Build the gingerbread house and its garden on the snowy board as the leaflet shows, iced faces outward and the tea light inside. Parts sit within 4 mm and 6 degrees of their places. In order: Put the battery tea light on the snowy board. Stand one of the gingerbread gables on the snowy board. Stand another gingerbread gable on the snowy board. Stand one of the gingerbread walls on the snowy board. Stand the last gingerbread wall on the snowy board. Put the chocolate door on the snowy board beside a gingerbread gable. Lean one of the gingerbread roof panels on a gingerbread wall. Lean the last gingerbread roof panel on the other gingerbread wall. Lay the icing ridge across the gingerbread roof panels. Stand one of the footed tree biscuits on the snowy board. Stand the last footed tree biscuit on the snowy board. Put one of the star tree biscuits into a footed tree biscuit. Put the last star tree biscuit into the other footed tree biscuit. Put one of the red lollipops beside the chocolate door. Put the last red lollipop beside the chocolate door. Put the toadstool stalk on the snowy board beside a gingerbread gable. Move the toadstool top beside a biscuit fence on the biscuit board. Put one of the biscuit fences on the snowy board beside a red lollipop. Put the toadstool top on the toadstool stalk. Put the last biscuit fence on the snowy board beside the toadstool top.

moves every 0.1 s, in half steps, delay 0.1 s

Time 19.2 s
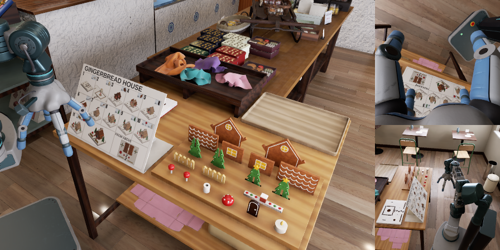C536 R412624409500600500441500581160t500407658i593500658m500593658r407500658e343568424

hold
R500494500
R500482500e500482500
R500464500e500464500
R500448500e500454500
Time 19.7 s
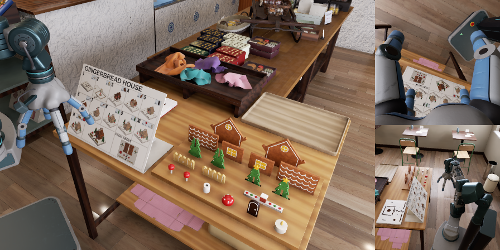C536 R412621409500600500441500581160t500407658i593500658m500593658r407500658e343564424

R500442500e500454502
R500446500e500454502
R500450502e502454502
R500456500e504454498
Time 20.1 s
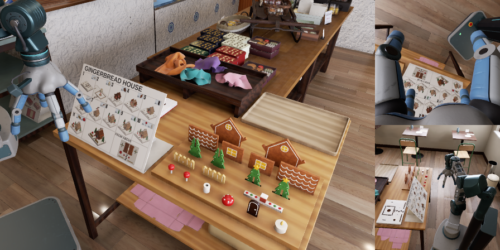C536 R412609409500600500441500581160t500407658i593500658m500593658r407500658e343554424

R500470500e504460496
Re502480496
hold
hold
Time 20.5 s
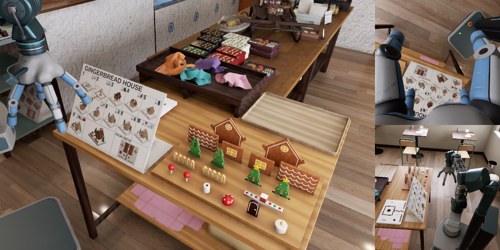C536 R412606409500600500441500581160t500407658i593500658m500593658r407500658e343549424

hold
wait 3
Re492500494
hold
R498498500
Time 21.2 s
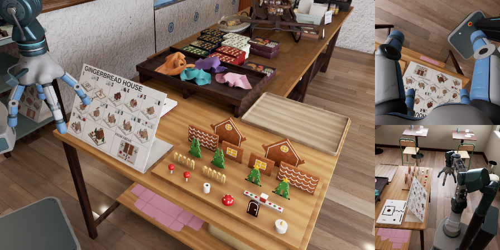C536 R412606409500600500441500581160t500407658i593500658m500593658r407500658e342549423

hold
R502496498e496500494
R507492490e505502472
R507492490502502500500e512510459
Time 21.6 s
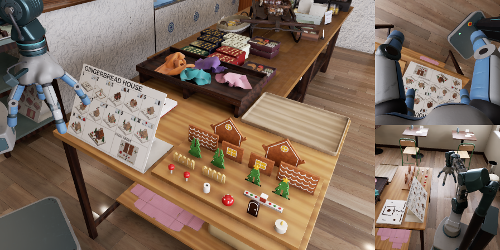C536 R413605409500600500441500581160t500407658i593500658m500593658r407500658e342550420

R502496506506504498500e516518467
R501492520514506495500e521528481
R502486530520506493500e528536491
R507484528524508493500e528542495
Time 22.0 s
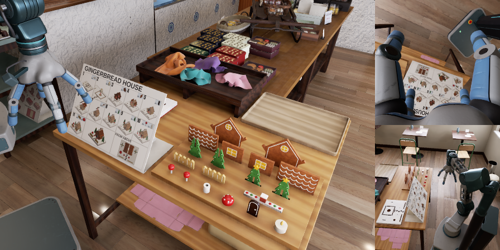C536 R414603410502600506444496583160t500407658i593500658m500593658r407500658e347555416

R515480521524510495500e530536492
R515478519524512495500
R513476519524510493500
R515478517524510493500
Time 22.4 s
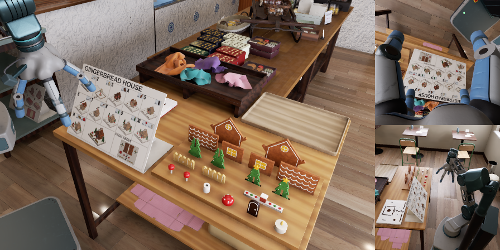C536 R416599415507597523449484585160t500407658i593500658m500593658r407500658e352561414

R513480515522510495500
R509486511516508497500
R506490508510506499500
hold
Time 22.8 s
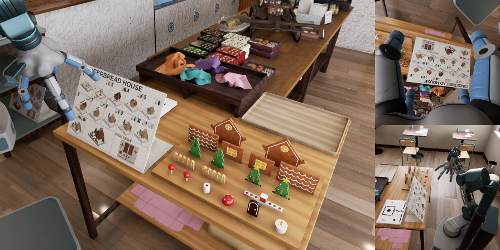C536 R419595418512593535454474585160t500407658i593500658m500593658r407500658e356564413

R502498502
hold
hold
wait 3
B499500496
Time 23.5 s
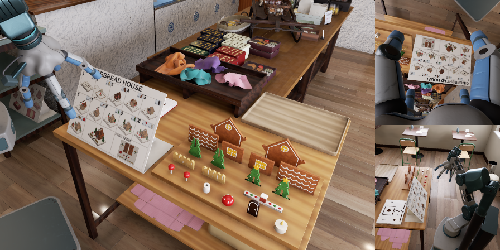C536 R419594418513592536455473585160t500407658i593500658m500593658r407500658e356564413

B498500489
B496500479
R498500498 B494500471
B492500463
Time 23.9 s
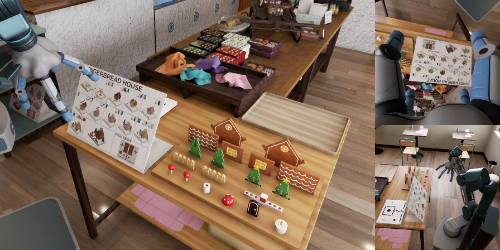C536 R417594413514592535458473587160t500407658i593500658m500593658r407500658e353564409

B490500455
B488501448
B487501442
R498500498 B486501437
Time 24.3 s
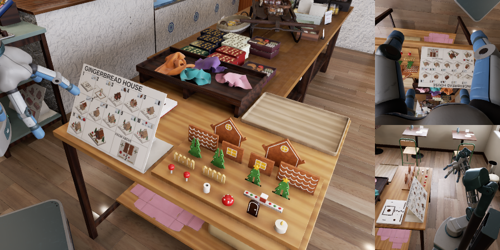C536 R407595394519592533471473592160t500407658i593500658m500593658r407500658e342564399

B485501432
B484501427
B483501423
R500498500 B483501420
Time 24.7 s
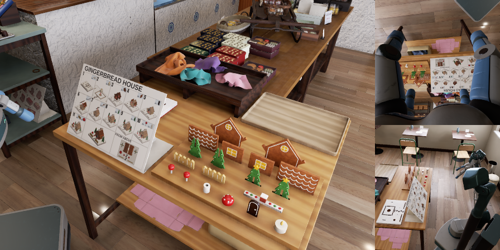C536 R387595369526592528491473596160t500407658i593500658m500593658r407500658e325564387

B482502418
B482502417
B482502419
B482502421
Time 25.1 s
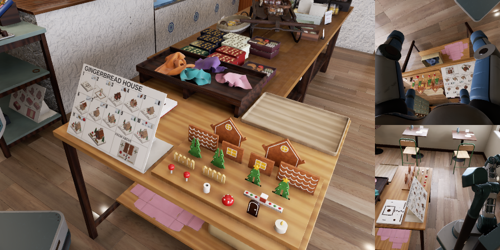C536 R358594346532592521515473595160t500407658i593500658m500593658r407500658e302564379

B483502422
B484502425
B484501429
B485501433
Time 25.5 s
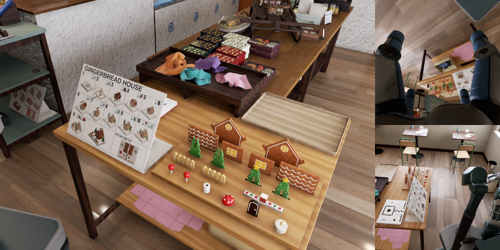C536 R327594332536592513537473589160t500407658i593500658m500593658r407500658e280564377

B486501437
B488501443
B489501451
B491501458
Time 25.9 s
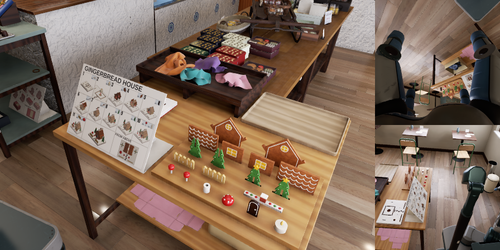C536 R300594326538592506553473580160t500407658i593500658m500593658r407500658e264564379

R502500500 B493501466
B494501474
R504500500 B496501482
B498501490
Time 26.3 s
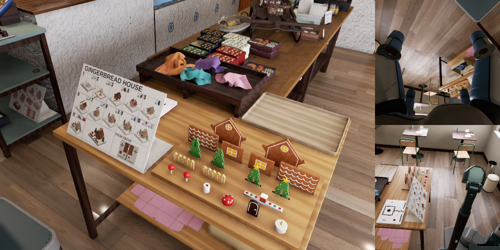C536 R286594325538592503560473575160t500407658i593500658m500593658r407500658e256564381

R504500500 B502501497
B509501499
B518501499
B527500497
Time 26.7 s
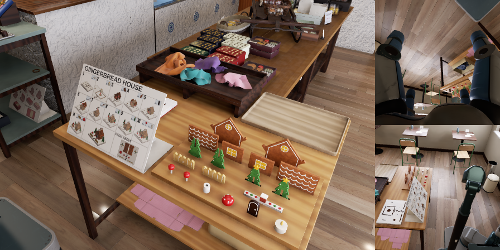C536 R288594324538592502561473575160t500407658i593500658m500593658r407500658e260564379

B536500495
B544500495
B550500497
B556500497
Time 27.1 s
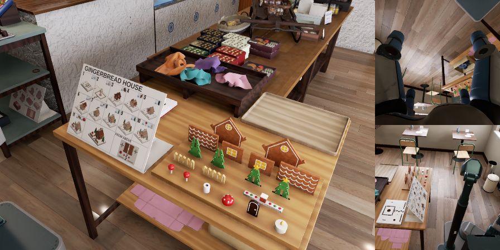C536 R303594316538592502561473575160t500407658i593500658m500593658r407500658e275564370

B562500497
B566499497
B568499497
B569499499
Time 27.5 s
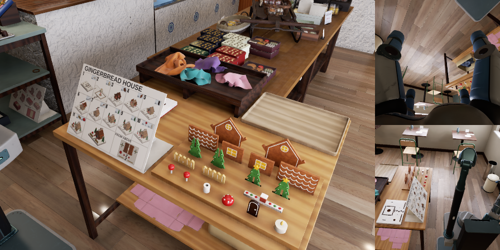C536 R326594301538592502561473575160t500407658i593500658m500593658r407500658e299564355

B569499500
B567499500
B564499501
B560500502
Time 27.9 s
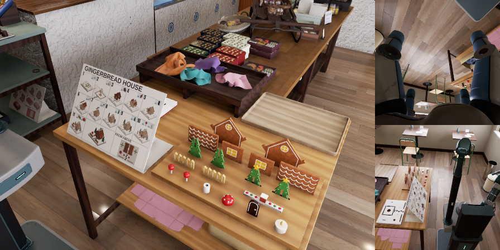C536 R351594286538592502561473575160t500407658i593500658m500593658r407500658e324564340

B555500502
B548500501
R498500502 B541500500
B532500500
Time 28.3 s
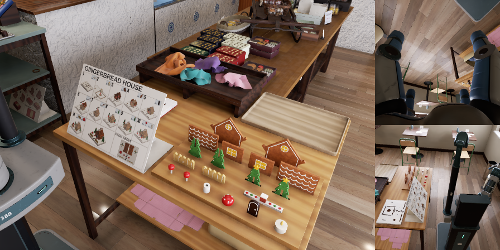C536 R371594274538592502561473575160t500407658i593500658m500593658r407500658e343564329

B524500500
B514500500
B506500501
B502500505
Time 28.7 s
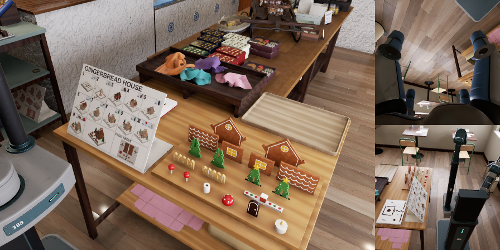C536 R379595269538592502561473575160t500407658i593500658m500593658r407500658e349564325

B502500512
B505500519
B507500526
B509500532
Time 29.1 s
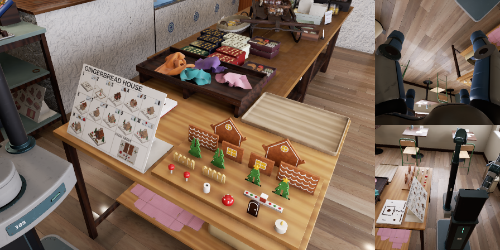C536 R385594270538592504558473577160t500407658i593500658m500593658r407500658e354564324

B511500538
R502500500 B514500543
B515500549
B517500555
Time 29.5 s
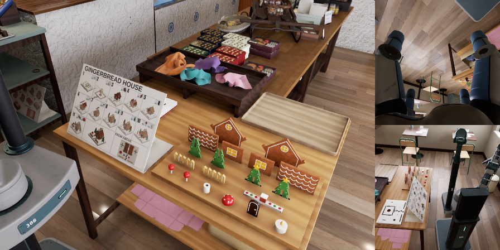C536 R403594271537592508548473583160t500407658i593500658m500593658r407500658e367564321

B518501561
R502500500 B520501565
B521501569
B523501572
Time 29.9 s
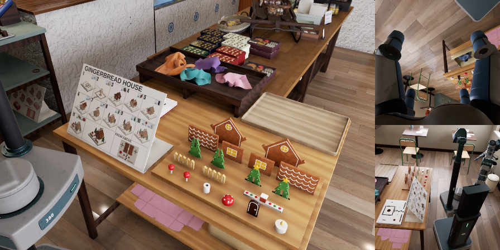C536 R432594278535592515532473591160t500407658i593500658m500593658r407500658e388564320

B524501577
R502500502 B524502580
B525502583
B525502583
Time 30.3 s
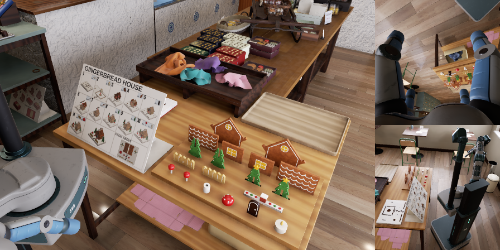C536 R466595294531592523510473596160t500407658i593500658m500593658r407500658e413564325

B526502583
B526502585
B526502584
B526502584
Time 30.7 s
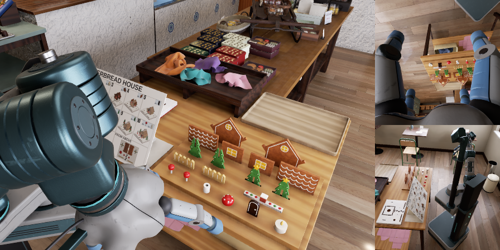C536 R497595319524592530485473595160t500407658i593500658m500593658r407500658e438564336

B526502583
B525502581
B524502578
B523502575
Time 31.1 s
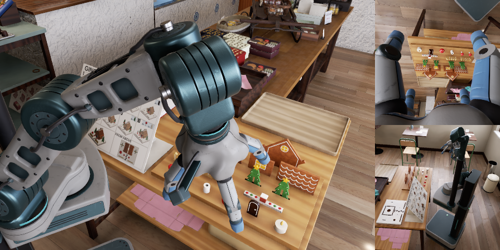C536 R520595351516592535462473589160t500407658i593500658m500593658r407500658e459564353

B522502572
B521502567
B520502562
B519501558
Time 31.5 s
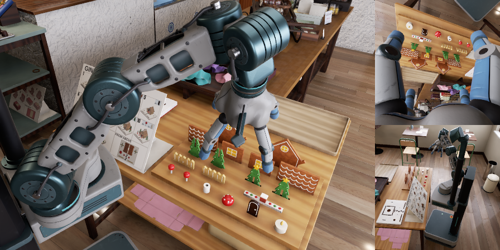C536 R533595383508592537444473578160t500407658i593500658m500593658r407500658e473564371

B517501553
B515501548
B513501543
R500500498 B511501536
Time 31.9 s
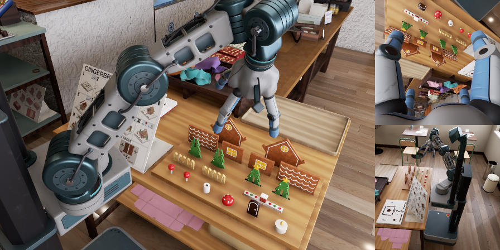C536 R538595407502592538432473568160t500407658i593500658m500593658r407500658e480564385

B509501530
B507501523
B505501517
R500498498 B503501510
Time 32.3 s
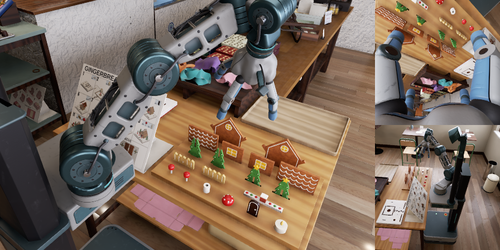C536 R540595420499592538427473563160t500407658i593500658m500593658r407500658e483564392

hold
hold
R502506496498504500500 B500500500
R506514492496506502500
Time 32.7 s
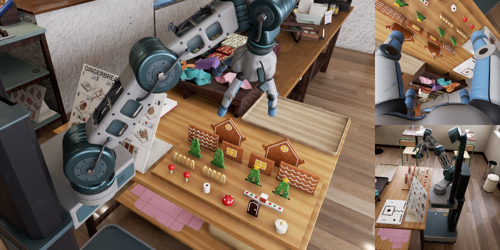C536 R540594422498592538426473562160t500407658i593500658m500593658r407500658e483564393

R513524485492512502500
R517532475488516503500
R519540473488520503500
R523544473486522503500e506516498
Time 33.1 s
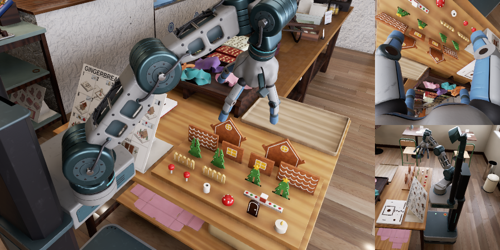C536 R542600418500595532433476570160t500407658i593500658m500593658r407500658e484565393

R525546473486524503500e506518500
R523542473486522503500
R523542473486522503500
R525540473484522503500
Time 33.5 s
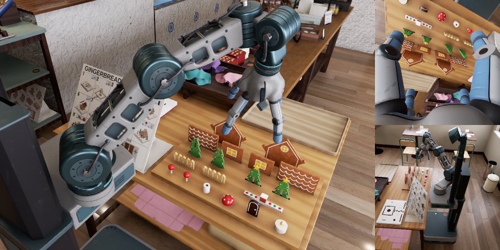C536 R548610412501597523446482582160t500407658i593500658m500593658r407500658e486568393

R524542471484522503500
R521544473486522503500e508516498
R521546473486522501500e510518501
R519546473486522501500
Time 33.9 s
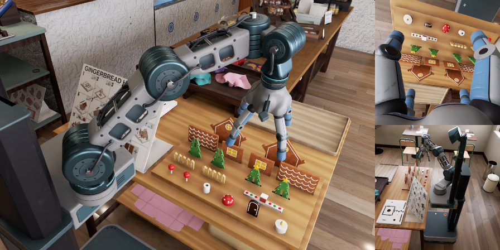C536 R553619406501599512461490592160t500407658i593500658m500593658r407500658e489571393

R519544475486522503500
R519540479486520503500
R515528483490514501500
R509518488494510500500
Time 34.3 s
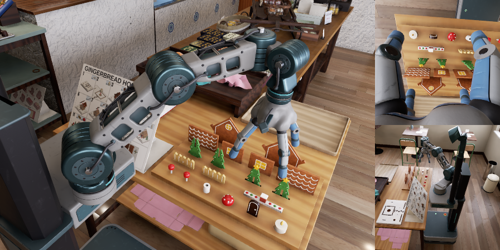C536 R557628400500600502475498597160t500407658i593500658m500593658r407500658e493573395

R504508492
hold
hold
hold
R504506496t500512500i488500500m500488500r512500500
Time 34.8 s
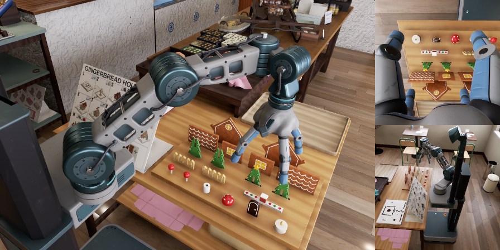C536 R557629399500600500479500598160t500407658i593500658m500593658r407500658e493573395

R508516492
R515530485t500511500i489500500m500489500r511500500
R519540479t500510499i490500499m500490499r510500499
R521548477t500511500i489500500m500489500r511500500
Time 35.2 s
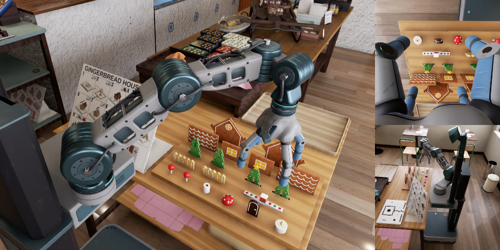C536 R560635396500600500478500598139t500421658i580500658m500580658r420500658e496579394

R521552475500500500500t500511500i489500500m500489500r511500500
R523554475t500512500i489500500m500489500r511500500
R525552473t500511500i489500500m500489500r511500500
R525552473t500511500i489500500m500489500r511500500
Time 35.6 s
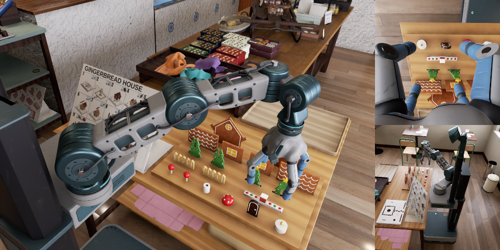C536 R565646391500600500478500598111t500436658i566500658m500566658r434500658e500590391

R524552471t500512500i489500500m500489500r511500500
R524554471t500505500i489500500m500489500r511500500
R526554471t500505500i496500500m500495500r505500500
R523552475t500503500i495500500m500495500r505500500
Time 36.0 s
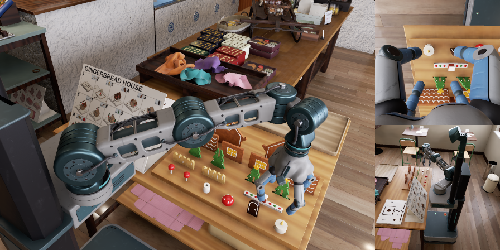C536 R570657385500600500478500598090t500446658i555500658m500555658r445500658e505601389

R521546479t500504499i495500499m500495499r505500499
R515534483t500510498i485500497m500485497r515500497
R511522491t500501500i499500500m500499500r501500500
R504510494t500498500
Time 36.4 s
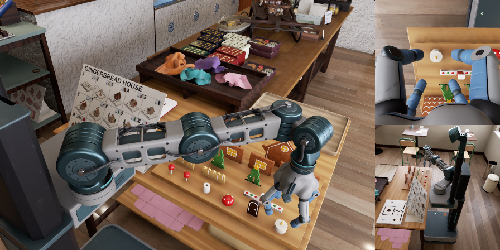C536 R574665381500600500478500598073t500453657i546500656m500546656r454500656e508609387

Rt500495501i506500501
hold
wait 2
R500498500
R504494498
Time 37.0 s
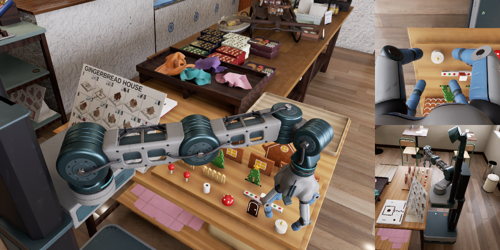C536 R574665381500600500478500598084t500448657i552500657m500551658r449500658e508609387

R510484493
R517474487500502500500
R523464481
R525454477500502498500
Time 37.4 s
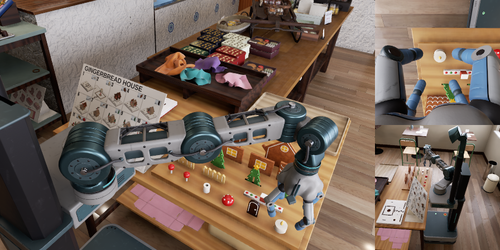C536 R577662379500600500479500598084t500448657i552500657m500551658r449500658e511604386

R527444473
R526436471500504498500
R524430469e511432487
R518426471498504498500
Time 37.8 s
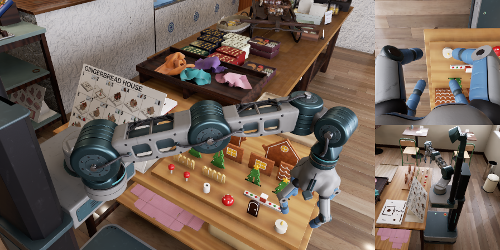C536 R582649373501600501481500598084t500448657i552500657m500551658r449500658e515592383

R509426472498504498500
R505454476496502500500e496434502
R505508482490500501500e497450510
R502550492490498503500e501462520
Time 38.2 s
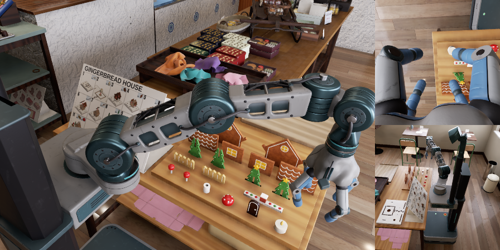C536 R584638367501600498483502599084t500448657i552500657m500551658r449500658e515579384

R500566506492494502500e501466524
R491568518496494502500e497468526
R481560525500496500500e495470528
R476556533502498498500e493472526
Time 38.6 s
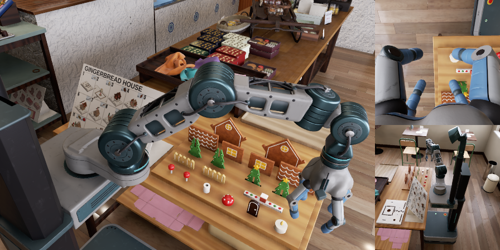C536 R583652369499600494479506598084t500448657i552500657m500551658r449500658e515572389

R474552539504498498500e491478526
R472544539506498498500e491480524
R472538537506500498500e493486520
R476532533506500500500e495490514
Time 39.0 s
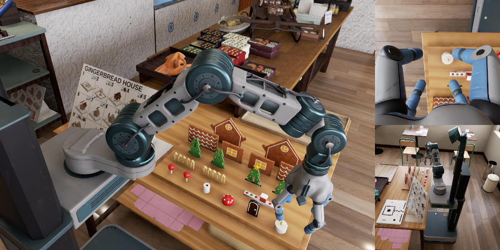C536 R578662377500600497478503598084t500448657i552500657m500551658r449500658e513568394

R483524525e497494510
R489516513504500500500e500496506
Re500500502
hold
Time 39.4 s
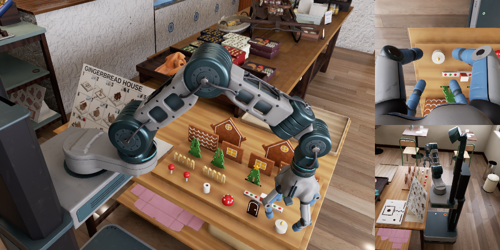C536 R574667381500600500478500598084t500448657i552500657m500551658r449500658e513567396

hold
hold
hold
R500504500t500511500i489500500m500489500r511500500
R500508500t500512500i488500500m500488500r512500500
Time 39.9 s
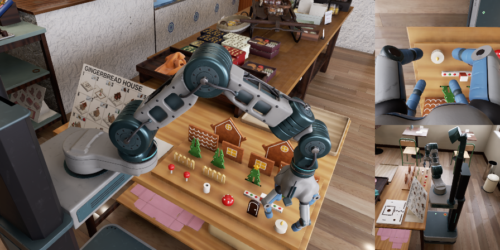C536 R574667381500600500478500598084t500449657i552500657m500551658r449500658e513568395

R500518502t500512500i488500500m500487500r513500500
R500526502t500503499i495500499m500495499r506500499
R498532502t500512496i481500494m500481494r519500494
R498532500t500503499i495500499m500494499r505500499
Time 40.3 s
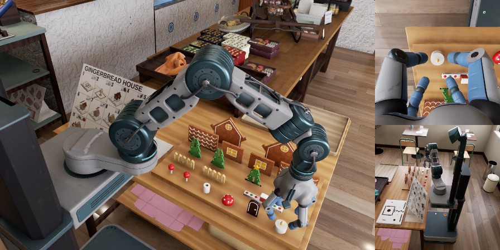C536 R575671382500600500478500598058t500461657i539500657m500538657r462500657e514569395

R498532500t500512497i482500495m500482494r518500494
R500532498t500497503i505500503m500506503r494500503
R500530500t500504500i494500499m500494499r506500499
R500526500t500494502i509500503m500510503r490500503
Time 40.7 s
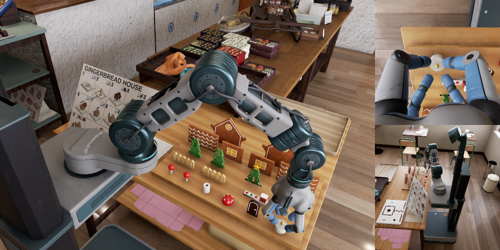C536 R574678381500600500478500598041t500468656i528500655m500528655r472500655e517572395

R498520500m500507502r493500502
R498514500t500496501
hold
hold
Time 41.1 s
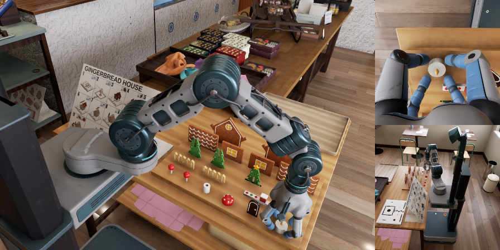C536 R574682381500600500478500598051t500465657i534500657m500535657r465500657e518574394

hold
R502500500
R504500498
hold
hold
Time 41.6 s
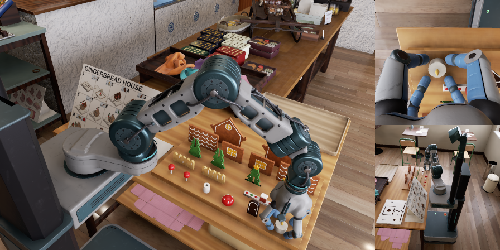C536 R575682381500600500478500598052t500465657i535500657m500535657r465500658e518574394

R500500500
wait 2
Rt500505500i496500500m500495500r505500500
hold
Rt500505500i496500500m500495500r505500500
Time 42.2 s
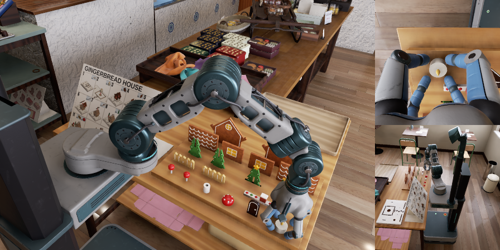C536 R575682381500600500478500598045t500468657i533500657m500532658r468500658e518574394

Rt500505500i496500500m500495500r505500500
Rt500505500i496500500m500495500r505500500
Rt500505500i496500500m500495500r505500500
Rt500499500i501500500m500495500r505500500
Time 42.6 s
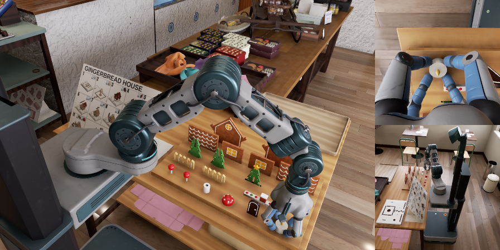C536 R575682381500600500478500598035t500473658i530500657m500527658r473500658e518574394

Rt500499500m500495500r505500500
Rm500495500r505500500
Rm500499500r505500500
Rr503500500
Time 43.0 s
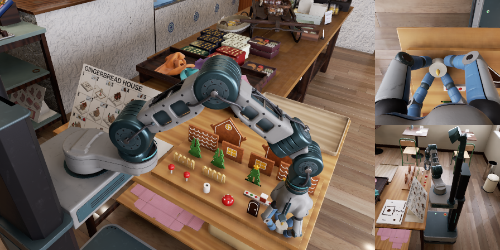C536 R575682381500600500478500598033t500471658i531500657m500523658r478500658e518574394

Rt500504499i495500499m500494498r504500498
Rt500507497i490500496m500489495r508500495
R500498500t500509496i487500495m500486494r512500494
R500496500t500506498i492500497m500491496r508500496
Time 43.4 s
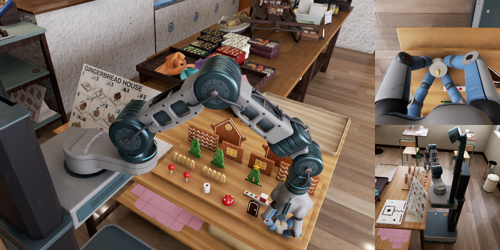C536 R575682381500600500478500598030t500473657i530500657m500522657r480500657e518574394

R500492500t500505498r507500497
R500486500
R500480500
R500478500
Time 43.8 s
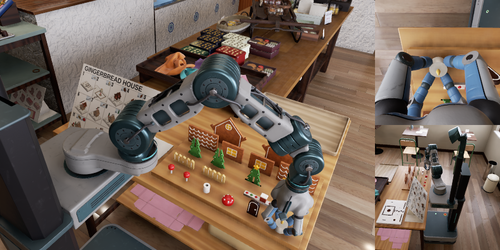C536 R575679381500600500478500598030t500473657i530500657m500522657r480500657e517573394

R500478500
R500484500
R502488500
hold
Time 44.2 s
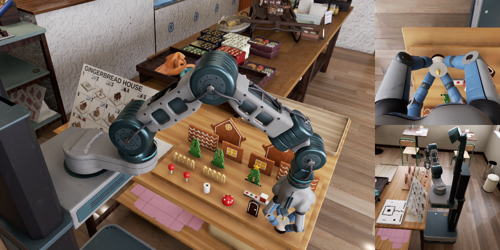C536 R575676381500600500478500598030t500473657i530500657m500522657r480500657e516571395

hold
hold
R500490504
R498478506500498500500
R497460512
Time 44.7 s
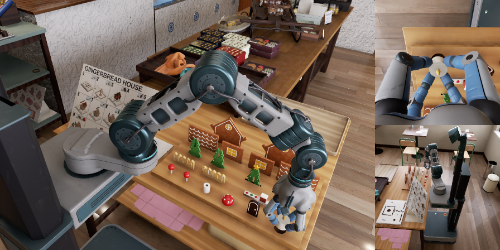C536 R575674382500600500478500598030t500473657i530500657m500522657r480500657e515570395

R495446518500496500500
R493432528500494500500
R490426538500492500500i491500497
R485426549500490502500
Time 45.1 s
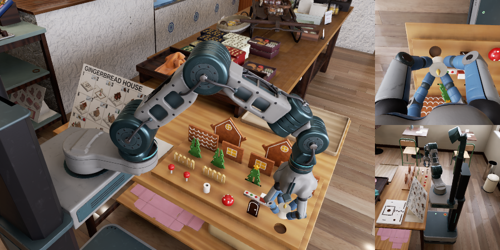C536 R574662386501600500475500597030t500473657i530500657m500522657r480500657e509564399

R481432559500488502500t500506498i490500497m500490496r508500497
R474444573500486500500t500507497i488500496m500488495r509500496
R470456583500484500500t500508497i488500495
R467466590500480502500t500506497i490500496m500490495r508500496
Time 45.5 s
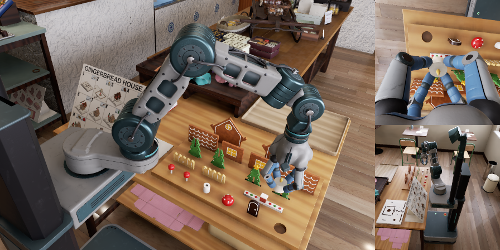C536 R569649399501600500466500594030t500473657i529500657m500522657r480500657e501557407

R467470592500480502500t500507498i489500496m500489495r509500496
R467472594500480502500t500506498i490500496m499490495r508500497
R465474594500480502500t500505499i492500497m499492497r506500498
R465480598502480500500t500505498
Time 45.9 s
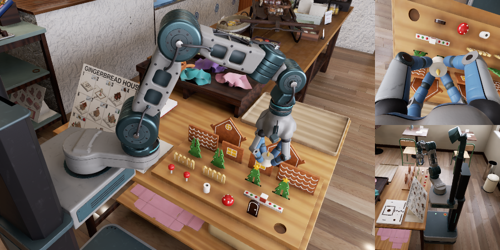C536 R562643419500600499453501588030t500473657i529500657m500522657r480500657e493554416

R465484600502478500500
R463490600500478502500m499492496
R463496600500476502500
R463498598500476500500
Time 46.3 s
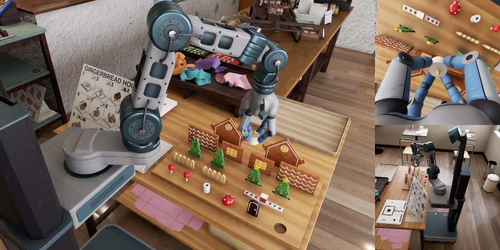C536 R555640440500600500440500580030t500473657i530500657m500522657r480500657e488552424

R463498596502476500500
R461498598502476502500
R463500602500476502500
R463498602500476500500
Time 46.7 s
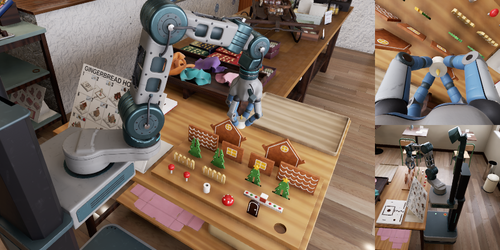C536 R547639461500600500426500568030t500473657i530500657m500522657r480500657e485552432

R463498600500476500500
R461498596502476500500
R461502594502476500500
R453508592500476500500
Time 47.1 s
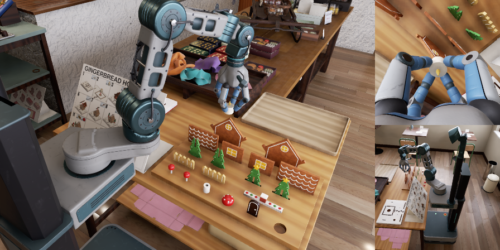C536 R539639482500600500416500554030t500473657i530500657m500522657r480500657e484553442

R445510587500476500500
R436512581502476500500
R430512572502476500500
R424514570500478500500
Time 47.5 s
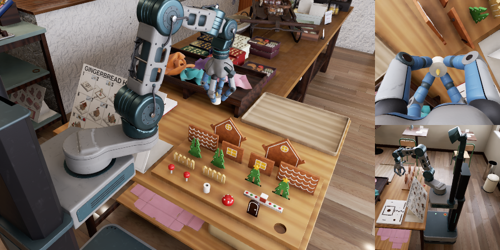C536 R527642500500600500408500538030t500473657i530500657m500522657r480500657e480553450

R422518572500478500500
R422520572500478500500i491499497m499492497r506499497
R424520572502476500500i491499497m499492497r506499497
R426520572502476500500i491499497m499492497r506499497
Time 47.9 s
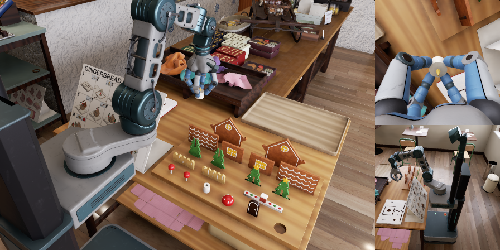C536 R511645515500600500403500522030t500473657i529500657m500522657r480500657e475554459

R426520574500478500500i492499497m499492497r506499498
R426518572500478500500i492499497m499492497r506499498
R422520570500478500500i491499497m499492497r506499498
R420522566502480500500i491499497m499492496r506499497
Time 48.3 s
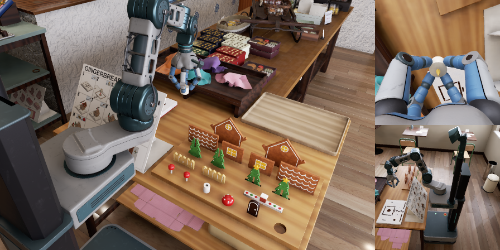C536 R495650530500600500400500506030t500473657i529500657m500522657r480500657e470556470

R419522564502482500500i492499497m499492496r506499497
R419526560500482500500i492499497m499492496r506499497
R421530560500484500500i492499497m499492497r506499498
R419534556502488500500i492499497m498492497r506499498
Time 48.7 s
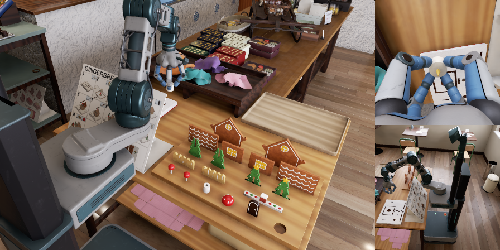C536 R478655543500600499400500492030t500473657i529500657m500522657r480500657e463560481

R415536552502488500500i492499497m498492497r506499498
R415534550502488500500t500506498i490499496m498491496r507499497
R419534550500490500500i492499497m498492497r506499497
R432528543500492500500i492499497m498492496r506499497
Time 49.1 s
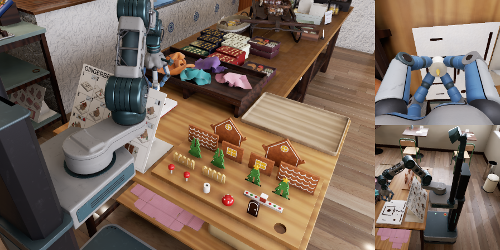C536 R460662555500600500401500483030t500473657i529500657m500522657r480500657e455565492

R446520533502492502500i492499497m498492496r506499497
R465512522502494502500i490499496m498491496r507499497
R479508513i492499497m498492497r506499498
R490504507500498500500i492499497m498492497r506499498
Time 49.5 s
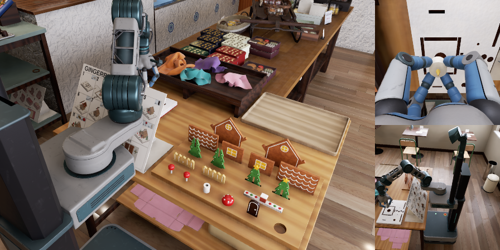C536 R450666561500600500402500479030t500473657i529500657m500522657r480500657e450568497

Ri492499497m498492497r506499497
Ri492499497m498492497r506499497
Ri492499497m498492497r506499497
Ri492499497m498492496r506499497
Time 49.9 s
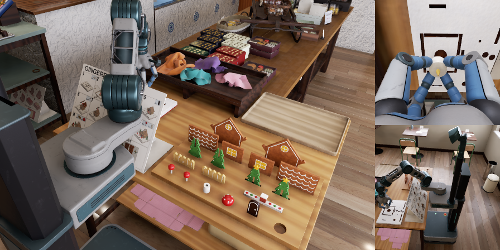C536 R449667562500600500402500478030t500473657i529500657m500522657r480500657e450568498

R500502498i492499497m498492496r506499497
R500506498i492499497m498492497r506499498
R500512498i492499497m498492497r506499498
R498520496i492499497m498492497r506499498
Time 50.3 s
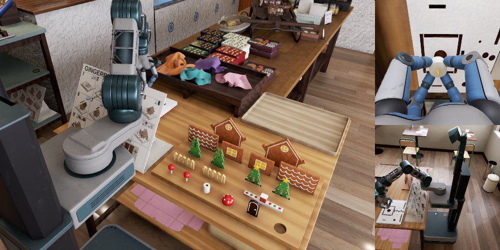C536 R449668562500600500402500478030t500473657i529500657m500522657r480500657e450569498

R496526496i492499497m498492496r506499497
R496528496i492499497m498492496r506499497
R496528496i492499497m498492497r506499497
R496526496i492499497m498492497r506499498
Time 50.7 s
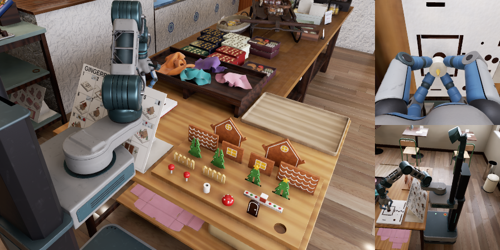C536 R449673561500600500402500478030t500473657i529500657m500522657r480500657e450570500

R496520496i492499497m498492497r506499498
R498516496i492499497m498492497r506499498
R500510498i492499497m498492497r506499497
Ri492499497m498492497r506499497
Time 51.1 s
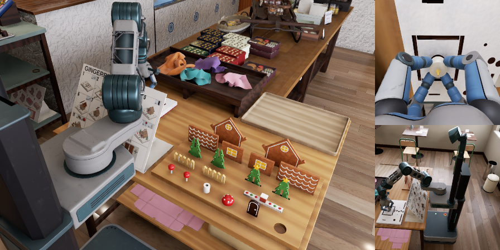C536 R448677560500600500402500478030t500473657i529500657m500522657r480500657e450572500

Ri492499497m498492497r506499497
Ri492499497m498492496r506499497
Ri492499497m498492496r506499497
Ri492499497m498492496r506499497
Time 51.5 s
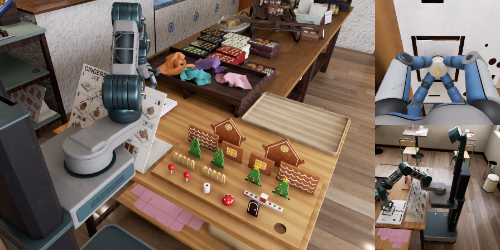C536 R448677560500600500402500478030t500473657i529500657m500522657r480500657e450572500

R500500500i492499497m498492497r506499498
R500504500i492499497m498492497r506499498
R498506500i492499497m498492497r506499498
R498508500i492499497m498492497r507499497
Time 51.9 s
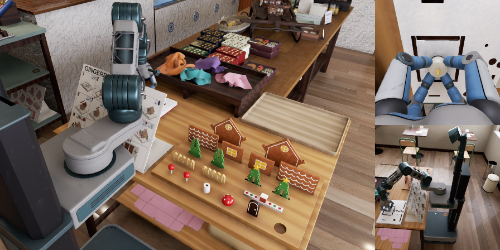C536 R448678560500600500402500478030t500473657i529500657m500522657r480500657e450572501

R500510500i492499497m498492497r507499497
R500512500i492499497m498492497r507499497
R500510500i492499497m497492497r507499497
R500508500i492499497m497492497r507499497
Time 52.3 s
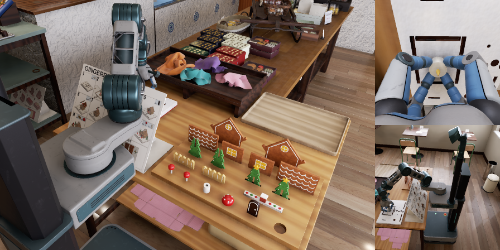C536 R448680560500600500402500478030t500473657i529500657m500522657r480500657e449573502

R500506500i492499497m497492496r507499497
R500504500i492499497m497492496r507499497
R500502500i493499497m497492496r507499497
Ri493499497m497492497r507499497
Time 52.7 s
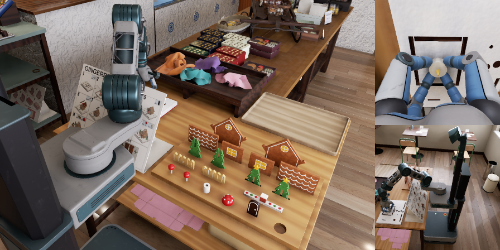C536 R448681560500600500402500478030t500473657i529500657m500522657r480500657e449573502

Ri492499497m497492497r507499497
Ri492499497m497492497r507499497
Ri492499497m497492497r507499497
R500502500i492499497m497492497r507499497
R500504498i493499497m497492497r507499497
Ri492499497m497492496r507499497
Rt500507498i490499497m497491496r508499497
Rt500507497i489499496m497489495r510499496
Rt500508497i489499496m497489495r510499495
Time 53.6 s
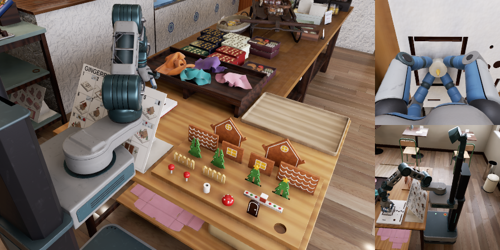C536 R448681560500600500402500478030t500473657i529500657m500522657r480500657e449573502

Ri489499495m497489495r510499495
Rt500506498i491499497m498492497r507499497
Rt500502499i497500499m499497499r502500499
Rt500499500i501500500m500501500r499500500
Rt500497500i503500500m500503500r497500500
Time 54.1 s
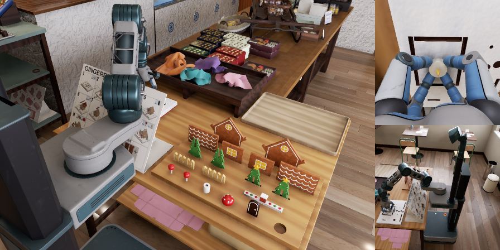C536 R448681560500600500402500478031t500472657i530500657m500522657r479500657e449573502

Rt500495500i505500500m500506500r495500500
Rt500484500i516500500m500521500r478500500
R500504500t500482500i518500500m500524500r474500500
Rt500483500i518500500m500523499r475500499
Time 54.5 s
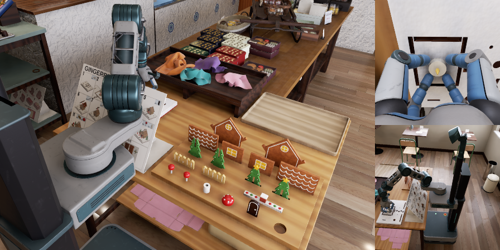C536 R448682560500600500402500478059t500459657i542500657m500537657r464500657e449573502

Rt500490500i513500500m500516499r483500499
Rt500499501i502500501m500505500r495500500
Rt500502501i498500501m500498501r501500501
Rt500504501i490500501m500492501r508500501
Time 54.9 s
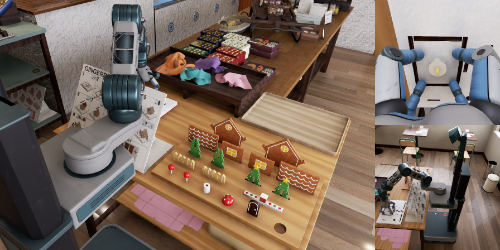C536 R448682560500600500402500478078t500452657i551500657m500549657r451500657e449573502

Rt500505500i495500500m500496501r504500501
Rt500505500i495500500m500496501r504500501
Rt500501500i498500500m500500501r500500501
Rt500503499i494500499m500494499r505500499
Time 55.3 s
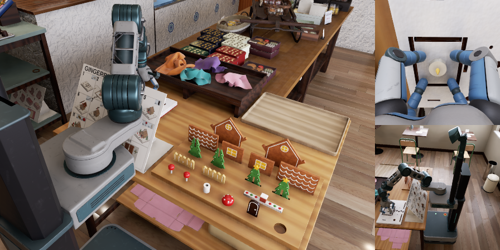C536 R448681560500600500402500478068t500457657i545500658m500544658r456500658e449573502

R500502498t500506498i489500497m500489497r511500497
R502498498t500509498i486500497m500486497r514500497
R502488500i488500497m500489497r512500497
R500476500t500496502i505500502m500506502r495500502
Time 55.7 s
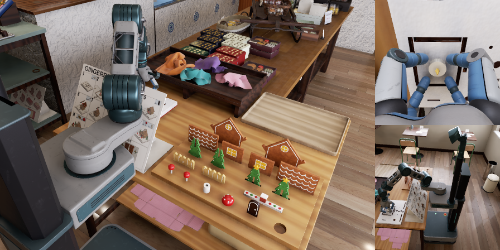C536 R448681560500600500402500478049t500465656i533500655m500532655r468500655e450573502

R502468498500502500500t500494502
R504460494500504500500e507484478
R511452487500510500500e512478471
R519446479500516500500
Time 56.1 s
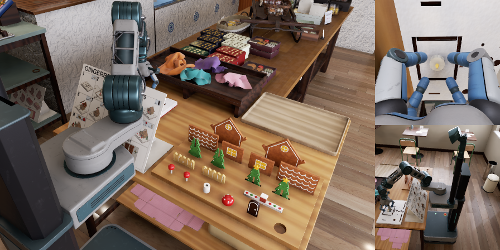C536 R449672559500600500402500482063t500459657i541500657m500541657r460500657e451569497

R526442469500522500500r499500500
R534438460498530500500
R540434454498534500500
R544434454498534500500
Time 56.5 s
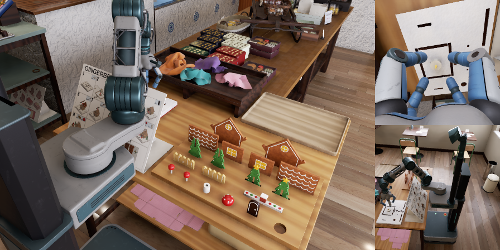C536 R456659551500600501400500502063t500459657i541500657m500541657r459500657e454561486

R546436456498534500500
R544438456498534500500
R542442456500534500500
R536448462500530500500
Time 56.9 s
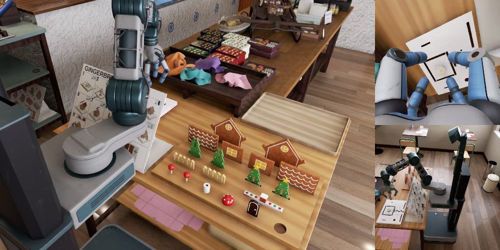C536 R465646541500600501404500526063t500459657i541500657m500541657r459500657e458555474

R530460471498522500500
R519472481498514500500
R511482491498508500500
hold
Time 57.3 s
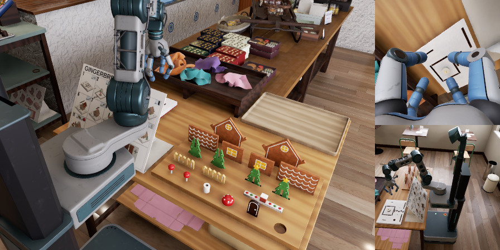C536 R469639537500600500407500538063t500459657i541500657m500541657r459500657e459553468

hold
hold
hold
Rr499500500
Rt500492502i513500503m500508502r487500503
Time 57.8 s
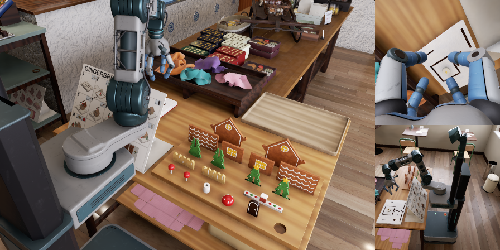C536 R469639537500600500408500538063t500459657i541500657m500541657r459500657e459553469

Rt500480504i538500503m500525505r466500504
Rt500461503i557500496m500536503r437500493
Rt500460499i565500482m500544498r437500484
Ri543500483r455500482
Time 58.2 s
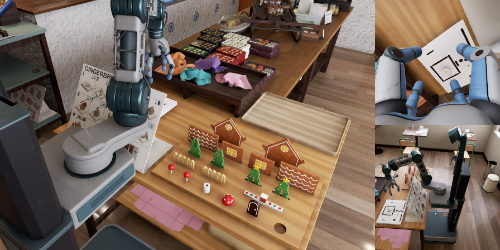C536 R469639537500600500408500538119t500430662i584500660m500568662r415500660e459553469

Rt500485496i525500486
Rt500493498i515500489r487500490
Ri509500493m500503499r491500492
R500500498t500504499i506500495m500495499r493500494
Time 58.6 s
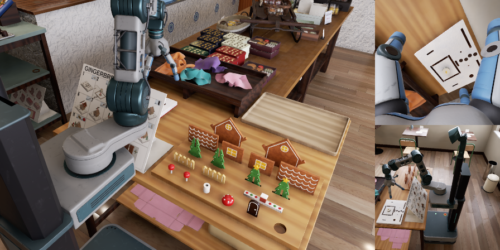C536 R469639537500600500408500538160t500407658i620500641m500592658r381500642e459553469

R506500494500504500500t500511500m500489500
R514500491500510500500t500511500
R525498481500516500500t500511500m500489500
R535498474500522500500t500511499m500490499
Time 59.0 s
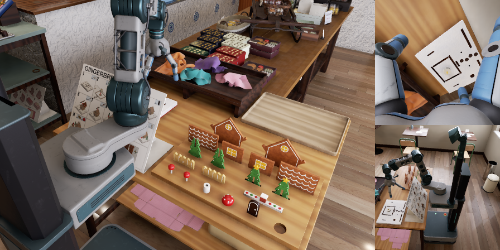C536 R471639535500600500409500542145t500418658i624500638m500583658r376500638e460553467

R546498466500530500500t500511499m500490499
R554498461500534500500t500511500m500490500
R558500459500536500500t500513500m500488500
R560498461500538500500t500513500m500488500
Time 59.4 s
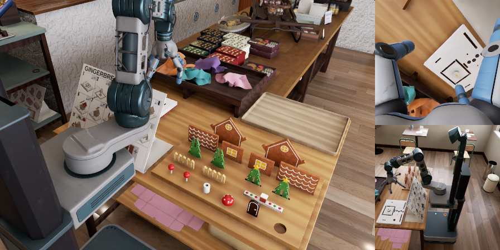C536 R481639528500600500421500561119t500432657i624500638m500571658r376500638e463552461

R558498461500538500500t500512500m500489500
R558498459500536500500t500512500m500489500
R558498457500536500500t500512500m500488500
R556498459500536500500t500512500m500488500
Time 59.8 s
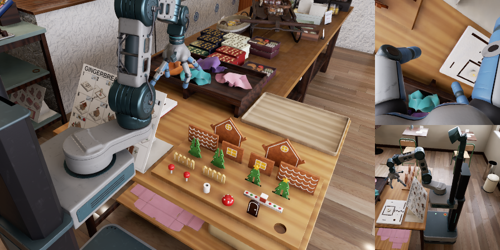C536 R494639520500600501440500580090t500448657i624500638m500557658r376500638e467551456

R556498461498536500500t500512500m500488500
R556498461498538500500t500512500m500488500
R558498461500538500500t500511500m500487500
R558498457500536500500t500505500m500487500
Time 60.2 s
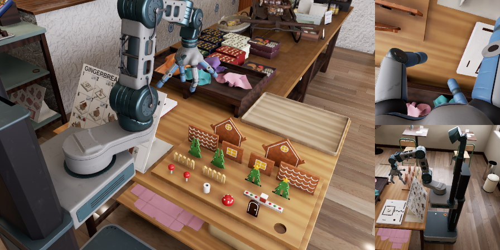C536 R506638511500600500465500594061t500463657i624500638m500543658r376500638e470551452

R558500457500536500500t500501500m500498500
R556504459500536500500t500505499i499500501m500494498r502500502
R556508457500536500500t500502500i500500499m500496500r500500501
R555510451500536498500t500502499i499500500m500493498r501500501
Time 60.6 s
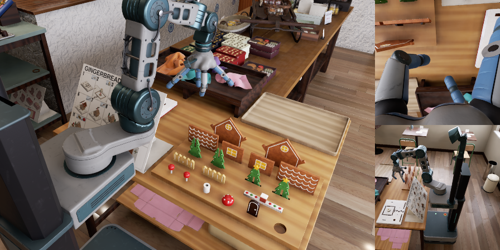C536 R518639502499600500491500600047t500469657i624500638m500535657r377500638e474551450

R551510449500538498500t500504498i496500503m500490497r505500504
R549510448500538500500t500499500i501500500m500500501r499500499
R549510448498536500500i501500500m500502501
R551512449498536500500i502500498m500504502r497500497
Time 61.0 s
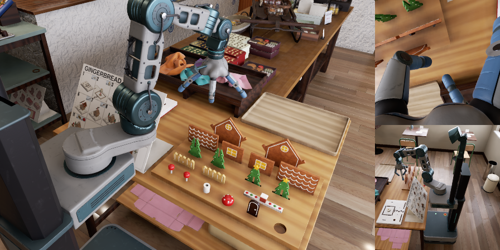C536 R528641491500600500518500598039t500471656i623500639m500528656r378500640e478552446

R549512450500536500500t500499501
R549510450500536500500
R544508456500532498500
R536508464500526498500
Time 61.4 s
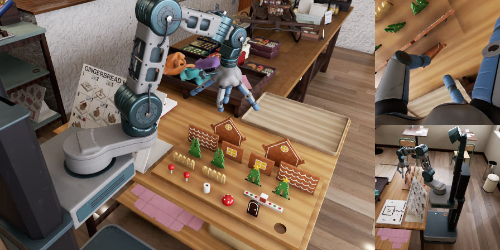C536 R539643481499600500543500590043t500468657i624500638m500531657r376500638e483552444

R525506475500520500500
R517504485500512500500
R508502492
hold
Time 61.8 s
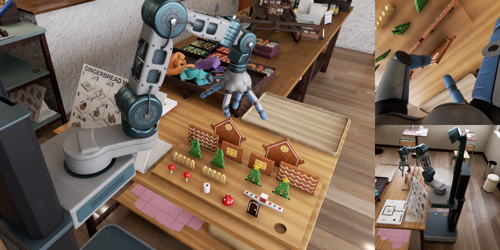C536 R544644476500600500554500584043t500469658i624500638m500531657r376500638e485553443

hold
hold
R498504502500502500500t500501499m500498499
R498510502t500505499i498500501m500493498r501500501
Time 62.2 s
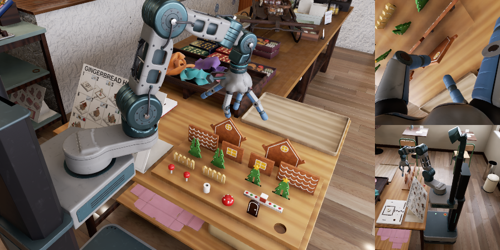C536 R544645476500600500554500584043t500469657i624500638m500531657r376500638e485553443

R500520500500500500500t500501500i499500500m500499500r499500500
R500526500t500503499i498500501m500496498r501500501
R500530500t500502501i501500499m500499501r499500500
R498534502t500502500m500498500r501500501
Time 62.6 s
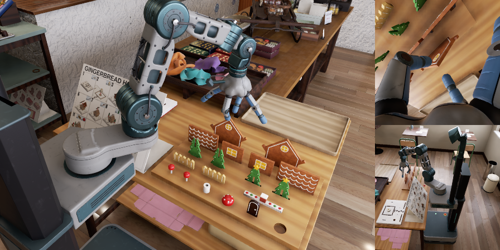C536 R544650476500600500554500584035t500472657i623500639m500527656r376500638e487554444

R500534502t500504499i500500501m500494499r504500504
R500530502t500501500i501500500m500499500r501500500
R500522500t500504499i498500502m500496499r502500501
R500512500t500499500i500500499m500501500r498500498
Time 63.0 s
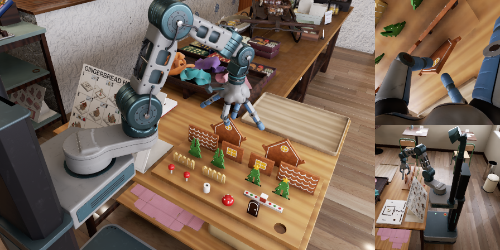C536 R544656476500600500554500584030t500475657i624500639m500524656r378500640e489555446

R502504500t500499501m500503502r498500498
hold
R500500500t500499501i501500500
Ri501500500m500501500
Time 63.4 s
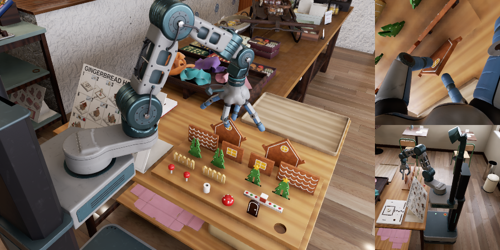C536 R544657476500600500554500584033t500474658i624500638m500526658r376500638e490555446

Ri500500501
Rt500505500i500500501m500494500
Rm500495500
Rt500505500m500495500
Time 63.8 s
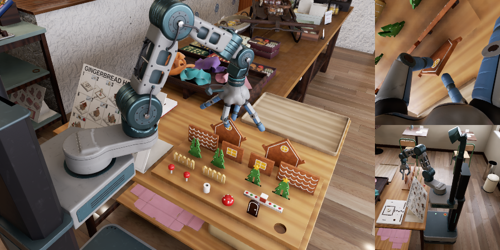C536 R544657476500600500554500584026t500477658i624500638m500523658r376500638e489555446

Rt500505500m500494500
Rt500505500
Rt500505500m500495500
Rt500505500m500494500
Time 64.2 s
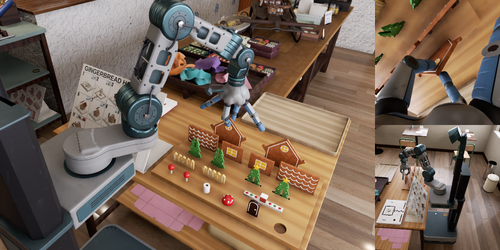C536 R544657476500600500554500584015t500483658i624500638m500517658r376500638e489555446

Rt500505500m500494500
Rt500505500m500494500
Rt500506500m500494500
Rt500503499m500496498
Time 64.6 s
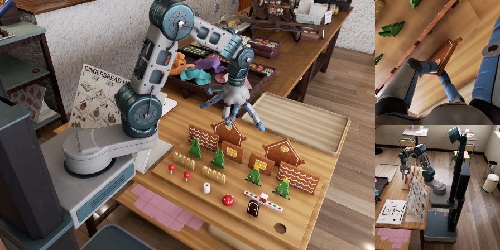C536 R544657476500600500554500584005t500488658i624500638m500512659r376500638e489555446

Rt500508495i498500502m500487492r504500503
Rt500512491i494500505m500479486r507500506
Rt500514491i493500506m500477485
Rt500514492i493500506r507500505
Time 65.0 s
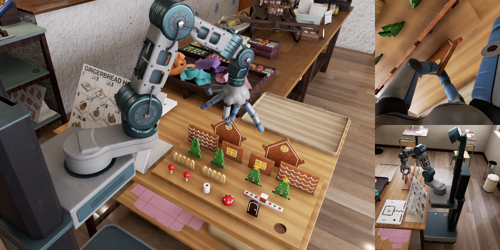C536 R544657476500600500554500584002t500489657i619500642m500510657r382500643e489555446

Ri493500505r507500505
Ri493500505r507500505
Ri493500505r507500505
Ri493500505r507500505
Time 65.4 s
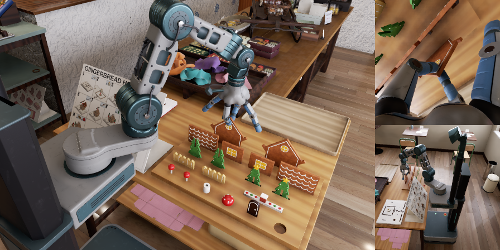C536 R544657476500600500554500584002t500489657i611500648m500510657r389500648e489555446

Ri493500505r507500504
R500496500i495500503r507500504
R498494500i499500500r507500504
R500488500i502500499r507500504
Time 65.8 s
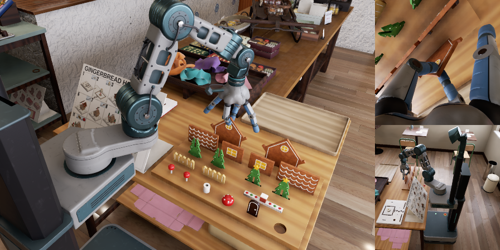C536 R544656476500600500554500584002t500489657i605500653m500510657r397500653e489555446

R500484500i499500500
R500476502i497500502
R500470506500498500500i499500501
R497464516500496500500i498500501
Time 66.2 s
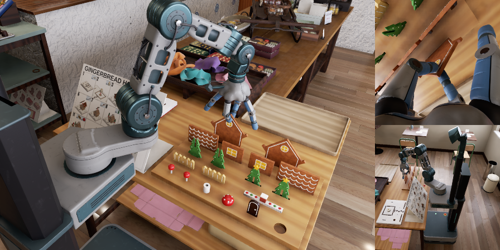C536 R544652477500600500554500584002t500489657i604500653m500510657r402500656e487554445

R495458526500492500500i500500499
R488458537500486500500i502500499
R482464545500478500500i499500500
R473476551498472500500i497500502e493500512
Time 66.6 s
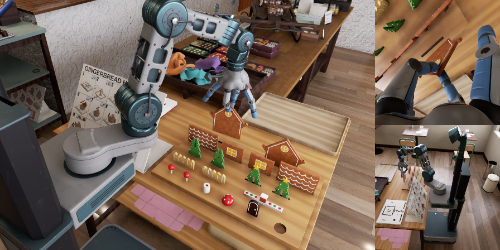C536 R542643484500600500545499589002t500489657i605500652m500510657r402500656e484553447

R467486552498466500500i499500500e493500514
R465492552500462500500i498500501e491500518
R463494554502462502500e489500521
R463496554500462502500i497500501e489502521
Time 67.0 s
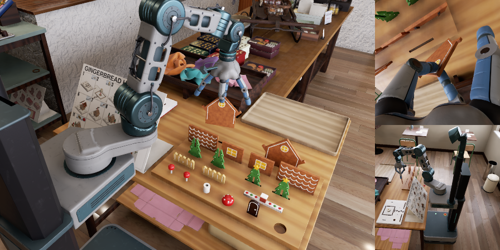C536 R534641495500600500521500598002t500489657i602500654m500510657r402500656e482553450

R463496552500462500500
R463498552500460500500
R463498550502460500500i497500501
R466498544502462500500
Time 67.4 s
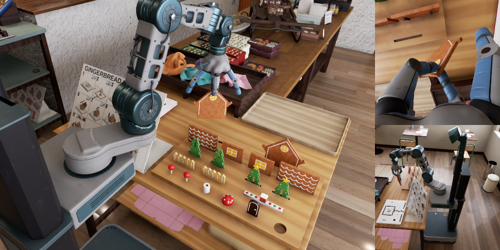C536 R527641506500600500492500600002t500489657i599500655m500510657r402500656e480554455

R466498538500462500500
R466498534500462500500
R464498534500462500500
R462498532500462500500
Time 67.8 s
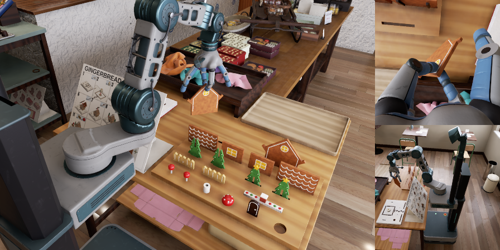C536 R519640514500600500464500593002t500489657i598500655m500510657r402500656e478554458

R460500530500462500500
R462500530500462500500
R464500530500460500500
R464500532500460500500
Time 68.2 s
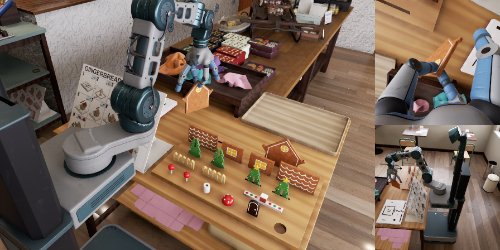C536 R512640521500600500439500580002t500489657i598500655m500510657r402500656e476554461

R464500532500462500500
R464498532500462500500
R462498530500462500500
R462500530502462502500
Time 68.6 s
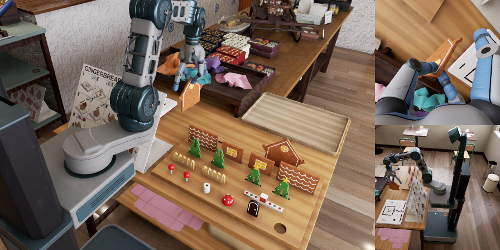C536 R504640527500600500419501559002t500489657i598500655m500510657r402500656e473555465

R462500530502462502500
R466500530500462500500
R466500530500460500500
R464500534500462500500
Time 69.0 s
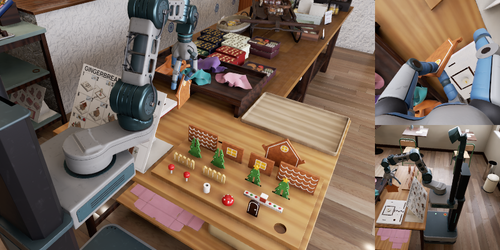C536 R496640534500600500406500534002t500489657i598500655m500510657r402500656e472556469

R462500534500462500500
R460500534500462500500
R460500534502462500500
R462500536502462500500
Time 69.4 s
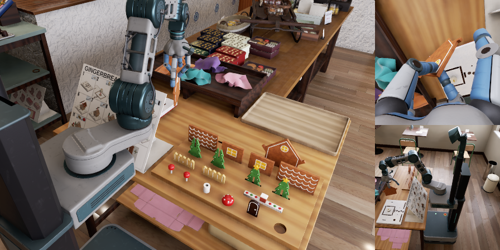C536 R488641541500600500400500506002t500489657i598500655m500510657r402500656e469558474

R462500536500460500500
R458502536500460500500
R458502536502462500500
R460502536502462500500
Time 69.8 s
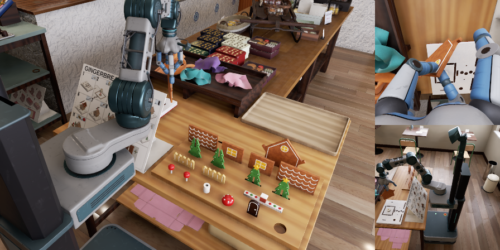C536 R480641549500600500403500478002t500489657i598500655m500510657r402500656e466560480

R460500536500462500500
R460500536500462500500
R460502534500462500500
R460502534502462500500
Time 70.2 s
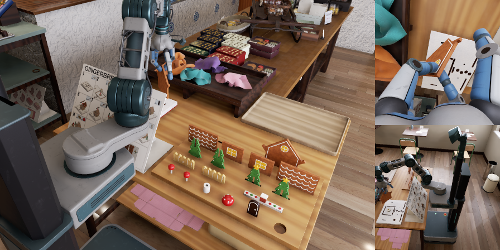C536 R471641556500600500413499451002t500489657i598500655m500510657r402500656e462563486

R458502534502460500500
R458500536502460498500
R460500536500462498500
R464504532500468500500
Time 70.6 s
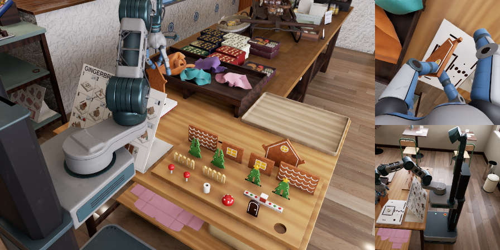C536 R463642564500600500430500428002t500489657i598500655m500510657r402500656e457566492

R468508528500472500500
R475516521500478500500
R481522517502484500500
R489524509502492500500
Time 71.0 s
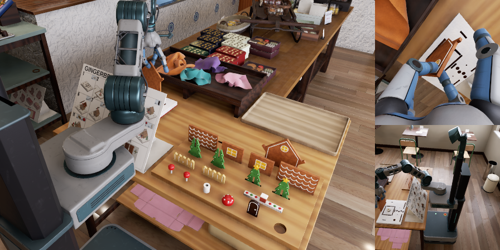C536 R457645569500600500443500418002t500489657i598500655m500510657r402500656e455570497

R494522504500496500500
R494516504
R496510504
hold
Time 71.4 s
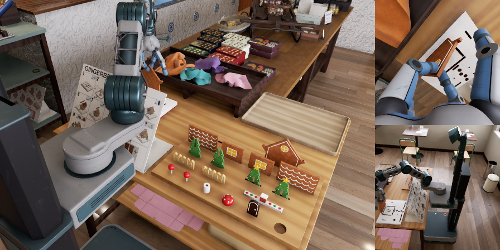C536 R456649570500600500445500416002t500489657i598500655m500510657r402500656e454571499

hold
hold
R498502500
hold
R498504500498498502500
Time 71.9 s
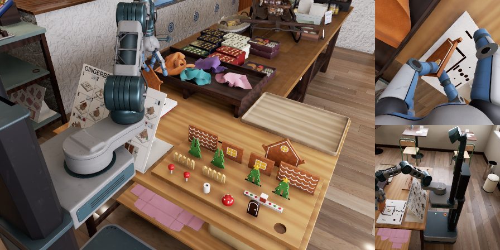C536 R456649570500600500445500417002t500489657i598500655m500510657r402500656e454571499

R498506500
R500510500
R500510500
R500508500498500502500
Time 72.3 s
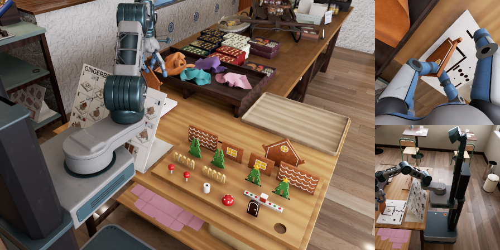C536 R456651570499600499446499416002t500489657i598500655m500510657r402500656e454572500

hold
hold
R502500500
hold
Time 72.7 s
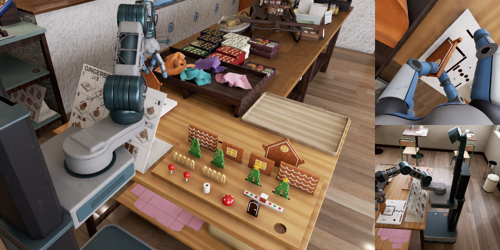C536 R455652570499600498446498416002t500489657i598500655m500510657r402500656e455573500

hold
hold
R500500500
R500504500
R500506500
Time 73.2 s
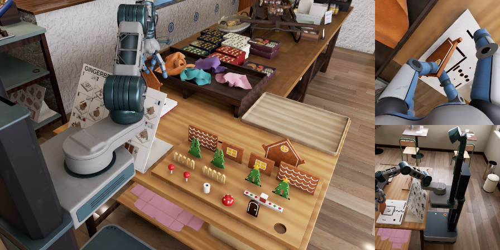C536 R456652570499600498446498416002t500489657i598500655m500510657r402500656e455573500

R500506500
R500504500
R500504500
hold
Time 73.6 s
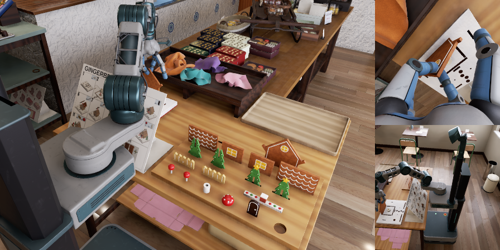C536 R456653570499600498446498416002t500489657i598500655m500510657r402500656e455573501

hold
Rm500477486
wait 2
R500500500
R500502500
R500504500
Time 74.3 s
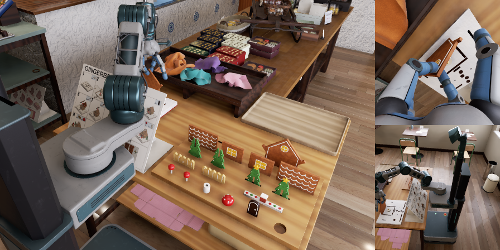C536 R456654570499600498446498416002t500489657i598500655m500510657r402500656e455573501

R498506500
R498508500
R500508498
R500508498
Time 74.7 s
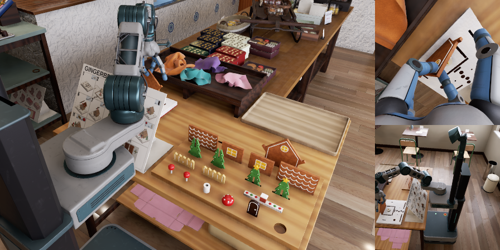C536 R455655570499600498446497416002t500489657i598500655m500510657r402500656e455574501

R500506500
R500504500
R500502500
hold
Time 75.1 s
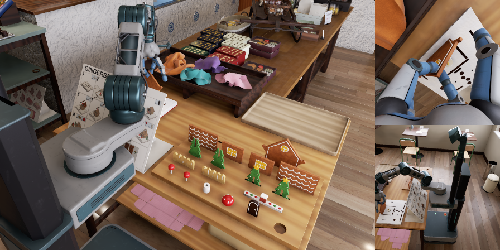C536 R455657570499600498446498416002t500489657i598500655m500510657r402500656e455574501

R500500500
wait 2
Rt500510494m500482489
Rt500503498m500494497
Rt500499500m500501500
Rt500497500m500503500
Rt500496500m500505500
Rt500488500i512500494m500513499r487500493
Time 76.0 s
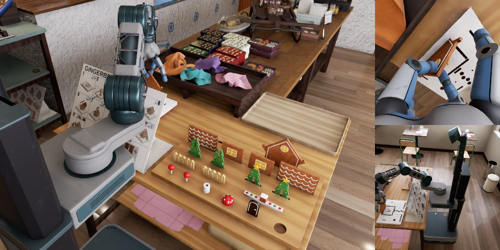C536 R455657570499600498446498416007t500486657i598500655m500513658r402500656e455574501

Rt500490500i518500490m500511500r482500489
Ri515500491r482500488
Ri514500490r486500489
Ri511500491r490500492
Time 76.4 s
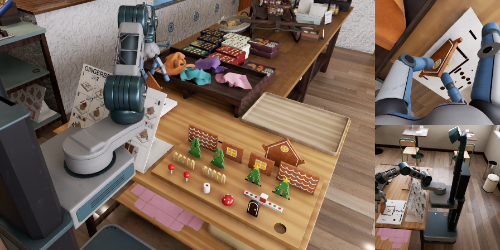C536 R455657570499600498446498416029t500476657i613500647m500524657r385500646e455574501

Ri509500493r493500494
hold
Rr498500498
Ri501500499
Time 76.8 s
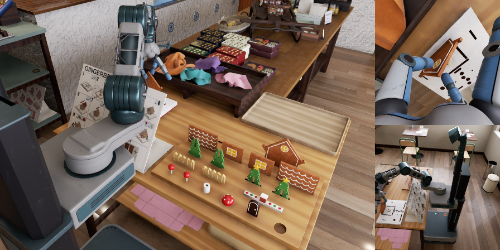C536 R455657570499600498446498416029t500476657i623500639m500524658r377500639e455574501

hold
hold
R500494500t500498500m500502500
R500486500
R500476500
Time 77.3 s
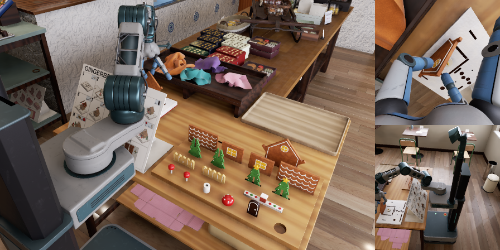C536 R455656570499600498446498416031t500475657i624500638m500525658r376500638e455574501

R500466500
R502460496500504500500
R507458490500508500500
R517466481500516498500
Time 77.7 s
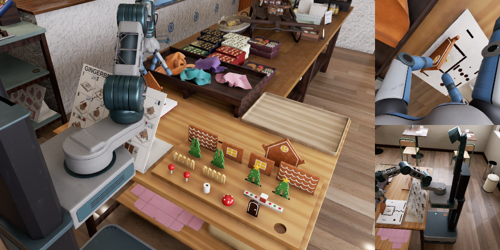C536 R456649569499600498444498417033t500474657i624500638m500526658r376500638e455571499

R528474471500524498500
R538482462500532500500
R544486454500536500500
R549488452500538500500
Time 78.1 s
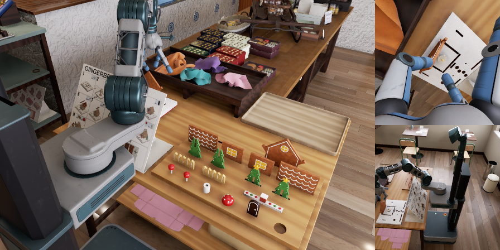C536 R462644563499600499429499429033t500474657i624500638m500526658r376500638e458566491

R549488452500538500500
R549490452500538500500
R549490452500540498500
R551488453500540498500
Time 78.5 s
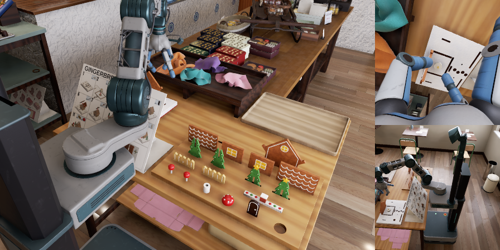C536 R472641553499600500412499452033t500474657i624500638m500526658r376500638e463560482

R550488455498538500500
R552492455498538500500
R553494453500538500500
R551496453500540500500
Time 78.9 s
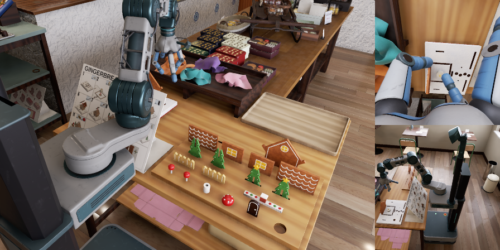C536 R483639543500600500402500479033t500474657i624500638m500526658r376500638e467557474

R553496453500540500500
R555500453498538500500
R555500449498538500500
R555500449500540500500
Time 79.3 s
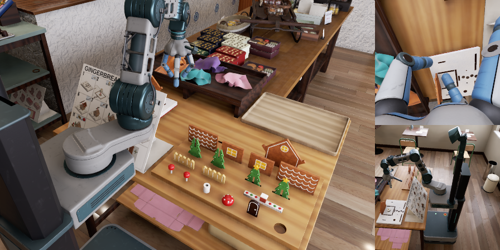C536 R494639533500600500400500508033t500474657i624500638m500526658r376500638e471555466

R555500451500540500500e524496465
R557500453498538500500
R557500451498538500500
R555498449500538500500
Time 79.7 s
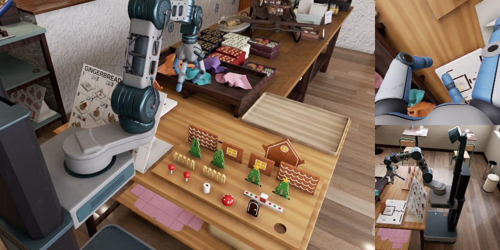C536 R506639522500600500407500536033t500474657i624500638m500526658r376500638e475554460

R555496447500538500500
R557498447500540500500
R555500451500540500500
R555502453500538500500
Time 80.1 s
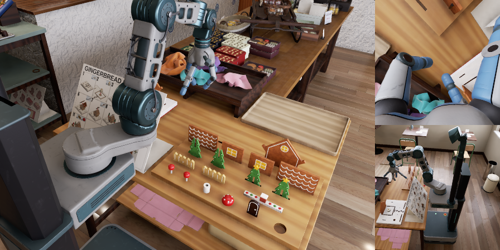C536 R518639511500600500421500561033t500474657i624500638m500526658r376500638e479553454

R557502451498538500500
R557502451498538500500
R557502451500540500500
R557502449500540498500
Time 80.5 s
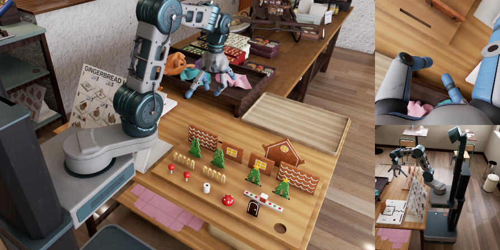C536 R529639501500600500441500581033t500474657i624500638m500526658r376500638e483554450

R559502447500538498500
R561502443500538500500
R563502439500540500500
R567502435500540500500
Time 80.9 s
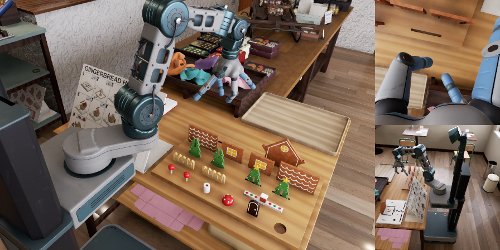C536 R542639490500600500467500594033t500474657i624500638m500526658r376500638e488555446

R569502436500538500500
R571502436500538500500
R571504436500540498500
R571506436498540498500
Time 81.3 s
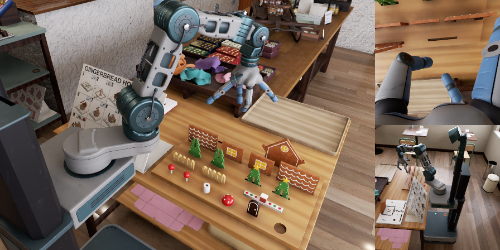C536 R557640476499600500495500600033t500474657i624500638m500526658r376500638e496557442

R571508436498538500500
R571508436500538500500
R572506434500540498500
R567504435500540498500
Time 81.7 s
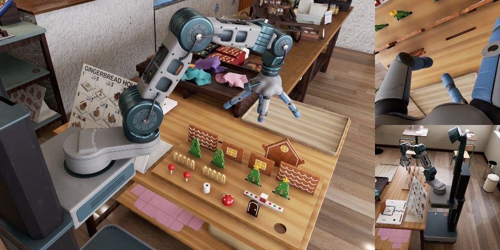C536 R572641462499600500524500597033t500474657i624500638m500526658r376500638e506563439

R565506439500538498500
R559512447500532498500
R550520459500526498500
R536528472500518500500
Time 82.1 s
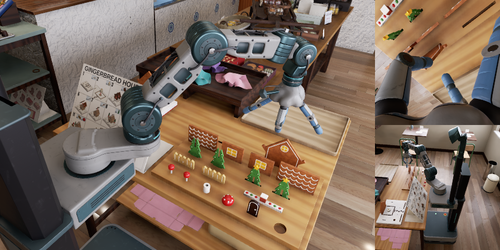C536 R585643450500600500548500588033t500474657i624500638m500526658r376500638e516570435

R523532481500512500500
R513534489
R506534494500502498500
R502534498
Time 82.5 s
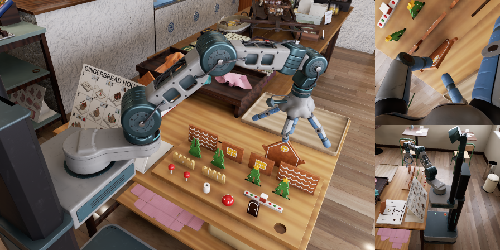C536 R589650446499600500554500584033t500474657i624500638m500526658r376500638e520574434

R502530500
R500522500
R500512502
hold
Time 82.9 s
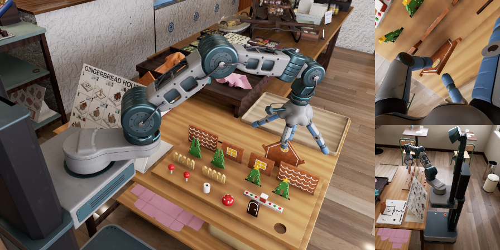C536 R589656446500600500555500584033t500474657i624500638m500526658r376500638e520575434

R500502500
hold
hold
hold
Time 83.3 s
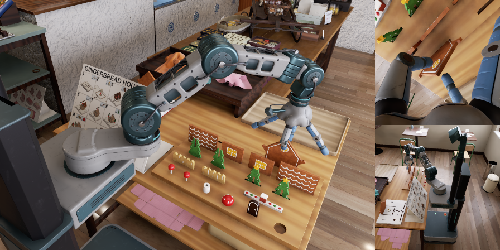C536 R590656446500600500555500584033t500474657i624500638m500526658r376500638e520575434

Rt500504500m500495500
hold
Rt500504500m500495500
Rt500504500m500495500
Rt500504500m500495500
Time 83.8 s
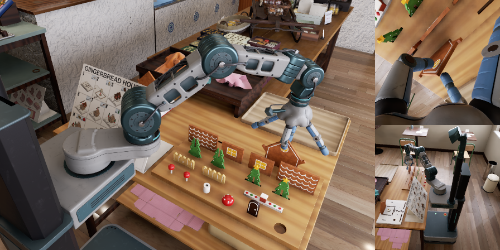C536 R590656446500600500555500584024t500478657i624500638m500521658r376500638e520575434

Rt500504500m500495500
Rt500504500m500495500
Rt500504500m500495500
Rt500504500m500495500
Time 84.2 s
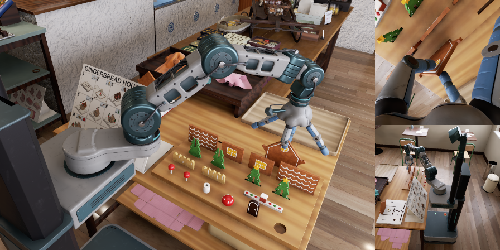C536 R590656446500600500555500584014t500483657i624500638m500515658r376500638e520575434

Rt500504500m500494500
Rt500504500m500494499
Rt500505500m500494499
Rt500504497i499500500m500492495r501500501
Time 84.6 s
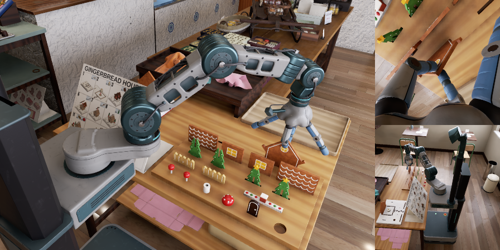C536 R590656446500600500555500584005t500487658i624500638m500511658r376500638e520575434

Rt500509494i496500503m500484490r505500504
Rt500514491i493500506m500477484r507500506
Rt500514492i493500505m500479486r507500505
Ri493500505r507500505
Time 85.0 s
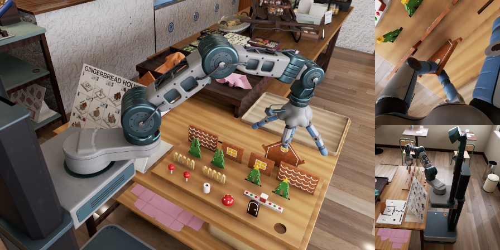C536 R590656446500600500555500584002t500488657i619500642m500509657r381500642e520575434

Ri493500505r507500505
R500496500i493500505r507500505
R500492500i493500505r507500504
R500488502i493500505r507500504
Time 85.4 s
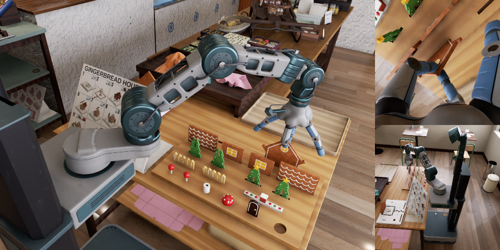C536 R590656446500600500555500584002t500488656i611500648m500509657r389500648e520575434

R500486502i493500504r506500504
R498482502i492500504
R498476502i493500504r504500503
R496470508i494500503r506500503
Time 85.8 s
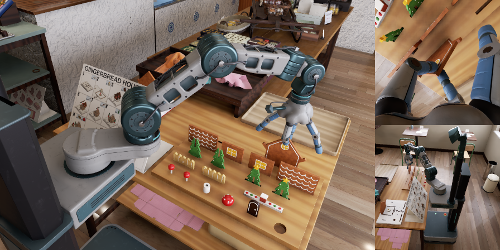C536 R589653446500600500555500584002t500488656i602500653m500509657r396500652e519574434

R491468514r507500503
R479468523
R466470530
R452476542
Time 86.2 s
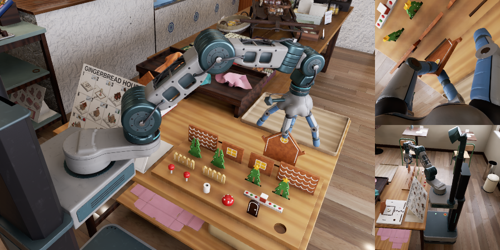C536 R586646450500600500555500584002t500488656i598500656m500509657r402500655e515570436

R439482549
R427488554
R419494560
R415498562
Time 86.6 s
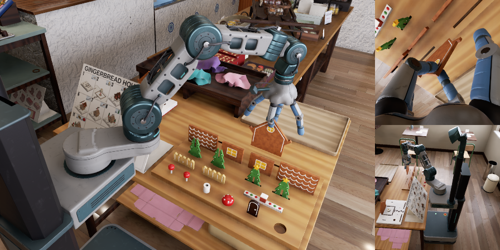C536 R573643460501600500555499584002t500488656i598500656m500509657r403500655e504561441

R413500560
R415500558e445474513
R417502556
R419502556
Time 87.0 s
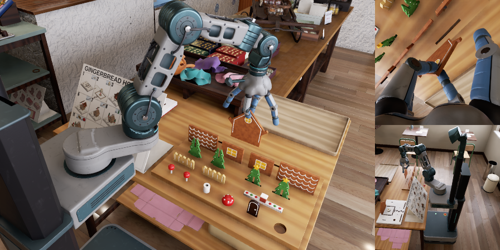C536 R555643473501600500555499584002t500488656i598500656m500509657r403500655e491555444

R419502558
R417498560
R417496560
R417498558
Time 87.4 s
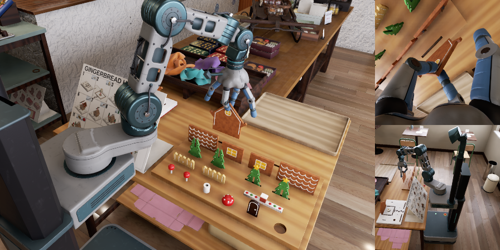C536 R538644485501600500555500584002t500488656i598500656m500509657r403500655e480552448

R417502556
R417500556
R417498558
R415500558
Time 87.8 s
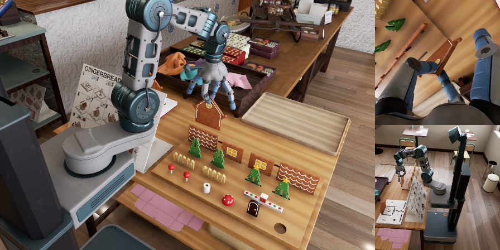C536 R520644497500600500555500584002t500488656i598500656m500509657r403500655e471551451

R413504558
R411502557
R411500559
R413498558
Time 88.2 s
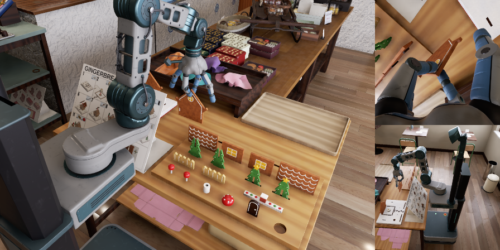C536 R502644510500600500555500584002t500488656i598500656m500509657r403500655e463550456

R415498556
R415500556
R415500558
R413500558
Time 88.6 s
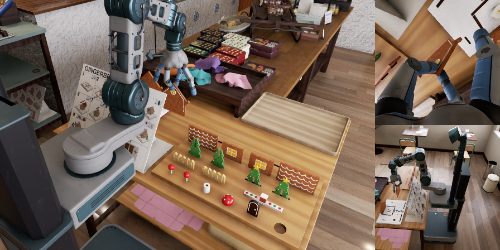C536 R484644522500600500555500584002t500488656i598500656m500509657r403500655e456550462

R413498554
R413498554
R415500554
R415502554
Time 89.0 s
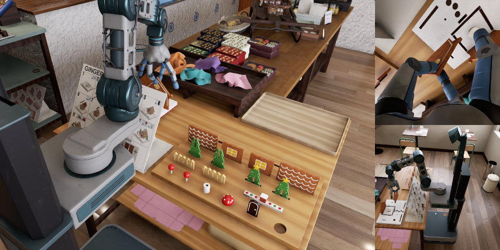C536 R465644533500600500555500584002t500488656i598500656m500509657r403500655e449551470

R419504552
R428506546
R438510539
R454512530
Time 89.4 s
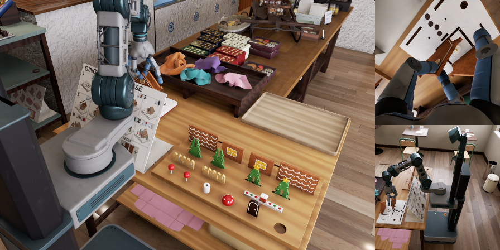C536 R449645544500600500555500584002t500488656i598500656m500509657r403500655e443553478

R467514522
R481516513
R490514507
R494510504
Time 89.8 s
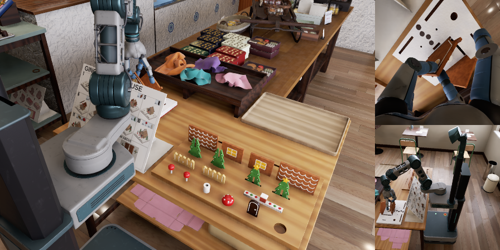C536 R443649548500600500555500584002t500488656i598500656m500509657r403500655e441555482

R496506502
hold
hold
hold
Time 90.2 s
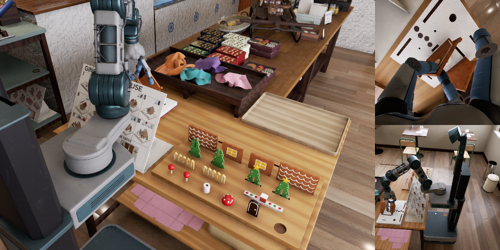C536 R442650549500600500555500584002t500488656i598500656m500509657r403500655e440555483

R500502500
R502504500
R502506502
R502506502
hold
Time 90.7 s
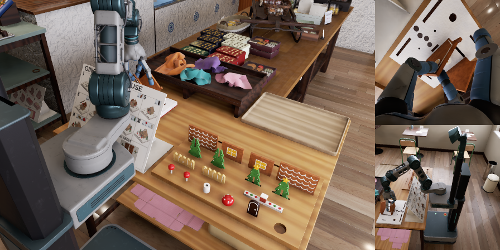C536 R442651549500600500555500584002t500488656i598500656m500509657r403500655e440555483

hold
hold
R500502500
R500504498
R500504498
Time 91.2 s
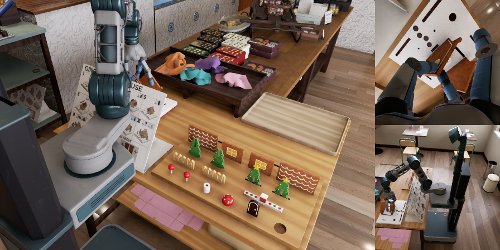C536 R442651549500600500555500584002t500488656i598500656m500509657r403500655e440555484

R500504498
R500506498
R502506500
hold
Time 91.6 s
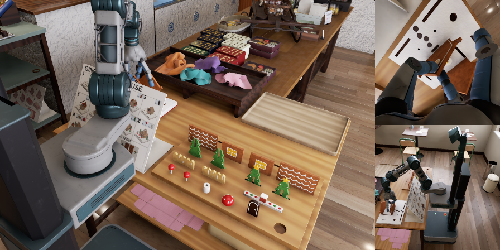C536 R442653549500600500555500584002t500488656i598500656m500509657r403500655e441555484

hold
hold
R500500500
R500502500
R500504500
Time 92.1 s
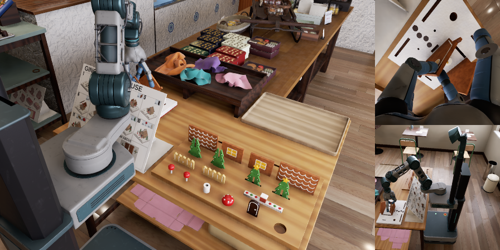C536 R442653549500600500555500584002t500488656i598500656m500509657r403500655e441555484

R500504498t500514492m500480488
hold
R500500500
hold
hold
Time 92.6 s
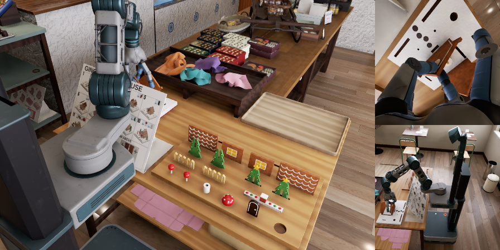C536 R442654549500600500555500584002t500488656i598500656m500509657r403500655e441556484

hold
R500502500
R500506500
R500508498
R500508498
R500506498
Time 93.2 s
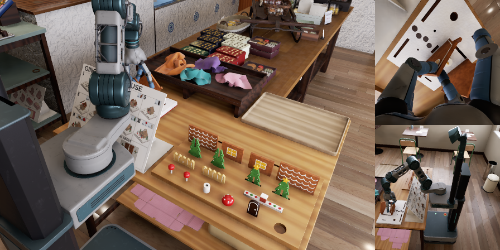C536 R442655549500600500555500584002t500488656i598500656m500509657r403500655e441556485

R500504500
R500502500
hold
hold
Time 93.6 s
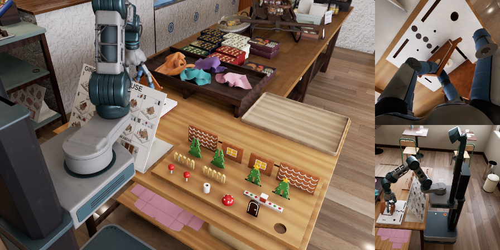C536 R442656549500600500555500584002t500488656i598500656m500509657r403500655e441556485

Rt500507496m500490494
R500500500t500501500m500499500
Rt500498500m500502500
Rt500496500m500504500
Rt500489500i508500496m500512499r492500496
Rt500487500i515500492m500514499r487500493
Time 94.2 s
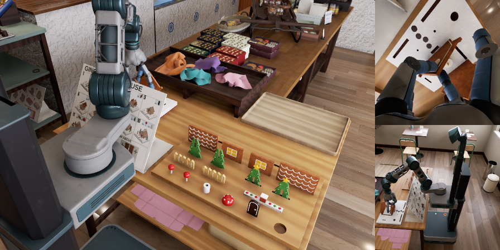C536 R442656549500600500555500584012t500483657i599500655m500514657r402500655e441556485

Rt500493501i515500491m500510500r481500489
Ri514500490
Ri513500490r487500490
Rt500501500r491500493
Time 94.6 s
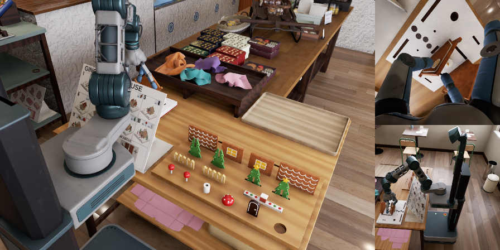C536 R442656549500600500555500584029t500476658i617500644m500524657r383500644e441556485

Ri506500495r493500494
Ri504500497
hold
hold
R500494500
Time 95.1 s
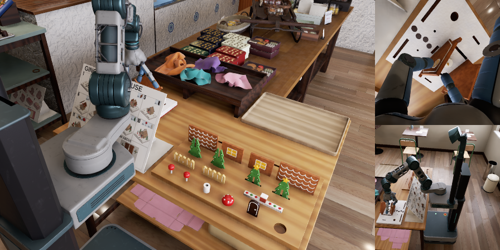C536 R442656549500600500555500584029t500476658i624500638m500524657r376500638e441556485

R502488500
R502478500
R502470498
R506464494
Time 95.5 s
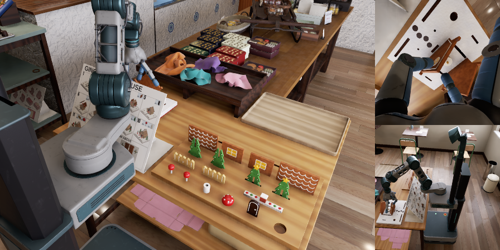C536 R443652549500600500555500584029t500476658i624500638m500524657r376500638e441555483

R515462489
R531468476
R546476462
R565484451
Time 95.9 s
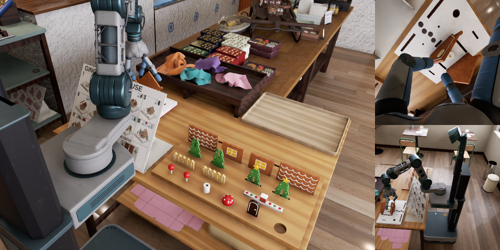C536 R449645544500600501555500584029t500476658i624500638m500524657r376500638e443553477

R577490444
R581494442
R581494440
R583498436
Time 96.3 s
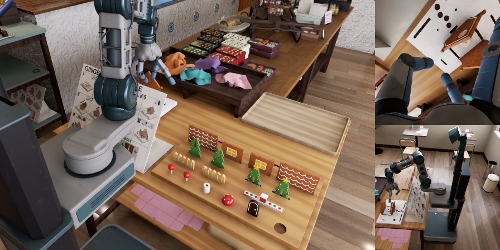C536 R465644532500600501554500584029t500476658i624500638m500524657r376500638e450551466

R586500434e538496454
R586502434
R584502434500500502500
R582504434
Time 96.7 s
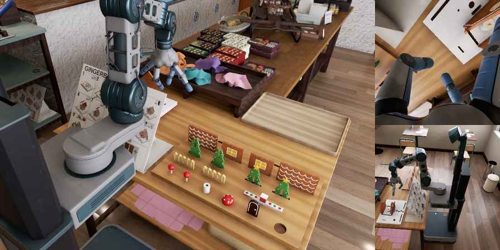C536 R483644518499600501554500584029t500476658i624500638m500524657r376500638e457550457

R582506432500500502500
R584508432
R584508434500502502500
R583504436
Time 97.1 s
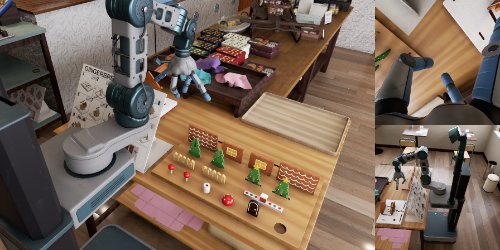C536 R500645504498600501554500584029t500476658i624500638m500524657r376500638e464550450

R581502436502500502500
R581504436
R581506436
R582510434500500500500
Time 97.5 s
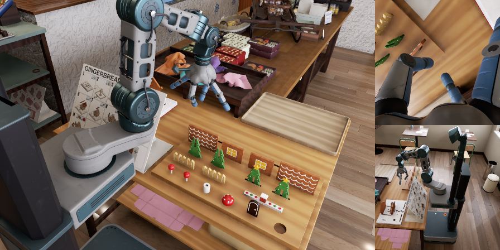C536 R517646490496600502554500584029t500476658i624500638m500524657r376500638e471550445

R578514430
R572522426500502500500
R566528421
R560532419500500500500
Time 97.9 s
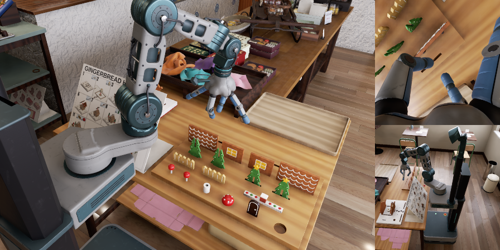C536 R533651475495600502555501584029t500476658i624500638m500524657r376500638e481551441

R556534419
R548530426
R539524438
R526516453
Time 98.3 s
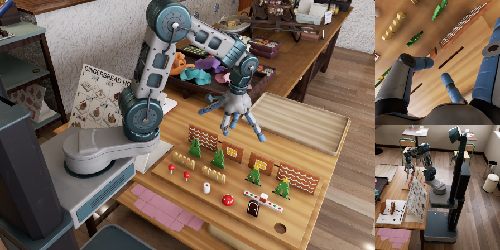C536 R543657459495600503554500584029t500476658i624500638m500524657r376500638e490553435

R518510469
R509504486
hold
hold
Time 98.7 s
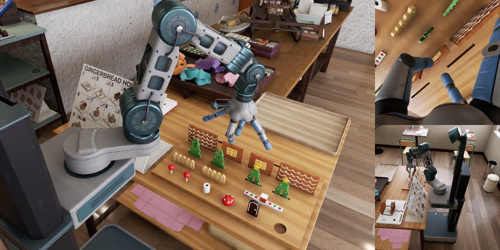C536 R546658455495600503554500584029t500476658i624500638m500524657r376500638e491554434

hold
Ri503500497r498500498
R500500500
Rr498500498
Ri503500497
Ri503500497
hold
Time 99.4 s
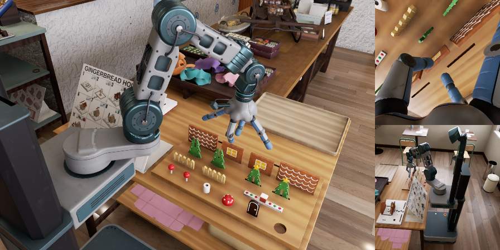C536 R546658455496600503554500584029t500476658i629500633m500524657r374500636e491554434

Ri502500498
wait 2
R500504500i501500499
R500508500
R500516500
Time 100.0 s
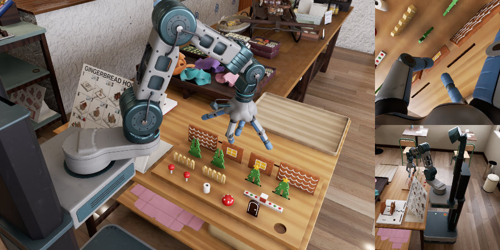C536 R546659455495600503554500584029t500476658i630500632m500524657r374500636e492554434

R500524500
R500528500500500498500
R500530502
R498530502
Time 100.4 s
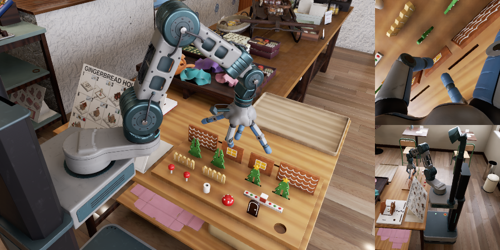C536 R546665455496600503554500584029t500476658i630500632m500524657r374500636e494555435

R498528500
R500520500
R500512498
R500506500
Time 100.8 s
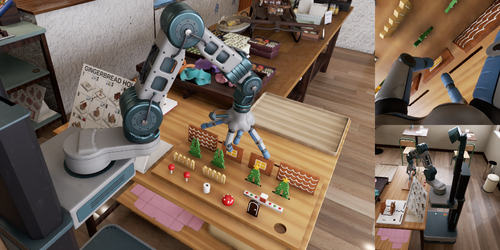C536 R546669455496600503554500584029t500476658i630500632m500524657r374500636e497556436

hold
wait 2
Rt500505501m500496500
Rm500494499
Rt500506501m500494499
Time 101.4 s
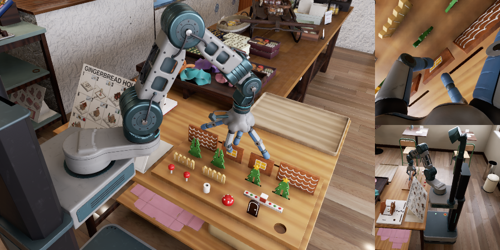C536 R546670455496600503554500584025t500478658i630500632m500522657r374500636e497557436

Rt500509498m500493498
Rt500510497m500493498
Rt500511496m500493498
Rt500510496m500494498
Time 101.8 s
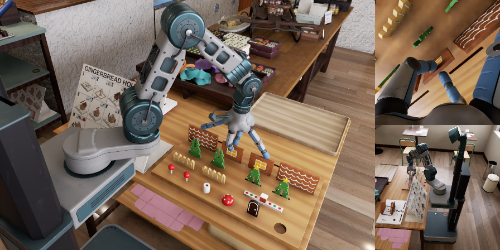C536 R546670455496600503554500584007t500489656i630500632m500514655r374500636e497557436

Rt500510496m500493497
Rt500510495
Rm500492496
Rt500508496m500491496
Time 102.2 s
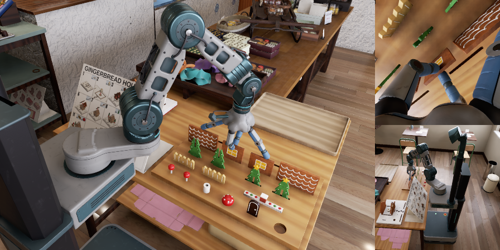C536 R546670455496600503554500584003t500493656i630500632m500515656r374500636e497557436

hold
hold
R500496500
R500494500
R500490500
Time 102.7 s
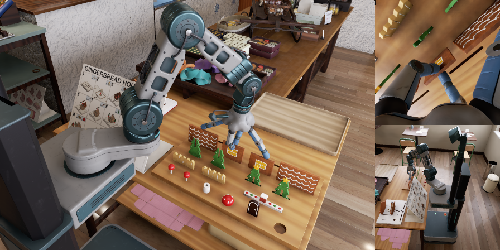C536 R546669455496600503554500584003t500493656i630500632m500515656r374500636e496556436

R500486500
R500478504
R500472508
R501466514
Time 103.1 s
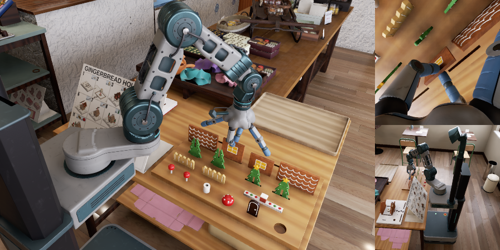C536 R546665456496600503554500584003t500493656i630500632m500516656r374500636e494555435

R503462522498502500500
R502460538498504500500
R497458552500506500500
R489458564500510498500
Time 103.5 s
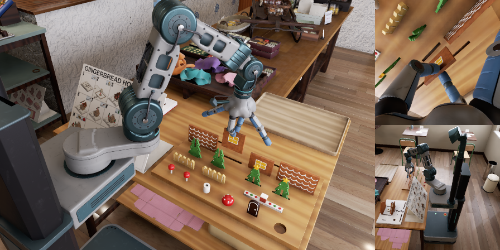C536 R546656463497600502557500582003t500493656i630500632m500516657r374500636e491554438

R482458573498514498500
R475458587498518498500
R473462591498520498500
R471464587498520498500
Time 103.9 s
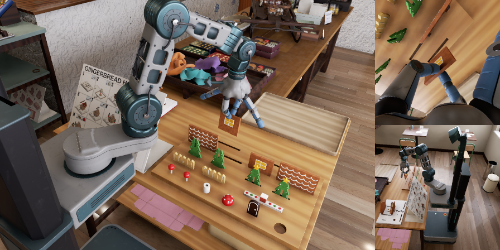C536 R541648480499600501567500575003t500493656i630500632m500516657r374500636e485553446

R468468582498522498500
R462474574500526498500
R459480566500530498500
R453482552500532500500
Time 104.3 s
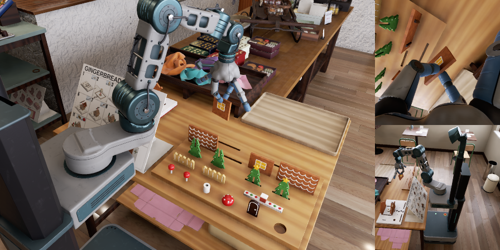C536 R534642496501600500580500561003t500493656i630500632m500516657r374500636e480553454

R450484545502534500500
R448486541502536498500
R448488541502538498500
R450488541502538500500
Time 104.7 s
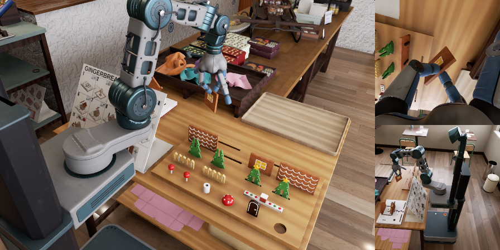C536 R523639506502600501593498537003t500493656i630500632m500516657r374500636e472552457

R450486541502538500500
R448484541500536500500
R446484543500536498500
R448484543502538498500
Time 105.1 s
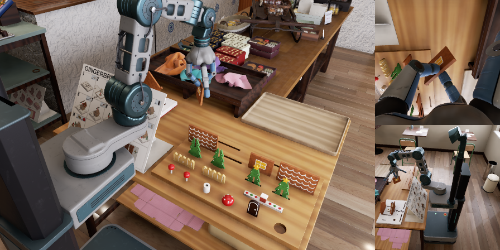C536 R512636515503600501599497511003t500493656i630500632m500516657r374500636e465551461

R448484541502538498500
R448486541502536500500
R446490543502536500500
R448490543502538498500
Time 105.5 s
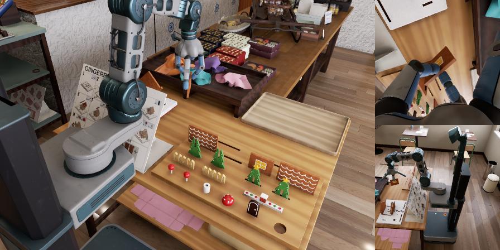C536 R501633523504600501599496483003t500493656i630500632m500516657r374500636e459551465

R448488541500538498500
R446488541500536498500
R444490543502534500500
R438490545502530500500
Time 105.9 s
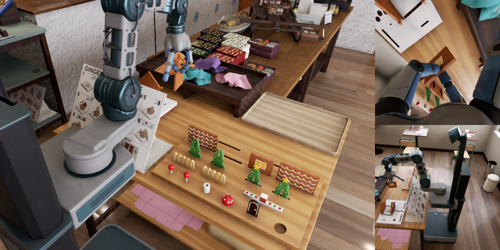C536 R489631532505600501590495457003t500494656i630500632m500516657r374500636e453551470

R432490545500524498500
R425494548500516498500
R421498554502510500500
R419500556
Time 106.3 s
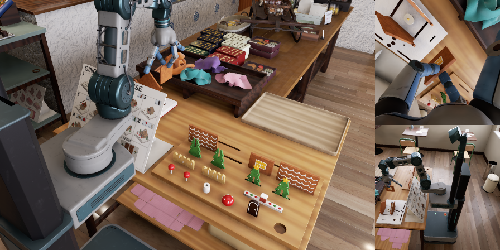C536 R474629543506600500583495445003t500494656i630500632m500516657r374500636e446552476

R415500556500500500500
R413500558
R415500558
R417504556
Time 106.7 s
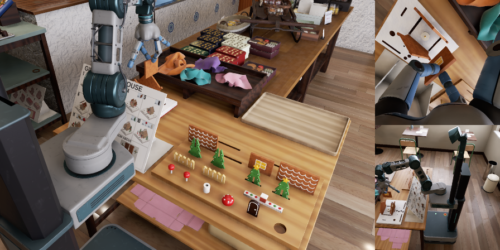C536 R456629555506600500583495445003t500494656i630500632m500516657r374500636e438555485

R419506556
R427512548
R440518541
R457528528
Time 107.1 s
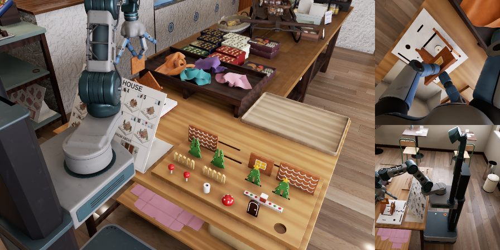C536 R441632565506600500583495445003t500494656i630500632m500516657r374500636e431560494

R471536519
R485540511
R492538504
R496532500
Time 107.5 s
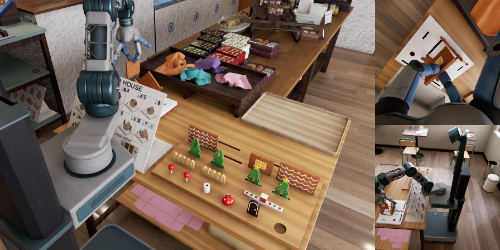C536 R437640568506600500583495445003t500494656i630500632m500516657r374500636e429562497

R498524500
R500516500
R500510500
hold
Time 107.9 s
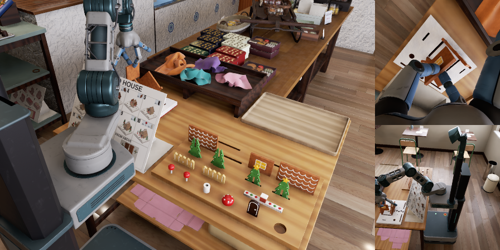C536 R436644568506600500583495445003t500494656i630500632m500516657r374500636e430563498

R500502500
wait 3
Ri495500505
Ri493500507
Ri493500507
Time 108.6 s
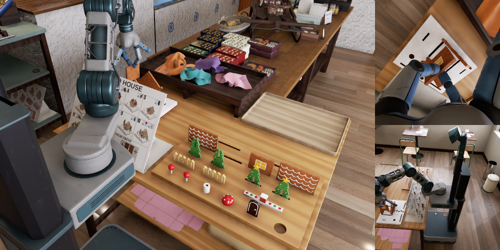C536 R436644568506600500583495445003t500494656i627500635m500516657r374500636e430563498

Ri492500507
Ri492500507
Ri492500507
Ri492500506
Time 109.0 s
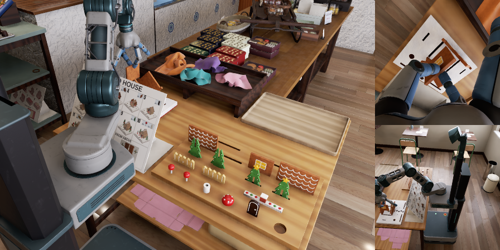C536 R436644568506600500583495445003t500494656i618500644m500516657r374500636e430563498

Ri491500506
hold
hold
hold
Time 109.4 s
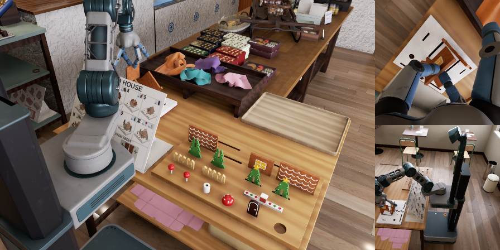C536 R436644568506600500583495445003t500494656i609500650m500516657r374500636e430563498

R500502498498500498500
R498506498498500496500
R498512496498500494500
R498520498
R500528498498500498500
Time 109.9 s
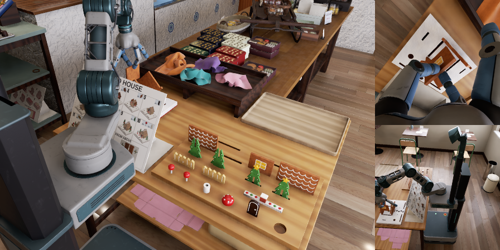C536 R436646567509600499583492445003t500494656i609500650m500516657r374500636e428563499

R500534500
R500540500
R500542498
R500540500
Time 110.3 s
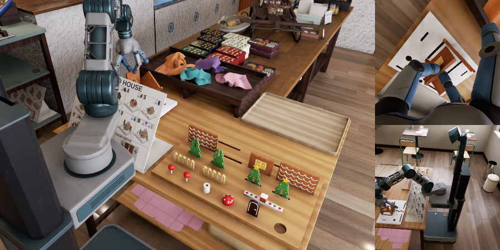C536 R436654567510600498583491445003t500494656i609500650m500516657r374500636e428565501

R500538500
R500536500
R502526498
R502518498
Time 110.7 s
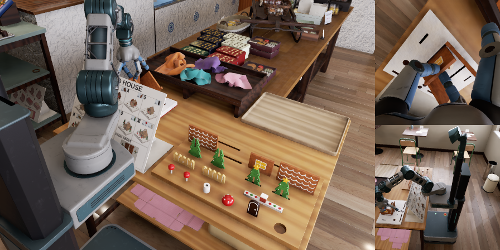C536 R436662567510600498583491445003t500494656i609500650m500516657r374500636e428567503

R500508500
hold
hold
hold
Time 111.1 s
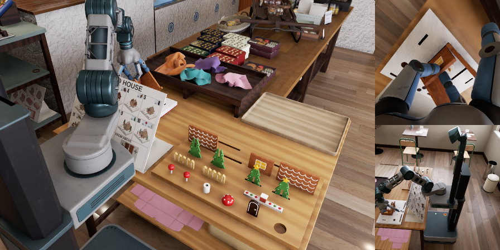C536 R436664567510600499583491445003t500494656i609500650m500516657r374500636e428567504

R500502500
R500504500
R500506500
R500506500
hold
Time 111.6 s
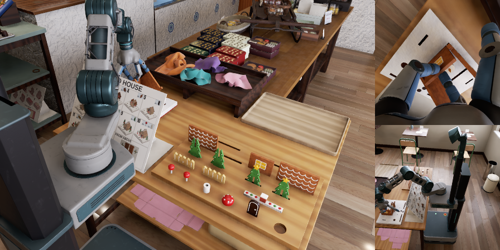C536 R436665567510600498583491445003t500494656i609500650m500516657r374500636e428568504

R500504500
R502504500
R502506500
hold
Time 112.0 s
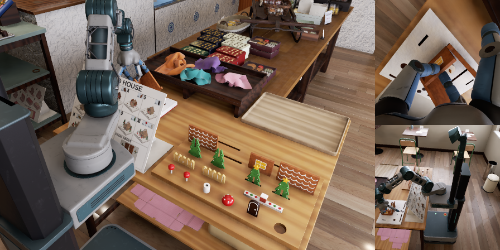C536 R436666568510600498583491445003t500494656i609500650m500516657r374500636e428568504

hold
hold
R500502500
R500508500
R500510500
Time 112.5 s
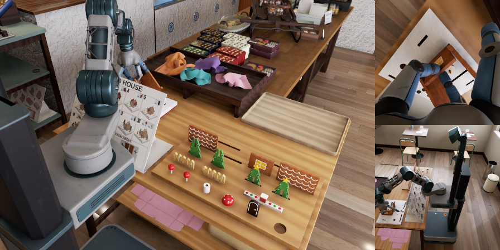C536 R436667568510600499583491445003t500494656i609500650m500516657r374500636e428569505

R500508500
R500508500
R500508500
R500506500
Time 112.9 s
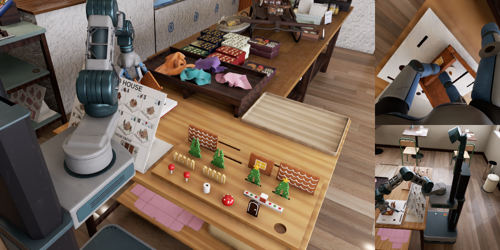C536 R436669568510600498583491445003t500494656i609500650m500516657r374500636e428569505

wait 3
Rt500504498i496500502m500495498
Rt500500499i499500500m500501500
Rt500498500i501500500m500502500
Rt500496500i502500499m500504500
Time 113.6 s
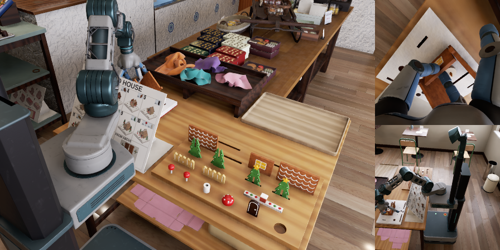C536 R436669568510600499583491445006t500492656i607500650m500518657r374500636e428569506

Rt500486501i506500497m500508500r500500501
Rt500486501i510500493m500508500r501500501
Ri511500491m500503500r502500502
Rt500496501
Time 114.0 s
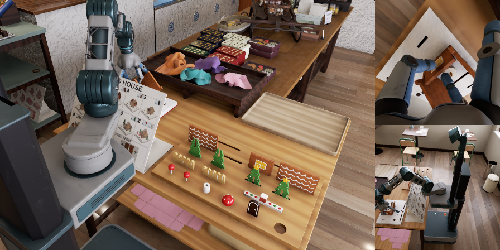C536 R436669568510600499583491445027t500479657i617500645m500525657r375500637e428569506

Ri506500495
Ri504500496
hold
Ri502500498
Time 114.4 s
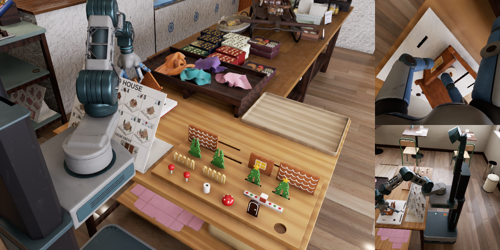C536 R436669568510600499583491445027t500477657i623500639m500523657r376500638e428569506

hold
R500498500t500498500i501500499m500501500
R500490500
R500480498
R500466500
R500452502
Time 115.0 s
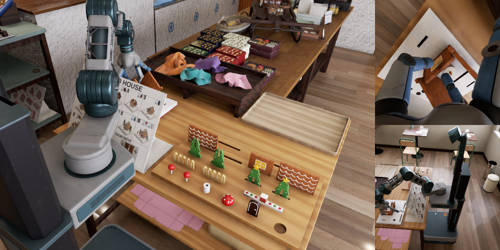C536 R436666567510600499583491445030t500476657i624500638m500524657r376500638e428568504

R500440502e507484482
R500432498
R504432498
R506436496500498500500
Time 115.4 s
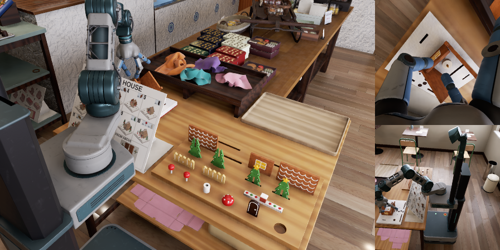C536 R436653568509600499583492445030t500475657i624500638m500524657r376500638e429564500

R519448485500494502500
R538458472500490504500
R560472459498486506500
R575482450498482506500
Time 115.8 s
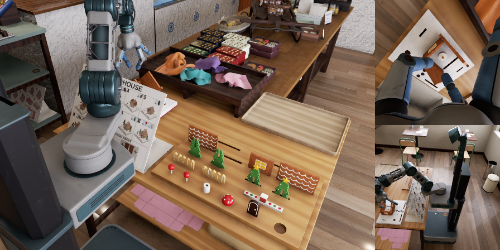C536 R441643564508600500586493450030t500475657i624500638m500524657r376500638e434559493

R583490442500478508500
R587492438500476508500
R587496436498474508500
R585498438496474506500
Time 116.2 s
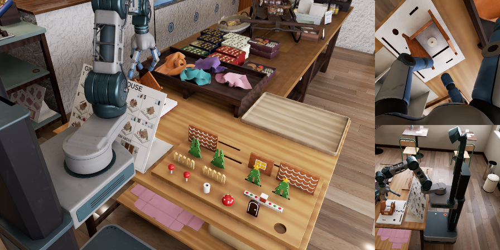C536 R459641551503600500594498465030t500475657i624500638m500524657r376500638e445555482

R581500438496474502500
R579504436496472500500
R576504434494470498500
R576504432494468498500
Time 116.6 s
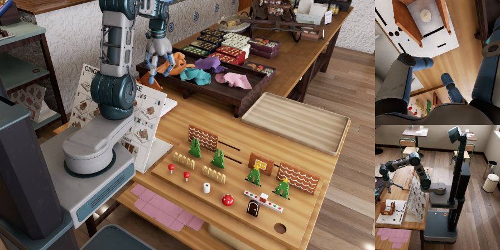C536 R476641538501600498599498485030t500475657i624500638m500524657r376500638e452552474

R576504432494468498500
R580504430494470498500
R582504432494470496500
R580504432494470496500
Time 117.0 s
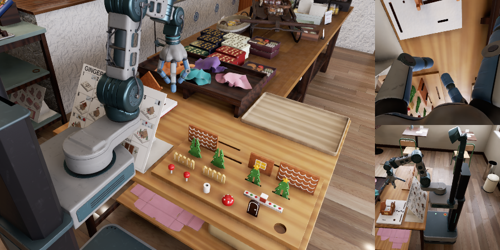C536 R492642523504600496600497508030t500475657i624500638m500524657r376500638e459551466

R578506432492468496500
R578508434494468498500
R578506434494468498500
R580504432494470496500
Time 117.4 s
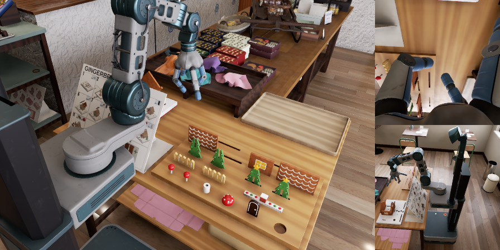C536 R509643509507600493595495531030t500475657i624500638m500524657r376500638e465551460

R578504434494470496500
R578504434494468496500
R578504434494468498500
R578504434494470498500
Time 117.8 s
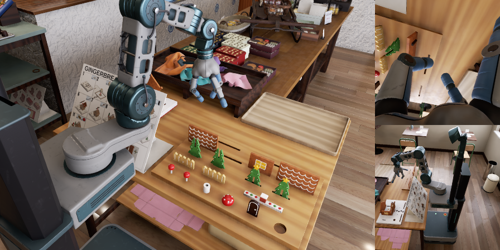C536 R526644495511599491585495553030t500475657i624500638m500524657r376500638e472551454

R574506432494474496500
R570512430496476496500
R564516425496480496500
R562520423494482498500
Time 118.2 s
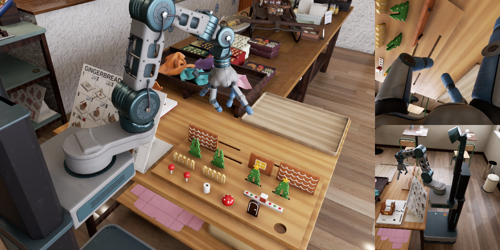C536 R541646480514599491573496568030t500475657i624500638m500524657r376500638e479552448

R560524419494486498500
R558526417496488498500
R556524417496488498500
R556522417496486498500
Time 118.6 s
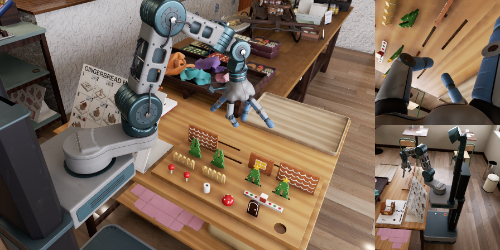C536 R554651463517598489565498576030t500475657i624500638m500524657r376500638e487553443

R556522421496486496500
R556524423496488496500
R545526434496490498500
R533528448496492498500
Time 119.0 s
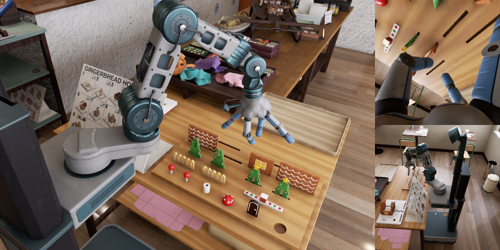C536 R565656446519597488557499582030t500475657i624500638m500524657r376500638e495556436

R520530467
R511532483498498498500
R504534494
R502534500
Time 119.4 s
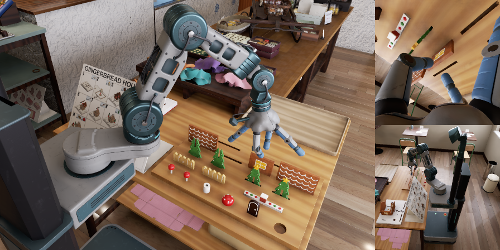C536 R569663440520597487555500584030t500475657i624500638m500524657r376500638e500558435

R500532500
R498528502
R498520500
R498512500
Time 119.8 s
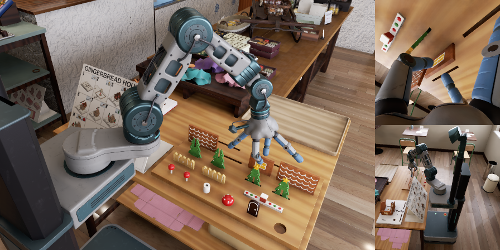C536 R569670440520597487555500584030t500475657i624500638m500524657r376500638e503560436

R500506498
hold
R500500500
hold
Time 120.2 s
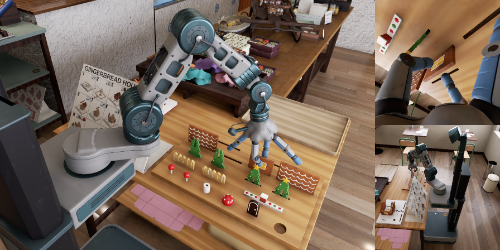C536 R569671440521597487555500584030t500475657i624500638m500524657r376500638e503560436

hold
Rt500505500m500496500
hold
Rt500505500
Rt500505500m500496500
Rt500505500m500496500
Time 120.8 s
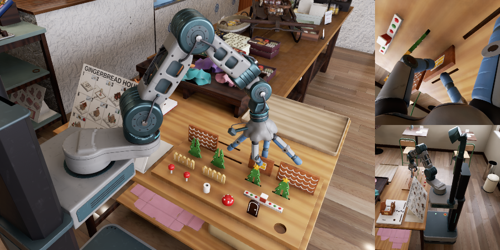C536 R569671440521597487555500584021t500481657i624500638m500521657r376500638e503560436

Rt500505500m500496500
Rt500505500m500496500
Rt500505500m500496500
Rt500505500m500496501
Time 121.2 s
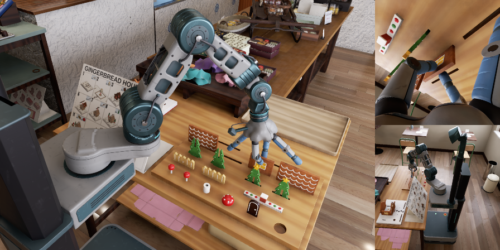C536 R569671440521597487555500584010t500487658i624500638m500516657r376500638e503560436

Rt500505500m500496501
Rt500502500m500499500
Rt500505497i499500501m500491495r502500502
Rt500510493i496500504m500483489r506500506
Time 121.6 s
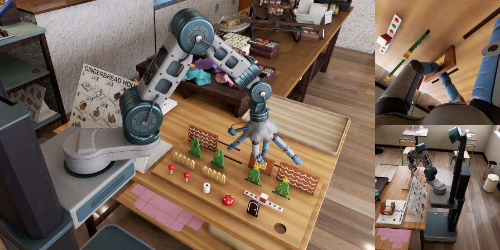C536 R569671440521597487555500584005t500490658i624500638m500515658r376500638e503560436

Rt500514490i493500506m500477485r507500506
Rt500514491i493500506r507500506
Rt500514492i493500506m500479487r507500505
Ri493500505r507500505
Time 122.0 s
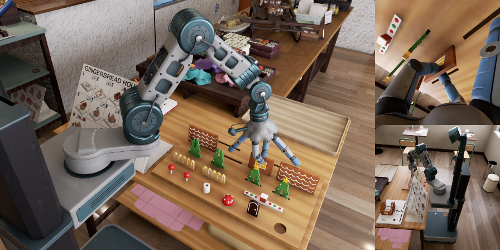C536 R569671440521597487555500584002t500491656i617500644m500512657r383500644e503560436

Ri493500505r507500505
Rr507500505
Ri493500504r507500505
R500496500r507500504
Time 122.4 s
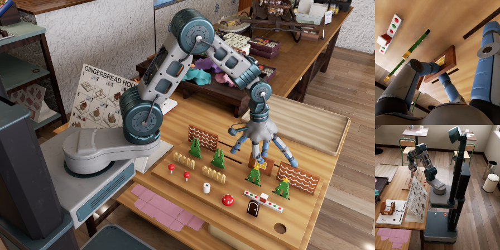C536 R569671440521597487555500584002t500491657i610500649m500512657r391500650e503560436

R500492500i495500503r504500502
R500488500i494500503
R500484500i494500503r504500502
R502478502
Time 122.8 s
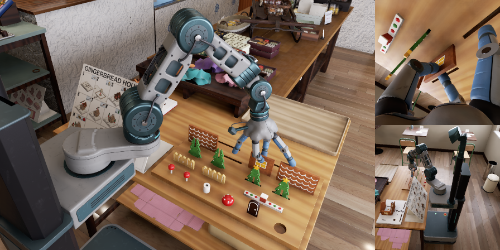C536 R569669440521597487555500584002t500491657i603500653m500512657r396500653e502559436

R502472506i496500502r505500502
R501468516e488494495
R503464524e488494499
R502462534500498500500i498500501r502500501e486494509
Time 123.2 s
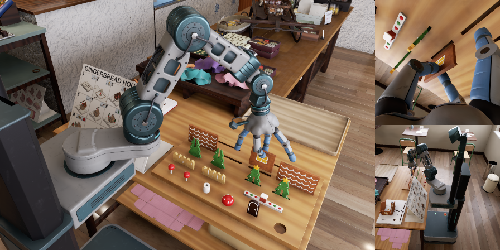C536 R570663442521597487555500584002t500491657i599500655m500512657r401500655e499558436

R496460546500494502500
R481462559500490502500
R469464566500486500500
R458468578500482500500
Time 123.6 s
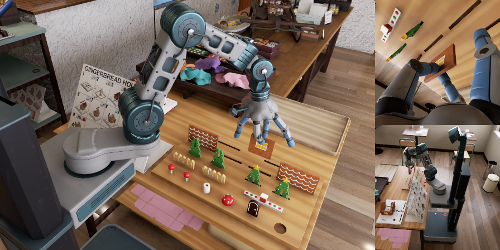C536 R567655452521597488550500586002t500491657i597500656m500512657r403500656e494556440

R454470586500480500500
R452470586500478500500
R450470584500478500500
R448472579500476500500
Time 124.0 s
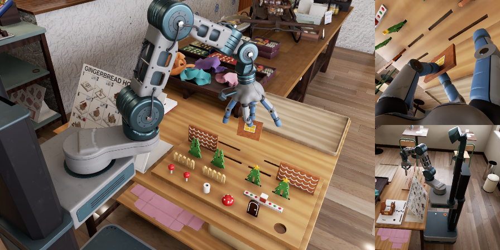C536 R558648470523597491537500593002t500491657i597500656m500512657r403500656e486553445

R446476575500472500500
R438484569500470500500
R433492563500468502500
R429494560500464502500
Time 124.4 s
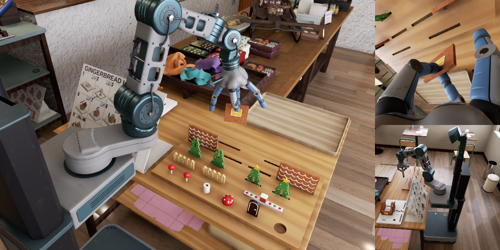C536 R546644486525597496517500599002t500491657i597500656m500512657r403500656e478552447

R429494556500462500500
R427498556500462500500
R427502558500462500500
R431502561500462502500
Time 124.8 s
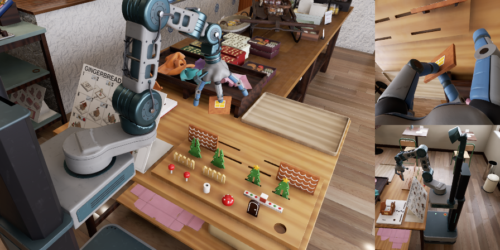C536 R530643498525597503490500599002t500491657i597500656m500512657r403500656e471550447

R431500559500460502500
R429498556502460500500
R429496554502462500500
R429498554500462500500
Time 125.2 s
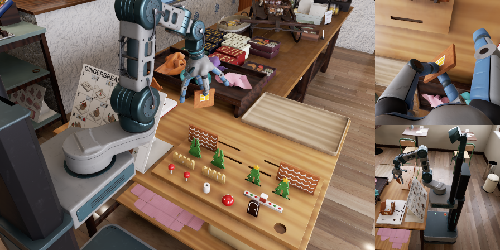C536 R516643511523597510462500592002t500491656i597500656m500512657r403500656e466550449

R429500554500462500500
R427502554500462500500
R425502552500462502500
R425500554500462502500
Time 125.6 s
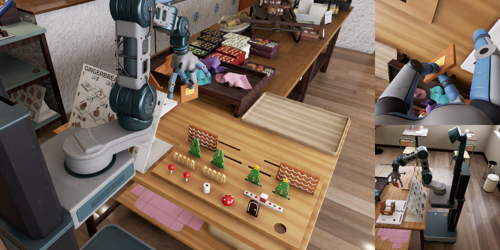C536 R500643522520597516438500578002t500491656i597500656m500512657r403500656e463550452

R427498556500464500500
R427498556502468500500
R425500558502474500500
R421500558500484500500t500513493m500478486
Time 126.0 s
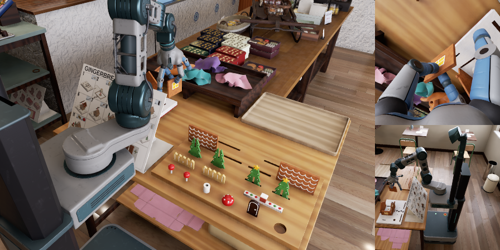C536 R485643534515597520420500561002t500491656i597500656m500512657r403500656e460550458

R415500560500492500500
R421504554
R434506547502498500500
R450506535
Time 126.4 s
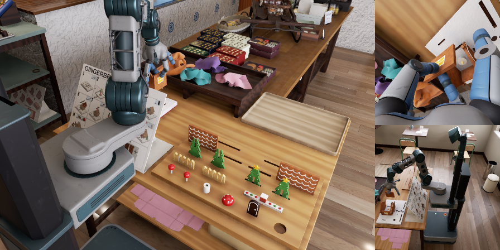C536 R468644546514597521417500556002t500491657i597500656m500512657r403500656e453552468

R465506524
R479506513
R490504507
hold
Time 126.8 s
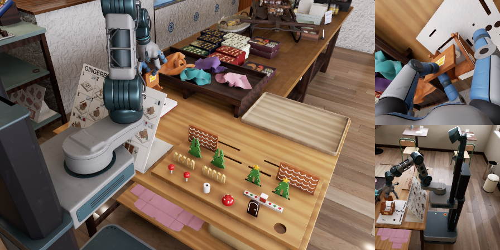C536 R461645551514597521417500555002t500491657i597500656m500512657r403500656e451553472

hold
hold
hold
R500502498
R500504498498500502500
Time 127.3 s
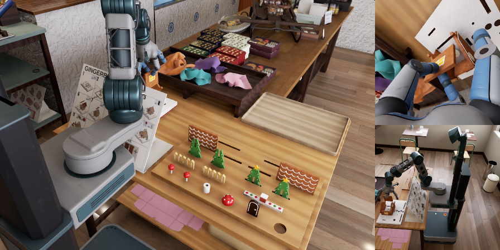C536 R461646551514597521417500555002t500491657i597500656m500512657r403500656e451553471

R498508498
R498514498
R498520496
R500528498500498502500
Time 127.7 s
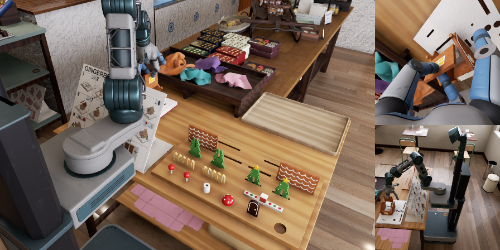C536 R460648550513597521417499555002t500491657i597500656m500512657r403500656e451553473

R500534500
R500538500500500500500
R500538500
R500538500
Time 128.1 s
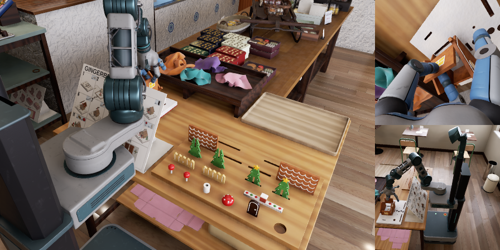C536 R460656550513597521416499555002t500491657i597500656m500512657r403500656e451554476

R502536500
R500532500
R500528500
R500520500
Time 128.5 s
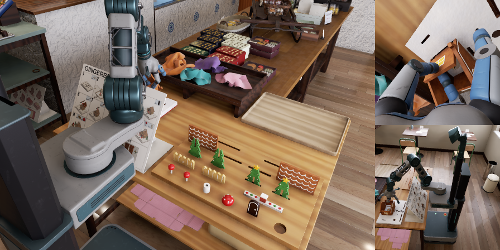C536 R461663551513597521416499555002t500491657i597500656m500512657r403500656e451556480

R502514500
hold
hold
hold
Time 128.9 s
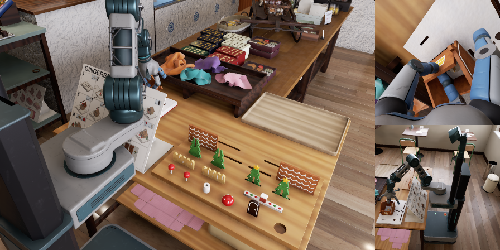C536 R461665551513597521416499555002t500491657i597500656m500512657r403500656e451557481

R500502500
R500504500
R500506500
hold
R500504500
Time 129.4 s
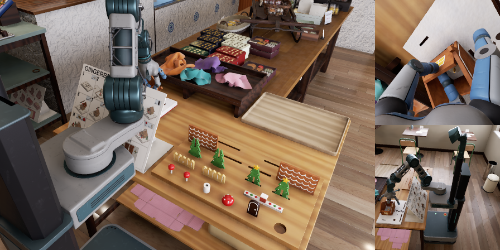C536 R461666551513597521416499555002t500491657i597500656m500512657r403500656e451557482

R500504500
R500506500
R500504500
hold
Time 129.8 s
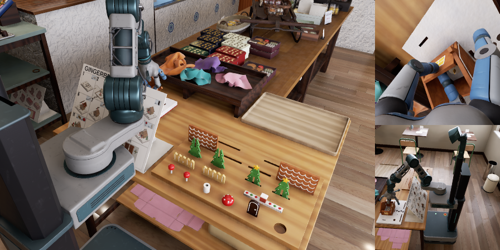C536 R461667551513597521416499555002t500491657i597500656m500512657r403500656e451557482

R500502498
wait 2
R500498500
hold
R500498500502500498500
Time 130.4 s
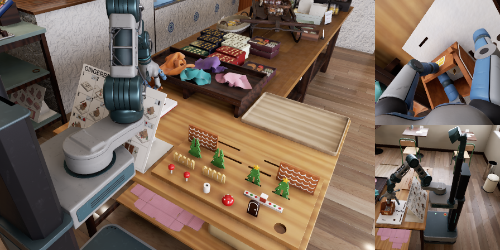C536 R461667551512597521416499555002t500491657i597500656m500512657r403500656e451557482

R502498502504500498500
hold
R502502502
R500506500
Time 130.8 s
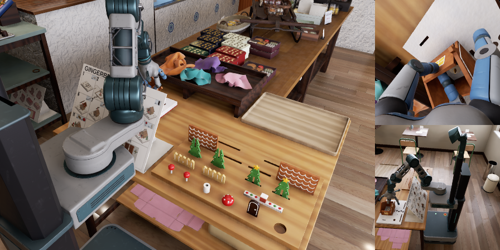C536 R461667551513597522416499555002t500491657i597500656m500512657r403500656e451557482

R500506500
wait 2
R502500502
hold
R500498500
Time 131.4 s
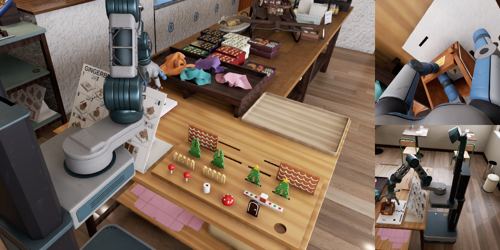C536 R461667551513597522416499555002t500491657i597500656m500512656r403500656e451557482

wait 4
R500500498
R500502498
hold
R500504500
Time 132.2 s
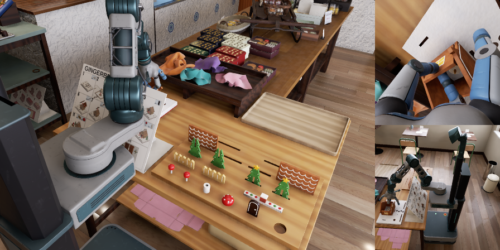C536 R461668551513597522416499555002t500491657i597500656m500512656r403500656e451557482

hold
hold
hold
R500504498
R500506498
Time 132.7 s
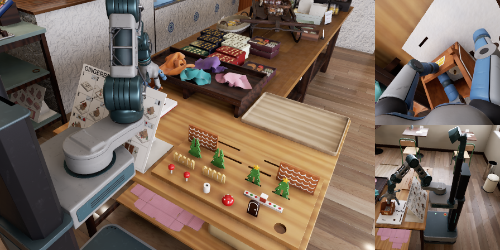C536 R461668551513597522416499555002t500491657i597500656m500512656r403500656e451558482

hold
hold
R500500500
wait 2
R500502500
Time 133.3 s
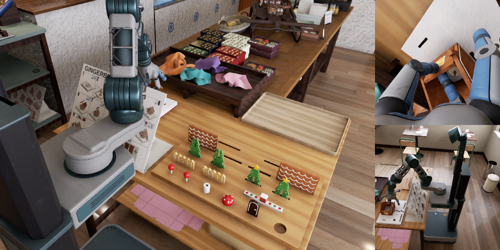C536 R461669551513597522416499555002t500491657i597500656m500512656r403500656e451558483

R500506500
R500508500
R500506498
R500504498
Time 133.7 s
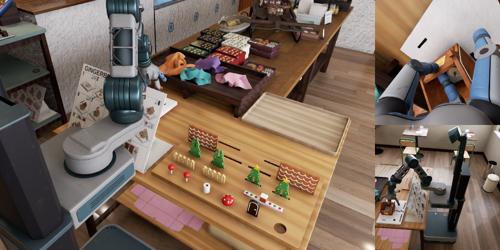C536 R461670551513597522416499555002t500491657i597500656m500512656r403500656e451558483

hold
hold
hold
Rt500507497m500488494
Rt500501500m500500499
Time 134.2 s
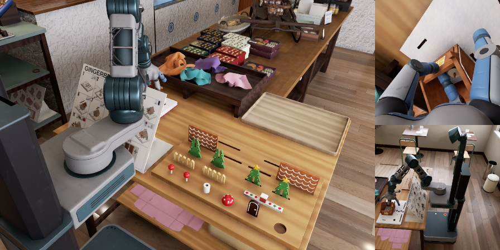C536 R461671550513597522416499555002t500491657i597500656m500512657r403500656e451558483

Rt500498500m500502500
Rt500496500m500504500
Rt500487500i508500496m500510500r492500496
Rt500487500i515500491m500510500r483500490
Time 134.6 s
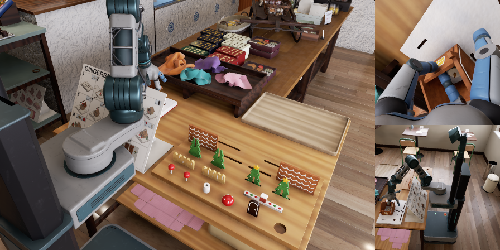C536 R461671550513597522416499555013t500485657i598500656m500517657r402500655e451558483

Rt500491500i518500489m500506500r482500489
Rt500497500i514500490r483500489
Ri512500491r489500492
Ri509500492r492500493
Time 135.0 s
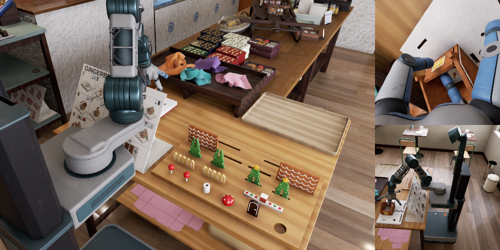C536 R461671550513597522416499555028t500477657i617500644m500523657r381500643e451558483

Ri506500495r495500496
Ri504500497
hold
R500498500t500493500i501500499m500507500r499500499
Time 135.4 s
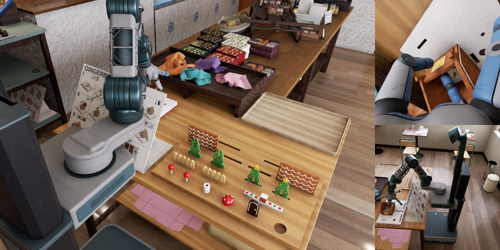C536 R461671550513597522416499555028t500477657i624500638m500523657r377500639e451558483

R500492500t500488500m500512500
R500482500
R500468500
R500456502
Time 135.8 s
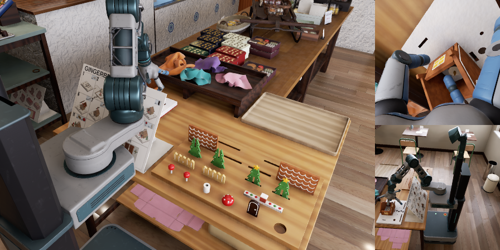C536 R461667550513597522416499555050t500465657i624500638m500534657r376500639e451557481

R500442502
R500434502498500500500
R500432502
R504436498
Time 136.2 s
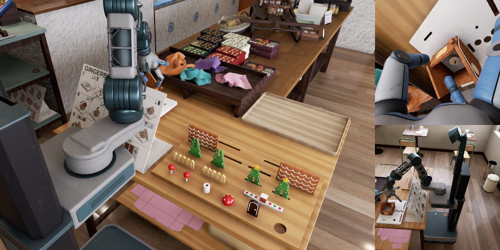C536 R461654551513597522416499555052t500465657i624500638m500535657r376500638e451554475

R513442491498500502500
R525450479496500502500
R542460466494500504500
R558470455492500504500
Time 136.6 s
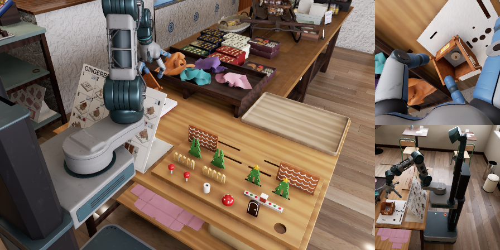C536 R466643547512597520416499555052t500465657i624500638m500535657r376500638e453552468

R569480441490498505500
R574486434490498505500
R576490428490500505500
R574490428492500506500e536496454
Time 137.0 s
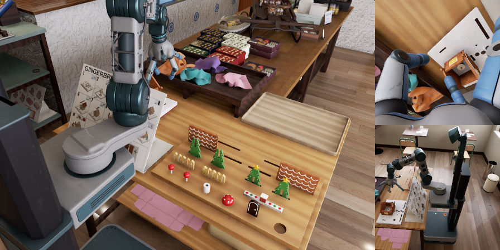C536 R481639533508599513416500554052t500465657i624500638m500535657r376500638e460550458

R574496428494500504500
R574498426494500504500
R572502428
R570502430496500502500
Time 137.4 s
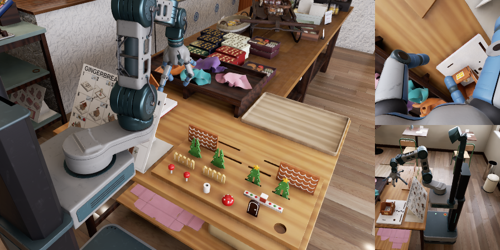C536 R496639518505599509416500554052t500465657i624500638m500535657r376500638e466550449

R570502428494502502500
R570502428494502504500
R570500428
R572498426496500502500
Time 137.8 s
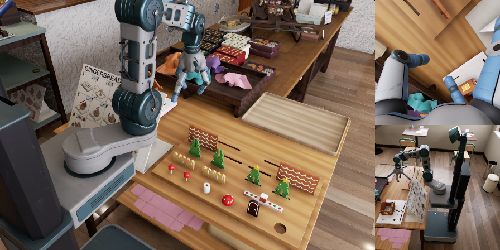C536 R511639502504600506416499554052t500465657i624500638m500535657r376500638e470550442

R568498423494500502500
R562500423
R554502417498502502500
R549502410498502502500
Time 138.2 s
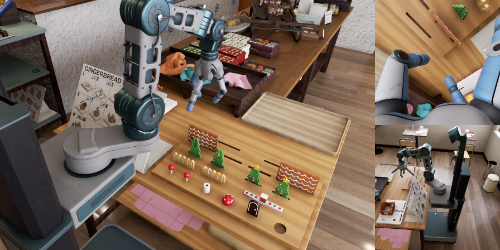C536 R524639485502600504416500554052t500465657i624500638m500535657r376500638e474550435

R543504406
R537504404
R533504402
R533504402
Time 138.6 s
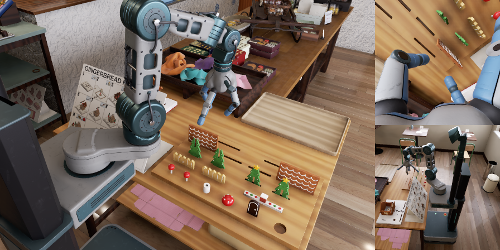C536 R532640465502600503416499555052t500465657i624500638m500535657r376500638e475549426

R535508406
R537508408
R537508406
R537508404
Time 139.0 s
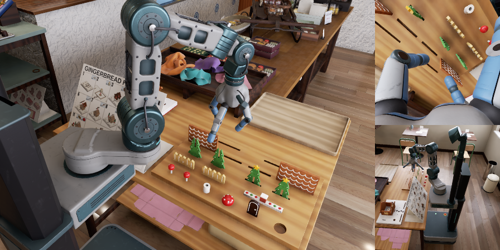C536 R539642445501600503416499555052t500465657i624500638m500535657r376500638e476549418

R535508404
R533506406
R535506404
R537506404
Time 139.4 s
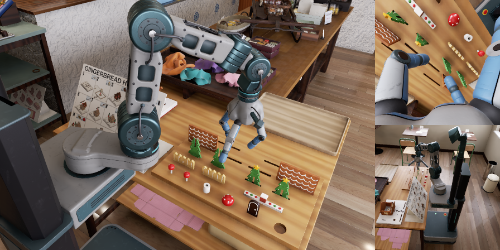C536 R547643425501600503416499555052t500465657i624500638m500535657r376500638e480550411

R533510410
R528514415
R522522427
R515534435
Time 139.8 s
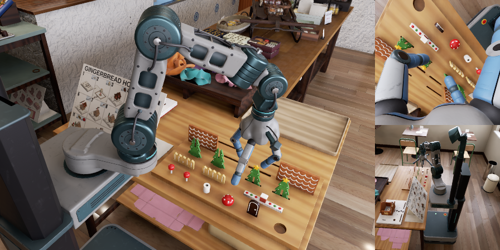C536 R553646407501600503416499555052t500465657i624500638m500535657r376500638e486552404

R511542446
R506548454
R504546460
R504538464
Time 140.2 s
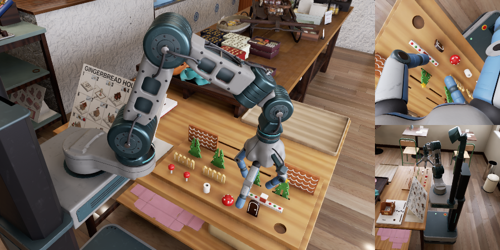C536 R555656397501600503416499555052t500465657i624500638m500535657r376500638e492554399

R501528474
R501518484
hold
hold
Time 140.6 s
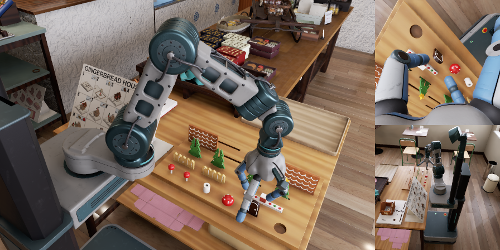C536 R555660393501600503416499555052t500465657i624500638m500535657r376500638e494555397

hold
hold
Ri494500505r498500498
Ri492500507r508500507
R500500500i492500507r508500507
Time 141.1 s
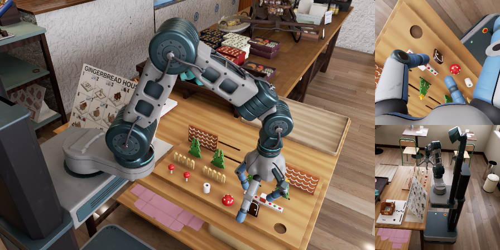C536 R555660393502600503416500555052t500465657i620500642m500535657r377500639e494555397

Ri492500506r508500507
Ri491500506r505500504
Ri491500506
Ri491500506
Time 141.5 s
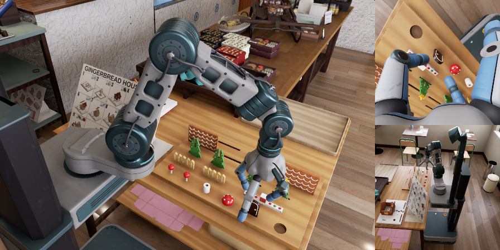C536 R555660393502600503416500555052t500465657i610500649m500535657r385500646e494555397

Ri491500505r502500501
Ri491500505
Ri491500505r502500502
Ri491500504r505500503
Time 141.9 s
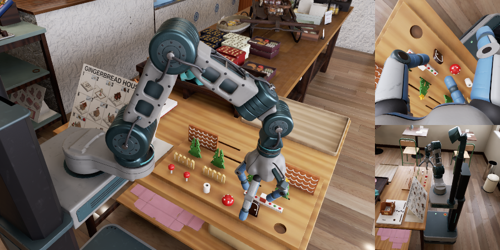C536 R555660393502600503416500555052t500465657i600500655m500535657r387500647e494555397

Ri494500502
Ri497500501r502500501
R500502500r503500502
R500506500r504500502
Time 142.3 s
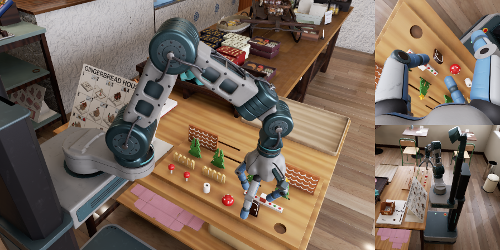C536 R555660393502600503416500555052t500465657i594500657m500535657r391500650e494555397

R500514500
R498520500
R498526502r503500501
R496530502r504500502
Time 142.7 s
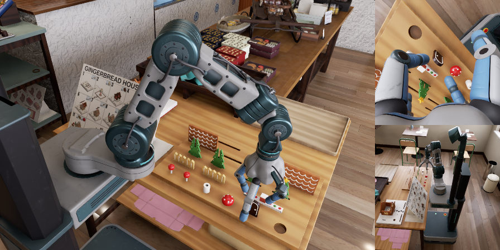C536 R555664393501600503416500555052t500465657i594500657m500535657r396500652e496556397

R498532500r504500502
R498532500r504500502
R498530500
R498526502
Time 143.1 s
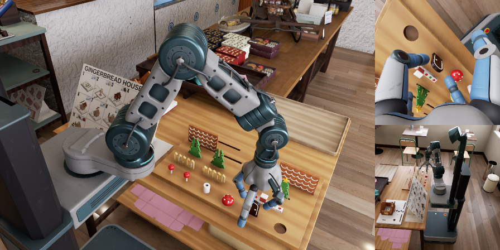C536 R554671393502600503416500555052t500465657i594500657m500535657r400500654e500558397

R500522502r502500501
R502516500
R500508500
R500502500r501500500
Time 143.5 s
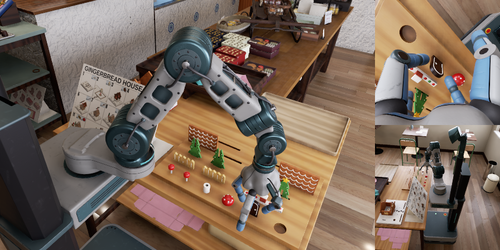C536 R554675393501600503416499555052t500465657i594500657m500535657r402500655e502559397

hold
Rr501500500
Rr502500500
Rt500506501m500496501r504500501
Rt500505502r503500501
Rt500505502r503500501
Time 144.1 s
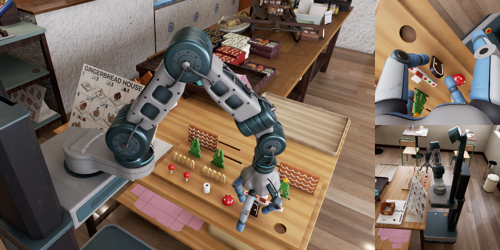C536 R554675393502600503416500555047t500467658i594500657m500534657r405500655e502559397

Rt500505502m500496501r503500501
Rt500505502m500496501
Rt500506501m500496501r503500500
Rt500508499m500496501r502500500
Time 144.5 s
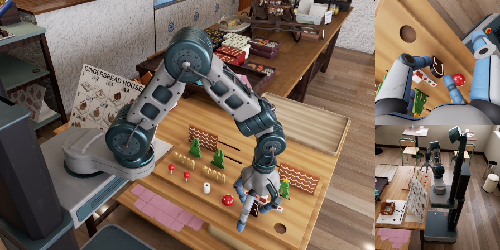C536 R554675393502600503416500555037t500473661i594500657m500529659r408500656e502559397

Rt500510498m500496501r503500500
Rt500511497r504500501
Rt500511496
Rt500513495m500496501r504500501
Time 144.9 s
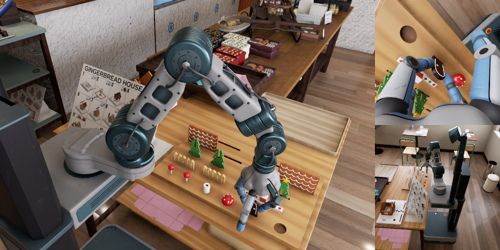C536 R555674393502600503416500555030t500479661i594500657m500529661r412500657e502559397

Rt500514494
Rt500515493m500496500r503500500
Rt500515493
Rt500515493r503500500
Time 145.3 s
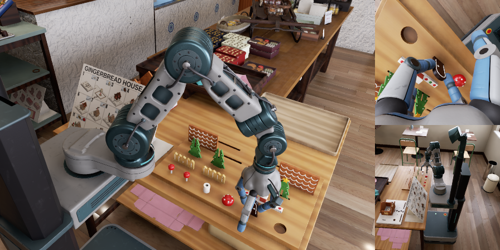C536 R555674392502600503417500555029t500482660i594500657m500531663r416500657e502559396

R494496504
R492492504
R494486504
R496480502
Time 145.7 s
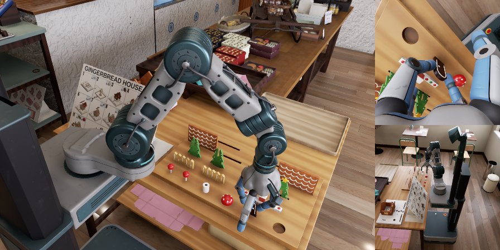C536 R555673392502600503417500555029t500485659i594500657m500533663r418500657e501559397

R498476502
R498478502
R498480502
R498486500t500495503r503500500
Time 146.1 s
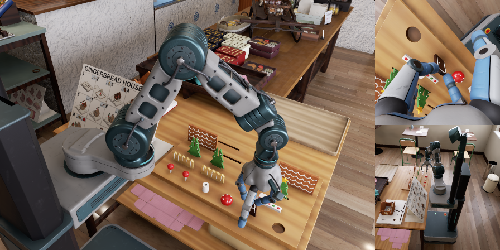C536 R554669393502600503416500555015t500495654i594500657m500529662r418500657e498557397

R500490498t500488506
Rt500492504m500499500r503500500
R500498500t500499500
Rt500503499
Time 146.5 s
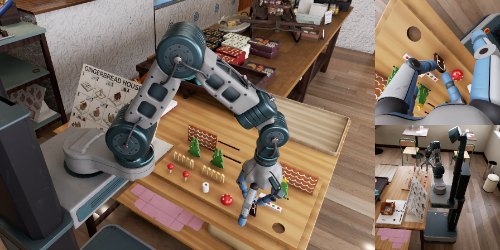C536 R555668392502600503416500555021t500486659i594500657m500526662r421500658e498557397

Rt500502499
hold
Rt500493500i524500486m500493496r476500494
R500500502498500498500t500481500i529500482m500505496r459500484
R498502502498500496500t500476500m500513497
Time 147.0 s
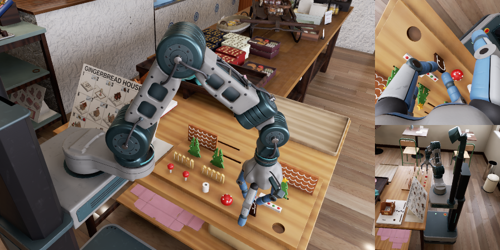C536 R555668392502600503416500555020t500484658i605500652m500523660r410500656e497557397

R496504504496500494500t500481499i513500490m500515498r477500487
R496504504494500492500
R496506506494500492500t500497500r494500495
R496510506494500492500
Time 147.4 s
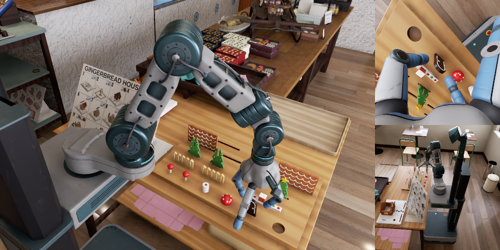C536 R554668393507600500417506555056t500462657i623500639m500537657r380500641e495556399

R498516502
R498520500498500498500
R498522500r499500499
R498520502
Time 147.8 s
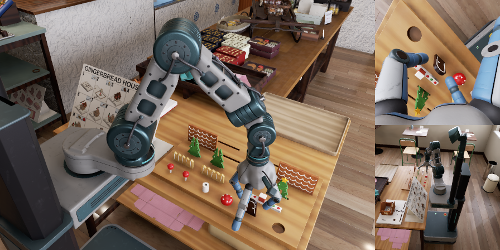C536 R554672393510600498417509555057t500462658i624500639m500538657r377500639e497556399

R500514502
R500510500
hold
hold
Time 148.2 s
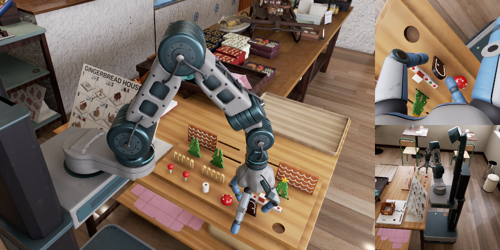C536 R553675394510600498417509555057t500462658i624500638m500538657r376500638e498557399

hold
Rt500505500m500496500
hold
Rt500505500m500496500
Rt500505500m500496500
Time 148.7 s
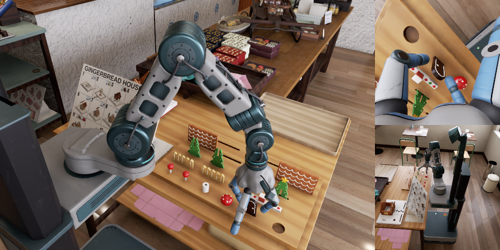C536 R553675394510599498417509555049t500467658i624500638m500535657r376500638e498557399

Rt500505500m500496500
Rt500505500m500496500
Rt500505500m500496500
Rt500505500m500496500
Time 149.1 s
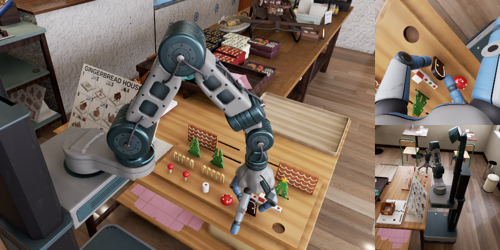C536 R553675394510599498417509555039t500472658i624500638m500531657r376500638e498557399

Rt500505500m500496500
Rt500505500m500496500
Rt500503500m500496500
Rt500505497i499500500m500493497r501500502
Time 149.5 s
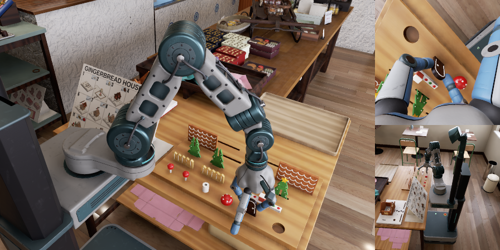C536 R553675394510599498417509555031t500477658i624500638m500527658r376500638e498557399

Rt500510494i496500503m500484492r505500504
Rt500515492i493500506m500477488r507500506
Rt500514493i493500505m500478489r507500506
Ri493500505r507500505
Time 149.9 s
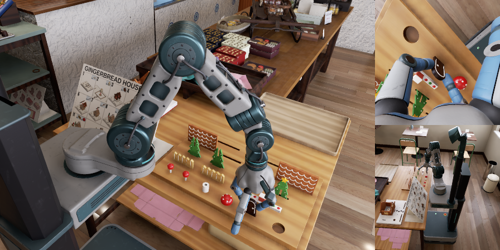C536 R553675394510600498417509555028t500479657i618500643m500526657r382500643e498557399

Ri493500505r507500505
Ri493500505r507500505
Ri493500505r507500505
Ri493500505r507500505
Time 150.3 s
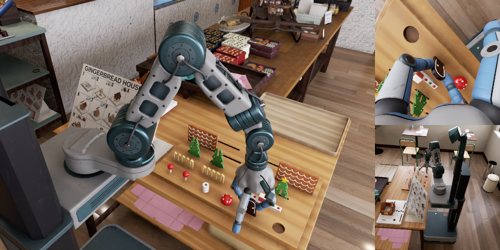C536 R553675394510600498417509555028t500479657i610500649m500526657r390500649e498557399

R502500500502500502500i493500504r507500504
R504500498502500504500i492500504r506500504
R506500496504500506500i493500504
R506500496504500506500i494500503r504500502
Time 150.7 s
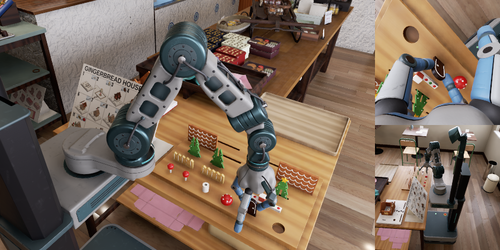C536 R554675394507600499417506555028t500479656i601500654m500526657r397500654e500558398

R506500494504500506500r500500499
R506498494502500506500
R508498494502500504500r502500501
R508496496502500504500r505500502
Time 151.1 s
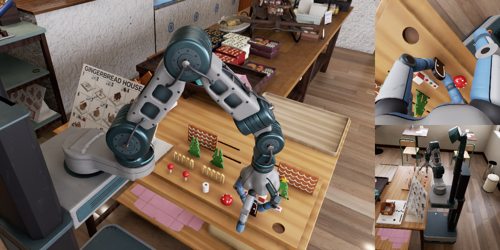C536 R555675393502600502416501555028t500479657i598500656m500526657r398500654e502559397

R506488496
R504484498
R504480498
R504478498
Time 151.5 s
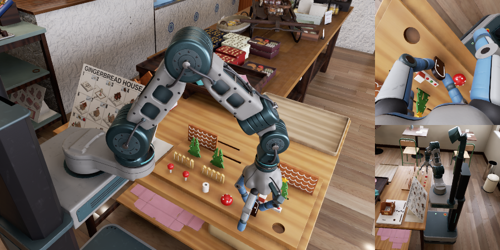C536 R556672392501600502416500555028t500479657i598500656m500526657r403500656e501559397

R502480500
R500484500
R500490500
hold
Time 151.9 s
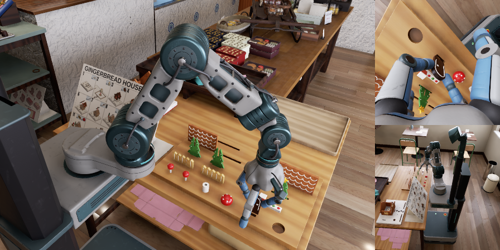C536 R556669392501600502416500555028t500479657i598500656m500526657r403500656e499558397

hold
R500490502
R500480502
R500466502
R500454502
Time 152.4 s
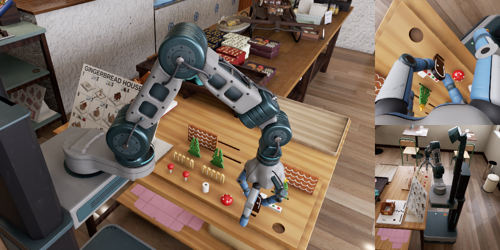C536 R556666392501600502416500555028t500479657i598500656m500526657r403500656e497557398

R499444512502500500500
R499440526502500498500
R496440548502500496500
R491442566504500496500
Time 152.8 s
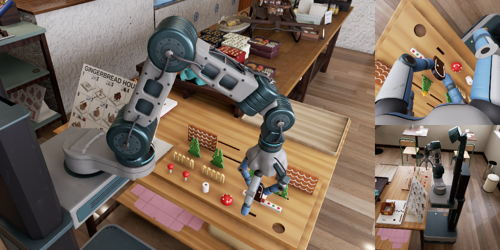C536 R556654396503600503416501555028t500479657i598500656m500526657r403500656e490553400

R486448579504500496500
R484458585504500498500
R477472595
R471486599
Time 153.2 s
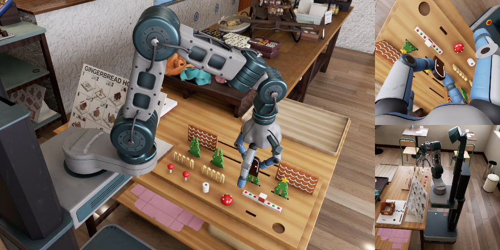C536 R553644413505600505417502555028t500479657i598500656m500526657r403500656e482550407

R467494600
R465496600e479498527
R465496598e483498527
R465496596
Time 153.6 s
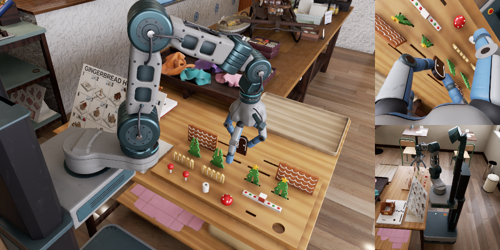C536 R546642434505600505417502555028t500479657i598500656m500526657r403500656e477550414

R465494596
R465494598
R465496596
R465496598
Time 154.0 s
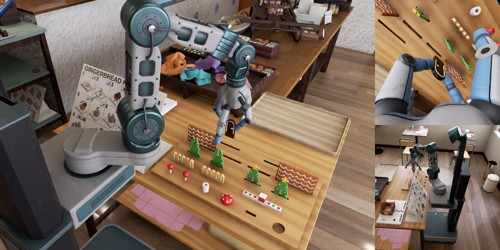C536 R538641455505600505417501555028t500479657i598500656m500526657r403500656e475549422

R465496598
R463496598
R463496598
R461498598
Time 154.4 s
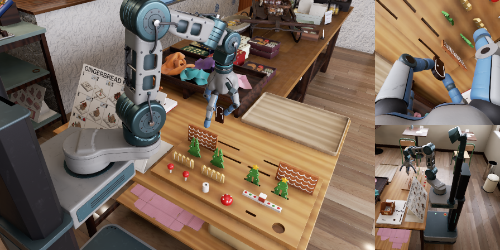C536 R531641475505600505417501555028t500479656i598500656m500526657r403500656e475550431

R451498592
R440500583
R426500570
R417502560
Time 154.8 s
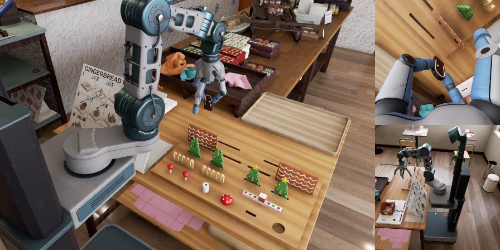C536 R520640494505600505417501555028t500479656i598500656m500526657r403500656e472550440

R413502558
R413500558
R415498556
R413498556
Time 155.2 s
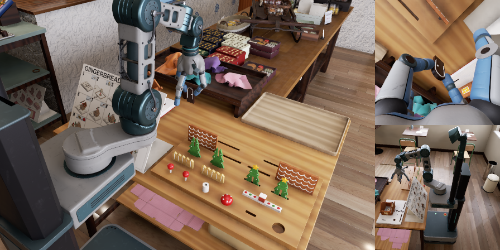C536 R501641506505600506417501555028t500479656i598500656m500526657r403500656e466549444

R411500557
R411504559
R413504560
R413502560
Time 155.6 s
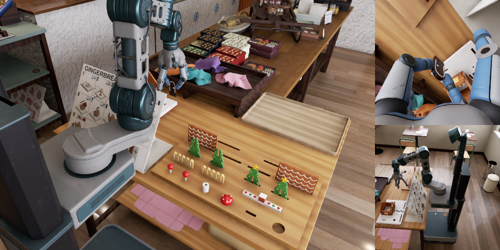C536 R483641519505600505417501555028t500479656i598500656m500526657r403500656e461550452

R411502555
R409502551
R409504551
R409508553
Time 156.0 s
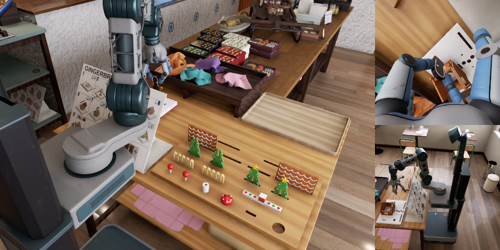C536 R464641530505600505417501555028t500479656i598500656m500526657r403500656e454550461

R409508551t500513495m500478489
R412504545
R426504536
R445510527
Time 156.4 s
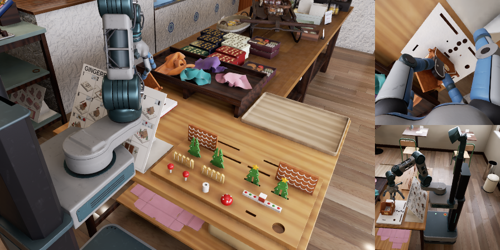C536 R445643540505600505417501555028t500478657i598500656m500525657r403500656e446552471

R471518517
R490522507
R498530500
R498538496
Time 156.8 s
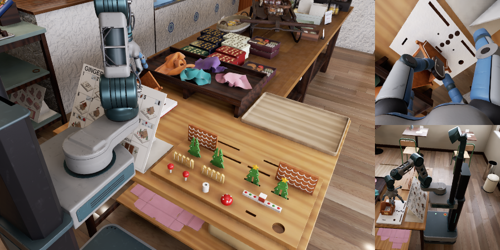C536 R440647544505600505417501555028t500478657i598500656m500525657r403500656e444553475

R500544498
R502544500
R502544500
R502544500
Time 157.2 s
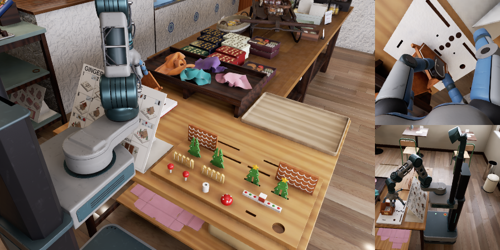C536 R440656543505600505416501555028t500478657i598500656m500525657r403500656e444555479

R502544500
R502542500
R502532500
R500520498
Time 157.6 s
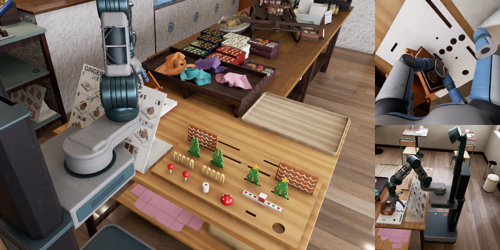C536 R440665543505600505416501555028t500478657i598500656m500525657r403500656e444557483

R500508498
hold
R500500500
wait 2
R500500500500500498500
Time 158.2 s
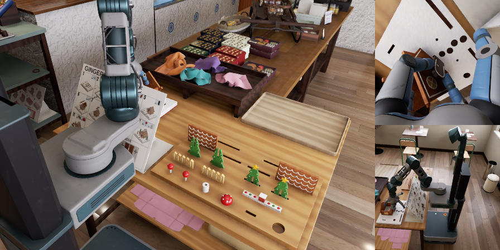C536 R440667543505600506416501555028t500478657i598500656m500525657r403500656e444557484

R500502502
R500506504
R502508506500500498500
R502508506
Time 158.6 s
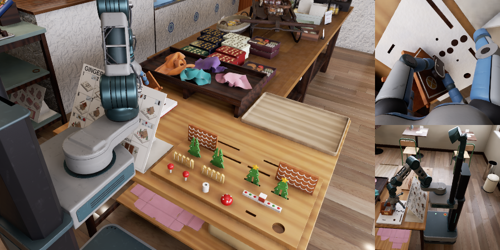C536 R440668544506600506416502555028t500478657i598500656m500525657r403500656e443558485

R502508504
R502506502502500498500
R502504502
hold
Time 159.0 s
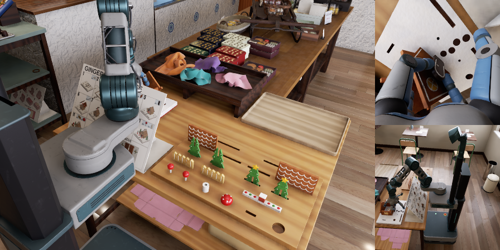C536 R441669545507600506417503555028t500478657i598500656m500525657r403500656e442558486

hold
hold
R500502500
R500506500
R500508500
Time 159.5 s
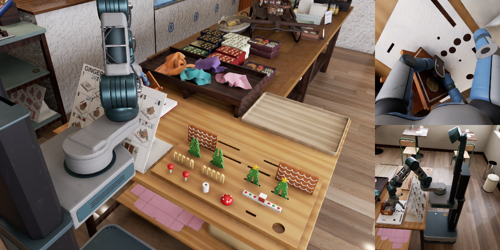C536 R440670545507600507416503555028t500478657i598500656m500525657r403500656e442558486

R500506500
R500504500
R500504500
R500504500
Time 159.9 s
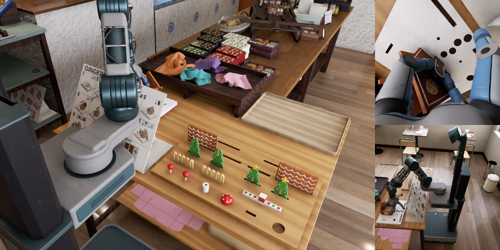C536 R440671545507600506416503555028t500478657i598500656m500525657r403500656e442559487

hold
hold
hold
R500502500
R500506500
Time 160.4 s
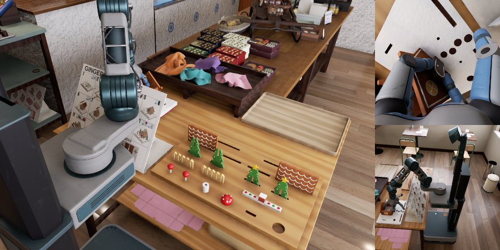C536 R440672545507600507416503555028t500479657i598500656m500526657r403500656e442559487

R500508498
R500508500
R500506500
R500506500
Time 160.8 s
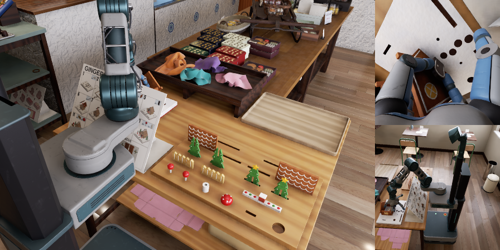C536 R440673545507600506416503555028t500478657i598500656m500525657r403500656e442560488

R500506500
hold
R502502500
hold
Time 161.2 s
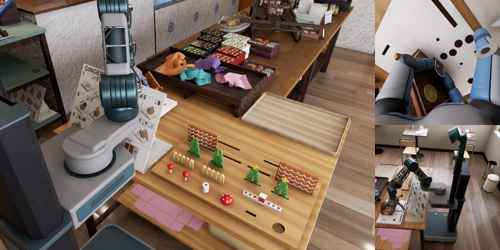C536 R440674545507600507416503555028t500478657i598500656m500525657r403500656e442560489

hold
R500500500
hold
Rt500495498m500504499
hold
Rt500495498
R500500500t500494499m500504499
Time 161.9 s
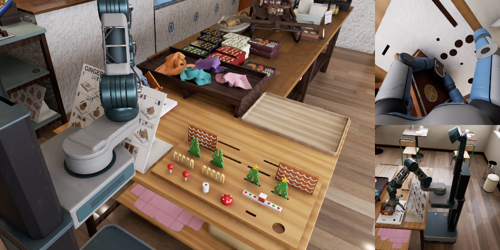C536 R440674545507600507416503555035t500474655i598500656m500528656r403500656e442560489

Rt500490501m500506501
Rt500488502m500508501
Rt500492502m500508502
hold
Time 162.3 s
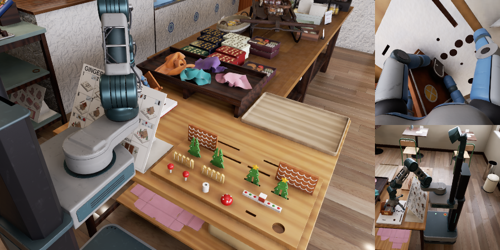C536 R440674545507600507416503555053t500463657i598500656m500535656r403500656e442560489

hold
hold
R500498500
R498494498
R498486498
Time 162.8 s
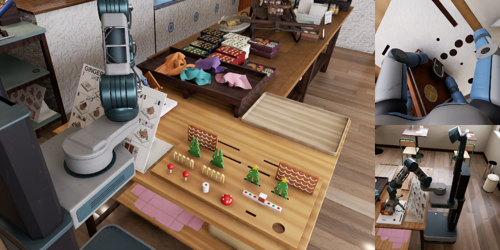C536 R440674545507600506417503555058t500461657i598500656m500539657r403500656e442560488

R498478496
R498466496
R496454496
R496442498
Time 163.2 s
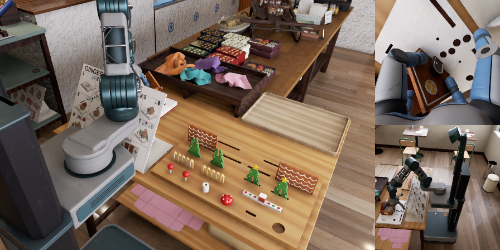C536 R440668544507600507417502555058t500461657i598500656m500539657r403500656e442557484

R498436500
R500434500
R500434498498500500500
R500438498
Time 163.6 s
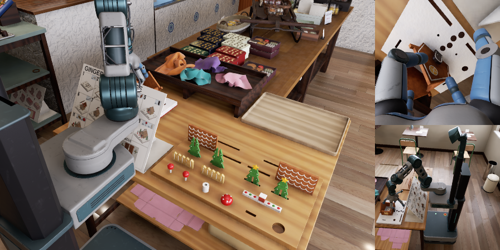C536 R440655544507600507416502555058t500461657i598500656m500539657r403500656e443554477

R500442498
R500458498
R500474500
R500488502
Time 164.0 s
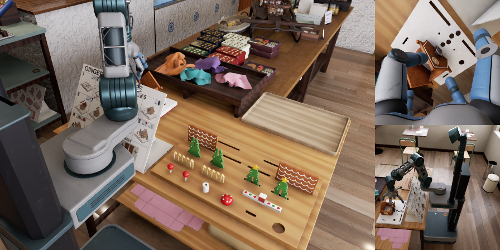C536 R439644543507600506416503555058t500461657i598500656m500539657r403500656e443552473

hold
hold
hold
R512498493500504500500t500511500i526500482m500489500r473500482
R527498485500508502500
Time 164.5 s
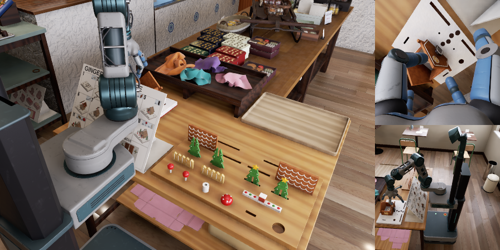C536 R440643543507600506417503556055t500463657i602500653m500537657r398500653e444552473

R549498475500516504500t500511500i522500485m500488500
R566496465498522504500t500503499i508500494m500494498r492500494
R580494456498528504500t500503500i503500498m500497500r497500498
R587494450498530506500t500504498i499500501m500493497r500500501
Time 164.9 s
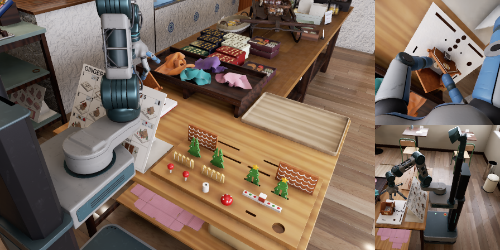C536 R453643536506600504426501567034t500473657i623500639m500526656r377500639e450551467

R591494449496530506500t500501501i501500499m500499501r499500499
R593496449496530506500t500504499i498500501m500493498r502500501
R589498451496532506500t500498501i501500499m500503501r499500499
R587498450498532504500t500499500m500502501e538500470
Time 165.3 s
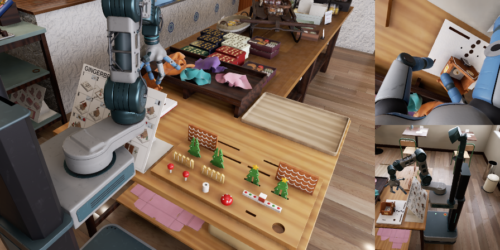C536 R472642526502600501443500582026t500477656i623500639m500522656r377500639e457550459

R581500450498534504500t500498501
R575502450498536502500m500502501
R563504451498536502500
R555506449500538500500
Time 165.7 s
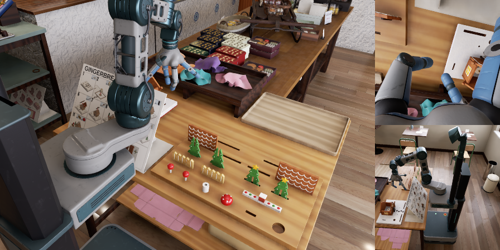C536 R487642515500600500466500594032t500474657i624500638m500525657r375500638e463550453

R555506447500538500500
R555504449500538500500
R555504451500538500500
R555506451498538500500
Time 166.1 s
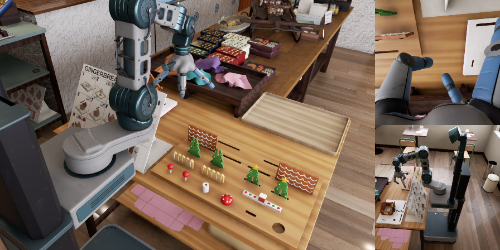C536 R499643504499600501494499600032t500474657i624500638m500525657r375500638e465550447

R553504449498538500500
R553504447500538498500
R551508445500538498500
R549512444500538500500
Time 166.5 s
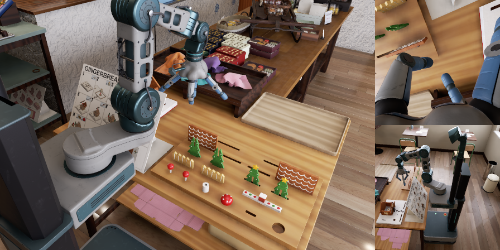C536 R510644493500600500522500598032t500474657i624500638m500525657r375500638e467549443

R543520440500538500500
R533528436500536500500
R519536437500530500500
R511544442498526500500
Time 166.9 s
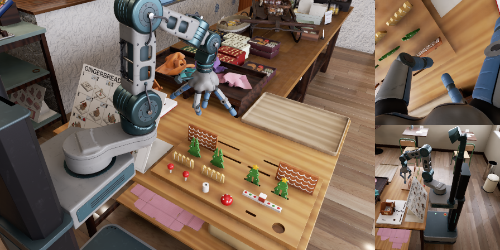C536 R517650480499600501546500589032t500475657i624500638m500525657r375500638e470549439

R506546456498518500500
R505544472500510498500
R503540486500506498500
R502536496
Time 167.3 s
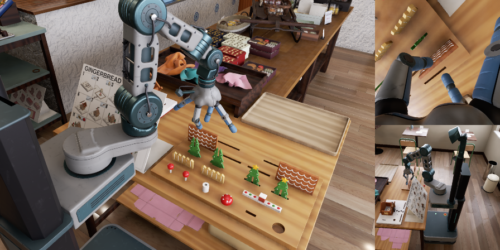C536 R518660473500600500554500584032t500474657i624500638m500525657r375500638e473550439

R500532500
R498528500
R498520500
R500512500
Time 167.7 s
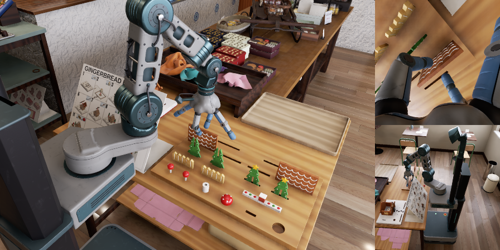C536 R518666473500600500555500584032t500474657i624500638m500525657r375500638e476551442

hold
hold
R500500500
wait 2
Rt500505500m500496500
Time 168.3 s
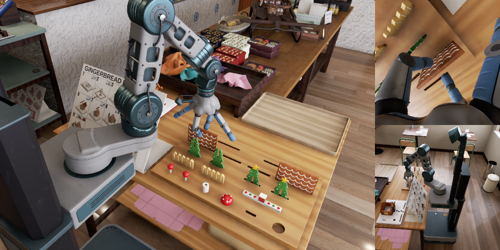C536 R518666473500600500555500584032t500474657i624500638m500525657r375500638e477551442

hold
Rt500505500m500495500
Rt500505500m500495500
Rt500505500m500495500
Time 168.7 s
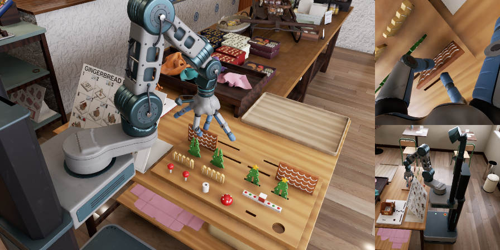C536 R518666473500600500555500584021t500480658i624500638m500520657r375500638e477551442

Rt500505500m500495500
Rt500505500m500495500
Rt500505500m500495500
Rt500505500m500495500
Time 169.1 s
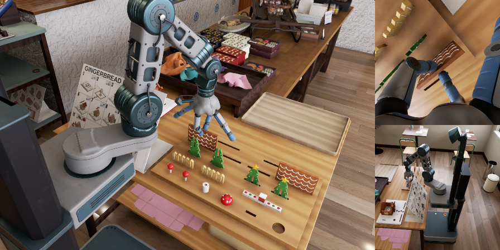C536 R518666473500600500555500584009t500487658i624500638m500515657r375500638e477551442

Rt500505500m500495500
Rt500501499m500499499
Rt500508495i497500503m500487493r503500503
Rt500515490i493500506m500476484r507500506
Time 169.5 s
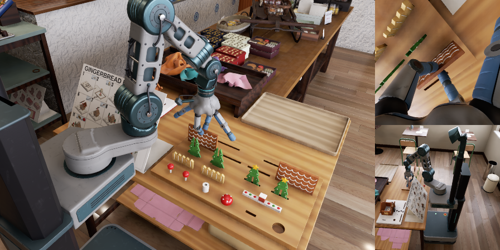C536 R518666473500600500555500584004t500489657i624500638m500513657r376500638e477551442

Rt500521487m500469478
Rt500520487i493500505r507500506
Ri493500505r507500505
Rt500519488i493500505r507500505
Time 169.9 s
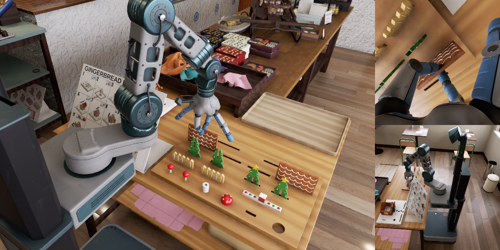C536 R518666473500600500555500584002t500491656i615500645m500511657r384500645e477551442

Ri493500505r507500505
Ri493500505r507500505
Ri493500504r507500505
R500498500i493500504r506500504
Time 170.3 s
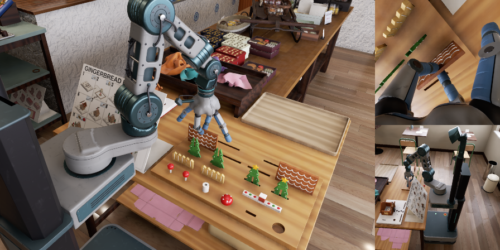C536 R518666473500600500555500584002t500491656i607500651m500511657r392500651e477551442

R500494500i493500504r503500502
R500490500i492500504r501500500
R500486500
R500480502
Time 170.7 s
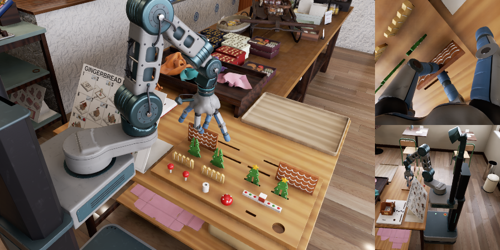C536 R518665473500600500555500584002t500491656i599500655m500511657r396500653e476550442

R502476508r503500502
R505474516r505500502
R509472524
R510470533500502500500
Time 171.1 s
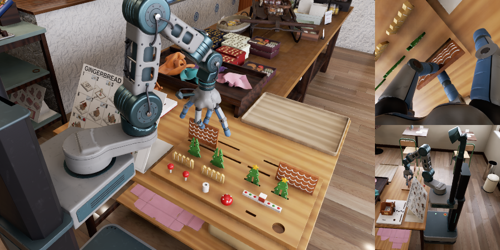C536 R519659476500600500555500584002t500491656i597500656m500511657r400500655e474550441

R510468539502506500500r503500501
R506466544504512500500
R497466550504518500500
R487468553506526498500
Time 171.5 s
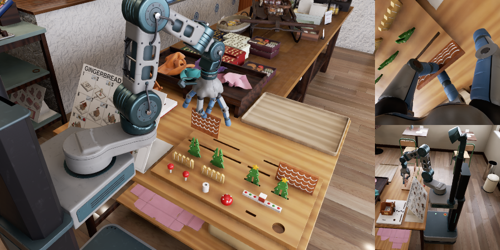C536 R520652485500600502561498579002t500491656i597500656m500511657r402500655e472550444

R481470557508532498500
R479470555508534498500
R477472555508536498500
R477472557508536496500
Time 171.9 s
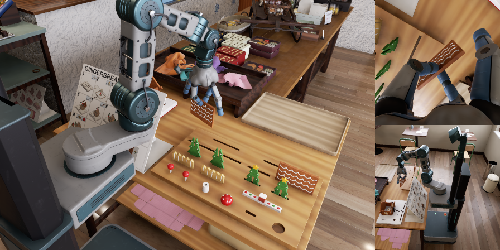C536 R516646497503600507579493561002t500491656i597500656m500511657r402500655e468550447

R477474559508534498500
R475474557508534500500
R473476555508534504500
R467476550510534509500
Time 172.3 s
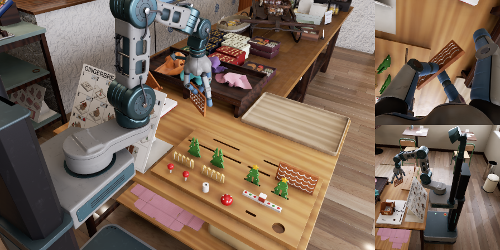C536 R511641510505599511592491539002t500491656i597500656m500511657r402500655e464550451

R461476548509532511500
R456476544509532514500
R452476542509530516500
R454478542509530516500
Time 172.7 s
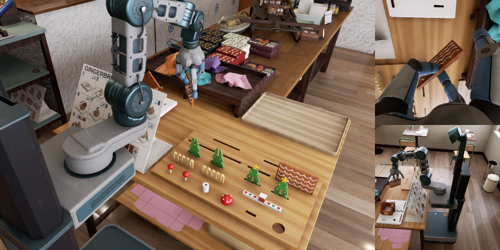C536 R502636519499599517599498516002t500491656i597500656m500511657r402500655e461550454

R454478542509530516500
R452480542509532518500
R452480540509532518500t500518489m500470478
R452480540509530518500
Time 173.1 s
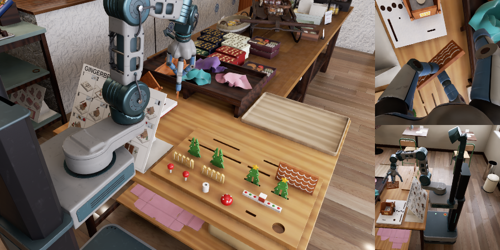C536 R491631528492597524599510493002t500491656i597500656m500511657r402500655e459550455

R452482542509528520500
R450484543507526522500
R450488541505524526500
R446492541504520530500
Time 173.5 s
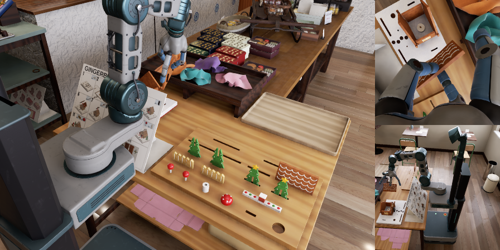C536 R480628537482593531593526474002t500491656i597500656m500511657r402500655e458550459

R444494541504516532500
R442496541502514534500
R440498541502514534500
R442500541502512532500
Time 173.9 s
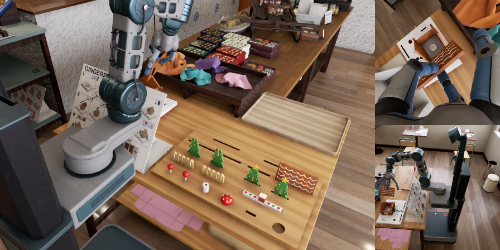C536 R468627546465587535581547465002t500491656i597500656m500511657r402500655e462552465

R442504541502508532500
R444510543500506530500
R448516543501504526500
R450518537503502522500
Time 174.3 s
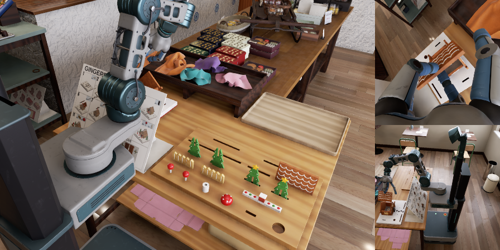C536 R456628555450578537568562461002t500491656i597500656m500511657r402500655e466555474

R454520530503500520500
R463526522501500516500
R473532517501500510500
R484538509502500506500
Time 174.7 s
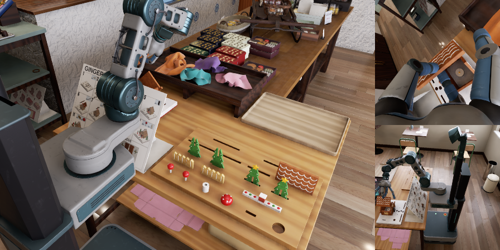C536 R447634561442572538560570461002t500491656i597500656m500511657r402500655e467558480

R494544504
R500546500
R500544500
R500540500
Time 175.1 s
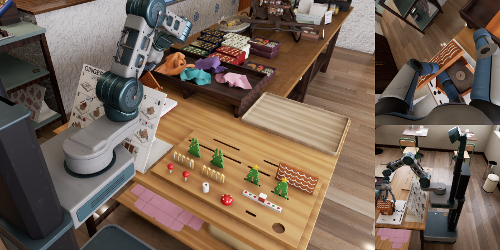C536 R446643561441571538559571461001t500491656i597500656m500511657r402500655e469561484

R500534498
R500524498
R500514498
hold
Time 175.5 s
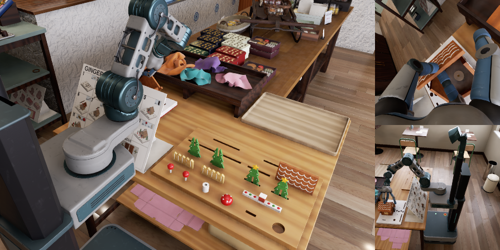C536 R446649561441571538559571461001t500491656i597500656m500511657r402500655e470562486

hold
hold
R502500500
R502502500
R502504498
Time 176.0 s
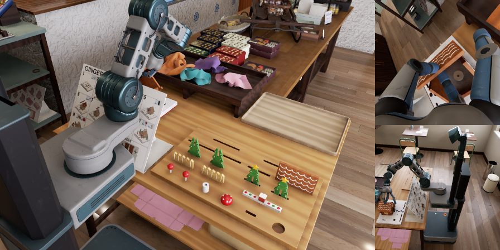C536 R446649561441571538559571461001t500491656i597500656m500511657r402500655e470562486

R504506498m500469477
R506508498
R506508498
R506508496
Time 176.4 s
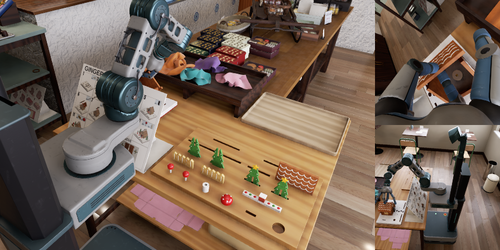C536 R447651561441571539559571461001t500491656i597500656m500511656r402500655e471563486

R504506496
R504504498
R502504498
hold
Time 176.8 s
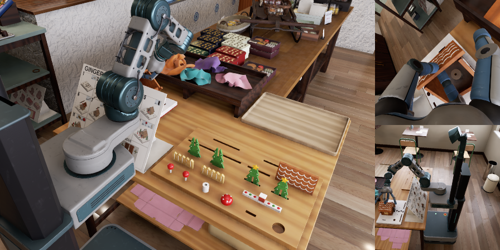C536 R448652560441571539559571461001t500491656i597500656m500511656r402500655e471563486

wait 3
R500500500
R498502502
hold
R498502500
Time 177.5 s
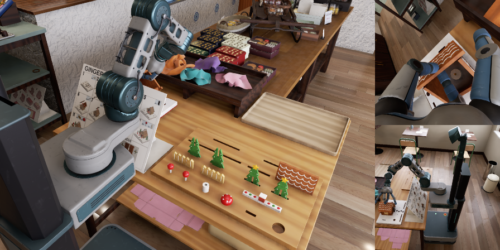C536 R448652560441571538559571461001t500491656i597500656m500511656r402500655e471563487

hold
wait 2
R500500500t500509495m500483490
Rt500499500m500499500
Rt500498500m500502500
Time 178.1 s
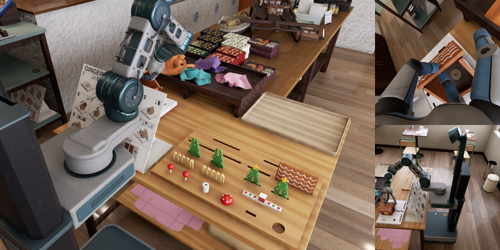C536 R448653560441571539559571461002t500490657i597500656m500511657r402500655e471564487

Rt500496500m500504500
Rt500490500i508500496m500509500r492500496
Rt500490500i515500492m500511500r486500492
Ri515500491m500508500r485500491
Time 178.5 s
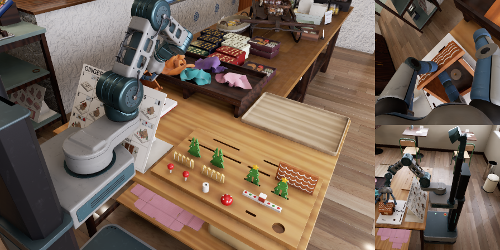C536 R448653560441571539559571461016t500483657i601500654m500518657r399500654e471564487

Ri514500490m500503500r483500489
Ri513500490r486500490
Rt500500501r490500492
Ri506500495
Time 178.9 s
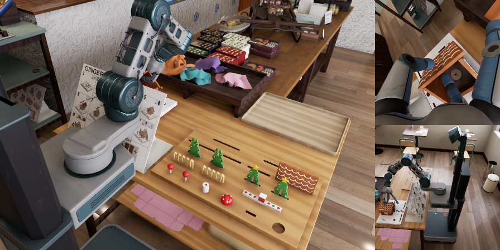C536 R448653560441571539559571461026t500478657i618500643m500523657r380500642e471564487

Ri504500497
Rr498500498
Rr499500499
R502498498
R504494498
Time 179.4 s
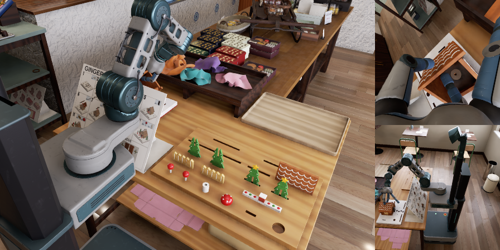C536 R448653560441571539559571461026t500478658i624500638m500523657r376500638e471563487

R510488495
R513482491
R517480489
R517478489
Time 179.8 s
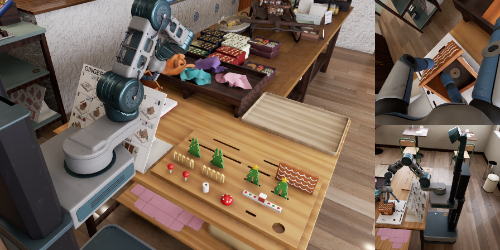C536 R450650559441571539559571461026t500478658i624500638m500523657r376500638e472562484

R518472491498500498500
R516464491496500494500
R515458489494498492500
R513458491494498492500
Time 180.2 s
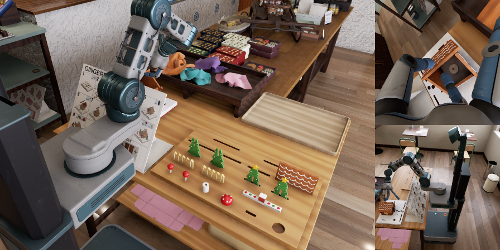C536 R453643557443573538561568460026t500478658i624500638m500523657r376500638e471559480

R512466493494498494500
R508476494
R504488496498500498500
hold
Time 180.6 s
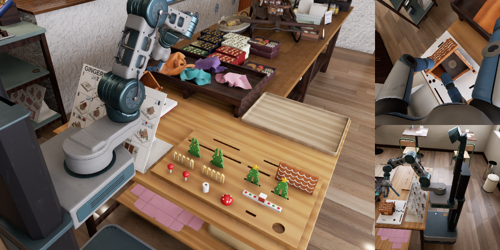C536 R456637555446576535564565459026t500478658i624500638m500523657r376500638e470558478

hold
hold
hold
R506500494500500496500t500488500m500512501
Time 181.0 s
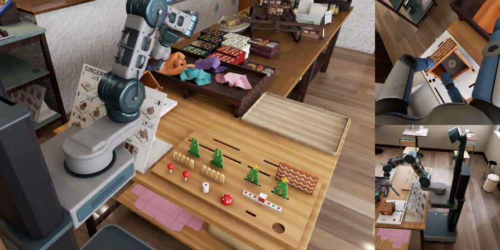C536 R456637555446577535565564458026t500478658i624500638m500523657r376500638e469558478

R515500487498500492500t500476500m500524501
R531498476499502484500t500471500m500534500
R544496464497502476500t500464500m500538500
R556496455496502470500t500461499m500539499
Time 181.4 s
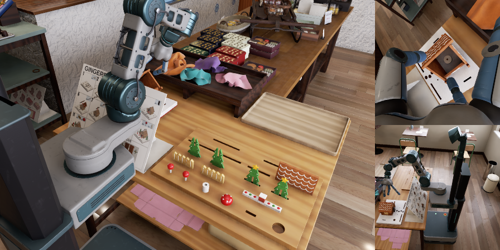C536 R462637550455582534571556457089t500447658i624500638m500554658r376500638e467555473

R563496449496504466500t500469499m500533499
R569496445494504464500t500480499
R569496443494504464500m500510499
R571496442494504468500e475488447
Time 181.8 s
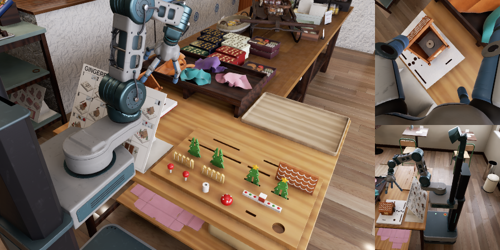C536 R476636539477592533581537454153t500414658i624500638m500586658r376500638e459551462

R571498438495504472500
R576498434495502478500
R576500432497502484500
R576502432497504486500
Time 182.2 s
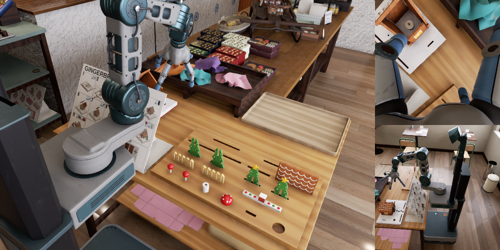C536 R492636526493595531585522452154t500413658i624500638m500586658r376500638e457549452

R578502430497504488500
R576502430497502488500
R578500432497504490500
R578498434497504490500
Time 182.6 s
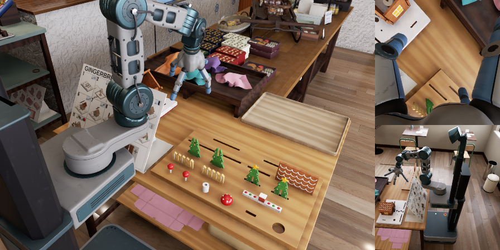C536 R508637511501596529585514450154t500413658i624500638m500586658r376500638e459549446

R576498434497504490500
R576500434499502488500
R578500434499502488500
R576502432497504490500
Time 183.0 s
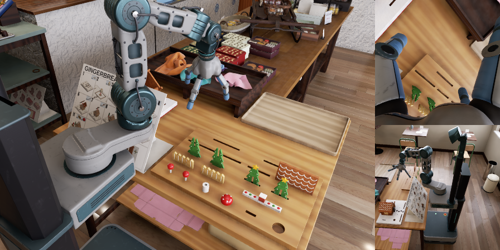C536 R525636497509595528585507448154t500413658i624500638m500586658r376500638e463549442

R574504430497504490500
R574502428499502490500
R572502426500502492500
R570506426502502494500
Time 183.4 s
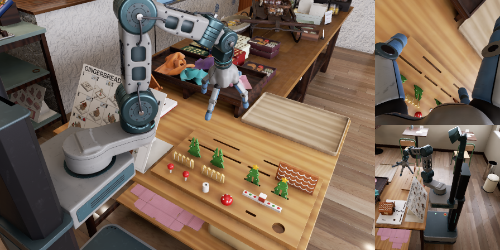C536 R540637481516595527585501447154t500413658i624500638m500586658r376500638e469549438

R570510424504502496500
R568510423504502496500
R566508421
R562506423504500496500
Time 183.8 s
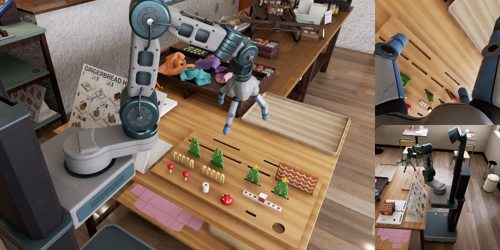C536 R555639465518594529584500446154t500413658i624500638m500586658r376500638e479550432

R564508421
R566508419504500496500
R570508422504500496500
R570508424504502496500
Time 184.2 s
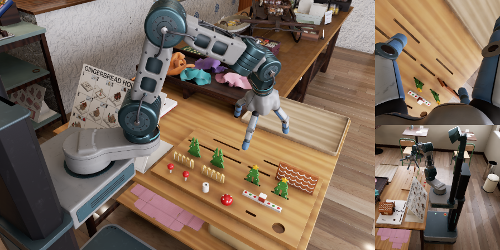C536 R569640449520593532585500447154t500413658i624500638m500586658r376500638e491553423

R570508424504502498500
R566510425504500496500
R562514427504500496500
R557518437504502496500
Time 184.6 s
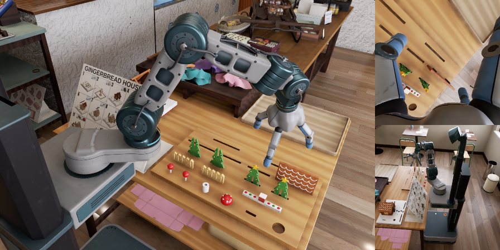C536 R583643433522591534584500446154t500413658i624500638m500586658r376500638e503559413

R551526449
R540534464502500498500
R531540476
R525538483
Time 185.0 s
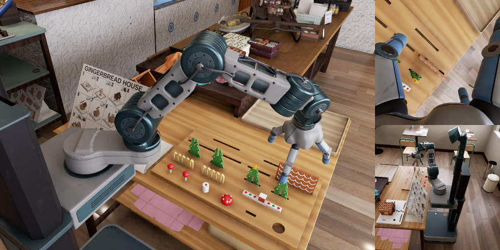C536 R592649424522591536584501446154t500413658i624500638m500586658r376500638e513567406

R521534489
R516526493
R510516495
R504508496
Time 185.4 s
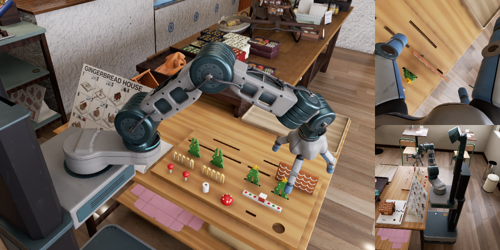C536 R596655423522591536584500446154t500413658i624500638m500586658r376500638e516571405

R500502498
hold
hold
R500504500
R498512500
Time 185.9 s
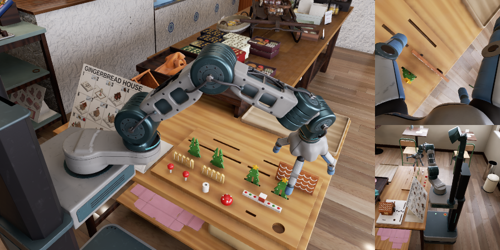C536 R596656422523591536584500446154t500413658i624500638m500586658r376500638e516571405

R498522502
R498530502
R498536498500502500500
R496538496
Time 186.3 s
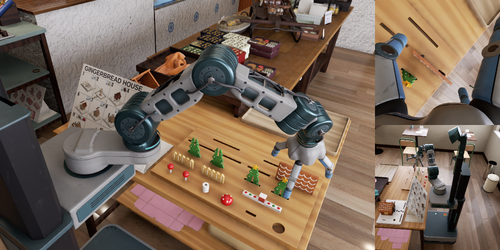C536 R595662422523591536584500446154t500413658i624500638m500586658r376500638e518572405

R498536496
R500534498
R500526498
R498516498500502500500
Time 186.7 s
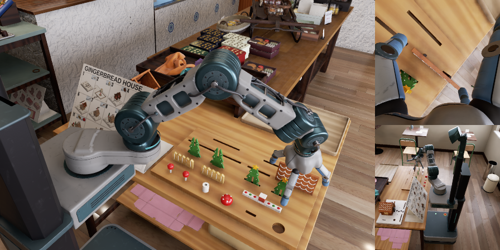C536 R595669422523591536584500445154t500413658i624500638m500586658r376500638e520575404

R498506500
hold
hold
R500500500
hold
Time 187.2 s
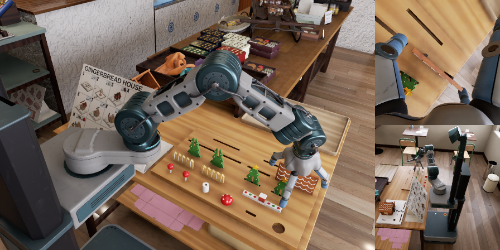C536 R595670422523591535583500445154t500413658i624500638m500586658r376500638e520575404

Rt500505500m500495500
R502500498
Rt500505500m500495500
R504498498m500497501
Rt500509501i498500502m500486502r503500503
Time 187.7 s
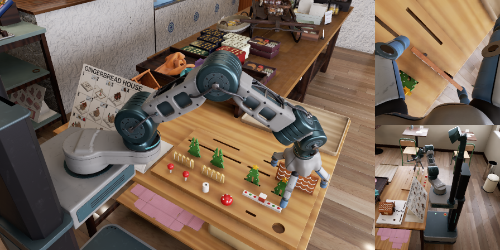C536 R595670421523591535583500445143t500419658i624500638m500581658r376500638e520575404

Rt500504501i499500500m500494501r501500500
Rt500509501i497500502m500485501r504500503
Rt500496499i501500499m500507498r498500498
Rr498500498
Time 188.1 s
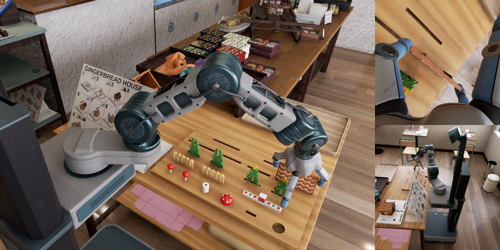C536 R596669421523591535583500445128t500425658i622500640m500572659r379500641e520575404

Rt500500499m500500499
Rt500513501i496500503m500481501r503500503
Rt500522501i493500506m500467500r507500506
Rt500499500i501500499m500502499r499500499
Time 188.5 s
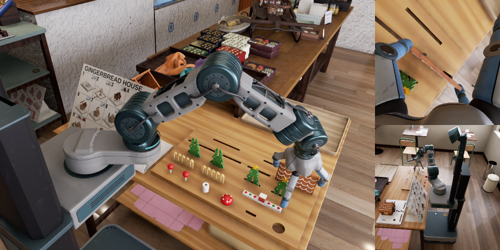C536 R596669421523591535583500445125t500427658i620500641m500570658r379500641e520575404

Rt500507500i501500499m500490500r499500499
Rt500516500i497500503m500476499r503500502
Rt500524500i493500505m500465498r507500505
Ri493500505m500466497r507500505
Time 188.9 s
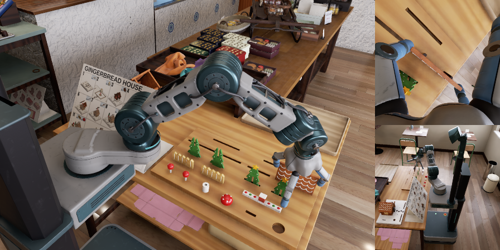C536 R595670421523591535583500445124t500428657i618500643m500570658r382500643e520575404

Rt500524499i493500505m500463496r507500505
Ri493500505r507500505
Ri493500505m500464496r507500505
Ri493500505r507500505
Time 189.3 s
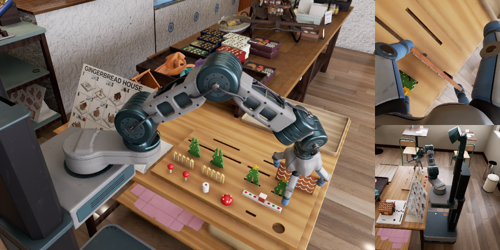C536 R595670421523591535583501445123t500428657i610500649m500570658r390500649e520575404

Ri493500504r507500504e503500488
Ri493500504r507500504e501498478
Rr508500504e502498470
Ri495500502r507500504e499500472
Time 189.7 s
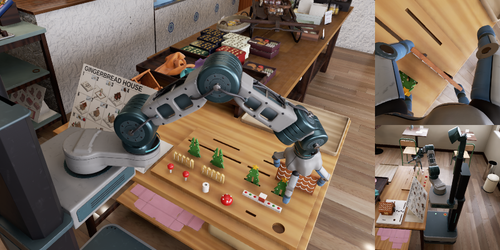C536 R595670421523591535583501445124t500428657i602500654m500570658r398500653e520575401

Re500504470
Ri497500501e498506470
R500500498502500500500e497510474
Re495514476
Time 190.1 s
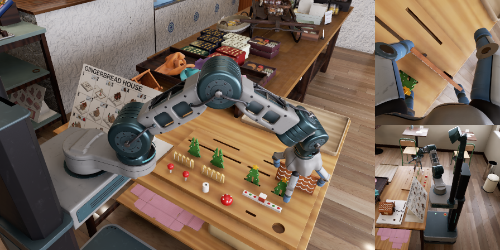C536 R596669421523591536583501445123t500428657i598500655m500570658r403500656e519576396

Re493516476
Re491518478
Re491522480
Re491526480
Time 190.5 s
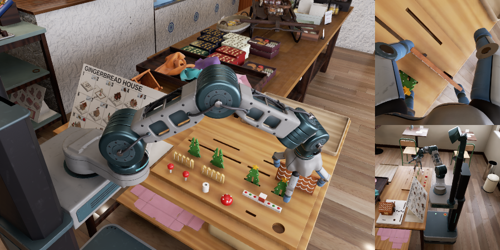C536 R596670421523591536583501445123t500428657i598500655m500570658r403500656e518580391

Re491528480
Re491530482
Re491534484
Re491536486
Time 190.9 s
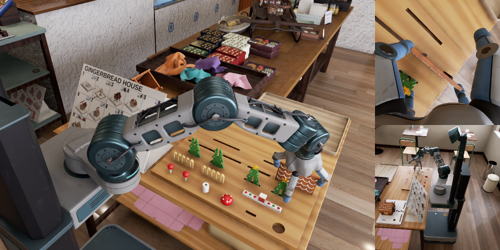C536 R596670421523591536583501445123t500428657i598500655m500570658r403500656e516586388

Re491540486
Re491544486
Re493546488
Re495544490
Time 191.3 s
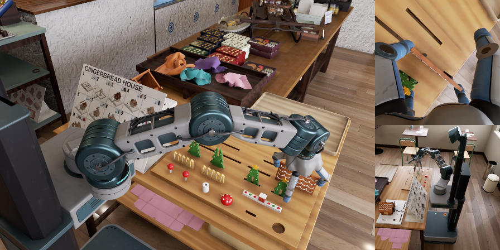C536 R595669421523591536583501445123t500428657i598500655m500570658r403500656e514595385

Re496542492
R500498500
R500494500
R500490502
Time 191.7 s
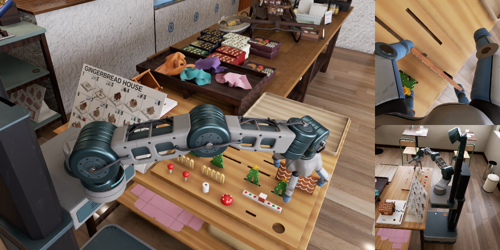C536 R595669421523591536583501445123t500428657i598500655m500570658r403500656e513600384

R500488502
R500484502
R500480500
R498470500
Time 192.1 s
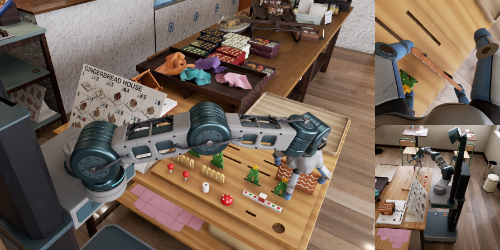C536 R596666422523590536583501445123t500428657i598500655m500571658r403500656e513598384

R498460500
R500450500
R500446502
R497444510498498500500e504476506
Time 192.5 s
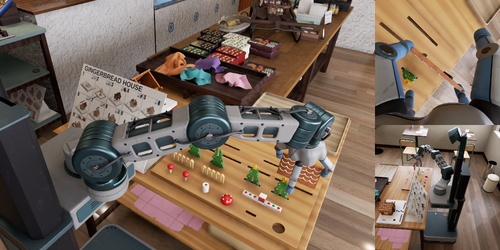C536 R595656421523590536583501445123t500428657i598500655m500571658r403500656e513592384

R491446520498496500500
R482454531498492498500
R474464543496490498500
R467470556494488498500
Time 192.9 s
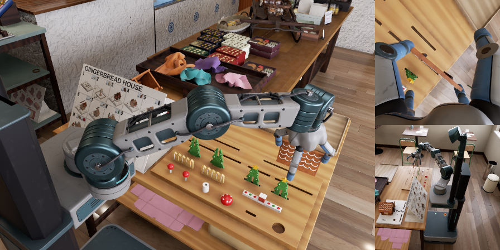C536 R592647427523591535586499449123t500428657i598500655m500571658r403500656e511588387

R465476566494488498500
R462478570494486498500e478494531
R462478568496486498500e480498531
R464480570496486496500
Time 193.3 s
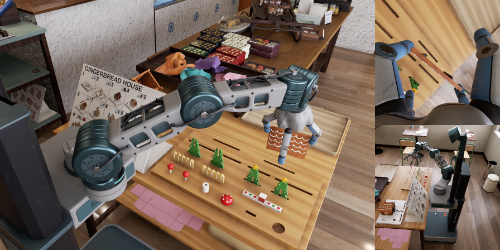C536 R585642442521592534590495457123t500428657i598500655m500571658r403500656e507586394

R462482570494486496500
R458482568494484498500
R455486562494482498500
R451488562494482498500e478500529
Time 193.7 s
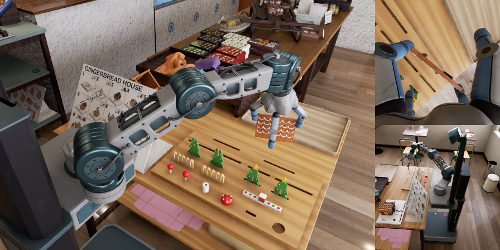C536 R576638456520593532594491468123t500428657i598500655m500571658r403500656e503584401

R445490559494480498500
R443490557494478498500
R441492555494478498500
R441494555496478498500
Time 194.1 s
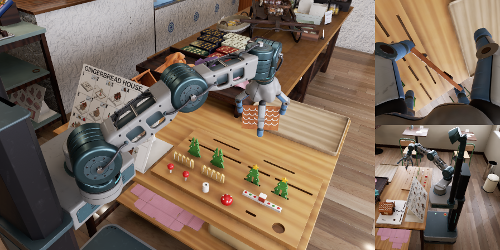C536 R564636468517594531598488483123t500428657i598500655m500571658r403500656e497584406

R439494555496476498500e479504525
R441496553494476500500
R441498555494476500500
R443498557494478498500
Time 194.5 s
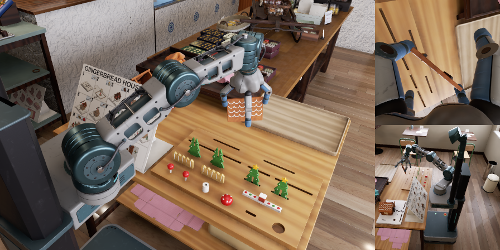C536 R552636479513595530599486501123t500428657i598500655m500571658r403500656e493584412

R443498555494478498500
R441498555496476498500
R439496555496476498500
R439494553494478498500
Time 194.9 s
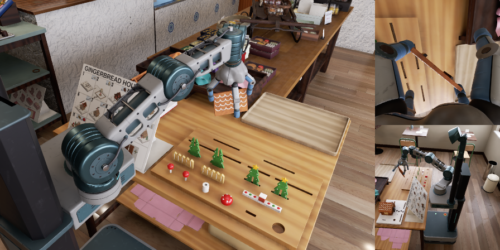C536 R539635491510595528597485518123t500428657i598500655m500571658r403500656e489584419

R441492553494478498500e492504538
R443494553494476500500
R441496553494476500500
R439496553494476498500
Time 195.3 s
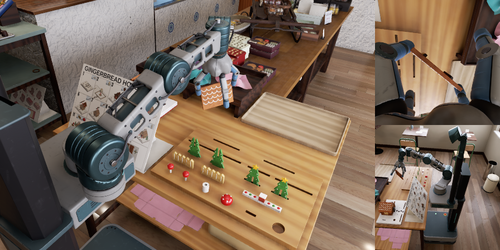C536 R527634502506597525593485535123t500428657i598500655m500571658r403500656e487584427

R437494553496478498500
R437494555494478498500
R439496555492480496500
R439498555490482495500
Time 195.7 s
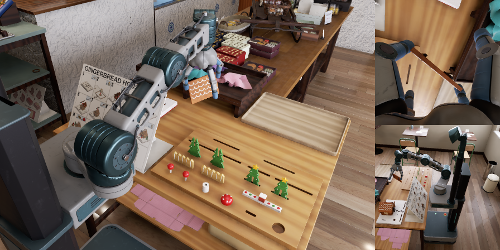C536 R514633513505597522585485550123t500428657i598500655m500571658r403500656e485585436

R437498551488484493500
R435498551486486491500
R431502551484486491500e488540579
R431502551482486491500e490526582
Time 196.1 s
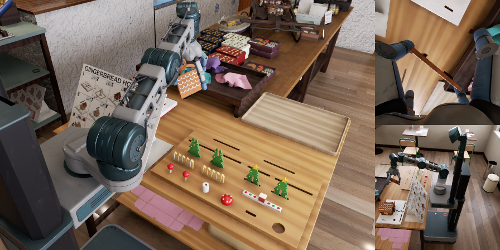C536 R500633524508599513579486560123t500428657i598500655m500571658r403500656e481591450

R433500549482486491500e486514583
R432502547484488491500e480504579
R432502547484488491500e478494579
R435502547484488491500e474490581
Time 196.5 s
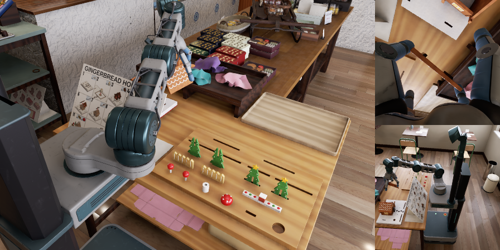C536 R486633534513599502572489569123t500428657i598500655m500571658r403500656e478593467

R433502549482486491500e466492582
R431502549482486491500e460494582
R429504548484488491500e454498582
R429502548484488491500e450496580
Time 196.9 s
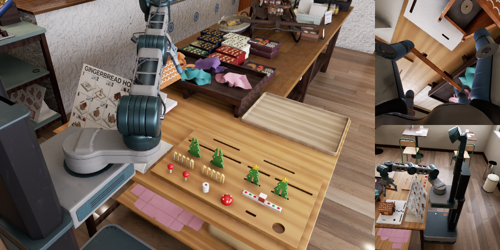C536 R472634544519598491564494576123t500428657i598500655m500571658r403500656e470591484

R432506547484488491500e446498575
R440512543486488491500e448506569
R448520537490490491500e453516558
R458526530492492494500e462518546
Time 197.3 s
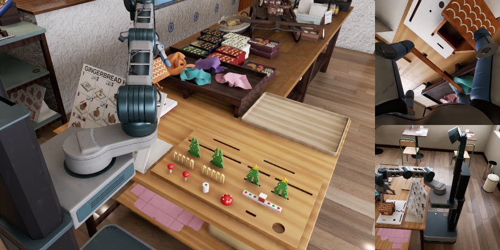C536 R460637552526595483558499582123t500428657i598500655m500571658r403500656e459592499

R467534522494494496500e472522535
R477540515e483526523
R486540509500498498500e491526514
R492538504e498520508
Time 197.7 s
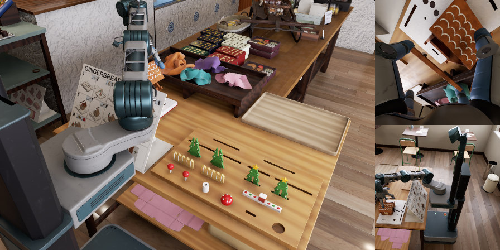C536 R455644556529594481556500583123t500428657i598500655m500571658r403500656e455597504

R492532504e498512506
R494524502
R498514500
R500508500
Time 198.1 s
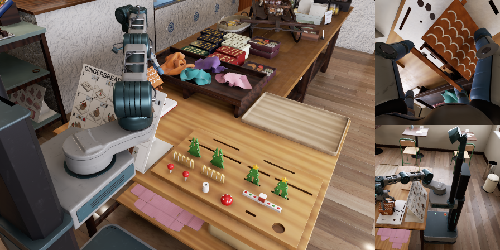C536 R453650557529594481555500583123t500428657i598500655m500571658r403500656e455599505

hold
R498502500
hold
hold
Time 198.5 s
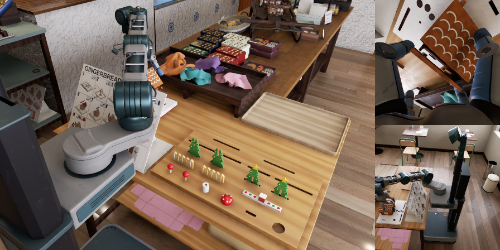C536 R453651556529594481555500583123t500428657i598500655m500571658r403500656e455600505

hold
R500500500
R500502500
R500504502
R498504504
R498504502
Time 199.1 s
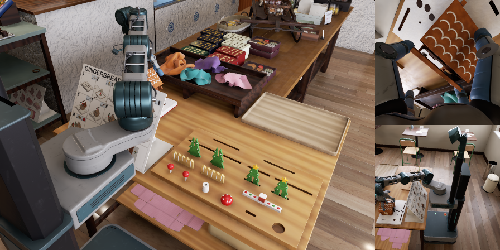C536 R453651557529594481555500583123t500428657i598500655m500571658r403500656e455600506

R498506502
R498506502
R496506502
hold
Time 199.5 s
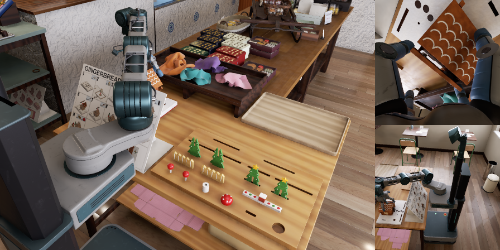C536 R453653557529594481555500583123t500428657i598500655m500571658r403500656e454602506

R498502502
R500500502
hold
hold
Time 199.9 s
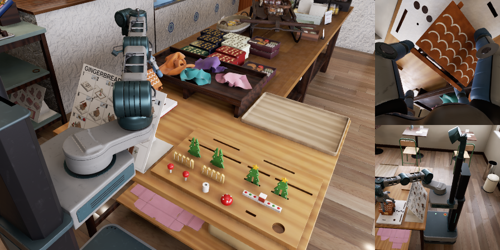C536 R452653558529594481555500583123t500428657i598500655m500571658r403500656e454602506

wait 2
R502502500
hold
R502504498
R500504498
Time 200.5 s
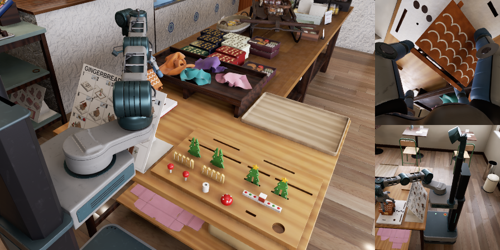C536 R453654557529594481555500583123t500428657i598500655m500571658r403500656e454602506

R498504498
hold
R500502500
R502502500
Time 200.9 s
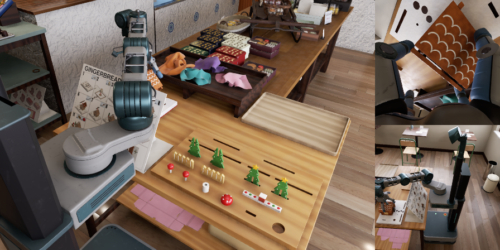C536 R452654557529594481555500583123t500428657i598500655m500571658r403500656e454603506

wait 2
Rt500518501m500473499
Rt500506501m500491501
Rt500499500m500501500
Rt500497500m500503500
Rt500495500m500505500
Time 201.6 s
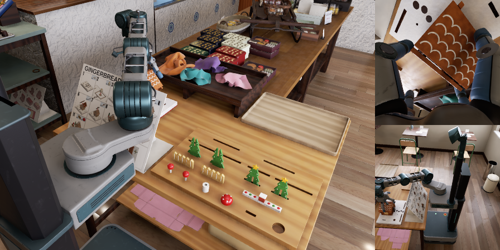C536 R453654557529594481555500583128t500426657i598500655m500573658r403500656e454603506

Rt500486500i512500493m500515500r487500493
Ri515500491m500513500r485500491
Rt500493500i519500488m500508499r485500491
Ri515500490r487500490
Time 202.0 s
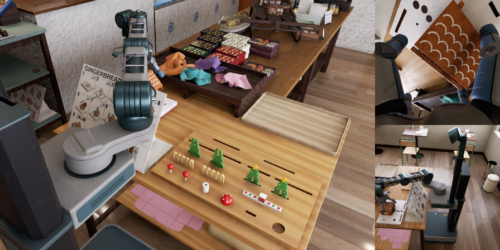C536 R453654557529594481555500583154t500413657i612500647m500586658r390500649e454603506

Ri511500492r487500490
Rt500501500i507500494r490500492
hold
hold
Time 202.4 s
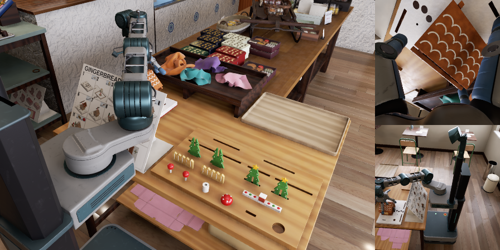C536 R453654557529594481555500583152t500414657i623500639m500586657r377500639e454603506

R500496500r499500499
R500488502
R500478500
R498468500
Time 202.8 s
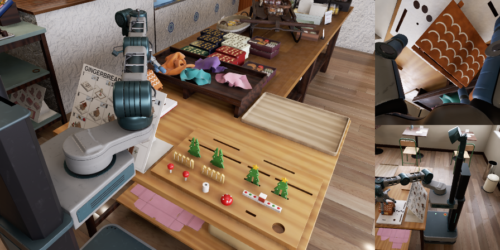C536 R453652557529594481555500583152t500414657i624500638m500586657r376500638e454601506

R498456498
R500450498
R508450496
R514452493502500502500
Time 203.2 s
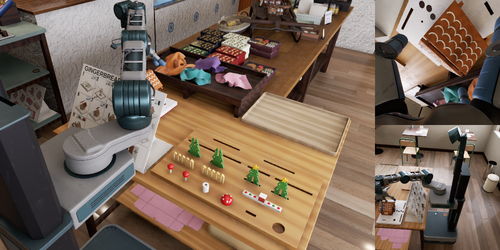C536 R453642557529594481555500583152t500414657i624500638m500586657r376500638e454594505

R523458485504500502500
R533466476506500504500
R546476466508498504500
R556482459510498507500
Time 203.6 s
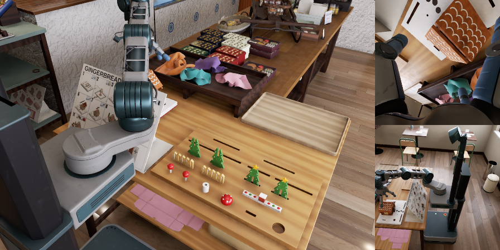C536 R459635553527595486555497584152t500414657i624500638m500586657r376500638e460588498

R561488453510498507500
R563490451512500509500
R565496449510500509500
R567498447510500509500
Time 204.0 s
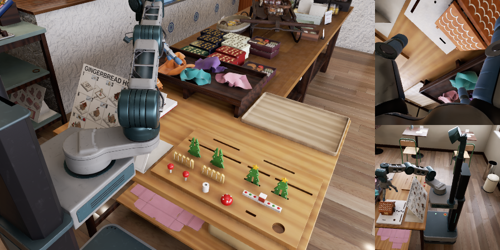C536 R472633543522597494554493584152t500414657i624500638m500586657r376500638e471585484

R565500449508500506500
R565500449506498506500
R563502447504498508500
R561506445504500508500
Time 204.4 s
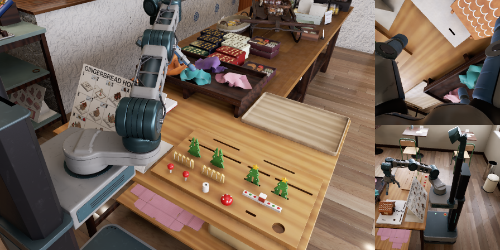C536 R486633532518598500553491584152t500414657i624500638m500586657r376500638e480584471

R559508445
R559508445502500506500
R561506445502500506500
R561504443502500506500
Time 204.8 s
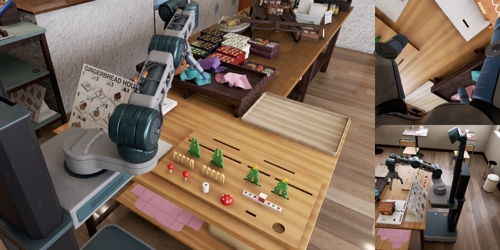C536 R498635520514599502553491584152t500414657i624500638m500586657r376500638e487585459

R561502445502500506500
R561504447502500506500
R561506447504500506500
R561508447
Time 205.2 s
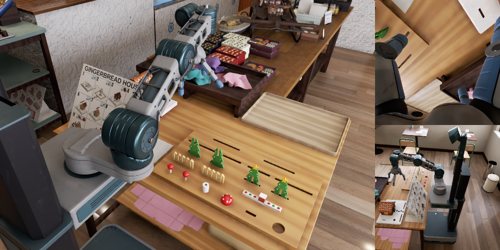C536 R511636509510599504553491584152t500414657i624500638m500586657r376500638e494585449

R559506447502500504500
R559508447502500506500
R557508443502500506500
R553508439502500504500
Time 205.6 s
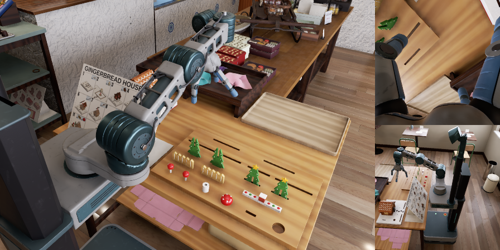C536 R523637497506600506553492584152t500414657i624500638m500586657r376500638e500586440

R547508436
R543508434500500502500
R540510432498500504500e490500431
R538510432
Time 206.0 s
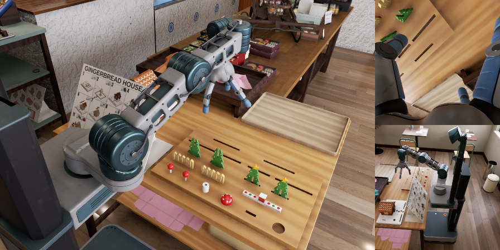C536 R533639484504600506553493584152t500414657i624500638m500586657r376500638e501587428

R536506428498502500500
R540508430498502500500
R540512428
R538510428498500502500
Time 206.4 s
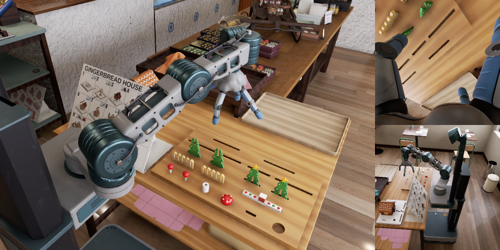C536 R540641468503600505554494584152t500414657i624500638m500586657r376500638e502588418

R538510428
R536510430496502502500e489502451
R534510430
R532508430
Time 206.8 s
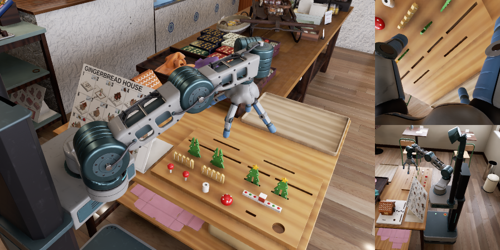C536 R548643453502600503555497584152t500414657i624500638m500586657r376500638e502588408

R538510432498500500500
R536510430496500502500
R532508430
R532510430498502502500
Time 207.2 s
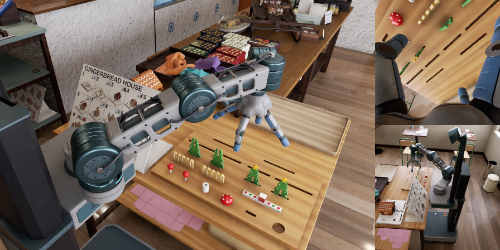C536 R555645439501600502554498584152t500414657i624500638m500586657r376500638e505590401

R532514428
R530516429498500500500
R526520429498500500500
R522524431e502524462
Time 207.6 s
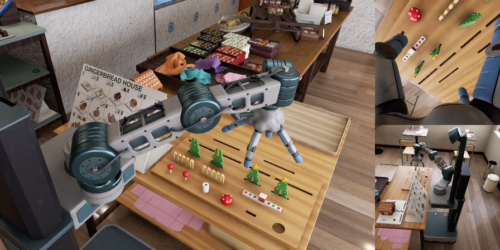C536 R561649424500600501555499584152t500414657i624500638m500586657r376500638e508593393

R518530431e494530460
R513532435e494534462
R511538444e498540468
R508542456
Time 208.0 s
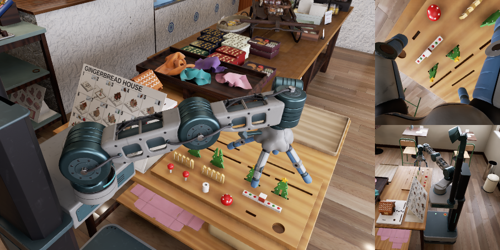C536 R564656410500600501555500583152t500414657i624500638m500586657r376500638e507599385

R504544468
R501544480
R501540490
R500536498
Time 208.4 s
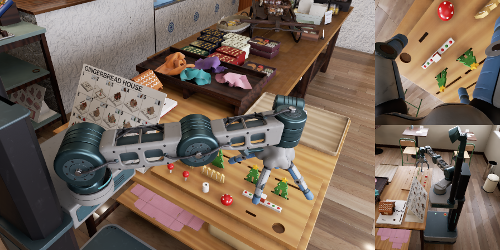C536 R565665405500600501555500583152t500414657i624500638m500586657r376500638e507608382

R500526500
R500516500
R500508500
hold
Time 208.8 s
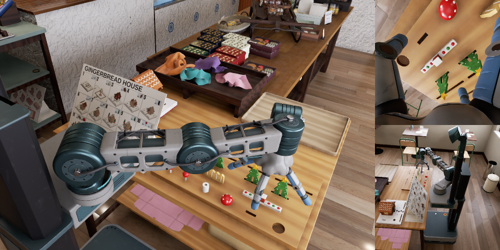C536 R565669405500600500555500583152t500414657i624500638m500586657r376500638e507613382

hold
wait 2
Re516500501
hold
Rt500503500m500497500e522500503
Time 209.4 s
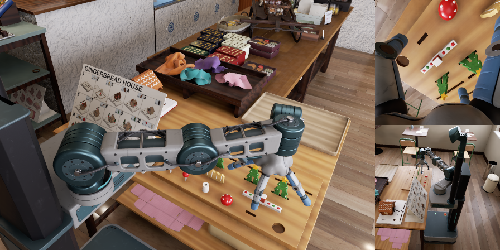C536 R565669405500600500555499583152t500414657i624500638m500586657r376500638e509613382

R498500500t500513500m500487500
R500502500m500487500
R498506498t500512500m500488500
R498510498t500512500m500487500
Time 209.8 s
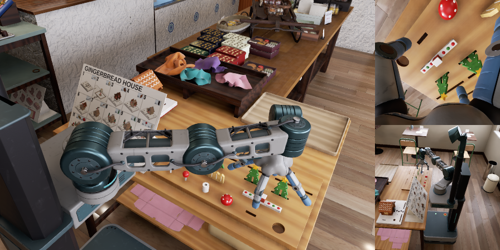C536 R565669405500600500555500583130t500426657i624500638m500575657r376500638e511613383

R498512498t500513500m500487500
R498512500t500512500m500487500
R498514500t500512500m500488500
R500516500t500512500m500488500
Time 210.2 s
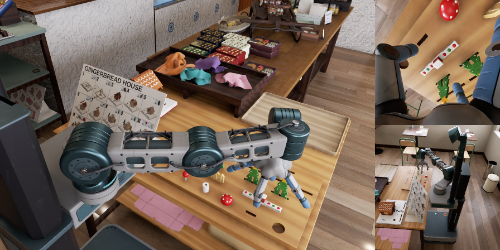C536 R565672405500600500555500583100t500441657i624500638m500560657r376500638e511616383

R500520500t500512500m500488500
R500524500t500512500m500488500
R500524502t500512500m500488500
R500522500t500512500m500488500
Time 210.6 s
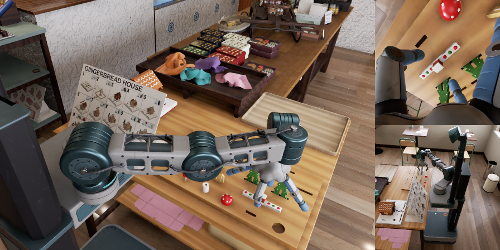C536 R565676405500600500555500583072t500456657i624500638m500546657r376500638e511621383

R500516500500500502500t500512500m500488500
R498510500t500511500m500488500
Rt500505500m500490500
Rt500504500m500495500
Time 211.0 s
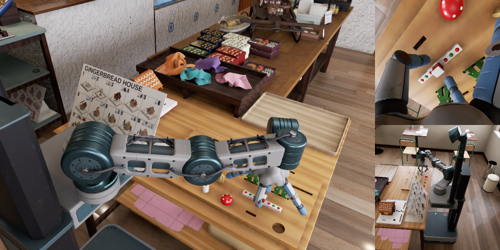C536 R564679405499600500555500583043t500470658i624500638m500532658r376500638e511623383

Rm500498499
Rt500506498i498500502m500493497r501500501
R500500500t500501500i501500500m500498500r500500499
Rt500499500
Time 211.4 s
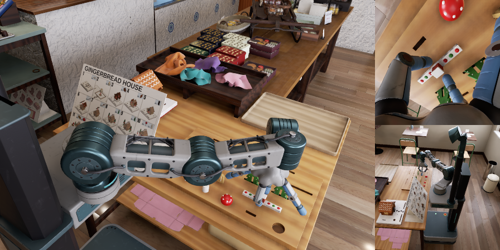C536 R564679405499600500555500583033t500475657i623500639m500526656r377500639e511623383

Rr499500499
R500502500m500501501
R500508500e502506500
R500508500
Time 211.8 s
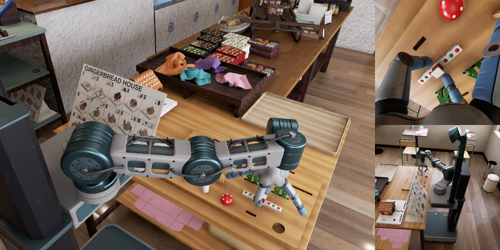C536 R564680405499600500555500583036t500473657i624500638m500527657r376500638e511623383

R500504500
hold
hold
hold
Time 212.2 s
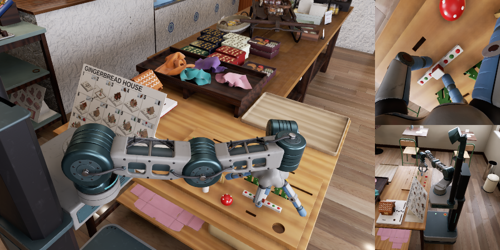C536 R564681405499600500555500583036t500473657i624500638m500527658r376500638e511624383

Rt500504500m500495500
hold
Rt500504500m500494500
Rt500504500m500494500
Rt500504500m500494500
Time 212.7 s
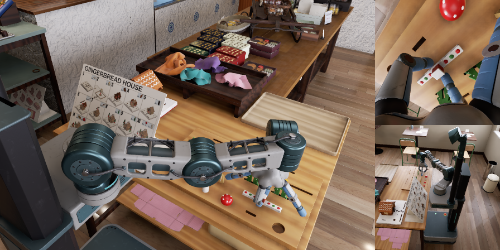C536 R564681405499600500555500583026t500477657i624500638m500522658r376500638e511624383

Rt500504500m500494500
Rt500504500m500494500
Rt500504500m500494500
Rt500504500m500499499
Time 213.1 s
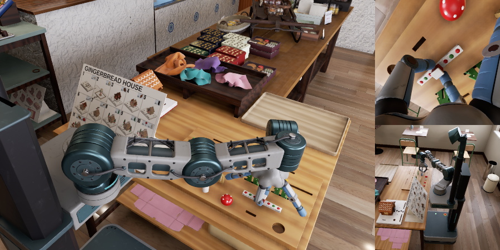C536 R564681405499600500555500583015t500482657i624500638m500516658r376500638e511624383

Rt500501499m500497498
Rt500506497i498500502m500488494r503500503
Rt500510494i494500505m500480489r507500506
Rt500513493i493500506m500478487
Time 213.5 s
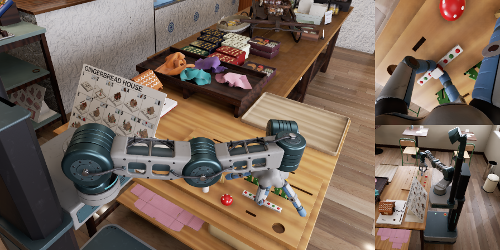C536 R564681405499600500555500583012t500483657i624500639m500514657r377500639e511624383

Ri493500506m500479488r507500506
Ri493500505r507500505
Ri493500505r507500505
Ri493500505r507500505
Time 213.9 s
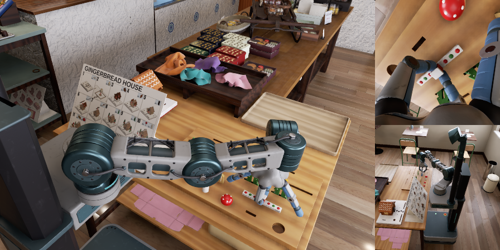C536 R564681405499600500555500583010t500484656i615500646m500513657r386500646e511624383

Ri493500505r507500505
R500498500i493500505r507500505
R500496500i493500504r506500503
R500492500i496500502r502500501
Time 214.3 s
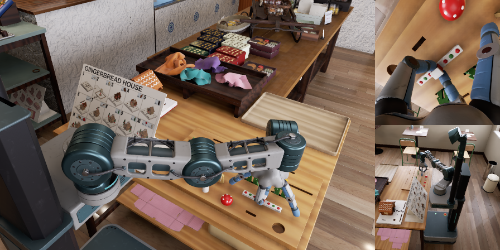C536 R565681405499600500555500583010t500484656i607500651m500513657r394500652e511624383

R498488500
R498482500i497500502r503500502e490480497
R498478500i496500502e490476497
R498468500e492468498
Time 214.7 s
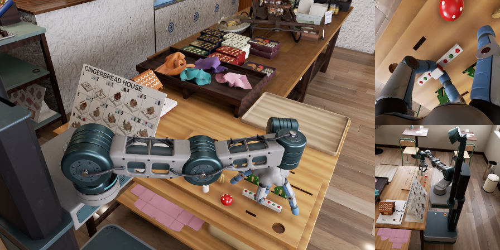C536 R564678405499600500555500583010t500484656i603500654m500513657r396500653e510620382

R502460502i499500500r501500500
R502448500i498500500r499500499
R500440500
R498432502i497500501r502500501e480430501
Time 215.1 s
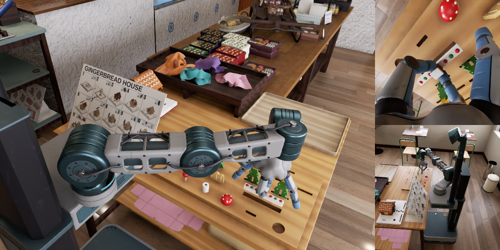C536 R564669405499600500555500583010t500484656i599500655m500513657r398500654e509610382

R496430506e478428503
R491436516500496500500e485434511
R492446530500494500500
R486458545500492500500
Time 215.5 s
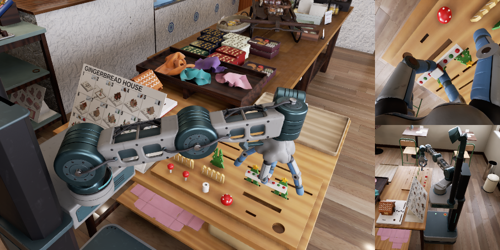C536 R563655407499600501554500584010t500484656i597500655m500513657r400500655e506597384

R479460557500488500500
R475474567498486500500
R474480571498486502500
R472482575500484502500
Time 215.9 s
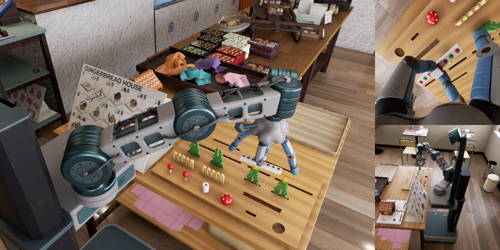C536 R559648419499600500546501589010t500484656i597500656m500513657r400500655e504591392

R472480577502484500500
R472482577500484500500
R472484577500484500500
R472486575500484502500
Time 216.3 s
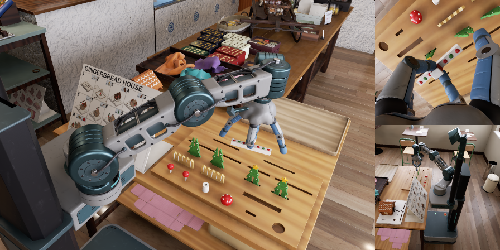C536 R553644435499600499536501593010t500484656i597500656m500513657r400500655e503587400

R472484575500484500500
R470484573500484500500
R468482574502484500500
R464486574502482500500
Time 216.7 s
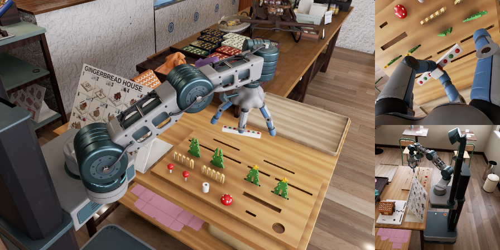C536 R547641451499600499525501597010t500484656i597500656m500513657r400500655e502584409

R462488576500480500500
R458492574500480500500
R458494572500480500500
R456492570500480500500
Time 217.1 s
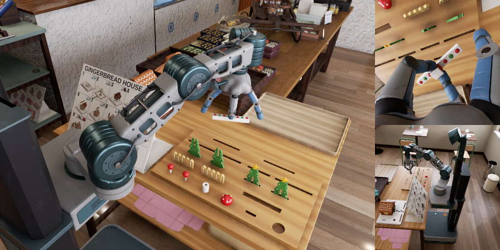C536 R539639466499600500511501599010t500484656i597500656m500513657r400500655e500582419

R454492570500478500500
R456492570500478500500
R458492568500478500500
R458492570500478500500
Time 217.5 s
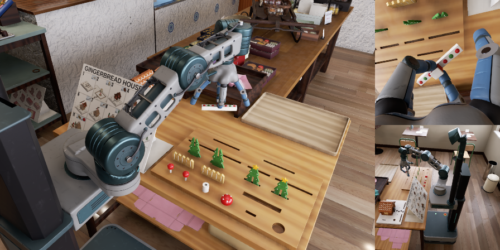C536 R530637481499600499495501600010t500484656i597500656m500513657r400500655e498580428

R458492570502478500500
R458494570502478500500
R458494570500480500500
R458494572500480500500
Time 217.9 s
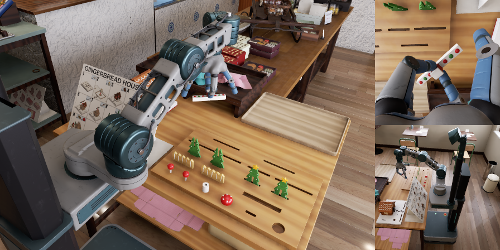C536 R521636496499600499479500598010t500484656i597500656m500513657r400500655e496579439

R456492572500478500500
R452492568500478500500
R449494565500480500500
R445496561500480498500
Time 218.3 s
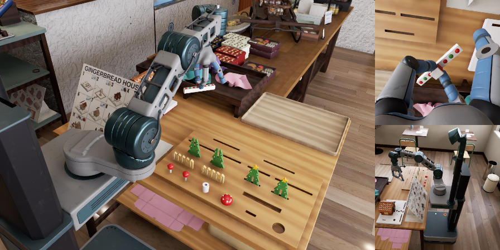C536 R511635510499600499464501593010t500484656i597500656m500513657r400500655e494577451

R441496557500480498500
R437496555498480498500
R437498553498480498500
R435500551498480498500
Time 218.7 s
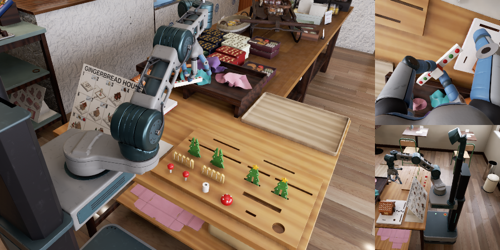C536 R499634523500600497451502587010t500484656i597500656m500513657r400500655e488577461

R431500549498480498500
R429500548498480498500
R431500549498480498500
R433498549498480500500
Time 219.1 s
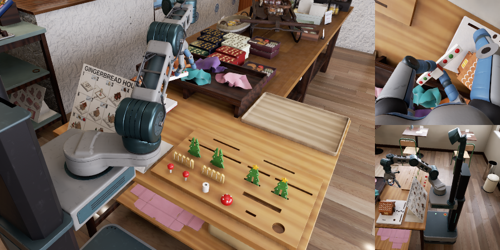C536 R485634533502600496439505579010t500484656i597500656m500513657r400500655e481577471

R431498549498480500500
R431498551498478498500
R433498549498480498500
R435500547498480498500
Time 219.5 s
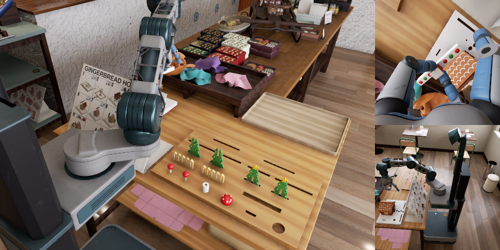C536 R470634543503600494427507568010t500484656i597500656m500513657r400500655e473576482

R436500543500480498500
R440504541500484498500
R448506539500486498500
R456512534500490500500
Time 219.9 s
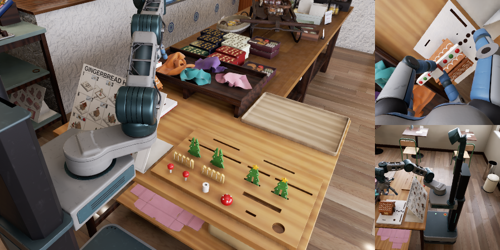C536 R458634552505600494419508558010t500484656i597500656m500513657r400500655e465578491

R464516528500492500500
R473518521
R481522515
R487520509
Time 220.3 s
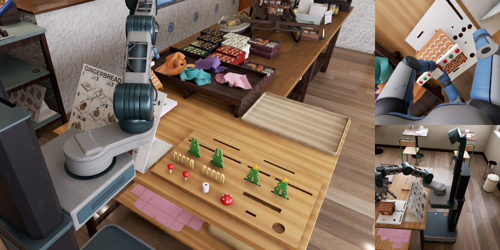C536 R451638558506600493417509554010t500484656i597500656m500513657r400500655e461582497

R492518506
R492512506
R494508506
R496504502
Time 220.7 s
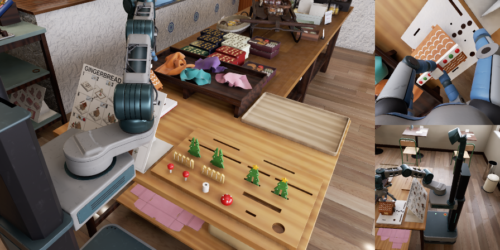C536 R449641559506600494417508554010t500484656i597500656m500513657r400500655e460585498

hold
hold
R500500500
hold
hold
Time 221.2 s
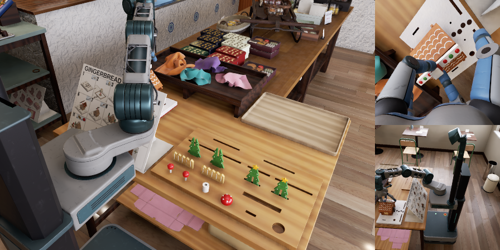C536 R448642560506600494417508555010t500484656i597500656m500513657r400500655e460585498

R500500500
R500502498
R500504498
R500504500
R500506500
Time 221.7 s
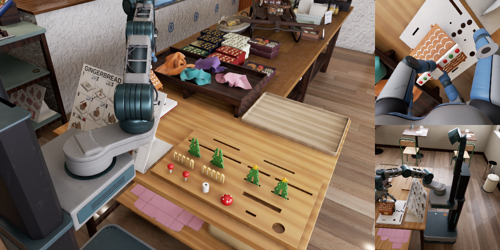C536 R448643559506600494417508555010t500484656i597500656m500513657r400500655e460586498

R500506500
R500504498
R500504498
R500504500
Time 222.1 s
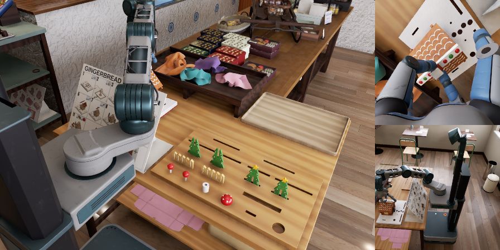C536 R448644559506600494417508554010t500484656i597500656m500513657r400500655e460587498

hold
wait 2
R500500500
R502502500
hold
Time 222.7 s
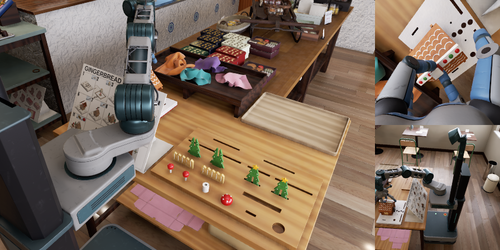C536 R448644559506600494417508555010t500484656i597500656m500513657r400500655e460587498

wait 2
R500500500t500506497m500489494
Rt500499500m500501500
Rt500498500m500502500
Rt500496500m500504500
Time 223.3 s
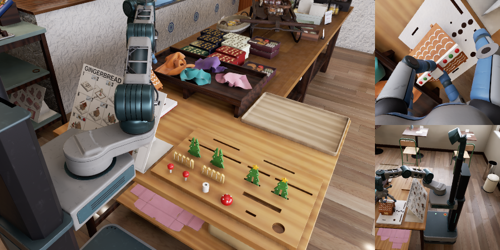C536 R448644559506600494417508555014t500482657i597500656m500515658r400500655e461587498

Rt500489500i508500496m500512499r493500496
Rt500487501i514500492m500515500r486500491
Rt500492501i519500489m500511500r485500491
Ri517500489r486500490
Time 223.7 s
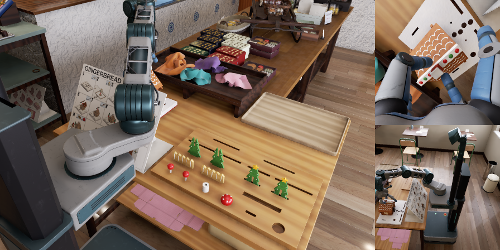C536 R448644559506600494417508555039t500470657i609500649m500528657r389500648e461587498

Ri513500490r488500491
Ri508500493r492500493
hold
Ri503500497r497500497
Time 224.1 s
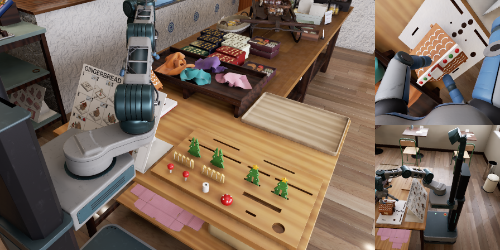C536 R448644559506600494417508555040t500471657i622500639m500529657r378500640e461587498

hold
hold
Rt500497501i499500501m500503501r501500500
Rt500481505i492500507m500519505r508500506
Rt500460505i481500514m500541505r519500513
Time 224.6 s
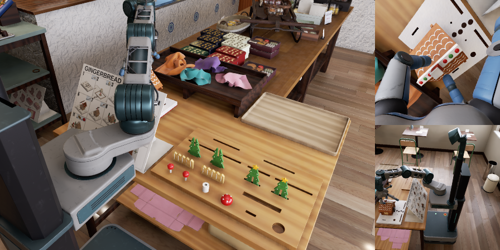C536 R448644559506600494417508555049t500465659i622500640m500534659r379500640e460587498

Rt500447500i474500517m500554501r525500516
Rt500458496i477500514m500547496r523500514
Rt500474494m500530494r515500508
Ri493500503
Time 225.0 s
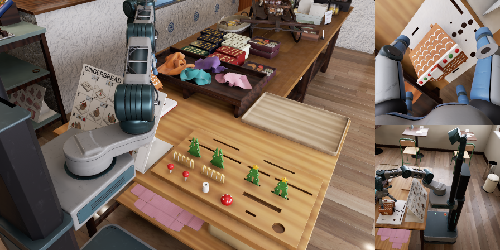C536 R448644559506600494417508555158t500411659i596500657m500588660r404500656e460587498

Rm500505498
hold
R500496500t500499500
R500492500
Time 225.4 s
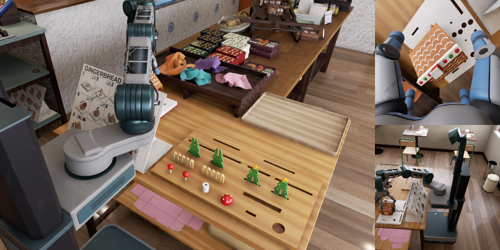C536 R448644559506600494417508555160t500407657i593500657m500593658r406500657e460587498

R500482498
R500474498
R502464496
R506460494
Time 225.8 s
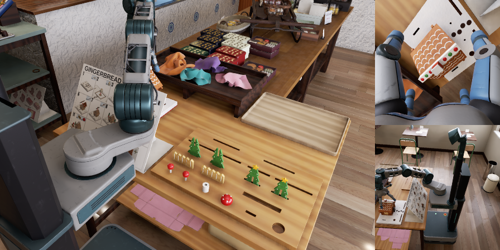C536 R449639559506600494417508555160t500406657i593500657m500593658r406500657e460582497

R515462487500502502500
R529468477502502502500
R544476466504504504500
R556484457506504506500
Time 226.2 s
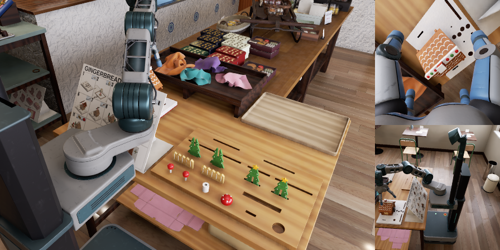C536 R454632555504600495417506556160t500406657i594500657m500593658r406500657e463576491

R565492453506506506500
R567494451504508504500
R567498451502510504500
R566500453500510504500
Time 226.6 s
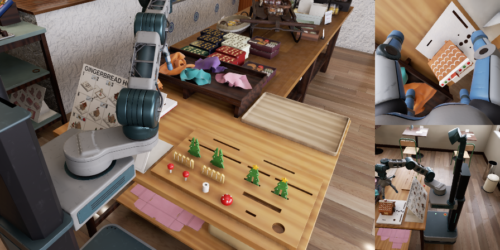C536 R468631545501600499420501561160t500406657i594500657m500593658r406500657e473574480

R569502451500512502500
R569502451500512500500
R563500453498512500500
R554500461498510500500
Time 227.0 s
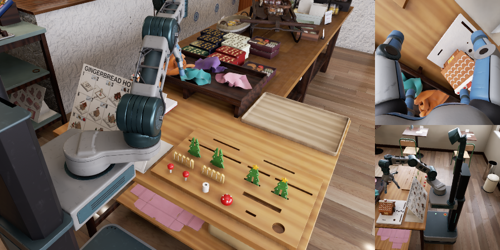C536 R482631535500600499426500567160t500406657i594500657m500593658r406500657e481574470

R542502470498508500500
R529502477
R519502487500504500500
R508500496500502500500
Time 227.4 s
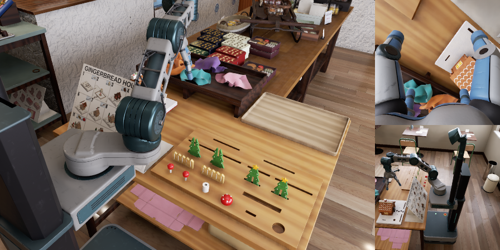C536 R488631530500600499429501570160t500406657i594500657m500593658r406500657e484574466

hold
R498500500
hold
hold
R504500498500502502500
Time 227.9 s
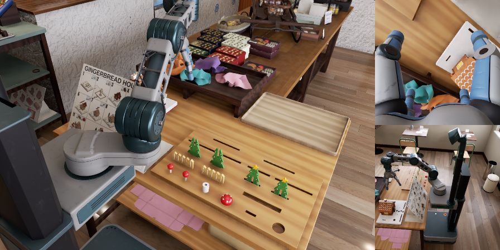C536 R489631530500600499429501570160t500406657i594500657m500593658r406500657e485574466

R512500495500506504500
R525500489500514506500
R539500482500520508500
R551502475499528510500e520474469
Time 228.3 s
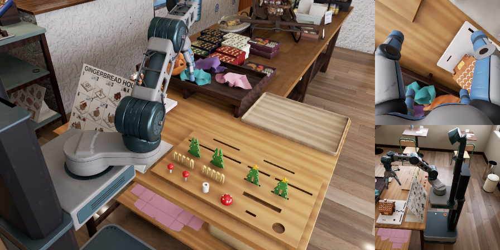C536 R492631528496600498434499575160t500406657i594500657m500593658r406500657e487572464

R564504465499534512500e520466459
R572504454501540512500e519462451
R581508442503546510500e515462445
R586512430504550508500e509462440
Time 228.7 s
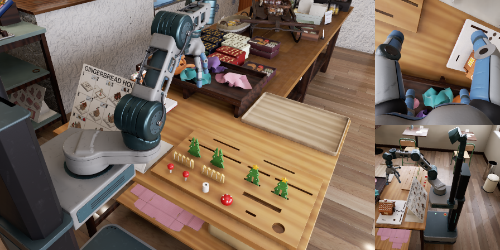C536 R506632520487599501456494590160t500406657i594500657m500593658r406500657e491564454

R589518414504554506500e501462438
R585524402502556502500e491462435
R578530388500556498500e479466437
R567532375498554496500e469470442
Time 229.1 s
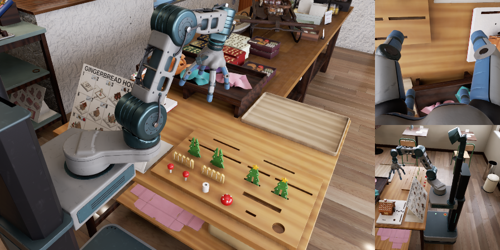C536 R524637502485598509495490599160t500406657i594500657m500593658r406500657e490556441

R551536366494552494500e461474448
R535538362490548491500e454478456
R519538363489544489500e452482463
R505536372488538491500e451488471
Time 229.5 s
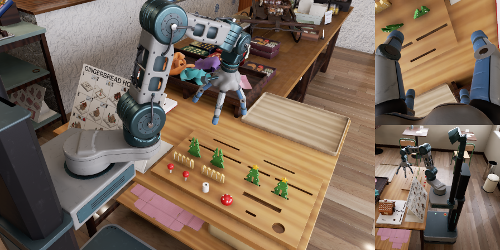C536 R534645473493599510531493595160t500406657i594500657m500593658r406500657e481552431

R494532386486532493500e457492482
R487528405486526493500e463494488
R484520425488520495500e468496494
R485514447490514497500
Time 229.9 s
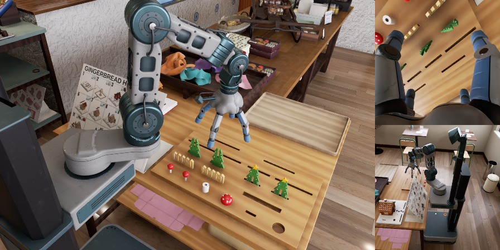C536 R532652450499600503551497586160t500406657i594500657m500593658r406500657e473550427

R491508472
R496502492496502500500
R500500500
hold
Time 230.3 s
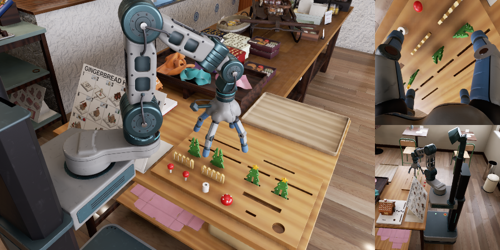C536 R531653445500600500555500583160t500406657i594500657m500593658r406500657e472550427

hold
Rt500501500i499500500m500499500r501500500
Rt500512500i488500500m500488500r512500500
R500504500t500512500
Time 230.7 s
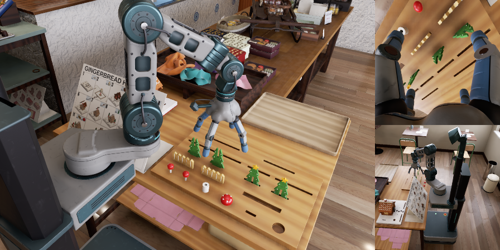C536 R531653445500600500555500583160t500410658i591500658m500590658r409500658e472550427

R502510500t500511500i489500500m500489500r511500500
R502514500t500511499i489500499m500490499r511500499
R502514502t500512500i489500500m500489500r511500500
R500516502t500512500i489500500m500489500r511500500
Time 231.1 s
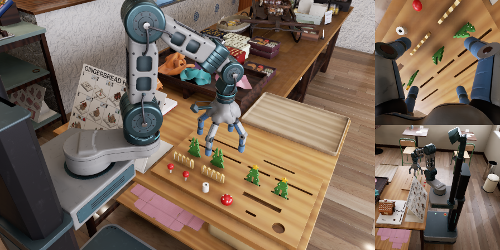C536 R531656445500600500555500583130t500426657i575500658m500576658r425500658e474551427

R500518500t500512500i488500500m500489500r512500500
R500518500t500512500i489500500m500489500r511500500
R500520500t500512500i489500500m500489500r511500500
R500522500t500512500i488500500m500489500r512500500
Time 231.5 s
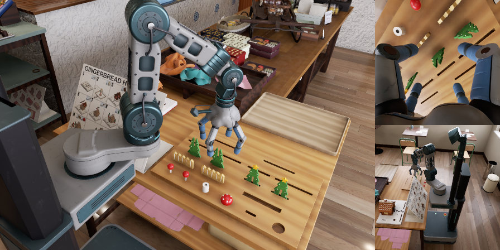C536 R531660445500600500555500583103t500441657i563500658m500563658r437500658e476551428

R500524500t500512500i488500500m500489500r512500500
R500526500t500512500i488500500m500488500r512500500
R500526500t500512500i488500500m500488500r512500500
R500524500t500512500i488500500m500488500r512500500
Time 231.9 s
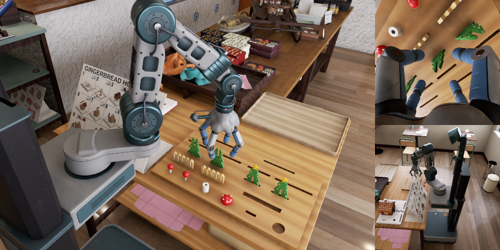C536 R531665445500600500555500583074t500456658i549500658m500550658r451500658e480552429

R500516498t500510500i487500500m500487500r513500500
R502510498t500505500i488500500m500487500r512500500
Rt500503500i494500500m500494500r506500500
Ri498500499m500498499r502500499
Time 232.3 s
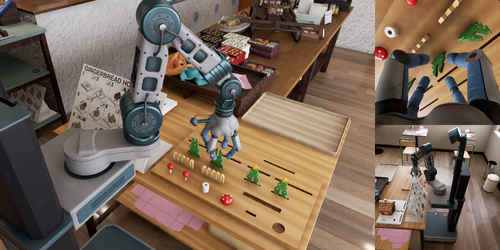C536 R531668445500600500555500583052t500465658i535500658m500536658r465500658e482552430

Rt500505499i494500498m500494498r506500498
R500500500t500501500i498500500m500498500r502500500
hold
hold
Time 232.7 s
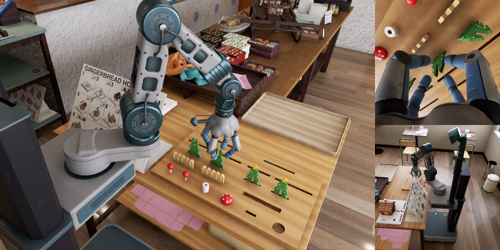C536 R532668445500600500555500583047t500467657i533500657m500534658r467500657e482552430

R498500502t500499500
R496502502
hold
hold
hold
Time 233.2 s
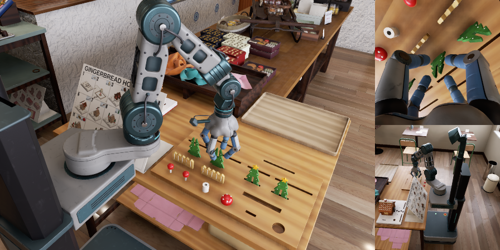C536 R531668445500600500555500583048t500467657i533500658m500534658r467500658e482552430

Rt500505500i495500500m500494500r505500500
hold
Rt500505500i495500500m500494500r505500500
Rt500505500i495500500m500494500r505500500
Rt500505500i495500500m500494500r505500500
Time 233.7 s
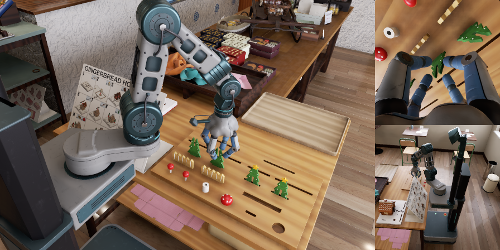C536 R531668445500600500555500583036t500473657i528500658m500527658r472500658e482552430

Rt500505500i495500500m500494500r505500500
Rt500505500i495500500m500494500r505500500
Rt500505500i495500500m500494500r505500500
Rt500505500i494500500m500494500r503500500
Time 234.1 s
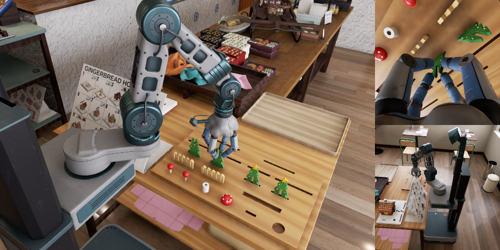C536 R531668445500600500555500583022t500479657i523500658m500520658r477500658e482552430

Rt500505500i500500499m500494499r500500499
R500500500t500505500i500500499m500494500
Rt500505500m500494500r501500499
Rt500505500m500495500
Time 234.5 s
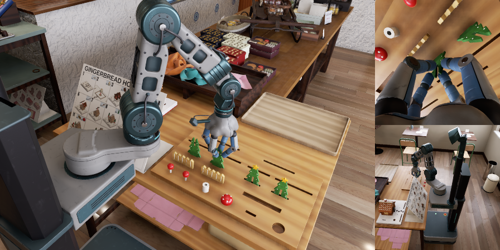C536 R531668445500600500555500583009t500485658i523500658m500513658r476500658e482552430

Rt500505500m500494500r501500500
Rt500505500m500499500
Rt500505500
Rt500503498i495500498m500494497r505500498
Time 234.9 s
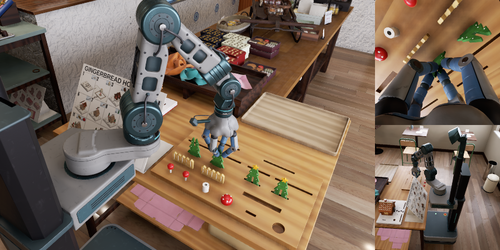C536 R531668445500600500555500583003t500490658i523500658m500512659r476500658e482552430

Rt500505496i489500495m500487493r511500495
Rt500508494i484500492m500481489r517500492
Rr515500493
hold
Ri486500494
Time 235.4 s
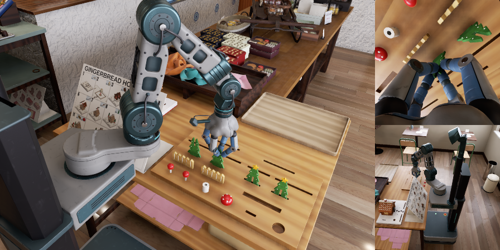C536 R531668445500600500555500583000t500491657i521500657m500510658r479500657e482552430

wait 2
R500498500
R500496500
R500492500
R502490500
R502486500
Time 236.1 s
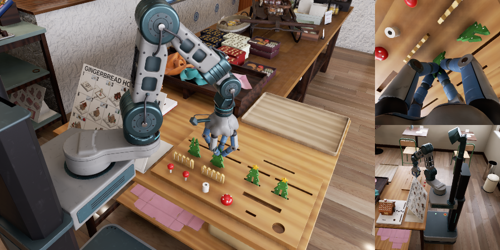C536 R531667445500600500555500583000t500491657i521500657m500510658r479500657e481552430

R500482500
R500474500
R500468502
R500462504
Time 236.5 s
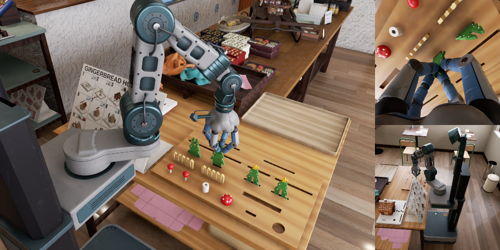C536 R531661445500600500555500583000t500491657i521500657m500510658r479500657e477551429

R500456508500498500500
R503454516500494500500
R507458524500490500500i486501494r514501494
R508466534500484502500i486501494r514501494
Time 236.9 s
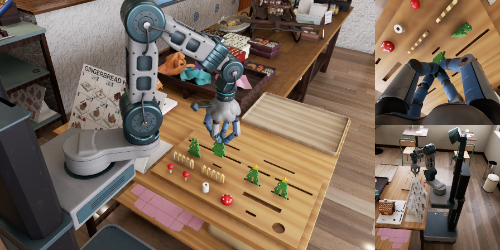C536 R532652448501600500552500586000t500491657i521500657m500510658r479500657e473551428

R508474544500480502500i486501494r514501494
R507480552500476500500i486501494r514501494
R507482558500474500500i486502494r514502494
R507484558500474500500i486502494r514502494
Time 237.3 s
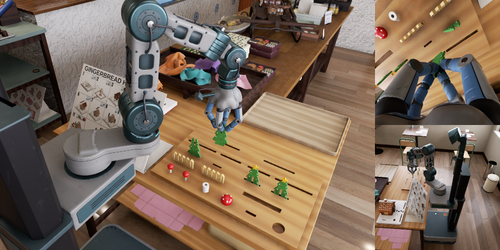C536 R534647459500600500537500593000t500491657i521500657m500510658r479500657e474551432

R505488560500472500500i486502494r514502494
R499490560502472500500i486502494r514502494
R491494560502472500500i486502494r514502494
R483496559500474500500i486502494r514502494
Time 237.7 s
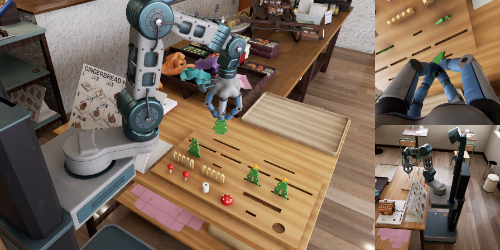C536 R533645471500600500517500598000t500491657i521500657m500510658r479500657e477551437

R477500561500472500500i486502494r514502494
R471502561500472500500i486502494r514502494
R467502558502472500500i486502493r514502493
R465502558502472500500i486502493r514502493
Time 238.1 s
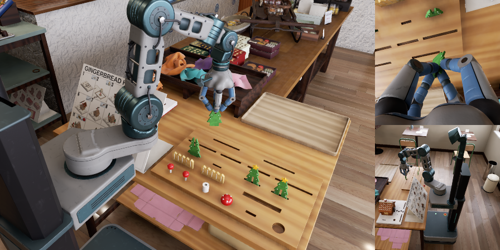C536 R528645484500600500497500600000t500491657i521500657m500510658r479500657e476552442

R465504558500474500500i486502493r514502493
R465504560500474500500i486502494r514502494
R465504558500472500500i486502494r514502494
R463504556502472500500i486502494m500482490r514502494
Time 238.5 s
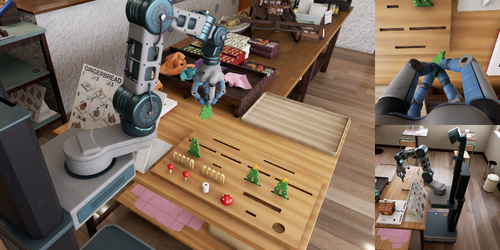C536 R520646496500600500477500597000t500491657i521500657m500510658r479500657e475552448

R463506556502472500500i486502494r514502494
R463506556500472500500i486502494r514502494
R465506556500474500500i486502493m500483490r514502493
R465504556500474500500i486502493r514502493
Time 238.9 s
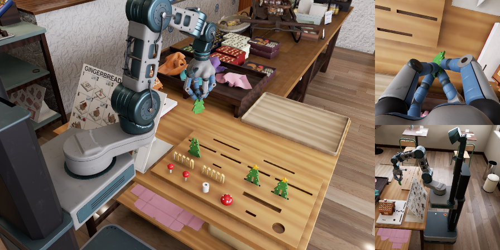C536 R513647508500600500458500591000t500491657i521500657m500510658r479500657e474553455

R463504556502472500500i486502493r514502493
R461506556502472500500i486502494r514502494
R457506556500474500500i486503494r514503494
R453508554500476500500t500507496i486503494r514503494
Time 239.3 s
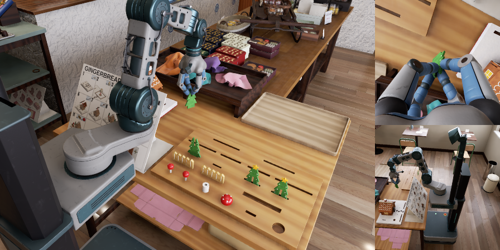C536 R504648520500600500441500581000t500491657i521500657m500510658r479500657e472555462

R449510553502476498500i486503493r514503493
R443512551502476498500i486503493r514503493
R439512549500478500500i486503493m500482489r514503493
R437512551500478500500i486503493r514503493
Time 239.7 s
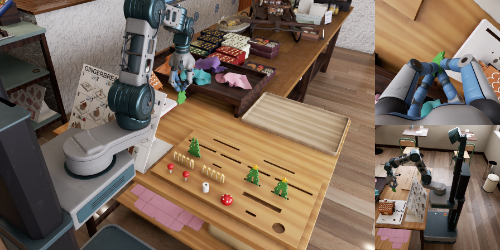C536 R493651531500600500428500569000t500491657i521500657m500509658r479500657e468556470

R441514549500478500500i486503493m500483489r514503493
R446516543502480500500i486503494r514503494
R452520540502484500500i486503494r514503494
R460520532502488500500i486503494r514503494
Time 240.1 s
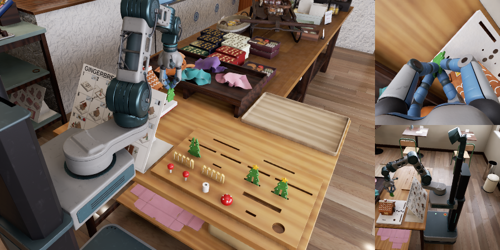C536 R481654541500600501419500558000t500491657i521500657m500509657r479500657e464558477

R469522522500492500500i486503493r514503493
R477524515500494500500i486503493r514503493
R485524511i486503493r514503493
R490522507i486503494r514503494
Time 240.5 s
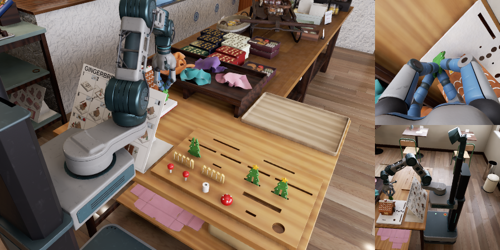C536 R476659545500600500416500555000t500491657i521500657m500509657r479500657e462560482

R492518504i486503494r514503494
R494512502i486503494r514503494
R496506500i486503493r514503493
Ri486503493r514503493
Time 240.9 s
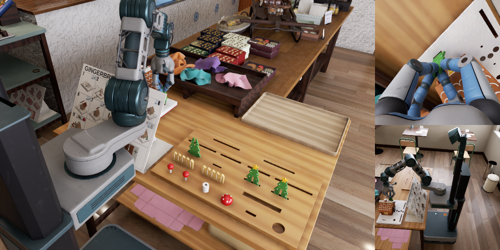C536 R475662545500600500416500555000t500491657i521500657m500509657r479500657e462561484

R500500500i486503493r514503493
Ri486503494r514503494
Ri486503494r514503494
Ri486503494r514503494
R500500500i486503493r514503493
R500502500i486503493r514503493
R500504500i486503493r514503493
R500504500i486503494r514503494
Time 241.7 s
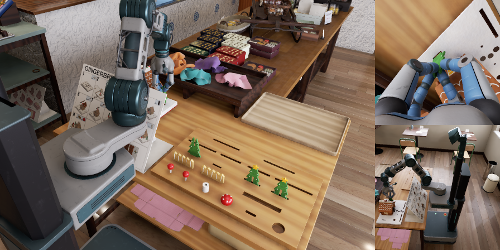C536 R474663545500600501416500555000t500491657i521500657m500509657r479500657e462561484

R500504500i486503493r513503494
R502504500i486503493r513503494
R502504500i486503494r514503494
R502504500i486503494r514503494
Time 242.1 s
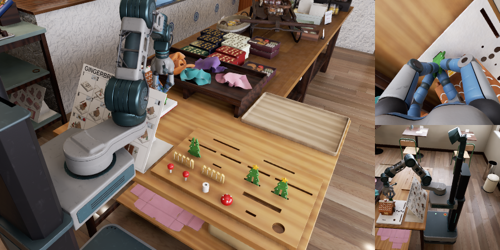C536 R475664545500600500416500555000t500491657i521500657m500509657r479500657e462562484

R500502500i486503494r514503494
Ri486503493r514503493
Ri486503493r514503493
Ri486503493r514503493
Ri486503493r513503494
Ri486503493r513503494
R500500502i486503493r513503494
R500502502i486503494r513503494
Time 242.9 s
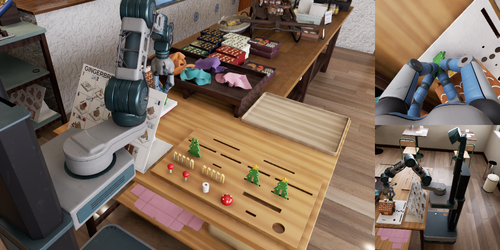C536 R475664546500600501416500555000t500491657i521500657m500509657r479500657e462562484

Ri486503494r513503494
R500504498i486503493r513503494
R500504498i486503493r513503494
R500506500i486503493m500482489r513503494
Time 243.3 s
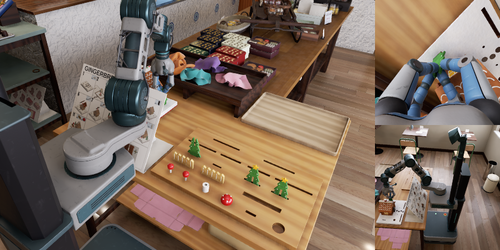C536 R475665545500600500416500555000t500491657i521500657m500509657r479500657e462562485

R500504500i486503493r513503494
R500504500i486503493r513503494
R500504500i486503493r513503494
R500504500i486503493r513503494
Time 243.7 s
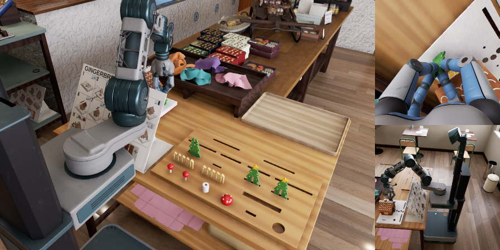C536 R475666545500600501416500555000t500491657i521500657m500509657r479500657e462562485

Ri486503493r513503494
R500502500i486503493r513503494
Ri486503494r513503494
Ri486503494r513503494
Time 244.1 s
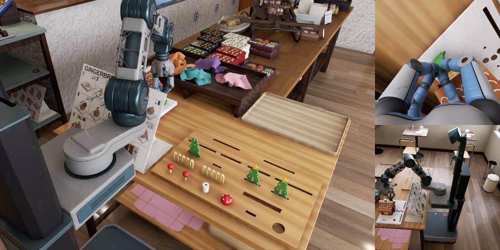C536 R475666546500600501416500555000t500491657i521500657m500509657r479500657e462562485

Ri486503494r513503494
Ri486503493r513503494
Ri486503493r513503494
Ri486503493r513503494
R500500498i486503494r513503494
R500502498i486503494r513503494
R500504500i486503494r513503494
R500506500i486503493r513503494
R500506500i486503493r513503494
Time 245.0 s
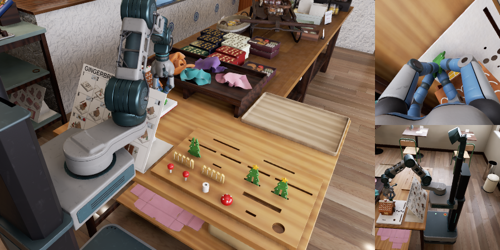C536 R475667545500600501416500555000t500491657i521500657m500509657r479500657e462563486

R500504500i486503493r513503494
R500504500i486503494r513503494
Ri486503494r513503494
R500502500i486503494r513503494
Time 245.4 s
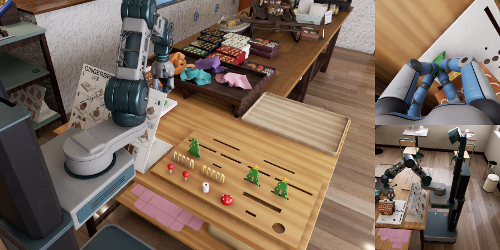C536 R475668545500600500416500555000t500491657i521500657m500509657r479500657e462563486

Ri486503493r513503494
Ri486503493r513503494
Ri486503493r513503494
Rt500507497i486503494r513503494
Ri486503494r513503494
Rt500496500i503500500m500503500r497500500
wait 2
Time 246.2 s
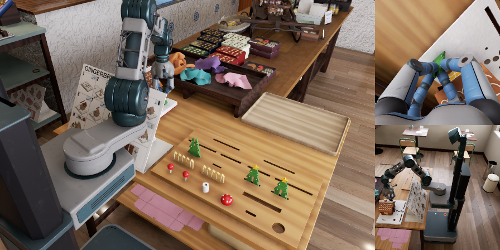C536 R475668545500600501416500555004t500488657i523500657m500511658r477500657e462563486

Rt500496499i503500499m500503500r497500499
Rt500496499
Rt500496500i503500500m500503500r497500500
Rt500494501i505500501m500503500r495500501
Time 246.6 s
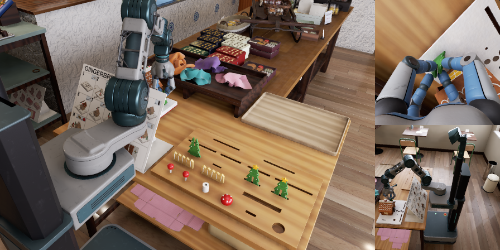C536 R475668545500600501416500555012t500483656i525500656m500514657r474500656e462563486

Ri505500501m500503500
Rt500496501i504500501m500503500
hold
hold
R500496500
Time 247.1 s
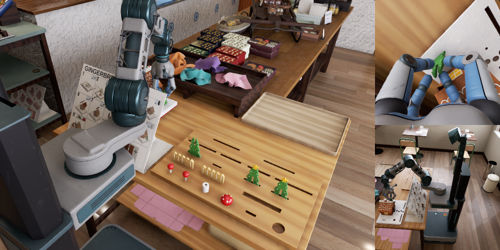C536 R475668545500600501416500555020t500478657i530500657m500518657r470500657e462563486

R500492500
R500484500
R500478500
R500474500
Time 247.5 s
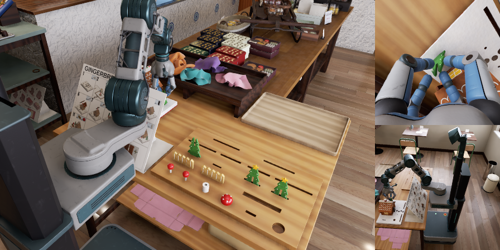C536 R475666545500600501416500555021t500478657i530500657m500518657r470500657e462562485

R500470500
R506468494498502500500
R513468487498504500500
R525468477500508502500
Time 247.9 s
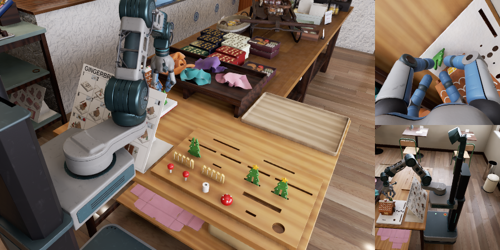C536 R475659545501600500417500555021t500478657i530500657m500518657r470500657e462560482

R536468470500510502500
R540468466500512500500
R540472466500512500500
R529482473498510500500
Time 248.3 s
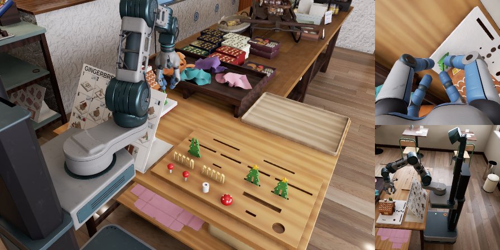C536 R482653539500600501421500561021t500478657i530500657m500518657r470500657e465557474

R519490483498508500500
R508494492
hold
hold
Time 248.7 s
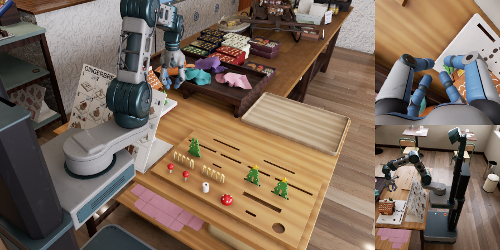C536 R486650535500600500424500565021t500478657i530500657m500518657r470500657e466556472

hold
hold
R502500496500502500500t500488500i503500500m500516500r496500500
R509500490500506500500
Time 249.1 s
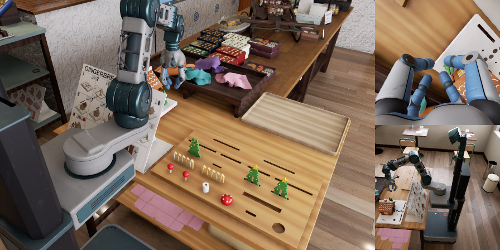C536 R486650535500600500424500565026t500476657i531500657m500520658r469500657e466556472

R517500481500512500500i503500500m500513500
R524498471500518500500
R532498462500522500500
R536496456500526500500
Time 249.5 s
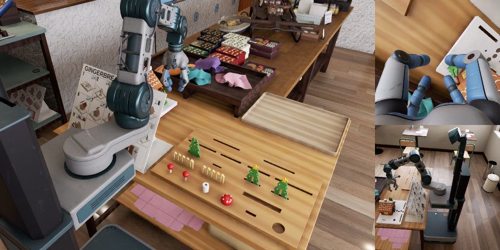C536 R491650529500600500433500574048t500466657i533500657m500533658r466500657e467555468

R538498454500528500500
R540496454500528500500
R540496454500528500500
R539496452500528500500
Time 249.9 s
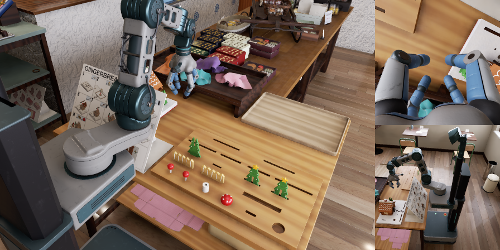C536 R499650520500600500449500586048t500466657i534500657m500533658r466500657e469554461

R534496454500528500500
R534496454498528500500
R536500454498528500500
R540500454500530500500
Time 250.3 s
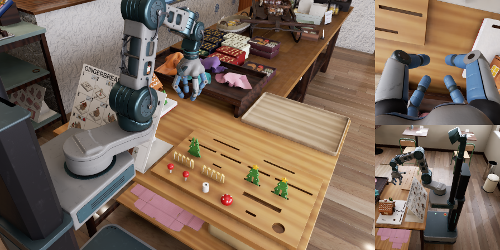C536 R507649510500600500468500595048t500466657i534500657m500533658r466500657e471553455

R540498454500530500500
R538496454500528500500
R533498452500528500500
R525498449500528500500
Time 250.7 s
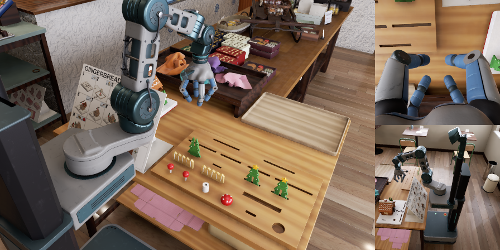C536 R515649500500600501489499599048t500466657i534500657m500533658r466500657e472552450

R515498447498528500500
R509500446498528500500
R501504442500528500500
R495506440500528500500
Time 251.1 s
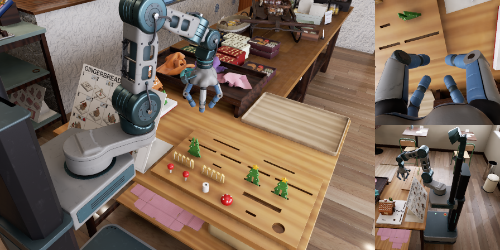C536 R517649488500600500510500600048t500466657i534500657m500533658r466500657e470551443

R491504437500528500500
R491504439498528500500
R493504440498528502500
R495504440500528502500
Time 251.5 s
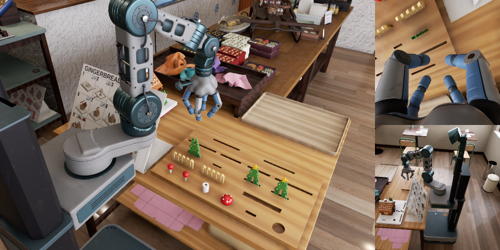C536 R515650475500600500530500595048t500466657i534500657m500533658r466500657e465550436

R493508440500528500500
R489512443498526500500
R487518451498522500500e487502475
R486524461500520500500
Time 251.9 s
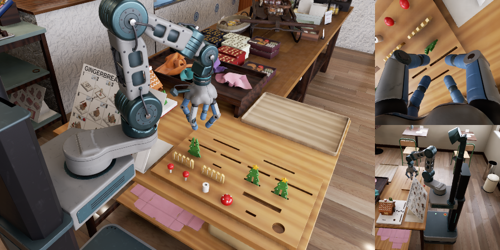C536 R513652464500600500547500588048t500466657i534500657m500533658r466500657e461551430

R487532471500516500500
R489536481500510500500
R493536490e533498482
R494534494500502500500e548498470
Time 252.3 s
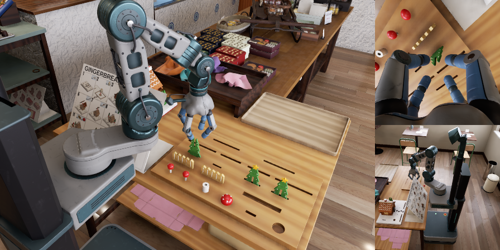C536 R511660459500600500554500584048t500466657i534500657m500533658r466500657e463550427

R496532494e543500480
R498528500e534502494
R498524502e528502499
R500520500e522502501
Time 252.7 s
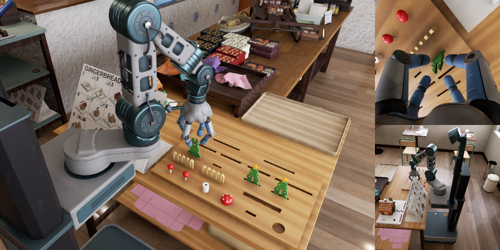C536 R510666459500600500555500584048t500466657i534500657m500533658r466500657e471550425

R500514500
R500510502
hold
hold
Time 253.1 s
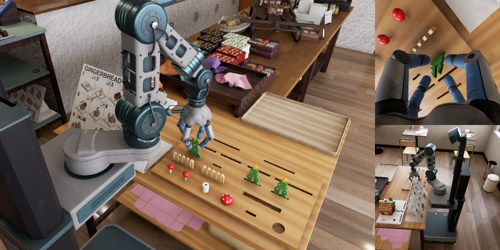C536 R510668459500600500555500584048t500466657i534500657m500533658r466500657e473551426

hold
R500500498
R502500498
R504498498
Re506500494
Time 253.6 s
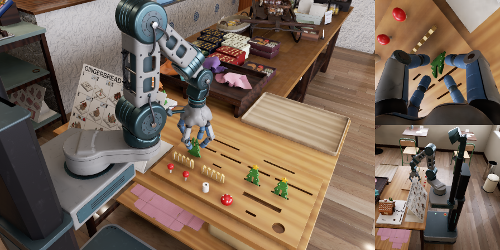C536 R510668459500600500555500584048t500466657i534500657m500533658r466500657e473551426

R500500500
hold
hold
Rt500504500i495500500m500495500r504500500
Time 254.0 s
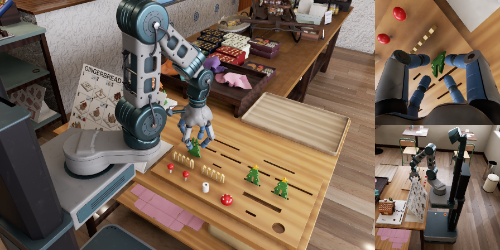C536 R511668459500600500555500584048t500466657i534500657m500533658r466500657e474550425

hold
Rt500504500m500495500
Rt500505500i495500500m500495500r504500500
Ri495500500m500495500r504500500
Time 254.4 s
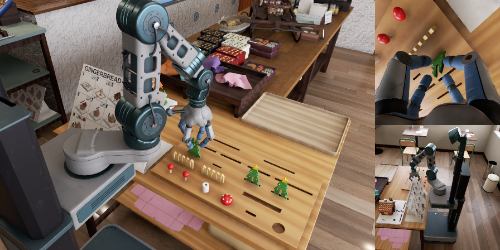C536 R510668459500600500555500584038t500471657i528500657m500528658r470500657e474550425

Rt500505500i495500500m500495500r504500500
Rt500505500i495500500m500495500r504500500
Rt500505500i495500500m500495500r504500500
Rt500505500i495500500m500495500r504500500
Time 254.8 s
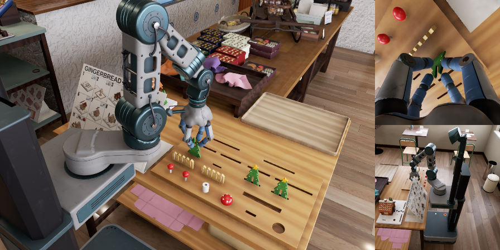C536 R510668459500600500555500584025t500478657i523500657m500522658r475500657e474550425

Rt500505500i498500500m500495500r504500500
Rt500505500i501500500m500495500r499500500
Rt500505500m500495500
Rt500505500i500500499m500494500
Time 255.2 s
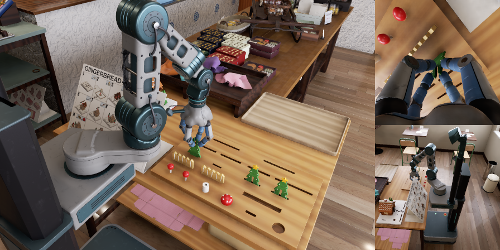C536 R510668459500600500555500584014t500484657i523500658m500516658r475500657e473550425

Rt500505500m500494500
Rt500505500m500494500
Rt500505500m500494500
Rt500505500m500499499
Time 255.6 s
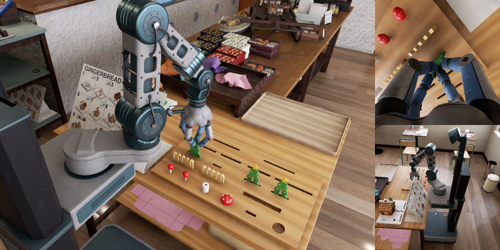C536 R510668459500600500555500584003t500489658i523500657m500511658r474500657e474550425

Rt500503498i495500498m500494496r505500498
Rt500506495i489500495m500488492r511500495
Rt500508494i485500493m500482489r515500493
hold
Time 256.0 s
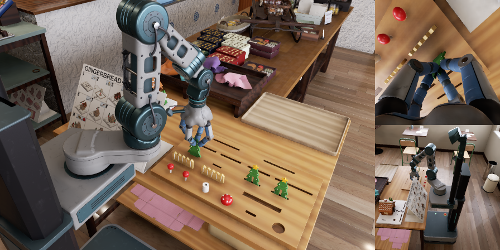C536 R510668459500600500555500584000t500491656i520500656m500510657r477500656e474550425

Rm500484491r512500495
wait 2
R500498498
R500496498
R500492500e501502488
R500488500e501502484
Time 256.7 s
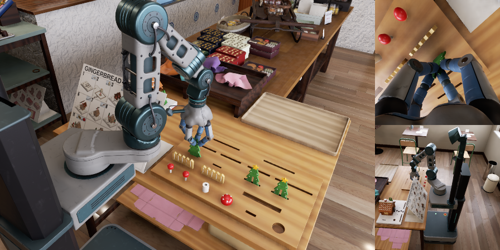C536 R510667459500600500555500584000t500491656i520500656m500510657r477500656e473551424

R500484498e497500484
R500480500e495500484
R502474502e493500480
R504466504e493500478
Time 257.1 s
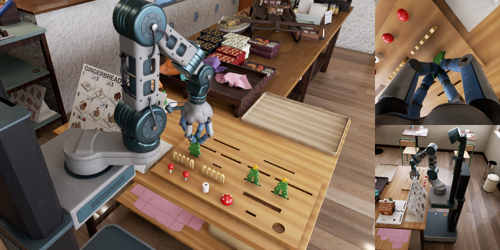C536 R511663459500600500555500584000t500491656i520500656m500510657r477500656e472550420

R507460512e497500482
R509460522500496502500e500502492
R514460535500492502500
R518462545500488500500
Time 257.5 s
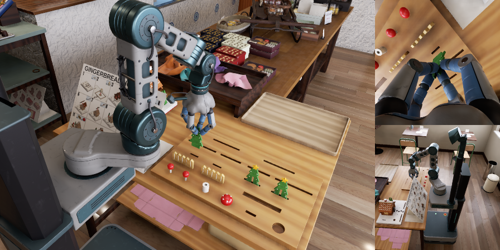C536 R513655463500600500552500585000t500491656i520500656m500510657r478500656e472551418

R519464557500484500500
R521466565500482500500
R520470569500482500500
R518472569500482500500
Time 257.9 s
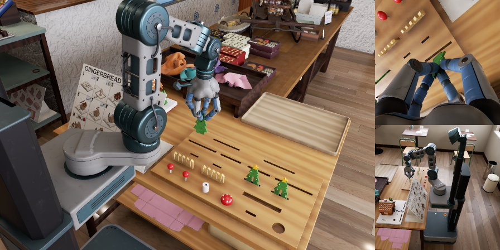C536 R517647476500600500542500591000t500491656i521500656m500510657r478500656e475551426

R510472571500480500500
R502472570500478500500
R492472568500478498500
R483472565500478498500
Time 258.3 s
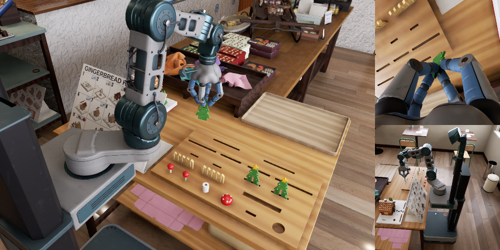C536 R518641490500600500527500596000t500491656i521500656m500510657r478500656e478552435

R473472565500476500500
R463470564500476500500
R459470562500476500500
R457468560502476500500
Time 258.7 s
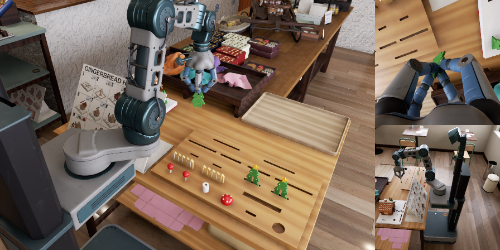C536 R511635504500600499510501599000t500491656i521500656m500510657r478500656e476553443

R457470560502476500500
R457472560500476500500
R457472560500476500500i487501494m501484491r511501496
R457472560500476500500i487501494m501484491r511501496
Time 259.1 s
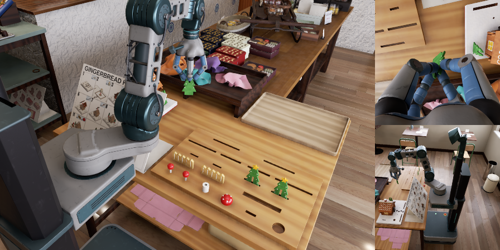C536 R502629516500600500492500600000t500491656i521500656m500510657r478500656e474554450

R457472560500474500500i487501494m501484491r511501496
R455472562500474500500i487501494m501484491r511501495
R453474562500476500500i487501494m502484491r511501495
R451478558500476500500i487501494m502484491r511501495
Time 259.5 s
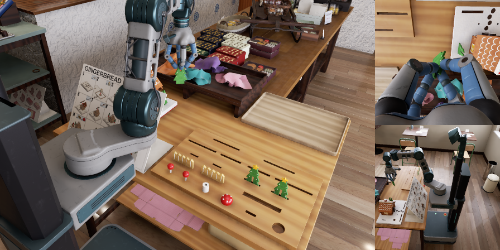C536 R492623529500600500474500597000t500491656i521500656m500510657r478500656e471555460

R447482555500476500500i486501494m502484491r511501495
R441486553500476500500i486501494m502484491r511501495
R437488549502474500500i486501494m502484491r511501495
R434490545502474500500i486501494m502484491r511501495
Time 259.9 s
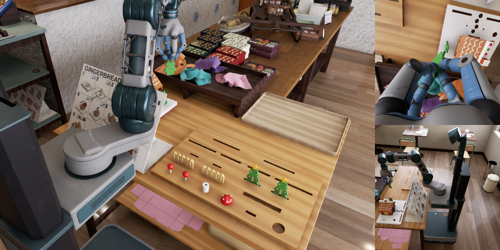C536 R480619540500600500457500590000t500491656i521500657m500510657r478500656e466557470

R434490545500474500500i486501494m502484491r511501495
R434492547500474500500i486501493m502484490r511501495
R435492547500476500500i486501493m502484490r511501495
R438492545500476500500i486501493m502484490r511501495
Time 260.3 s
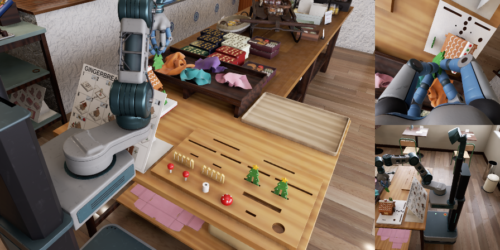C536 R466618550500600500441500581000t500491656i520500657m500509657r478500656e460560479

R437494547502476500500i486501493m502484491r511501495
R437498547502476500500i486501493m502485491r511501495e474526547
R438502545500480500500i486501493m502485491r511501495e471528549
R436506543500482500500i486501493m502484490r511501495e463526548
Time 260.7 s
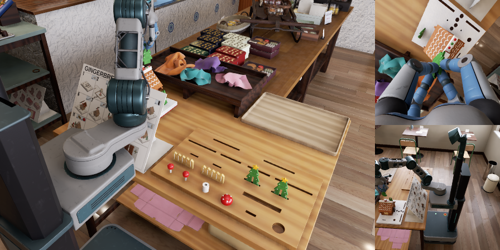C536 R453617560500600500428500570000t500491656i520500656m500509657r478500656e454565489

R432512545502484500500i486501493m502484490r511501495e460524544
R432516543502486500500t501507496i486501493m502484490r511501495e460526544
R438518541500488500500t501507496i486501493m502485491r511501495
R438520539500488500500t501507496i486501493m502485491r511501495
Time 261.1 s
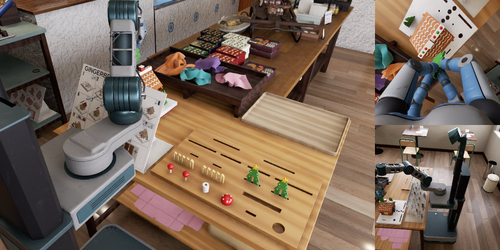C536 R439620569500600500421500562000t500490656i520500656m500509657r478500656e445570499

R438526539502488500500t501507496i486501493m502484490r511501495
R442530535502490500500t501507496i486501493m502484490r511501495
R455540528502492500500t501507496i486501493m502484490r511501495
R465550520502494500500t501507496i486501493m502484491r511501495
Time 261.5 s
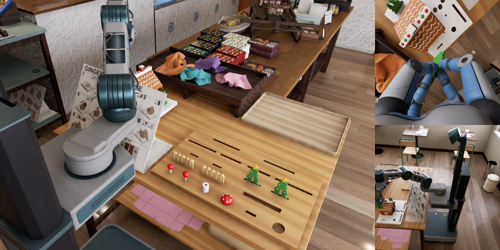C536 R427627576500600500417500556000t500490656i520500656m500509657r478500656e437576506

R479558513t501507496i486501493m502485491r511501495
R490564507500498500500t501507496i486501493m502484491r511501495e498504500
R498572504t501507496i486501493m502484490r511501495e500500498
R500572500t501507496i486501493m502484490r511501495e504502496
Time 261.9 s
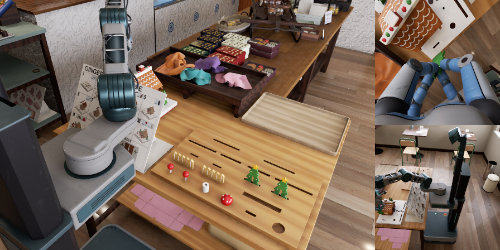C536 R424640578500600500416500554000t500490656i520500656m500509657r478500656e436578507

R506566498t501507496i486501493m502484490r511501495e510508497
R504558498t501507496i486501493m502484490r510501495e510510497
R504550496t501507496i486501493m503484490r510501495e508508498
R504546496t501507496i486501493m503484490r510501495e506508498
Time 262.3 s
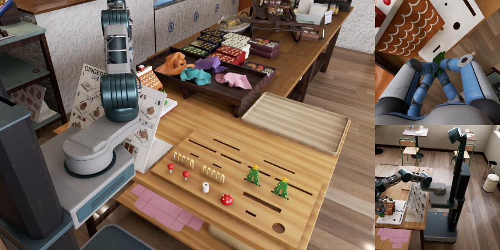C536 R425653578500600500416500554000t500490656i520500656m500509657r478500656e438580507

R504538498i486501493m503485491r510501496e506508498
R504530498i486501493m503485491r510501496e504506498
R502524496i486501493m503485491r510501496
R502520496t501507497i486501493m503485491r510501496
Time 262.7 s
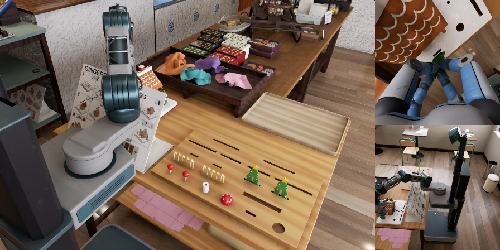C536 R426660577500600500416500554000t500490656i520500656m500509657r478500656e439582507

R502514498t501507497i486501493m503485491r510501496
R502508498i486501493m503484491r510501496
Rt501507496i486501493m503484491r510501496
Rt501507496i485501493m503484491r510501496
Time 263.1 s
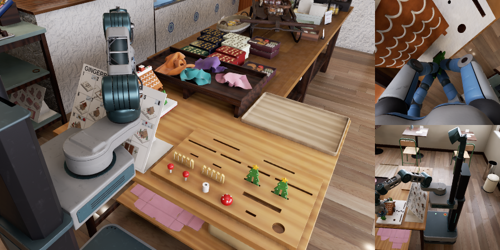C536 R426662577500600500416500554000t500490657i520500656m500509657r478500656e439582507

R500500500t501507496i485501493m503484490r510501496
Rt501507496i485501493m503484490r510501496
Rt501507496i485501493m503484490r510501496
Rt501507496i485501493m503485491r510501496
R500500500t501507496i485501493m503485491r510501496
R500502500i485501493m503484491r510501496
R502504500i485501493m503484491r510501496
R502506500i485501493m503484491r510501496
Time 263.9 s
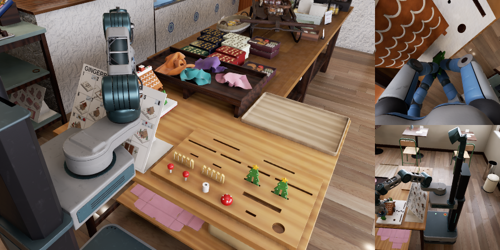C536 R426663577500600500416500554000t500490656i520500656m500509657r478500656e439582507

R502506500t501507496i485501492m503484490r510501495
R500504500t501507496i485501492m503484490r510501495
R500504500t501507496i485501492m503484490r510501495
Rt501507496i486501493m503485490r510501496
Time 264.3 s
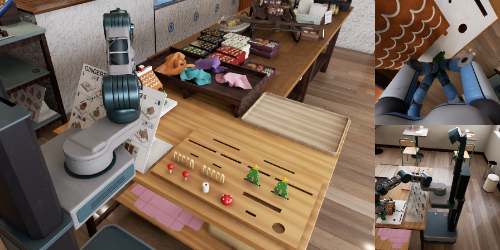C536 R426664577500600500416500554000t500490656i520500656m500509657r478500656e439582508

Rt501507496i486501493m503485490r510501496
Rt501507496i486501493m503485490r510501496
Rt501507496i486501493m503484490r510501496
Rt501507497i486501493m503484491r510501496
Rt501507497i486501493m503484491r510501496
Rt501507497i486501493m503484491r510501496
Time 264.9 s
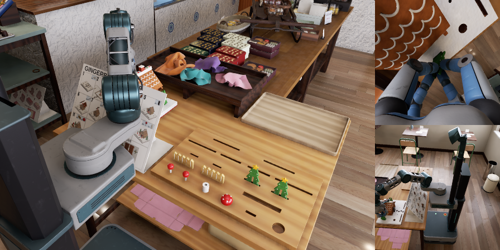C536 R426664577500600500416500554000t500490657i520500656m500509657r478500656e439583508

Rt501507496i485501492m503484490r510501496
R500502500t501507496i485501492m503484490r510501496
R500504500t501507496i485501493m503484490r510501496
R500506500t501507496i486501493m503484491r510501496
R502504500t501507496i486501493m503484491r510501496
R502504500t501507496i486501493m503484490r510501496
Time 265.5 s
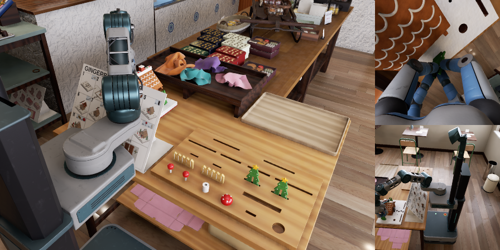C536 R426665577500600500416500554000t500490657i520500656m500509657r478500656e439583508

R502506500t501507496i485501493m503484490r510501496
Rt501507496i486501493m503484490r510501496
R500504498t501507496i486501493m503484491r510501496
Rt501507496i486501493m503484491r510501496
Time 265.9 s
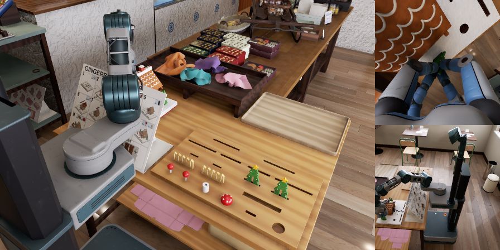C536 R426666577500600500416500554000t500490656i520500656m500509657r478500656e439583508

R500502500t501507496i486501493m503484491r510501496
Rt501507496i486501493m503484490r510501496
Rt501507496i486501493m503484490r510501496
Rt501507496i486501493m503484490r510501496
Rt501507497i486501493m503485491r510501496
Rt501507497i486501493m503485491r510501496
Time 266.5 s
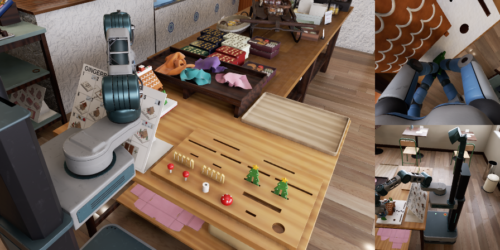C536 R426666577500600500416500554000t500490657i520500656m500509657r478500656e439583508

Rt501507497i486501493m503484491r510501496
Rt501507496i485501493m503484490r510501496
R500502498t501507496i485501493m503484490r510501496
Rt501507496i485501493m503484490r510501496
R500504500t501507496i485501493m503484491r510501496
R498506500t501507496i485501493m503484491r509501496
R498506500t501507496i485501493m504484491r509501496
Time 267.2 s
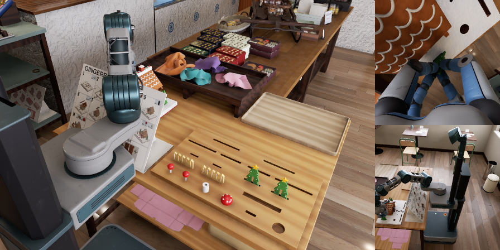C536 R426667577500600500416500554000t500490657i520500656m500509657r478500656e439584508

R500504498t501507496i485501493m504484490r509501496
R500504498t501507496i485501492m504484490r509501496
Rt501507496i485501492m504484490r509501496
R500502500t501507497i485501493m504485491r509501496
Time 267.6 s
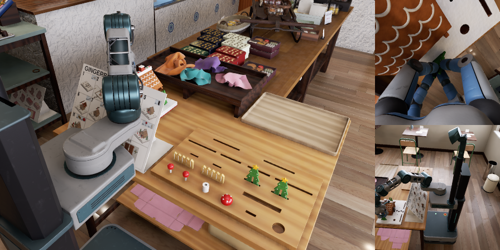C536 R426668577500600500416500554000t500490657i520500656m500509657r478500656e439584508

Rt501507496i485501493m504485491r509501496
Rt501507496i486501493m504485491r509501496
Rt501507496i485501492m504484490r509501496
Rt501507496i485501493m504484490r509501496
Rt500496500i503500500m500503500r497500500
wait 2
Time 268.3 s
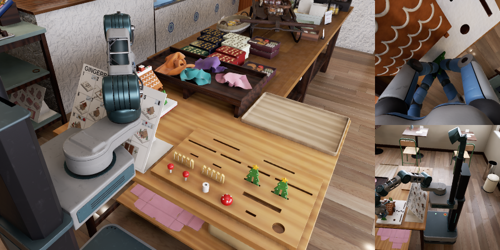C536 R426668577500600500416500554003t500489656i522500656m500511657r477500656e439584508

Rt500496499i503500499m500503500r497500499
Rt500497500
Rm500503500r497500500
Rt500498501i505500501m500503500r496500501
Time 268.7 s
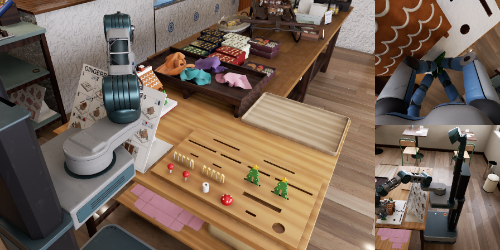C536 R426668577500600500416500554011t500484656i525500656m500514657r474500655e439584508

Ri506500502m500503500r496500502
Rt500499501m500503500
Rt500499501m500503500
Rm500503500
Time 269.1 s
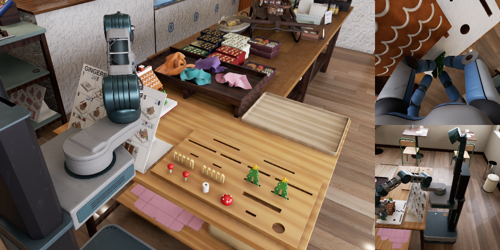C536 R426668577500600500416500554016t500482657i530500657m500517657r470500657e439584508

Rm500503500
Rm500503500
Rm500503500
R500498500
R500494500
R500488500
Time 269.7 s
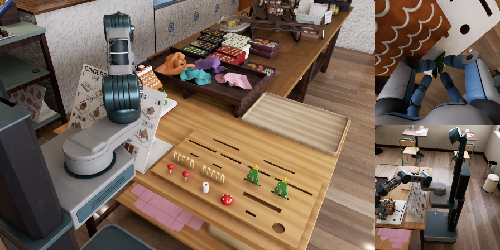C536 R426668577500600500416500554021t500482658i531500657m500522657r469500657e439584508

R500482500
R500478500
R500474500
R500470502
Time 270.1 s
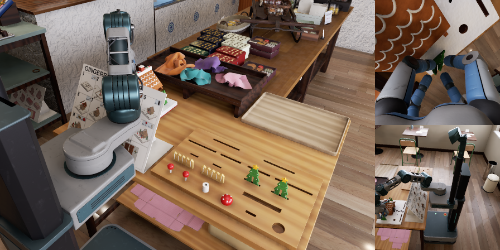C536 R426664577500600500416500554021t500482658i531500657m500522657r469500657e439582507

R500468502
R500462500
R500454500
R500444500
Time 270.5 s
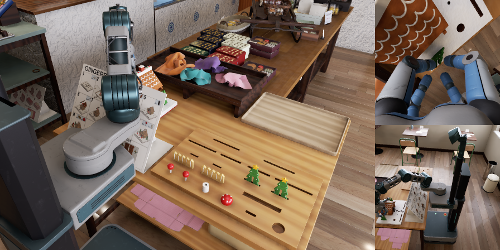C536 R426657577500600500416500554021t500482658i531500657m500522657r469500657e439579506

R502436500
R506432494
R513436491500504500500
R521448483500506500500
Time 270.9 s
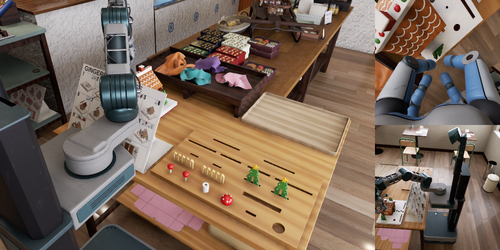C536 R427643576500600501416500554021t500482658i531500657m500522657r469500657e439575504

R535460478500508500500
R548470470498512500500
R556476465498514500500
R556482465498514500500
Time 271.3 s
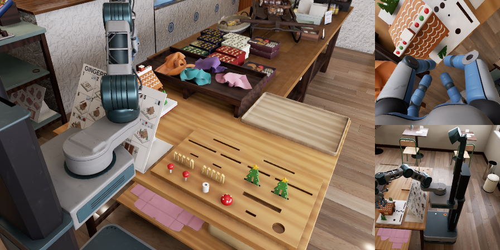C536 R435635571500600500420500560021t500482658i531500657m500522657r469500657e444570498

R550486469500512500500e536486470
R537490476500510500500e527492477
R525494483498506500500
R514496491498504500500
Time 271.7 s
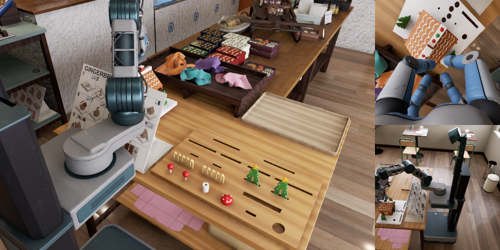C536 R444632565500600501425500567021t500482658i531500657m500522657r469500657e450567493

hold
hold
hold
hold
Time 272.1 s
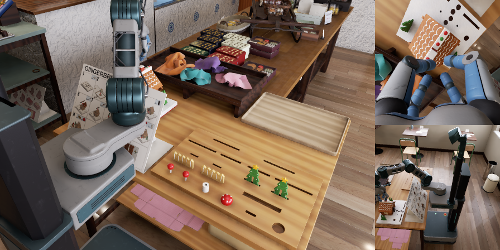C536 R445632564500600500426500568021t500482658i531500657m500522657r469500657e450567493

R506498494500502500500t500487500m500509500
R515498489500504500500
R527500481500506500500t500490500m500507500
R537502474500510500500
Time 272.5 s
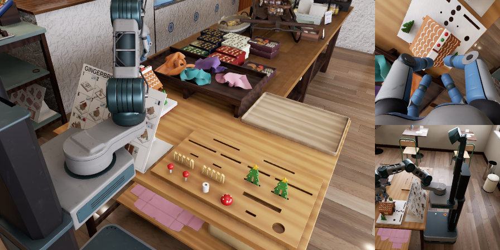C536 R447632563500600500427500569039t500471658i531500657m500529657r469500657e452566490

R550502465500514500500
R558500459500514500500
R564500455500516500500
R566500453500516500500
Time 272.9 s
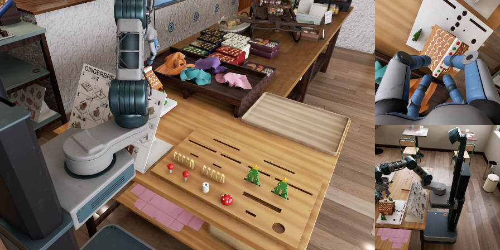C536 R458632556500600500434500575042t500470658i531500657m500530657r469500657e459562482

R565500451500516500500
R565500451500516500500
R565502453498518500500
R565502453498518500500
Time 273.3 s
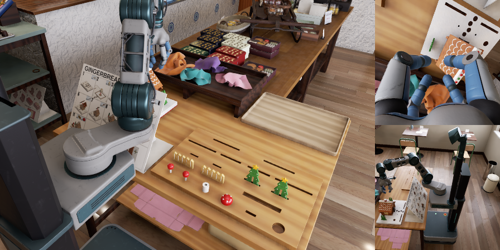C536 R472633545500600501444500583042t500470658i531500657m500530657r469500657e465559473

R561504451500518500500
R559504447500518500500
R559506445500518500500
R559508443500520500500
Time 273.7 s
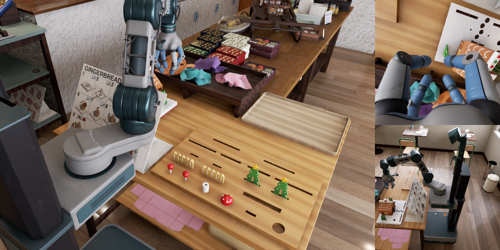C536 R485634535500600500456500590042t500470658i531500657m500530657r469500657e470556464

R559508443500522500500
R555506443498522500500
R553508445498520500500
R551510445500520500500
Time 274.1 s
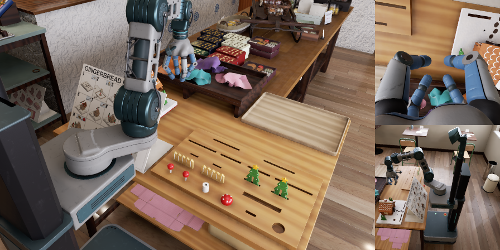C536 R496635523500600500470500595042t500470658i531500657m500530657r469500657e474555455

R551510441500520500500
R553508441500520500500
R553508441500522500500
R551508441498522500500
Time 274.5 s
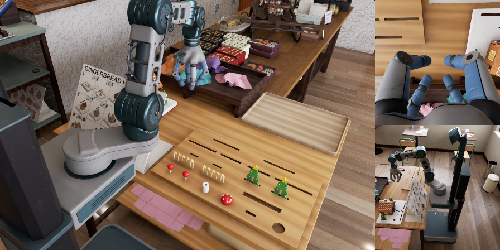C536 R507637510500600500484500599042t500470658i531500657m500530657r469500657e477553447

R553506439498520500500e518500463
R553506439500520500500
R553506439500520500500
R551508441500522500500
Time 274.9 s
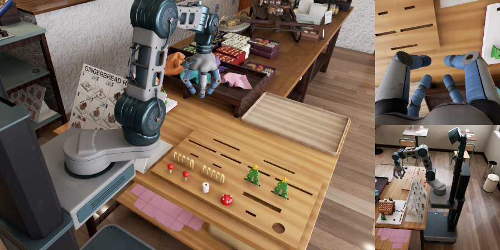C536 R519639497500600500500500600042t500470658i531500657m500530657r469500657e480553440

R551510443500520500500
R549510438500520500500
R547510436500518500500
R543510436498518500500
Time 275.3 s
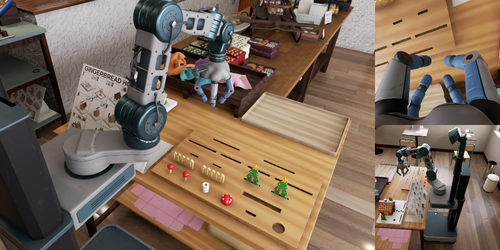C536 R529641485500600500515500599042t500470658i531500657m500530657r469500657e483553434

R539510434498518500500
R538512432500516498500
R538512428500514498500
R538514428500514500500
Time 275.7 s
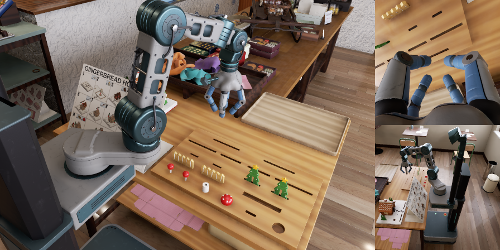C536 R538643471500600500526500596042t500470658i531500657m500530657r469500657e485553428

R538514430500516500500
R536514430500516500500
R534510428498514500500
R536508428498514500500
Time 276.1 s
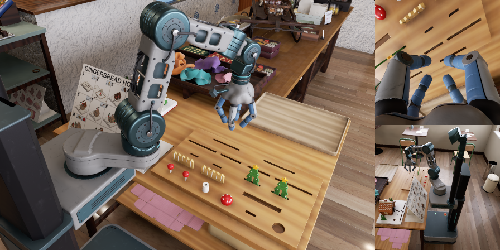C536 R545646455500600500537500593042t500470658i531500657m500530657r469500657e488554422

R536508428500516498500
R536512428500516498500
R536516432500514500500
R535520440500512500500
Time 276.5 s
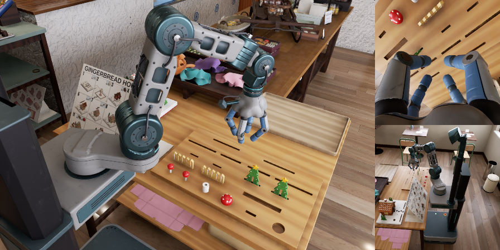C536 R553648440500600500547500588042t500470658i531500657m500530657r469500657e491555417

R531524446500510500500
R525528451498510500500
R518532461498508498500
R512534471
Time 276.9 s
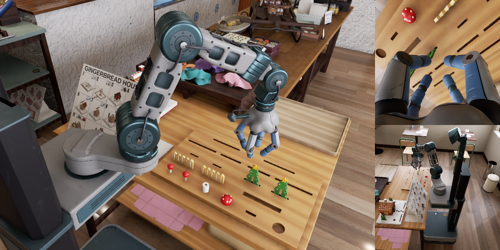C536 R559654429499600500553500585042t500470658i531500657m500530657r469500657e497557414

R507532480500502500500
R505532488500502500500
R502530496
R498526500e508508494
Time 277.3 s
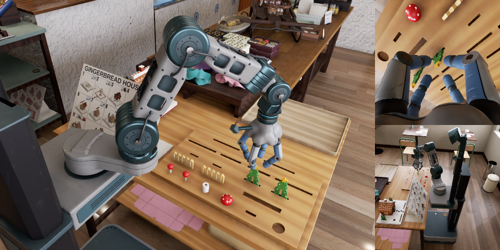C536 R560661425500600500555500584042t500470658i531500657m500530657r469500657e500559413

R498524500
R500520500
R498514502
R498508502
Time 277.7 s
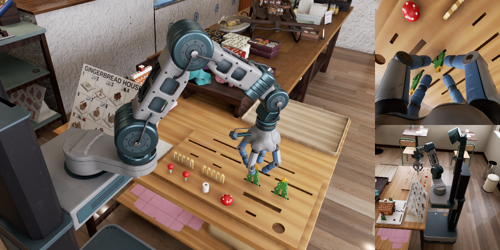C536 R560666425500600500555500584042t500470658i531500657m500530657r469500657e502560413

hold
R500502500
hold
hold
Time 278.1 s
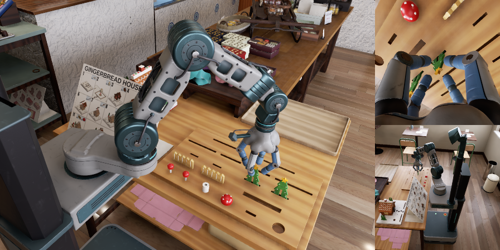C536 R560667425500600500555500584042t500470658i531500657m500530657r469500657e502560413

hold
R502498502
hold
R502500502
hold
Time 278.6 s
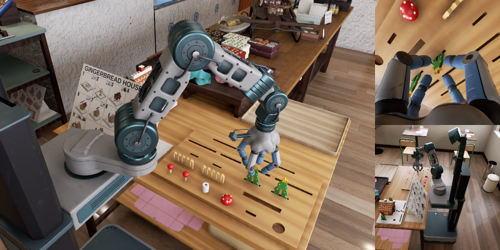C536 R560667426500600500555500584042t500470658i531500657m500530657r469500657e502561413

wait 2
Rt500506500i495500500m500495500r505500500
hold
Rt500506500i495500500r505500500
Rt500506500i495500500m500495500r505500500
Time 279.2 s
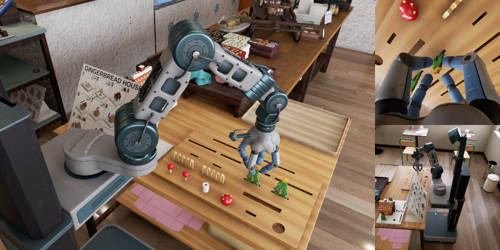C536 R560667426500600500555500584032t500475658i526500657m500526657r474500657e502561413

Rt500506500i495500500m500495500r505500500
Rt500506500i495500500r505500500
Rt500506500i495500500m500495500r505500500
Rt500506500i495500500m500495500r505500500
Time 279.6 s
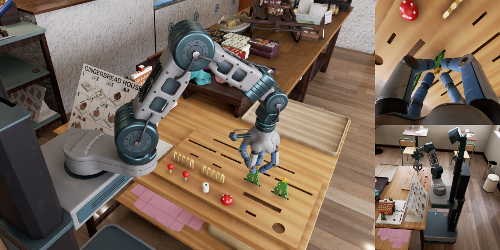C536 R560667426500600500555500584019t500483658i521500657m500521657r479500657e502561413

Rt500506500i495500500m500495500r505500500
Rt500506500i495500500m500495500r505500500
Rt500506500i500500499m500495500r500500499
Rt500506499i500500499m500495500r500500499
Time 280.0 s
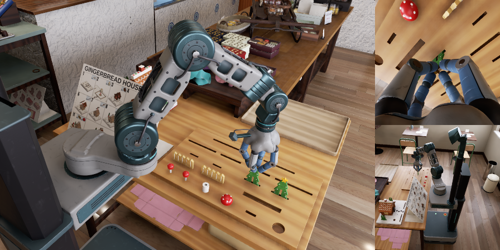C536 R560666426500600500555500584007t500490658i519500658m500515657r482500658e502561413

Rt500501499m500495500
Rt500502499i498500499m500499499r502500499
Rt500505497i492500497m500494496r508500497
Rt500510495i486500494m500489493r513500494
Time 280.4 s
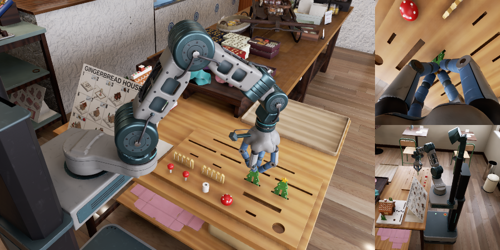C536 R560667426500600500555500584003t500491658i519500658m500513657r482500657e502561413

Rt500511494i484500492m500485491r516500492
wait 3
R500496500
R500494500
R500492500
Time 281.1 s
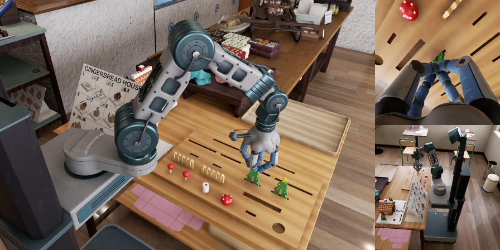C536 R560666426500600500555500584001t500493657i517500657m500512657r483500657e502560413

R500490502
R500484502
R500476502
R500468504
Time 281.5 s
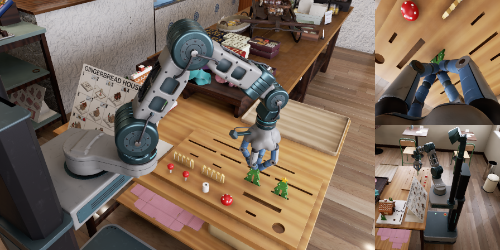C536 R560663426500600500555500584001t500493657i517500657m500512657r483500657e500559413

R500464508
R495460514
R489458521
R484462535
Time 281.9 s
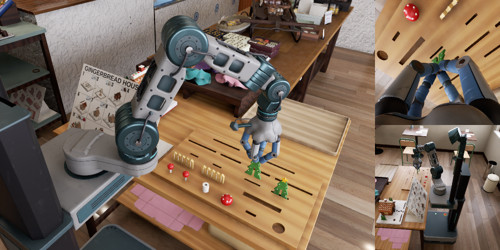C536 R560655428500600500555500584001t500493657i517500657m500512656r483500657e496557413

R479468549
R471474559
R465480564
R462482570
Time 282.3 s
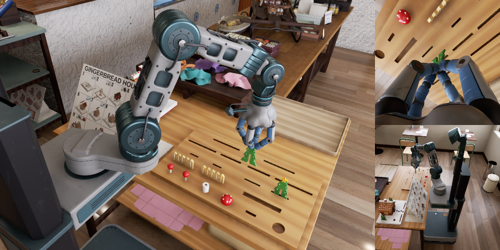C536 R555649439500600500555500584001t500493657i517500657m500512656r483500657e491555418

R462484572
R460486574502498500500
R460488572
R462486570
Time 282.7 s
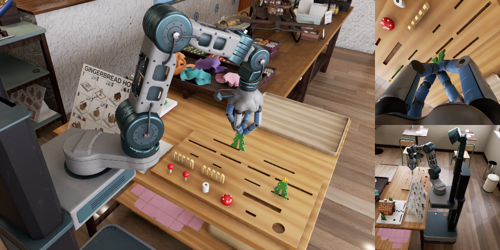C536 R546646454500600500554500584001t500493657i517500657m500512656r483500657e486553423

R464486570
R462486572500498502500
R462484572
R460484570
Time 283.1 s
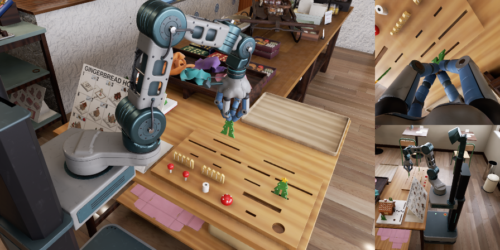C536 R539643469500600500554500584001t500493657i517500657m500512656r483500657e484553430

R458484568
R456486568e491500524
R457490566
R455494566
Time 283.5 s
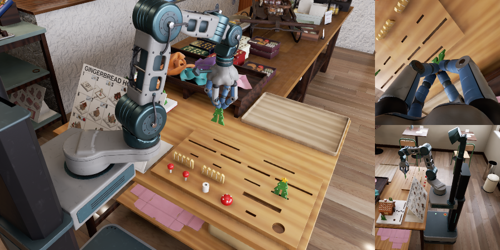C536 R530640483500600500554500584001t500493657i517500657m500512656r483500657e481553435

R450494570
R448494569
R449494565
R449494563
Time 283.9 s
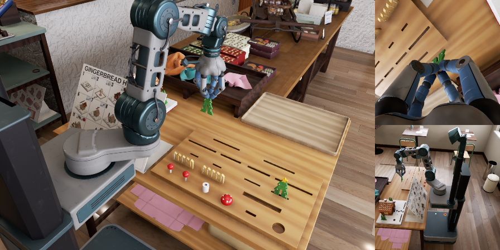C536 R520638498500600500554500584001t500493657i517500657m500512656r483500657e478553443

R449494565
R449494565
R449494565
R449494563
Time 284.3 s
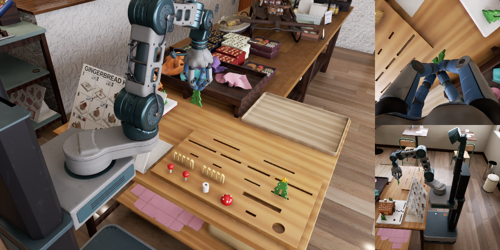C536 R509637511500600500554500584001t500493657i517500657m500512656r483500657e475554451

R447492563
R445492563
R443494561
R441498557
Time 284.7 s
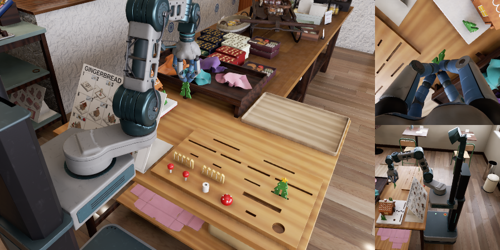C536 R497636525500600500554500584001t500493657i517500657m500512656r483500657e471555460

R441500553
R439502551
R439502549
R444504545
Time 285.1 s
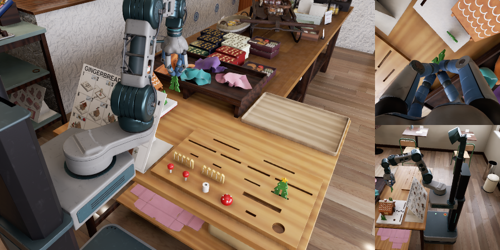C536 R485636536500600500554500584001t500493657i517500657m500512656r483500657e467556469

R452508538
R464512528e493512524
R475512521
R487512511
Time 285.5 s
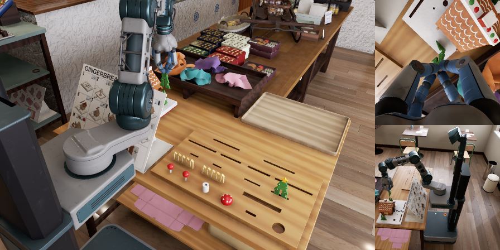C536 R475638543500600500553500584001t500493657i517500657m500512656r483500657e464558474

R492512506
R496510502t500509496i485500492m500486493r515500492
R498506500
R500502500
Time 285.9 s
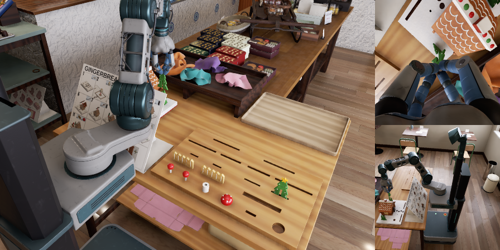C536 R474640545500600500554500584001t500493657i517500657m500513657r483500657e464559475

hold
hold
R502500500
R502502502
R504504502
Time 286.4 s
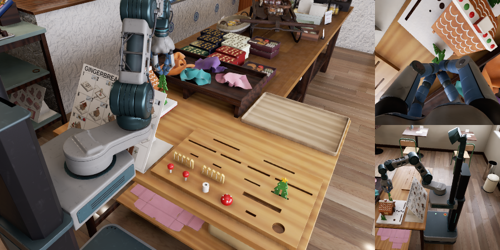C536 R474640545500600500553500584001t500493658i517500657m500513657r483500657e464559475

R504506500
R504508500
R502510500
R502514500
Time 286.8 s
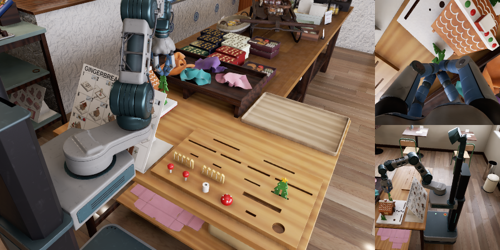C536 R475642545500600500553500584001t500493658i517500657m500513657r483500657e464559476

R500518500
R500518500
R498518500
R500516500
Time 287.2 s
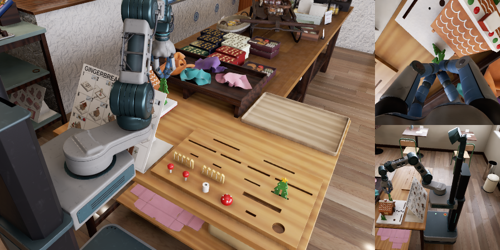C536 R475645545500600500554500584001t500493658i517500657m500513657r483500657e465560477

R500516500
R500516500
R500516500
R502516500
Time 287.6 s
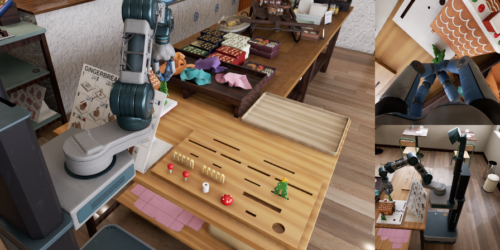C536 R475649545500600500553500584001t500493658i517500657m500513657r483500657e465560478

R502514500
R500510498
R500506498
R500504500
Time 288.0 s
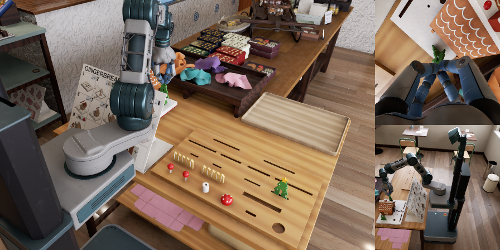C536 R475652545500600500553500584001t500493658i517500657m500513657r483500657e465561478

hold
hold
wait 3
R498502500
R498504500
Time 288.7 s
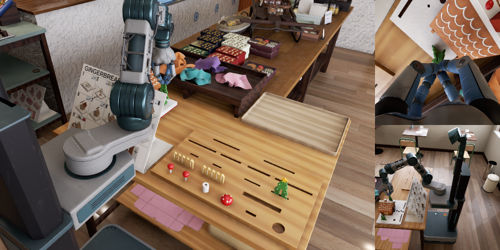C536 R475652545500600500553500584001t500493658i517500657m500513657r483500657e465561478

R498506500
R500506500
R500508498
R500508498
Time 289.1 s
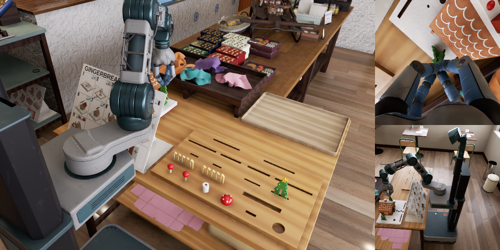C536 R475653545500600500553500585001t500493658i517500657m500513657r483500657e465561479

R500510498
R500512500t500509495i485501492m499485492r515501492
R500514500i485501493m499485492r515501492
R500514500i485501493m499485492r515501492
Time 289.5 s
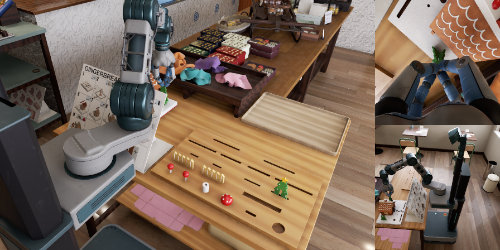C536 R475656545500600500553500585001t500493658i517500657m500513657r483500657e465562479

R500512500i485501492m499485492r515501492
R500512500i485501492m499485492r515501492
R500512500i485501492m499485492r515501492
R500512500i485501492m499485492r515501492
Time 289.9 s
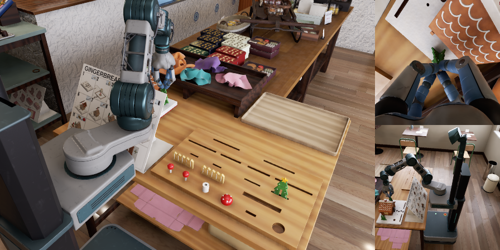C536 R474658545500600500553500585001t500493658i517500657m500513657r483500657e465562480

R500512500i485501492m499485492r515501492
R500512500i485501492m499485492r515501492
R500508498i485501492m499485492r515501492
R500506498i485501492m499485492r515501492
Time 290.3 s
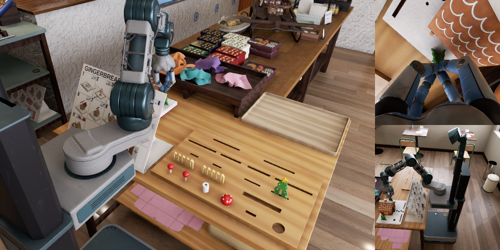C536 R474661545500600500553500585001t500493658i517500657m500513657r483500657e465563481

Ri485501492m499485492r515501492
Ri485501492m499485492r515501492
Ri485502492m499485492r515502492
Ri485502492m499485492r515502492
Ri485502492m499485492r515502492
Rt500504497i492501496m500492496r508501496
Rt500500501i501500500m500499500r499500500
Rt500498500i502500500m500502500r498500500
Rt500496500i504500500m500504500r496500500
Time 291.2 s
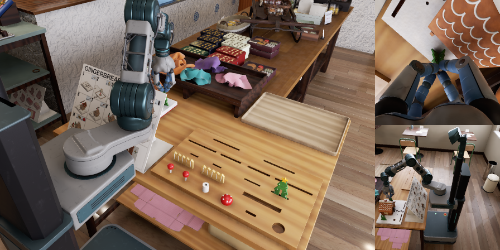C536 R474661545500600500553500584003t500492658i518500658m500513657r481500657e465563481

Rt500486499i510500500m500511500r490500500
Rt500478499i517500500m500520500r482500500
Ri512500500m500514500r488500500
Rt500490500i503500500m500507500r497500500
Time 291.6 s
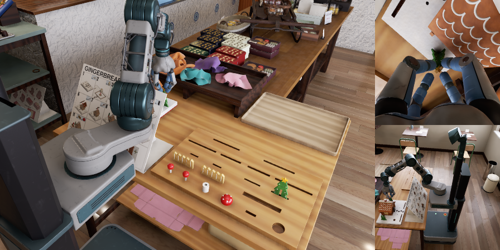C536 R474661545500600500553500585033t500475657i530500658m500527658r469500658e465563481

Rm500501500
hold
hold
hold
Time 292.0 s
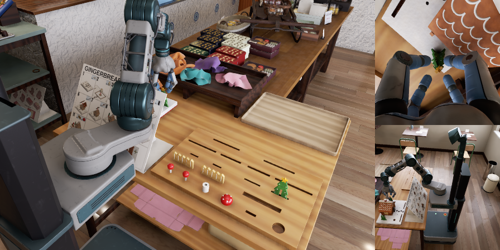C536 R474661545500600500553500584043t500469657i530500658m500530657r469500657e465563481

R500496500
R500492502
R500486502
R500482500
R504476496
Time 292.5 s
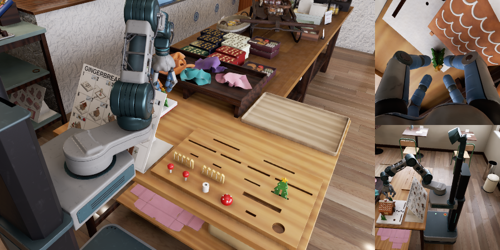C536 R474659545500600500554500584043t500469657i530500658m500530657r469500657e465562480

R509470490
R519466483
R529468473500502500500
R540472462
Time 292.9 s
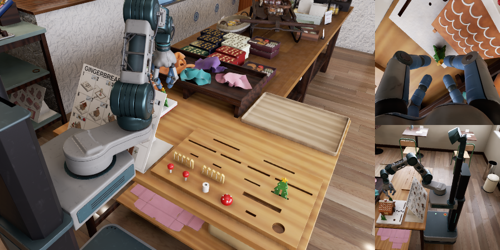C536 R477653543500600501553500584043t500469657i530500658m500530657r469500657e466560475

R548478454498502500500
R553486447
R555492445
R555496443
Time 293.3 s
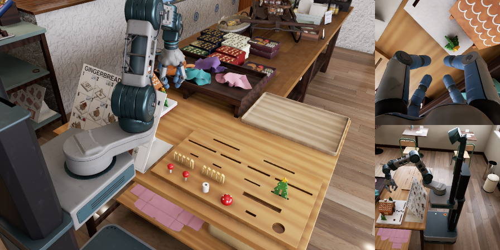C536 R487649533500600500555500584043t500469657i530500658m500530657r469500657e470557466

R555498441
R557500441
R559500441
R559502443
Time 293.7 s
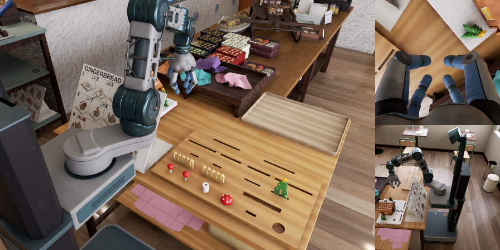C536 R499649520500600500555500584043t500469657i530500658m500530657r469500657e475555458

R557500443
R553498443
R553498443e522498461
R555498443
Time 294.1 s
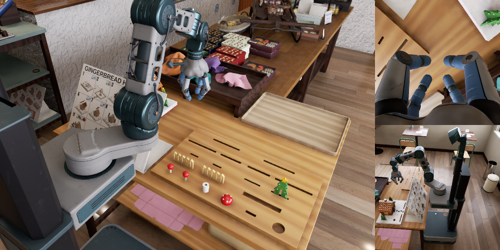C536 R511649508500600500555500584043t500469657i530500658m500530657r469500657e479554450

R559496443
R557496443
R557498441
R555498441
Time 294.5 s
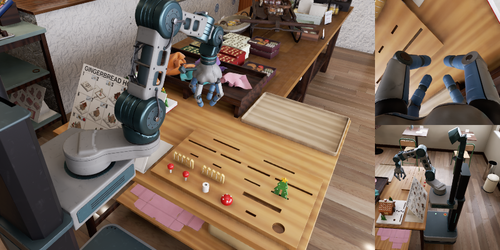C536 R523648496500600500554500584043t500469657i530500658m500530657r469500657e483554443

R555498441
R553500443
R555500441
R553500439
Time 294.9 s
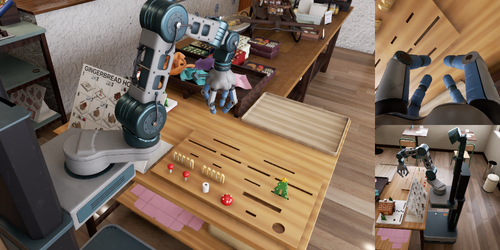C536 R535648483500600500554500584043t500469657i530500658m500530657r469500657e487555437

R551500439
R549502438
R547502436
R545504434
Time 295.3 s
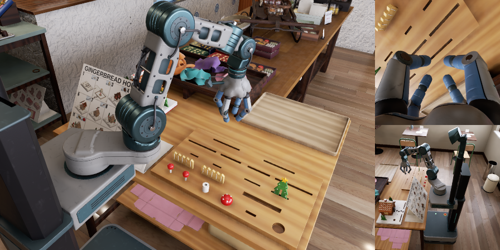C536 R545648470500600500554500584043t500469657i530500658m500530657r469500657e491556432

R545502434
R546502432
R544504430
R544504430
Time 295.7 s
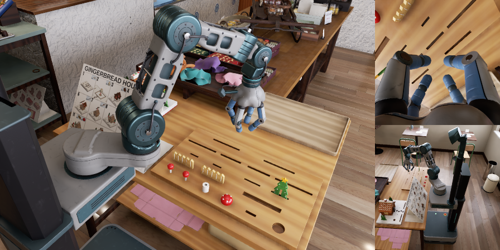C536 R555649456499600500555500584043t500469657i530500658m500530657r469500657e495557426

R544504430
R546504430
R546506430
R544506432e526516465
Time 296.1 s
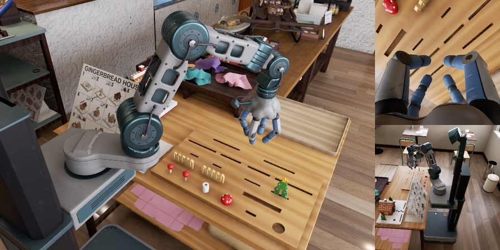C536 R564650441499600500555500584043t500469657i530500658m500530657r469500657e501559420

R539506434
R537506434
R537508436
R537514438
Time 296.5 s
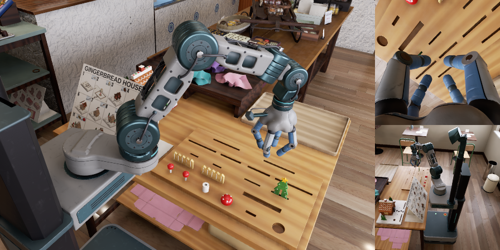C536 R573651427499600500555500584043t500469657i530500658m500530657r469500657e507563414

R537520442
R531526452
R524528463
R515530475
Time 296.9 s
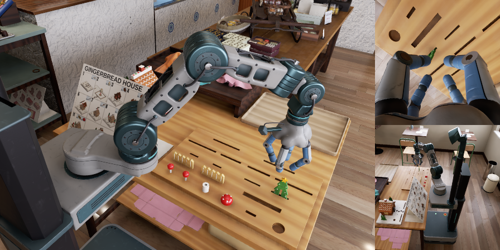C536 R580656416499600500555500584043t500469657i530500658m500530657r469500657e513568410

R509530482
R505530490
R500530496
R498526500
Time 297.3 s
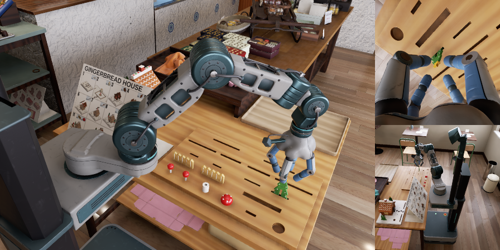C536 R582662412499600500555500584043t500469657i530500658m500530657r469500657e515570409

R498520500
R498514500
R500510500
hold
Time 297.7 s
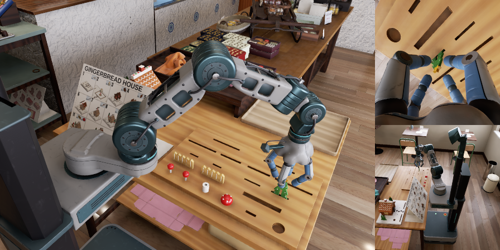C536 R581666412500600500555500584043t500469657i530500658m500530657r469500657e516571409

hold
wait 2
R500498498
hold
hold
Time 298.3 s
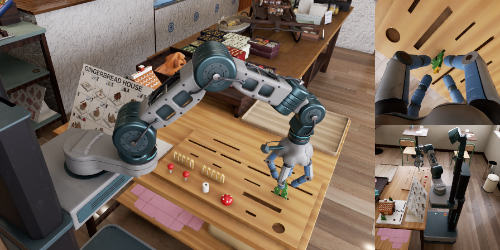C536 R581666412500600500555500584043t500469657i530500658m500530657r469500657e516571409

hold
Rt500505500i494500500m500495500r505500500
hold
Rt500505500i494500500m500495500r505500500
Rt500505500i494500500m500495500r505500500
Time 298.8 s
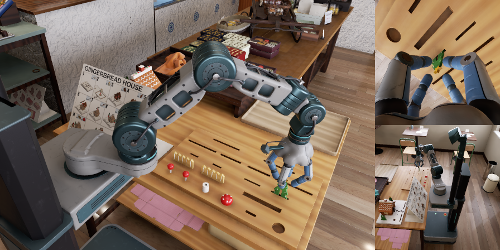C536 R581666412500600500555500584035t500473657i526500658m500527657r473500658e516571408

Rt500505500i494500500m500495500r505500500
Rt500505500i494500500m500495500r505500500
Rt500505500i494500500m500495500r505500500
Rt500505500i494500500m500495500r505500500
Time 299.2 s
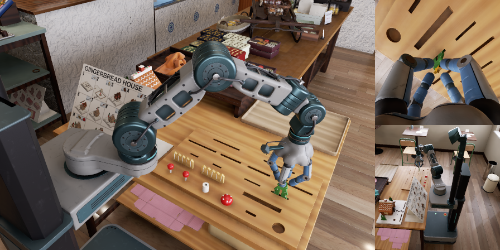C536 R581666412500600500555500584023t500479657i519500658m500521657r479500658e516571408

Rt500505500i494500500m500495500r505500500
Rt500505500i499500499m500495500r500500499
Rt500505500m500495500r500500499
Rt500505500m500495500
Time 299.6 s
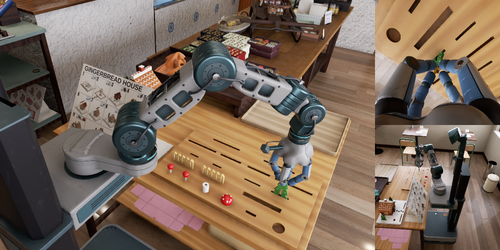C536 R581666412500600500555500584012t500485658i517500659m500516658r480500658e516571408

Rt500505500m500495500
Rt500505500m500495500
Rt500501499i498500499m500499499r502500499
Rt500504497i492500496m500493496r508500497
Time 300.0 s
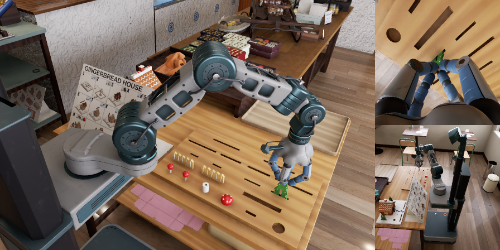C536 R581666412500600500555500584003t500490658i518500658m500512658r479500658e516571408

Rt500507495i486500493m500487492r513500494
Rt500510494i484500492m500484491r516500492
Rt500509495
Rm500486492
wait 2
R498498500
R498496500
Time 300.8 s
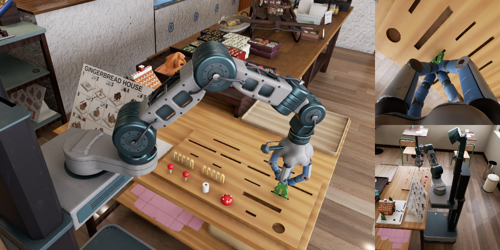C536 R581666412500600500555500584001t500491657i516500657m500511657r481500657e516571408

R500492500
R500488500
R500482500
R498478500
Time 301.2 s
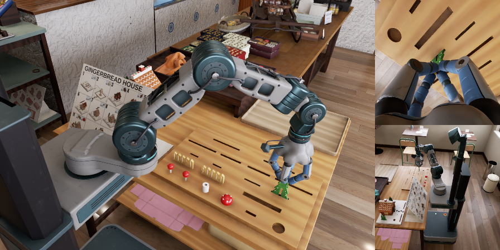C536 R581664412500600500555500584001t500491657i516500657m500511657r481500657e515570408

R498470502
R498462506
R493456514
R487454523
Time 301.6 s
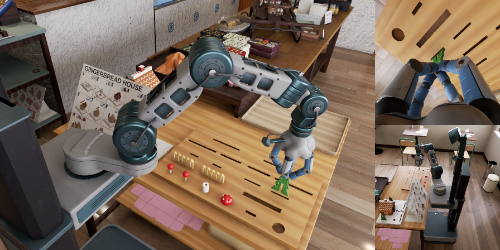C536 R581657413500600500555500584001t500491657i516500657m500511657r481500657e512568409

R476458537
R467464550
R459470562
R450472568
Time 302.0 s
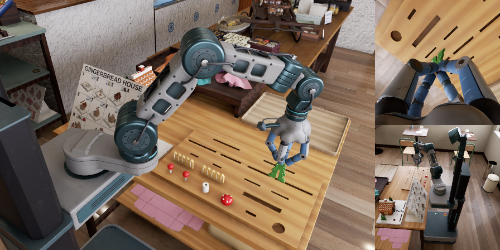C536 R575649421500600500555500584001t500491657i516500657m500511657r481500657e506562413

R444476573
R444478573e457478518
R446478575
R450478572
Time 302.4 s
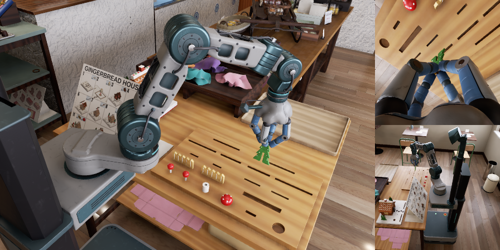C536 R564644437501600499555500584001t500491657i516500657m500511657r481500657e497557418

R450478576
R448478577
R446478575
R446480573500498502500
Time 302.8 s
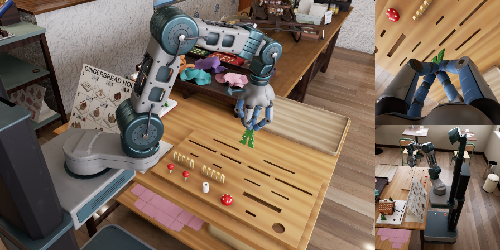C536 R553639452500600500555500584001t500491657i516500657m500511657r481500657e489554424

R448480573
R448478573
R446476571
R446478569502498500500
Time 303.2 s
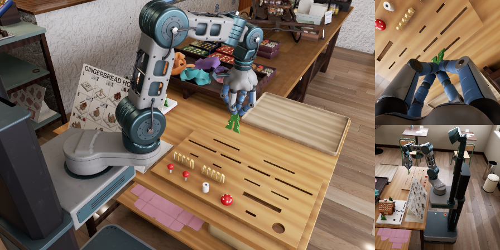C536 R542635468500600499554501584001t500491657i516500657m500511657r481500657e484553429

R444480567
R442480567
R440480569
R440482569
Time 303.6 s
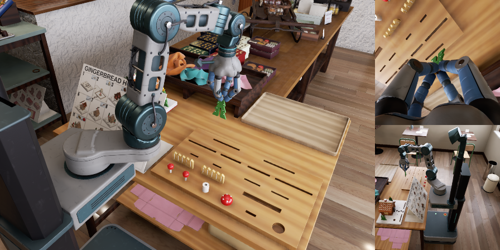C536 R530630482500600500553500585001t500491657i516500657m500511657r481500657e478552434

R442482567
R444482567
R444482567e492502530
R442482567
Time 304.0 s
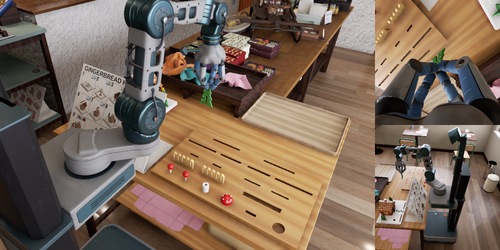C536 R518627497500600500554500584001t500491656i516500657m500511657r481500657e475552440

R440482567
R438480569
R438480569
R438478567
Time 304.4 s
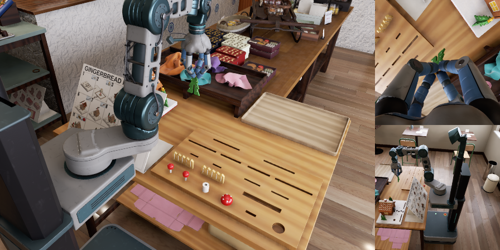C536 R505623511500600500553500585001t500491656i516500657m500511657r481500657e472552448

R440478567
R440478569t500507496m500485491
R438482567
R437484565
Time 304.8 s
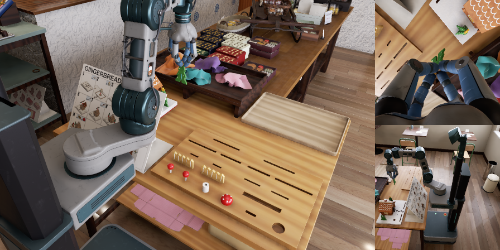C536 R493618525500600500554500584001t500491656i516500657m500510657r481500657e468553459

R435484563500500500500
R433486561
R431492559
R429494558
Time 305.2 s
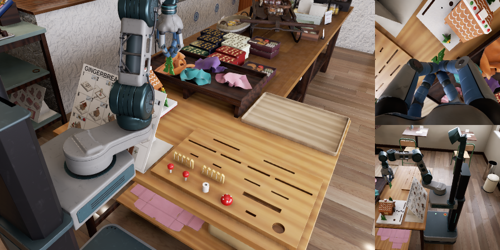C536 R479615539500600500554500584001t500491656i516500657m500510657r481500657e463555470

R427494558e475516551
R427494558e471518553
R427494556e461518554
R427494558e451516558
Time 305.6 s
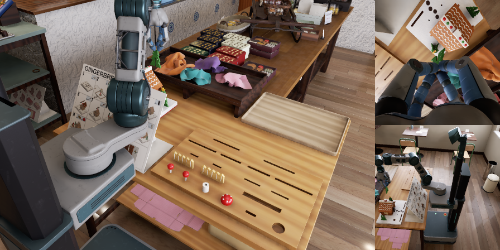C536 R464614551500600500554500584001t500491656i516500657m500510657r481500657e456559481

R427496556e447516557
R429498552e451520554
R431502549
R436506545
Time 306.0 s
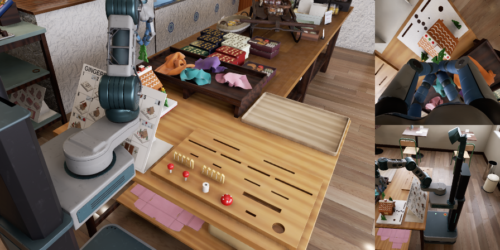C536 R448613562500600500554500584001t500491656i516500657m500510657r481500657e446564493

R436510543
R436514541
R440524537
R448534533
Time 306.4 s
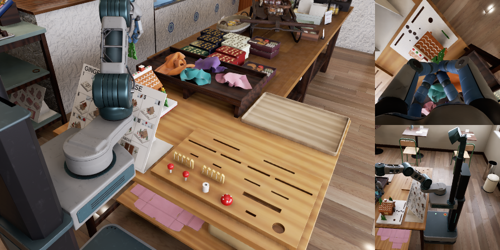C536 R435615571500600500554500584001t500491656i516500657m500510657r481500657e437570503

R461544526
R471550519
R481552511
R490550507
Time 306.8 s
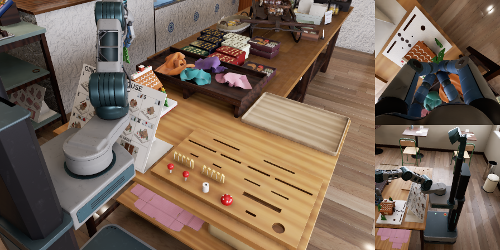C536 R427625576500600499554500584001t500491656i516500657m500510657r481500657e434573506

R494542506
R496536504e498496498
R498532500e498492496
R498528498
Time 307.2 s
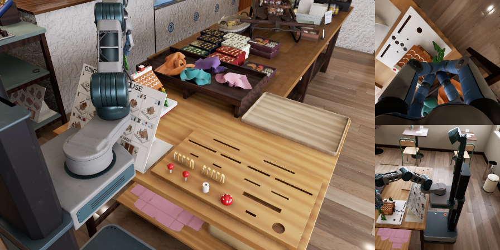C536 R425634577500600500554500584001t500491656i516500657m500510657r481500657e433573506

R500524498t500507497m500486492r516500492
R502522500
R500516500
R500510500
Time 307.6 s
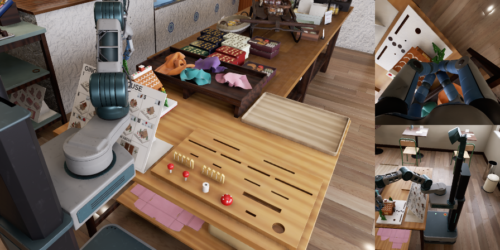C536 R425639577500600500554500584001t500491657i516500657m500510657r481500657e434573506

R500504500
hold
hold
hold
R500500498498500498500
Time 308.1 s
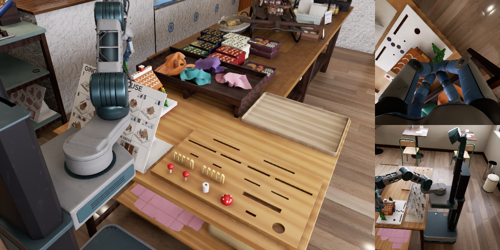C536 R425640577500600500554500584001t500491657i516500657m500510657r481500657e434573506

R500504498498502496500
R498506500498502494500
R498508498498500494500
R498510498496500496500
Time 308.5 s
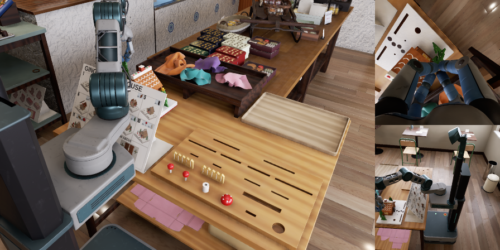C536 R425641577503600499554500584001t500491657i516500657m500510657r481500657e431574506

R500514498
R500516500500500498500
R502518500
R500518500
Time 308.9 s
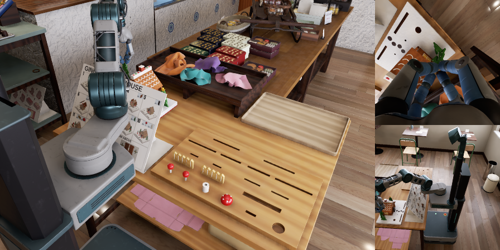C536 R425644577504600498554500584001t500491657i516500657m500510657r481500657e430575507

R500518498
R500516498
R500516500
R502516500
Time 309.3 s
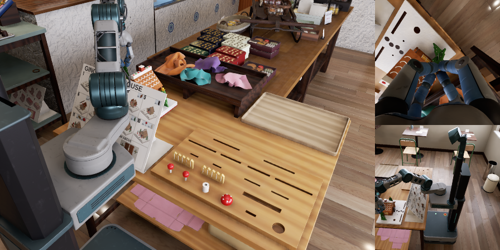C536 R425648577505600498554499584001t500491657i516500657m500510657r481500657e430575507

R502516500
R500514500
R500510500
hold
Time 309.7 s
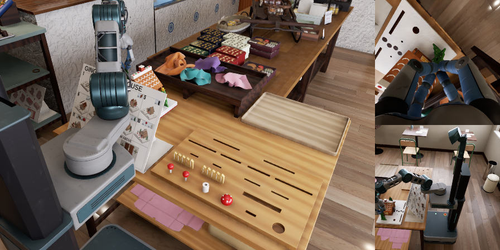C536 R425651577505600498554500584001t500491657i516500657m500510657r481500657e431576508

R500502500
hold
hold
hold
hold
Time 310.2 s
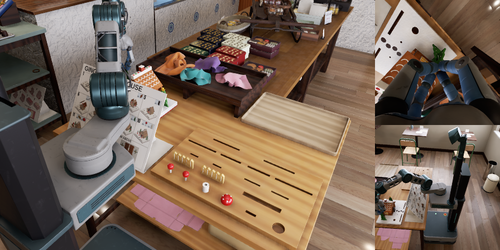C536 R425651577505600498554500584001t500491657i516500657m500510657r481500657e431576508

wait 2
R502502500
R502504500
R500506500
R500508498
R500510498
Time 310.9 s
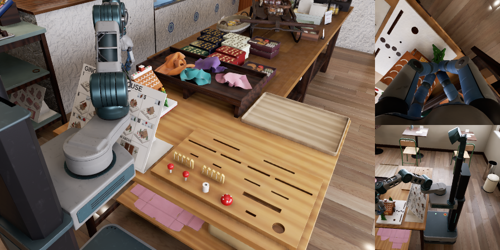C536 R425653577505600498554500584001t500491657i516500657m500510657r481500657e431576508

R502510500
R500510502
R500512500
R500512500
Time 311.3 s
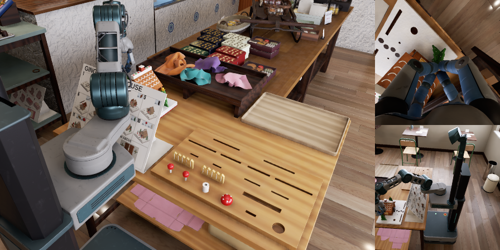C536 R425655577505600498554499584001t500491657i516500657m500510657r481500657e431576508

R500514500
R500514500
R500514500
R500512500
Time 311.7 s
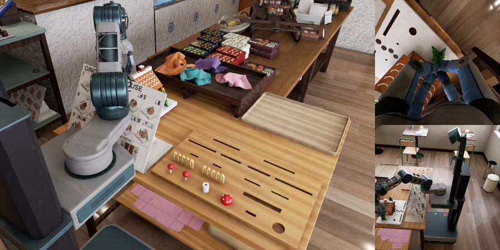C536 R425658577505600498554500584001t500491657i516500657m500510657r481500657e431577509

R500512498
R500512498
R502510498
R502508500
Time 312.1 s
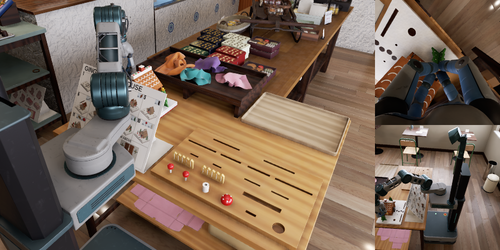C536 R425661577505600498554499584001t500491657i516500657m500510657r481500657e431578509

hold
R500502500
hold
hold
hold
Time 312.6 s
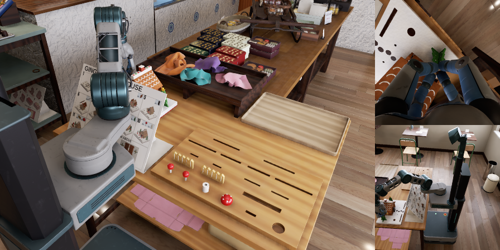C536 R426661577505600498554500584001t500491657i516500657m500510657r481500657e431578509

Rt500503498i493500496m500493496r509500496
Rt500501500i499500500m500500499r501500500
Rt500498500i502500500m500502500r498500500
Rt500496500i504500500m500504500r496500500
Rt500486500i511500500m500512500r490500500
Rt500480500i517500500m500518500r483500500
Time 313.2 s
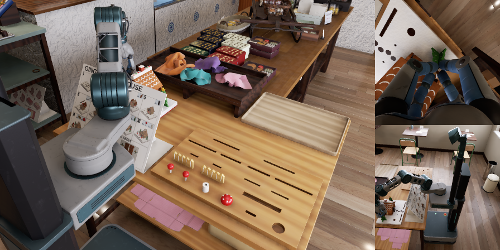C536 R426661577504600498554500584007t500487657i519500657m500514657r478500657e431578509

Rt500484500i511500500r489500500
Rt500492500i505500500r497500500
Rr503500500
Ri499500500
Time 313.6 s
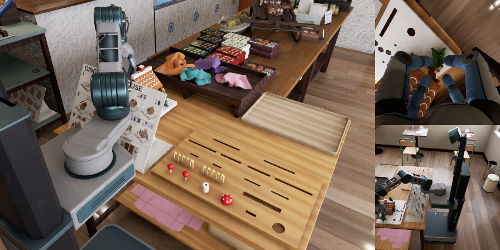C536 R426661577504600498554499584041t500470657i531500657m500530657r467500658e431578509

hold
hold
R500496500
R500492500
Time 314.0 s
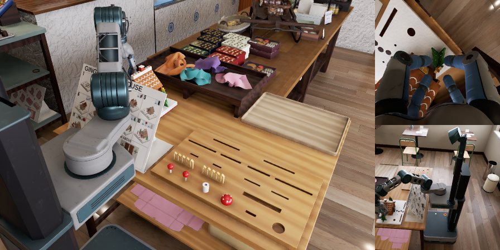C536 R425661577504600498554500584042t500470657i530500657m500531657r469500658e431578509

R500486500
R502480500
R502470498
R502462498500502500500
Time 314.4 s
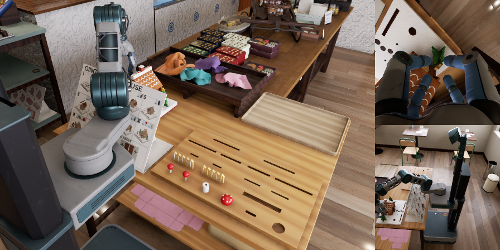C536 R426657577504600498554499584042t500470657i530500657m500531657r469500658e431576508

R502450498500504502500
R504442498502508504500
R508436496502510504500
R514432493502512504500
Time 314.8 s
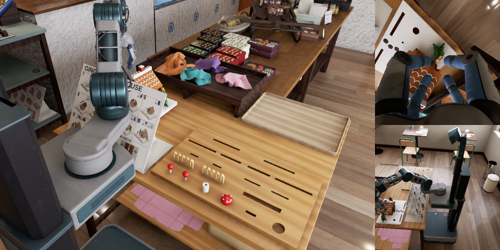C536 R427645576502600499559500581042t500470657i530500657m500531657r469500658e433573506

R525440483502516504500
R537452474502522502500
R550468467500526502500
R558478463500528502500
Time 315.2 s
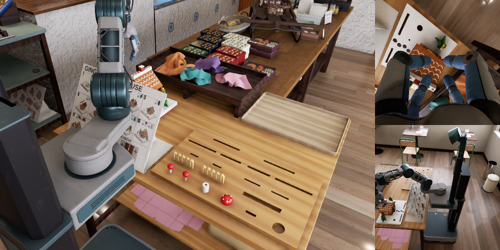C536 R434635571500600500570500572042t500470657i530500657m500531657r469500658e438567499

R564486459500530500500
R568488455500530500500
R566490453498530500500e540480460
R566492453498530500500
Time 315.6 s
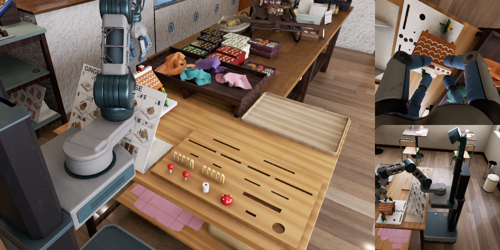C536 R447632562500600500584500555042t500470657i530500657m500531657r469500658e446561490

R567498451498530500500
R563500449498530502500
R563504447496530502500
R567504445496530500500
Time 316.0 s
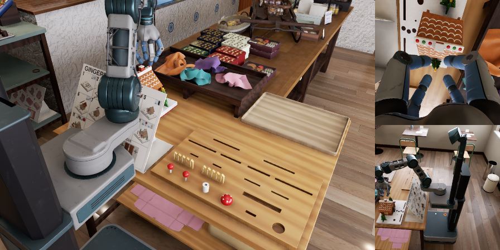C536 R461632552499600499594501535042t500470657i530500657m500531657r469500658e453557481

R565504445496530500500
R563504445498530500500
R563506449498530500500
R561504449496530500500
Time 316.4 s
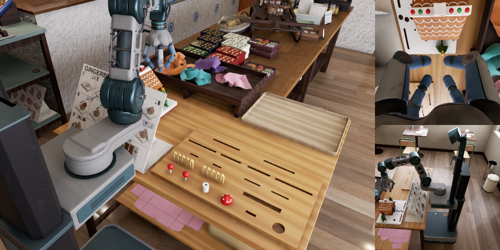C536 R474633540499600498599501513042t500470657i530500657m500531657r469500658e458555473

R563504449496530502500
R563502447496530502500
R565504445496530500500
R561506445496528500500
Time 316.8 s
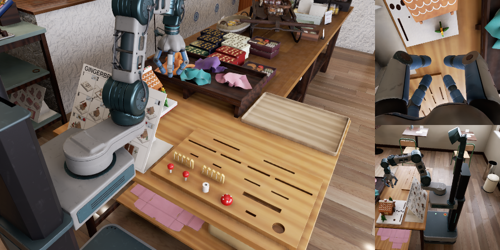C536 R488634529498600496600502491042t500470657i530500657m500531657r469500658e462553467

R555510443496528500500
R551510439496528500500
R547512434496528500500
R546516432496528498500
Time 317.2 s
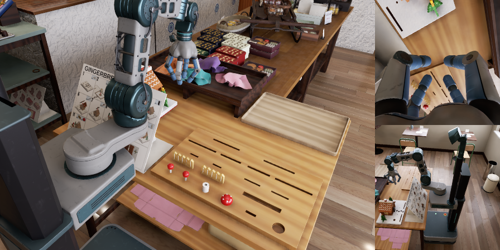C536 R499636516496600494596502471042t500470657i530500657m500531657r469500658e465552461

R548516432494528498500e518498469
R545516434494528500500
R545516434494528500500
R543514434494528500500
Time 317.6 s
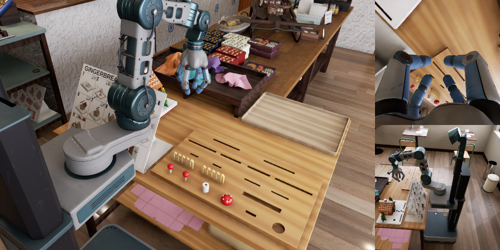C536 R509640502495600491588500452042t500470657i530500657m500531657r469500658e469552454

R542514432494528500500
R544514430496528500500
R546514432496528500500
R546514432494528498500
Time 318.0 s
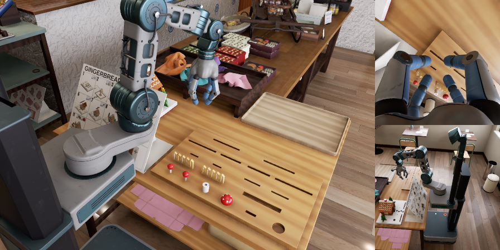C536 R518643488493599489576498435042t500470657i530500657m500531657r469500658e472552450

R540516432494528498500
R528516431494526500500
R516518431494526500500
R504520430494526498500
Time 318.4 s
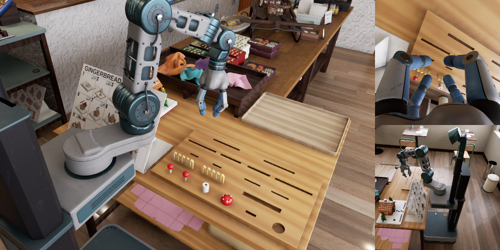C536 R524646473491599487561495421042t500470657i530500657m500531657r469500658e475552446

R488522429492524498500
R476522429492524498500
R472522428492524498500
R472522430492524500500
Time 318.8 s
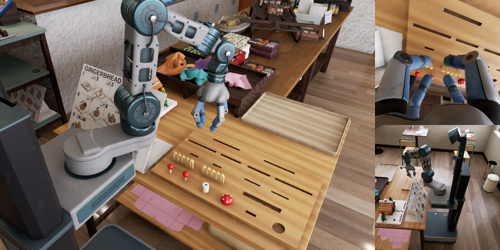C536 R520651458490598484546490412042t500470657i530500657m500531657r469500658e471551440

R470522430492522500500e482496469
R466522430494522500500
R467524432494520498500
R471526440494520498500
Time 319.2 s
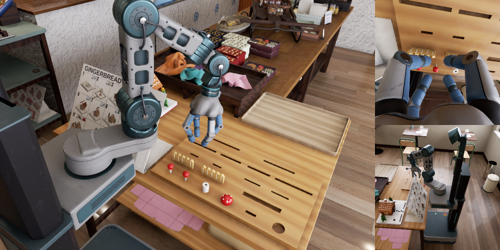C536 R513656443488598481531486406042t500470657i530500657m500531657r469500658e467550434

R475530449494516500500
R478532457496512500500e495500524
R482530467498508500500e491500556
R479524479498506498500e491500560
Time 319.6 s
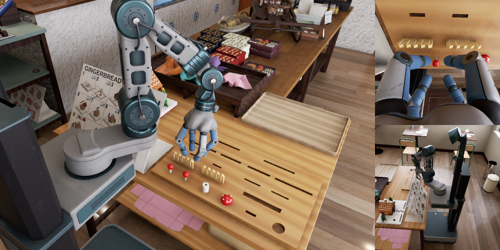C536 R508663434487597480522483404042t500470657i530500657m500531657r469500658e465550438

R479522479498504498500e494500544
R481522477498504498500e500502530
R485522483e505504520
R491516489498502500500e507504514
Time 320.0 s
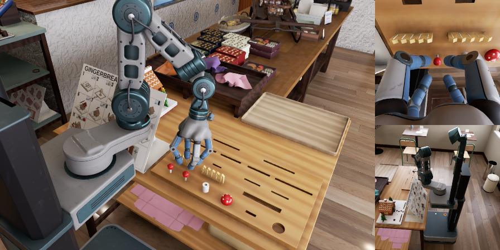C536 R504668429487597480519483403042t500470657i530500657m500531657r469500658e465551445

R494510494e506502508
hold
R498502500
hold
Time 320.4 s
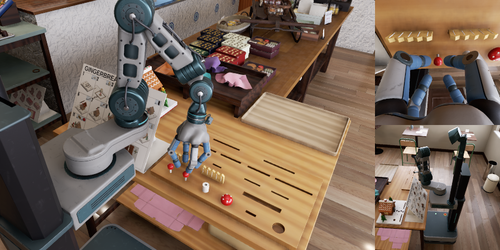C536 R503669429487597479518482403042t500470657i530500657m500531657r469500658e466551446

hold
R500502500
R500506500
R500514498e512504507
R498518496e516504507
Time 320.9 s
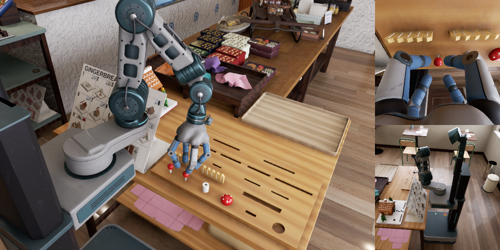C536 R503670428487597479518482403042t500470657i530500657m500531657r469500658e468551447

R498522496e520506505
R498524496e522506501
R500526496e522508501
R498522496e520508501
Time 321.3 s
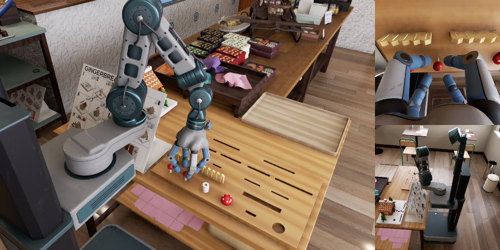C536 R503676428486597479518482403042t500470657i530500657m500531657r469500658e472553447

R498516496e514506501
R500510498e508504502
R500506498
hold
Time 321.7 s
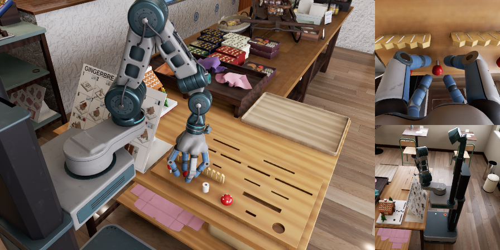C536 R503678427487597479518482403042t500470657i530500657m500531657r469500658e475554448

hold
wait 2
Rt500504500i495500500m500496500r505500500
hold
Rt500504500i495500500r505500500
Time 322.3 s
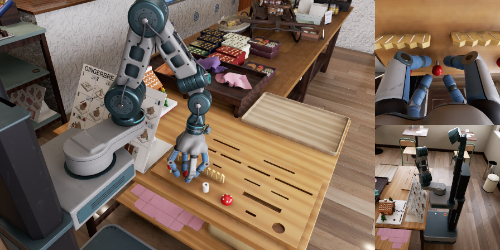C536 R503678427487597479518482403037t500472657i527500657m500528657r472500658e475554447

Rt500504500i495500500m500496500r505500500
Rt500504500i495500500m500496500r505500500
Rt500504500i495500500r505500500
Rt500504500i495500500m500496500r505500500
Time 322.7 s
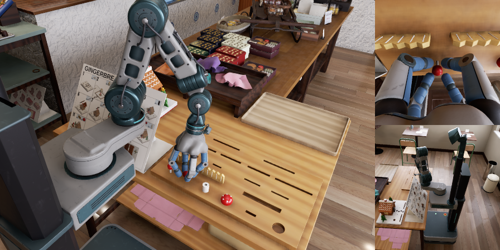C536 R503678427487597479518482403028t500477657i522500657m500524657r478500658e475554447

Rt500504500i495500500m500496500r505500500
Rt500504500i495500500r505500500
Rt500504501i500500499m500496501r501500500
Rt500499500i500500499m500496500r500500499
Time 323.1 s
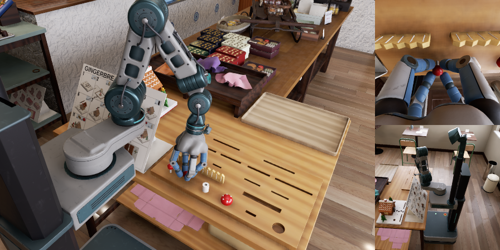C536 R503678427487597479518482403021t500481658i519500658m500521657r481500659e475554448

Rm500498500
R500500500t500505497i492500497m500495497r509500496
Rt500510496i486500495m500491495r515500494
Rt500512495i482500492m500486492r518500492
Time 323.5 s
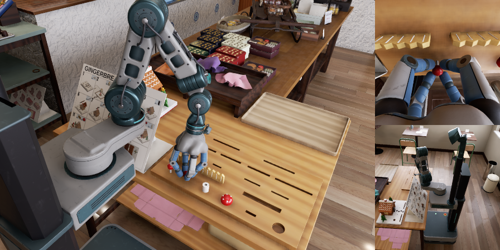C536 R503678427487597479518482403018t500481657i518500657m500519657r482500657e475554448

hold
R500498500
R500494500
R500490500
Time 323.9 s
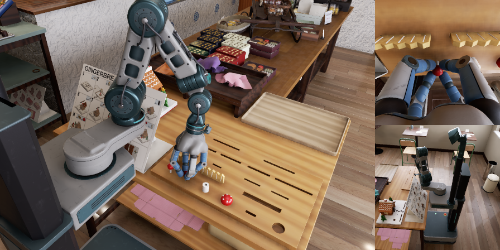C536 R503678427487597479518482403017t500482657i518500657m500518656r482500658e474554448

R500486500e482498509
R500480500e475498511
R500474502500496500500e471496511
R502466502500492500500e463492512
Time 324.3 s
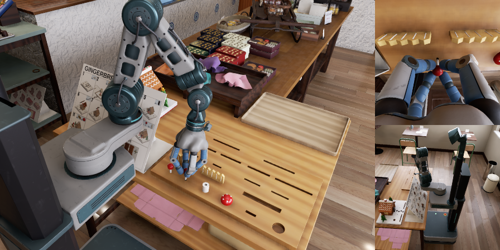C536 R503674427487597479519482404017t500482657i518500657m500518656r482500658e469553449

R504458504500486500500e457492514
R503454510500480500500e453494516
R507456516500474500500
R513466525500470500500
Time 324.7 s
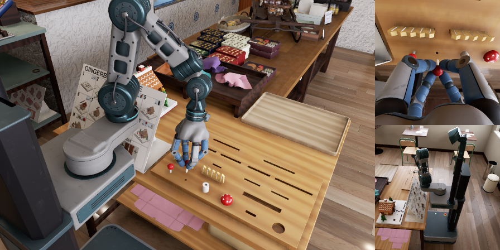C536 R504664429490597478532482407017t500482657i518500657m500518656r482500658e459552452

R518476533500466500500i483501491m500488494r517501491
R522486537500464502500
R524490541500462500500
R526490541500462500500
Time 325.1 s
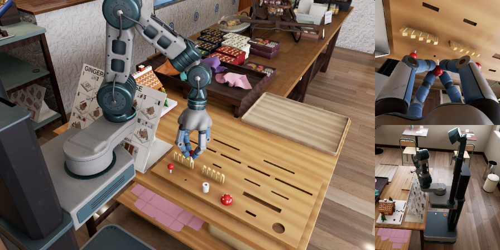C536 R509661437496597476555482419017t500482657i518500657m500518656r482500657e456551455

R526490541500462500500
R526490543500462500500
R524490543500464500500
R522490543500464500500
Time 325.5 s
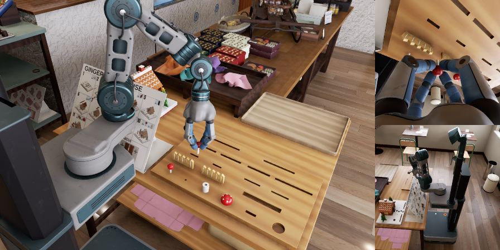C536 R514658446503597476575482437017t500482657i518500657m500518656r482500657e456552457

R520490543500462500500
R520490543500462500500i483501491r517501492
R520490543502462498500i483501491r517501492
R516492543502462498500i483501491m500489495r517501492
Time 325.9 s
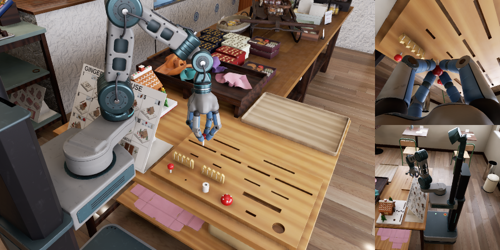C536 R519656455509597478590482460017t500482657i518500657m500518656r482500658e455552458

R508494542500462500500i483501491r517501491
R500498544500462500500i482501491r517501491
R494500546500462500500i482502491r517502491
R488498547500462500500i482502491r517502491
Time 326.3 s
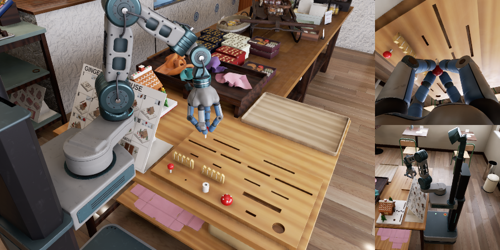C536 R519656464515597481597482486017t500482657i518500657m500518657r482500658e453551460

R487498549500462500500i482502491r517502491
R490498548502462500500i482502491r517502491
R490498546502462500500i482502491r517502491
R490500544500462500500i482502491m501489495r517502491
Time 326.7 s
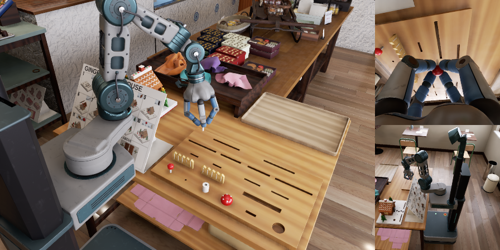C536 R517655474520597486597482514017t500482657i518500657m500518657r482500658e450551460

R490502544500462500500i482502491m501489495r517502491
R492502544500462500500i482502491m501489495r517502491
R492500546500462500500i482502491m501489495r517502491
R490500546500464500500t500509496i482502490m501489495r517502491
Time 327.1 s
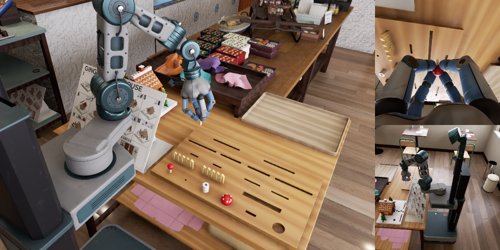C536 R515655484523597492590482540017t500482657i518500657m500518657r482500658e448551461

R488502545502462500500i482502490m501489495r518502491
R486502543502462500500i482502490m501489495r518502491
R484502539500462500500i482502490m501489495r518502491
R478506533500462500500i482502490m501489495r518502491
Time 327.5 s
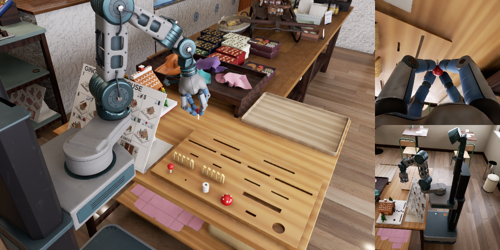C536 R512656493524597499575482563017t500482657i518500657m500518657r482500658e447551462

R471508527500462500500i482502490m501489495r518503491
R467508522500462500500i482503490m501489495r518503491
R463508520502462500500i482503490m501489495r518503491
R463510520500464500500i482503490m501489495r518503491
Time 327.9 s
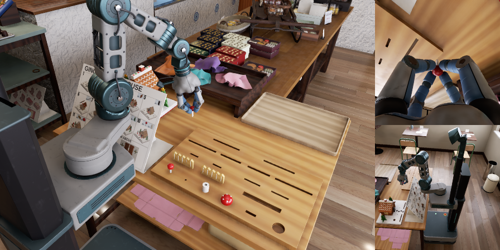C536 R505658499524597505555482582017t500482657i518500657m500518657r482500658e444551460

R465508522500462500500i482503490m501489495r518503491
R465508522500462502500i482503490m501489495r518503491e486498499
R465510520500462502500i482503490m501489495r518503490
R463510520500462500500i482503490m501489495r518503490
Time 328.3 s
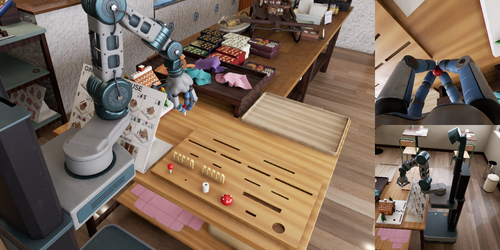C536 R498660503521597512530482594017t500482657i518500657m500518657r482500658e442550460

R463510520500462500500i482503490m501489495r518503490
R465510520502462500500i482503490m501489495r518503491
R465510520500464500500i481503490m501489495r518503491
R463510520500464500500i481503490m501489495r518503491
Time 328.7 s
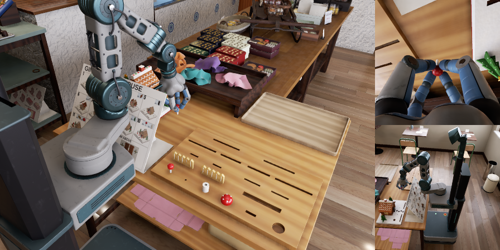C536 R490662508518597517504482598017t500482657i518500657m500518657r482500658e441550459

R459512520500466502500i481503490m501489495r518503490e489500509
R455514520500472502500i481503490m501489495r518503490e481502515
R451514523500478500500i481503490m501489495r518503490e477502519
R443518523500486500500i481503490m501489495r518503491e471502521
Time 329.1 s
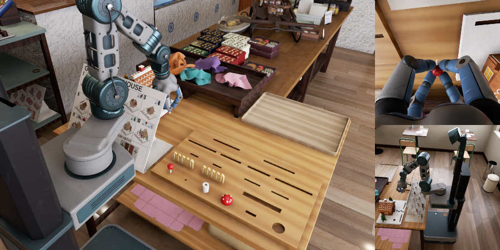C536 R481665513513597520483482597017t500482657i518500657m500518657r483500658e437551462

R443518521500492500500i481503489m501489495r518503490e469502522
R461512514500496500500i481503489m501489495r518503490e477502515
R486504505i481503489m501489495r518503490
Rt500508496i481503489m501489495r518503490
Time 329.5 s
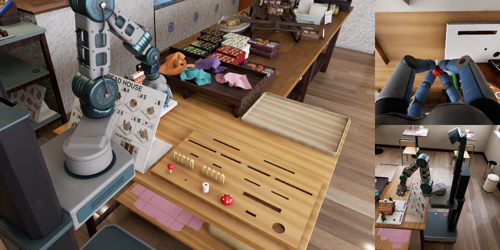C536 R472667516512597521479482596017t500482657i518500657m500518657r483500658e433551465

Ri481503490m501489495r518503490
Ri481503490m501489495r518503490
R496502500i481503489m501489495r518503490
R492502502500498500500i481503489m501489495r518503490
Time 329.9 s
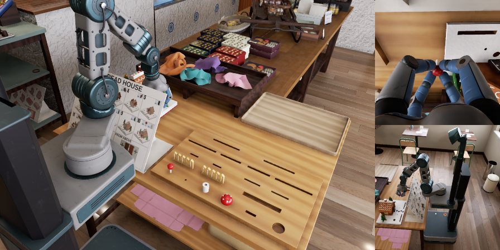C536 R472667516512597521479482596017t500482657i518500657m500518657r483500657e433551465

R480506505i481503489m501489495r518503490
R468510508500498500500i481503490m501489495r518503491e479502511
R457514512500496500500i481503490m501489495r518504491e471504515
R451514515i481503490m501489495r518504491e469504514
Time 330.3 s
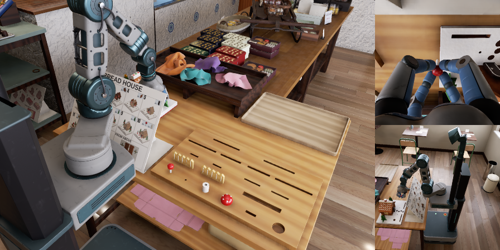C536 R466669517512597521477482596017t500482657i518500657m500518657r482500658e429551467

R451512517500498500500t500508497i481504490m501489495r518504490e469504512
R455508520500498500500i481504490m501489495r518504490e471504513
R459506520i481504490m501489495r518504490e473506513
R463504522i481504489m501489495r518504490e473506511
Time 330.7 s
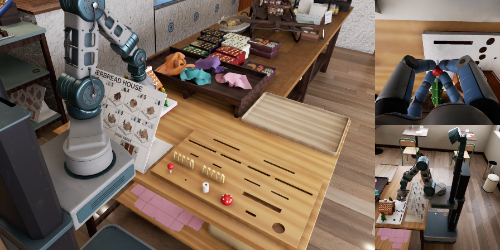C536 R456672521511597521476482595017t500482657i518500657m500518657r482500658e423553470

R465504520i481504489m501489495r518504490e476506509
R467504518i481504489m501489495r518504490e478506507
R471502517i481504490m501489495r518504490
R473502519i481504490m501489495r518504490
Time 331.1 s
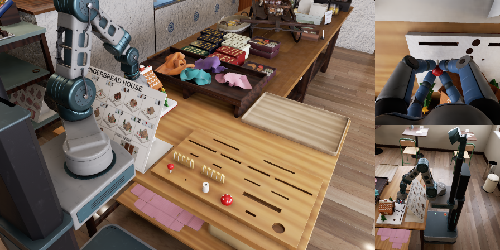C536 R450672525511597521476482595017t500482657i518500657m500518657r482500658e419554471

R475500519i481504490m501489495r518504490
R477500515i481504490m501489495r518504490
R481500513i481504490m501489495r518504490
R485500513i481504490m501489495r518504490
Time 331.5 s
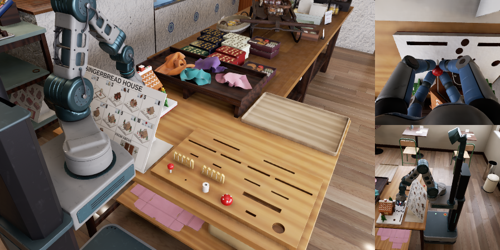C536 R445672529512597521476482595017t500482657i518500657m500518657r483500657e417554473

R491500514i481504490m501489495r518504490
R493502510i481504490m501489495r518504490
R498502506i481504490m501489495r518504490
R500500504i481504490m501488495r518504490
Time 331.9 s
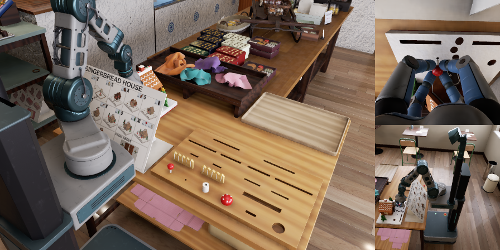C536 R443673531512597521476482595017t500482657i518500657m500518657r483500657e416555474

R500500502i481504490m501488495r518504490
Ri481504489r518504490
Ri481504489m501489494r518504490
Ri481504489m501488494r518504490
Ri481504490m501488494r518504490
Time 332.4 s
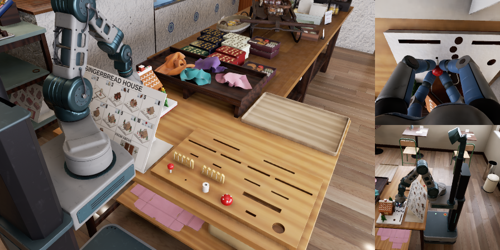C536 R443673531511597521476482595017t500482657i518500657m500518657r483500657e416555474

Ri481504490m501489495r518505490
Ri481504490m501489495r518505490
Ri481504490m501489495r518505490
R502502500i481504489r518505490
R500504498i481504489r518505490
R500506498i481504489r518505490
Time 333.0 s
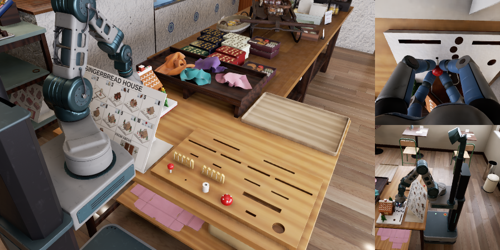C536 R443673531511597521476482595017t500482657i518500657m500518657r483500657e417555475

R500506498i481504490r518505490
R500506498i481504490r518505490
R500506500500502500500i481504490m501488494r518505490
R500506500i481504490m501488494r518505490
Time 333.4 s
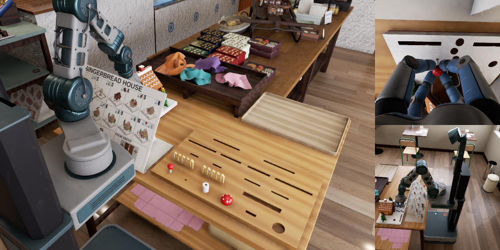C536 R443675531512597521476482595017t500482657i518500657m500518657r483500657e417555475

R500504500498502500500i481504489r518505490
R500506500i481504489r518505490
R500506500500502502500i481504490m501488495r518505490
R502506500500502502500i481504490r518505490
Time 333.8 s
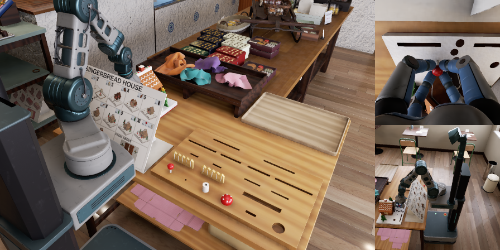C536 R443676531511597520477483596017t500482657i518500657m500518657r483500657e418556477

R502506500i481504490r518505490
R500504500498502500500i481504490m501488494r518505490
R500502500i481504490m501488494r518505490
Ri481504490m501488494r518505490
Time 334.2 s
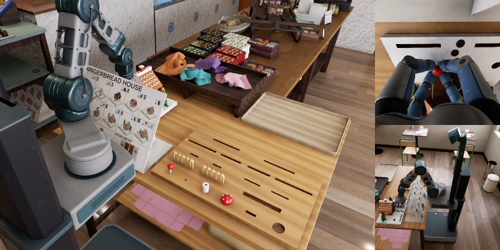C536 R443677531511598519479484596017t500482657i518500657m500518657r483500657e418556478

Ri481504490m501488494r518505490
Ri481504490m501488494r518505490
Ri481504490m501488494r518505490
Ri481504490r518505490
Ri481504490r518505490
R500502500i481504490m501489494r518505490
Ri481504490m501489494r518505490
R500504500i481504490m501488494r518505490
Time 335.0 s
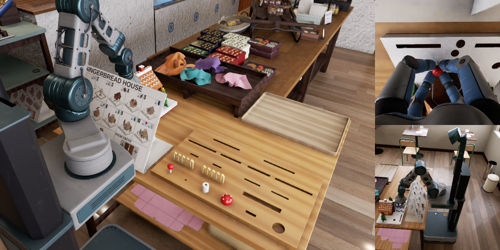C536 R443677531511598519479484596017t500482657i518500657m500518657r483500657e418557478

Ri481504490m501488495r518505491
R500504500i481504490m501488495r518505491
Ri481504490m501488495r518505491
R500502498i481504490m501488494r518505490
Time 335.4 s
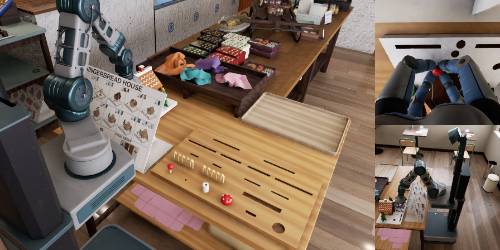C536 R443678531511598519479484596017t500482657i518500657m500518657r482500658e418557479

Ri481504490m501488494r518505490
Ri481504490m501488494r518505490
Ri481504490m501489494r518505490
Ri481504490r518505491
Ri481504490r518505491
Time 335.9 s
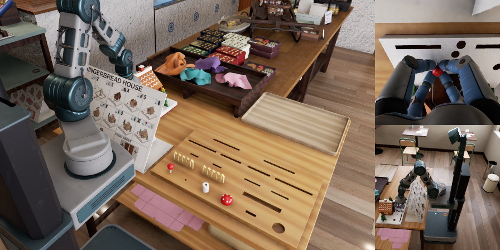C536 R443678531511597519479484596017t500482657i518500657m500518657r483500657e418557479

R500500500i481504490m501488495r518505491
R500502502i481504490m501488495r518505491
Ri481504490m501488495r518505491
R502502502i481504490m501488494r518505490
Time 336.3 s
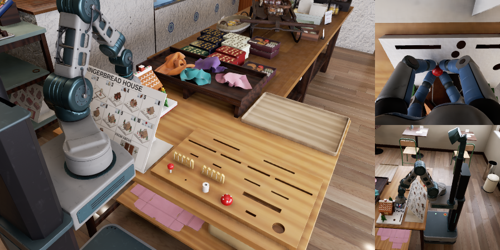C536 R443678531511598519479484596017t500482657i518500657m500518657r482500658e418557479

R502502502i481504490m501488494r518505490
Ri481504490m501488494r518505490
Ri481504490m501488494r518505490
Ri481504490m501488494r518505490
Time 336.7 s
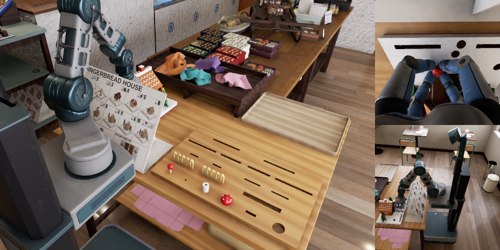C536 R444678531511598519479484596017t500482657i518500657m500518657r483500658e419557479

Ri481504490m501488494r518505490
Ri481504490m501488494r518505490
Rt500504498i490502495m500494497r509503495
Rt500501500i499500500m500500501r500500501
Rt500498500i502500500m500502500r498500500
Rt500496500i504500500m500504500r496500500
Rt500494500i506500500m500505499r494500499
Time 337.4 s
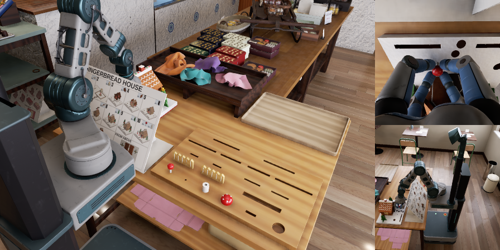C536 R444678531511598519479484596022t500480658i520500658m500521657r480500658e419557479

Rt500495500m500505500
Ri503500500m500503500r497500500
Rt500499500r499500500
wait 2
R500498500
R500496500
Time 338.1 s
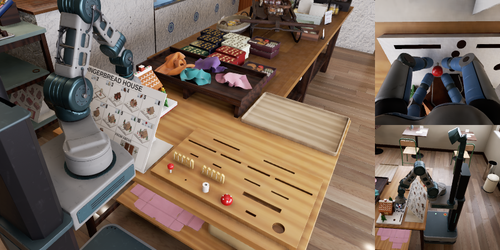C536 R444679531511598519479484596031t500475658i525500658m500525657r475500658e419557479

R498492498
R498490498
R498488498
R498486498
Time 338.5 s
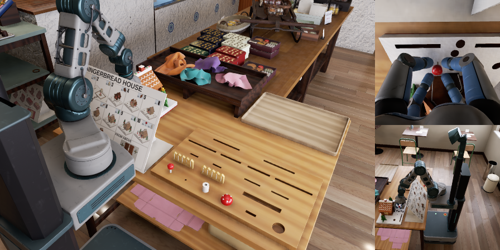C536 R443677531511598519479484596031t500475658i525500658m500525657r475500658e418556478

R498486496
R500486494
R504486492500498500500
R509486490500496500500
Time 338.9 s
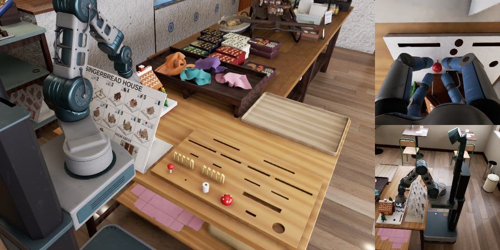C536 R443674530511598519478484596031t500475658i525500658m500525657r475500658e417555475

R515486485500496500500
R521490481500496502500
R529492477
R535494476
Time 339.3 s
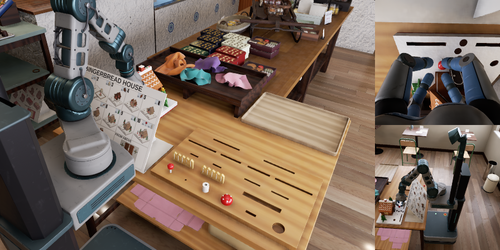C536 R446671527510598520476483596031t500475658i525500658m500525657r475500658e418554471

R541494476
R545492478498502500500
R551490479498504500500
R557488477500506500500
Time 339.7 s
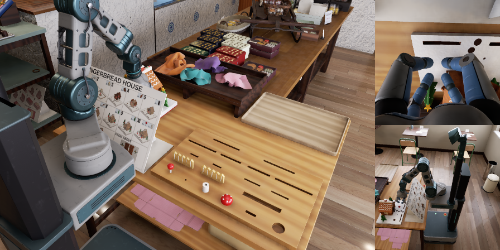C536 R455670522510598519476484596031t500475658i525500658m500525657r475500658e422553469

R561488477500506500500
R565488477500506500500
R561488481500506500500
R553488483500506500500
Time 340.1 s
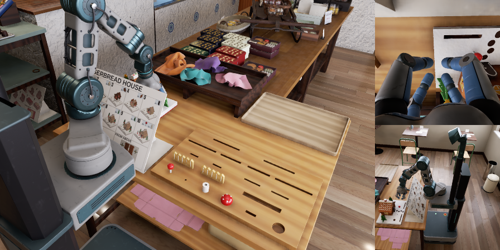C536 R468667517511598519481484597031t500475658i525500658m500525657r475500658e428552467

R539490488500506498500
R524494493
R512498497
hold
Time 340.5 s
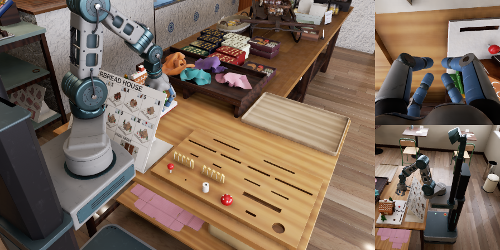C536 R476666515512598519483484597031t500475658i525500658m500525657r475500658e430552467

hold
hold
R506498496500504500500t500494500i506500500m500506500r494500500
R516494493500506500500
R533488488500510498500
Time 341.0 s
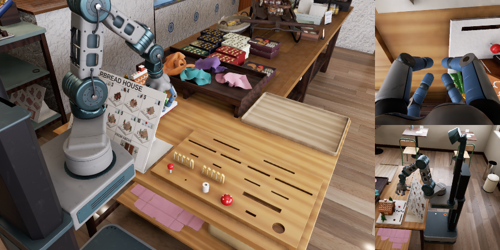C536 R477665514512598518485484598036t500472658i527500658m500527657r473500658e430552467

R547486482500514496500i503500500
R553486477500520496500
R555486475500526496500
R551486475500530498500
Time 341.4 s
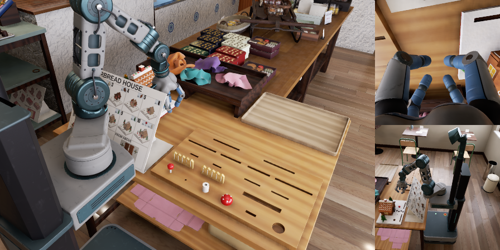C536 R486662510517597517496484599042t500469658i531500658m500531657r470500658e433552466

R545488476500534498500
R541490480500536498500
R537492480500536500500
R535490480500536500500
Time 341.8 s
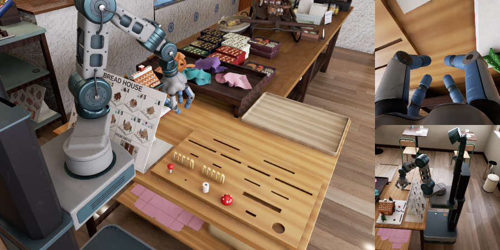C536 R496660506521597512521483596043t500469658i531500658m500531657r469500658e435552466

R535490478498538500500
R533490478500538500500
R533492478500538500500
R535490478500538500500
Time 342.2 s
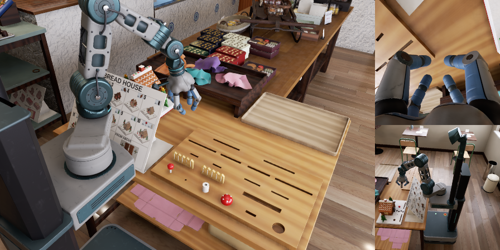C536 R503658501523597506546484587043t500469658i531500658m500531657r469500658e438553467

R535490478498538500500
R533492476500536500500
R531494476500536500500
R526496469500538498500e510508507
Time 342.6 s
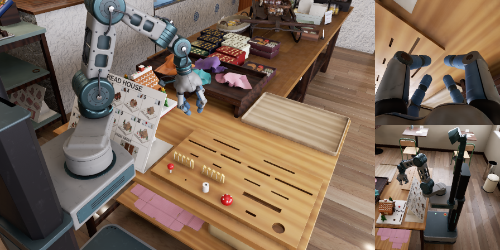C536 R510656496524597499568484571043t500469658i531500658m500531657r469500658e442553468

R520498467500538500500
R512498463500536500500
R512498461498538500500
R510500458498538500500
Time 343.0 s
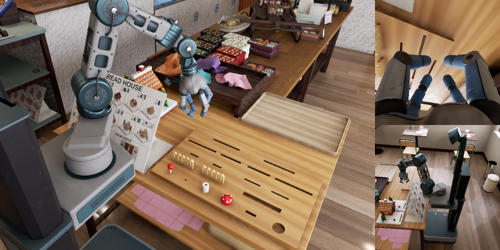C536 R514656488523597493585484550043t500469658i531500658m500531657r469500658e444554468

R508500460500536500500
R508498458500536500500
R510498458500538500500
R510498460500538500500
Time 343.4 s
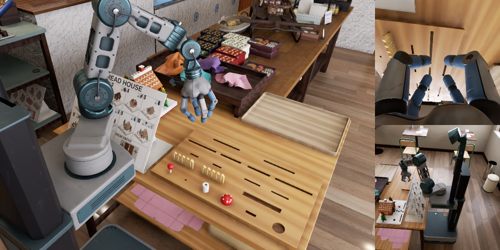C536 R516655479520597487595484525043t500469658i531500658m500531657r469500658e446554467

R510500460500538500500
R510500458498538500500
R508500456498538500500
R508500458500536500500
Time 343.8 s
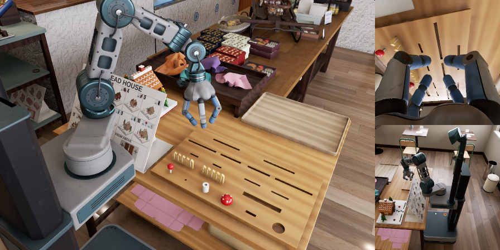C536 R518655471515597481599484498043t500469658i531500658m500531657r469500658e450555466

R506502460500536500500
R500502462500538500500
R494504462500538500500
R484504465500538500500
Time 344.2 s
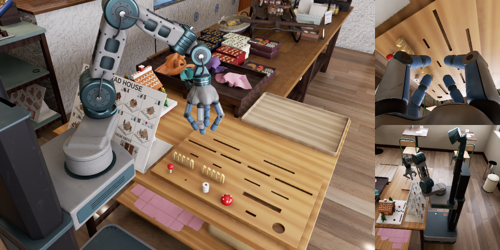C536 R518656462510597478594484471043t500469658i531500658m500531657r469500658e452555465

R476506469500536500500
R469508470500536500500
R467508470498538500500
R465508470498538500500
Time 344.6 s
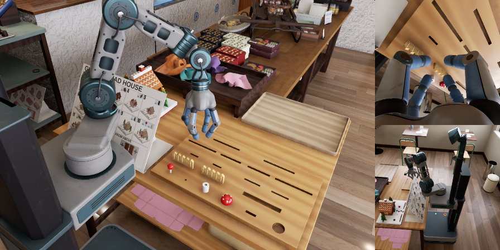C536 R513657455504597476583484446043t500469658i531500658m500531657r469500658e451555463

R465506470500538500500
R465506470500538500500
R465506472500536502500
R465508472500536502500
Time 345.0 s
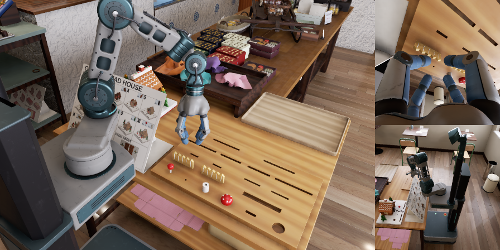C536 R505659449497597476565484426043t500469658i531500658m500531657r469500658e449554461

R465508470500536500500
R465510472500534500500
R467514474500530500500
R471522478500526500500
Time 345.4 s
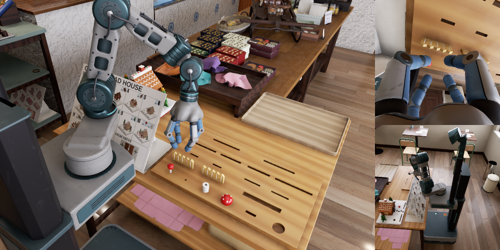C536 R498661443491597478544484412043t500469658i531500658m500531657r469500658e447553459

R473530481500520500500
R475534483500514502500
R479536485500510500500
R485534489500508500500
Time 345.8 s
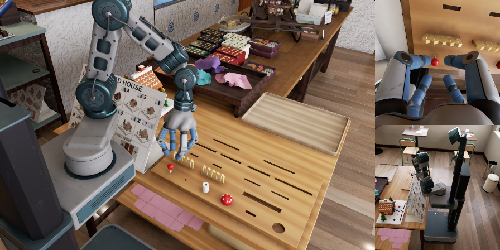C536 R492667439487597479532484406043t500469658i531500658m500531657r469500658e450554458

R488532491500506500500
R492528492
R494526494
R494524496
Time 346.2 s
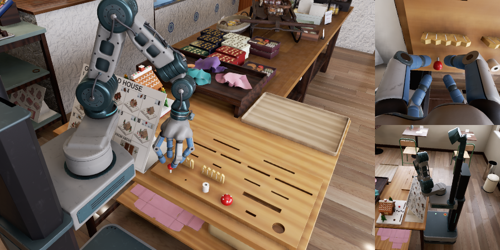C536 R490674437487597480528484405043t500469658i531500658m500531657r469500658e454555457

R496520496
R498516498
R498510498
hold
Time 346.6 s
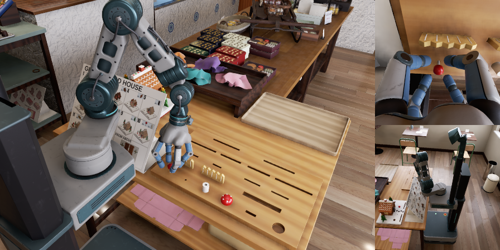C536 R489678437487597480528484405043t500469658i531500658m500531657r469500658e456556457

hold
hold
R502500498
R502500496e496506498
R502500496
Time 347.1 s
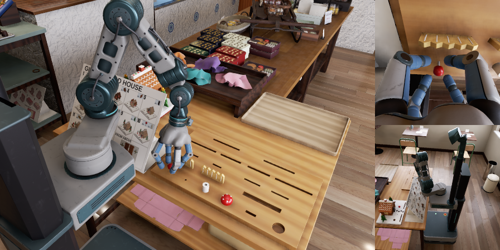C536 R489678436487597480528484405043t500469658i531500658m500531657r469500658e456557456

hold
hold
hold
hold
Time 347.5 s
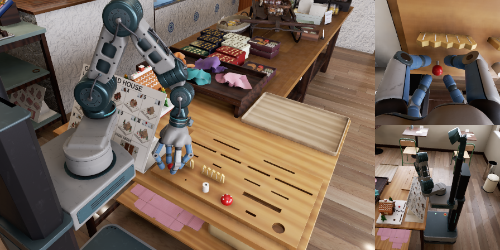C536 R489678436487597480528484405043t500469658i531500658m500531657r469500658e456557456

Rt500505500i495500500m500496500r505500500
hold
Rt500505500i495500500m500496500r505500500
Rt500505500i495500500m500496500r505500500
Rt500505500i495500500m500496500r505500500
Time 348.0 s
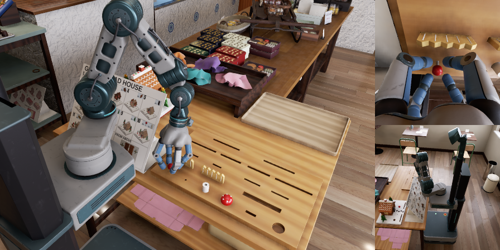C536 R489678436487597480528484405033t500474658i526500658m500527657r474500658e456557456

Rt500505500i495500500m500496500r505500500
Rt500505500i495500500m500495500r505500500
Rt500505500i495500500m500496500r505500500
Rt500505500i495500500m500495500r505500500
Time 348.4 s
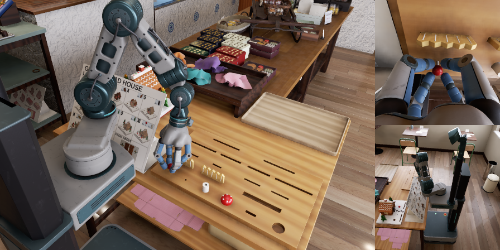C536 R489678436487597480528484405022t500481658i521500658m500522657r480500658e456557456

Rt500501500i499500500m500499500r501500500
Rt500504497i493500496m500494497r507500496
Rt500508495i488500493m500488494r513500493
Rt500510494i484500491m500485492r516500491
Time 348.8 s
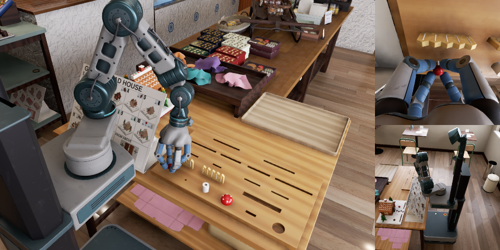C536 R489678436487597480528484405019t500483657i519500658m500520657r482500658e456557456

Ri485500492r515500492
Rt500509496
Rr514500493
hold
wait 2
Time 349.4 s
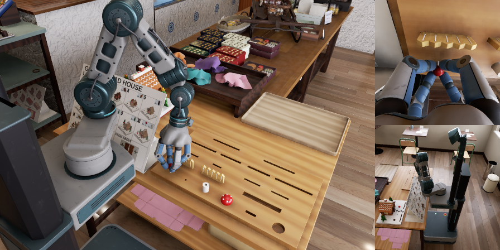C536 R489678436487597480528484405017t500483657i518500657m500520657r483500657e456557456

R500496498
R500490500
R500486500
R500482500
R502476500500498500500
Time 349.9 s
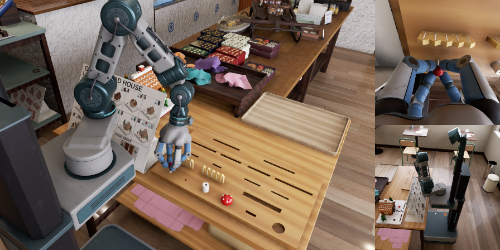C536 R489676436487597480528484405017t500483657i518500657m500520657r483500657e454556456

R504468500500494500500
R506460500500490500500
R512456503500486500500
R518456507500480500500
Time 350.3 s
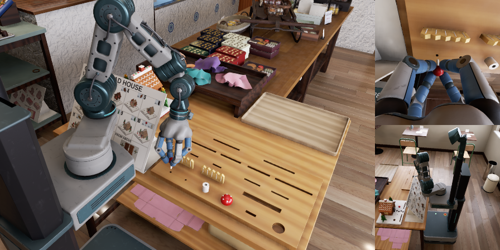C536 R490669436488597479533484407017t500483657i518500657m500519657r483500657e448554457

R525464515500474502500
R531472522498470502500
R535482528498468500500
R536488532500466500500
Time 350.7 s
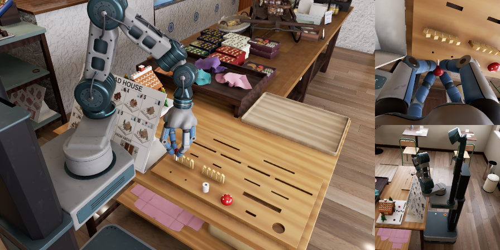C536 R496661439492597477551484415017t500483657i518500657m500519657r483500657e446553459

R536490534500464500500
R538490534500462500500
R540490536500462500500
R540490536500462500500
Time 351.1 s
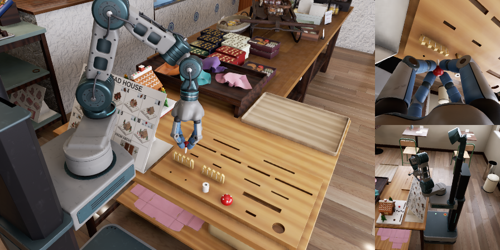C536 R504659447498597475571484432017t500483657i518500657m500519657r483500657e448554461

R540490534502464500500
R540488532502464498500
R538490532500464498500
R534490536500462500500
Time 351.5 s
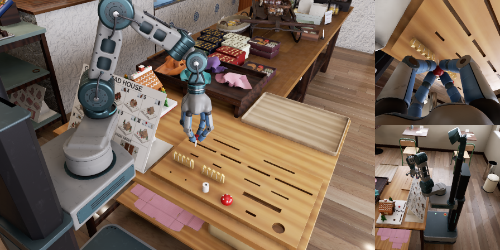C536 R513657454505597476587484453017t500484657i518500657m500519657r483500657e451555463

R524492539500462500500
R514494539500464498500
R504498542500464498500
R496500544502462500500
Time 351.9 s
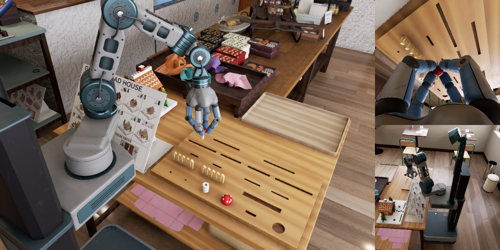C536 R518655462512597478596483478017t500484657i518500657m500519657r483500657e450555465

R492500544502462500500
R490500544500464500500
R492500546500464500500
R496500544500464500500
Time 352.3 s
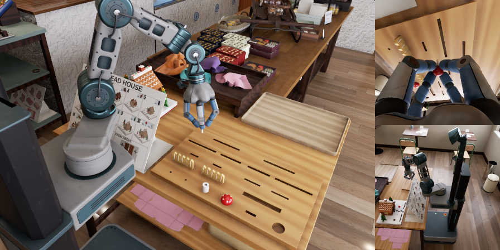C536 R516656472517597482599484505017t500484657i518500657m500519657r483500657e447554466

R496500542500464500500
R494500542500462500500
R494500544500462500500
R494500544500462500500
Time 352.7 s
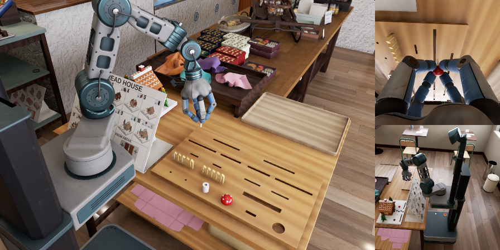C536 R515656481521597487593484532017t500484657i518500657m500519657r483500657e445554467

R494500546502464500500
R492500544502464500500
R490500540500464500500
R486502535500464500500
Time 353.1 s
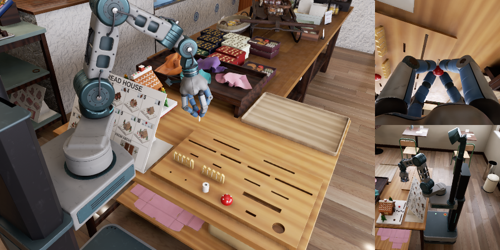C536 R514656490524597494582484555017t500484657i518500657m500519657r483500657e443554468

R480504531500462502500
R472506529500462502500e482500503
R469508524500464502500
R465508520500464502500
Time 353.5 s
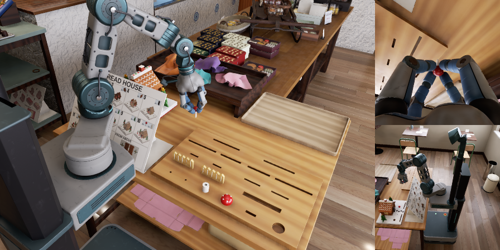C536 R509657497523597500564485576017t500484657i518500657m500519657r483500657e440554469

R467510516500464502500
R467508516500464502500
R465510518500462502500
R465510518498462502500
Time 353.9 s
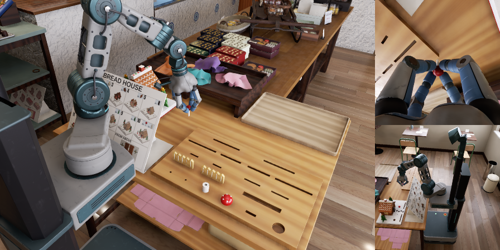C536 R502659501521598505542486590017t500484657i518500657m500519657r483500657e437553467

R467510520498464502500
R467508522500464502500
R465508520500462502500
R465510518500464502500
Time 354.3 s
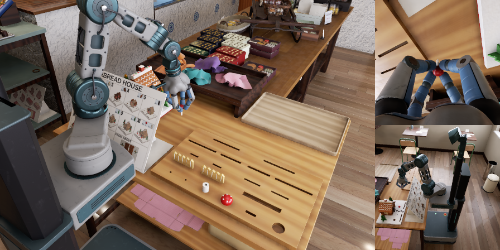C536 R494661506518598510516487598017t500484657i518500657m500519657r483500657e435553467

R463512518498466502500
R461512518498468502500
R457512516498474504500
R455512514498480504500
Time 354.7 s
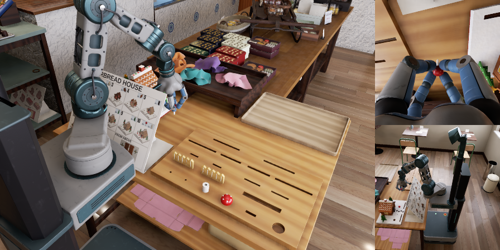C536 R486663509514598513492488599017t500484657i518500657m500519657r483500657e433553468

R455514510498486504500
R460512508498490502500t500508497m501486493
R468510506498494502500
R480506505498496502500
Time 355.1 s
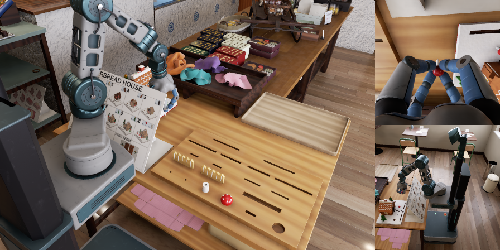C536 R477666511511599512482490598017t500484657i518500657m500519657r483500657e431553468

R492502502
R498500500
hold
hold
hold
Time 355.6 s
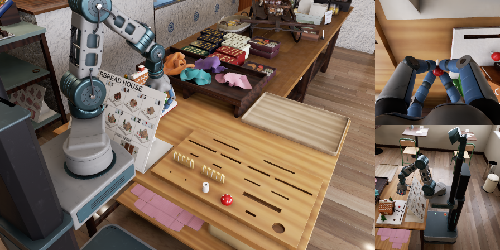C536 R475666512510599512481490598017t500484657i518500657m500519657r483500657e430553468

R492502502500498500500
R484504503
R470508504
R460510506
R451512510498498502500
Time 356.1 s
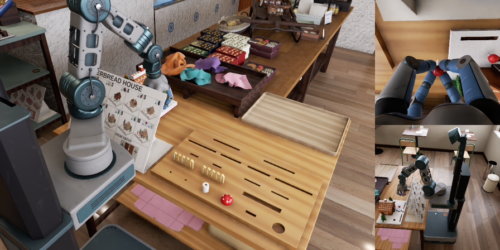C536 R471668513510599512480490598017t500484657i518500657m500519657r483500657e428553468

R447512515
R445510519
R445506523
R447506525
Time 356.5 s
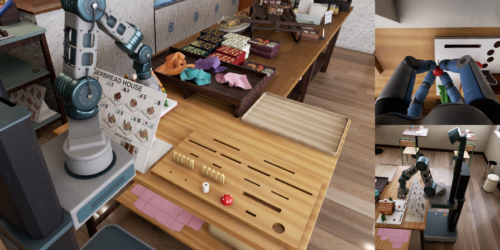C536 R460670516509599511480491597017t500484657i518500657m500519657r483500657e423553470

R450508529
R452506530
R452502530
R455500528
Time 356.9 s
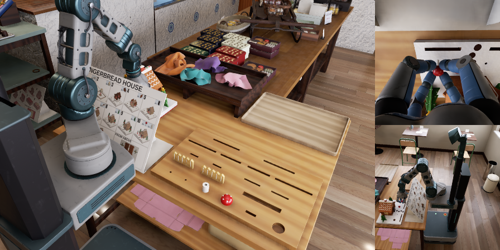C536 R449671522509599511480491598017t500484657i518500657m500519657r483500657e419554472

R457500526
R459500526e476508509
R461500526
R463500524502498500500
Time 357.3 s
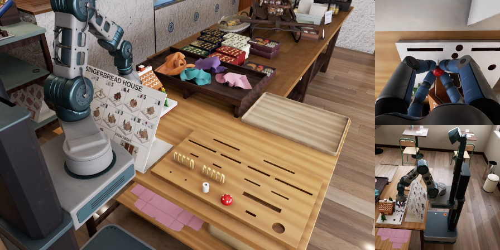C536 R440671528509599511480491598017t500484657i518500657m500519657r483500657e414555475

R469502524504498498500
R473504525504500498500
R477502523506500496500
R479502521506500496500
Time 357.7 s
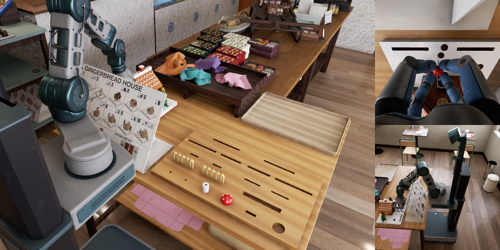C536 R434672533510599513479489597017t500484657i518500657m500519657r483500657e411556476

R479502519506500496500
R479502521
R481502519504500498500
R483502517506500496500
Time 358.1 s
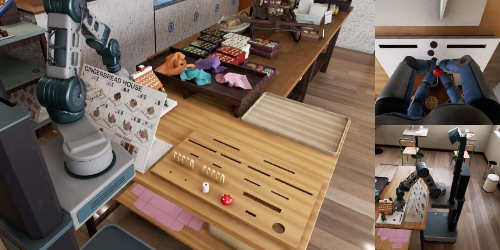C536 R429672537512598516479487597017t500484657i518500657m500519657r483500657e409557478

R485502515
R489502515502500498500
R493502514
R495502510502500500500t500508496i486501493m501486493r514501493
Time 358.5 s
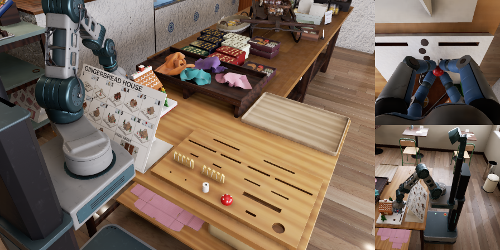C536 R427673541514597519479485596017t500484657i518500657m500519657r483500657e407558479

R496500508
R498500506
R498500504
hold
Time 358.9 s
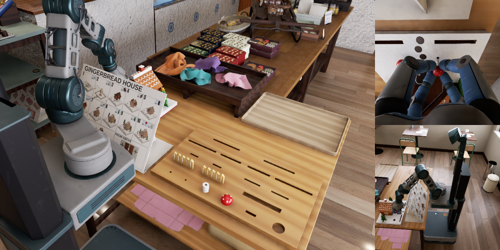C536 R426673543514597520479484596017t500484657i518500657m500519657r483500657e407558480

hold
R500500500
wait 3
R500502500
R500504498
R500504498
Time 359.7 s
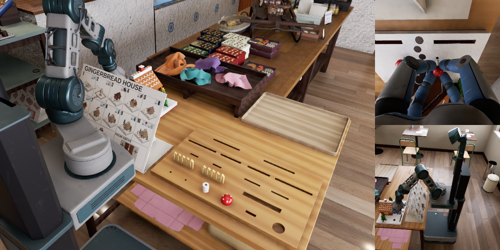C536 R425673543514597520479484596017t500484657i518500657m500519657r483500657e407558480

R500504498
R500504498
R500504498500498500500
R502506500
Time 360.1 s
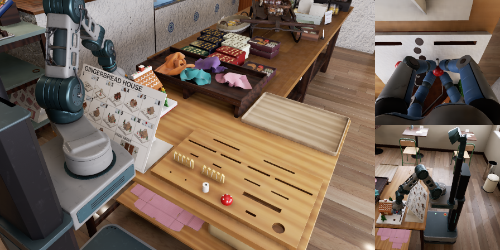C536 R425674542514597520479484596017t500484657i518500657m500519657r483500657e407559481

R502506500498498500500
R502506500
R500506500498498500500i486501494m501485493r514501493
R500506500i486501494m501485493r514501493
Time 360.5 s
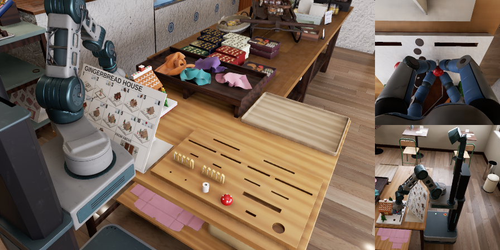C536 R426675542514597519477485596017t500484657i518500657m500519657r483500657e407559482

R500506500500498502500i486501493m501485493r514501493
R500506500500498502500i486501493m501485493r514501493
R500506500i486501493m501485493r514501493
R500506500i486501493m501485493r514501493
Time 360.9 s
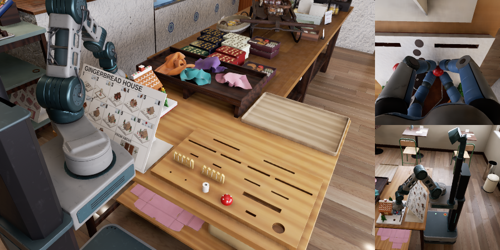C536 R426677542513597518476485596017t500484657i518500657m500519657r483500657e408560483

R500504500500498500500i486501493m501485493r514501493
Ri486501493m501485493r514501493
Ri486501493m501485493r514501493
Ri486501493m501485493r514501493
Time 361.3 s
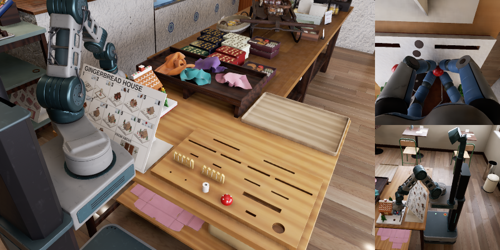C536 R426678542513597519475485596017t500484657i518500657m500519657r483500657e408560483

Ri486501493m501485493r514501493
Ri486501493m501485493r514501493
Ri486501493m501485493r514501493
R500502500i486501493m501485493r514501493
R502504500i486501492m501485492r514501493
Ri486501492m501485492r514501493
Ri486502493m501485492r514502493
Ri486502493m501486492r514502493
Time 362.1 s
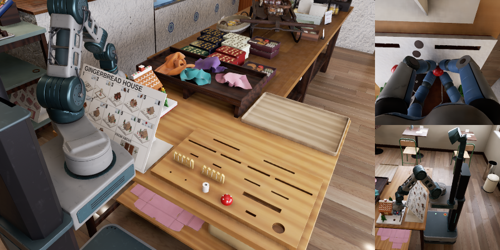C536 R426678542513597519475485596017t500484657i518500657m500519657r483500657e408560484

Ri486502493m501486493r514502493
Ri486502493m501486493r514502493
Rt500506497i489501495m501489495r511501495
Rt500502499i496500498m500496498r504500498
Rt500499500i501500500m500501500r499500500
Rt500497500i503500500m500503500r497500500
Rt500495500i505500500m500505500r495500500
Rt500493500i506500500m500506500r495500500
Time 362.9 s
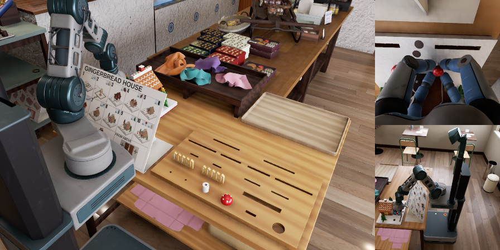C536 R426678542513597519475485596023t500480657i521500657m500523657r479500657e408560484

Rt500495500i503500500m500503500
Rm500500501
hold
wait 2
R498496500
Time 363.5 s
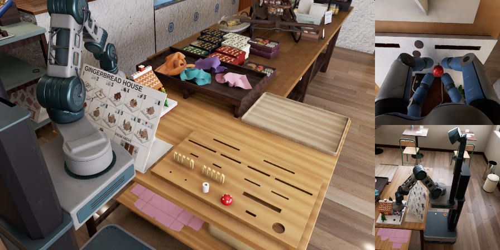C536 R426678542513597519475485596030t500476657i524500657m500525658r476500657e408560484

R498492500
R498490500
R498488500
R498486498500502500500
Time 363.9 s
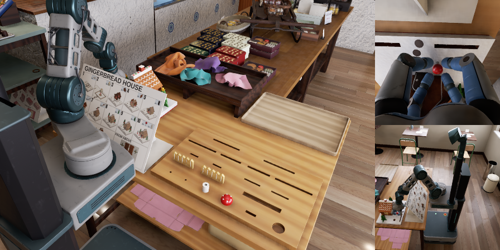C536 R425676542513597519475485596030t500476657i524500657m500525658r476500657e408559483

R498484496
R500486492498502500500
R503486490498504502500
R505488486496504502500
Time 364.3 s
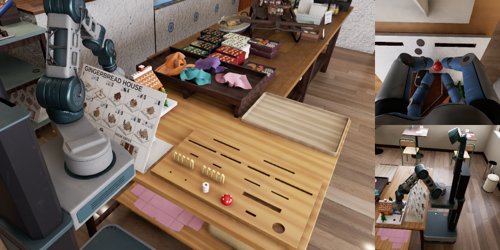C536 R425673541513598518477486596030t500476657i524500657m500525658r476500657e407558480

R513488483496502502500
R519490479496502504500
R525494477496502504500
R529496473494500504500
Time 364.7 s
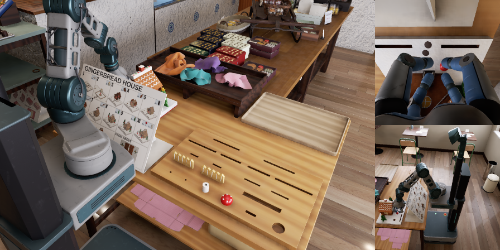C536 R429671537511598515479488597030t500476657i524500657m500525658r476500657e409556477

R534498472494500504500
R536498472
R540500470498500502500
R544500470
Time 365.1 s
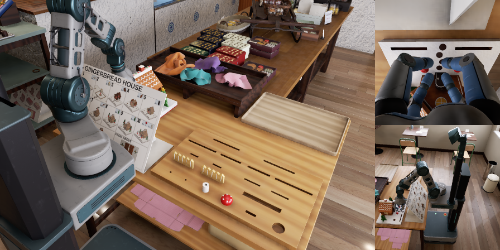C536 R436671530509599512479490597030t500476657i524500657m500525658r476500657e413555475

R548500470498500500500
R546500470
R546500470
R548498468
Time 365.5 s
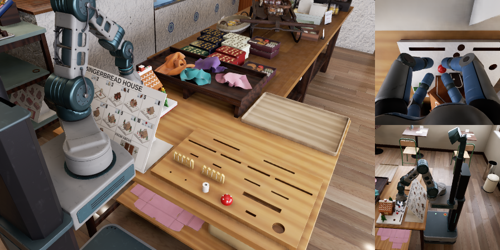C536 R446671524509599511479491597030t500476657i524500657m500525658r476500657e418554472

R553496473
R557494475e518500493
R561494479
R563492479
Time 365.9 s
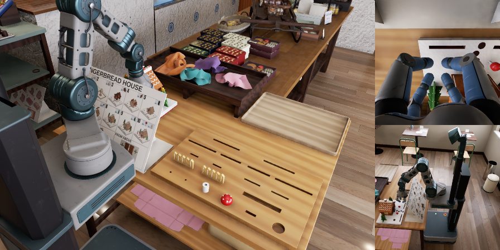C536 R457670519509599511479491597030t500476657i524500657m500525658r476500657e422553471

R567490479500502500500
R567488481500506500500
R567484481500510500500
R567482481498512500500
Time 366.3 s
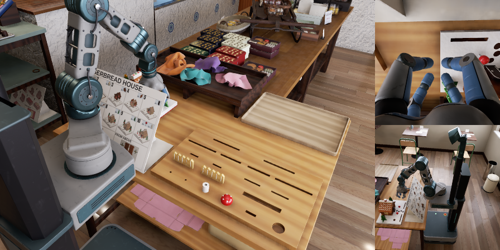C536 R471667515509599511483491598030t500476657i524500657m500525658r476500657e429553470

R563484483500514500500
R555486487500514500500
R543490490500510500500
R528494493500506500500
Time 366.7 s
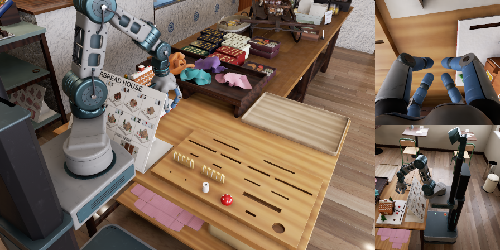C536 R483664512510599510491491599030t500476657i524500657m500525658r476500657e434553470

R514498497
R504498498500502498500
hold
hold
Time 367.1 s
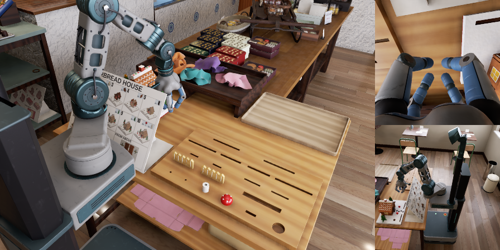C536 R485664511511599510493491599030t500476657i524500657m500525658r476500657e435553469

hold
R506498496500504502500t500493500i507500500m500507500r493500500
R512496493500510502500
R523494487500518502500
R531492482498524502500
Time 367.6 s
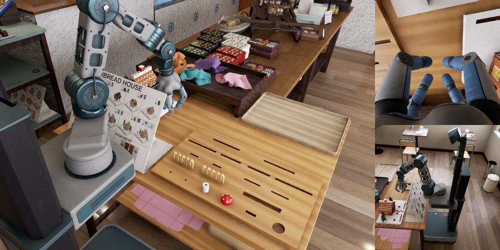C536 R486663510510599509498491600042t500470657i530500657m500530658r470500657e436553469

R541490476498530502500
R547488472500536504500
R550486471500538504500
R547486472500538504500
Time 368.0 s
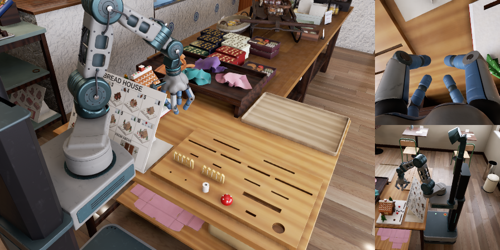C536 R495661505510599506521492597044t500469657i531500657m500532658r469500657e441554469

R545486472500538504500
R545486472500538504500
R546488468498536504500
R544490466498536502500
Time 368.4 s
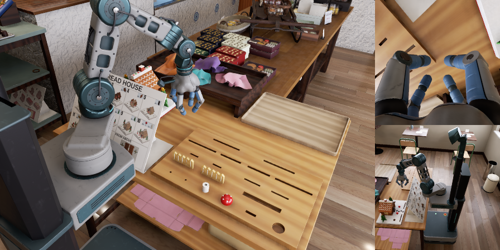C536 R505658499508600503548493588044t500469657i531500657m500532658r469500657e447554468

R542490462500538502500
R538492456500538502500
R535494450500538504500
R531498446502538504500
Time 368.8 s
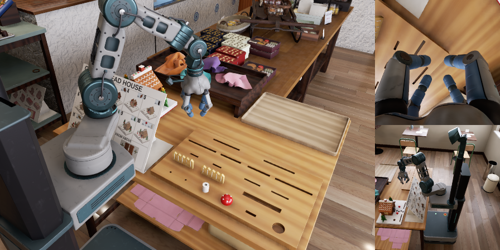C536 R513656490507600501570495572044t500469657i531500657m500532658r469500657e452555466

R529500441502538502500
R529502441500536502500
R529502443500536502500
R531502444500538504500
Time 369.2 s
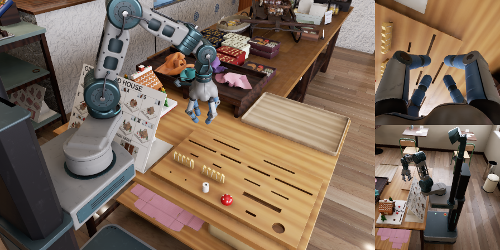C536 R519656478505600500587496550044t500469657i531500657m500532658r469500657e457555463

R531500442500538504500
R529498443502538502500
R527498443502538502500
R525498441500538502500
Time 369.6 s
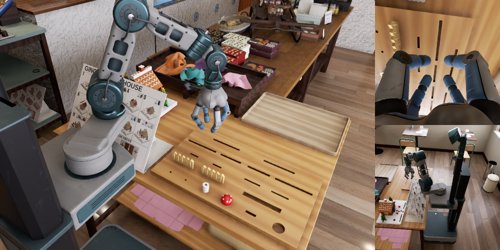C536 R526656466502600500597498524044t500469657i531500657m500532658r469500657e462555459

R523500439500536502500
R517502437500536502500
R508506432500536502500
R500510430500534502500
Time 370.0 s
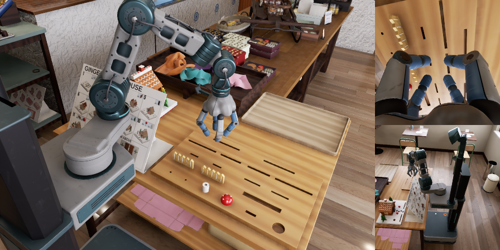C536 R530656453500600500600500497044t500469657i531500657m500532658r469500657e467556454

R490512425500532500500e501504478
R482514423500532500500
R478516423500532500500
R480518425500532500500
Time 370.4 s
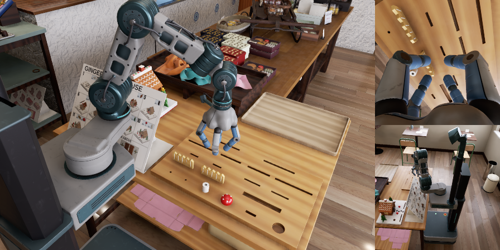C536 R527659437500600500596500473044t500469657i531500657m500532658r469500657e467556449

R482520429498530500500
R481522437498526500500
R481528447500520500500
R480532457500514500500
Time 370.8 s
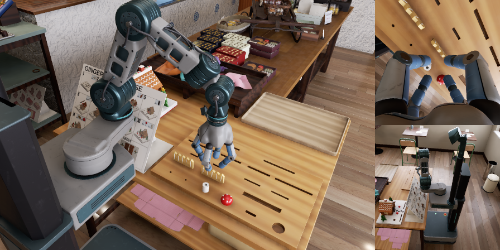C536 R523664423500600500589500454044t500469657i531500657m500532658r469500657e469556444

R482534467498510500500
R485534475498508500500
R491534484500506500500
R495532490
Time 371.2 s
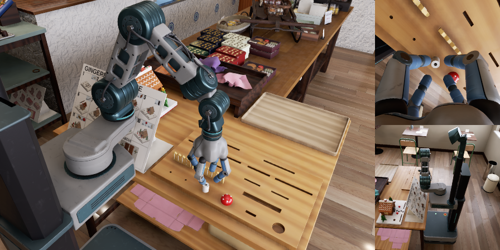C536 R520671416500600500585500447044t500469657i531500657m500532658r469500657e472558440

R496528496
R498526498
R500524498
R500522500
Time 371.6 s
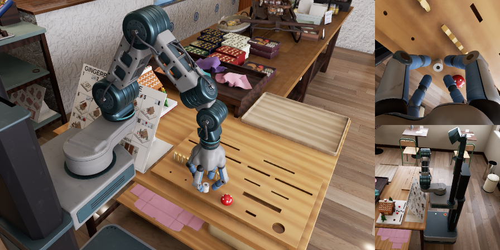C536 R519677415500600500585500447044t500469657i531500657m500532658r469500657e475560438

R500516502
R500510502
hold
hold
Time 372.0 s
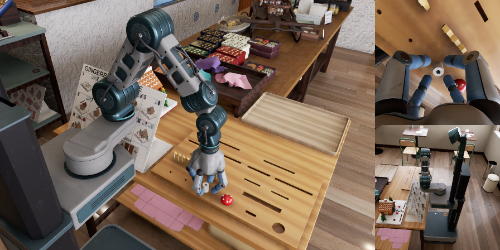C536 R519680416500600500585500447044t500469657i531500657m500532658r469500657e477561438

R500500500
hold
hold
R502500500
hold
R502500500
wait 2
Rt500505500i495500500m500494500r505500500
hold
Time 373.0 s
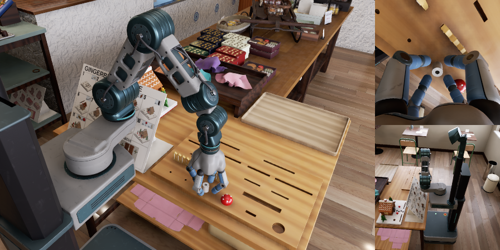C536 R519680416500600500585500447044t500469657i531500657m500531658r469500657e477561438

Rm500494500r505500500
Rt500505500i495500500m500494500r505500500
Rt500505500i495500500m500494500r505500500
Rt500505500m500494500r505500500
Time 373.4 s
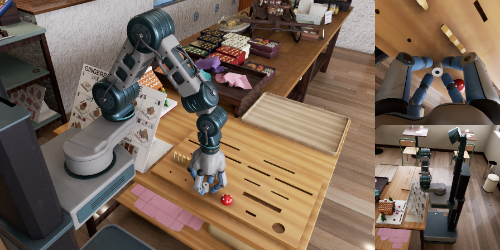C536 R519680416500600500585500447030t500475657i525500657m500524658r475500658e477561438

Rt500505500i495500500m500494500r505500500
Rt500505500i495500500m500494500r505500500
Rt500505500i495500500m500494500r505500500
Rt500499500i495500500m500499499r505500500
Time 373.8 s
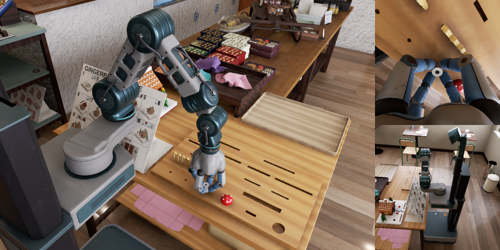C536 R519680416500600500585500447019t500480658i520500657m500519659r480500658e477561438

Rt500503498i497500498m500494497r504500498
Rt500507496i492500495m500488494r509500495
Rt500511495i486500493m500483492r514500492
Rt500511495i485500492m500483491r515500492
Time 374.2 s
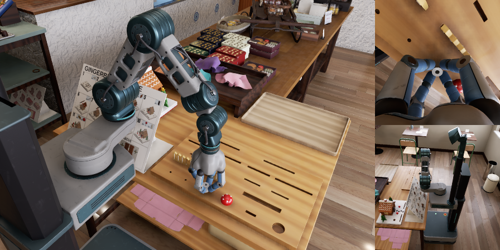C536 R519680416500600500585500447017t500481657i519500657m500517658r482500657e477561438

Ri486500493
hold
hold
R500496500
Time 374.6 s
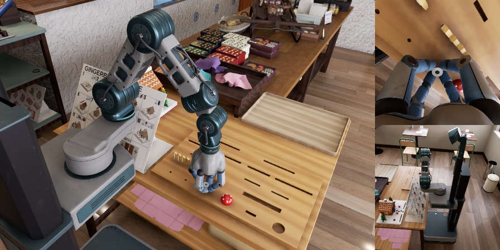C536 R519680416500600500585500447016t500482657i518500657m500517658r483500657e477561438

R500492500
R500488500
R500484500
R500476500
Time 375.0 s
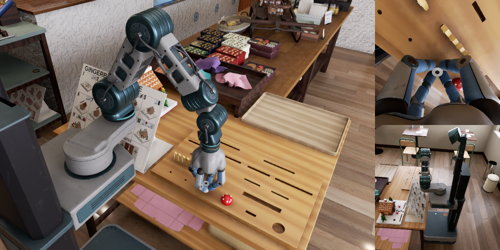C536 R520678416500600500585500447016t500482657i518500657m500517658r483500657e475560438

R500466502500498500500
R502458504500494500500
R503452510500490500500
R505448516500488500500
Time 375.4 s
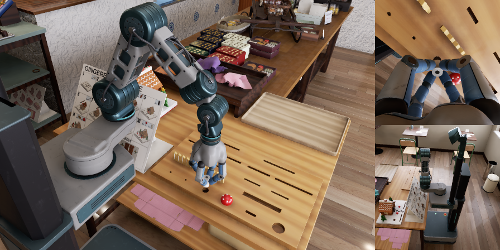C536 R520670417501600500587500450016t500482657i518500657m500517658r483500657e471557441

R506448530500484502500
R508452546500478502500
R511460563500474500500
R512464573500472500500
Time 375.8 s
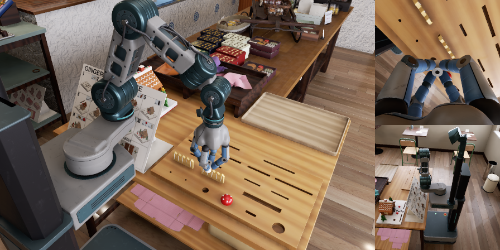C536 R522659426500600500593500464016t500482657i518500657m500517658r483500657e465555447

R514464577500470500500
R514464577500468500500
R514468579502468500500
R512470579502470502500
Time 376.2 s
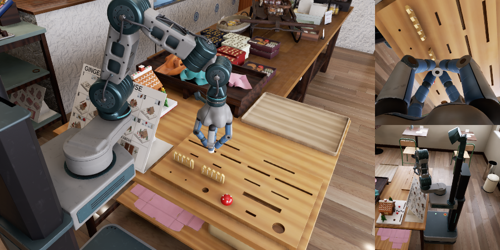C536 R524652442500600500599500486016t500482657i518500657m500517658r483500657e461554453

R508470579500470500500
R498470578500472500500
R486472577502474500500
R478474575502478500500
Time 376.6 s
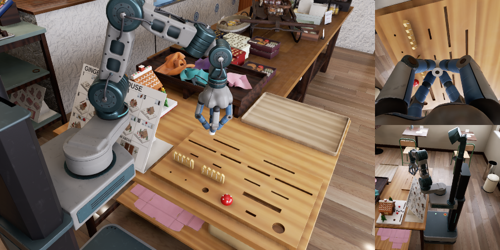C536 R524646459500600500600500506016t500482657i518500657m500517658r483500657e457553457

R466478574500480500500
R458482574500480500500
R454484574500480500500
R456482572500480500500
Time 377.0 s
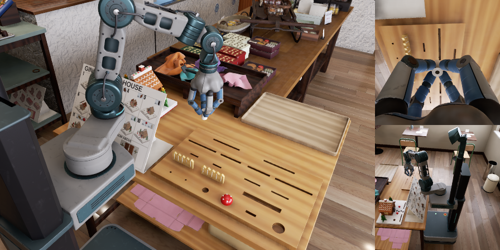C536 R516642474501600500598500521016t500482657i518500657m500517658r483500657e449552461

R456482574502482502500
R456482574502482502500
R456482572500480500500
R458482574500480500500e473504519
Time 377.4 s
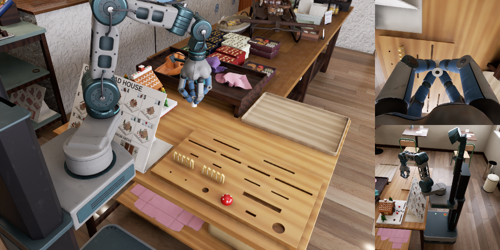C536 R507638490500600500594500534016t500482657i518500657m500517658r483500657e443552463

R456484576500482500500
R456484574502482500500
R450484570502480500500
R445486563500480500500
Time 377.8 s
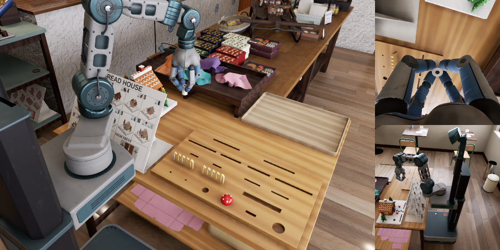C536 R497634505500600500588500547016t500482657i518500657m500517658r483500657e438552467

R437488557500482500500
R431492551500482502500
R426496546502482502500
R424500546502482500500
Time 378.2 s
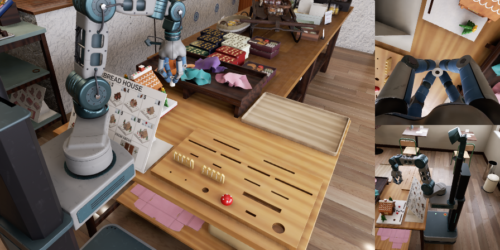C536 R483632516500600500581500558016t500482657i518500657m500517658r483500657e432552468

R424500546500480500500
R426498546500480500500
R426498544500482500500
R426498544500482500500t500509496i486499493m501484492r514499493
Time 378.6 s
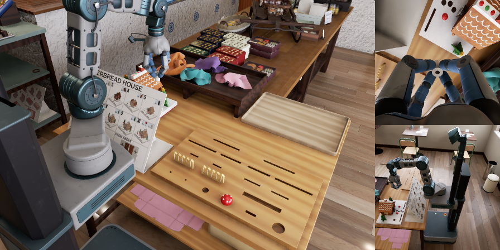C536 R467632526501600500572500569016t500482657i518500657m500517658r483500657e425552469

R424498546500482502500
R426500546500482502500
R426500544502484500500i486499493m501484492r514499493
R424500542502484500500i486499493m501484492r514499493
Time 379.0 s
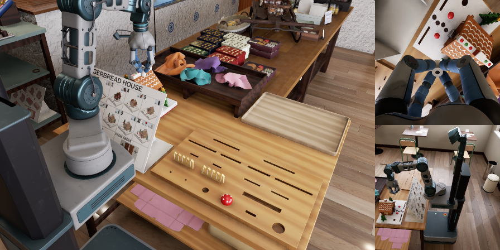C536 R451632536501600500563500578016t500482657i518500657m500517658r483500657e421553472

R426500540500488502500i486499493m501484492r514499493
R428502538500492502500i486499493m501484492r514499493e475510521
R428506538i486499493m501484492r514499493
R426508536i486499493m501484492r514499493
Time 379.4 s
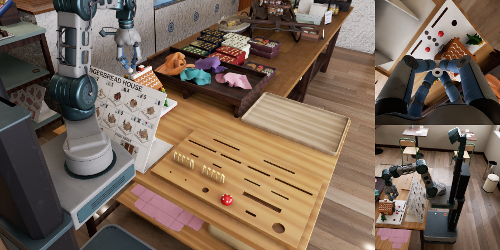C536 R435633544500600499558501582016t500482657i518500657m500517658r483500657e416555476

R428506534i486499493m501484492r514499493
R430506532i486499493m501484492r514499493
R432512531i486499493m501484492r514499493
R443520527i486499493m501484492r514499493
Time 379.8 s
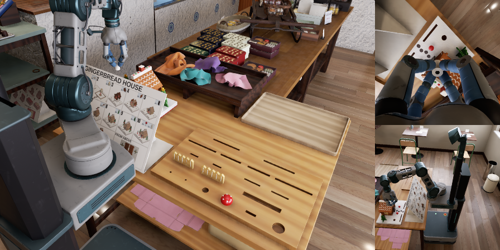C536 R420634551500600499558500581016t500482657i518500657m500517658r483500657e411557481

R457534520i486499493m501484492r514499493
R467546512i486499493m501484492r514499493
R482558507i486499493m501484492r514499493
R492564504i486499493m501484492r514499493
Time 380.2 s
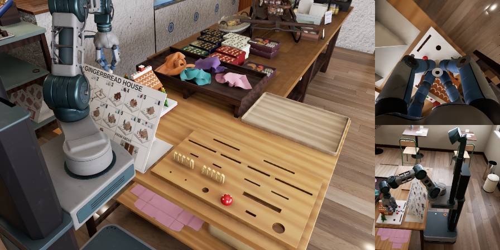C536 R413644554500600500558500581016t500482657i518500657m500517658r483500657e409559485

R500570500i486499493m501484492r514499493
R502570498i486499492m501484491r514499492
R502568498i486499492m502484491r514499492
R500564500i486499493m502484492r514499493
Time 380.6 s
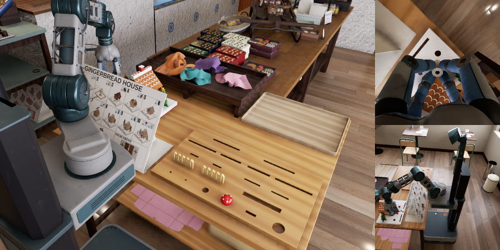C536 R413659554500600499558501581016t500482657i518500656m500517658r483500657e409562490

R500556502i486499493m502484492r514499493
R502548502i486499493m502484492r514499493
R504538502i486499493m502484492r514499493
R506532502i486499493m502484492r514499493
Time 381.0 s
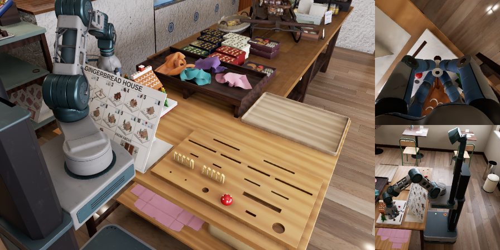C536 R413669555500600500558500581016t500482657i518500656m500517658r483500657e409566494

R504528502i486499493m502484492r514499493
R502524500i486499493m502484492r514499493
R502516500i486499493m502484492r514499493
R502510500i486499493m502484492r514499493
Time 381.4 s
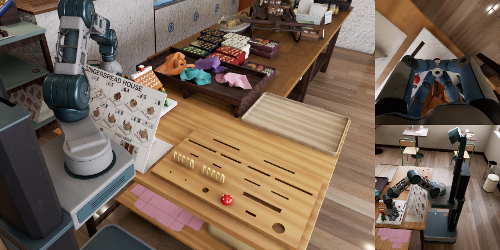C536 R414674555500600500558500581016t500482657i518500656m500517658r483500657e410568496

Ri486499493m502484492r514499493
Ri486499493m502484492r514499493
Ri486499493m502484492r514499493
Ri486499493m502484492r514499493
Ri486499493m502484492r514499493
Ri486499493m502484492r514499493
R500500500i486499493m502484492r514499493
R500502500i486499493m502484492r514499493
Ri486498493m502484492r514498493
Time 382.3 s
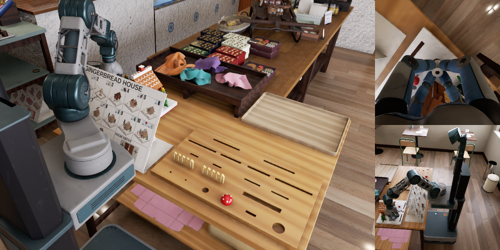C536 R414675555500600500558500581016t500482657i518500656m500517658r483500657e410568497

R500502500i486498493m502484492r514498493
R500502498i486498493m502484492r514498493
R500502498i486498493m502484492r514498493
Ri486498493m502484492r514498493
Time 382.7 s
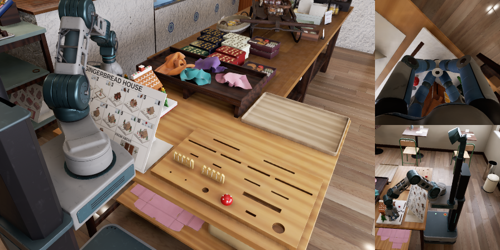C536 R414676555500600500558500581016t500482657i518500656m500517658r483500657e410568497

Ri486498493m502484492r514498493
R500500500i486498493m502484492r514498493
Ri486498493m502484491r514498493
Ri486498493m502484491r514498493
R500500500i486498493m502484492r514498493
Ri486498493m502484492r514498493
Ri486498493m502484492r514498493
Ri486498493m502484492r514498493
R500502498i486498493m502484492r514498493
R500504498i486498493m502484492r514498493
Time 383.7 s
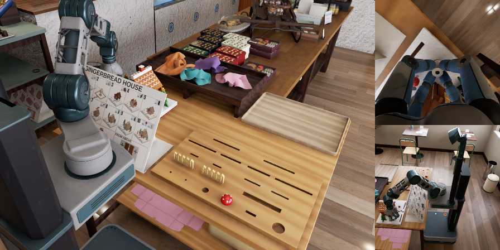C536 R414676555500600500558500581016t500482657i518500656m500517658r483500657e410568497

R500504498i486498493m502484492r514498493
R500504500i486498493m502484492r514498493
R500504500i486498493m502484492r514498493
R502504500i486498493m502484492r514498493e494506500
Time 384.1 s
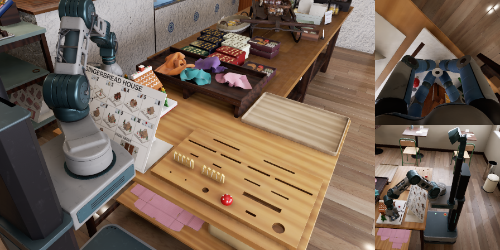C536 R414677555500600500558500581016t500482657i518500656m500517658r483500657e410568497

R502504500i486498493m502484492r514498493
R498504500i486498493m502484492r514498493
R500504500i486498493m502484492r514498493
R500506498i486498494m502484492r514498493
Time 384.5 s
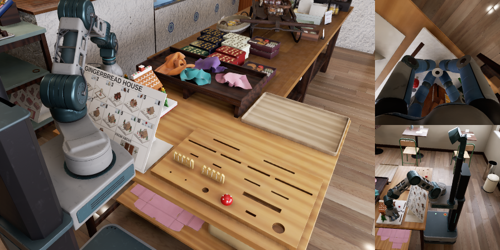C536 R414677555500600500558500581016t500482657i518500656m500517658r483500657e409569497

Ri486498493m502484492r514498493
Ri486498493m502484492r514498493
Ri486498493m502484492r514498493
Ri486498493m502484492r514498493
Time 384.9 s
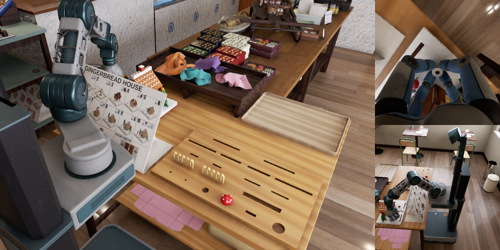C536 R414678555500600500558500581016t500482657i518500657m500517658r483500657e409569497

Ri486498493m502484492r514498493
R500500500i486498493m502484492r514498493
Ri486498493m502484492r514498493
R500502500i486498493m502484492r514498493
R500504500i486498493m502484492r514498493
R500506500i486498493m502484492r514498493
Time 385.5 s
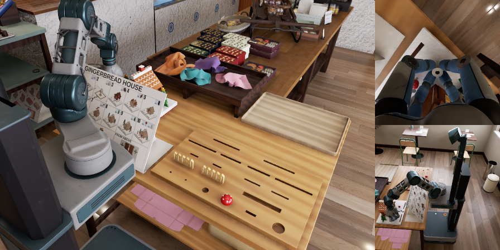C536 R414678555500600500558500581016t500482657i518500657m500517658r483500657e409570498

R500506500i486498493m502484492r514498493
R500506500i486498493m502484492r514498493
R500506500i486498493m502484492r514498493
Ri486498493m502484492r514498493
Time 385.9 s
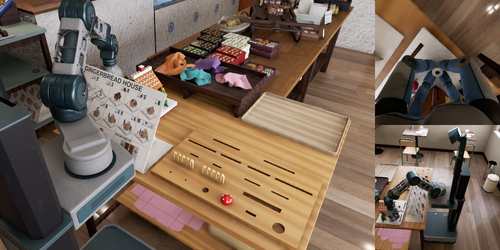C536 R414679555500600500558500581016t500482657i518500657m500517658r483500657e409570498

R500502500i486498493m502484492r514498493
R500502500i486498493m502484492r514498493
Ri486498493m502484492r514498493
Ri486498493m502484492r514498493
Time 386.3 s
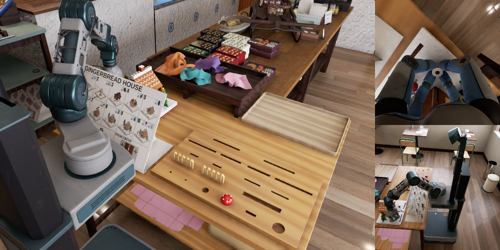C536 R414680555500600500558500581016t500482657i518500657m500517658r483500657e409570498

Ri486498493m502484492r514498493
Ri486498493m502484492r514498493
Rt500507497i489499495m501488494r511499495
Rt500502499i496500498m500496498r504500498
Rt500499500i501500500m500501500r499500500
Rt500497500i503500500m500503500r497500500
Rt500495500i505500500m500505500r495500500
Rt500494500i507500500m500508499r494500500
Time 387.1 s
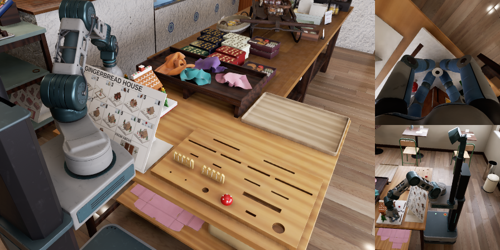C536 R414680555500600500558500581021t500480657i520500657m500519658r480500657e409570498

Rt500496500i504500500m500506499
hold
Rm500501500
hold
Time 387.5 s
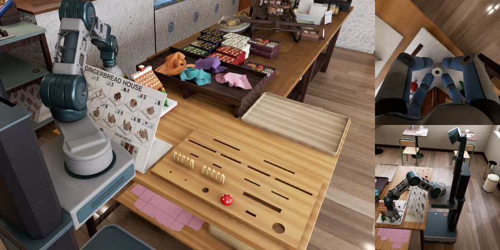C536 R414680555500600500558500581032t500475657i525500657m500526657r475500657e409570498

hold
R500498500
R500494500
R500488500
R500484500
R498478500
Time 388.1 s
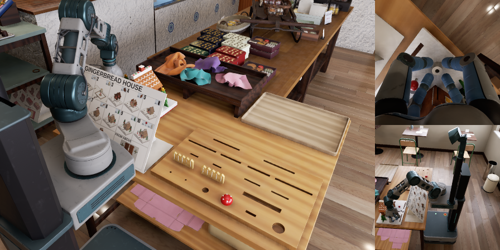C536 R414678555500600500558500581032t500475657i525500657m500526657r475500657e409569497

R496470498
R496462498
R496456498
R496448498
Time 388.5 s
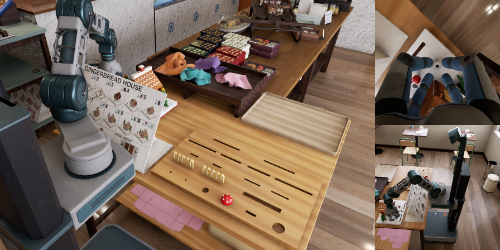C536 R413670555500600500558500581032t500475657i525500657m500526657r475500657e408566494

R496440498
R496434498
R498430498
R500426500
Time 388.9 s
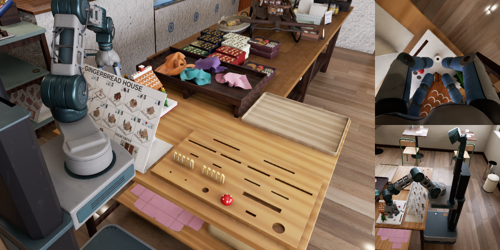C536 R412657554500600500558500582032t500475657i525500657m500526657r475500657e408562488

R502426500
R508428498
R514434495
R527446487
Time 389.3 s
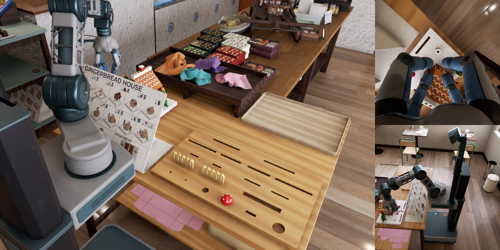C536 R414642554500600500558500581032t500475657i525500657m500526657r475500657e409558484

R541460480500502500500
R557476473
R568486467498504500500
R574494464498504500500
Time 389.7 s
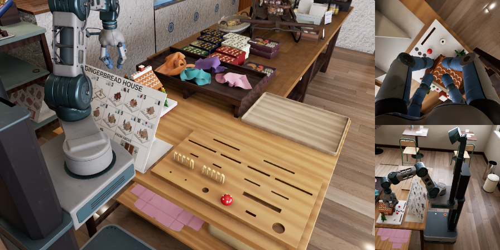C536 R425635548500600500559500581032t500475657i525500657m500526657r475500657e413555479

R574496464500504500500e517494479
R566496469500504500500
R551498475
R539498484
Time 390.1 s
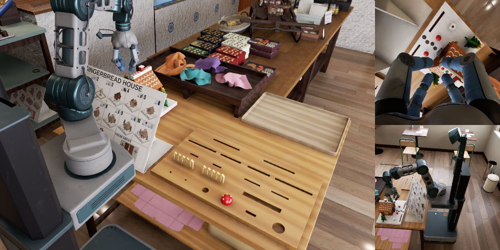C536 R438635542499600500561500579032t500475657i525500657m500526657r475500657e416554475

R527498489
R510498495500502498500
hold
R500500500
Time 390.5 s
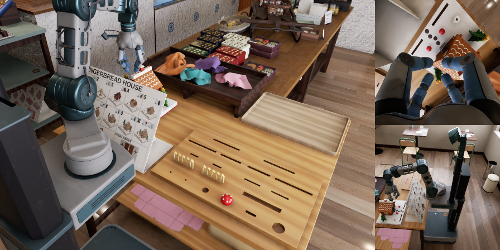C536 R442635540500600501562500578032t500475657i525500657m500526657r475500657e417554474

hold
hold
R508500494500502500500t500487500i513500500m500512500r487500500
R519500489500504500500t500485500i515500500m500515500r485500500
R533500482500508500500m500513500
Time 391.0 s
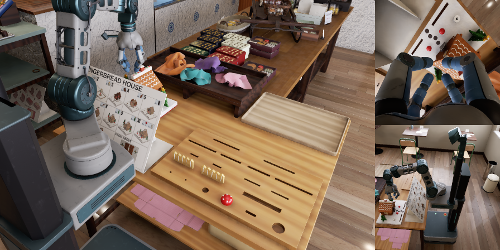C536 R443635540500600500563499578043t500468657i530500657m500531657r469500657e418554473

R547502472500512500500i507500500
R562502463500516500500
R570502458498518500500
R574502456498518500500
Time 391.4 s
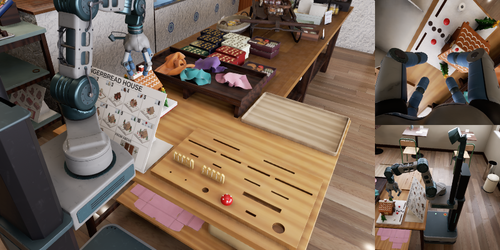C536 R453635533500600501570499572062t500460657i540500657m500540657r460500657e421553471

R576506456500518500500
R576504456500520500500
R576504454500520500500
R576504456500518500500
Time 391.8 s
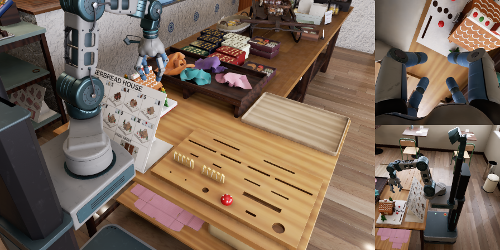C536 R469636524500600500579500561062t500460657i540500657m500541657r460500657e427552469

R576506458500518500500
R576504456498520500500
R574504454498520500500
R569504449500520498500
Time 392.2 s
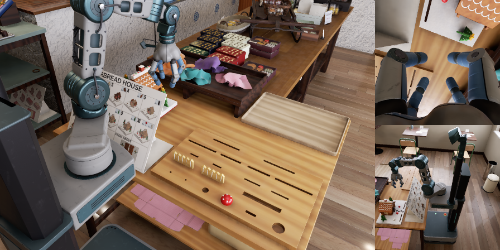C536 R485637515500600500587500550062t500460657i540500657m500541657r460500657e435552468

R565506445500520498500
R559510441500520500500
R557512437500520500500
R554512433500520500500
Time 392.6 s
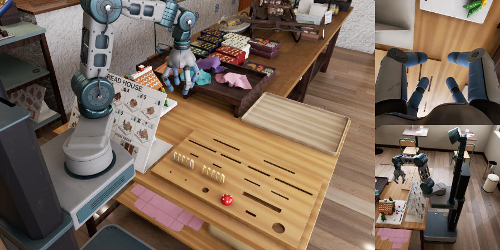C536 R499639503500600500593500537062t500460657i540500657m500541657r460500657e441552466

R548512430500520500500
R548512430498520500500
R550512428498520498500
R550514426500520498500
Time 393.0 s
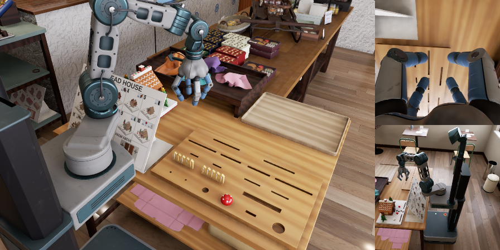C536 R509641488500600500597500523062t500460657i540500657m500541657r460500657e447552463

R548514424500520500500
R548514426500520500500
R552516429498522500500e541510490
R550516428498522500500
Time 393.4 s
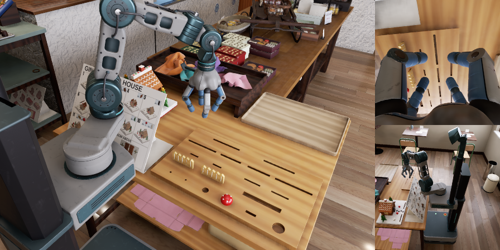C536 R520644473500600500600500508062t500460657i540500657m500541657r460500657e455554460

R548516428500520500500
R546516424500520498500
R542516424500520498500
R532518426500520500500
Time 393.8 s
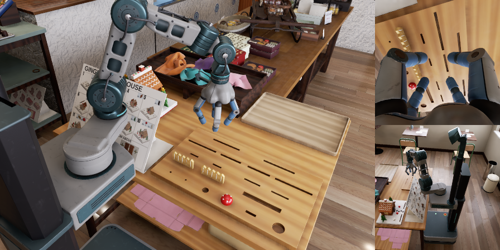C536 R530648457500600500600500493062t500460657i540500657m500541657r460500657e464555456

R526520425498520500500
R520522427498522500500
R512520429500522498500
R506522426500522498500
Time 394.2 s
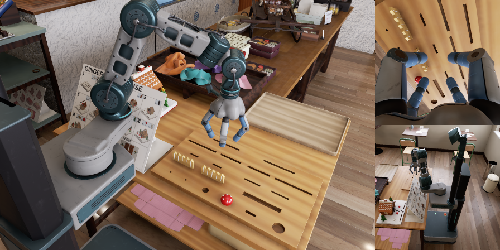C536 R535652441500600500597500478062t500460657i540500657m500541657r460500657e470557450

R506524422500520500500
R506524422500520500500
R506524422498520500500
R504526428498520500500
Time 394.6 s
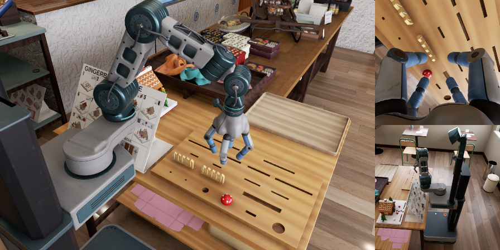C536 R536657425500600501593500463062t500460657i540500657m500541657r460500657e476558443

R504526432500518500500
R503528442500516500500
R502530452500512500500
R500534464498510498500
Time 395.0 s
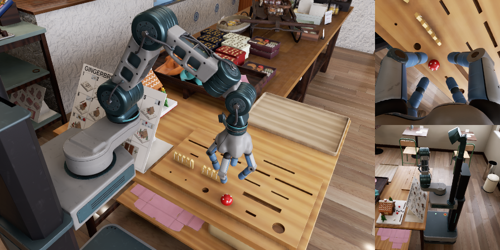C536 R537663412500600500588501452062t500460657i540500657m500541657r460500657e481561437

R498536470498508498500
R495532478
R495526484500504500500
R497518488
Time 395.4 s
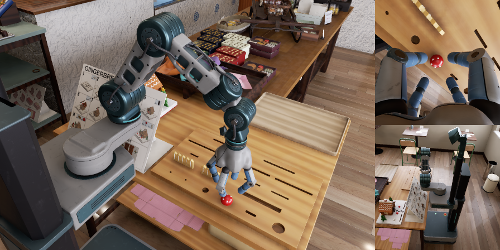C536 R536670406500600500585500448062t500460657i540500657m500541657r460500657e484563433

R496512492e502510496
R498506496
hold
hold
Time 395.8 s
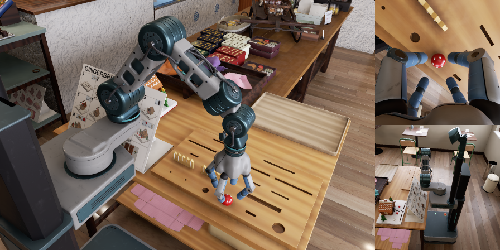C536 R535672404500600500585500447062t500460657i540500657m500541657r460500657e485564432

R502504500t500504500i496500500m500495500r505500500
R502508502
R502516500t500504500i496500500r504500500
R502522498i495500499m500495499r504500499
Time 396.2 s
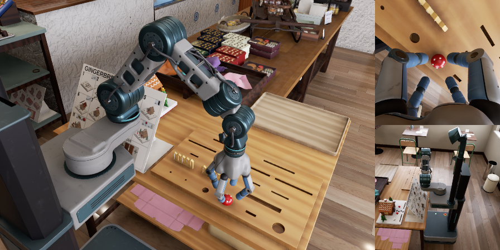C536 R536673405500600500585500447055t500463657i537500657m500537657r464500657e486565432

R502526500t500499500i500500501m500499500r501500500
R502526502t500503499i495500498m500494498r506500498
R502522502t500500501i501500500m500501500r499500500
R500518500t500500501
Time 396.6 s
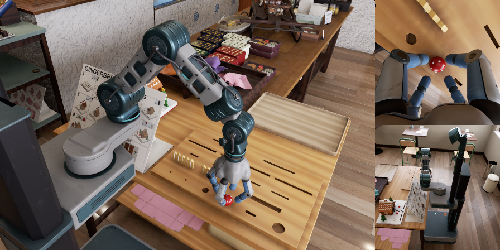C536 R536679405500600500585500447049t500465657i534500657m500533656r467500656e488567431

R500514500i502500501m500503501r497500501
R500512500
R500508500
R500504500
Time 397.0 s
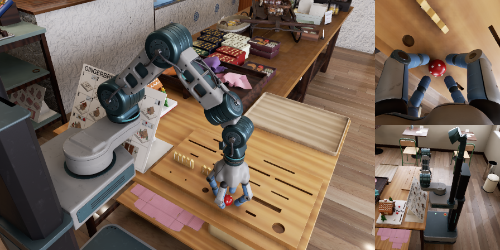C536 R536682405500600500585500447052t500464658i536500657m500535657r465500657e489568430

R500502500
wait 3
R500500498
hold
hold
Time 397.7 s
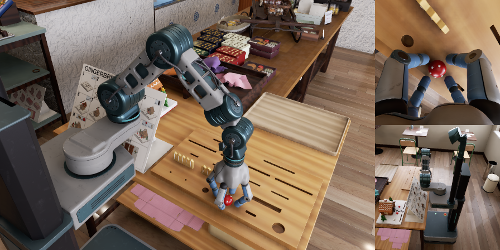C536 R536682404500600500585500447052t500464658i536500657m500535657r465500657e489568430

hold
Rt500506499i495500500m500496500r504500500
hold
Rt500506500m500496500r504500500
Rt500504500i495500500m500496500r504500500
Rt500504500i495500500m500496500r504500500
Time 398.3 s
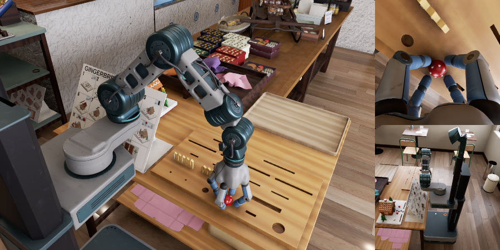C536 R536682404500600500585500447042t500470657i531500657m500531657r468500657e489568430

Rt500505500m500496500r504500500
Rt500499500i495500500m500496500r504500500
Rt500499500i501500500m500496500r504500500
Ri501500500m500501500r501500500
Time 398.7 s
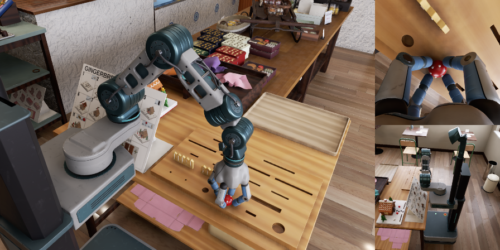C536 R536682404500600500585500447037t500471658i528500658m500527658r473500658e489568430

Rt500506499i494500498m500495498r505500498
Rt500509497i488500496m500490496r510500496
hold
Rt500505498i492500497m500494497r507500497
Ri493500497
hold
Rm500494498
R500496498
R500494500
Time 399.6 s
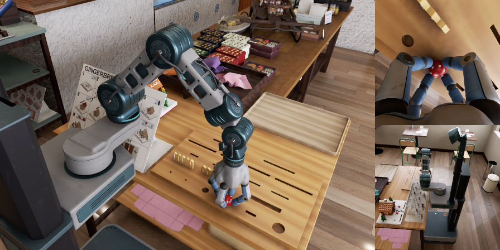C536 R536682405500600500585500447033t500474657i526500657m500526656r474500657e489568430

R500492500
R500492500m500497499r503500499
R500492498t500503499
R500492498i498500500m500498500
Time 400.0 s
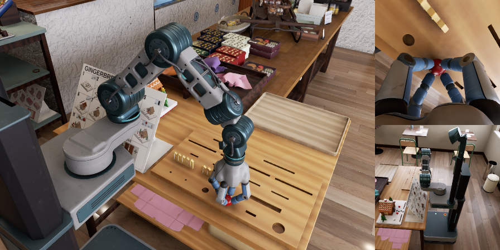C536 R536680404500600500585500447025t500477656i521500655m500521655r479500655e488567430

R500490500i497500500r502500500
R500488500t500502499i497500499m500497499r503500499
R500484500t500503499i496500498m500496498r504500498
R500482500t500500503i501500503m500500503r499500503
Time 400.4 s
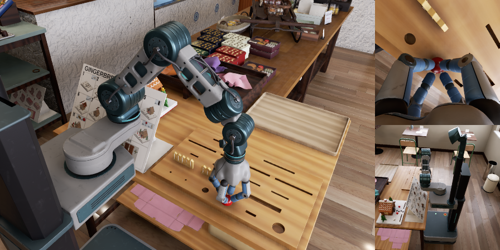C536 R536678404500600500585500447020t500480655i518500655m500519655r481500654e487566431

R500480500t500499503m500502503
R500480500t500501502i501500503m500501503r498500503
R502482500t500505500i497500501m500497501r503500501
R500486502t500505500i495500500m500496500r504500500
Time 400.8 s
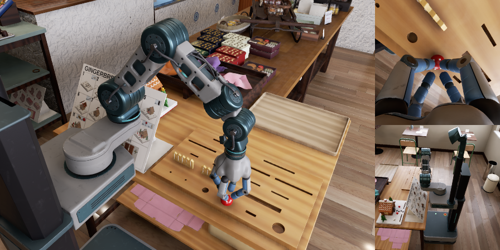C536 R536674404500600500585500447020t500481658i519500657m500519657r480500657e486564432

R500492502t500505500i495500500m500495500r505500500
R500496500t500505500i495500500m500495500r505500500
Rt500505500i495500500m500495500r505500500
Rt500505500i495500500m500495500r505500500
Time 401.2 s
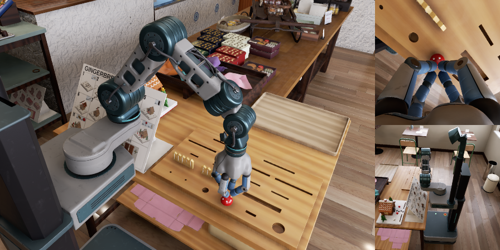C536 R536672404500600500585500447008t500487658i513500658m500514658r485500657e485564432

Rt500506500i495500500m500495500r505500500
Rt500496500i505500500m500505500r496500500
R500502500t500486498i517500499m500517499r483500499
R500504500t500480499i520500499m500520499r481500499
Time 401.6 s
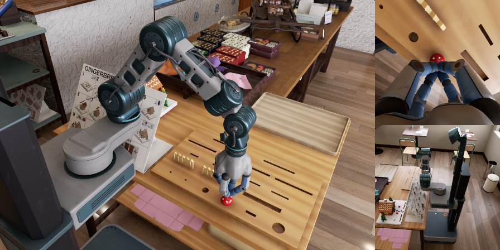C536 R536672404500600500585500447007t500487659i514500659m500514658r486500658e485564432

R500508500t500483499
R500510500m500508500
R498512500
R498514500t500499500
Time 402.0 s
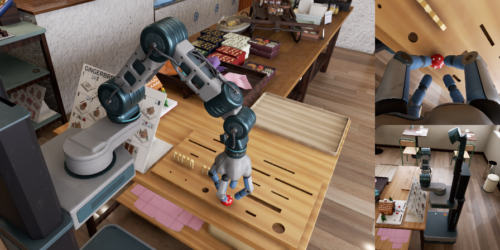C536 R536674404500600500585500447044t500468657i532500658m500532658r469500657e486565432

R500516500
R502516502
R502518500
R500518500
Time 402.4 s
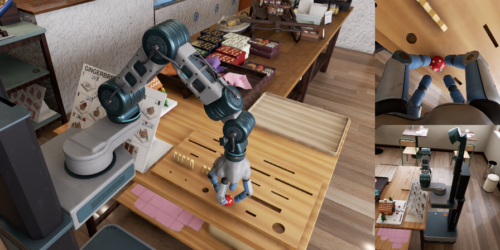C536 R537677404500600500585500447045t500468657i532500658m500532658r468500657e488566431

R498518500
R500516500
R500512500
R500510500
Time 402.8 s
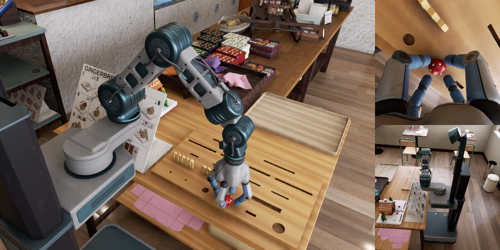C536 R536681404500600500585500447045t500468657i532500658m500532658r468500657e489568430

R498508500
R500508500
hold
R500506500
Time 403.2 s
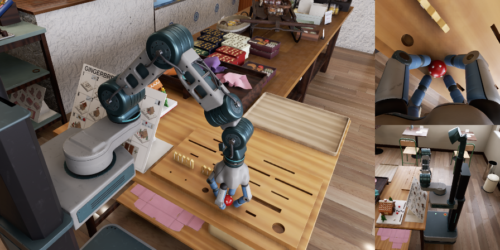C536 R536682404500600500585500447045t500468657i532500658m500532658r468500657e490568430

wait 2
Rt500504500i495500500m500495500r505500500
hold
Rt500504500i495500500m500495500
Rt500504500i495500500m500495500r505500500
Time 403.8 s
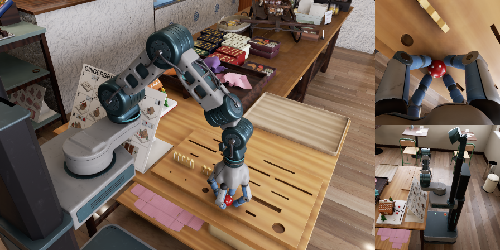C536 R536682404501600500585499447039t500471657i530500658m500528658r471500657e490568430

Rt500499500i495500500m500495500r505500500
R500506500i495500500m500495500r499500500
Rt500503499i496500498m500496498r504500498
Rt500505498i494500497m500494497r506500497
Rt500505499r506500498
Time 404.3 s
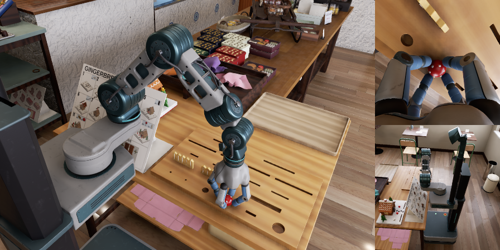C536 R537682404501600500585499447035t500471657i527500658m500525658r473500657e490568430

R498502500m500495498
R498500502
R498496502t500503499
R498494502
R498492500
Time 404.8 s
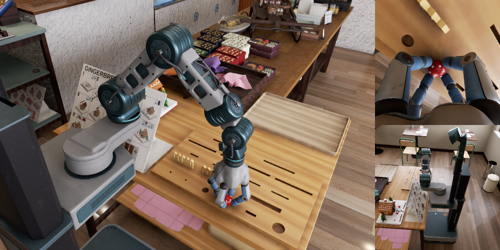C536 R536682405500600500585500447033t500473657i526500657m500525657r474500657e489568430

hold
R500496500
Rt500501500
Rr502500499
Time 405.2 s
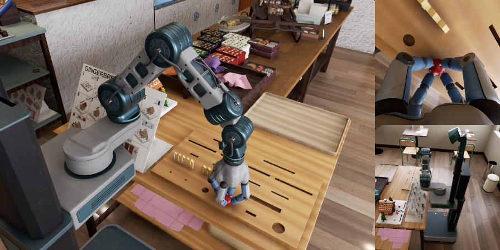C536 R536681404500600500585500447027t500475656i522500656m500521656r477500656e489567430

Rt500501500m500498499r502500499
Rt500501500i498500500
hold
R500498500t500499500i500500501m500501500r501500500
R500496500t500494501i507500501m500508501r493500501
R500490500t500487501i515500501m500516502r486500502
R500482500t500487501i516500501m500517502r484500502
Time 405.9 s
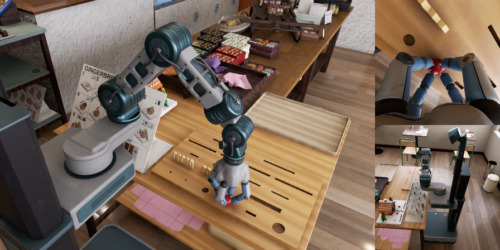C536 R536680405500600500585500447039t500470657i528500657m500528657r472500657e488567430

R500476500t500491500m500512501
R500474500r494500500
R502474500
R502474500
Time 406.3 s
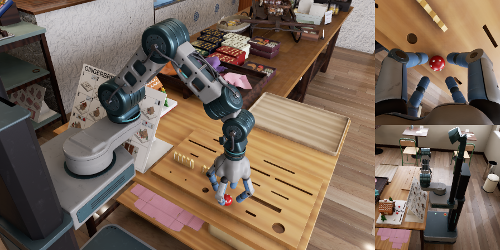C536 R536674405500600500585500447059t500461657i539500658m500539658r461500658e486565432

R500478500
R500484498
R500492498
hold
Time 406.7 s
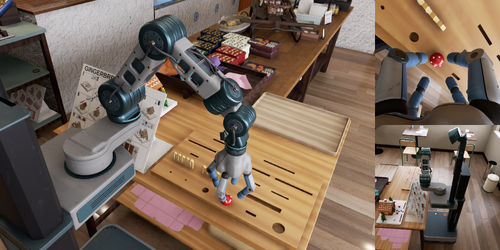C536 R536671404500600500585500447060t500461657i539500658m500539658r461500658e485563432

hold
Rt500499500i501500500r499500500
Rt500492502i512500502m500508502r488500502
Rt500476505i542500502m500525505r458500502
Rt500462503i561500495m500538503r439500495
Rt500456498i567500482m500545498r433500482
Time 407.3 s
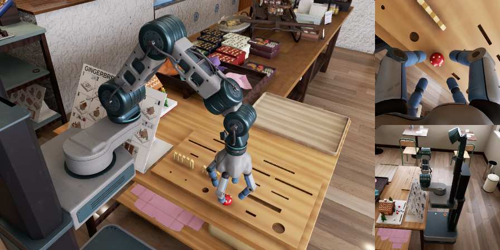C536 R536671404500600500585500447089t500445661i562500661m500553661r438500661e485563432

Ri543500483m500534495r457500483
Rt500484496i528500483r472500483
hold
Ri509500493r492500493
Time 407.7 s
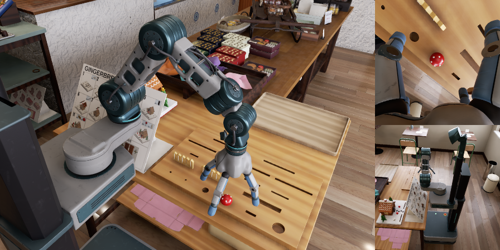C536 R536671404500600500585500447160t500408658i618500643m500592658r381500643e485563432

Rt500505500m500494500
Rt500512500m500488500
Rt500512500m500488500
Rt500511500m500489500
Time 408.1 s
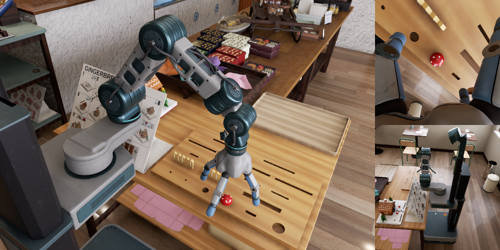C536 R536671404500600500585500447151t500416658i624500638m500585658r376500638e485563432

Rt500511500m500489500
Rt500511500m500489500
Rt500511500m500489500
Rt500511500m500489500
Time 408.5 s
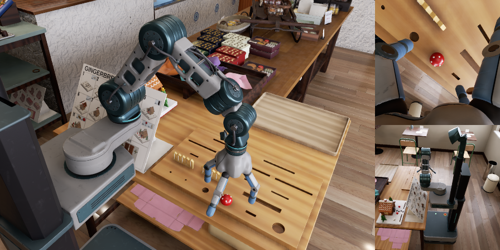C536 R536671404500600500585500447124t500429658i625500638m500572658r376500638e485563432

Rt500511500m500489500
Rt500511500m500489500
Rt500511500m500489500
Rt500512500m500489500
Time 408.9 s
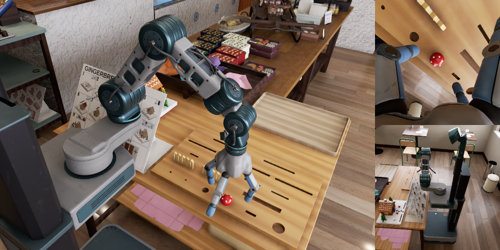C536 R536671404500600500585500447098t500443658i625500638m500560658r376500638e485563432

Rt500512494m500488500
Rt500513484m500488493
Rt500512476m500487483
Rt500508481m500488476
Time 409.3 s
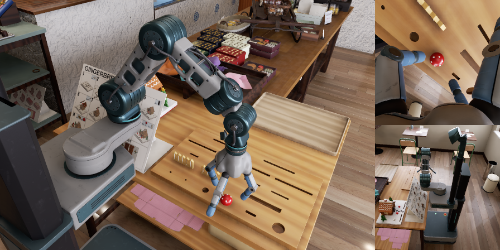C536 R536671404500600500585500447067t500460647i625500638m500545655r376500638e485563432

Rt500504488
Rt500502493m500496488
Rt500500499m500500501
Rt500502498i498500502m500497499r502500502
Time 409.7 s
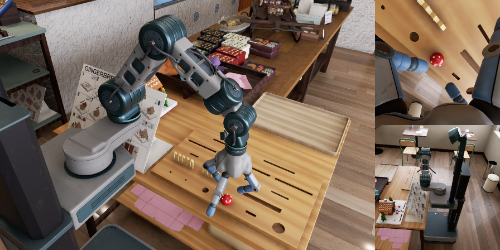C536 R536671404500600500585500447050t500466630i625500638m500535633r376500638e485563432

Rt500501500i499500501m500499499r500500499
Rt500502498i498500502m500496496r502500502
Ri495500505m500497497r505500504
Rt500501499i493500506r507500506
Rt500502498i493500506m500498496r507500506
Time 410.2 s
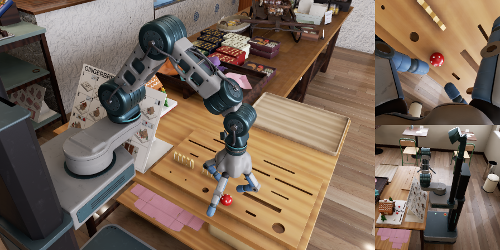C536 R536671404500600500585500447045t500468629i620500642m500532631r381500642e485563432

Rt500499500i504500496m500502496r495500496
R500502500
R500506500502500500500
R500514500504500498500
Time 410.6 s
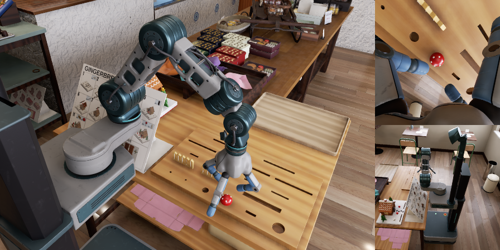C536 R536672404500600500585500447047t500467628i623500639m500533628r377500639e485564432

R500524502506500496500
R500530502508500494500
R500532500508500494500
R500532500508500494500
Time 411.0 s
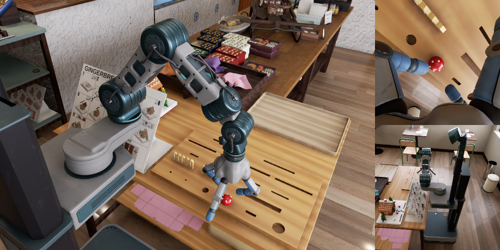C536 R536677405503600505585500447048t500467629i624500638m500534628r376500638e487565429

R500532500508500494500
R500530500506500494500
R500526498
R498522500502500498500
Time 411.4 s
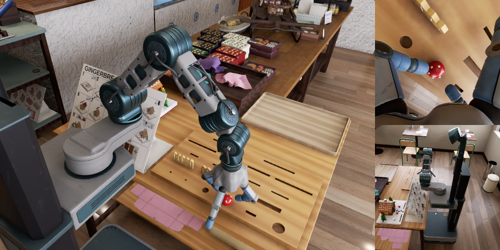C536 R537684405506599510585500447048t500467629i624500638m500534628r376500638e489568425

R500520500e504514496
R500518498
R500514500
R500510500
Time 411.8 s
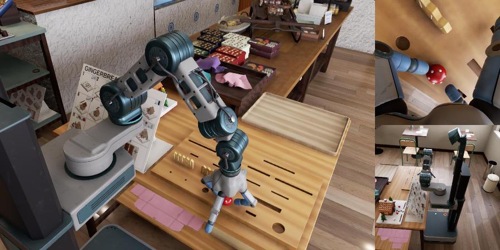C536 R537687405507599510585500447048t500467629i624500638m500534628r376500638e490571424

R500510500
R500508500
hold
R498502500
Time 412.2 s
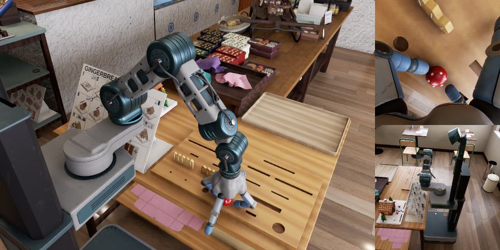C536 R537689405507599510585500447048t500467629i624500638m500534628r376500638e491571423

hold
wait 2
R500502500
R500506500
hold
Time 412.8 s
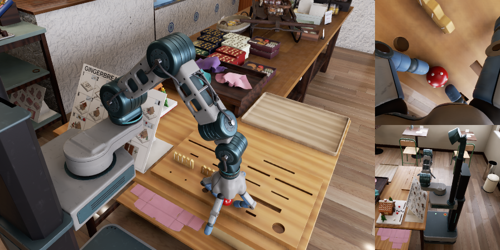C536 R536690405507599510585500447048t500467628i624500638m500534628r376500638e491571423

hold
Rt500505499m500495500
hold
Rt500505499m500495500
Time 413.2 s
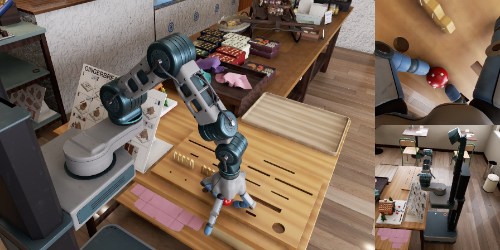C536 R536690405507599510585500447041t500471628i624500638m500531627r376500638e491572423

Rt500505500m500495500
R500500500t500505500m500495500
R500494500t500500501m500500501
R502488500t500500499i499500501m500498498r501500501
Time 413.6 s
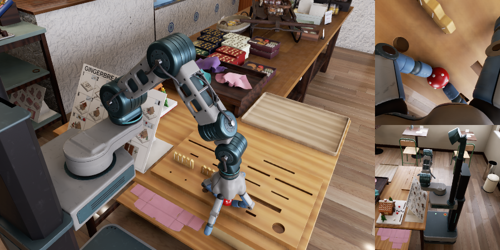C536 R536689405507599510585500447035t500474628i624500638m500528628r376500638e491571423

R502486500t500501497i495500504m500497496r504500504
R500486500i493500506m500497497r507500506
R498490500t500502499i493500505m500497499r507500506
Ri493500505r507500506
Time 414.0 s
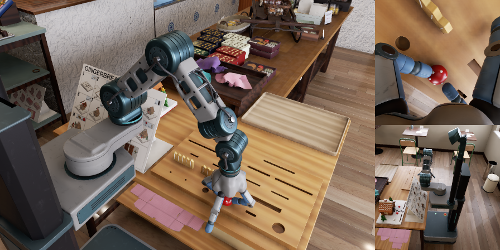C536 R536687405507599510585500447031t500474627i618500643m500525625r382500643e489570424

R500500500t500504501i506500495m500497502r494500495
Rt500504501m500497502
Rt500504501m500497502
Rt500505500m500496501
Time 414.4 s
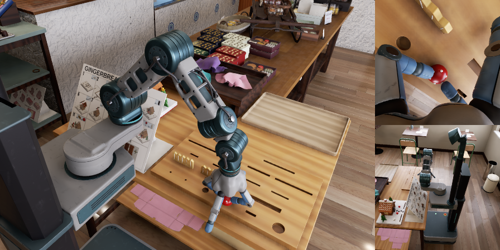C536 R536687405507599510585500447024t500479627i623500639m500521627r377500639e490570424

Rt500503500m500495500
Rt500501499i500500501m500498499
Ri498500502m500498497r501500501
Rt500501499i499500501m500500499
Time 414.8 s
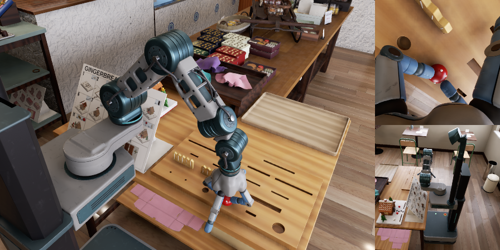C536 R536687405507599510585500447023t500479628i623500639m500521628r376500639e489570424

Rt500499500i500500499m500501500r501500500
Rt500496501i501500499m500504501r499500500
Rt500494501m500506501
R500500498t500488501m500512500
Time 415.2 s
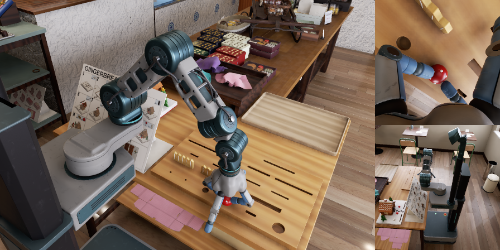C536 R536687405507599510585500447029t500476628i623500638m500524628r377500639e490570424

Rt500491500m500509499
hold
Ri501500500
hold
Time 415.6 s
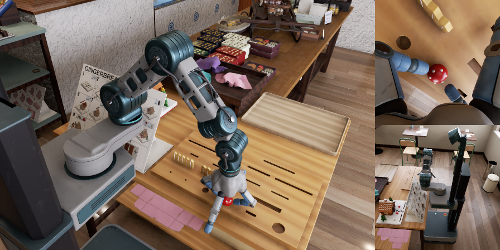C536 R536687404507599510585500447047t500467628i624500638m500533627r376500638e490570424

hold
R500500502
hold
R500504502
R500506500
R500508500
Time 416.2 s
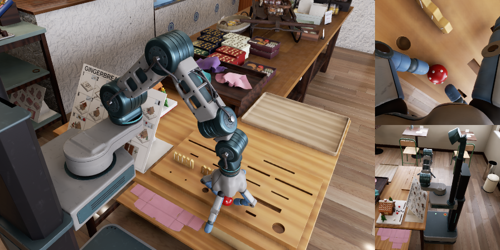C536 R536687405507599510585500447047t500467628i624500638m500533627r376500638e490570424

R500508498
R500508498
R500508500
R500508500
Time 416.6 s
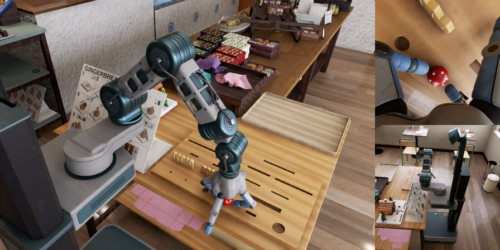C536 R536689404507599510585500447047t500467628i624500638m500533627r376500638e491571423

R500508502
hold
hold
Rt500505499m500495500
hold
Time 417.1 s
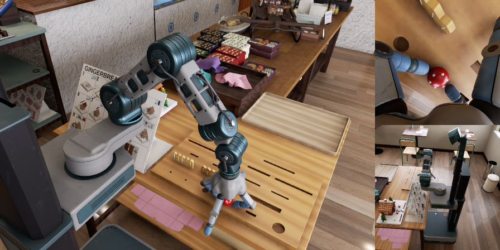C536 R536690405506599510585500447047t500467628i624500638m500533627r376500638e491571423

Rm500495500
Rt500505500m500495500
Rt500505500m500495500
R500502500t500499500m500499500
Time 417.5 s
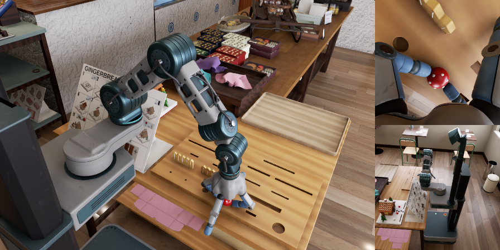C536 R536690405507599510585500447035t500473627i624500638m500527627r376500638e491572423

Rt500500499i498500502m500498498r501500501
Rt500501498i494500505m500497497r505500505
Ri493500506r507500506
Ri493500506r507500506
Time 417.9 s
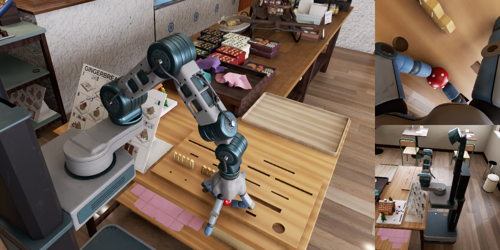C536 R536690405507599510585500447035t500473627i621500641m500526627r379500641e491572423

Rt500502499i493500505r507500505
Ri493500505r506500505
hold
Ri493500505r506500504
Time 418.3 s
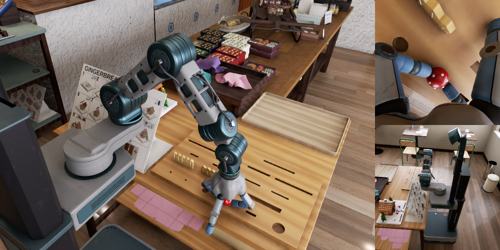C536 R536690405507599511585500447034t500473627i616500645m500526627r387500647e491572423

R500496498i493500505r502500501
R500490498
R500488500i493500505r502500501
R500488500t500502499i494500504m500498500r505500503
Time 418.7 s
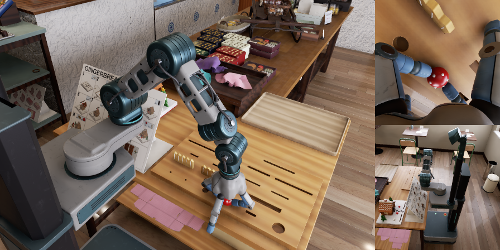C536 R536689405507599511585500447032t500474627i611500649m500525626r390500649e490571423

hold
Rr505500503
Rt500502499m500498499
hold
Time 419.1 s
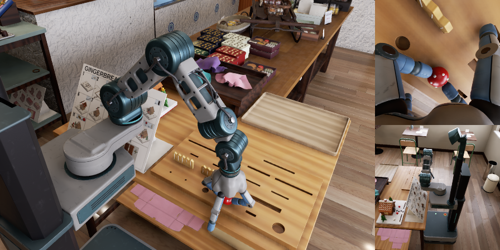C536 R536687405507599510585500447032t500475627i606500652m500525627r395500652e490570424

Ri499500500r502500501
R500500500502500502500m500497499
R500500500504500502500i499500501
R500500502508500504500i497500502
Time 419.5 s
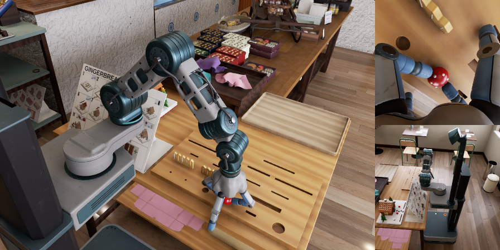C536 R536687405506599512585501447031t500475626i605500652m500525627r397500653e490571423

R498500502510500507500
R498502500512502507500i501500499
R500504500514502507500t500502500i501500499m500498499
R500504502514500509500t500503501i521500485m500497501r479500484
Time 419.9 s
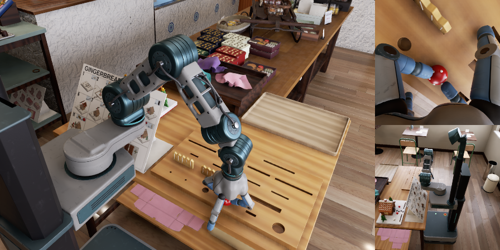C536 R536688405501598519584509447027t500476626i605500653m500522626r397500653e493572419

R498502502514500509500t500504502m500501502
R498504502512500507500t500499500i515500488m500501501r483500487
R498506504508500506500t500501497i501500499m500498499r498500499
R498508504506500508500i494500505r502500502
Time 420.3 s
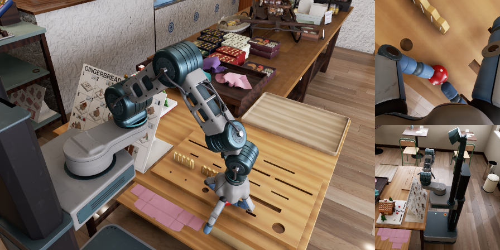C536 R536688405496596527583518448026t500477627i622500640m500522625r378500639e496574415

R496506504506500506500t500501499i493500505r505500504
R496506504504500504500i493500505m500499501r507500505
Ri493500505r507500505
Ri493500505r506500504
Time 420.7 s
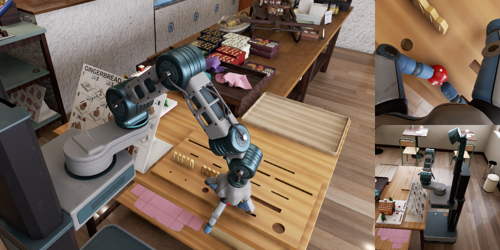C536 R536688405494596529583521448026t500477626i613500646m500522624r385500645e497575414

Ri493500504m500499502r505500504
Ri493500504r505500503
Rr502500502
R496502504t500501500i501500500m500500501r499500499
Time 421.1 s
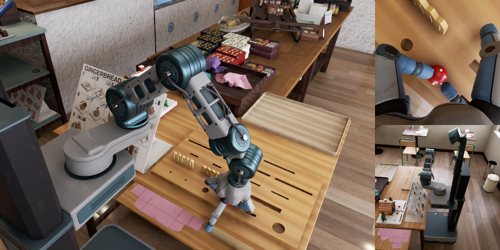C536 R536688405494596529583521448026t500477626i605500651m500522624r390500649e497575414

R496500506t500499500i504500498m500501500r497500498
R496500504498500500500t500496500m500503500
R498500504494500496500t500494500m500505500
R500502502492500494500t500492501i508500494m500510501r494500496
R500502500488500491500t500494501i511500492m500510502r492500494
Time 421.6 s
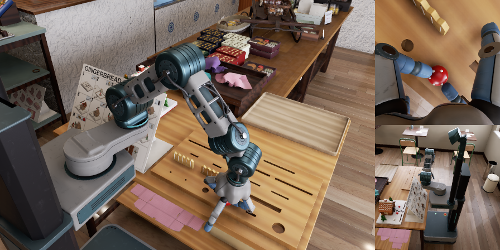C536 R536688406495596526583518447035t500472627i609500649m500526625r388500647e496574416

R500504500487500489500i511500492m500506502r492500494
R500504500487500489500i508500494m500502502r493500495
R500506500489498489500i505500496r495500496
R502506496488498491500i503500497
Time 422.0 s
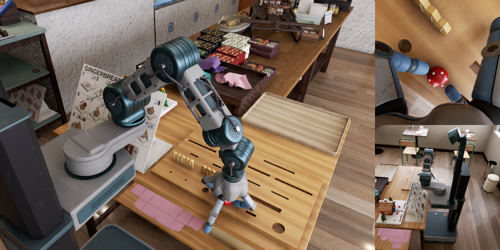C536 R536689405502598518584508446047t500467628i622500640m500533627r378500640e492572420

R502506500490500493500
R500506500494500496500r499500499
R500506500
R500506500
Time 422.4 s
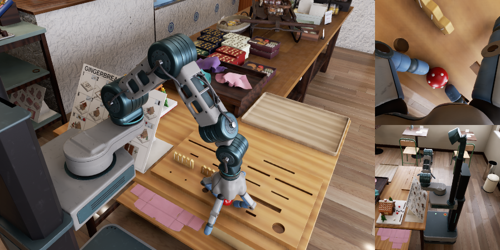C536 R536690405506599513585501447047t500467628i624500639m500533627r376500638e491571422

hold
hold
Rt500505499m500495500
hold
hold
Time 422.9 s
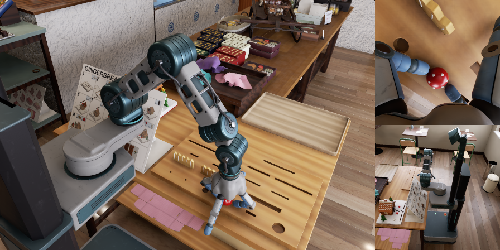C536 R536690405506599512585501447040t500471628i624500639m500530627r376500638e492572422

Rt500505500m500496501
Rt500505500m500496501
Rt500500501m500500501
Rt500501498i499500500m500498498r501500501
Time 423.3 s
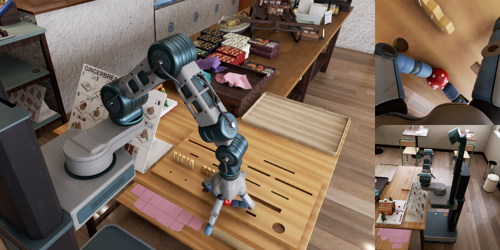C536 R536690405507599512585501447035t500474628i624500639m500527627r376500638e491572422

R500504500500500500500i497500502r503500503
Rt500502498i495500504m500497498r504500504
Rt500502499i495500504m500497499r504500504
hold
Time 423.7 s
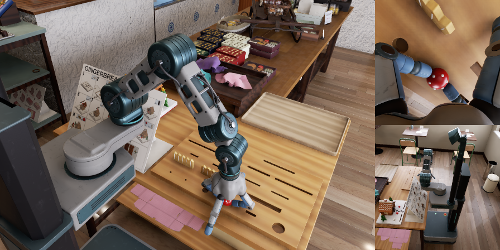C536 R536690405507599512585501447034t500474627i619500642m500527626r380500641e491572422

Ri496500503r502500502
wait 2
Ri498500502
hold
Ri497500502
R498500500
R498496500
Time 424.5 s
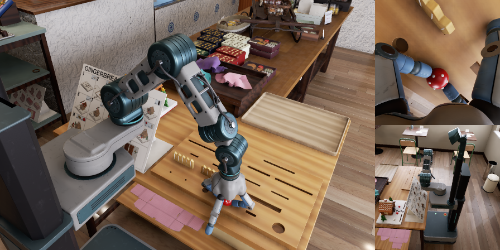C536 R536690405507599512585501447034t500474627i615500645m500527627r382500643e491572422

R500494500
R502494500
R502494500i499500501r501500501
R500494500i498500502r503500502
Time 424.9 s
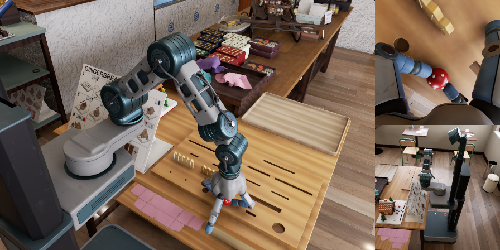C536 R536689405507599512585501447034t500474627i613500646m500527627r382500643e491571422

R500494500i496500503r504500503
Ri494500504r504500503
Ri493500504r506500504
hold
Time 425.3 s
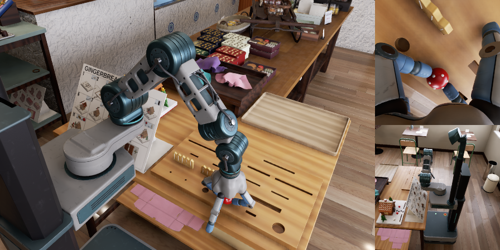C536 R536688405506599512585501447034t500474627i608500650m500527627r387500647e491571423

Ri496500502m500497498r505500503
Rr505500503
Rr505500503
R500498500i500500501
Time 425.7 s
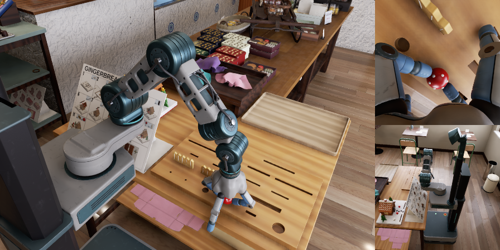C536 R536688405507599512585501447034t500474627i605500652m500527627r393500651e491571423

R498496500i502500499r501500500
R498492500i503500498r498500499
R500490500
R500490500i501500500r499500500
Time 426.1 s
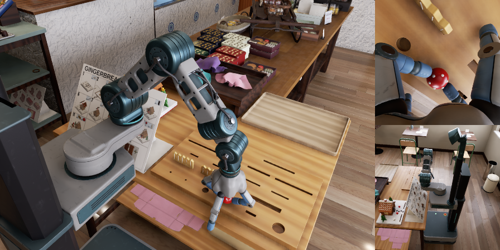C536 R536687405507599512585501447034t500474627i607500650m500527627r392500651e490570423

R500488500i498500501r502500501
R500486500i497500502
R500484500i497500502r502500501
R500484500i498500501r502500501
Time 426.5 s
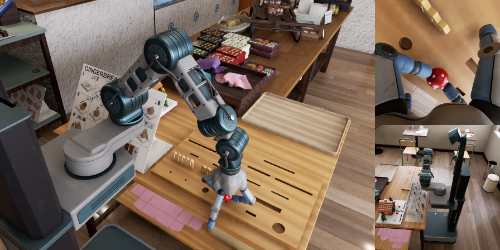C536 R536684405507599512585501447034t500474627i605500652m500527627r394500652e489568424

R500486500
R500490500
R500494500
hold
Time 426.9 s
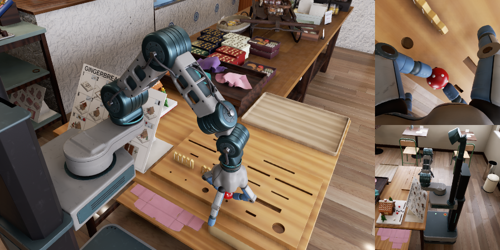C536 R536682405507599512585501447034t500474627i604500653m500527627r396500652e488567425

hold
hold
R500494500500498500500
R500488502500496500500
R500480506500492500500
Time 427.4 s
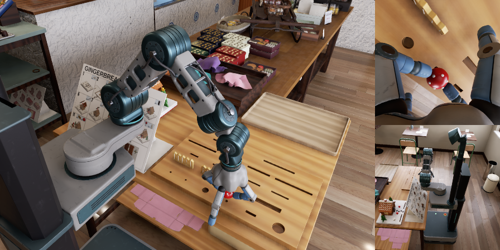C536 R536680405506599512585501448034t500474627i604500653m500527627r396500652e487567425

R498474508500488500500
R497464510500484500500
R497458514500482500500
R497456520500476500500
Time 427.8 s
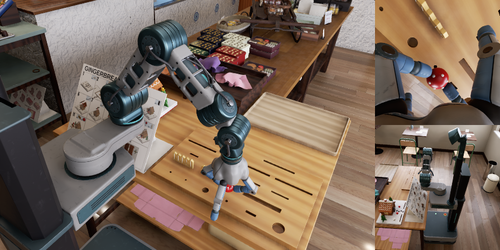C536 R536673407505599513590501457034t500474627i604500653m500527627r396500652e484564428

R495458526500470500500t500501500m500496497
R494464532500468500500
R494468538500466500500i501500499r499500500
R496470542502464500500t500502499i503500498m500497498r498500499
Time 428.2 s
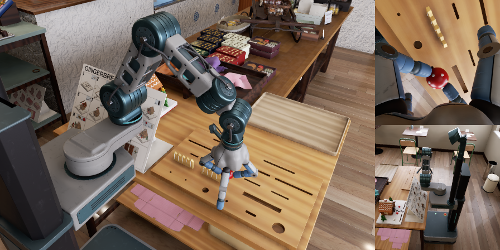C536 R535665414503599513598500479033t500474627i604500652m500525625r395500652e480560433

R496472546502462502500t500502499i504500498m500498500r496500498
R494472546500460502500t500502499i504500498r497500498
R494472548500460500500t500504501i518500487m500498503r482500486
R492472548500460500500t500504501m500497502
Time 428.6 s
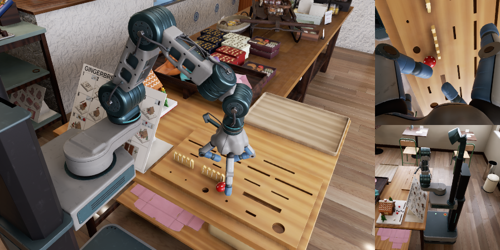C536 R533659424499599514600500508028t500477626i611500648m500523626r389500649e477558438

R492472548500462500500t500504501m500497502
R492472546500462500500t500505500m500496501
R492472546502460500500t500505500m500495500
R494472546502460500500t500505500m500495500
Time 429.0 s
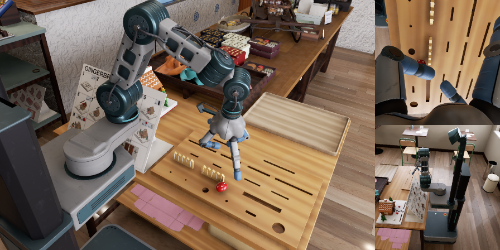C536 R531653433495599513593500536017t500483627i624500639m500519627r376500638e473557443

R494472546500462500500t500505500m500495500
R493472550500462500500t500505500m500495500
R491472552500462502500t500505500m500495500
R489472550500460502500t500505500m500495500
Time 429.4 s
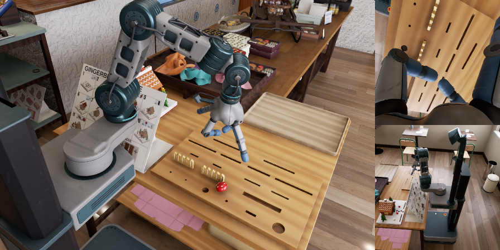C536 R530647444491599511579500561005t500489627i624500638m500513627r376500638e470556448

R489474550502460500500t500505500m500495500
R485476551502462500500t500504500m500495500
R483478551500462500500t500501500m500499500
R477482551500460500500t500502498i498500502m500496497r502500502
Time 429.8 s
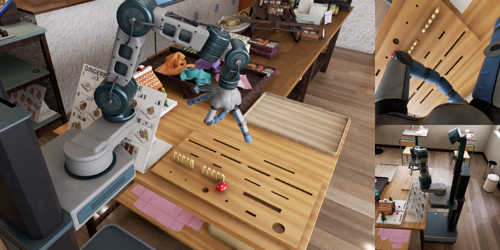C536 R527642454489599508559500581000t500493628i624500638m500509628r376500638e466555452

R475486551500460500500t500505496i493500506m500493494r504500504
R471488553500462500500t500506495m500492493r507500506
R469488554500462500500i493500506r507500505e473500525
R469486554502460500500i493500505r507500505e473500525
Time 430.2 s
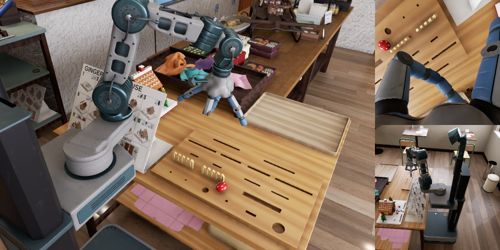C536 R521639465487599505533500594000t500494627i617500644m500508627r382500643e461554457

R471486553502460500500i493500505r507500505
R475488553500462500500i493500505r507500505
R473490557500462500500i493500505r507500505
R471490557500460500500i493500505r507500505
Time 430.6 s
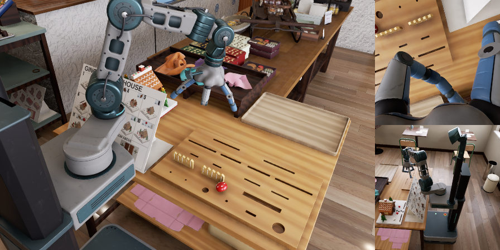C536 R515636477486599501504499600000t500494627i609500650m500508627r390500649e456554461

R469490554500460500500i495500503r507500504
R471490555500462500500i499500500r508500504
R471490557500462500500i502500499r508500504
R469488556500460500500i499500500r506500503
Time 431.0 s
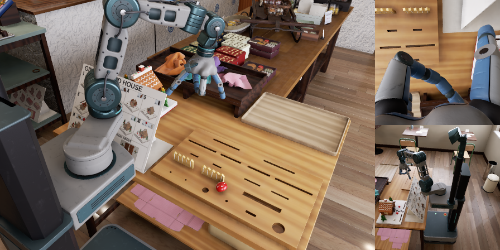C536 R509634488487599497476499597000t500494627i606500652m500508627r399500654e452554465

R469488554502460500500i497500501
R469490552502462498500i499500501
R469490552500462498500i496500502
R467490552500460500500
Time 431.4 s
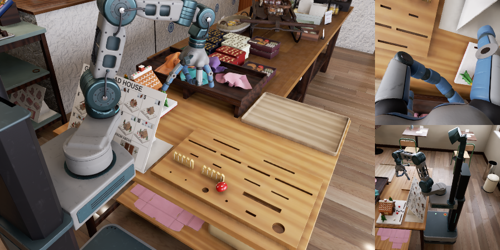C536 R502632500489599494449499586000t500494627i604500653m500508627r402500655e448554468

R463492552500460500500i500500499
R457494550500462500500i499500500
R451494548500462500500i497500501
R446496543502460500500i495500502
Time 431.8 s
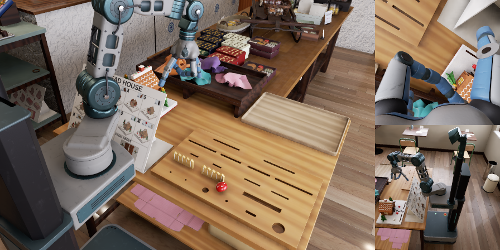C536 R494631510491599491427500568000t500494627i601500654m500508627r402500655e445554471

R442496541502460500500i496500502
R438496541500462498500
R438498543500462498500
R438498543500460500500e467502512
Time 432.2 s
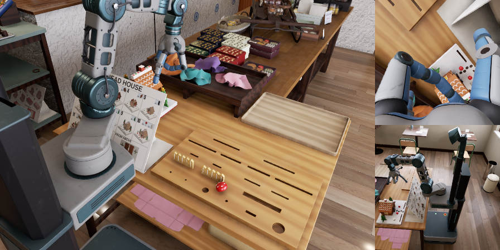C536 R481630519495599489410500544000t500494627i598500656m500508627r402500655e438553472

R438498539500460500500
R438498539500462500500
R438498541500462500500
R438498541500460500500
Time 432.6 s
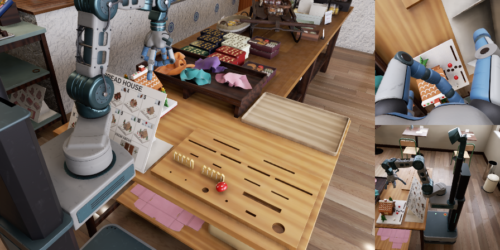C536 R468629527498599488401500517000t500494627i597500656m500508627r402500655e432553475

R436500541500460498500
R436500539502462498500
R436500539502462500500
R432500539500460500500
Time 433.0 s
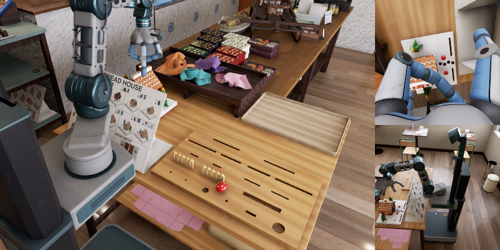C536 R454629536503599489401501488000t500494627i597500656m500508627r402500655e428554477

R428502538500460500500
R422506540500462500500e465508522
R416508542500462498500
R412512543500462498500
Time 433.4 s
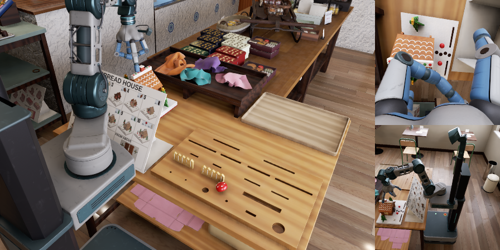C536 R438631544507599489408502460000t500494627i597500656m500508627r402500655e421555483

R412514541502462500500
R420518536502466500500
R426524530500468500500
R443532525500476500500
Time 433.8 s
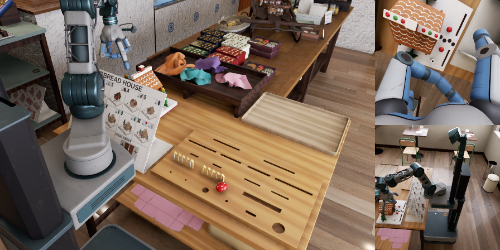C536 R421635552510599491422502438000t500494627i597500656m500508627r402500655e414558488

R457536520502482500500
R473534513502488500500
R484532507
R494526502500498500500
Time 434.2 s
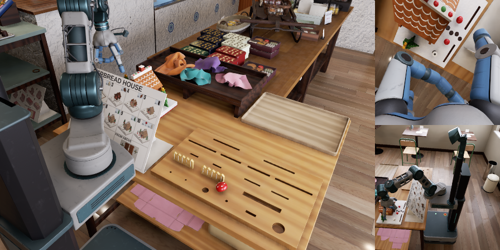C536 R414642556511599492428503431000t500494627i597500656m500508627r402500655e411560491

R500518498
R500508500
hold
hold
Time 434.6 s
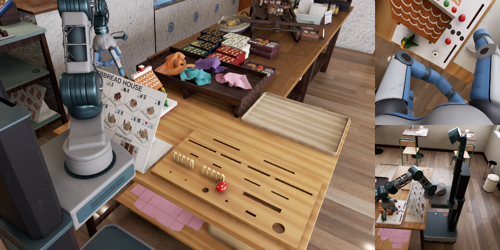C536 R414645555511599492428503430000t500494627i597500656m500508627r402500655e411561492

hold
Rt500502501i501500499m500495499r499500500
Rt500486519i508500496m500511518r492500496
Rt500459534i515500491m500544534r485500491
Rt500431530i520500488m500571530r481500488
Rt500429511i517500488m500566516
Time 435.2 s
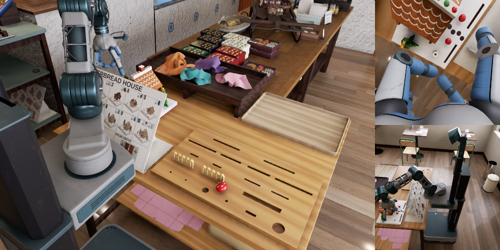C536 R414645555511599492428503431041t500469655i607500651m500529653r392500650e411561492

Rt500457499i514500489m500547500r488500491
Rt500478495m500525495r492500493
Rt500491497m500514496
hold
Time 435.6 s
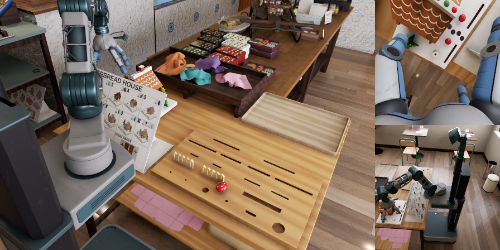C536 R414645555511599492428503431159t500410659i623500639m500588659r378500640e411561492

R504498498t500510499m500491499
R508492496502502500500m500490499
R516486495502506502500t500511499m500490499
R524480491502510502500t500511499m500491499
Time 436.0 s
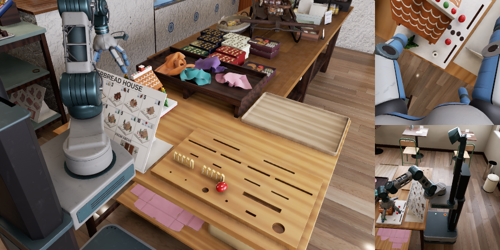C536 R415643555511599493427503431146t500418658i624500638m500583658r376500638e412560490

R535472490502514502500t500512500m500489500
R541464486504518500500t500513500m500489500e513488479
R549460483504522500500t500513500m500489500e515488475
R555460479504524502500t500512500m500489500e521486473
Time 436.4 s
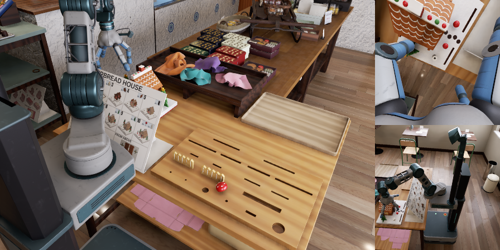C536 R423637553509599494420504440120t500432657i624500638m500571658r376500638e415557486

R563464477504528504500t500512500m500489500e525486473
R567472475504530504500t500512500m500489500
R568480471504532502500t500512500m500489500
R572486468504534504500t500512500m500488500
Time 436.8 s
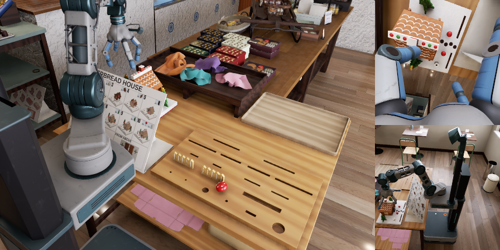C536 R435630548505600496409503458092t500447657i624500638m500559658r376500638e421554479

R574488464504536504500t500512500m500488500
R576492462504538504500t500512500m500488500
R574494462504538504500t500512500m500488500
R572498462504538504500t500512500m500487500
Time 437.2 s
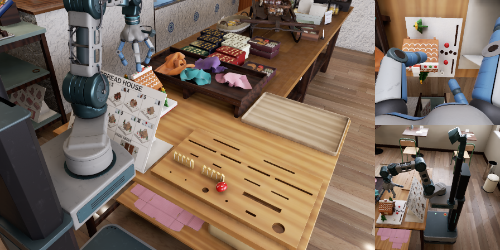C536 R451628540502600499401502484064t500462657i624500638m500545658r376500638e427552473

R570500462502538504500t500511500m500487500
R570504460500540502500t500505500m500487500
R572504460500540502500m500497499
R572504458500538502500t500505498i499500501m500493497r502500502
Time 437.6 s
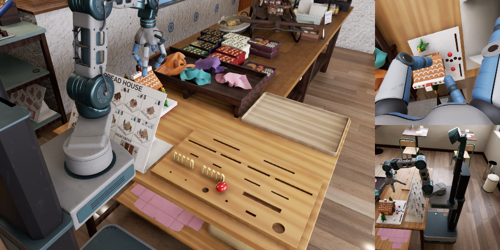C536 R466629532499600500401499512038t500474658i624500638m500530658r376500638e432552470

R572502458500538502500t500502500i500500499m500495500r499500500
R568504455500538500500t500503499i499500500m500493499r501500501
R566504455500540500500t500506497i496500504m500489496r506500505e518502495
R566502455500540500500t500499501i501500500m500499501r500500499e520502497
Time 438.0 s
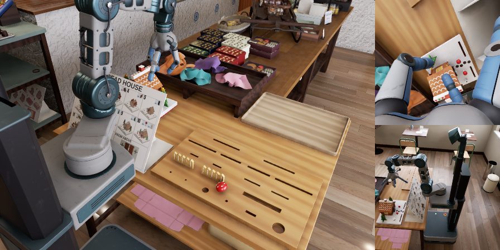C536 R480629523498600501408498540029t500477657i623500638m500525657r377500639e437552468

R570502458500538502500t500501500i500500501m500497499r499500500e528502499
R572504458500538502500t500504499i496500503m500493498r504500503
R572506458500538502500t500498501i501500499m500503501r498500498
R568504455500540500500
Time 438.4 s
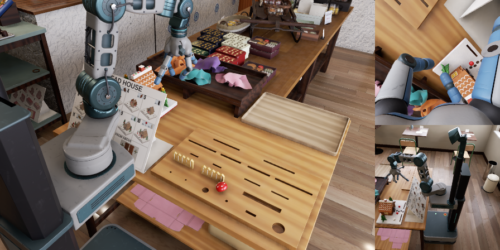C536 R495630514497600501423497564019t500480655i621500641m500518655r380500641e444552467

R565508451498540500500
R559512445498538502500
R553516441500538502500m500501501
R547518434500538502500
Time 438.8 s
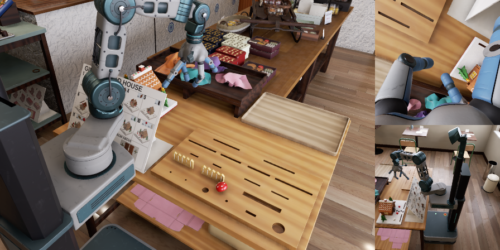C536 R508632503496600502445497583030t500476657i624500639m500524657r376500638e451553465

R544520430500538502500
R542524430498538502500
R542526430498538504500
R540524430500540504500
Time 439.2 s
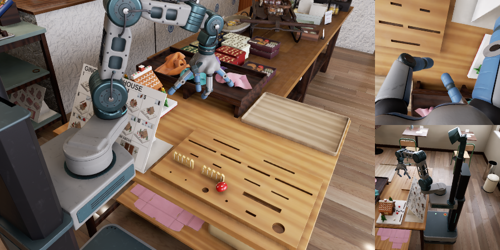C536 R518637488495600503470496595030t500476657i624500638m500525658r376500638e457553462

R542522430500540502500
R542522428498538502500
R538522428498538504500
R536522426498538502500
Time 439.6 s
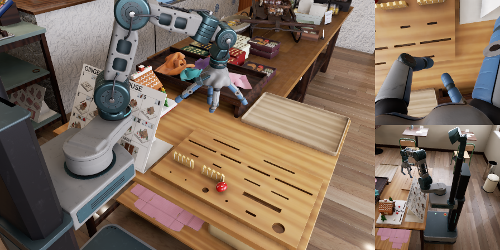C536 R526642474493600504498496600030t500476657i624500638m500525658r376500638e464554458

R528526423498536502500
R516530423500534502500
R506534422500532504500
R496536422498532504500
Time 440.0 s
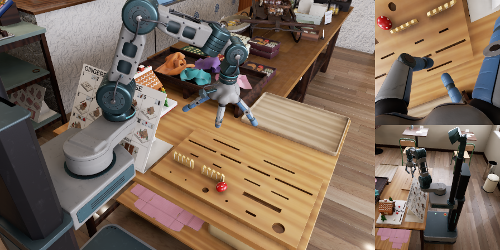C536 R531648457492600505525497597030t500476657i624500638m500525658r376500638e470555452

R488538421498530504500
R482540423498528504500
R484542429498524502500
R487544437498520502500
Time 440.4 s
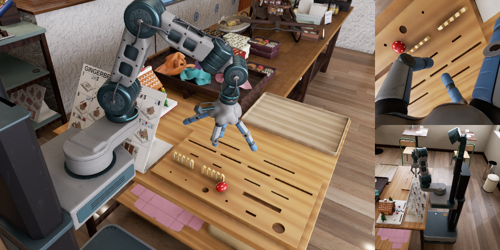C536 R528656441490599506545499589030t500476658i624500638m500525658r376500638e473555447

R489544451498516502500
R492542464498512502500e517514485
R495536476500508500500e515516489
R497532488
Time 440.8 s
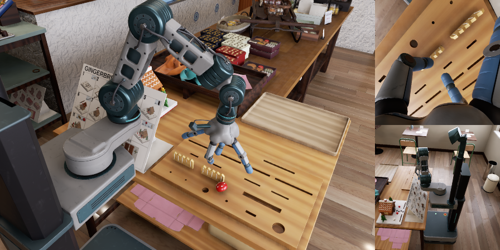C536 R526665431490599507554500584030t500476658i624500638m500525658r376500638e478558443

R498524496
R498518498
R500510498498500500500
hold
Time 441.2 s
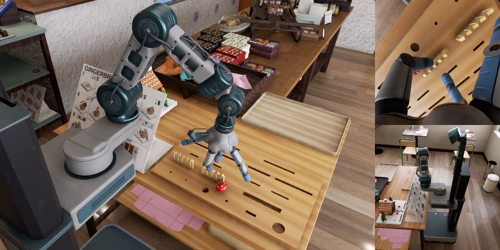C536 R526670430490599507555500584030t500476658i624500638m500525658r376500638e480559442

hold
hold
R502502500t500502499m500497499
R502506500t500506498i497500503m500491497r501500501
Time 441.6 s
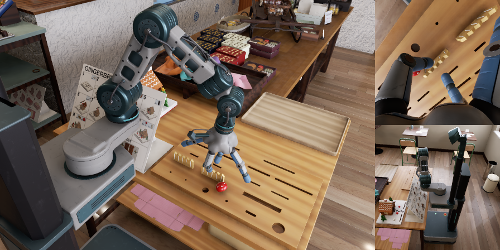C536 R526670430490599507555500584029t500476657i624500638m500524657r376500638e480559442

R502512500t500502499i500500499m500497499r500500501
R502516500t500505498i497500503m500492496r501500502
R502518500t500500501i501500499m500499500r500500501
R500520500t500504498i499500501m500493497r504500504
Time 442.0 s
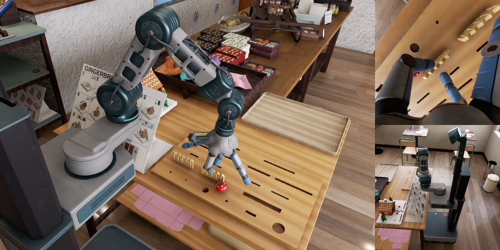C536 R527673430490599507555500583017t500481656i622500640m500517655r377500639e482561442

R500518500t500507497i496500504m500489495r506500505
R500516500t500498502i502500498m500505503r499500499
R500512500t500495503
R500510498
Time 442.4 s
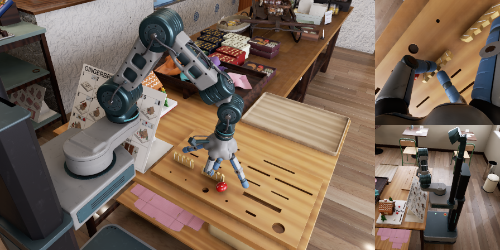C536 R527677430490599507555500583017t500481657i622500640m500517656r378500640e484562441

hold
R498502500
Rr499500499
hold
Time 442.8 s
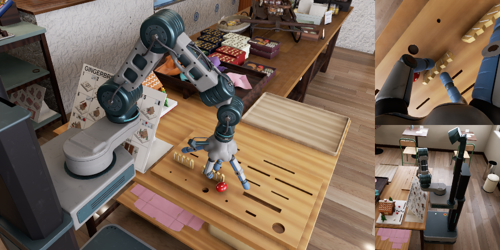C536 R526678430490599507555500583024t500479657i624500638m500521658r376500639e484562441

hold
Rt500505500m500495500
R500500500
Rt500505500m500494500
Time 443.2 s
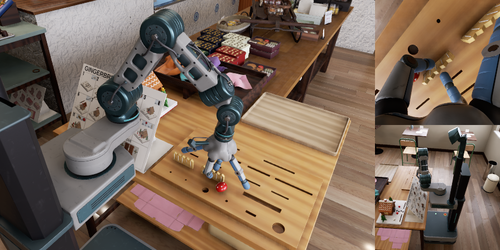C536 R526678430490599507555500583017t500482658i624500638m500518658r376500638e484562441

Rt500505500m500494500
Rt500505500m500494500
Rt500505500m500494500
Rt500505500m500494500
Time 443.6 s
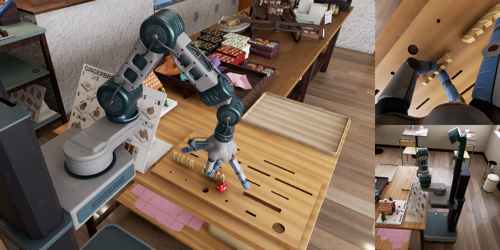C536 R526678430490599507555500583006t500487658i624500638m500512658r376500638e484562441

Rt500502499m500496498
Rt500506496i498500502m500489494r504500504
R500502500t500511493i494500505m500483489r507500506
Rt500512493i493500506m500482488
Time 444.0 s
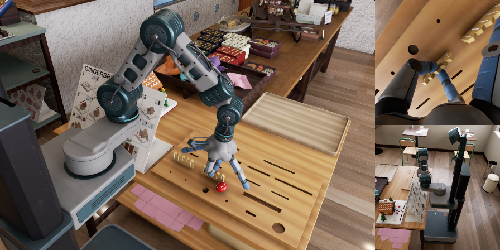C536 R526678430490599507555500583003t500489657i622500640m500511658r379500641e484562441

Ri493500506m500482489r507500505
Ri493500505r507500505
Rt500512494i493500505r507500505
Ri493500505r507500505
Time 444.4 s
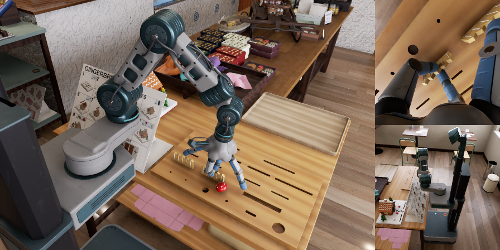C536 R526678430490599507555500583002t500489657i613500647m500510657r387500647e484562441

Ri493500505r507500505
Ri493500505r507500504
Ri494500504r507500504
R500498500i498500501r506500504
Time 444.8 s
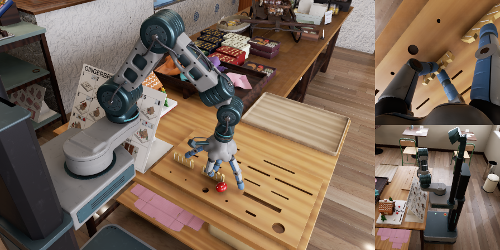C536 R526678430490599507555500583002t500489657i606500652m500511657r395500652e484562441

R500496500i501500499r507500503
R500494500i501500499r504500502
R500492500i498500501r501500500
R500490500i496500502r502500501
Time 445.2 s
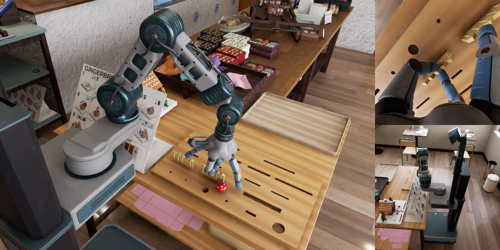C536 R526677430490599507555500584002t500489657i605500652m500511657r401500655e483562441

R500490500
R500488500
R500486502i497500502
R500482502
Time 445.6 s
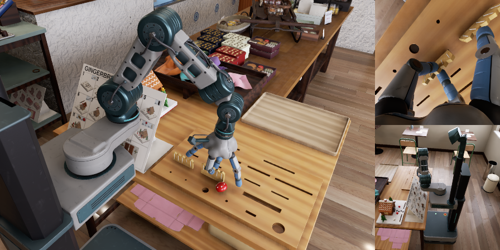C536 R526674430490599506555500583002t500489657i602500654m500511657r402500656e482561441

R500480500
R500480498i500500499
R500480498
R500484500
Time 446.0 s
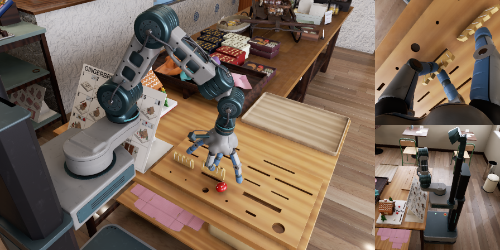C536 R526670430490599506555500583002t500489657i600500655m500511657r402500656e480559442

R500490502i497500501
hold
hold
hold
R502496502
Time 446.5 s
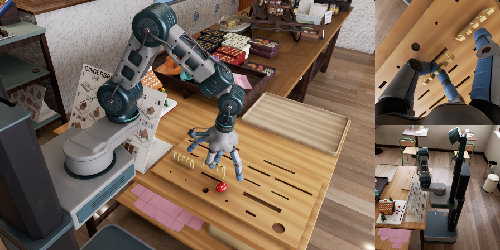C536 R526669430490599507555500583002t500489657i598500655m500511657r402500656e479559442

R506492508
R507488516
R507486522
R506484534
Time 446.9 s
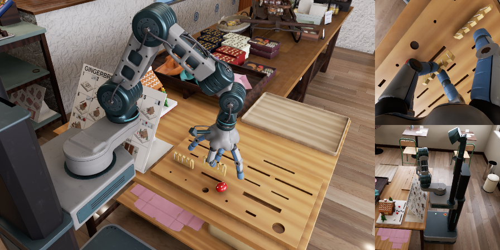C536 R527667433490599506555500584002t500489657i598500655m500511657r402500656e478558444

R504484546
R503486560
R498488572
R496490582502498500500
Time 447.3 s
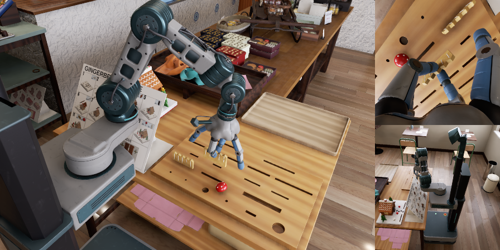C536 R528664443490599506555500583002t500489657i598500655m500511657r402500656e476558449

R491492590
R485492591
R477492591
R465496588
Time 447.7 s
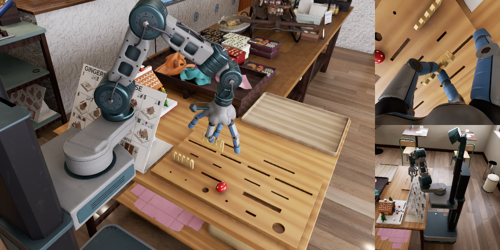C536 R526662462490599507554500584002t500489657i598500655m500511657r402500656e472557456

R456502586
R446504581
R438504579
R432504573
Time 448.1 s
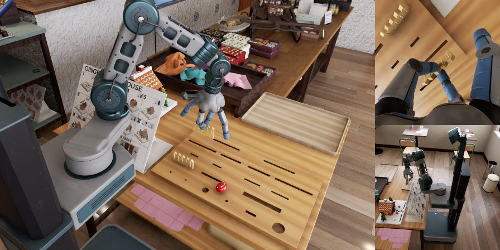C536 R516662480490599507554500584002t500489657i598500655m500511657r402500656e464556462

R428506568500498500500
R424506566
R421506562
R417506556
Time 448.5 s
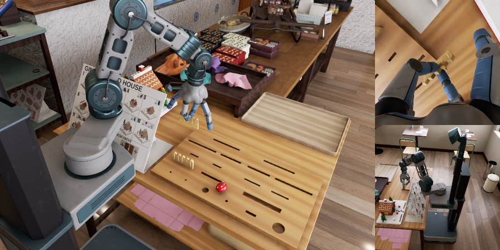C536 R501664494490599506554500584002t500489657i598500655m500511657r402500656e453555467

R417508550
R416510546
R418512542
R418512538
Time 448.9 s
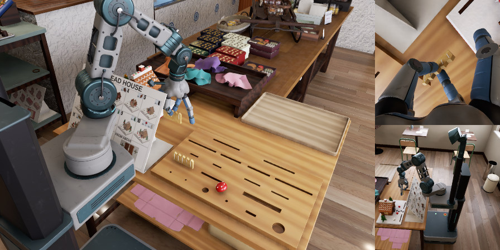C536 R483666505490599506554500584002t500489657i598500655m500511657r402500656e443554470

R420514532
R423514526e454502508
R427512524
R429510522
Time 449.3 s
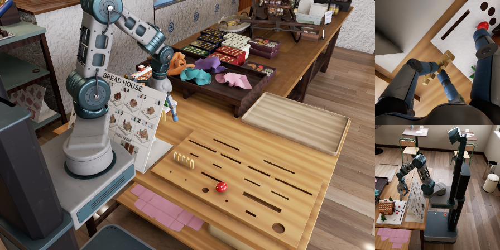C536 R466669511490599507554500584002t500489657i598500655m500511657r402500656e434554471

R435508521
R441508515
R447508513
R457510512
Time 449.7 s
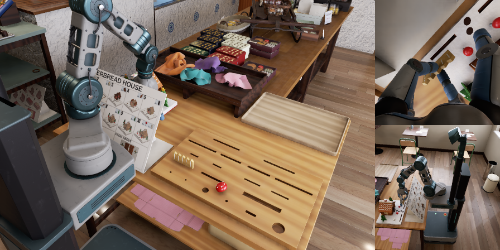C536 R453670515490599507554500584002t500489657i598500655m500511657r402500656e428554472

R466508508
R478506507
R486504505
R494502504
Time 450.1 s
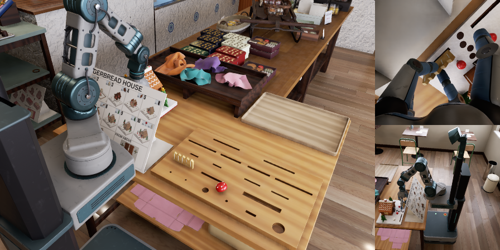C536 R446672517490599507554500584002t500489657i598500655m500511657r402500656e426554473

R496500502
hold
R500500500
hold
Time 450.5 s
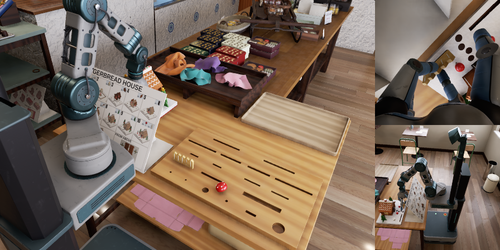C536 R446672518490599507554500584002t500489657i598500655m500511657r402500656e425554473

hold
R502502500
R504504500
R504506500
R504506500
hold
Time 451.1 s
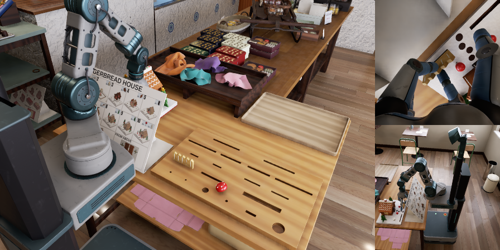C536 R446673518490599507554500584002t500489657i598500655m500511657r402500656e426555474

hold
hold
R498498498
hold
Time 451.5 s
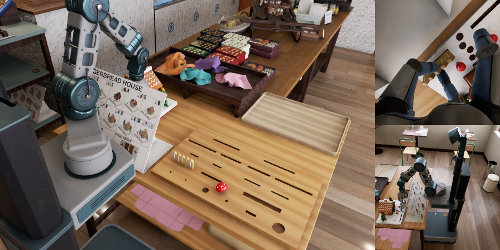C536 R446674518490599507554500584002t500489657i598500655m500511657r402500656e426555474

R498500498
hold
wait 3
R500502500
R500504500
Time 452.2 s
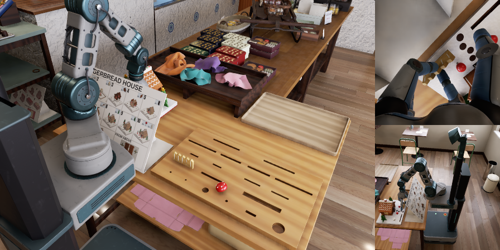C536 R446674517490599507554500584002t500489657i598500655m500511657r402500656e426555474

R500504500
R500504498
R500504498
hold
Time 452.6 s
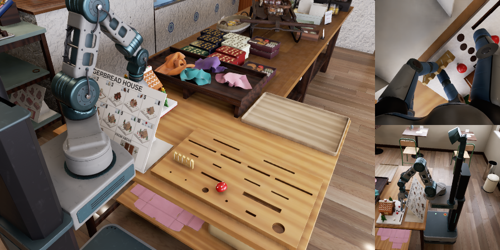C536 R446675517490599507554500584002t500489657i598500655m500511657r402500656e427555474

hold
R500500500
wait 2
R500502500
hold
R500504500
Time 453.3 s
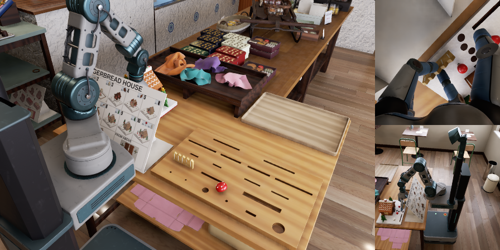C536 R446675517490599507554500584002t500489657i598500655m500511657r402500656e427555474

R502506500
R500506498
R500506498
R500506498
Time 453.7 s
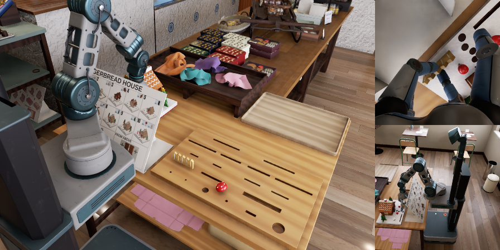C536 R446676517490599507554500584002t500489657i598500655m500511657r402500656e428555475

R500506500
R500506500
R500506500
R500506500
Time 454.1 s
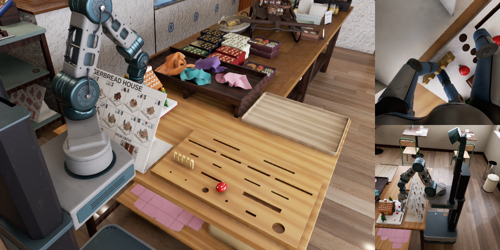C536 R446678517490599507554500584002t500489657i598500655m500511657r402500656e428556476

R500504500
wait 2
Rt500506497m500490495
Rt500500501m500501500
Rt500498500m500502500
Rt500496500m500504500
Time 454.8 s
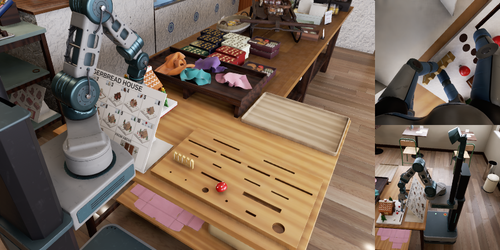C536 R446678517490599507554500584005t500488658i598500655m500512658r402500656e428556476

Rt500490499i508500496m500509499r492500496
Rt500489499i514500492m500510499r485500491
Rt500494500i515500491m500507500r482500489
Ri514500491m500503500r486500490
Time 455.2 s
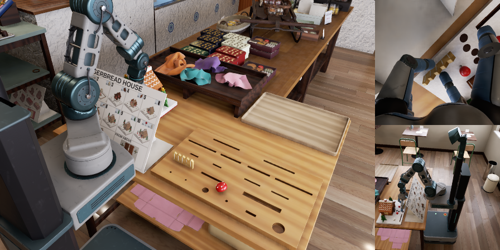C536 R446678517490599507554500584025t500478657i609500649m500521657r390500649e429556477

Ri511500493r488500491
Ri509500494r491500493
Ri508500494r493500495
hold
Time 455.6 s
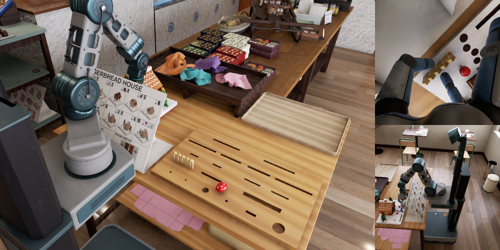C536 R446678517490599507554500584024t500478657i621500641m500522657r378500640e429556477

hold
R500496500
R500492500i501500499
R502484500
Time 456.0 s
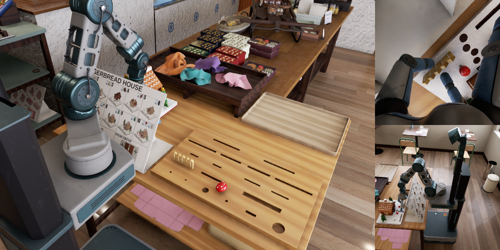C536 R446678517490599507554500584024t500478657i624500639m500522657r376500638e428556476

R504478500
R508474498
R514474497
R528474493
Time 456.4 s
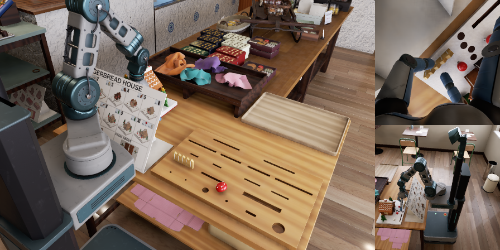C536 R448672517490599507554500584024t500478657i624500638m500522657r376500638e427554473

R540478492
R544482492
R542488492
R532492494
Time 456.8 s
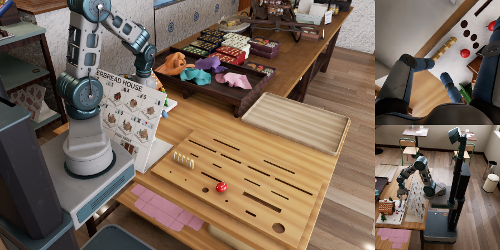C536 R456668515490599507554500584024t500478657i624500638m500522657r376500638e430554471

R524496495
R512498499
hold
hold
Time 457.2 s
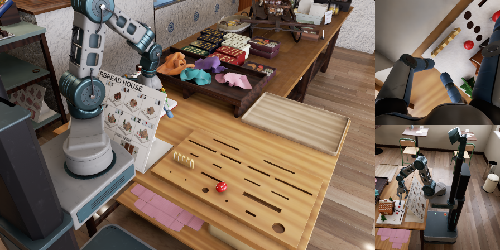C536 R459668515490599507554500584024t500478657i624500638m500522657r376500638e431554471

R508498496500504498500t500493500m500507500
R520496493500506498500t500483500m500517500
R539492488498510500500
R553490483498514500500
R571488478496520500500
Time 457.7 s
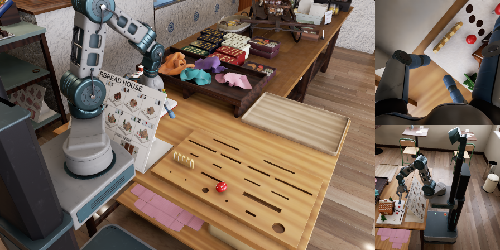C536 R465667513491599507558500581054t500463657i624500638m500536657r376500638e434554470

R583486474496524498500
R592484471496526500500
R592484469496528500500
R588486468496530498500
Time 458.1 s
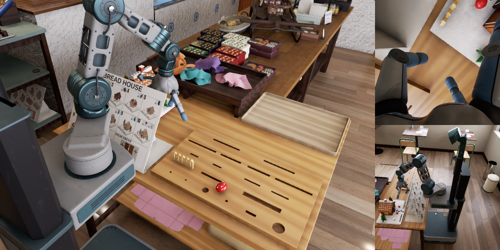C536 R483664507492600505572502570058t500461657i624500638m500539657r376500638e443554470

R582490468496532498500
R572490470496532498500
R564492469496534498500
R554492469496536498500
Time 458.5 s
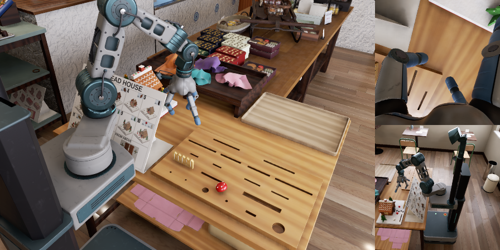C536 R499661500494600504586503551058t500461657i624500638m500539657r376500638e451555469

R548494468498538498500
R548494468498540498500
R548494468498540498500
R548494468498538498500
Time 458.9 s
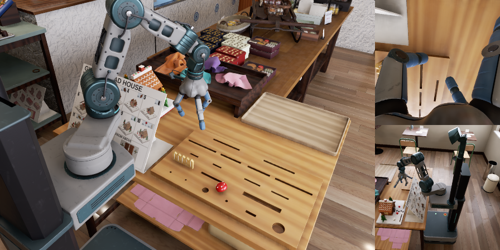C536 R510660494497600503597502525058t500461657i624500638m500539657r376500638e457556467

R546494468498538500500
R546496466498538500500e522512495
R546498466496538498500e522512497
R544496468496540498500
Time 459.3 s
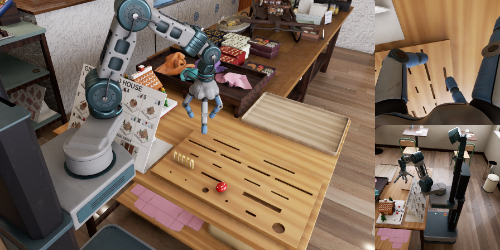C536 R520659487498600503600502497058t500461657i624500638m500539657r376500638e462558466

R546496468498540498500
R546498466498538498500
R544498466498538498500
R538498464498538498500
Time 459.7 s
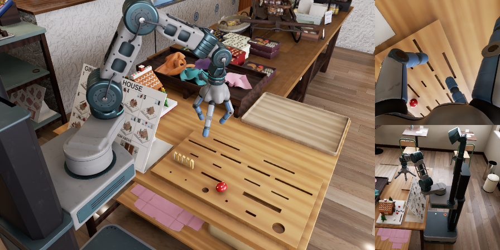C536 R529658480500600501595501468058t500461657i624500638m500539657r376500638e468559464

R530498462498538500500
R522500459498538500500
R516502459500540500500
R512502455500540498500
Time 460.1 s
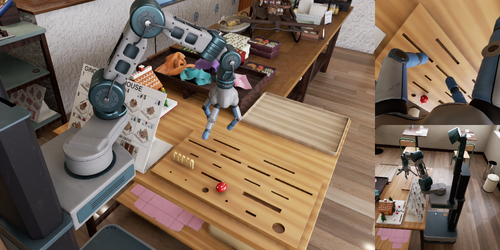C536 R535658472500600500582500443058t500461657i624500638m500539657r376500638e472560461

R508502452500538500500
R506502452500538500500
R508502452500538500500
R510502452500538500500
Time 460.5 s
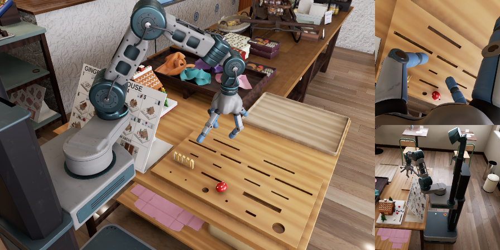C536 R537659462500600500562500422058t500461657i624500638m500539657r376500638e473560458

R513504451500540500500
R513504449498540500500
R513504449498538500500
R511504450500538500500
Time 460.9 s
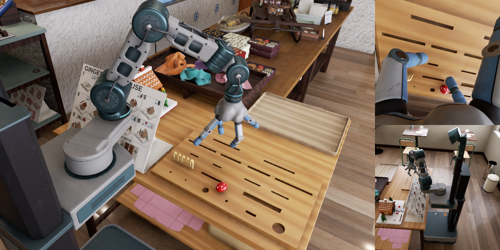C536 R539659451500600500537500407058t500461657i624500638m500539657r376500638e476560454

R508504452500538500500
R506504454500538500500
R504504454500540500500
R500506454500540500500
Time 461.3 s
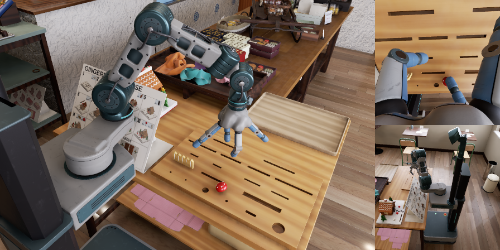C536 R541660441500600500510500400058t500461657i624500638m500539657r376500638e479561449

R494508454500538500500
R486512455500538500500
R482514457498538500500
R482516457498540500500
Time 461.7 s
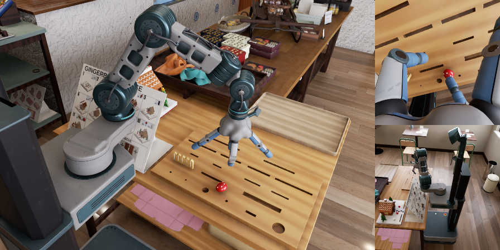C536 R539663432500600500481500402058t500461657i624500638m500539657r376500638e479561446

R484516457500538500500
R484516457500536498500
R482518459500534500500
R484520465500528500500
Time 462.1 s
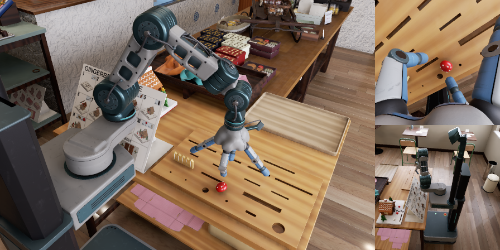C536 R536666423500600500454500411058t500461657i624500638m500539657r376500638e479561442

R485522471500522500500
R489522479500516500500
R491518486498510500500
R494514494
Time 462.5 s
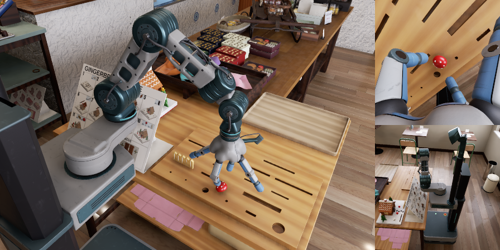C536 R533671417500600500441500419058t500461657i624500638m500539657r376500638e480562439

R498510498e500510502
hold
hold
R500500500
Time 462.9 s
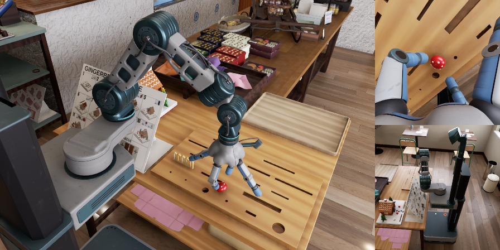C536 R532672416500600500441500419058t500461657i624500638m500539657r376500638e480563439

hold
hold
R500504500500498500500t500504500m500496500
R500508500500496500500
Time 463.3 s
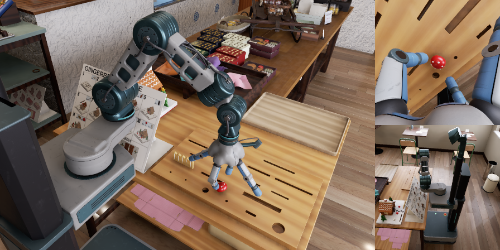C536 R533673416500600499441500419057t500462657i624500638m500538657r376500638e480563439

R500512500500494500500t500504500m500496500
R502516498500492500500
R502520498500488500500t500505499i498500502m500493498r502500502
R502522498500488500500t500501500i500500499m500498500r500500499
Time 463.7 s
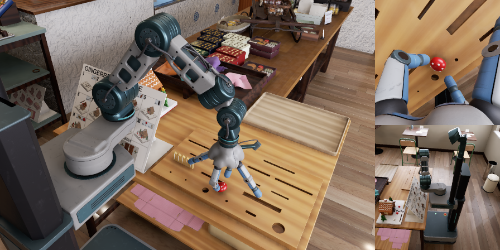C536 R533676416500600499446499416048t500467657i624500638m500534657r377500639e482564438

R500522498500490500500t500504499i498500501m500494498r501500501
R500520498500492500500t500498501i501500499m500502501r499500499
R500516500
R500510500500498500500
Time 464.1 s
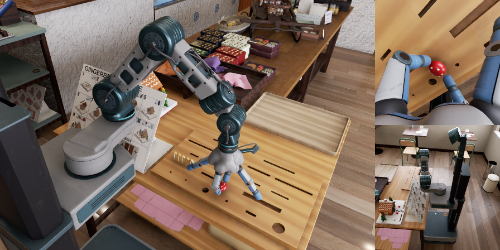C536 R533680416500600500451499413045t500467657i624500638m500532657r377500639e484566437

R500508500
R502508500
R502506502
hold
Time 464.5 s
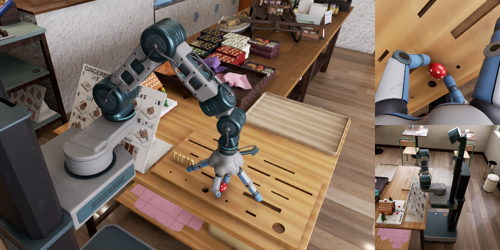C536 R533682416500600500452499412047t500467658i624500638m500533657r376500639e485567437

hold
R498500500
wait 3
Rt500506500m500496501
hold
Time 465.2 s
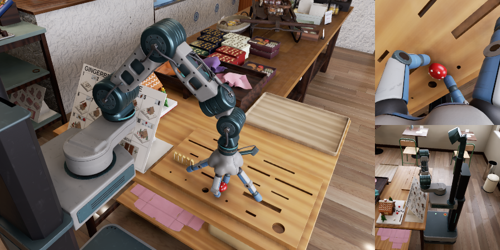C536 R533682416500600500452499412046t500468658i624500638m500533657r376500639e485567437

Rt500506500m500495500
Rt500506500m500494500
Rt500506500m500494500
Rt500502499m500497499
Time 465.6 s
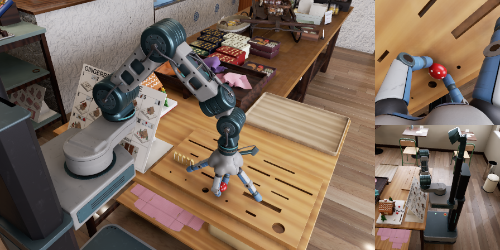C536 R533682416500600500452499412035t500474658i624500638m500528659r376500639e485567437

Rt500504497i497500502m500492496r501500501
Rt500507496i493500506m500488494r504500504
Rt500508496m500487494r507500506
Ri493500505r507500506
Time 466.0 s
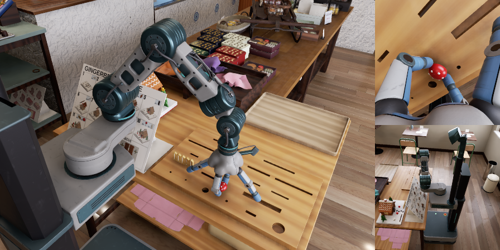C536 R533682416500600500452499412033t500475657i619500642m500527657r380500641e485567437

Ri493500505r507500506
Ri493500505r507500505
Ri493500505m500487495r506500505
Ri493500505r505500504
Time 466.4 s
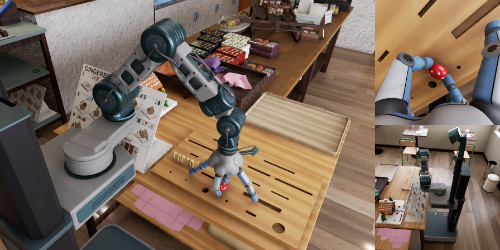C536 R533682416500600500452499412033t500475657i611500648m500527657r388500648e485567437

Ri493500504r506500504
Ri493500504r502500501
Ri492500504
Ri493500504r502500501
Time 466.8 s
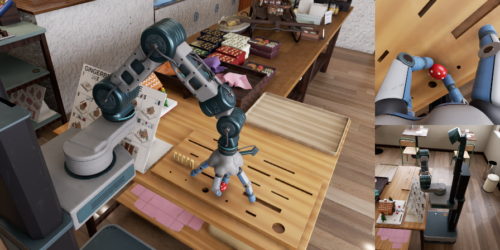C536 R533682416500600500452499412033t500475657i603500653m500527657r392500651e485567437

Ri494500503r504500502
Rt500507498m500488495r505500503
hold
R500498500t500506498m500489496r505500502
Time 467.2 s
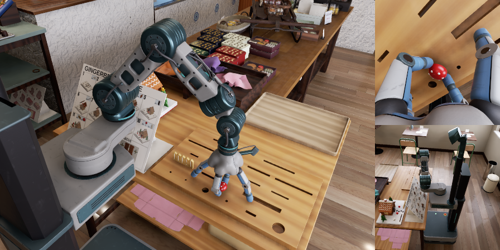C536 R533682416500600500452499412033t500475657i598500656m500527657r396500653e485567437

Rr503500501
R500496498m500490496r503500501
Rr504500502
R500496500t500506498
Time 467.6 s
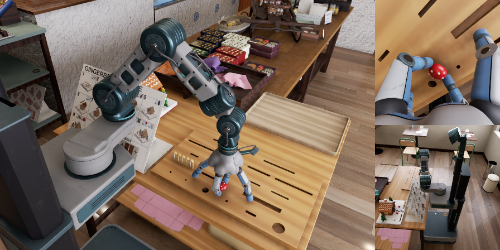C536 R533681416500600500452499412034t500475657i597500656m500527657r400500655e485567437

hold
R500498502
R500498500
hold
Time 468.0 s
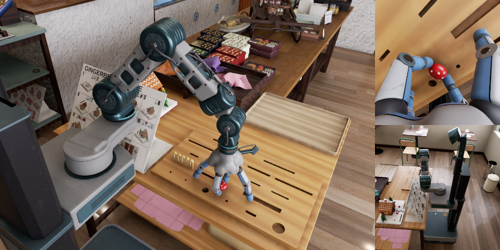C536 R533681416500600500452499412034t500474657i597500656m500527657r403500656e484566437

R500498500
R500496500
hold
R500496500
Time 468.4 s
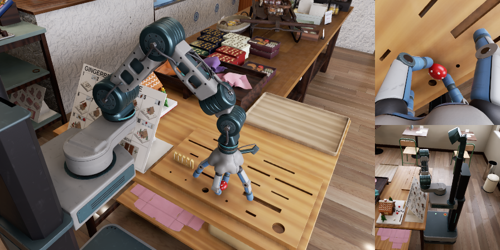C536 R533680416500600500452499412034t500474657i597500656m500527657r403500656e484566437

hold
R500498500
R500498500
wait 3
R500498500
R500496500
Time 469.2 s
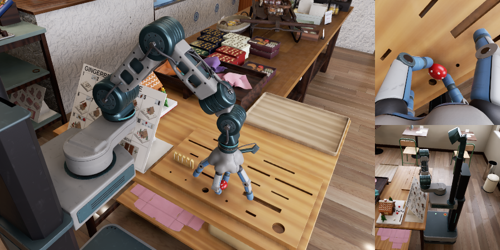C536 R533680416500600500452499412034t500474657i597500656m500527657r403500656e484566437

R500492500
R500488500
R500486500
R502486500
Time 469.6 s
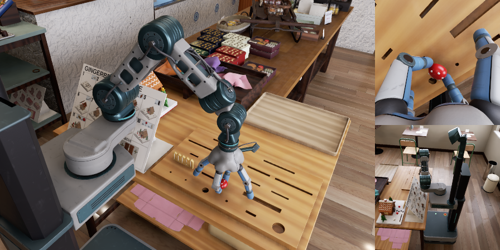C536 R533678416500600500452499412034t500474657i597500656m500527657r403500656e483565438

R502486500
R502486500
R500486502
R500486502
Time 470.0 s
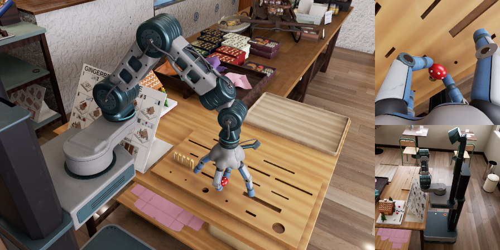C536 R533675416500600500452499412034t500474657i597500656m500527657r403500656e482564439

R502488502
R502488500
R500492500
R500494502
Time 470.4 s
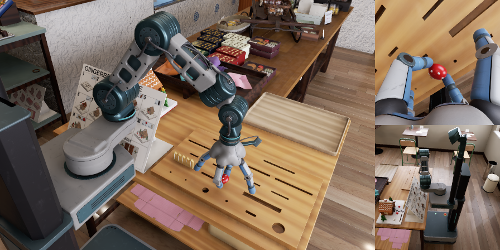C536 R533672416500600499452499412034t500474657i597500656m500527657r403500656e481563439

hold
hold
hold
R500498502500496500500
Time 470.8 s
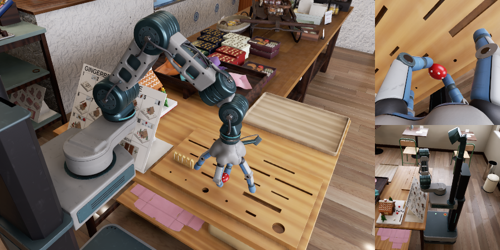C536 R533672417500600500452499412034t500474657i597500656m500527657r403500656e481563439

R502494506500492500500
R505490512500488500500
R507486516500484500500
R507482522500476500500
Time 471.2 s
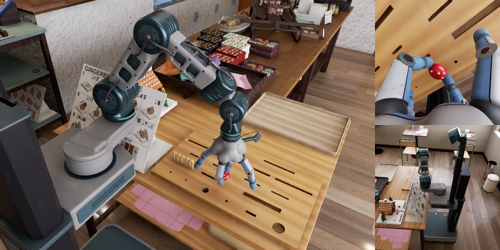C536 R534670419500600499459499409034t500474657i597500656m500527657r403500656e480562441

R508478530500470500500
R514478535500466500500
R516482537502464500500
R514484537502464500500
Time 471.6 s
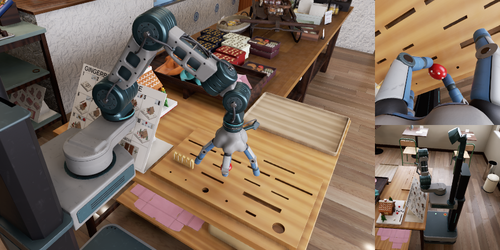C536 R537665426500600500482500402034t500474657i597500656m500527657r403500656e479561444

R510484539500464500500
R510482541500462500500
R510482541500462500500
R508486540500464500500
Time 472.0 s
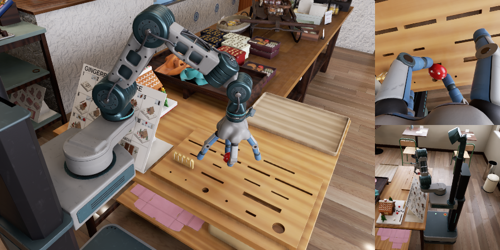C536 R539662434500600500510500400034t500474657i597500656m500527657r403500656e478561447

R506488542500464500500
R502492544500462500500
R498494546502462500500
R492496548502464500500
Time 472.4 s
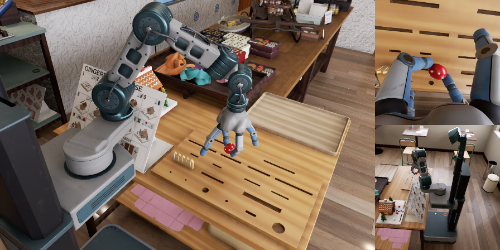C536 R540660443500600500536500407034t500474657i597500656m500527657r403500656e477560451

R489496550500464500500
R489496550500462500500
R489498550500462500500
R489498550500462500500
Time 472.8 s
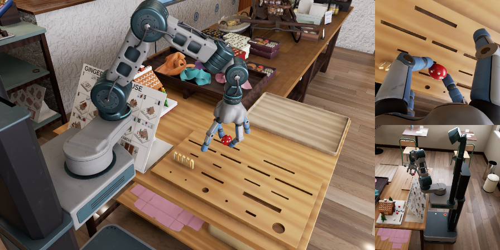C536 R537659454500600500560500420034t500474657i597500656m500527657r403500656e474559455

R491498552500464500500
R491496552500464500500
R491496550500462500500
R489496550500462500500
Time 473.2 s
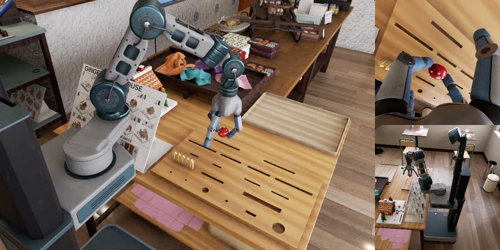C536 R536659464500600500580500440034t500474657i597500656m500527657r403500656e472559459

R489496550500464500500
R484496547500464500500
R480496543502462500500
R472494541502462500500e475500517
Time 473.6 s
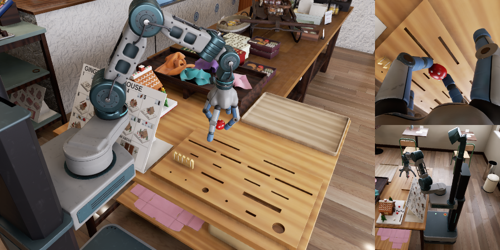C536 R532658474500600500593500464034t500474657i597500656m500527657r403500656e469559463

R468492536500462500500e471500517
R462494534498464500500
R460498530498464500500
R458498532500462500500
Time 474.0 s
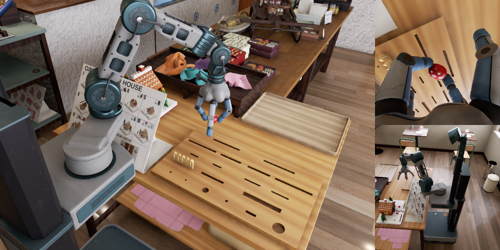C536 R525657482501600500600499490034t500474657i597500656m500527657r403500656e463558466

R456496534500462502500
R458494532500464502500
R458496530498464500500
R456494530500462500500
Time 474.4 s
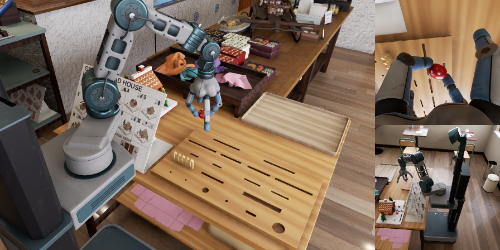C536 R516656488501600499598500518034t500474657i597500656m500527657r403500656e456556467

R456494532500462500500
R458494530500464500500
R456494530498464500500
R450492531498464502500
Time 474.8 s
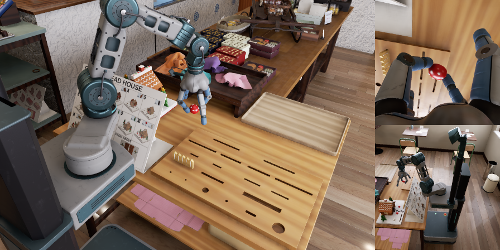C536 R507655495501600499590499544034t500474657i597500656m500527657r403500656e449555468

R444490533498466500500
R438484535498468500500
R432480537498470500500
R426478538498472498500
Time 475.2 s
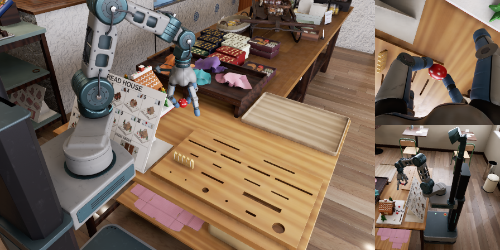C536 R494652502502600498577500564034t500474657i597500656m500527657r403500656e439553468

R420478540498472498500
R414476542498474498500
R412476541498476498500
R412476543498478498500
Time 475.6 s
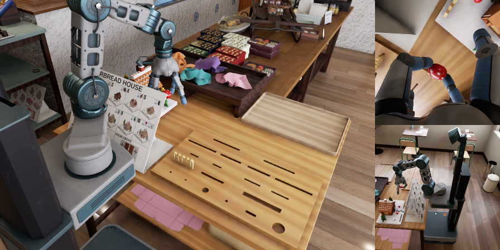C536 R476647511504600497563499578034t500474657i597500656m500527657r403500656e427551466

R412476543496480498500
R416476546496486496500
R418478544496490496500
R418480544496494496500
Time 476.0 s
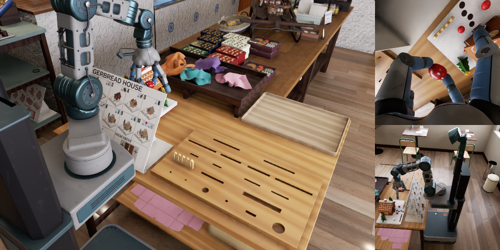C536 R458642520508600496554500584034t500474657i597500656m500527657r403500656e418551466

R420482546496498496500e463506516
R419484548496500494500
R421488548496500494500
R425492548496498494500
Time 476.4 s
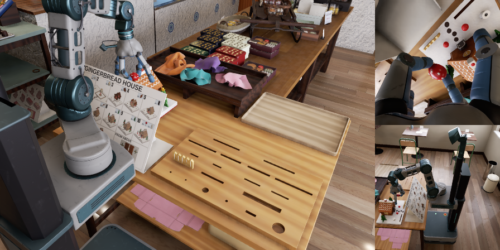C536 R441638530512599493553500585034t500475657i597500656m500527657r403500656e412553470

R430498546496498494500
R431504549496500492500
R435512553497500490500
R439522553495500490500
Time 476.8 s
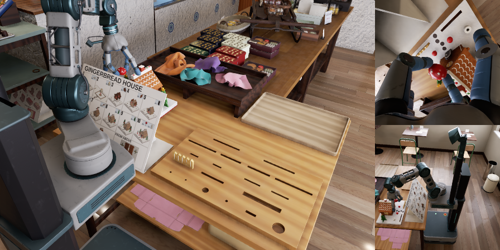C536 R427639540518598490553499585033t500475657i597500656m500527657r403500656e406557480

R439528549495500490500
R448534543495500490500
R458540538495498490500
R470546533495498490500
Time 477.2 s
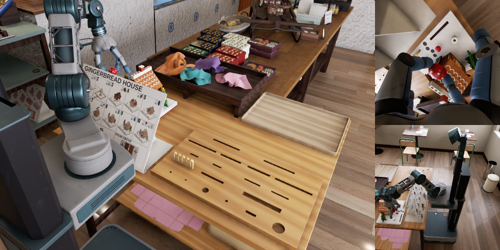C536 R416646550525596485553499585033t500475657i597500656m500527657r403500656e399565494

R479550527495500490500
R487552519495500490500
R493552514497500490500
R496546508496498492500
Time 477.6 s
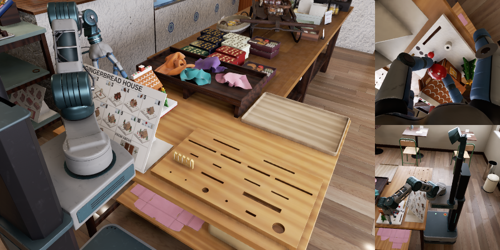C536 R413657554533593481553499585033t500475657i597500656m500527657r403500656e395575504

R498538506496500494500
R500528506498500496500
R502518504
hold
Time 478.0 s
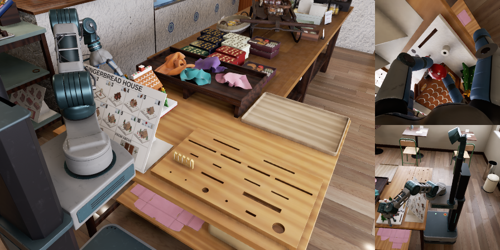C536 R413663555536591479552499585033t500475657i597500656m500527657r403500656e393580507

hold
R502500502
hold
hold
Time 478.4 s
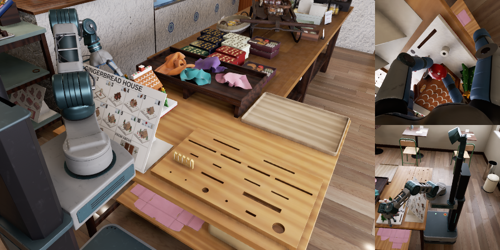C536 R413663555536591480552499585033t500475657i597500656m500527657r403500656e393580507

R502502500500500498500
R502508500
R502516500498500498500
R502522498498500498500
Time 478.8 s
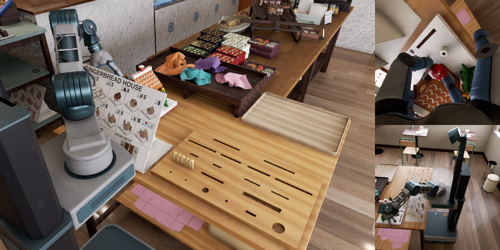C536 R413665555537591479552498585033t500475657i597500656m500527657r403500656e393581507

R502526500498500498500
R502526500498500498500
R504524500
R504520500500500498500
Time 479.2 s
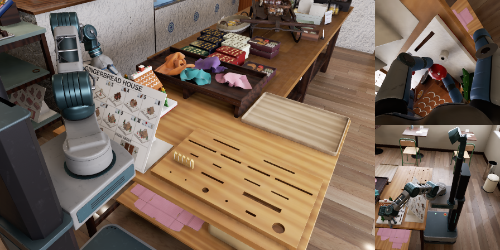C536 R414670555538590478552499585033t500475657i597500656m500527657r403500656e393584509

R500518498
R498514500
R500512500
R502510502
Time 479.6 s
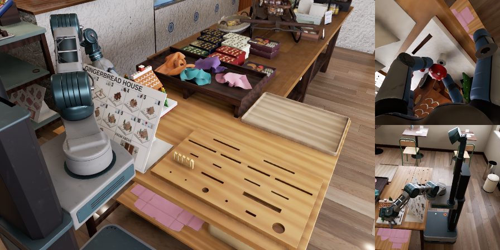C536 R414674555539590478552498585033t500475657i597500656m500527657r403500656e392585509

R500508502
hold
hold
hold
R502502498
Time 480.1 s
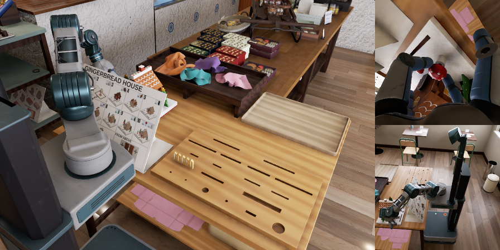C536 R414675555539590478552498585033t500475657i597500656m500527657r403500656e392586510

R502504498
R500504498
R500504498
hold
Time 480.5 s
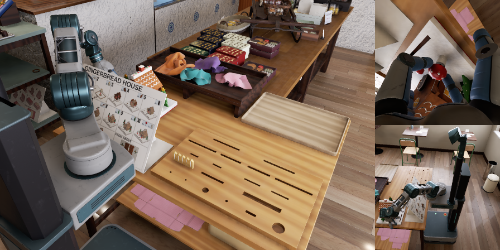C536 R414676555539590478552498585033t500475657i597500656m500527657r403500656e392586510

hold
hold
R500498500
hold
hold
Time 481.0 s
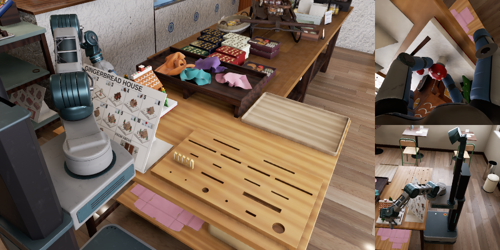C536 R414676555539590478552498585033t500475657i597500656m500527657r403500656e392585509

R500500500
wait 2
R500500500
hold
R500502500
hold
R500504500
hold
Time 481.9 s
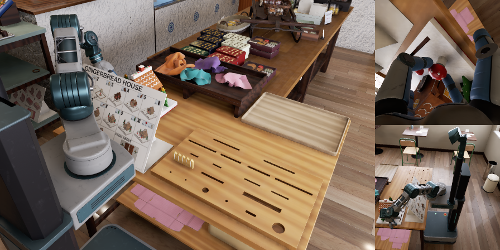C536 R414676555539590478552498585033t500475657i597500656m500527657r403500656e392586510

hold
hold
R500502500
R500504500
R500504500
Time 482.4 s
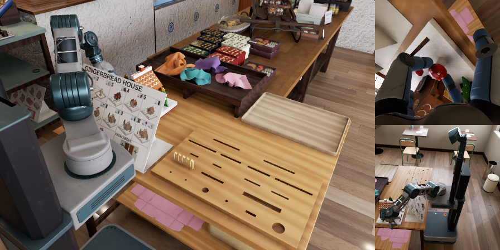C536 R414677555539590478552498585033t500475657i597500656m500527657r403500656e392586510

R500504500
R500504500
R500504500
hold
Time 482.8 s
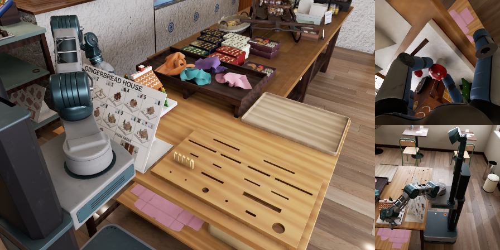C536 R414678555539590478552498585033t500475657i597500656m500527657r403500656e392587510

hold
R500502500
hold
hold
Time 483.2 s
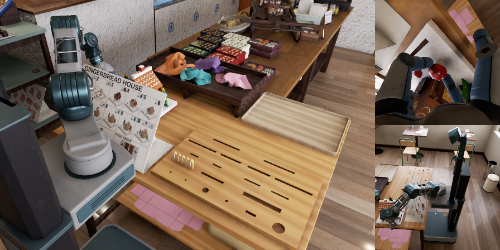C536 R414678555539590478552498585033t500475657i597500656m500527657r403500656e392587510

hold
Rt500503499m500495498
Rt500499500m500499500
Rt500498500m500502500
Rt500496500m500504500
Rt500492500i508500496m500508500r492500496
Ri517500490r485500492
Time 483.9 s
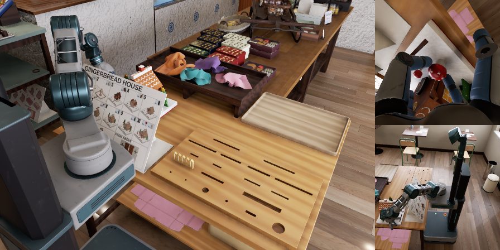C536 R414678555539590478552498585042t500470657i598500655m500531657r402500656e392587510

Ri518500489m500504500r485500491
Rt500499500i517500488m500501500r486500490
Ri512500491r489500491
Rr489500491
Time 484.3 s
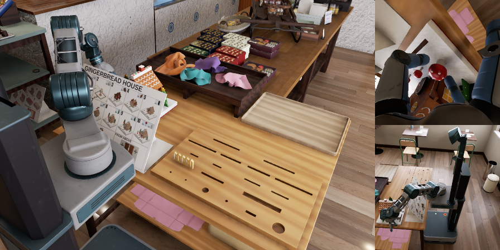C536 R414678555539590478552498585051t500465658i619500642m500535657r384500645e392587510

Ri505500496r493500495
Rr496500497
Rr498500498
R502498500
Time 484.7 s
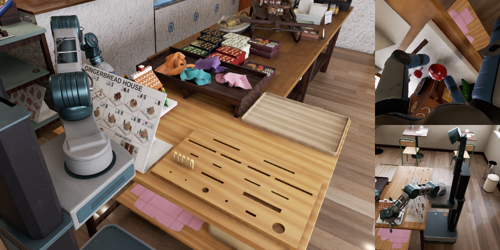C536 R414678555539590478552498585050t500465658i624500638m500535657r377500639e392587510

R502496500
R500492498
R498486498
R498478500
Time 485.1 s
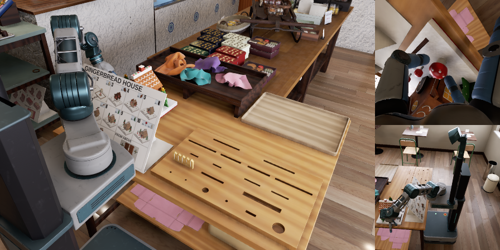C536 R413677555539590478552498585050t500465658i624500638m500535657r376500638e392586510

R500472502
R500468500
R498462498
R498456496500500502500
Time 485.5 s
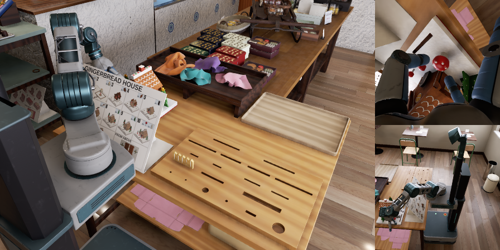C536 R413670555539590478552498585050t500465658i624500638m500535657r376500638e392584509

R500458496502500504500
R500462496
R500470496502500502500
R500480498
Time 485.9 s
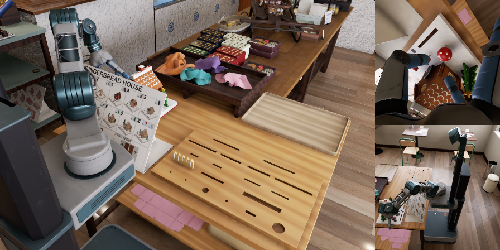C536 R413662554536591480552498585050t500466658i624500638m500535657r376500638e394579506

hold
hold
hold
hold
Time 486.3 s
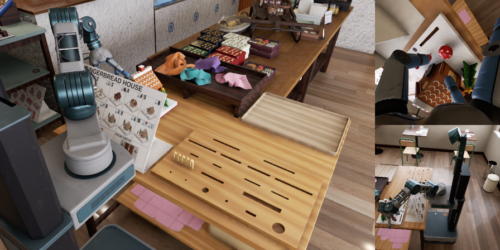C536 R413661554536591480552498585050t500466658i624500638m500535657r376500638e394579506

hold
R500492498500500502500t500505500m500495500e496498496
R502480496502500504500
R505468490504502506500t500505500m500495500
R509458486504502506500t500505500m500495500
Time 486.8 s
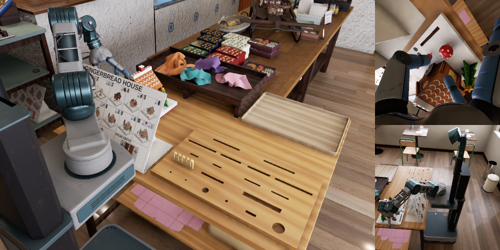C536 R413658554534592481552498585042t500470658i624500638m500531657r376500638e394576504

R515446481506502508500t500504500m500495500
R521440475505500510500t500504499m500495498
R534440466505500512500t500501500m500498500
R544448460505502512500t500504499i499500501m500494498r501500500
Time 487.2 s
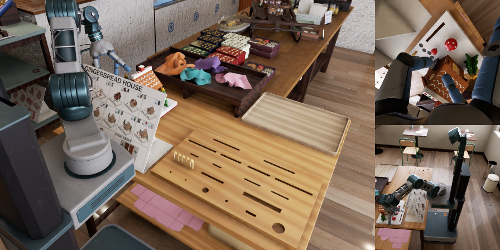C536 R417647549528595484553498585032t500475657i624500638m500526657r376500638e399565494

R555458451507502512500t500499500i500500499m500501500r500500499
R563468445507502512500t500499501m500501501r499500499
R571478444505502510500i501500499r499500499
R577488446503502510500
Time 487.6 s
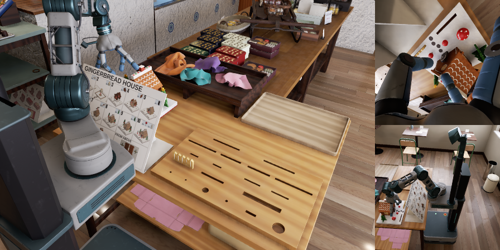C536 R428639539520597489554498584032t500474658i623500638m500525657r376500638e407555478

R583498446503500510500
R585504444504500508500t500500499e526488455
R587512444504502506500
R587518448504502506500
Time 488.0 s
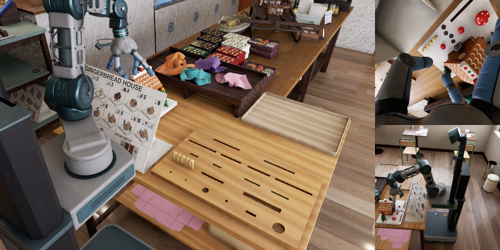C536 R445639528513599492554499584033t500474658i624500638m500526658r376500638e414552468

R589522451504500506500
R589522451502500504500
R587522448502502504500
R587524448
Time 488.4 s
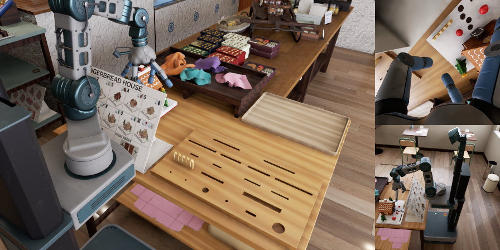C536 R464643517509599494554500584033t500474657i624500638m500526658r376500638e421552466

R591524449502500502500
R591524449502500502500
R591524451
R591524451
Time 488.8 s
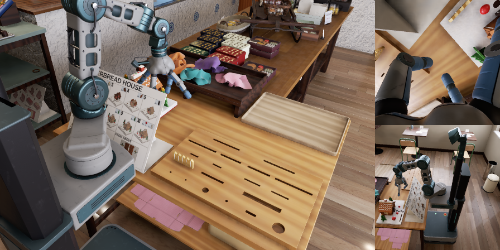C536 R482649506507600496555500584033t500474657i624500638m500526658r376500638e431552466

R591524451500500500500
R589524447
R587522442502500500500
R583518440
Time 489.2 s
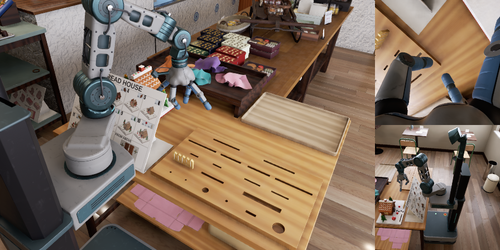C536 R501654495506600496555500584033t500474657i624500638m500526658r376500638e445553467

R579516436
R576518432500502500500
R570520428e553512489
R560518427
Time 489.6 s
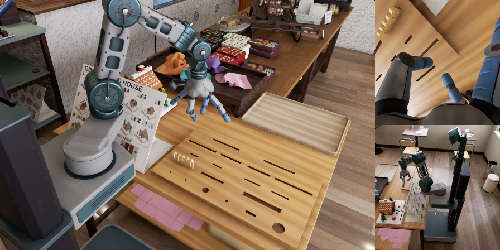C536 R518658481505600497555500584033t500474657i624500638m500526658r376500638e458555464

R538518426
R518520421
R494522420
R474520423
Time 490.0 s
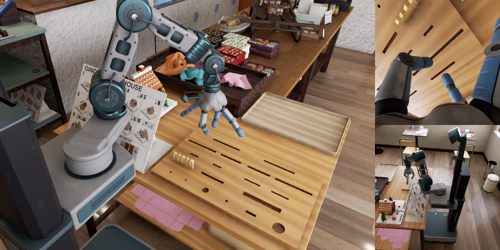C536 R525662465506600497555500583033t500474657i624500638m500526658r376500638e462555459

R460520430
R451520435
R447518445
R446516457
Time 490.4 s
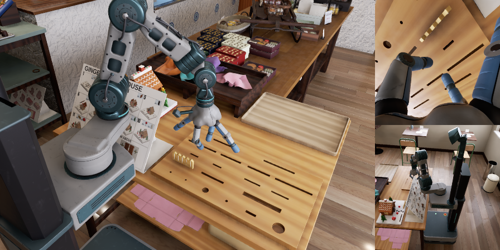C536 R516666451506600497555499584033t500474657i624500638m500526658r376500638e458553455

R449516471
R455516484
R462516494
R470514500e482506505
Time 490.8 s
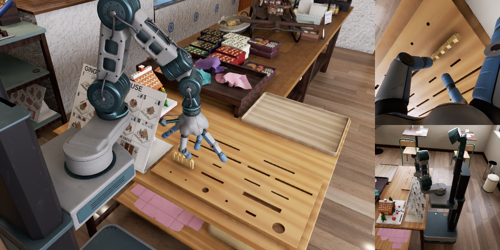C536 R506670445506600497555499584033t500474657i624500638m500526658r376500638e453552454

R478512505e484508505
R484510507
R492508506
R494506504
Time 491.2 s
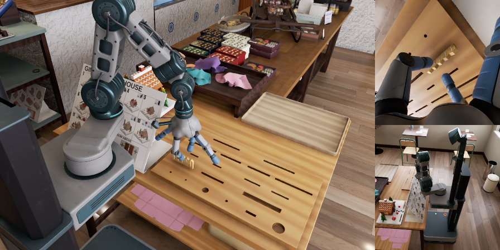C536 R502672446506600497555499583033t500474657i624500638m500526658r376500638e451553455

R494504504
hold
hold
hold
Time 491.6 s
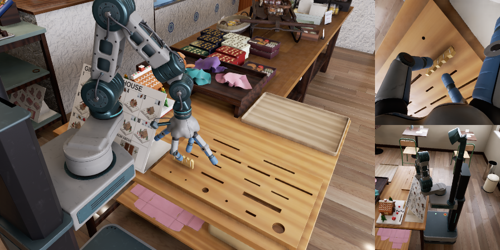C536 R501673447506600497555500583033t500474657i624500638m500526658r376500638e451553455

R500502500t500504501m500496500
R500504500
R498508500t500501500m500497499
R496512502t500505498i497500503m500491497r501500502
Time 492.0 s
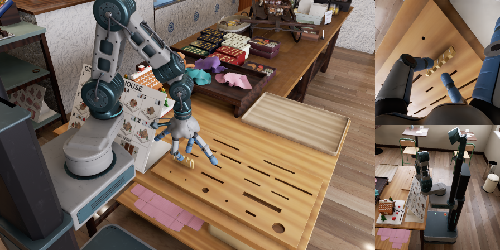C536 R501674447506600497555500583026t500477658i624500638m500523658r376500638e451553455

R494514502t500501500i499500500m500499500r499500500
R494514502t500501500
R496512500i501500499
R498510500
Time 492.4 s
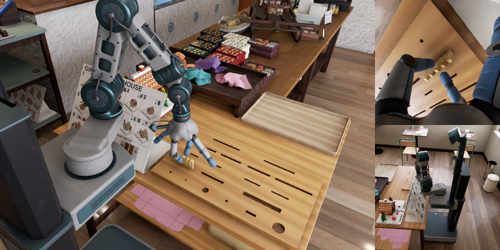C536 R500677447506600497555500583023t500479657i623500638m500521657r375500638e453554455

R500506500
R500504500
hold
hold
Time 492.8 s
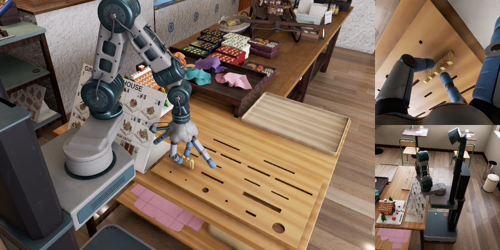C536 R500678447506600497555500583024t500479657i624500638m500521657r375500637e454554455

hold
R500500502
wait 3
Rt500505500m500495500
hold
Rt500505500m500495500
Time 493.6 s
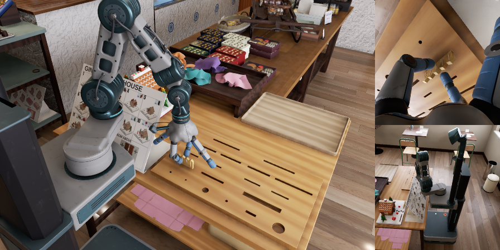C536 R500678447506600497555500583019t500481657i624500638m500519658r375500637e454554455

Rt500505500m500495500
Rt500505500m500495500
Rt500505500m500495500
Rt500505500m500495500
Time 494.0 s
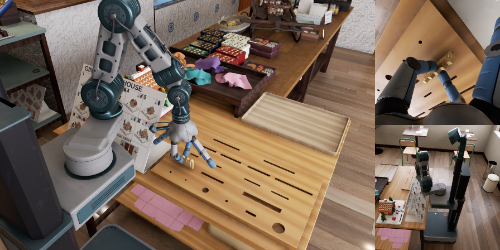C536 R500678447506600497555500583007t500487657i624500638m500514658r375500637e454554455

Rt500501499m500499499
Rt500504497i498500502m500492495r502500502
Rt500508495i493500506m500485491r505500505
Rt500511493m500482489r507500506
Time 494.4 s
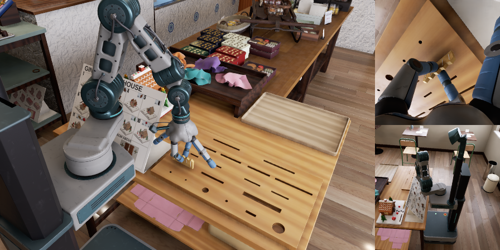C536 R500678447506600497555500583004t500489657i623500639m500512657r376500638e454554455

Rt500511494i493500505m500483490r507500506
Ri493500505r507500505
Ri493500505r507500505
Ri493500505r507500505
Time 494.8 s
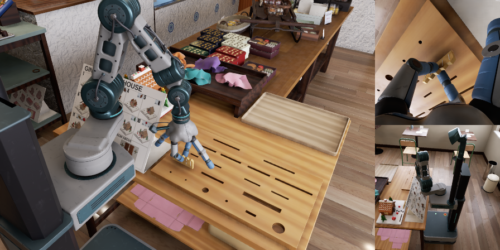C536 R500678447506600497555500583003t500490656i614500646m500511657r385500645e454554455

Ri493500505r507500505
Ri493500504r507500505
Ri493500504r507500504
Ri492500504r505500503
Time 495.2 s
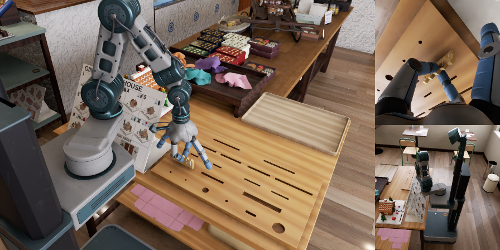C536 R500678447506600497555500583003t500490656i606500651m500511657r393500651e454554455

Ri492500504
R502498502r504500502
R502496502
R500494500e486504503
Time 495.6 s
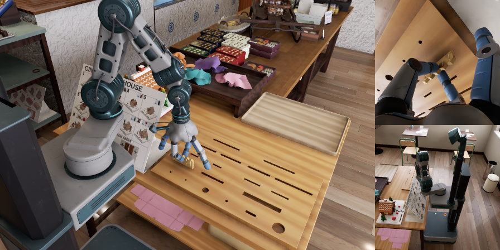C536 R500678448506600497555500583003t500490656i598500655m500511657r398500654e454554455

R500492500r503500501
R500490500
R502488500r503500501
R502488498
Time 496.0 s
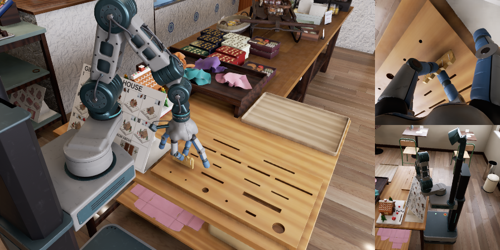C536 R500676448506600497555500583003t500490656i598500656m500511657r401500655e451554455

R502486498
R506486494
R512486493
R513486491
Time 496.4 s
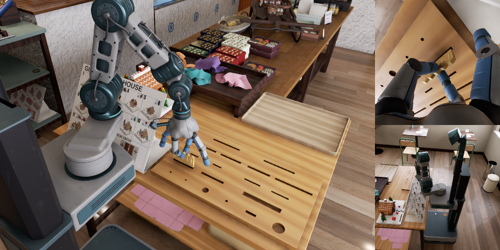C536 R501673447506600497555500583003t500490656i598500656m500511657r403500656e450554455

R513486491
R510490493
R508494496
hold
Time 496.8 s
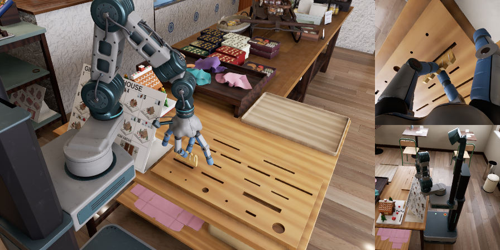C536 R503670445506600497555500583003t500490656i598500656m500511657r403500656e450554455

hold
hold
R504498500
R510494503
R520490503
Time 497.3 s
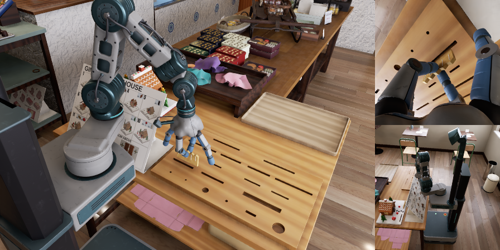C536 R504670445506600497555500583003t500490656i598500656m500511657r403500656e450554455

R530486508
R541482516
R549478525
R554478539500498500500
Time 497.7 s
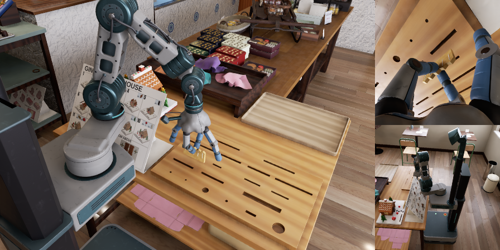C536 R512666448506600496555500583003t500490656i598500656m500511657r403500656e454554456

R557480551
R555482563502498500500
R548480571
R532480574
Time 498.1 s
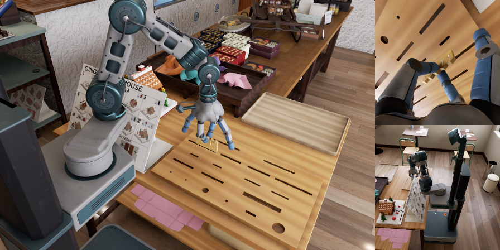C536 R524662461505600497554500584003t500490656i597500656m500511657r403500656e461556459

R512482575
R488480573502498498500
R468476572
R448476573
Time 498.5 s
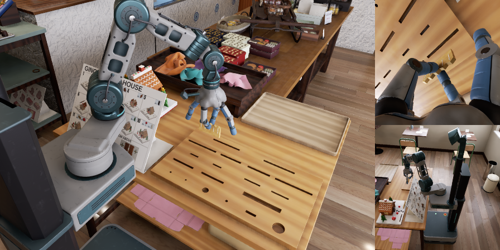C536 R522657476506600497554499584003t500490656i597500656m500511657r403500656e458556464

R434480571
R426480570
R424480568
R421480562
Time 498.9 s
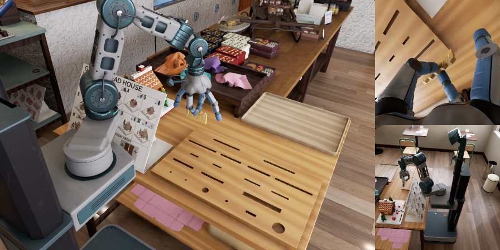C536 R508653492506600498554499584003t500490656i597500656m500511657r403500656e446555466

R417482556
R413480552
R411478549
R411476551
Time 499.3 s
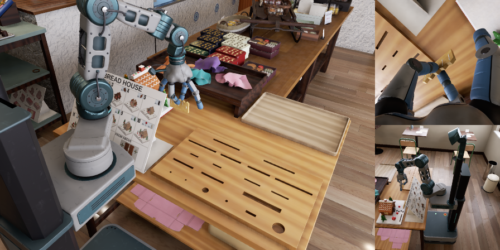C536 R490649503506600498554499584003t500490656i597500656m500511657r403500656e433553466

R411474553
R411476553
R411478549e454502502
R413480548
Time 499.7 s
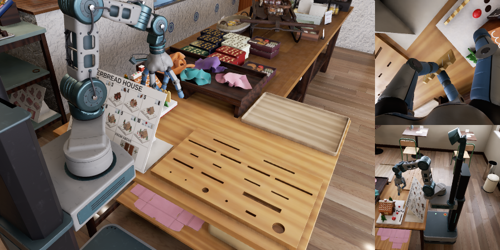C536 R471644514506600497554499584002t500490656i597500656m500511657r403500656e422553465

R411484549
R413486552
R413488552
R413490552
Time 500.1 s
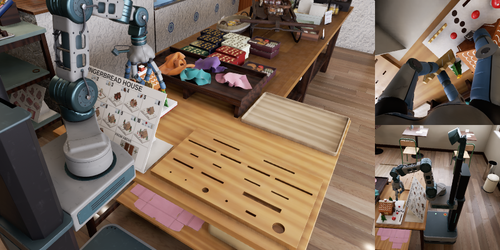C536 R452641525506600497554499584002t500490656i597500656m500511657r403500656e416553466

R413494552
R415500548
R418508544
R422514542
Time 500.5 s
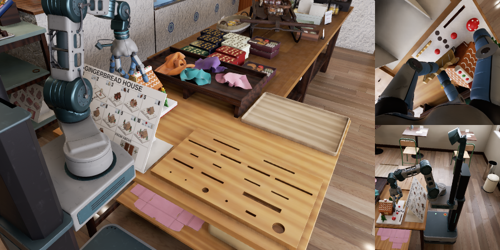C536 R434641535506600497554499584002t500490656i597500656m500511657r403500656e411555470

R428520540
R438530535
R445538527
R455542518
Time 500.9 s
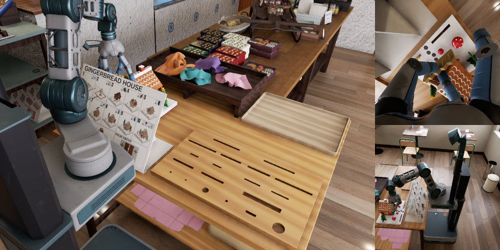C536 R420647542506600497554499584002t500490656i597500656m500511657r403500656e407557477

R464546508
R472550499
R480550493
R487548489
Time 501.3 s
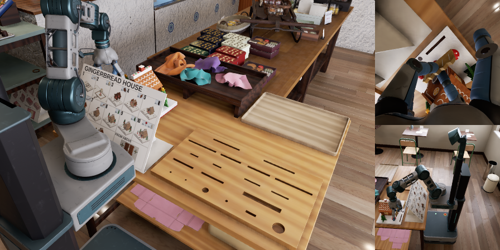C536 R414657543506600497554499584002t500490656i597500656m500511657r403500656e405559480

R491546487
R493542488
R497536490e494510508
R498530492e494510508
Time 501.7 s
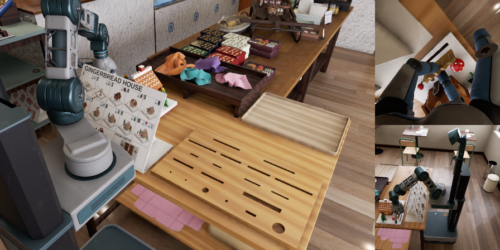C536 R412666541506600498554499584002t500490656i597500656m500511657r403500656e404561482

R498528494
R498522496
R498516496
R498510498
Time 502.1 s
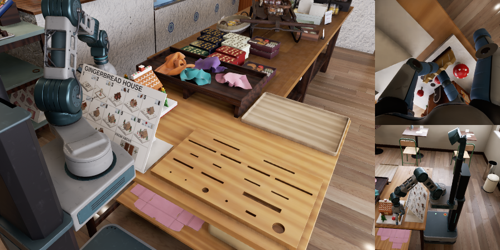C536 R412671539506600498554499584002t500490656i597500656m500511657r403500656e403562484

hold
R500502500
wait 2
R500502498
R500504498
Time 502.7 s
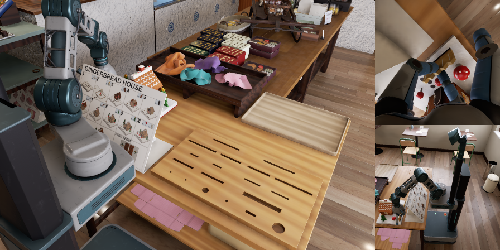C536 R412672539506600498553499584002t500490656i597500656m500511657r403500656e403562484

R500506498
R500506498
R500504498
hold
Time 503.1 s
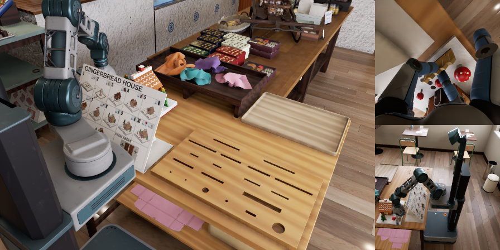C536 R412673539506600498553499584002t500490656i597500656m500511657r403500656e403563485

hold
R500502500
hold
R500504500
R500504500
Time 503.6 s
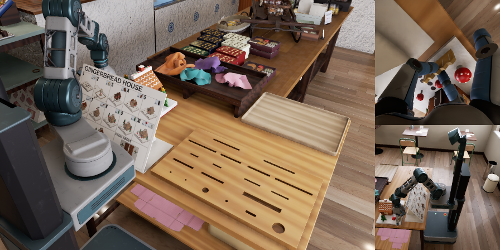C536 R412674539506600498553499584002t500490656i597500656m500511657r403500656e403563485

R500506500
hold
R500502500
hold
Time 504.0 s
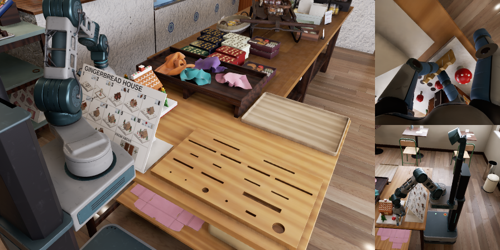C536 R412675539506600498554499584002t500490656i597500656m500511657r403500656e403563485

hold
R500502500t500509495m500483489
hold
R500504500
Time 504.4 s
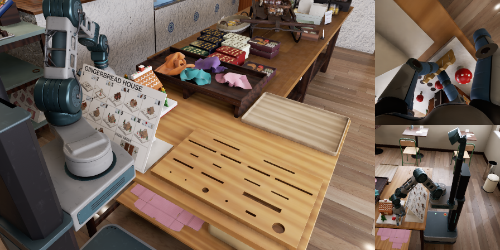C536 R412675539506600498554499584002t500490656i597500656m500511656r403500656e403563485

R500506500
R500506502
R498506502
R498506502
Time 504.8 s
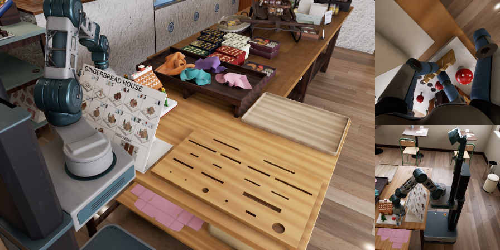C536 R412675539506600498554499584002t500490656i597500656m500511656r403500656e403564486

R498506502
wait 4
R498502502
R498500500
Rm500484491
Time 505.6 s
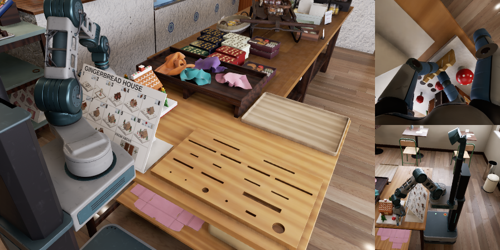C536 R413676539506600498554499584002t500489656i597500656m500511656r403500656e403564486

R500500500
R500500500
hold
hold
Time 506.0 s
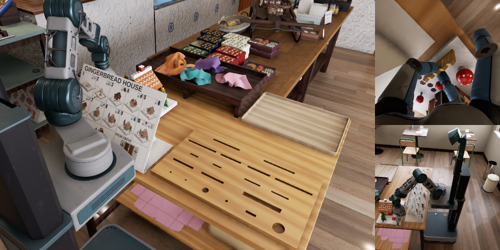C536 R412676539506600498553499584002t500489656i597500656m500511656r403500656e403563486

hold
R500498500
hold
R502500498
hold
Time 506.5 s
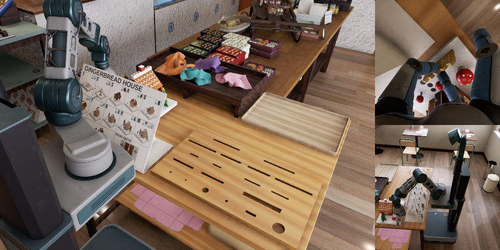C536 R412676539506600498553499585002t500489656i597500656m500511656r403500656e403563486

hold
hold
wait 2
R502502500
R502504500
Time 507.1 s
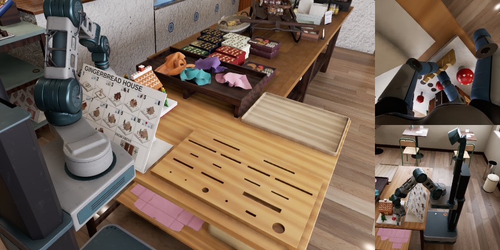C536 R413676538506600498553499584002t500489656i597500656m500511656r403500656e404563486

hold
R500502498
R500502498
hold
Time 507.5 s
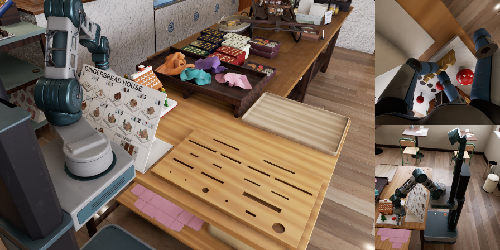C536 R413676538506600498553499584002t500489656i597500656m500511656r403500656e404564486

R500502500
hold
hold
hold
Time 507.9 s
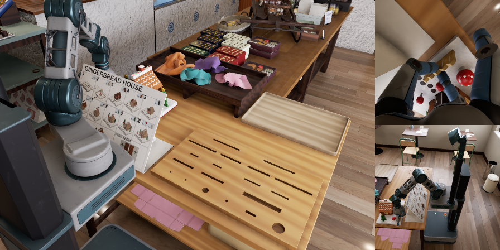C536 R413677539506600498554499584002t500489656i597500656m500511656r403500656e404564486

hold
R502502500498500500500
R500502500498500498500
R500502500498500496500
R498504500496500496500
R498504500496500496500
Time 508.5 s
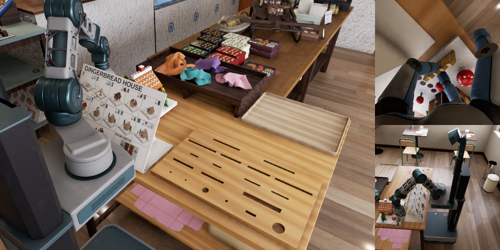C536 R413677539508600496554499584002t500490656i597500656m500511656r403500656e403564487

R500504502496500496500
R500504500498500496500
R500504500498500496500
R498504500498500496500
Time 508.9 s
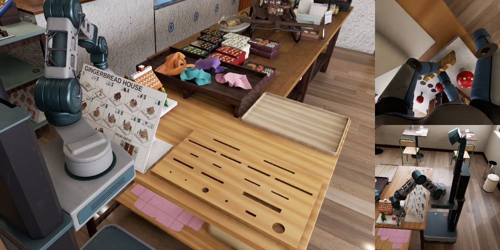C536 R412678539510599494554499584002t500489656i597500656m500511656r403500656e402566489

R500502500498500496500
hold
hold
R502502500
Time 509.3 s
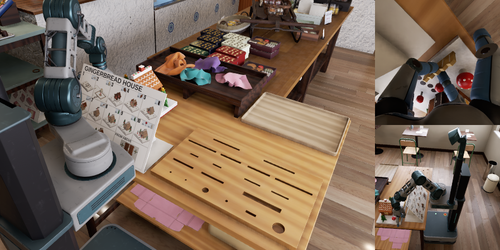C536 R412678539513599493553499584002t500489656i597500656m500511656r403500656e401566489

R500502500498500500500
R500502500498500498500
R500504500
hold
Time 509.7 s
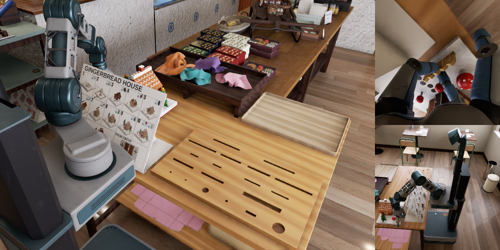C536 R412678539513599492553499584002t500489656i597500656m500511656r403500656e400567490

R500504500498500498500
hold
hold
hold
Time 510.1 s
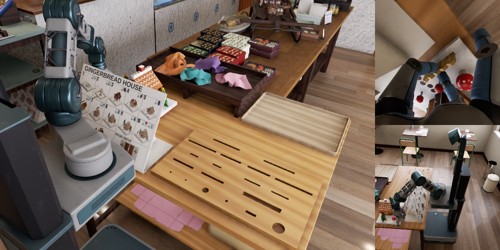C536 R412678539514599492554499584002t500490656i597500656m500511656r403500656e400567490

Rt500496499m500503500
hold
Rt500496499
Rt500496499m500503500
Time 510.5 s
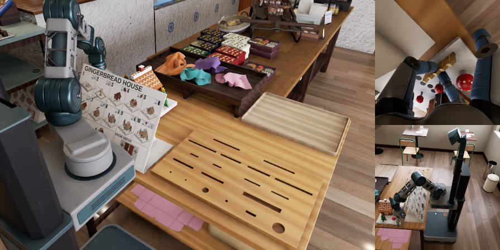C536 R412679539514599491554499584009t500486655i597500656m500513656r403500656e400567491

Rt500494501m500503500
Rt500495502m500504501
Rt500496502
hold
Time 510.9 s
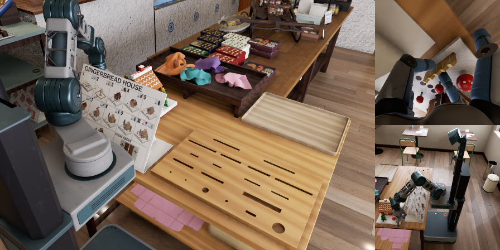C536 R412679539514599492553499584019t500479657i597500656m500517657r403500656e400567491

Rt500498501
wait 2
R500498500
R500492500
R500486500
R500480498
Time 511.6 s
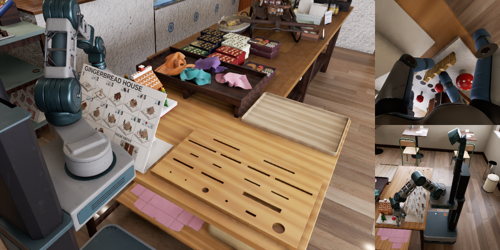C536 R412677539514599492553499585020t500478657i597500656m500517657r403500656e400566490

R500476500
R500474502
R502470502
R502468504502500502500
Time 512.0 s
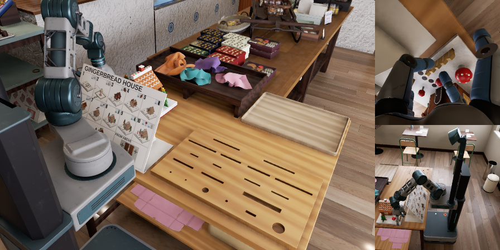C536 R412672539514599492553499585020t500478657i597500656m500517657r403500656e400564487

R504460506504500504500
R506454508504500506500
R509448514504500508500
R511446519504500508500
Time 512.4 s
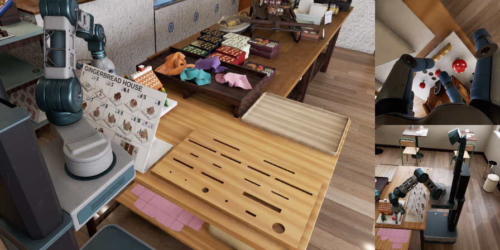C536 R413662541510599495553499585020t500478657i597500656m500517657r403500656e402561483

R511444521506500508500
R509440522505500510500
R509442520503500510500
R509450518504500508500
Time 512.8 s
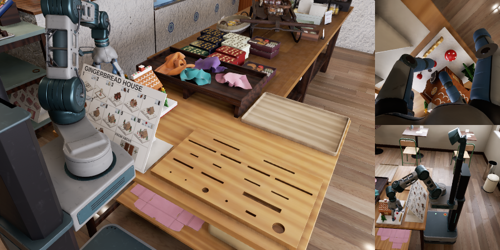C536 R415650546504600498553500585020t500478657i597500656m500517657r403500656e406559480

R505462514504500506500
R502474508502500504500
R502488504
R500496502500500502500
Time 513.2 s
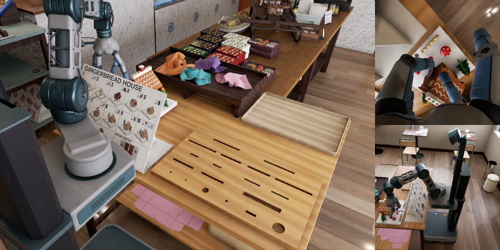C536 R415644548501600500553500585020t500478657i597500656m500517657r403500656e408558479

R500500500
hold
hold
R500494504t500490500i522500487m500515501r478500487
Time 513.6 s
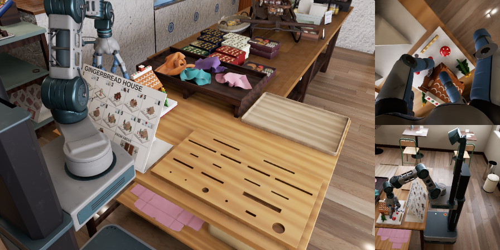C536 R415644548500600500553500585020t500478657i597500656m500517657r403500656e408558479

R497484510t500478500i527500482m500526501r473500482
R497470518t500472500i519500488m500536500r481500488
R495460524t500465500i510500492m500539499r490500492
R493454528t500462500i504500496m500540499r496500496e495508516
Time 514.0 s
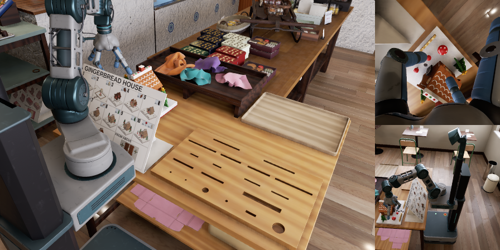C536 R414639551500600500553500585084t500448658i621500641m500551658r379500641e408559481

R488452531t500461499m500540499e495512520
R484450529t500472499m500530499r498500498
R483448525m500518499
R481450521t500494500
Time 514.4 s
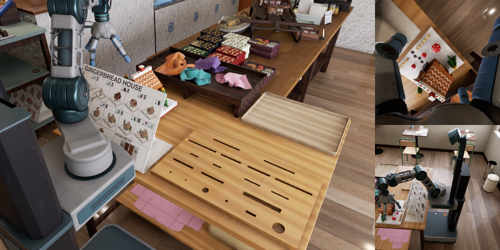C536 R412628557500600500553500585160t500408657i623500639m500591657r376500639e408561485

R479458517
R483470511
R492480506
R496490502
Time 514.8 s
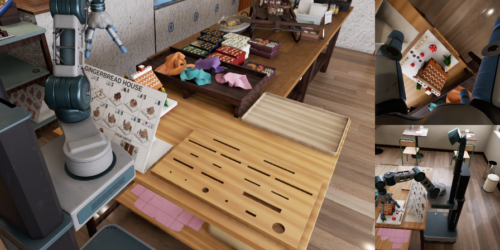C536 R408621560500600500553500585160t500406658i624500639m500594657r376500638e407562488

R498496502
hold
hold
hold
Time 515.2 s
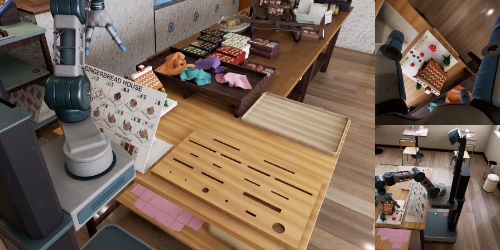C536 R408620560500600500553500585160t500406658i624500639m500594657r376500638e407562488

hold
hold
hold
hold
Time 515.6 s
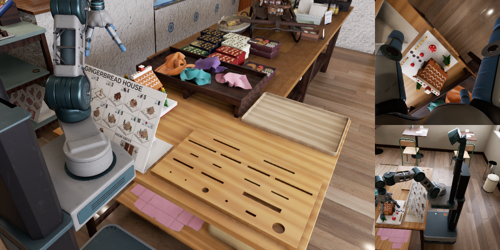C536 R408620560500600500553500585160t500406658i624500639m500594657r376500638e408562488

hold
hold
hold
hold
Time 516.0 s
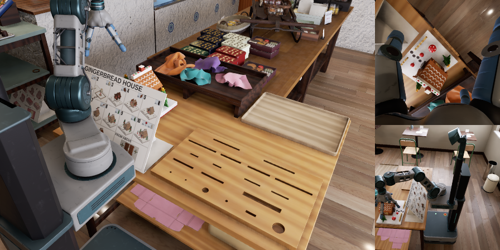C536 R408620560500600500553500585160t500406658i624500639m500594657r376500638e407562488

done
